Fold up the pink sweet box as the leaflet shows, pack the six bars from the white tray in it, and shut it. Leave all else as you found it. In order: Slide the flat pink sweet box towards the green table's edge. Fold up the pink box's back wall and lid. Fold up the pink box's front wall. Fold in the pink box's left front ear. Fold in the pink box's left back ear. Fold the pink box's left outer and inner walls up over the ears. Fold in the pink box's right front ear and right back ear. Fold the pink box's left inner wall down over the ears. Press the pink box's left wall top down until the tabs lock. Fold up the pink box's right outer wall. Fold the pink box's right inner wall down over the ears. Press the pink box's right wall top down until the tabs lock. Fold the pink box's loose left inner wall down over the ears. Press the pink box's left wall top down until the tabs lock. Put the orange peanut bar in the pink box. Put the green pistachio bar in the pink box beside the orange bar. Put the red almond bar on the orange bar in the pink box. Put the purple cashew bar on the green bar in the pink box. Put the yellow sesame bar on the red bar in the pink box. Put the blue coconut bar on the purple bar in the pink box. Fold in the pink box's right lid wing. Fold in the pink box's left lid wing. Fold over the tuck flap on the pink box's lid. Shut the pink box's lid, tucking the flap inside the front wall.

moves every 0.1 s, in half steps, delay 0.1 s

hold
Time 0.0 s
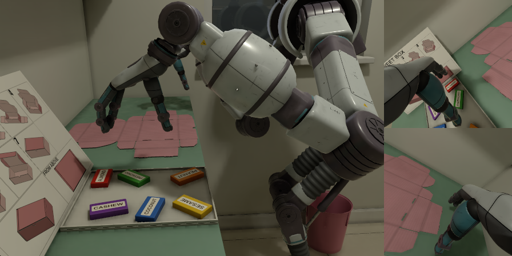C519 R475565583500600500401500512119t521487652i530630654m506630655e562604571 L467557429500600500599500488119t521514652i530370654m506370654e586563406

R500502500 L500502500
hold
Re513494502 L500502500e504496505
Re521488503 L500502500e508492506
R500502500e527484504 Le509488508
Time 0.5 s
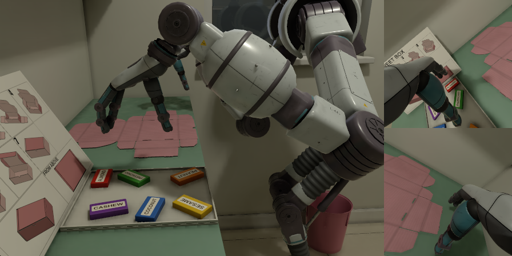C519 R475565583500600500401500512119t521487652i530630654m506630655e563602571 L467557429500600500599500488119t521514652i530370654m506370654e587562407

Re532484504 Le511488509
Re534480506 L500502500e512486511
Re539476506 Le514484514
Re543472508 Le514482517
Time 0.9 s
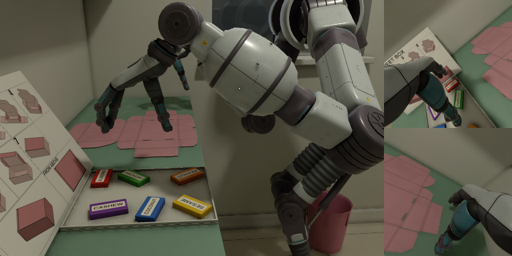C519 R475565583500600500401500512119t521487652i530630654m506630655e568600572 L467557429500600500599500488119t521514652i530370654m506370654e589560408

Re545468509 Le514478517
R503504500e546466508 Le516478515
Re545466509 Le516478515
Re542464509 Le516476515
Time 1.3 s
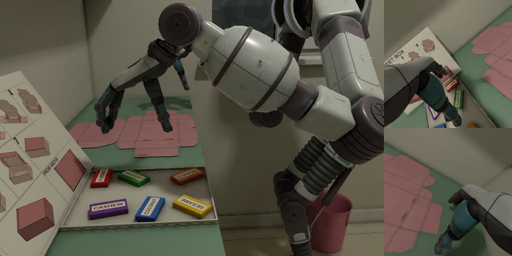C519 R475565583500600500401500512119t521487652i530630654m506630655e577593573 L467557429500600500599500488119t521514652i530370654m506370654e592556412

Re540462510 Le514476517
Re540462510 Le513476518
R500500500e539460512 Le513476518
Re538460510 Le513476518
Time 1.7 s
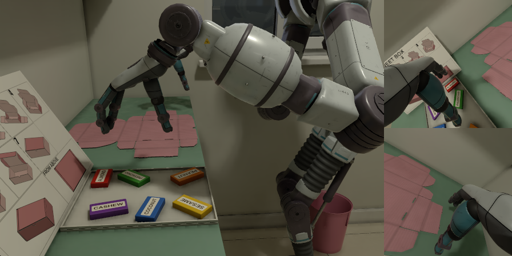C519 R475566583500600500401500512119t521487652i530630654m506630655e585586575 L467557429500600500599500488119t521514652i530370654m506370654e594551415

Re532464510 L502498499e511478517
R501500502e526470509 Le509482513
Re519478507 L500500500e506486510
R499496498e512482505 Le504490507
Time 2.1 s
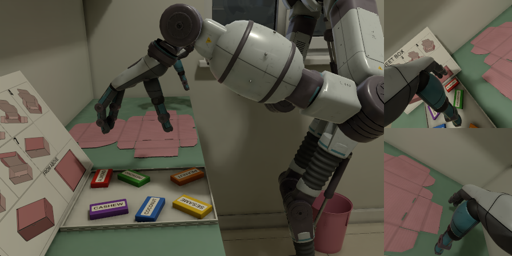C519 R475565583500600500401500512119t521487652i530630654m506630655e591578577 L467557429500600500599500488119t521514652i530370654m506370654e597546418

R499498498 L500496500
hold
L500498500
hold
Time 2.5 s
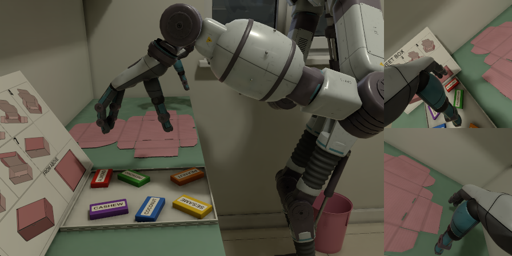C519 R475566583500600500401500512119t521487652i530630654m506630655e593576578 L468557429500600500599500488119t521514652i530370654m506370654e597545419

hold
hold
hold
B499502501
B496506503
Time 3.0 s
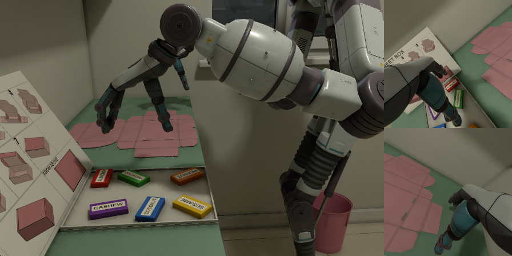C519 R475565583500600500401500512119t521487652i530630654m506630655e593576578 L467557429500600500599500488119t521514652i530370654m506370654e597545419

B492511506
B488517509
B484523513
B480528515
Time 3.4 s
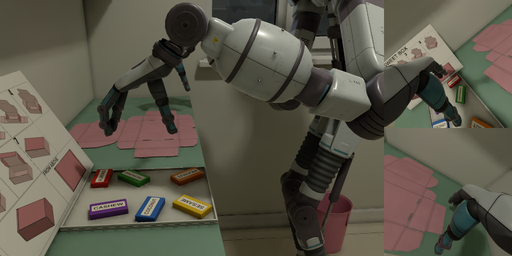C519 R477565577500600500401500510119t521487652i530630654m506630655e595576573 L471557423500600500599500490119t521514652i530370654m506370654e602545414

B477532517
B476535518
B475536520
B474537520
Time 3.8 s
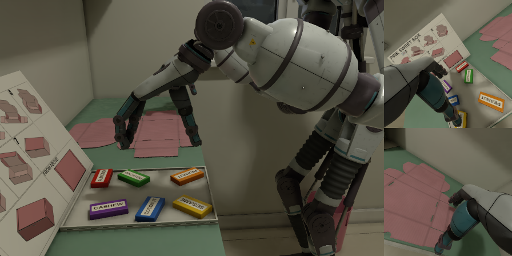C519 R484565556500600500400500506119t521487652i530630654m506630655e602576558 L486557402500600500600500494119t521514652i530370654m506370654e616545400

B473537520
L500498500 B474536519
B476534519
B478531517
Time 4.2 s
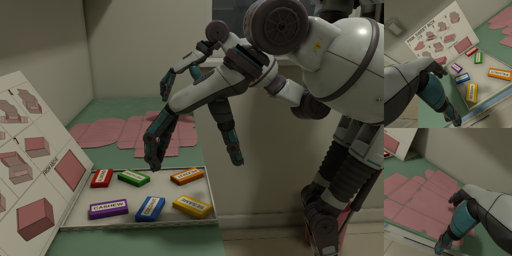C519 R495565529500600500400500499119t521487652i530630654m506630655e613576537 L507557375500600500600500501119t521514652i530370654m506370654e639545380

B481528515
B484523512
B488518510
B491512507
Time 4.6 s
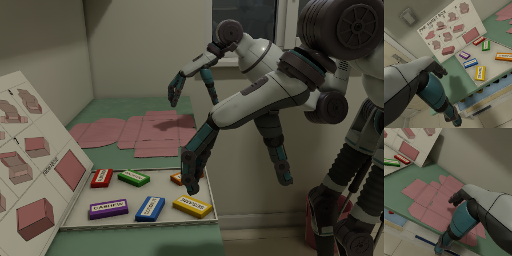C519 R502565513500600500400500496119t521487652i530630654m506630655e619576527 L519557360500600500600500505119t521514652i530370654m506370654e649545372

hold
hold
hold
hold
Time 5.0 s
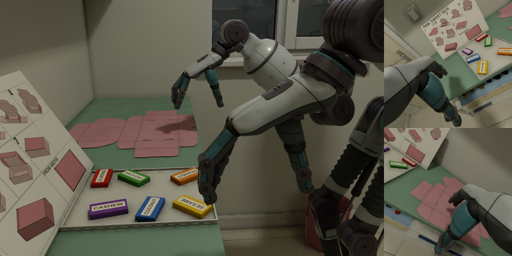C519 R504565509500600500400500494119t521487652i530630654m506630655e621576524 L524557355500600500600500506119t521514652i530370654m506370654e653545369

hold
hold
hold
hold
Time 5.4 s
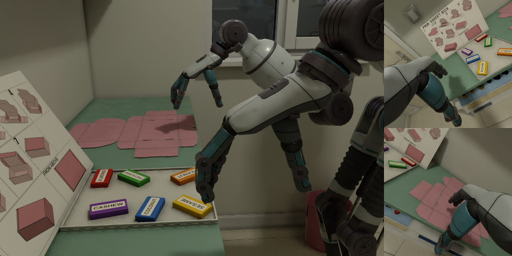C519 R504565509500600500400500494119t521487652i530630654m506630655e621576524 L524557355500600500600500506119t521514652i530370654m506370654e653545369

hold
Lt502499500i500499500
Lt529481503i501488495m500494499
Lt564446493i503477488m500479496
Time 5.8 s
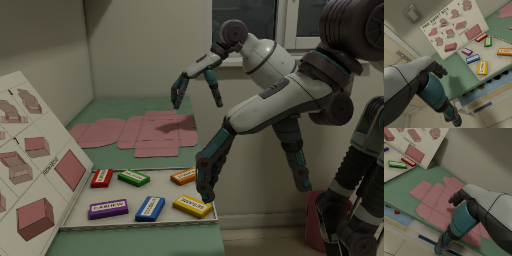C519 R504565509500600500400500494119t521487652i530630654m506630655e621576524 L523557355500600500600500506119t522513652i530370654m506370654e653545369

Lt573411470i506460473m500459487
Lt540391446i507463471m501451476
Lt491405445i505471474m501468481
Li503487486m501483486
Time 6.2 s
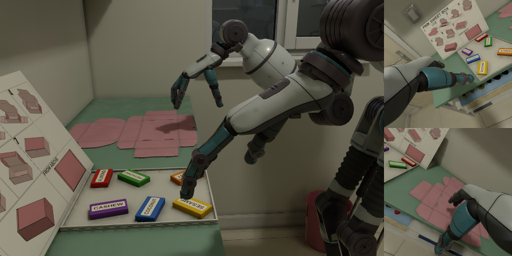C519 R504565509500600500400500494119t521487652i530630654m506630655e621576524 L523557355500600500600500506077t602431627i535337635m506330643e653545369

Lt476475486i501494493m500492492
Lt490493496i501496495
R498500501500498500500 L500502503500502500500t495498500i500496495
R495504504501490502500e485510541 L498504513500510500500t498499499
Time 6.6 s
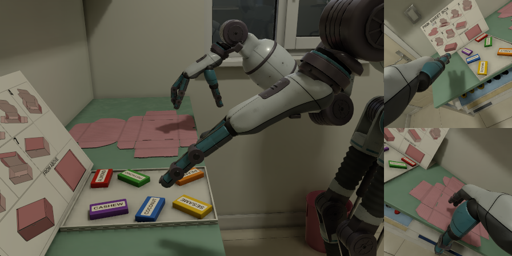C519 R504565509500600500400500494119t521487652i530630654m506630655e621576524 L523557355500600500600500506034t575373592i537326624m506311627e653545369

R491506508501482502500e474518577 L492508525501518502500i500496495
R488510513504474502500e467520599 L487512537501524502500
R486510514503470503500e465514604 L484516543501528502500
R486512514503468503500e463510608 L484518543500532503500i501498497
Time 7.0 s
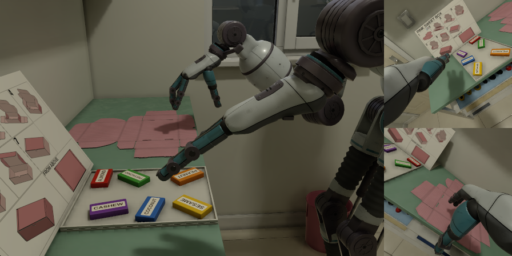C519 R503566510498600502401499483119t521487652i530630654m506630655e617579537 L522558360499600501600501495034t572372591i537324622m506310626e652545369

R486510514503468503500e463504608 L484518543503532503500i501498497
R486512514503468503500e463498608 L483516541503532503500
R486510514501466502500e463492608 L478516542503532503500i500497496
R486512514501466502500e465486606 L474516543501532502500
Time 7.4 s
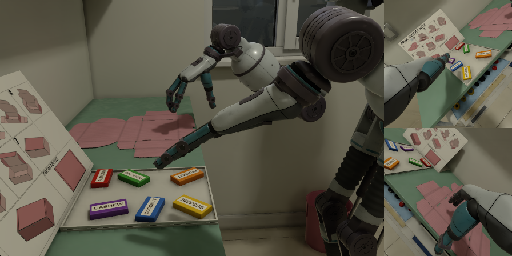C519 R500568513495600505408497461119t521487652i530630654m506630655e609580559 L519562369498600501596502472034t572372591i538325622m506310626e649545369

R486512514501466502500e465482604 L471514546501530502500
R486512514503468503500e463476602 L468516546501530502500
R486514514503468503500e467474594 L468522546503532503500
R484512519501466502500 L465520545503532503500
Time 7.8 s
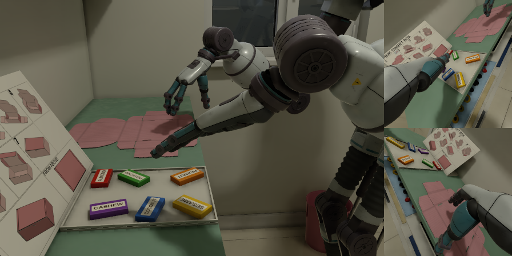C519 R496571516492599507421498439119t521486652i530630654m506630655e600575584 L512566379497600502586504449034t572372591i537325622m506310626e640545369

R484512519501466502500 L462518545503530503500
R483512517501468502500 L459516548501530502500
R483512514503468503500 L458516549501532502500
R482510513503468503500 L458518549503532503500
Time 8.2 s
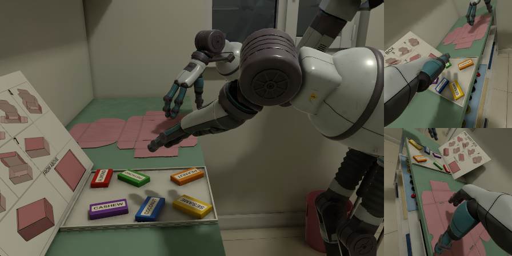C519 R494573519489599507436498424119t521486652i530630654m506630655e597572592 L505569388496600504574506433034t572372591i537325622m506310626e631546371

R483512514503466503500 L458522549503530503500
R483510514503466503500 L460528545504530502500
R485510516503468503500 L457526539504532502500
R486516517501468504500 L456528538504532502500
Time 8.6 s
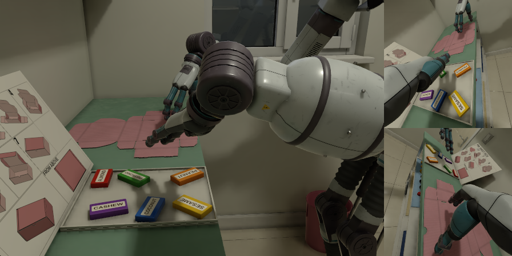C519 R490575522484599507456499410119t521486652i530630654m506630655e592568598 L496574398496600506557508418034t572372591i537325622m506310626e618546376

R483524520500468506500 L453528540504530502500
R480526523498468507500 L454530545504530502500
R480526523498470507500 L455530546504532502500
R480528523498470507500 L455532549503532503500
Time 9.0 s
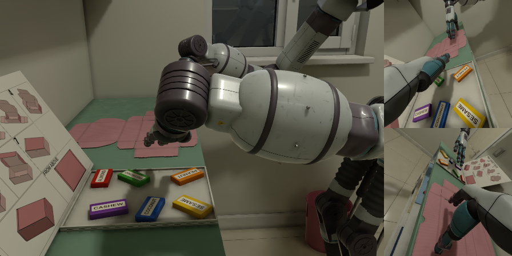C519 R486579525479598503477499403119t521486652i530630654m506630655e589564604 L487580407497599511537511408034t572372591i537325622m506310626e604545383

R482526518498470507500 L458530549503528503500
R486520514498476504500 L468522540501522502500
R492512509500486503500 L481512524500514500500
R497506505 L492504509500506500500
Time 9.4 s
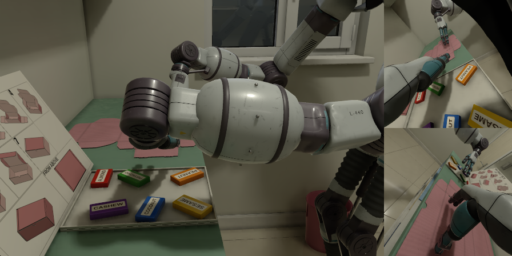C519 R482585529475597497499497400119t521486652i530630654m506630655e587561607 L478586417498599514516514402034t572372591i537325622m506310626e588543392

R500502500500498500500
hold
hold
hold
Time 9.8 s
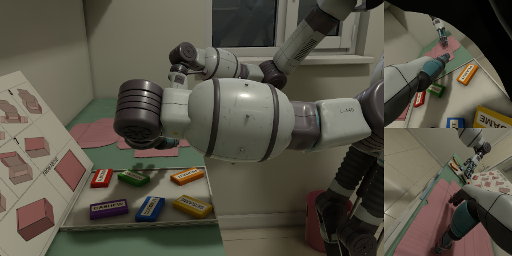C519 R482585529474597497501497400119t521486652i530630654m506630655e586561607 L478586417498599514514514402034t572372591i537325622m506310626e588543393

R501502502
R501504502
R501506502
R500506500
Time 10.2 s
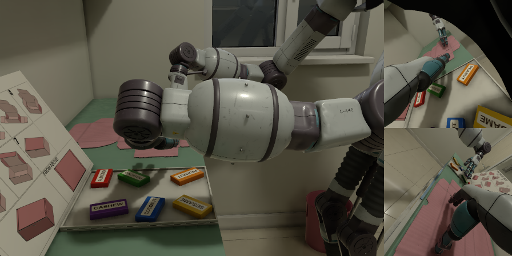C519 R482586530474597497500497400119t521486652i530630654m506630655e587561607 L478586417498599514514514402034t572372591i537324622m506310626e588543393

R500506500
R502506499
R503506500
R503506500
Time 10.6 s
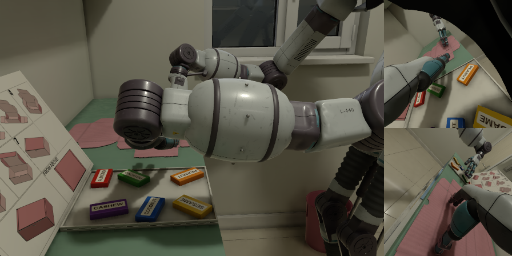C519 R482587530475597497500497400119t521486652i530630654m506630655e587561607 L478586417498599514514514402034t572372591i537324622m506310626e588543393

R501506502
R498504501
R497504500
R499504498
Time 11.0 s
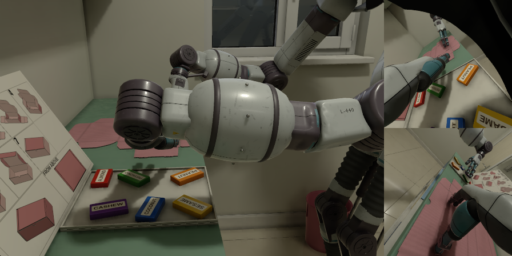C519 R482588530474597497500497400119t521486652i530630654m506630655e587562607 L478586417498599514514514402034t572372591i537324622m506310626e588543393

R500506500
R500508500
hold
R500500500
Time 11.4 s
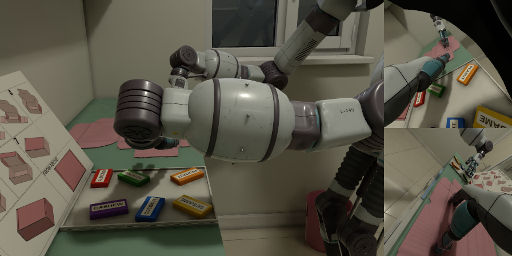C519 R482589530474597497500497400119t521485652i530630654m506630655e587562607 L478586417498599514514514402034t572372591i537324622m506310626e588543393

hold
hold
Rt502501501
hold
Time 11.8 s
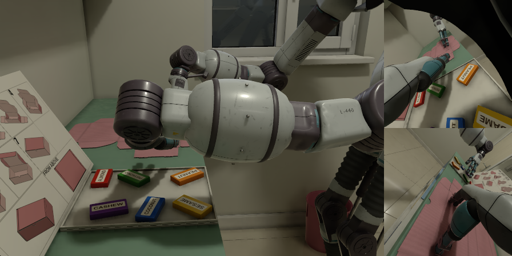C519 R482588530474597497500497400119t521486652i530630654m506630655e587562607 L478586417498599514514514402034t572372591i537324622m506310626e588543393

hold
R500504500500500500500
R500506500
R500506500t502502501
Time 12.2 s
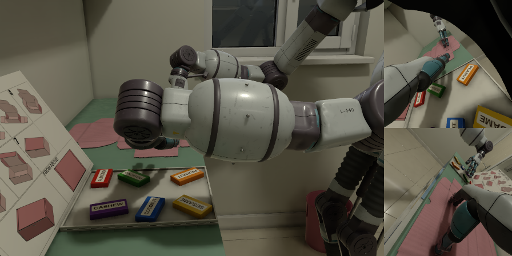C519 R482589530474597497500498400119t521485651i530630653m506630655e587562607 L478586417498599514514514402034t572372591i537324622m506310626e588543393

hold
R504506502500500500500
R510506502
R515506503498500501500
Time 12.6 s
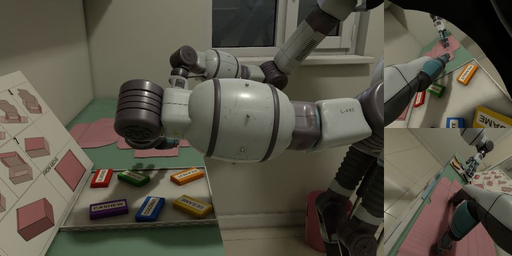C519 R482589530474597498501498400119t521486652i529630653m506630655e587562607 L478586417498599514514514402034t572372591i537324622m506310626e588543393

R520506502
R523506502500500503500t504502501
R525506502t505502501i502499501
R525506502
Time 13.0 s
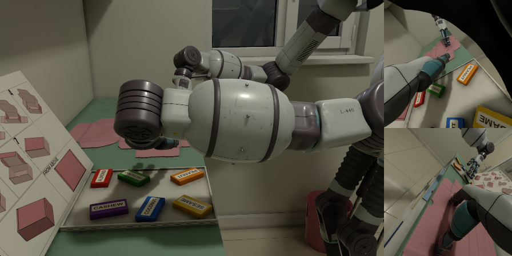C519 R486589530473596498501498400119t519486652i529631653m506630655e591563609 L478586417498599514514514402034t572372591i537324622m506310626e588543393

R524506500498500501500t506501501
R523506502
R524506503
R524506503500500500500
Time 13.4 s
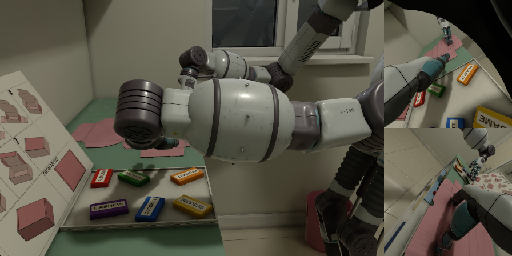C519 R490589530471596498501498400119t521486652i530629654m506630655e595564612 L478586417498599514514514402034t572372591i537324622m506310626e588543393

R524506500t505502501
R523506499498500501500
R521506497
R521506500500500503500
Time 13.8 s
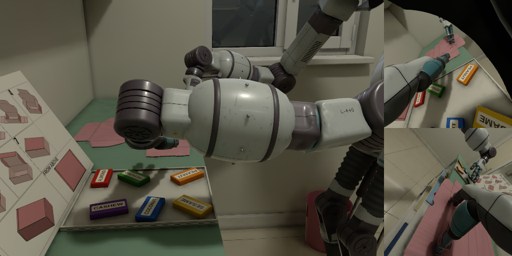C519 R495589531470595498500498400119t522486652i530629654m506630655e599565614 L478586417498599514514514402034t572372591i537324622m506310626e588543393

R523506502
R520506502
R514506501
hold
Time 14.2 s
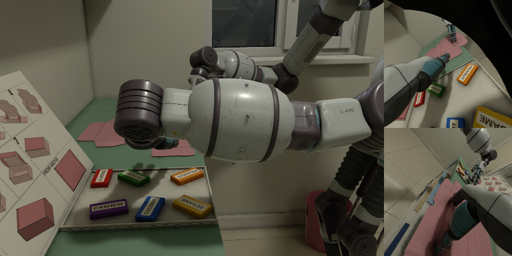C519 R499589531469595498501498400119t522486652i530629654m506630655e602565616 L478586417498599514514514402034t572372591i537324622m506310626e588543393

hold
Rt503502501
Ri501501500
R503506500
R506506500
R507506499498500501500
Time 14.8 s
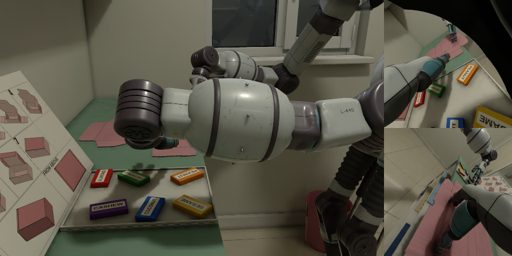C519 R500589531469595498501498400119t521487652i530630653m506630655e603565616 L478586417498599514514514402034t572372591i537324622m506310626e588543393

R512506498498500504500 Li500498497
R514504498498500504500 Li501497496
R517504499498500504500
R517504501498500504500
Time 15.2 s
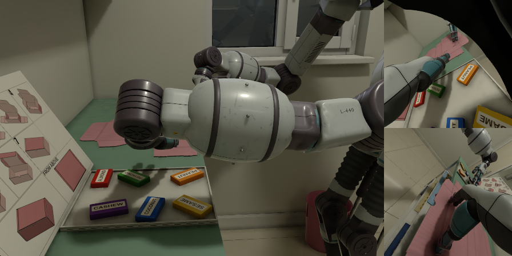C519 R502588531466594497501497400119t521487652i530630653m506630655e606566617 L478586417498599514514514402034t572372591i538324622m506310626e588543393

R517506501498500504500 Li500497496
R516506500500502506500e527508501 Li500498497
R516506500500502506500
R517506501500500506500 Li500497496
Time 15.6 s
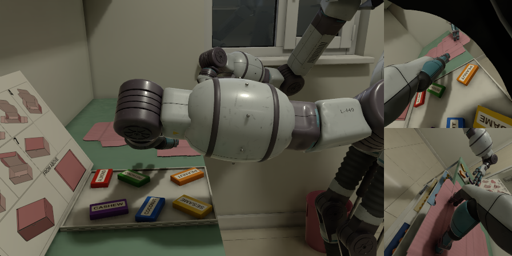C519 R505589531462593498500497400119t521487652i530631653m506630655e610567618 L478586417498599514514514402034t572372591i537325623m506310626e588543393

R517508501498500507500i501499501
R516508500498500507500 Li500497496
R516510500500500506500i501498501 Li500497496
R514510501500500506500t505501500
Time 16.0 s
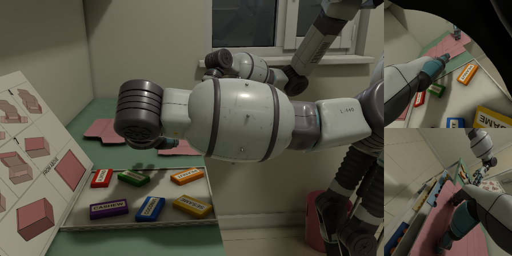C519 R507589531458591497500497400119t521487652i530630654m506630655e614568619 L478586417498599514514514402034t572372591i537325622m506310626e588543393

R513510502498500504500
R514510504498500504500
R510508502t502500500 Li501497496
R508506501500500503500
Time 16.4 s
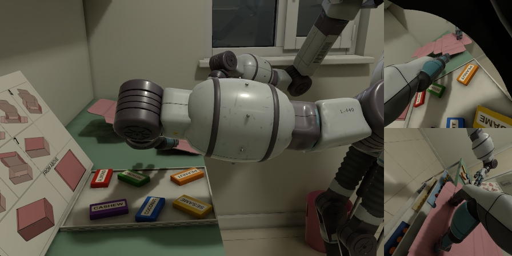C519 R510590532455589497500497400119t524487652i531629654m506630655e619568621 L478586417498599514514514402034t572372591i537324622m506310626e588543393

Rt501500500
Rt500499500 Li500498497
Rt500500499
Rt499501500i499500500 Li500497496
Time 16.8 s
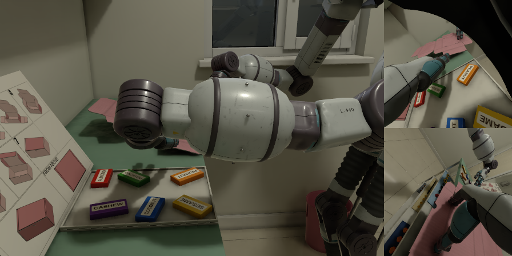C519 R511590532454589497500497400119t524486652i531629654m506630655e620568621 L478586417498599514514514402034t572372591i537325622m506310626e588543393

hold
Rt502502500 Li501496496
Rt501503500
Rt500503500 Li500498497
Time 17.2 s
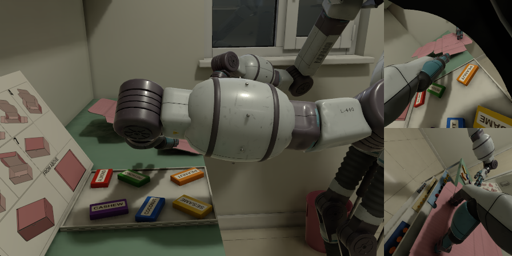C519 R511590532454589497500497400119t523487651i530630654m506630654e620568621 L478586417498599514514514402035t572372591i538323620m506310626e588543393

Rt501505502 Li500500499
Li500501500
Rt499504501
hold
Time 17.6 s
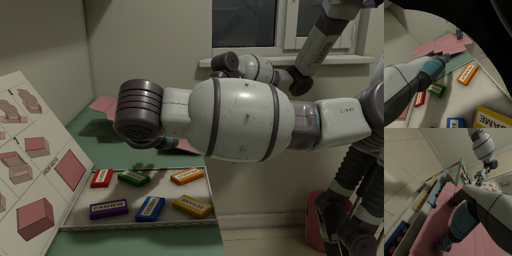C519 R511591532454589497500497400119t524489652i530630654m506630654e620568621 L478586417498599514514514402035t572372591i538323619m506310626e588543393

Rt498503500
Rt498502500
hold
hold
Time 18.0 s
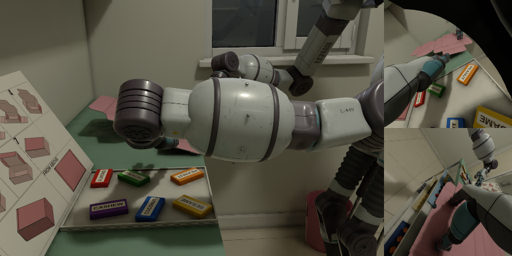C519 R511591532454589497500497400118t522491652i530629654m506630654e620568621 L478586417498599514514514402035t572372591i538323619m506310626e588543393

hold
hold
Ri500501500
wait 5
Ri501502499
hold
hold
hold
Ri500504498
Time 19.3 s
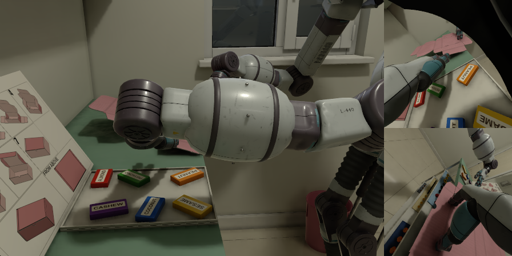C519 R511591532454589497500497400117t522491652i530627654m506630654e620568621 L478586417498599514514514402035t572372591i538323619m506310626e588543393

Ri500505498
hold
Ri500506498
hold
Ri500506498
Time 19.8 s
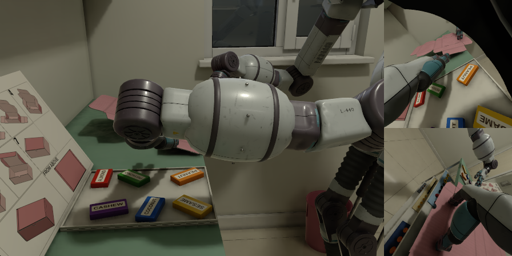C519 R511591532455589497500497400119t522491652i530631653m506630654e620568621 L478586417498599514514514402035t572372591i538323619m506310626e588543393

Ri500501500
Ri500498501
Ri500497501
hold
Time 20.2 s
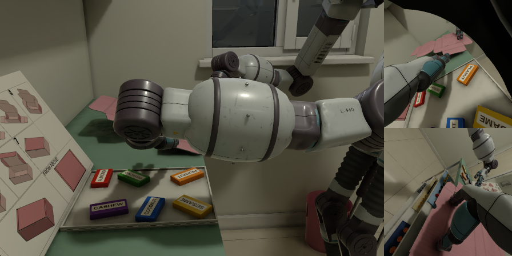C519 R511591532455589497500497400119t522491652i530632653m506630654e620568621 L478586417498599514514514402035t572372591i538323619m506310626e588543393

hold
hold
hold
Rt500501500
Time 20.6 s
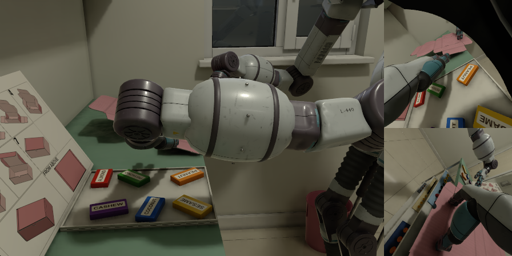C519 R511591532455589497500497400118t522491652i530628654m506630654e620568621 L478586417498599514514514402035t572372591i538323619m506310626e588543393

hold
Ri500503499
hold
Rt501501501i500503499
hold
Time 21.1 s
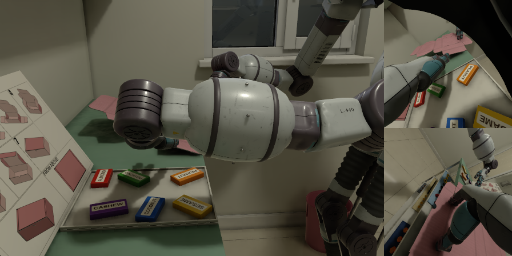C519 R511591532455589497500497400119t522491652i530630653m506630654e620568621 L478586417498599514514514402035t572372591i538323619m506310626e588543393

Ri500499500
hold
hold
Rt500500499
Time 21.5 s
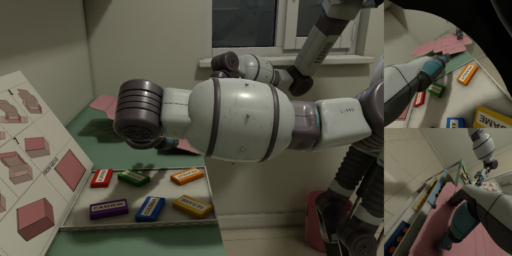C519 R511591532454589497500497400118t522492653i530629653m506630654e620568621 L478586417498599514514514402035t572372591i538323619m506310626e588543393

hold
hold
Rt501501501 L491504511
Rt501502501 L481506521500498500500
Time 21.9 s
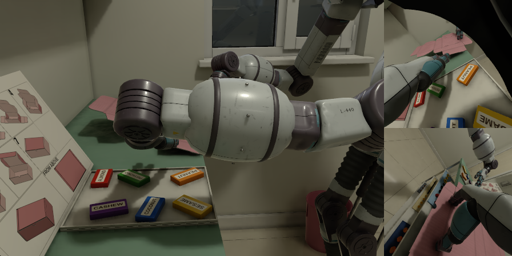C519 R511591532454589497500497400119t522491652i530630653m506630654e620568621 L478586417498599514514514402035t572372591i538323619m506310626e588543393

Rt501502501 L469510532503496500500
L466512534
L464512538503496500500
L463508540501496502500
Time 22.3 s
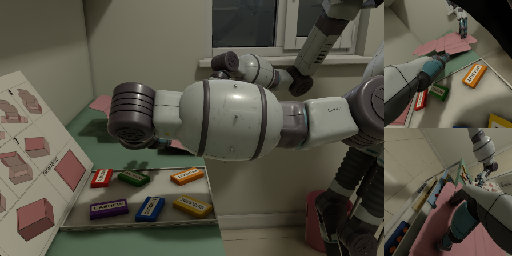C519 R511591532454589497500497400118t522492652i530630653m506630654e620568621 L472588424498599515516515403035t572372591i538323619m506310626e582542399

L464508541501496502500
L464510541501496502500
L462510538501496502500
Rt501500500 L462512538501496502500
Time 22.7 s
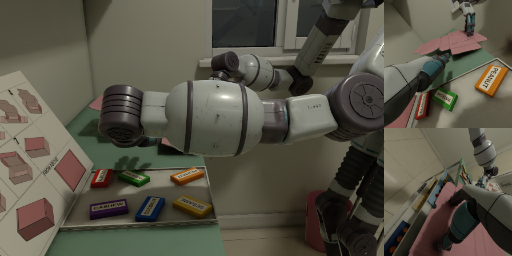C519 R511591532454589497500497400118t522492652i530630653m506630654e620568621 L464590432497599516519517403035t572372591i538323619m506310626e576541405

L461510541503496503500
L463510542504496502500
L464508541
L461508541501496502500
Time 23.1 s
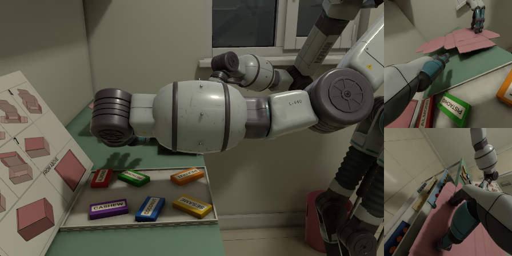C519 R511591532454589497500497400118t522492652i530630653m506630654e620568621 L457592441496598519522519404035t572372591i538323619m506310626e569539413

L461510541501496502500
L461508541501496502500
L470504544
L482504550
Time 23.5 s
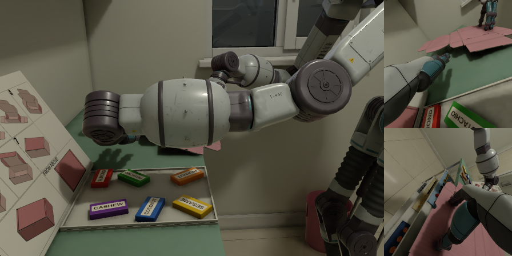C519 R511591532454589497500497400118t522492652i530630653m506630654e620568621 L450594448496598520524520405035t572372591i538323619m506310626e564536419

L489504554
L489500554
L488496557501500502500
L489496554
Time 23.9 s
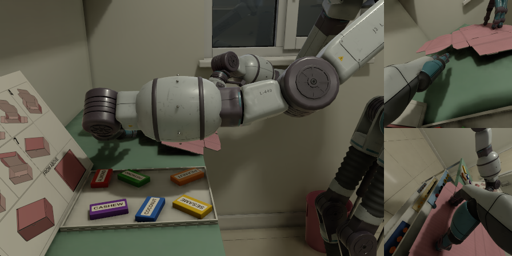C519 R511591532454589497500497400118t522491652i530630653m506630654e620568621 L446594459495598520524520405035t572372591i538323619m506310626e561536425

L492498543
L495498531i500501502
L497500515
Rt500499499
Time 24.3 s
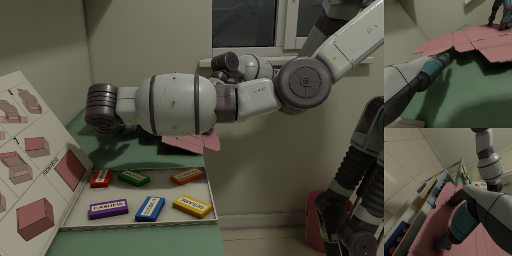C519 R511591532454589497500497400118t523491652i530630653m506630654e620568621 L445594468495598520524521405035t572372591i538323619m506310626e560536429

Rt500500499 Li500499499
hold
Rt499498500
Rt499496500
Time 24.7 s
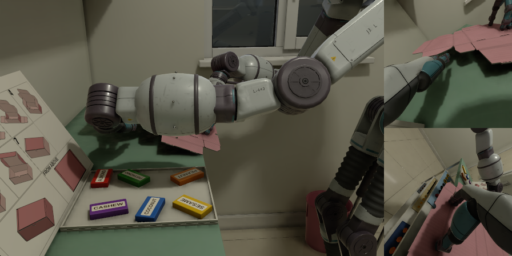C519 R511591532454589497500497400119t523491651i530630653m506630654e620568621 L444594469495598520524521405035t572372591i538323620m506310626e560536429

Rt499504502i500495501m500499500
R497492500t499509502i500491501m500495500
R494482502i500491501m500492500
R487474506i500493500m500490500
R480474507500500503500t500511501i500493501m500497500e485498497
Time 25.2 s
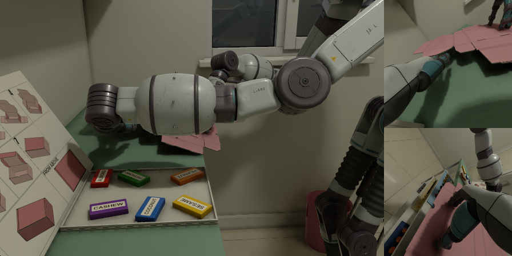C519 R510588532454589497501497400105t521497653i530620654m506624654e618567622 L444594469495598520524521405035t572372591i538323620m506310626e560536429

R471480509500502506500t500499500i500499500m500499500
R467488510500502506500t500499499m500498500
R461490512499502508500i500502500m500496500
R461492512499502508500
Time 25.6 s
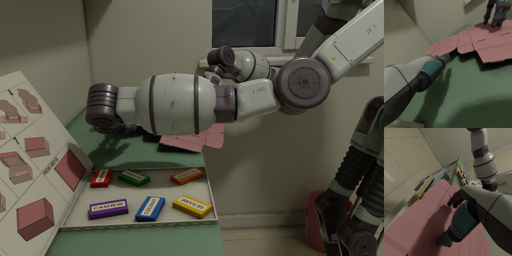C519 R505585534452588497500496400099t521500654i530617655m506621654e616567621 L445594469495598520524521405035t572372591i538323620m506310626e560537429

R461490512499504508500t500499500
R462488511499504508500
R464488510499502508500
R465490511499502508500
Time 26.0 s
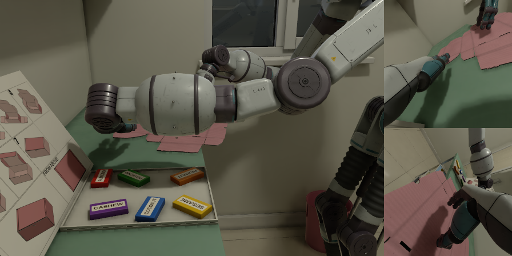C519 R495582536446584498498496400100t521498653i530618655m506618654e612566621 L444594469495598520524521405035t572372591i538323620m506310626e560536429

R469492510501502507500
R478494508e494502492
R488498505500500503500
hold
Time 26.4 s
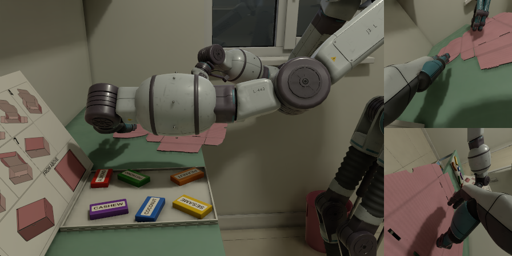C519 R490581538443582498497496400100t521498653i530618655m506618654e610566620 L444594469495598520524521405035t572372591i538323620m506310626e560536429

hold
hold
R506502500500508500500
R510504499500516497500
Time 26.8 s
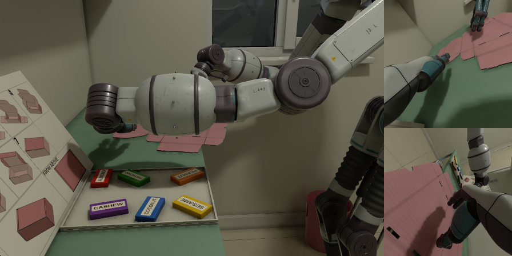C519 R489581539443582498497496400100t521498653i530618655m506618654e611566620 L444594469495598520524521405035t572372591i538323620m506310626e560536429

R517506499500524497500
R520504499499528498500
R525510495497530497500
R522508495499530496500
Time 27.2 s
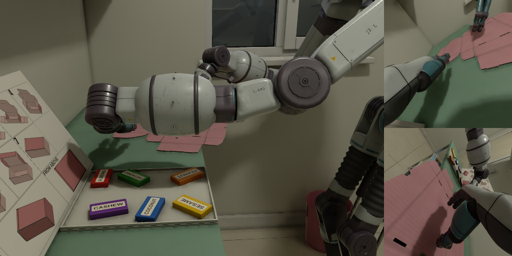C519 R492582539445583506482495402100t521498653i530618655m506618654e615570616 L444594469495598520524521405035t572372591i538323620m506310626e560536429

R520508493500530497500
R520508493500530497500
R521508490499530496500
R518506490499530496500e531530434
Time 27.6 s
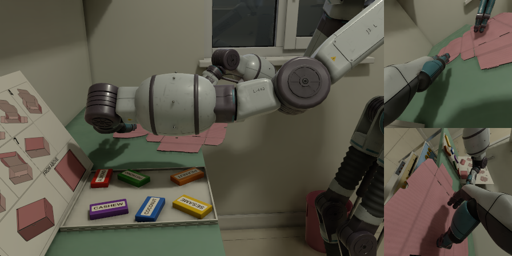C519 R497584538449585516462495408100t521498653i530618655m506618654e622575607 L444594469495598520524521405035t572372591i538323620m506310626e560536429

R518508493500530497500
R519508492500530497500
R515506493500524497500
R510504494502516499500
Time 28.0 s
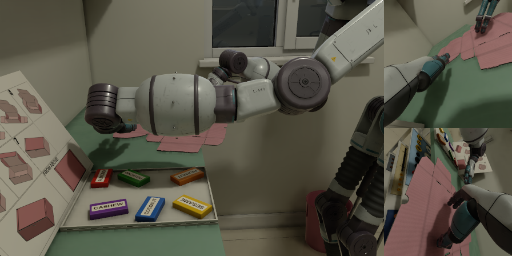C519 R501585537456586525443495418100t521498653i530618655m506618654e629581595 L445594469495598520524521405035t572372591i538323620m506310626e560537429

R505506496502508499500
R500508497
R499508498
R500510500
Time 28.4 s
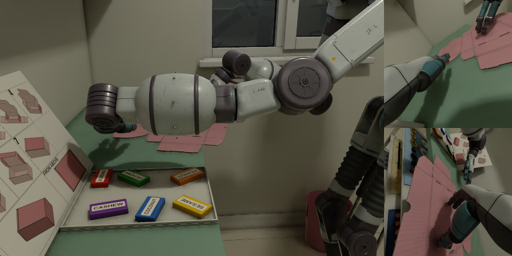C519 R502586536459587529436496423100t521498653i530618655m506618654e630582590 L444594469495598520524521405035t572372591i538323620m506310626e560537429

R500510500
R500510500
R497512500
R497514500
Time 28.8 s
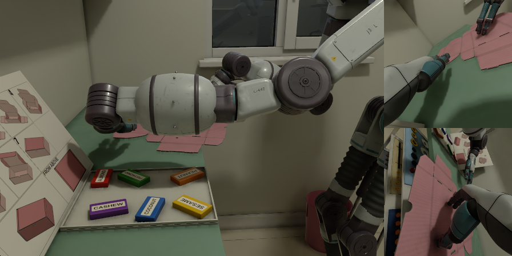C519 R502588536459587529437496423100t520498653i529618655m506618654e631582590 L445594469495598520524521405035t572372591i538323620m506310626e560536429

hold
Rt503501501
Rt503502501i502500500
Rt504502501i503500499 L497500500
hold
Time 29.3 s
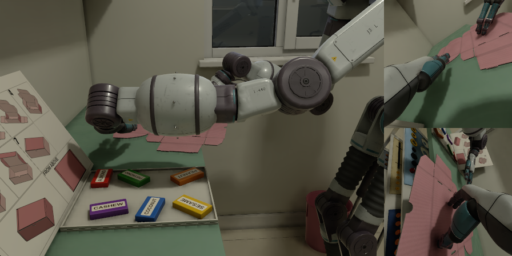C519 R502588536459586529436496423100t519497653i528617655m506618654e631582590 L445594469495598520524521405035t572372591i538323620m506310626e560537429

R497514503500500503500t505502500
R500514503500498506500
R503516503499498508500i503500501
R504514502499498511500t505503501
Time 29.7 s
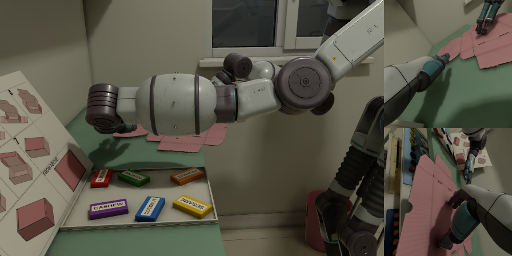C519 R502588536456585529436494423101t520497653i529618654m506618654e633582590 L445594469495598520524521405035t572372591i538323620m506310626e560537429

R504516502498498513500t505503501
R504516502499498514500t506503501
R501516502499498514500
R501516502499498514500t507503501
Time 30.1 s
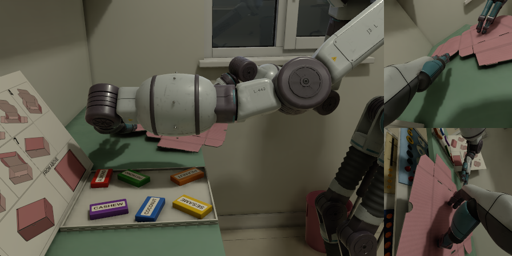C519 R503588536449581529437488423100t520498653i529619654m506618654e638583591 L445594469495598520524521405035t572372591i538323620m506310626e560537429

R501516502499498514500
R500518500499498514500
R500518500498500513500i503498501
R498518501498500510500t507503501
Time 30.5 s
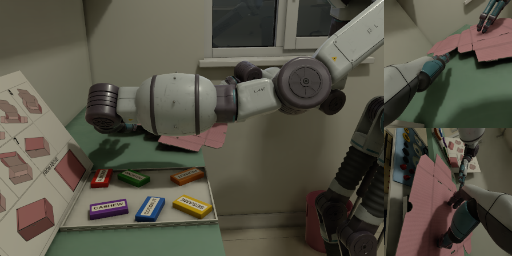C519 R504588536441575528439481423100t520498653i530618654m506618654e645583591 L445594469495598520524521405035t572372591i538323620m506310626e560537429

R498516501499498508500
Rt508503501
Ri502498500
hold
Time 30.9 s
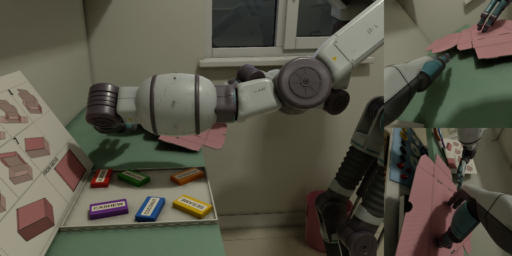C519 R504588536437572528440478423100t521498653i530618655m506618654e649583591 L445594469495598520524521405035t572372591i538323620m506310626e560537429

R497516500500500500500
Rt508503501
hold
Ri502497501 L498502501
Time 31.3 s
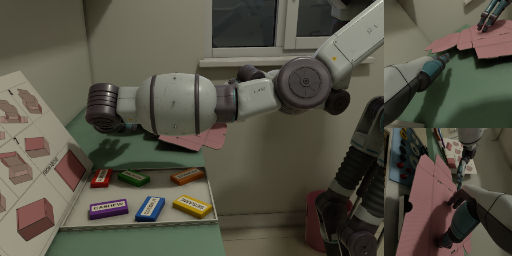C519 R504588536437572528440477423100t521498653i530619654m506618654e650583591 L445594469495598520524521405035t572372591i538323620m506310626e560537429

L501508504500502500500
L505512509500504500500
L507514518500506500500
Rt509503500 L504512526500506500500
Ri502497500 L500508534500506500500
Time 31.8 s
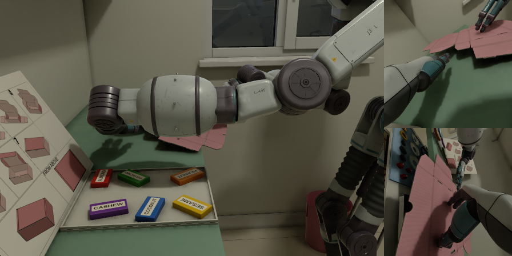C519 R504588536437572528440477423100t521498653i530618655m506618654e649583591 L446595471495598520521521404035t572372591i538323620m506310626e560537431

L497504537
Ri502496500 L494500536500504500500
Rt509504501 L493500535500504500500
L493498529500504500500
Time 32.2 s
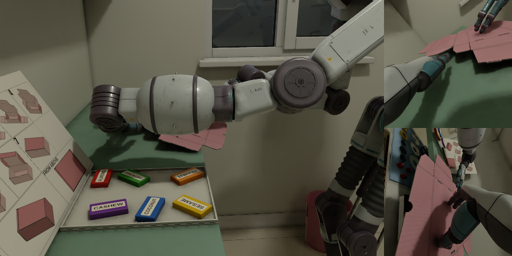C519 R504588536436572528440477423100t521498653i530619654m506618654e649583591 L446596479496598520518521404035t572372591i538323620m506310626e558536435

L497502518
Ri501496501 L499502508
hold
Ri501495501
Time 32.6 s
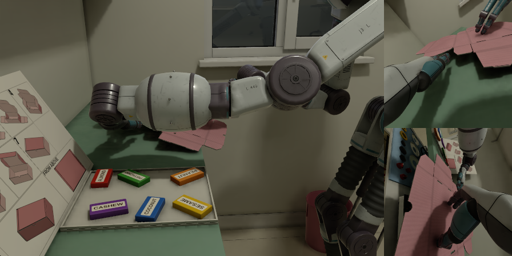C519 R504588536436572528441477423100t521498653i530619654m506618654e650583591 L446596482496598520517521404035t572372591i538323620m506310626e557536437

hold
Ri502495501
hold
Rt509505501 L497504500
L496504501
Ri502495501
Ri502494502
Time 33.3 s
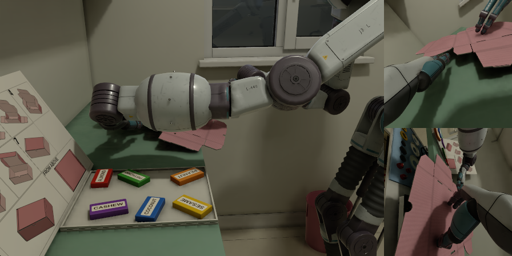C519 R504588536436572528441477423100t521498653i530618654m506618654e649583591 L445596482496598520517521404035t572372591i538323620m506310626e557536437

hold
hold
hold
R494516500500502494500t508505502
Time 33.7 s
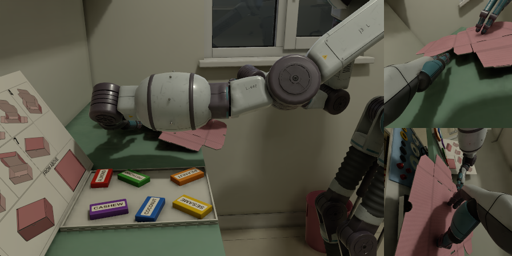C519 R504588536436572528441477423100t522498653i530618655m506618654e649583592 L445596482496598520517521404035t572372591i538323620m506310626e557536437

R494516500502502490500
R494514500502502487500i502495500 L497502500
R496516501501502486500 L497500500
R493516501500502484500 L499498498502502499500
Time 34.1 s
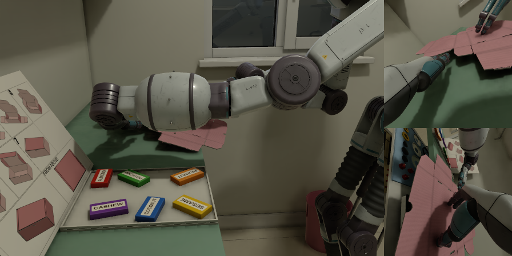C519 R504588536441575529439481423099t522499654i529618655m506618654e646583591 L445596482496598520517521404035t572372591i538323620m506310626e557536437

R493516501501502483500t507504500 L499496498
R493516501502502480500 L497494500500502500500i500499499
R493516501502502480500i503495501 L497494500500504500500
R491516502502500480500t505503500 L496490498
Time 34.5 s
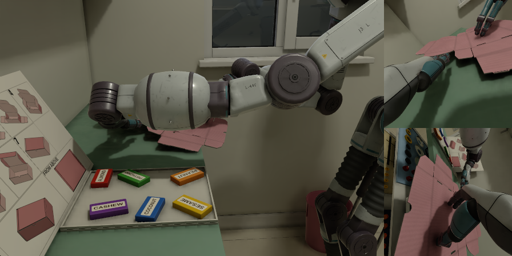C519 R503587536448581528437487423098t524500654i529618654m506618654e640583591 L445595482496598520515521403035t572372591i538323620m506310626e556535437

R491516502503500482500t504502500i504495501 L497486500500504497500i500499498
R491516502504502483500t503502500 L497484500500506500500
R494518502504502483500t502502500 L497484500500506500500
R494518502504502486500t501501500 L502488499502504499500
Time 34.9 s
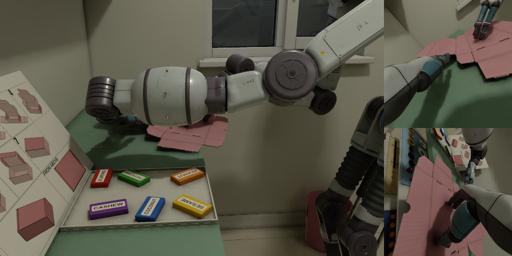C519 R502587536455585528437492423098t525499653i530617655m506618654e634582590 L445592482497598520511520403035t572372591i537324620m506310626e555533437

R497518503504500489500t500501500 L502488499502504499500
L502488499502504499500
Rt499501500 L502488499500504500500
Rt498501500 L502492499502504499500
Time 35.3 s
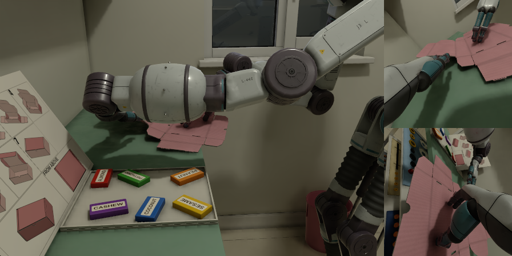C519 R502587536458586527437493423098t525499653i529617655m506618654e632582590 L446589481498598520509520402035t572372591i537324620m506310626e555532436

Rt498500500i504496501
Rt498500500 L500498500
Li502498498
Rt498500500 L498500501501502502500
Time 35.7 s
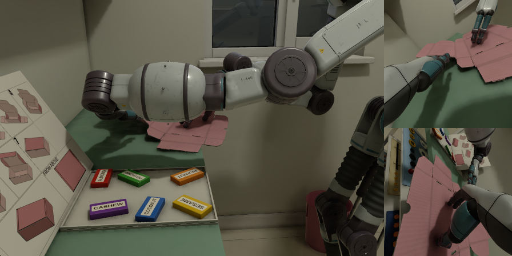C519 R502587536458586527436493423098t522499653i530617655m506618654e632582590 L446589481499598520509520402035t572372591i536324620m506310626e554532436

R498516501506500495500
Rt499499500 Li503497497
Li503497496
Ri504497501
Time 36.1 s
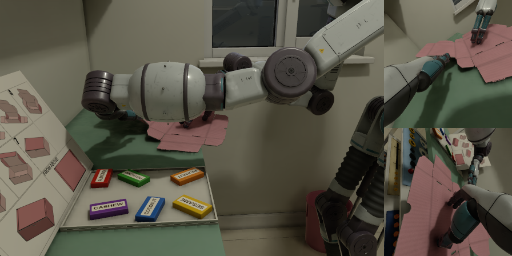C519 R502587536458586528436494423098t521499653i530617655m506618654e632582590 L446589481498598520508520402035t572372591i537324621m506310626e554532436

Li502497495
Lt504502500i502496495
R500516503 Lt504504498
Ri504498500 Lt509505498
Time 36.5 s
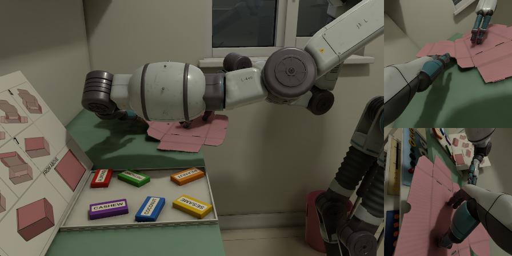C519 R502587536458586528436493423099t521498653i530617655m506618654e632582590 L446589481498598520508520402036t575373591i538323620m506310626e554532436

Lt533518496
Rt501500500 Lt534519496
Lt532520495
Ri503498501 Lt527523493
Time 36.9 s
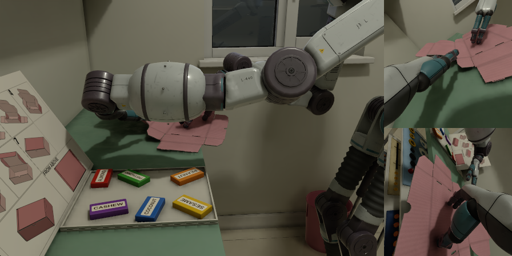C519 R502587536458586528436494423099t521498653i530618654m506618654e632582590 L446589481498598520508521402055t608392587i538323619m506310626e554532436

Lt525525491
Lt522527490
Lt519527489
Lt516528489
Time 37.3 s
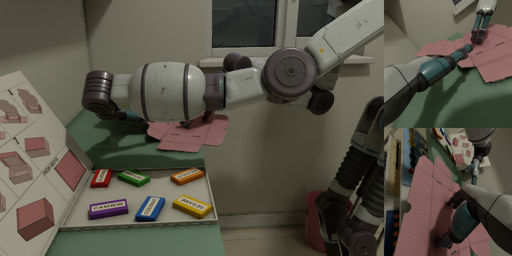C519 R502587536458586528436494423099t521498653i530617655m506618654e632582590 L446589481498598520508521402085t636422576i538323619m506310626e554532436

Lt514529487
Lt512529487
Lt509530486
R498516501t502499500 L501510504504500499500t506530486
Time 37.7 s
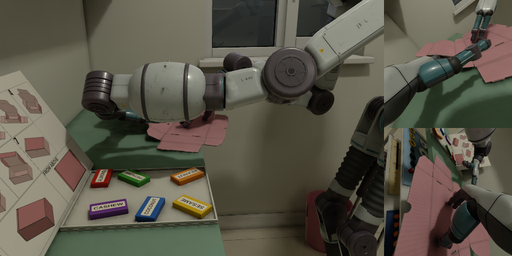C519 R502587536458586528436494423099t521498653i530618655m506618654e632582590 L446589481498598520508521402119t653457561i538323619m506310626e554532436

R498516501508502494500 L502520509508502501500t503527486
L500528513508504501500t501526487
R500518500t502499501 L497528515508504501500t500520490
R501518502505502493500i503499500 L498524520508502501500
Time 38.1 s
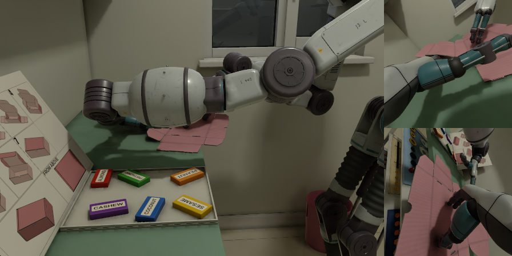C519 R502588536459586529436495423099t521498653i530617655m506618654e632582590 L446592483498597525507525403119t656485546i537322619m506310626e554532438

R501518502 L500524521507500502500
R500520500508502494500 L502520524
L501514526501498502500
L501506528
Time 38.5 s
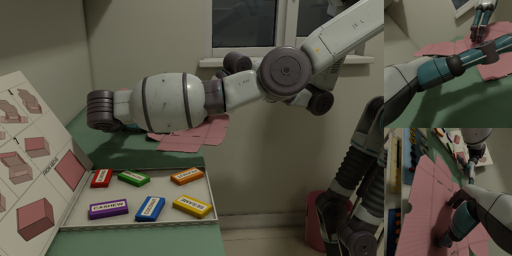C519 R503588536460586531435497424099t521498654i529616654m506618654e631583588 L447597487498596529508529405119t656491544i537323619m506310626e553532442

Rt503500499i504500500 L503502529
L503494521500502500500
Ri505501501 L501490510500506500500
L500482500498508501500
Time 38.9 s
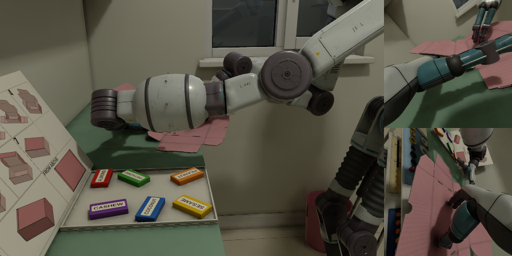C519 R503588536460586531435497424100t521497653i529617654m506618654e631583588 L447596491498596529508530405119t656491544i538322619m506310626e554534443

L500478497498510501500
L503476497500512500500
Ri505501500 L504474499500512500500
L504474499499512498500
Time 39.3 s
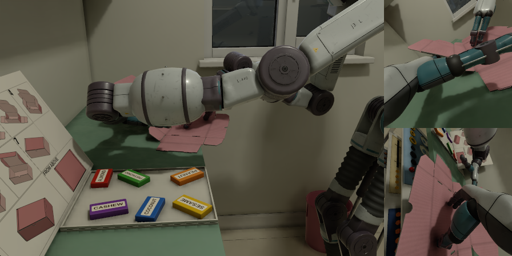C519 R503588536459586531435496424099t521498653i529617655m506618654e631583589 L448591491499596529501529404119t656491543i538322618m506310626e553531443

Rt503501500 L505476496497512500500
L505474496497512500500
Rt503501501 L509478498497512500500
Ri505501500 L510476497497512500500
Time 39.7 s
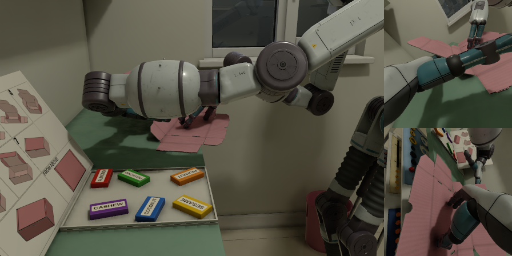C519 R503588536459586531435496424099t521498653i529617655m506618654e631583589 L449586490501596527493527404119t656492543i538322618m506310626e551529442

L512478495497512500500e495490488
Ri506502500 L510482497499512498500
Rt502501500 L508484501499510498500
R498520501 L507490502499508498500
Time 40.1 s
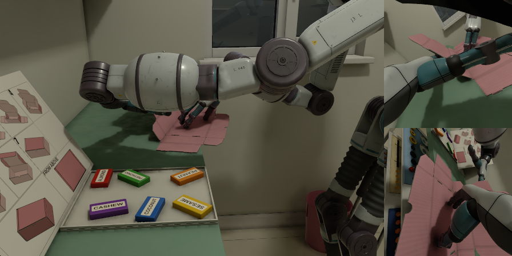C519 R503587536460586531435497424099t522498653i530617655m506618654e631582588 L452582489503597524486524404119t655492543i538321618m506310626e551527441

L504492499500506500500
L502496499500504500500
hold
hold
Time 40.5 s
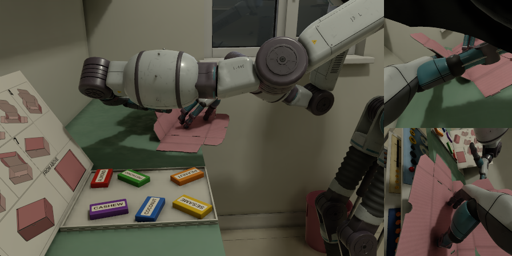C519 R503587536460586531434497425099t522498653i530618655m506618654e631582588 L453580489504597523483524404119t655492543i538321617m506310626e550527440

L497502500
hold
L502498499500504500500
Rt502500500 L506492498498506501500
L510488499498510501500
L513488500497512500500
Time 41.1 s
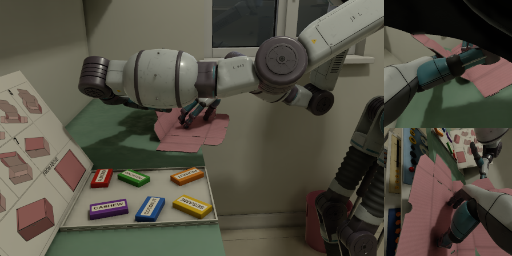C519 R503587536460586531435496425099t522498653i530618655m506618654e631582588 L454579489504597522480523405119t655492543i538321617m506310626e551527440

L517488499497508500500
L522488495e517522470
Ri505502500 L529492494498502501500e523526456
L530492495500502500500
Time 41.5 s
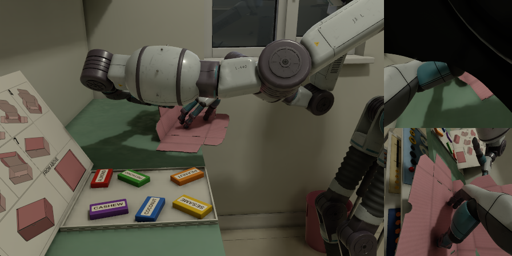C519 R503587536460586531435496425099t522498653i530618655m506618654e631582588 L458577489505598520477521405119t655492543i538321617m506310626e552529437

L529496497
Rt501500501 L527502498
L526502496
L523502493
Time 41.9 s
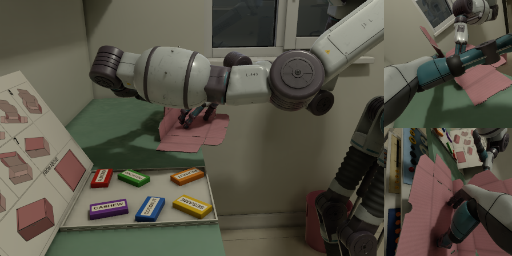C519 R503587536460586531434496425099t522498653i530618655m506618654e631583588 L464575488505598520476520405119t655493543i538321617m506310626e558534431

L519504494
L515504495
Rt501500499i504502499 L510504497
L509504498
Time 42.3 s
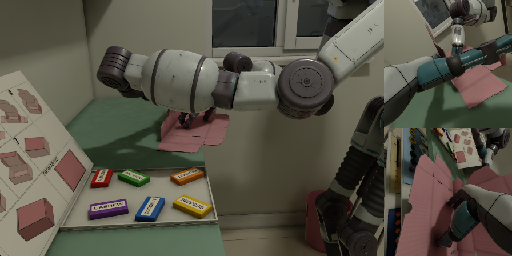C519 R503587536460586531434497425099t521499654i530618655m506618654e631583588 L468575487505598520476520405119t655493543i538320616m506310626e561538428

hold
Rt501500500 Lt500501499
Ri505501501 L496502501i502500500
L491502502
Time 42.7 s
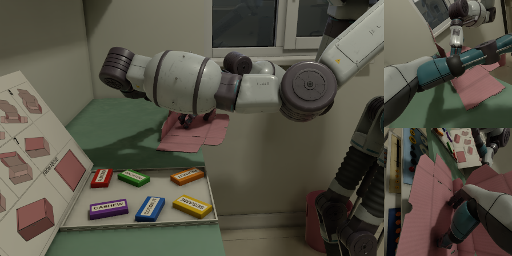C519 R503588536460586531434497425100t521498653i530618654m506618654e631583588 L470576487505598520476521405119t655493543i538320616m506310626e563539427

L483502501
Rt502500500 L476502502
L471502503
L470504505
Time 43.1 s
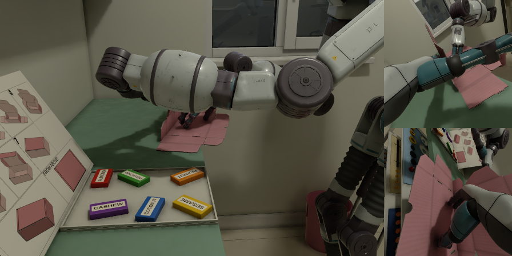C519 R503588536460586531434496425099t521498653i530618655m506618654e631583588 L466576487505598520476521405119t656491543i538320616m506310626e559536430

L468506506
L468508506
L467506504
L467508502
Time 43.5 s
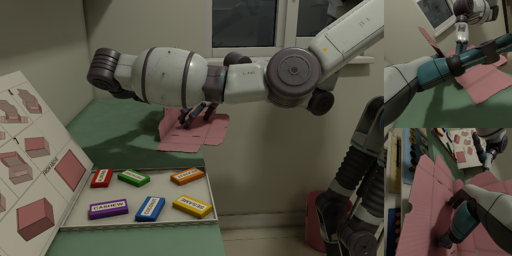C519 R503588536460586531435496425099t521498653i530618655m506618654e631583588 L460576488506598521476521405119t656492543i539320616m506310626e554530435

L471510503501500502500
L479512503501498502500
L486510502
L490508501500498500500
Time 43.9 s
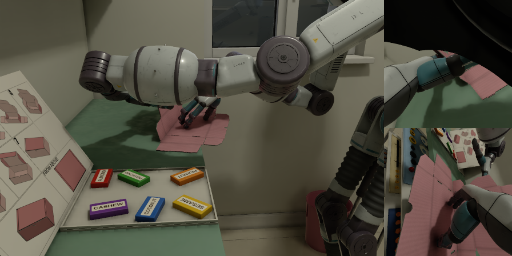C519 R503588536460586531435496424099t521498653i530618655m506618654e631583588 L456578489505598521477522405119t656492543i539320616m506310626e550526438

L493506501500498500500
hold
hold
Rt502500501
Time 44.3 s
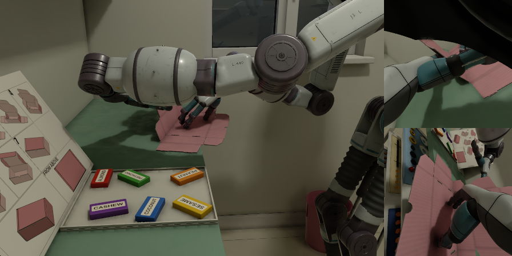C519 R503588536460586531435496424099t521498653i530618655m506618654e631583588 L455578489505598521478522405119t656492543i539320616m506310626e550526439

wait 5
Rt502500499
hold
hold
hold
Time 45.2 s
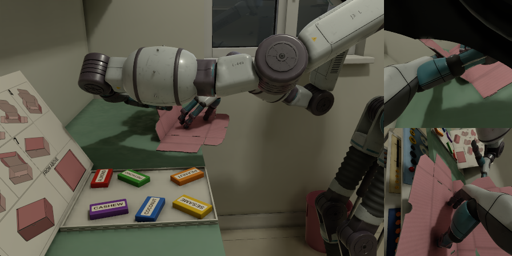C519 R503588536460586531435496424099t521498653i530618655m506618654e631583588 L455578489505598521478522405119t655492543i539320616m506310626e550526439

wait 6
Rt501500501
hold
Ri504502501
hold
hold
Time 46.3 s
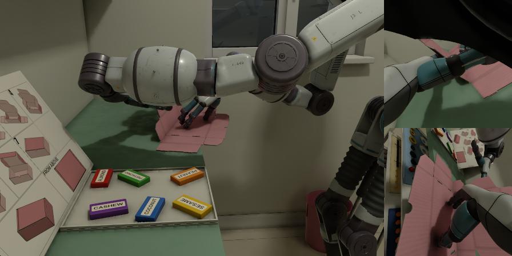C519 R503587536460586531435496424099t521498654i530617655m506618654e631583588 L455578489505598521478522405119t655492543i539320616m506310626e550526439

Ri505502500
hold
Ri505502499
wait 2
Rt502500499
hold
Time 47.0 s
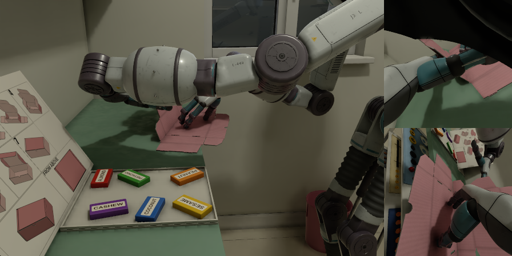C519 R503587536460586531434497425099t521498654i530618655m506618654e631583588 L455578489505598521478522405119t655492543i539320616m506310626e550526439

hold
hold
hold
R497518500509498498500 L491508502
R500518500511496504500t502500501 L485516505498502501500
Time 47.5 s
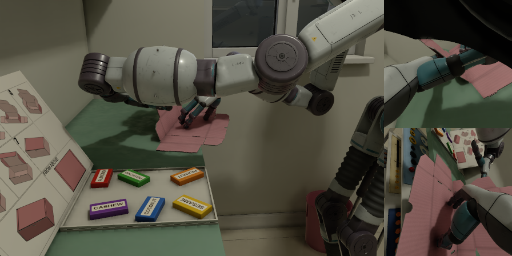C519 R503588536459586531435496424100t522498653i530618655m506618654e632582589 L454579489505598521478522405119t655493542i539320616m506310626e550525439

R500520500515494511500 L478522508496504501500
R502520499517494514500t501501501 L477528509494506502500
R501522502517492517500e529500509 L487534509496504501500
R501522502517492517500 L502540506
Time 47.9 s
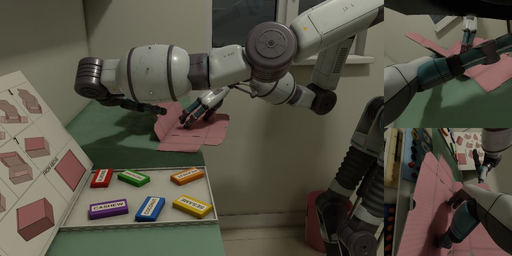C519 R503588536450578536437496422100t522497653i530618655m506618654e635582590 L451583491505598519475520405119t655493542i539320616m506310626e545519445

R501520502517492517500t501502500 L511544504
R498520501517492517500 L511542501
R498520501517492517500 L513540500
R500520503516492515500 L517538499
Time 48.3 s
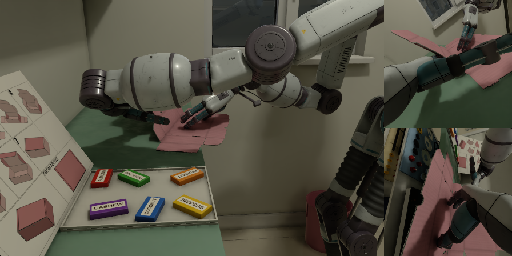C519 R503588536436565541443494418100t521498653i530618655m506618654e643582593 L454592491505598519475519405119t655493542i539320616m506310626e547522447

R500520503513494512500 L516530497
R498518501511496509500 L509520498
Ri503500500
R497516503t502501501
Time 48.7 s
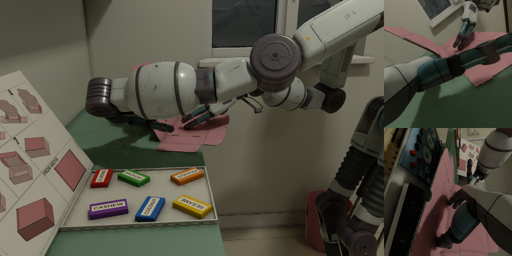C519 R503588536429557542446494416100t521498653i530619655m506618654e647582595 L456596491505598519475519405119t655493542i539320616m506310626e549526445

hold
Rt503501501
hold
R496516501505502496500i503499500 L503502500
R497516500505504496500t504501500 L507500499
L509498498
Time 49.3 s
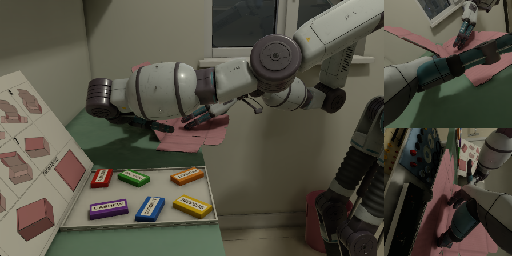C519 R503588536429556542445494416100t520498654i529619654m506618654e647582594 L456596491505598518475519405119t655493542i539321617m506310626e550527444

R498516501505504493500 L510496497
Ri504499501 L510494497
Rt505500500i505498501 L513492497
L516492497e519520473
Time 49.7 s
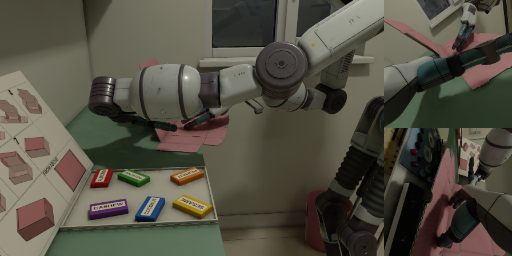C519 R503588536430557544444495417099t520499653i529619654m506618654e647582593 L459594490505598518475519405119t655493542i538321617m506310626e553531441

R497518503 L520496496
L520496496
Rt505500500i506498501 L521498497
L520498496
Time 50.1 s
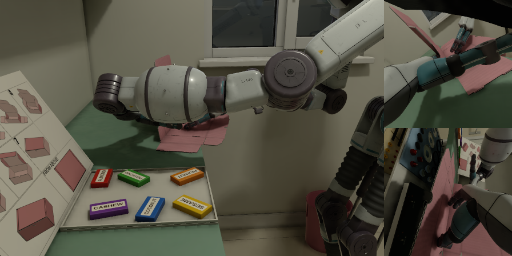C519 R503588536430557543444495417099t520498653i529618654m506618654e647583593 L463593490505598518476519405119t655493542i538321617m506310626e557536436

Ri506498501 L520498496
L519500497
Rt506500500 L516500497
Ri507498501 L514502498
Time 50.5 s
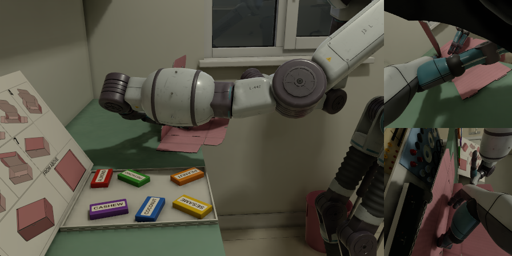C519 R503588536430557543444495417099t521498653i529618655m506618654e647582593 L467592489505598518476518405119t655493542i536322618m506310626e561540432

L514504498
L512504498
R497518503i507497501 L512506498
Rt506500501 L508506501
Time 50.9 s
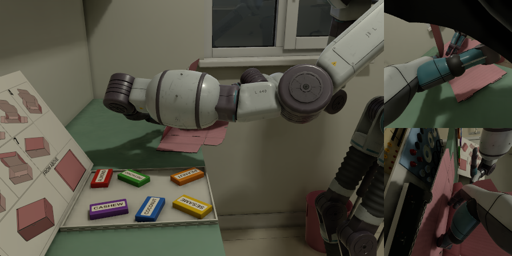C519 R503588536430557543444495417099t521498653i529618655m506618654e647582593 L470593489505598518477519405119t655493542i535322618m506310626e564542431

L506506500
Ri507498500
L500502500
L500502500
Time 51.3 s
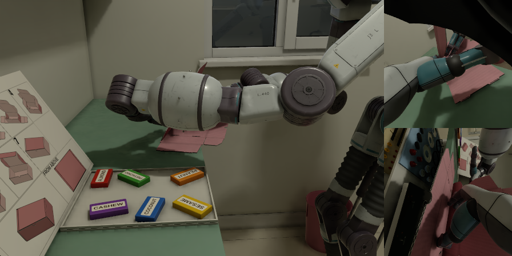C519 R503588536430557543444495417099t522498653i530618655m506618654e647583592 L471593489505598519476519405119t655493542i536321617m506310626e564543430

hold
L500502500
L504502499
L507504499
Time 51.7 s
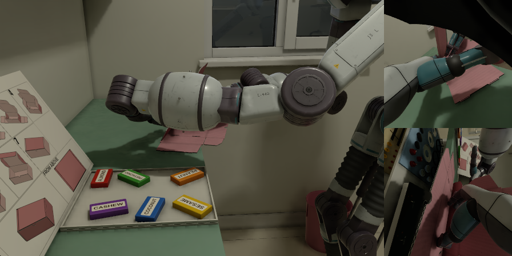C519 R503588536430557544444495417099t522498653i530618654m506618654e647583592 L471593489505598519476519405119t655493542i536321617m506310626e565543430

L512508498
Rt505500500 L512508498
L509508498
L504506499
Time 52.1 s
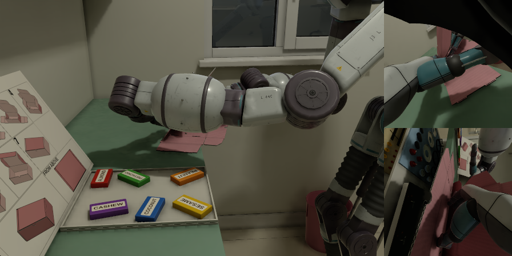C519 R503588536430557544444495417099t522498653i530618654m506618654e647583592 L473594488505598519476519405119t655493542i536321616m506310626e567545429

L503506500
L503506500
hold
Ri506497501 L499502498
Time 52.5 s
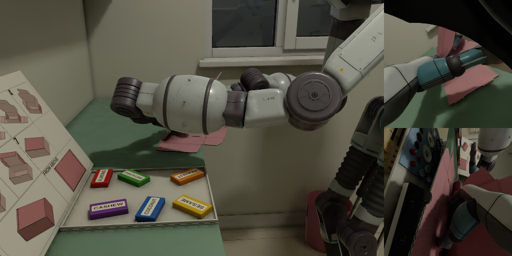C519 R503588536430557544444495417100t522498653i530618654m506618654e647583592 L474595488505598519476519405119t655493542i536320616m506310626e567545429

L493498501
L488494502
L481492503
L479492503
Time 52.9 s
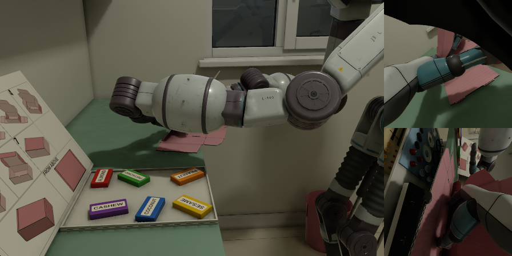C519 R503588536430557544444495417099t522498653i530618655m506618654e647583592 L473594488505598519476519405119t655493542i537320616m506310626e565544429

L473492505
L471494506
L468498506
Rt504500500 L467504504
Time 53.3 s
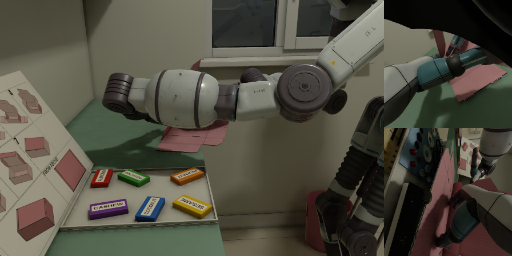C519 R503588536430557544444495417099t522498653i530618655m506618654e647583592 L468592489505598519476520405119t655493542i538320616m506310626e562540432

L467506504
L470508505
L475508505
L480510504
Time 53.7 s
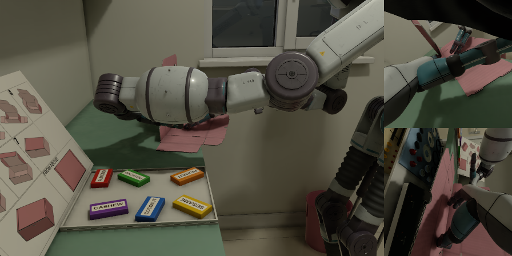C519 R503588536430557544444494417100t522498653i530618655m506618654e647583592 L462593490505598519475520405119t655493542i539320616m506310626e555533438

L483512504
L484510503
Rt504501501
hold
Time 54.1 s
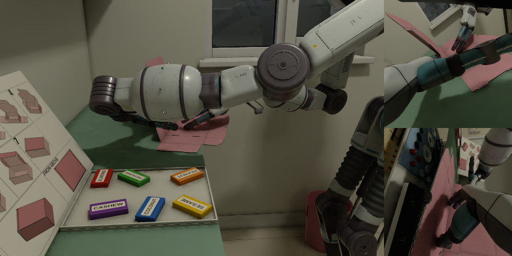C519 R503588536430557544444494417100t522498653i530618655m506618654e647583592 L459594491505598519475520405119t655493542i539320616m506310626e552530442

Ri505497501
hold
hold
L503500500
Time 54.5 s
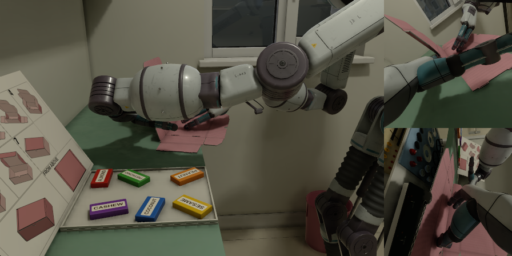C519 R503588536430557544444495417099t521498654i530618655m506618654e647583592 L459594491505598519475519405119t655493542i539320616m506310626e552530441

Rt504500500 L510496499
L517494496
L523492493
L529492494
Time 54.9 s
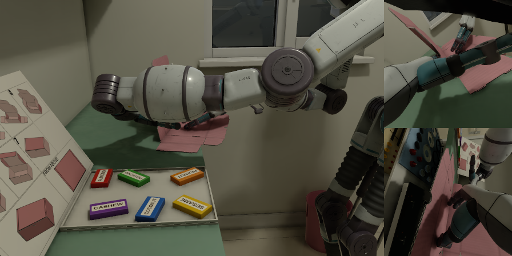C519 R503588536430557544444495417099t521498653i530618655m506618654e647583592 L462593490505598518475519405119t655493542i539321617m506310626e556535437

Rt504500500 L530496492
L532502491
Ri506498500 L532506494
L530510495
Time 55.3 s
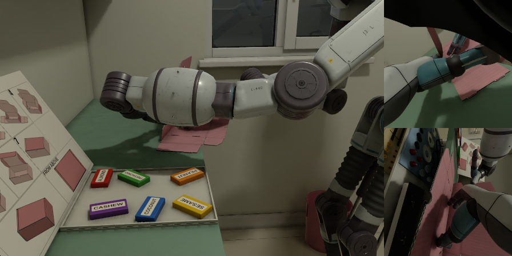C519 R503588536430557543444495417099t521498653i530618655m506618654e647583592 L468592489504598518476518405119t655493542i537321617m506310626e561540433

L524510498
L519512497
L516512497
L512512498
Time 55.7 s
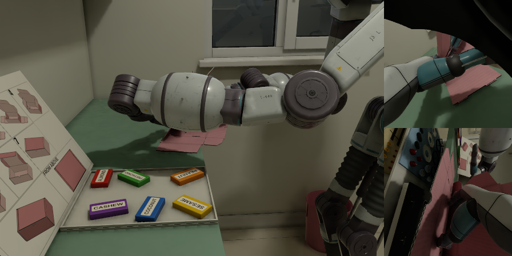C519 R503588536430557544444495417100t521498653i530618654m506618654e647583592 L473593488505598519476519405119t655493542i537321617m506310626e566544430

L509512498
hold
Rt504501500 L503506500
hold
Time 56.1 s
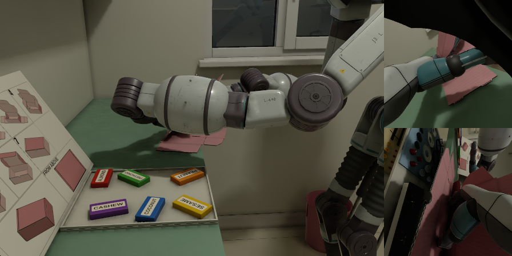C519 R503588536430557544444495417100t521498653i530618654m506618654e647583592 L474595488505598519476520405119t655493542i536320616m506310626e568546429

L500504500
hold
hold
Ri505497501
hold
hold
hold
Ri506497501
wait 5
Rt504501501
hold
hold
Ri506497501
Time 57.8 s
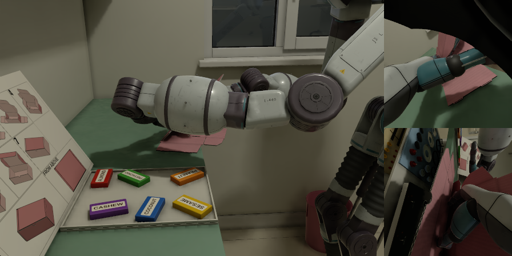C519 R503588536430557544444495417099t521498653i530618655m506618654e647583592 L475595488505598519476520405119t655493542i536320616m506310626e568546429

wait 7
Rt504500500
hold
hold
Ri506497500
hold
hold
Rt504501500
hold
hold
Rt504501500
hold
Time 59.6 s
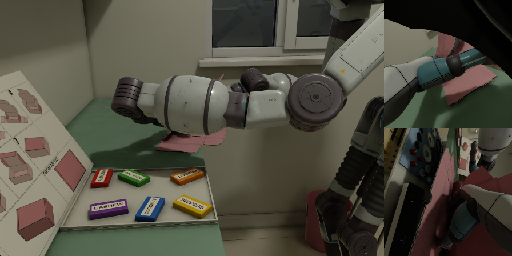C519 R503588536430557544444495417100t521498653i530618654m506618654e647583592 L475595488505598519476520405119t655493542i536320616m506310626e568546429

hold
Ri506497501
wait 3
Ri506496501
hold
Rt504501501
hold
Ri506496502
hold
hold
Rt504501500
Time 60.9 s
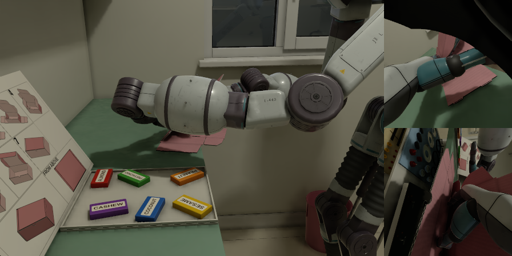C519 R503588536430557543444494417099t521498653i530617656m506618654e647583592 L475595488505598519476520405119t655493542i536320616m506310626e568546429

Ri506497500
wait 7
Ri507497500
hold
hold
hold
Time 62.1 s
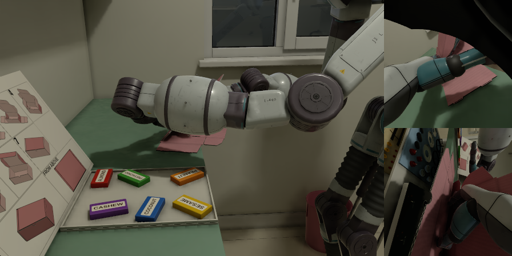C519 R503588536430557544444495417099t521498653i530618654m506618654e647583592 L475595488505598519476520405119t655493542i536320616m506310626e568546429

hold
hold
Rm499501500
hold
Ri506496501
hold
hold
Ri506496502
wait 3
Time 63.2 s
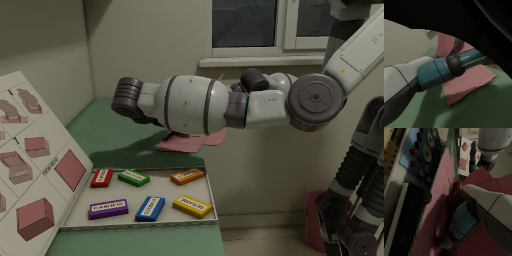C519 R503588536430557544444494417099t521498653i530618655m505618654e647583592 L475595488505598519476520405119t655493542i536320616m506310626e568546429

Rt504502501
Ri506497500
hold
hold
Rt503502500m500500501
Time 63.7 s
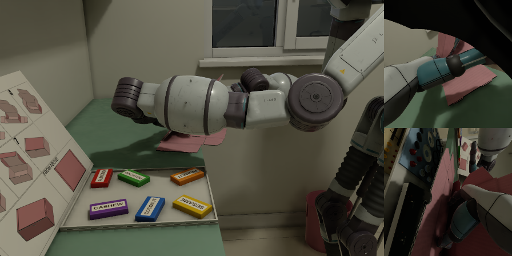C519 R503588536430557544444495417099t521498654i530618655m505618654e647583592 L475595488505598519476520405119t655493542i536320616m506310626e568546429

hold
hold
Rm500499500
hold
Rm500499499
Rt503502501
hold
Ri506496501
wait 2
Rm501501500
hold
Rm500501500
hold
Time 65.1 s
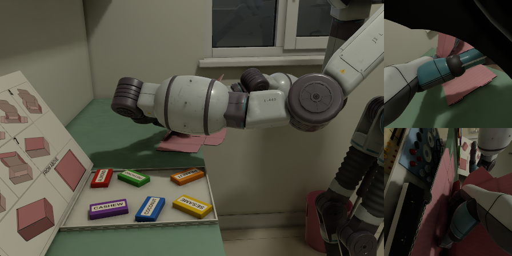C519 R503588536430557544444494417099t521498653i530618655m506618654e647583592 L475595488505598519476520405119t655493542i536320616m506310626e568546429

Rt503501500
hold
hold
hold
Rt502501500
hold
Rm499500500
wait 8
Rm500501500
hold
hold
hold
hold
hold
Rt503502501
Rm499500500
hold
hold
hold
hold
hold
hold
Rt503501500
hold
hold
Rm500500501
Rm501500500
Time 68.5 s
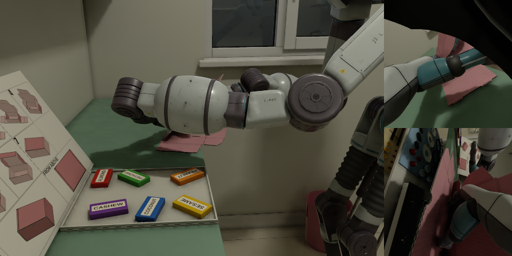C519 R503588536430557544444494417099t521498653i530618655m506618655e647583592 L475595488505598519476520405119t655493542i536320616m506310626e568546429

hold
hold
hold
Rm499500500
hold
hold
Rt503501500
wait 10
Rt503502501
hold
hold
hold
Rt503502500
hold
hold
hold
hold
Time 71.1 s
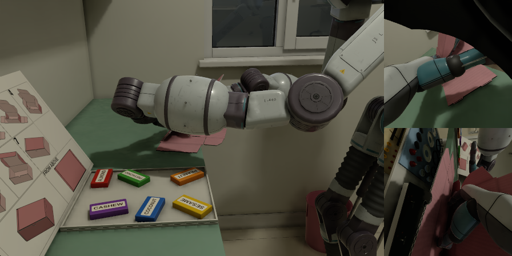C519 R503588536430557544444494417099t521498653i530618655m506618655e647583592 L475595488505598519476520405119t655493542i536320616m506310626e568546429

hold
hold
Rm499501500
hold
Rt503503501
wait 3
Rm500500499
hold
hold
Rt503502500
hold
Rm500500501 L496502501
L493500501
L488498502
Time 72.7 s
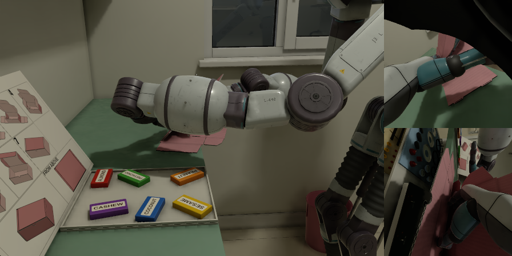C519 R503588536430557544444494417099t521499653i530618655m506618654e647583592 L474595488505598519476520405119t655493542i537320616m506310626e568546429

Ri506495500 L481494503
L474492504
L470492505
L468496506
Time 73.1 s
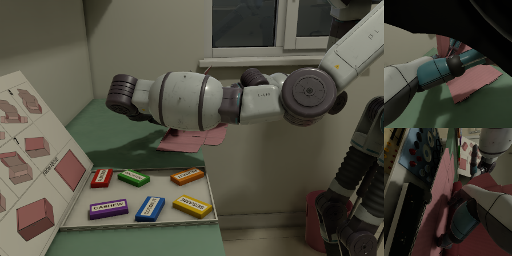C519 R503588536430557544444495418099t521498653i530618654m506618655e647583592 L470593488505598519475520405119t655493542i539320615m506310626e563542431

Rt503503501 L467496507
Ri506495502 L467500507
L468504506
L471508506
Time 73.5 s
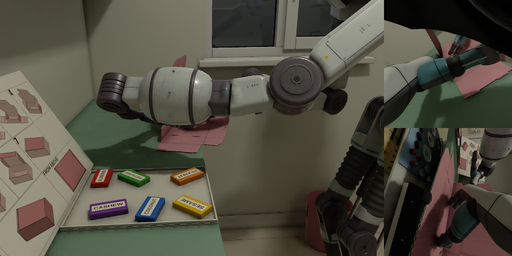C519 R503588536430557544444495418099t521499653i530618654m506618655e647583592 L464592490505598519475520405119t655493542i539320616m506310626e559538435

L475512505
L479512503
L481514503
L483512504
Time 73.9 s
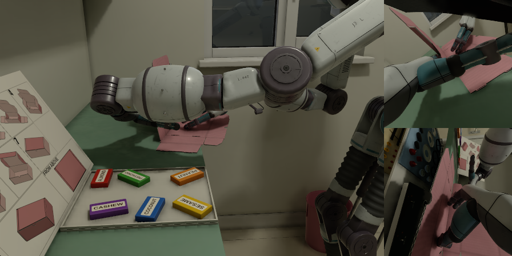C519 R503588536430557544444494418098t521499654i530618655m506618655e647583592 L460594490505598519475520405119t655493542i540320616m506310626e554532440

L484510503
Rt503502500 L488510502
Rt503501500 L490508501
L493506501
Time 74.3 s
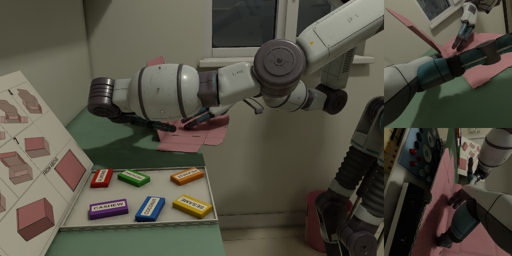C519 R503588536430557544444494417098t521499653i530618655m506618655e647583592 L457595491505598519475519405119t655493542i540320616m506310626e551529443

hold
hold
hold
R495510504505500496500t501504500i502496500m500497500 L499498477498494501500
R495502504502496496500t500505500i500493500m500495500 L499492456497488500500
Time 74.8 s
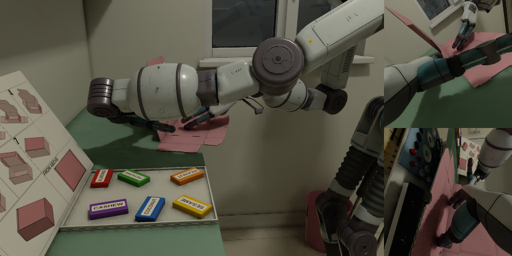C519 R503588536430557544444494417098t521499653i530618655m506618655e647583592 L457595491505598519475519405119t655493542i540320616m506310626e551529443

R494492505t500505500i500495500 L501490433497482500500e534530432
R494482505500496497500t500505500i500494500m500495500 L504486428500478500500
R497484505499494496500t500505500i500495500m500495500 L515490422500474500500
R500492506498494491500t500506500i500496500m500498499 L522488421500472500500
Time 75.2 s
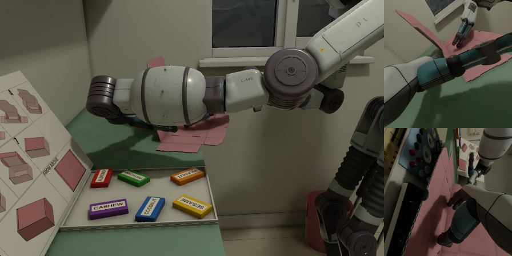C519 R502586536430558541446494416087t521505653i530612655m506612655e644582597 L457593477502599517488517402119t655493542i540320616m506310626e559536428

R498496507495494485500t501521499i499487500m500493499 L525490421500472500500
R497498508493494482500t500501500i500499500m500499500 L529494423503472500500
R495500510493494480500t500496500 L535494430503474500500
R495500510493494480500 L546494440502476499500
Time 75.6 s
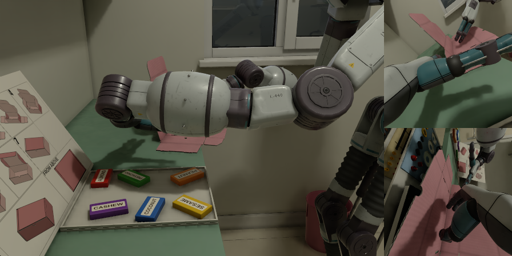C519 R502585538434566536450496414069t522516653i530604655m506607654e637579604 L462590461498599517509517402119t655493542i540320616m506310626e573544413

R495498510493492480500 L558490451500478500500
R497500508492492481500 L571492457500480500500
R495500507492494481500 L578494465502482499500
R495500507492494481500 L579494467502482499500
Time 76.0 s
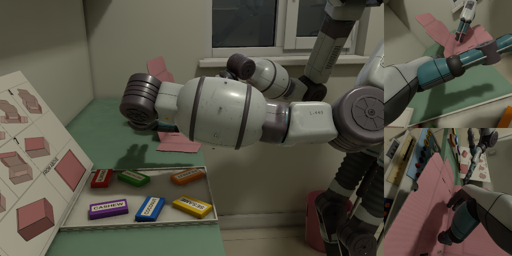C519 R501585539441576529454499411080t521508653i530608655m506609654e629576610 L475587451495599516524517404119t655493542i540320616m506310626e591552401

R494500508493492480500 L577494474502482499500
R492502509493492480500 L579496482502482499500
R494500508493494480500 L581504497502482499500
R494500508492494481500 L583514508502482499500
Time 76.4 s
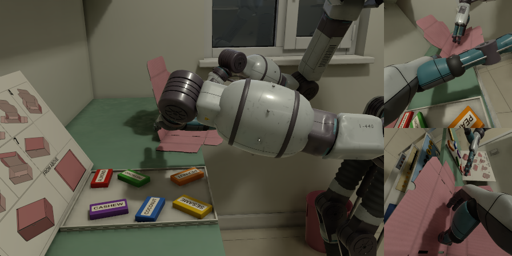C519 R500585540451584522459500409080t521508653i530608655m506609654e621573614 L491586447493599516537517409119t655493542i540320616m506310626e610557392

R494500508492492481500 L588516514502482499500
R494500508492492481500 L590512516500482500500
R494500508493494480500 L588510511500482500500
R494502508493494480500 L586512511502482499500
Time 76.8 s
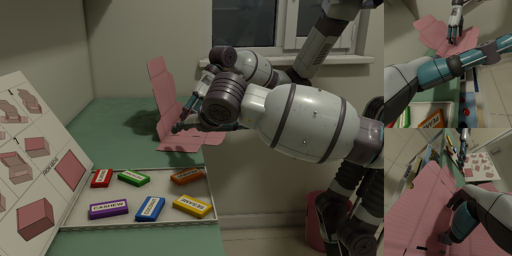C519 R499585541460590516463500407080t521508653i530608655m506609654e616570616 L506588449491599515547517414119t655493542i540320616m506310626e626560389

R492502506493494480500 L583512511502482499500
R492500506492492481500 L581512515502482499500
R494500505492492481500e472490495 L578512520500482500500
R494502508494494481500 L575514526500482500500
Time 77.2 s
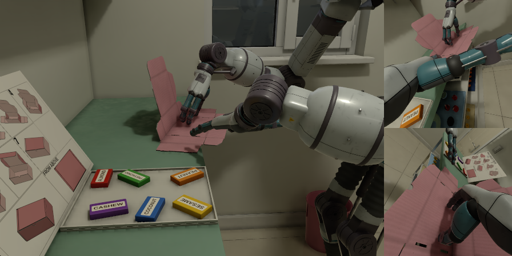C519 R498585542472596509468500405080t521508653i530608655m506609654e609567618 L523590451489598514559517421119t655493542i540320616m506310626e646561386

R494502505494494481500 L569518538500482500500
R494502508493492480500 L564522548500482500500e579524543
R494504508492492481500 L562524555500482500500
R491502508493494482500 L559522557500482500500
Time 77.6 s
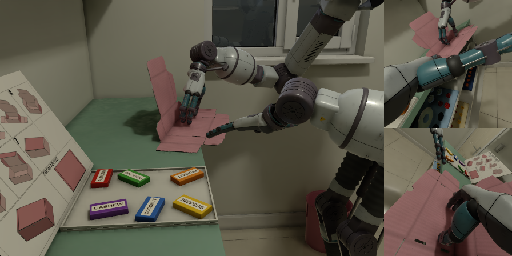C519 R498585543487599502474499404080t521508653i530608655m506609654e602564617 L539594460487598512570518431119t655493542i540320616m506310626e667566394

R495504504495496485500 L559524557500482500500
R497500503497496490500 L558524559500482500500
L559524557500484500500e579522583
L561522559500484500500
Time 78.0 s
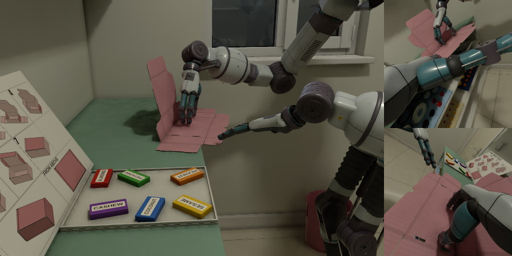C519 R497586544496600498477497403080t521508653i530608655m506609654e599563616 L551599472486598511579518441119t655493542i540320616m506310626e683571409

L553524562500484500500
L541526567500484500500
L531528573499486498500
L524526577497488500500
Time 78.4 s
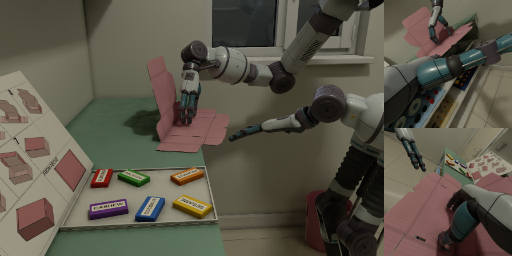C519 R497586544496600498477498403080t521508653i530608655m506609654e599563616 L561604484485598509585518450119t655493542i540320616m506310626e696573429

L519524578498488501500e527506574
L514524575500488500500e509504535
L488520557500492500500e474512506
L460510537
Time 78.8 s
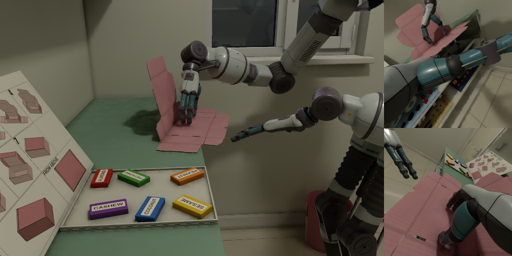C519 R497586545496600499477498403080t521508653i530608655m506609654e599564616 L565608498485599507589517457119t655493542i540320616m506310626e699574439

L453504519e444520493
L464504510
R500500500 L481502503e474508488
hold
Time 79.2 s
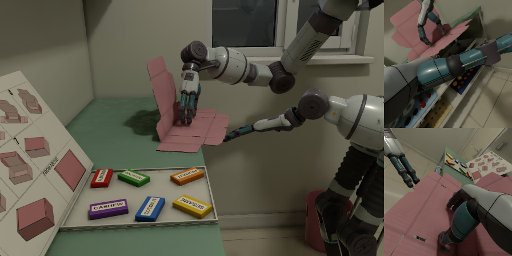C519 R497586544496600499477498403080t521508653i530608655m506609654e599563616 L557610504484599507589517458119t655493542i540320616m506310626e689578439

hold
hold
hold
hold
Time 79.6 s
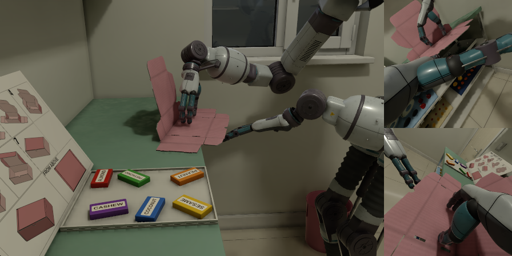C519 R497586544496600499477498403080t521508653i530608655m506609654e599563616 L556610504484599507589517458119t655493542i540320616m506310626e688578438

R500502500
R500502500
hold
hold
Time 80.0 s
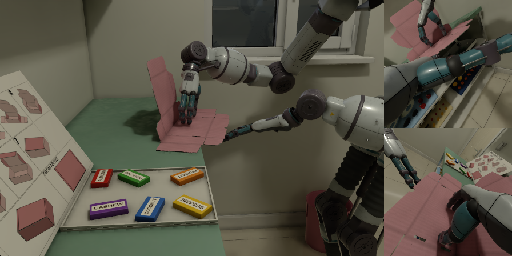C519 R497586544496600499477498403080t521508653i530608655m506609654e599564616 L556610504484599507589517458119t655493542i540320616m506310626e688578438

R502504509504504502500
R503508516507506505500
R503510513
R501510507 L501498502
R500510503
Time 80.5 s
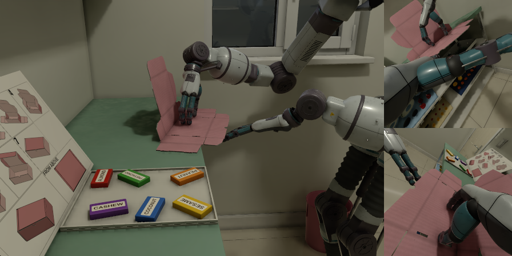C519 R498588547494600502474500403080t521508653i530608655m506609654e601564617 L556610504484599507589517458119t655493542i540320616m506310626e688578438

R501512502
R501516502
R501518502503500500500
R500522503
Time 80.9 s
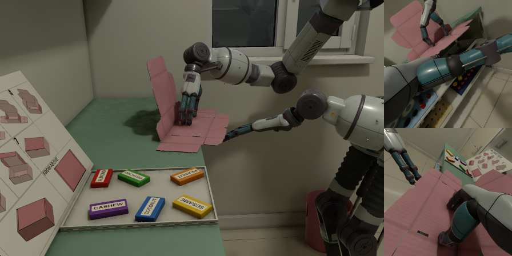C519 R498588547493600501474499403080t521508653i530608654m506609654e601564618 L557610504484598507589517458119t655493542i540320616m506310626e688578438

hold
R498524501
hold
hold
Ri500499501 L491492505
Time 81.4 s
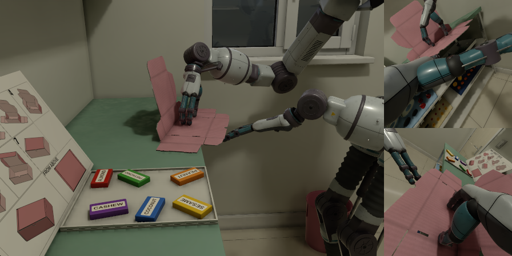C519 R498588547493600501474499403080t521508653i530608654m506609654e601564618 L557610504484599507589517458119t655493542i540320616m506310626e688578438

Rt501500501 L488482508
L492480506
Rt502500500 L497482503
L497484500
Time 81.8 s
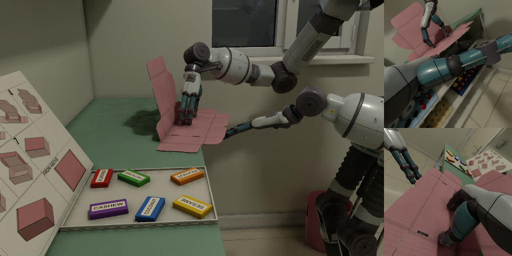C519 R498588547493600501474499403080t521508654i530608655m506609654e601564618 L556607505484598507589517458119t655493542i540320616m506312628e687579440

L496482498
L495482497
L495480497
L493478498501498502500
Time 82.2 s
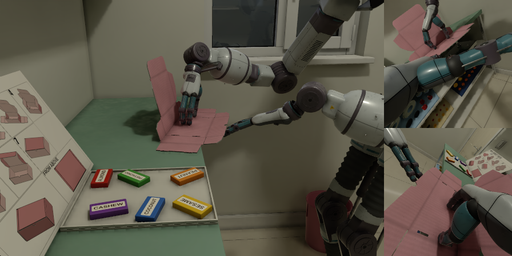C519 R498588547493600501474499403080t521507653i530608655m506609654e601564618 L556604504485599507589517458119t655493542i540320616m507313629e686579439

Rt502500501 L493478501
L491476502e488502492
L488476502e479502478
L486476502e474502472
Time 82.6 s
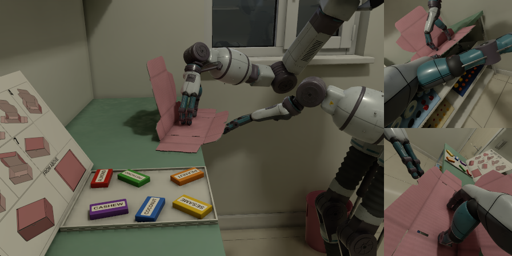C519 R497588547493600501474499403080t521508653i530608655m506609654e601564618 L556599504485599507590516459119t655493542i540320616m507315631e683580438

Ri500499500 L485476505e472502476
L483476504
L481478506
L478476505500500500500
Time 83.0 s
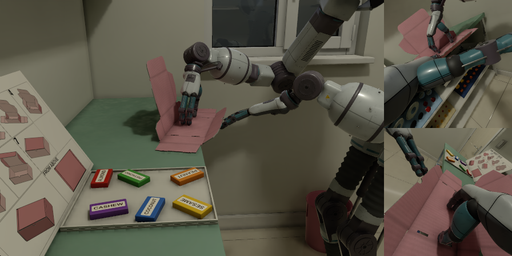C519 R497588547493600501474499403080t522508654i529608655m506609654e601564618 L553595505485599507590516459119t655493542i540320616m507316632e677581436

Rt501500500i501499500 L475474505499500498500
L473476505497500497500
L471478506497500497500
L471482509499500496500e450506503
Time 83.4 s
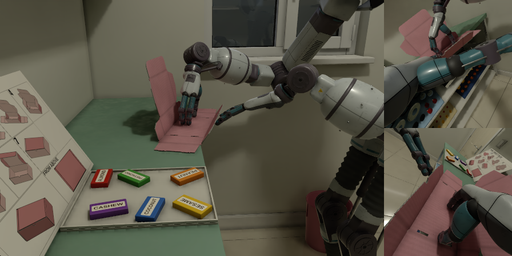C519 R497588547493600502474500403080t522508654i529609654m506609654e601564617 L549591505488599505590513459119t655493542i540320616m506317633e668583439

Ri502499500 L470486508499500496500e444504490
Rt500499499 L468490506497502497500e440502482
Ri502498501 L470492505498502494500e442502484
Ri503498501 L470494505498500494500
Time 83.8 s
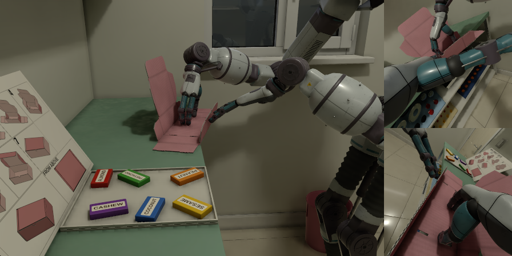C519 R497588547493600502473500404081t522508653i529609654m506609654e601564617 L544588506492600504590509458119t655493542i540320616m506317633e656584436

L470496508498500494500
L472500508498500494500
Rt500499501i503497501 L473504505498500494500
L476508502498500494500e462498493
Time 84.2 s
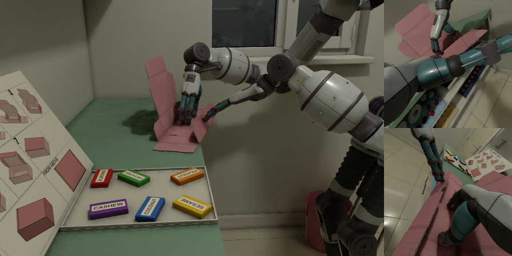C519 R497588547492600501473499404081t522508652i529609654m506609654e601564617 L540587507495600502591505458119t655493542i540320616m507315631e650584438

L477510504498500494500e460496481
Rt499499501 L479512503498500494500e462494477
L481512503e468494480
Rt499499500 L486510502499500496500
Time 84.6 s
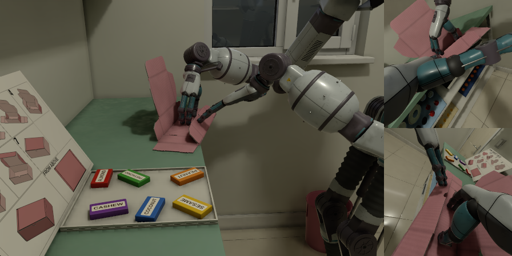C519 R497588547493600501473499404080t522508653i529608655m506609654e601564617 L536588508498600501591502458119t655493542i540320616m508313629e643583435

Ri503497500 L487512500
L487512500
hold
hold
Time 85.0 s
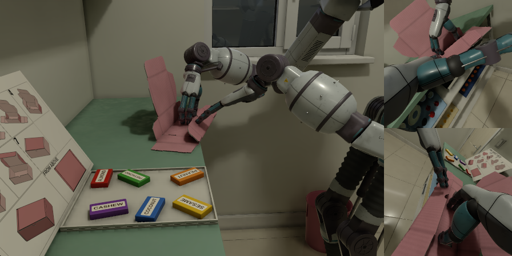C519 R497588547492600501473499404080t521508653i530608654m506609654e601564617 L534589508498600501591503458119t655493542i540320616m508313629e641583433

hold
L494504500
L496502501
L498500501
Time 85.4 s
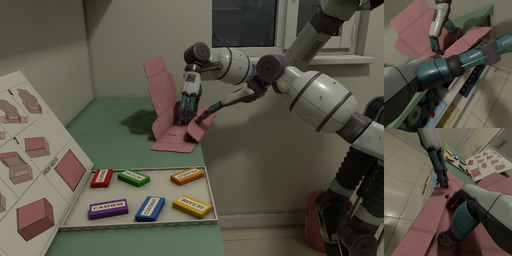C519 R497588547493600501473499404080t521508653i531608654m506609654e601564617 L534589507498600501591502458119t655493542i540320616m508313629e641583433

Ri501497501 L500500503
L500502503
L498504501499500498500
hold
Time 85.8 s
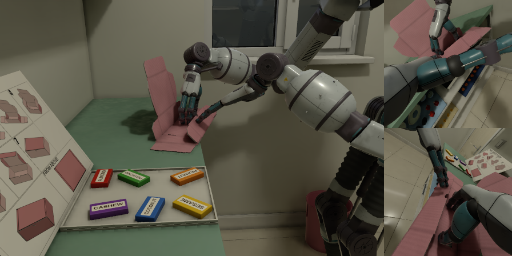C519 R497588547493600501473499404080t521508653i531608655m506609654e601564617 L535588508498600500591502458119t655493542i540320616m507313629e641583434

Rt501499500
Ri500498500
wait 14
Ri500499500
hold
Rt502500500
hold
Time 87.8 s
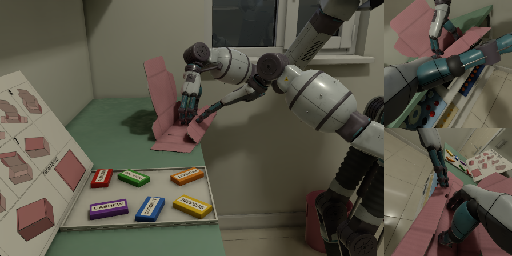C519 R497588547493600501474499403080t521508653i530608654m506609654e601564618 L535588508498600500591502458119t655493542i540320616m507313629e641583434

hold
Ri500498501
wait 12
Rt503499501
hold
Ri501499500
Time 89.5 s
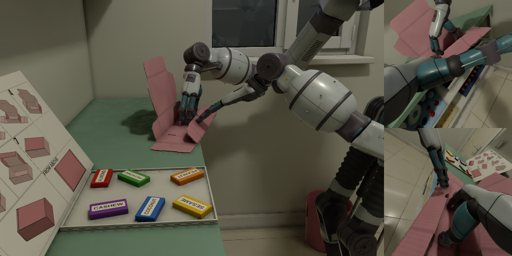C519 R497588547493600501474499403080t521508653i530608655m506609654e601564618 L535588508498600500591502458119t655493542i540320616m507313629e641583434

hold
hold
hold
Rt502499500
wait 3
Rt502499499
Ri500499500
hold
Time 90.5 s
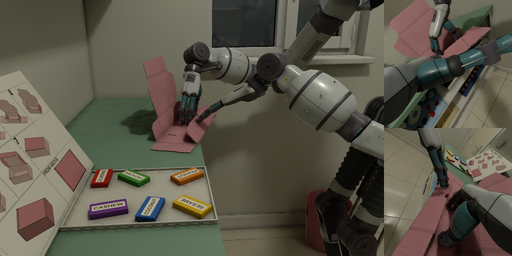C519 R497588547493600501474499403080t521508653i530608654m506609654e601564618 L535588508498600500591502458119t655493542i540320616m507313629e641583434

hold
hold
Rt502499501
hold
Ri500498501
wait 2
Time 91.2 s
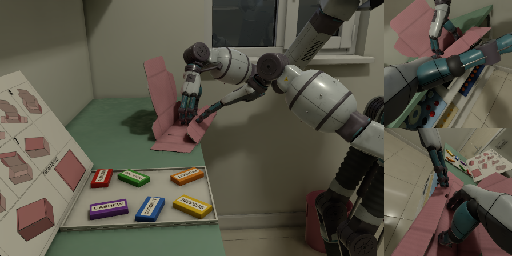C519 R497588547493600501474499403080t521508653i530608655m506609654e601564618 L535588508498600500591502458119t655493542i540320616m507313629e641583434

Rt502500500
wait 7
Rt503500501i500499500
hold
hold
hold
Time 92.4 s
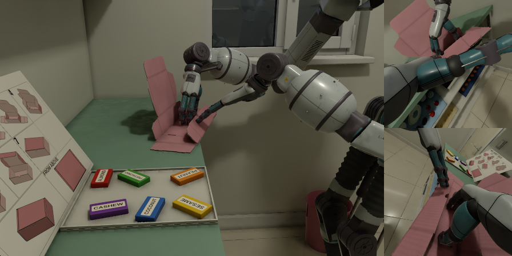C519 R497588547493600501474499403080t521508654i530608655m506609654e601564618 L535588508498600500591502458119t655493542i540320616m507313629e641583434

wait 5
Rt502499500
Ri501498500
hold
hold
hold
hold
Rt502499499
hold
Ri500498501
hold
hold
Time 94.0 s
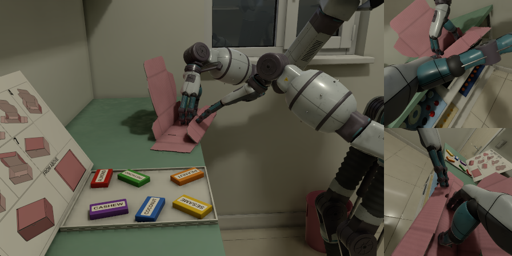C519 R497588547493600501474499403081t521507652i530608654m506609654e601564618 L535588508498600500591502458119t655493542i540320616m507313629e641583434

Rt502500501
hold
hold
hold
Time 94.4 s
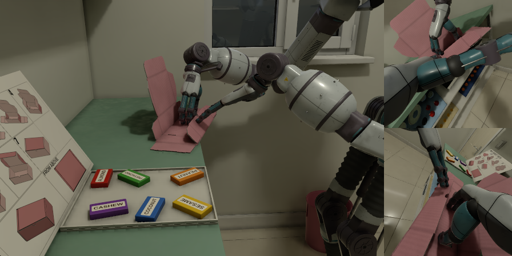C519 R497588547493600501474499403080t521508653i530608655m506609654e601564618 L535588508498600500591502458119t655493542i540320616m507313629e641583434

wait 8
Rt502500501
Ri500499500
hold
hold
hold
hold
hold
Rt502499500
hold
Rt502499499
hold
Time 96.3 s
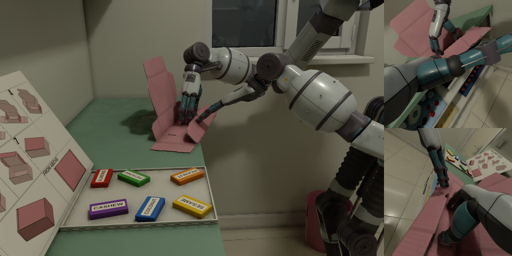C519 R497588547493600501474500403080t521508654i530608654m506609654e601564618 L535588508498600500591502458119t655493542i540320616m507313629e641583434

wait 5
Rt502500501
hold
hold
Ri501498501
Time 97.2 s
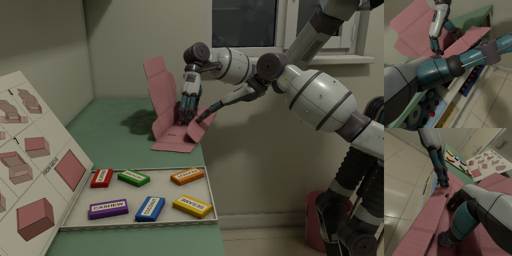C519 R497588547493600501474499403080t521508653i530608654m506609654e601564618 L535588508498600500591502458119t655493542i540320616m507313629e641583434

hold
hold
Rt502500500
hold
hold
Ri500498500
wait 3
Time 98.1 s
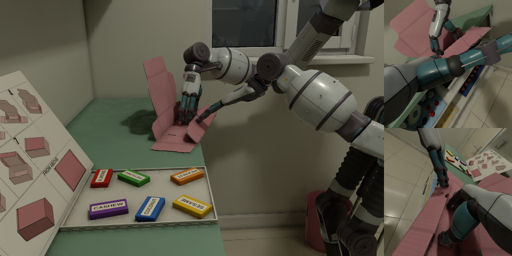C519 R497588547493600501474499403080t521508653i530608654m506609654e601564618 L535588508498600500591502458119t655493542i540320616m507313629e641583434

hold
hold
Ri501498500
hold
hold
hold
hold
Ri500498500
hold
hold
hold
Ri500498501
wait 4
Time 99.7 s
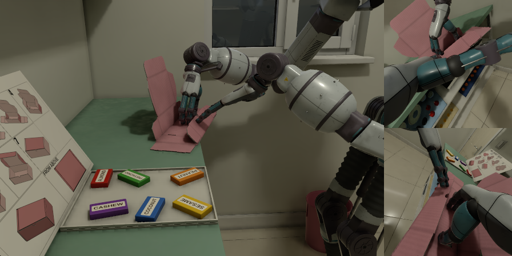C519 R497588547493600501474499403080t521508653i530608655m506609654e601564618 L535588508498600500591502458119t655493542i540320616m507313629e641583434

Rt502500501
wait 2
L497498490501506502500
Rt502500500 L499492480504512505500
L510494481505510506500
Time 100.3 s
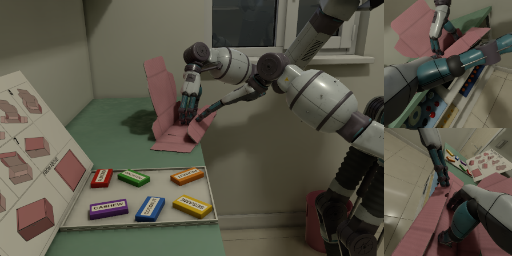C519 R497588547493600501474500403080t522508654i530608655m506609654e601564618 L535587506497600501590503456119t655493542i540320616m507311627e641582432

L521502487504504505500
L529506494502500506500
L529510494502500506500
L527512495502500506500
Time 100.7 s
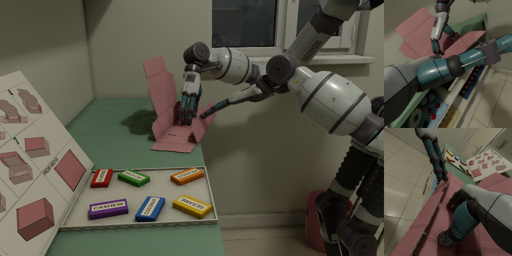C519 R497588547493600501474499403080t521508654i530608655m506609654e601564618 L541587504491600504588510453119t655493542i540320616m506310626e650581425

L523516493504500505500
Rt502500499 L522518495504500505500
Ri501498500 L522520495502500506500
L519522497501500504500
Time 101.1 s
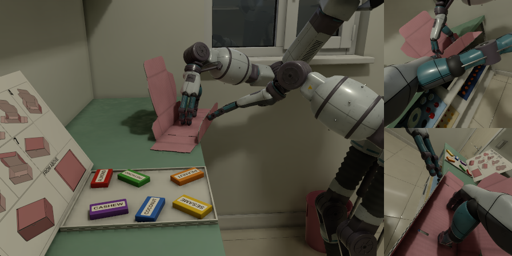C519 R497588547493600501474499403080t521508653i530608655m506609654e601564618 L545589503488599507587514453119t655493542i540320616m506310626e657580423

L517522496503500503500
L509516482
Rt501500501 L503510466499500498500
Ri500497501 L498506452496498493500
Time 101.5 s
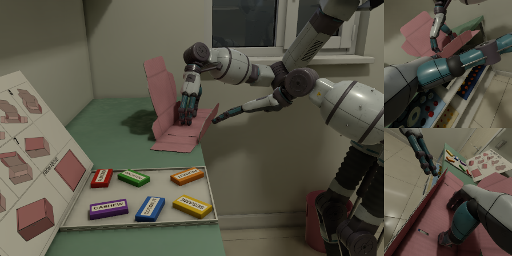C519 R497588547493600501474499403081t522507652i530609654m506609654e601564618 L548593499486599507587516453119t655493542i540320616m506310626e665578418

L498504442495498491500
L494504437495498491500
L490504435496498493500
L478504440497496490500
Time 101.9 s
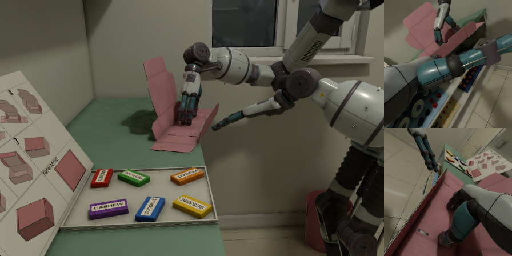C519 R497588547493600501474499403080t521507653i530608655m506609654e601564618 L548593488490599504588511454119t655493542i540320616m506310626e664575411

L466502445497496490500
Rt502501501 L459500448495496491500
L461500452495496491500
L469498461496496493500
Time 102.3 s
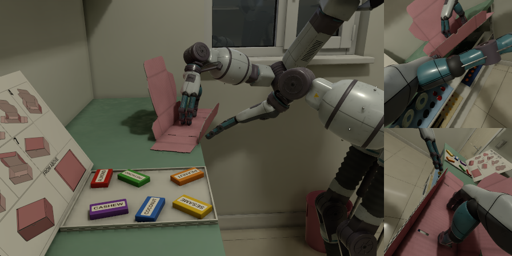C519 R497588547493600501474499403080t521508653i530608655m506609654e601564618 L542593476496600502590504456119t655493542i540320616m506310626e659572404

L478500474498498494500
L487500488
Ri500498500
Rt501500500
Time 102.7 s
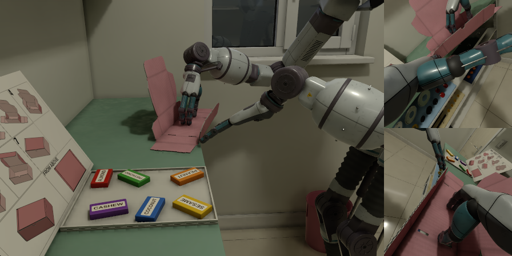C519 R497588547493600501474499403080t521508654i530608655m506609654e601564618 L539593471500600501590501457119t655493542i540320616m506310626e654571401

hold
Rt501500499
hold
L497502503
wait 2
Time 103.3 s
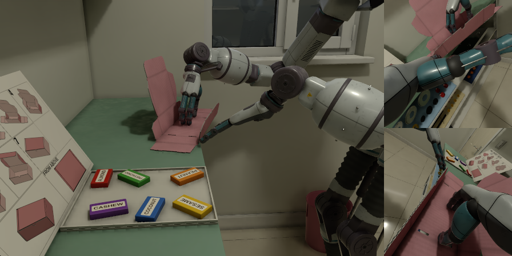C519 R497588547493600501474499403081t521507653i530608655m506609654e601564618 L538593472500600501590501457119t655493542i540320616m506310626e654571401

hold
Rt501501501 L488502502
L480504504
Rt502501501 L473502505
Ri501498500 L469502503
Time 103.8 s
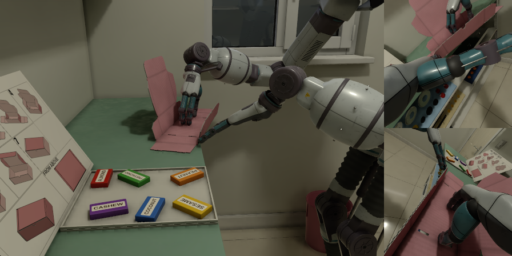C519 R497588547493600501474499403080t521508653i530608655m506609654e601564618 L536593472500600500590500457119t655493542i540320616m506310626e651572402

L464500501499502498500
L463500500500504500500
L463500500500508500500
L464502501500508500500
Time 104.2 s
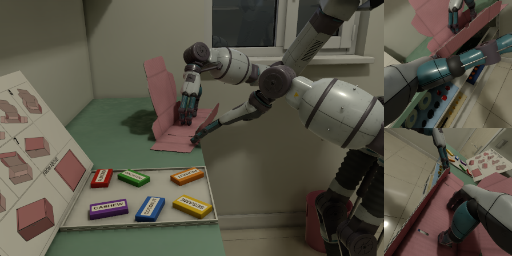C519 R497588547493600501474500403080t522508653i530608654m506609654e601564618 L530593472500600500590500456119t655493542i540321617m506310626e645572403

Rt501501500 L465502506500508500500
L467502510500508500500
Ri500498501 L469502513500510500500
L469502513500510500500
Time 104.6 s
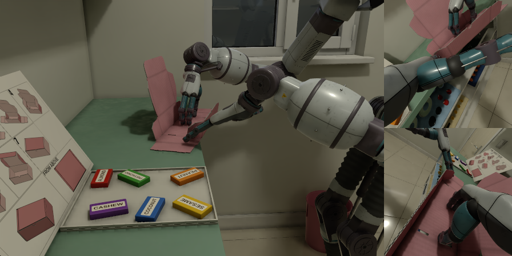C519 R497588547493600501474500403080t522508653i530608654m506609654e601564618 L523593474500600500586500449119t655493542i540321617m506310626e636571403

Ri500497501 L468502512500514500500
L467502510500520500500
L465502509500526500500
L465502509502528499500
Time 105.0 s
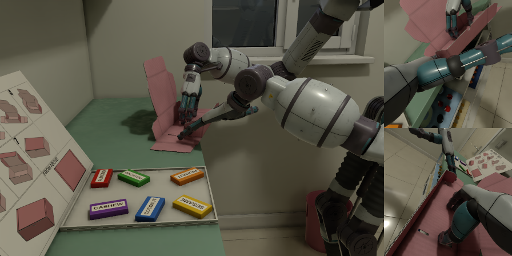C519 R497588547493600501474499403080t521508653i530608655m506609654e601564618 L518593475499600499581500441119t655493542i539321617m506310626e630570402

L467502507502530499500
L468502506502530499500
L470502505500530500500
L473504505500530500500
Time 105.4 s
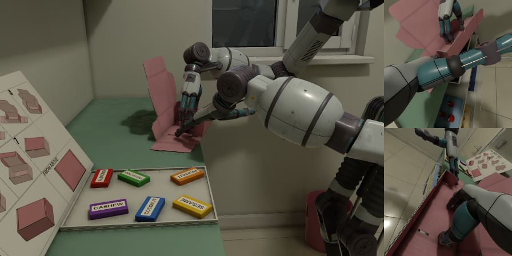C519 R497588547493600501474499403080t521508653i530608655m506609654e601564618 L511593477500600500565500424119t655493542i539321617m506310626e618565399

L474504504502530499500e460486502
L474502504502528499500
L475502508500528500500
L475502511499530498500
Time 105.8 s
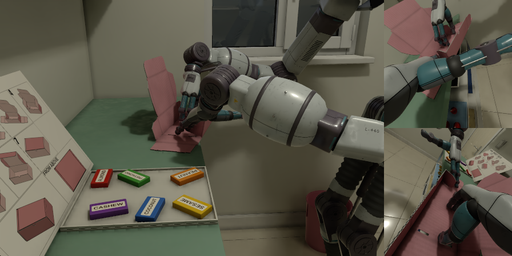C519 R497588547493600501474499403080t521508653i530608655m506609654e601564618 L506593478499600500547500412119t655493542i539320616m506310626e610562400

L477502509499530498500
L478500508500528500500
L482502507500522500500
L487500506500516497500
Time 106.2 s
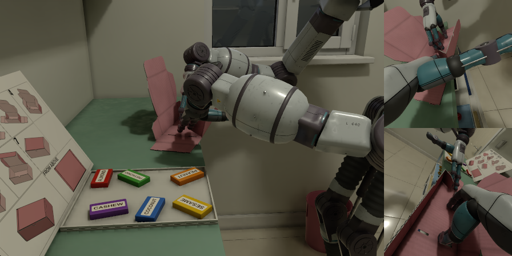C519 R497588547493600501474499403080t521508653i530608655m506609654e601564618 L502593480499600500530500405119t655493542i539320616m506310626e603559401

hold
L497502503500502500500
hold
hold
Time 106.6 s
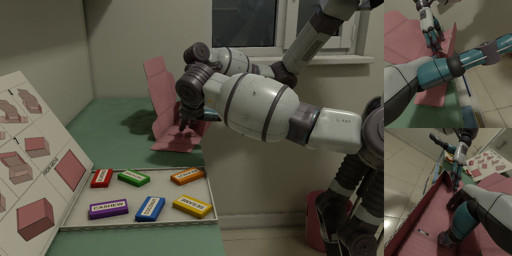C519 R497588547493600501474499403080t521508653i530608655m506609654e601564618 L501593480500600500523500403119t655493542i539320616m506310626e600558402

hold
hold
hold
hold
hold
Ri500497500
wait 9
Rt501502500
hold
hold
Ri501497500
hold
Rt501502501
hold
hold
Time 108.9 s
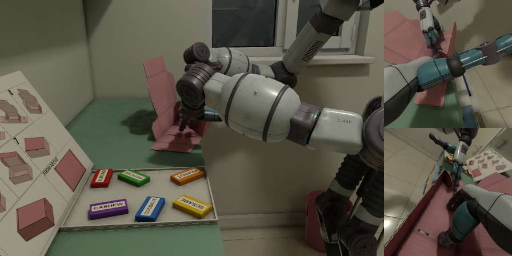C519 R497588547493600501474499403081t521508653i530608654m506609654e601564618 L501593480499600500524500403119t655493542i539320616m506310626e600558402

Ri500497501
hold
hold
hold
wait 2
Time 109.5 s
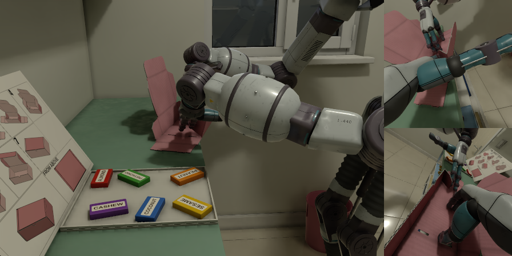C519 R497588547493600501474499403080t521508653i530608655m506609654e601564618 L501593480499600500524500403119t655493542i539320616m506310626e600558402

hold
hold
Rt501501500
hold
hold
hold
Rt501501500
Rt501501499
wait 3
L487502490499502498500
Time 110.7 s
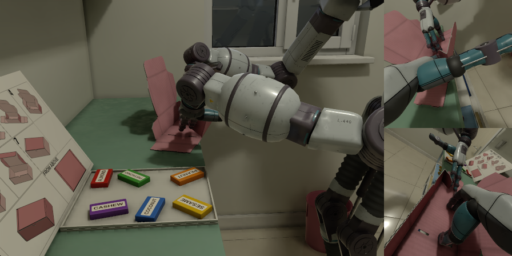C519 R497588547493600501474499403081t521507652i530608655m506609654e601564618 L501593480499600500524500403119t655493542i539320616m506310626e600558402

Rt502502501 L475502477499504498500
L462500464500506500500
L457500455500508500500
L457498450500510500500
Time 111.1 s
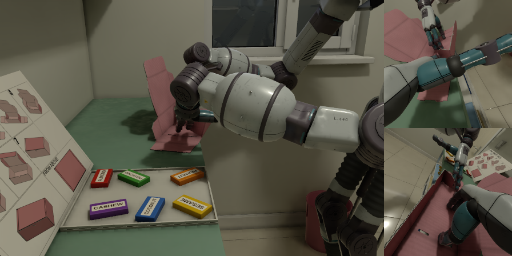C519 R497588547493600501474499403080t521508653i530608655m506609654e601564618 L496593475500600500520500402119t655493542i539320616m506310626e596555401

L460496444500510500500
L463496445500510500500
L460496447499510498500
L452498456499510498500
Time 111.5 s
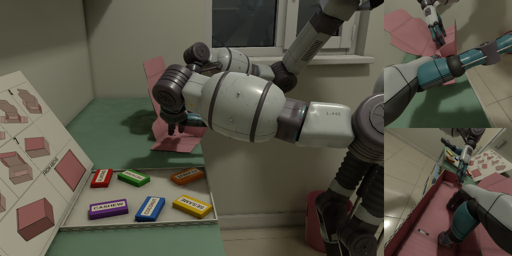C519 R497588547493600501474499403080t521508653i530608655m506609654e601564618 L489592465499600500514500401119t655493542i540320616m506310626e592551400

Rt502502501 L443498464499510498500
Ri501497500 L438500471500510500500
L438500474498510501500
L439504487498510501500
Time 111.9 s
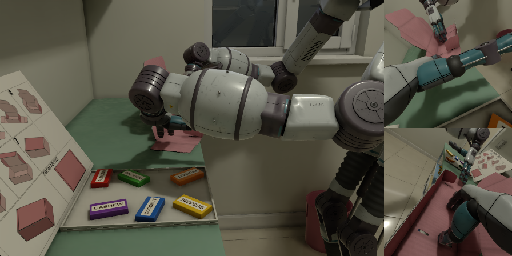C519 R497588547493600501474499403080t521508653i530608655m506609654e601564618 L479591457500600501506501400119t655493542i540320616m506310626e582545402

L438504501497510500500
Rt501502500 L437504512497510500500
Ri500497501 L434502515498508501500
L439506521498508501500
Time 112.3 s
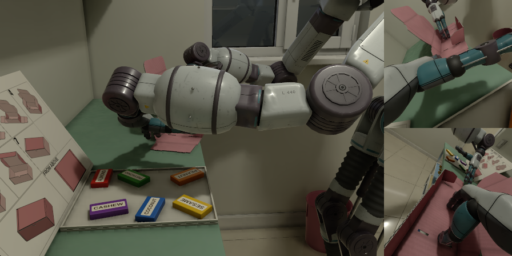C519 R497588547493600502474500403080t522508654i530608654m506609654e601564617 L466591456500600500499500400119t655493542i540320616m506310626e570538410

L448510531498506501500
L462510545
L479508552
L496506545
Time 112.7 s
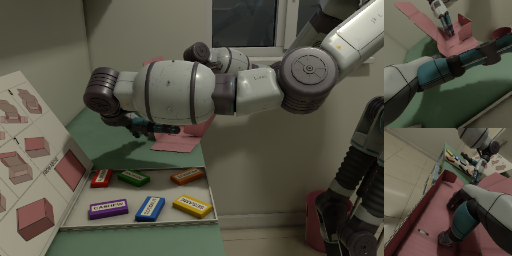C519 R497588547493600501474499403080t522508653i530608655m506609654e601564618 L456592462500600501494501400119t655493542i540320616m506310626e559531421

L505506530
L505504515500500500500
Ri500496500 L500504506
hold
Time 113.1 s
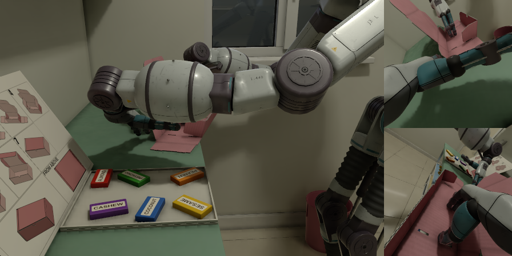C519 R497588547493600501474499403080t521508653i530608655m506609654e601564618 L456593469500600500495500400119t655493542i540320616m506310626e559533424

hold
L506504500
L517504499
L525504495
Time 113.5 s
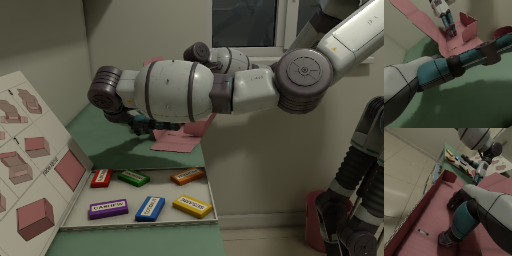C519 R497588547493600501474499403080t521508653i530608655m506609654e601564618 L457593469500600500495500400119t655493542i540320616m506310626e560534423

L528500492500498500500
L528500492500496494500
L529502494501494492500
Rt501502500 L527502495500492484500
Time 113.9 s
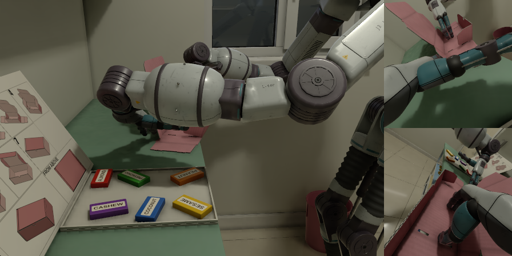C519 R497588547493600501474499403080t521508653i530608654m506609654e601564618 L463593467501600500497500400119t655493542i539320616m506310626e565538418

L529504497500492479500
L526500499500494476500
L526500499500494476500
L525498502502494477500
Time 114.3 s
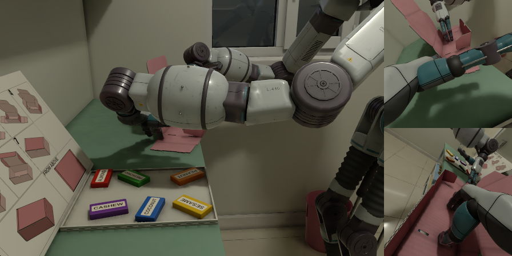C519 R497588547493600501474499403080t521507653i530608654m506609654e601564618 L470593466515599500502500400119t655493542i539320616m506310626e566538418

L525498502502494477500
L526498506502494477500
L525498508500494476500
L526498509502494475500
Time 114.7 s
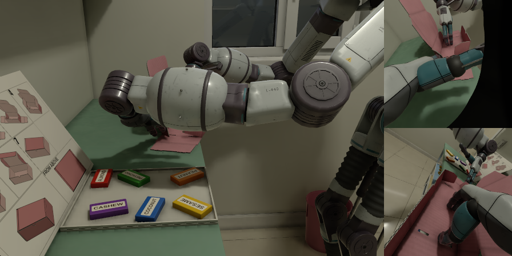C519 R497588547493600501474499403080t521507653i530608654m506609654e601564618 L477591467530595502508500400119t655493542i539321617m506310626e566539419

Ri501497501 L528498511503494476500
L528500511502494477500
L528500511502496477500
L526500512505496478500
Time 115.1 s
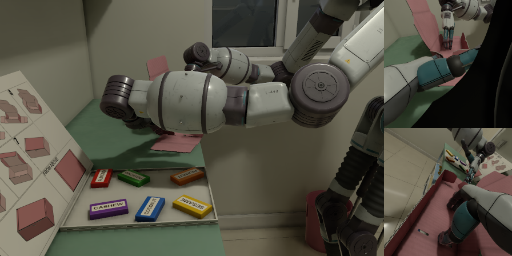C519 R497588547493600501474499403080t521508653i530608655m506609654e601564618 L483590469545589505512499401119t655493542i539321616m506310626e566540420

L524504513503498479500
L524504516503498485500
L523502520501496492500
R501524502i500497500 L524502519
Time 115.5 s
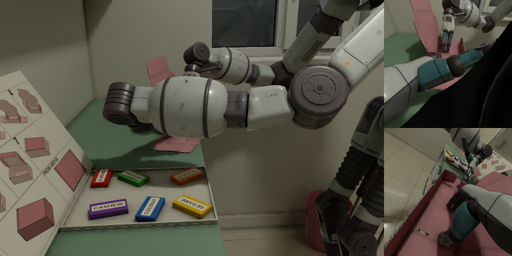C519 R497588547493600501474499403080t521508653i530608655m506609654e601564618 L489590472556583508515500401119t655493542i539320616m506310626e568543421

L524502519500496497500
L521502522502496499500e522518486
L516502525500494500500
L509502529500494500500
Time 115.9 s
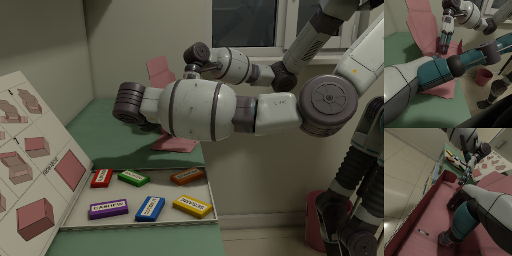C519 R497588547493600501474499403080t521508653i530608655m506609654e601564618 L494590476556582510518500402119t655493542i540320616m506310626e573547419

L503502531502494499500
L501502526
L500504518500498500500
hold
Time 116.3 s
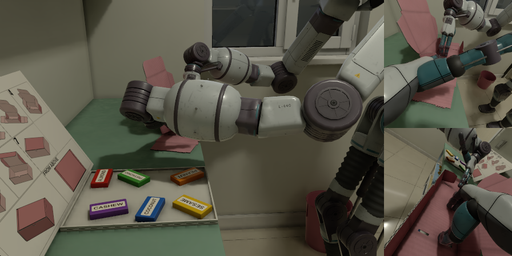C519 R497588547493600501474499403080t521508653i530608655m506609654e601564618 L496590482556582512521500402119t655493542i540320616m506311627e574549420

hold
hold
hold
Rt501503501
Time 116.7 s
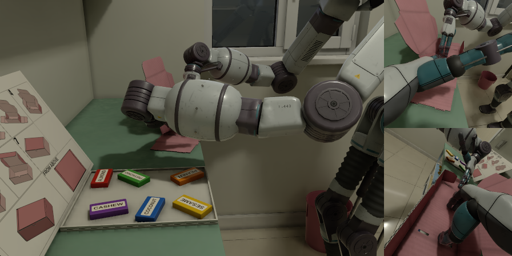C519 R497588547493600501474499403080t521508653i530608655m506609654e601564618 L496590482555582512522500402119t655493542i540320616m506311627e574549420

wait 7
Rt502502500
hold
hold
hold
Rt501502500
hold
hold
hold
Rt501502500
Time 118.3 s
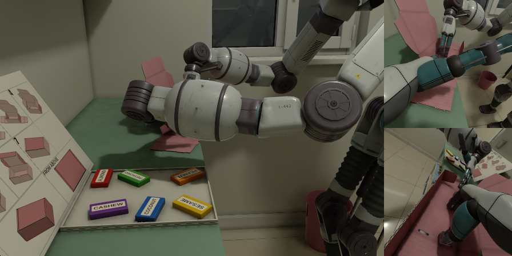C519 R497588547493600501474499403080t521508653i530608655m506609654e601564618 L496590482555582512522500402119t655493542i540320616m506311627e574549420

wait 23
R501522502506502498500 L498502491
R502518499510502497500 L499500477498500501500
R500514497516504497500i501496500 L500498463498500504500
R502510496520506496500t500499500 L499498456500500506500
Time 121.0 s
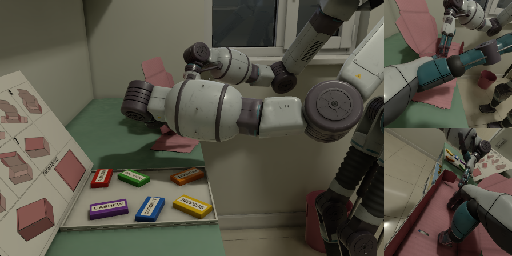C519 R497587547494600503473501404079t522509653i530608654m506609654e600563617 L496590479555583512522500402119t655493542i540320616m507311627e575549417

R504512499517510499500 L495498454499500511500
R506514500511514501500t499498500 L491498452499500517500
R510516502508516501500 L489500454500500521500
R510516502507518502500 L491502455498500523500
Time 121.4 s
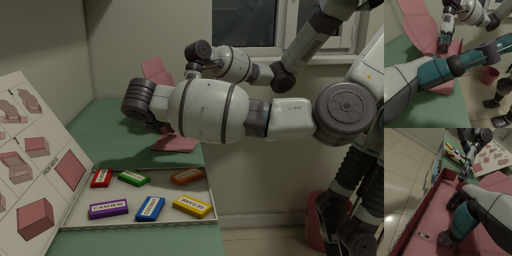C519 R498587546494599510466507406079t522508653i531607654m506609654e601564617 L494589470546588512522501402119t655493542i540320616m506310626e579548410

R508516501507518502500i499498501 L488502458498500523500
R508516501507516502500 L482500457498502523500
R508516501508516501500 L481500459500502521500
R507518499508518501500 L481502459500502521500
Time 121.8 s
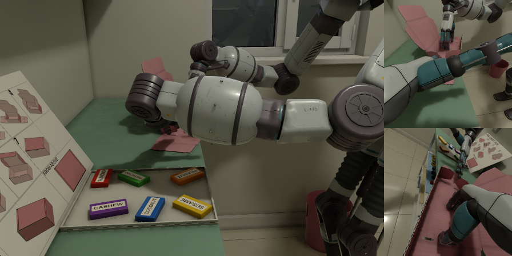C519 R500586546493599511456507411080t521508653i530607655m506609654e604566617 L492589462533594511521504402119t655493542i540320616m506310626e582548405

R507518499506518500500 L479502460500502521500
R506520500506518500500i499499500 L476500460500504524500
R506520500506518500500 L475500458500504524500
R504520502504516502500i499500500e522514486 L476502460500504521500
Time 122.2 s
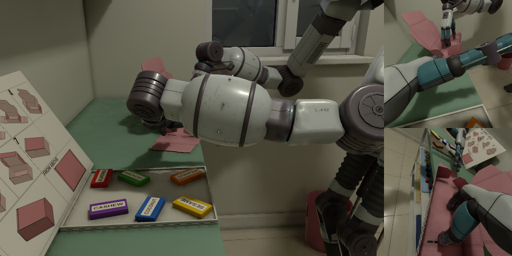C519 R501587545493599512444506417079t521508653i530606655m506609654e609568615 L486588452515598510518507402119t655493542i540320616m506310626e586547400

R505524503500512503500i499501500 L475510461500502521500
R505526503497510505500 L475514461501502523500
R503524503498508504500i499502500 L478520461501504520500
R501522504500506503500 L476518463501504520500
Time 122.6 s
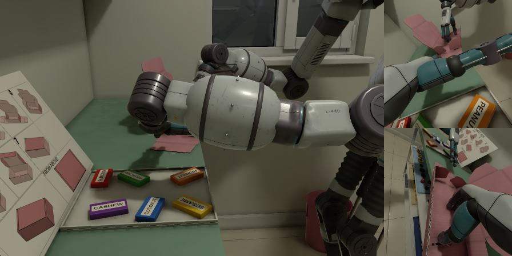C519 R502587545489599509438500421079t521508653i530606654m506609654e614570614 L481590445502599510515510402119t655493542i540320616m506310626e589547397

Ri500502501 L472516464501502523500
R498520504503502500500t501500500i500503501 L473518465501502523500
R500520503504500505500 L480528480500502518500
R501522504502500509500t502500500i500504500 L488536495499502517500
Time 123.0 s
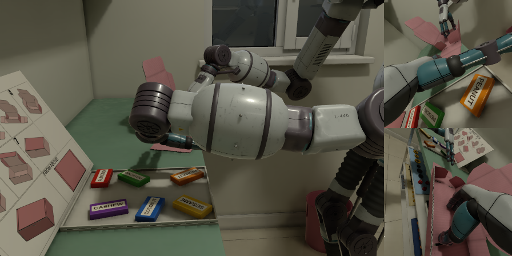C519 R503587545487599507437497423079t520508653i530606655m506609654e617571614 L475593437485598512510514401119t655493542i540320616m506310626e591548396

R501522504502502512500 L494538505498500513500
R501522504500502513500i500505500 L495528504499500508500
R503522503500500513500 L497514503498500504500
R501522502500500513500 L498508501
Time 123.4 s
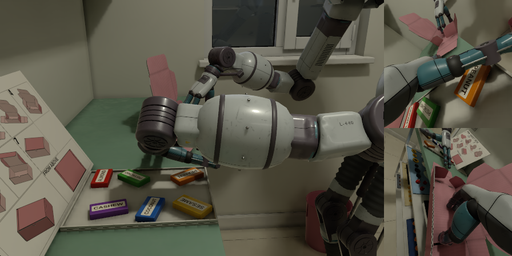C519 R503588545479598507437492423079t521508653i530607655m506609654e621572615 L474599437478597512509514401119t655493542i540320616m506310626e594551397

R501522502502502514500i499505499
R500522503502502514500t502498500
R498524501502502514500
R498522501500502513500i500504500
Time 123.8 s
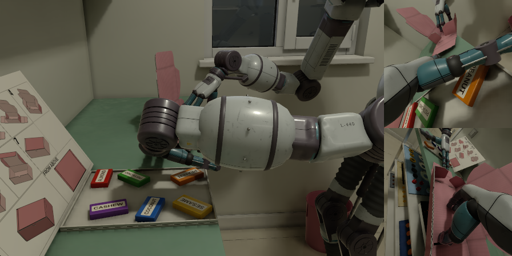C519 R504588545468595506439484423079t521509653i529608654m506609654e629573616 L474599437478597511509513401119t655493542i540320616m506310626e594551397

R500522500502502512500
R498522501502502509500
R497520500501500507500t503498501
R496520501501500504500
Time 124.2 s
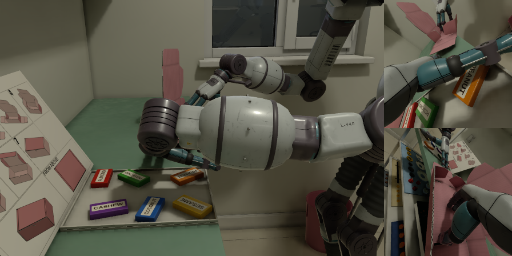C519 R504588545461592506440480423080t521508653i529608654m506609654e633574616 L474599437478597511509513401119t655493542i540320616m506310626e594551397

Ri501504500
hold
R494520502502502499500
Rt502497500
Ri501505501
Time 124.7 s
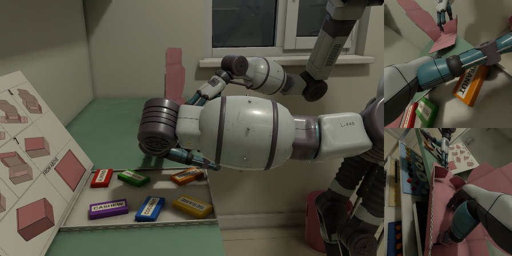C519 R504588545458591506441478423079t521508654i530608654m506609654e635574616 L474599437478597511509513401119t655493542i540320616m506310626e594551397

L499502511
L500504524
L499506535
L498506541
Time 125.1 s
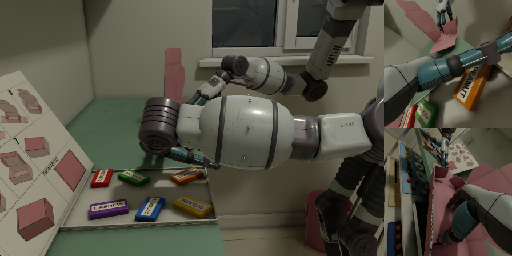C519 R504588545458591506441478423079t521508654i530608655m506609654e635574616 L475599439478597511509513401119t655493542i540320616m506310626e594551397

Ri501505499 L501504544
Rt502496499 L504504544
L504504536
L502504524
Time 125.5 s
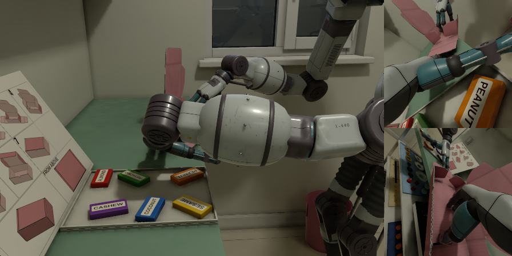C519 R504588545458591506440478423080t522508653i530608655m506609654e635574616 L475600449478597511509513401119t655493542i540320616m506310626e595554401

R493520501502500496500t502496500 L499502511
R492520499502502490500 L498502504502500499500
R490520501504502486500 L497500500
R490518501504502483500i501505500e467502486 L497500500
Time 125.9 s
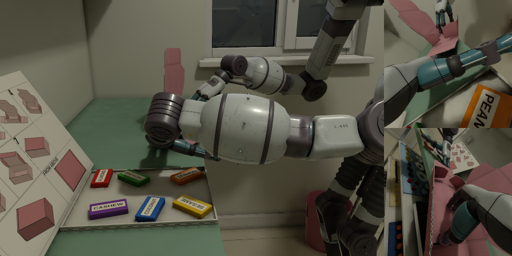C519 R504588545461592506440480423080t521508653i530608654m506609654e632573616 L476599451478597511509513401119t655493542i540320616m506310626e595554401

R490518501506502479500 L497496500500500497500
R490520501506502476500 L496492501
R490518501506502476500 L495490504502500496500
R492520499506502476500 L498490504500500494500
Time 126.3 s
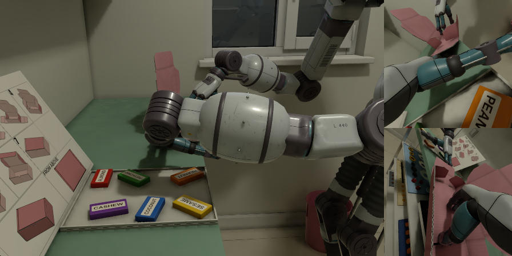C519 R503588545472596508438488423080t522508653i530608654m506609654e626573615 L476598451479597511509513401119t655493542i540321616m506310626e594554401

R493520501506502476500 L501486504500500494500
R494520502506502479500i500505500 L503482500502500493500
R496520501504500483500t502496501 L507480502502500493500
R497520500504500486500t501497501 L510478502501500492500
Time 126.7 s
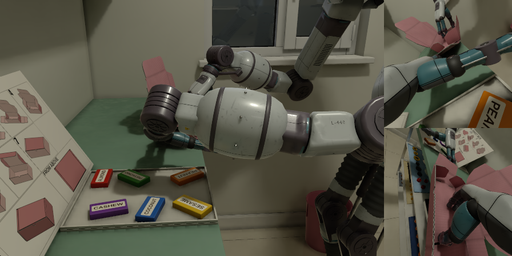C519 R503587545486598510436499423083t523506653i530609654m506609654e616571613 L477595452483598512510514401119t655493542i539321617m506310626e593552400

Rt499502500 L511474507502502490500
Ri501503501 L511472507502500490500
R498520501t499503500 L512470508502500490500
L513468510502500487500
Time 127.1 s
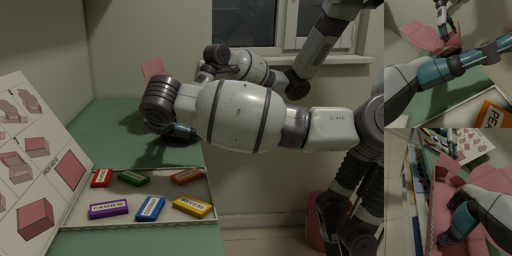C519 R503587545489599509436500423082t522507653i529609655m506609654e615571613 L480589453489599512511513401119t655493542i539321617m506310626e592551399

Rt499501500 L514468514504500486500
L514470517502500487500
Ri502503500 L515472521501502492500
L517472523
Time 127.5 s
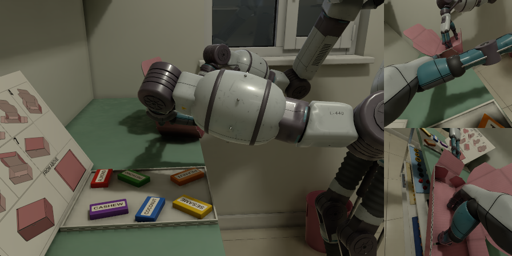C519 R503587545489599509436500423081t522508653i529609655m506609654e615571613 L483583455496599513512514402119t655493542i539321617m506310626e591550399

L516474525
L515478530502500499500
L510482533
L507486536
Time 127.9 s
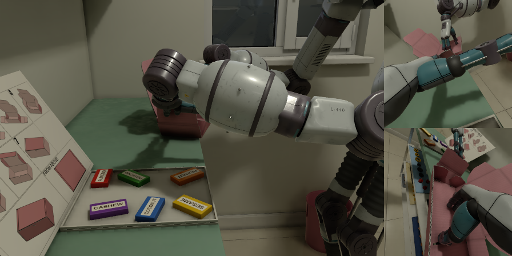C519 R503587545489599509436500423081t521508653i530609655m506609654e615571613 L487577461498599513512513402119t655493542i539321617m506310626e591550398

Ri501502500 L504486536
L504488533
L505494530
L505498527
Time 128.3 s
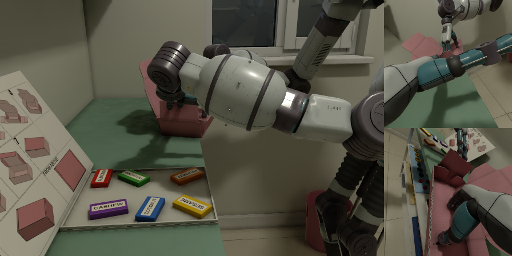C519 R503587545489599509436500423081t521508653i530609655m506609654e615571613 L489574468498599513512513402119t655493542i539321617m506310626e590551400

L504500526
L504500526
L504500523
L503500519
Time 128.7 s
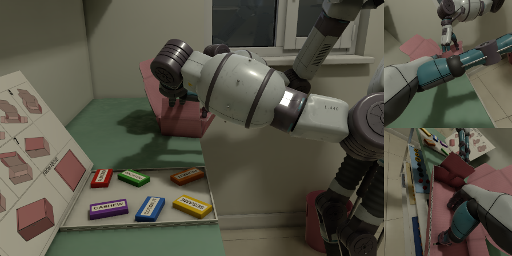C519 R503587545489599509436500423080t521508653i530609655m506609654e615571613 L491573474498599514512514402119t655493542i540321616m506311627e590552403

Ri501501500 L502502514
L502502512
hold
hold
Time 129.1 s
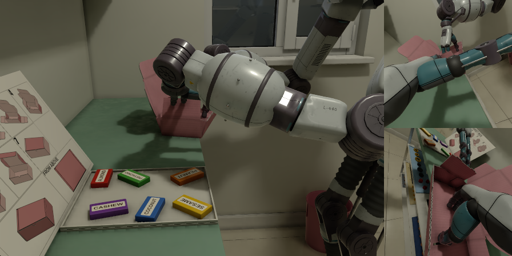C519 R503587545489599509436500423080t521508653i530609654m506609654e615571613 L491573476498599514512514402119t655493542i540320616m506311627e590553403

hold
L500504506500504500500
L502506512500508500500
L503506519
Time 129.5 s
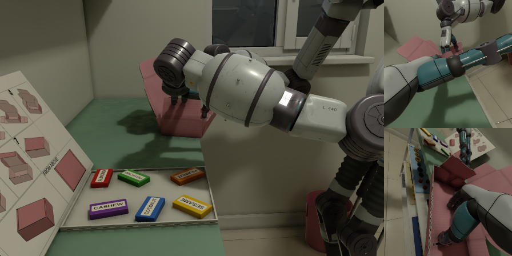C519 R503587545489599509436500423080t521508653i530609654m506609654e615571613 L492573477498599514510514401119t655493542i540320616m505311627e590553404

L503506519496504498500
L503502519492502499500
Ri502500501 L501498517489500499500
L503500519489500499500
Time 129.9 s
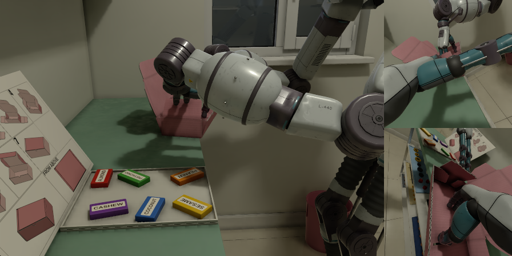C519 R503587545489599509436500423080t521508653i530609654m506609654e615571613 L493574480499599511509511401119t655493542i540320616m505311626e589553405

L501502517487502498500
L501502517486502499500
L500502516486500499500
L500504516489500499500
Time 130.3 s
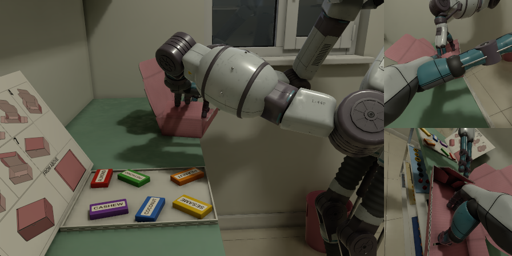C519 R502587545489599509436500423080t521508653i530608655m506609654e615571613 L493573484499600502509502400119t655493542i540320616m505311626e586551406

L499506511489502499500
Ri501500501 L499506508490502498500
L498506507493500498500
hold
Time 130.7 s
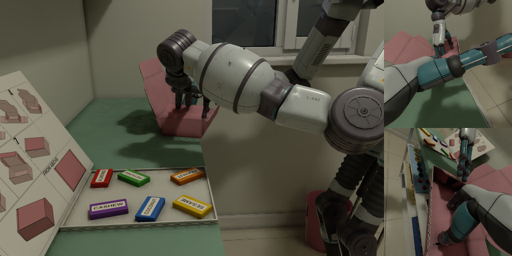C519 R503587545489599509436500423080t521508653i530608655m506609654e615571613 L494574485500600496509496400119t655493542i540320616m506310626e584550408

hold
Ri501501500 L497504503497502500500
hold
hold
Ri501501500 L497506505493500498500
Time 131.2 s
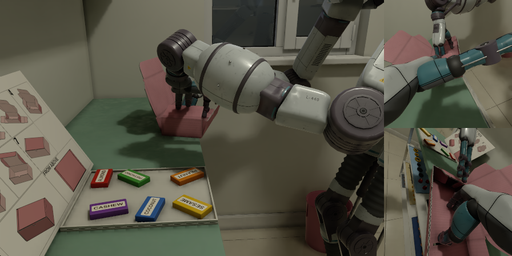C519 R503587545489599509436500423080t521508653i530608655m506609654e615571613 L494574485500600496509496400119t655493542i540320616m506310626e584550408

L498508510489500499500
L499510511486502499500
L501512510487502498500
L499514508486500496500
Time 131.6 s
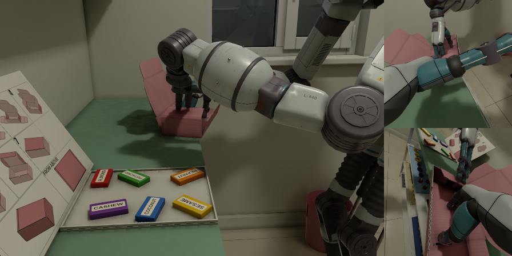C519 R503587545489599509436500423080t521508653i529608655m506609654e615571613 L494574486500600491509491401119t655493542i540320616m505310626e582549409

L500516506483500496500
L500516506482502497500
L498518504482502497500
Ri502500500 L498520504482502497500
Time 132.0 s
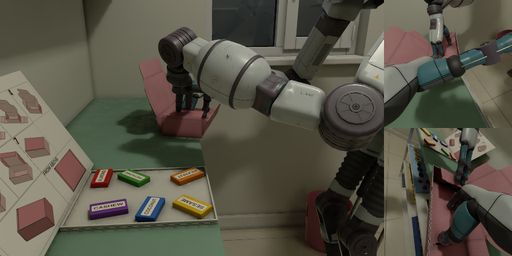C519 R503587545489599510436500423080t521508653i529608655m506609654e615571613 L494575487500599486509486401119t655493542i540320616m505308623e581549409

L498522504482502494500
L500522506482502494500
hold
L500520506
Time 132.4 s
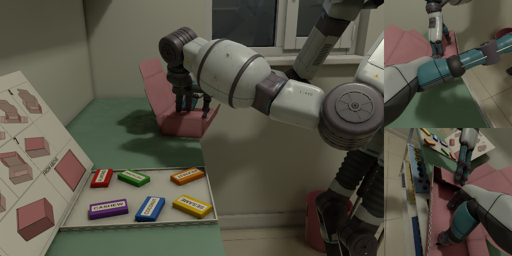C519 R503587545489599510436500423080t521508653i529608654m506609654e615571613 L494575486500599485509485402119t655493542i540320616m505306621e580548409

Ri503500501
hold
L495514504485502495500
L494508500488502495500
L493502498
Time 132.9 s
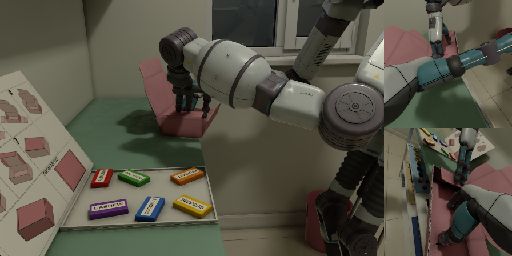C519 R503587545489599509436500423080t521508653i530609655m506609654e615571613 L494575486500599485509485401119t655493542i540320616m505306621e580549409

L492498497489502496500
L492498494493502498500
L494502492496500498500
Ri501499500 L495502491
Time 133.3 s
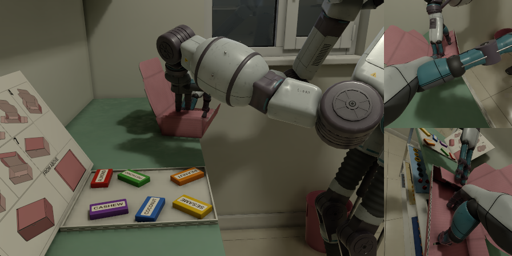C519 R503587545489599509436500423081t521508653i531609655m506609654e615571613 L493573486500599485508485402119t655493542i540320616m507307622e579548409

hold
L499504496
Ri501499501
hold
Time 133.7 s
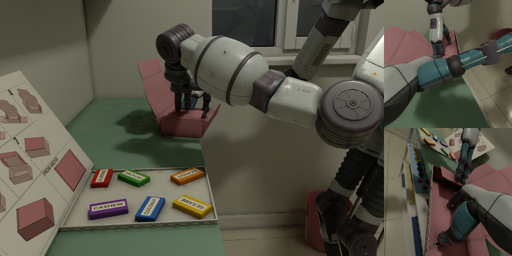C519 R502587545489599509436500423080t521508653i530608654m506609654e615571613 L493573485500599484508484402119t655493542i540320616m506307622e579547409

hold
R501506502 L496508498
R501488504i501499500 L496508495
R502464514503502495500
R505442525499506496500i499499500e487488509 L498506494
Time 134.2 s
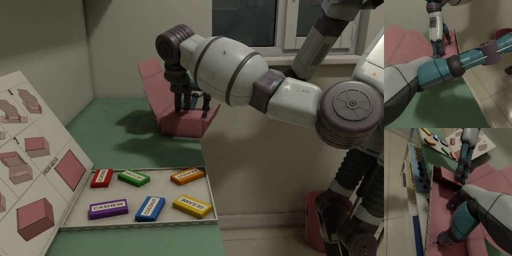C519 R503584546491599511436502423080t521508653i531607655m506609654e613570614 L493573484501599484508484402119t655493542i540320616m507307622e579547408

R509440532495508497500i499501500
R510446531492508497500
R509452535492510497500
R507460536489514493500
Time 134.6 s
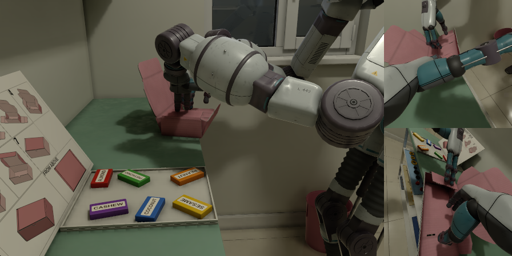C519 R505571553493600506431499428080t521508653i530608655m506609654e612568617 L493573484500599484508484402119t655493542i540320616m507307622e579547408

R504474536487518490500
R501488538483520486500
R500494540480522486500
R500496540480522486500e515510493
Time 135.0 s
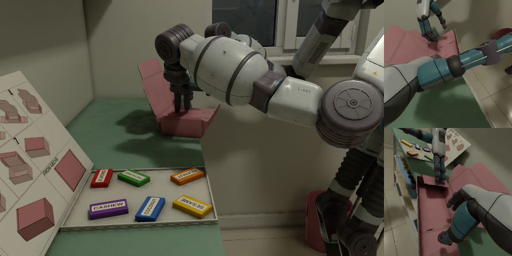C519 R506567559500600496423497436080t521508653i530608655m506609654e614568618 L493573484500599484508484402119t655493542i540320616m507307622e579547408

R501496538481522484500
R501496538481522484500
R500494537481522487500
R500498537481522487500
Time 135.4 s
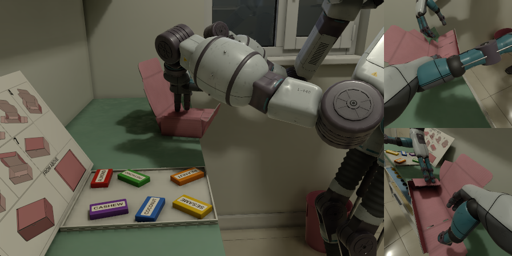C519 R506565567508598482414497450080t521508653i530608655m506609654e616570617 L493573484500599484508484402119t655493542i540320616m507307622e579547408

R500496534481522487500
R502496533481524487500
R504504526479524491500
R504512517480524496500e535522467
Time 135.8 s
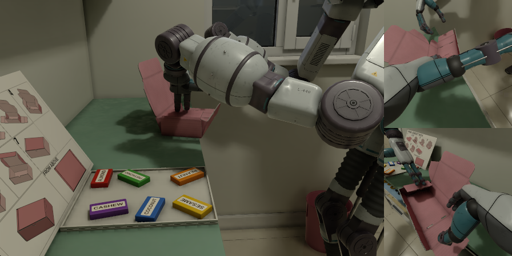C519 R507564573511593464406499467080t521508653i530608655m506609654e621572614 L493573484501599484508484402119t655493542i540320616m507307622e579547408

R503516513480524498500
R502514512480526498500
R500516513480526498500
R500514513480526498500
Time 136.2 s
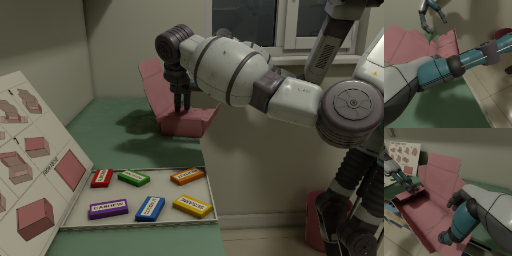C519 R507566575506587451402497483080t521508653i530608655m506609654e627576608 L493573484501599484508484402119t655493542i540320616m507307622e579547408

R500512513480526498500
R502514509480524498500
R501512507480524498500
R502512509480526498500
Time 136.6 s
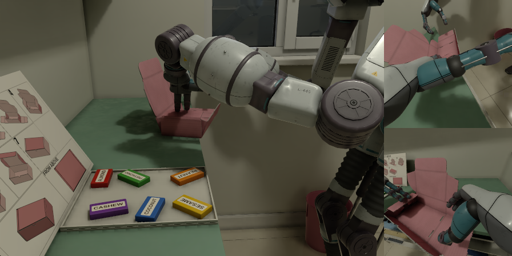C519 R507569577495578437400497503080t521508653i530608655m506609654e635581598 L493573484501599484508484402119t655493542i540320616m507307622e579547408

R502510509480526498500e535512467
R501512507480524498500e541506489
R500510506483520499500
R498506504489514499500
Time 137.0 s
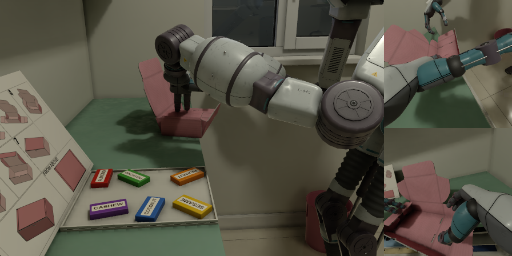C519 R507570578486569429402499519080t521508653i530608655m506609654e641582594 L493573484501599484508484402119t655493542i540320616m507307622e579547408

R498504501
hold
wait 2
Rt500498500i500503499
Rt500486499i500517495m500509498
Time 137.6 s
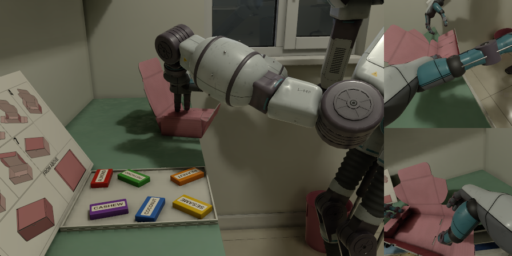C519 R506570578483567428403500523080t521508653i530608655m506609654e643583592 L493573484501599484508484402119t655493542i540320616m507307622e579547408

Rt497469494i500533488m500523494
Rt498458484i499542481m500542483
Rt503464481i500536480m500540481
Rt501476482i500521486
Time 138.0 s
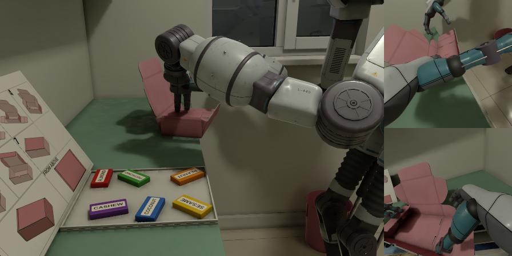C519 R506570578483567428403500523119t519480649i530639644m506631648e643583592 L493573484501599484508484402119t655493542i540320616m507307622e579547408

Rt501490490m500514491
Rt499496495
hold
hold
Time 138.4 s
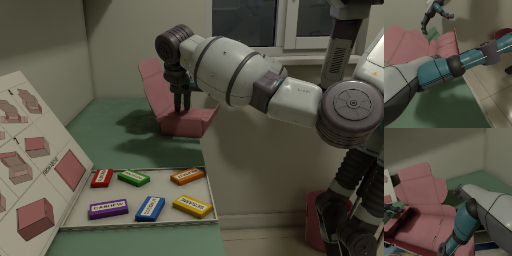C519 R506570578483567428403500523119t521457631i530660631m506660632e643583592 L493573484501599484508484402119t655493542i540320616m507307622e579547408

R501510502497500500500t500499499e513498512 L499500498
R503522503496500501500e524494522 L499498498
R504534507493500501500e533492530
R505540506491500502500
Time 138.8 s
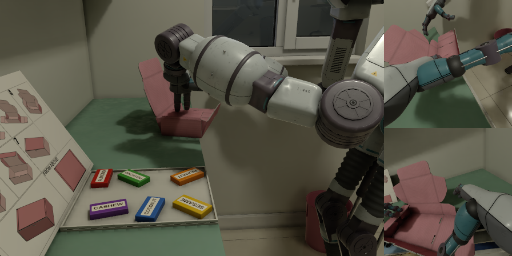C519 R507574579483565426403500523119t521456630i530660630m506661632e646582595 L493573484501599484508484402119t655493542i540320616m507308623e579546408

R506546508490500503500
R504544505490500503500
R500540500493502501500
R498532491496502501500 L500502500
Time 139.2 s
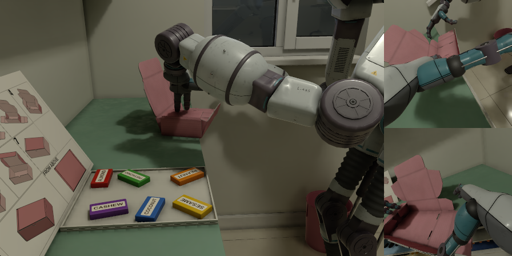C519 R508582580482560422403500523119t521455630i530660630m506661632e650582594 L493573484501599484508484402119t655493542i540320616m507308623e579546408

R495528478497500500500e511500507
R492522470e511494525
R491516465500500500500
R490506461
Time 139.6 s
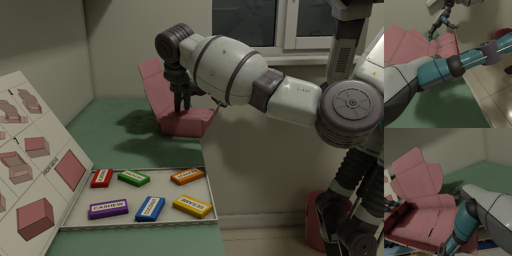C519 R506587574482559421403500523119t521455630i530660630m506661632e652582596 L493572484501599484508484402119t655493542i540320616m507308624e579547408

R491502458
R491502458
R491500458e497500503
R489500459e500494524
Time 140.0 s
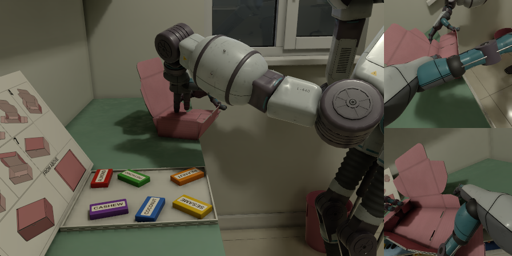C519 R505587567482559421403500523119t521455629i530660630m506661632e651582592 L493573484501599483509483402119t655493542i540320616m505309625e579547408

R492498470t501501501
R493498480
R498500488
hold
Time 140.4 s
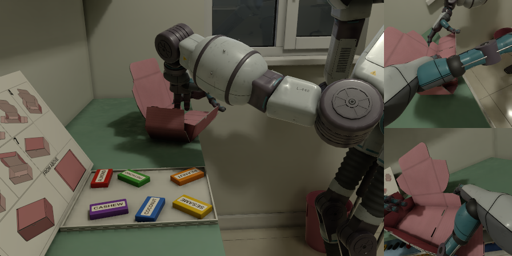C519 R503587561482559421403500523119t522455630i530660630m506661632e650582595 L493573484501598483509483402119t655493542i540320616m506310626e579546408

hold
hold
hold
hold
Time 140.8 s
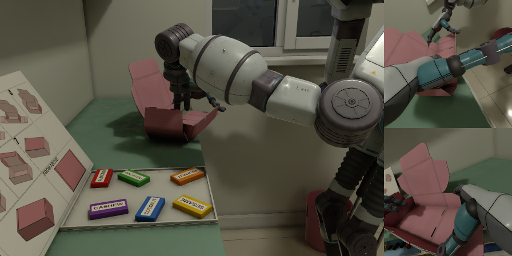C519 R503587561481559421403500523119t522456630i530660630m506661632e650582594 L493573484501598483509483402119t655493542i540320616m506310626e579546408

L502500499
hold
L502500499
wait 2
L498498501494502500500
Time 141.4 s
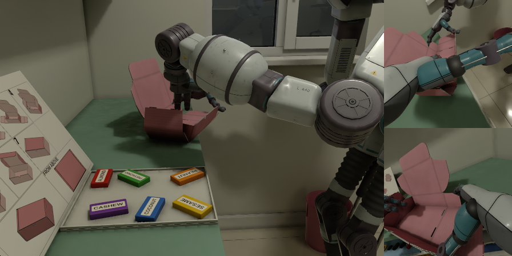C519 R503587561481559421403500523119t522456630i530660630m506661632e650582594 L493573484501598483509483402119t655493542i540320616m506310626e579546408

L495494504487506500500
L492492506480508498500
L491492508477510498500
L492494509475510498500
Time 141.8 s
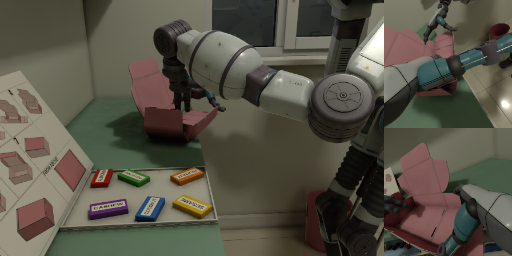C519 R503587561481559421403500523119t522456630i530660630m506661632e650582594 L492572484501596473504473404119t655493542i540320616m506310626e575544410

L492494509474510501500
L491496511476510500500
L492498512476510500500
L493514514482512500500
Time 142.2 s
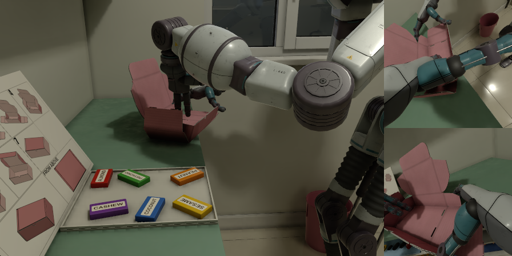C519 R503587561481559421403500523119t522456630i530660630m506661632e650582594 L490570485498589454496454411119t655493542i540320616m506310626e566537416

L495526515486512502500
L498528510490510501500
L498518507493506501500
L498514504497504500500
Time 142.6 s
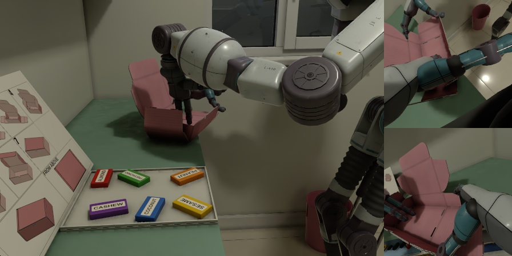C519 R503587561481559421403500523119t522456630i530660630m506661632e650582594 L489575487494585448491447415119t655493542i540320616m506310626e564537419

L498514501
L502516499
L503514497
L502514499
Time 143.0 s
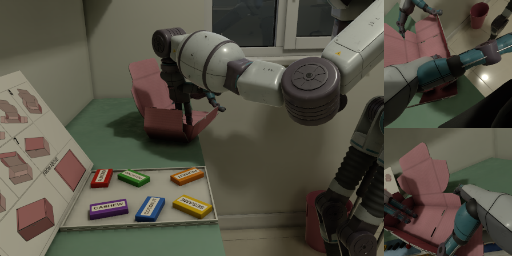C519 R503587561481559421403500523119t522456630i530660630m506661632e650582594 L489578487494585447490447416119t655493542i540320616m506310626e564537419

L499516498
L498516501
L498518501
hold
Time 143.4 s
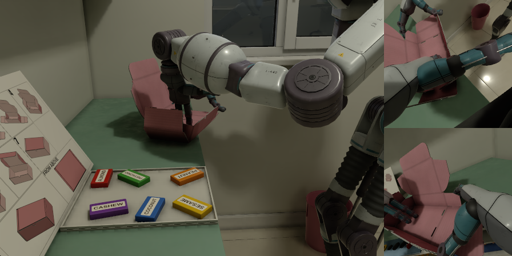C519 R503587561481559421403500523119t522456630i530660630m506661632e650582594 L489579487494586450490450414119t655493542i540320616m507310626e565538419

hold
hold
L501512502
hold
R502500499
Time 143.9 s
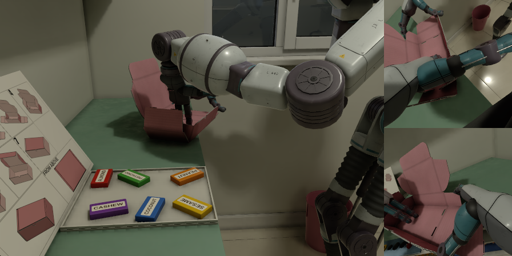C519 R503587561481559421403500523119t522456630i530660630m506661632e650582594 L489579487494587451490451413119t655493542i540320616m507310626e565539419

R506498498
R510498497
R510500497500502500500
R505502493500506500500e514500498
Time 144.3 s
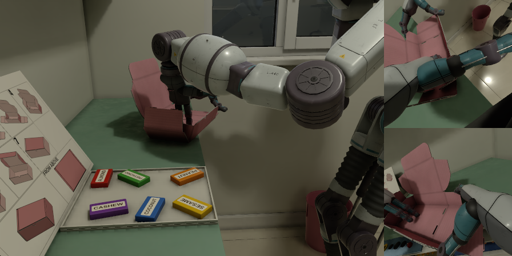C519 R505586560481559421403500523119t522456630i530660630m506661632e652582594 L489579487494587451490451413119t655493542i540320616m507310626e566539419

R499500490500508500500e513500502
R497498490500510500500e510498502
R497498487500510500500t501500500e510500497
R495498485500512500500e511500491
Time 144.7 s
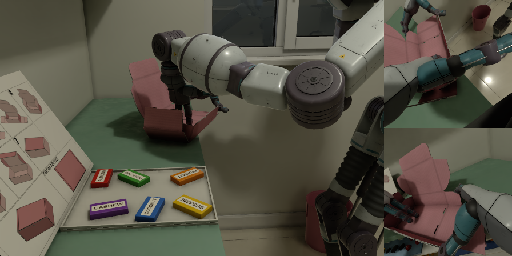C519 R506586559477559422404500528119t519455630i530660630m506661632e655582595 L489579488493587451490451413119t655493542i540320616m507311627e565539419

R495500485500512500500e512502490
R495498488500510500500t503501500e508502494
R496500493500508500500e505500503
hold
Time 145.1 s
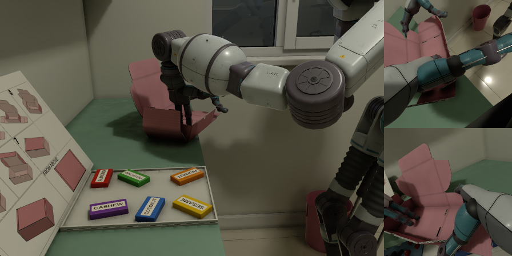C519 R505586557472559424406500535119t521456630i530660630m506661632e657582595 L489579487493587451490451413119t655493542i540320616m506311626e565539419

hold
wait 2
Rt502499499
Rt501500500i500498502m500497502
R498500504i500495505m500494505
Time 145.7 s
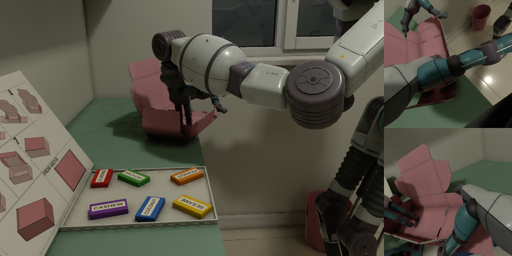C519 R505586557471559424407500536119t522456630i530660630m506661632e657582595 L489579487493587451490451413119t655493542i540320616m506311626e565539419

R498496510t499500500i500491508m500491508
R498494513i500501499m500489510
R499492514m500489510
R499492514m500488509
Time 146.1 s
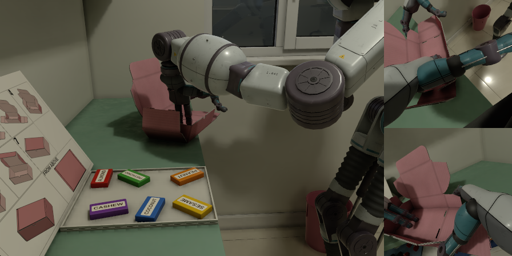C519 R505584559471559425407500536119t521456630i530657633m506648643e657581596 L489579487493587451490451414119t655493542i540320616m507311626e565539419

R499494514500502500500m500489508
R498494513m500488507
R498494513m500488506
Rt500502502i500498502m500500499
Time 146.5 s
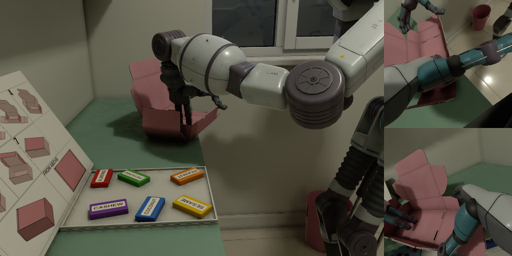C519 R505583561470559425407500537119t521456630i530660631m506637651e657581597 L489579487493587451490451414119t655493542i540320616m507311626e565539419

Rt500505503i500496502m500502497
Rt500507505i499494503m500502497
Rt500506504
Rt500506504i500495503m500497501
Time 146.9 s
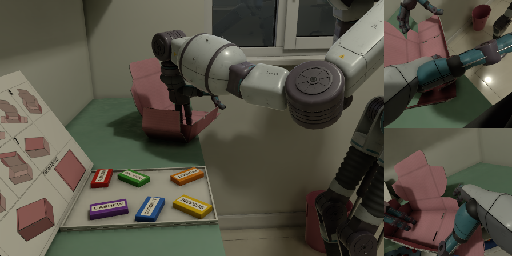C519 R505583562470559425407500537119t521462635i530654634m506636649e657581598 L489579487493587451490451414119t655493542i540320616m507311626e565539419

Rt500502501i500498502m500498501
Rt500500499i500500501m500499501
Rt500499499m500499501
Ri500501501
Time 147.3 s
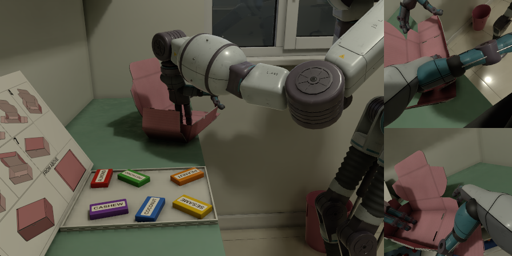C519 R505582562470559425407500536119t521463635i530653635m506636650e657581598 L489579488493587451490451414119t655493542i540320616m507311626e565539419

hold
hold
R497502497500502500500t499501501i500499500
R496502493500504500500
hold
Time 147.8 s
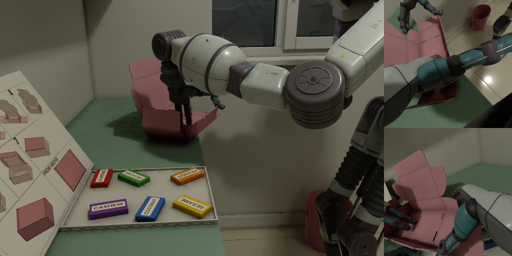C519 R505582561470559425407500537119t521462635i530653636m506635651e657581597 L489579488493587451490451414119t655493542i540320616m507311627e565539419

Rt500502501
hold
hold
hold
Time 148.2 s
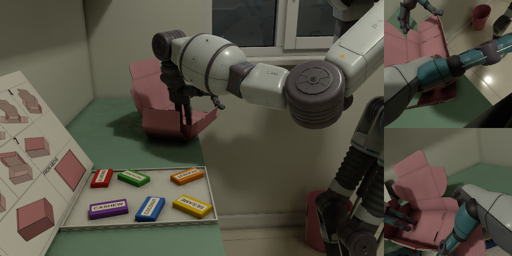C519 R505582561470559425407500538119t521463635i530652636m505635651e657581597 L489579488493587451490451414119t655493542i540320616m506311626e565539419

Rt501501502
hold
hold
Rt500502501i500499501m500499501
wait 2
Rt488503504i501494506m500482502
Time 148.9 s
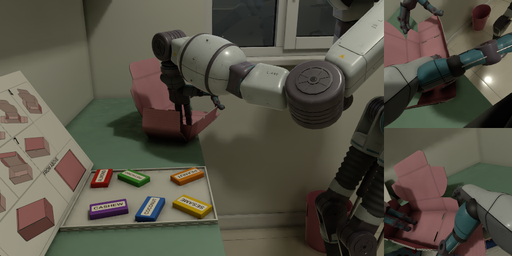C519 R505582561469559425407500538119t521463636i530652637m505635651e657581597 L489579488493587451490451414119t655493542i540320616m506311626e565539419

Rt488505505i502491506
Ri502490507
Rt498504503i501487506m501495500
Rt497501502i500488506m500497501
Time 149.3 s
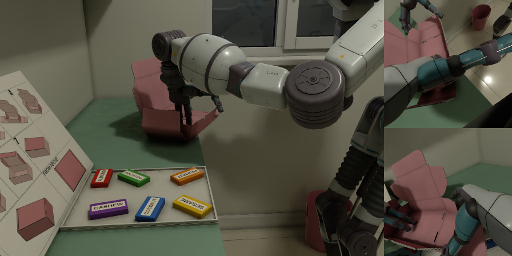C519 R504583561469559425407500538119t510468641i531642644m506619653e657581596 L488579487493587451490451414119t655493542i540320616m507311626e565539419

Rt496503502i499487505
Rt494503501i499488505m500497501
Rt494503499i499487504m500497500
Rt491507501i499488504
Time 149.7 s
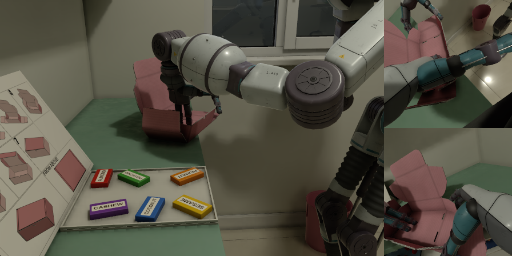C519 R505582561469559425408500538119t506472644i531629650m506618654e657581596 L489579488493587451490451414119t655493542i540320616m507311626e565539419

Rt489508500i499486503m500498499
Rt488509500i500486503m500499500
Rt490508499i500485502
Rt491508499i500485502
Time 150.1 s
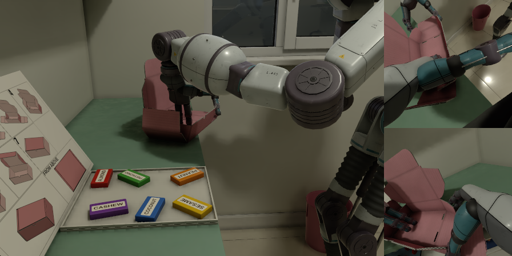C519 R504583561469559425408500538114t492480643i530614654m506616654e657581596 L488579488493587451490451414119t655493542i540320616m507311626e565539419

Rt493506498i500485501
Rt493506498
Rt494506498i500497500
Rt495507498i500508499
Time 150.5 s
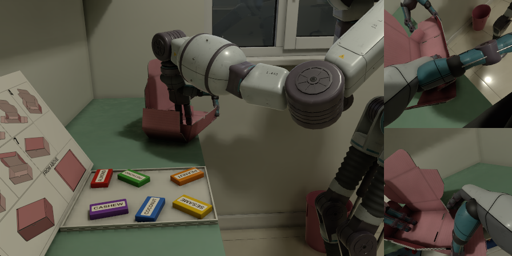C519 R504583561469559425408500538099t483488641i530600656m506616654e657581596 L488579488493587451490451414119t655493542i540320616m507311626e565539419

Rt496506498i500513498
Rt496506498i499514498
Rt498505499i500515497
Rt499506500i500511498
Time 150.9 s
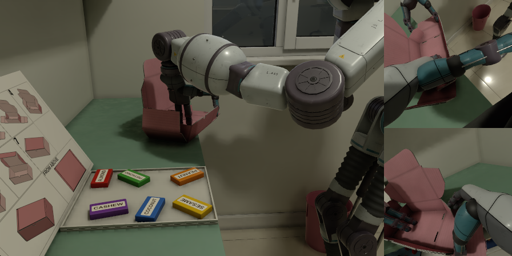C519 R505582561469559425408500538099t479494639i530612654m506616654e657581596 L489579488493587451490451414119t655493542i540320616m507311626e565539419

Rt500506500i501504500
Ri501492503
Ri502489503
Ri501489502
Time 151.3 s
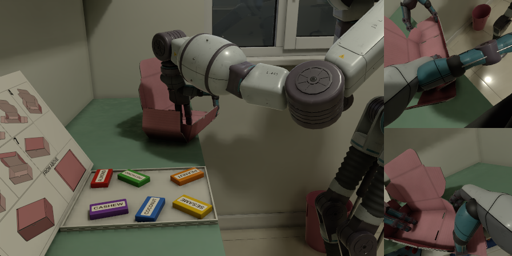C519 R505582561469559425408500538097t478499639i530618654m506616654e657581596 L488579488493587451490450414119t655493542i540320616m506310625e565539419

Ri501496501
Ri501500501
hold
Ri501501500
hold
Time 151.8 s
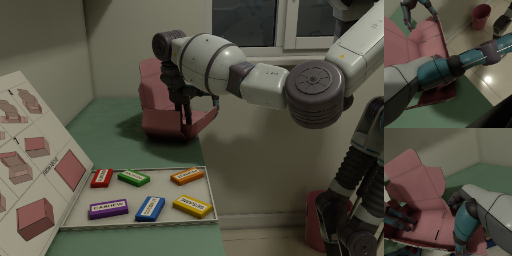C519 R505582561469559425408500538095t478500639i532614656m506616654e657581596 L488579488493587451490450414119t655493542i540320616m506310625e565539419

hold
hold
hold
R500500506
R502500514500498500500
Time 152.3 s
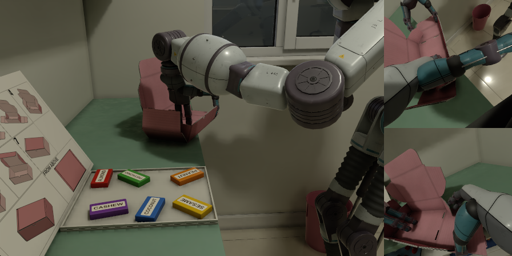C519 R505582561469559425408500538095t478500639i532615655m506616654e657581596 L488579488493587451490450414119t655493542i540320616m506310625e565539419

R504498520
R507496523500498500500t500503500
R505494522t501504500i500498500
R504494520500498500500t501506500i501495501
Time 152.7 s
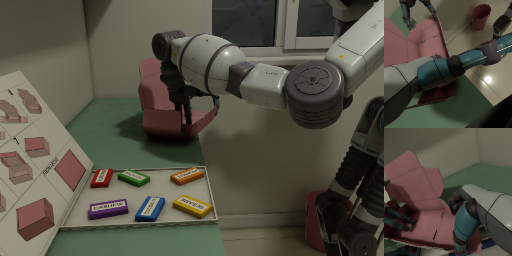C519 R506581565470559425407500537093t479501639i532615655m506616654e658580600 L488579488493587451490450414119t655493542i540320616m506309624e565539419

R502498512t501504500i501493501
Ri501494501
R499502498i500494501 L498502501500500500500
Ri500494501
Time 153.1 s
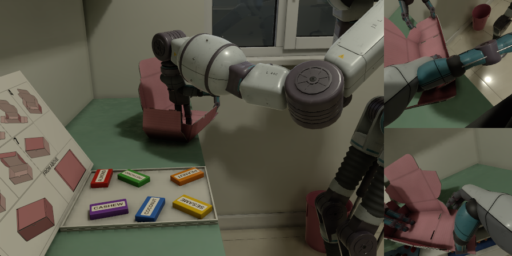C519 R506581567470559425407500537086t480506639i533609656m506616654e658579602 L488579488493587451490451414119t655493542i540320616m506309625e566539418

Ri500494501 L499502498
hold
hold
R500502500
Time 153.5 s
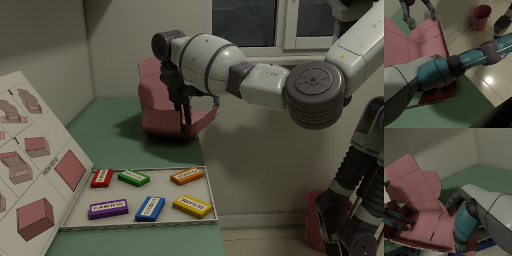C519 R506581567470559425407500537083t480506639i533604657m506616654e658579602 L488579488493587452490451413119t655493542i540320616m507310625e565539418

Rt519490510i498524497m500514501
R500500497t535482512i498533494m500517500
Rt536477507i497541487m500518497
Rt524481499i498519491m500513494
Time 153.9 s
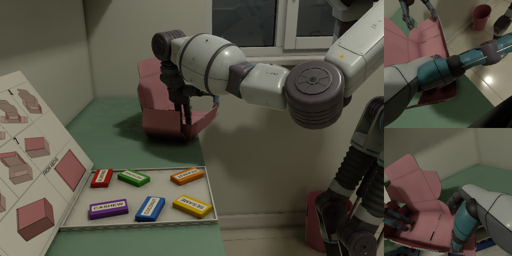C519 R506581566470559425407500537108t496497648i532623655m506627655e658579602 L488579488493587451490451413119t655493542i540320616m506310625e565539419

R500502500t513482494i499509494m500512493
Rt508483491i500504495m500512493
Rt506482488i500508493m500511492
Rt499488492i500509492m500511491
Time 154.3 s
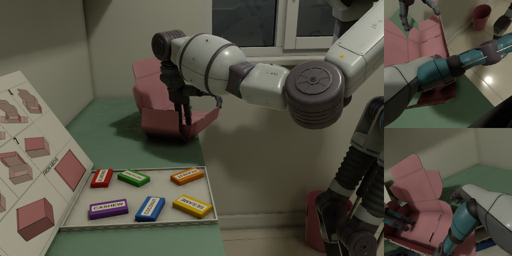C519 R506580566470559425407500537119t522473645i530644646m506643647e658579602 L488579488493587451490451413119t655493542i540320616m506310626e565539419

Rt498492491i500511490m500511490
Rt498494492i500511489m500511489
Rt500495493
hold
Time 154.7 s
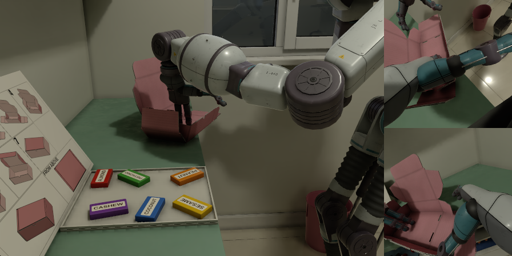C519 R506581566470559425407500537119t521459633i530656635m505656636e658579602 L488579488493587452490451413119t655493542i540320616m506310626e565539419

R499502498
R499504493t500498499
R497504487
R493506482
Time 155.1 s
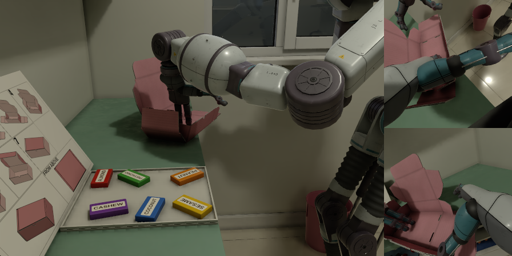C519 R506581565471559425407500537119t521456630i530660630m505660631e658580601 L488579488493587452490451413119t655493542i540320616m506310626e565539419

R492508481
R493508480
R495508478
R493508477
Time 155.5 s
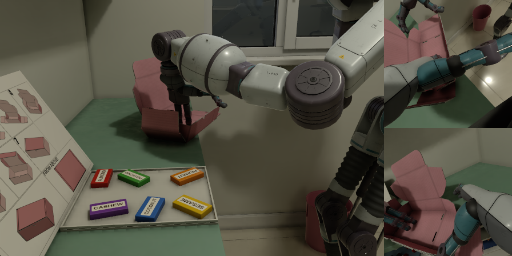C519 R505582562471559425407500537119t521455630i530660630m505660631e657581599 L488579488493587452490451413119t655493542i540320616m506310626e565539419

R493508477
R494504484
R497506490
Rt500501500
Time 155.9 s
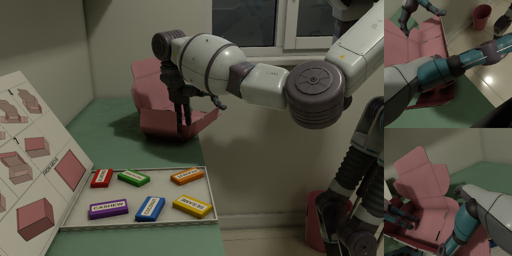C519 R504583558471559425407501536119t521455630i530660630m505660631e655581596 L488579488493587452491451413119t655493542i540320616m505310626e565539419

hold
hold
R506502495500504503500
R513502491500506503500
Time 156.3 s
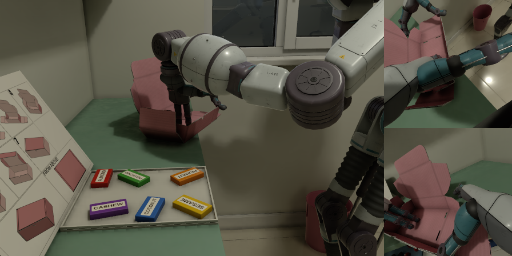C519 R504583557471559425407501536119t521455629i530660630m505660631e655581596 L488579488493587452491451413119t655493542i540320616m505310626e566539418

R518502487501508502500e529502478
R517502489501508502500t500502501e526500488
R517502489e526498496
R517504489498506501500e526498499
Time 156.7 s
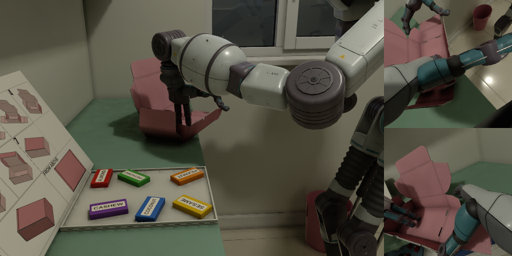C519 R508584555468559426408500540119t521456630i530660630m505660631e661581594 L488579488493587452491451413119t655493542i540320616m505310626e566539418

R509500492t501500500
R505500496
hold
Rt501499499
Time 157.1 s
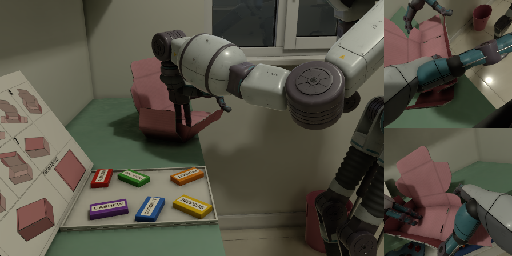C519 R509583554466558426409500542119t521457631i530660630m505660631e663581594 L488579488493587452491451413119t655493542i540320616m505310626e566539418

Rt504500503i503494507m500495508
Rt505500505i501494507
Rt505502506i501494507m500493508
Rt506511510i501494506m500489507
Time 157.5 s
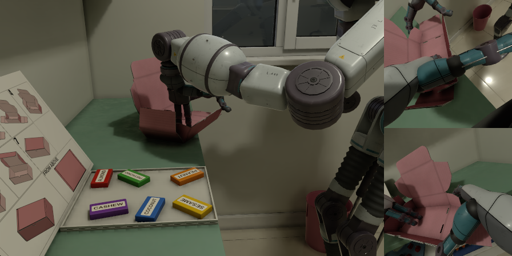C519 R509583554466558426409500542119t525457635i532656636m505656638e663581593 L488579488493587452491451413119t655493542i540320616m505310626e566539418

Rt497524515i501494506m500488507
Rt492519511i501493506m500488506
Rt486526511i499493506m500487506
Rt483542509i498484507m500487505
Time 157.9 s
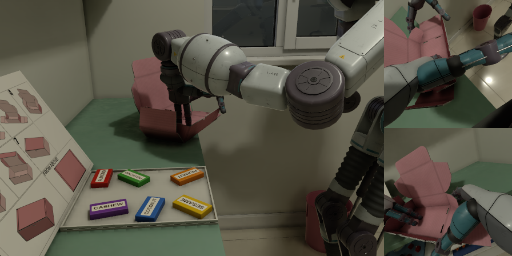C519 R509583554466558426409501542119t524476648i532649643m506641647e663581594 L488579488493587452491451413119t655493542i540320616m505310626e566539418

Rt479543507i498483507m500487505
Rt482544501m500487505
Rt499540499m500487504
Rt508525499m500486503
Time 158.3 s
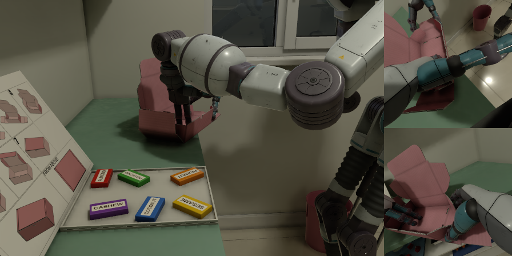C519 R509583554466558426409500542090t501520654i530635649m506626652e663581593 L488579488493587452491451413119t655493542i540320616m506310626e566539418

Rt509508500i500496501
Rt507494501i501495502m500492501
Rt511494501m500496500
Rt513501501m501496500
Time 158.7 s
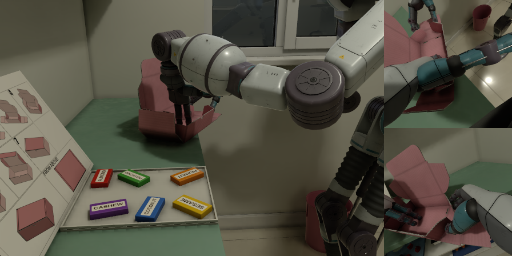C519 R509583554466558426409500542069t510534655i531631650m505615655e663581593 L488579488493587452491451413119t655493542i540320616m506310626e565539418

Rt510507499i500494502
Rt507508499i499490502
Rt504505499i500489503m501500500
Rt502502500i500492502m500502500
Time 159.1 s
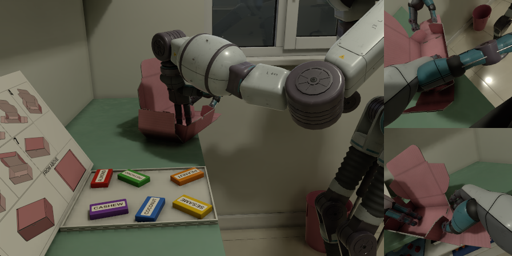C519 R509583554466558426409500542059t522538654i530624652m506612655e663581593 L488579488493587452491451413119t655493542i540320616m506310626e565539418

hold
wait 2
L500506500
L498508501
R498502494 L500510500
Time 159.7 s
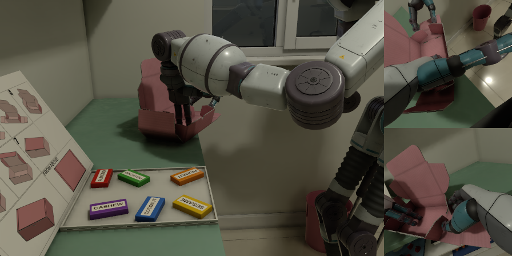C519 R509583554466558426409500542059t522538655i530621653m506614654e663581593 L488579488493587452491451413119t655493542i540320616m506310626e566539418

R495502491 L500512500
R493500485
R490500482
R489500481e487502498
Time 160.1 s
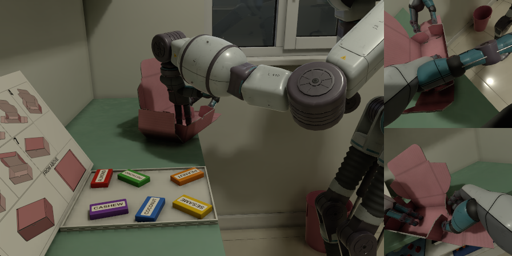C519 R508583553466558426409500542058t522539654i530620653m506614654e662582592 L488580488493588453491453412119t655493542i540320616m506311626e566539418

R489502481e486498512
R490502482e486498517
R490502482e488498513
R489502481
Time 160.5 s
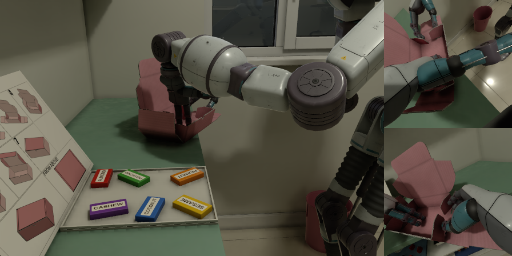C519 R506584549466558426409500542057t522539654i530620653m506614654e659582594 L488580488493588454491453412119t655493542i540320616m506311627e566540418

R487500482
R490502485
R494502490
hold
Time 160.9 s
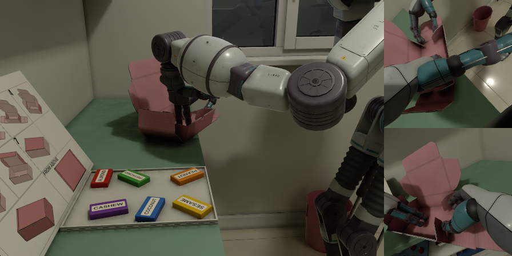C519 R505584546466558426409500542057t522539654i530619654m506614654e657582592 L488580488493588454491453412119t655493542i540320616m507310626e566540418

R497500497
Rt499500500i500497500
Rt498500500i500493501
Rt497501500i499490501
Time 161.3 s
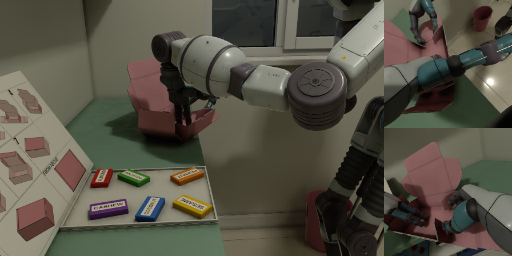C519 R505583545466558426409500542055t522539654i530616654m506614654e657582591 L488580488493588454491453412119t655493542i540320616m507311626e566540418

Rt497500500i499491501
Ri499495500
Ri500495500
Rt501499500
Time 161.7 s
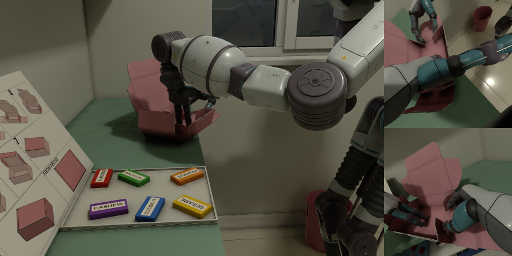C519 R505583545466558426409500542050t519540654i529607654m506614654e657582591 L488580488493588454491453412119t655493542i540320616m507311626e566540418

Rt503499500
Rt504499500
Rt505499500
Rt504499501
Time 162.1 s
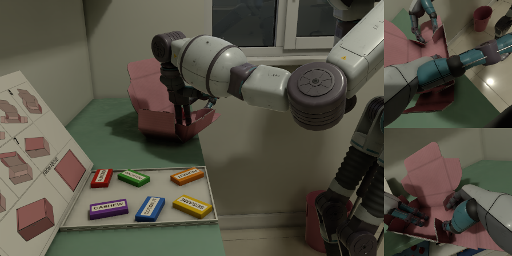C519 R505583545466558426409500542049t521540654i529605654m506614654e657582592 L488580488493588454491453412119t655493542i540320616m507311626e566540418

hold
Rt500499500
Rt498500500
R500502503
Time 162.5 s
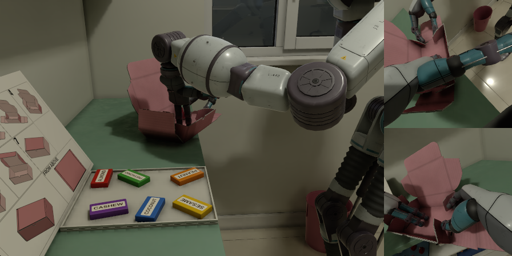C519 R505583545466558426409500542050t524540654i529605654m506614654e657582592 L488580488493588454491453412119t655493542i540320616m507311626e566539418

R502502512t500500501
R507500523498500501500t501499500
R509498535496500501500i500501500m500501500
R512500542494500502500t501498500i500502500m500502500
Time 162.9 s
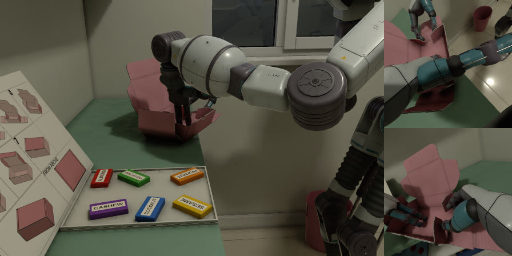C519 R506583548466558426409500542049t523540655i530605654m506614654e658582593 L488580488493588454491453412119t655493542i540320616m507310626e566539418

R511500546494500502500t501497500i500503500
R509500542494500502500t501496500i500504500m500504500
R506498532494500502500t500492500i500507500m500507500
R505500522496500501500t499487499i500509500m500509500
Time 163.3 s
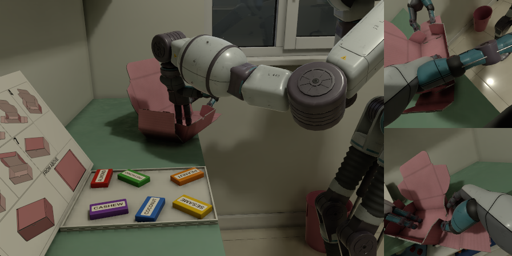C519 R508583557465554424409500542056t524537655i530608655m506617655e662579601 L488580488493588454491453412119t655493542i540320616m506310626e566539418

R497502508496498501500t498482499i500510500m500511500
R490504498493494501500t498479499i500511500m500511499
R485506492490492501500t499478499i500509500m500511496
R482508491489492499500t499479500i500510499m500511495
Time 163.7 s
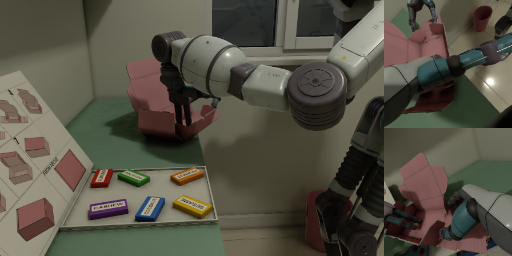C519 R507583558467550420408501539095t522513654i530623655m506632653e661577607 L488580488493588454491453412119t655493542i540320616m506310626e566539418

R479510491487490498500t500482500i500510497m500511493
R479510494489490499500t500486499i500511495m500511492
R483506496490492501500t500488499i500511494m500511492
R489504496493496501500t500489498i500509494m500512491
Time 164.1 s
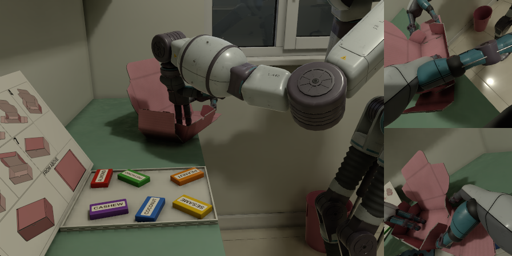C519 R504584556472544415406504533119t521494653i529631653m506644646e657576612 L488580488493588454491453412119t655493542i540320616m507310626e566539418

R492502491t500489496i500514489m500512490
R492500488t500489495i500515489m500511490
R493500485t500489494i500516487
R490500482t500488493i500514489
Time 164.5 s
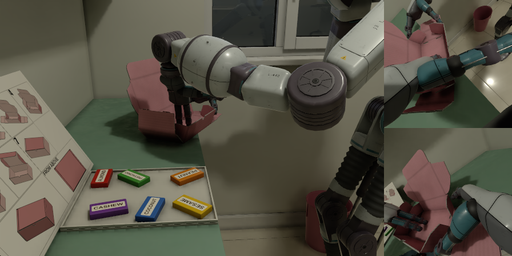C519 R502584554473542413405505532119t522481649i529647642m506658634e654576613 L488580488493588454491453412119t655493542i540320616m506310626e566539418

R489500481t500488493i500510490
R490500479t500488493
R492502481t499489491
R492502481t500490491
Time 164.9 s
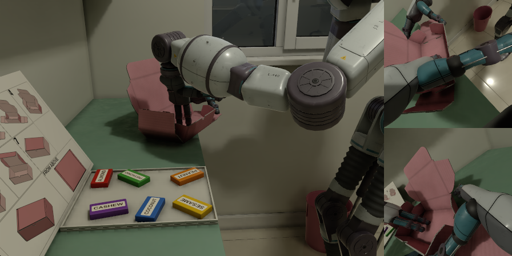C519 R500584550473542413405505532119t522466641i530659631m506660632e652577609 L488580488493588454491453412119t655493542i540320616m507310626e566539418

R489500481t500492492
R490500482t500495495
R501502486t500497496
R511504488
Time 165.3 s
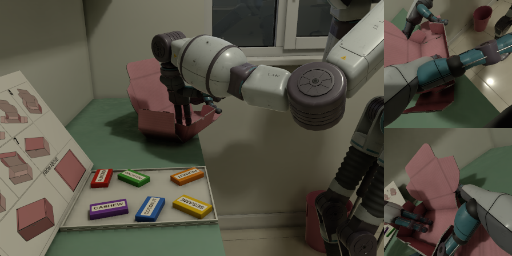C519 R499584546473542413405505532119t521456631i529660630m506660632e650578606 L488580488493588454491453412119t655493542i540320616m507310626e566539418

R513504491
R507502496
R502502499i501500501
Ri501499501
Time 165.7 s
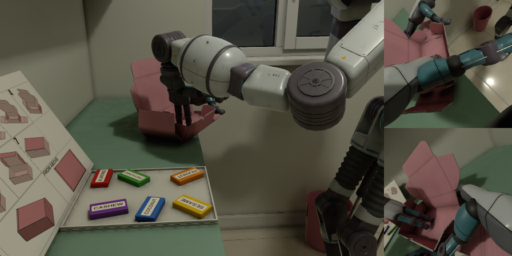C519 R501584544473542413405505532119t521456630i530661630m506660632e652579605 L488580488493588454491453412119t655493542i540320616m506310626e566539418

hold
R500500500
Rt504502505
Rt507512513
Rt507514513
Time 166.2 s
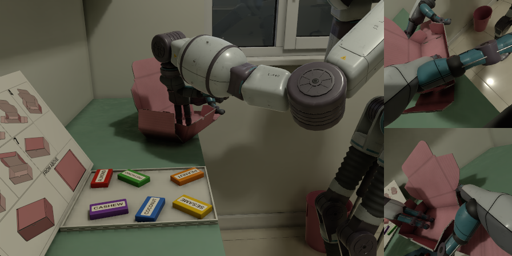C519 R501584544473542413405505532119t523457633i530660631m506660632e652579604 L488580488493588454491453412119t655493542i540320616m507310626e566539418

Rt504513510
Rt506516509
Rt506518510
R496502498500500500500t506520509
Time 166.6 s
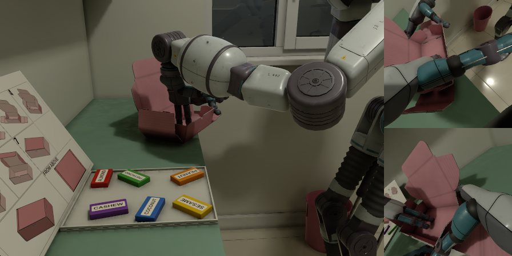C519 R501584545473542413405505532119t528469644i530660631m506660632e652579605 L488580488493588454491453412119t655493542i540320616m506310626e566539418

Rt506517507
Rt498511504
Rt497501500
Rt493493496
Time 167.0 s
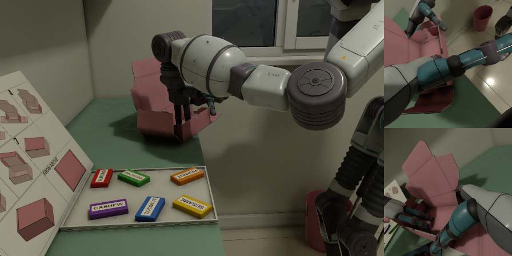C519 R501584545474542413405505531119t531484651i530660631m506660632e652578606 L488580488493588453491453412119t655493542i540320616m505311626e566539418

Rt496488494
R499502498t503489495
Rt509492497
Rt510497500
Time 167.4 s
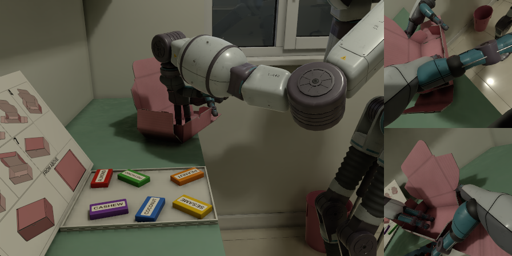C519 R501584544473542413405505532119t526474647i530660631m506660632e652579605 L488580488493588454491453412119t655493542i540320616m505310626e566539418

Rt505502501
Rt497506503 L501494502
Rt494509503 L503474503
Rt495512505 L501446504
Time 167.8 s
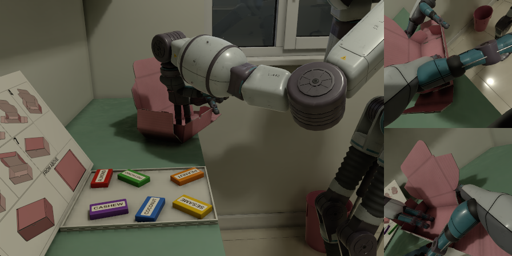C519 R501585544473542413405505531119t533473647i530660631m506660632e652579605 L488579488494588453491452412119t655493542i540320616m505310626e566539418

Rt499511504 L498418501
Rt503503501 L495420491503502497500e473450478
Rt501495498 L486440475513504497500e483454462
Rt499486494 L476464460522504495500
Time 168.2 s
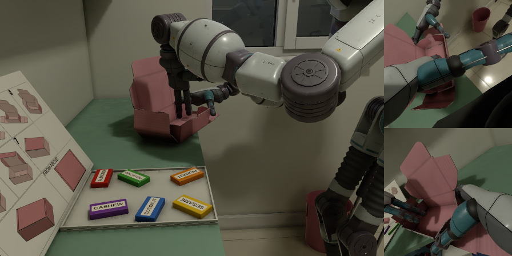C519 R501584545473542413405505532119t531482650i530660631m506660632e652579605 L488564487493588453489453413119t655493542i540320616m506310626e561530414

Rt499488495 L467480455530506492500
Rt501496499 L463484453533506493500
Rt504503501 L462486456532508494500
Rt504504502 L464490457532508494500
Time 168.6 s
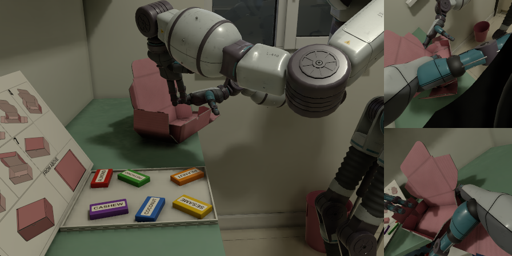C519 R501584544473542413405505532119t531471646i530659631m506660632e652579605 L481559479495596473484473405119t655493542i540320616m506310626e563530409

Rt503503501 L463492460532508494500
L466490463532508494500
L467490468532508494500
L465488472532506494500
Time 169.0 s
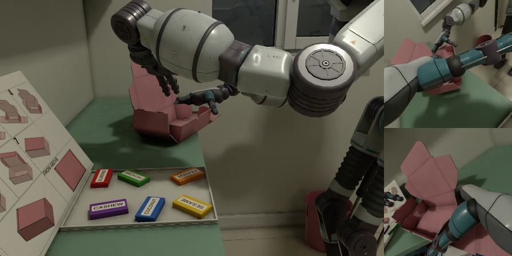C519 R501584544473542413405505532119t534475648i530659631m506660632e652579605 L474557472499600496477496403119t655493542i540320616m506310626e562529409

L465488475532506494500
L472486479527506495500
L480490486519506497500
L488496492509502498500
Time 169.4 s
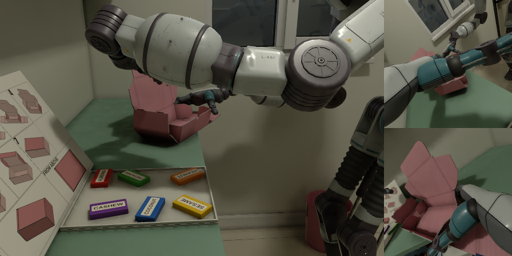C519 R501584544473542413405505532119t534475647i530659631m506660632e652579605 L468554469503599516473517405119t655493542i540320616m506310626e560527411

L495498497504500499500
hold
L500502500
hold
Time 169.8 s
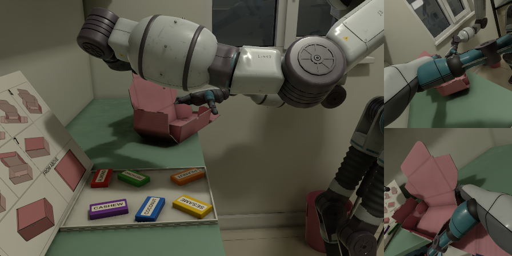C519 R501584544473542413405505532119t534475647i530659631m506660632e652579605 L467554468504598521472522406119t655493542i540320616m506310626e559526413

Lt497498523i496506508m500511511
Lt496487528i494505507m499516515
Lt495487526i493512513m499516515
Lt489475528i496514513m499517513
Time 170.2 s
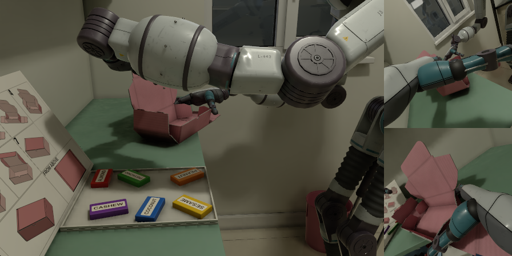C519 R501584544473542413405505532119t534475647i530659631m506660632e652579605 L467554468504598521472521406119t652487564i535325623m506322638e559526413

Lt486475529i498515513m499518512
Lt483477529i499516512m500519511
Lt482482524i499517511m500519510
Lt484490518i499517510m500520508
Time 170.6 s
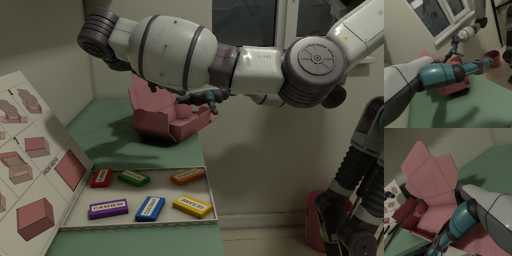C519 R501584544473542413405505532119t534475647i530659631m506660632e652579605 L467554468504598521472521406091t634458601i532347641m505347654e559526413

Lt487496514i499518508m500518506
Lt489498510i499518507m500513504
Lt491499508i499519506m500510502
Lt492499506i499519505m500508501
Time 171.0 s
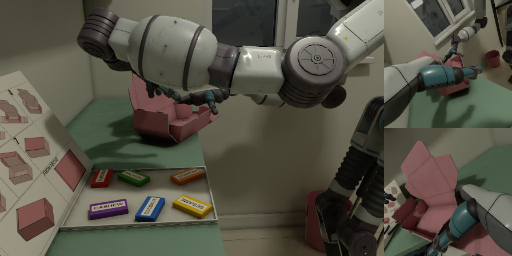C519 R501584544473542413405505532119t534475647i530659631m506660632e652579605 L467554468504598521472521406067t620453615i531367650m505364660e559526413

Lt494498505i500519504m500506500
L497504500497500500500t495499504i500516502m500505499
L493510498496500501500t496499503i500510501m500505499
L489518499496500501500t497500502m500505499
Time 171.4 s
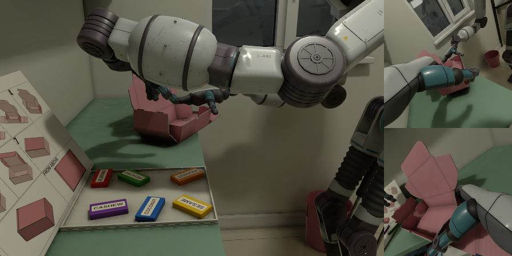C519 R501584544473542413405505532119t534475647i530659631m506660632e652579605 L466554468504598520472520406050t612452621i530389654m505373660e558526413

L484524500494498502500m500506499
L483528501493498501500t499500501m500506499
L483528501491500502500t499501501m500506499
L487530503494500502500t500503501m500506498
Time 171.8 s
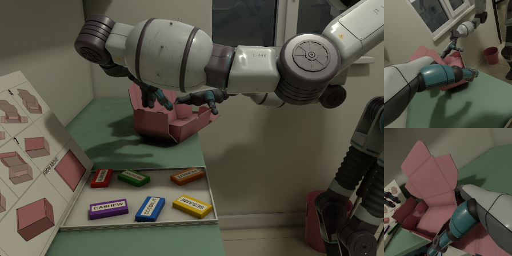C519 R501584544473542413405505532119t534475647i530659631m506660632e652579605 L463560467503599515472515405046t610452623i530392654m505381658e556524416

L495532504t501504501m500506498
L502528509m500505498
L506518513t501503501m500505498
L510506521t501504501m500504498
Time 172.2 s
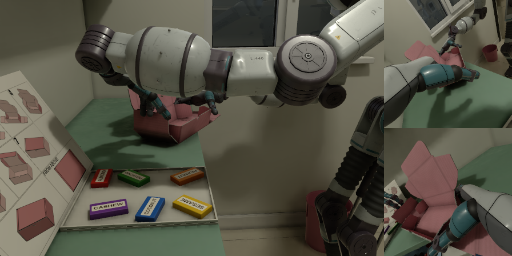C519 R501585544473542413405505532119t534475647i530659631m506660632e652579605 L462565469503599514472514405046t611457624i530392654m505388656e557526417

L513498528t501505500
L516492531t501506500
R500502497500502500500 L517488530t501505501
R499504496501504502500 L516492528
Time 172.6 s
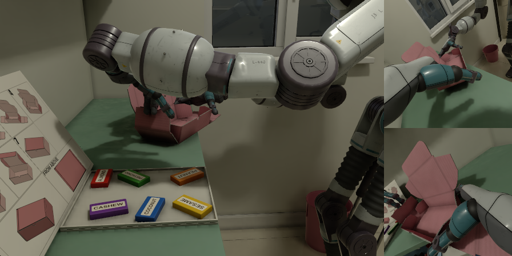C519 R501584544473542413405505532119t534475647i530659631m506660632e652579605 L465564474502599514472514405050t612462625i530392654m505391655e558528417

R500506494503504503500t496501501 L517496530t500502501e506508498
R499506496503504503500 L516496531t500502501
R498506494501504504500t496500500 L514496532i500499500
R498506494500504503500t494500499 L513498528t499502501
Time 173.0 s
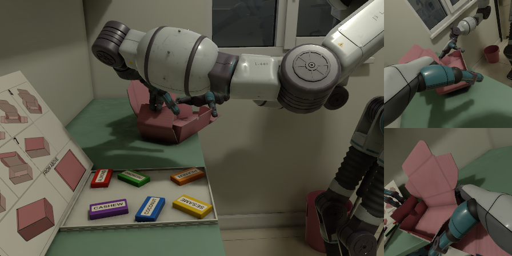C519 R500586543469542415406502535119t531475648i530659631m506660632e654580601 L469563481502599514472514405054t612466626i530392654m505391655e559530417

R500506494501504502500t496500499 L513500521t499502501i500498501
R500502497t502501500 L506500510
Rt507501501 L504500505t499501501
Li499500500
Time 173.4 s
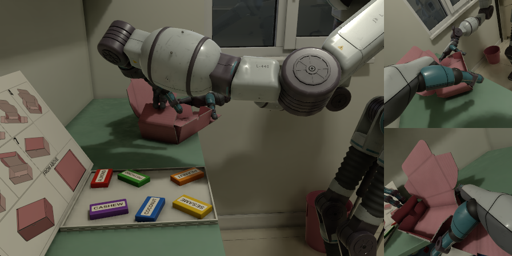C519 R500586543468542415407501536119t528475647i530660631m506660632e655581599 L470563484502599514472514405056t611467627i530390655m505391655e560532418

Rt501500501 Lt499500501i499501499
Rt495500500 Lt499500501i500500498
Rt494500499 Li500499498
Rt496501500 Lt499501501i501499499
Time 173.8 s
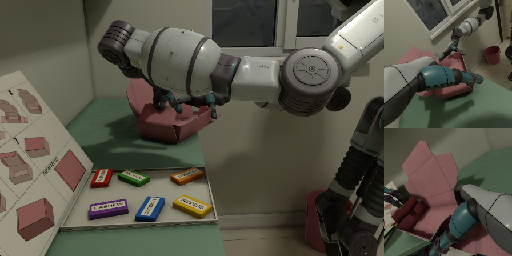C519 R500586543468542415407501536119t528475648i530659631m506660632e655581599 L471563484502599514472514405056t610467629i529391654m505391655e560532418

R500498500t504501500 Lt499501501i501500500
Rt507500501 Lt499501501i500501501
Rt504500501 Lt499501501i500501502
Rt498501501 Lt499501501i500503502
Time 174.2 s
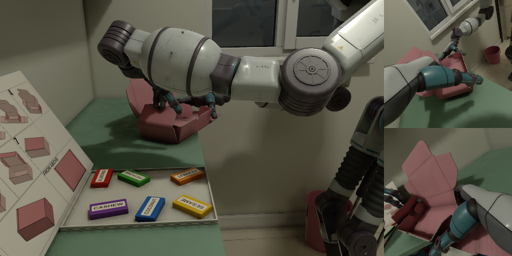C519 R500586543468542415407501536119t532475648i530659631m506660632e655581599 L471563484502599514472514405056t609468630i530392654m505391655e560532418

Rt492502500 Lt499501501i500502502
Lt504505496
Rt500501500 Lt499506500i501499500
Rt509499500 Lt499505500i501496498
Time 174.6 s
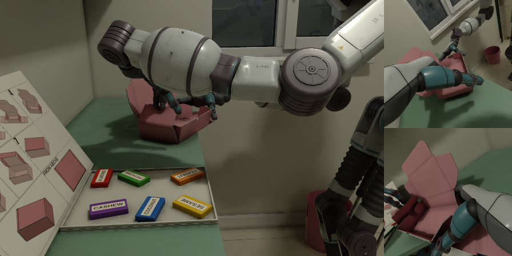C519 R500586543468542415407501536119t525476648i530659631m506660632e655581599 L471563484502599514472514405058t610471629i530394656m505391655e560532418

Rt508499500 Lt498496502i501492497
Rt501500500 Lt497495502i500492497
Rt494500500 Lt497496502i499493497
Rt496499500 Lt497497501i498498499
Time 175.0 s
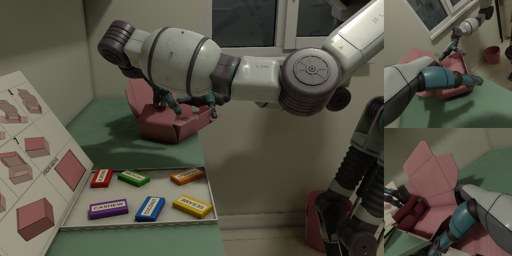C519 R500586543468542415407501536119t529475648i530659631m506660632e655581599 L471563484502599514472514405059t606468632i530386653m505391655e560532418

Rt499498499 Lt483498509i499504501
Rt503500500 Lt482494510i500507503
Rt505501500 Lt487494506i501508503
Rt506501501 Li502508503
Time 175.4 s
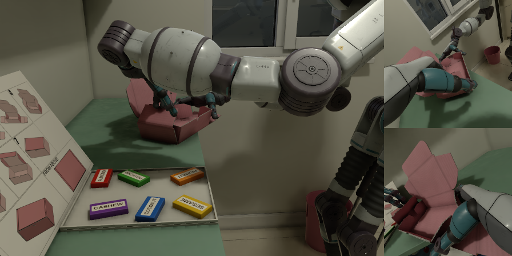C519 R500586543468542415407501536119t529474647i530659631m506660632e655581599 L471563484502599514472514405054t591465640i529390654m505391655e560532418

Lt496499501i502508502
Rt497502501 Lt484499506i501505501
Rt493503501 Lt481499507i500499499
Rt499509503 Lt482499506i498492497
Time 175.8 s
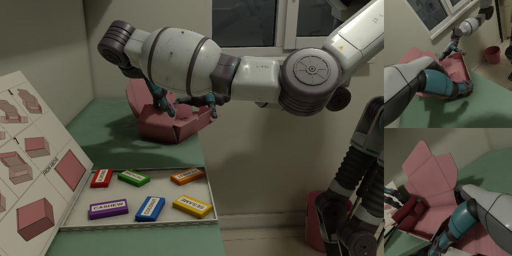C519 R500586543468542415407501536119t529475648i530659631m506660632e655581599 L471563484502599514472514405046t577461646i531399656m505391655e560532418

Rt489521506 Lt484500505i497492497
Rt486521505 Lt483501505i497492497
Rt487514503 Lt483501504i498490497
Rt503504501i500497501 Lt483500503i500491499
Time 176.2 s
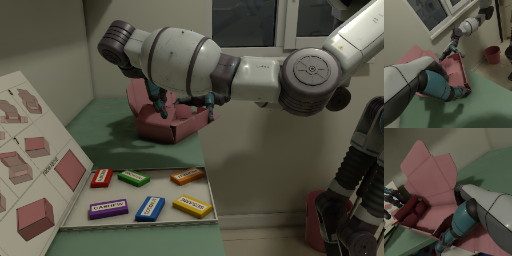C519 R500586543468542415407501536119t516493653i530660631m506660632e655581599 L471563484502599514472514405051t556462652i528389653m505391655e560532418

Rt507500501i499497502 Lt483499502i502495501
Ri498497502 Lt483499501i504507503
Rt507500501 Lt483498501i505508503
Lt483498500i505510503
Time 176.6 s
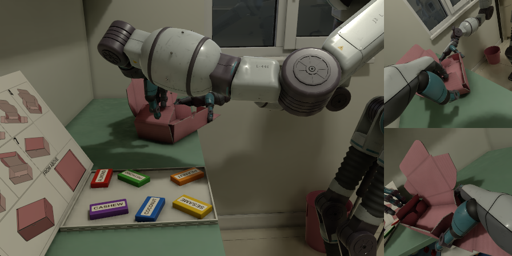C519 R500586543468543415407501536119t523491653i529658632m506660632e655581599 L471563484502599514472514405050t534460654i531390655m505391655e560532418

Lt487498499i502511502
Lt492499499i499509501
Li495505499
Li493494497
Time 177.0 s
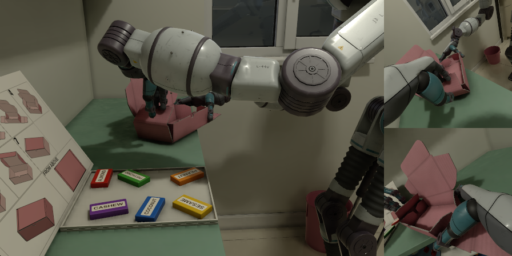C519 R500586543468543415407501536119t526491653i529657632m506660632e655581599 L471563484502599514472514405043t522459653i533400657m505391655e560532418

Li493492497
Li493491497
L500502503i497488497
L501504504i503487499
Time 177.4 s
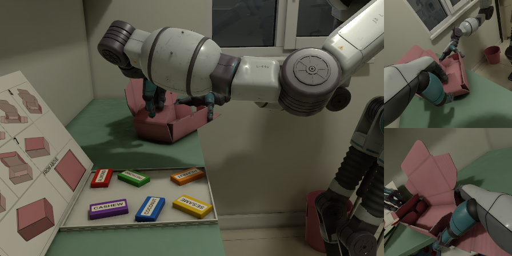C519 R500586543468542415407501536119t527491653i529657632m506660632e655581599 L471563484502599514472514405047t521459653i524392653m505391655e560532418

L502506509497502500500i509490501
L503506510i508501503
L503506513496502498500i508509504
L506508513i506513503
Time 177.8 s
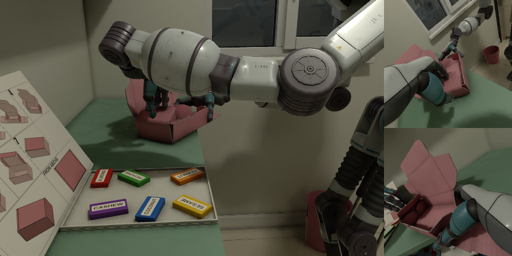C519 R500586543468543415407501536119t526491653i529657632m506660632e655581599 L471564486503599512472513405050t521459653i533386655m505391655e560532419

L507508515i503512501
L509510513498500501500i501508500
L508510512
L506510513497500500500
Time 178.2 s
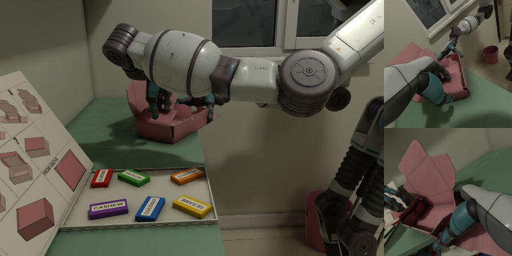C519 R500586543468543415407501536119t526491653i529657632m506660632e655581599 L473566489503599511471511405044t521459653i536397656m505391655e560533420

L505510512497500500500
L506512510496500501500
L506512510
L508514509498500501500
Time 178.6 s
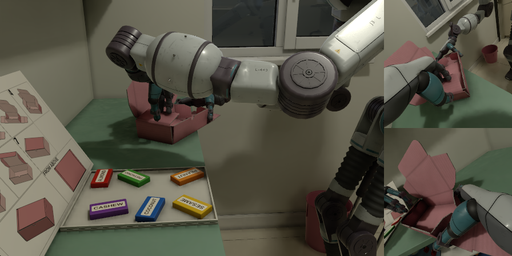C519 R500586543468542415407501536119t526491653i529657632m506660632e655581599 L474568491503600509471509405044t521459653i536398656m505391655e561534421

L504514507498500501500
L501516504496500501500
L501514504
L500510503
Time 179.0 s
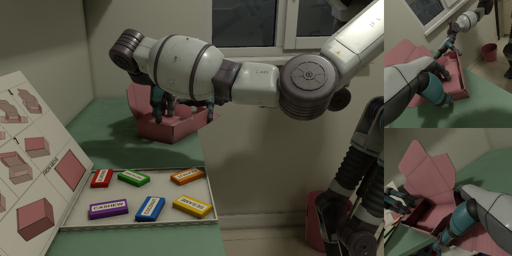C519 R500586543468542415407501536119t526491653i529657632m506660632e655581599 L474571492502600507471507404044t521459653i536398656m505391655e561535421

L501506502
L500502500
Rt492507501
Rt487511501
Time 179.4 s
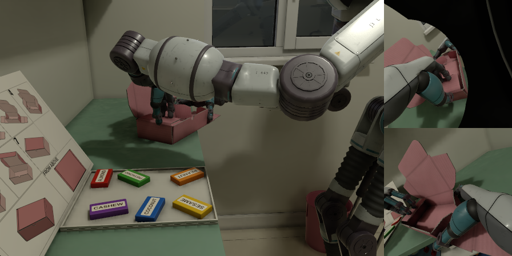C519 R500586543468542415407501536119t526491653i528657632m506660632e655581599 L475572492502600507471507404044t521459653i536397656m505391655e561536422

Rt484513501
Rt495509501i500499501
Rt512504502i499498501
Ri498498501
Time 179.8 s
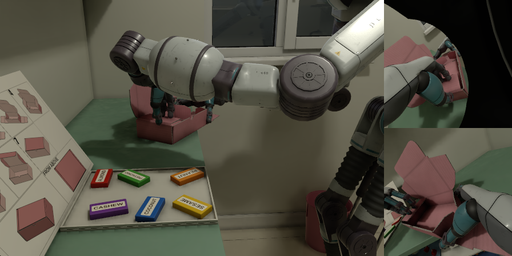C519 R500586543468542415407502536119t513498654i528658632m506660632e654581599 L475572492502600507471507404044t521459653i536397656m505391655e561536422

L500502500
L500506500498500501500
L501512502
L501516502496500501500
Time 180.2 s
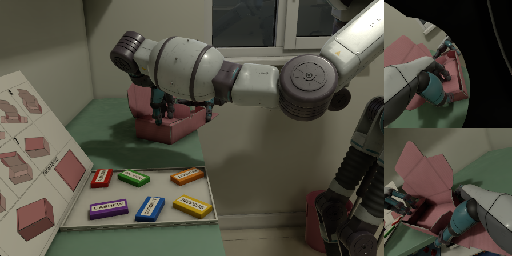C519 R500586543468543415407501536119t525497655i527657632m506660632e655581599 L475573492502600506471507404044t521459653i536398656m505391655e562536422

L500516503496500501500
L500516503496500501500m501501500
L500518503496500501500t500499500
L500520503496500501500t501495499
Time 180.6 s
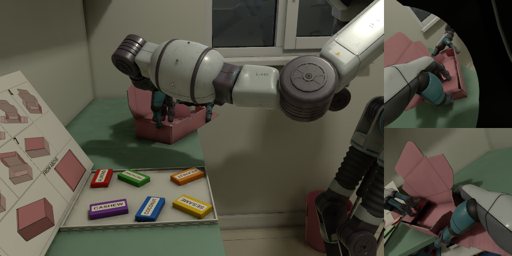C519 R500586543468543415407501536119t525498655i527657632m506660632e655581599 L475576493501600504471504404045t521460653i536398656m506391654e562536422

L500520503496500501500t502491497
L500520503496500501500
L501520502496500501500t503492497m500500501
L503516503t503492497
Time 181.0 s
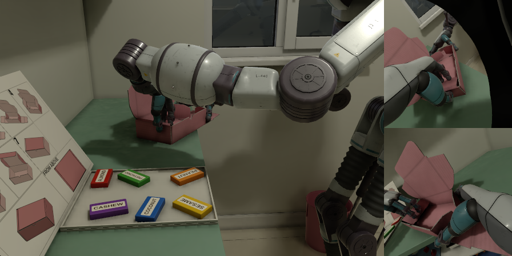C519 R500586543468543415407501536119t525497655i526657632m506660632e655581599 L474579493500600501471501404041t522456652i536398656m506391654e562537423

hold
L500504503498500501500
hold
hold
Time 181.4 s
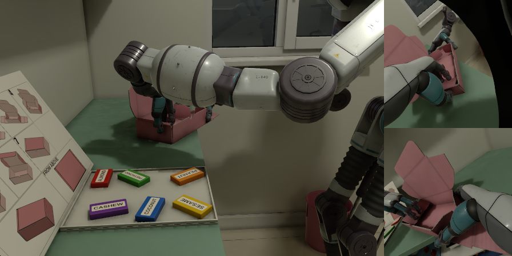C519 R500586543468542415407501536119t525497655i526658632m506660632e655581599 L474580493500600500471500404039t523454651i536398656m506391655e562537423

Lt498506503i497501499m499502499
Lt498507503i494517499m499515500
Lt497507503
hold
Rt499503501 Lt499498500i499503500
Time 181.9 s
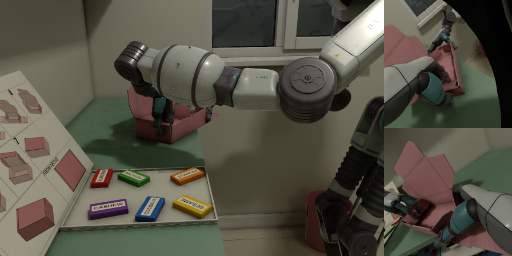C519 R500586543468542415407501536119t526498655i526658632m506660632e655581599 L475581493500600500471500404036t521461654i531409656m505401655e562537423

Rt498503501 Lt501492498m500504500
R500500500t497504501 Lt502489497i500499500m500505499
Rt496504500 L500502500
Rt495503500 Lt501499500
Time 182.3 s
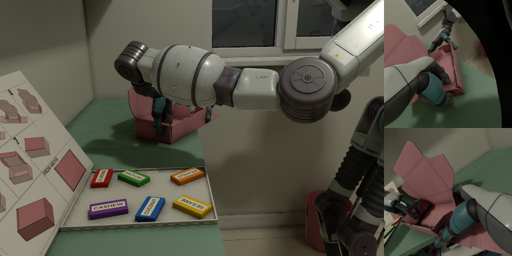C519 R500586543468542415407502536119t524498655i526657632m506660632e655581599 L474581493500600500471500404031t520460653i530411656m505405656e562537423

Lt502500500
Lt502500500
Lt502497499
Lt502494498
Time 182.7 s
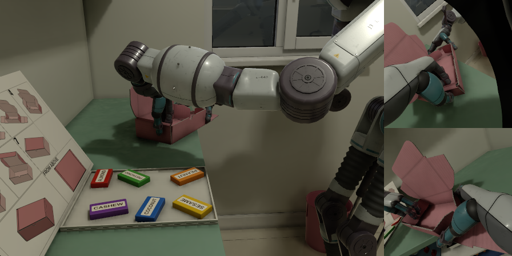C519 R500586543467542415407502537119t520499655i526658632m506660632e655581598 L475581493500600500471500404030t522460653i530411655m505407655e562537423

Lt502492497
L500500500
hold
hold
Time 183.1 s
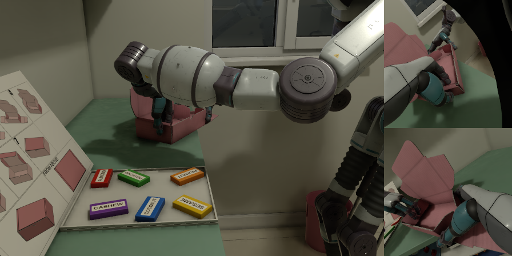C519 R500586543468542415407502537119t520499655i526658632m506660632e655581599 L474581493500600500471500404028t522457652i530411655m505407655e562537423

L500504500t499502502
L500508500t498503502
L500512500t497502502
L500514497t498499501
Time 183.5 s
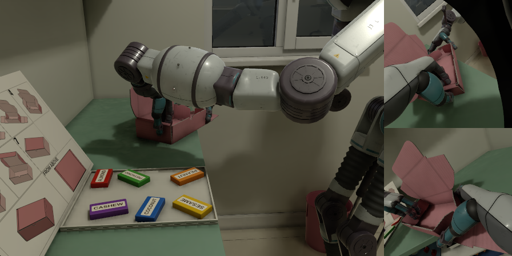C519 R500586543468542415407502537119t520499655i526658632m506660632e655581599 L475581493500600500471500404030t522459654i530411655m505408655e562538423

L500514497t499496500
L499512498t501494498
L499508498t502500499
Lt502506499
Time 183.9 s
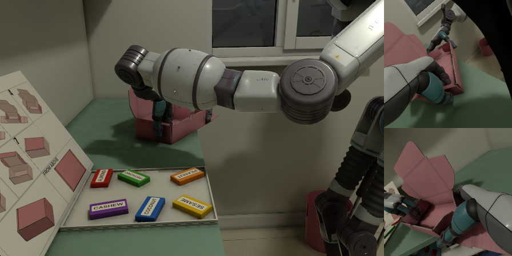C519 R500586543468542415407502536119t520499655i526658632m506660632e654581599 L474583493500600500471500404028t520458654i530411655m505407655e563538423

Lt503507499
Lt503503499
Lt501498500i500508499m500509500
Lt499495500i501513498m500509502
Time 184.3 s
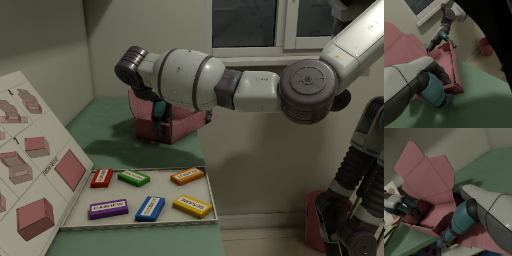C519 R500586543468542415407502536119t520499655i526657632m506660632e654581599 L474584493500600500471500404034t523464653i530411655m505408654e563538423

Li500517496
Rt510505502 Lt497491500i500517495
Rt512508502 Lt497486498i500517494
Rt511509502 Lt498480496i500517494m500503500
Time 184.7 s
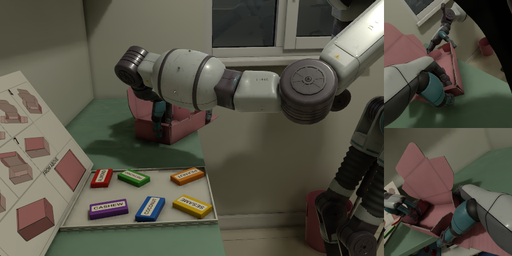C519 R500586543468542415407501536119t521500655i526656633m506660632e654581599 L474584493500600500471500404024t521463654i531423653m505415657e563538423

Rt507508501i500498501 Lt501477494i499516493m500504500
Rt501508501 Lt502479495i498515493
Rt496508500i501497502 Lt504483495
hold
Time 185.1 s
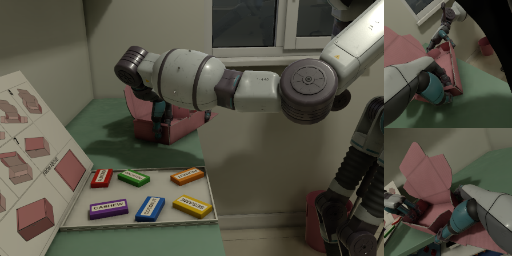C519 R501586543468543415407501536119t528503656i527657632m506660632e655580599 L474584492500600500472500404014t518459654i531430651m505419657e563538423

Rt510506500 Lt505500499
Rt519504500 Lt507502499
Rt519504500 Lt510501498
Rt515505500 Lt511495497i500508496
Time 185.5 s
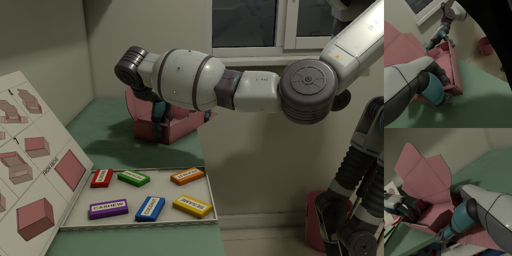C519 R500586543468543415407501536119t532504656i528657632m506660632e655581599 L474584492500600500472500404014t519463654i530437648m505420657e563538423

Rt506504500 Lt510487496i500512492m500506498
Rt496505501m500499500 Lt506481496i499515491m501517493
Lt502480497i498514491m501517492
Lt498480497i496514491m501516492
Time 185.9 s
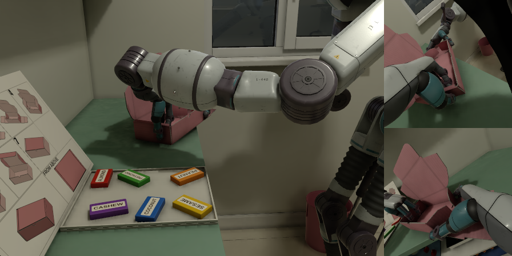C519 R500586543468542415407501536119t543505655i528656633m506661631e655581599 L474584493500600500471500404011t526465653i533442645m506426654e563538423

Lt496481496m501512492
Lt496480495m501515490
Lt495479494i499513491m501515490
hold
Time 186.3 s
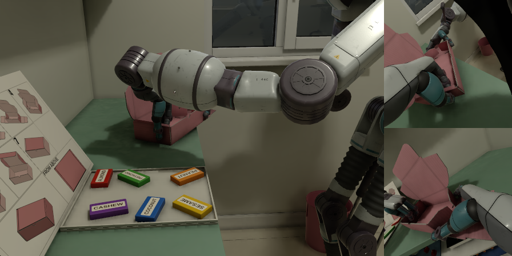C519 R500586543467542415407501537119t539505656i527656633m506662631e655581598 L474584493500600500471499404004t522465654i530443645m506437648e563538423

hold
Lt502478494m502511491
Lm502514490
hold
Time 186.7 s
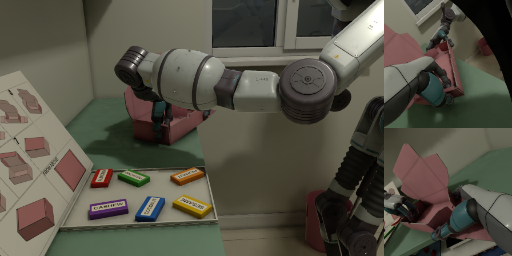C519 R500586543467542416407501537119t539506656i527656633m506662631e655581599 L474584493500600500471500404004t519466654i530445643m504438648e563538423

Li499509494m503514490
Lm501514489
L500502500498500501500
L500502500497500503500
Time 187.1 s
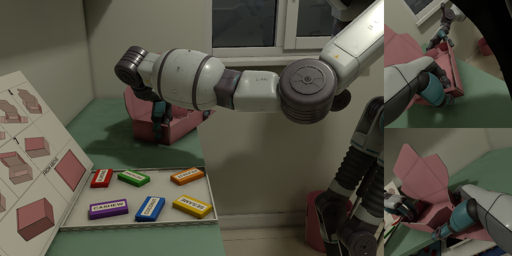C519 R500586543468542415407501536119t539506656i527656633m506662631e655581599 L474584493500600500471500404004t520466654i530445643m507439647e563538423

L500504500494498502500
L500506503493498504500
L500508503493500504500
Rt501503500 L500508503493500504500
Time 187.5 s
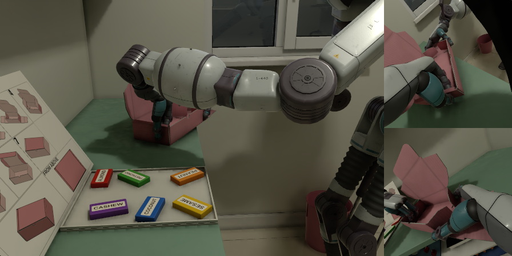C519 R500586543468542415407501536119t538506656i527656633m507662631e655581599 L474584493497600495471494404004t520467655i530446642m508440645e562538423

Rt502503500 L500508503493498504500
Rt503503500 L501510502493498504500
L501512502491498505500
L501512502491498505500t504476494m499512492
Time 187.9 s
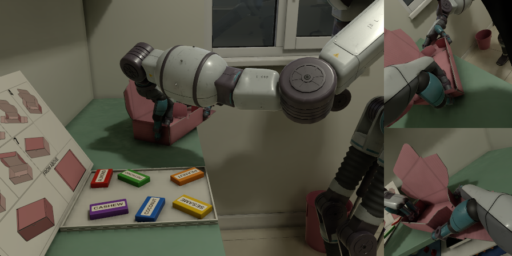C519 R500586543468543415407501536119t539507656i527656633m507662631e655581599 L475585493494599489471488405003t519468654i529447642m508440645e562537423

L500512500m499512492
L497510500497498503500t503476494m499511493
L497510500m499509494
L499502498502500499500m499508494
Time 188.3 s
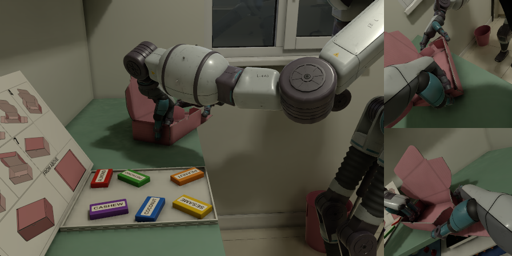C519 R501586543468542415407501536119t541509656i527655634m506660632e655581599 L475585493492599485472483405003t520468654i529447642m508441644e562537423

Lt502476494m499507495
hold
R500500500
hold
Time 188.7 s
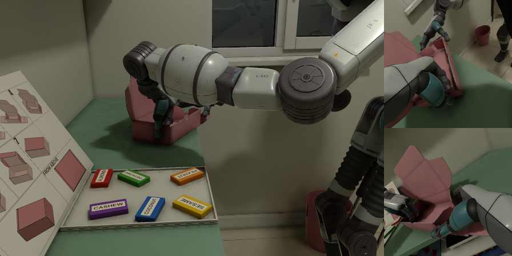C519 R500586543467542416407501537119t541510656i528654634m506660632e655581599 L474585493492599485472484405003t520467654i529447642m509441644e562537423

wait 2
L501506502
L500508500
L500510500
L498512501
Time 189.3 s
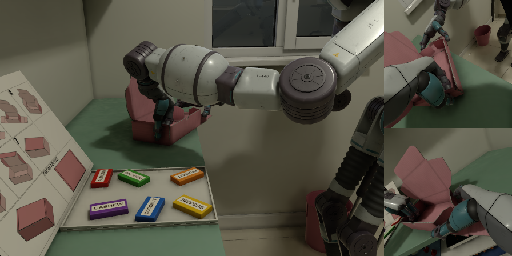C519 R501586543467542415407501536119t541510656i528654634m506660632e655581599 L474585493492599485472484405003t520467654i529447642m509441644e563537423

hold
L498514501
L498516501
L497502500500500500500
R497502500
L498502501
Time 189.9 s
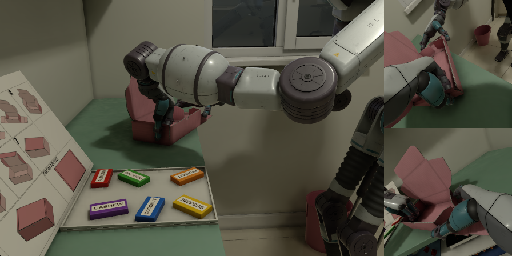C519 R501586543468543416407501536119t541510656i528654634m506660632e655581599 L474585493492598485472483405003t519467654i529447642m509441644e562538423

hold
hold
hold
R513492512
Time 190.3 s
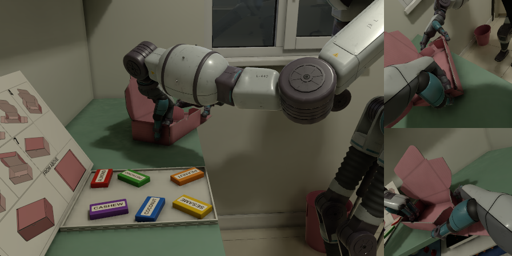C519 R500586543467542416407501537119t541510656i528654634m506660632e655581599 L474585493492599485472483405003t519467654i529447642m509442644e562537423

R524482525
R530478532
R530476529
R530478529
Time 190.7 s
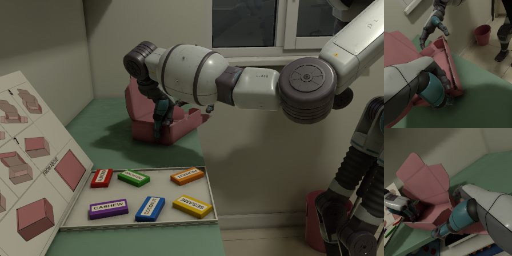C519 R506582548467543416407501537119t541510656i528654634m506660632e660579603 L474585493492599485472483405003t519467654i529447642m509442644e562537423

R526480528
R516488518
hold
R500500500
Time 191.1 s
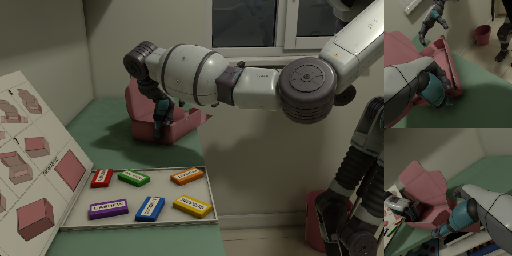C519 R510579552467543416407501537119t541510656i528654634m506660632e664577607 L474585493492599485472483405003t519467654i529447642m509441644e562537423

hold
hold
Rt518512498i501504499m500502501
Rt546543485i504512495m500508502
Rt554573464i507515492m500522498
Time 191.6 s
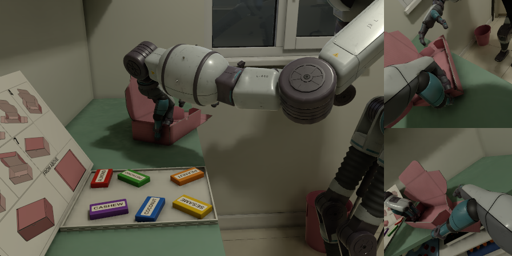C519 R510579552468542415407501536119t544511656i528655634m506660632e664577607 L474585493492599485472483405003t519467654i529447642m509441644e562537423

Rt530591447i508515490m500525495
Rt495579449m500520492
Rt477550467i503506495m500508496
Rt481520490i502504497m500499501
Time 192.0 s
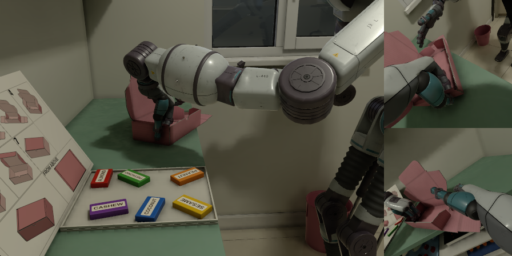C519 R510579552468542415407501536056t598604604i536673624m506688627e663577607 L474585493492599485472483405003t519467654i529447642m509441644e562537423

Rt489504502i501497503m500490510
Rt491492513i502483515m500439530
Rt485483519i503476520m501380505
Rt475476520i503472520m501375448
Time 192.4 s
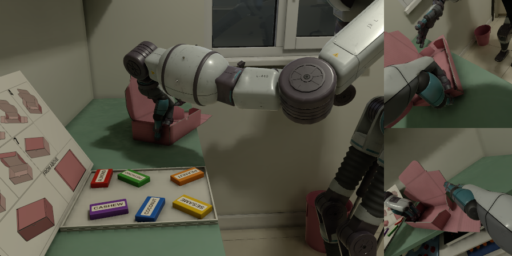C519 R510579552468542415407501536029t576623597i538670627m506673640e664577607 L474585493492599485472483405003t519467654i529447642m509441644e562537423

Rt473481511m501421430
Rt481488506
Rt491496501i499490505
Rt498496501i499493503m500500492
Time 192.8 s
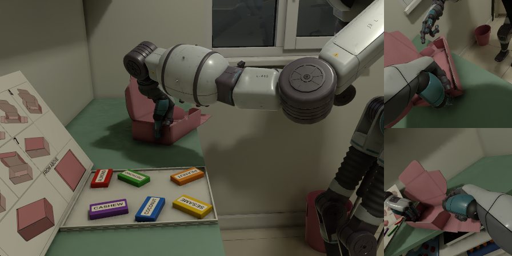C519 R510579552468543416407501536000t545599617i541643647m508549587e664577607 L474585493492599485472483405003t519467654i529447642m509441644e562537423

R500498497m500501494
R502488490506494498500
R504476480512488495500
R502460472515480493500
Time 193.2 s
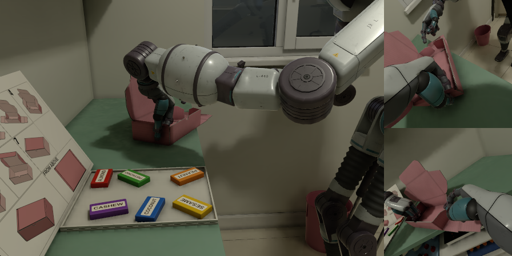C519 R510578551470545416406501534000t544596617i540636649m508550580e661576609 L474585493492599485472483405003t519467654i529447642m509441644e562537423

R501452465518476490500
R496456464522474492500
R494468468525476495500
R492482475526476499500
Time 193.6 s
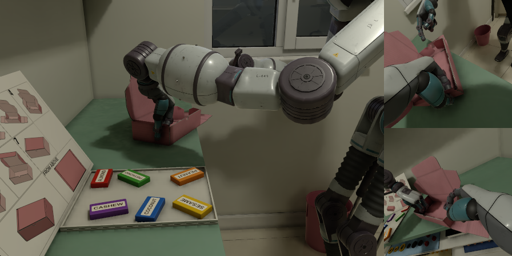C519 R511570544486557419402503519000t544596617i540636649m508550580e647573618 L474585493492599485472483405003t519467654i529447642m509441644e562537423

R489492481525476502500
R484496482525476502500
R482494482525476502500
R482490482525476502500
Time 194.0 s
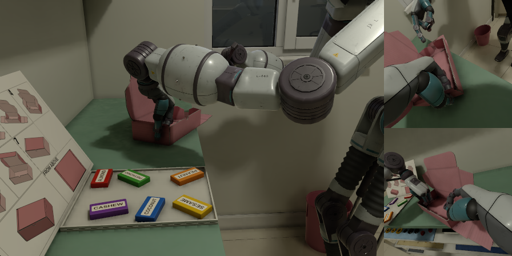C519 R509568540498571430400500503000t544596617i540636649m508550580e632569625 L474585493492599485472483405003t519467654i529447642m509442644e562537423

R482490482525476502500
R480488480525478502500
R479488481525478502500
R480492486524476506500
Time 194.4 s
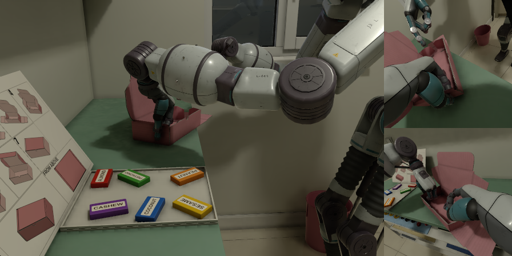C519 R506567537507583444401499486000t544596617i540636649m508550580e616563629 L474585493492599485472483405003t519467654i529447642m509442644e562537423

R478498490521476509500
R478504495520476512500
R476504500520476514500
R474506501519476516500
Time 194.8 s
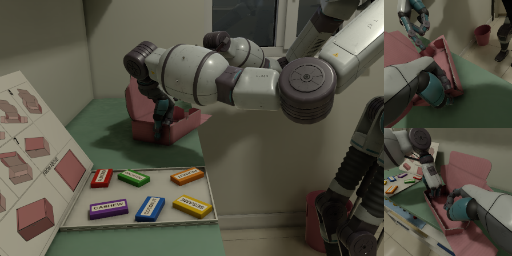C519 R502567535510590458404497471000t544596617i540636649m508550580e608559630 L474585493492599485472483405003t519467654i529447642m509441644e562537423

R473504499519476516500
R475502498519478516500
R475498498519478516500
R473500496520476514500
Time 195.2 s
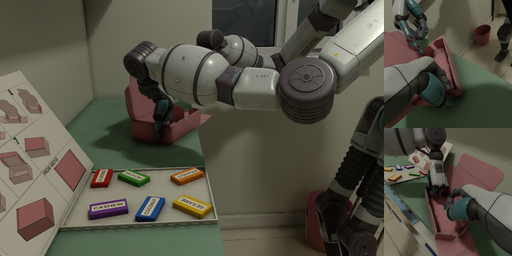C519 R496568536505596474412492453000t544596617i540636649m508550580e599554631 L474585493492599485472483405003t519467654i529447642m509442644e562537423

R471498496520476514500
R469496495519476516500
R471496496517478514500
R476496497515482511500
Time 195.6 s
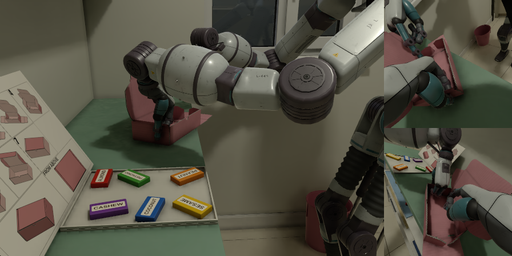C519 R490568536499599487421491439000t544596617i540636649m508550580e593551631 L474585493492599485472483405003t519467654i529447642m509441644e562537423

R485496497509488508500
R493498498
R497500500501498502500
hold
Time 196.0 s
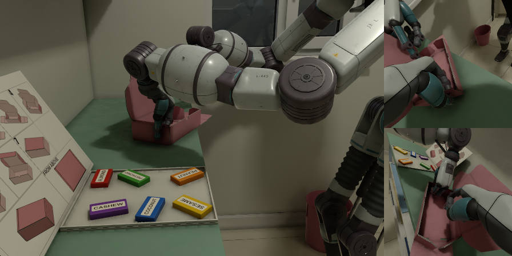C519 R487567536494600494428491431000t544596617i540636649m508550580e588548630 L474585493492599485472483405003t519467654i529447642m509441644e562537423

R500500500
Ri491500501
Ri494518491
Ri497518491
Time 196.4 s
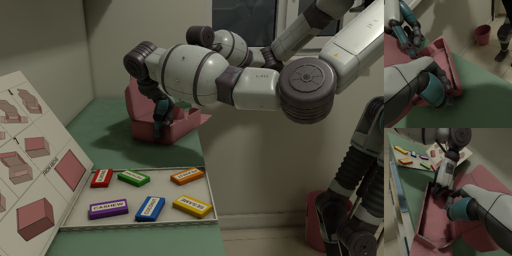C519 R487567536493600494428491431000t544596617i536637650m508550580e588548630 L474585493492599485472483405003t519467654i529447642m509441644e562537423

hold
Ri502513491
Ri501512491
Ri501511491
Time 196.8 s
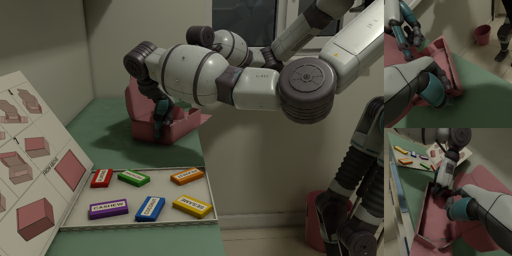C519 R487567536493600494428491431000t544596617i535658638m508550580e588548630 L474585493492599485472483405003t519467654i529447642m509441644e562537423

Ri501510491
Ri501509491
Ri501509490
Ri501507492
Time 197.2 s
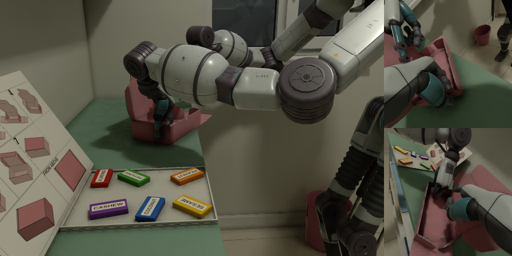C519 R487567536493600494428491431000t544596617i537673625m508550580e588548630 L474585493492599485472483405003t519467654i529447642m509441644e562537423

hold
hold
R495502497 L500502500504500502500t502486497i500504497m499504497
R488506492502498499500 L500502500507500505500
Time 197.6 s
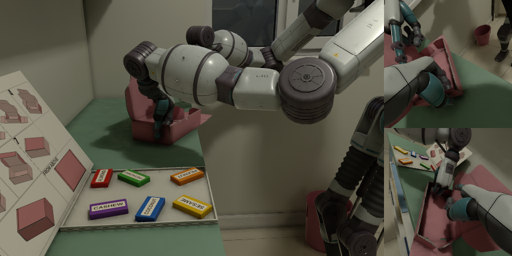C519 R486567536493600494428491431000t544596617i537677620m508550580e588548630 L474585493491599486472484405003t519468654i530447642m509441644e563538423

R483510486 L502502499509500508500
R477512483503498497500 L502504496512500511500
R477514483 L502504496513500512500
R476512484502500499500 L502504496513500512500t501490498i500503499
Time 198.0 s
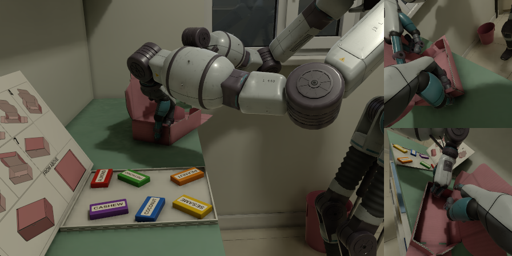C519 R482569532495600495429493430000t544596617i537677620m508550580e584548626 L474585493484599493473489404003t520468654i530447641m509441644e567541419

R479514484502500499500 L503504497513500512500
R480514483 L503504497512498511500
R485514479502498499500 L500504497508500509500
R486516480502500499500 L500504497506500508500
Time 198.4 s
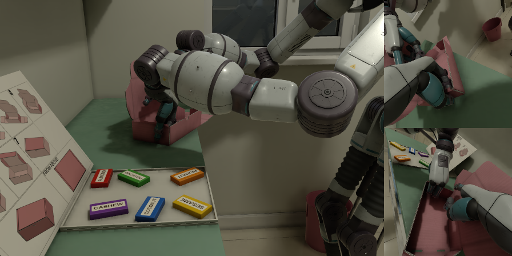C519 R478572529496600496429495430000t544596617i537677620m508550580e580549621 L474585493477597499475493404004t519469654i531447642m509442643e571544416

R486518480502500499500
R486520478
R486520478 L499504498
R486520480
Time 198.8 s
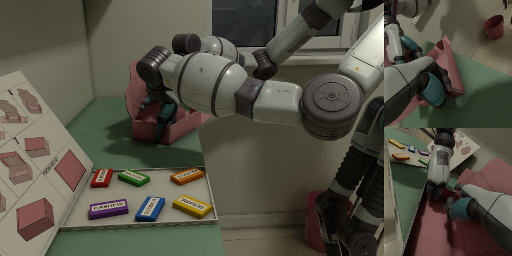C519 R476576525497600497429496429000t544596617i537677620m508550580e578550617 L474585493475597501475494403004t519469654i531447642m509442643e573545415

R490516485500500500500
R494508490
hold
R499502498
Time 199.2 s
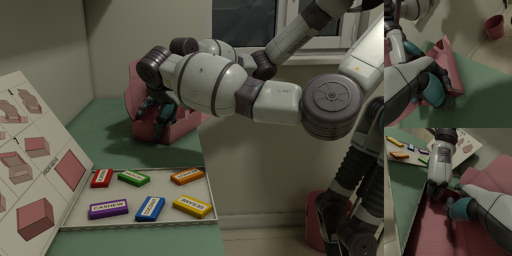C519 R474578522497600497429496429000t544596617i537677620m508550580e577550614 L474585493475597501475495403004t519469654i531447642m509442643e573545415

hold
hold
hold
R499504498
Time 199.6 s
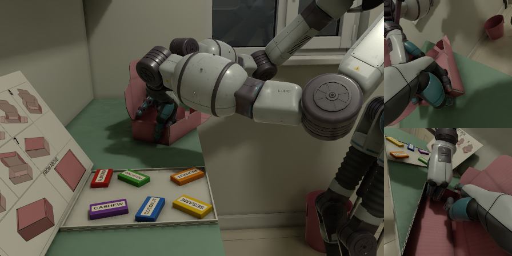C519 R474578522497600497429496429000t544596617i537677620m508550580e577551614 L474585493475597501475495403004t519469654i531447642m509442643e573545415

R499508498
R499510498
R499510498
R499510498
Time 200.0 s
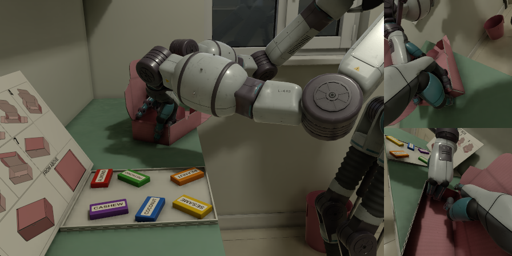C519 R474580522497600497429496429000t544596617i537677620m508550580e577551614 L474585493475597501475495403004t519469654i531447642m509442643e573545415

R499510498
R499508498
R500506500
R500506500
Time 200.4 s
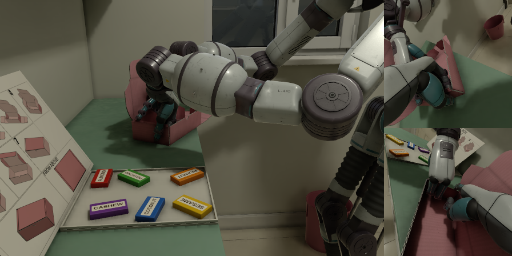C519 R474581522497600497429496429000t544596617i537677620m508550580e577551614 L474585493475597501475495403004t519469654i531447642m509442643e573545415

R500508500
R500510500502500499500
R500510500
R500510500
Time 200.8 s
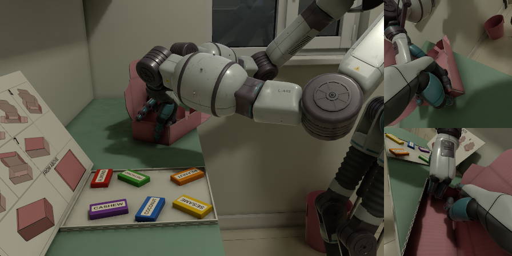C519 R474582522497600497429496429000t544596617i538679618m508550580e578552614 L474585493475597501475495403004t519469654i531447642m509442643e573545415

R500512500
R500512503i501497504
R500512503i501496505
R500512503i500496505
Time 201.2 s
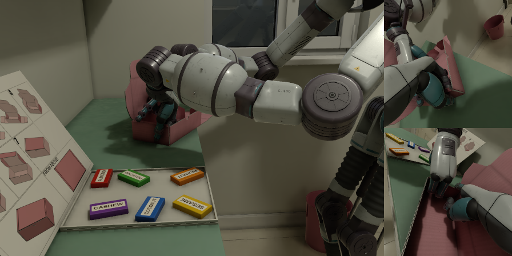C519 R474584522497600496429495429000t544596617i539680616m508550580e579552614 L474585493475597501475495403004t519469654i531447642m509442643e573545415

R500512500
R500514500i499496505
R499516498i499496505
R500518500i498496505
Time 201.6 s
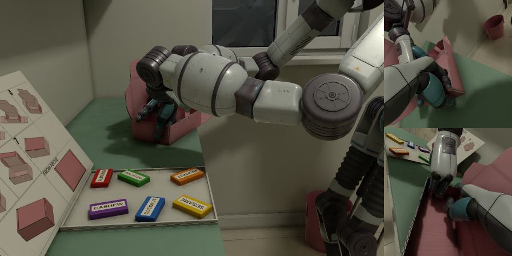C519 R474585522496600495429494430000t544596617i538681614m508550580e579553614 L474585493475597501475494403004t519469654i531447642m509442643e573545415

R498518501i498496505
R500518503i499496505
R498518501i499496505
Ri499496505
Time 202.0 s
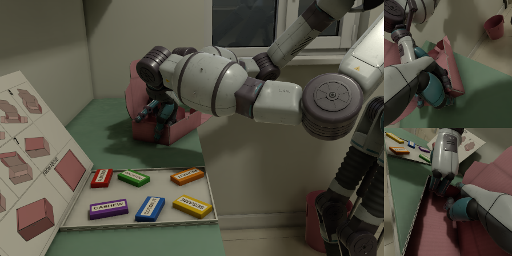C519 R474586522495600495429493429001t544596617i538684610m508550580e580553614 L474585493475597501475495403004t519469654i531447642m509442643e573545415

Ri500496505
Ri500496505
Ri500496505
Ri499490513
R498510501i499491512
R500512503i499492511
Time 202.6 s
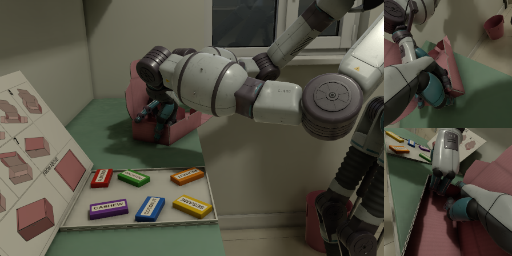C519 R474587522496600496429494429001t544596617i539685609m508550580e580553614 L474585493475597501475494403004t519469654i531447642m509442643e573545415

R501516504i499492511
R501518504i498492511
R501520504
R502522506i497490514
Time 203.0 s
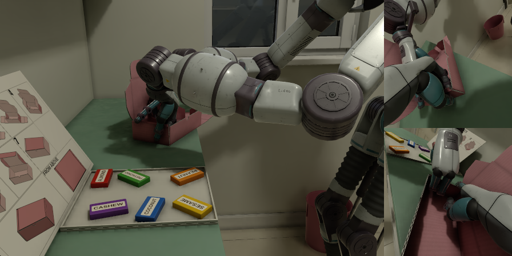C519 R474587522495600495430493429001t544596617i539685609m508550580e580554614 L474585493475597501475494403004t519468654i531447642m509442643e573545415

R502522506i497488515
R501524504
R500524506i497488516
R501526507i497488516
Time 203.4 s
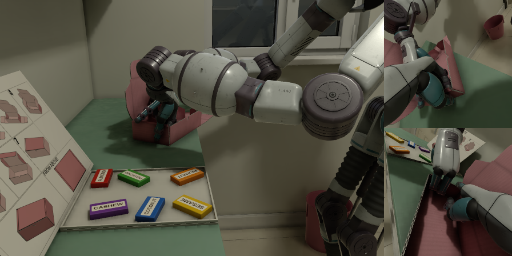C519 R474588521494600494430491429001t544596617i538685608m508550580e581554614 L474585493475597501475495403004t519468654i531447642m509442643e573545415

Ri497488516
Ri497488516
Ri497488516
hold
Lt501500500i501498502m501495503
Lt501500500i501495503
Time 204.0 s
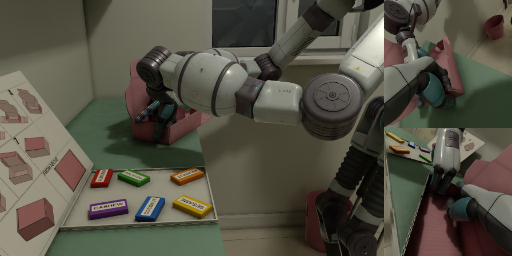C519 R474588522494600493430490429002t544596617i539686607m508550580e582554614 L474585493475597501475495403004t519468654i531447642m509442643e573545415

Ri498488516 Lt500499500
Lt500499500i501495503m501495503
Li501495503m501495502
Li501495503
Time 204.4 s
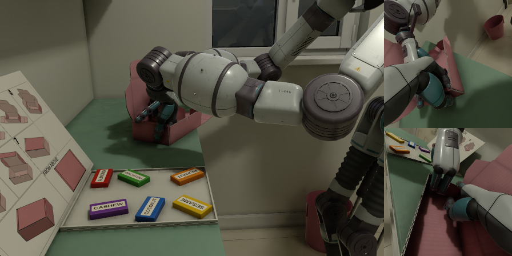C519 R474588522494600493430491429002t544596617i539686607m508550580e582554614 L475585493475597501475495403011t519469654i532440646m510435647e573545415

Li501495502m501496501
Li500495502m501496502
hold
hold
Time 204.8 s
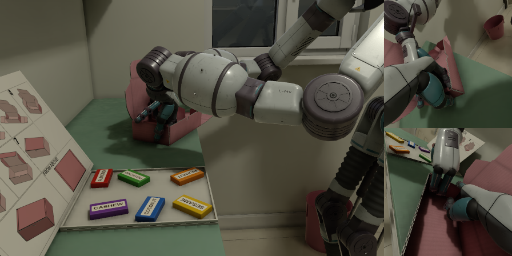C519 R474588522494600493430491429002t544596617i539686607m508550580e582554614 L475585493475597501475495403017t519469654i533434649m512430649e573545415

Ri497488516
hold
L496504501
hold
Ri497488516
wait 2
Lt501499500i498505498m498505497
hold
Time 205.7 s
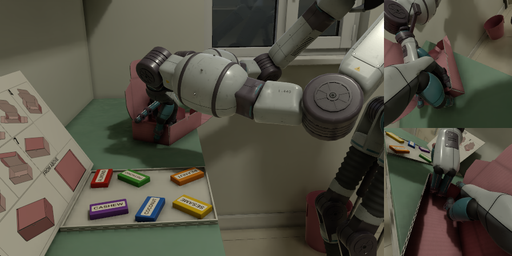C519 R474588522494600493430491429002t544596617i539686607m508550580e581554614 L474585493475597501475495403018t519469654i533433649m512429650e573545415

hold
Li500502499m498505497
Lt501498500
Lt500498500i501500500m499505497
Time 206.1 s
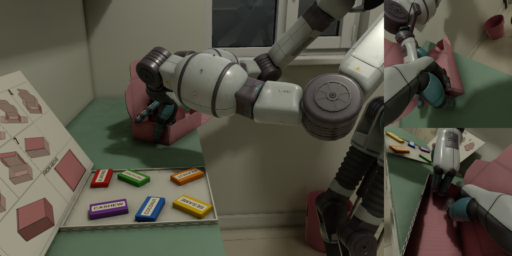C519 R474588522494600493430491429002t544596617i539686607m508550580e581554614 L474585493475597501475495403014t519469655i531436648m510433647e573545415

hold
hold
hold
hold
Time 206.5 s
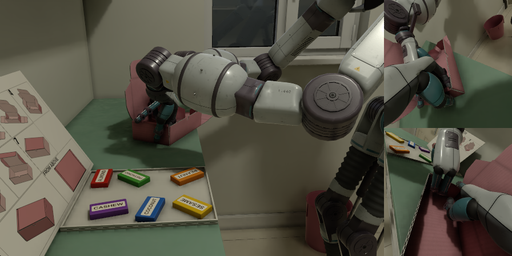C519 R474588522494600493430491429002t544596617i539686607m508550580e581554614 L474585493475597501475495403013t519469655i532436648m509436646e573545415

R502514506
R502506506
R502500509
R505498512i498488516
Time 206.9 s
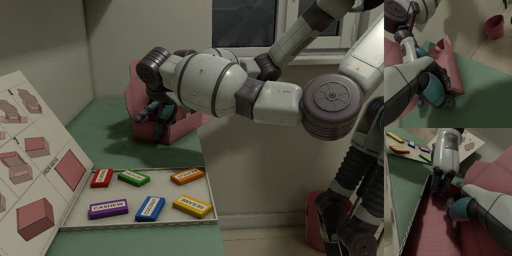C519 R474587522495600494430492429001t544596617i538684611m508550580e581554615 L474585493475597501475495403012t519468655i532436648m509436645e573545415

R506502516i499487515
R506510516i500487515
R505518512i501486515
R504526507i501486514
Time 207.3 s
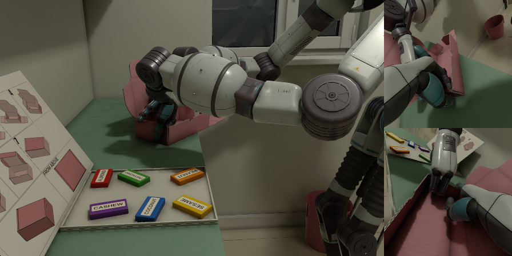C519 R475586524495600495429493430000t544596617i538680616m508550580e581553616 L474585493475597501474495403012t519468655i532436648m509435646e573545415

R502528506
R500500500500500500500 L498502501
Ri499488513
L499500498
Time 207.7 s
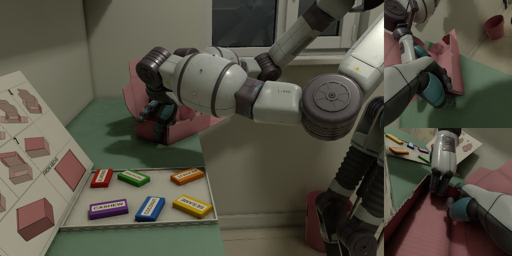C519 R474585524493599492429490430000t544596617i538675621m508550580e582554616 L474585494475597502474495403012t519468655i532436648m509435646e573545415

Ri498494507
Ri498495506
Ri498496506
Ri499498502
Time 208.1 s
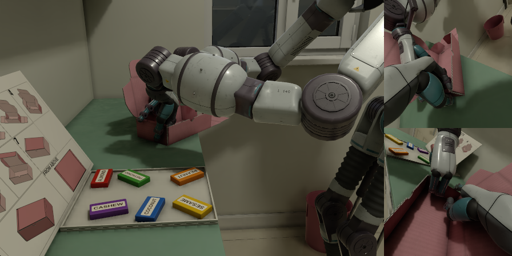C519 R474585524493600493429491430000t544596617i537676622m508550580e582554616 L474585493475597501474495403012t519468655i532436648m510434647e573545415

R500506503i500500501
R500498500i501501499
R499488496i502501498
R498482494i502504494
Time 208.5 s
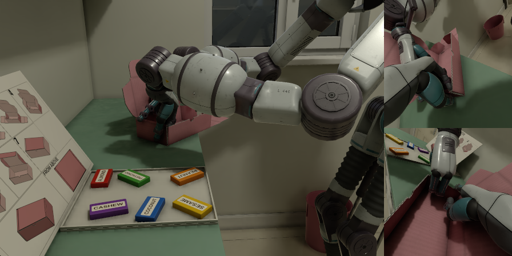C519 R474584524494600494429492430000t544596617i538678620m508550580e581553616 L474585493475597501475495403012t519469655i532436648m509435646e573545415

R498478494i502505493 L500502500
R499478496i500505493
R498480494 Lm500502499
R497490497i499501498 Lt500497500
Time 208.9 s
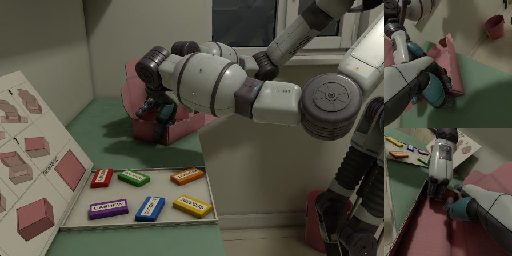C519 R474579522494600495429492430000t544596617i538679618m508550580e579552615 L474585493475597501475495403013t519469655i532436648m509436646e573545415

Ri500502497
hold
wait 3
R500504500
hold
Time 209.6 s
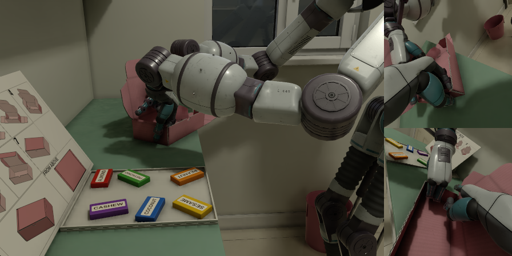C519 R473579522495600495429493430000t544596617i538678619m508550580e578551615 L474585493475597501475495403012t519469655i532436648m510436646e573545415

hold
hold
Li499505497m499505497
hold
Li499505497
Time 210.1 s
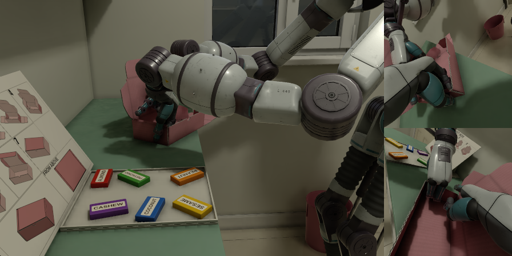C519 R473579522495600495429493430000t544596617i538678619m508550580e579551615 L474585493475597501475495403010t519469655i531440646m510437645e573545415

Li499505497m499503498
Li499505497
Li499505497
Li499505497
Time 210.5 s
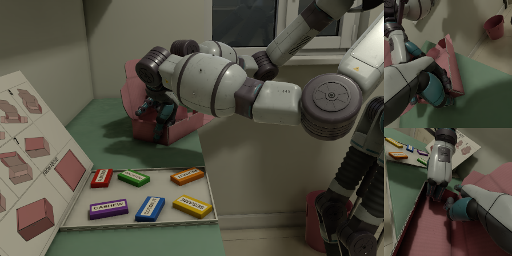C519 R473579522495600495429493430000t544596617i538678619m508550580e578551615 L474585493475597501475495403008t519469655i531444643m509438644e573545415

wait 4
L502500499
hold
hold
hold
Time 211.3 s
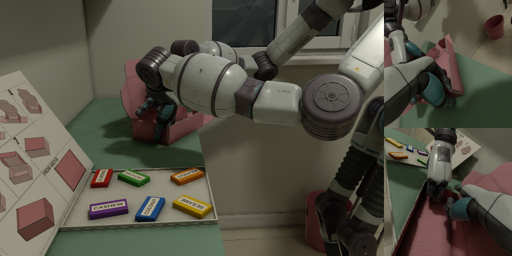C519 R473579522495600495429493430000t544596617i538678619m508550580e578551615 L474585493475597501475495403007t519470655i530445643m509439644e573545415

Li499505497m499504497
L501500502
hold
Li500503498
hold
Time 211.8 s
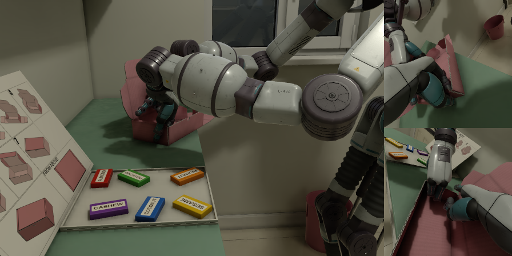C519 R473579522495600495429493430000t544596617i538678619m508550580e579551615 L474585493475597501475495403006t519471655i530447642m508441642e573545415

Lt500495499
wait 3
Lt501495499i499505497m499504497
hold
Li499504497
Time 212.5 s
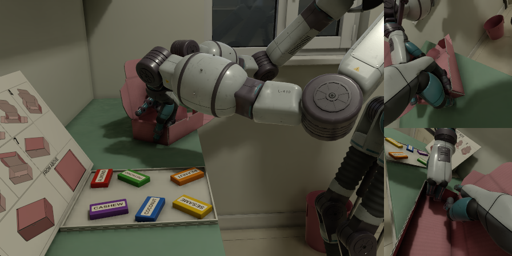C519 R473579522495600495429493430000t544596617i538678619m508550580e579551615 L474585493475597501475495403006t518471655i530448641m508442642e573545415

hold
hold
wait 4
R501502502
R503506503
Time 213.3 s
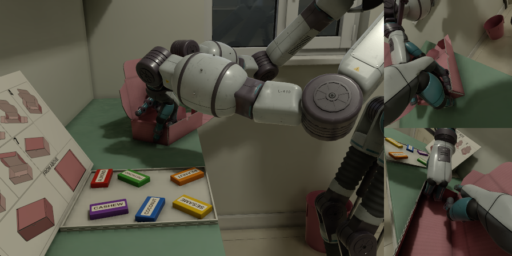C519 R473579522495600495429493430000t544596617i538678619m508550580e579551615 L474585493475597501475495403006t518472655i531449640m508442641e573545415

R504510505
R504512505
R503512503
R501512502
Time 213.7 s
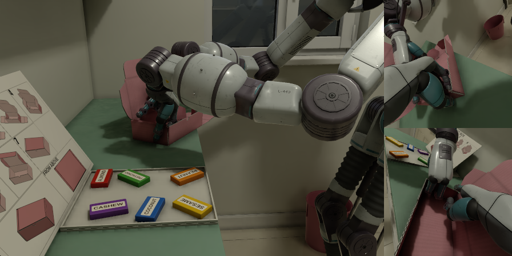C519 R474581523495600495429493430000t544596617i538678619m508550580e580552616 L474585493475597501475495403006t518472655i531449640m508442641e573545415

R500512503
R500512503
R501512504
R502512506i500505493
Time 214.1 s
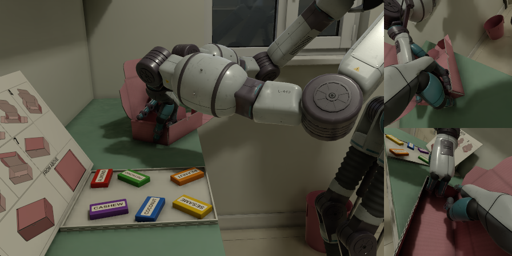C519 R474583524495600495429492430000t544596617i538679618m508550580e581553616 L474585493475597501475495403006t518472655i531449640m508442641e573545415

R504514505i500505493
R503514503i500505492
R503514503i500505492
R501512504i501504493
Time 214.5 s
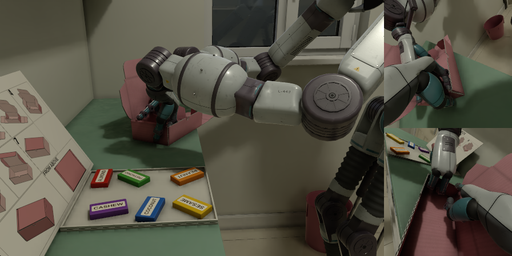C519 R475586525494600494429492430001t544596617i538684611m508550580e582553617 L474585493475597501475495403005t518472655i531449640m508442641e573545415

R500512503
R500512500i501500500
R500514500i500497505
R501516502i499494510
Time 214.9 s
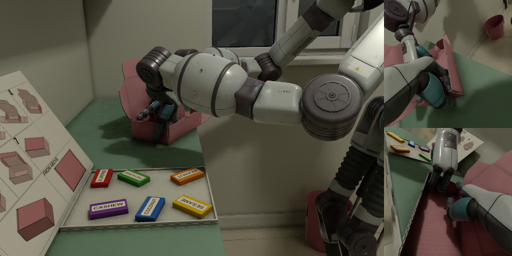C519 R475587525494600494429491430002t544596617i539687606m508550580e583554617 L474585493475597501475495403005t518472655i530449640m507443641e573545415

R501516502i498489516
R501518502i498488516
R501518502i498488516 Lm500502499
R501524502i498488516 Lm500502498
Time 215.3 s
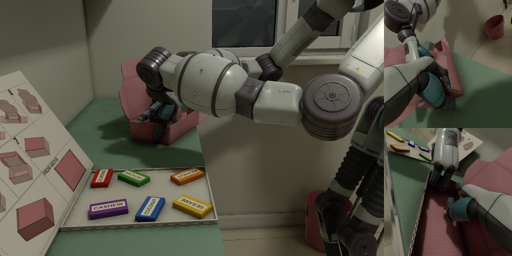C519 R475589525493599492430489430001t544596617i538684611m508550580e585555617 L474585493475597501475495403005t518472655i531449640m507444640e573545415

R501526502 L499498498m500503498
hold
Lm499503498
Ri499488516 Lt502494499
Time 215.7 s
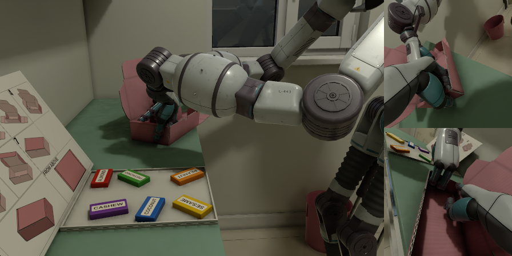C519 R475590525491599490430487430001t544596617i538684611m508550580e586555617 L475585493475597501475495403005t518472655i531449640m508444640e573545415

hold
R503518503i500488515
R503520503i500490513
Ri501492511
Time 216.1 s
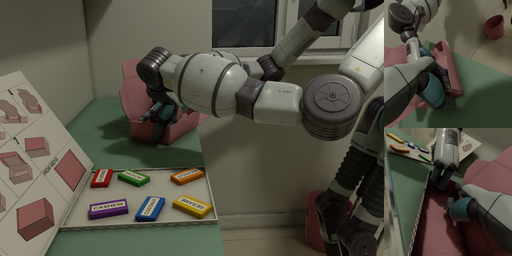C519 R475590525491599490430487430000t544596617i538683612m508550580e586555617 L475585493475597501475495403005t518472654i531449641m508444640e573545415

R504522505i501494509
R504524505i501495508
R503522503i500494509
R501522502i499492512
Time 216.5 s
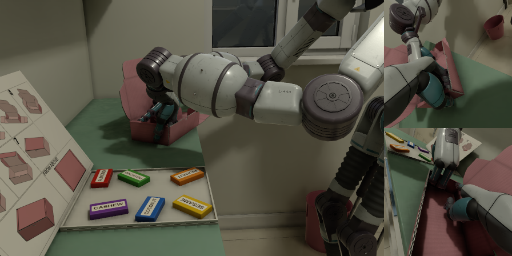C519 R475591525491599490429487430001t544596617i539685609m508550580e586556617 L475585493475597501475495403005t518472654i531449641m508444640e573545415

R502520499i497488516
R502522499i497489516
Ri496489516
R503526500i496489516
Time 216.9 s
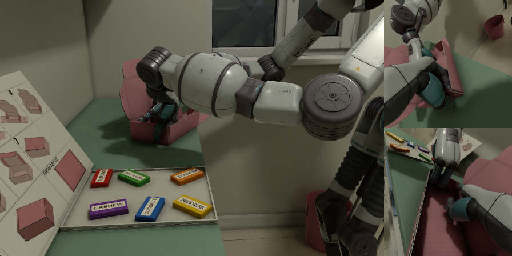C519 R475592525491599490430486430001t544596617i539685608m508550580e586556617 L474585493475597501475495403005t518472654i531449641m508444640e573545415

hold
Ri498488516
Ri499488516
Ri500488516
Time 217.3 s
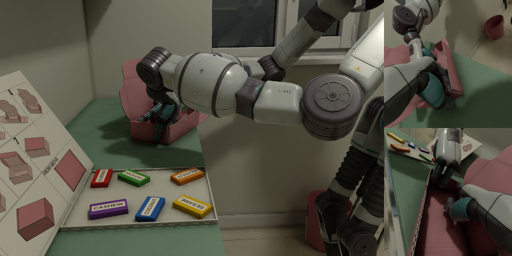C519 R475592525490599489430485430002t544596617i538687606m508550580e587556617 L475585493475597501475495403005t518472654i531449640m508444640e573545415

Ri501488516
Ri501488516
Ri501488516
hold
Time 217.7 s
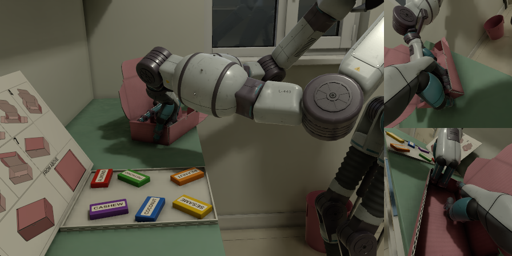C519 R475593525490599489430485430003t544596617i539688605m508550580e587556617 L474585493475597501475495403005t518472655i531449640m508444640e573545415

R502514499i500488516
R502506499
R502498499i498488516
R502496499i498488516
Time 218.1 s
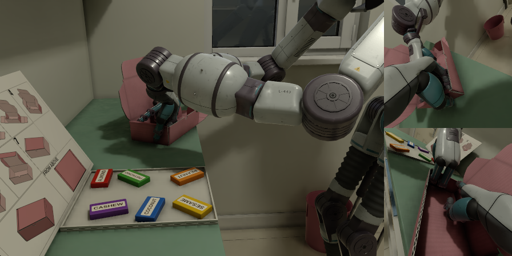C519 R475591525491599490430486430002t544596617i540686607m508550580e586556617 L474585493475597501475495403005t518472655i531449640m508444640e573545415

R502492499i497488516
R502490499i498488515
R500488500i498487515
R496482495i500495506
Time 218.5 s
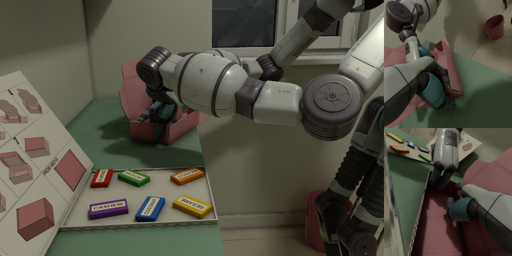C519 R475589525493599492429490430000t544596617i537677620m508550580e585555617 L474585493475597501475495403005t518472655i530449640m508444640e573545415

R499472498i501502498
R507462505i501505495
R520456517502502499500i501505495
R536460533500506500500i500503497
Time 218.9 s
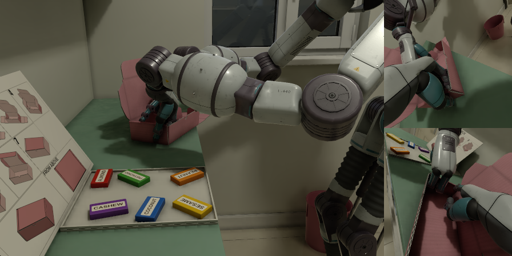C519 R475584525494600495429492430000t544596617i537674623m508550580e582553618 L474585493475597501475495403005t518472655i530449640m508444640e573545415

R553470544500512500500
R563474549500514500500 L501502502
R568480549500516500500
R567482551498516501500
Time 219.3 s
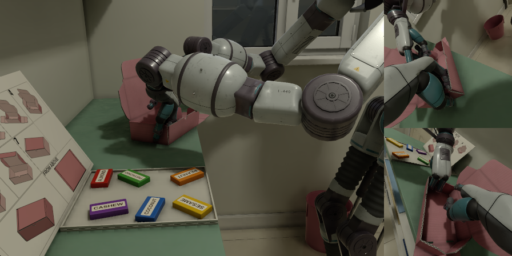C519 R485576533493600495425492435000t544596617i537677620m508550580e590552627 L474585493475597501475495403005t518472655i530449640m508444640e573545415

R566484549497516500500
R563484549499516498500
R553486541500514500500
R539492530500512500500
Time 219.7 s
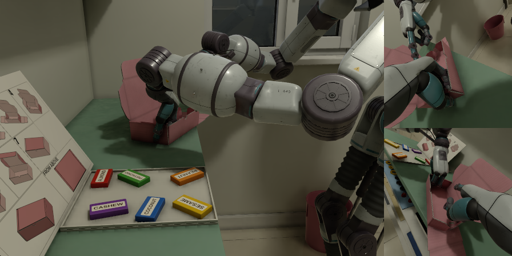C519 R498572543492599494418490444000t544596617i537677620m508550580e603551638 L474585493475597501475495403005t518472655i530449640m508444640e573545415

R500500500500500500500 L501500504
R501496502 L500498506
hold
hold
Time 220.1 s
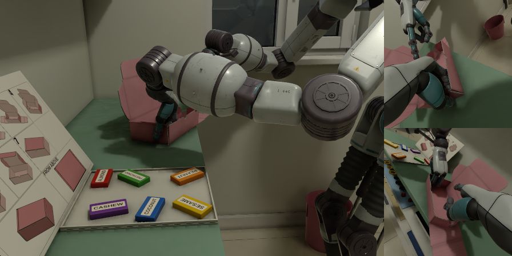C519 R500571544491599494417489445000t544596617i537677620m508550580e604551638 L474584493475597501475495403005t518472655i530449640m508444640e573545415

hold
hold
Re510522478
Re519544458
Re523554444
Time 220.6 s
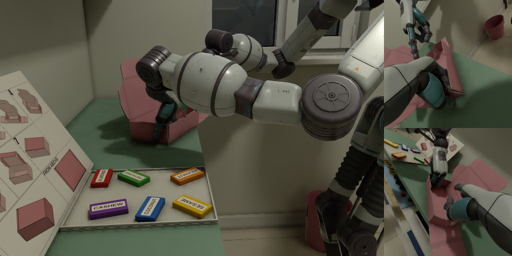C519 R499571544491599494417490445000t544596617i537677620m508550580e605552637 L474585493475597501475495403005t518472655i530449640m508444640e573545415

Re520552441
Re518550438
Re518548435
Re518544432
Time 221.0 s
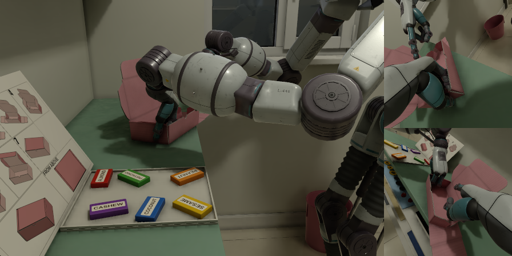C519 R500571544491599494417489445000t544596617i537677620m508550580e609563625 L474584493475597501475495403005t518472655i530449640m508444640e573545415

Re515540432
Re510528450
hold
hold
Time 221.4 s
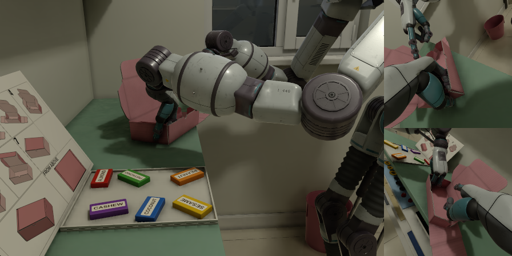C519 R500572544492599494417490445000t544596617i537677620m508550580e613571612 L474585493475597501475495403005t518472655i530449640m508445640e573545415

hold
hold
hold
Lt501494499i500500501
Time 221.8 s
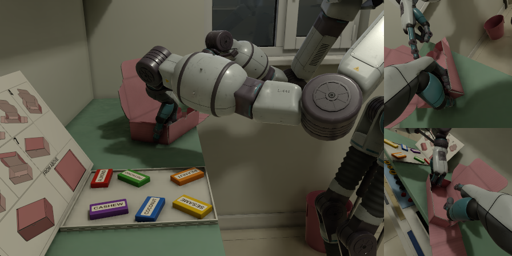C519 R500571544491599494417490445000t544596617i537677620m508550580e613571612 L474585493475597501475495403005t518472655i530449640m508444640e573545415

Lt501503501i506486510m502494504
Lt502518502i508456518m504473513
Lt502535499i503435514m504448516
Lt502537497i497443505m498443512
Li492462496m494452503
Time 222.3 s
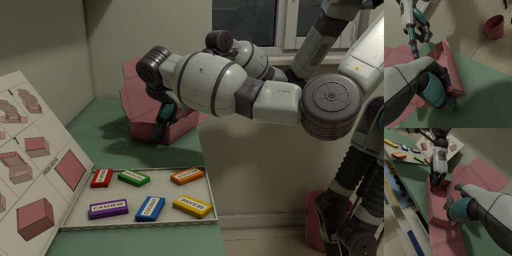C519 R500571544491599494417490445000t544596617i537677620m508550580e612571612 L474585493475597501475495403072t520496656i538397659m513408655e573545415

Lt501512497i494482496
Lm497486498
hold
hold
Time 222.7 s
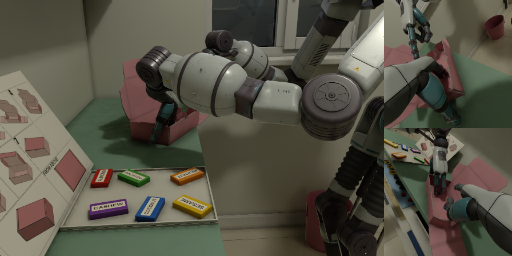C519 R500571544491599494417490445000t544596617i537677620m508550580e612571612 L474585493475597501475495403119t521513652i530371654m506371655e573545415

hold
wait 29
Re504506489
Re507516468
Re510524450
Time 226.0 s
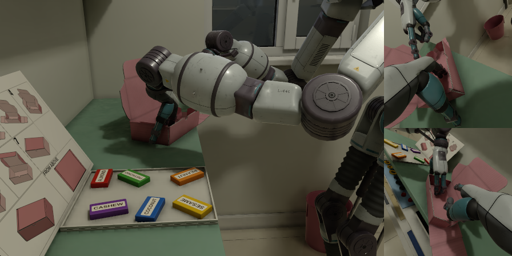C519 R500571544491599494417490445000t544596617i537677620m508550580e613572609 L474585493475597501475495403119t521514652i530370653m506370655e573545415

Re510524444
Re505516459
hold
hold
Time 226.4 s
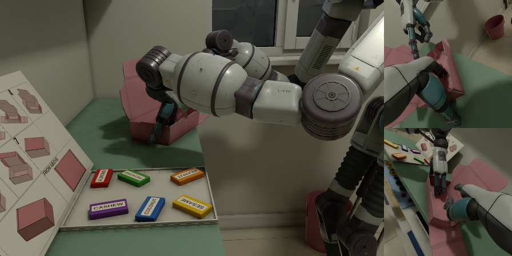C519 R500571544491599494417490445000t544596617i537677620m508550580e614576601 L474585493475597501475495403119t521514652i530370653m506370655e573545415

hold
hold
hold
hold
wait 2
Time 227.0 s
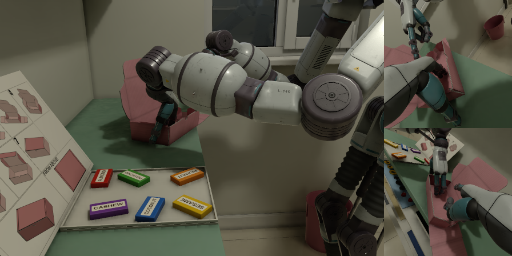C519 R500571544491599494417490445000t544596617i537677620m508550580e614576602 L474585493475597501475495403119t521514652i530370653m506370655e573545415

R511502507500504500500 L499466498t500494501i499505501m500502499
R522504513498508501500 L500434497t500491501i499509501m500505499
R531504521498512501500 L499412498t500491501m500505500
R538506526500514500500 L500422503t500493500i500505500m500506500
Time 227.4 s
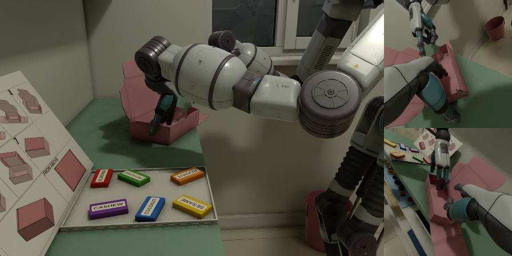C519 R503572546491599494414489449000t544596617i537677620m508550580e619577602 L474574493475597501475495403109t521505653i529379655m506374654e570542414

R542506527500516500500 L499440508502490496500t500494500i500505500m500506500
R542506527501516502500 L499462514502478490500t500494500i500505500m500505500
R542508525501516502500 L501482520504470486500t500494500i500505500m500506500
R540506526501514502500e556510495 L503486521505468485500t500494500i500505500m500506500
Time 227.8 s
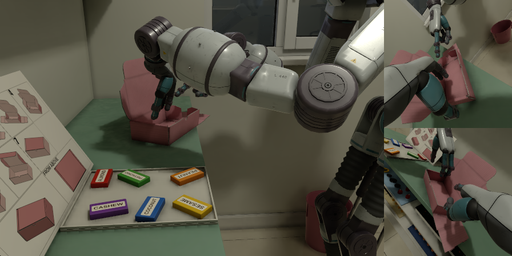C519 R512573552489599495409488459000t544596617i537677620m508550580e631579603 L474565496480598500487497401096t522498653i529384654m506380654e568540415

R539506527500514500500 L504490520505466485500t500494500i500505500m500506500
R538506526500516500500 L503490519504466486500t500494500i500505500m500506500
R536506527501516502500 L503490519504466486500t500495500i500505500m500505500
R536508527501516502500 L504492520504466486500t500495500i500505500m499505500
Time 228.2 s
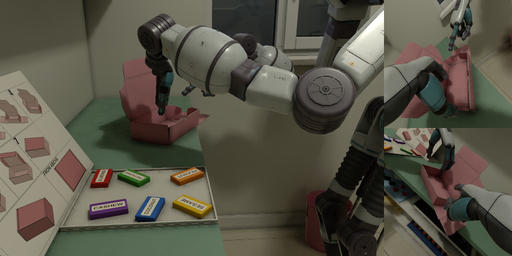C519 R520574557488599496406487470000t544596617i537677620m508550580e643580602 L475563500491600500511501401082t522492653i529390654m506388654e569542417

R539508527500516500500 L504494520504466486500t500495500i500505500m499505500
R540508526500516500500 L504492520505468488500t500495500i501505500m500505500
R538508526500514500500 L503492519505468488500t500496500i501505500m500505500
R533512530501512502500 L504492517504466486500t500496500i500505500m500505500
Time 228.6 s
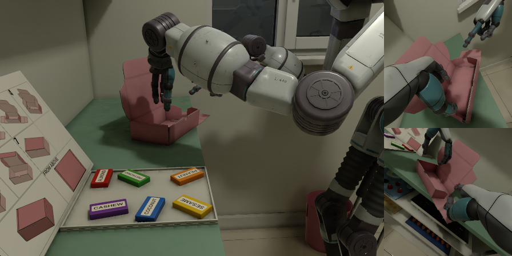C519 R527576562487599497403487479000t544596617i537677620m508550580e652580601 L477561503500600502532502405072t522487653i530396654m506393654e570544419

R530520532 L503496519504466486500t500496500i500505500m500505500
R530530532500502503500 L503502519505466488500t500496500i500505500m500505500
R527532532 L500510521506466492500t500497500i500505500m500505500
R529530533 L501516523508466494500t500497500i500505500m500505500
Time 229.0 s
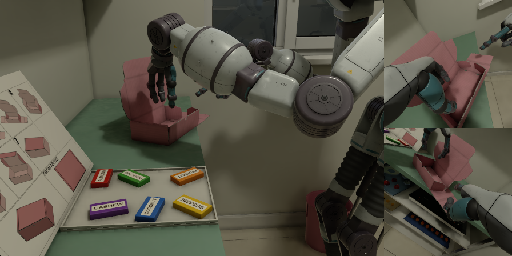C519 R534581570485599497403485483000t544596617i537677620m508550580e667578603 L477561508509599507557501418060t522482653i530403654m506400654e572548422

R529528533 L501520523508466494500t500497500i500505500m500505500
R529530533500500503500 L501520523508464494500t500496500i500505500m500505500
R527530535 L501520523506464495500i500505500m500505500
R527530535 L504520523506464495500t500496500i500505500m500504500
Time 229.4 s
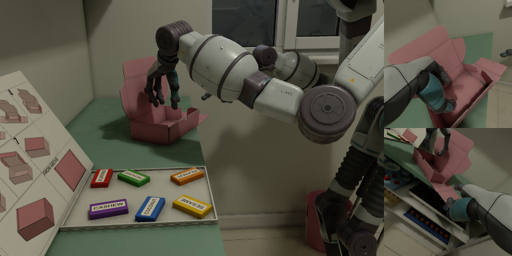C519 R539587577484599497403484483000t544596617i537677620m508550580e678574606 L478565513512598515576501435050t522478653i530409654m506406654e576553426

R526530533 L504518523508466494500t500497500i500505500m500504500
R525532529500500503500 L503522521508466494500t500496500i500505500m500504500
R518540518 L501536517505474496500t500496500i500505500m500504500
R512548508 L500552513503482497500t500496500i500505500m500504500
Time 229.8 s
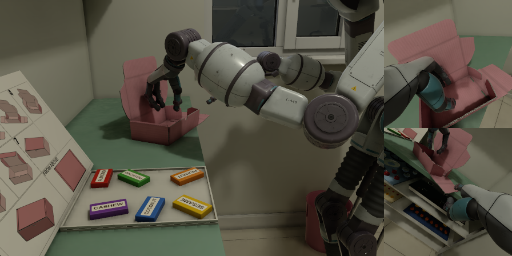C519 R544594582483598497403482483000t544596617i537677620m508550580e688569609 L478570518512597523589500454041t522474653i530415655m506411654e581559431

R505552503e517500483 L497570508t500496500i500505500m500504500
R501552502 L495578504t500496500i500505500m500504500
R500552500 L496560501t500496500i500505500m500504500
R497548500 L497530500t500496500i500505500m500504500
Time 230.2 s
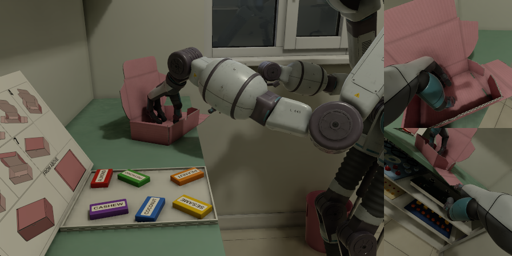C519 R545604583483598497403483483000t544596617i537677620m508550580e691570606 L477584519512596524590499457031t522470653i530421655m506416654e586563433

R499538498 L500514500t500496500i500505500m500504500
R502526499 L503514500t500496500i500505500m500504500
R502512499 L500514500t499496500i500505500m500504500
L500514500t499496500i500505500m500504500
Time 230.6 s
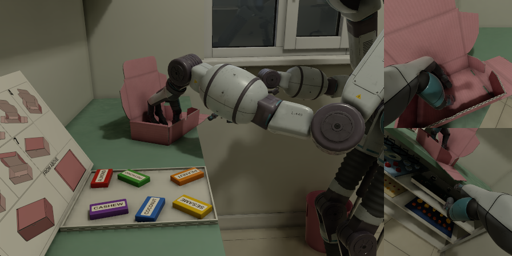C519 R545610583483598497403482483000t544596617i537677620m508550580e691570605 L477587519511597524590500457021t522465653i530427655m506421654e587564433

L500510500t500495500i500505500m500504501
Lt500495500i500505500
Lt500495500i500506500m500504501
Lt500495500m500504501
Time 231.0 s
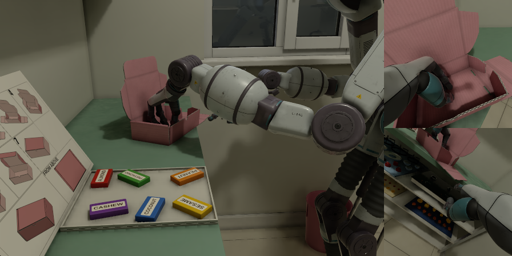C519 R545611583483598497403482483000t544596617i537677620m508550580e691570605 L477587519510597524590501457012t522460653i530432655m506424654e587564433

Lt500495500
Lt500495500m500504501
R497498500 Lt500495500m500504501
R496496498 Lt500495500
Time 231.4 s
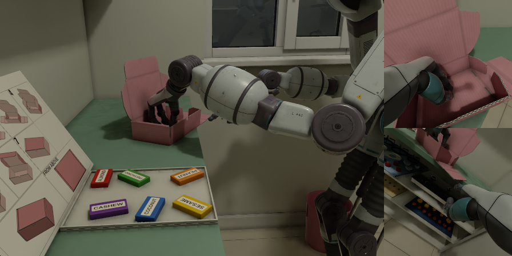C519 R545611583483598497403483483000t544596617i537677620m508550580e691570605 L477587519510597524590501457002t522455653i530436655m506428654e587564433

Lt500495500m500504501
Lm500504501
Lm500504501
Lt501491497i500506498m499500500
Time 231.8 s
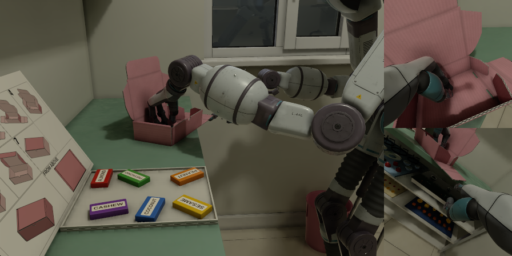C519 R544610582483598497403483483000t544596617i537677620m508550580e691570605 L477587519510597524590501457000t522451654i530435655m506434654e587564433

R495500497 Lt502480492i499514494m500504497
R489500491 L502512499t503470487i499520491m500506496
R484502482 Lt505465483i498525488m501508496
R482502476500502500500 L502508499i498524488
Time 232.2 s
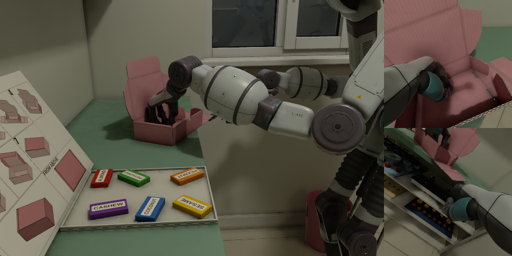C519 R543610581483598497403482483000t544596617i537677620m508550580e690570604 L477588519511597524590500457000t521446652i532436655m506438651e587564433

R479502473 L502508499t505468484
R478498474
R482490482
R491476492i501500499
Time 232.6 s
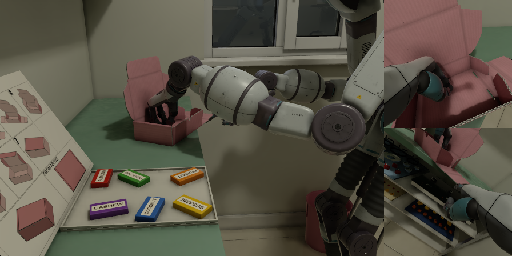C519 R539610576483598497403483484000t544596617i537677620m508550580e686574599 L477588519511597523590500457000t520445652i530436655m507438651e587564433

R497464500i501501498
R500460503i502502497
R498460501
R494462500
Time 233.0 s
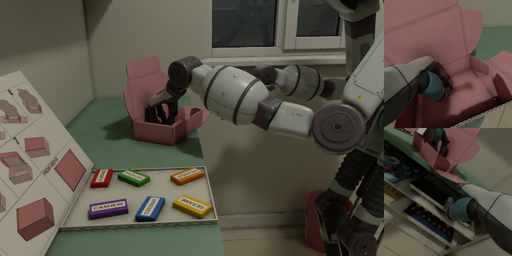C519 R538602576483598497403482484000t544596617i539678618m508550580e683574600 L477588519511597523590500457000t520445652i530436655m507438651e587564433

R489464499500498500500i499500500
R483468501500496497500i498500501e469504513
R480470501500494497500i497499502
R479468503500494497500i498498502
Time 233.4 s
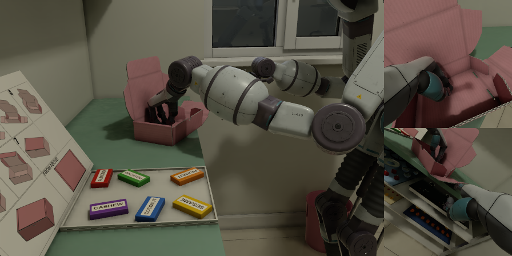C519 R536595576484599497403483482000t544596617i537678619m508550580e677575603 L477588519511597523590500457000t520445652i530436655m507438651e587563433

R480470501500494497500i499498502
R477468501500496497500i501500500
R475470498500496497500i503503496
R472470498500494497500i505505493
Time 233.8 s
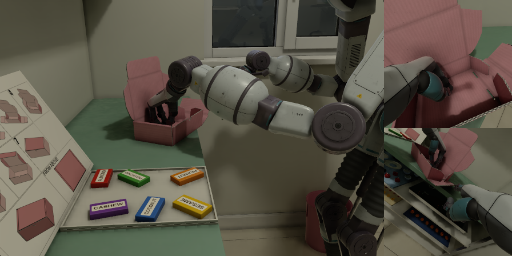C519 R531589576486599497403485478000t544596617i536675622m508550580e669576608 L477588519511597523590500457000t520445652i530436655m507438651e587563433

R472470498500494497500i506506491
R472470498500494497500i506508489
R474472494500494497500i503506492
R472474492500494497500i500502498
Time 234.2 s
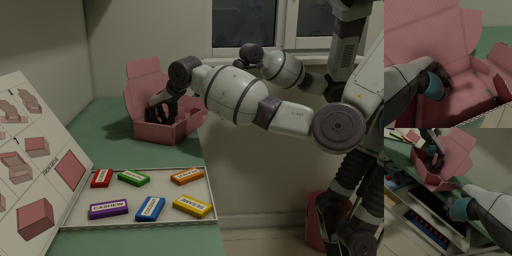C519 R526583576488599497404488474000t544596617i541681614m508550580e658576611 L477588519511597523590500457000t520445652i530436655m507438651e587563433

R472476492500494497500i496496506
R472478492500494497500i493496507
R471480491500494497500i496495507
R470478489500494497500i499498503
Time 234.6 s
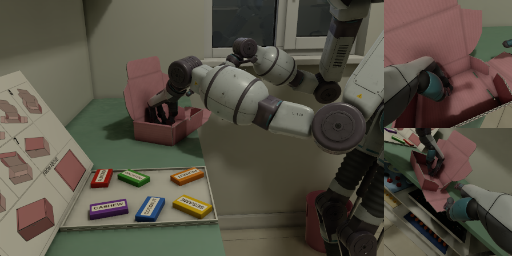C519 R520578574490599497405490470000t544596617i535678619m508550580e648575614 L477588519511597523590500457000t520445652i530436655m507438651e587563433

R470478489500494497500i502499501
R471480488503496497500i502501499
R474482482
R482482476500498497500e459504485
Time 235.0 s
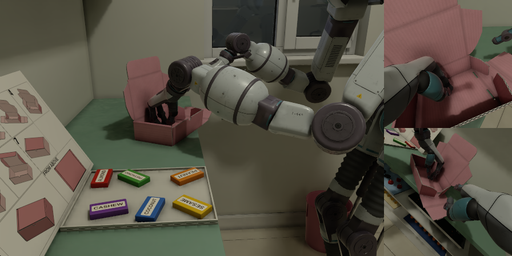C519 R515575571492600498406492467000t544596617i537677620m508550580e640575615 L477588519511597523590500457000t520445652i530436655m507438651e587563433

R485484473i500500499
R484490469i500501498
R484494472502500499500i500500499
R489496478
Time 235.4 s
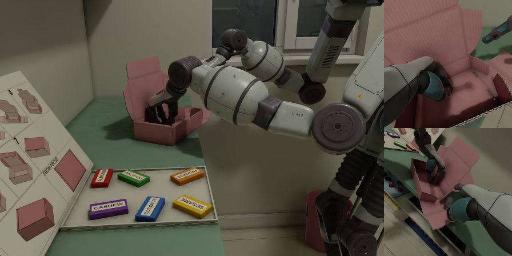C519 R512572566493600498406493467000t544596617i538678619m508550580e632575612 L477588519511597523590500457000t520445652i530436655m507438651e587564433

R493498485i500499501
hold
hold
hold
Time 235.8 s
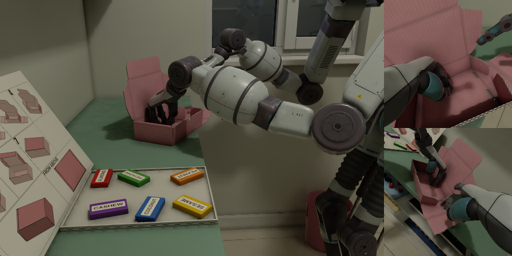C519 R511571563494600498406493467000t544596617i538677619m508550580e629576610 L477588519511597523590500457000t520445652i530436655m507438651e587564433

hold
hold
R500502500
hold
R500502500
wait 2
R513506500498504501500 L509492495500504500500t505474488i499519491m500501500
R527510498498506504500 L515476493498512501500t502507502i500489502m499477506
R546514495500508506500 L517466496497522505500t500546505i501452503m499446506
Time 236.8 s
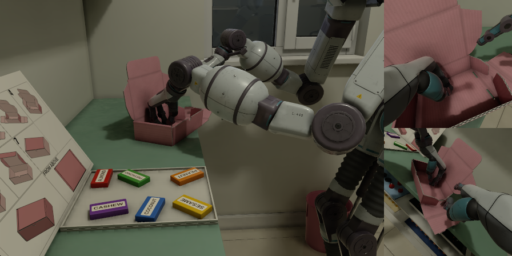C519 R512572563493600498406493468000t544596617i538677619m508550580e631576610 L478587519511597523590500456000t520445652i530435655m507438652e587564433

R556514495500510506500 L517464501497530508500t500560503i501443501m499441504
R563522494498512504500 L521472503497534508500t501559498i500454498m500459499
R563524494498512504500 L521472506498536507500t501535495i499474495m501479497
R563520494500512506500 L518474509499536508500t502521495m500484496
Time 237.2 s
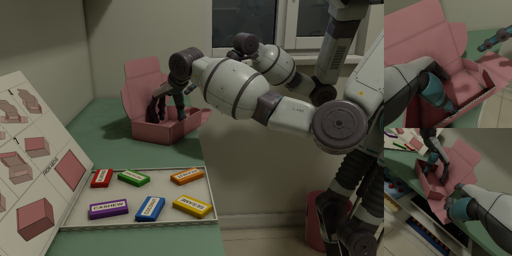C519 R524576562489599497404489476000t544596617i538677619m508550580e650578606 L482580518509598518578504437093t520495656i530379656m506384657e584560427

R562516492500512506500e593502468 L515476511501534510500t502523494m500480495
R560518491500512506500 L513482515502534509500t503526493m499477494
R556520492500512506500 L510482518502534509500t503531492m499475494
R548530491500512506500 L510486518502534509500t504535490m498473494
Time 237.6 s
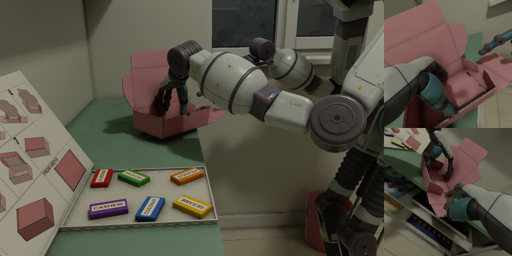C519 R536579561484599498403484484000t544596617i538677619m508550580e669578599 L485575521507598516559509420097t520494655i530371654m507383656e581556425

R538538489500512506500 L510486518502534509500t505538488m498470493
R531546487501512507500e577488464 L509484516504534507500t506541486m498468492
R528552484501514510500e572482486 L510484518505534509500t505543485m497465491
R530556483501514510500e568476497 L511490519505534509500t503544484m497463490
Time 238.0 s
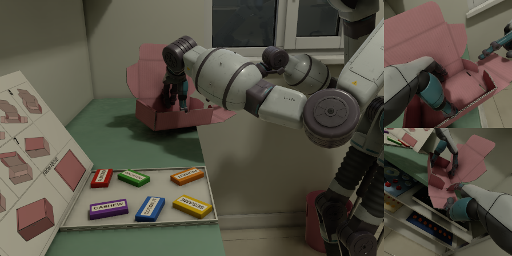C519 R543586559480598498402480492000t544596617i538677619m508550580e681577593 L487572524504599516540513409098t520496655i530371654m507383656e578554425

R530556483499512508500e561476501 L511496522504534507500t506546482m497461488
R524552485499510508500e555478487 L505496527506534508500t509548481m497459487
R520560486501510507500e545482491 L505510530510534505500t510550479m497457486
R511562491500508506500e528488499 L505518530511534504500t511553477m497455485
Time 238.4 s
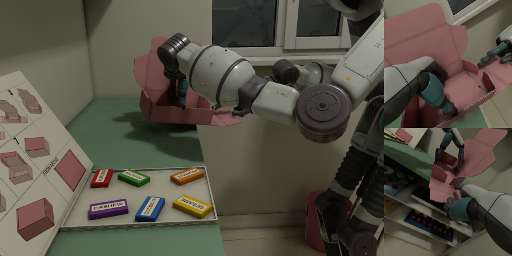C519 R548598555474596501404474501000t544596617i538677619m508550580e696571591 L489571530502598520513519403099t518496656i530371654m506383657e573552430

R505562493500504506500e517492501 L505516530511534504500t511554476m496454485
R500562497500504506500e506494513 L505518530511532504500t510554475m496454484
R497556497e499496511 L506520526511532504500t511554476
R479540500500502503500 L510534518511530501500m496453484
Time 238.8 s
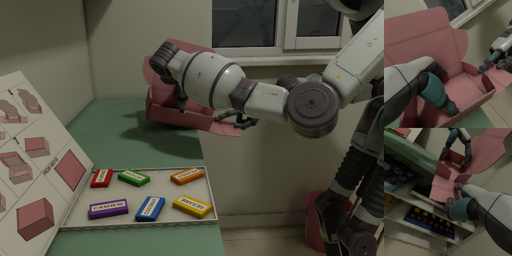C519 R549610554470595502405469505000t544596617i538677619m508550580e698570593 L490574536504596526489527404101t522498656i530371654m506383657e570550436

R457526502e457520499 L512550508509526498500i500499500
R440514504i498500501 L508556501506516498500t510553476m498452484
R437508506i497500501 L503548497t511553476m500453484
R447494503i497501499 L500532497502502499500t510544477
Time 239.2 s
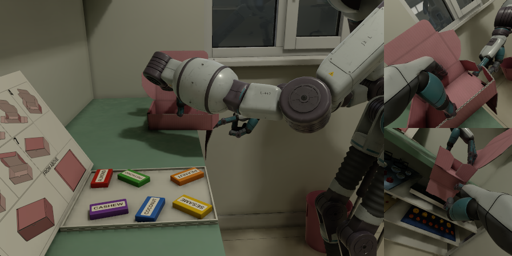C519 R541616554469595502405469506000t544596617i537675622m508550580e689574593 L491580538508595530475531408113t524508654i530372654m504376655e569551440

R466496503i498503496 L505536496m499457485
R480496501i500507491 Li500498499
Ri503509489 Lt509543477m500456485
Ri505510488 Lm501456485
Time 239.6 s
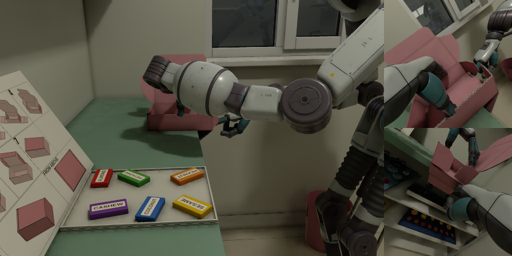C519 R536616554469595502405469506000t544596617i535672625m508550580e685576594 L491580538508594532475533409113t523508654i530372654m504376654e569551440

Ri506510487 Lt509543478
Ri507511486 L503530497m502457486
Ri508512485 Lt509543478
Ri504510486 Lt506527484
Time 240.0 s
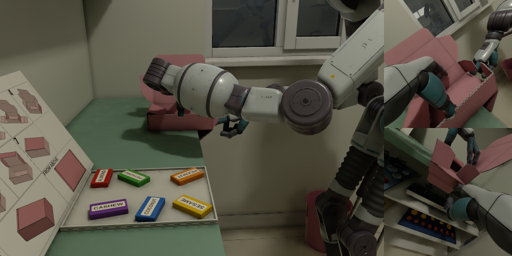C519 R535616554469595502405469506000t544596617i541681615m508550580e684576594 L492584538509594532475534409119t528536642i530375655m506341645e570552440

Ri499502497 Lt504507496m500518508
Ri494499502 Lt501502499m499528512
Ri490495507 Lt499499502m499530511
Ri491491511 Lt495494504m498525507
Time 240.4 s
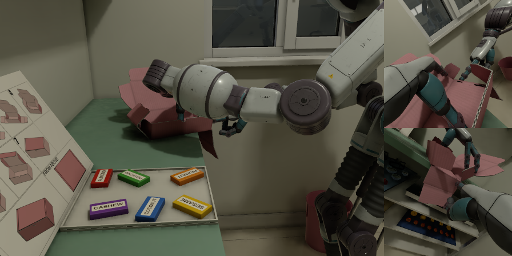C519 R535615554469595502405469506001t544596617i539684611m508550580e684576593 L492584538509595530474531409119t534539640i530375655m508349649e569552440

Ri498494507 Lt494489506m497527506
Ri503497504 Lt494489505m497528505
Ri505500500 Lt493487506m496528505
Ri506500500 Lt490485506m499506501
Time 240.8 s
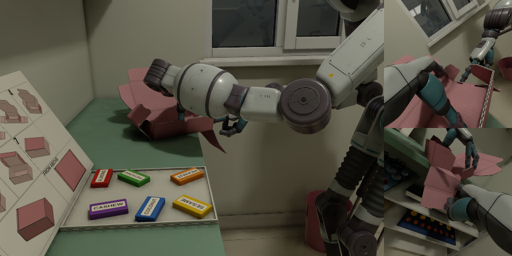C519 R535615555469595502405469506000t544596617i535677619m508550580e684576594 L492584538509595530474531409119t530529646i530375655m506377655e569551440

Ri507500500 Lt488484506m500491500
Ri507500500 Lt489483505m501488499
Ri504500500 Lt491484505m501492499
Ri499500500 Lt494486504
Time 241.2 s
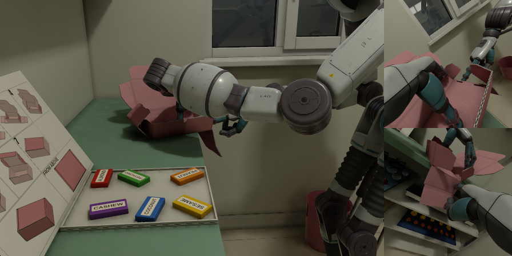C519 R535615554469595502405469506000t544596617i542677619m508550580e684576593 L492584537508595529475530408119t520518650i530375655m506372655e569551440

Ri495500500 Lt497488503
Ri491500500 Li501491497m500508500
Li501499500m500520501
Ri498500500 Li501519505m499520501
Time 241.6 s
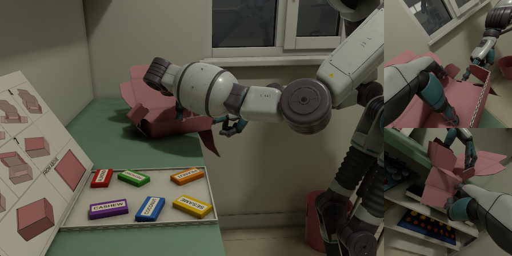C519 R535615554469595502405469506000t544596617i536677620m508550580e684576593 L492583537508596529475530408117t516510652i530371654m506375655e569551440

Ri502500500 Li502520505m497512503
Ri503500500 Li502520504m498510503
Ri506500500 Li500520502m499511503
Ri507500499 Li499520501m500513501
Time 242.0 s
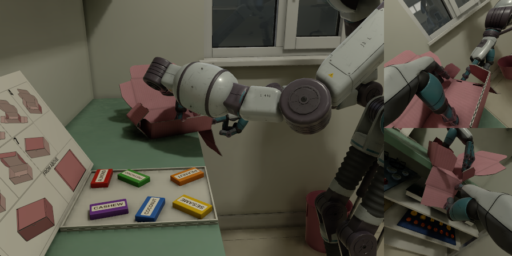C519 R535615554469595502405469506000t544596617i535677620m508550580e684576593 L492583538508596528475529408099t516511652i532390658m504391658e569551440

Ri508500499 Li499520500m501514500
Li499518499m501515499
Ri501501499 Li499515498m501514499
Ri495500501 Li499509498m501514498
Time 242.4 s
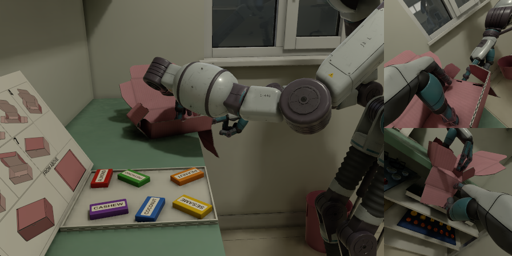C519 R535615554469595502405469506000t544596617i543677619m508550580e684576593 L492583537508596528474529408079t516511652i531414659m505409659e569551440

Ri489499503 Lm501514497
Ri486498503 Li500505499m501514497
Ri496500501 Li500507498
Ri503501499 Lt500494502
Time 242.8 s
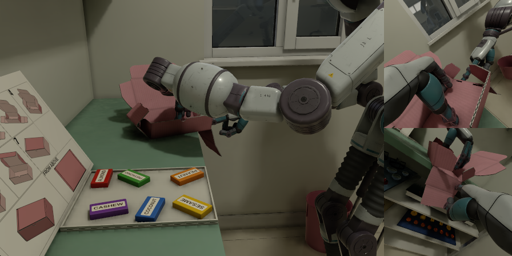C519 R535615554469595502405469506000t544596617i531676621m508550580e684576593 L492583537508596528474529408063t516511652i530426657m506428655e569551440

Ri507501498
Ri506502496 Li500501499
Ri507505493
Ri507505493
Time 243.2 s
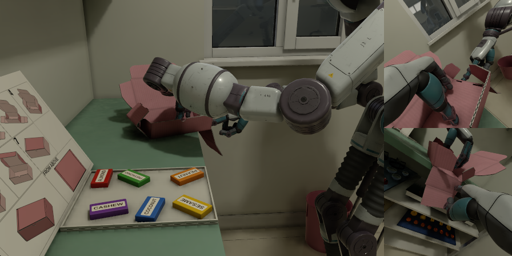C519 R535615554469595502405469506000t544596617i537676622m508550580e684576593 L492583538508596528474530408058t516510652i530432655m506431655e569551440

Ri506505493
Ri503505493
Ri499505493
Ri494505492
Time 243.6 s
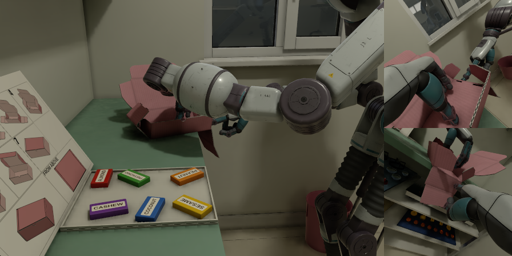C519 R535615554469595502405469506000t544596617i542681614m508550580e684576593 L492583538508595529474530408058t516510652i530432655m506431655e569551440

Ri491504493
R503500503i492502497
R516498507500498500500i499500501
R533494511501496502500i503498503
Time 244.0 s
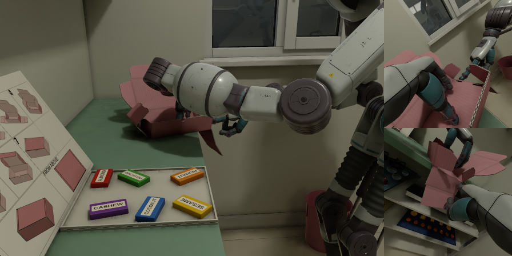C519 R535615555469595502405469506001t544596617i533684610m508550580e686575594 L492583538508595529475530408058t516510653i530432655m506431655e569551440

R548490517500492503500i504495507
R557490520500490503500i502494507e553460552
R559492523500490503500
R558500522500492503500
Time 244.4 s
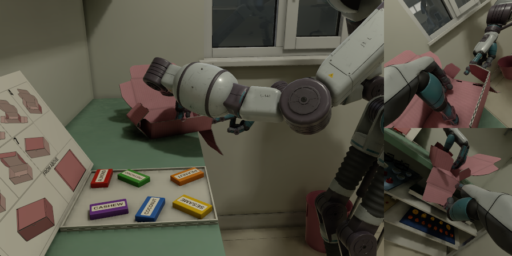C519 R546613558467594500406467500000t544596617i537679618m508550580e696568603 L492583538508595529474530408058t516510652i530432655m506431655e569551440

R555508519500490506500
R554516517501488507500
R554518517499488508500
R550518515498490507500
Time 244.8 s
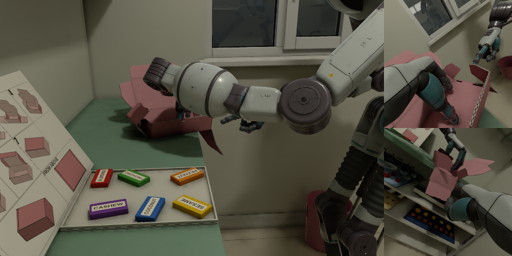C519 R557614562463593498407463493000t544596617i537677619m508550580e708558610 L492583538508595529474530408058t516510652i530432655m506431655e569551440

R536514511498492504500
R521508509500494503500
R508504503
hold
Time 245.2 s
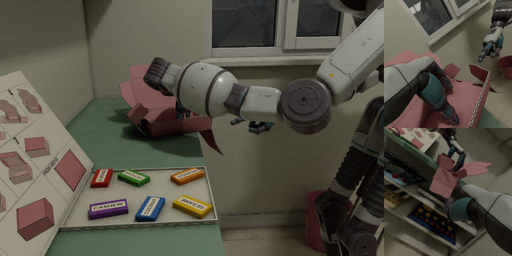C519 R564616564460592495409460488000t544596617i537677619m508550580e713553612 L492583538508595529474530408058t516510652i530432655m506431655e569551440

hold
hold
Re493496514
R498502501e485492531
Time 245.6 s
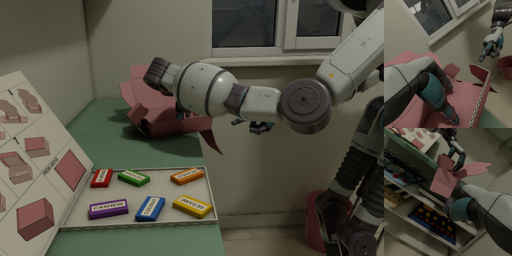C519 R564616564460592495409460488000t544596617i537677619m508550580e713553612 L492583538508595529474530408058t516510652i530432655m506431655e569551440

Re478490545
Re475488550
Re472486553
Re467486554
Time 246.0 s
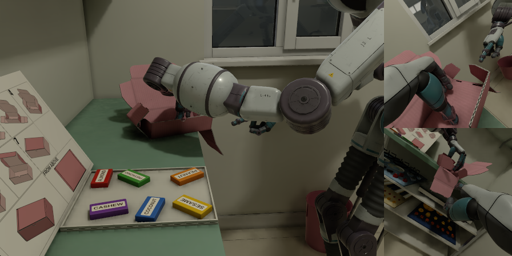C519 R564617564460592495409460489000t544596617i537677619m508550580e709551620 L492583538508596528474529408057t515509653i530432655m506431655e569551440

Re466484555
R500502494500502500500e471492537
R497500479500506500500
R498506460500508497500 L500512500
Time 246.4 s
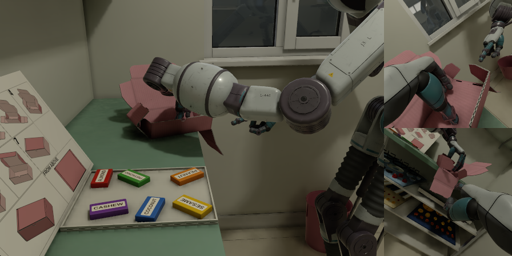C519 R564617562460592496409460490000t544596617i537677619m508550580e703550629 L492583538508596528475530408057t516509653i530432655m506431655e569551440

R495508444500512497500
R494510437500514497500
R492512438500516497500 L500514500
R493512440500514497500e509542403
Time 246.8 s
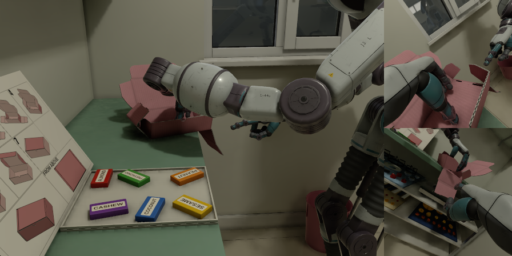C519 R563619550461592500408461499000t544596617i537677619m508550580e705559611 L492583538508596528474529408057t516509653i530432655m506431655e569551440

R495510439500514500500e508536404
R494510437500514500500
R491510437500516497500e491530421
R485510439500516497500e467532452
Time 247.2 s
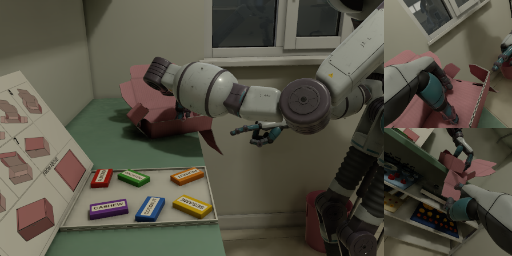C519 R562621538463593504408462509000t544596617i537677619m508550580e706566592 L492583538508596528474529408057t515508653i530432655m506431655e569551440

R482508442500516497500e450534475
R480512443500518497500e441538477
R472508442500520500500e431540472
R468510444500522500500e423540468
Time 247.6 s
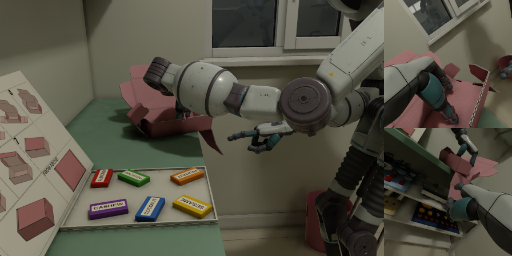C519 R559622527464593508409463519000t544596617i537677619m508550580e697572588 L492583538508596528474529408057t516509653i530432655m506431655e569551440

R466510445500522500500e417538468
R464510449502522499500e415534465
R460512456500520497500e417530461
R452510465499518498500e416526464
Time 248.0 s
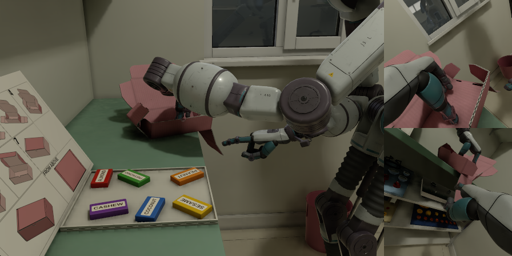C519 R552624517465593514414462533000t544596617i537677619m508550580e681579581 L492583538508596528474529408056t516508653i530432655m506431655e569551440

R447508474499516498500e415522475
R443504488500512500500e409518498
R441500508e403510531
R443502522e411504547
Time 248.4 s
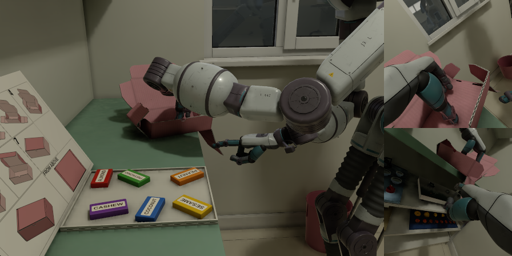C519 R541626513466593517417462542000t544596617i537677619m508550580e663584576 L492583537508596528474529408056t515508653i530432655m506431655e569551440

R442500528
R450502524
R463500518
R476498512e481498508
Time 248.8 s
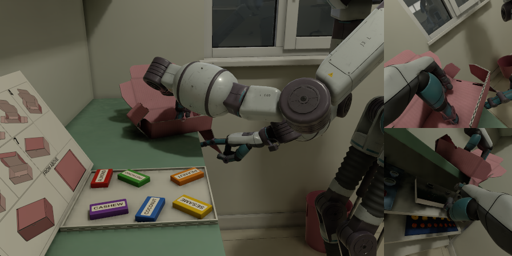C519 R530626518467593517417463542000t544596617i537677619m508550580e649585583 L492583538508596528474529408057t516508653i530432655m506431655e569551440

hold
R494500502
hold
hold
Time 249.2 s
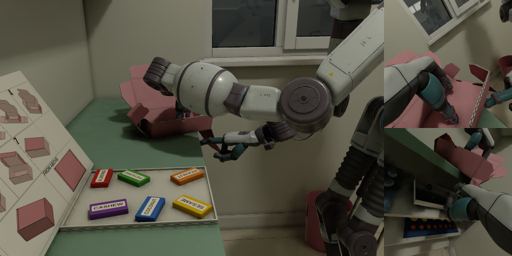C519 R529626519467593517417463542000t544596617i537677619m508550580e648584584 L492583538508596528474529408056t516508653i530432655m506431655e569551440

R505504503
R511508507
R518512509
R520512512
R522510513
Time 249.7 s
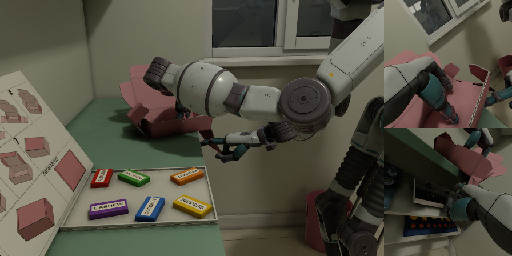C519 R531627520467593517417463542000t544596617i537677619m508550580e651584586 L492583538508596528474529408056t516508653i530432655m506431655e569551440

R521508516i501500501
R523502515
R523498515
R523494512i500499501
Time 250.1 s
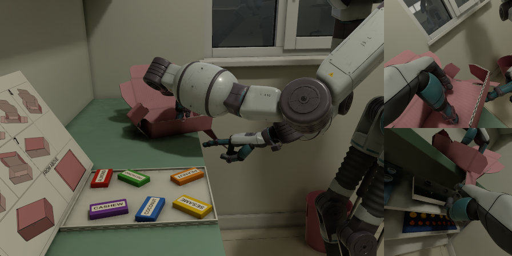C519 R536628523467593517417463542000t544596617i538678619m508550580e654583588 L492583538508596528474529408056t516508653i530432655m506431655e569551440

R523494512i499499501e514494520
R522494513i499500500
R520492514i498501498
R519490513500498500500i498502496
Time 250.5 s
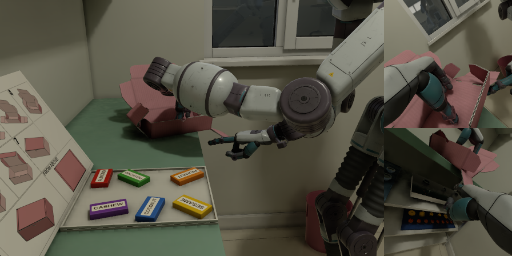C519 R541626525467593517417463542000t544596617i538677620m508550580e657582592 L492583537508596528474529408056t516508653i530432655m506431655e569551440

R518486511i498503495
R518484511i499503496
R519484513i501502499
R518482511i502498504
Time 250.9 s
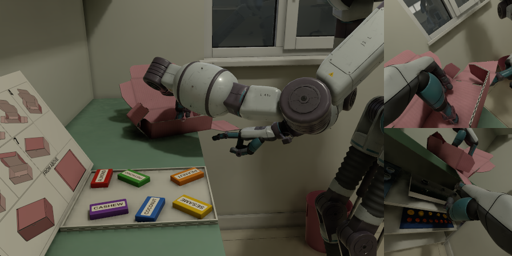C519 R545623528466593517417463541000t544596617i536679616m508550580e662580597 L492583538508596528474529408056t516508653i530432655m506431655e569551440

R515480508500498497500i503495507
R512478508i503493509
R513480510i501494506
R512478508i499499500
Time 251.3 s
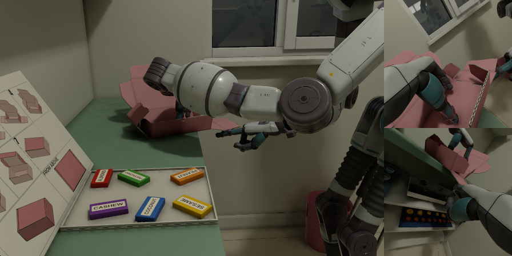C519 R548619530467593516416463540000t544596617i539675622m508550580e664580599 L492583538508596528474529408056t516508653i530432655m506431655e569551440

R509476508499500498500i497505493e505496515
R506472508499498498500i495506492
R505472506i494509489
R503472503i495508489
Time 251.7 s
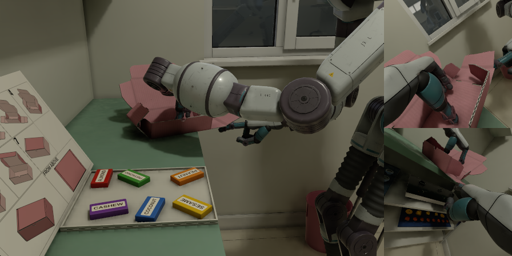C519 R551614531468593516415464540000t544596617i537676620m508550580e665579601 L492583538508596528474529408056t515508653i530432655m506431655e569551440

R500472503499500498500i499506493
R497474503i504501500
R495472504500498497500i509495508
R494472505499498496500i511490513e488500508
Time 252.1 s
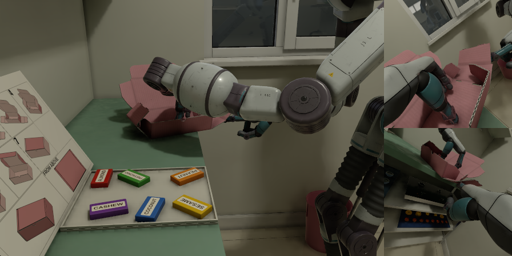C519 R551608532469594515415465539000t544596617i535683613m508550580e665578602 L492583538508596528474529408056t516508653i530432655m506431655e569551440

R494472505499498496500i511487514
R491472502498498494500i507493507
R492474499498498494500i499503497
R490474498498498494500i490506493
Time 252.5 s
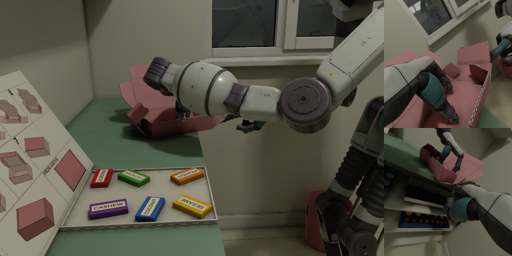C519 R550602532472595513413469538000t544596617i547670627m508550580e663579602 L492583538508596528474529408057t516508653i530432655m506431655e569551440

R489474499498498494500i487506492
R486472499498498494500i486506492
R483474499498498494500i488506492e474506494
R482476497498500494500i494506492
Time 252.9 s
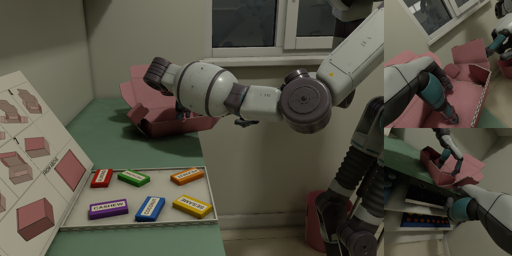C519 R549597532475596511411473538000t544596617i533674624m508550580e660579601 L492583538508596528474529408056t516508653i530432655m506431655e569551440

R480478496498500494500i504505493
R484482493i515505494
R489488496500500497500i515505494
Ri515504493
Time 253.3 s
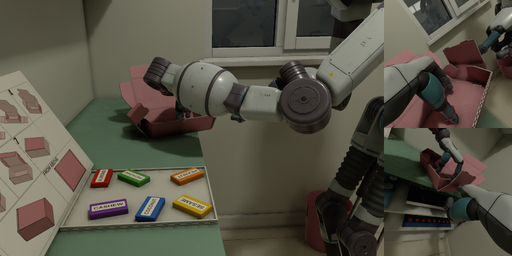C519 R545592531479597509411477538000t544596617i531678618m508550580e655581598 L492583538508596528474529408056t516508653i530432655m506431655e569551440

Ri515503493
R497502500i511504493
Ri504505492
Ri492505492
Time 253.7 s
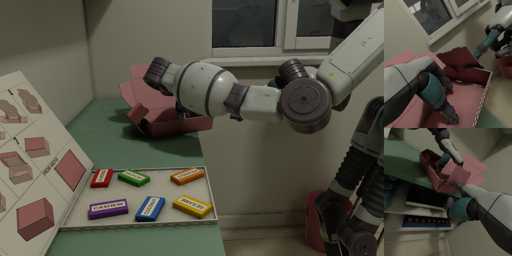C519 R545592531479597510411477538000t544596617i549683611m508550580e654581597 L492583538508596528474529408056t515508653i530432655m506431655e569551440

Ri486500500
Ri485497505
Ri485497503
Ri491501498
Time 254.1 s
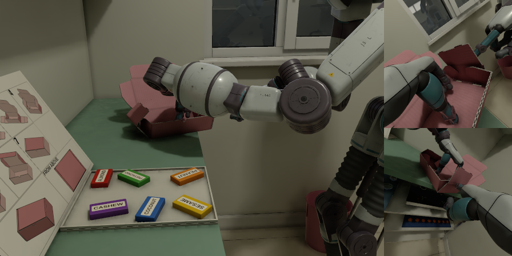C519 R545592531479597510411477538000t544596617i533681615m508550580e654581597 L492583538508596528474529408056t515508653i530432655m506431655e569551440

Ri500505492
Ri512505493
Ri515504493
Ri515504493
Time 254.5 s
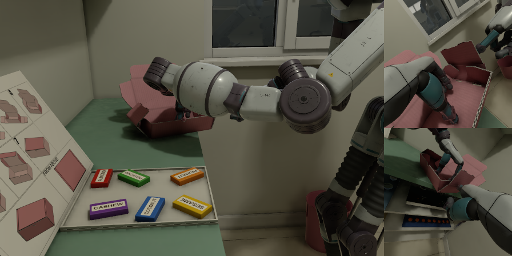C519 R545592531479597510411477538000t544596617i533682613m508550580e654581597 L492583538508596528474529408056t515508653i530432655m506431655e569551440

Ri515503493
Ri513503493
Ri507504493
Ri496504494
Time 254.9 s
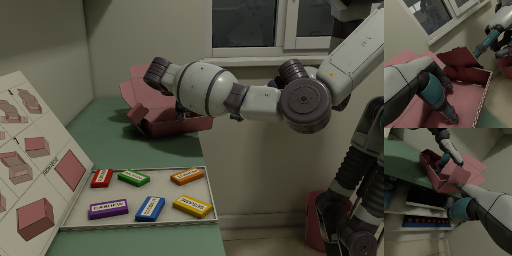C519 R545592531479597510411477538001t544596617i549684610m508550580e654581597 L492583538508596528474529408056t515508653i530432655m506431655e569551440

Ri486501499
R503502500i485494510 L500512500
R517504504499502498500i484489515 L500512500510500497500
R535508507497506497500i488488515 L499510498512500495500
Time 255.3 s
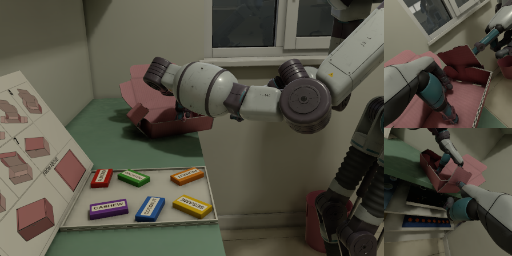C519 R545592531479597510411477538001t544596617i537685608m508550580e655581597 L492583538508596528474529408056t515508653i530432655m506431655e569551440

R550508513499508496500i495487514e541492507 L500510497512500495500
R550510515496510498500i505487513 L502510499513500497500
R531508518490512503500i510499502 L500510500515500495500
R510508518482512510500i509506494 L500512500513500494500
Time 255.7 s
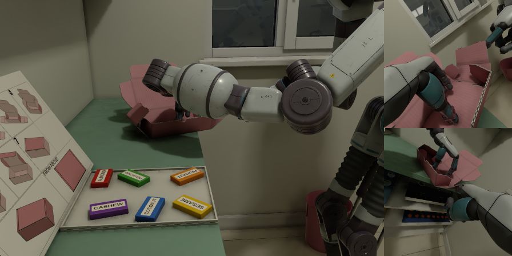C519 R554593533481598509412479543000t544596617i528669627m508550580e663580599 L492583537509594532475534409056t516508653i530432655m506431655e570551440

R491502521477512517500i505509491 L502512499512500495500
R484502521476512518500i502506494e533484527 L502512499512500495500
R478500521474514519500i501503497 L502512499513500494500
R479500518474514519500 L500512500515500495500
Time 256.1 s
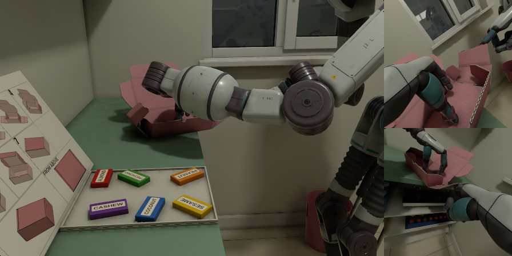C519 R554594536471596496419478554000t544596617i537676621m508550580e671577603 L492582537510593537475538411057t515509653i530432655m506431655e571552440

R479498518476514521500 L500514500515500495500
R477496519476512521500e527486519 L500514500513500494500
R477496519473512521500 L501514502513500494500
R476494521473512521500 L501512502515500495500
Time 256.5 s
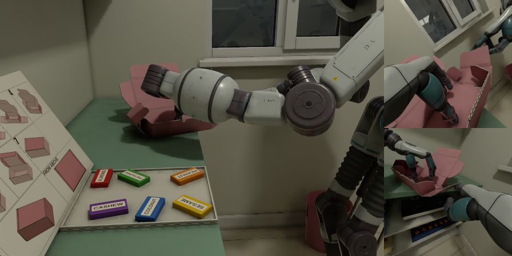C519 R548592540456588481429478566000t544596617i537677620m508550580e679573607 L491581536511590542476543413057t515509653i530432655m506431655e571553440

R476490521474514519500 L501512502515500495500
R476488521476514521500e524492500 L501512502513500494500
R475488524476514521500 L501514502
R478492524474512519500
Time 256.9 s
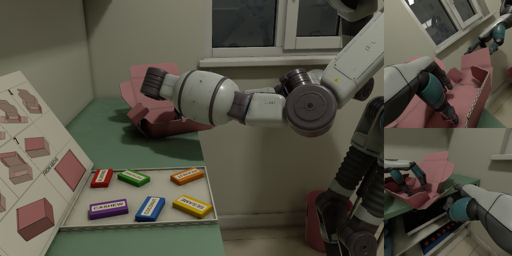C519 R544590543444578472437482575000t544596617i537677620m508550580e682572607 L491580536512588545476547415057t515509653i530432655m506431655e572554440

R478488524474512519500
R477486525474514519500
R475482524474514519500e520500480
R474482525474514519500
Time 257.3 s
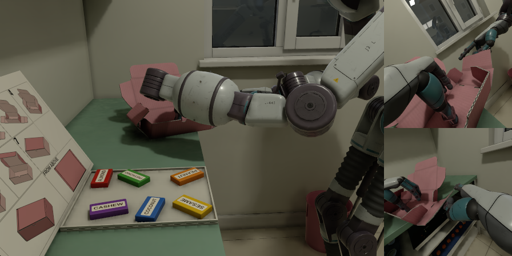C519 R538586548430562464447490584000t544596617i537677620m508550580e688571604 L491580536512588546477547415057t515509653i530432655m506431655e572554440

R474480528476514521500
R478484527477512519500
R483488520483510514500
R489492512488506508500
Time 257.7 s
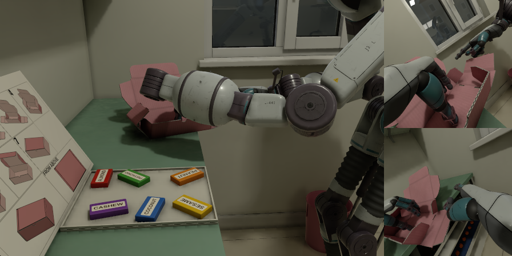C519 R533582553420547461455497589000t544596617i537677620m508550580e691571600 L491580536512588546477547415057t515509653i530432655m506431655e572554440

R494496505e502502496
R497500503498502501500
hold
hold
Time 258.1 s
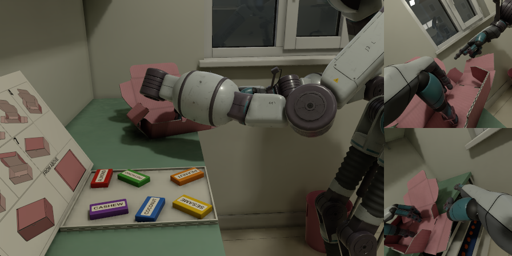C519 R532581554418542461457500590000t544596617i537677620m508550580e691572598 L491580536512588545477547415057t515509653i530432655m506431655e572554440

Rt500499502
Rt501483518i498497503m500502512
Rt501434538i496494505m499520542
Rt485391529i494486509m499562559
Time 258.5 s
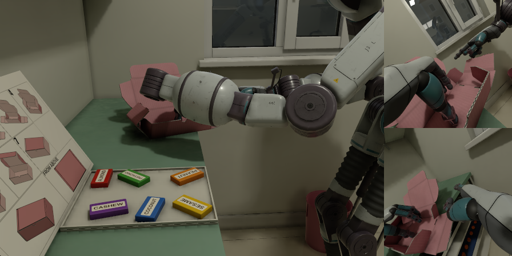C519 R532581554418542462458500591000t544593621i537677620m508550582e692572597 L491580536512588546477547415057t515509653i530432655m506431655e572554440

Rt479385501i494490506m498602540
Rt484418481i496491504
Rt489457477i498495502m500551494
Rt497483486m500520491
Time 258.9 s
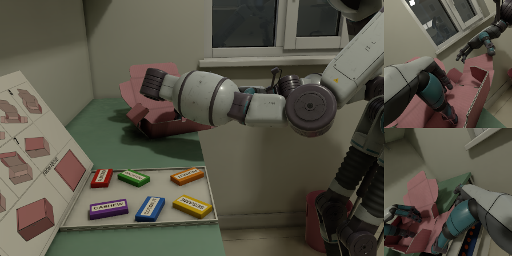C519 R532581554418542462458500591119t527472644i530663629m506640640e692572597 L491580536512588546476547415056t514508653i530432655m506431655e572554440

Rt498495494
Rt500498496
Rt497500497m500502499
R501504504
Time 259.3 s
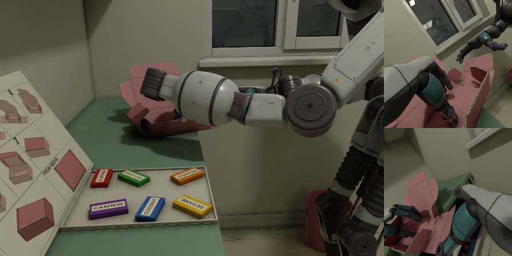C519 R532581554418542462458500591119t524456631i530660630m506659631e692572597 L491580536512588546476547415056t514508653i530432655m506431655e572554440

R509510508498502501500
R518518511498504504500e529488491
R526526515497506505500
R524534516497508505500
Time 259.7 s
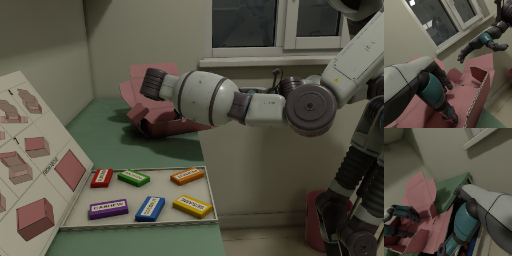C519 R534582555417540462459500591119t521456630i530660630m506660631e695571597 L491580536512588546477547415056t514508653i530432655m506431655e572554440

R510544515497508505500 L504514505507500496500
R495546512498508507500e508506469 L503514503
R488548513498510507500e488508495
R485546513497510505500e477510507
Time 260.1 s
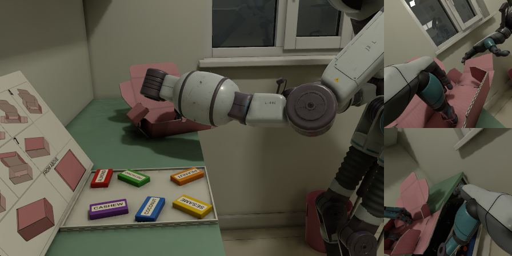C519 R536591559413535467465500593119t521456630i530660630m506660631e699570591 L492580536512588546476548416056t514508653i530432655m506431655e572554440

R474538509498506504500
R467538502498504504500
R462532496500504506500
R461526494e465520480
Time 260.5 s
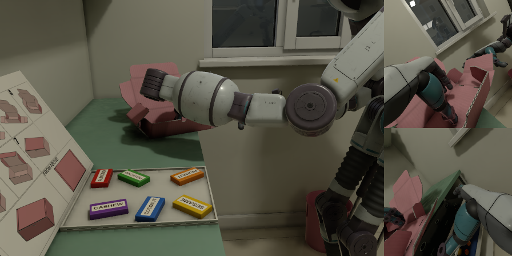C519 R532598560410532470468500595119t521456630i530660630m506660631e695573589 L491580536512588546476548415056t514508653i530432655m506431655e572554440

R457514492498502501500
R453504491498500501500
R449498486e453520488
R453498485500500500500
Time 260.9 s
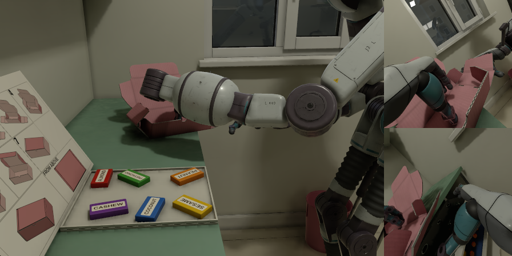C519 R522601558409529471470500595119t521456630i530660630m506660631e685578585 L491580536512588546476548415056t514508653i530432655m506431655e572554440

R466498487
R479500491500500500500
R488496495
R489490496
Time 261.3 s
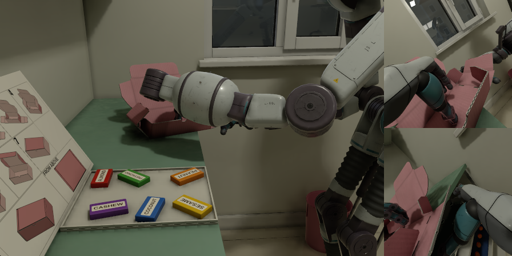C519 R516600556409529471470500595119t521456630i530660630m506660631e680580582 L491580536512588546476548415056t514507653i530432655m506431655e572554440

R489484496
R489480496e490502503
R492478497
R493478498498500501500
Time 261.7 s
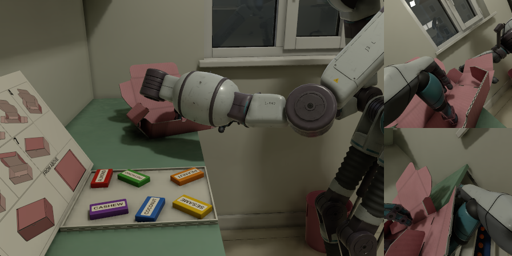C519 R514596555409529471470500595119t521456630i530660630m506660631e678580583 L491580536512588546476548415055t514507653i530432655m506431655e572554440

R496478498
R496476498498500504500t501500500
R496476498498500507500
R495476497498500507500e496502501
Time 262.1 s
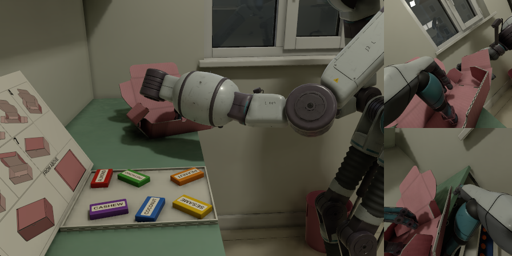C519 R513591554408526471470500595119t520456630i530660630m506660631e678580582 L491580536512588546476548415056t514507653i530432655m506431655e572554440

R492476497498500507500
R489476496498500507500t502499500
R487478498495500507500
R489480496497500505500
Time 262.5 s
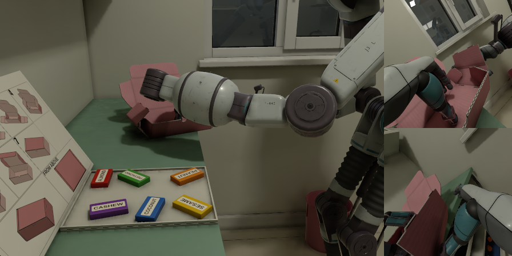C519 R512587554407522471470499595119t520456630i530660630m506660631e677581582 L491580536512588546476548415056t514507653i530432655m506431655e572554440

R489486496498500504500t503500499
R492492497t504500500
hold
Rt503500500
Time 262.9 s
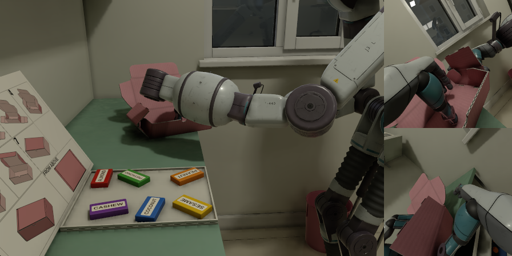C519 R510583553406519470469499595119t521455630i530660630m506660631e675581581 L491580536512588546476548415056t514507653i530432655m506431655e572554440

hold
hold
R494502500497496500500
R489502496497492500500
R486504493500488500500
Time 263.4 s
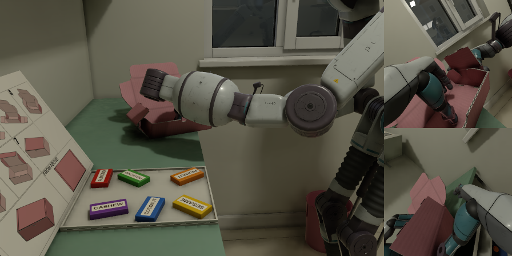C519 R509583553407518468467500594119t522455630i530660630m506660631e675581581 L491580536512588546476548416055t514507653i530432655m506431655e572554440

R487506490500486500500
R487506490499484498500e484494546
R487504490499484498500
R486504493500482500500t500500499
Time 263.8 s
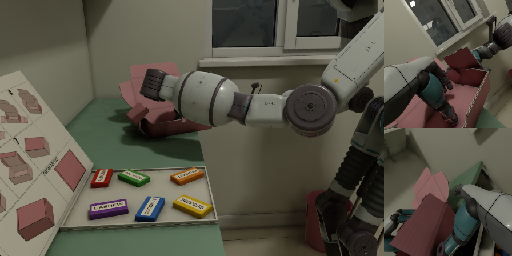C519 R507584550412518457456500590119t523455630i530660630m506660631e671580591 L491580536512588546476548416055t514507653i530432655m506431655e572554440

R486506493500482500500
R487504490500484500500t499500500
R488502489499484498500
R491504487499488498500
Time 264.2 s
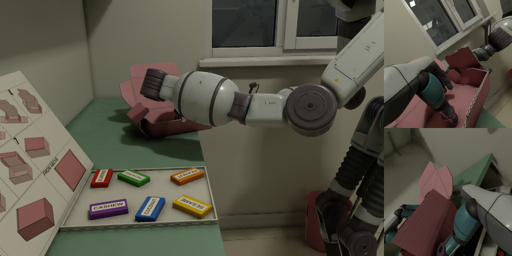C519 R505584548417518447447500585119t522456630i530660631m506660631e669579598 L491580536512588546476548415056t514507653i530432655m506431655e572554440

R495504485502492499500t500500499e496502498
R499504480502498499500
R499504477500502500500e511512451
R499502477500504500500
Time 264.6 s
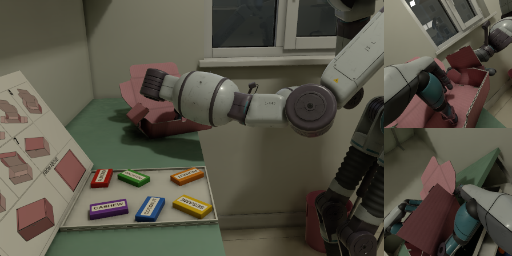C519 R505585544420518443442500582119t520456630i530660631m506660631e668580597 L491580536512588546476548415055t514507653i530432655m506431655e572554440

R499504477500504500500t502499499
R500504482500504500500
R500504484
hold
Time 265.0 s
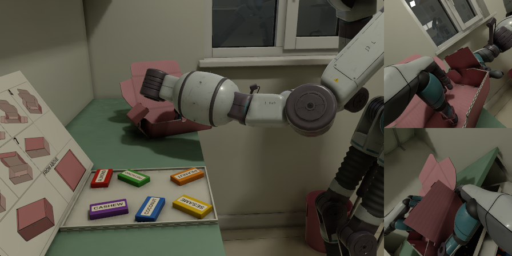C519 R505585540418518445444500583119t521456630i530660630m506660631e669581590 L491580536512588546476548415056t514507653i530432655m506431655e572554440

Rt502499499
hold
Ri501499500
R496500498499502498500t502501501m500498502
Rt501506504m500495505
R499496498500504500500t500508509m500492508
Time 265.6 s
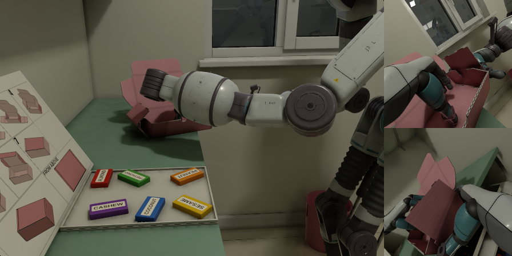C519 R505585540418518445444500583119t521456630i530660630m506659632e669581589 L491580536512588546476548415056t514507653i530432655m506431655e572554440

R500494500500506500500t500512511i500500501m500490510
R498494501499508498500t501512510m500489510
R498494501500508500500t502513508m500488509
R498494501500508500500t502510506m500488508
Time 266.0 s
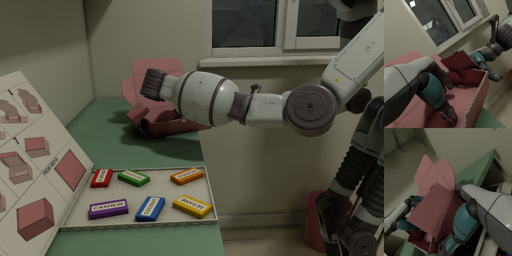C519 R505584539417518448447500585119t519464639i530660630m506649642e670581587 L491580536512588546476548416055t513506653i530432655m506431655e572554440

R498494501t502504504i500498501m500499499
R498496501499504498500t502498498i500497502m500501498
R497498500t503497497
R497500500t503500499i500497503m500498500
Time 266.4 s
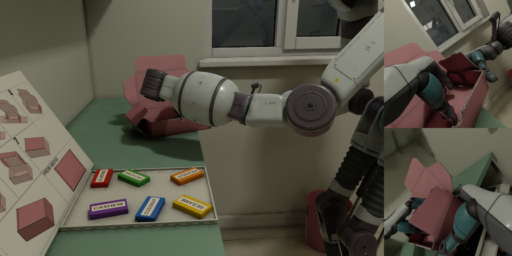C519 R506583540415518451450500586119t519467641i530658632m505645645e671582584 L491580536512588547476548416055t513507653i530432655m506431655e572554441

Ri500497502
Rt501503502
Rt501503502i500498501
Rt501503502i500498501m500497501
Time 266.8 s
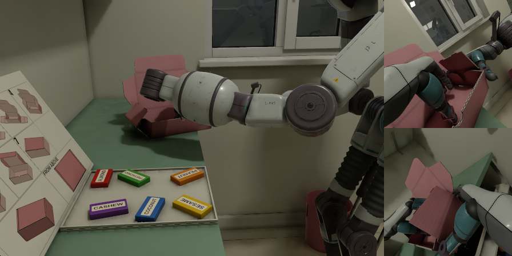C519 R506583540415518451450500587119t521468641i530654634m505644645e671582583 L491580536512588546476548416055t513507653i530432655m506431655e572554441

Rt501503502
Rt500501501
Rt500502501i500499501
Rt500504502i500498502m500496502
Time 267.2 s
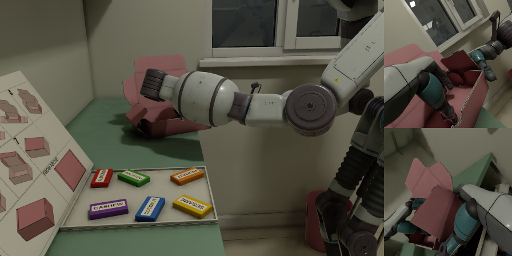C519 R506583540415518451450500587119t520469642i530653635m505644645e671582583 L491580536512588546476548416055t513507653i530432655m506431655e572554441

Rt501505502
Rt501506503i500497502m500495502
Rt501506503i500497502m501494502
Rt500507503i500497502m501493502
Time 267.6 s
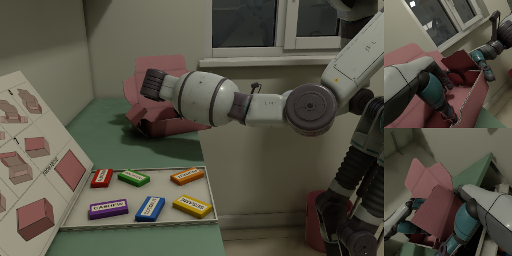C519 R506583540415518451450500587119t521471643i530650638m506643646e671582583 L491580536512588546476548416055t513506653i530432655m506431655e572554441

Ri500497502m500493503
Rt500506503
Rt500506503i500498502
R497502500500500500500i500498501m500494502
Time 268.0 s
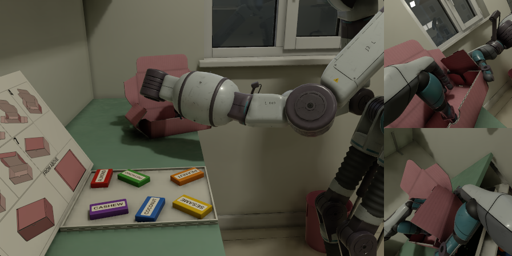C519 R506583540415518451450500587119t521474644i530647640m506641648e671582583 L491580536512588546476548416055t513507653i530432655m506431655e572554441

Rt500506502i500498501m500493502
Rt501506502i500498502m500492503
R496502498t500505502i500498502
Rt500505502
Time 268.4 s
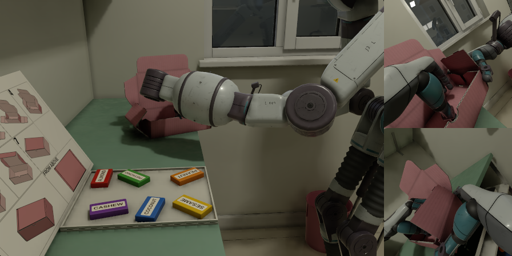C519 R506583540414518451451500587119t521477645i530645642m506640648e671582583 L491580536512588546476548416055t513507653i530432655m506431655e572554441

Rt500505502i500498501m500492503
Rt500506502i500498501m500491503
Ri500497502
R493502495500500500500
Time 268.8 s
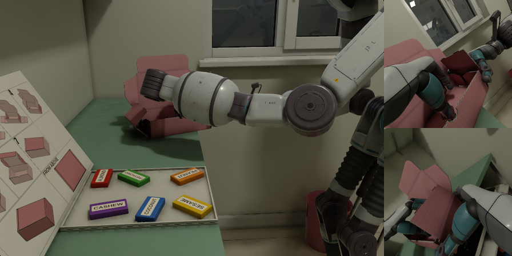C519 R506583540414518452451500587119t520478646i529643643m506639650e671582583 L491580536512588546476548416055t513507653i530432655m506431655e572554441

R492504494t500505502
R492504494499502498500t500506502i500497501m500491502e492502497
hold
Ri500497502m500491503
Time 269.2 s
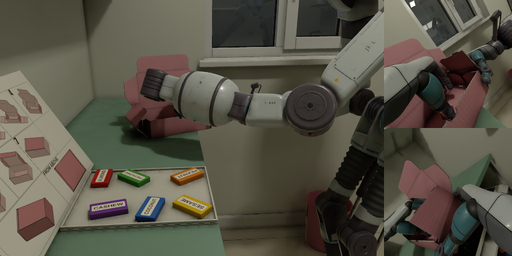C519 R505583540414518453452500588119t520479646i530641644m506638650e670582582 L491580536512588546476548416055t513507653i530432655m506431655e572554441

hold
hold
Ri500496502
hold
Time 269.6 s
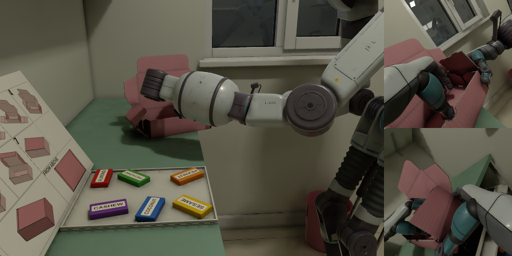C519 R505583540414518453452500588119t520480647i530642644m506638650e670582582 L491580536512588546476548416055t513507653i530432655m506431655e572554441

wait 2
L501506502
L500498500
L500488500
L499476498
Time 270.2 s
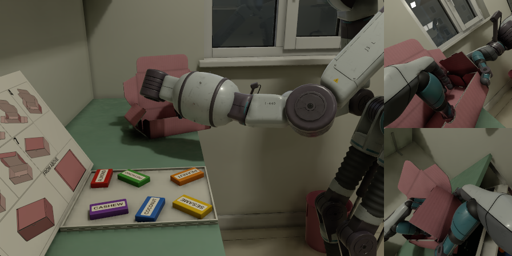C519 R505583540414518453452500588119t521480647i530642644m506638651e670582582 L492580536513587547477549416053t515505654i530432655m506431655e572554441

Rt499503501i499495501 L499466498
L499460498
L499456496
L499454493
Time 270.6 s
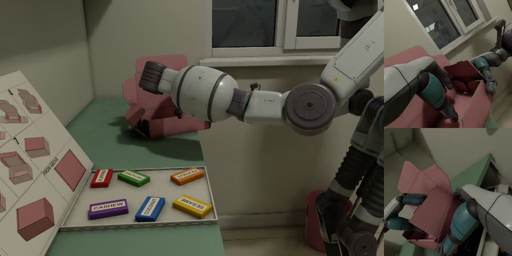C519 R504583539414518453452500588119t521479647i530640644m506638651e670582582 L491571536513586548477550417053t516505654i530432655m506431655e571553440

L498454491
L498458491
L499468493
L499480496
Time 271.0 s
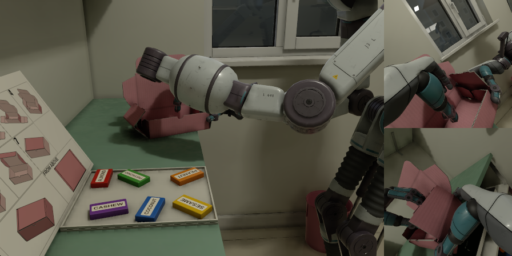C519 R504583539414518453452500588119t521479647i530640644m506638651e670582582 L491562534513586548477550417053t516505654i530432655m506431655e570551438

hold
L500498500
hold
hold
R499502496500498500500t499504501i500497502m499493501 L505498496498500501500t506503500i500485501m500483501
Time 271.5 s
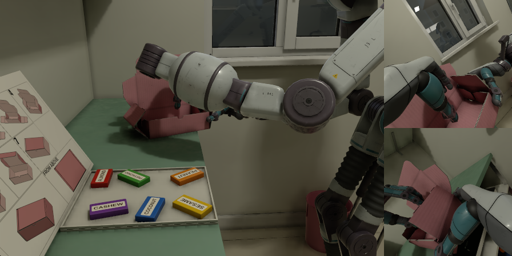C519 R505583539414518453452500588119t521479647i530640644m506638651e670582582 L491561534514586549477550417053t516505654i530432655m506431655e569550438

R496500493500494500500 L509492492497500503500t506499500i500475500m500476500
R494498490499492498500 L511488488497500505500t505495500i500478500
R492498491499490498500 L512486490495500507500t501491499
R491500489499488498500 L514486488494502505500t500492499
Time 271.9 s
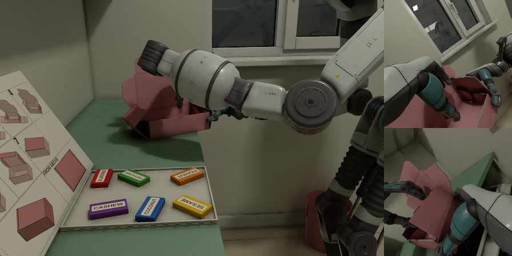C519 R504583538416518449449500586119t521480647i530641644m505638651e668582585 L493559532511588547476548416073t522502654i530409655m506409655e571551435

R490500488500486500500 L517484489494502505500t500492500
R490500488500486500500 L517486489492500506500t500491500
R488502486500486500500 L516484491491500508500t500489500
R489500483500484500500 L516482491491500508500t500488500
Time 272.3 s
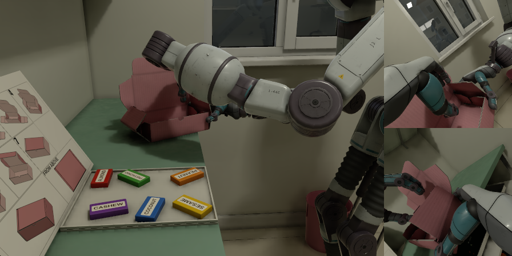C519 R502583535421518442441500581119t521480647i530641644m505638651e663581592 L496556530507591542473542413064t522492654i530407655m506407655e571550430

R487500482500484500500 L515482493490502506500t500488500
R487502482499482498500e460490555 L513486494490502506500t500496499i500502499m500501499
R485502479499482498500 L512486495490502506500t500489499i500508499m500504499
R482502479502482499500 L509488498490500506500t500499500i500499500m500499500e491486484
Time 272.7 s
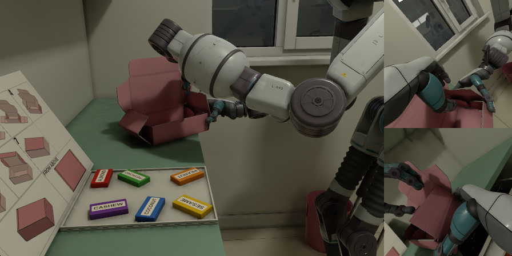C519 R500583531427518434433500574119t521480647i530641644m505638651e658580598 L498552528503593536471535411052t522480653i530408655m506408655e571549428

R479502478502482499500 L507486499488500508500t500496500i499500500m500499500
R480502480500480500500 L503490500488500508500t500501500i500495500m500497500
R483502480500480500500 L503496503488502505500m500499500
R483502480499482498500 L498496507488502505500
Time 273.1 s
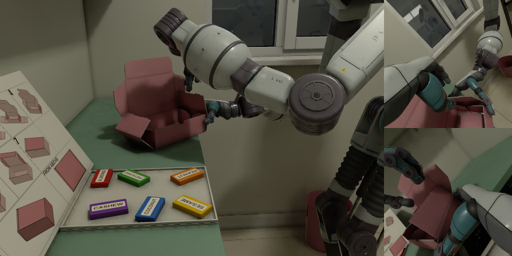C519 R496583526437518424423500564119t521480647i530641645m506638651e647577609 L499550527497596527469525408048t522476653i530408654m506407654e568545425

R480502480500482497500 L495496507488500505500
R481502477502482499500 L492500506488500505500
R481504477502482499500t498504501m500494501 L491502508488500505500
R482502476499484498500 L488502508487502503500
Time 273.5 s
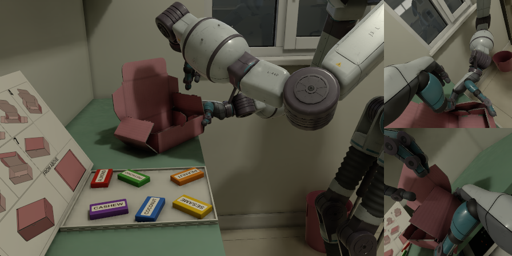C519 R492583521447518417416499554119t521480647i530641645m506638651e636574616 L498550529494598519468516407050t522477653i530407654m506407654e565542427

R482502479499484498500 L485502507487500503500
R482502479499486498500 L482502507490500503500
R482502482500486497500 L484504506491500502500
R484502482500488497500 L485504505491500502500
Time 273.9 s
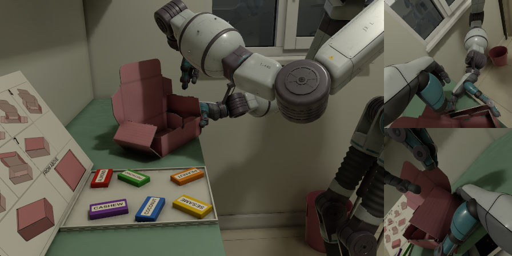C519 R489583517455518413411500546119t521480647i530641645m506638651e629572618 L496550530492599511467508406050t522477653i530407654m506407654e561539429

R487502485500488500500 L485504505491500502500
R490502485500490500500 L487504503493500501500
R491502489500492497500 L490504501496500501500
L494500500497500503500
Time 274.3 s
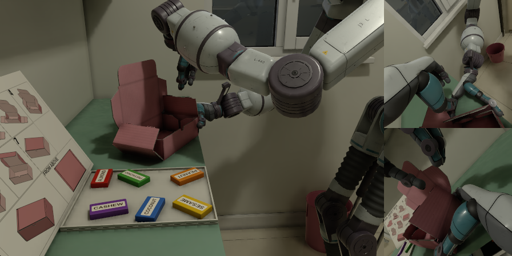C519 R487583513462518409408499539119t521480647i530641645m507638651e622569621 L493551530491599505467502406050t522477653i530407654m506407654e559536431

L497500500
R500502500500498500500 L500500500
hold
hold
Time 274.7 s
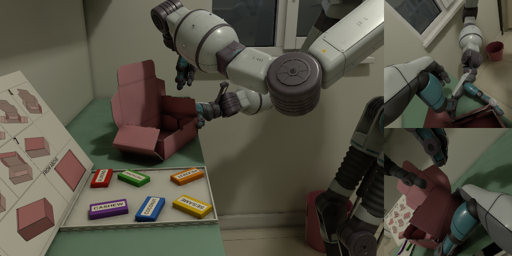C519 R486583512464518409407500537119t521480647i530641645m507638651e619568623 L492551530490599504467501406050t522477653i530407654m506407654e558536431

hold
hold
L499506498497500500500t500497500i500502500m500503500
L497514497496500501500t500495500i500504500m500505500
Rt500504502 L496520495494500502500
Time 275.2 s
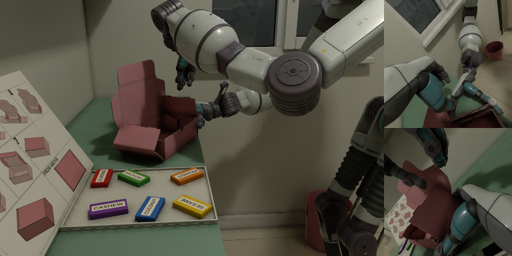C519 R486583513464518408407500537119t521480647i530641645m507638651e619567623 L492552530490599503467500406047t522476653i530408654m506408654e558535431

L498524494494500502500t500496500i500504500m500504500
L496526493491500502500i500501500m500501500
L498528491491498502500t500488498i500507499m500504499
Rt499507502i500495503m499492502 L497526490493498504500t499500500i500501500m500501500
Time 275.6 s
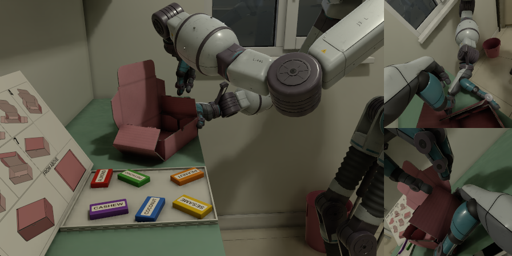C519 R486583513464518408407500536119t521478647i530641645m507638651e619567623 L491557528488599498467494406039t522471653i530412654m506413654e558536431

L498524488494500502500t500495499i500504499m500503499
L494518484494500502500t500505501i500498501m500499501
L492514478t500503501
L491514477497500500500
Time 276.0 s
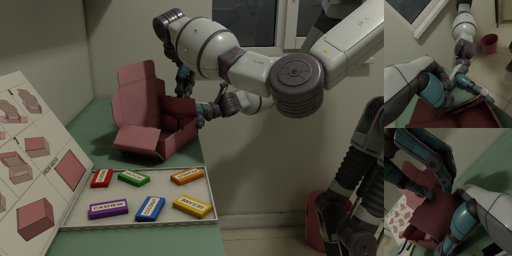C519 R486583513464518408407500537119t521479647i531641645m507637651e619567623 L490562525487599493468489406035t522469653i530414654m506414654e559536429

L492514478497500500500
L490512479496500501500t500501500
L491512477
L490516479t500502500
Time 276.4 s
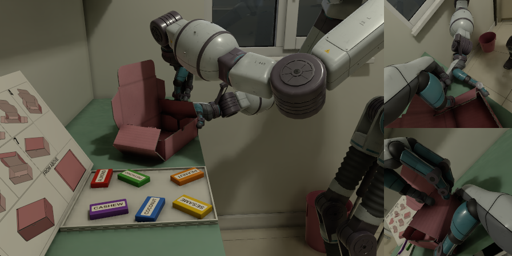C519 R486583513464518409407500537119t521479647i531641645m507637651e619567623 L488564520486599491468487406035t522469653i530413655m506414655e560536427

L492520481
L493522485t500504501
L492524488
L495528491
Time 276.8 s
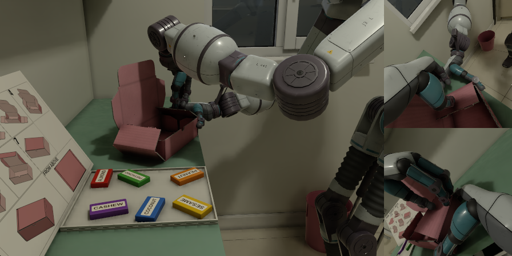C519 R486583513464518409407500537119t521479647i531641645m507637651e619567623 L487568517486599491468487406036t522470653i530413655m506414655e560536426

L496528493
L496522495t499503500
L496516498
R500500500499500498500
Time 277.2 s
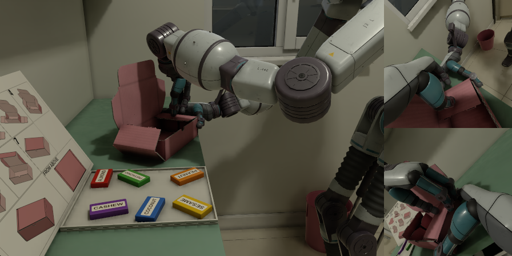C519 R486583513464518409407500537119t521479647i531641645m507637651e619567623 L486573516486599491468487406038t521472653i530413655m506414655e562538426

hold
hold
Lt499500500
Lt500499500
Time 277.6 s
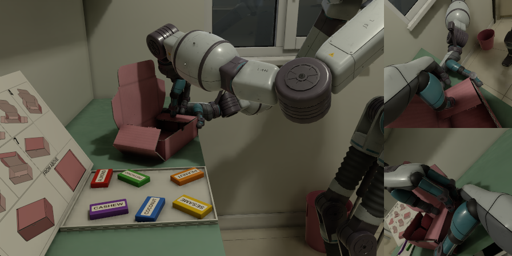C519 R486583513464518409407500537119t521479647i531641645m506637651e619568623 L486573516486599491468487406039t521473653i530413655m506414655e562538426

hold
L499506498
L499510496503500500500t500499500
Rt501507502i499494502 L498514494t500499500
L496514493504500499500t500499500
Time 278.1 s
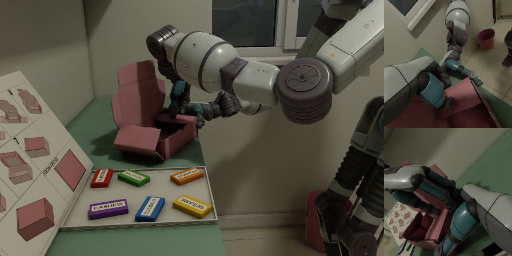C519 R486583513464518409407500537119t521479647i531641645m506637651e619568623 L486574516486599492468488406037t521471653i530413655m506414655e562539425

L495516491506500498500
L494518487507500496500
L494520487507500496500
L495520488509500498500
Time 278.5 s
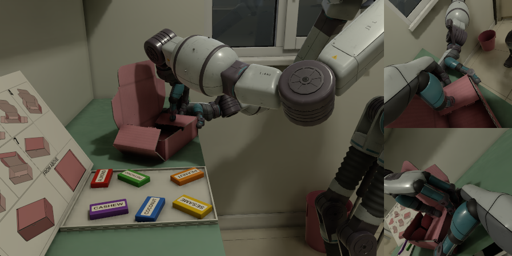C519 R486583512464518409407500537119t522479647i530640645m506637651e619568622 L485577514488599496468492406037t521470653i530413655m506413655e564540424

L497520490509502498500t500501501
L498518494510502497500
L499518496509500495500m500502499
L500518494509500495500
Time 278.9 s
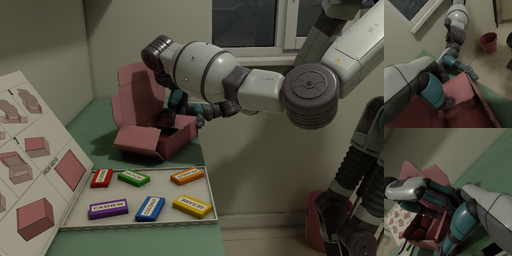C519 R486583512464518409407500537119t522480647i530640645m506638651e619568622 L485580513490599502467498406039t521472654i530413655m506412655e566542424

L502518496510500497500
L500520497510502497500t501499500
L500516497
L499510498504500499500t502499499m499502500
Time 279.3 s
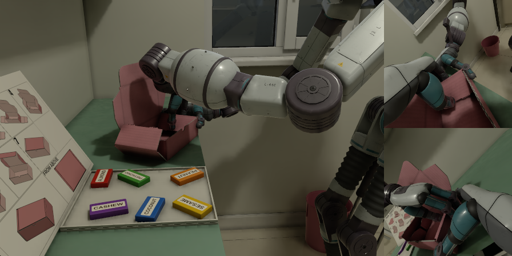C519 R486583512464518409407500537119t522480647i530640646m506638651e619568622 L485583512492599507466504406038t521472654i530413655m506413654e567543424

Rt499506502
R500502500
L498502501502500499500
hold
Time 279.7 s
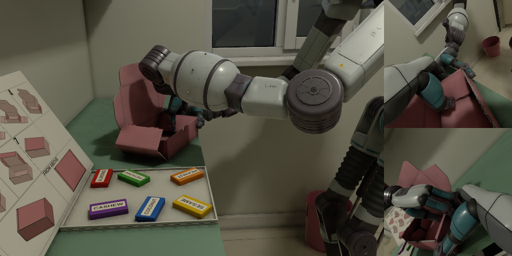C519 R486583512464518409407500537119t521480647i530639646m506637651e619568623 L485583512492599509466506406038t521471653i530413655m505413655e568544424

L500502500m501502499
Lt501499500
Lt501500500i500502500
Lt500501500i500506500m500501500
Lm500500501
L500502503t500499500i500501500m500501500
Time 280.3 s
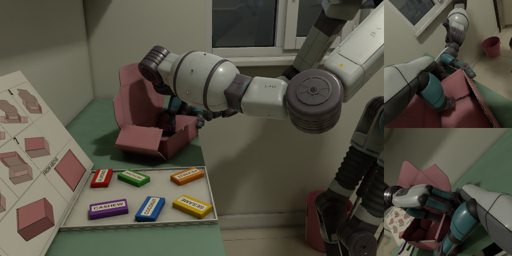C519 R486583512464518409407500537119t522480647i530639646m506637651e619568623 L485583512492599509466506406038t521472653i530415655m506413654e568544424

L501504504t501494499i500502499
L501504504t501489498i500505498m500503498
L501502507t501492499i500503499m500501499
L502502509m500501500
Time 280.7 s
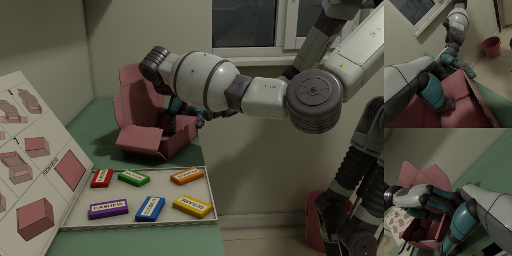C519 R486583512464518409407500537119t522480647i530639646m506637651e619568623 L485584513492599509466506406034t521470653i530417654m506414654e568544424

L502502509i500502500
L502502509t500497500
Lt500496500i500502500m500501500
L502500506m500502500
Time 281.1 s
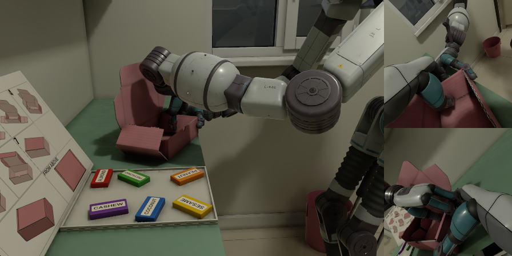C519 R486583513464518409407500537119t521480647i530639646m506637651e619567623 L486584514492599509466506406030t522468653i530420654m506415654e568544425

R500500500500500500500 L500500500t500495499i500502500m500502500
Lt500494499m500502500
Rt498506502i500496502 Li500502500m500502500
hold
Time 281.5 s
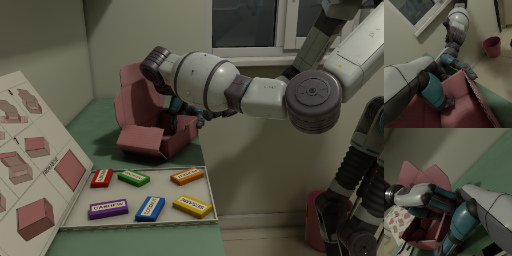C519 R486583513464518409407499537119t522480647i530639646m506637651e619567623 L486584514492599509466506406027t522467653i530421654m506417654e568544425

Lt500495499m500502500
Lt500494499i500503499
Lt500493499i500504499m500502500
Lt500492499
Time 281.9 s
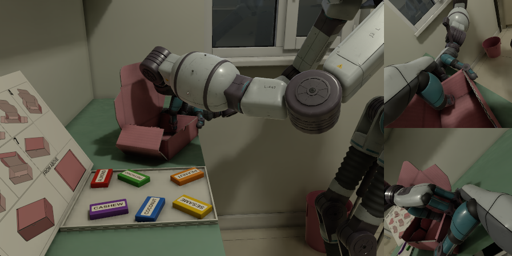C519 R486583513464518409407500537119t521479647i530640646m506637651e619567623 L486584514492599509466506406024t522465653i530422654m506419654e568544425

L500500503t500492498i500505499m500502499
Lt500492498i500506499m500503499
L500500503t500492498
hold
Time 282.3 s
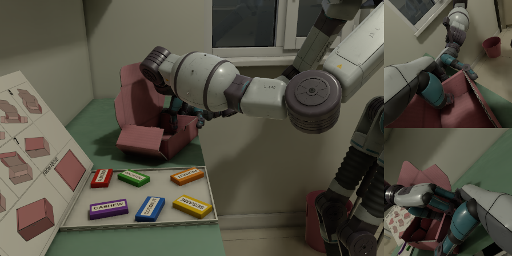C519 R486583513464518409407500537119t521479647i530639646m506637651e619567623 L486584515493599509466506406018t522461652i530424654m506421653e568545425

L501500502i499505499
L503500503m500502500
hold
L503500503t501492498i500505498
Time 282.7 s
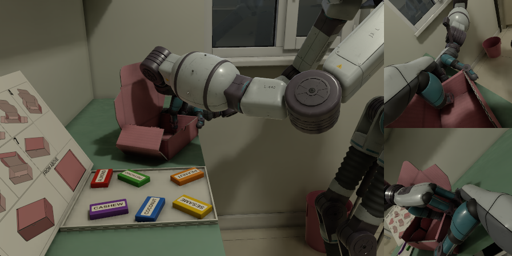C519 R486583513464518409407500537119t521479647i530639646m506637651e619567623 L486584515492599509466506406016t522461652i529426654m506423653e568545425

L501500504
L501500504
Lm500501500
L503498503
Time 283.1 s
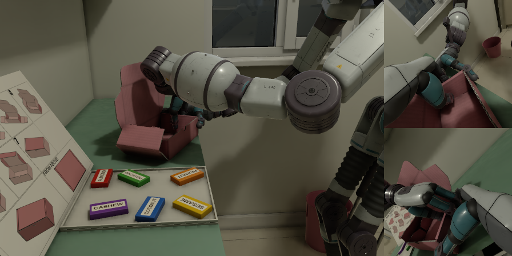C519 R486583513464518409407500537119t521479647i530639646m506637651e619567623 L486584515492599509466506406016t522461652i530426654m506424653e568545426

hold
hold
Lt501491498i500504499
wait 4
L501500502t501489497i500506498m500502499
Lt502482495i500510497m500504498
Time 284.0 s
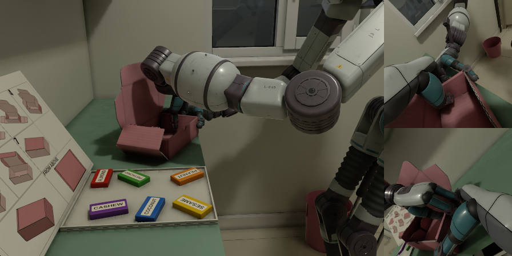C519 R486583513464518409407500537119t521479647i530639646m506637651e619567623 L486584516492599509466506406015t522461653i530427654m506424653e568545425

Lt502481494
Lt502480494i500511496m500504498
Rt500507501 L500500503m500505498
hold
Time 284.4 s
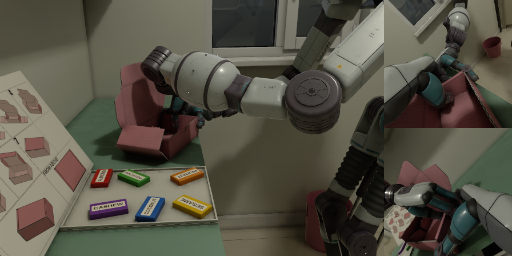C519 R487583513464518409407500537119t521479647i530639646m506637651e620567623 L486584516492599509466506406010t522458652i530428653m506426653e568545426

Lt502484495i499511497
hold
Li499510497m500504499
Li500510496
Lt502486495i500511496
Lt502485495
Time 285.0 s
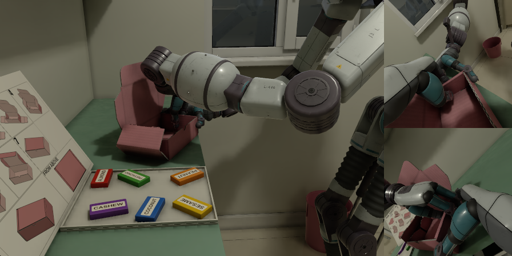C519 R486583513464518409407500537119t522481647i530640646m506637651e619567623 L486584516493599509466506406005t522455652i530431653m505429652e568545426

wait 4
Rt498505501
hold
hold
L500500500502500499500t502480493i499514494m501506498
L500502500504500499500t503478492i499515494
L499504498504500499500
L499504498506502498500i500516494m500507498
L500506500506502498500
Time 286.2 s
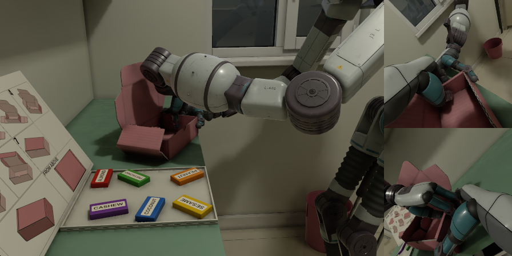C519 R486583513464518409407500537119t521481647i530640646m506637651e619567623 L486584516493599511466508406004t522454652i530430653m506429653e568545426

L500506500506500498500
L499508498506500498500
L499510498507500496500
L500510500506502498500
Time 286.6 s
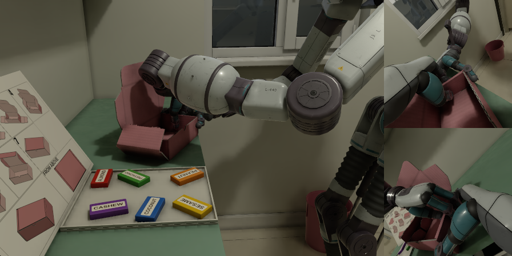C519 R486583513464518409407500537119t521481647i530640646m506638651e619567623 L486584516495599516466514407004t522454652i531431654m506429653e569546426

L500512500504502499500
L502512499503500497500
L502512499503500497500
hold
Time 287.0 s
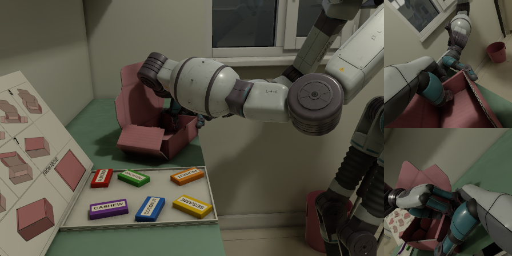C519 R486583513464518409407500537119t521482647i530640646m506638651e619567623 L486584516496598520466517408004t522454652i531431654m506429653e569547426

hold
hold
Re505504496
Re512512487
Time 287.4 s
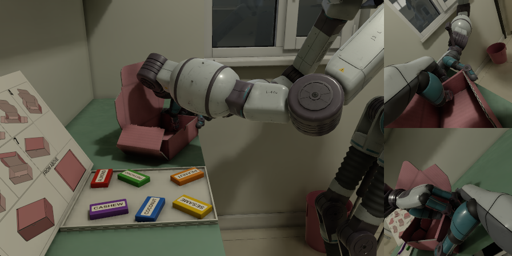C519 R486583513464518409407500537119t521482647i530640646m506638651e619567623 L486584516496598520466518408004t522454652i531431654m506429653e569547426

Re519516479
Re519518476
Re519516476
Re519516476
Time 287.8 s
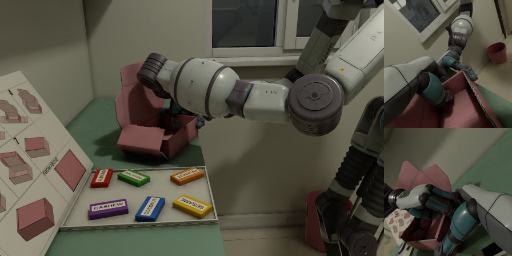C519 R487583513464518409407500537119t521482647i530640646m506638651e622570619 L486584516496598520466518408004t522454652i531431654m506429653e569547426

Re518516474
Re518516474
Re516514476
Re516514476
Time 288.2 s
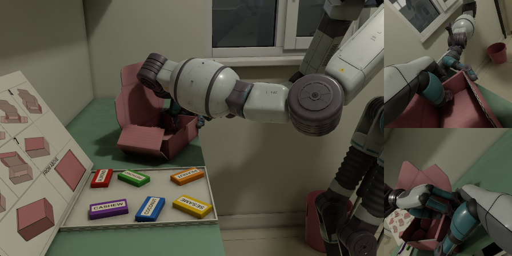C519 R487583513464518409407500537119t521482647i530640646m506638651e627574613 L486584516496598520466518408004t522454652i531431654m506429653e569547426

Re516514473 Lm501507496
Re517514470
Re518514469
Re518514466
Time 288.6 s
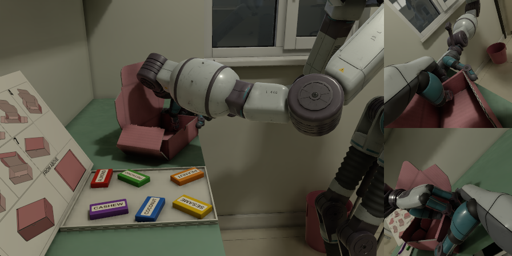C519 R487583513464518409407500537119t521482647i530640646m506638651e631577607 L486584516496598520466518408004t522454652i531431654m506429653e569547426

Re517516464
hold
hold
hold
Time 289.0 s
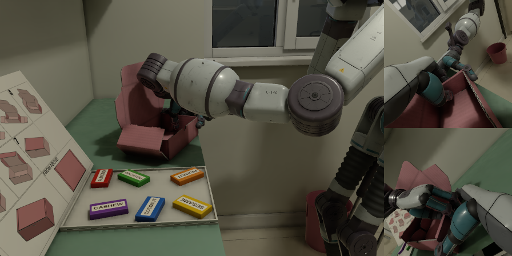C519 R487583513464518409407500537119t521482647i530640646m506638651e633579602 L486584516496598520466518408004t522454652i531431654m506429653e569547426

R498500501t499503501i500496501m500494501
R498500504t500501500i500499500m500498500
R502500509502500499500t500499500i500501500m500501500
R506498516i500501499m500501499
R512496529506502498500t500499499i500501499m500501499
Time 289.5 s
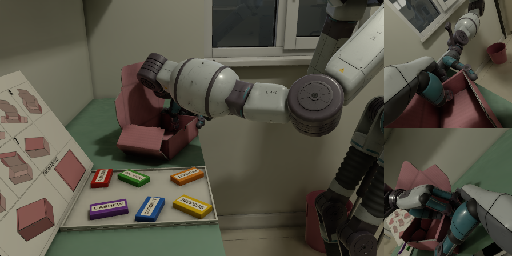C519 R487583513464519409407500537119t521480647i530641645m506639651e634579603 L486584516496598520466518408004t522454652i531431654m506429653e569547426

R518496543507502496500t498499499i500501499m500501499
R533492551510504497500t500498498i500504497m500503498 Lt503479493i498517493
R548492553513506494500t505491496i500509494m500508494
R558490553513508494500t503487494i500513490m500512490
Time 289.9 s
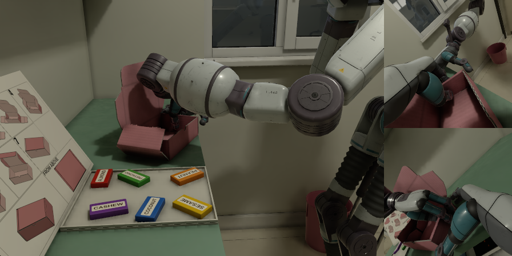C519 R492582522462525411408500539119t521478646i530643643m506641649e643578606 L486584516496598520466518408004t522454652i530431654m506429653e569547426

R556488550513508494500t497487493i500512491m500511490
R542492540509506495500t497493495i500507495
R526494528507504496500t499496496i500502499
R512498514i500499501
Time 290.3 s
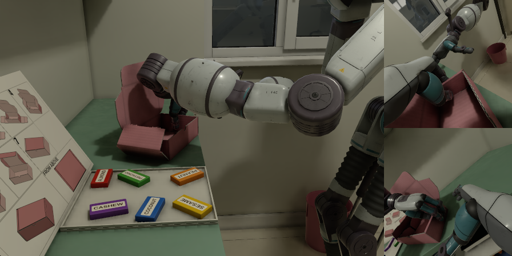C519 R502580531459533415410500544119t520464639i530656634m506653639e654578606 L486584516496598520466518408004t522454652i529430654m506429653e569547426

R504500505i500498502
Ri500497503
hold
hold
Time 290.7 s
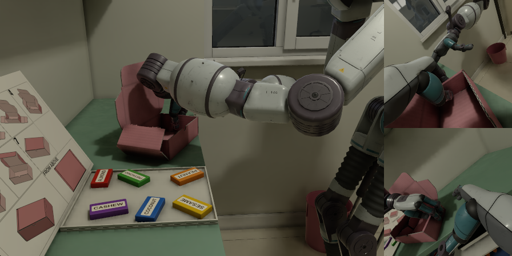C519 R503580533458535416410500544119t522463637i530654636m506654638e656578607 L486584516496598520466518408004t522454652i529430654m506429653e569547426

R499500498503500500500e500502494
R503500497507498502500e502502493
R507500496514494501500e503502495
R515500495523490502500e505500496
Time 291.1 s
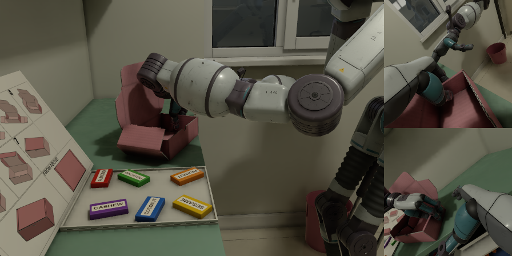C519 R504580533459537417410497543119t522463637i530653637m506654638e657578606 L486584516496598520466518408004t522454652i529430654m506429653e569547426

R520498496529488504500e506500495
R526500496536486506500e509500495
R530500495542482506500e509502495
R534498497548478507500e509502495
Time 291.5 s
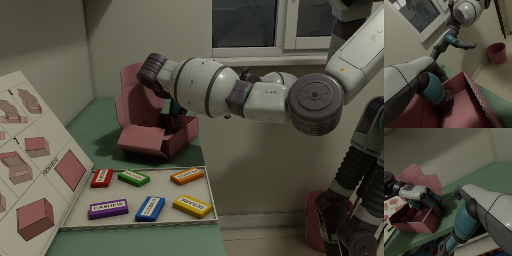C519 R509580532465554424407486533119t522463637i530653637m506654638e658578605 L486584516496598520466518408004t522454652i529430654m506429653e569547426

R538496502552476508500e509502495
R542496506552474508500e510500494
R546496508552472508500e510500494
R546494511552470508500e509500495
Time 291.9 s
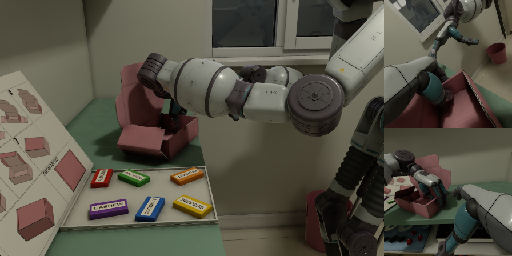C519 R518581534472577443404472509119t522463637i530653637m506654638e661579603 L486584516496598520466518408004t522454652i529430654m506429653e569547426

R547494515551468507500e509502495
R544492518548470507500e506502495
R541492517544472505500e506500495
R537492516538474504500e505500493
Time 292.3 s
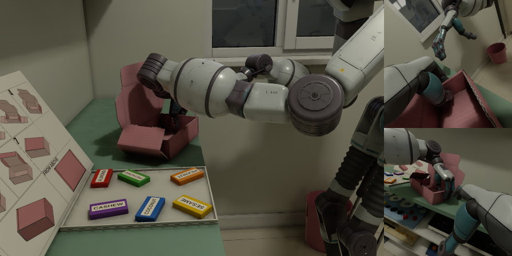C519 R528580538476591467408468478119t522463637i530653637m506654638e664579602 L486584516496598520466518408004t522454652i529430654m506429653e569547426

R531492515532476504500e503500495
R527496514528480502500e503502497
R520494512520486502500e500502497
R512496508513490500500e499502498
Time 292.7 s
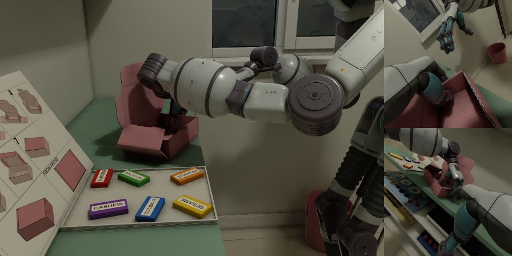C519 R534578541477596485414472457119t522463637i530653637m506654638e665579601 L486584516496598520466518408004t522454652i529430654m506429653e569547426

hold
hold
hold
R500502500500500500500
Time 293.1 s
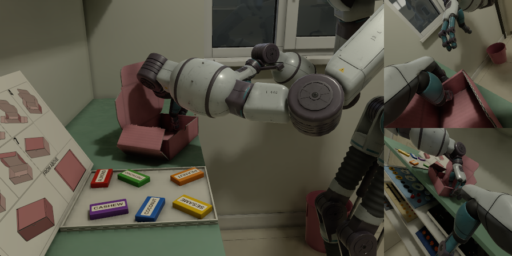C519 R536578542477597488415474454119t522463637i530653637m506654638e664579601 L486584516496598520466518408004t522454652i529430654m506429653e569547426

Ri501498502m500498503
Rt505505507i505505498m500494507
R497500500t507516512i506516489m500489507
Rt506514510m499486506
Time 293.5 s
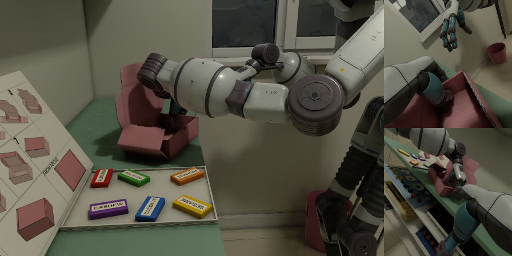C519 R536578542477597488415474453119t524465641i533655637m506650642e665579601 L486584516496598520466518408004t522454652i529430654m506429653e569547426

Rt506519509i503513489m497490506
Rt507532510i502508494m498481504
Rt508537509i501505496m501481503
Rt509539505i500504497m503481502
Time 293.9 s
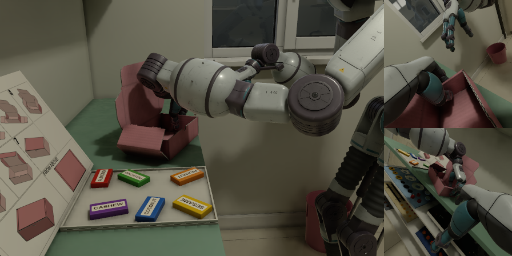C519 R535578542477597488415474454119t534500656i537673623m504627649e664579601 L486584516496598520466518408004t522454652i529430654m506429653e569547426

Rt507540500i500504496m502482500
Rt506540496m501482499
Rt503539492m500482498
Rt502537488m500482497
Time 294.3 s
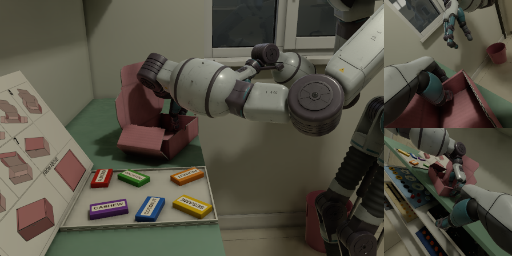C519 R535578542477597488415474454079t541542655i537676620m506608649e664579601 L486584516496598520466518408004t522454652i529430654m506429653e569547426

Rt501530487m500483496
Rt501526485m501483495
R493502495t500521484m501484494
R482504489502498499500t500517484m500485493
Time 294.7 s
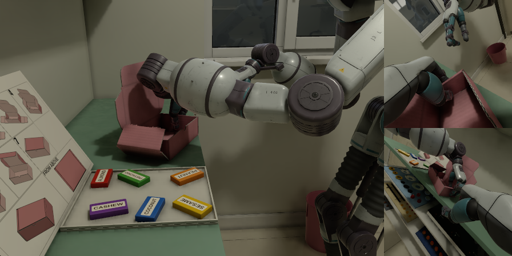C519 R535578542477597488415474454026t544584637i537677620m507584643e664579600 L486584516496598520466518408004t522454652i529430654m506429653e569547426

R470506481502496499500t499511485m500485492
R460508474500494497500t502506490m500486491
R456510470502492496500t502504492m500487491
R456508467502492496500t499504493m500488490
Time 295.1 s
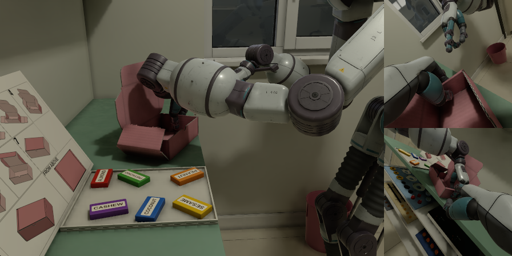C519 R529579538479597488416476451006t544595622i537677620m507568634e657580599 L486584516496598520466518408004t522454652i529430654m506429653e569547426

R457512468502494496500t498503494m501489490
R461520470500496497500t498503494m500490489
R469522476502496499500t499502495m500491489
R477518483502496499500t500502495m500491488 Lt504480492i500518492m500508496
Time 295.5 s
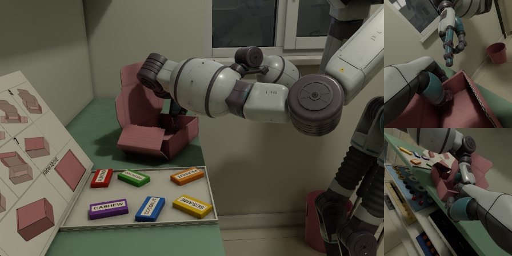C519 R521583531482598489418479446000t543599614i537677620m507552619e644582596 L486584516496598520466518408004t522454652i529430654m506429653e569547426

R487512490t500502496m500492488
Rt500502496m500493488e499502490
Rm500494487
Rm501495487
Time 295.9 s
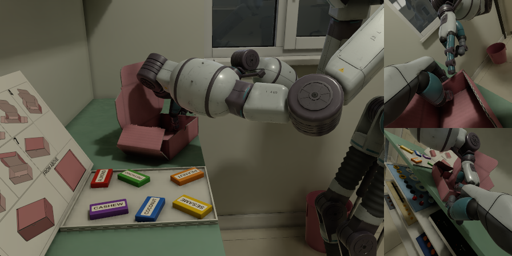C519 R519584530483598489419480446000t543601610i537677620m507544606e642582595 L486584516496598520466518408004t522454652i530431654m506429652e569547426

R498500501t500500499m501497488
R496502501m500499491
R493506498502500499500m500501493
R493510498502500496500m500502495
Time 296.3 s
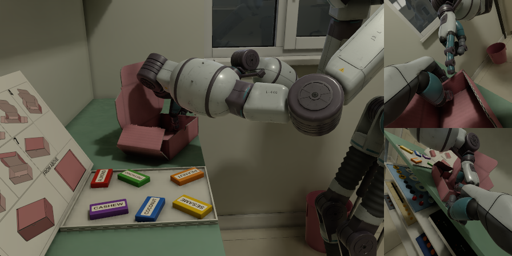C519 R519585530483598489419480446000t542602609i537677620m508540592e642582594 L486584516496598520466518408004t522454652i530431654m506429652e569547426

R497512500502500496500m500503496
R503514503502500496500m500503496
R505516503m500503496
R503516503503500497500m500504496
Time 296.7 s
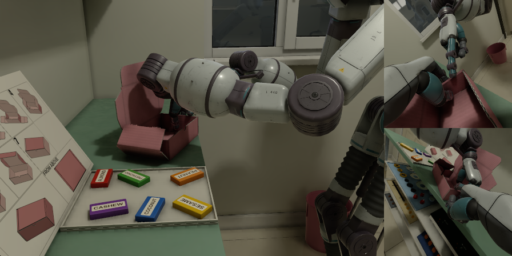C519 R519587530485598490418482445000t542602609i537679617m508544585e641582594 L486584516496598520466518408004t522454652i530431654m506429652e569547426

R503518503i501498503m500504496
R503518503502500496500i501495507m500504496
R503520503503500495500
R503522503505500493500i501491512
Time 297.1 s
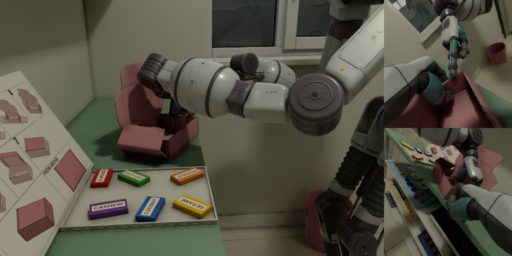C519 R519589531485598490418482446000t542602609i538683613m508549581e643582595 L486584516496598520466518408004t522455652i530431653m506429652e569547426

R504524502506500492500i500487515
R503526500i500487516
R501530502509500489500i500487516
R503532503i500487516
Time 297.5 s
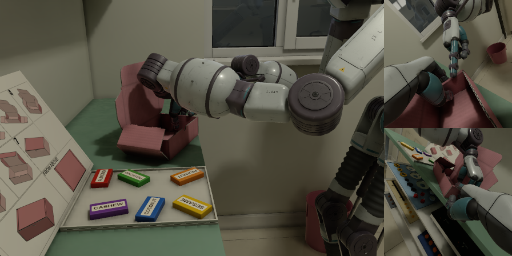C519 R520590531484598489418480446000t542602609i538684610m508550580e645582595 L486584516496598520466518408004t522455652i530431653m506429652e569547426

R501534504511500485500i500488516
R500532503i500488516
Rt500500499i500488516
Ri499489516
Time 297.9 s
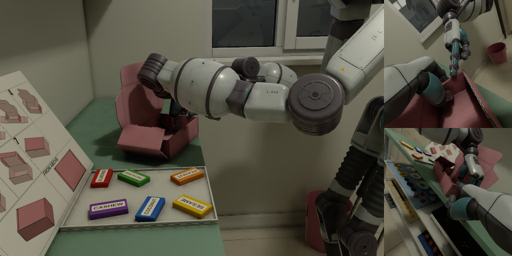C519 R520592531483598488418480446000t542602609i540687605m508550580e646582596 L486584516496598520466518408004t522455652i530431653m506429652e569547427

hold
Ri498489517 Lt504480493i499516493m500507497
Ri497489517 L500506500t502490497i499508497m500503499
L500500500t500501500i501500500m501500500
L500496500i500499500m500499500
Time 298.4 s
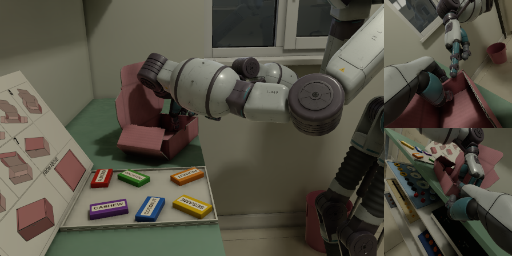C519 R520592531484598488418480446000t542602608i539689603m508550580e646582596 L486584516496598520466518408005t522456652i530431654m506429653e569547426

L499492498
L497480497t501500500i500499500m500499500
L496468495t500501500i500499500m500498500
R500522500511500485500 L495454491t500505500i500494500m500494500
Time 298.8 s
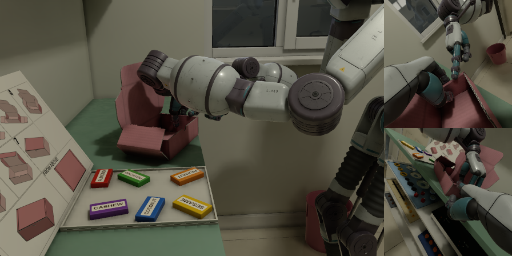C519 R520592531484598489418480446000t542602608i539688603m508550580e646582596 L486580515496598520465518408009t522457652i530428654m506427653e569546426

L497444487t500510500i500487500m500488500
Ri499489517 L494440481502500499500t500513501i500482500m500483501
L492446472504500499500t500513501i500484500m500485501
Ri500489517 L486456462507498499500t500513500i500488500m500488501
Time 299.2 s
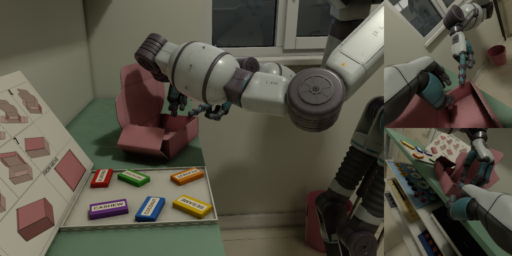C519 R520592531484598489419480446000t542602608i538688603m508550580e646582596 L486569513496598521466518408034t522468653i530414654m506413653e567543423

Ri501489517 L481466447507498499500t500512500i500491500m500491500
L477474439510498499500t500512500i500491500m500490500
L471478432510498499500t500512500i500490500m500490500
R499522498 L473478434510498499500t500512500i500489500m500489500
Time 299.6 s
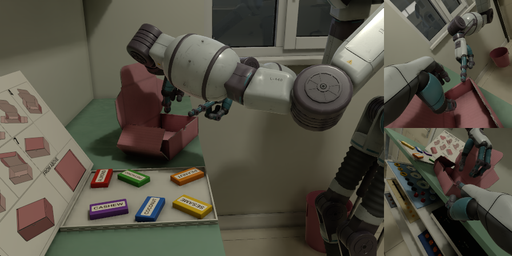C519 R520592531484598488418480446000t542602608i539688603m508550580e646582596 L482561502496596527467524409061t522482653i530401654m506400654e567541418

L472478437508496501500t500512500i500489500m500489500
L474484438508496501500t500510500i500491500m500491500
Ri499489517 L471486438510498499500
Ri498489517 L470492437510500499500
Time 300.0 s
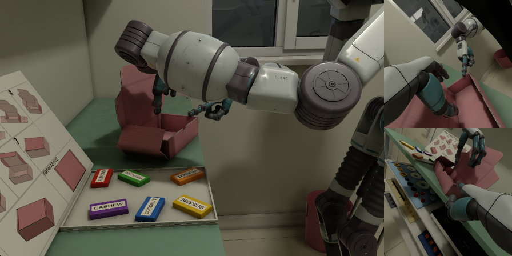C519 R520592531484598488418480446000t542602608i540688603m508550580e646582596 L477556488495594534469531410089t521496653i530388654m506387654e568538412

L468496435507500499500
Ri497489516 L470502437507500499500
L471502435507498499500
Ri498489516 L472510440507498499500e493480485
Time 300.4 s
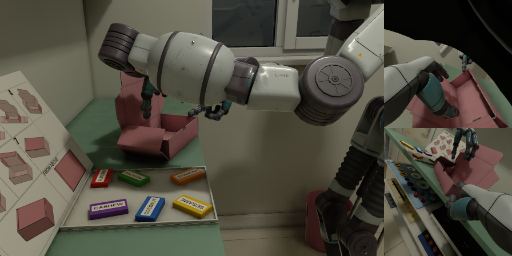C519 R520592531484598489418480446000t542602608i538689602m508550580e646582596 L471555475495591540469537412090t521497653i530387654m506386654e567534409

Ri499489517 L473516441506500500500
Ri500489517 L475526443504500499500
L475540445504500499500
Ri501489517 L477540454503500497500
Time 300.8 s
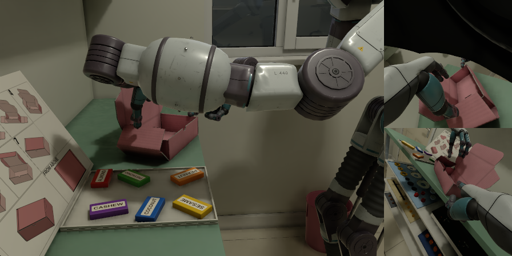C519 R520592531484598489418481446000t542602608i539689602m508550580e646582596 L466560463495590544469541414090t521497653i530387654m506386654e565531408

Ri501489517 L484532466502500499500
Ri501489517 L490516482
L496510493
hold
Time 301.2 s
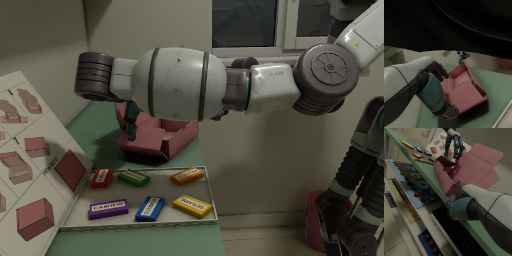C519 R520592531484598489418480446000t542602608i540689603m508550580e646582596 L464564458496589545469542415090t521497653i530387654m506386654e563529409

Ri499489517
hold
Ri498489517 L497502500
hold
L494504500
hold
L494504500
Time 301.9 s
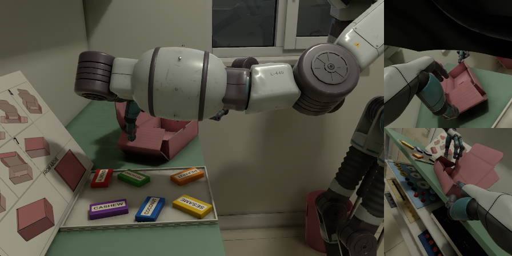C519 R520592531484598489418480446000t542602608i539689603m508550580e646582596 L464564458496589545469542414090t521497653i530387654m506386654e563529409

hold
hold
L498516501500504497500
Ri500489517 L498530501500506497500
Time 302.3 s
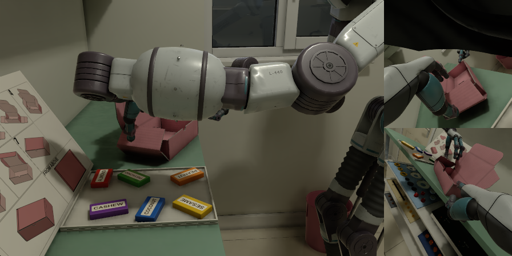C519 R520592531484598489418480446000t542602608i539688603m508550580e646582596 L464565458497589545469542415090t521497653i530387654m506386654e562529410

L498538504500506497500
Ri501489517 L498538504499504498500
L501536507
L503532510
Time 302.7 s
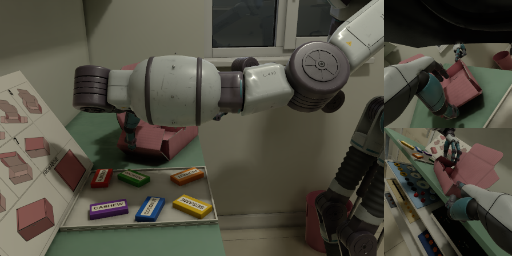C519 R520592531484598488418480446000t542602608i539688603m508550580e646582596 L464571459499589545467542416090t521497653i530387654m506386654e560528413

L505524512
Ri499489517 L503514510
L502504512
Ri498489517 L503498513
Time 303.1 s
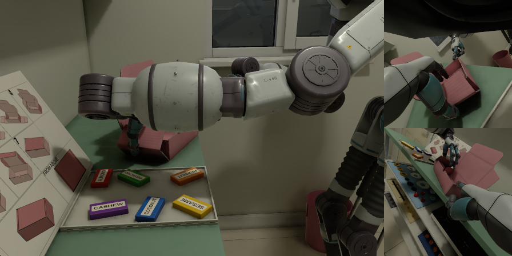C519 R520592531484598488418480446000t542602608i539688603m508550580e646582596 L466575461499589545467542415091t521498653i530387654m506386654e562531414

L505496515
L505496515t500499500
L503494516
L503496516
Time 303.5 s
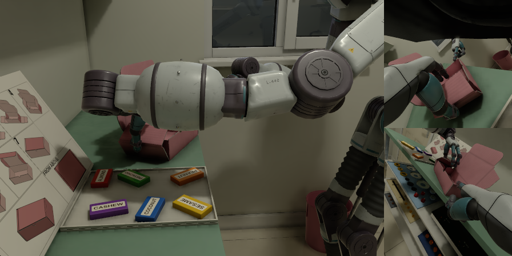C519 R520592531484598488418480446000t542602608i539688603m508550580e646582596 L467573464499590544467542415091t521498653i530387654m506386654e563533414

L504498517t500499501
Ri500489517 L506500519
L506502519
L504502517t500498500
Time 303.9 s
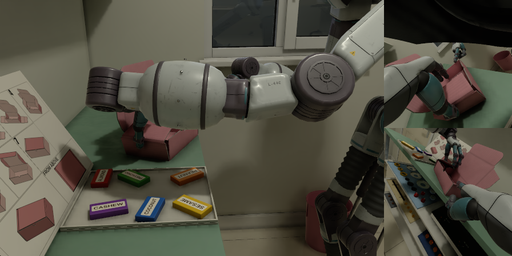C519 R520592531484598489418480446000t542602608i539688603m508550580e646582596 L468573468499590544467542415091t521498654i530387654m506386654e564534414

Ri500489517 L502502514
L501500510
Ri500489517 L499502508t500498500
L500502506
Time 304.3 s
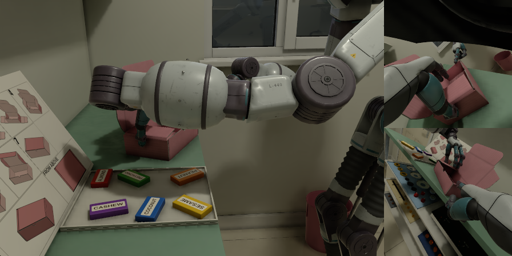C519 R520592531484598488418480446000t542602608i539688603m508550580e646582596 L469572470499590545467542415091t521498653i530387654m506386654e565536414

hold
L498502501
hold
hold
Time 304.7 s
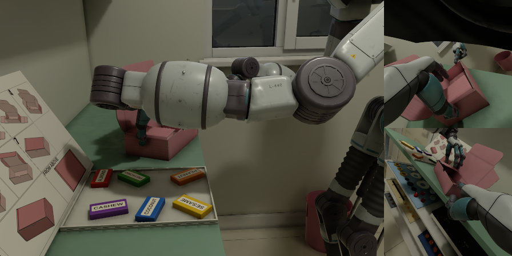C519 R520592531484598488418480446000t542602608i539688603m508550580e646582596 L469572471499589545467542415091t521498653i530387654m506386654e565536414

hold
Lt501497500
hold
hold
Ri499489517 L498502501
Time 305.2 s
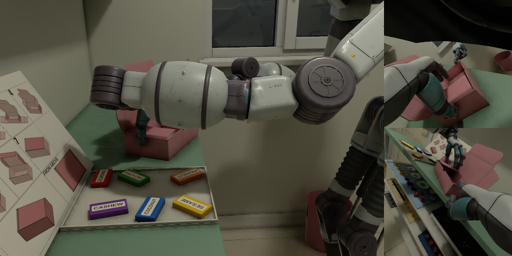C519 R520592531484598488418480446000t542602608i539688603m508550580e646582596 L469572471499589545467542416090t521497653i530387654m506386654e565536414

hold
hold
L495506491i500504500m500502500
L491508484t500499500i500507500m500506500e492488494
L491510484i500510500m500509500
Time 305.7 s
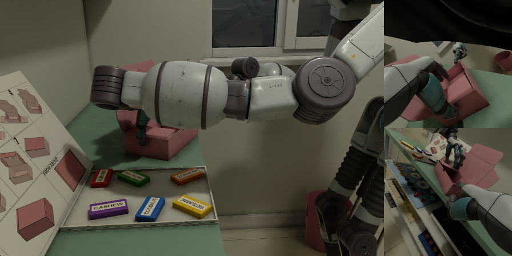C519 R520592531484598489418480446000t542602608i539688603m508550580e646582596 L469573470499589545466542416088t521496653i530389654m506387654e565535414

L494508487i500511500m500511500
L494510490i500511500m500511500
Ri500489517 L492508488i500511500m500511500
L494506490i500511500m500511500
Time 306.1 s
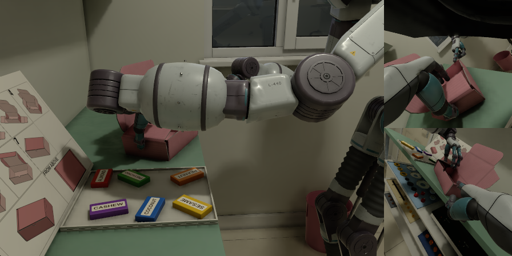C519 R520592531484598489418480446000t542602608i539688603m508550580e646582596 L468574467499589545467542416077t521497653i530401654m506398654e564534413

Ri501489517 L495506491i500504500m500506500
L496506495497500500500i500504500m500504500
L497506500496500501500t500496500i499500500m500499500
L498506504491500502500t501487500i499506499m500502499
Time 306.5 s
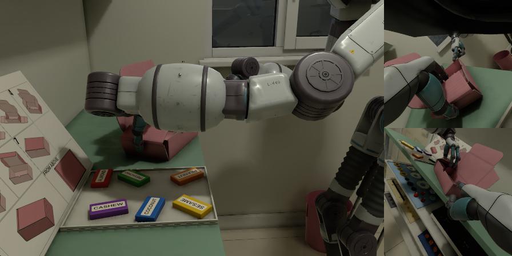C519 R520592531484598489418480446000t542602608i539688603m508550580e646582596 L467575466499590544467541415067t521496653i530410654m506408654e564533413

L500510506488498502500t501477500i500511498m500505499
Ri499489517 L500512506485498505500t502471498i500516496m500508498
L500512506484498506500i500513497
L500514506482498507500t502472496i500518496m500510498
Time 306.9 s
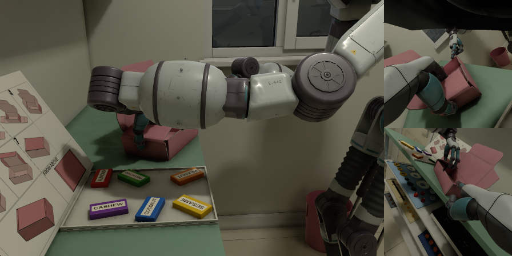C519 R520592531484598488418480446000t542602608i539688603m508550580e646582596 L467577466496593536466532411050t521485653i530416653m506414653e565534412

L501514507483496504500t502472496i500518497m500509499
L501516510483496504500m500508500
L501518510484498506500t504472495i499515497m500507500
L501522510484498506500t503482497i499507500
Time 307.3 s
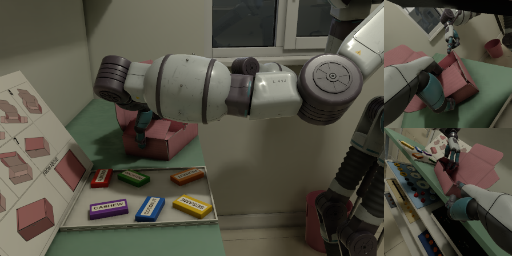C519 R520592531484598488418480446000t542602608i539688603m508550580e646582596 L467578466491597522468518407029t520476653i530429651m506423652e567534409

Ri501489517 L501524510484498503500t502491499i500500502m500502501
L501524507487498503500t502500500i500495502m500498501
L500520506488500505500t502504501i500493502m500497502
L501516504490500503500t501505501i500494501m500497501
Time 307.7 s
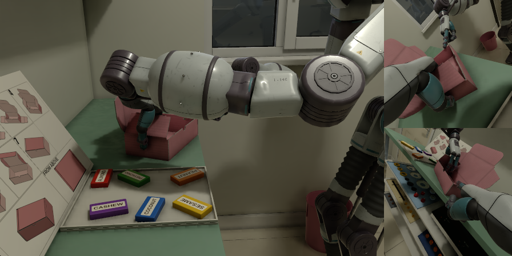C519 R520592531484598488418480446000t542602608i539689603m508550580e646582596 L467581467487599511469507405020t521469652i529431652m506426653e568535409

L500512503491498502500t500499501i500502501m500503501
L500508500t499498500
Lt499494500i500488501m500490501
R497502500500500500500i499489517 L497502500500500500500t499497501i500482501m500485501
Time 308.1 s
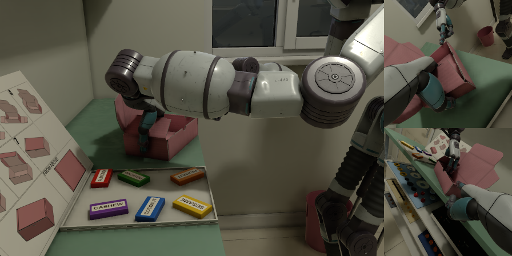C519 R520592531484598488418480446000t542602608i539688603m508550580e646582596 L468583467485599505470500405025t521474653i529430654m506427654e568535408

Lt500498500m500486500
Ri498488516
Ri498488515
Ri497488515
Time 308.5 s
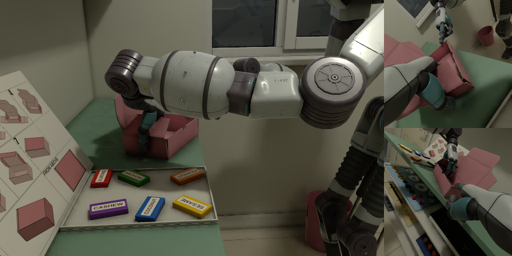C519 R519591531481597486419476447000t542602608i539683612m508550580e648582596 L467583467485599505470500405040t521472653i529411655m506411654e568535408

Ri497488515 Lt501500500
Li500496500m500496500
Ri499490512 Li500486501m500488501
Ri500494507 Li500485501m501485503
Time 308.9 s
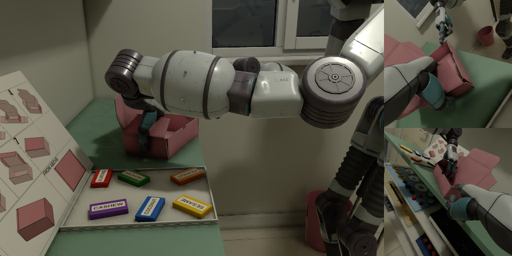C519 R519590531480597485419475447000t542602608i537681615m508550580e648582596 L467583467485599505470500405043t521472653i529409655m506409654e568535408

Ri501498503 Li500485500m501485502
Ri502502497 Li501485499m500485501
R501516502i503505493 Li501485498m500485500
Ri503503495 Li501487498m500485500
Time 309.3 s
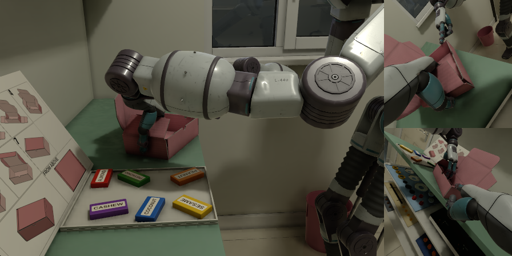C519 R519591531480597486419476447000t542602608i538683612m508550580e648582596 L467584467485599505470500405060t521473653i530392655m506392657e568535408

Ri502502496 Li500491499m500485499
Ri500499502 Lm500485498
Ri498496507 Li500496500m500485498
Ri497494510 Li500496499m500486497
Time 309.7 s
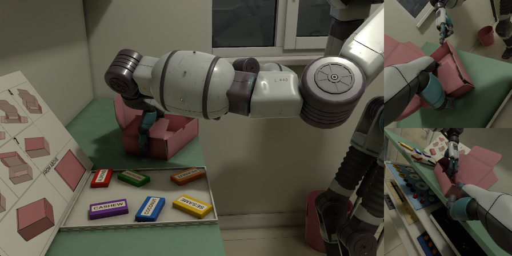C519 R520592531482598487418478447000t542602608i540686607m508550580e647582596 L467583467485599505470500405078t522474653i530377654m506373656e568535408

Ri496489515 Li500495499
Ri496488516
Ri496488515 Li500497500
Ri498492510 Li500497500
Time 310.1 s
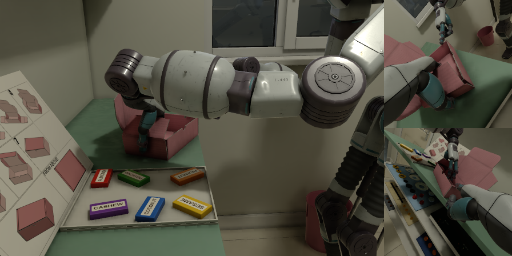C519 R519590531481597486419477446000t542602608i537682613m508550580e647582596 L467583467485599505470500405087t521473653i530372653m506360653e568535408

Ri501496505 Li500497499
Ri503500500 L498502501i500495499
Ri505503495 L498502501i500495498
Ri506505493
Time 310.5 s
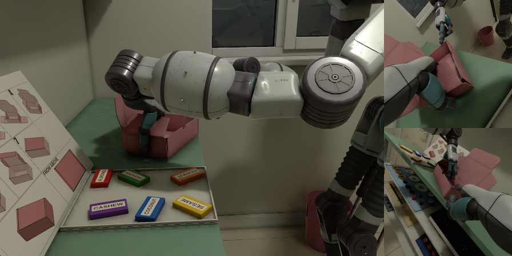C519 R519590531480597486419476447000t542602608i537682614m508550580e648582596 L467584467485599505470500405088t522473653i530368652m506359653e568535408

Ri506504493 Li500496498
L500500500
Ri501498503 L500498500502500499500i501493497
Ri497493511 L502490499507500496500
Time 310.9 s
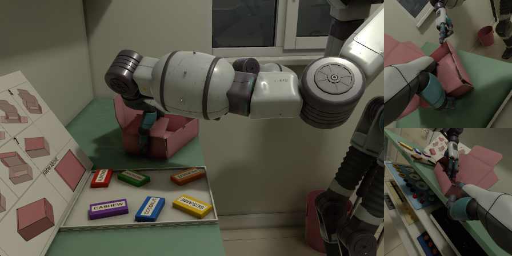C519 R520592531482598487418478447000t542602608i542688604m508550580e647582596 L467584467485599505470500405091t522473653i530365652m506359653e568535408

Ri493489516 L500484497513498494500
Ri491489516 L499480496520498493500
Ri491489515 L497480497525498492500
Ri493491511 L496484495529498491500
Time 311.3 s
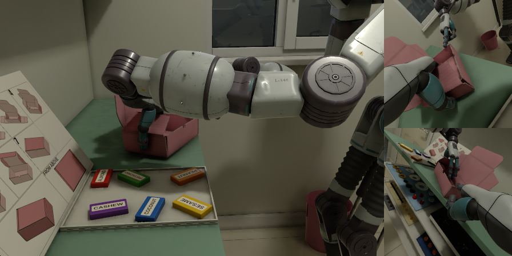C519 R520590531481597486419476446000t542602608i536683613m508550580e648582596 L468580467489598516471512405090t522473653i531365652m506359653e568535409

Ri498492510 L495486497532496491500
Ri502492510 L495490497533496493500i500494497
Ri506489513 L496490495532496494500
Ri508487515 L498492494533496496500i499494497
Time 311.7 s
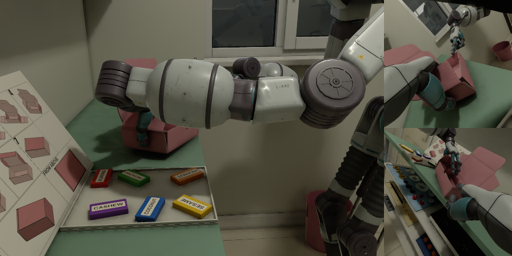C519 R520591531480597486419476446000t542602608i535683612m508550580e648582596 L467576467494593537475535410094t521476654i531364651m506359653e568537411

Ri509486516 L499494493534496497500i500494497
Ri508486515 L499498493534496497500i500494497
Ri505486515 L499498493534496497500i501494497
Ri501487515 L499498493534498497500
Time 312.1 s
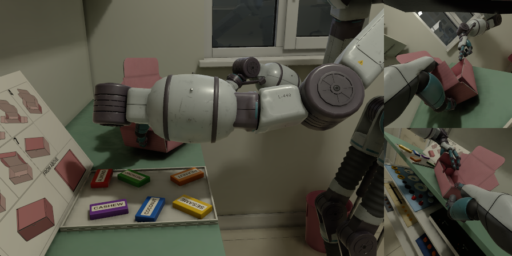C519 R519590531480597485419475448000t542602608i542682614m508550580e648582596 L467574466495583555478553418097t521478654i530362650m506359653e569539413

Ri496487515 L499498493533500496500
Ri488488512 L498500491531500497500i500501500
Ri485491509 L498500491529502497500i500499500
Ri486494506 L499504493524502498500i501496498
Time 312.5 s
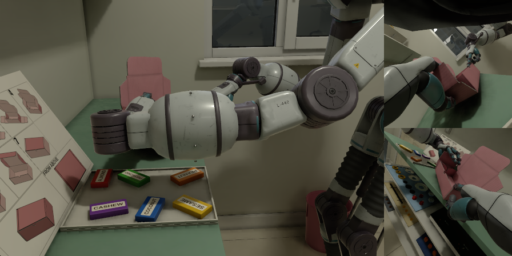C519 R520590531481597486419476447000t542602608i541676621m508550580e648582596 L467573465496568573480571433095t521475654i531361650m506359653e567540417

Ri487496503 L499500496519502497500
Ri493498501 Li502494497
Ri501499501 L498502501503502500500i501494497
Ri512499501 L498502501i501494497
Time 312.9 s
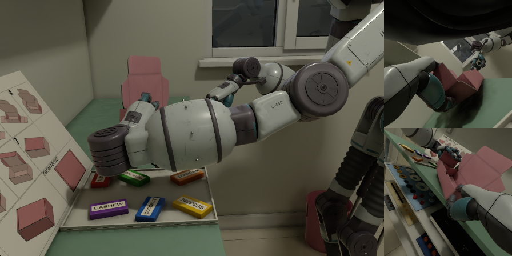C519 R520591531481597486419476446000t542602608i528676620m508550580e648582596 L467572464498558582481580443096t522476654i531360649m506359653e564538420

Ri514499502
Ri514497503 Li498507503
R500502500i512496505 L497504497i497515506
R503500500i506494507 L496506493500498500500i497518507
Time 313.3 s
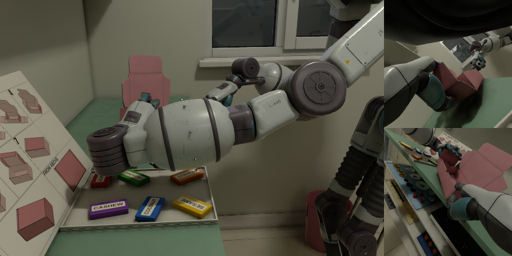C519 R519592531483598487418479446000t542602608i543678618m508550580e647582596 L467572464498558582480580443095t522474653i531358649m506359653e563537421

R500496500i497494508 L497508490497498500500
R500496500i486496505 L494510487494498500500i501498500
R500502500500500500500i486504496 L498498501500500500500i502492497
Ri486506492 Li502490496
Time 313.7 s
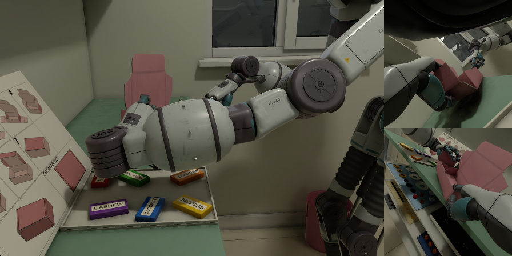C519 R520590531483598487418479446000t542602608i539675622m508550580e646582596 L466574462497559581481579441088t522472653i530369653m506359653e563536420

Ri488505492
Ri493505492
Ri505505494
Ri510503496
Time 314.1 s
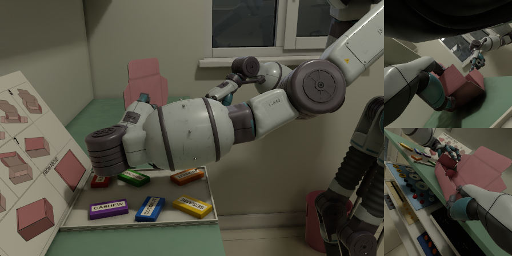C519 R520590531482598487418478446000t542602608i526680616m508550580e646582596 L466573463497558581481579442089t522473653i531366652m506359653e563537420

R500500500i510500500
R500494500i505499501 L500502500500500497500
R501488502 L499504498
R502478499i502503495 L496506498499498496500
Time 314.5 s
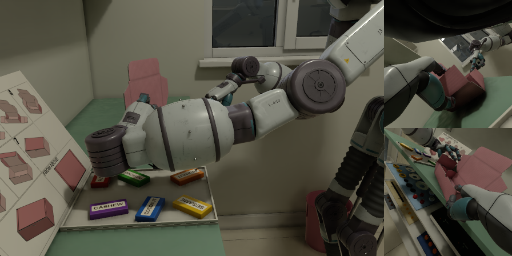C519 R520590531483598487418479446000t542602608i537678619m508550580e646582596 L466573463498558581482580443089t522472653i531366652m506359653e562536421

R499472496i501503495 L496508498498496491500
R501476486498504501500 L496506498497496490500
R503486476498510504500 L497506497498498491500
R506492464500516506500e519510460 L497506497498498491500
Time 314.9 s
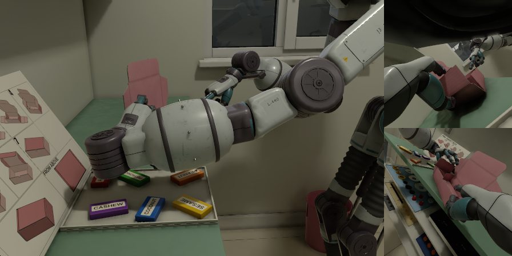C519 R520585529482597487418477448000t542602608i538678619m508550580e645582593 L465574462499559580487580441089t522472653i531366652m506359653e562535421

R506490455498520507500e514506470 L497506497498496491500
R505496451497522508500e518504474 L495506497498496491500
R507510449498522510500e524506472 L496508498498496491500
R507518447498520510500e527506467 L496504498498498491500
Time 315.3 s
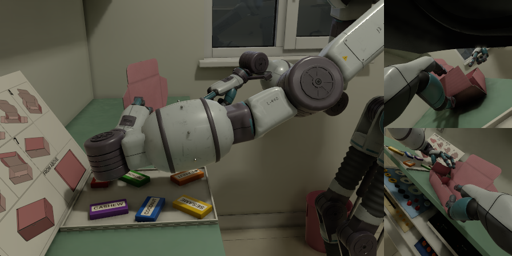C519 R520583520475596488412473461000t542602608i538678619m508550580e649584586 L465575462501560580493580440089t522472653i531366652m506359653e561534421

R504524446498520510500e525506465 L497506497498498494500
R501516455497516508500e517502470
R501512467500512506500e510502481 L502504499500500497500
R503506485 L500506500500500497500
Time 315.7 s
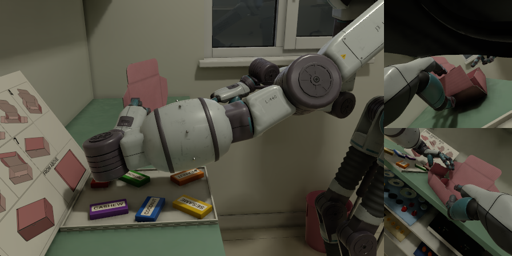C519 R521587511469594490410467473000t542602608i538678619m508550580e652585580 L464576461503561579497579439089t522472653i531366652m506359653e561534421

hold
R500500500
L501500502
hold
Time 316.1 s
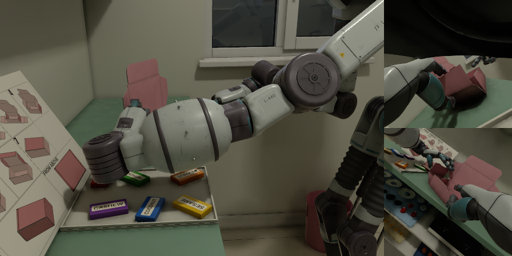C519 R521587509468594491409466474000t542602608i538678619m508550580e652585580 L464576461503561579498579439089t522472653i531366652m506359653e560533422

L502500499
hold
hold
R498508501e496498514
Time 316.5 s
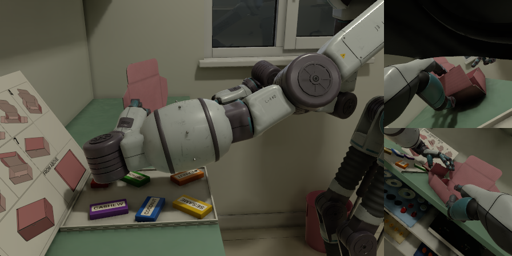C519 R521587509468594491409466474000t542602608i538678619m508550580e652585580 L464576461503561579498579439089t522472653i531366652m506359653e561534421

R496518501e492498525
R496524501e489496530
R498526501499500498500e491496529
R501520502499500498500
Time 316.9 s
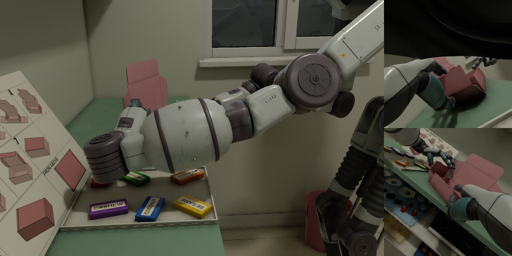C519 R520591509468594492409467474000t542602608i538678619m508550580e650584585 L464576461503561579498579439089t522472653i531366652m506359653e561534421

R504516502500500497500i501504494 L500500500
R506514500i501505493 L498500501499498496500
R504516499502500496500i501505493 L497500503499498493500
R504518502i501505492 L496500501499498490500
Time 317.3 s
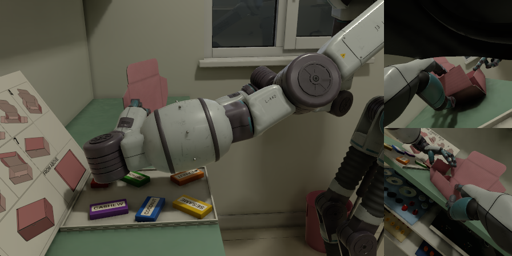C519 R521594510468594491409467474000t542602608i538683613m508550580e651584586 L464576462504561579500579439089t522472653i531366652m506359653e561534421

R503516503502500496500i501503494 L496500501498498488500
R501514502502500496500i502500499 L494500500498496488500
R503516500503500495500i501498504 L494502500500496487500
R503520500i501495508 L494502500500496487500
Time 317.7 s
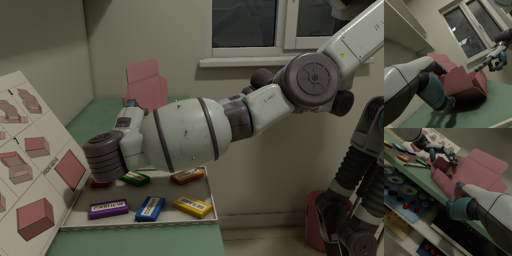C519 R521596510469595491409468475000t542602608i539687606m508550580e652584586 L463576462507562578507578438089t522472653i531366652m506359653e560533422

R503522500503500492500i501491513 L493500501498498488500
Ri501489517 L493500501499498490500
Ri501489517 L494498500501498492500
Ri501489517 L497500500499498493500
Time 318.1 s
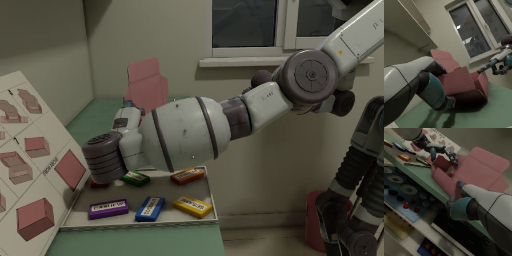C519 R522597510469595491409468475000t542602608i539688603m508550580e653584586 L463576462510561578514577438089t522472653i531366652m506359653e559532422

Lm499499501
Ri500489516 L494500500499500498500m498499501
Ri499489516
hold
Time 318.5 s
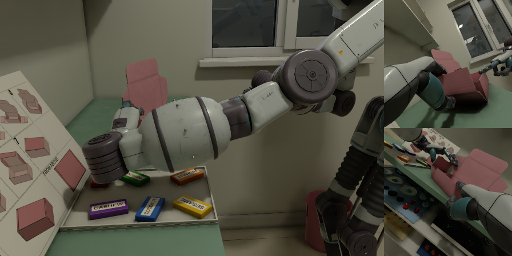C519 R522596510468594490409467475000t542602608i540688605m508550580e653584586 L463576462512561578517576438090t522472653i531366652m506358654e558532423

Ri498488516 Lm499501500
L499500498m500502499
Ri497488516 Lm501502498
Ri497488516 Lm502501498
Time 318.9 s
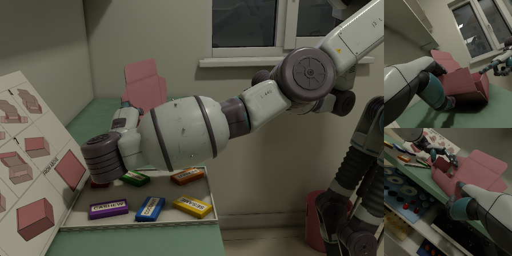C519 R522596510468594491409467475000t542602608i539686607m508550580e653584586 L463576462512561578517576437089t522472653i531366652m505360653e558531423

Ri498488516 Lm503500498
R500518503i499488516 L498502504m502498500
R497518503i500487516 L502504509m501496501
Ri501487516 L506506513m499498502
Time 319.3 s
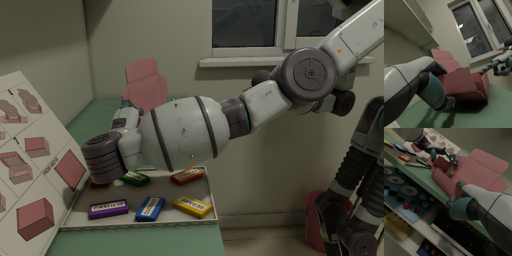C519 R522596510468594491409467474000t542602608i538685609m508550580e653584586 L463576462512561578517576437088t522472653i531366652m508360652e558531423

R495518504 L505502512m498500501
R495520504 L502494512
R493520504 L502492512m499501500
Ri498489514 L502492512500500503500
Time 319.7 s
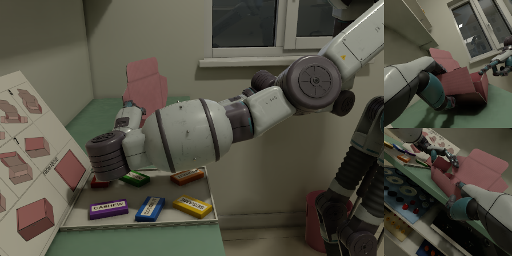C519 R521596510467594490410466474000t542602608i540683611m508550580e653584586 L464576465512562578517576437090t522472653i531366652m506358653e562536422

Ri497489513 L503492510501502507500
R498520501505500488500i495490513 L505492509502504512500
Ri495490513 L508492509504504517500
Ri495492511 L508494509506504519500
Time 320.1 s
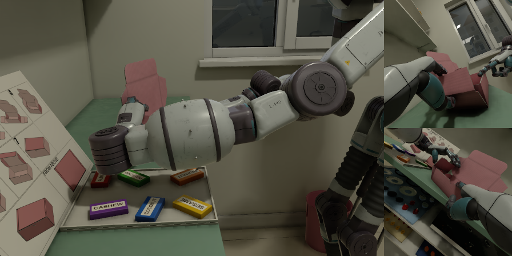C519 R521596510467594490410466474000t542602608i538683611m508550580e652584587 L465574467510562578511577437090t522473653i531366652m506358653e565539422

L509494511505504522500
Ri498490513 L509494511505504522500
Ri500488515 L509496511504506520500
Ri501487516 L509498511503504519500
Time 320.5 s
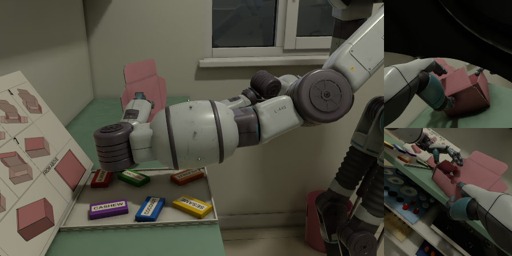C519 R521596510467594490410466474000t542602608i536685609m508550580e652583587 L467572468503560580498580440090t521473653i531366652m506358653e567542421

Ri503487516 L509498511501502517500e516514491
Ri503487515 L509500508500502513500
L504500507501500507500
Ri500487515 L501502507501500504500
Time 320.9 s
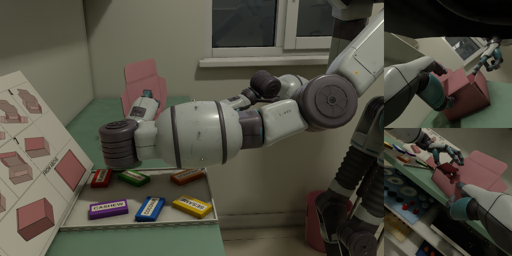C519 R521596510467594490410466474000t542602608i540682612m508550580e652583587 L469571471497560580486579440090t521473653i531366652m506358653e571545420

Ri497490513
Ri496491511
Ri494492510
Ri494491512
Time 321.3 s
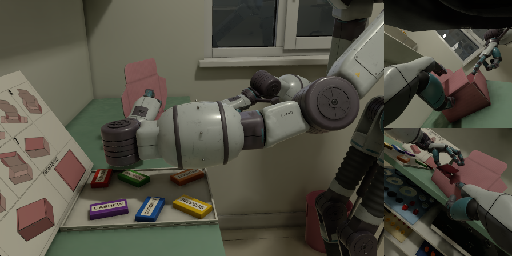C519 R521596510467594490410466474000t542602608i539683611m508550580e652583587 L469572471496559580485579441090t521473653i531366652m506359653e571546421

Ri494493510
Ri496493510
Ri499490513 L497500500
Ri501487516
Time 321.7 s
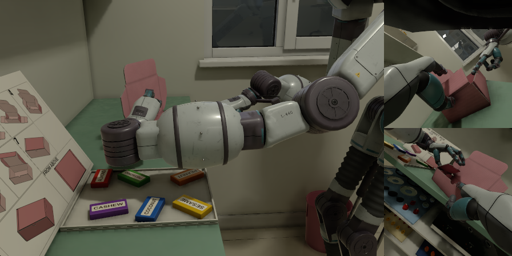C519 R521596510467594490410466474000t542602608i536685608m508550580e652583587 L469572471496559580485579441090t521473653i531366652m506359653e571545421

Ri503487516 L496500501
Ri504487516
Ri504487515
Ri503487515
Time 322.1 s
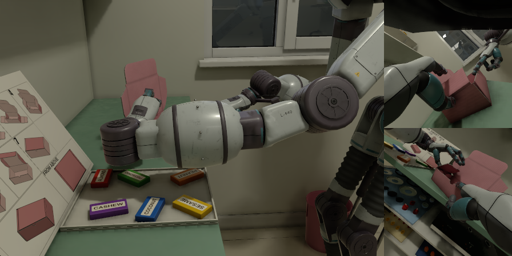C519 R520596510467594490410466474000t542602608i540683611m508550580e652583587 L469571471496559580485579441090t522473653i531366652m506359653e571545421

Ri501487515 Li499506502m500509501
Ri498488514 Li500502501m500520504
Ri495490513 Li500517505m499520503
Ri493491511 Li500519504m499520502
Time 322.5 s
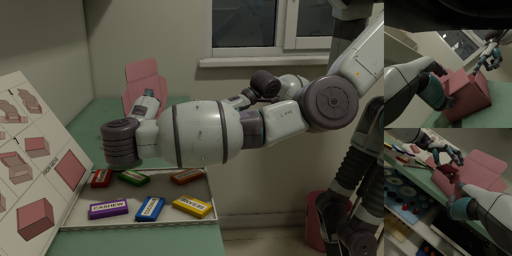C519 R520596510467594490410466475000t542602608i541682613m508550580e652583587 L469571471496559580485579441082t522473653i530372654m506367655e571545421

Ri492492510 Li500520504m499520500
Ri493491512 Li500513502m500519499
Ri495492511 Li500512501m500518499
Ri499491512 Li500513500m501516499
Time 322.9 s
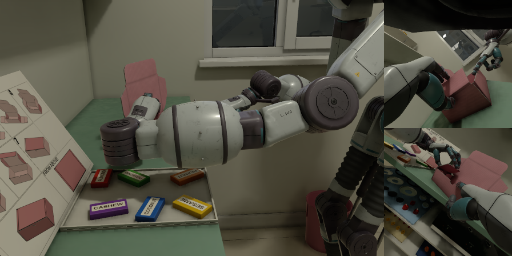C519 R521596510467594490410466474000t542602608i536684610m508550580e652583587 L469571471496559580485579441061t521474653i530391658m505393656e571545421

Ri502488516 Li500506500m501515499
Ri505487516 Li500503499m500511499
Ri506487516 Li500503499
Ri505487516
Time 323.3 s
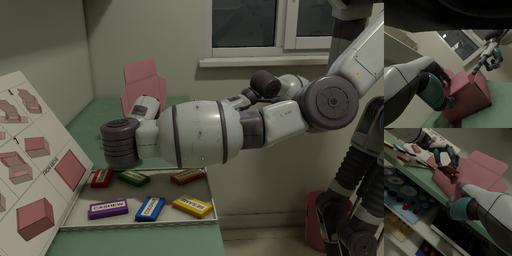C519 R521596510467594490410466474000t542602608i538684610m508550580e652583587 L469571471496559580485579441046t522473653i530402659m506412655e571545421

Ri503487515 Li500505499m500501500
Ri500487515 Li500505499
Ri496487515 Li500505499
Ri493487515 Li500505498
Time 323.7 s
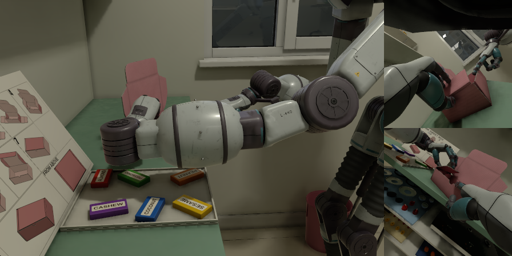C519 R520596510467594489410465475000t542602608i542682613m508550580e652583587 L469571471496559580485579441040t522472653i530409657m505414655e571545421

Ri491488514 Li500505498
Ri491489513 L498502501497500500500
Ri493490512 L500502506492502499500
Ri496491512 L501502510484504500500
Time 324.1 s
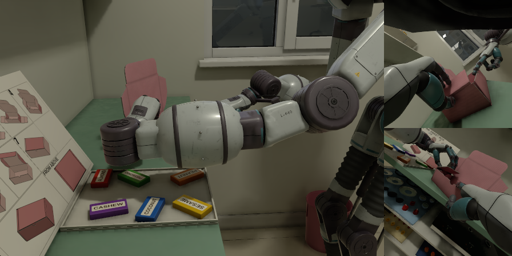C519 R521596509467594490410466474000t542602608i535682612m508550580e652583587 L469571471496561580485578440038t522472653i530414655m505414655e571545420

Ri500491512 L500504513479506503500
Ri504490513 L502506514473506502500
Ri506487516 L502506514469506503500
Ri507487516 L500506513467504504500
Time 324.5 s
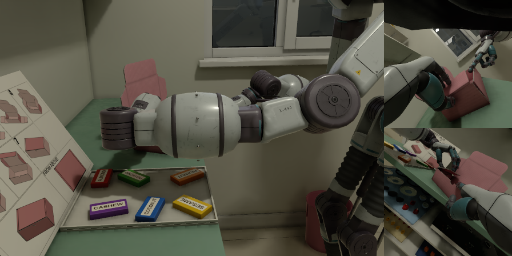C519 R521596510467594490410466474000t542602608i537684610m508550580e652583587 L470572474498573569482567428038t521472653i530414655m505414655e571544418

Ri506487516 L501506510467504504500
Ri503487516 L499508511470506505500i499501500
Ri499487516 L499508511470506505500i499502499
Ri495487515 L499510508473506505500
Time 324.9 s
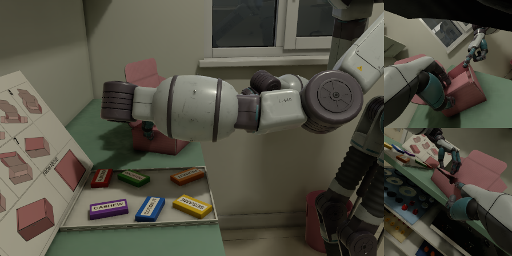C519 R521596510467594490410465475000t542602608i543683611m508550580e652583587 L470574475497585552477551417037t521472653i530414655m505415655e570542416

Ri492488515 L502512506475506505500
Ri490487515 L501514504475506505500
Ri490487515 L501516507477504507500i501500500
Ri492487515 L498514510478502505500i501499501
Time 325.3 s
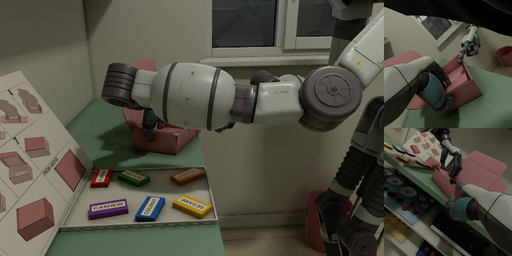C519 R521596509467594490410465474000t542602608i536683612m508550580e652583587 L471577475495594533472531409037t521472653i529416654m505415655e569540414

Ri496487515 L499516508480502504500i502497502
Ri500487515 L500514506481500506500e498492488
Ri504487515 L500514506481500506500i501498501
Ri507486515 L497514505484498506500i499500500
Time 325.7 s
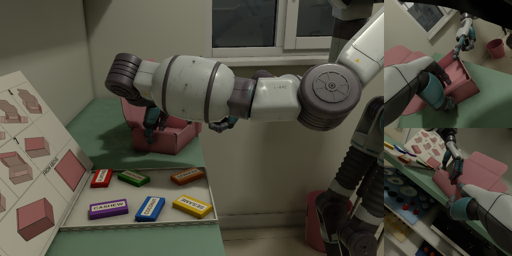C519 R521596509467594490410466473000t542602608i535682612m508550580e652583587 L471579476492597521470518406038t522473653i531413656m505414655e569539413

Ri508487515 L495514504487498503500i498502498
Ri507488514 L496514501491498502500i497502498m501500500
Ri504490512 L497510500494500502500i497502498m501501499
Ri499490513 L499508498496500501500
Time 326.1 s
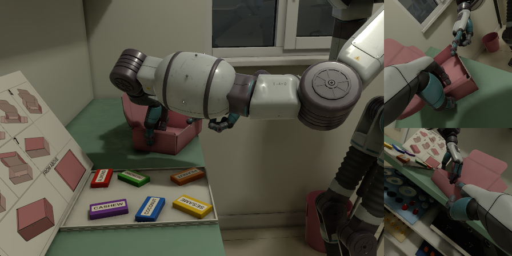C519 R520596510467594490410466475000t542602608i542682612m508550580e652583587 L471581477489599511471508405038t522473653i529414654m506414655e569538412

Ri494489513
Ri490489514 L497504500
Ri488488515
Ri489487514
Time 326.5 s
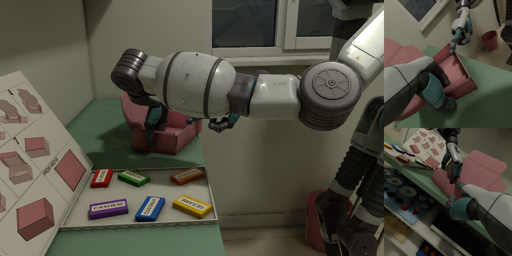C519 R521596510467594490410466474000t542602608i538683612m508550580e652583587 L471582476488599509471506405037t522473653i527415653m506415654e569538412

Ri492487515
Ri496487515 Lt500495499i503499500m499500500
Ri502488514 L497506500t501481496i502508499m500505499
Ri507489514 L496506498t503468491i502517496m500509497
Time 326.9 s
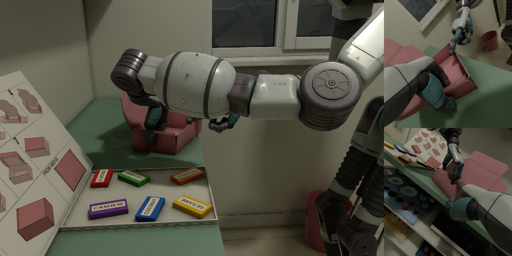C519 R521596509467594490410466473000t542602608i533682612m508550580e652583587 L471582476488599510471506405037t521473653i528415653m506415654e569538412

Ri510489513 L497506497500500497500t504465489i500521494m500511496
Ri512489513 L499504498
Ri510487514 L500506500503500497500t505478492i500515495m500508498
Ri505488514 L500508497t504482495i500514496
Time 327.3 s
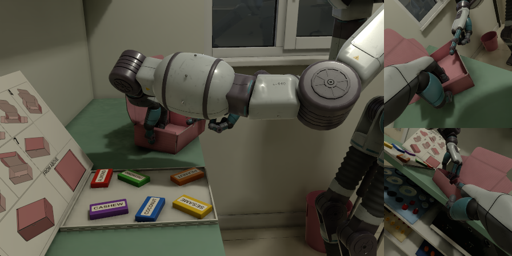C519 R520596510468594490409466475000t542602608i543681614m508550580e652583587 L470583475489599510471506405009t521454649i530426652m506423651e568538412

Ri498487514 L500508497500500497500t504485496i500512496m500508499
Ri492488514 Lt504490498i499507498m500505500
Ri487487514 Lt504497500i499503499m500503500
Ri486489512 Lt504502501i499500500m500501499
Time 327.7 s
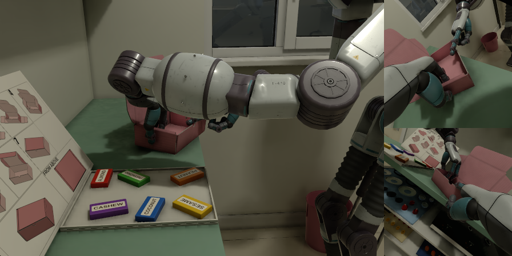C519 R520596510468594489409467475000t542602608i540679616m508550580e652584586 L470583475490599510471507405009t520454650i530426652m506423653e568538413

Rt500500499i493494507 Lt504502501i500501500m500503499
R503514500i501495506 L499506498t503495498i500506498m501504498
R503506503i508496505 L497506500502502499500t502491497m501505498
R501494502t500500499i508497505 Lt501488497i500509497m501507498
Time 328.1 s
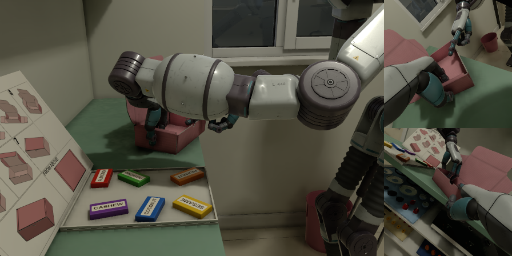C519 R520596510469595490409468475000t542602607i530680615m508550580e651584586 L471583475491599511471507405011t523457651i529426653m506424653e568538413

R503484500i508497505e480500504 L497504500503502497500i500508498
R508470494503502492500i508496505e468500506 L497504500
R514462488504508489500i507494506e456498504 L498502501502502499500i500508498m500508498
R515458484505510488500t500500499i503498502 L500504500502504499500t501488496i500509497
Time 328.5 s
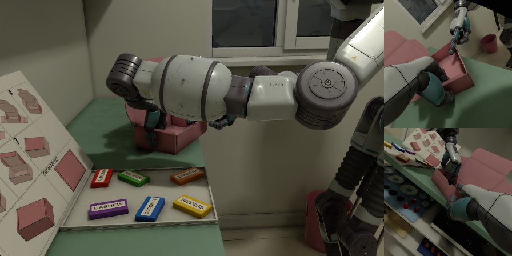C519 R521593510472596492408471475000t542602606i540677620m508550580e648584587 L470584475492599512469509405009t523455651i529428653m507425653e567538413

R515462484504510486500i497501499e456500485 Lm500508497
R516464481502510487500i495503497e447500493 Lt500487496i500510497
R513464484504510489500i495502498e436496502 L500504500502500499500
R506474482504504489500e439494502 L502504499502498499500
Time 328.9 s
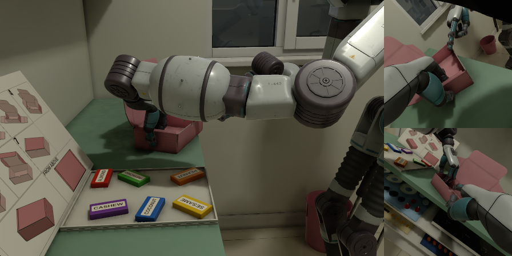C519 R525584507479598496404479481000t542602605i540676621m508550580e639584585 L470584475493599513468510406007t524455651i530428653m506427653e567537414

R497484481502498490500i499501499e444492503 L502500496502496499500
R491490477502494490500 L502502493500494500500i499510496m500508497
R488490471502492490500e450496482 L502506490500492500500
R483486467502492490500e437490491 L502504487500490500500
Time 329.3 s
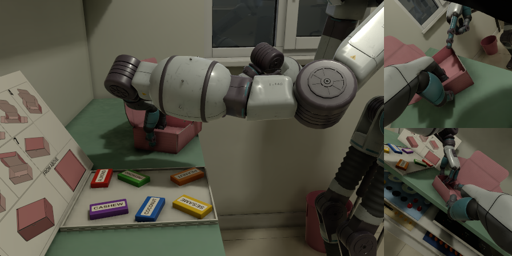C519 R525580502487599498403486481000t542602605i538678619m508550580e625582583 L470584474493599513470511405006t524455652i529429653m506428653e568538413

R483488467502492490500e426482505 L504504486502488499500
R486490468502492490500 L502504487502488499500
R487490469502492490500e446488483 L502502490500490500500
R486490468502490490500e444484490 L502502490500490500500
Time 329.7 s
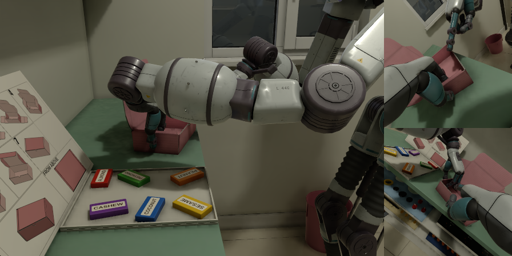C519 R522577497492600499403492476000t542602605i538678619m508550580e614580583 L471584472492599513478511403006t524455652i529429653m506429653e570539411

R483492470501490492500e433476505 L502502487500490500500t499487496
R481494472501492492500e438478501 L502500487500490500500
R479498473502492490500e441476498 L504502489500490500500
R478496471502492490500e436472499 L502500490501490502500t498487496m500508496
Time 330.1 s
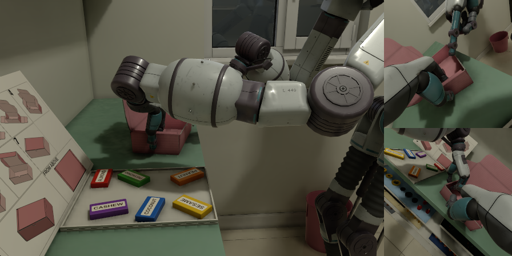C519 R518576490499600501405499469000t542602605i538678619m508550580e598575582 L471584469492599512485510402006t524455652i529429653m506429653e574541407

R475496471502492490500e441472495 L501500489501490502500
R475500471502492490500e444472496 L501506489502490499500
R478498471501492492500e443468501 L501502489502490499500
R480496480500494494500 L499500490500492500500
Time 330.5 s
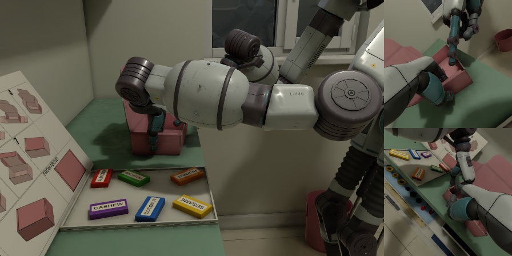C519 R514575484505600503407506464000t542602605i538678619m508550580e589570581 L471584468491599512491511401005t523455652i529429653m505429653e576542406

R488500486500496494500 L502502496500494500500
R495500491
hold
L500500500
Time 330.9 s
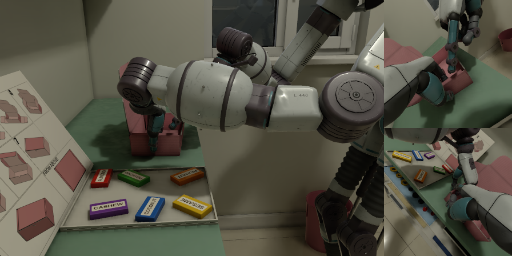C519 R512575481509600504408510461000t542602605i538678619m508550580e583567579 L471584466490599511496511401005t523455652i529429653m505429653e577542405

hold
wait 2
R501500502 Lt498488497m501508496
L502500499
hold
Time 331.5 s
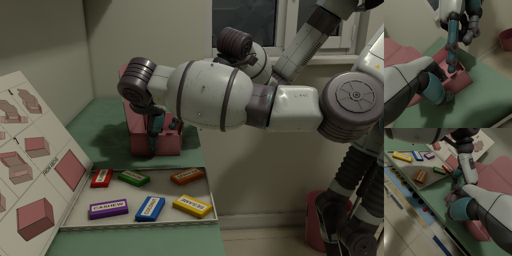C519 R512574481508600504408509461000t542602605i538678619m508550580e583567580 L471584466490599511496511401005t523455652i529429653m506429653e577542405

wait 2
R494508505500496500500t500500502
R487516509500492500500
R488520510
R495518507
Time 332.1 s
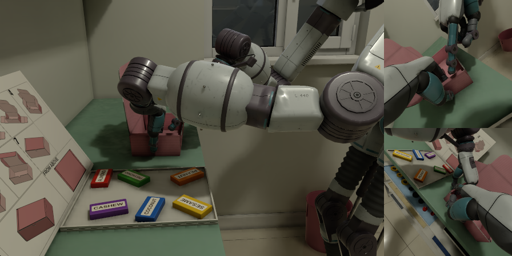C519 R510576482508600504410509458000t542602607i538678619m508550580e583566582 L471584466490599511496511401005t523455652i529429653m506429653e577542404

R503516503 Lt497488496
R506514500500500497500
R506516500i499499500
R504520502i500499500
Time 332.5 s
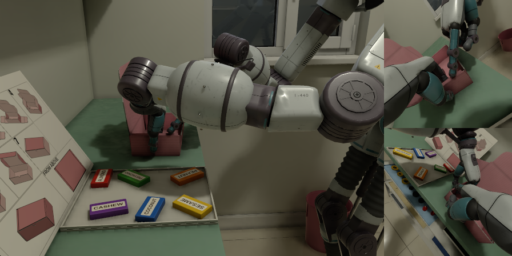C519 R510579483508600504410509458000t542602607i538680616m508550580e585567582 L471584466490599511496511401005t523455652i529429653m506429653e577542405

R504522505i500497503
R504522505503500495500i501492510 L500500500
R503522503i501489513
R504524502506500492500i501489513e492496499
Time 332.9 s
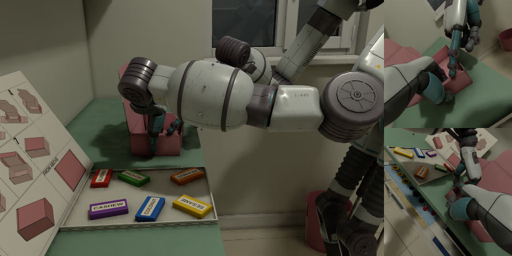C519 R511581483507600502410507458000t542602607i538683612m508550580e587568584 L472584466490599511496511401005t522455652i529430653m506430653e577542404

R504528502i501488514
R504530505508500488500i501489514
R505532503i501489514
R505534503i501488515
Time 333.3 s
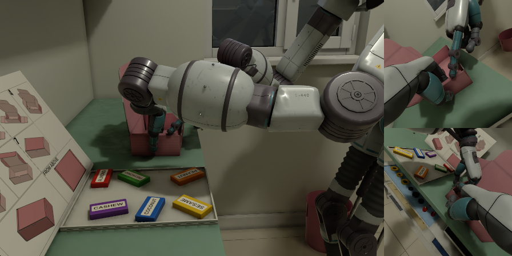C519 R511582483505600501410505458000t542602607i539684610m508550580e587568586 L472584466490599511496511401004t522455652i529430653m506430652e577542404

R501532502510498484500i501487516 Lt500487496i500509497m501508496
R500526503i498488516
Ri494488516
Ri489487514 Lt498488496i500512496m500506497
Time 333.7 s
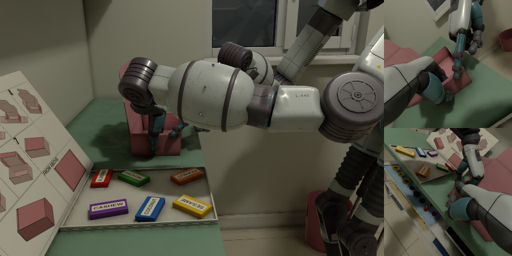C519 R512585483506600502410506456000t542602607i543680616m508550580e588569586 L472584466490599511496511401004t523454652i529428653m507431652e577542405

Ri487491508 Lt497484494i500515494m500506497
R499492498i488495504 Lt498479492i501519493m500507497
R499484496i492504495 Lt498478491i501520492m500507496
R500472494i499511489 Li501521492
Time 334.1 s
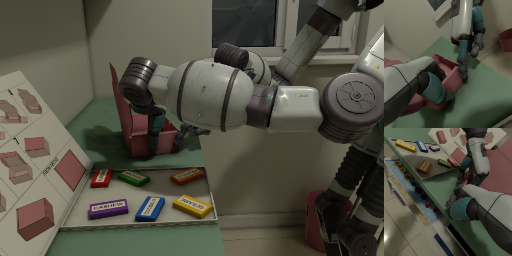C519 R512586483511599505411512456000t542602607i531669628m508550580e585568584 L471584466490599511496511401003t525454652i529427654m507434651e577542404

R500462494i506511488 Lt497478491
R500454497i513510487
R500456500i513505492
R497476505498498504500i508501498
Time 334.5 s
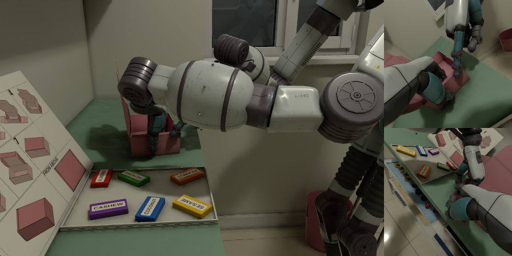C519 R512578482511599505411512457000t542602607i539682614m508550580e582566582 L471584466490599511496511401003t523455652i529430653m507432651e577542404

R494498508497494508500i499496506
R489512512492490512500i494495508 L500504503
R485514516490488513500 L500506503
R482514518490486516500
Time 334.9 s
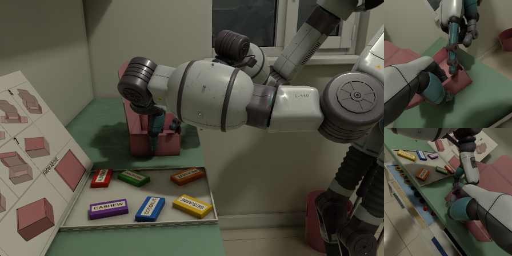C519 R510576484506600503412507453000t542602607i541680617m508550580e584566585 L471584466490599511496511401003t522455652i529431653m507432651e577542404

R482514516490486516500i499499501 L500508500
R485510510490488513500 L500510500
R490508506494492508500 L500512500
R494506502497496505500
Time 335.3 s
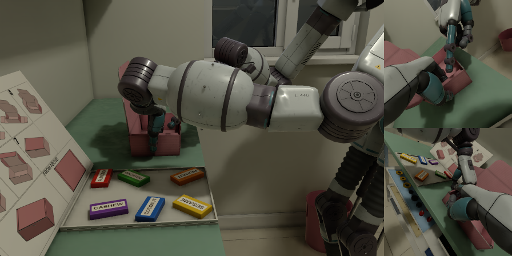C519 R506579487494600496417493444000t542602607i538677620m508550580e588566595 L471584466490599511496511401003t522455652i529431653m507432651e577542405

hold
hold
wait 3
R497498500
hold
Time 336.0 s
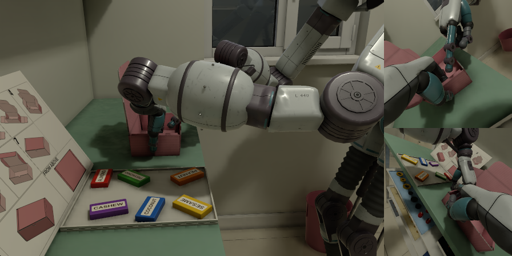C519 R506579487493600495418491444000t542602607i538677619m508550580e589567595 L471584466490599511496511401003t522455652i529431653m507432651e577542405

hold
hold
R494504500502504499500
R493508498502506496500
R495510497503506495500 Lt501476491m500510496
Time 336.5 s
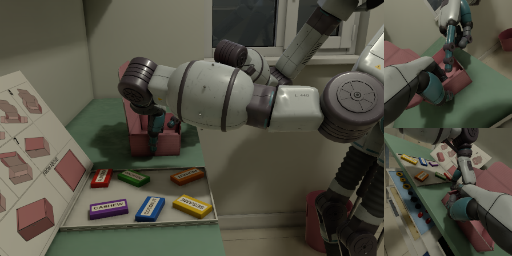C519 R505579487493600496417492445000t542602607i538677619m508550580e588567594 L471584466490599511496511401003t522455652i529431653m507432651e577542405

R497510497503506495500
R499510498
R499514498
R500514500
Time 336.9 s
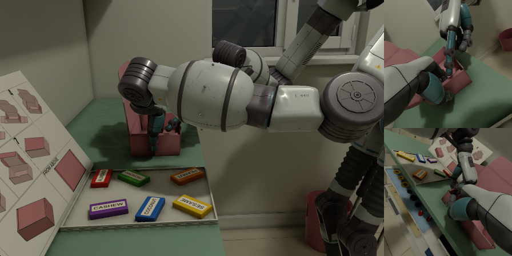C519 R505581486496600497415495448000t542602607i538677619m508550580e588567592 L471584466490599511496511401003t522455652i529431653m506432652e577542405

R502514499
Ri499498501
R499508498
Ri500496504
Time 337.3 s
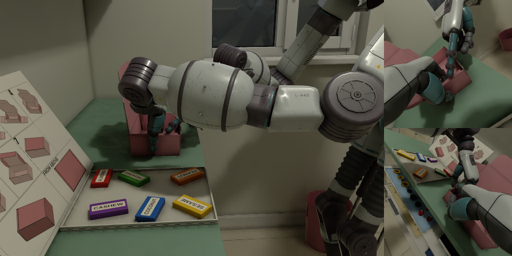C519 R506583486495600497415494448000t542602607i537679617m508550580e589568593 L471584466490599511496511401003t522455652i529431653m506432652e577542405

Ri501494507
Ri501493509
R500508500i502495507
R501514502i503494507
R503518503503500495500
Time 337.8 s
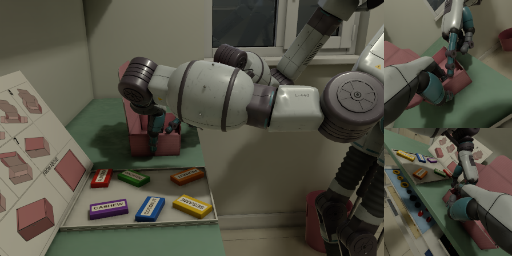C519 R505583486494600496415493448000t542602607i537678619m508550580e590568593 L471584466490599511496511401003t522455652i529431653m506432652e577542405

R503520503505500493500
R501522502i502492509 L500512500
R500520500506498492500
R501522502i501492508 L500514500
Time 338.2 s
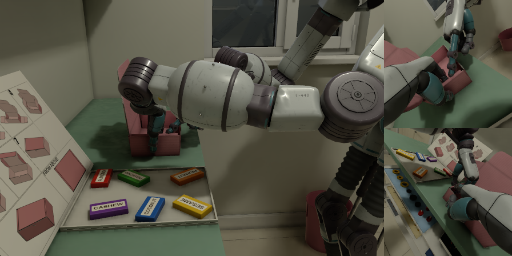C519 R506585487494600496414493449000t542602607i538678619m508550580e591569593 L471584466490599511496511401003t522455653i529432653m506433652e577542404

R501524502508498491500i501494507
R504528502i500495506 L500516503
R504528502509498489500i500493508
R501526502i500493509 L501516502
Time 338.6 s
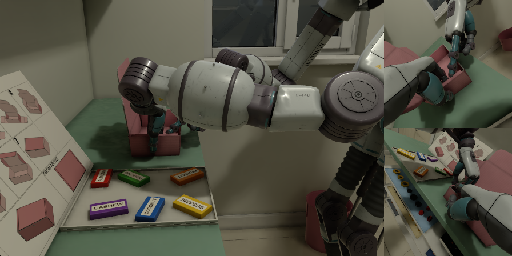C519 R507587487494600495415493448000t542602607i538682613m508550580e593569594 L471584466490599511496511401003t522456653i529432653m506433651e577542405

R501524502511498488500i501491511 L501518502
R501526502i502488514
R501526502i503488516
R501526502i504487516
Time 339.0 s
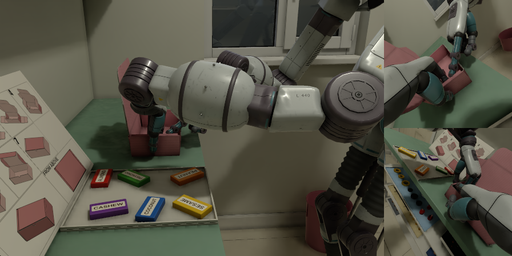C519 R507588487494600496415493448000t542602607i537685610m508550580e593569595 L472584466489599511496511401003t522455653i529432653m506433651e577542404

R500524500511500485500i505487516
Ri506487516 Lt503471488i500514494m500505499
R502522499512498487500
R500520500i503488516
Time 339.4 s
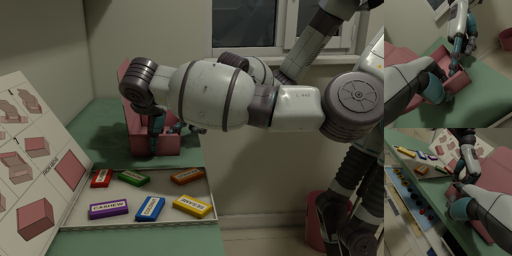C519 R507588487495600495414493449000t542602607i540686608m508550580e594570595 L472584466489599511496511401003t522455653i529432653m506433652e577542404

R500508500i502488516
R498496501i501488516 L501516504
R497484500i500488516 Lt503473489m501507497
R497474500i500487516 L500514503
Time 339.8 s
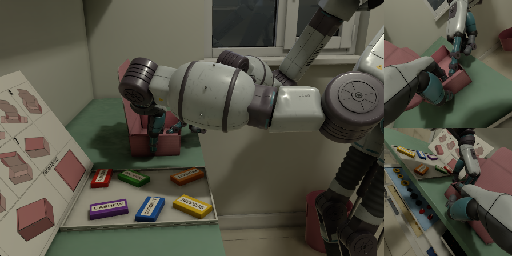C519 R507587488496600496414495449000t542602607i539683612m508550580e592569594 L472584466490599511496511401003t522454652i530431653m505431653e578543404

R497464497i500487515e458480491
R499462498i500494507 L501512502
R502474493505504496500i500500499
R505488488503512497500i499504495
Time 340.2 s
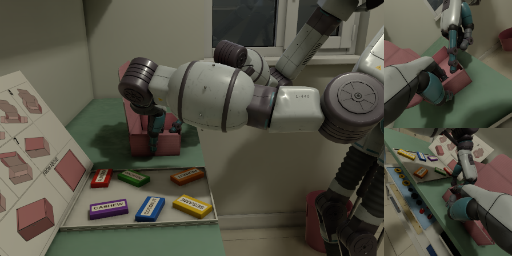C519 R507579488499600499414499448000t542602607i538672626m508550580e587567592 L471584466490599511496511401003t522454652i530430653m506431653e577543404

R512498480502518499500i499504495
R512498477500522500500i500503496
R510498475500524500500
R509498474501524502500
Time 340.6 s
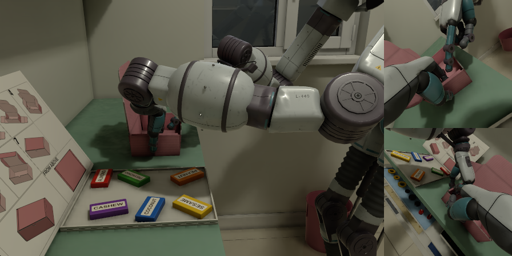C519 R509578484499600499408499461000t542602607i538676620m508550580e588569585 L471584466490599511496511401003t522454652i530430653m506431653e577543404

R506500474501526502500e493500467 Li499516493m500508496
R505506472500526503500e480492480
R504506471500524503500
R508510472501524502500
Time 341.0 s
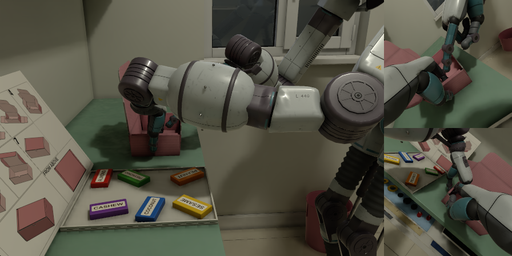C519 R510577479498600499403498476000t542602607i538677619m508550580e587569580 L471584466490599511496511401003t522454652i529430653m505431653e577542404

R506504476501520502500
R504502483501512502500 L500512500
R500504494500506500500
R499504498
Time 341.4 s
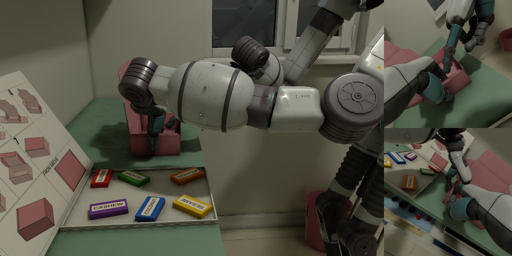C519 R512578474497600500401497490000t542602607i538677619m508550580e587570572 L472584466490599511496511401003t522454652i529430653m505431653e577543404

hold
hold
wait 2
R500506500 Lt503475490m501509496
hold
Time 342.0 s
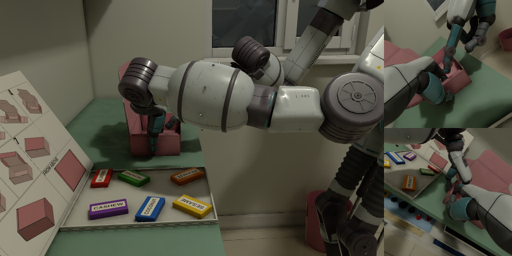C519 R511578474497600500401497491000t542602607i538677619m508550580e587570572 L472584466490599511496511401003t522454652i529430653m505431653e577543404

hold
hold
R499506496
R499512493
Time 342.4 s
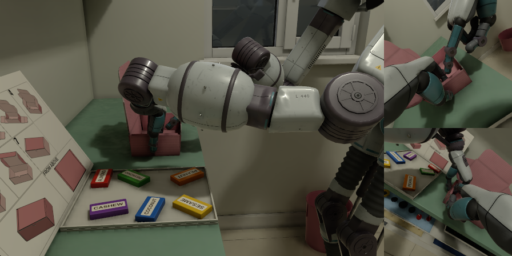C519 R512579474497600500401497490000t542602607i538677619m508550580e588571572 L472584466490599511496511401003t522454652i529430653m506431653e577543404

R499514493
R497512497
R498512501
R501514502e502500509
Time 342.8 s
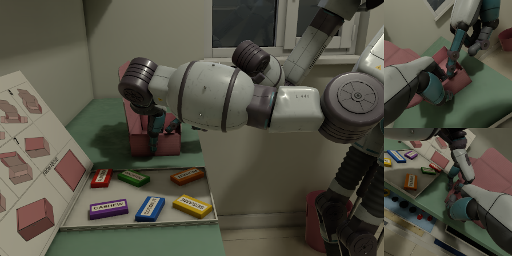C519 R512581473497600500401497490000t542602607i538677619m508550580e588571571 L472584466490599511496511401003t522454652i529430653m506431653e577543404

R501516502
R501516502i499500501
R503516500i498498504
Ri497495507
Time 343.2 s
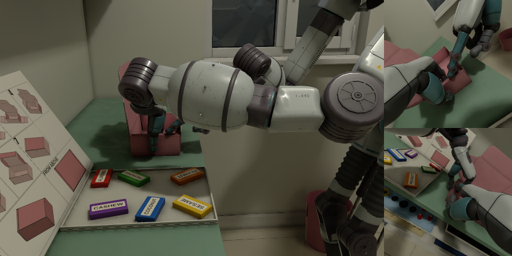C519 R512583473496600500401496490000t542602607i538680616m508550580e589571573 L472584466490599511496511401003t522454652i529430653m506431653e577542404

Ri497491511 Lt502475490m501510495
Ri497492509
R498506501i498496505
R496500501i499501498
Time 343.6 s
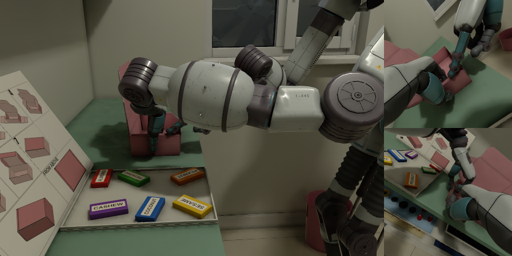C519 R512583473494600499401494490000t542602607i537679618m508550580e590571573 L472584466490599511496511401003t522454652i529430653m506431653e577542404

R496492501i500503496
R496488501i500505493
R496488501i501505493
hold
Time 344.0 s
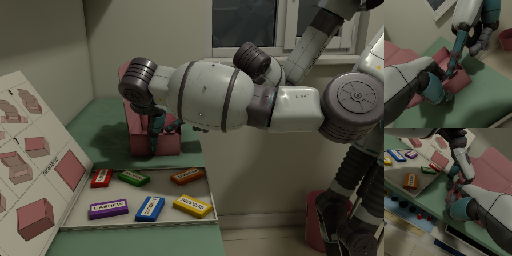C519 R512581474496600500401496490000t542602607i537683613m508550580e588571572 L472584466490599511496511401003t522454652i529430653m506431653e577543404

R498500501i500498503
R498508501i500495506
R498512501
R500514500i500497504
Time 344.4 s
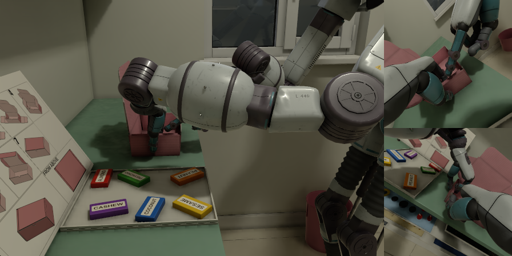C519 R512582474497600500401497490000t542602607i538679618m508550580e588571572 L472584466490599511496511401003t522454652i529430653m506431653e577542404

R501514502i500498502
R501516502i500496504
R501516502500500497500i499495506
R503518500i499491510
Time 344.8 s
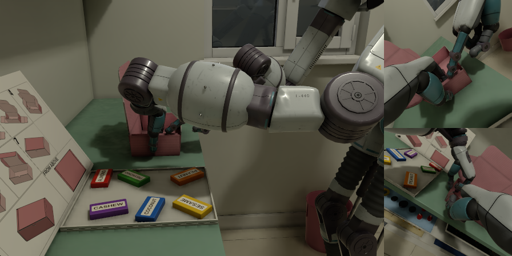C519 R512583474495600499401495491000t542602607i538680615m508550580e590571573 L472584466490599511496511401003t522454652i529430653m506431653e577542404

R504520502502500493500i498487514
hold
R501518502
Ri498486515
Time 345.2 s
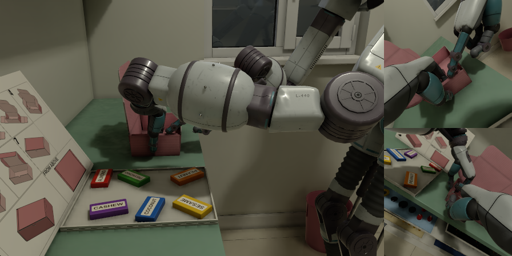C519 R512584474494600499401494490000t542602607i538680616m508550580e591572574 L472584466490599511496511401003t522454652i529430653m506431653e577542404

hold
hold
R504520502i499486515
R506522500504500486500i500486515
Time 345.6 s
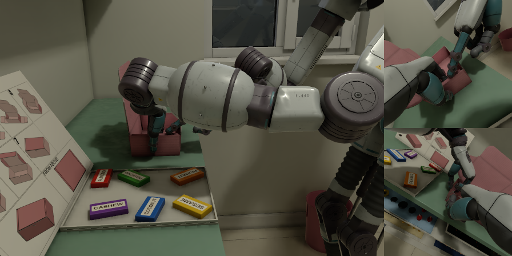C519 R512584474493600499401493490000t542602607i537680616m508550580e591572574 L472584466490599511496511401003t522454652i529430653m506431653e577542404

R506526500i500486515
R506528500i501486515
R506532500504500483500i501486515
R506532500i501487515 Lt502476491m501511494
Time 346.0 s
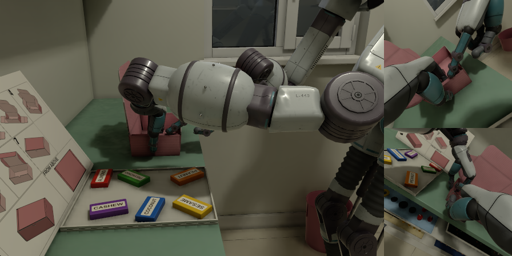C519 R513585474493600498401493491000t542602607i538683612m508550580e592572574 L472584466490599511496511401003t521454652i529430653m506431653e577542404

R504532502i501487515
R503534503506498479500
R503530503506498479500i502487516
Ri502488516
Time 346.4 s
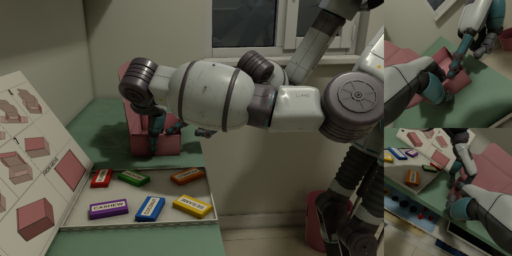C519 R513587474494600498401494490000t542602607i539686607m508550580e593573574 L472584466490599511496511401003t521454652i529430653m506431653e577542405

Ri501488516
Ri500488516
R498524501i500488516 Lt502478492i500514494m500510495
Ri499488516 L500510500t501484495i500510496m500508496
Ri498488516 L500508500t501488496i500508497m500507496
Lt500490498i500506498m500506497
Ri498488516 Lt500492498i500505498
Lt500493498m500505497
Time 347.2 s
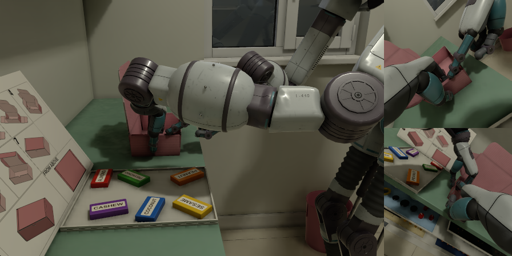C519 R514587474494600498401494490000t542602607i539688604m508550580e593573574 L472584466490599511496511401004t521455652i529430653m506431653e577543404

Ri499488516 Lm501504498
Ri500488516 L500508500t501494498i500504499
Ri501488516
Ri502488516
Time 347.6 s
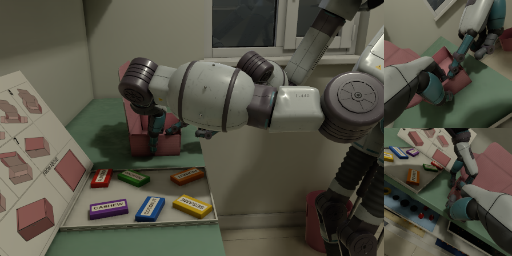C519 R514587474494600498401494490000t542602607i538687604m508550580e593573574 L472584466490599511496511401005t521456652i529430654m506431653e577543404

Lt500494499m500503499
Ri502489516 Li501503499
R500524503506500479500i502489515e485494489 Lt501495499
R503524503i501489515
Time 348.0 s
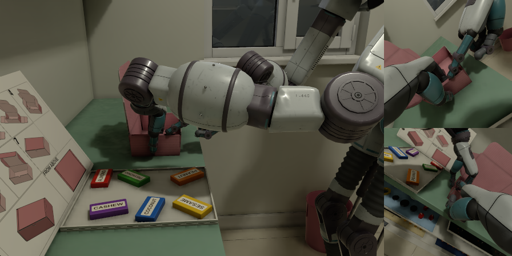C519 R514587474495600498401494490000t542602607i539688604m508550580e592573575 L472584466490599511496511401005t521456653i530430654m506431653e577543404

R501524504506500476500
R502526506505500475500i499488516
R502526506506500474500i498489516
R502528506508500475500i496489516 Lt501493499i499504499m500504499
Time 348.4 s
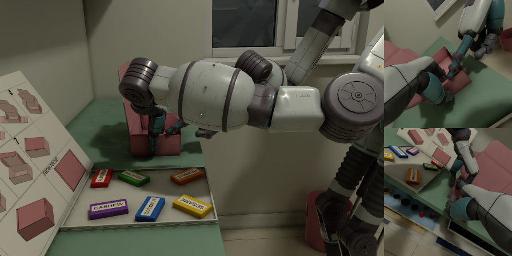C519 R514587474498600498401497490000t542602607i541689601m508550580e592573575 L472584466490599511496511401005t521456653i530429654m506431653e577543404

R503528503508500475500i495489516
R503528503506500474500i495489517
R503528503508502472500i496489517
R502528506508502472500i498489517
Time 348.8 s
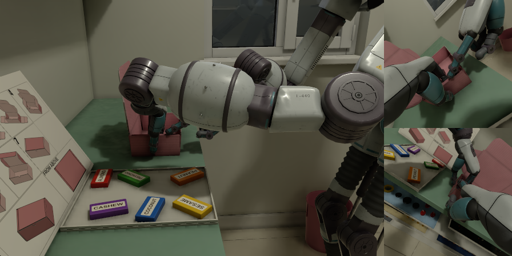C519 R515587474500600498401500489000t542602607i538691597m508550580e592572574 L472584466490599511496511401005t521456653i529429654m506430654e577543404

R501528507506502474500i500490517
R500528506i502490517
Ri503490518
Ri503490518
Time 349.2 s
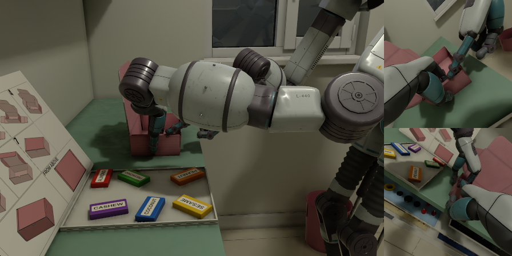C519 R516588474502600499401502489000t542602607i539693593m508550580e592572574 L472584466490599511496511401005t521456653i529429654m506431654e577543404

R497524503i502490518
R493512501i500490518
R489496499i499490518
R485478497i497490517 Lt502493498m500504498
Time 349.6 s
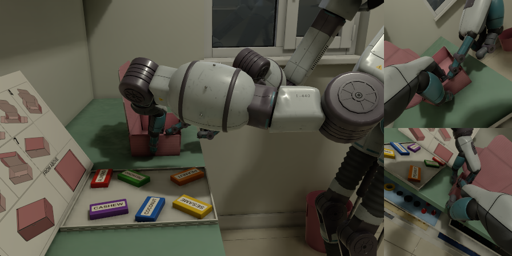C519 R515587474503600499401503490000t542602607i542692595m508550580e591572573 L472584466490599511496511401005t521456653i529429654m506431654e577543404

R483464496i495490517e454476468
R489454499i494491515e443466486
R495446507i494493511e440460507
R507450518i497492511e448462528
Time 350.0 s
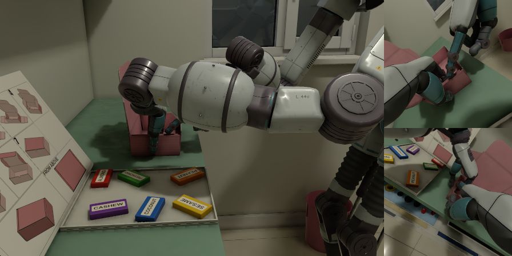C519 R514579474509600501401509490000t542602607i537682612m508550580e584569570 L472584466490599511496511401005t522455653i529429654m506431653e577543404

R516458528498500494500i501495506e464470544
R525472539493500495500i503498502
R532482547492500497500i503501498
R537488550489500496500i502502498e531512555
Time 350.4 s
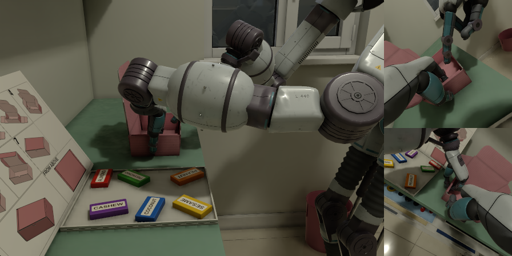C519 R516570479512599499401512490000t542602607i536675622m508550580e577563578 L471584466490599511496511401005t522456653i529429654m506431653e578542404

R537488550489500496500
R534490550490500498500
R533492545492500497500
R527494535493500498500
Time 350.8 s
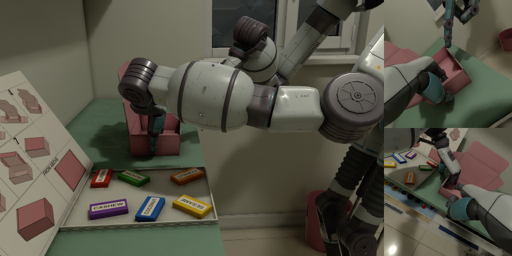C519 R525567490513599491401512489000t542602607i538677620m508550580e586566591 L472584466490599511496511401005t521456653i529429654m506431653e578542404

R519496523496500498500
R509500511
hold
R500502500
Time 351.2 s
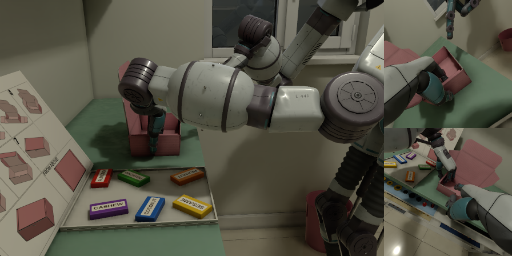C519 R528566494513598488401512489000t542602607i538677620m508550580e589567595 L472584466490599511496511401005t521456653i529429654m506431653e578542404

R500502500
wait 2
L501506502t501497499i500502499m500502499
Lt500499500i500500501m500501500
L501502502t500501500i500499500m500499500
L500498500i500499500
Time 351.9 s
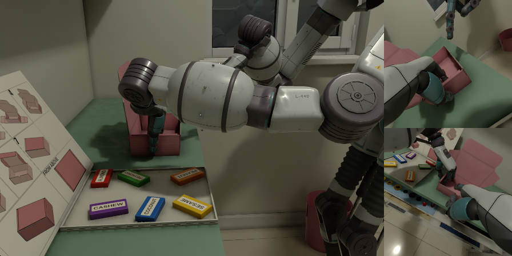C519 R528566494514598488401512489000t542602607i538677620m508550580e589567595 L472584466490599511496511401007t521457654i529429655m506431654e577542404

L500480500t500501500i500499500m500498500
L499458498i500498500
L502434493500498500500t500505500i500495500m500494500
L508428485499494498500t500508500i500491500m500491501
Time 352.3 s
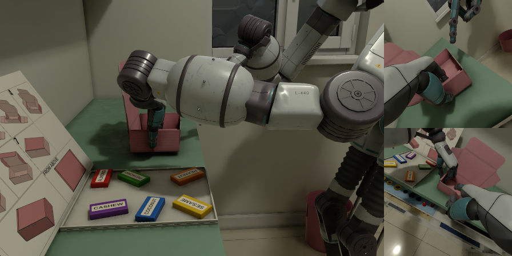C519 R528566494514598488401512489000t542602607i538677620m508550580e588567595 L472576466490599511496511401011t521459654i529426654m506428654e577540403

L519444463499484496500t500510500i500489500m500488501
L527466445496474493500t500511499i500488500m500488500
L534480435495468491500t500511500i500488500m500488500
L534480435496466493500t500511500i500489500m500489500
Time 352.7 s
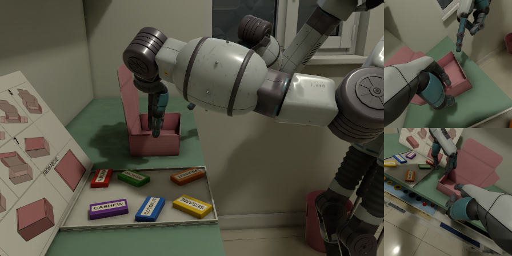C519 R528566494514598488401512489000t542602607i538677620m508550580e589567595 L476567456492599507513508401038t521471653i529412654m506413654e583539393

L538498436498466491500t500507500i500494500
L540516439499466493500
L544526441498468494500
L546524440495468494500
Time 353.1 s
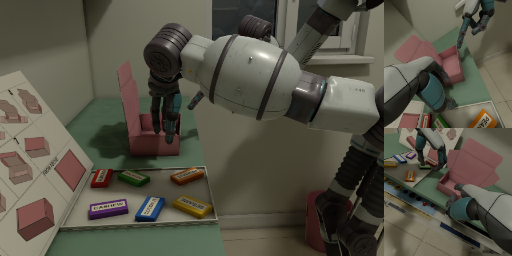C519 R528566494514598488401512489000t542602607i538677620m508550580e589567595 L484568445495600504534506406051t521478653i529406654m506406654e593540385

L549524440496466493500
L547528441498468494500
L541544447499474496500
L529554457497480497500
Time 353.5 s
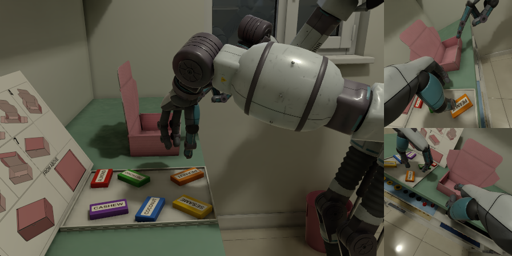C519 R528566494514598488401512489000t542602607i538677620m508550580e589567595 L494574431499600501556501417051t521478653i529406654m506406654e611541375

L518554472499488498500
L508540485500494500500
L503522492
hold
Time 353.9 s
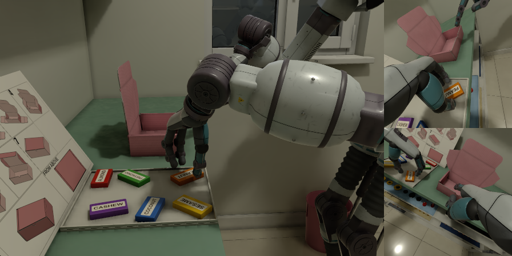C519 R528566494514598488401512489000t542602607i538677620m508550580e589567595 L497583427500600501561501421052t521478653i529406654m506406654e616542373

L500500500
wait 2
L497504503500498500500
L495508504
L495512504
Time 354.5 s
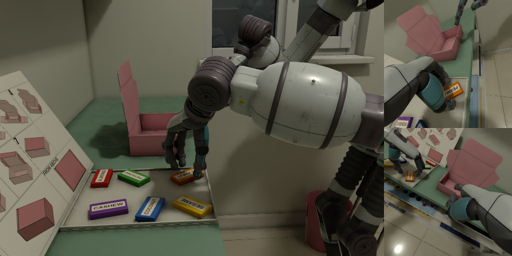C519 R528566494514598488401512489000t542602607i538677620m508550580e589567595 L497583427500600501561501421052t521478653i529406654m506406654e617543374

L497510503
L498510501
L501510502
L501512502
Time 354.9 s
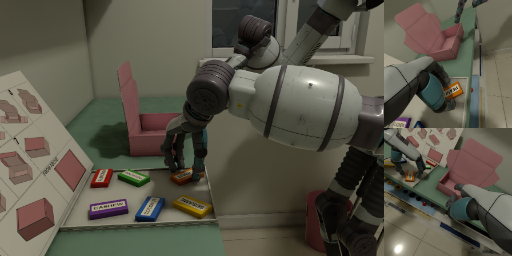C519 R528566494514598488401512489000t542602607i538677620m508550580e589567595 L496585427500600501562501421052t521478653i529406654m506406654e616543375

L498510501
L498508501
L500506500
L500500500
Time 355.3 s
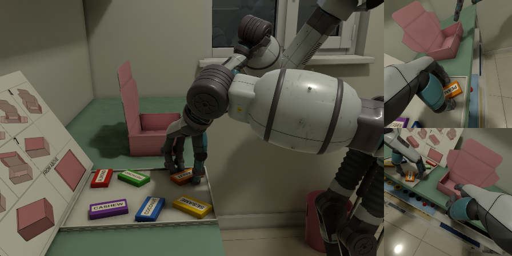C519 R528566494514598488401512489000t542602607i538677620m508550580e589567595 L496587428500600501562501421052t521478653i529406654m506406654e617544375

L502500499
Lt501500500
hold
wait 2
Lt500498500i500502500m500502500
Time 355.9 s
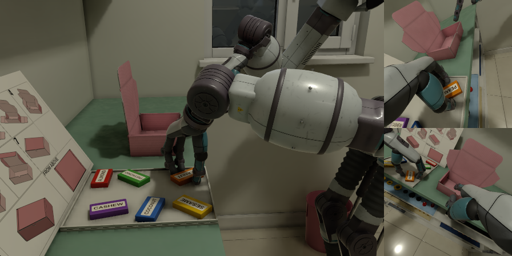C519 R528566494514598488401512489000t542602607i538677620m508550580e589567595 L496587428500600501562501421051t522478653i529406654m506406654e617544375

Lt500495500i500505500m500505500
hold
Lt500496500i500505500m500505500
Lt500497500i500504500m500505500
Lt500497500i500504500m500505500
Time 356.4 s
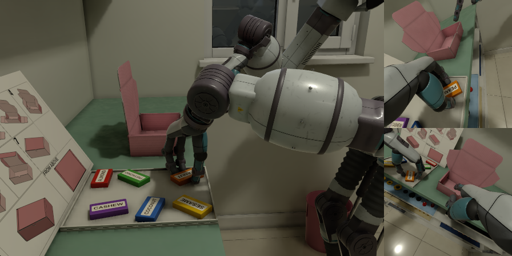C519 R528566494514598488401512489000t542602607i538677620m508550580e589567595 L496587428500600501562501421040t522473653i529413654m506412654e617544375

Lt500496500i500504500m500505500
Lt500501500i500505500m500502500
Lt500499500i500501500
Lt500494499i500502499m500502499
Lt501488498i500504499m500503499
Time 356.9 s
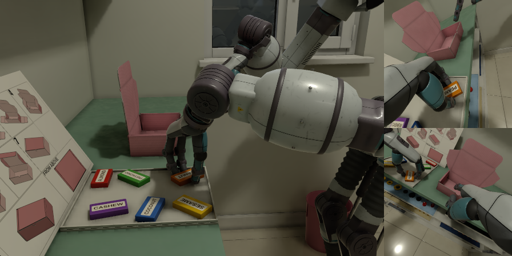C519 R528566494514598488401512489000t542602607i538677620m508550580e589567595 L496587428500600501562501421038t522474653i529416655m506415655e617544375

Lt501487498i500506499
Lt501487498i500507499m500504499
L500498500t500488498m500505499
L500494500i500508498
L498484501
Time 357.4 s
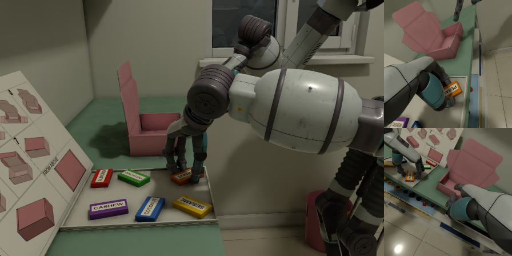C519 R528566494514598488401512489000t542602607i538677620m508550580e589567595 L496587428500600501562501421035t522471653i529415655m505415655e617544375

L498468507500504500500
L495452515499508498500
L489440533499516498500
L479438547499524498500
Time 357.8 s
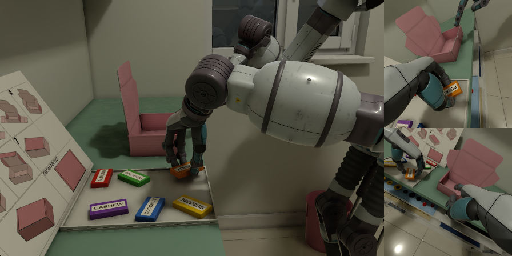C519 R528566494514598488401512489000t542602607i538677620m508550580e589567595 L495579429500600500559500419035t522471653i530416654m505415655e612541375

L469452553500532500500
L459470551500536500500
L459480551500536500500
L458478549500534500500
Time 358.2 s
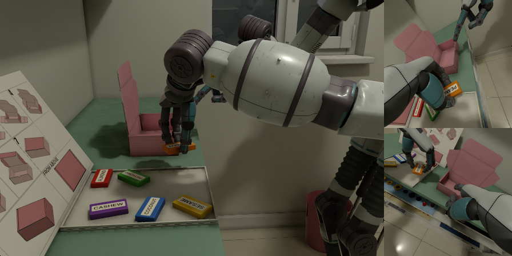C519 R528566494514598488401512489000t542602607i538677620m508550580e589567595 L490571439500600500542500409035t522471653i530416654m505415655e601540379

L459476551500534500500
L463480558499532498500
L469484574499526498500
L474490590500518500500
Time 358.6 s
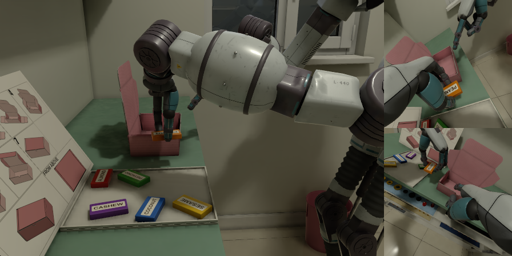C519 R528566494514598488401512489000t542602607i538677620m508550580e588567595 L481567451500600499516499401035t522471653i530416654m505416655e582536392

L475492597500516500500
L477496593500514500500
L478500592
L483508591
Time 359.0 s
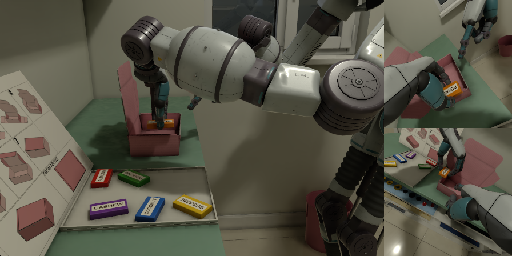C519 R528566494514598488401512489000t542602607i538677620m508550580e588567595 L476565468500600500506500400035t522471653i530416654m505415655e573536401

L488510594
L493514593
L497530586
L499552569
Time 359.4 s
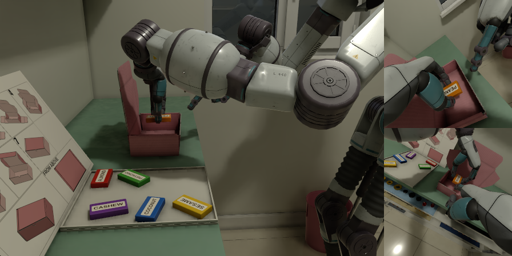C519 R528566494514598488401512489000t542602607i538677620m508550580e589567595 L474568490501600499505499400035t522471653i530416654m505415655e566538416

L501574547
L498580525
L499566514
L500542506
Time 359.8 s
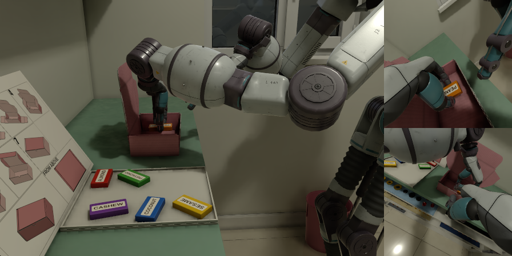C519 R528566494514598488401512489000t542602607i538677620m508550580e589567595 L473583499501600500505499400035t522471653i530416654m505415655e568543422

L500518503
L501506502
hold
hold
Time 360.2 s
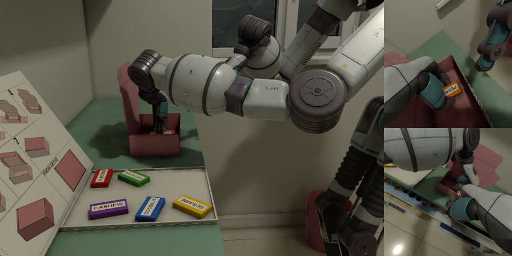C519 R528566494514598488401512489000t542602607i538677620m508550580e589567595 L473586499500600500505500400035t522471653i530416654m505415655e568544423

hold
L499504498
L499508498
L500508500
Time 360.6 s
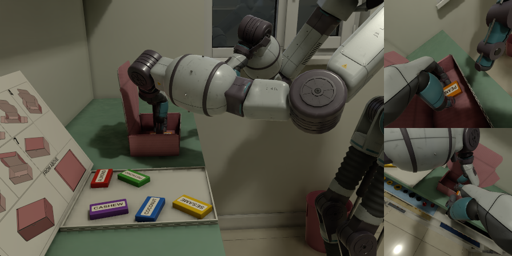C519 R528566494514598488401512489000t542602607i538677620m508550580e589567595 L473587499500600500505500400035t522471653i530416654m505415655e568544423

L500506503
L498504501
L500500500
L500500500
hold
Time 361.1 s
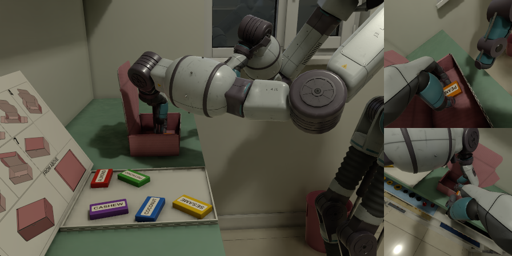C519 R528566494514598488401512489000t542602607i538677620m508550580e589567595 L473587499500600500505500400035t522471653i530416654m505416655e568544423

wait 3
L498500501i500506499
Lt500494499i500503499m500502499
Lt500501500i500500499m500500501
Li500499500m500499500
Lt500501500
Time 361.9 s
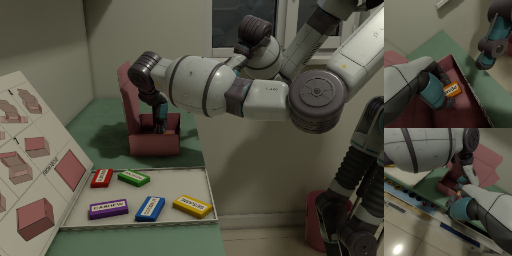C519 R528566494514598488401512489000t542602607i538677620m508550580e589567595 L473587500500600500505500400036t521472653i530415654m505415655e568544423

Li500499501m500499500
Lt500501500i500499500m500498500
Lt500505500i500495500m500494500
Lt500508500i500492500m500490500
Lt500505500m500493500
Lt500501500
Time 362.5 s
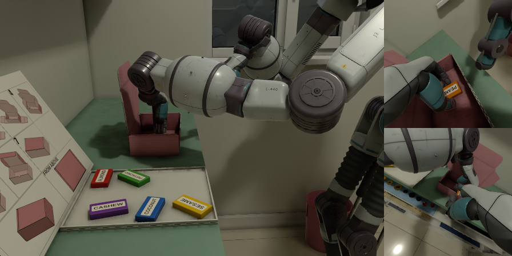C519 R528566494514598488401512489000t542602607i538677620m508550580e589567595 L473587500500600500505500400051t521479653i530408655m505407655e568544423

Lm501499499
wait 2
L500496500
L500482500
L500462500
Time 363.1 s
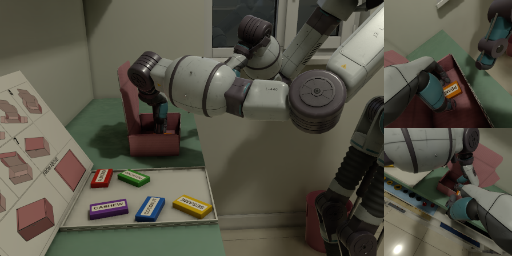C519 R528566494514598488401512489000t542602607i538677620m508550580e589567595 L473587500500600500505500400052t521478653i530406655m506405654e568544423

L502442496500502500500
L505428488
L510428462
L514438436
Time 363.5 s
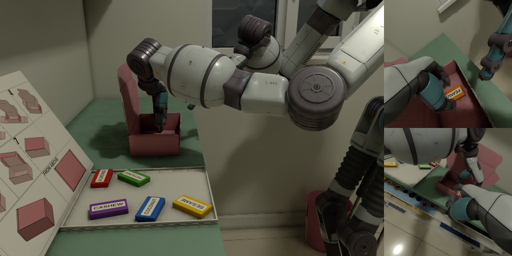C519 R528566494514598488401512489000t542602607i538677620m508550580e589567595 L474575498500600500504500400052t521478653i530406655m506405654e567540419

L517458415502502499500
L514472409502504499500
L510484407502506499500
L505492407499508498500
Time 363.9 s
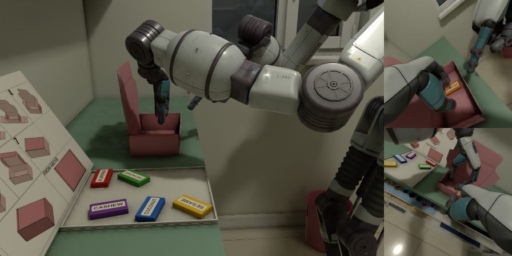C519 R528566494514598488401512489000t542602607i538677620m508550580e589567595 L477566481499600500503500400052t521478653i530406655m506405654e571538407

L502498407499512498500
L502500409499514498500
L491502418499520498500
L479508429499528498500
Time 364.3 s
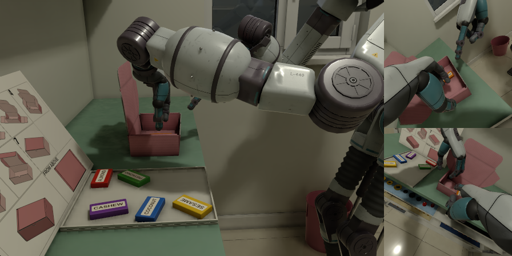C519 R528566494514598488401512489000t542602607i538677620m508550580e589567595 L477566464500600500495500400052t521478653i530406655m506405654e573535401

L470512437500534500500
L467514439499534498500
L468518435499536498500
L469524429497536500500
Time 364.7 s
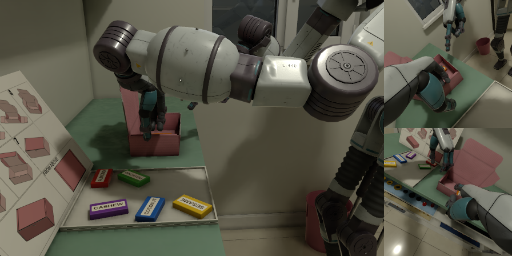C519 R528566494514598488401512489000t542602607i538677620m508550580e589567595 L472568450500600501474501403052t521478653i530406655m506405654e567528401

L471530422497536500500
L473530426497536500500
L475542434497530500500
L479560447496522501500
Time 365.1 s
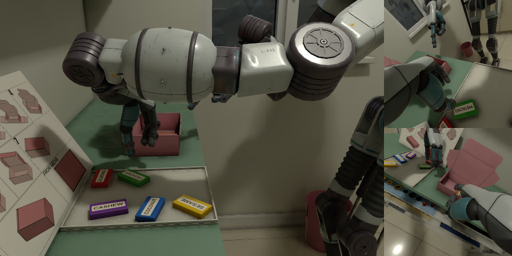C519 R528566494514598488401512489000t542602607i538677620m508550580e589567595 L466574433500600502447502415052t521478653i530406655m506405654e555516409

L486562468496514501500
L493544485
L496526495
L497518500
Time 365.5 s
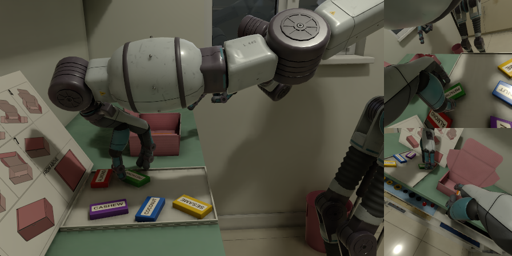C519 R528566494514598488401512489000t542602607i538677620m508550580e589567595 L463584427501600501441501419052t521478653i530406655m506405654e551513415

L498512501
hold
hold
hold
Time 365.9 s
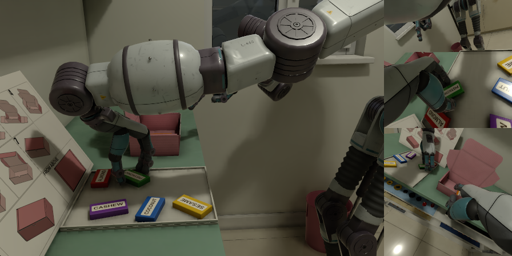C519 R528566494514598488401512489000t542602607i538677620m508550580e589567595 L463586427500600500441500420052t521478653i530406655m506405654e550513416

Lt500499500i500501500
L499504498t500495500i500504500m500503501
L499506498t500494500i500505500m500504501
Li500505500m500505500
L500502500t500495500i500506500m500506500
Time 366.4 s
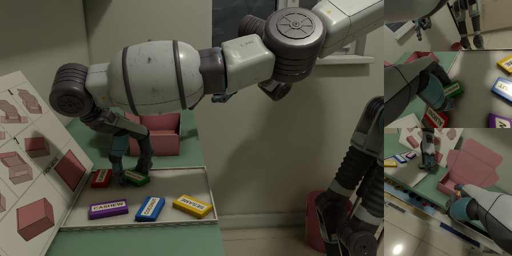C519 R528566494514598488401512489000t542602607i538677620m508550580e589567595 L463587427500600500441500419045t521474653i530410655m506408655e550512417

Lt500496500i500506500m500506500
Lt500495500i500506500m500505500
Lt500500499i500501500m500506500
Lt500497499i500503499m500501499
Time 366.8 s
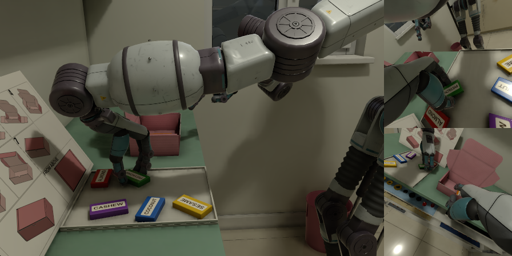C519 R528566494514598488401512489000t542602607i538677620m508550580e589567595 L463587427500600500441500419038t521472654i530414655m506414655e550512417

Lt500492499i500505499m500502499
Lt501486497i500508498
Lm500503499
Lt501487497i500509498m500504499
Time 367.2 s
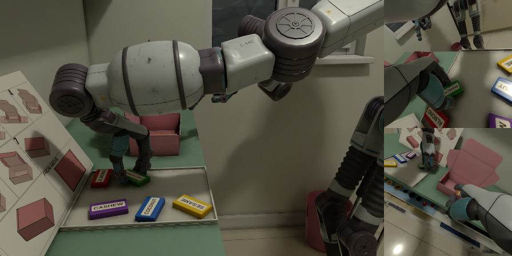C519 R528566494514598488401512489000t542602607i538677620m508550580e589567595 L463587427500600500441500419036t521471653i530415655m506414655e550512417

Lm500505499
L499496498
L499486498
L500470503500498500500
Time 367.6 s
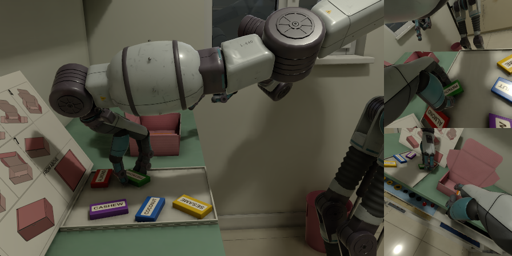C519 R528566494514598488401512489000t542602607i538677620m508550580e589567595 L463587427500600500441500419035t522470653i530415655m506414655e550512416

L503454510500494500500
L513440528500484500500e535520449
L521436543500474500500
L526448549503468500500
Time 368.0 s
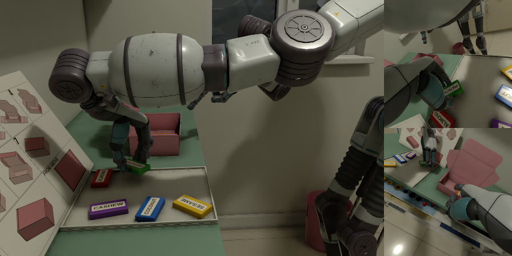C519 R528566494514598488401512489000t542602607i538677620m508550580e589567595 L463578429500600499445499416035t522470653i530415655m506414655e554515411

L527470550503466500500
L529482549503464500500
L527482548503464500500
L529482546503464500500
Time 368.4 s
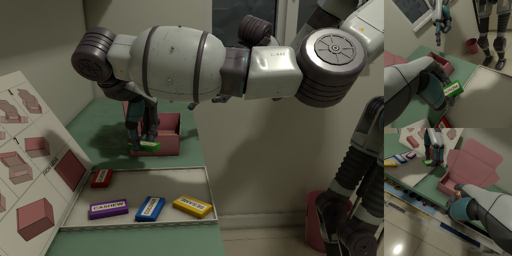C519 R528566494514598488401512489000t542602607i538677620m508550580e589567595 L470570441499600499469499405035t522470653i530415655m506414655e566525400

L527484550504466499500
L520488564504470499500
L512490579502476499500
L504492591502480499500
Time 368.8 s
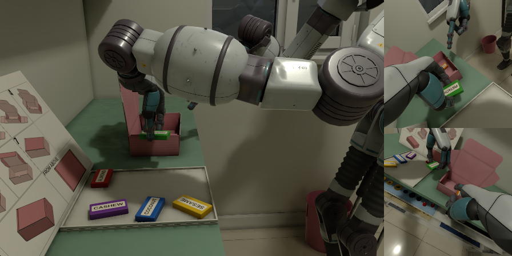C519 R528566494514598488401512489000t542602607i538677620m508550580e589567595 L474567450500600500489500401035t522470653i530415655m506415655e572531398

L498494593500482500500
L491500594501486502500
L490510593501492502500
L491534579
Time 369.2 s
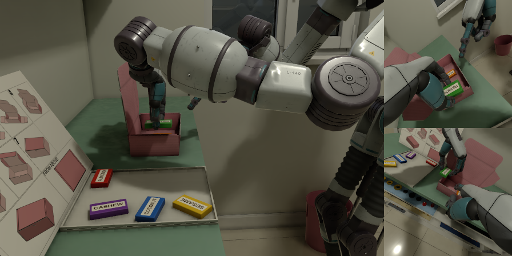C519 R528566494514598488401512489000t542602607i538677620m508550580e589567595 L474566471500600499503499400035t522470653i530415655m506415655e570536407

L497558561
L499582533e508526522
L500588513
L502570499
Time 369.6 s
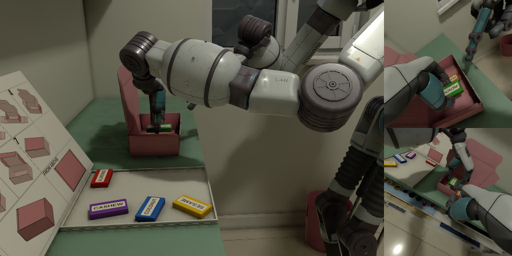C519 R528566494514598488401512489000t542602607i538677620m508550580e589567595 L473579482501600499504499400035t522470653i530415655m506415655e570541413

L502540499
L500520500
L501512502
L500506500
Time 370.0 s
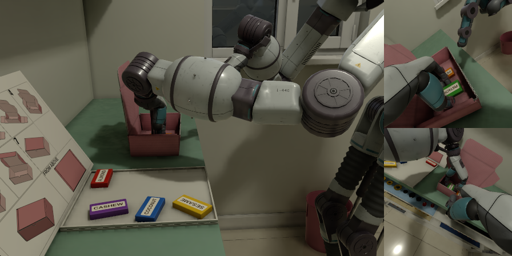C519 R528566494514598488401512489000t542602607i538677620m508550580e589567595 L473587482500600500503500400035t522470653i530415655m506415655e572543414

hold
hold
Lt500491499i500507499m500504499
Lt500497500i500502500m500501500
L500502500t500501500i500499500m500499500
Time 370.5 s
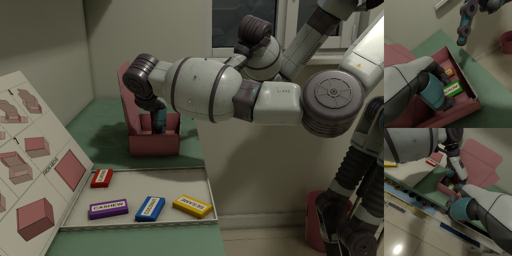C519 R528566494514598488401512489000t542602607i538677620m508550580e589567595 L473587482500600500503500400036t521471653i530415655m506415655e572543413

hold
Li500499500m500498500
Lt500500499i500499500
Lt500502500i500497500m500496500
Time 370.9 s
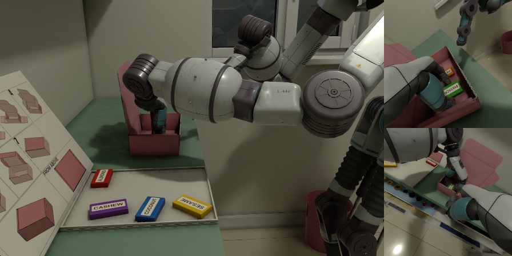C519 R528566494514598488401512489000t542602607i538677620m508550580e589567595 L473587482500600500504500400038t521473653i530414655m506414655e572543413

Lt500506500i500493500m500492500
Li500494500m500491500
Lt500503500m500492500
hold
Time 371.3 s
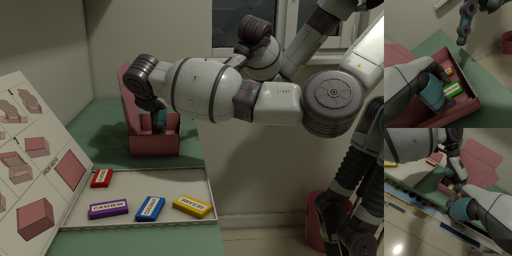C519 R528566494514598488401512489000t542602607i538677620m508550580e589567595 L473588482500600500504500400049t521477653i530408655m506406655e572543413

hold
hold
L499498498t500500501m500501500
L499492498
L499472498m500503500
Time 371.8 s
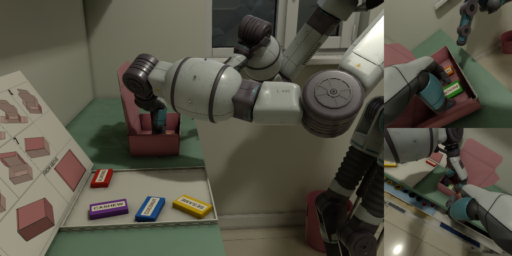C519 R528566494514598488401512489000t542602607i538677620m508550580e589567595 L473587482500600500504500400051t521477654i530407655m506404654e572542413

L500450500t500499500
L502426499m500502500
L505414493502498499500
L517422470502494499500
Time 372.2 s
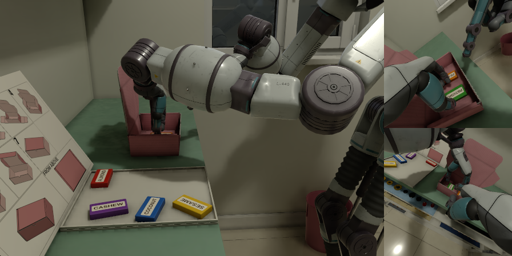C519 R528566494514598488401512489000t542602607i538677620m508550580e589567595 L473573482500600500504500400049t521476654i530407655m506407654e570539411

L529442444500488500500
L529468426499478498500
L522482424502470499500
L515494425502464499500
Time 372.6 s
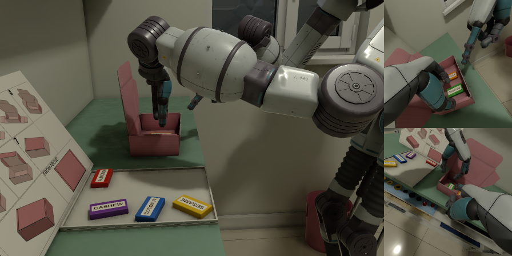C519 R528566494514598488401512489000t542602607i538677620m508550580e589567595 L478564468500600500518500402049t521476654i530407655m506407654e578538399

L511500427500462500500
L504500431500462500500
L496504437500462500500
L488508442501462502500
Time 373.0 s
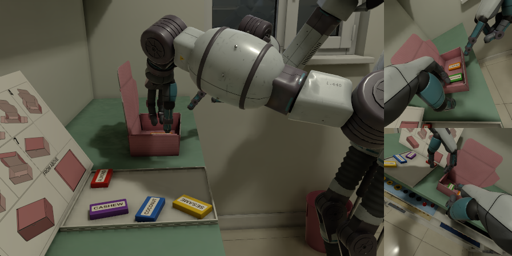C519 R528566494514598488401512489000t542602607i538677620m508550580e589567595 L480564456500600500541500409049t521476654i530407655m506407654e586540391

L481512447501462502500
L480510449501462502500
L478508450503462503500
L480508449503462503500
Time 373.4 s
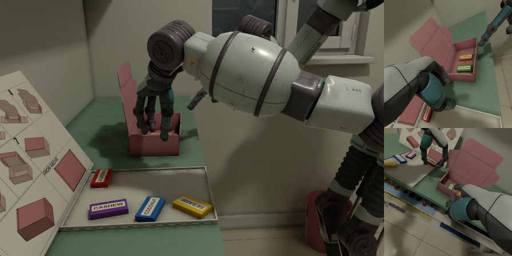C519 R528566494514598488401512489000t542602607i538677620m508550580e589567595 L476566445499600501564501423049t521476654i530407655m506407654e592541387

L481510450501462502500
L472510458500462503500
L464512467500462503500
L454516476500462503500
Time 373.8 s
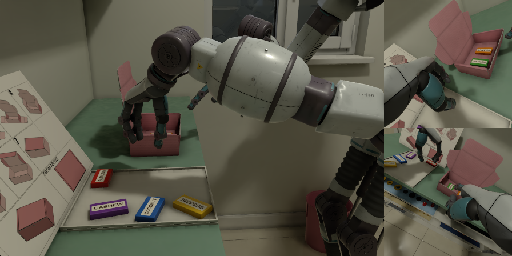C519 R528566494514598488401512489000t542602607i538677620m508550580e589567595 L471568435498600502583503444049t521476654i530407655m506407654e596542385

L448514482498462504500
L446514486498462504500
L447512487498462504500
L446514486500462503500
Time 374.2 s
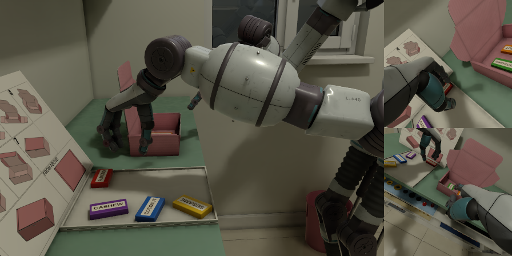C519 R528566494514598488401512489000t542602607i538677620m508550580e589567595 L459571431496600502596505472049t521476654i530407655m506407654e592545391

L446516486500462503500
L444524487498460504500
L445530491498462504500
L455534496497470503500
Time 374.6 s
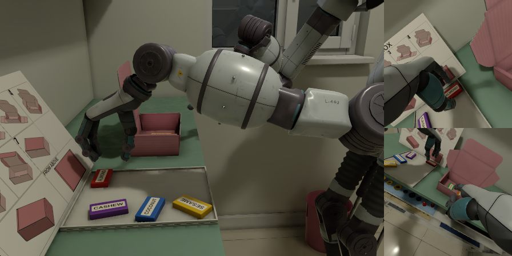C519 R528566494514598488401512489000t542602607i538677620m508550580e589567595 L449575428494600501600506496049t521476654i530407655m506407654e587546398

L467530499497480503500
L483532501
L493532504
L498530501
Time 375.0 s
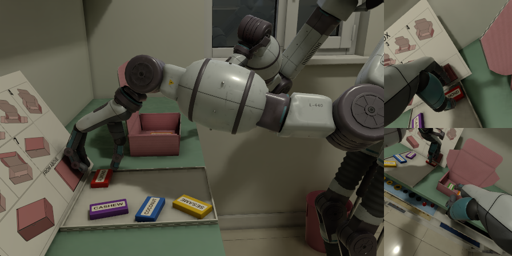C519 R528566494514598488401512489000t542602607i538677620m508550580e588567595 L443582427493600500599507508049t521476654i530407655m506407654e583548405

L500522503
L501516502499500498500
L501512502500500497500
L502506499500500494500
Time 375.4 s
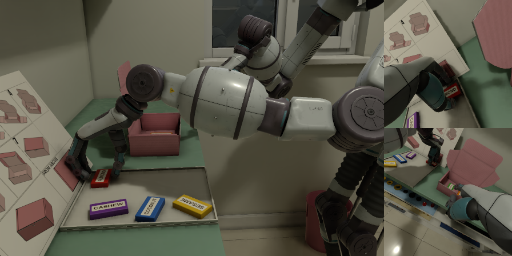C519 R528566494514598488401512489000t542602607i538677620m508550580e589567595 L443586428493600499599507508048t521476654i530407655m506408654e584549406

L506506498501500492500
L506504498501500492500
L507506499501500492500
Li500502499
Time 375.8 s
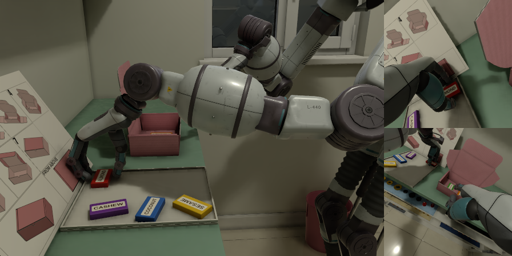C519 R528566494514598488401512489000t542602607i538677620m508550580e589567595 L444586427497600500600503508050t521476654i530405655m506407654e583548406

hold
Li500504499
Li500501500
L500498500
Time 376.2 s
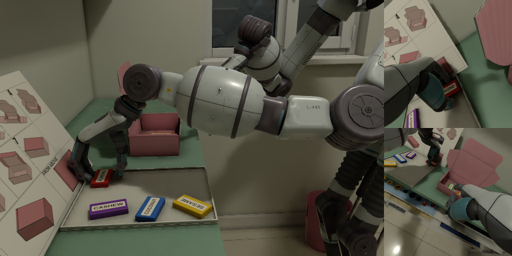C519 R528566494514598488401512489000t542602607i538677620m508550580e589567595 L445587427500600500600500508048t521476654i530408654m506407654e583548406

hold
Lt500496499i500502500m500503500
Lt500494499i500504500m500505500
L500502500
Li500503500m500505500
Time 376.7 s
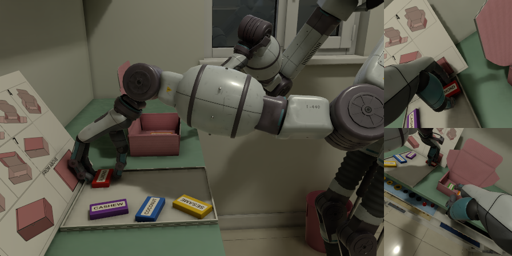C519 R528566494514598488401512489000t542602607i538677620m508550580e589567595 L445587427500600500600500508040t521472653i530411654m506411654e583548406

Lt500497500i500504500m500505500
Lt500502500m500501500
Li500504501m500499500
Lt500497500i500501500m500501500
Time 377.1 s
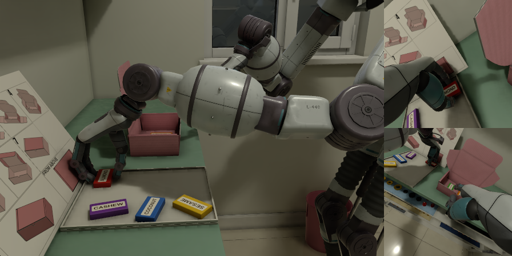C519 R528566494514598488401512489000t542602607i538677620m508550580e589567595 L445587427500600500600500508039t521473653i530414655m506413655e583548406

Lt501491499i500502499m500503499
Lt501487498i500504499m500505499
Li500505499
Lt501489498i500507499m500505499
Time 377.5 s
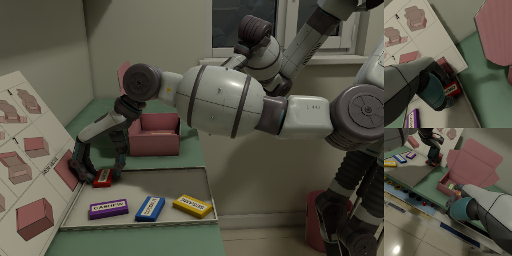C519 R528566494514598488401512489000t542602607i538677620m508550580e589567595 L445587427500600500600500508036t522470653i530413655m506414655e583548406

Lm500506499
hold
Lt500489498
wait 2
L500494500
L502486499
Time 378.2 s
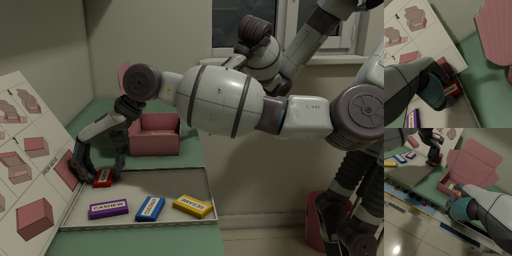C519 R528566494514598488401512489000t542602607i538677620m508550580e589567595 L445587427500600500600500508035t522470653i530414655m506414655e583548406

L506468500500504500500
L513454502502510499500e500484476
L526444506502520499500
L540446510500532500500
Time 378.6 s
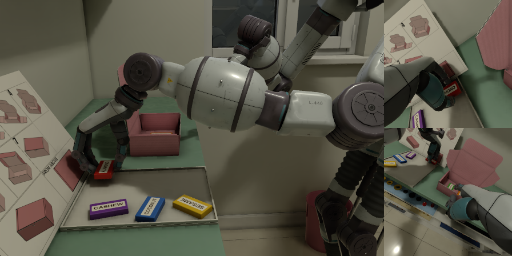C519 R528566494514598488401512489000t542602607i538677620m508550580e589567595 L448578428500600500600500500035t522470653i530414655m506414655e583546402

L551462514500538500500
L554476517502540499500
L554486517502538499500
L554484517502538499500
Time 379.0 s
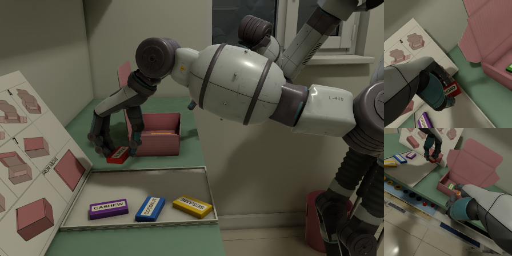C519 R528566494514598488401512489000t542602607i538677620m508550580e589567595 L458572431499600499597501474035t522470653i530414655m506414655e590545393

L554484517500540497500
L553482516500540497500
L551486520503540497500
L548488525503538497500
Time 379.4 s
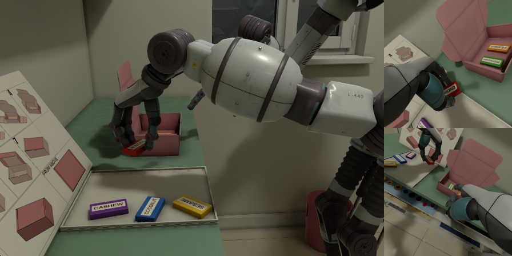C519 R528566494514598488401512489000t542602607i538677620m508550580e589567595 L469568435499600499586500448035t522470653i530414655m506414655e595543387

L537488537502538499500
L525488545502540499500
L519492550500540497500
L517494551500540497500
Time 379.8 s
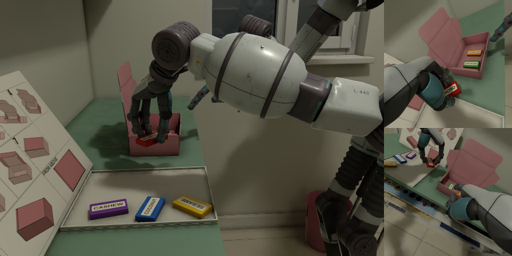C519 R528566494514598488401512489000t542602607i538677620m508550580e589567595 L475566442499600500571500429035t522470653i530414655m506414655e595542386

L517492551502538499500
L519492553502538499500
L514492554502538499500
L509494553502540499500
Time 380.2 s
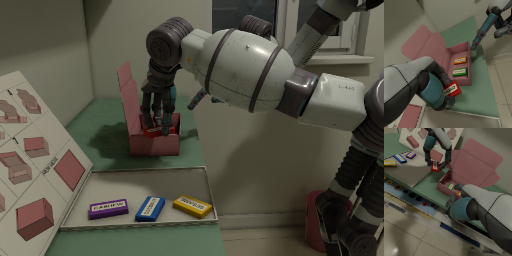C519 R528566494514598488401512489000t542602607i538677620m508550580e589567595 L479565452499600500549500413035t522470653i530414655m506414655e590541389

L497498552500540497500
L489498552500538497500
L487498553500538500500
L490500556500536500500
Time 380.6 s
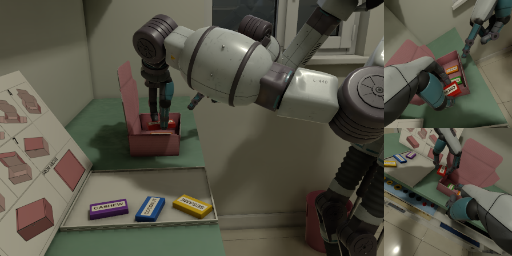C519 R528566494514598488401512489000t542602607i538677620m508550580e589567595 L478564463500600500523500403035t522470653i530414655m506414655e581539395

L489502564500528500500
L487506574500520500500
L486510585
L484512592
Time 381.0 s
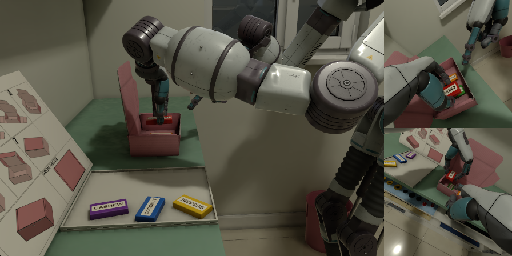C519 R528566494514598488401512489000t542602607i538677620m508550580e588567595 L476565477500600500504500400035t522470653i530414655m506414655e572537405

L487526593500500500500
L490542584
L492562567
L493572548
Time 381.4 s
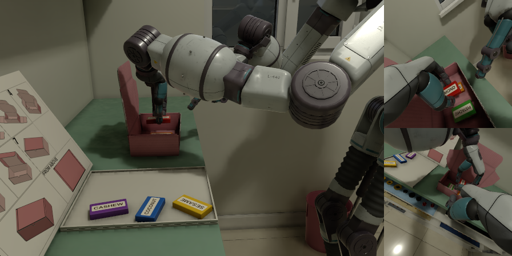C519 R528566494514598488401512489000t542602607i538677620m508550580e589567595 L473572495500600500504500400035t522470653i530414655m506414655e566539417

L495562525
L498540507
L499520498
L502514499
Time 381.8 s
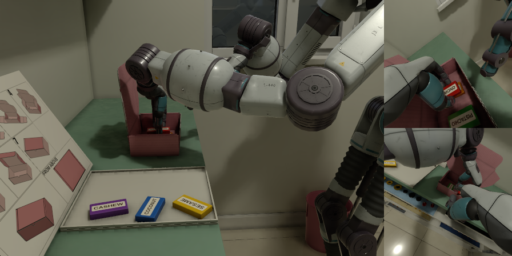C519 R528566494514598488401512489000t542602607i538677620m508550580e588567595 L472583500500600500504500400035t522470653i530414655m506414655e567543423

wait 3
Lt500491499i500505499m500504499
Lt500497500i500502500m500501500
L500502500t500501500i500499500m500499500
hold
Lt500501500i500499500m500499500
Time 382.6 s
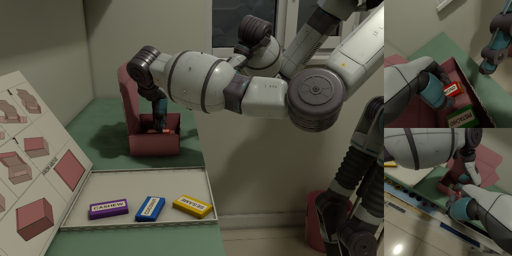C519 R528566494514598488401512489000t542602607i538677620m508550580e589567595 L472584500500600500504500400037t522471653i530414655m506414655e567543423

Li500499500m500499500
Lt500503500i500497500m500497500
Lt500507500i500493500m500492500
Lt500506500
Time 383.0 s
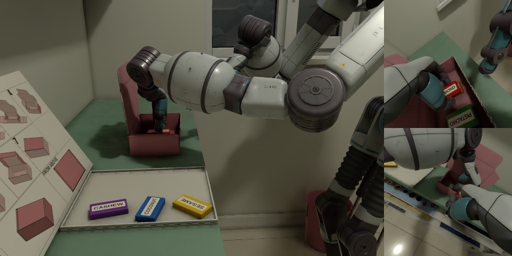C519 R528566494514598488401512489000t542602607i538677620m508550580e589567595 L472584500500600500504500400042t521473653i530411655m506411655e567543423

hold
Lt500501500
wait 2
L502498499
L503492500m500501499
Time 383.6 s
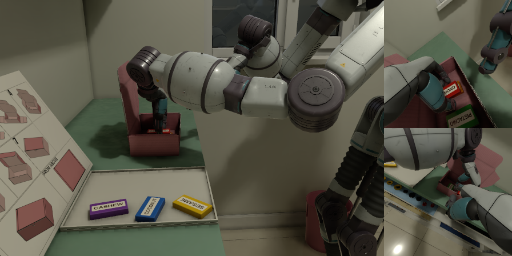C519 R528566494514598488401512489000t542602607i538677620m508550580e589567595 L472584500500600500504500400053t521478653i530406655m506405655e567543423

L501472502
L500450503
L505434488
L513434466
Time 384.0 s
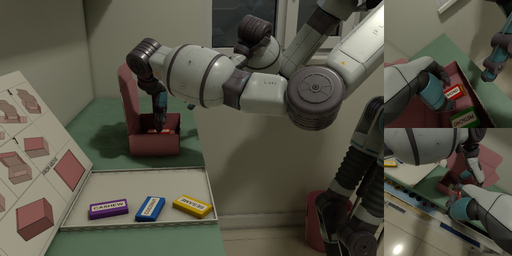C519 R528566494514598488401512489000t542602607i538677620m508550580e589567595 L473577500500600500504500400052t521478653i530406655m506406654e567542422

L516446436
L517458415500498497500
L515474403500496497500
L509486403502494499500
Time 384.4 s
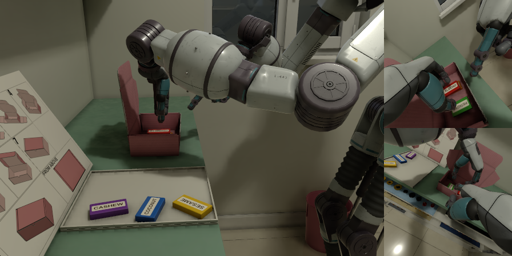C519 R528566494514598488401512489000t542602607i538677620m508550580e589567595 L476566486500600500505500400052t521478653i530406655m506406654e569539413

L505498404500494500500
L501502402499494498500
L499502401499492498500
L498504396499492498500
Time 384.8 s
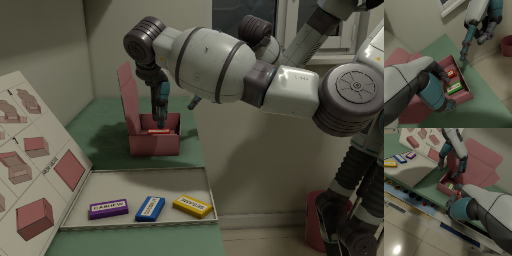C519 R528566494514598488401512489000t542602607i538677620m508550580e589567595 L477565466500600500509500400052t521478653i530406655m506406654e575538402

L494506400500492500500
L486508404500492500500
L479512408500492500500
L473514407499494498500
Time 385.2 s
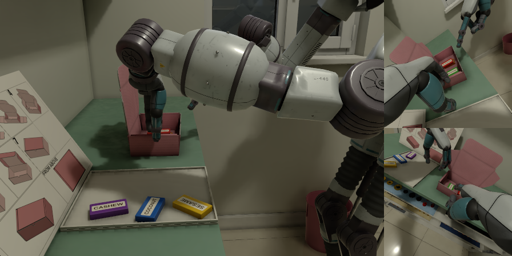C519 R528566494514598488401512489000t542602607i538677620m508550580e589567595 L474567443500600501516501401052t521478653i530406655m506406654e580535392

L471516407499494498500
L472516408498492501500
L473516407498492501500
L472516406498492501500
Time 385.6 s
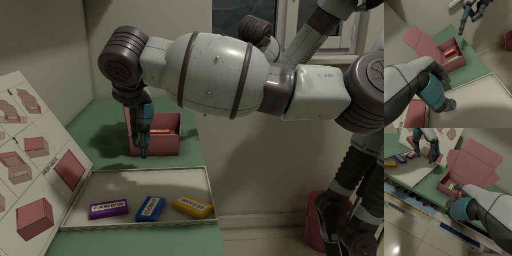C519 R528566494514598488401512489000t542602607i538677620m508550580e589567595 L469571424500600501521501402052t521478653i530406655m506406654e579531389

L468514407498492501500
L467516409497492500500
L466518411497492500500
L467522415498494501500
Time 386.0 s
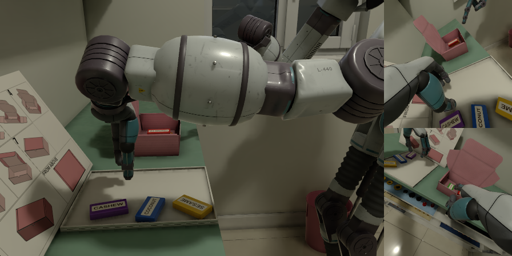C519 R528566494514598488401512489000t542602607i538677620m508550580e589567595 L463573408501600501525501403052t521478653i530406655m506406654e576526389

L469542427498494501500
L472558442
L483554467
L492536488
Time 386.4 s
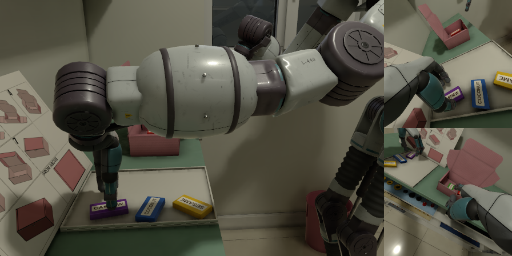C519 R528566494514598488401512489000t542602607i538677620m508550580e589567595 L457584393501600502529501404052t521478653i530406655m506406654e566518394

L497522500
L500514500
L499506498498498501500
hold
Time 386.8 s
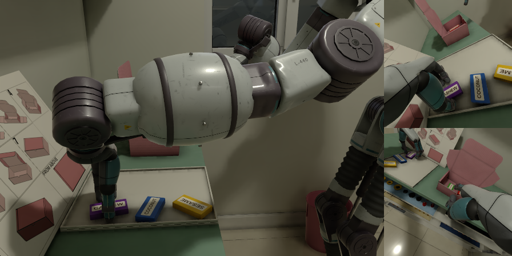C519 R528566494514598488401512489000t542602607i538677620m508550580e589567595 L457587393500600500529500404052t521478653i530406655m506406654e565519395

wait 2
Lt500498500i500502500m500501500
Lt500494500i500505500m500504500
Li500505500
Lt500495500i500505500m500504500
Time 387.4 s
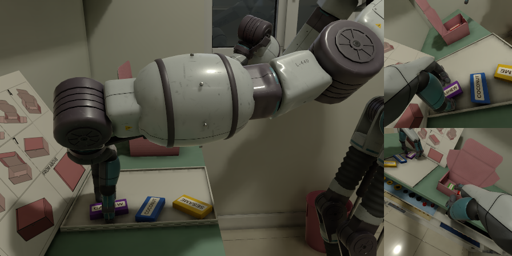C519 R528566494514598488401512489000t542602607i538677620m508550580e589567595 L456587393500600500529500404049t521477653i530408655m506407654e565519395

Lt500496500i500505500m500504500
Lt500496500i500505500m500504501
Lt500495500i500505500m500504501
Lt500500499i500501500m500505500
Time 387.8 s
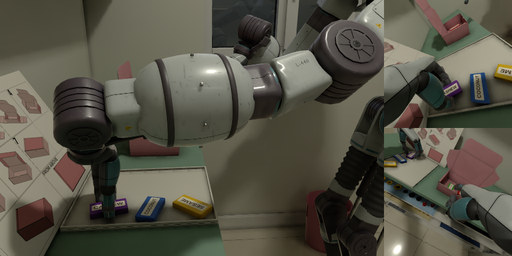C519 R528566494514598488401512489000t542602607i538677620m508550580e589567595 L456587393500600500529500404038t522472654i530413655m506412654e565519395

Lt500497499i500502499m500501499
Lt500493499i500505499m500502499
Lt501487498i500507498m500502499
Lt501486497i500508498m500503499
Li500509498m500504499
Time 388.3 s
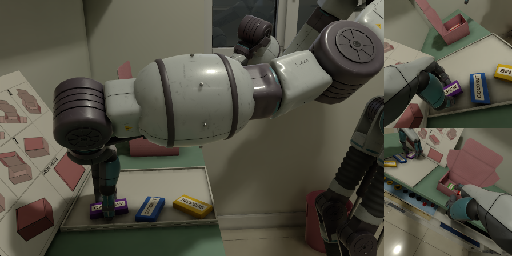C519 R528566494514598488401512489000t542602607i538677620m508550580e589567595 L456587393500600500529500404036t521470653i530415654m506414655e565519395

hold
Lt501488498
hold
hold
L498494501
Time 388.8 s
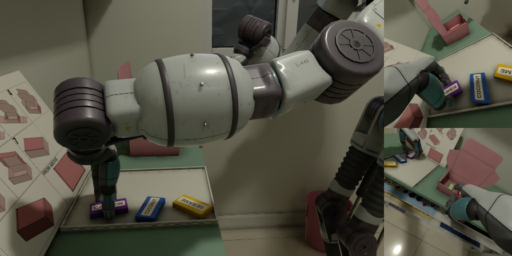C519 R528566494514598488401512489000t542602607i538677620m508550580e589567595 L456587393500600500529500404035t521470653i530415655m506414655e565519395

L498486501
L502472506
L509460516500502500500e520504477
L520450538
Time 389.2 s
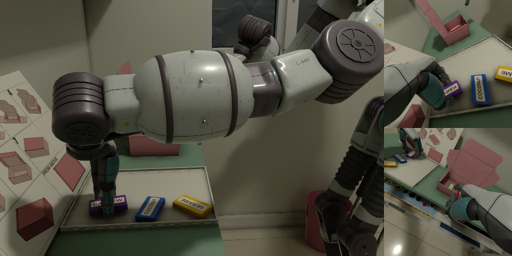C519 R528566494514598488401512489000t542602607i538677620m508550580e589567595 L457583394500600500529500404035t521470653i530415655m506414655e567519393

L529446559500504500500
L535458575502504499500
L532470583502506499500
L530480585502508499500
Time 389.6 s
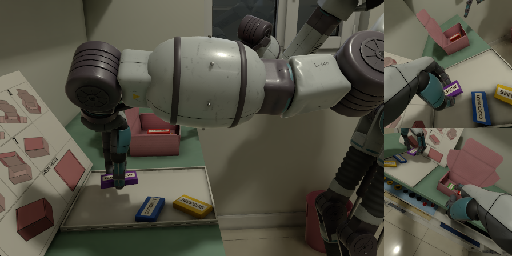C519 R528566494514598488401512489000t542602607i538677620m508550580e589567595 L462574404500600499527499404035t521470653i530415655m506414655e574524388

L530484585502508499500
L530488585502508499500
L527488587503508500500e512520505
L527488587503506500500
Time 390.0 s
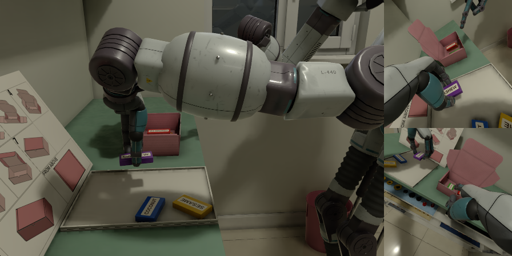C519 R528566494514598488401513489000t542602607i538677620m508550580e589567595 L468570421500600499522499402035t521470653i530415655m506414655e579530388

L527486587502506499500
L531486589502508499500
L531486589502508499500
L523486588502510499500
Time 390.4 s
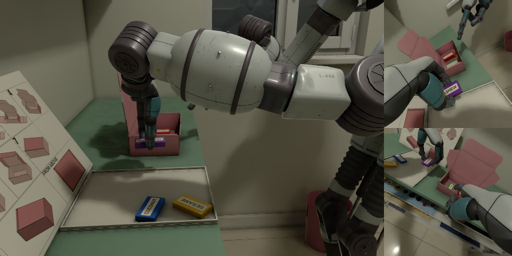C519 R528566494514598488401512489000t542602607i538677620m508550580e589567595 L474568439500600499517499402035t521470653i530415655m506414655e581533390

L513486589502510499500
L503490592502512499500
L495496596502514499500
L485504594502512499500
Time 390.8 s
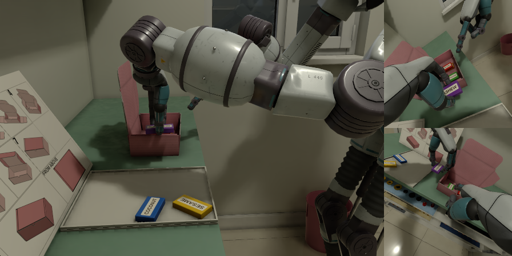C519 R528566494514598488401512489000t542602607i538677620m508550580e589567595 L477565460500600500509500400035t521470653i530415655m506414655e575536399

L482512589500508500500
L482524581
L487538569
L492562543
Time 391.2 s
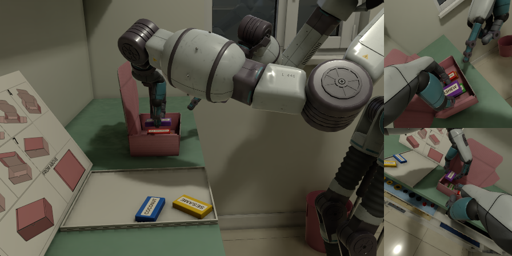C519 R528566494514598488401512489000t542602607i538677620m508550580e589567595 L474569478501600499504499400035t521470653i530415655m506414655e569538410

L497574518
L500562503501500502500
L502540496
L502522496
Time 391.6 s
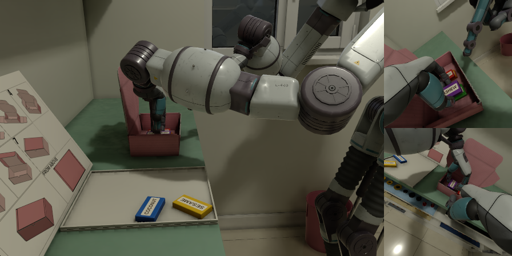C519 R528566494514598488401512489000t542602607i538677620m508550580e588567595 L473581482501600500504500400035t521470653i530415655m506414655e571542413

L503516497
L500508500
hold
hold
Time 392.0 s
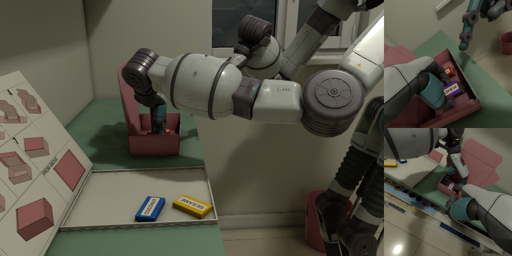C519 R528566494514598488401512489000t542602607i538677620m508550580e589567595 L473584482500600500504500400035t521470653i530415655m506414655e571542413

hold
Lt501494499i499504499m500502499
Lt500501500i500501500m500501500
Li500499500m500499500
hold
Lt500501500i500499500m500498500
Li500499500m500498500
Lt500505500i500495500m500495500
Lt500506500i500491500m500493500
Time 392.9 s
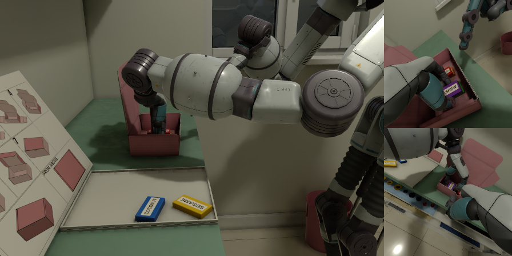C519 R528566494514598488401512489000t542602607i538677620m508550580e589567595 L473584482500600500504500400041t521474653i530412655m506411655e571542413

Li500493500
hold
Lt500501500
hold
L502498499i499501500
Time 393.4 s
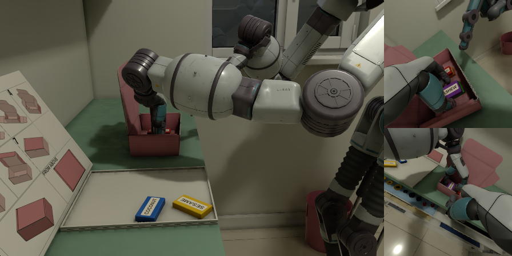C519 R528566494514598488401512489000t542602607i538677620m508550580e589567595 L473584482500600500504500400052t521478653i530405655m506406655e571542413

L502496499
L500482500
L499462498t500501500
L502440490
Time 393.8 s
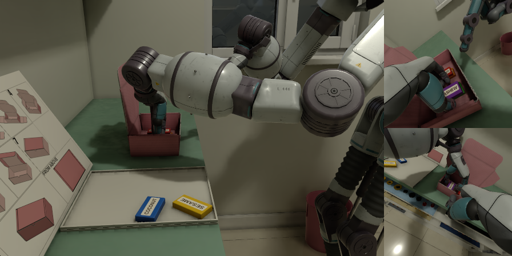C519 R528566494514598488401512489000t542602607i538677620m508550580e589567595 L473582482500600500504500400052t521478653i529406655m506406655e571542413

L509428477
L516432454
L521444432
L524466414502508499500
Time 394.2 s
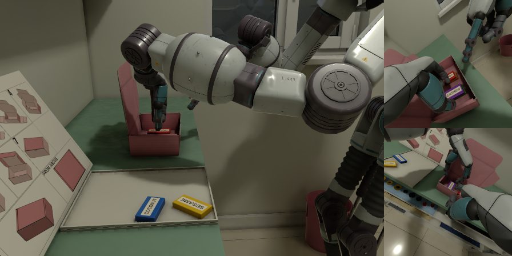C519 R528566494514598488401512489000t542602607i538677620m508550580e589567595 L476567473500600500504500400052t521479653i529406655m506406655e572538405

L523486407502518499500
L522498402499524498500
L525506400499526498500
L528510400499526498500e519476452
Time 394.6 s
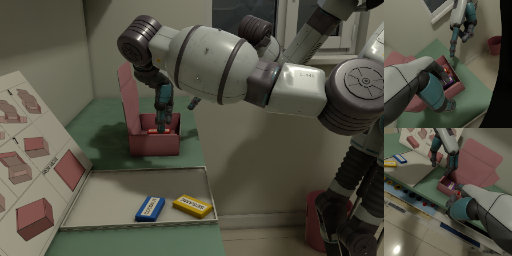C519 R528566494514598488401512489000t542602607i538677620m508550580e589567595 L481565453499600500489500401052t521479653i529406655m506406655e577534395

L528516400500526497500
L528518403500524497500
L529518407499524498500
L528518410499526498500
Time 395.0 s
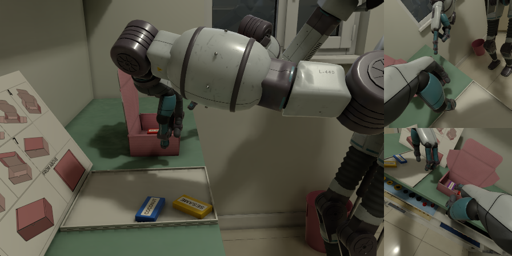C519 R528566494514598488401512489000t542602607i538677620m508550580e589567595 L487568434500600500472500404052t521479653i529406655m506406655e581531387

L528514410499526498500e516468460
L529514407499524498500e515458453
L526516401499524498500e514450451
L526522404499524498500e512454458
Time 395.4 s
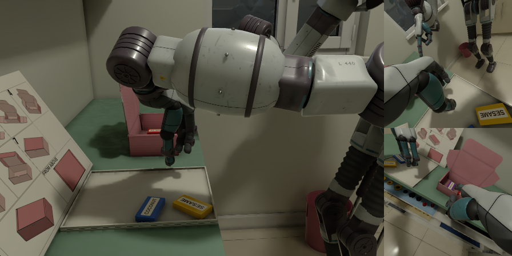C519 R528566494514598488401512489000t542602607i538677620m508550580e589567595 L493571414500600500455500411052t521479653i529406655m506406655e585523378

L526522407500524500500e512454461
L526532417500524500500e512462468
L527552427499520498500
L522560449499514498500
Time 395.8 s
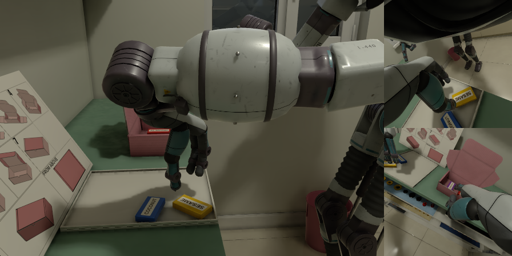C519 R528566494514598488401512489000t542602607i538677620m508550580e589567595 L498578397500600501441501419052t521479653i529406655m506406655e587516371

L510548475
L500530494
L498520501
L500510500
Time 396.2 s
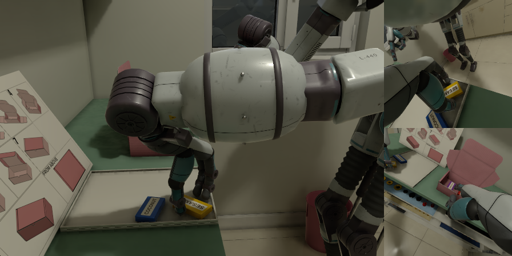C519 R528566494514598488401512489000t542602607i538677620m508550580e589567595 L499586394500600501439501421052t521479653i529406655m506406655e588518372

hold
hold
hold
L500504500t500496500i500504500m500504500
L497506500t500494500i500505500m500505500
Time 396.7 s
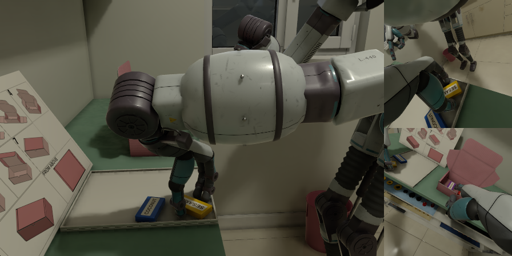C519 R528566494514598488401512489000t542602607i538677620m508550580e589567595 L500587393500600500439500421052t521479653i529406655m506406655e588518372

Li500505500m500505500
Lt500495500i500505500m500505500
Lt500495500i500505500m500505500
Lt500495500i500505500m500505500
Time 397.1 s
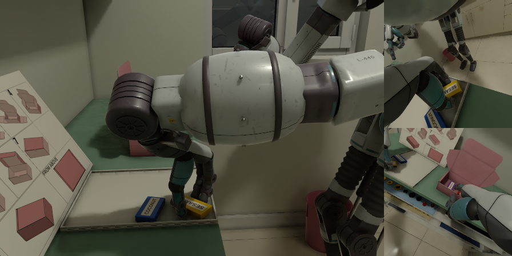C519 R528566494514598488401512489000t542602607i538677620m508550580e589567595 L499587393500600500439500421041t521474654i529413655m506412655e587518373

Lt500495500i500506500m500505500
Lt500498500i500501500m500501500
Lt500493498i500503499m500501499
Lt501488497i500506498m500502498
Lt501486497i500508498m500503499
Lm500504499
L500500500
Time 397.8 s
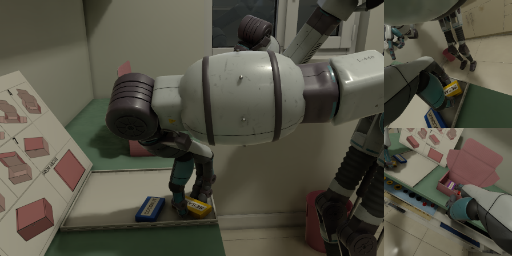C519 R528566494514598488401512489000t542602607i538677620m508550580e589567595 L499587393500600500439500421036t521471653i529415655m506415654e587518373

L502496499
L501488502
L498470507500498500500
L495456515500496500500
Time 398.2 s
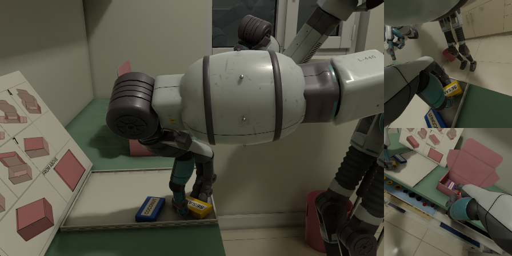C519 R528566494514598488401512489000t542602607i538677620m508550580e589567595 L499586393500600500439500421035t521471653i529415655m506415654e588518372

L488444532500490500500
L480444551500484500500
L474458572500480500500e488498508
L473478586500478500500
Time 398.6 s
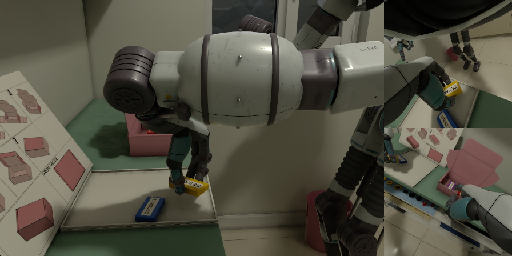C519 R528566494514598488401512489000t542602607i538677620m508550580e589567595 L497576400500600500445500417035t521471653i529415655m506415654e587516372

L473486591502478499500
L472482590503478500500
L476482589501476502500
L480482591501476502500e490510516
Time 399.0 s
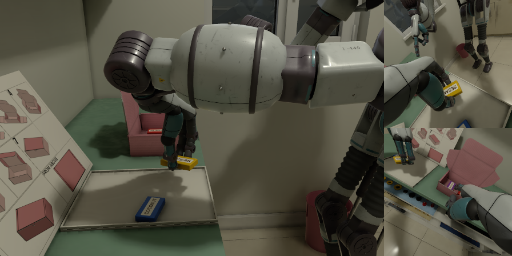C519 R528566494514598488401512489000t542602607i538677620m508550580e589567595 L491571418501600500458500409035t521471653i529415655m506415654e583519376

L480484591501476502500
L478484592501478502500
L477486593500478500500
L474484593503478500500
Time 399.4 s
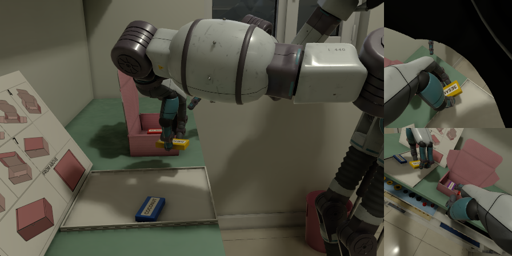C519 R528566494514598488401512489000t542602607i538677620m508550580e589567595 L487568439500600499476499403035t522471653i529415655m506415654e579522382

L473486591501476502500
L473492591501476502500
L473496591501476502500e476510534
L473500591501478502500
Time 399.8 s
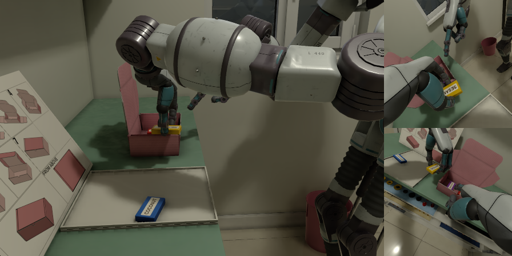C519 R528566494514598488401512489000t542602607i538677620m508550580e589567595 L482565455501600499490499400035t521471653i529415655m506415654e575524387

L476502592501482502500
L478506592501488502500
L483510594
L485514597
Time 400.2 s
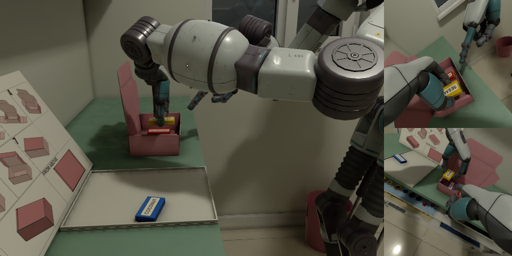C519 R528566494514598488401512489000t542602607i538677620m508550580e589567595 L477565474501600500503500400035t522471653i529415655m506415654e570526396

L490522593
L495530586
L497546574
L498556557e493520535
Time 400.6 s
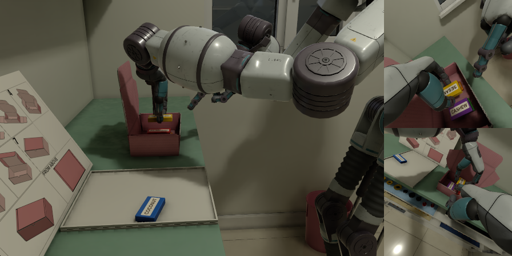C519 R528566494514598488401512489000t542602607i538677620m508550580e589567595 L474571495501600500504500400035t522471653i529415655m506415654e563530411

L499550533
L499532511
L499518498
L500514497
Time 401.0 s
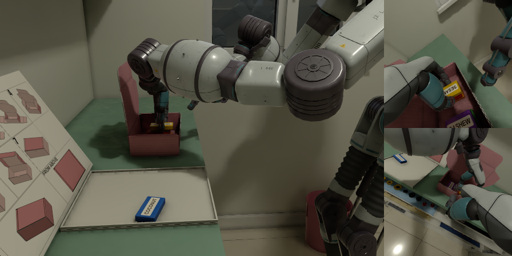C519 R528566494514598488401512489000t542602607i538677620m508550580e588567595 L474580501500600500504500400035t522471653i529415655m506415654e563533414

hold
hold
hold
hold
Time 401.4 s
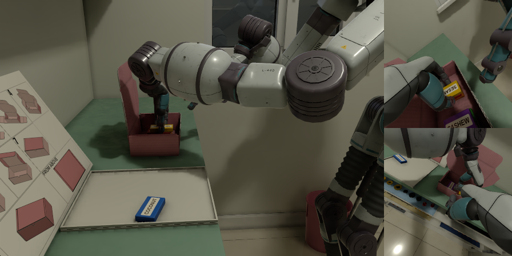C519 R528566494514598488401512489000t542602607i538677620m508550580e589567595 L474581501500600500504500400035t521471653i529416655m506415654e563533414

L500500500
hold
hold
hold
L500500500
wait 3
Lt500489498
Lt500495499i500504499m500502499
Lt501500500i500499500m500499500
Lt500501500
Li500499500m500499500
Lt500501500i500499500m500499500
Lt500501500i500498500m500498500
Lt500505500i500494500m500494500
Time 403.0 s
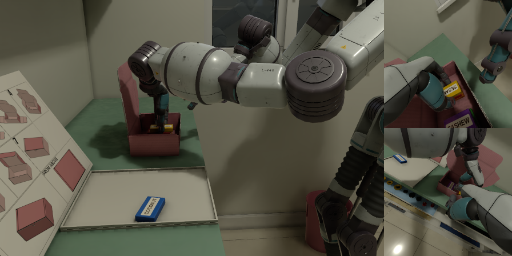C519 R528566494514598488401512489000t542602607i538677620m508550580e588567595 L474581501500600500504500400039t521473653i529414655m505413654e563533414

Lt500507500i500493500m500493500
Lt500505500i500494500
Lt500502500
hold
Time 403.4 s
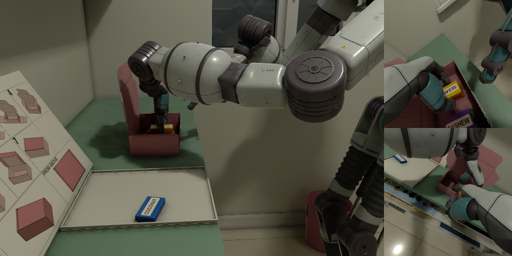C519 R528566494514598488401512489000t542602607i538677620m508550580e588567595 L474581501500600500504500400052t521479653i530406655m505406654e563533414

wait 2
L497500500
L497484497
L499462498
L504448483
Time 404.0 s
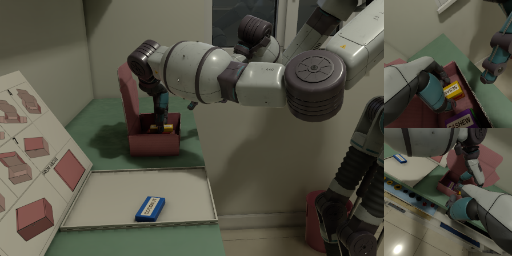C519 R528566494514598488401512489000t542602607i538677620m508550580e588567595 L473577501500600500504500400052t521479653i530406655m505406654e563532413

L512450458500498500500
L515458432
L516462418
L514472412502492499500
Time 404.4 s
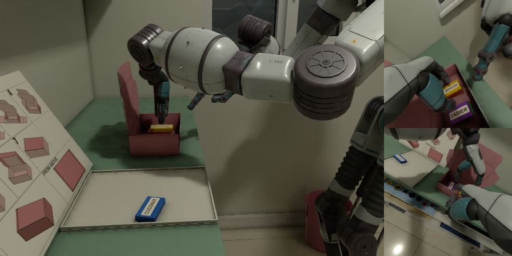C519 R528566494514598488401512489000t542602607i538677620m508550580e589567595 L476568492499600500505500400052t521479653i530406655m505406654e565530407

L513484407499482498500
L515492403499474498500
L518494404500470500500e559492424
L518498401502468499500
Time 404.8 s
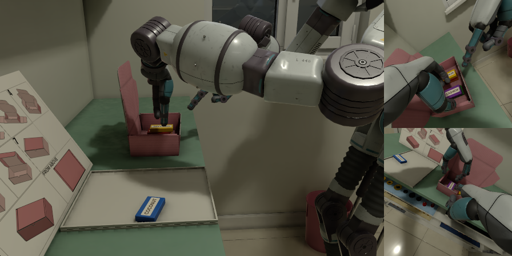C519 R528566494514598488401512489000t542602607i538677620m508550580e589567595 L479565472500600500518500402052t521479653i530406655m505406654e573528393

L514500399500466500500
L509506406500466500500
L502514416500466500500
L498514423500464500500
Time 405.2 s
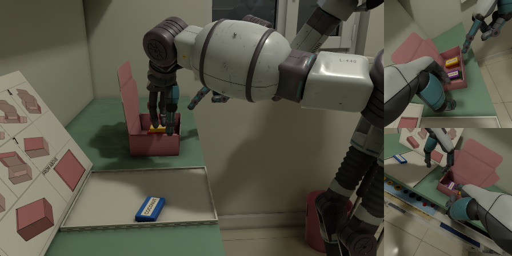C519 R528566494514598488401512489000t542602607i538677620m508550580e589567595 L481566452500600500541500409052t521479653i530406655m505406654e586527379

L495512423500464500500
L493508421500464500500
L496510422500464500500
L496510424500462500500
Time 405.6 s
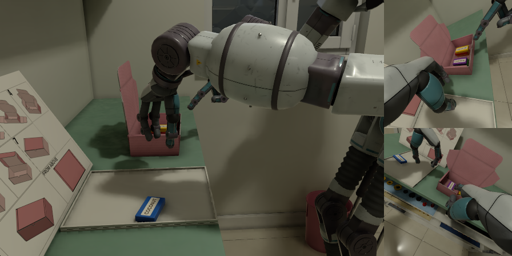C519 R528566494514598488401512489000t542602607i538677620m508550580e589567595 L480568434500600501566500425052t521479653i530406655m505406654e598526370

L495510423498462501500e537484469
L493512424498464501500
L495516423498464501500
L500520423500464500500
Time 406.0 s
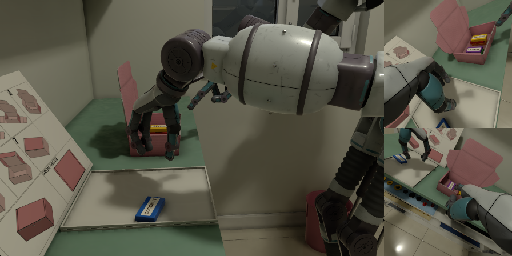C519 R528566494514598488401512489000t542602607i538677620m508550580e589567595 L479571419500600500583500445052t521479653i530406655m505406654e605523364

L500516423500464500500
L499516422498464501500
L499520425498464501500
L496536430498468501500
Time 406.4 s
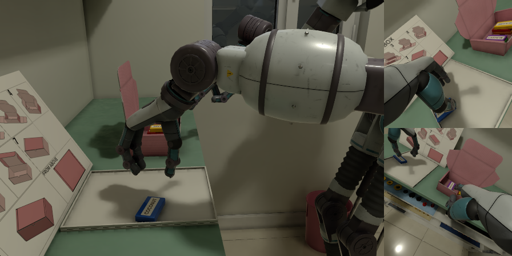C519 R528566494514598488401512489000t542602607i538677620m508550580e589567595 L479574403500600501595500468052t521479653i530406655m505406654e612522361

L489556438498476501500
L491560458500486500500
L496546480499494498500
L499526496
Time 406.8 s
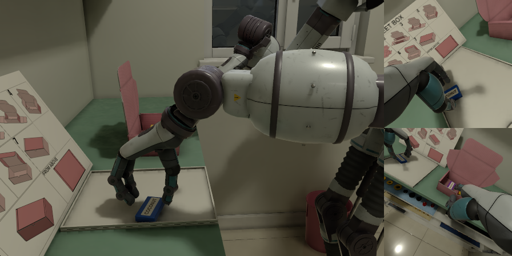C519 R528566494514598488401512489000t542602607i538677620m508550580e588567595 L477585393501600501598500480052t521479653i530406655m505406654e613525362

L501516502498500501500
L501510502
L500504500
hold
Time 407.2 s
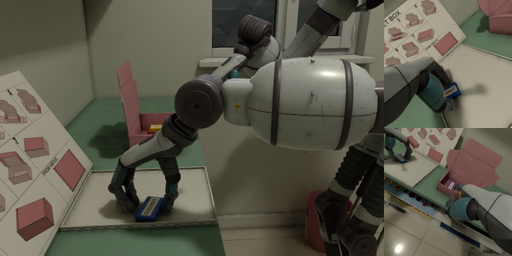C519 R528566494514598488401512489000t542602607i538677620m508550580e588567595 L478587393500600500598500480052t521479653i530406655m505406654e614526362

hold
Lt500497500i500502500m500502500
Lt500494500i500505500m500505500
Lt500494500
Lt500495500i500505500m500505500
Lt500496500i500505500m500505500
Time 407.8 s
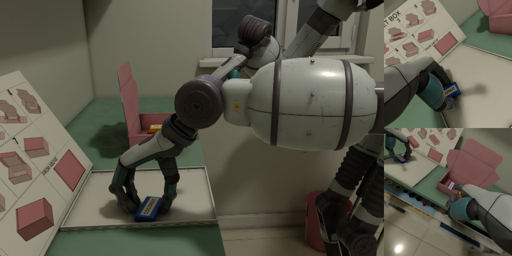C519 R528566494514598488401512489000t542602607i538677620m508550580e588567595 L477587393500600500598500480043t521473653i530410655m505410654e613526362

Lt500496500i500505500m500505500
Lt500496500i500505500m500505500
Lt500498500i500502500m501500500
Lt500494499i500504499m500501499
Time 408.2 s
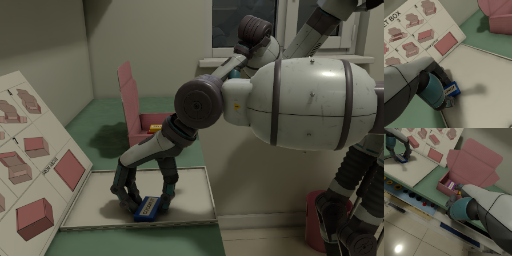C519 R528566494514598488401512489000t542602607i538677620m508550580e588567595 L477587393500600500598500480037t522472654i529414655m506415655e613526362

Lt501489497i500506498m500502498
Lt501488497i500507498m500503499
L499500498t501487497i500508498m500505499
hold
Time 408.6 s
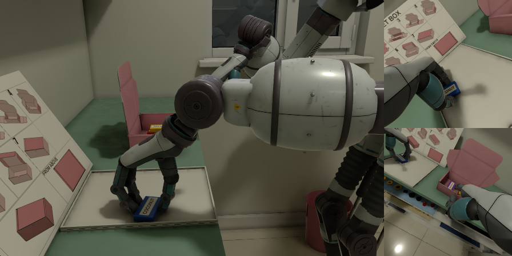C519 R528566494514598488401512489000t542602607i538677620m508550580e588567595 L477587393500600500598500480035t522470653i530414654m506414654e613526362

hold
hold
L500494500
L501486502
L501470507500502500500
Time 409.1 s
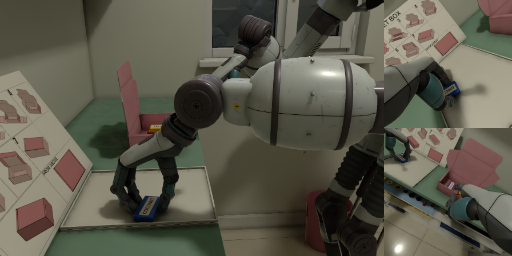C519 R528566494514598488401512489000t542602607i538677620m508550580e588567595 L477586393500600500598500480035t522470653i530414654m506415654e613526362

L501456517500506500500
L504446539500514500500
L508448559500522500500
L511464572500530500500
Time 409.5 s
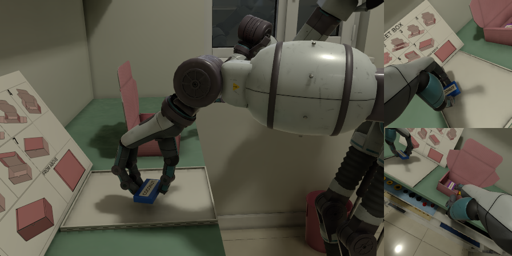C519 R528566494514598488401512489000t542602607i538677620m508550580e588567595 L478577399500600500596500473035t522470653i530414654m505415654e613523361

L508476574500536500500
L507484576500538497500
L504484576500538497500
L500484577502538499500e463502518
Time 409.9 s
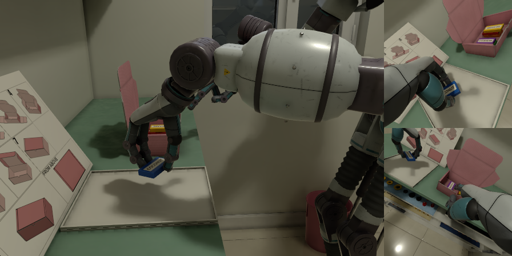C519 R528566494514598488401512489000t542602607i538677620m508550580e588567595 L480572414500600499587500450035t522470653i530414654m505415654e609523362

L498486575502538499500
L500486577502538499500
L504488578502538499500
L505488577500538500500
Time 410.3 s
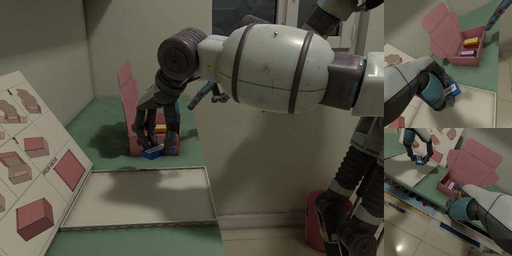C519 R528566494514598488401512489000t542602607i538677620m508550580e588567595 L480569430500600500570500429035t522470653i530414654m505415654e601524367

L505488577500538500500
L504484578502538499500
L501486578502538499500
L499486572500538500500
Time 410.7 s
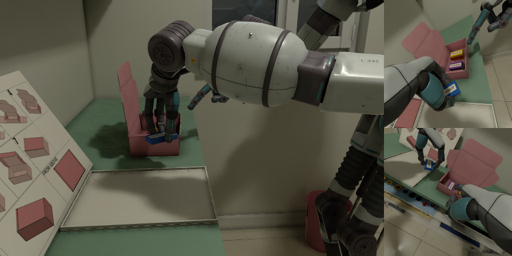C519 R528566494514598488401512489000t542602607i538677620m508550580e588567595 L481566448500600500545500411035t522470653i530414654m505415654e590526376

L496490569500538500500
L494494563502538499500
L489496562502538499500
L487500561499536498500
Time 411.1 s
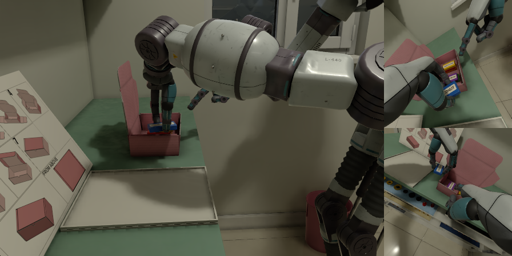C519 R528566494514598488401512489000t542602607i538677620m508550580e588567595 L480565460500600500522500403035t522470653i530414654m505415654e582527383

L483502567499532498500
L480510578500520500500e450498558
L478522585
L482550565
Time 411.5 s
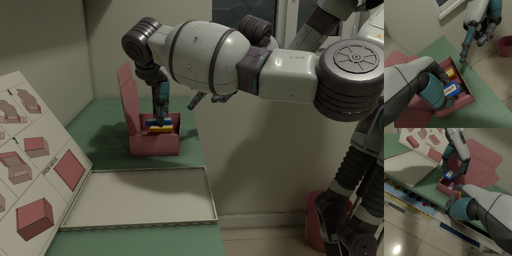C519 R528566494514598488401512489000t542602607i538677620m508550580e588567595 L476567477500600500503500400035t522470653i530414654m505415654e569527397

L490574535
L496568511
L500542500
L502522499
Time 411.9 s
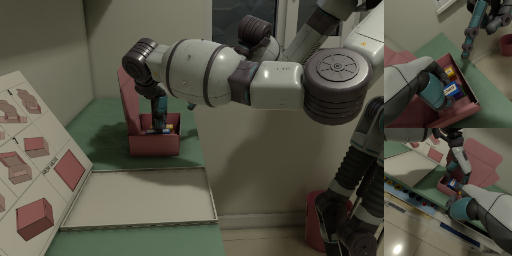C519 R528566494514598488401512489000t542602607i538677620m508550580e589567595 L474578482500600500504500400035t522470653i530414654m505415654e568531402

L503518500
hold
hold
L502504499
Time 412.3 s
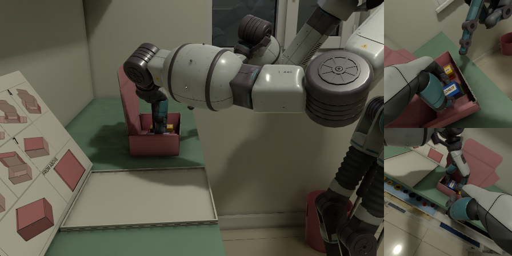C519 R528566494514598488401512489000t542602607i538677620m508550580e589567595 L474581482500600500504500400035t522470653i530415654m505415654e569532403

hold
L500500500
hold
hold
hold
L500500500
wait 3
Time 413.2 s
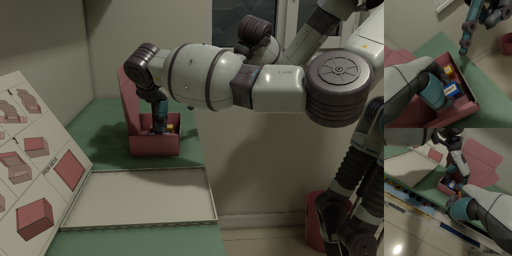C519 R528566494514598488401512489000t542602607i538677620m508550580e589567595 L475581482500600500504500400035t522470653i530415654m505415654e569532403

Rt500496505i499496504m500499504 Lt500489498
R498498504t490450540i494448532m499512550 Lt500495499i500504499m500502499
R495498507501502502500t486418546i492437535m498557574 Lt501500500i500499500m500499500
R495498510503502503500t484422536i494445525m498561563 Lt500501500
R495498510503502503500t487445512i497476507m499549526 L500498500i500499500m500499500
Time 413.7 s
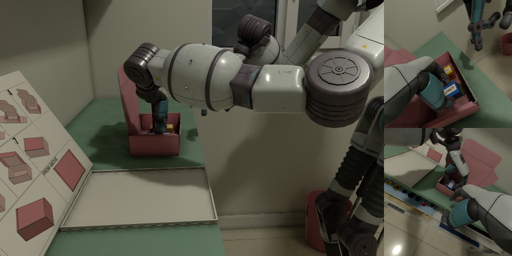C519 R527566495513599489401512490050t531534652i530620654m505590651e588566595 L475581482500600500504500400038t522472653i530413654m505414654e569532403

R493496511503502503500t491465501i499497501m500527503 L501492502t500501500i500499500m500499500
R492496509503502503500t495475500i500507500m500517501 L500484503t500501500i500498500m500498500
R492496509504502502500t497481500i500510500m500516501 L500478506t500505500i500495500m500494500
R494498508504502502500t499487499i500511499m500513500 L499478511500502500500t500506500i500494500m500493500
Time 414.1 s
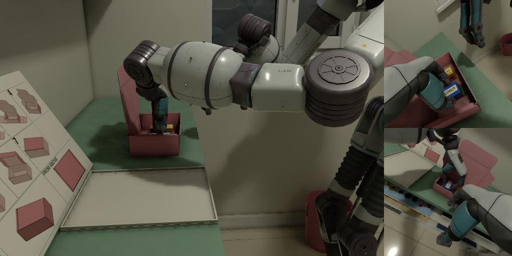C519 R526565497511599491401510491103t522496654i530621655m506620655e587566596 L475578482500600500504500400042t522473653i530411654m505411654e569531403

R495498510503502503500t500489497i500510498m500512499 L498486523
R496496511503502503500t500488495i500510496m500511497 L495492531500504500500
R495496512503504503500t500488494i500510495m500511495 L496500535i500499500
R495494512t500488494i500511494m500511494 L497502534
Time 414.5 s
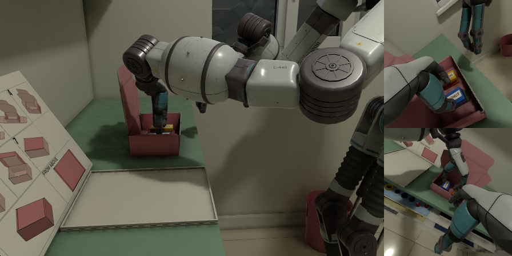C519 R525564500508599492401508493119t522483650i530633651m506634652e587565597 L474576488500600500502500400052t522478653i530406655m505406654e566531406

R495496510504502502500t501488493i500512493m500512493 L498506525
R495494510504502502500t498489493i500512491m500511492 L499504514
R495494510503502503500t497488493i500512491m500511491 L498506507500500500500
R496496511503502503500t499489490i500511490m500511490 L500510503
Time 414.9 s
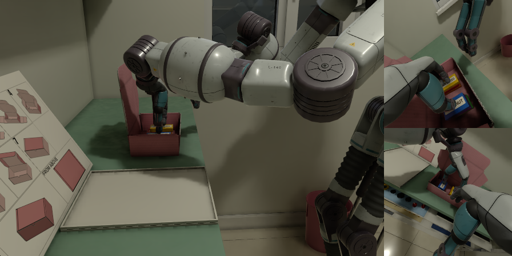C519 R524563502507600494400507495119t520469642i530647642m506648643e586564598 L474577491500600500502500400052t522478653i530406655m505406654e565532409

R495496512503502503500t501489491i500511490m500512490 L500512500
R493496511503502503500t502492492i500509492m500509492 L500512500
R492496509503504503500t501495495 L500514500
R492498509 L500516497
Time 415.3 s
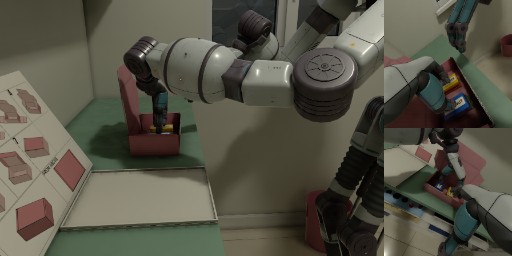C519 R523562504505600496400505496119t521458633i530659632m505659633e586564599 L474577492500600500502500400052t522479653i530407654m505406654e565532409

R494498508503502500500 L500518497t500499500
R495498504i500500499 L500520497i500499500
R496498501501500502500
L500520497t499499501i500499501
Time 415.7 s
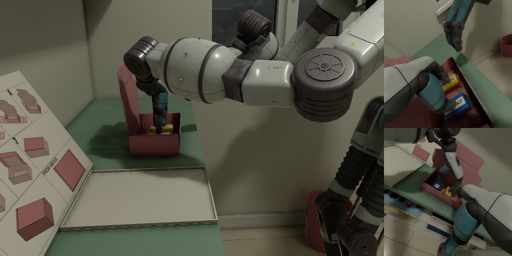C519 R522562505504600497400504498119t521456630i530660631m505660632e586563600 L474577491500600500502500400052t522479653i530406654m505406654e565532409

hold
Lm501500501
Lm501500500
hold
R494496500
R494494500 Li501498500
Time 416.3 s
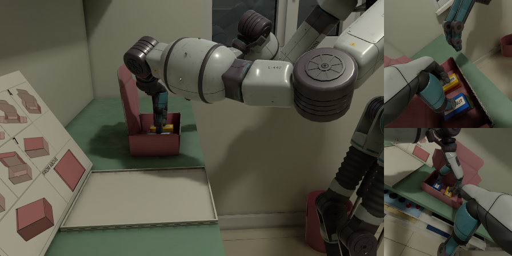C519 R522562506504600497400504498119t521456630i530660630m505660632e586563600 L474577491500600500502500400051t521478654i530406655m506406654e565532409

hold
R496500498
Lt500500499
Lt500501499
hold
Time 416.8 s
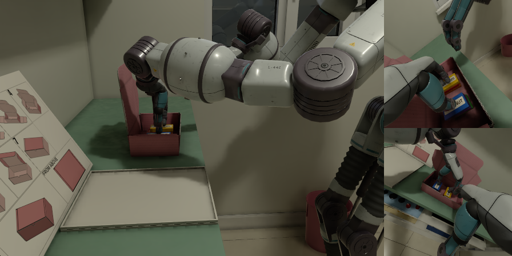C519 R522561505504600497400504498119t521456630i530660630m505660632e585563600 L474577491500600500502500400051t521478654i530406654m506406654e565532409

R494502502499500498500
R491508508493500498500
R486516514487498498500e522502532
R481524521483498499500 Lt499500501i500499501
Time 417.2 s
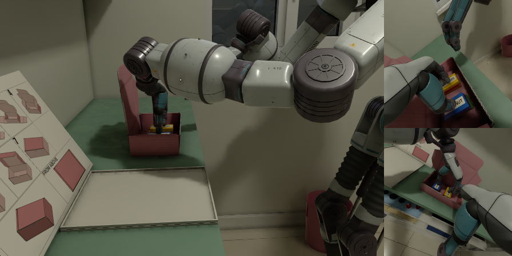C519 R521562506504600495400504498119t521456630i530660630m505660632e586563600 L473577491500600501502501400052t522478653i530406654m506406654e565532409

R478526529477498498500
R476528536472500498500e559504560
R472524545469502500500 Li499499500
R470520554464502501500e573496577
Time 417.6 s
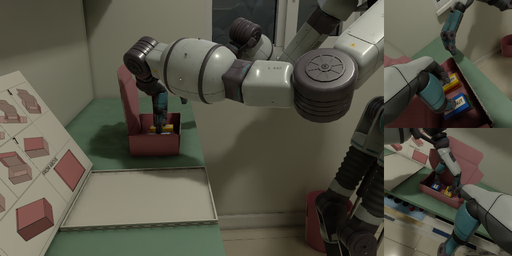C519 R517567512506597478400505496119t521456630i530660630m506660632e598564613 L474577491500600500502500400052t521478653i530406655m506406654e565532409

R471514562461504504500e577492581 Lt499501500
R472504569461506507500
R472494572461508510500e579480577
R473484573464510510500
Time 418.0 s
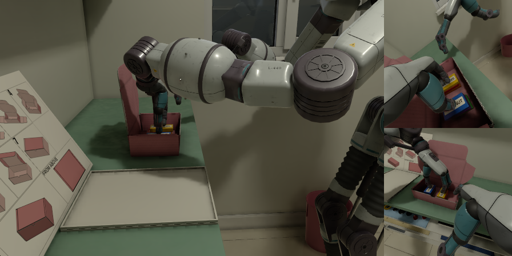C519 R512568523502589454400501497119t521456630i530660630m506660632e613561629 L474577491500600500502500400052t521478653i529406654m506406654e565532409

R474476572467510510500e566472565
R479474568469508510500 Li500499500
R481474561475508511500e550472549
R485478550481508508500
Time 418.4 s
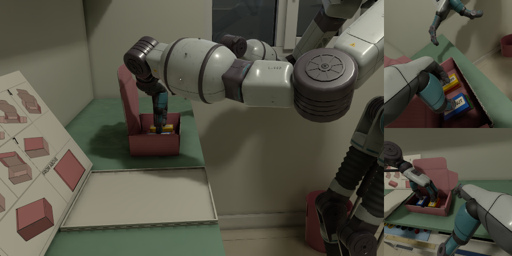C519 R507562536493576436400494504119t521456630i530660630m505660632e624556640 L474577491500600500502500400052t521478653i529406654m506406654e565532409

R496500501500500500500 L497502500t500501501i501499501
R496498501
hold
Li500501500
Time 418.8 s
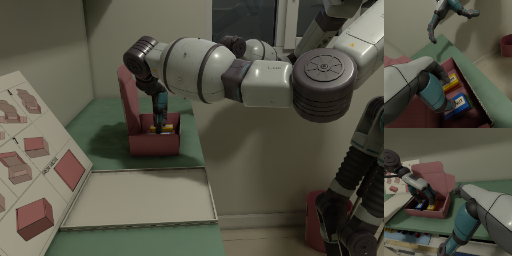C519 R506562536493576435400494504119t521456630i530660630m506660632e624556640 L473577491500600500502500400053t521479654i530405655m506406654e565532409

Lt500500499
hold
Re509518479
Re518538456
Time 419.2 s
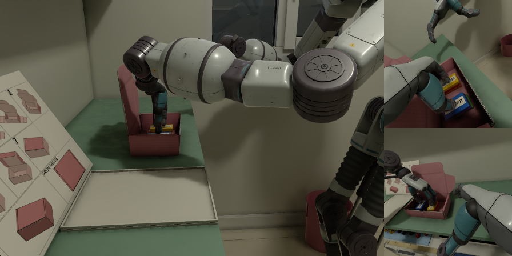C519 R506561537492576435400493504119t521456630i530660630m506660632e624557639 L473577491500600500502500400052t521479653i530405655m506406654e565532409

Re522548442 L501504502
Re522546439
Re519546436 Li499500499
Re517544433
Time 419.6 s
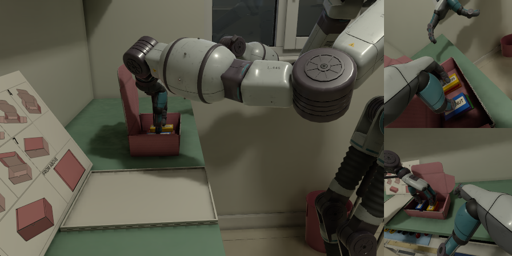C519 R506562537493576435400494504119t521456630i530660630m506660632e627565630 L473577491500600500502500400052t521479653i530406655m506406654e565532409

Re517542430
Re514538427 Li500499500
Re513536426
Re510534426
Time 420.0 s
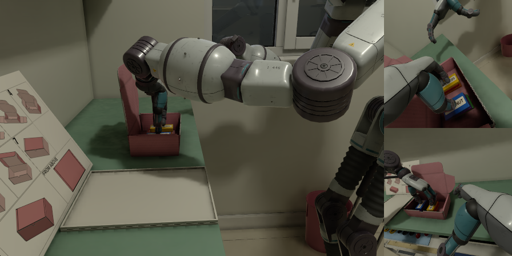C519 R506562537493575435400494504119t521456630i530660630m506660632e631575612 L473577491500600500502500400053t521479653i529406654m506406654e565532409

Re507524447
Lt500499500
hold
hold
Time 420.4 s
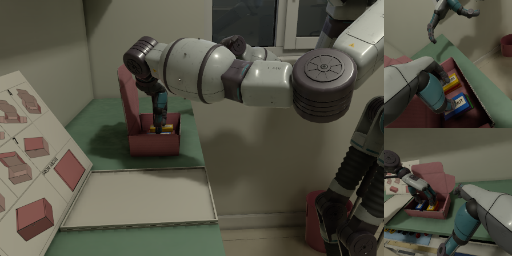C519 R506562536493576435400494504119t521456630i530660630m506660632e632578605 L473577491500600500502500400052t521478653i529406654m506406654e565532409

hold
hold
R471500506487500500500 L500504500
R444498514476500500500 L500506500
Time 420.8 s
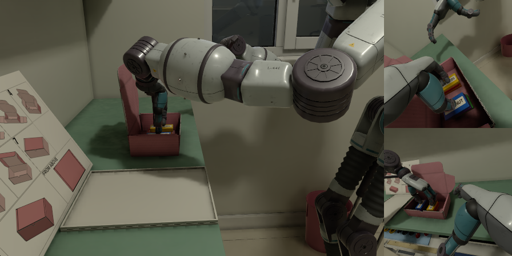C519 R505562537493574433400494504119t521456630i530660630m506660632e631578605 L473577491500600500502500400052t521478653i529406654m506406654e565532409

R428500517470500499500 L498508501
R428502511472502501500 L498510501t501500501i501501501
R436506502471504503500 L500512500
R445508494471508503500 L502514499
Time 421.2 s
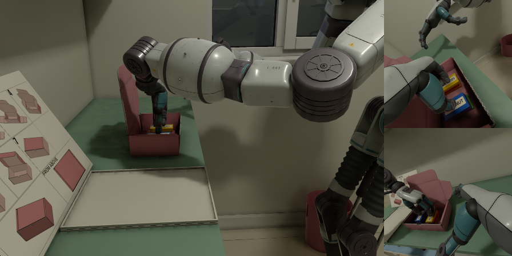C519 R492561539493561421400494505119t521456630i530660630m506660632e625577603 L473577492500600500502500400052t522479653i530406655m506406654e565532409

R448510489471510503500 L502516499i500499500
R449508486471510503500e488514442 L502518499
R447508484471508503500 L502520499
R446506486471506503500
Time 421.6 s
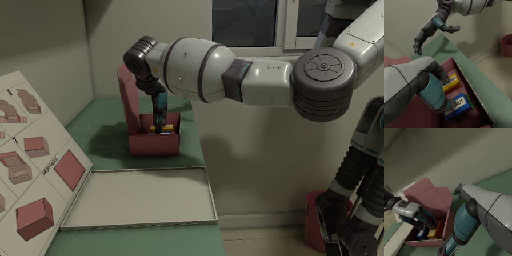C519 R480562536487541410401494512119t521456630i530660630m506660632e621580591 L473577492500600500502500400052t521479654i530407655m506406654e565532409

R436502489471504503500e462494490 L502520499
R430498492472504501500e454488502
R447498484476502500500 Li500499500
R474496470479502500500e484498487 Lt501499499
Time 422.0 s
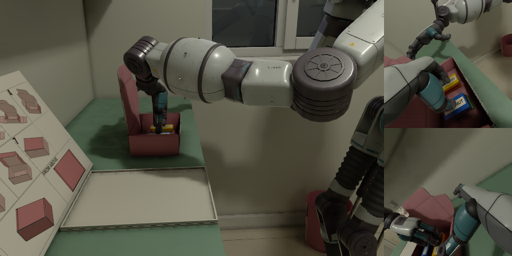C519 R469561533485524404401496514119t521456630i530660630m506660632e614579590 L473577492500600500502500400052t521479654i530407654m506406654e565532409

R493496458484502500500e500500500
R502498459489502499500
R506500466 Li500498501m499500500
R505500472497500500500
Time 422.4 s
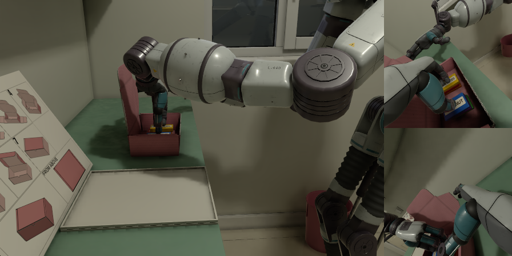C519 R468560525485514402401498515119t521456630i530660630m506660632e613579587 L473577492500600500502500400052t521479653i530406654m506406654e565532409

hold
R499500496 Lt501498501
Li501498501
R497502500
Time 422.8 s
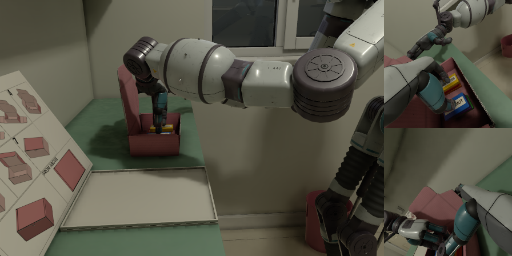C519 R469560523485514402401497515119t521456630i530660630m506660632e613579586 L473577492500600500502500400052t521478653i530406655m505406654e565532409

hold
hold
R497502500
R497504500 Li500497500
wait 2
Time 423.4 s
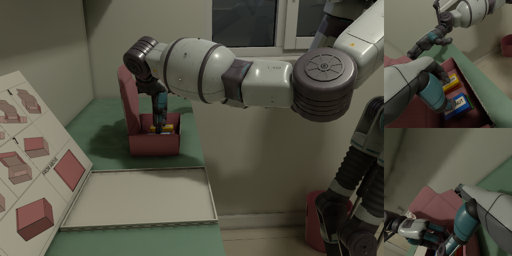C519 R469560523485514402401497515119t521456630i530660630m506660632e613579586 L473577492500600500502500400052t521478653i530406655m505406654e565532409

hold
R503500500
R508500501
R514500501
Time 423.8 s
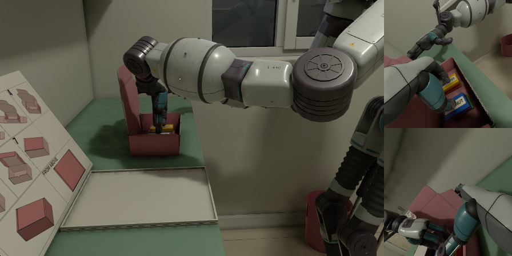C519 R470560523485514402401497515119t521456630i530660630m506660632e614579586 L473577491500600500502500400052t521478653i530406655m505406654e565532409

R515500503
R517502501
R517502501 Lt500500499
R516502500
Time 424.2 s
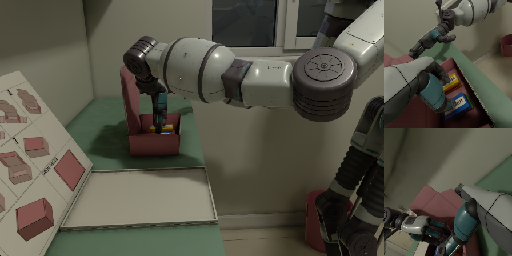C519 R473560523484514402401497515119t521456630i530660630m506660632e618580587 L473577492500600500502500400052t521478653i530406655m505406654e565532409

R516504500i500499501
R517506501
R518504500
R518502500 Lt501499501
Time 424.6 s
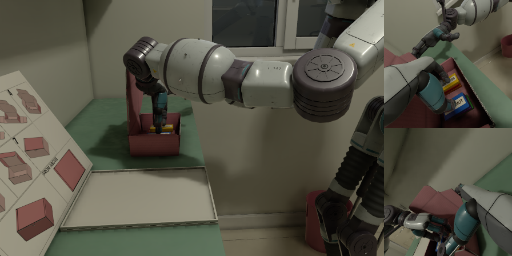C519 R477561523485514402401497515119t521456630i531661630m506660632e621581588 L473577492500600501502501400052t521479652i530406655m505406654e565532409

R517502499
R517502496
R516500494
R516500491i499498501
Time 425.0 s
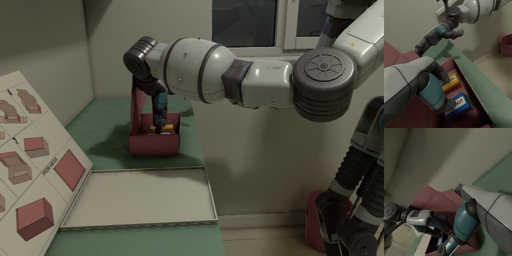C519 R481560523485514402401498515119t521456630i530660630m505661631e624581588 L473577492500600500502500400052t521478653i530406655m505406654e565532409

R513500491
R511502491i500498502m501498501
R506502492
Rm501497501
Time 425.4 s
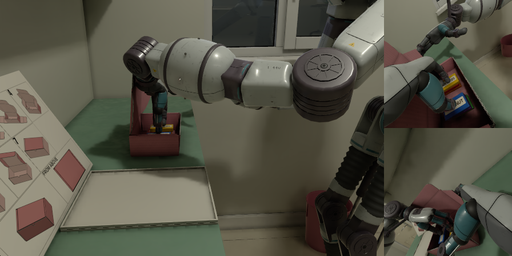C519 R483560522484514402401498516119t521456630i529660630m505662631e627582588 L473577492500600500502500400052t521478653i530406655m505406654e565532409

Rm501497501
hold
Ri501498501
R500500497m501498501
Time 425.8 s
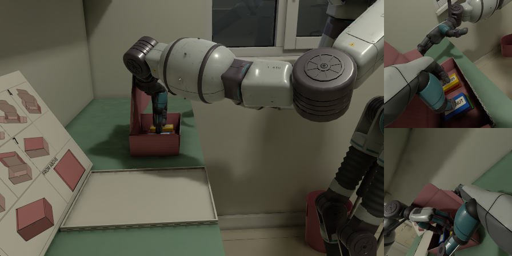C519 R484560521484514402401498516119t521456630i529660631m506660631e628582587 L473577492500600500502500400052t521478653i530406655m505406654e565532409

R502500493e500498513 Lt500499500
R505500488i501498501e501496520
R507502484e504496523
R510504478e504498517
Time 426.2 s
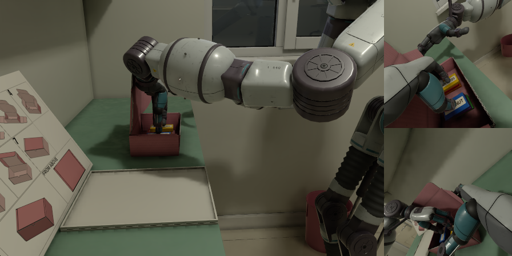C519 R484560520484514402401498516119t521456630i529660630m506660631e628582589 L473577492500600500502500400052t521478653i530406655m505406654e565532409

R509502477
R508502475
R503500476i501498502m500499501
R503500476
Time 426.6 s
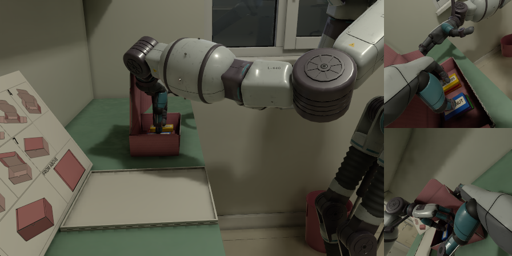C519 R486560516484514402401498516119t521456630i530660630m506659632e629582590 L473577492500600500502500400052t521478653i530406655m505406654e565532409

R500500476m500500501
R498500473
R495502473e489498499
R491504474e483494511
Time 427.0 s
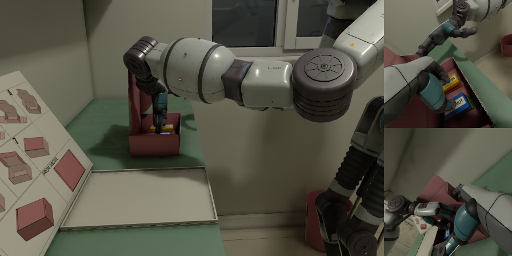C519 R487560511484514402401497516119t521456630i531660631m506660632e629582587 L473577492500600500502500400052t521478653i530406655m505406654e565532409

R486504478m500499500e477492519
R483504480e475492516
R479502484i500498501
R477502488m499501500
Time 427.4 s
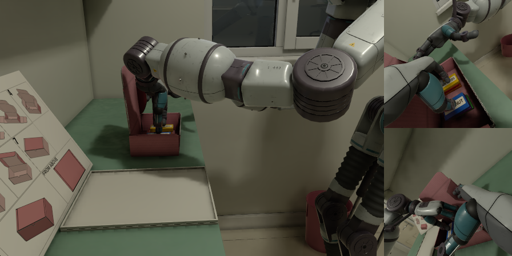C519 R484560508484514402401497516119t521456630i531659631m506659632e625581590 L473577492500600500502500400052t521478653i530406655m505406654e565532409

R481502493m499501499
R486502496i499500499 Lt501500501
R492502499i499501499
R494502500i499502499
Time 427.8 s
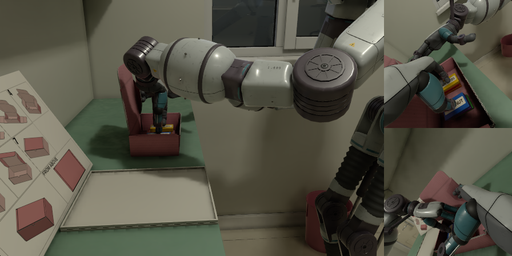C519 R481560506484514402401497515119t521456630i530658631m506659632e622581589 L473577492500600500502500400052t521478654i530405655m505406654e565532409

Rm500502499
Rm500503499 Li500498500
R498502501
R505504512
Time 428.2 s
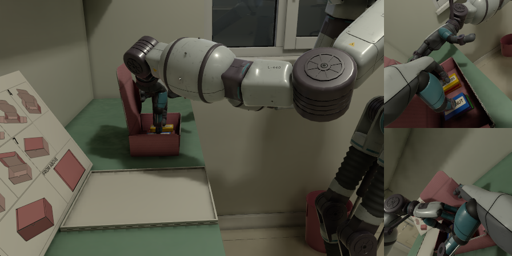C519 R481560507484514402401497515119t521456630i530660631m506660631e622581589 L473577492500600500502500400052t521478654i530405654m505406654e565532409

R512504526
R515502542 Lt501501499
R513500549m500502500
R506500553 Li500499500
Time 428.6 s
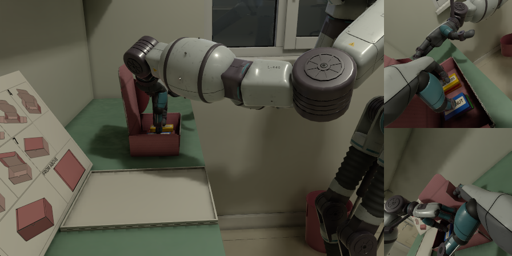C519 R485560514484514402401497516119t521456630i530660631m506662631e626580595 L473577492500600500502500400052t521478653i530406654m505406654e565532409

R499500551m500499501 Li500499501
R490504553
R483512548502498499500 Lm501500500
R477524541504494499500m500499500 Lt501500501
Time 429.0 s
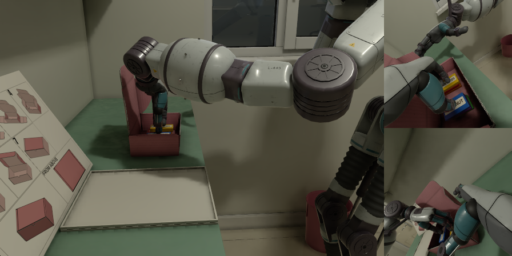C519 R484561525485515402401497515119t521456630i530660631m506661632e626578602 L473577492500600501502501400052t521479653i530406655m506406654e565532409

R471536530507492499500
R468542527509490498500
R468542527512490498500
R468542524512490498500 Lt501499500
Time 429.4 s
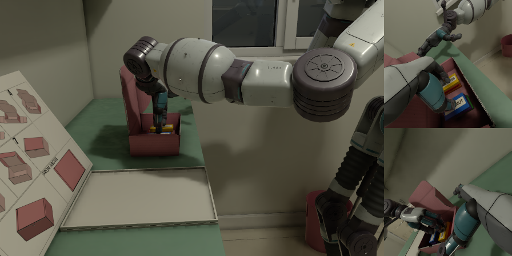C519 R478568531492520402400497508119t521456630i530660631m506660632e619575607 L473577492500600500502500400052t521479653i530406655m506406654e565532409

R468544514512490498500
R472546498512490495500 Li501498500
R474546482512492495500
R478544471510494497500
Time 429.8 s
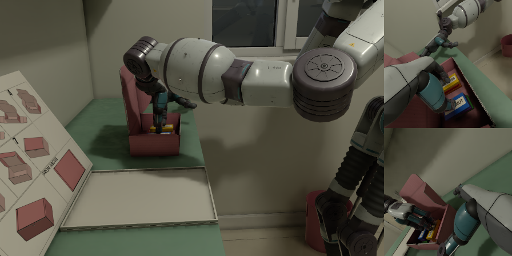C519 R473577531499527404400499501119t521456630i530660631m506660632e611572607 L473577492500600500502500400052t522478653i530406655m506406654e565532409

R482540463507494499500
R488528455
R496518449
R499510456 Lt500500501
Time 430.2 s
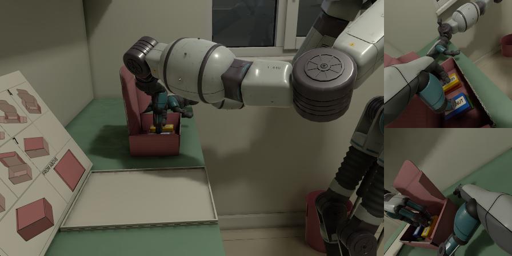C519 R471583523502530405400500498119t521456630i530660631m506660632e607573601 L473577492500600500502500400052t522478653i530406654m506406654e565532409

R498504470 Li499498500
R498502486
R499502496502500499500
Li500499501
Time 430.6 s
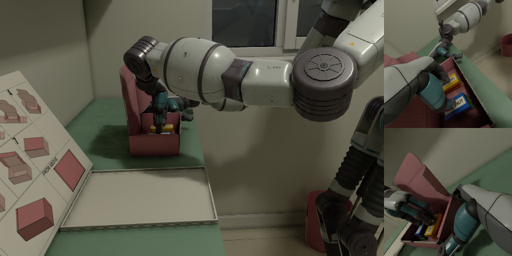C519 R471584518502530405400500498119t521456630i530660631m506660632e606574599 L473577492500600499502499400052t521478654i530405654m506406654e565532409

hold
Rt500502501i500498502m500498502
R496504501t500506504i500494505m500494505 Lt500500499
R493506501t500508508i500491508m500491508
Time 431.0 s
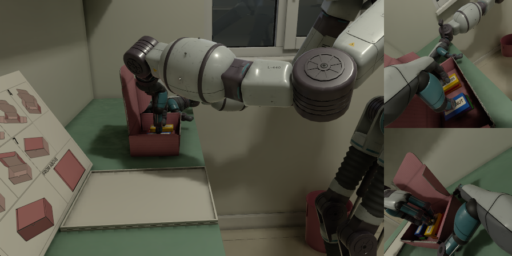C519 R471584519502531405400500498119t521457631i530658633m506658633e606573600 L473577492500600500502500400052t521478654i530406655m506406654e565532409

Rt500511510i500489510m500489510
Rt500502503i500489510m500489510
Rt500497496i500489509m500489509
Ri500488508m500489508
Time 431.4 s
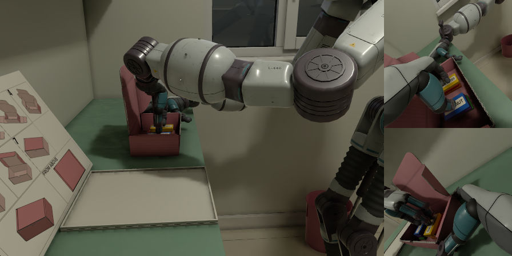C519 R471584519502531405400500498119t522461636i530646643m506647644e606573600 L473577492500600501502501400052t521479653i530406655m506406654e565532409

Ri500499500m500489507
Rt500503502i500498501
Rt500508506i500495502m500501498
Rt500512508i500490504m500500497
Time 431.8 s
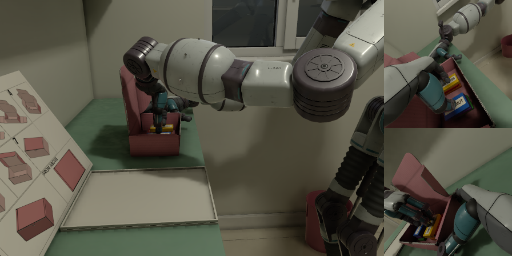C519 R470584519502531405400500498119t522459633i529643646m506638651e606573599 L473577492500600501502501400052t521479653i530406655m506406654e565532409

R500504497t500513508i500487505m500497498 Lt500499501i501498500
Rt499508504i500491504m500497500
Rt499502501i500495503m500499501
Ri500497501m500502500 Li500498500
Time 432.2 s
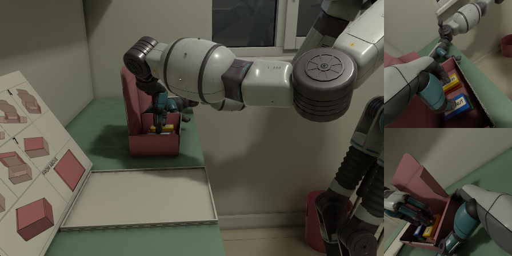C519 R470584520502531405400500498119t521465637i530639648m506637649e606573600 L473577492500600500502500400053t521479653i530406655m506406654e565532409

Rt501500500
hold
Rt501503502i500497502m500499501
hold
L503514497
L509484489i499499500
L517452480502498499500t501499499
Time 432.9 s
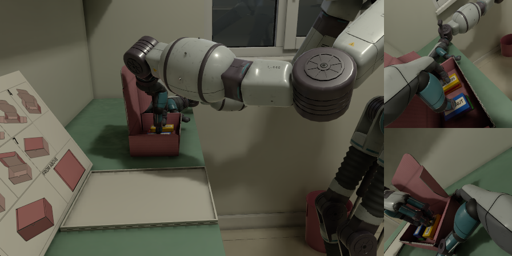C519 R470584519502531405400500498119t521465637i530640648m506638650e606573600 L474577492500600499502499400052t521478654i530405654m506406654e565532408

Rt500501502i500497501 L522432461503494497500
L526440444503488495500i500501500
Rm500499500 L522468434507480489500t500501500
L516482429508472485500
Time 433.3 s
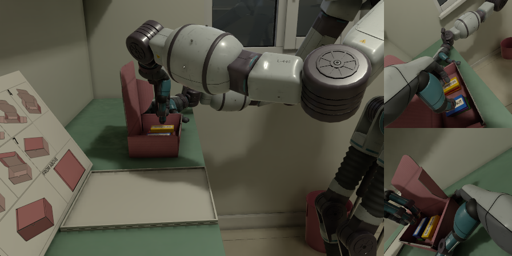C519 R470584519502531405400500498119t521466639i530636649m506638650e606573599 L478566484501600501506501400052t522477653i529405654m506406654e568529401

L509486424508468485500
Rt500501500i500498501 L509484424507468484500
Ri500499500 L510482426507468484500e540490448
L510484426510468484500
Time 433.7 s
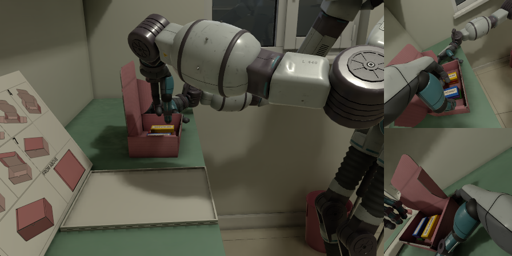C519 R470584519502531405400500498119t522466639i530635650m506637650e606573599 L481561468511599508530504405052t521478653i530406654m506406654e578528388

L504490428510468487500
Ri500499501 L495494433511468488500
L489502438511468488500
L486504441512466487500
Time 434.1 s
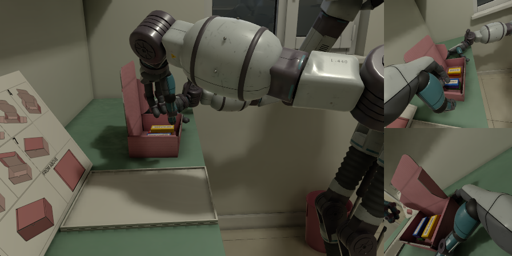C519 R470584519502531405400500498119t521467639i530635649m506637650e606573600 L482558456517597517549507413052t521478653i530406654m506406654e584527381

Ri500499500 L486504444514466488500
Rt500500501 L486502444512468490500
L483502441511468491500
L483502443512468490500
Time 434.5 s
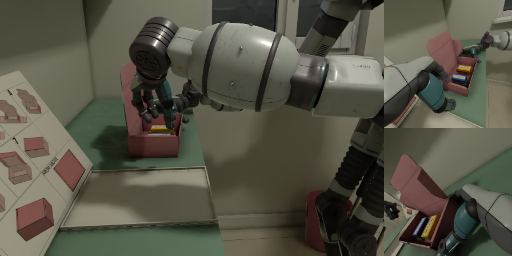C519 R470584519502531405400500498119t521468641i530635650m506637650e606573599 L478558443520593532571509430052t521478653i530406654m506406654e592528376

Rt500501501i500498502m500498501 L481504453513468491500e527500482
Rt500503502i500496503m500496502 L474506467513466494500
Rt500504502i500494503m500496502 L466506482513466497500
Rt500506503i500492503m500496502 L461508494513466500500
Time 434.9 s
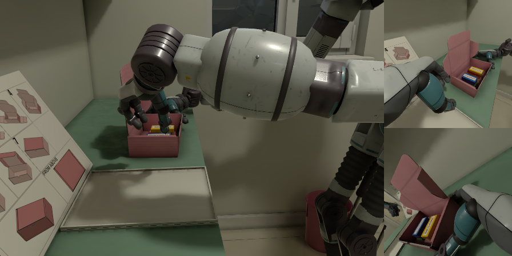C519 R470584519502531405400500498119t521469642i530635650m506635651e606573599 L474558435517589543584510447052t521478653i530406654m506406654e595528373

Rt500507503i500490504m500495502 L460508502513466500500
Rt499507503i500489504 L461510507513466500500
Rt499507503i499487505m500495502 L462508511513466502500
Rt499507502 L466510521513466502500
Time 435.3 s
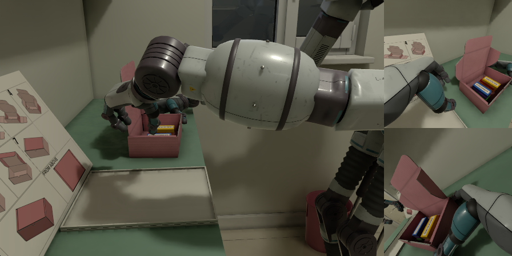C519 R470584519502531405400500498119t522474645i530635651m506631653e606573600 L466559435506584554594513469052t521478653i530406654m506406654e597531375

Rt499508502i499486504 L470514536515466503500
Rt499509503i499484505 L473514552514468504500
Rt499510503i500485505m500496501 L484512561508478503500
L495502562
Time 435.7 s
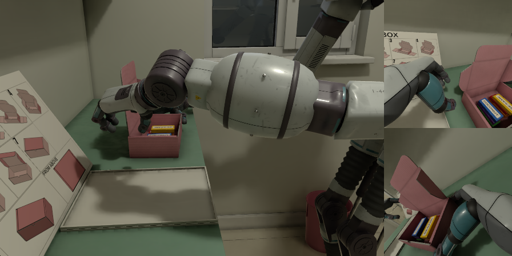C519 R470584519502531405400500498119t522474645i530634652m506631654e606573599 L459561441492578562599515494052t521478653i530406654m506406654e599537378

L504500551
L508502538e500502503
L508502519
hold
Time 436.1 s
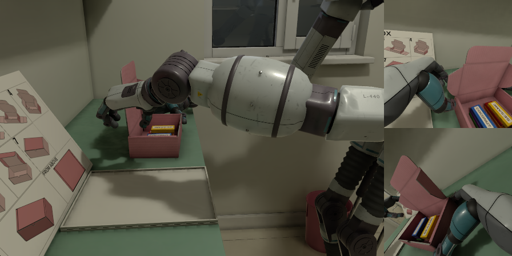C519 R470584519502531405400500498119t523474645i531636651m506631654e606573599 L459562452488577563599517498052t521478653i530406654m506406654e598539380

Rt498509502i499484505
hold
hold
L503502497
L509502495500502500500
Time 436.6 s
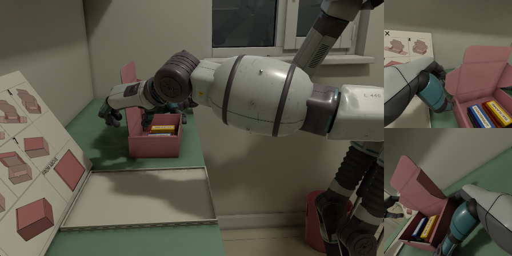C519 R470584519502531405400500498119t523474645i530635651m506631654e606573599 L459561453488577563599517498052t521478653i530406654m506406654e599539380

L516502491501502502500
L521502490
L526504494500500503500
Rt497508502m500495500 L527502498501498504500
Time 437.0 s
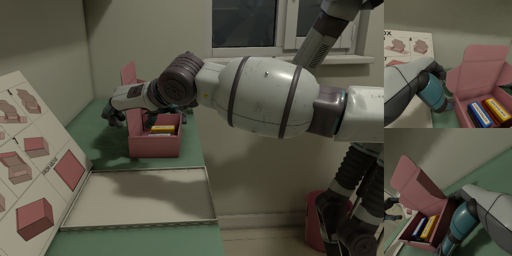C519 R470584519502531405400500498119t523474645i530635651m506631654e606573599 L463562451488577563598518497052t521478653i530406654m506406654e603539378

L527502501501498504500
L525500505501498504500
Ri499484505 L523500509501496504500
L523504512502496506500i501502500
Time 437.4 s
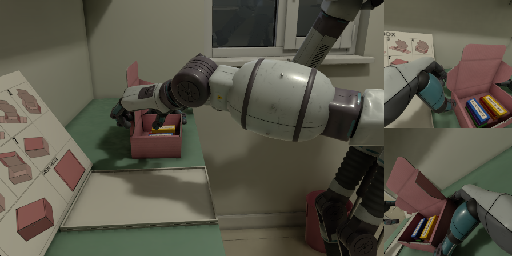C519 R470584519502531405400500498119t522475645i530633652m507631654e606573599 L467562451485576563598520499052t521478653i529405655m506406654e607540376

L523504517502496506500
L520504520502496506500
L515502524500496506500
L511502528500496506500
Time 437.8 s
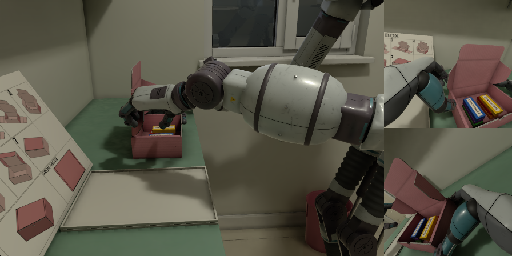C519 R470584519502531405400500498119t522475645i530633652m507630654e606573600 L472562454479574563597525503052t521478653i530405655m506406654e614544376

L506502529501496507500
L505502530502498506500i501502500
L502504530501498504500
L499502530501496504500
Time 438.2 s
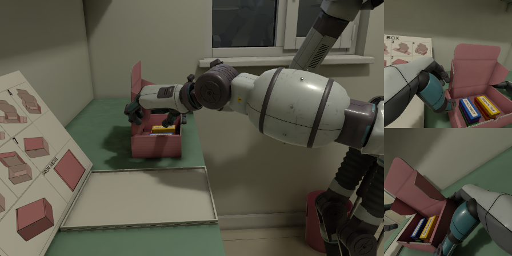C519 R470584519502531405400500498119t522475645i529633652m507630654e606573600 L473563458474573563596529506052t521478653i530406654m506406654e616547379

L496504529502496506500
L496504529501496507500i501500500
L491504526501496507500
L487504524501496507500
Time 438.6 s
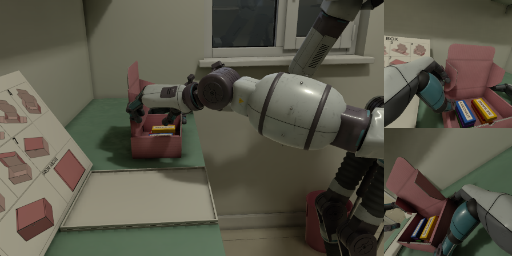C519 R470584519502531405400500498119t522475645i529633652m507630654e606573600 L472563463469572563594532510051t521478653i530408654m506406654e616553384

L482504518501496507500i500498500
L480504517500496506500i500497501
L485504513501496504500
Rt497507502i501486504m499494501 L489502509501496504500m499500500
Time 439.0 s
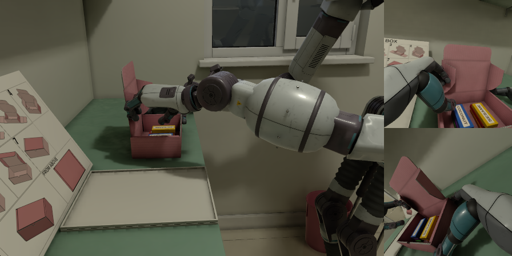C519 R470584519502531405400500498119t522475645i529633652m506630654e606573599 L469563467464570562592537512051t521478653i530408654m506406654e616557390

L494502505i500498500
hold
hold
Li500498500
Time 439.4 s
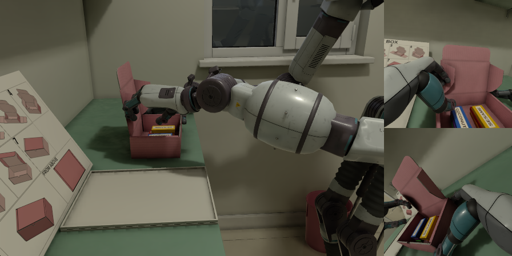C519 R470584519501531405400500499119t522474645i530632653m506630654e606573599 L468563468461569562591538514052t521478653i530406655m505406654e616559393

L500502500t500498500i500501500m500501500
L510502487500502497500t500495500i500505500m500504500
L521500469499504496500
L526498447498504494500t500496500i500505500m500504500
L524494435496504493500t500497500i500504500m500504500
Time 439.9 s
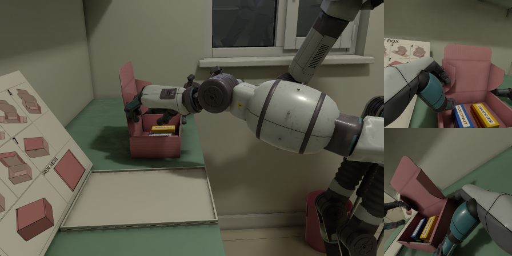C519 R470584519501531405400500499119t522474645i530632653m506630654e606573599 L470564466463569562592537513044t522475653i530411655m505409654e617557390

L514476433488502495500t500497500m500504500
L500454442476500497500t500497500m500504500e488448449
L485438460469496498500t500499500i500502500m501500500
L471436475466494497500t500492499i500506499m500502500
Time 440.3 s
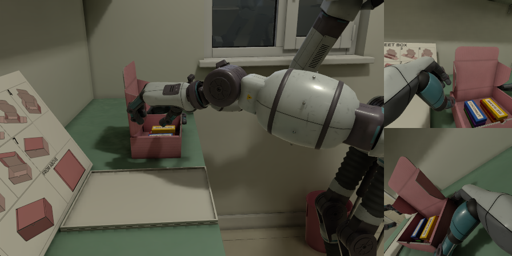C519 R470584519502531405400500498119t522474645i530632653m506630654e606573599 L473557451466577554593535508036t522471653i530415655m505414654e617546377

L461438488466494497500t500498500i500499500m500501500
L455436496466494497500t500495499i500502499
L450440503466494497500t500502501i500497501
L448444510466492497500
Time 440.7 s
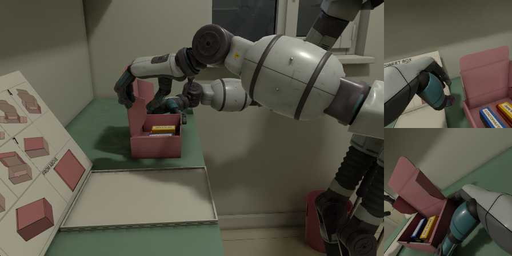C519 R470584519502531405400500498119t522474645i530632653m506630654e606573599 L465545448465588533593535504030t522467653i530417654m506415654e602541379

L448450526469492498500
L452454546469492498500t500501500i500499500
L464464562473492499500
L477470575479494500500
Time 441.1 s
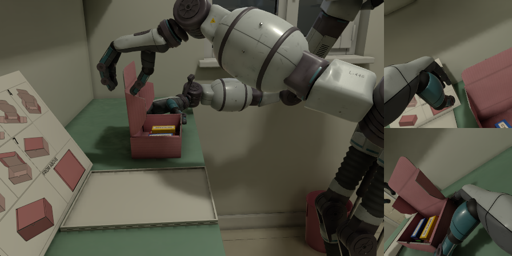C519 R470584519502531405400500498119t522474645i530632653m506630654e606573599 L455535453466593511594534502033t522469653i530415655m506415654e585536389

L491482582484498500500e443494554
L496488582489500499500
Rt497506501i500489503 L499496582494500500500
L499500585
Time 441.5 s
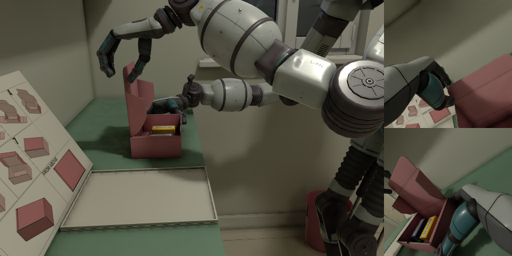C519 R470584519502531405400500498119t522474645i530632653m506630654e606573599 L453532467466594501594534500034t522469653i530415655m506415654e576536397

L497502586
L498502584e469504556
L499500567
Ri500488504m500493502 L501500544
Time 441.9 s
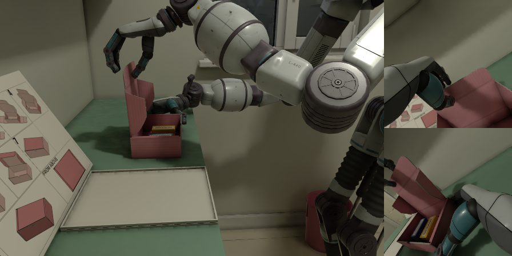C519 R471584519502531405400500498119t522475645i530632652m506631654e606573599 L452532484466594501594534500034t522469653i530415655m506415654e570538409

L501500520
L501500507
hold
hold
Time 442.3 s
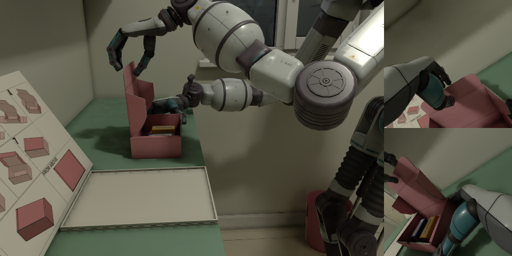C519 R470584519502531405400500498119t522475645i530633652m507631655e606573599 L452532491466594501594534500034t522469653i530415655m506415654e568538413

hold
hold
L499500498
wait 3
L506502498498498501500t500496500i500504500m500503500
L513504497500496503500t500495500i500506500m500504500
L516504494500496503500t500495500m500504500
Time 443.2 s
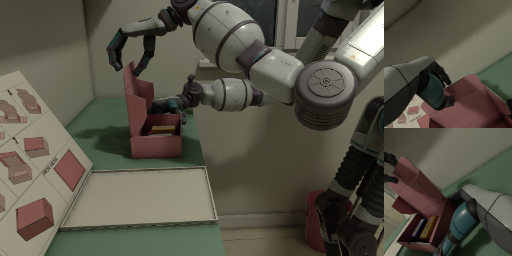C519 R470584519502531405400500498119t522475645i530633652m507631655e606573599 L453532490466594500594534500033t522469653i530415655m506416654e568538413

L513504494t500496500i500506500m500504500
L507502496500498500500t500496500i500506500m500504500
Lt500496500i500506500m500504500
Lt500496500i500506500m500504500
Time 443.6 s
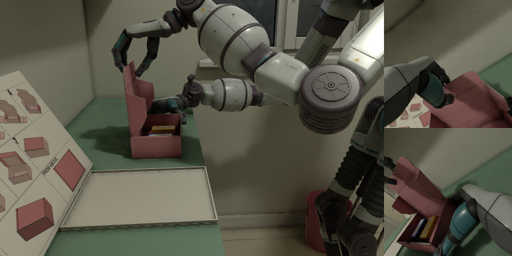C519 R470584519502531405400500498119t522475645i530633652m507631655e606573599 L455533489464593500593536502019t522462653i530424655m506422654e570540412

Lt500496500i500506500m500504500
Lt499496500i500506500m500504501
Lt499496500i500507499m500504500
Lt500495500i500506499m500505500
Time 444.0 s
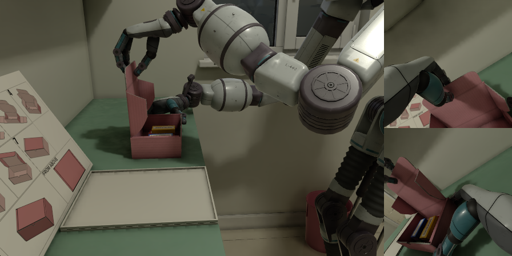C519 R470584519502531405400500498119t522475645i530633652m507631655e606573599 L455533489465593500593535502009t522458653i530431655m506426655e570540412

Lt500495500m500506500
Lt500500499i500501500m500505500
Lt500501500m500505500
Lt501494498i499504498m500501499
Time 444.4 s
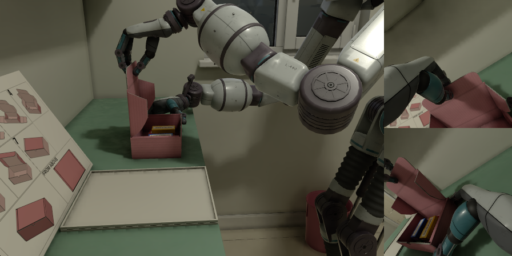C519 R470584519502531405400500498119t522475645i530633652m507631655e606573599 L455532489465593500593535502002t521455654i530433655m506432655e570540412

Lt501485496i499509497m500502498
Lt502478493i499513495m501504497
Lt502478492i500514494m501505497
Li500515494m501506497
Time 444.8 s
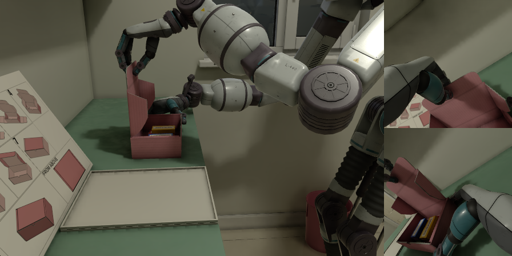C519 R470584519502531405400500498119t522475645i530633652m507631655e606573599 L455533489465594500594535502000t521453653i529434655m506433654e570540412

Rt498505502i500486504 L500498500500500503500t502480493
L503498500500500506500
L506500500499500511500
L511502501499500517500
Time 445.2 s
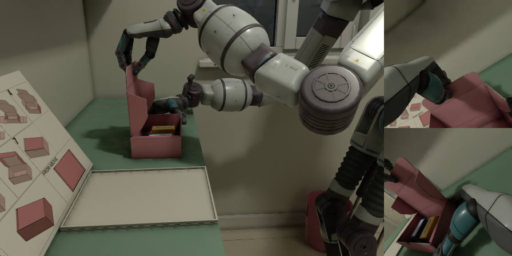C519 R470584519502531405400500498119t522474645i530631653m507630655e606573599 L455533489463593500593537503000t522453653i531435655m506433654e570540412

Ri499489503 L514504501498500520500
L515502503500500521500
L514504501500500521500e531520484
L514504501500500521500
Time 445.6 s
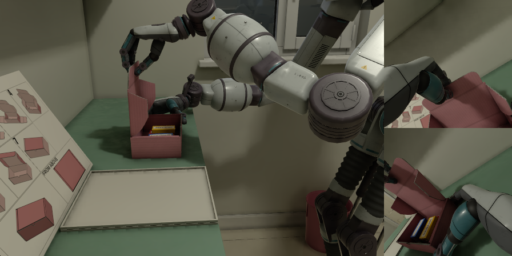C519 R470584519502531405400500498119t522474645i530631653m507630655e606573599 L457533489452588499588548503000t522453653i531435655m507433654e576545410

L513504500500500521500
L514504501498502523500
L513504500498502523500
L513506500498500523500
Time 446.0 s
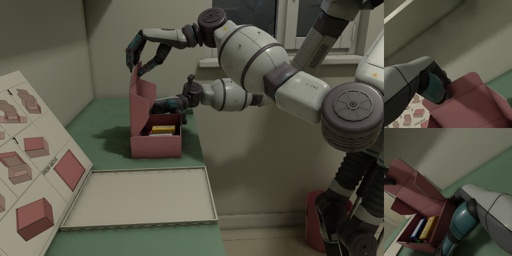C519 R470584519502531405400500498119t522474645i530631653m507630655e606573599 L460533489438579499579562502000t522453653i531435655m507433654e584550407

L511506501500500521500
L510506502498500523500
L508508501500500524500
L511508501500500524500e536524499
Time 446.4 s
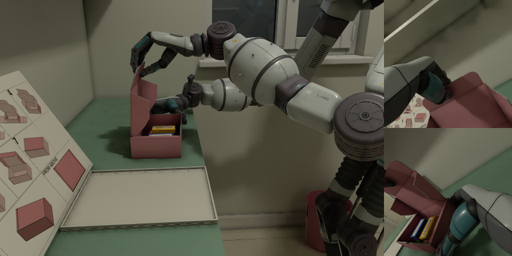C519 R470584519502531405400500498119t522474645i530631653m506630655e606573599 L462533489429570498570571502000t522453653i531434655m507433654e589554407

L510508499498500523500
L510508499498500523500
L507508499500500524500
L508510501500500524500
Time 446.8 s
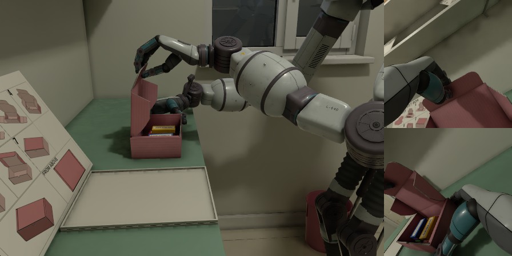C519 R470584519501531405400500499119t522474645i530631653m506630655e606573599 L464534489418558498558582502000t522453653i531434655m506433654e598560408

L510512499500500524500t503479492m500505497
L510514499498500523500
L507514499498500523500
L503512500500500518500
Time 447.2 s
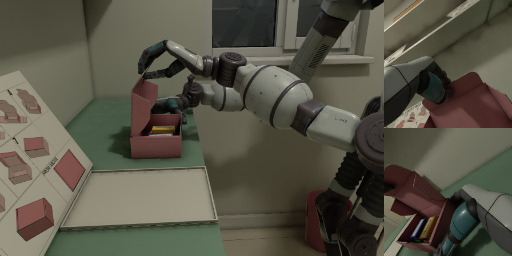C519 R470584519501531405400500499119t522474645i530631653m506630655e606573599 L466535489411546498546589502000t522453653i531434655m506433654e603564410

L500510500499500514500e514508504
L500506500t503481493i498516493
hold
L497504500
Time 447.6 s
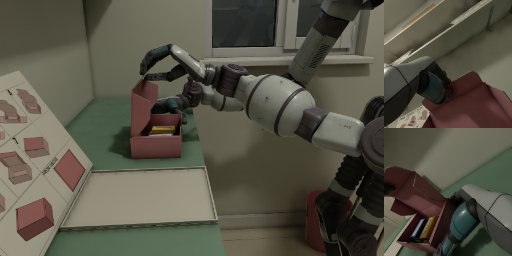C519 R470584519501531405400500499119t522474645i530631653m506630655e606573599 L467536489407538498538593501000t522452653i531434655m506433654e607566411

Rt498507502i501490503m499495500
hold
L497506500500500506500
L497510500501500510500
L496516498499500514500
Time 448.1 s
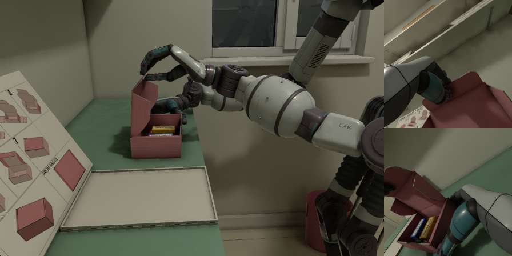C519 R470584519502531405400500498119t522474645i530631653m506630655e606573599 L467537489407535498535593501000t522452653i532434655m506432654e608567411

L496520498499500517500
L494526500499500517500
L494528500500500516500
L492528499499500514500
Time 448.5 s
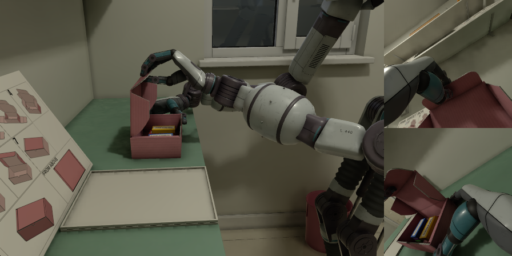C519 R471584519502531405400500498119t522474645i530631653m506630654e606573599 L466539489403525498525597501000t522451652i532434655m506432654e610568413

L492528499499500511500
L492528499499498508500i497517493m500506498
L492528499499498508500
L492524499500500506500
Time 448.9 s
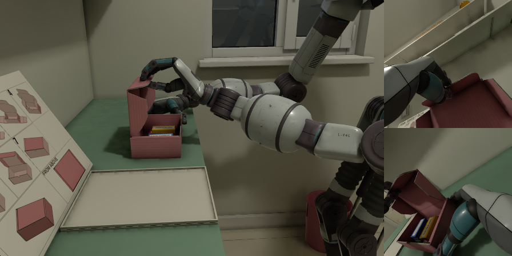C519 R471584519502531405400500498119t522474645i530631653m506630654e606573599 L466543490401516498516599501000t522451653i530434655m506433653e609568414

L493518498500500503500
hold
L496510498
hold
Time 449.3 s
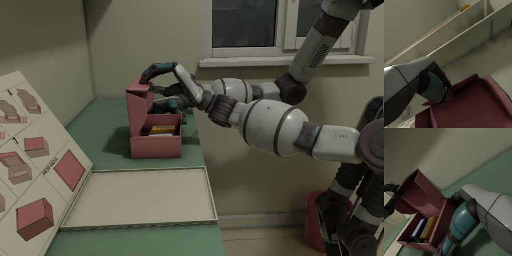C519 R471584519502531405400500498119t522474645i530631653m506630654e606573599 L465544490401513498513599501000t521452653i529434655m506433654e608568414

hold
L496506498t502490497i500508497m500502499
L495502497t500501500i500501500m500501500
L499490496499500490500i500499500m500499500
L503476495500498482500
L509464498501498473500t500500499i500500499m500499500
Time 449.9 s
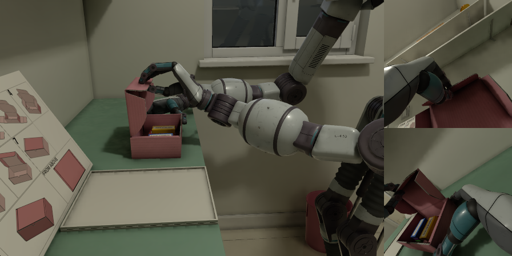C519 R470584519502531405400500498119t522474645i530631653m506630654e606573599 L465543490401515498515599500001t521454653i529433655m506432654e608568414

L514458501501500467500t500501500i500500499m500499500
L515454503501500465500t500505500i500495500m500495500
L514456504501500465500t500510500i500488499m500491500
L505464509501500465500t500512500i501486500m500488500
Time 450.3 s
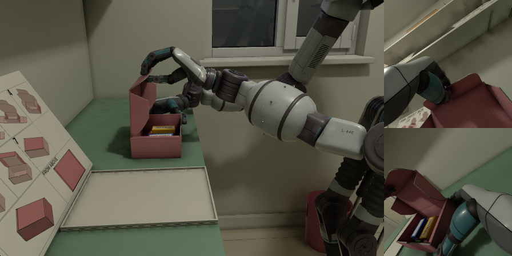C519 R470584519502531405400500498119t522474645i530631653m506630654e606573599 L468535490408539497539592501007t521456653i529430655m506429654e609568414

L498470510501500465500t500512500i501487500m500488500
L491474511501500465500e433460489
L486476512500500463500
L486476512500500463500
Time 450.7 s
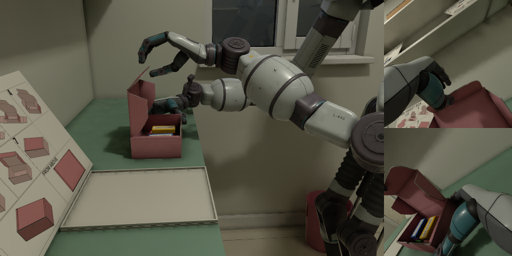C519 R470584519502531405400500498119t522474645i530631653m506630654e606573599 L468530492420560498560580502033t521469653i530415655m506416654e596561412

L486476512502502462500
L486476512503500463500
L483478511501500465500
L478488514500500463500e430456526
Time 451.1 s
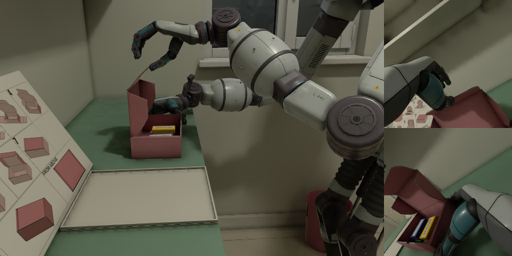C519 R470584519502531405400500498119t522474645i530631653m506630654e606573599 L465526494438578499578563503035t521470653i530415655m506415654e582553416

L472492513500500463500
L468494514501500465500
L466494516501500465500
L466494519501500465500
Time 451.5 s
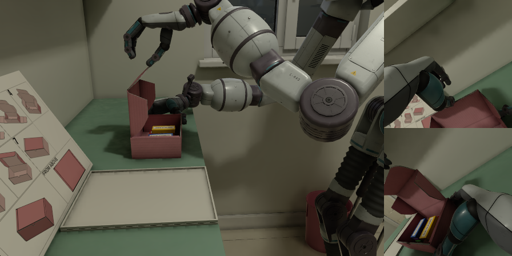C519 R470584519502531405400500498119t522474645i530631653m506630654e606573599 L460525497459591499591541503035t521470653i530415655m506415654e569545423

L467498520501500465500
L469506519501500465500
Ri499490503m500494501 L472514516501500465500e453454537
L476520515500500466500e454448523
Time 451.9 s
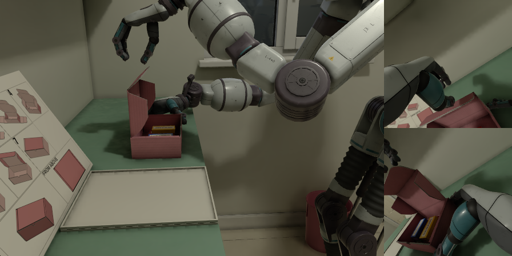C519 R470584519502531405400500498119t522474645i530631653m506630654e606573599 L455525500480598500598520503035t521470653i530415655m506415654e560538431

L478520514501500467500e456442514
L482516510501500473500e467450507
L487510506501500483500e477462504
L495506504501500492500
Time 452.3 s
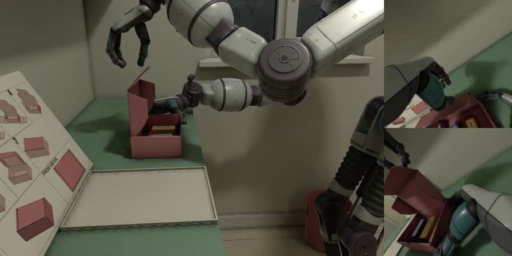C519 R470584519502531405400500498119t522474645i530631653m506630655e606573599 L452529503503600500600497503035t521470653i530415655m506415654e552527435

L498502501
hold
hold
L506504500e499498490
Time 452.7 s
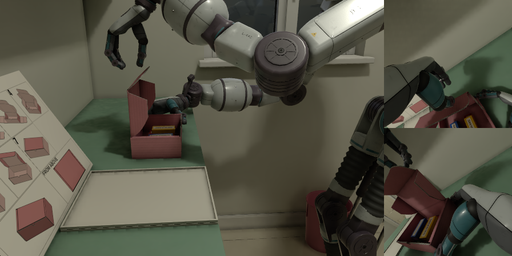C519 R470584519502531405400500498119t522474645i530631653m506630655e606573599 L451530504507600500600493503035t521470653i530415655m506415654e550525435

L511510501500500497500e499494483
L518514500500500494500e500494479
L520516499500500494500e504496480
L521518500500500494500
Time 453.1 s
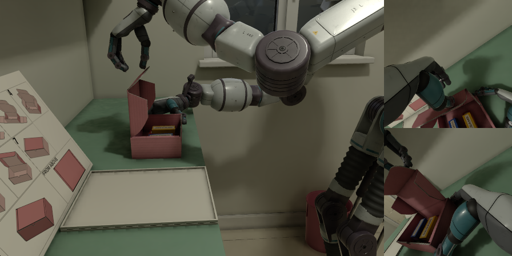C519 R470584519502531405400500498119t522474645i530631653m506630655e606573599 L455532504510600500599490503035t521470653i530415655m506415654e551524431

L521520500500500494500t500499501
L521524500500500494500
L520524499499500493500t501500501
L518522500501500492500
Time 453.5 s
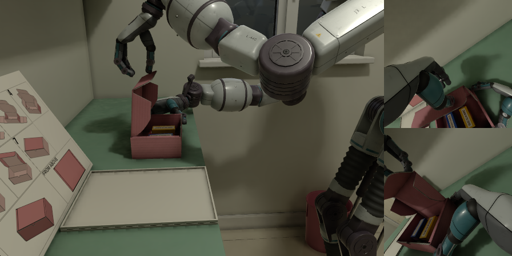C519 R470584519502531405400500498119t522474645i530631653m506630655e606573599 L459536504513599501599487503034t521469654i530415655m506415654e552526431

L518524500
L514526501500500497500
L510528499500500497500t500500499
L508530501
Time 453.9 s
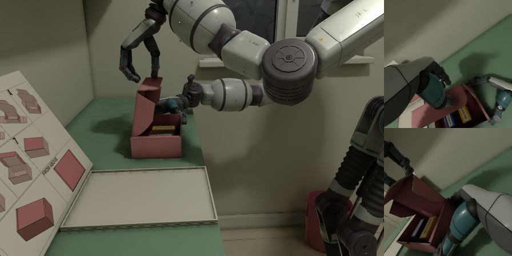C519 R470584519502531405400500498119t522474645i530632653m506629655e606573599 L462540504517599501599483503035t522470654i530415655m506415654e554528430

L510534499t500499499
L516530500
L520526499500500503500t500498500
L523522499t500497500
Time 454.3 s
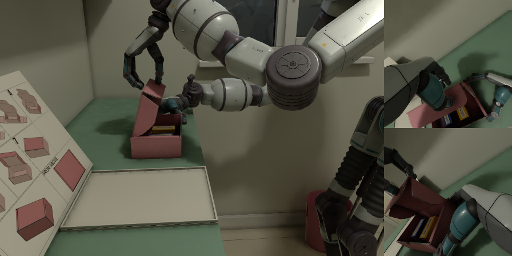C519 R470584519502531405400500498119t522474645i530632653m506629655e606573599 L465546504518598501598482503035t521471653i530415655m506415654e556531429

L524522500500500506500
L524520500499500511500e522520476
L524520500499500517500
L523520499498500523500
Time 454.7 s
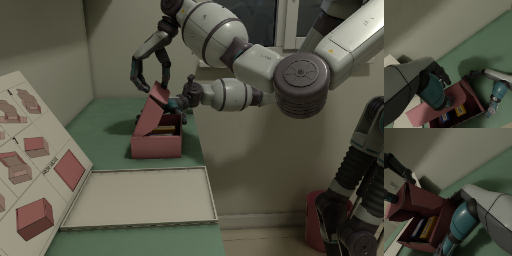C519 R470584519502531405400500498119t522474645i530632653m506629655e606573599 L471549504511599501599489503034t521469653i530415655m506415654e561536424

L524522500500500524500
L524522500500500524500m500500501
L524524500498500523500m500500501
L521526500499500517500t500497500i500505499m500503500
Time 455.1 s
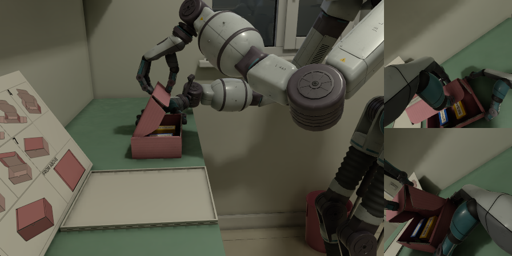C519 R471584519502531405400500498119t522474645i530632653m506629655e606573599 L474551504495600500600505503036t521468653i530412655m506412655e567541420

L517526501499500511500t500496500i500507499m500504499
Li500506499
L500508500501500502500t501493499i500502500m500501500
hold
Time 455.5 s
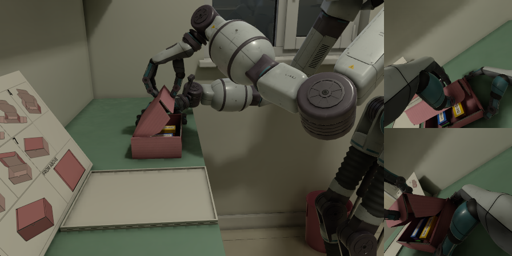C519 R471584519502531405400500498119t522474645i530632653m506629655e606573599 L477554504488599500599512503035t521471654i530416654m506415654e572545417

hold
L503508500500500506500t501495499i500501500
L506512500499500511500t501496499i500501500
L511518501499500514500t501497499i501500500m500500499
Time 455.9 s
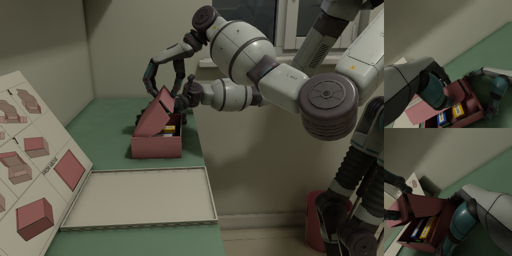C519 R471584519502531405400500498119t522474645i530632653m506629655e606573599 L477554504484599500599516503035t521470653i530415655m506414654e574546416

L513520502500500516500
L513522502500500516500
L511520504499500517500t501493499i499503499m500501500
L510522502499500517500
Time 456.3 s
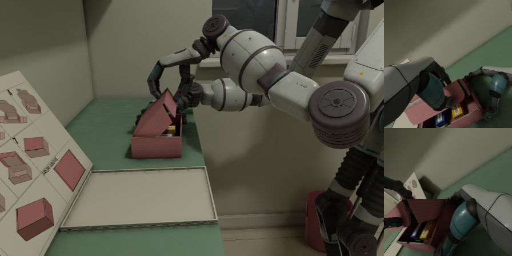C519 R471584519502531405400500498119t521474645i529632653m506629655e606573599 L480557505473596499596527503036t521471653i530414654m506414654e579550413

L510524502500500518500e528514484
L508524501500500518500
L510522499499500517500
L510524499499500517500
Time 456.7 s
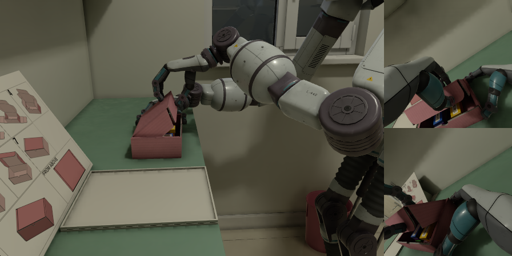C519 R471584519502531405400500498119t521474645i529632653m506629655e606573599 L481560505463593499593537503035t520470653i529415654m506414654e583552411

L508522501500500518500
L508522501500500516500
L507520499500500516500
L504518499499500511500
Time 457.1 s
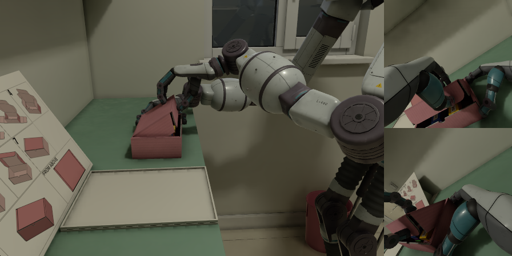C519 R470584519502531405400500498119t521474645i529632653m506629655e606573599 L483563505453588499588547502034t521469653i529415654m506414654e589555409

L504514499499500508500
hold
L500508500
hold
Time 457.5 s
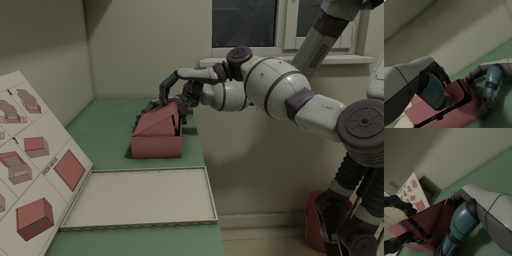C519 R470584519502531405400500498119t521474645i529632653m506629655e606573599 L484564505448585499585552502035t521469653i529415654m506414654e593557408

hold
L497504500
hold
L499508498501500504500
L500512500501500507500
L503514500501500510500
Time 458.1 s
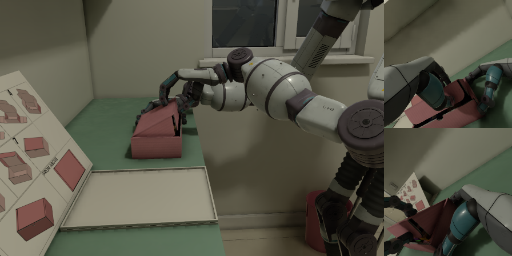C519 R470584519502531405400500498119t521474645i529632653m506629655e606573599 L484565505446584499584554502035t521469653i529415654m506414654e594557408

L502512499501500510500t502494499i500502500
L502514499499500508500
L500512500
L498510501500500494500i500503500
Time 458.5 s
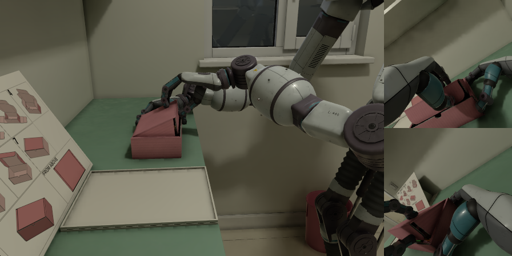C519 R470584519502531405400500498119t521474645i529632653m506629655e606573599 L485567505441581499581559502035t521469653i529414654m506414654e597559407

L498508501500500484500e483490501
L497504500502500477500
L499504498501500473500m500502500
L500506500501500470500t500494499
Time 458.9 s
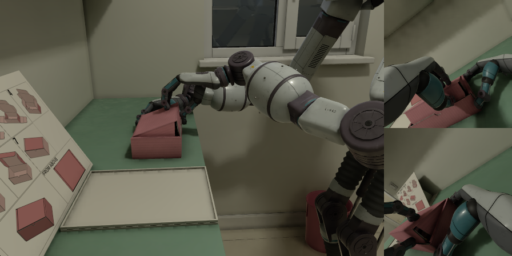C519 R470584519502531405400500498119t521474645i529632653m506629655e606573599 L486568505453588499588547502033t522468653i529415655m506414654e594557408

L498506501501500470500t500496499
L500506500501500470500i500503499
L500504500501500470500e468484512
L501504502501500470500t499500501i500501500
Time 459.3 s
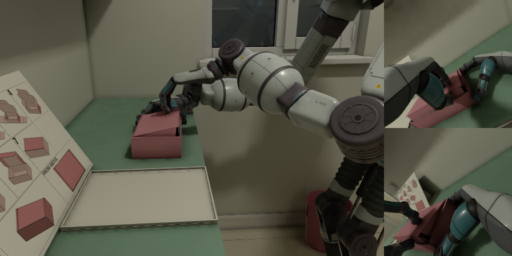C519 R470584519502531405400500498119t521474645i530632653m506629655e606573599 L487569505469595500595531502029t522464652i529417654m506414654e590556410

L501506502501500473500t499502501
L498506501501500473500t499505501i500497501m500501500
R500500500 L500500500500500500500i501497500
Li501497500
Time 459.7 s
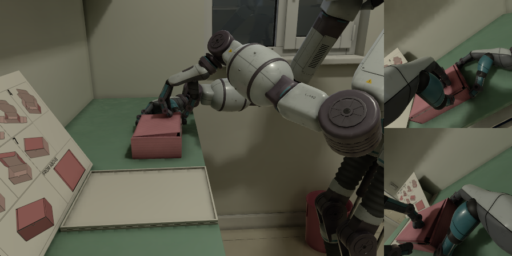C519 R470584519502531405400500498119t521474645i530631653m506629655e606573599 L487570505484599500599516502032t521468653i530415655m506415654e584553413

Li500499500
hold
hold
Li500501500
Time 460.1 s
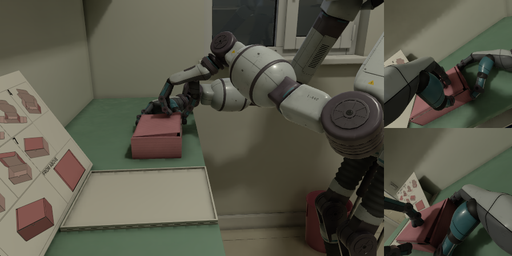C519 R470584519502531405400500498119t521474645i529631653m506629655e606573599 L487570505481598500598519502034t521469653i530414655m506415654e585554412

L500502500499500496500
L502502499500500487500
L502504499500500482500
L500504500500500482500
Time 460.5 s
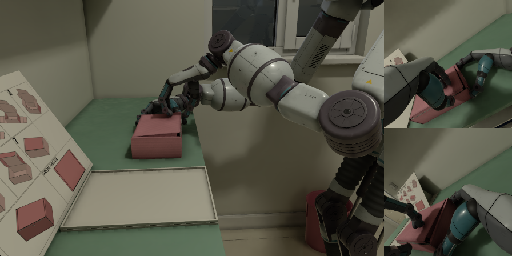C519 R470584519502531405400500498119t521474645i529631653m506629655e606573599 L488571505488599500599512502033t521469653i530415655m506415654e583553413

L500504500500500484500
L502506499501500486500
L502510499501500489500
L500510500499500490500
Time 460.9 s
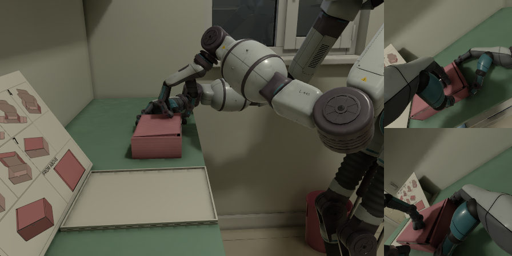C519 R470584519502531405400500498119t521474645i529631653m506629655e606573599 L488571505497600501600503502034t521469653i530413655m506415654e581552415

L500510500
L500508500
L502508499i500503499
hold
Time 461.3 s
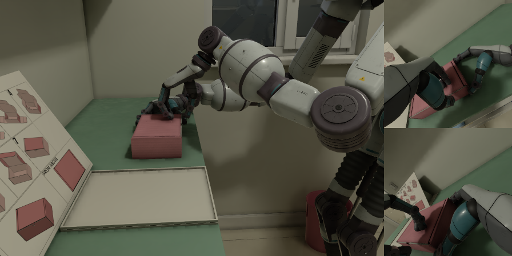C519 R471584519502531405400500498119t521474645i529631653m506629655e606573599 L488572505499600500600501502034t521469653i530414655m506415654e581552416

hold
Li500502500
Rt499506502i501491503m499496500
Rt500503501i500496501m500498500
Rt500499500i499500500m500501500
Ri500500499
Rt500499499i500501499
Rt498499499m500501499
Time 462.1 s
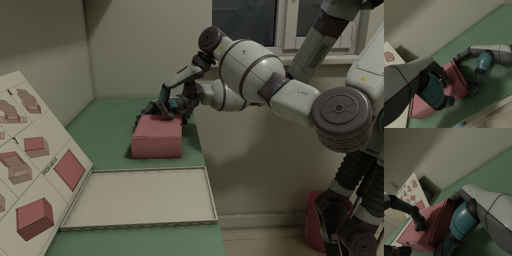C519 R471584519502531405400500498119t522473645i529633652m506630655e606573599 L488572505499600500600501502033t521469653i530415654m506415654e581552416

Rt500498498i500502499m500502498 Li500501500
Rt499495496i500506496m500507495
Rt499491494i500512492m500514491
Rt500491492i500515490m500513491
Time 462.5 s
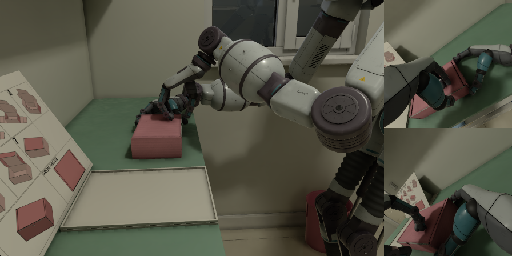C519 R471584519502531405400500498119t521470643i530635651m506633653e606573599 L488572505499600500600501502033t521469653i530415654m506415654e581552416

Rt501491491i500515489m500513490
Rt501492492i500513490m500513490
Ri500511489m500515488
hold
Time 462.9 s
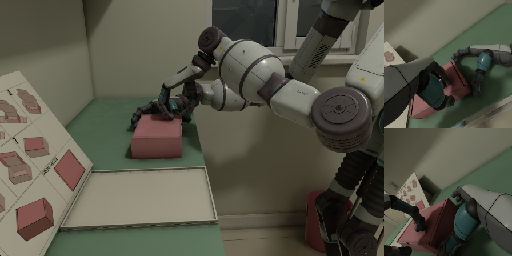C519 R470584519502531405400500498119t521457632i530654636m506652639e606573599 L488572505500600500600500502033t521469653i530415654m506415654e581552416

Li500501500
Li500501501
Ri500501500
hold
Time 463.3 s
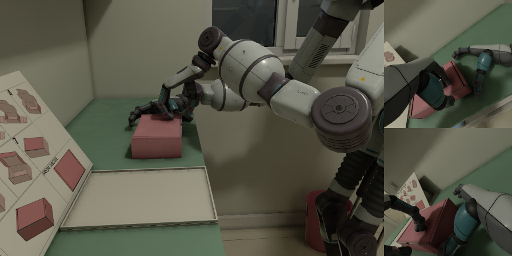C519 R470584519502531405400500498119t521455630i530659630m506660632e606573599 L488572505500600500600500502033t521469653i530415655m506415654e581552416

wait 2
Li500500499
R499496511
R501488526500498500500
R497476539500500500500
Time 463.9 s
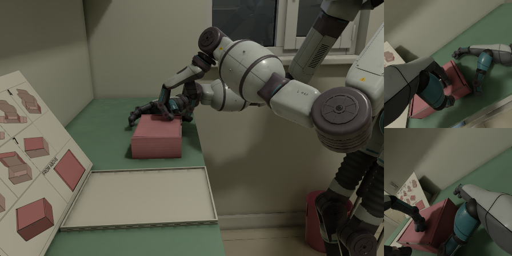C519 R470584520502531405400500498119t521455630i530660631m506660632e606573601 L489573505500600500600500502033t521469653i530415655m506415654e581552416

R491466545498502501500
R484458543500506503500 L500498500
R479454534500508503500 L500494500
R477448522500508503500 L500488500i500499500
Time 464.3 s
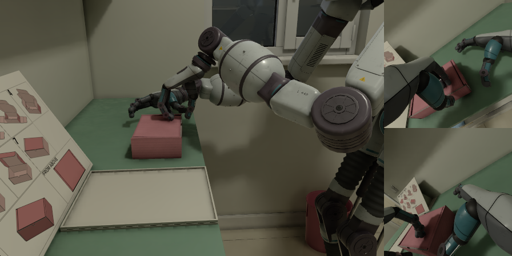C519 R468576529499531405400499500119t521455630i530660631m506660632e605571606 L489572505500600500600500502033t521469653i530415654m506415654e581552416

R476442518503508503500 L500484500e492490497
R476438512503510503500 L500478500
R477436507501510504500 L502470499
R481450503501508502500 L503468500
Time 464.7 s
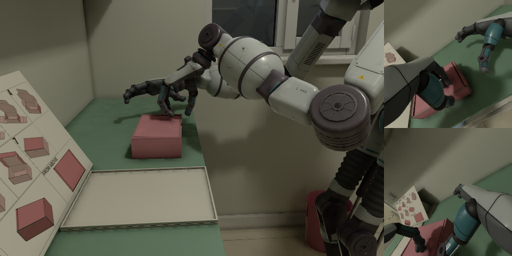C519 R463564532493532405400497507119t521455630i530660631m506661632e602568608 L489568505499600500600501502034t521469653i530415655m506415654e579550415

R486462502501504502500 L500466503
R491480502501502502500 L500476503
R496492501 L500488503
hold
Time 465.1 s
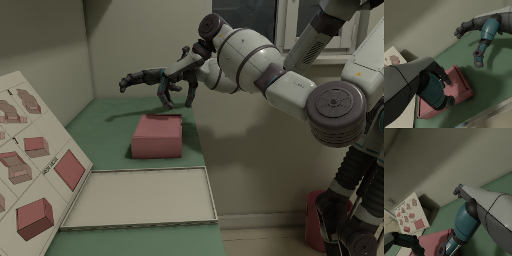C519 R460558532490532406401496510119t521455630i530660631m506661632e600567609 L489563505500600500600500502034t521469653i530415655m506415654e577549416

hold
hold
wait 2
R503500503
hold
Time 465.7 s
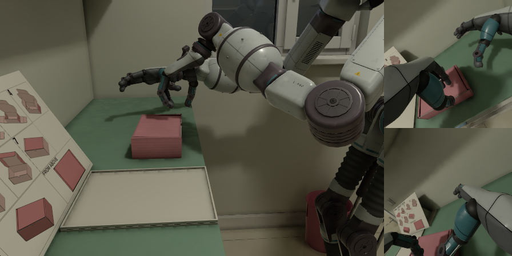C519 R460557532489532406401496510119t521455630i530660631m506661632e600567609 L489562505500600500600500502034t521469653i530415655m506415654e577549416

L501500502
hold
hold
L506486492500502506500t500503500i500498500m500497500
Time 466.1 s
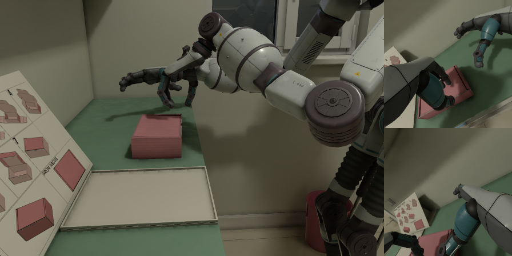C519 R460557533489532406401496510119t521455630i530660631m506661632e601567609 L489562505500600500600500502034t521469653i530415655m506415654e577549416

L516470481501504510500t500507500i500494500m500493500
L524452469501504517500t500510500i500491500m500490500
L530444464501506520500t500511500i500489500m500489500e523488444
L537446460500506521500t500511500i500489500m500489500
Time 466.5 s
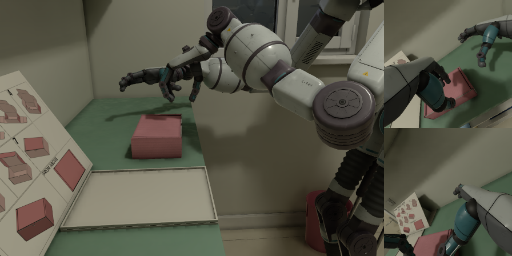C519 R460557533490532406401496510119t521455630i530660631m506661632e600567609 L493554500489599501599511499052t521478653i530406655m506405654e580548408

L544454460500504518500t500511500i500489500m500489500
L549460456500504516500t500512500i500489500m500489500
L550458454500504516500t500512500i500489500m500489500
L552460453500502518500t500512500i500489500m500489500
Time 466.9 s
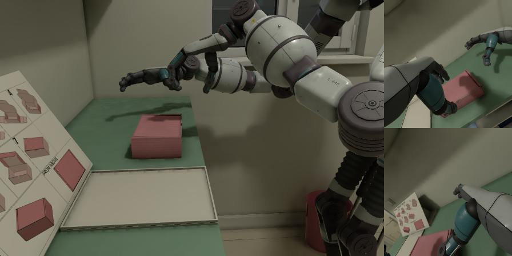C519 R460557533489532406401496510119t521455630i530660631m506660632e601567609 L500545492477597501597523496076t521490653i530394655m506393654e586546399

L549462458501502517500t500512500i500489500m500489500
L538472468500502513500t500512500i500489500m500489500e538484452
L525482476499502508500t501511500i500493501m500489500
L511492488t501510499i500493500m500489500
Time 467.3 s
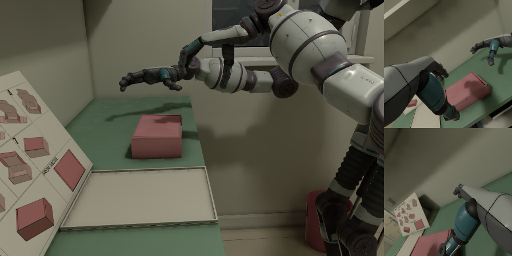C519 R461557533489532406401495510119t521455630i530660631m506661632e600567609 L509537484465594502594535495109t521507653i530378655m505378655e597543386

L505500496i500493499m500492500
Lt500504499i500494498
hold
hold
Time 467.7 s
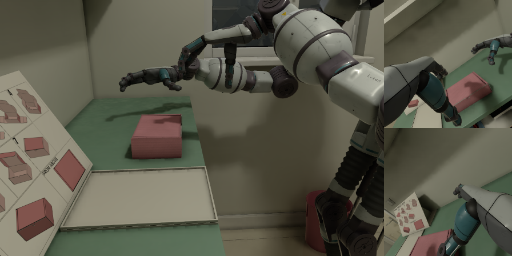C519 R460557533489532406401496510119t521455630i530660631m506661632e601567609 L510537484465594502594535495119t521514652i530372654m505370655e598543385

hold
hold
hold
hold
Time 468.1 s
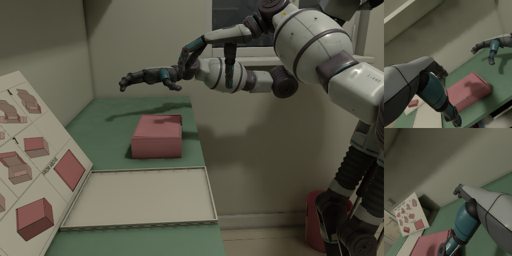C519 R460557533489532406401496510119t521455630i530660631m506661632e601567609 L510537484466594502594535495119t521514652i530376655m505370655e598543385

hold
hold
hold
hold
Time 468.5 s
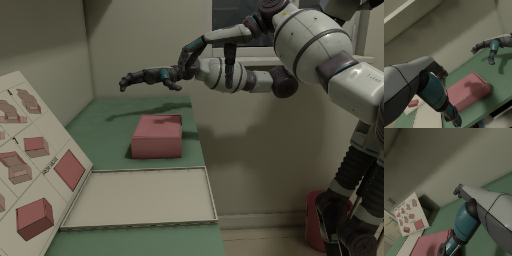C519 R460557533489532406401496510119t521455630i530660631m506661632e601567609 L510537484466594502594535495119t521514652i530376655m505370655e598543385

hold
hold
hold
hold
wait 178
done
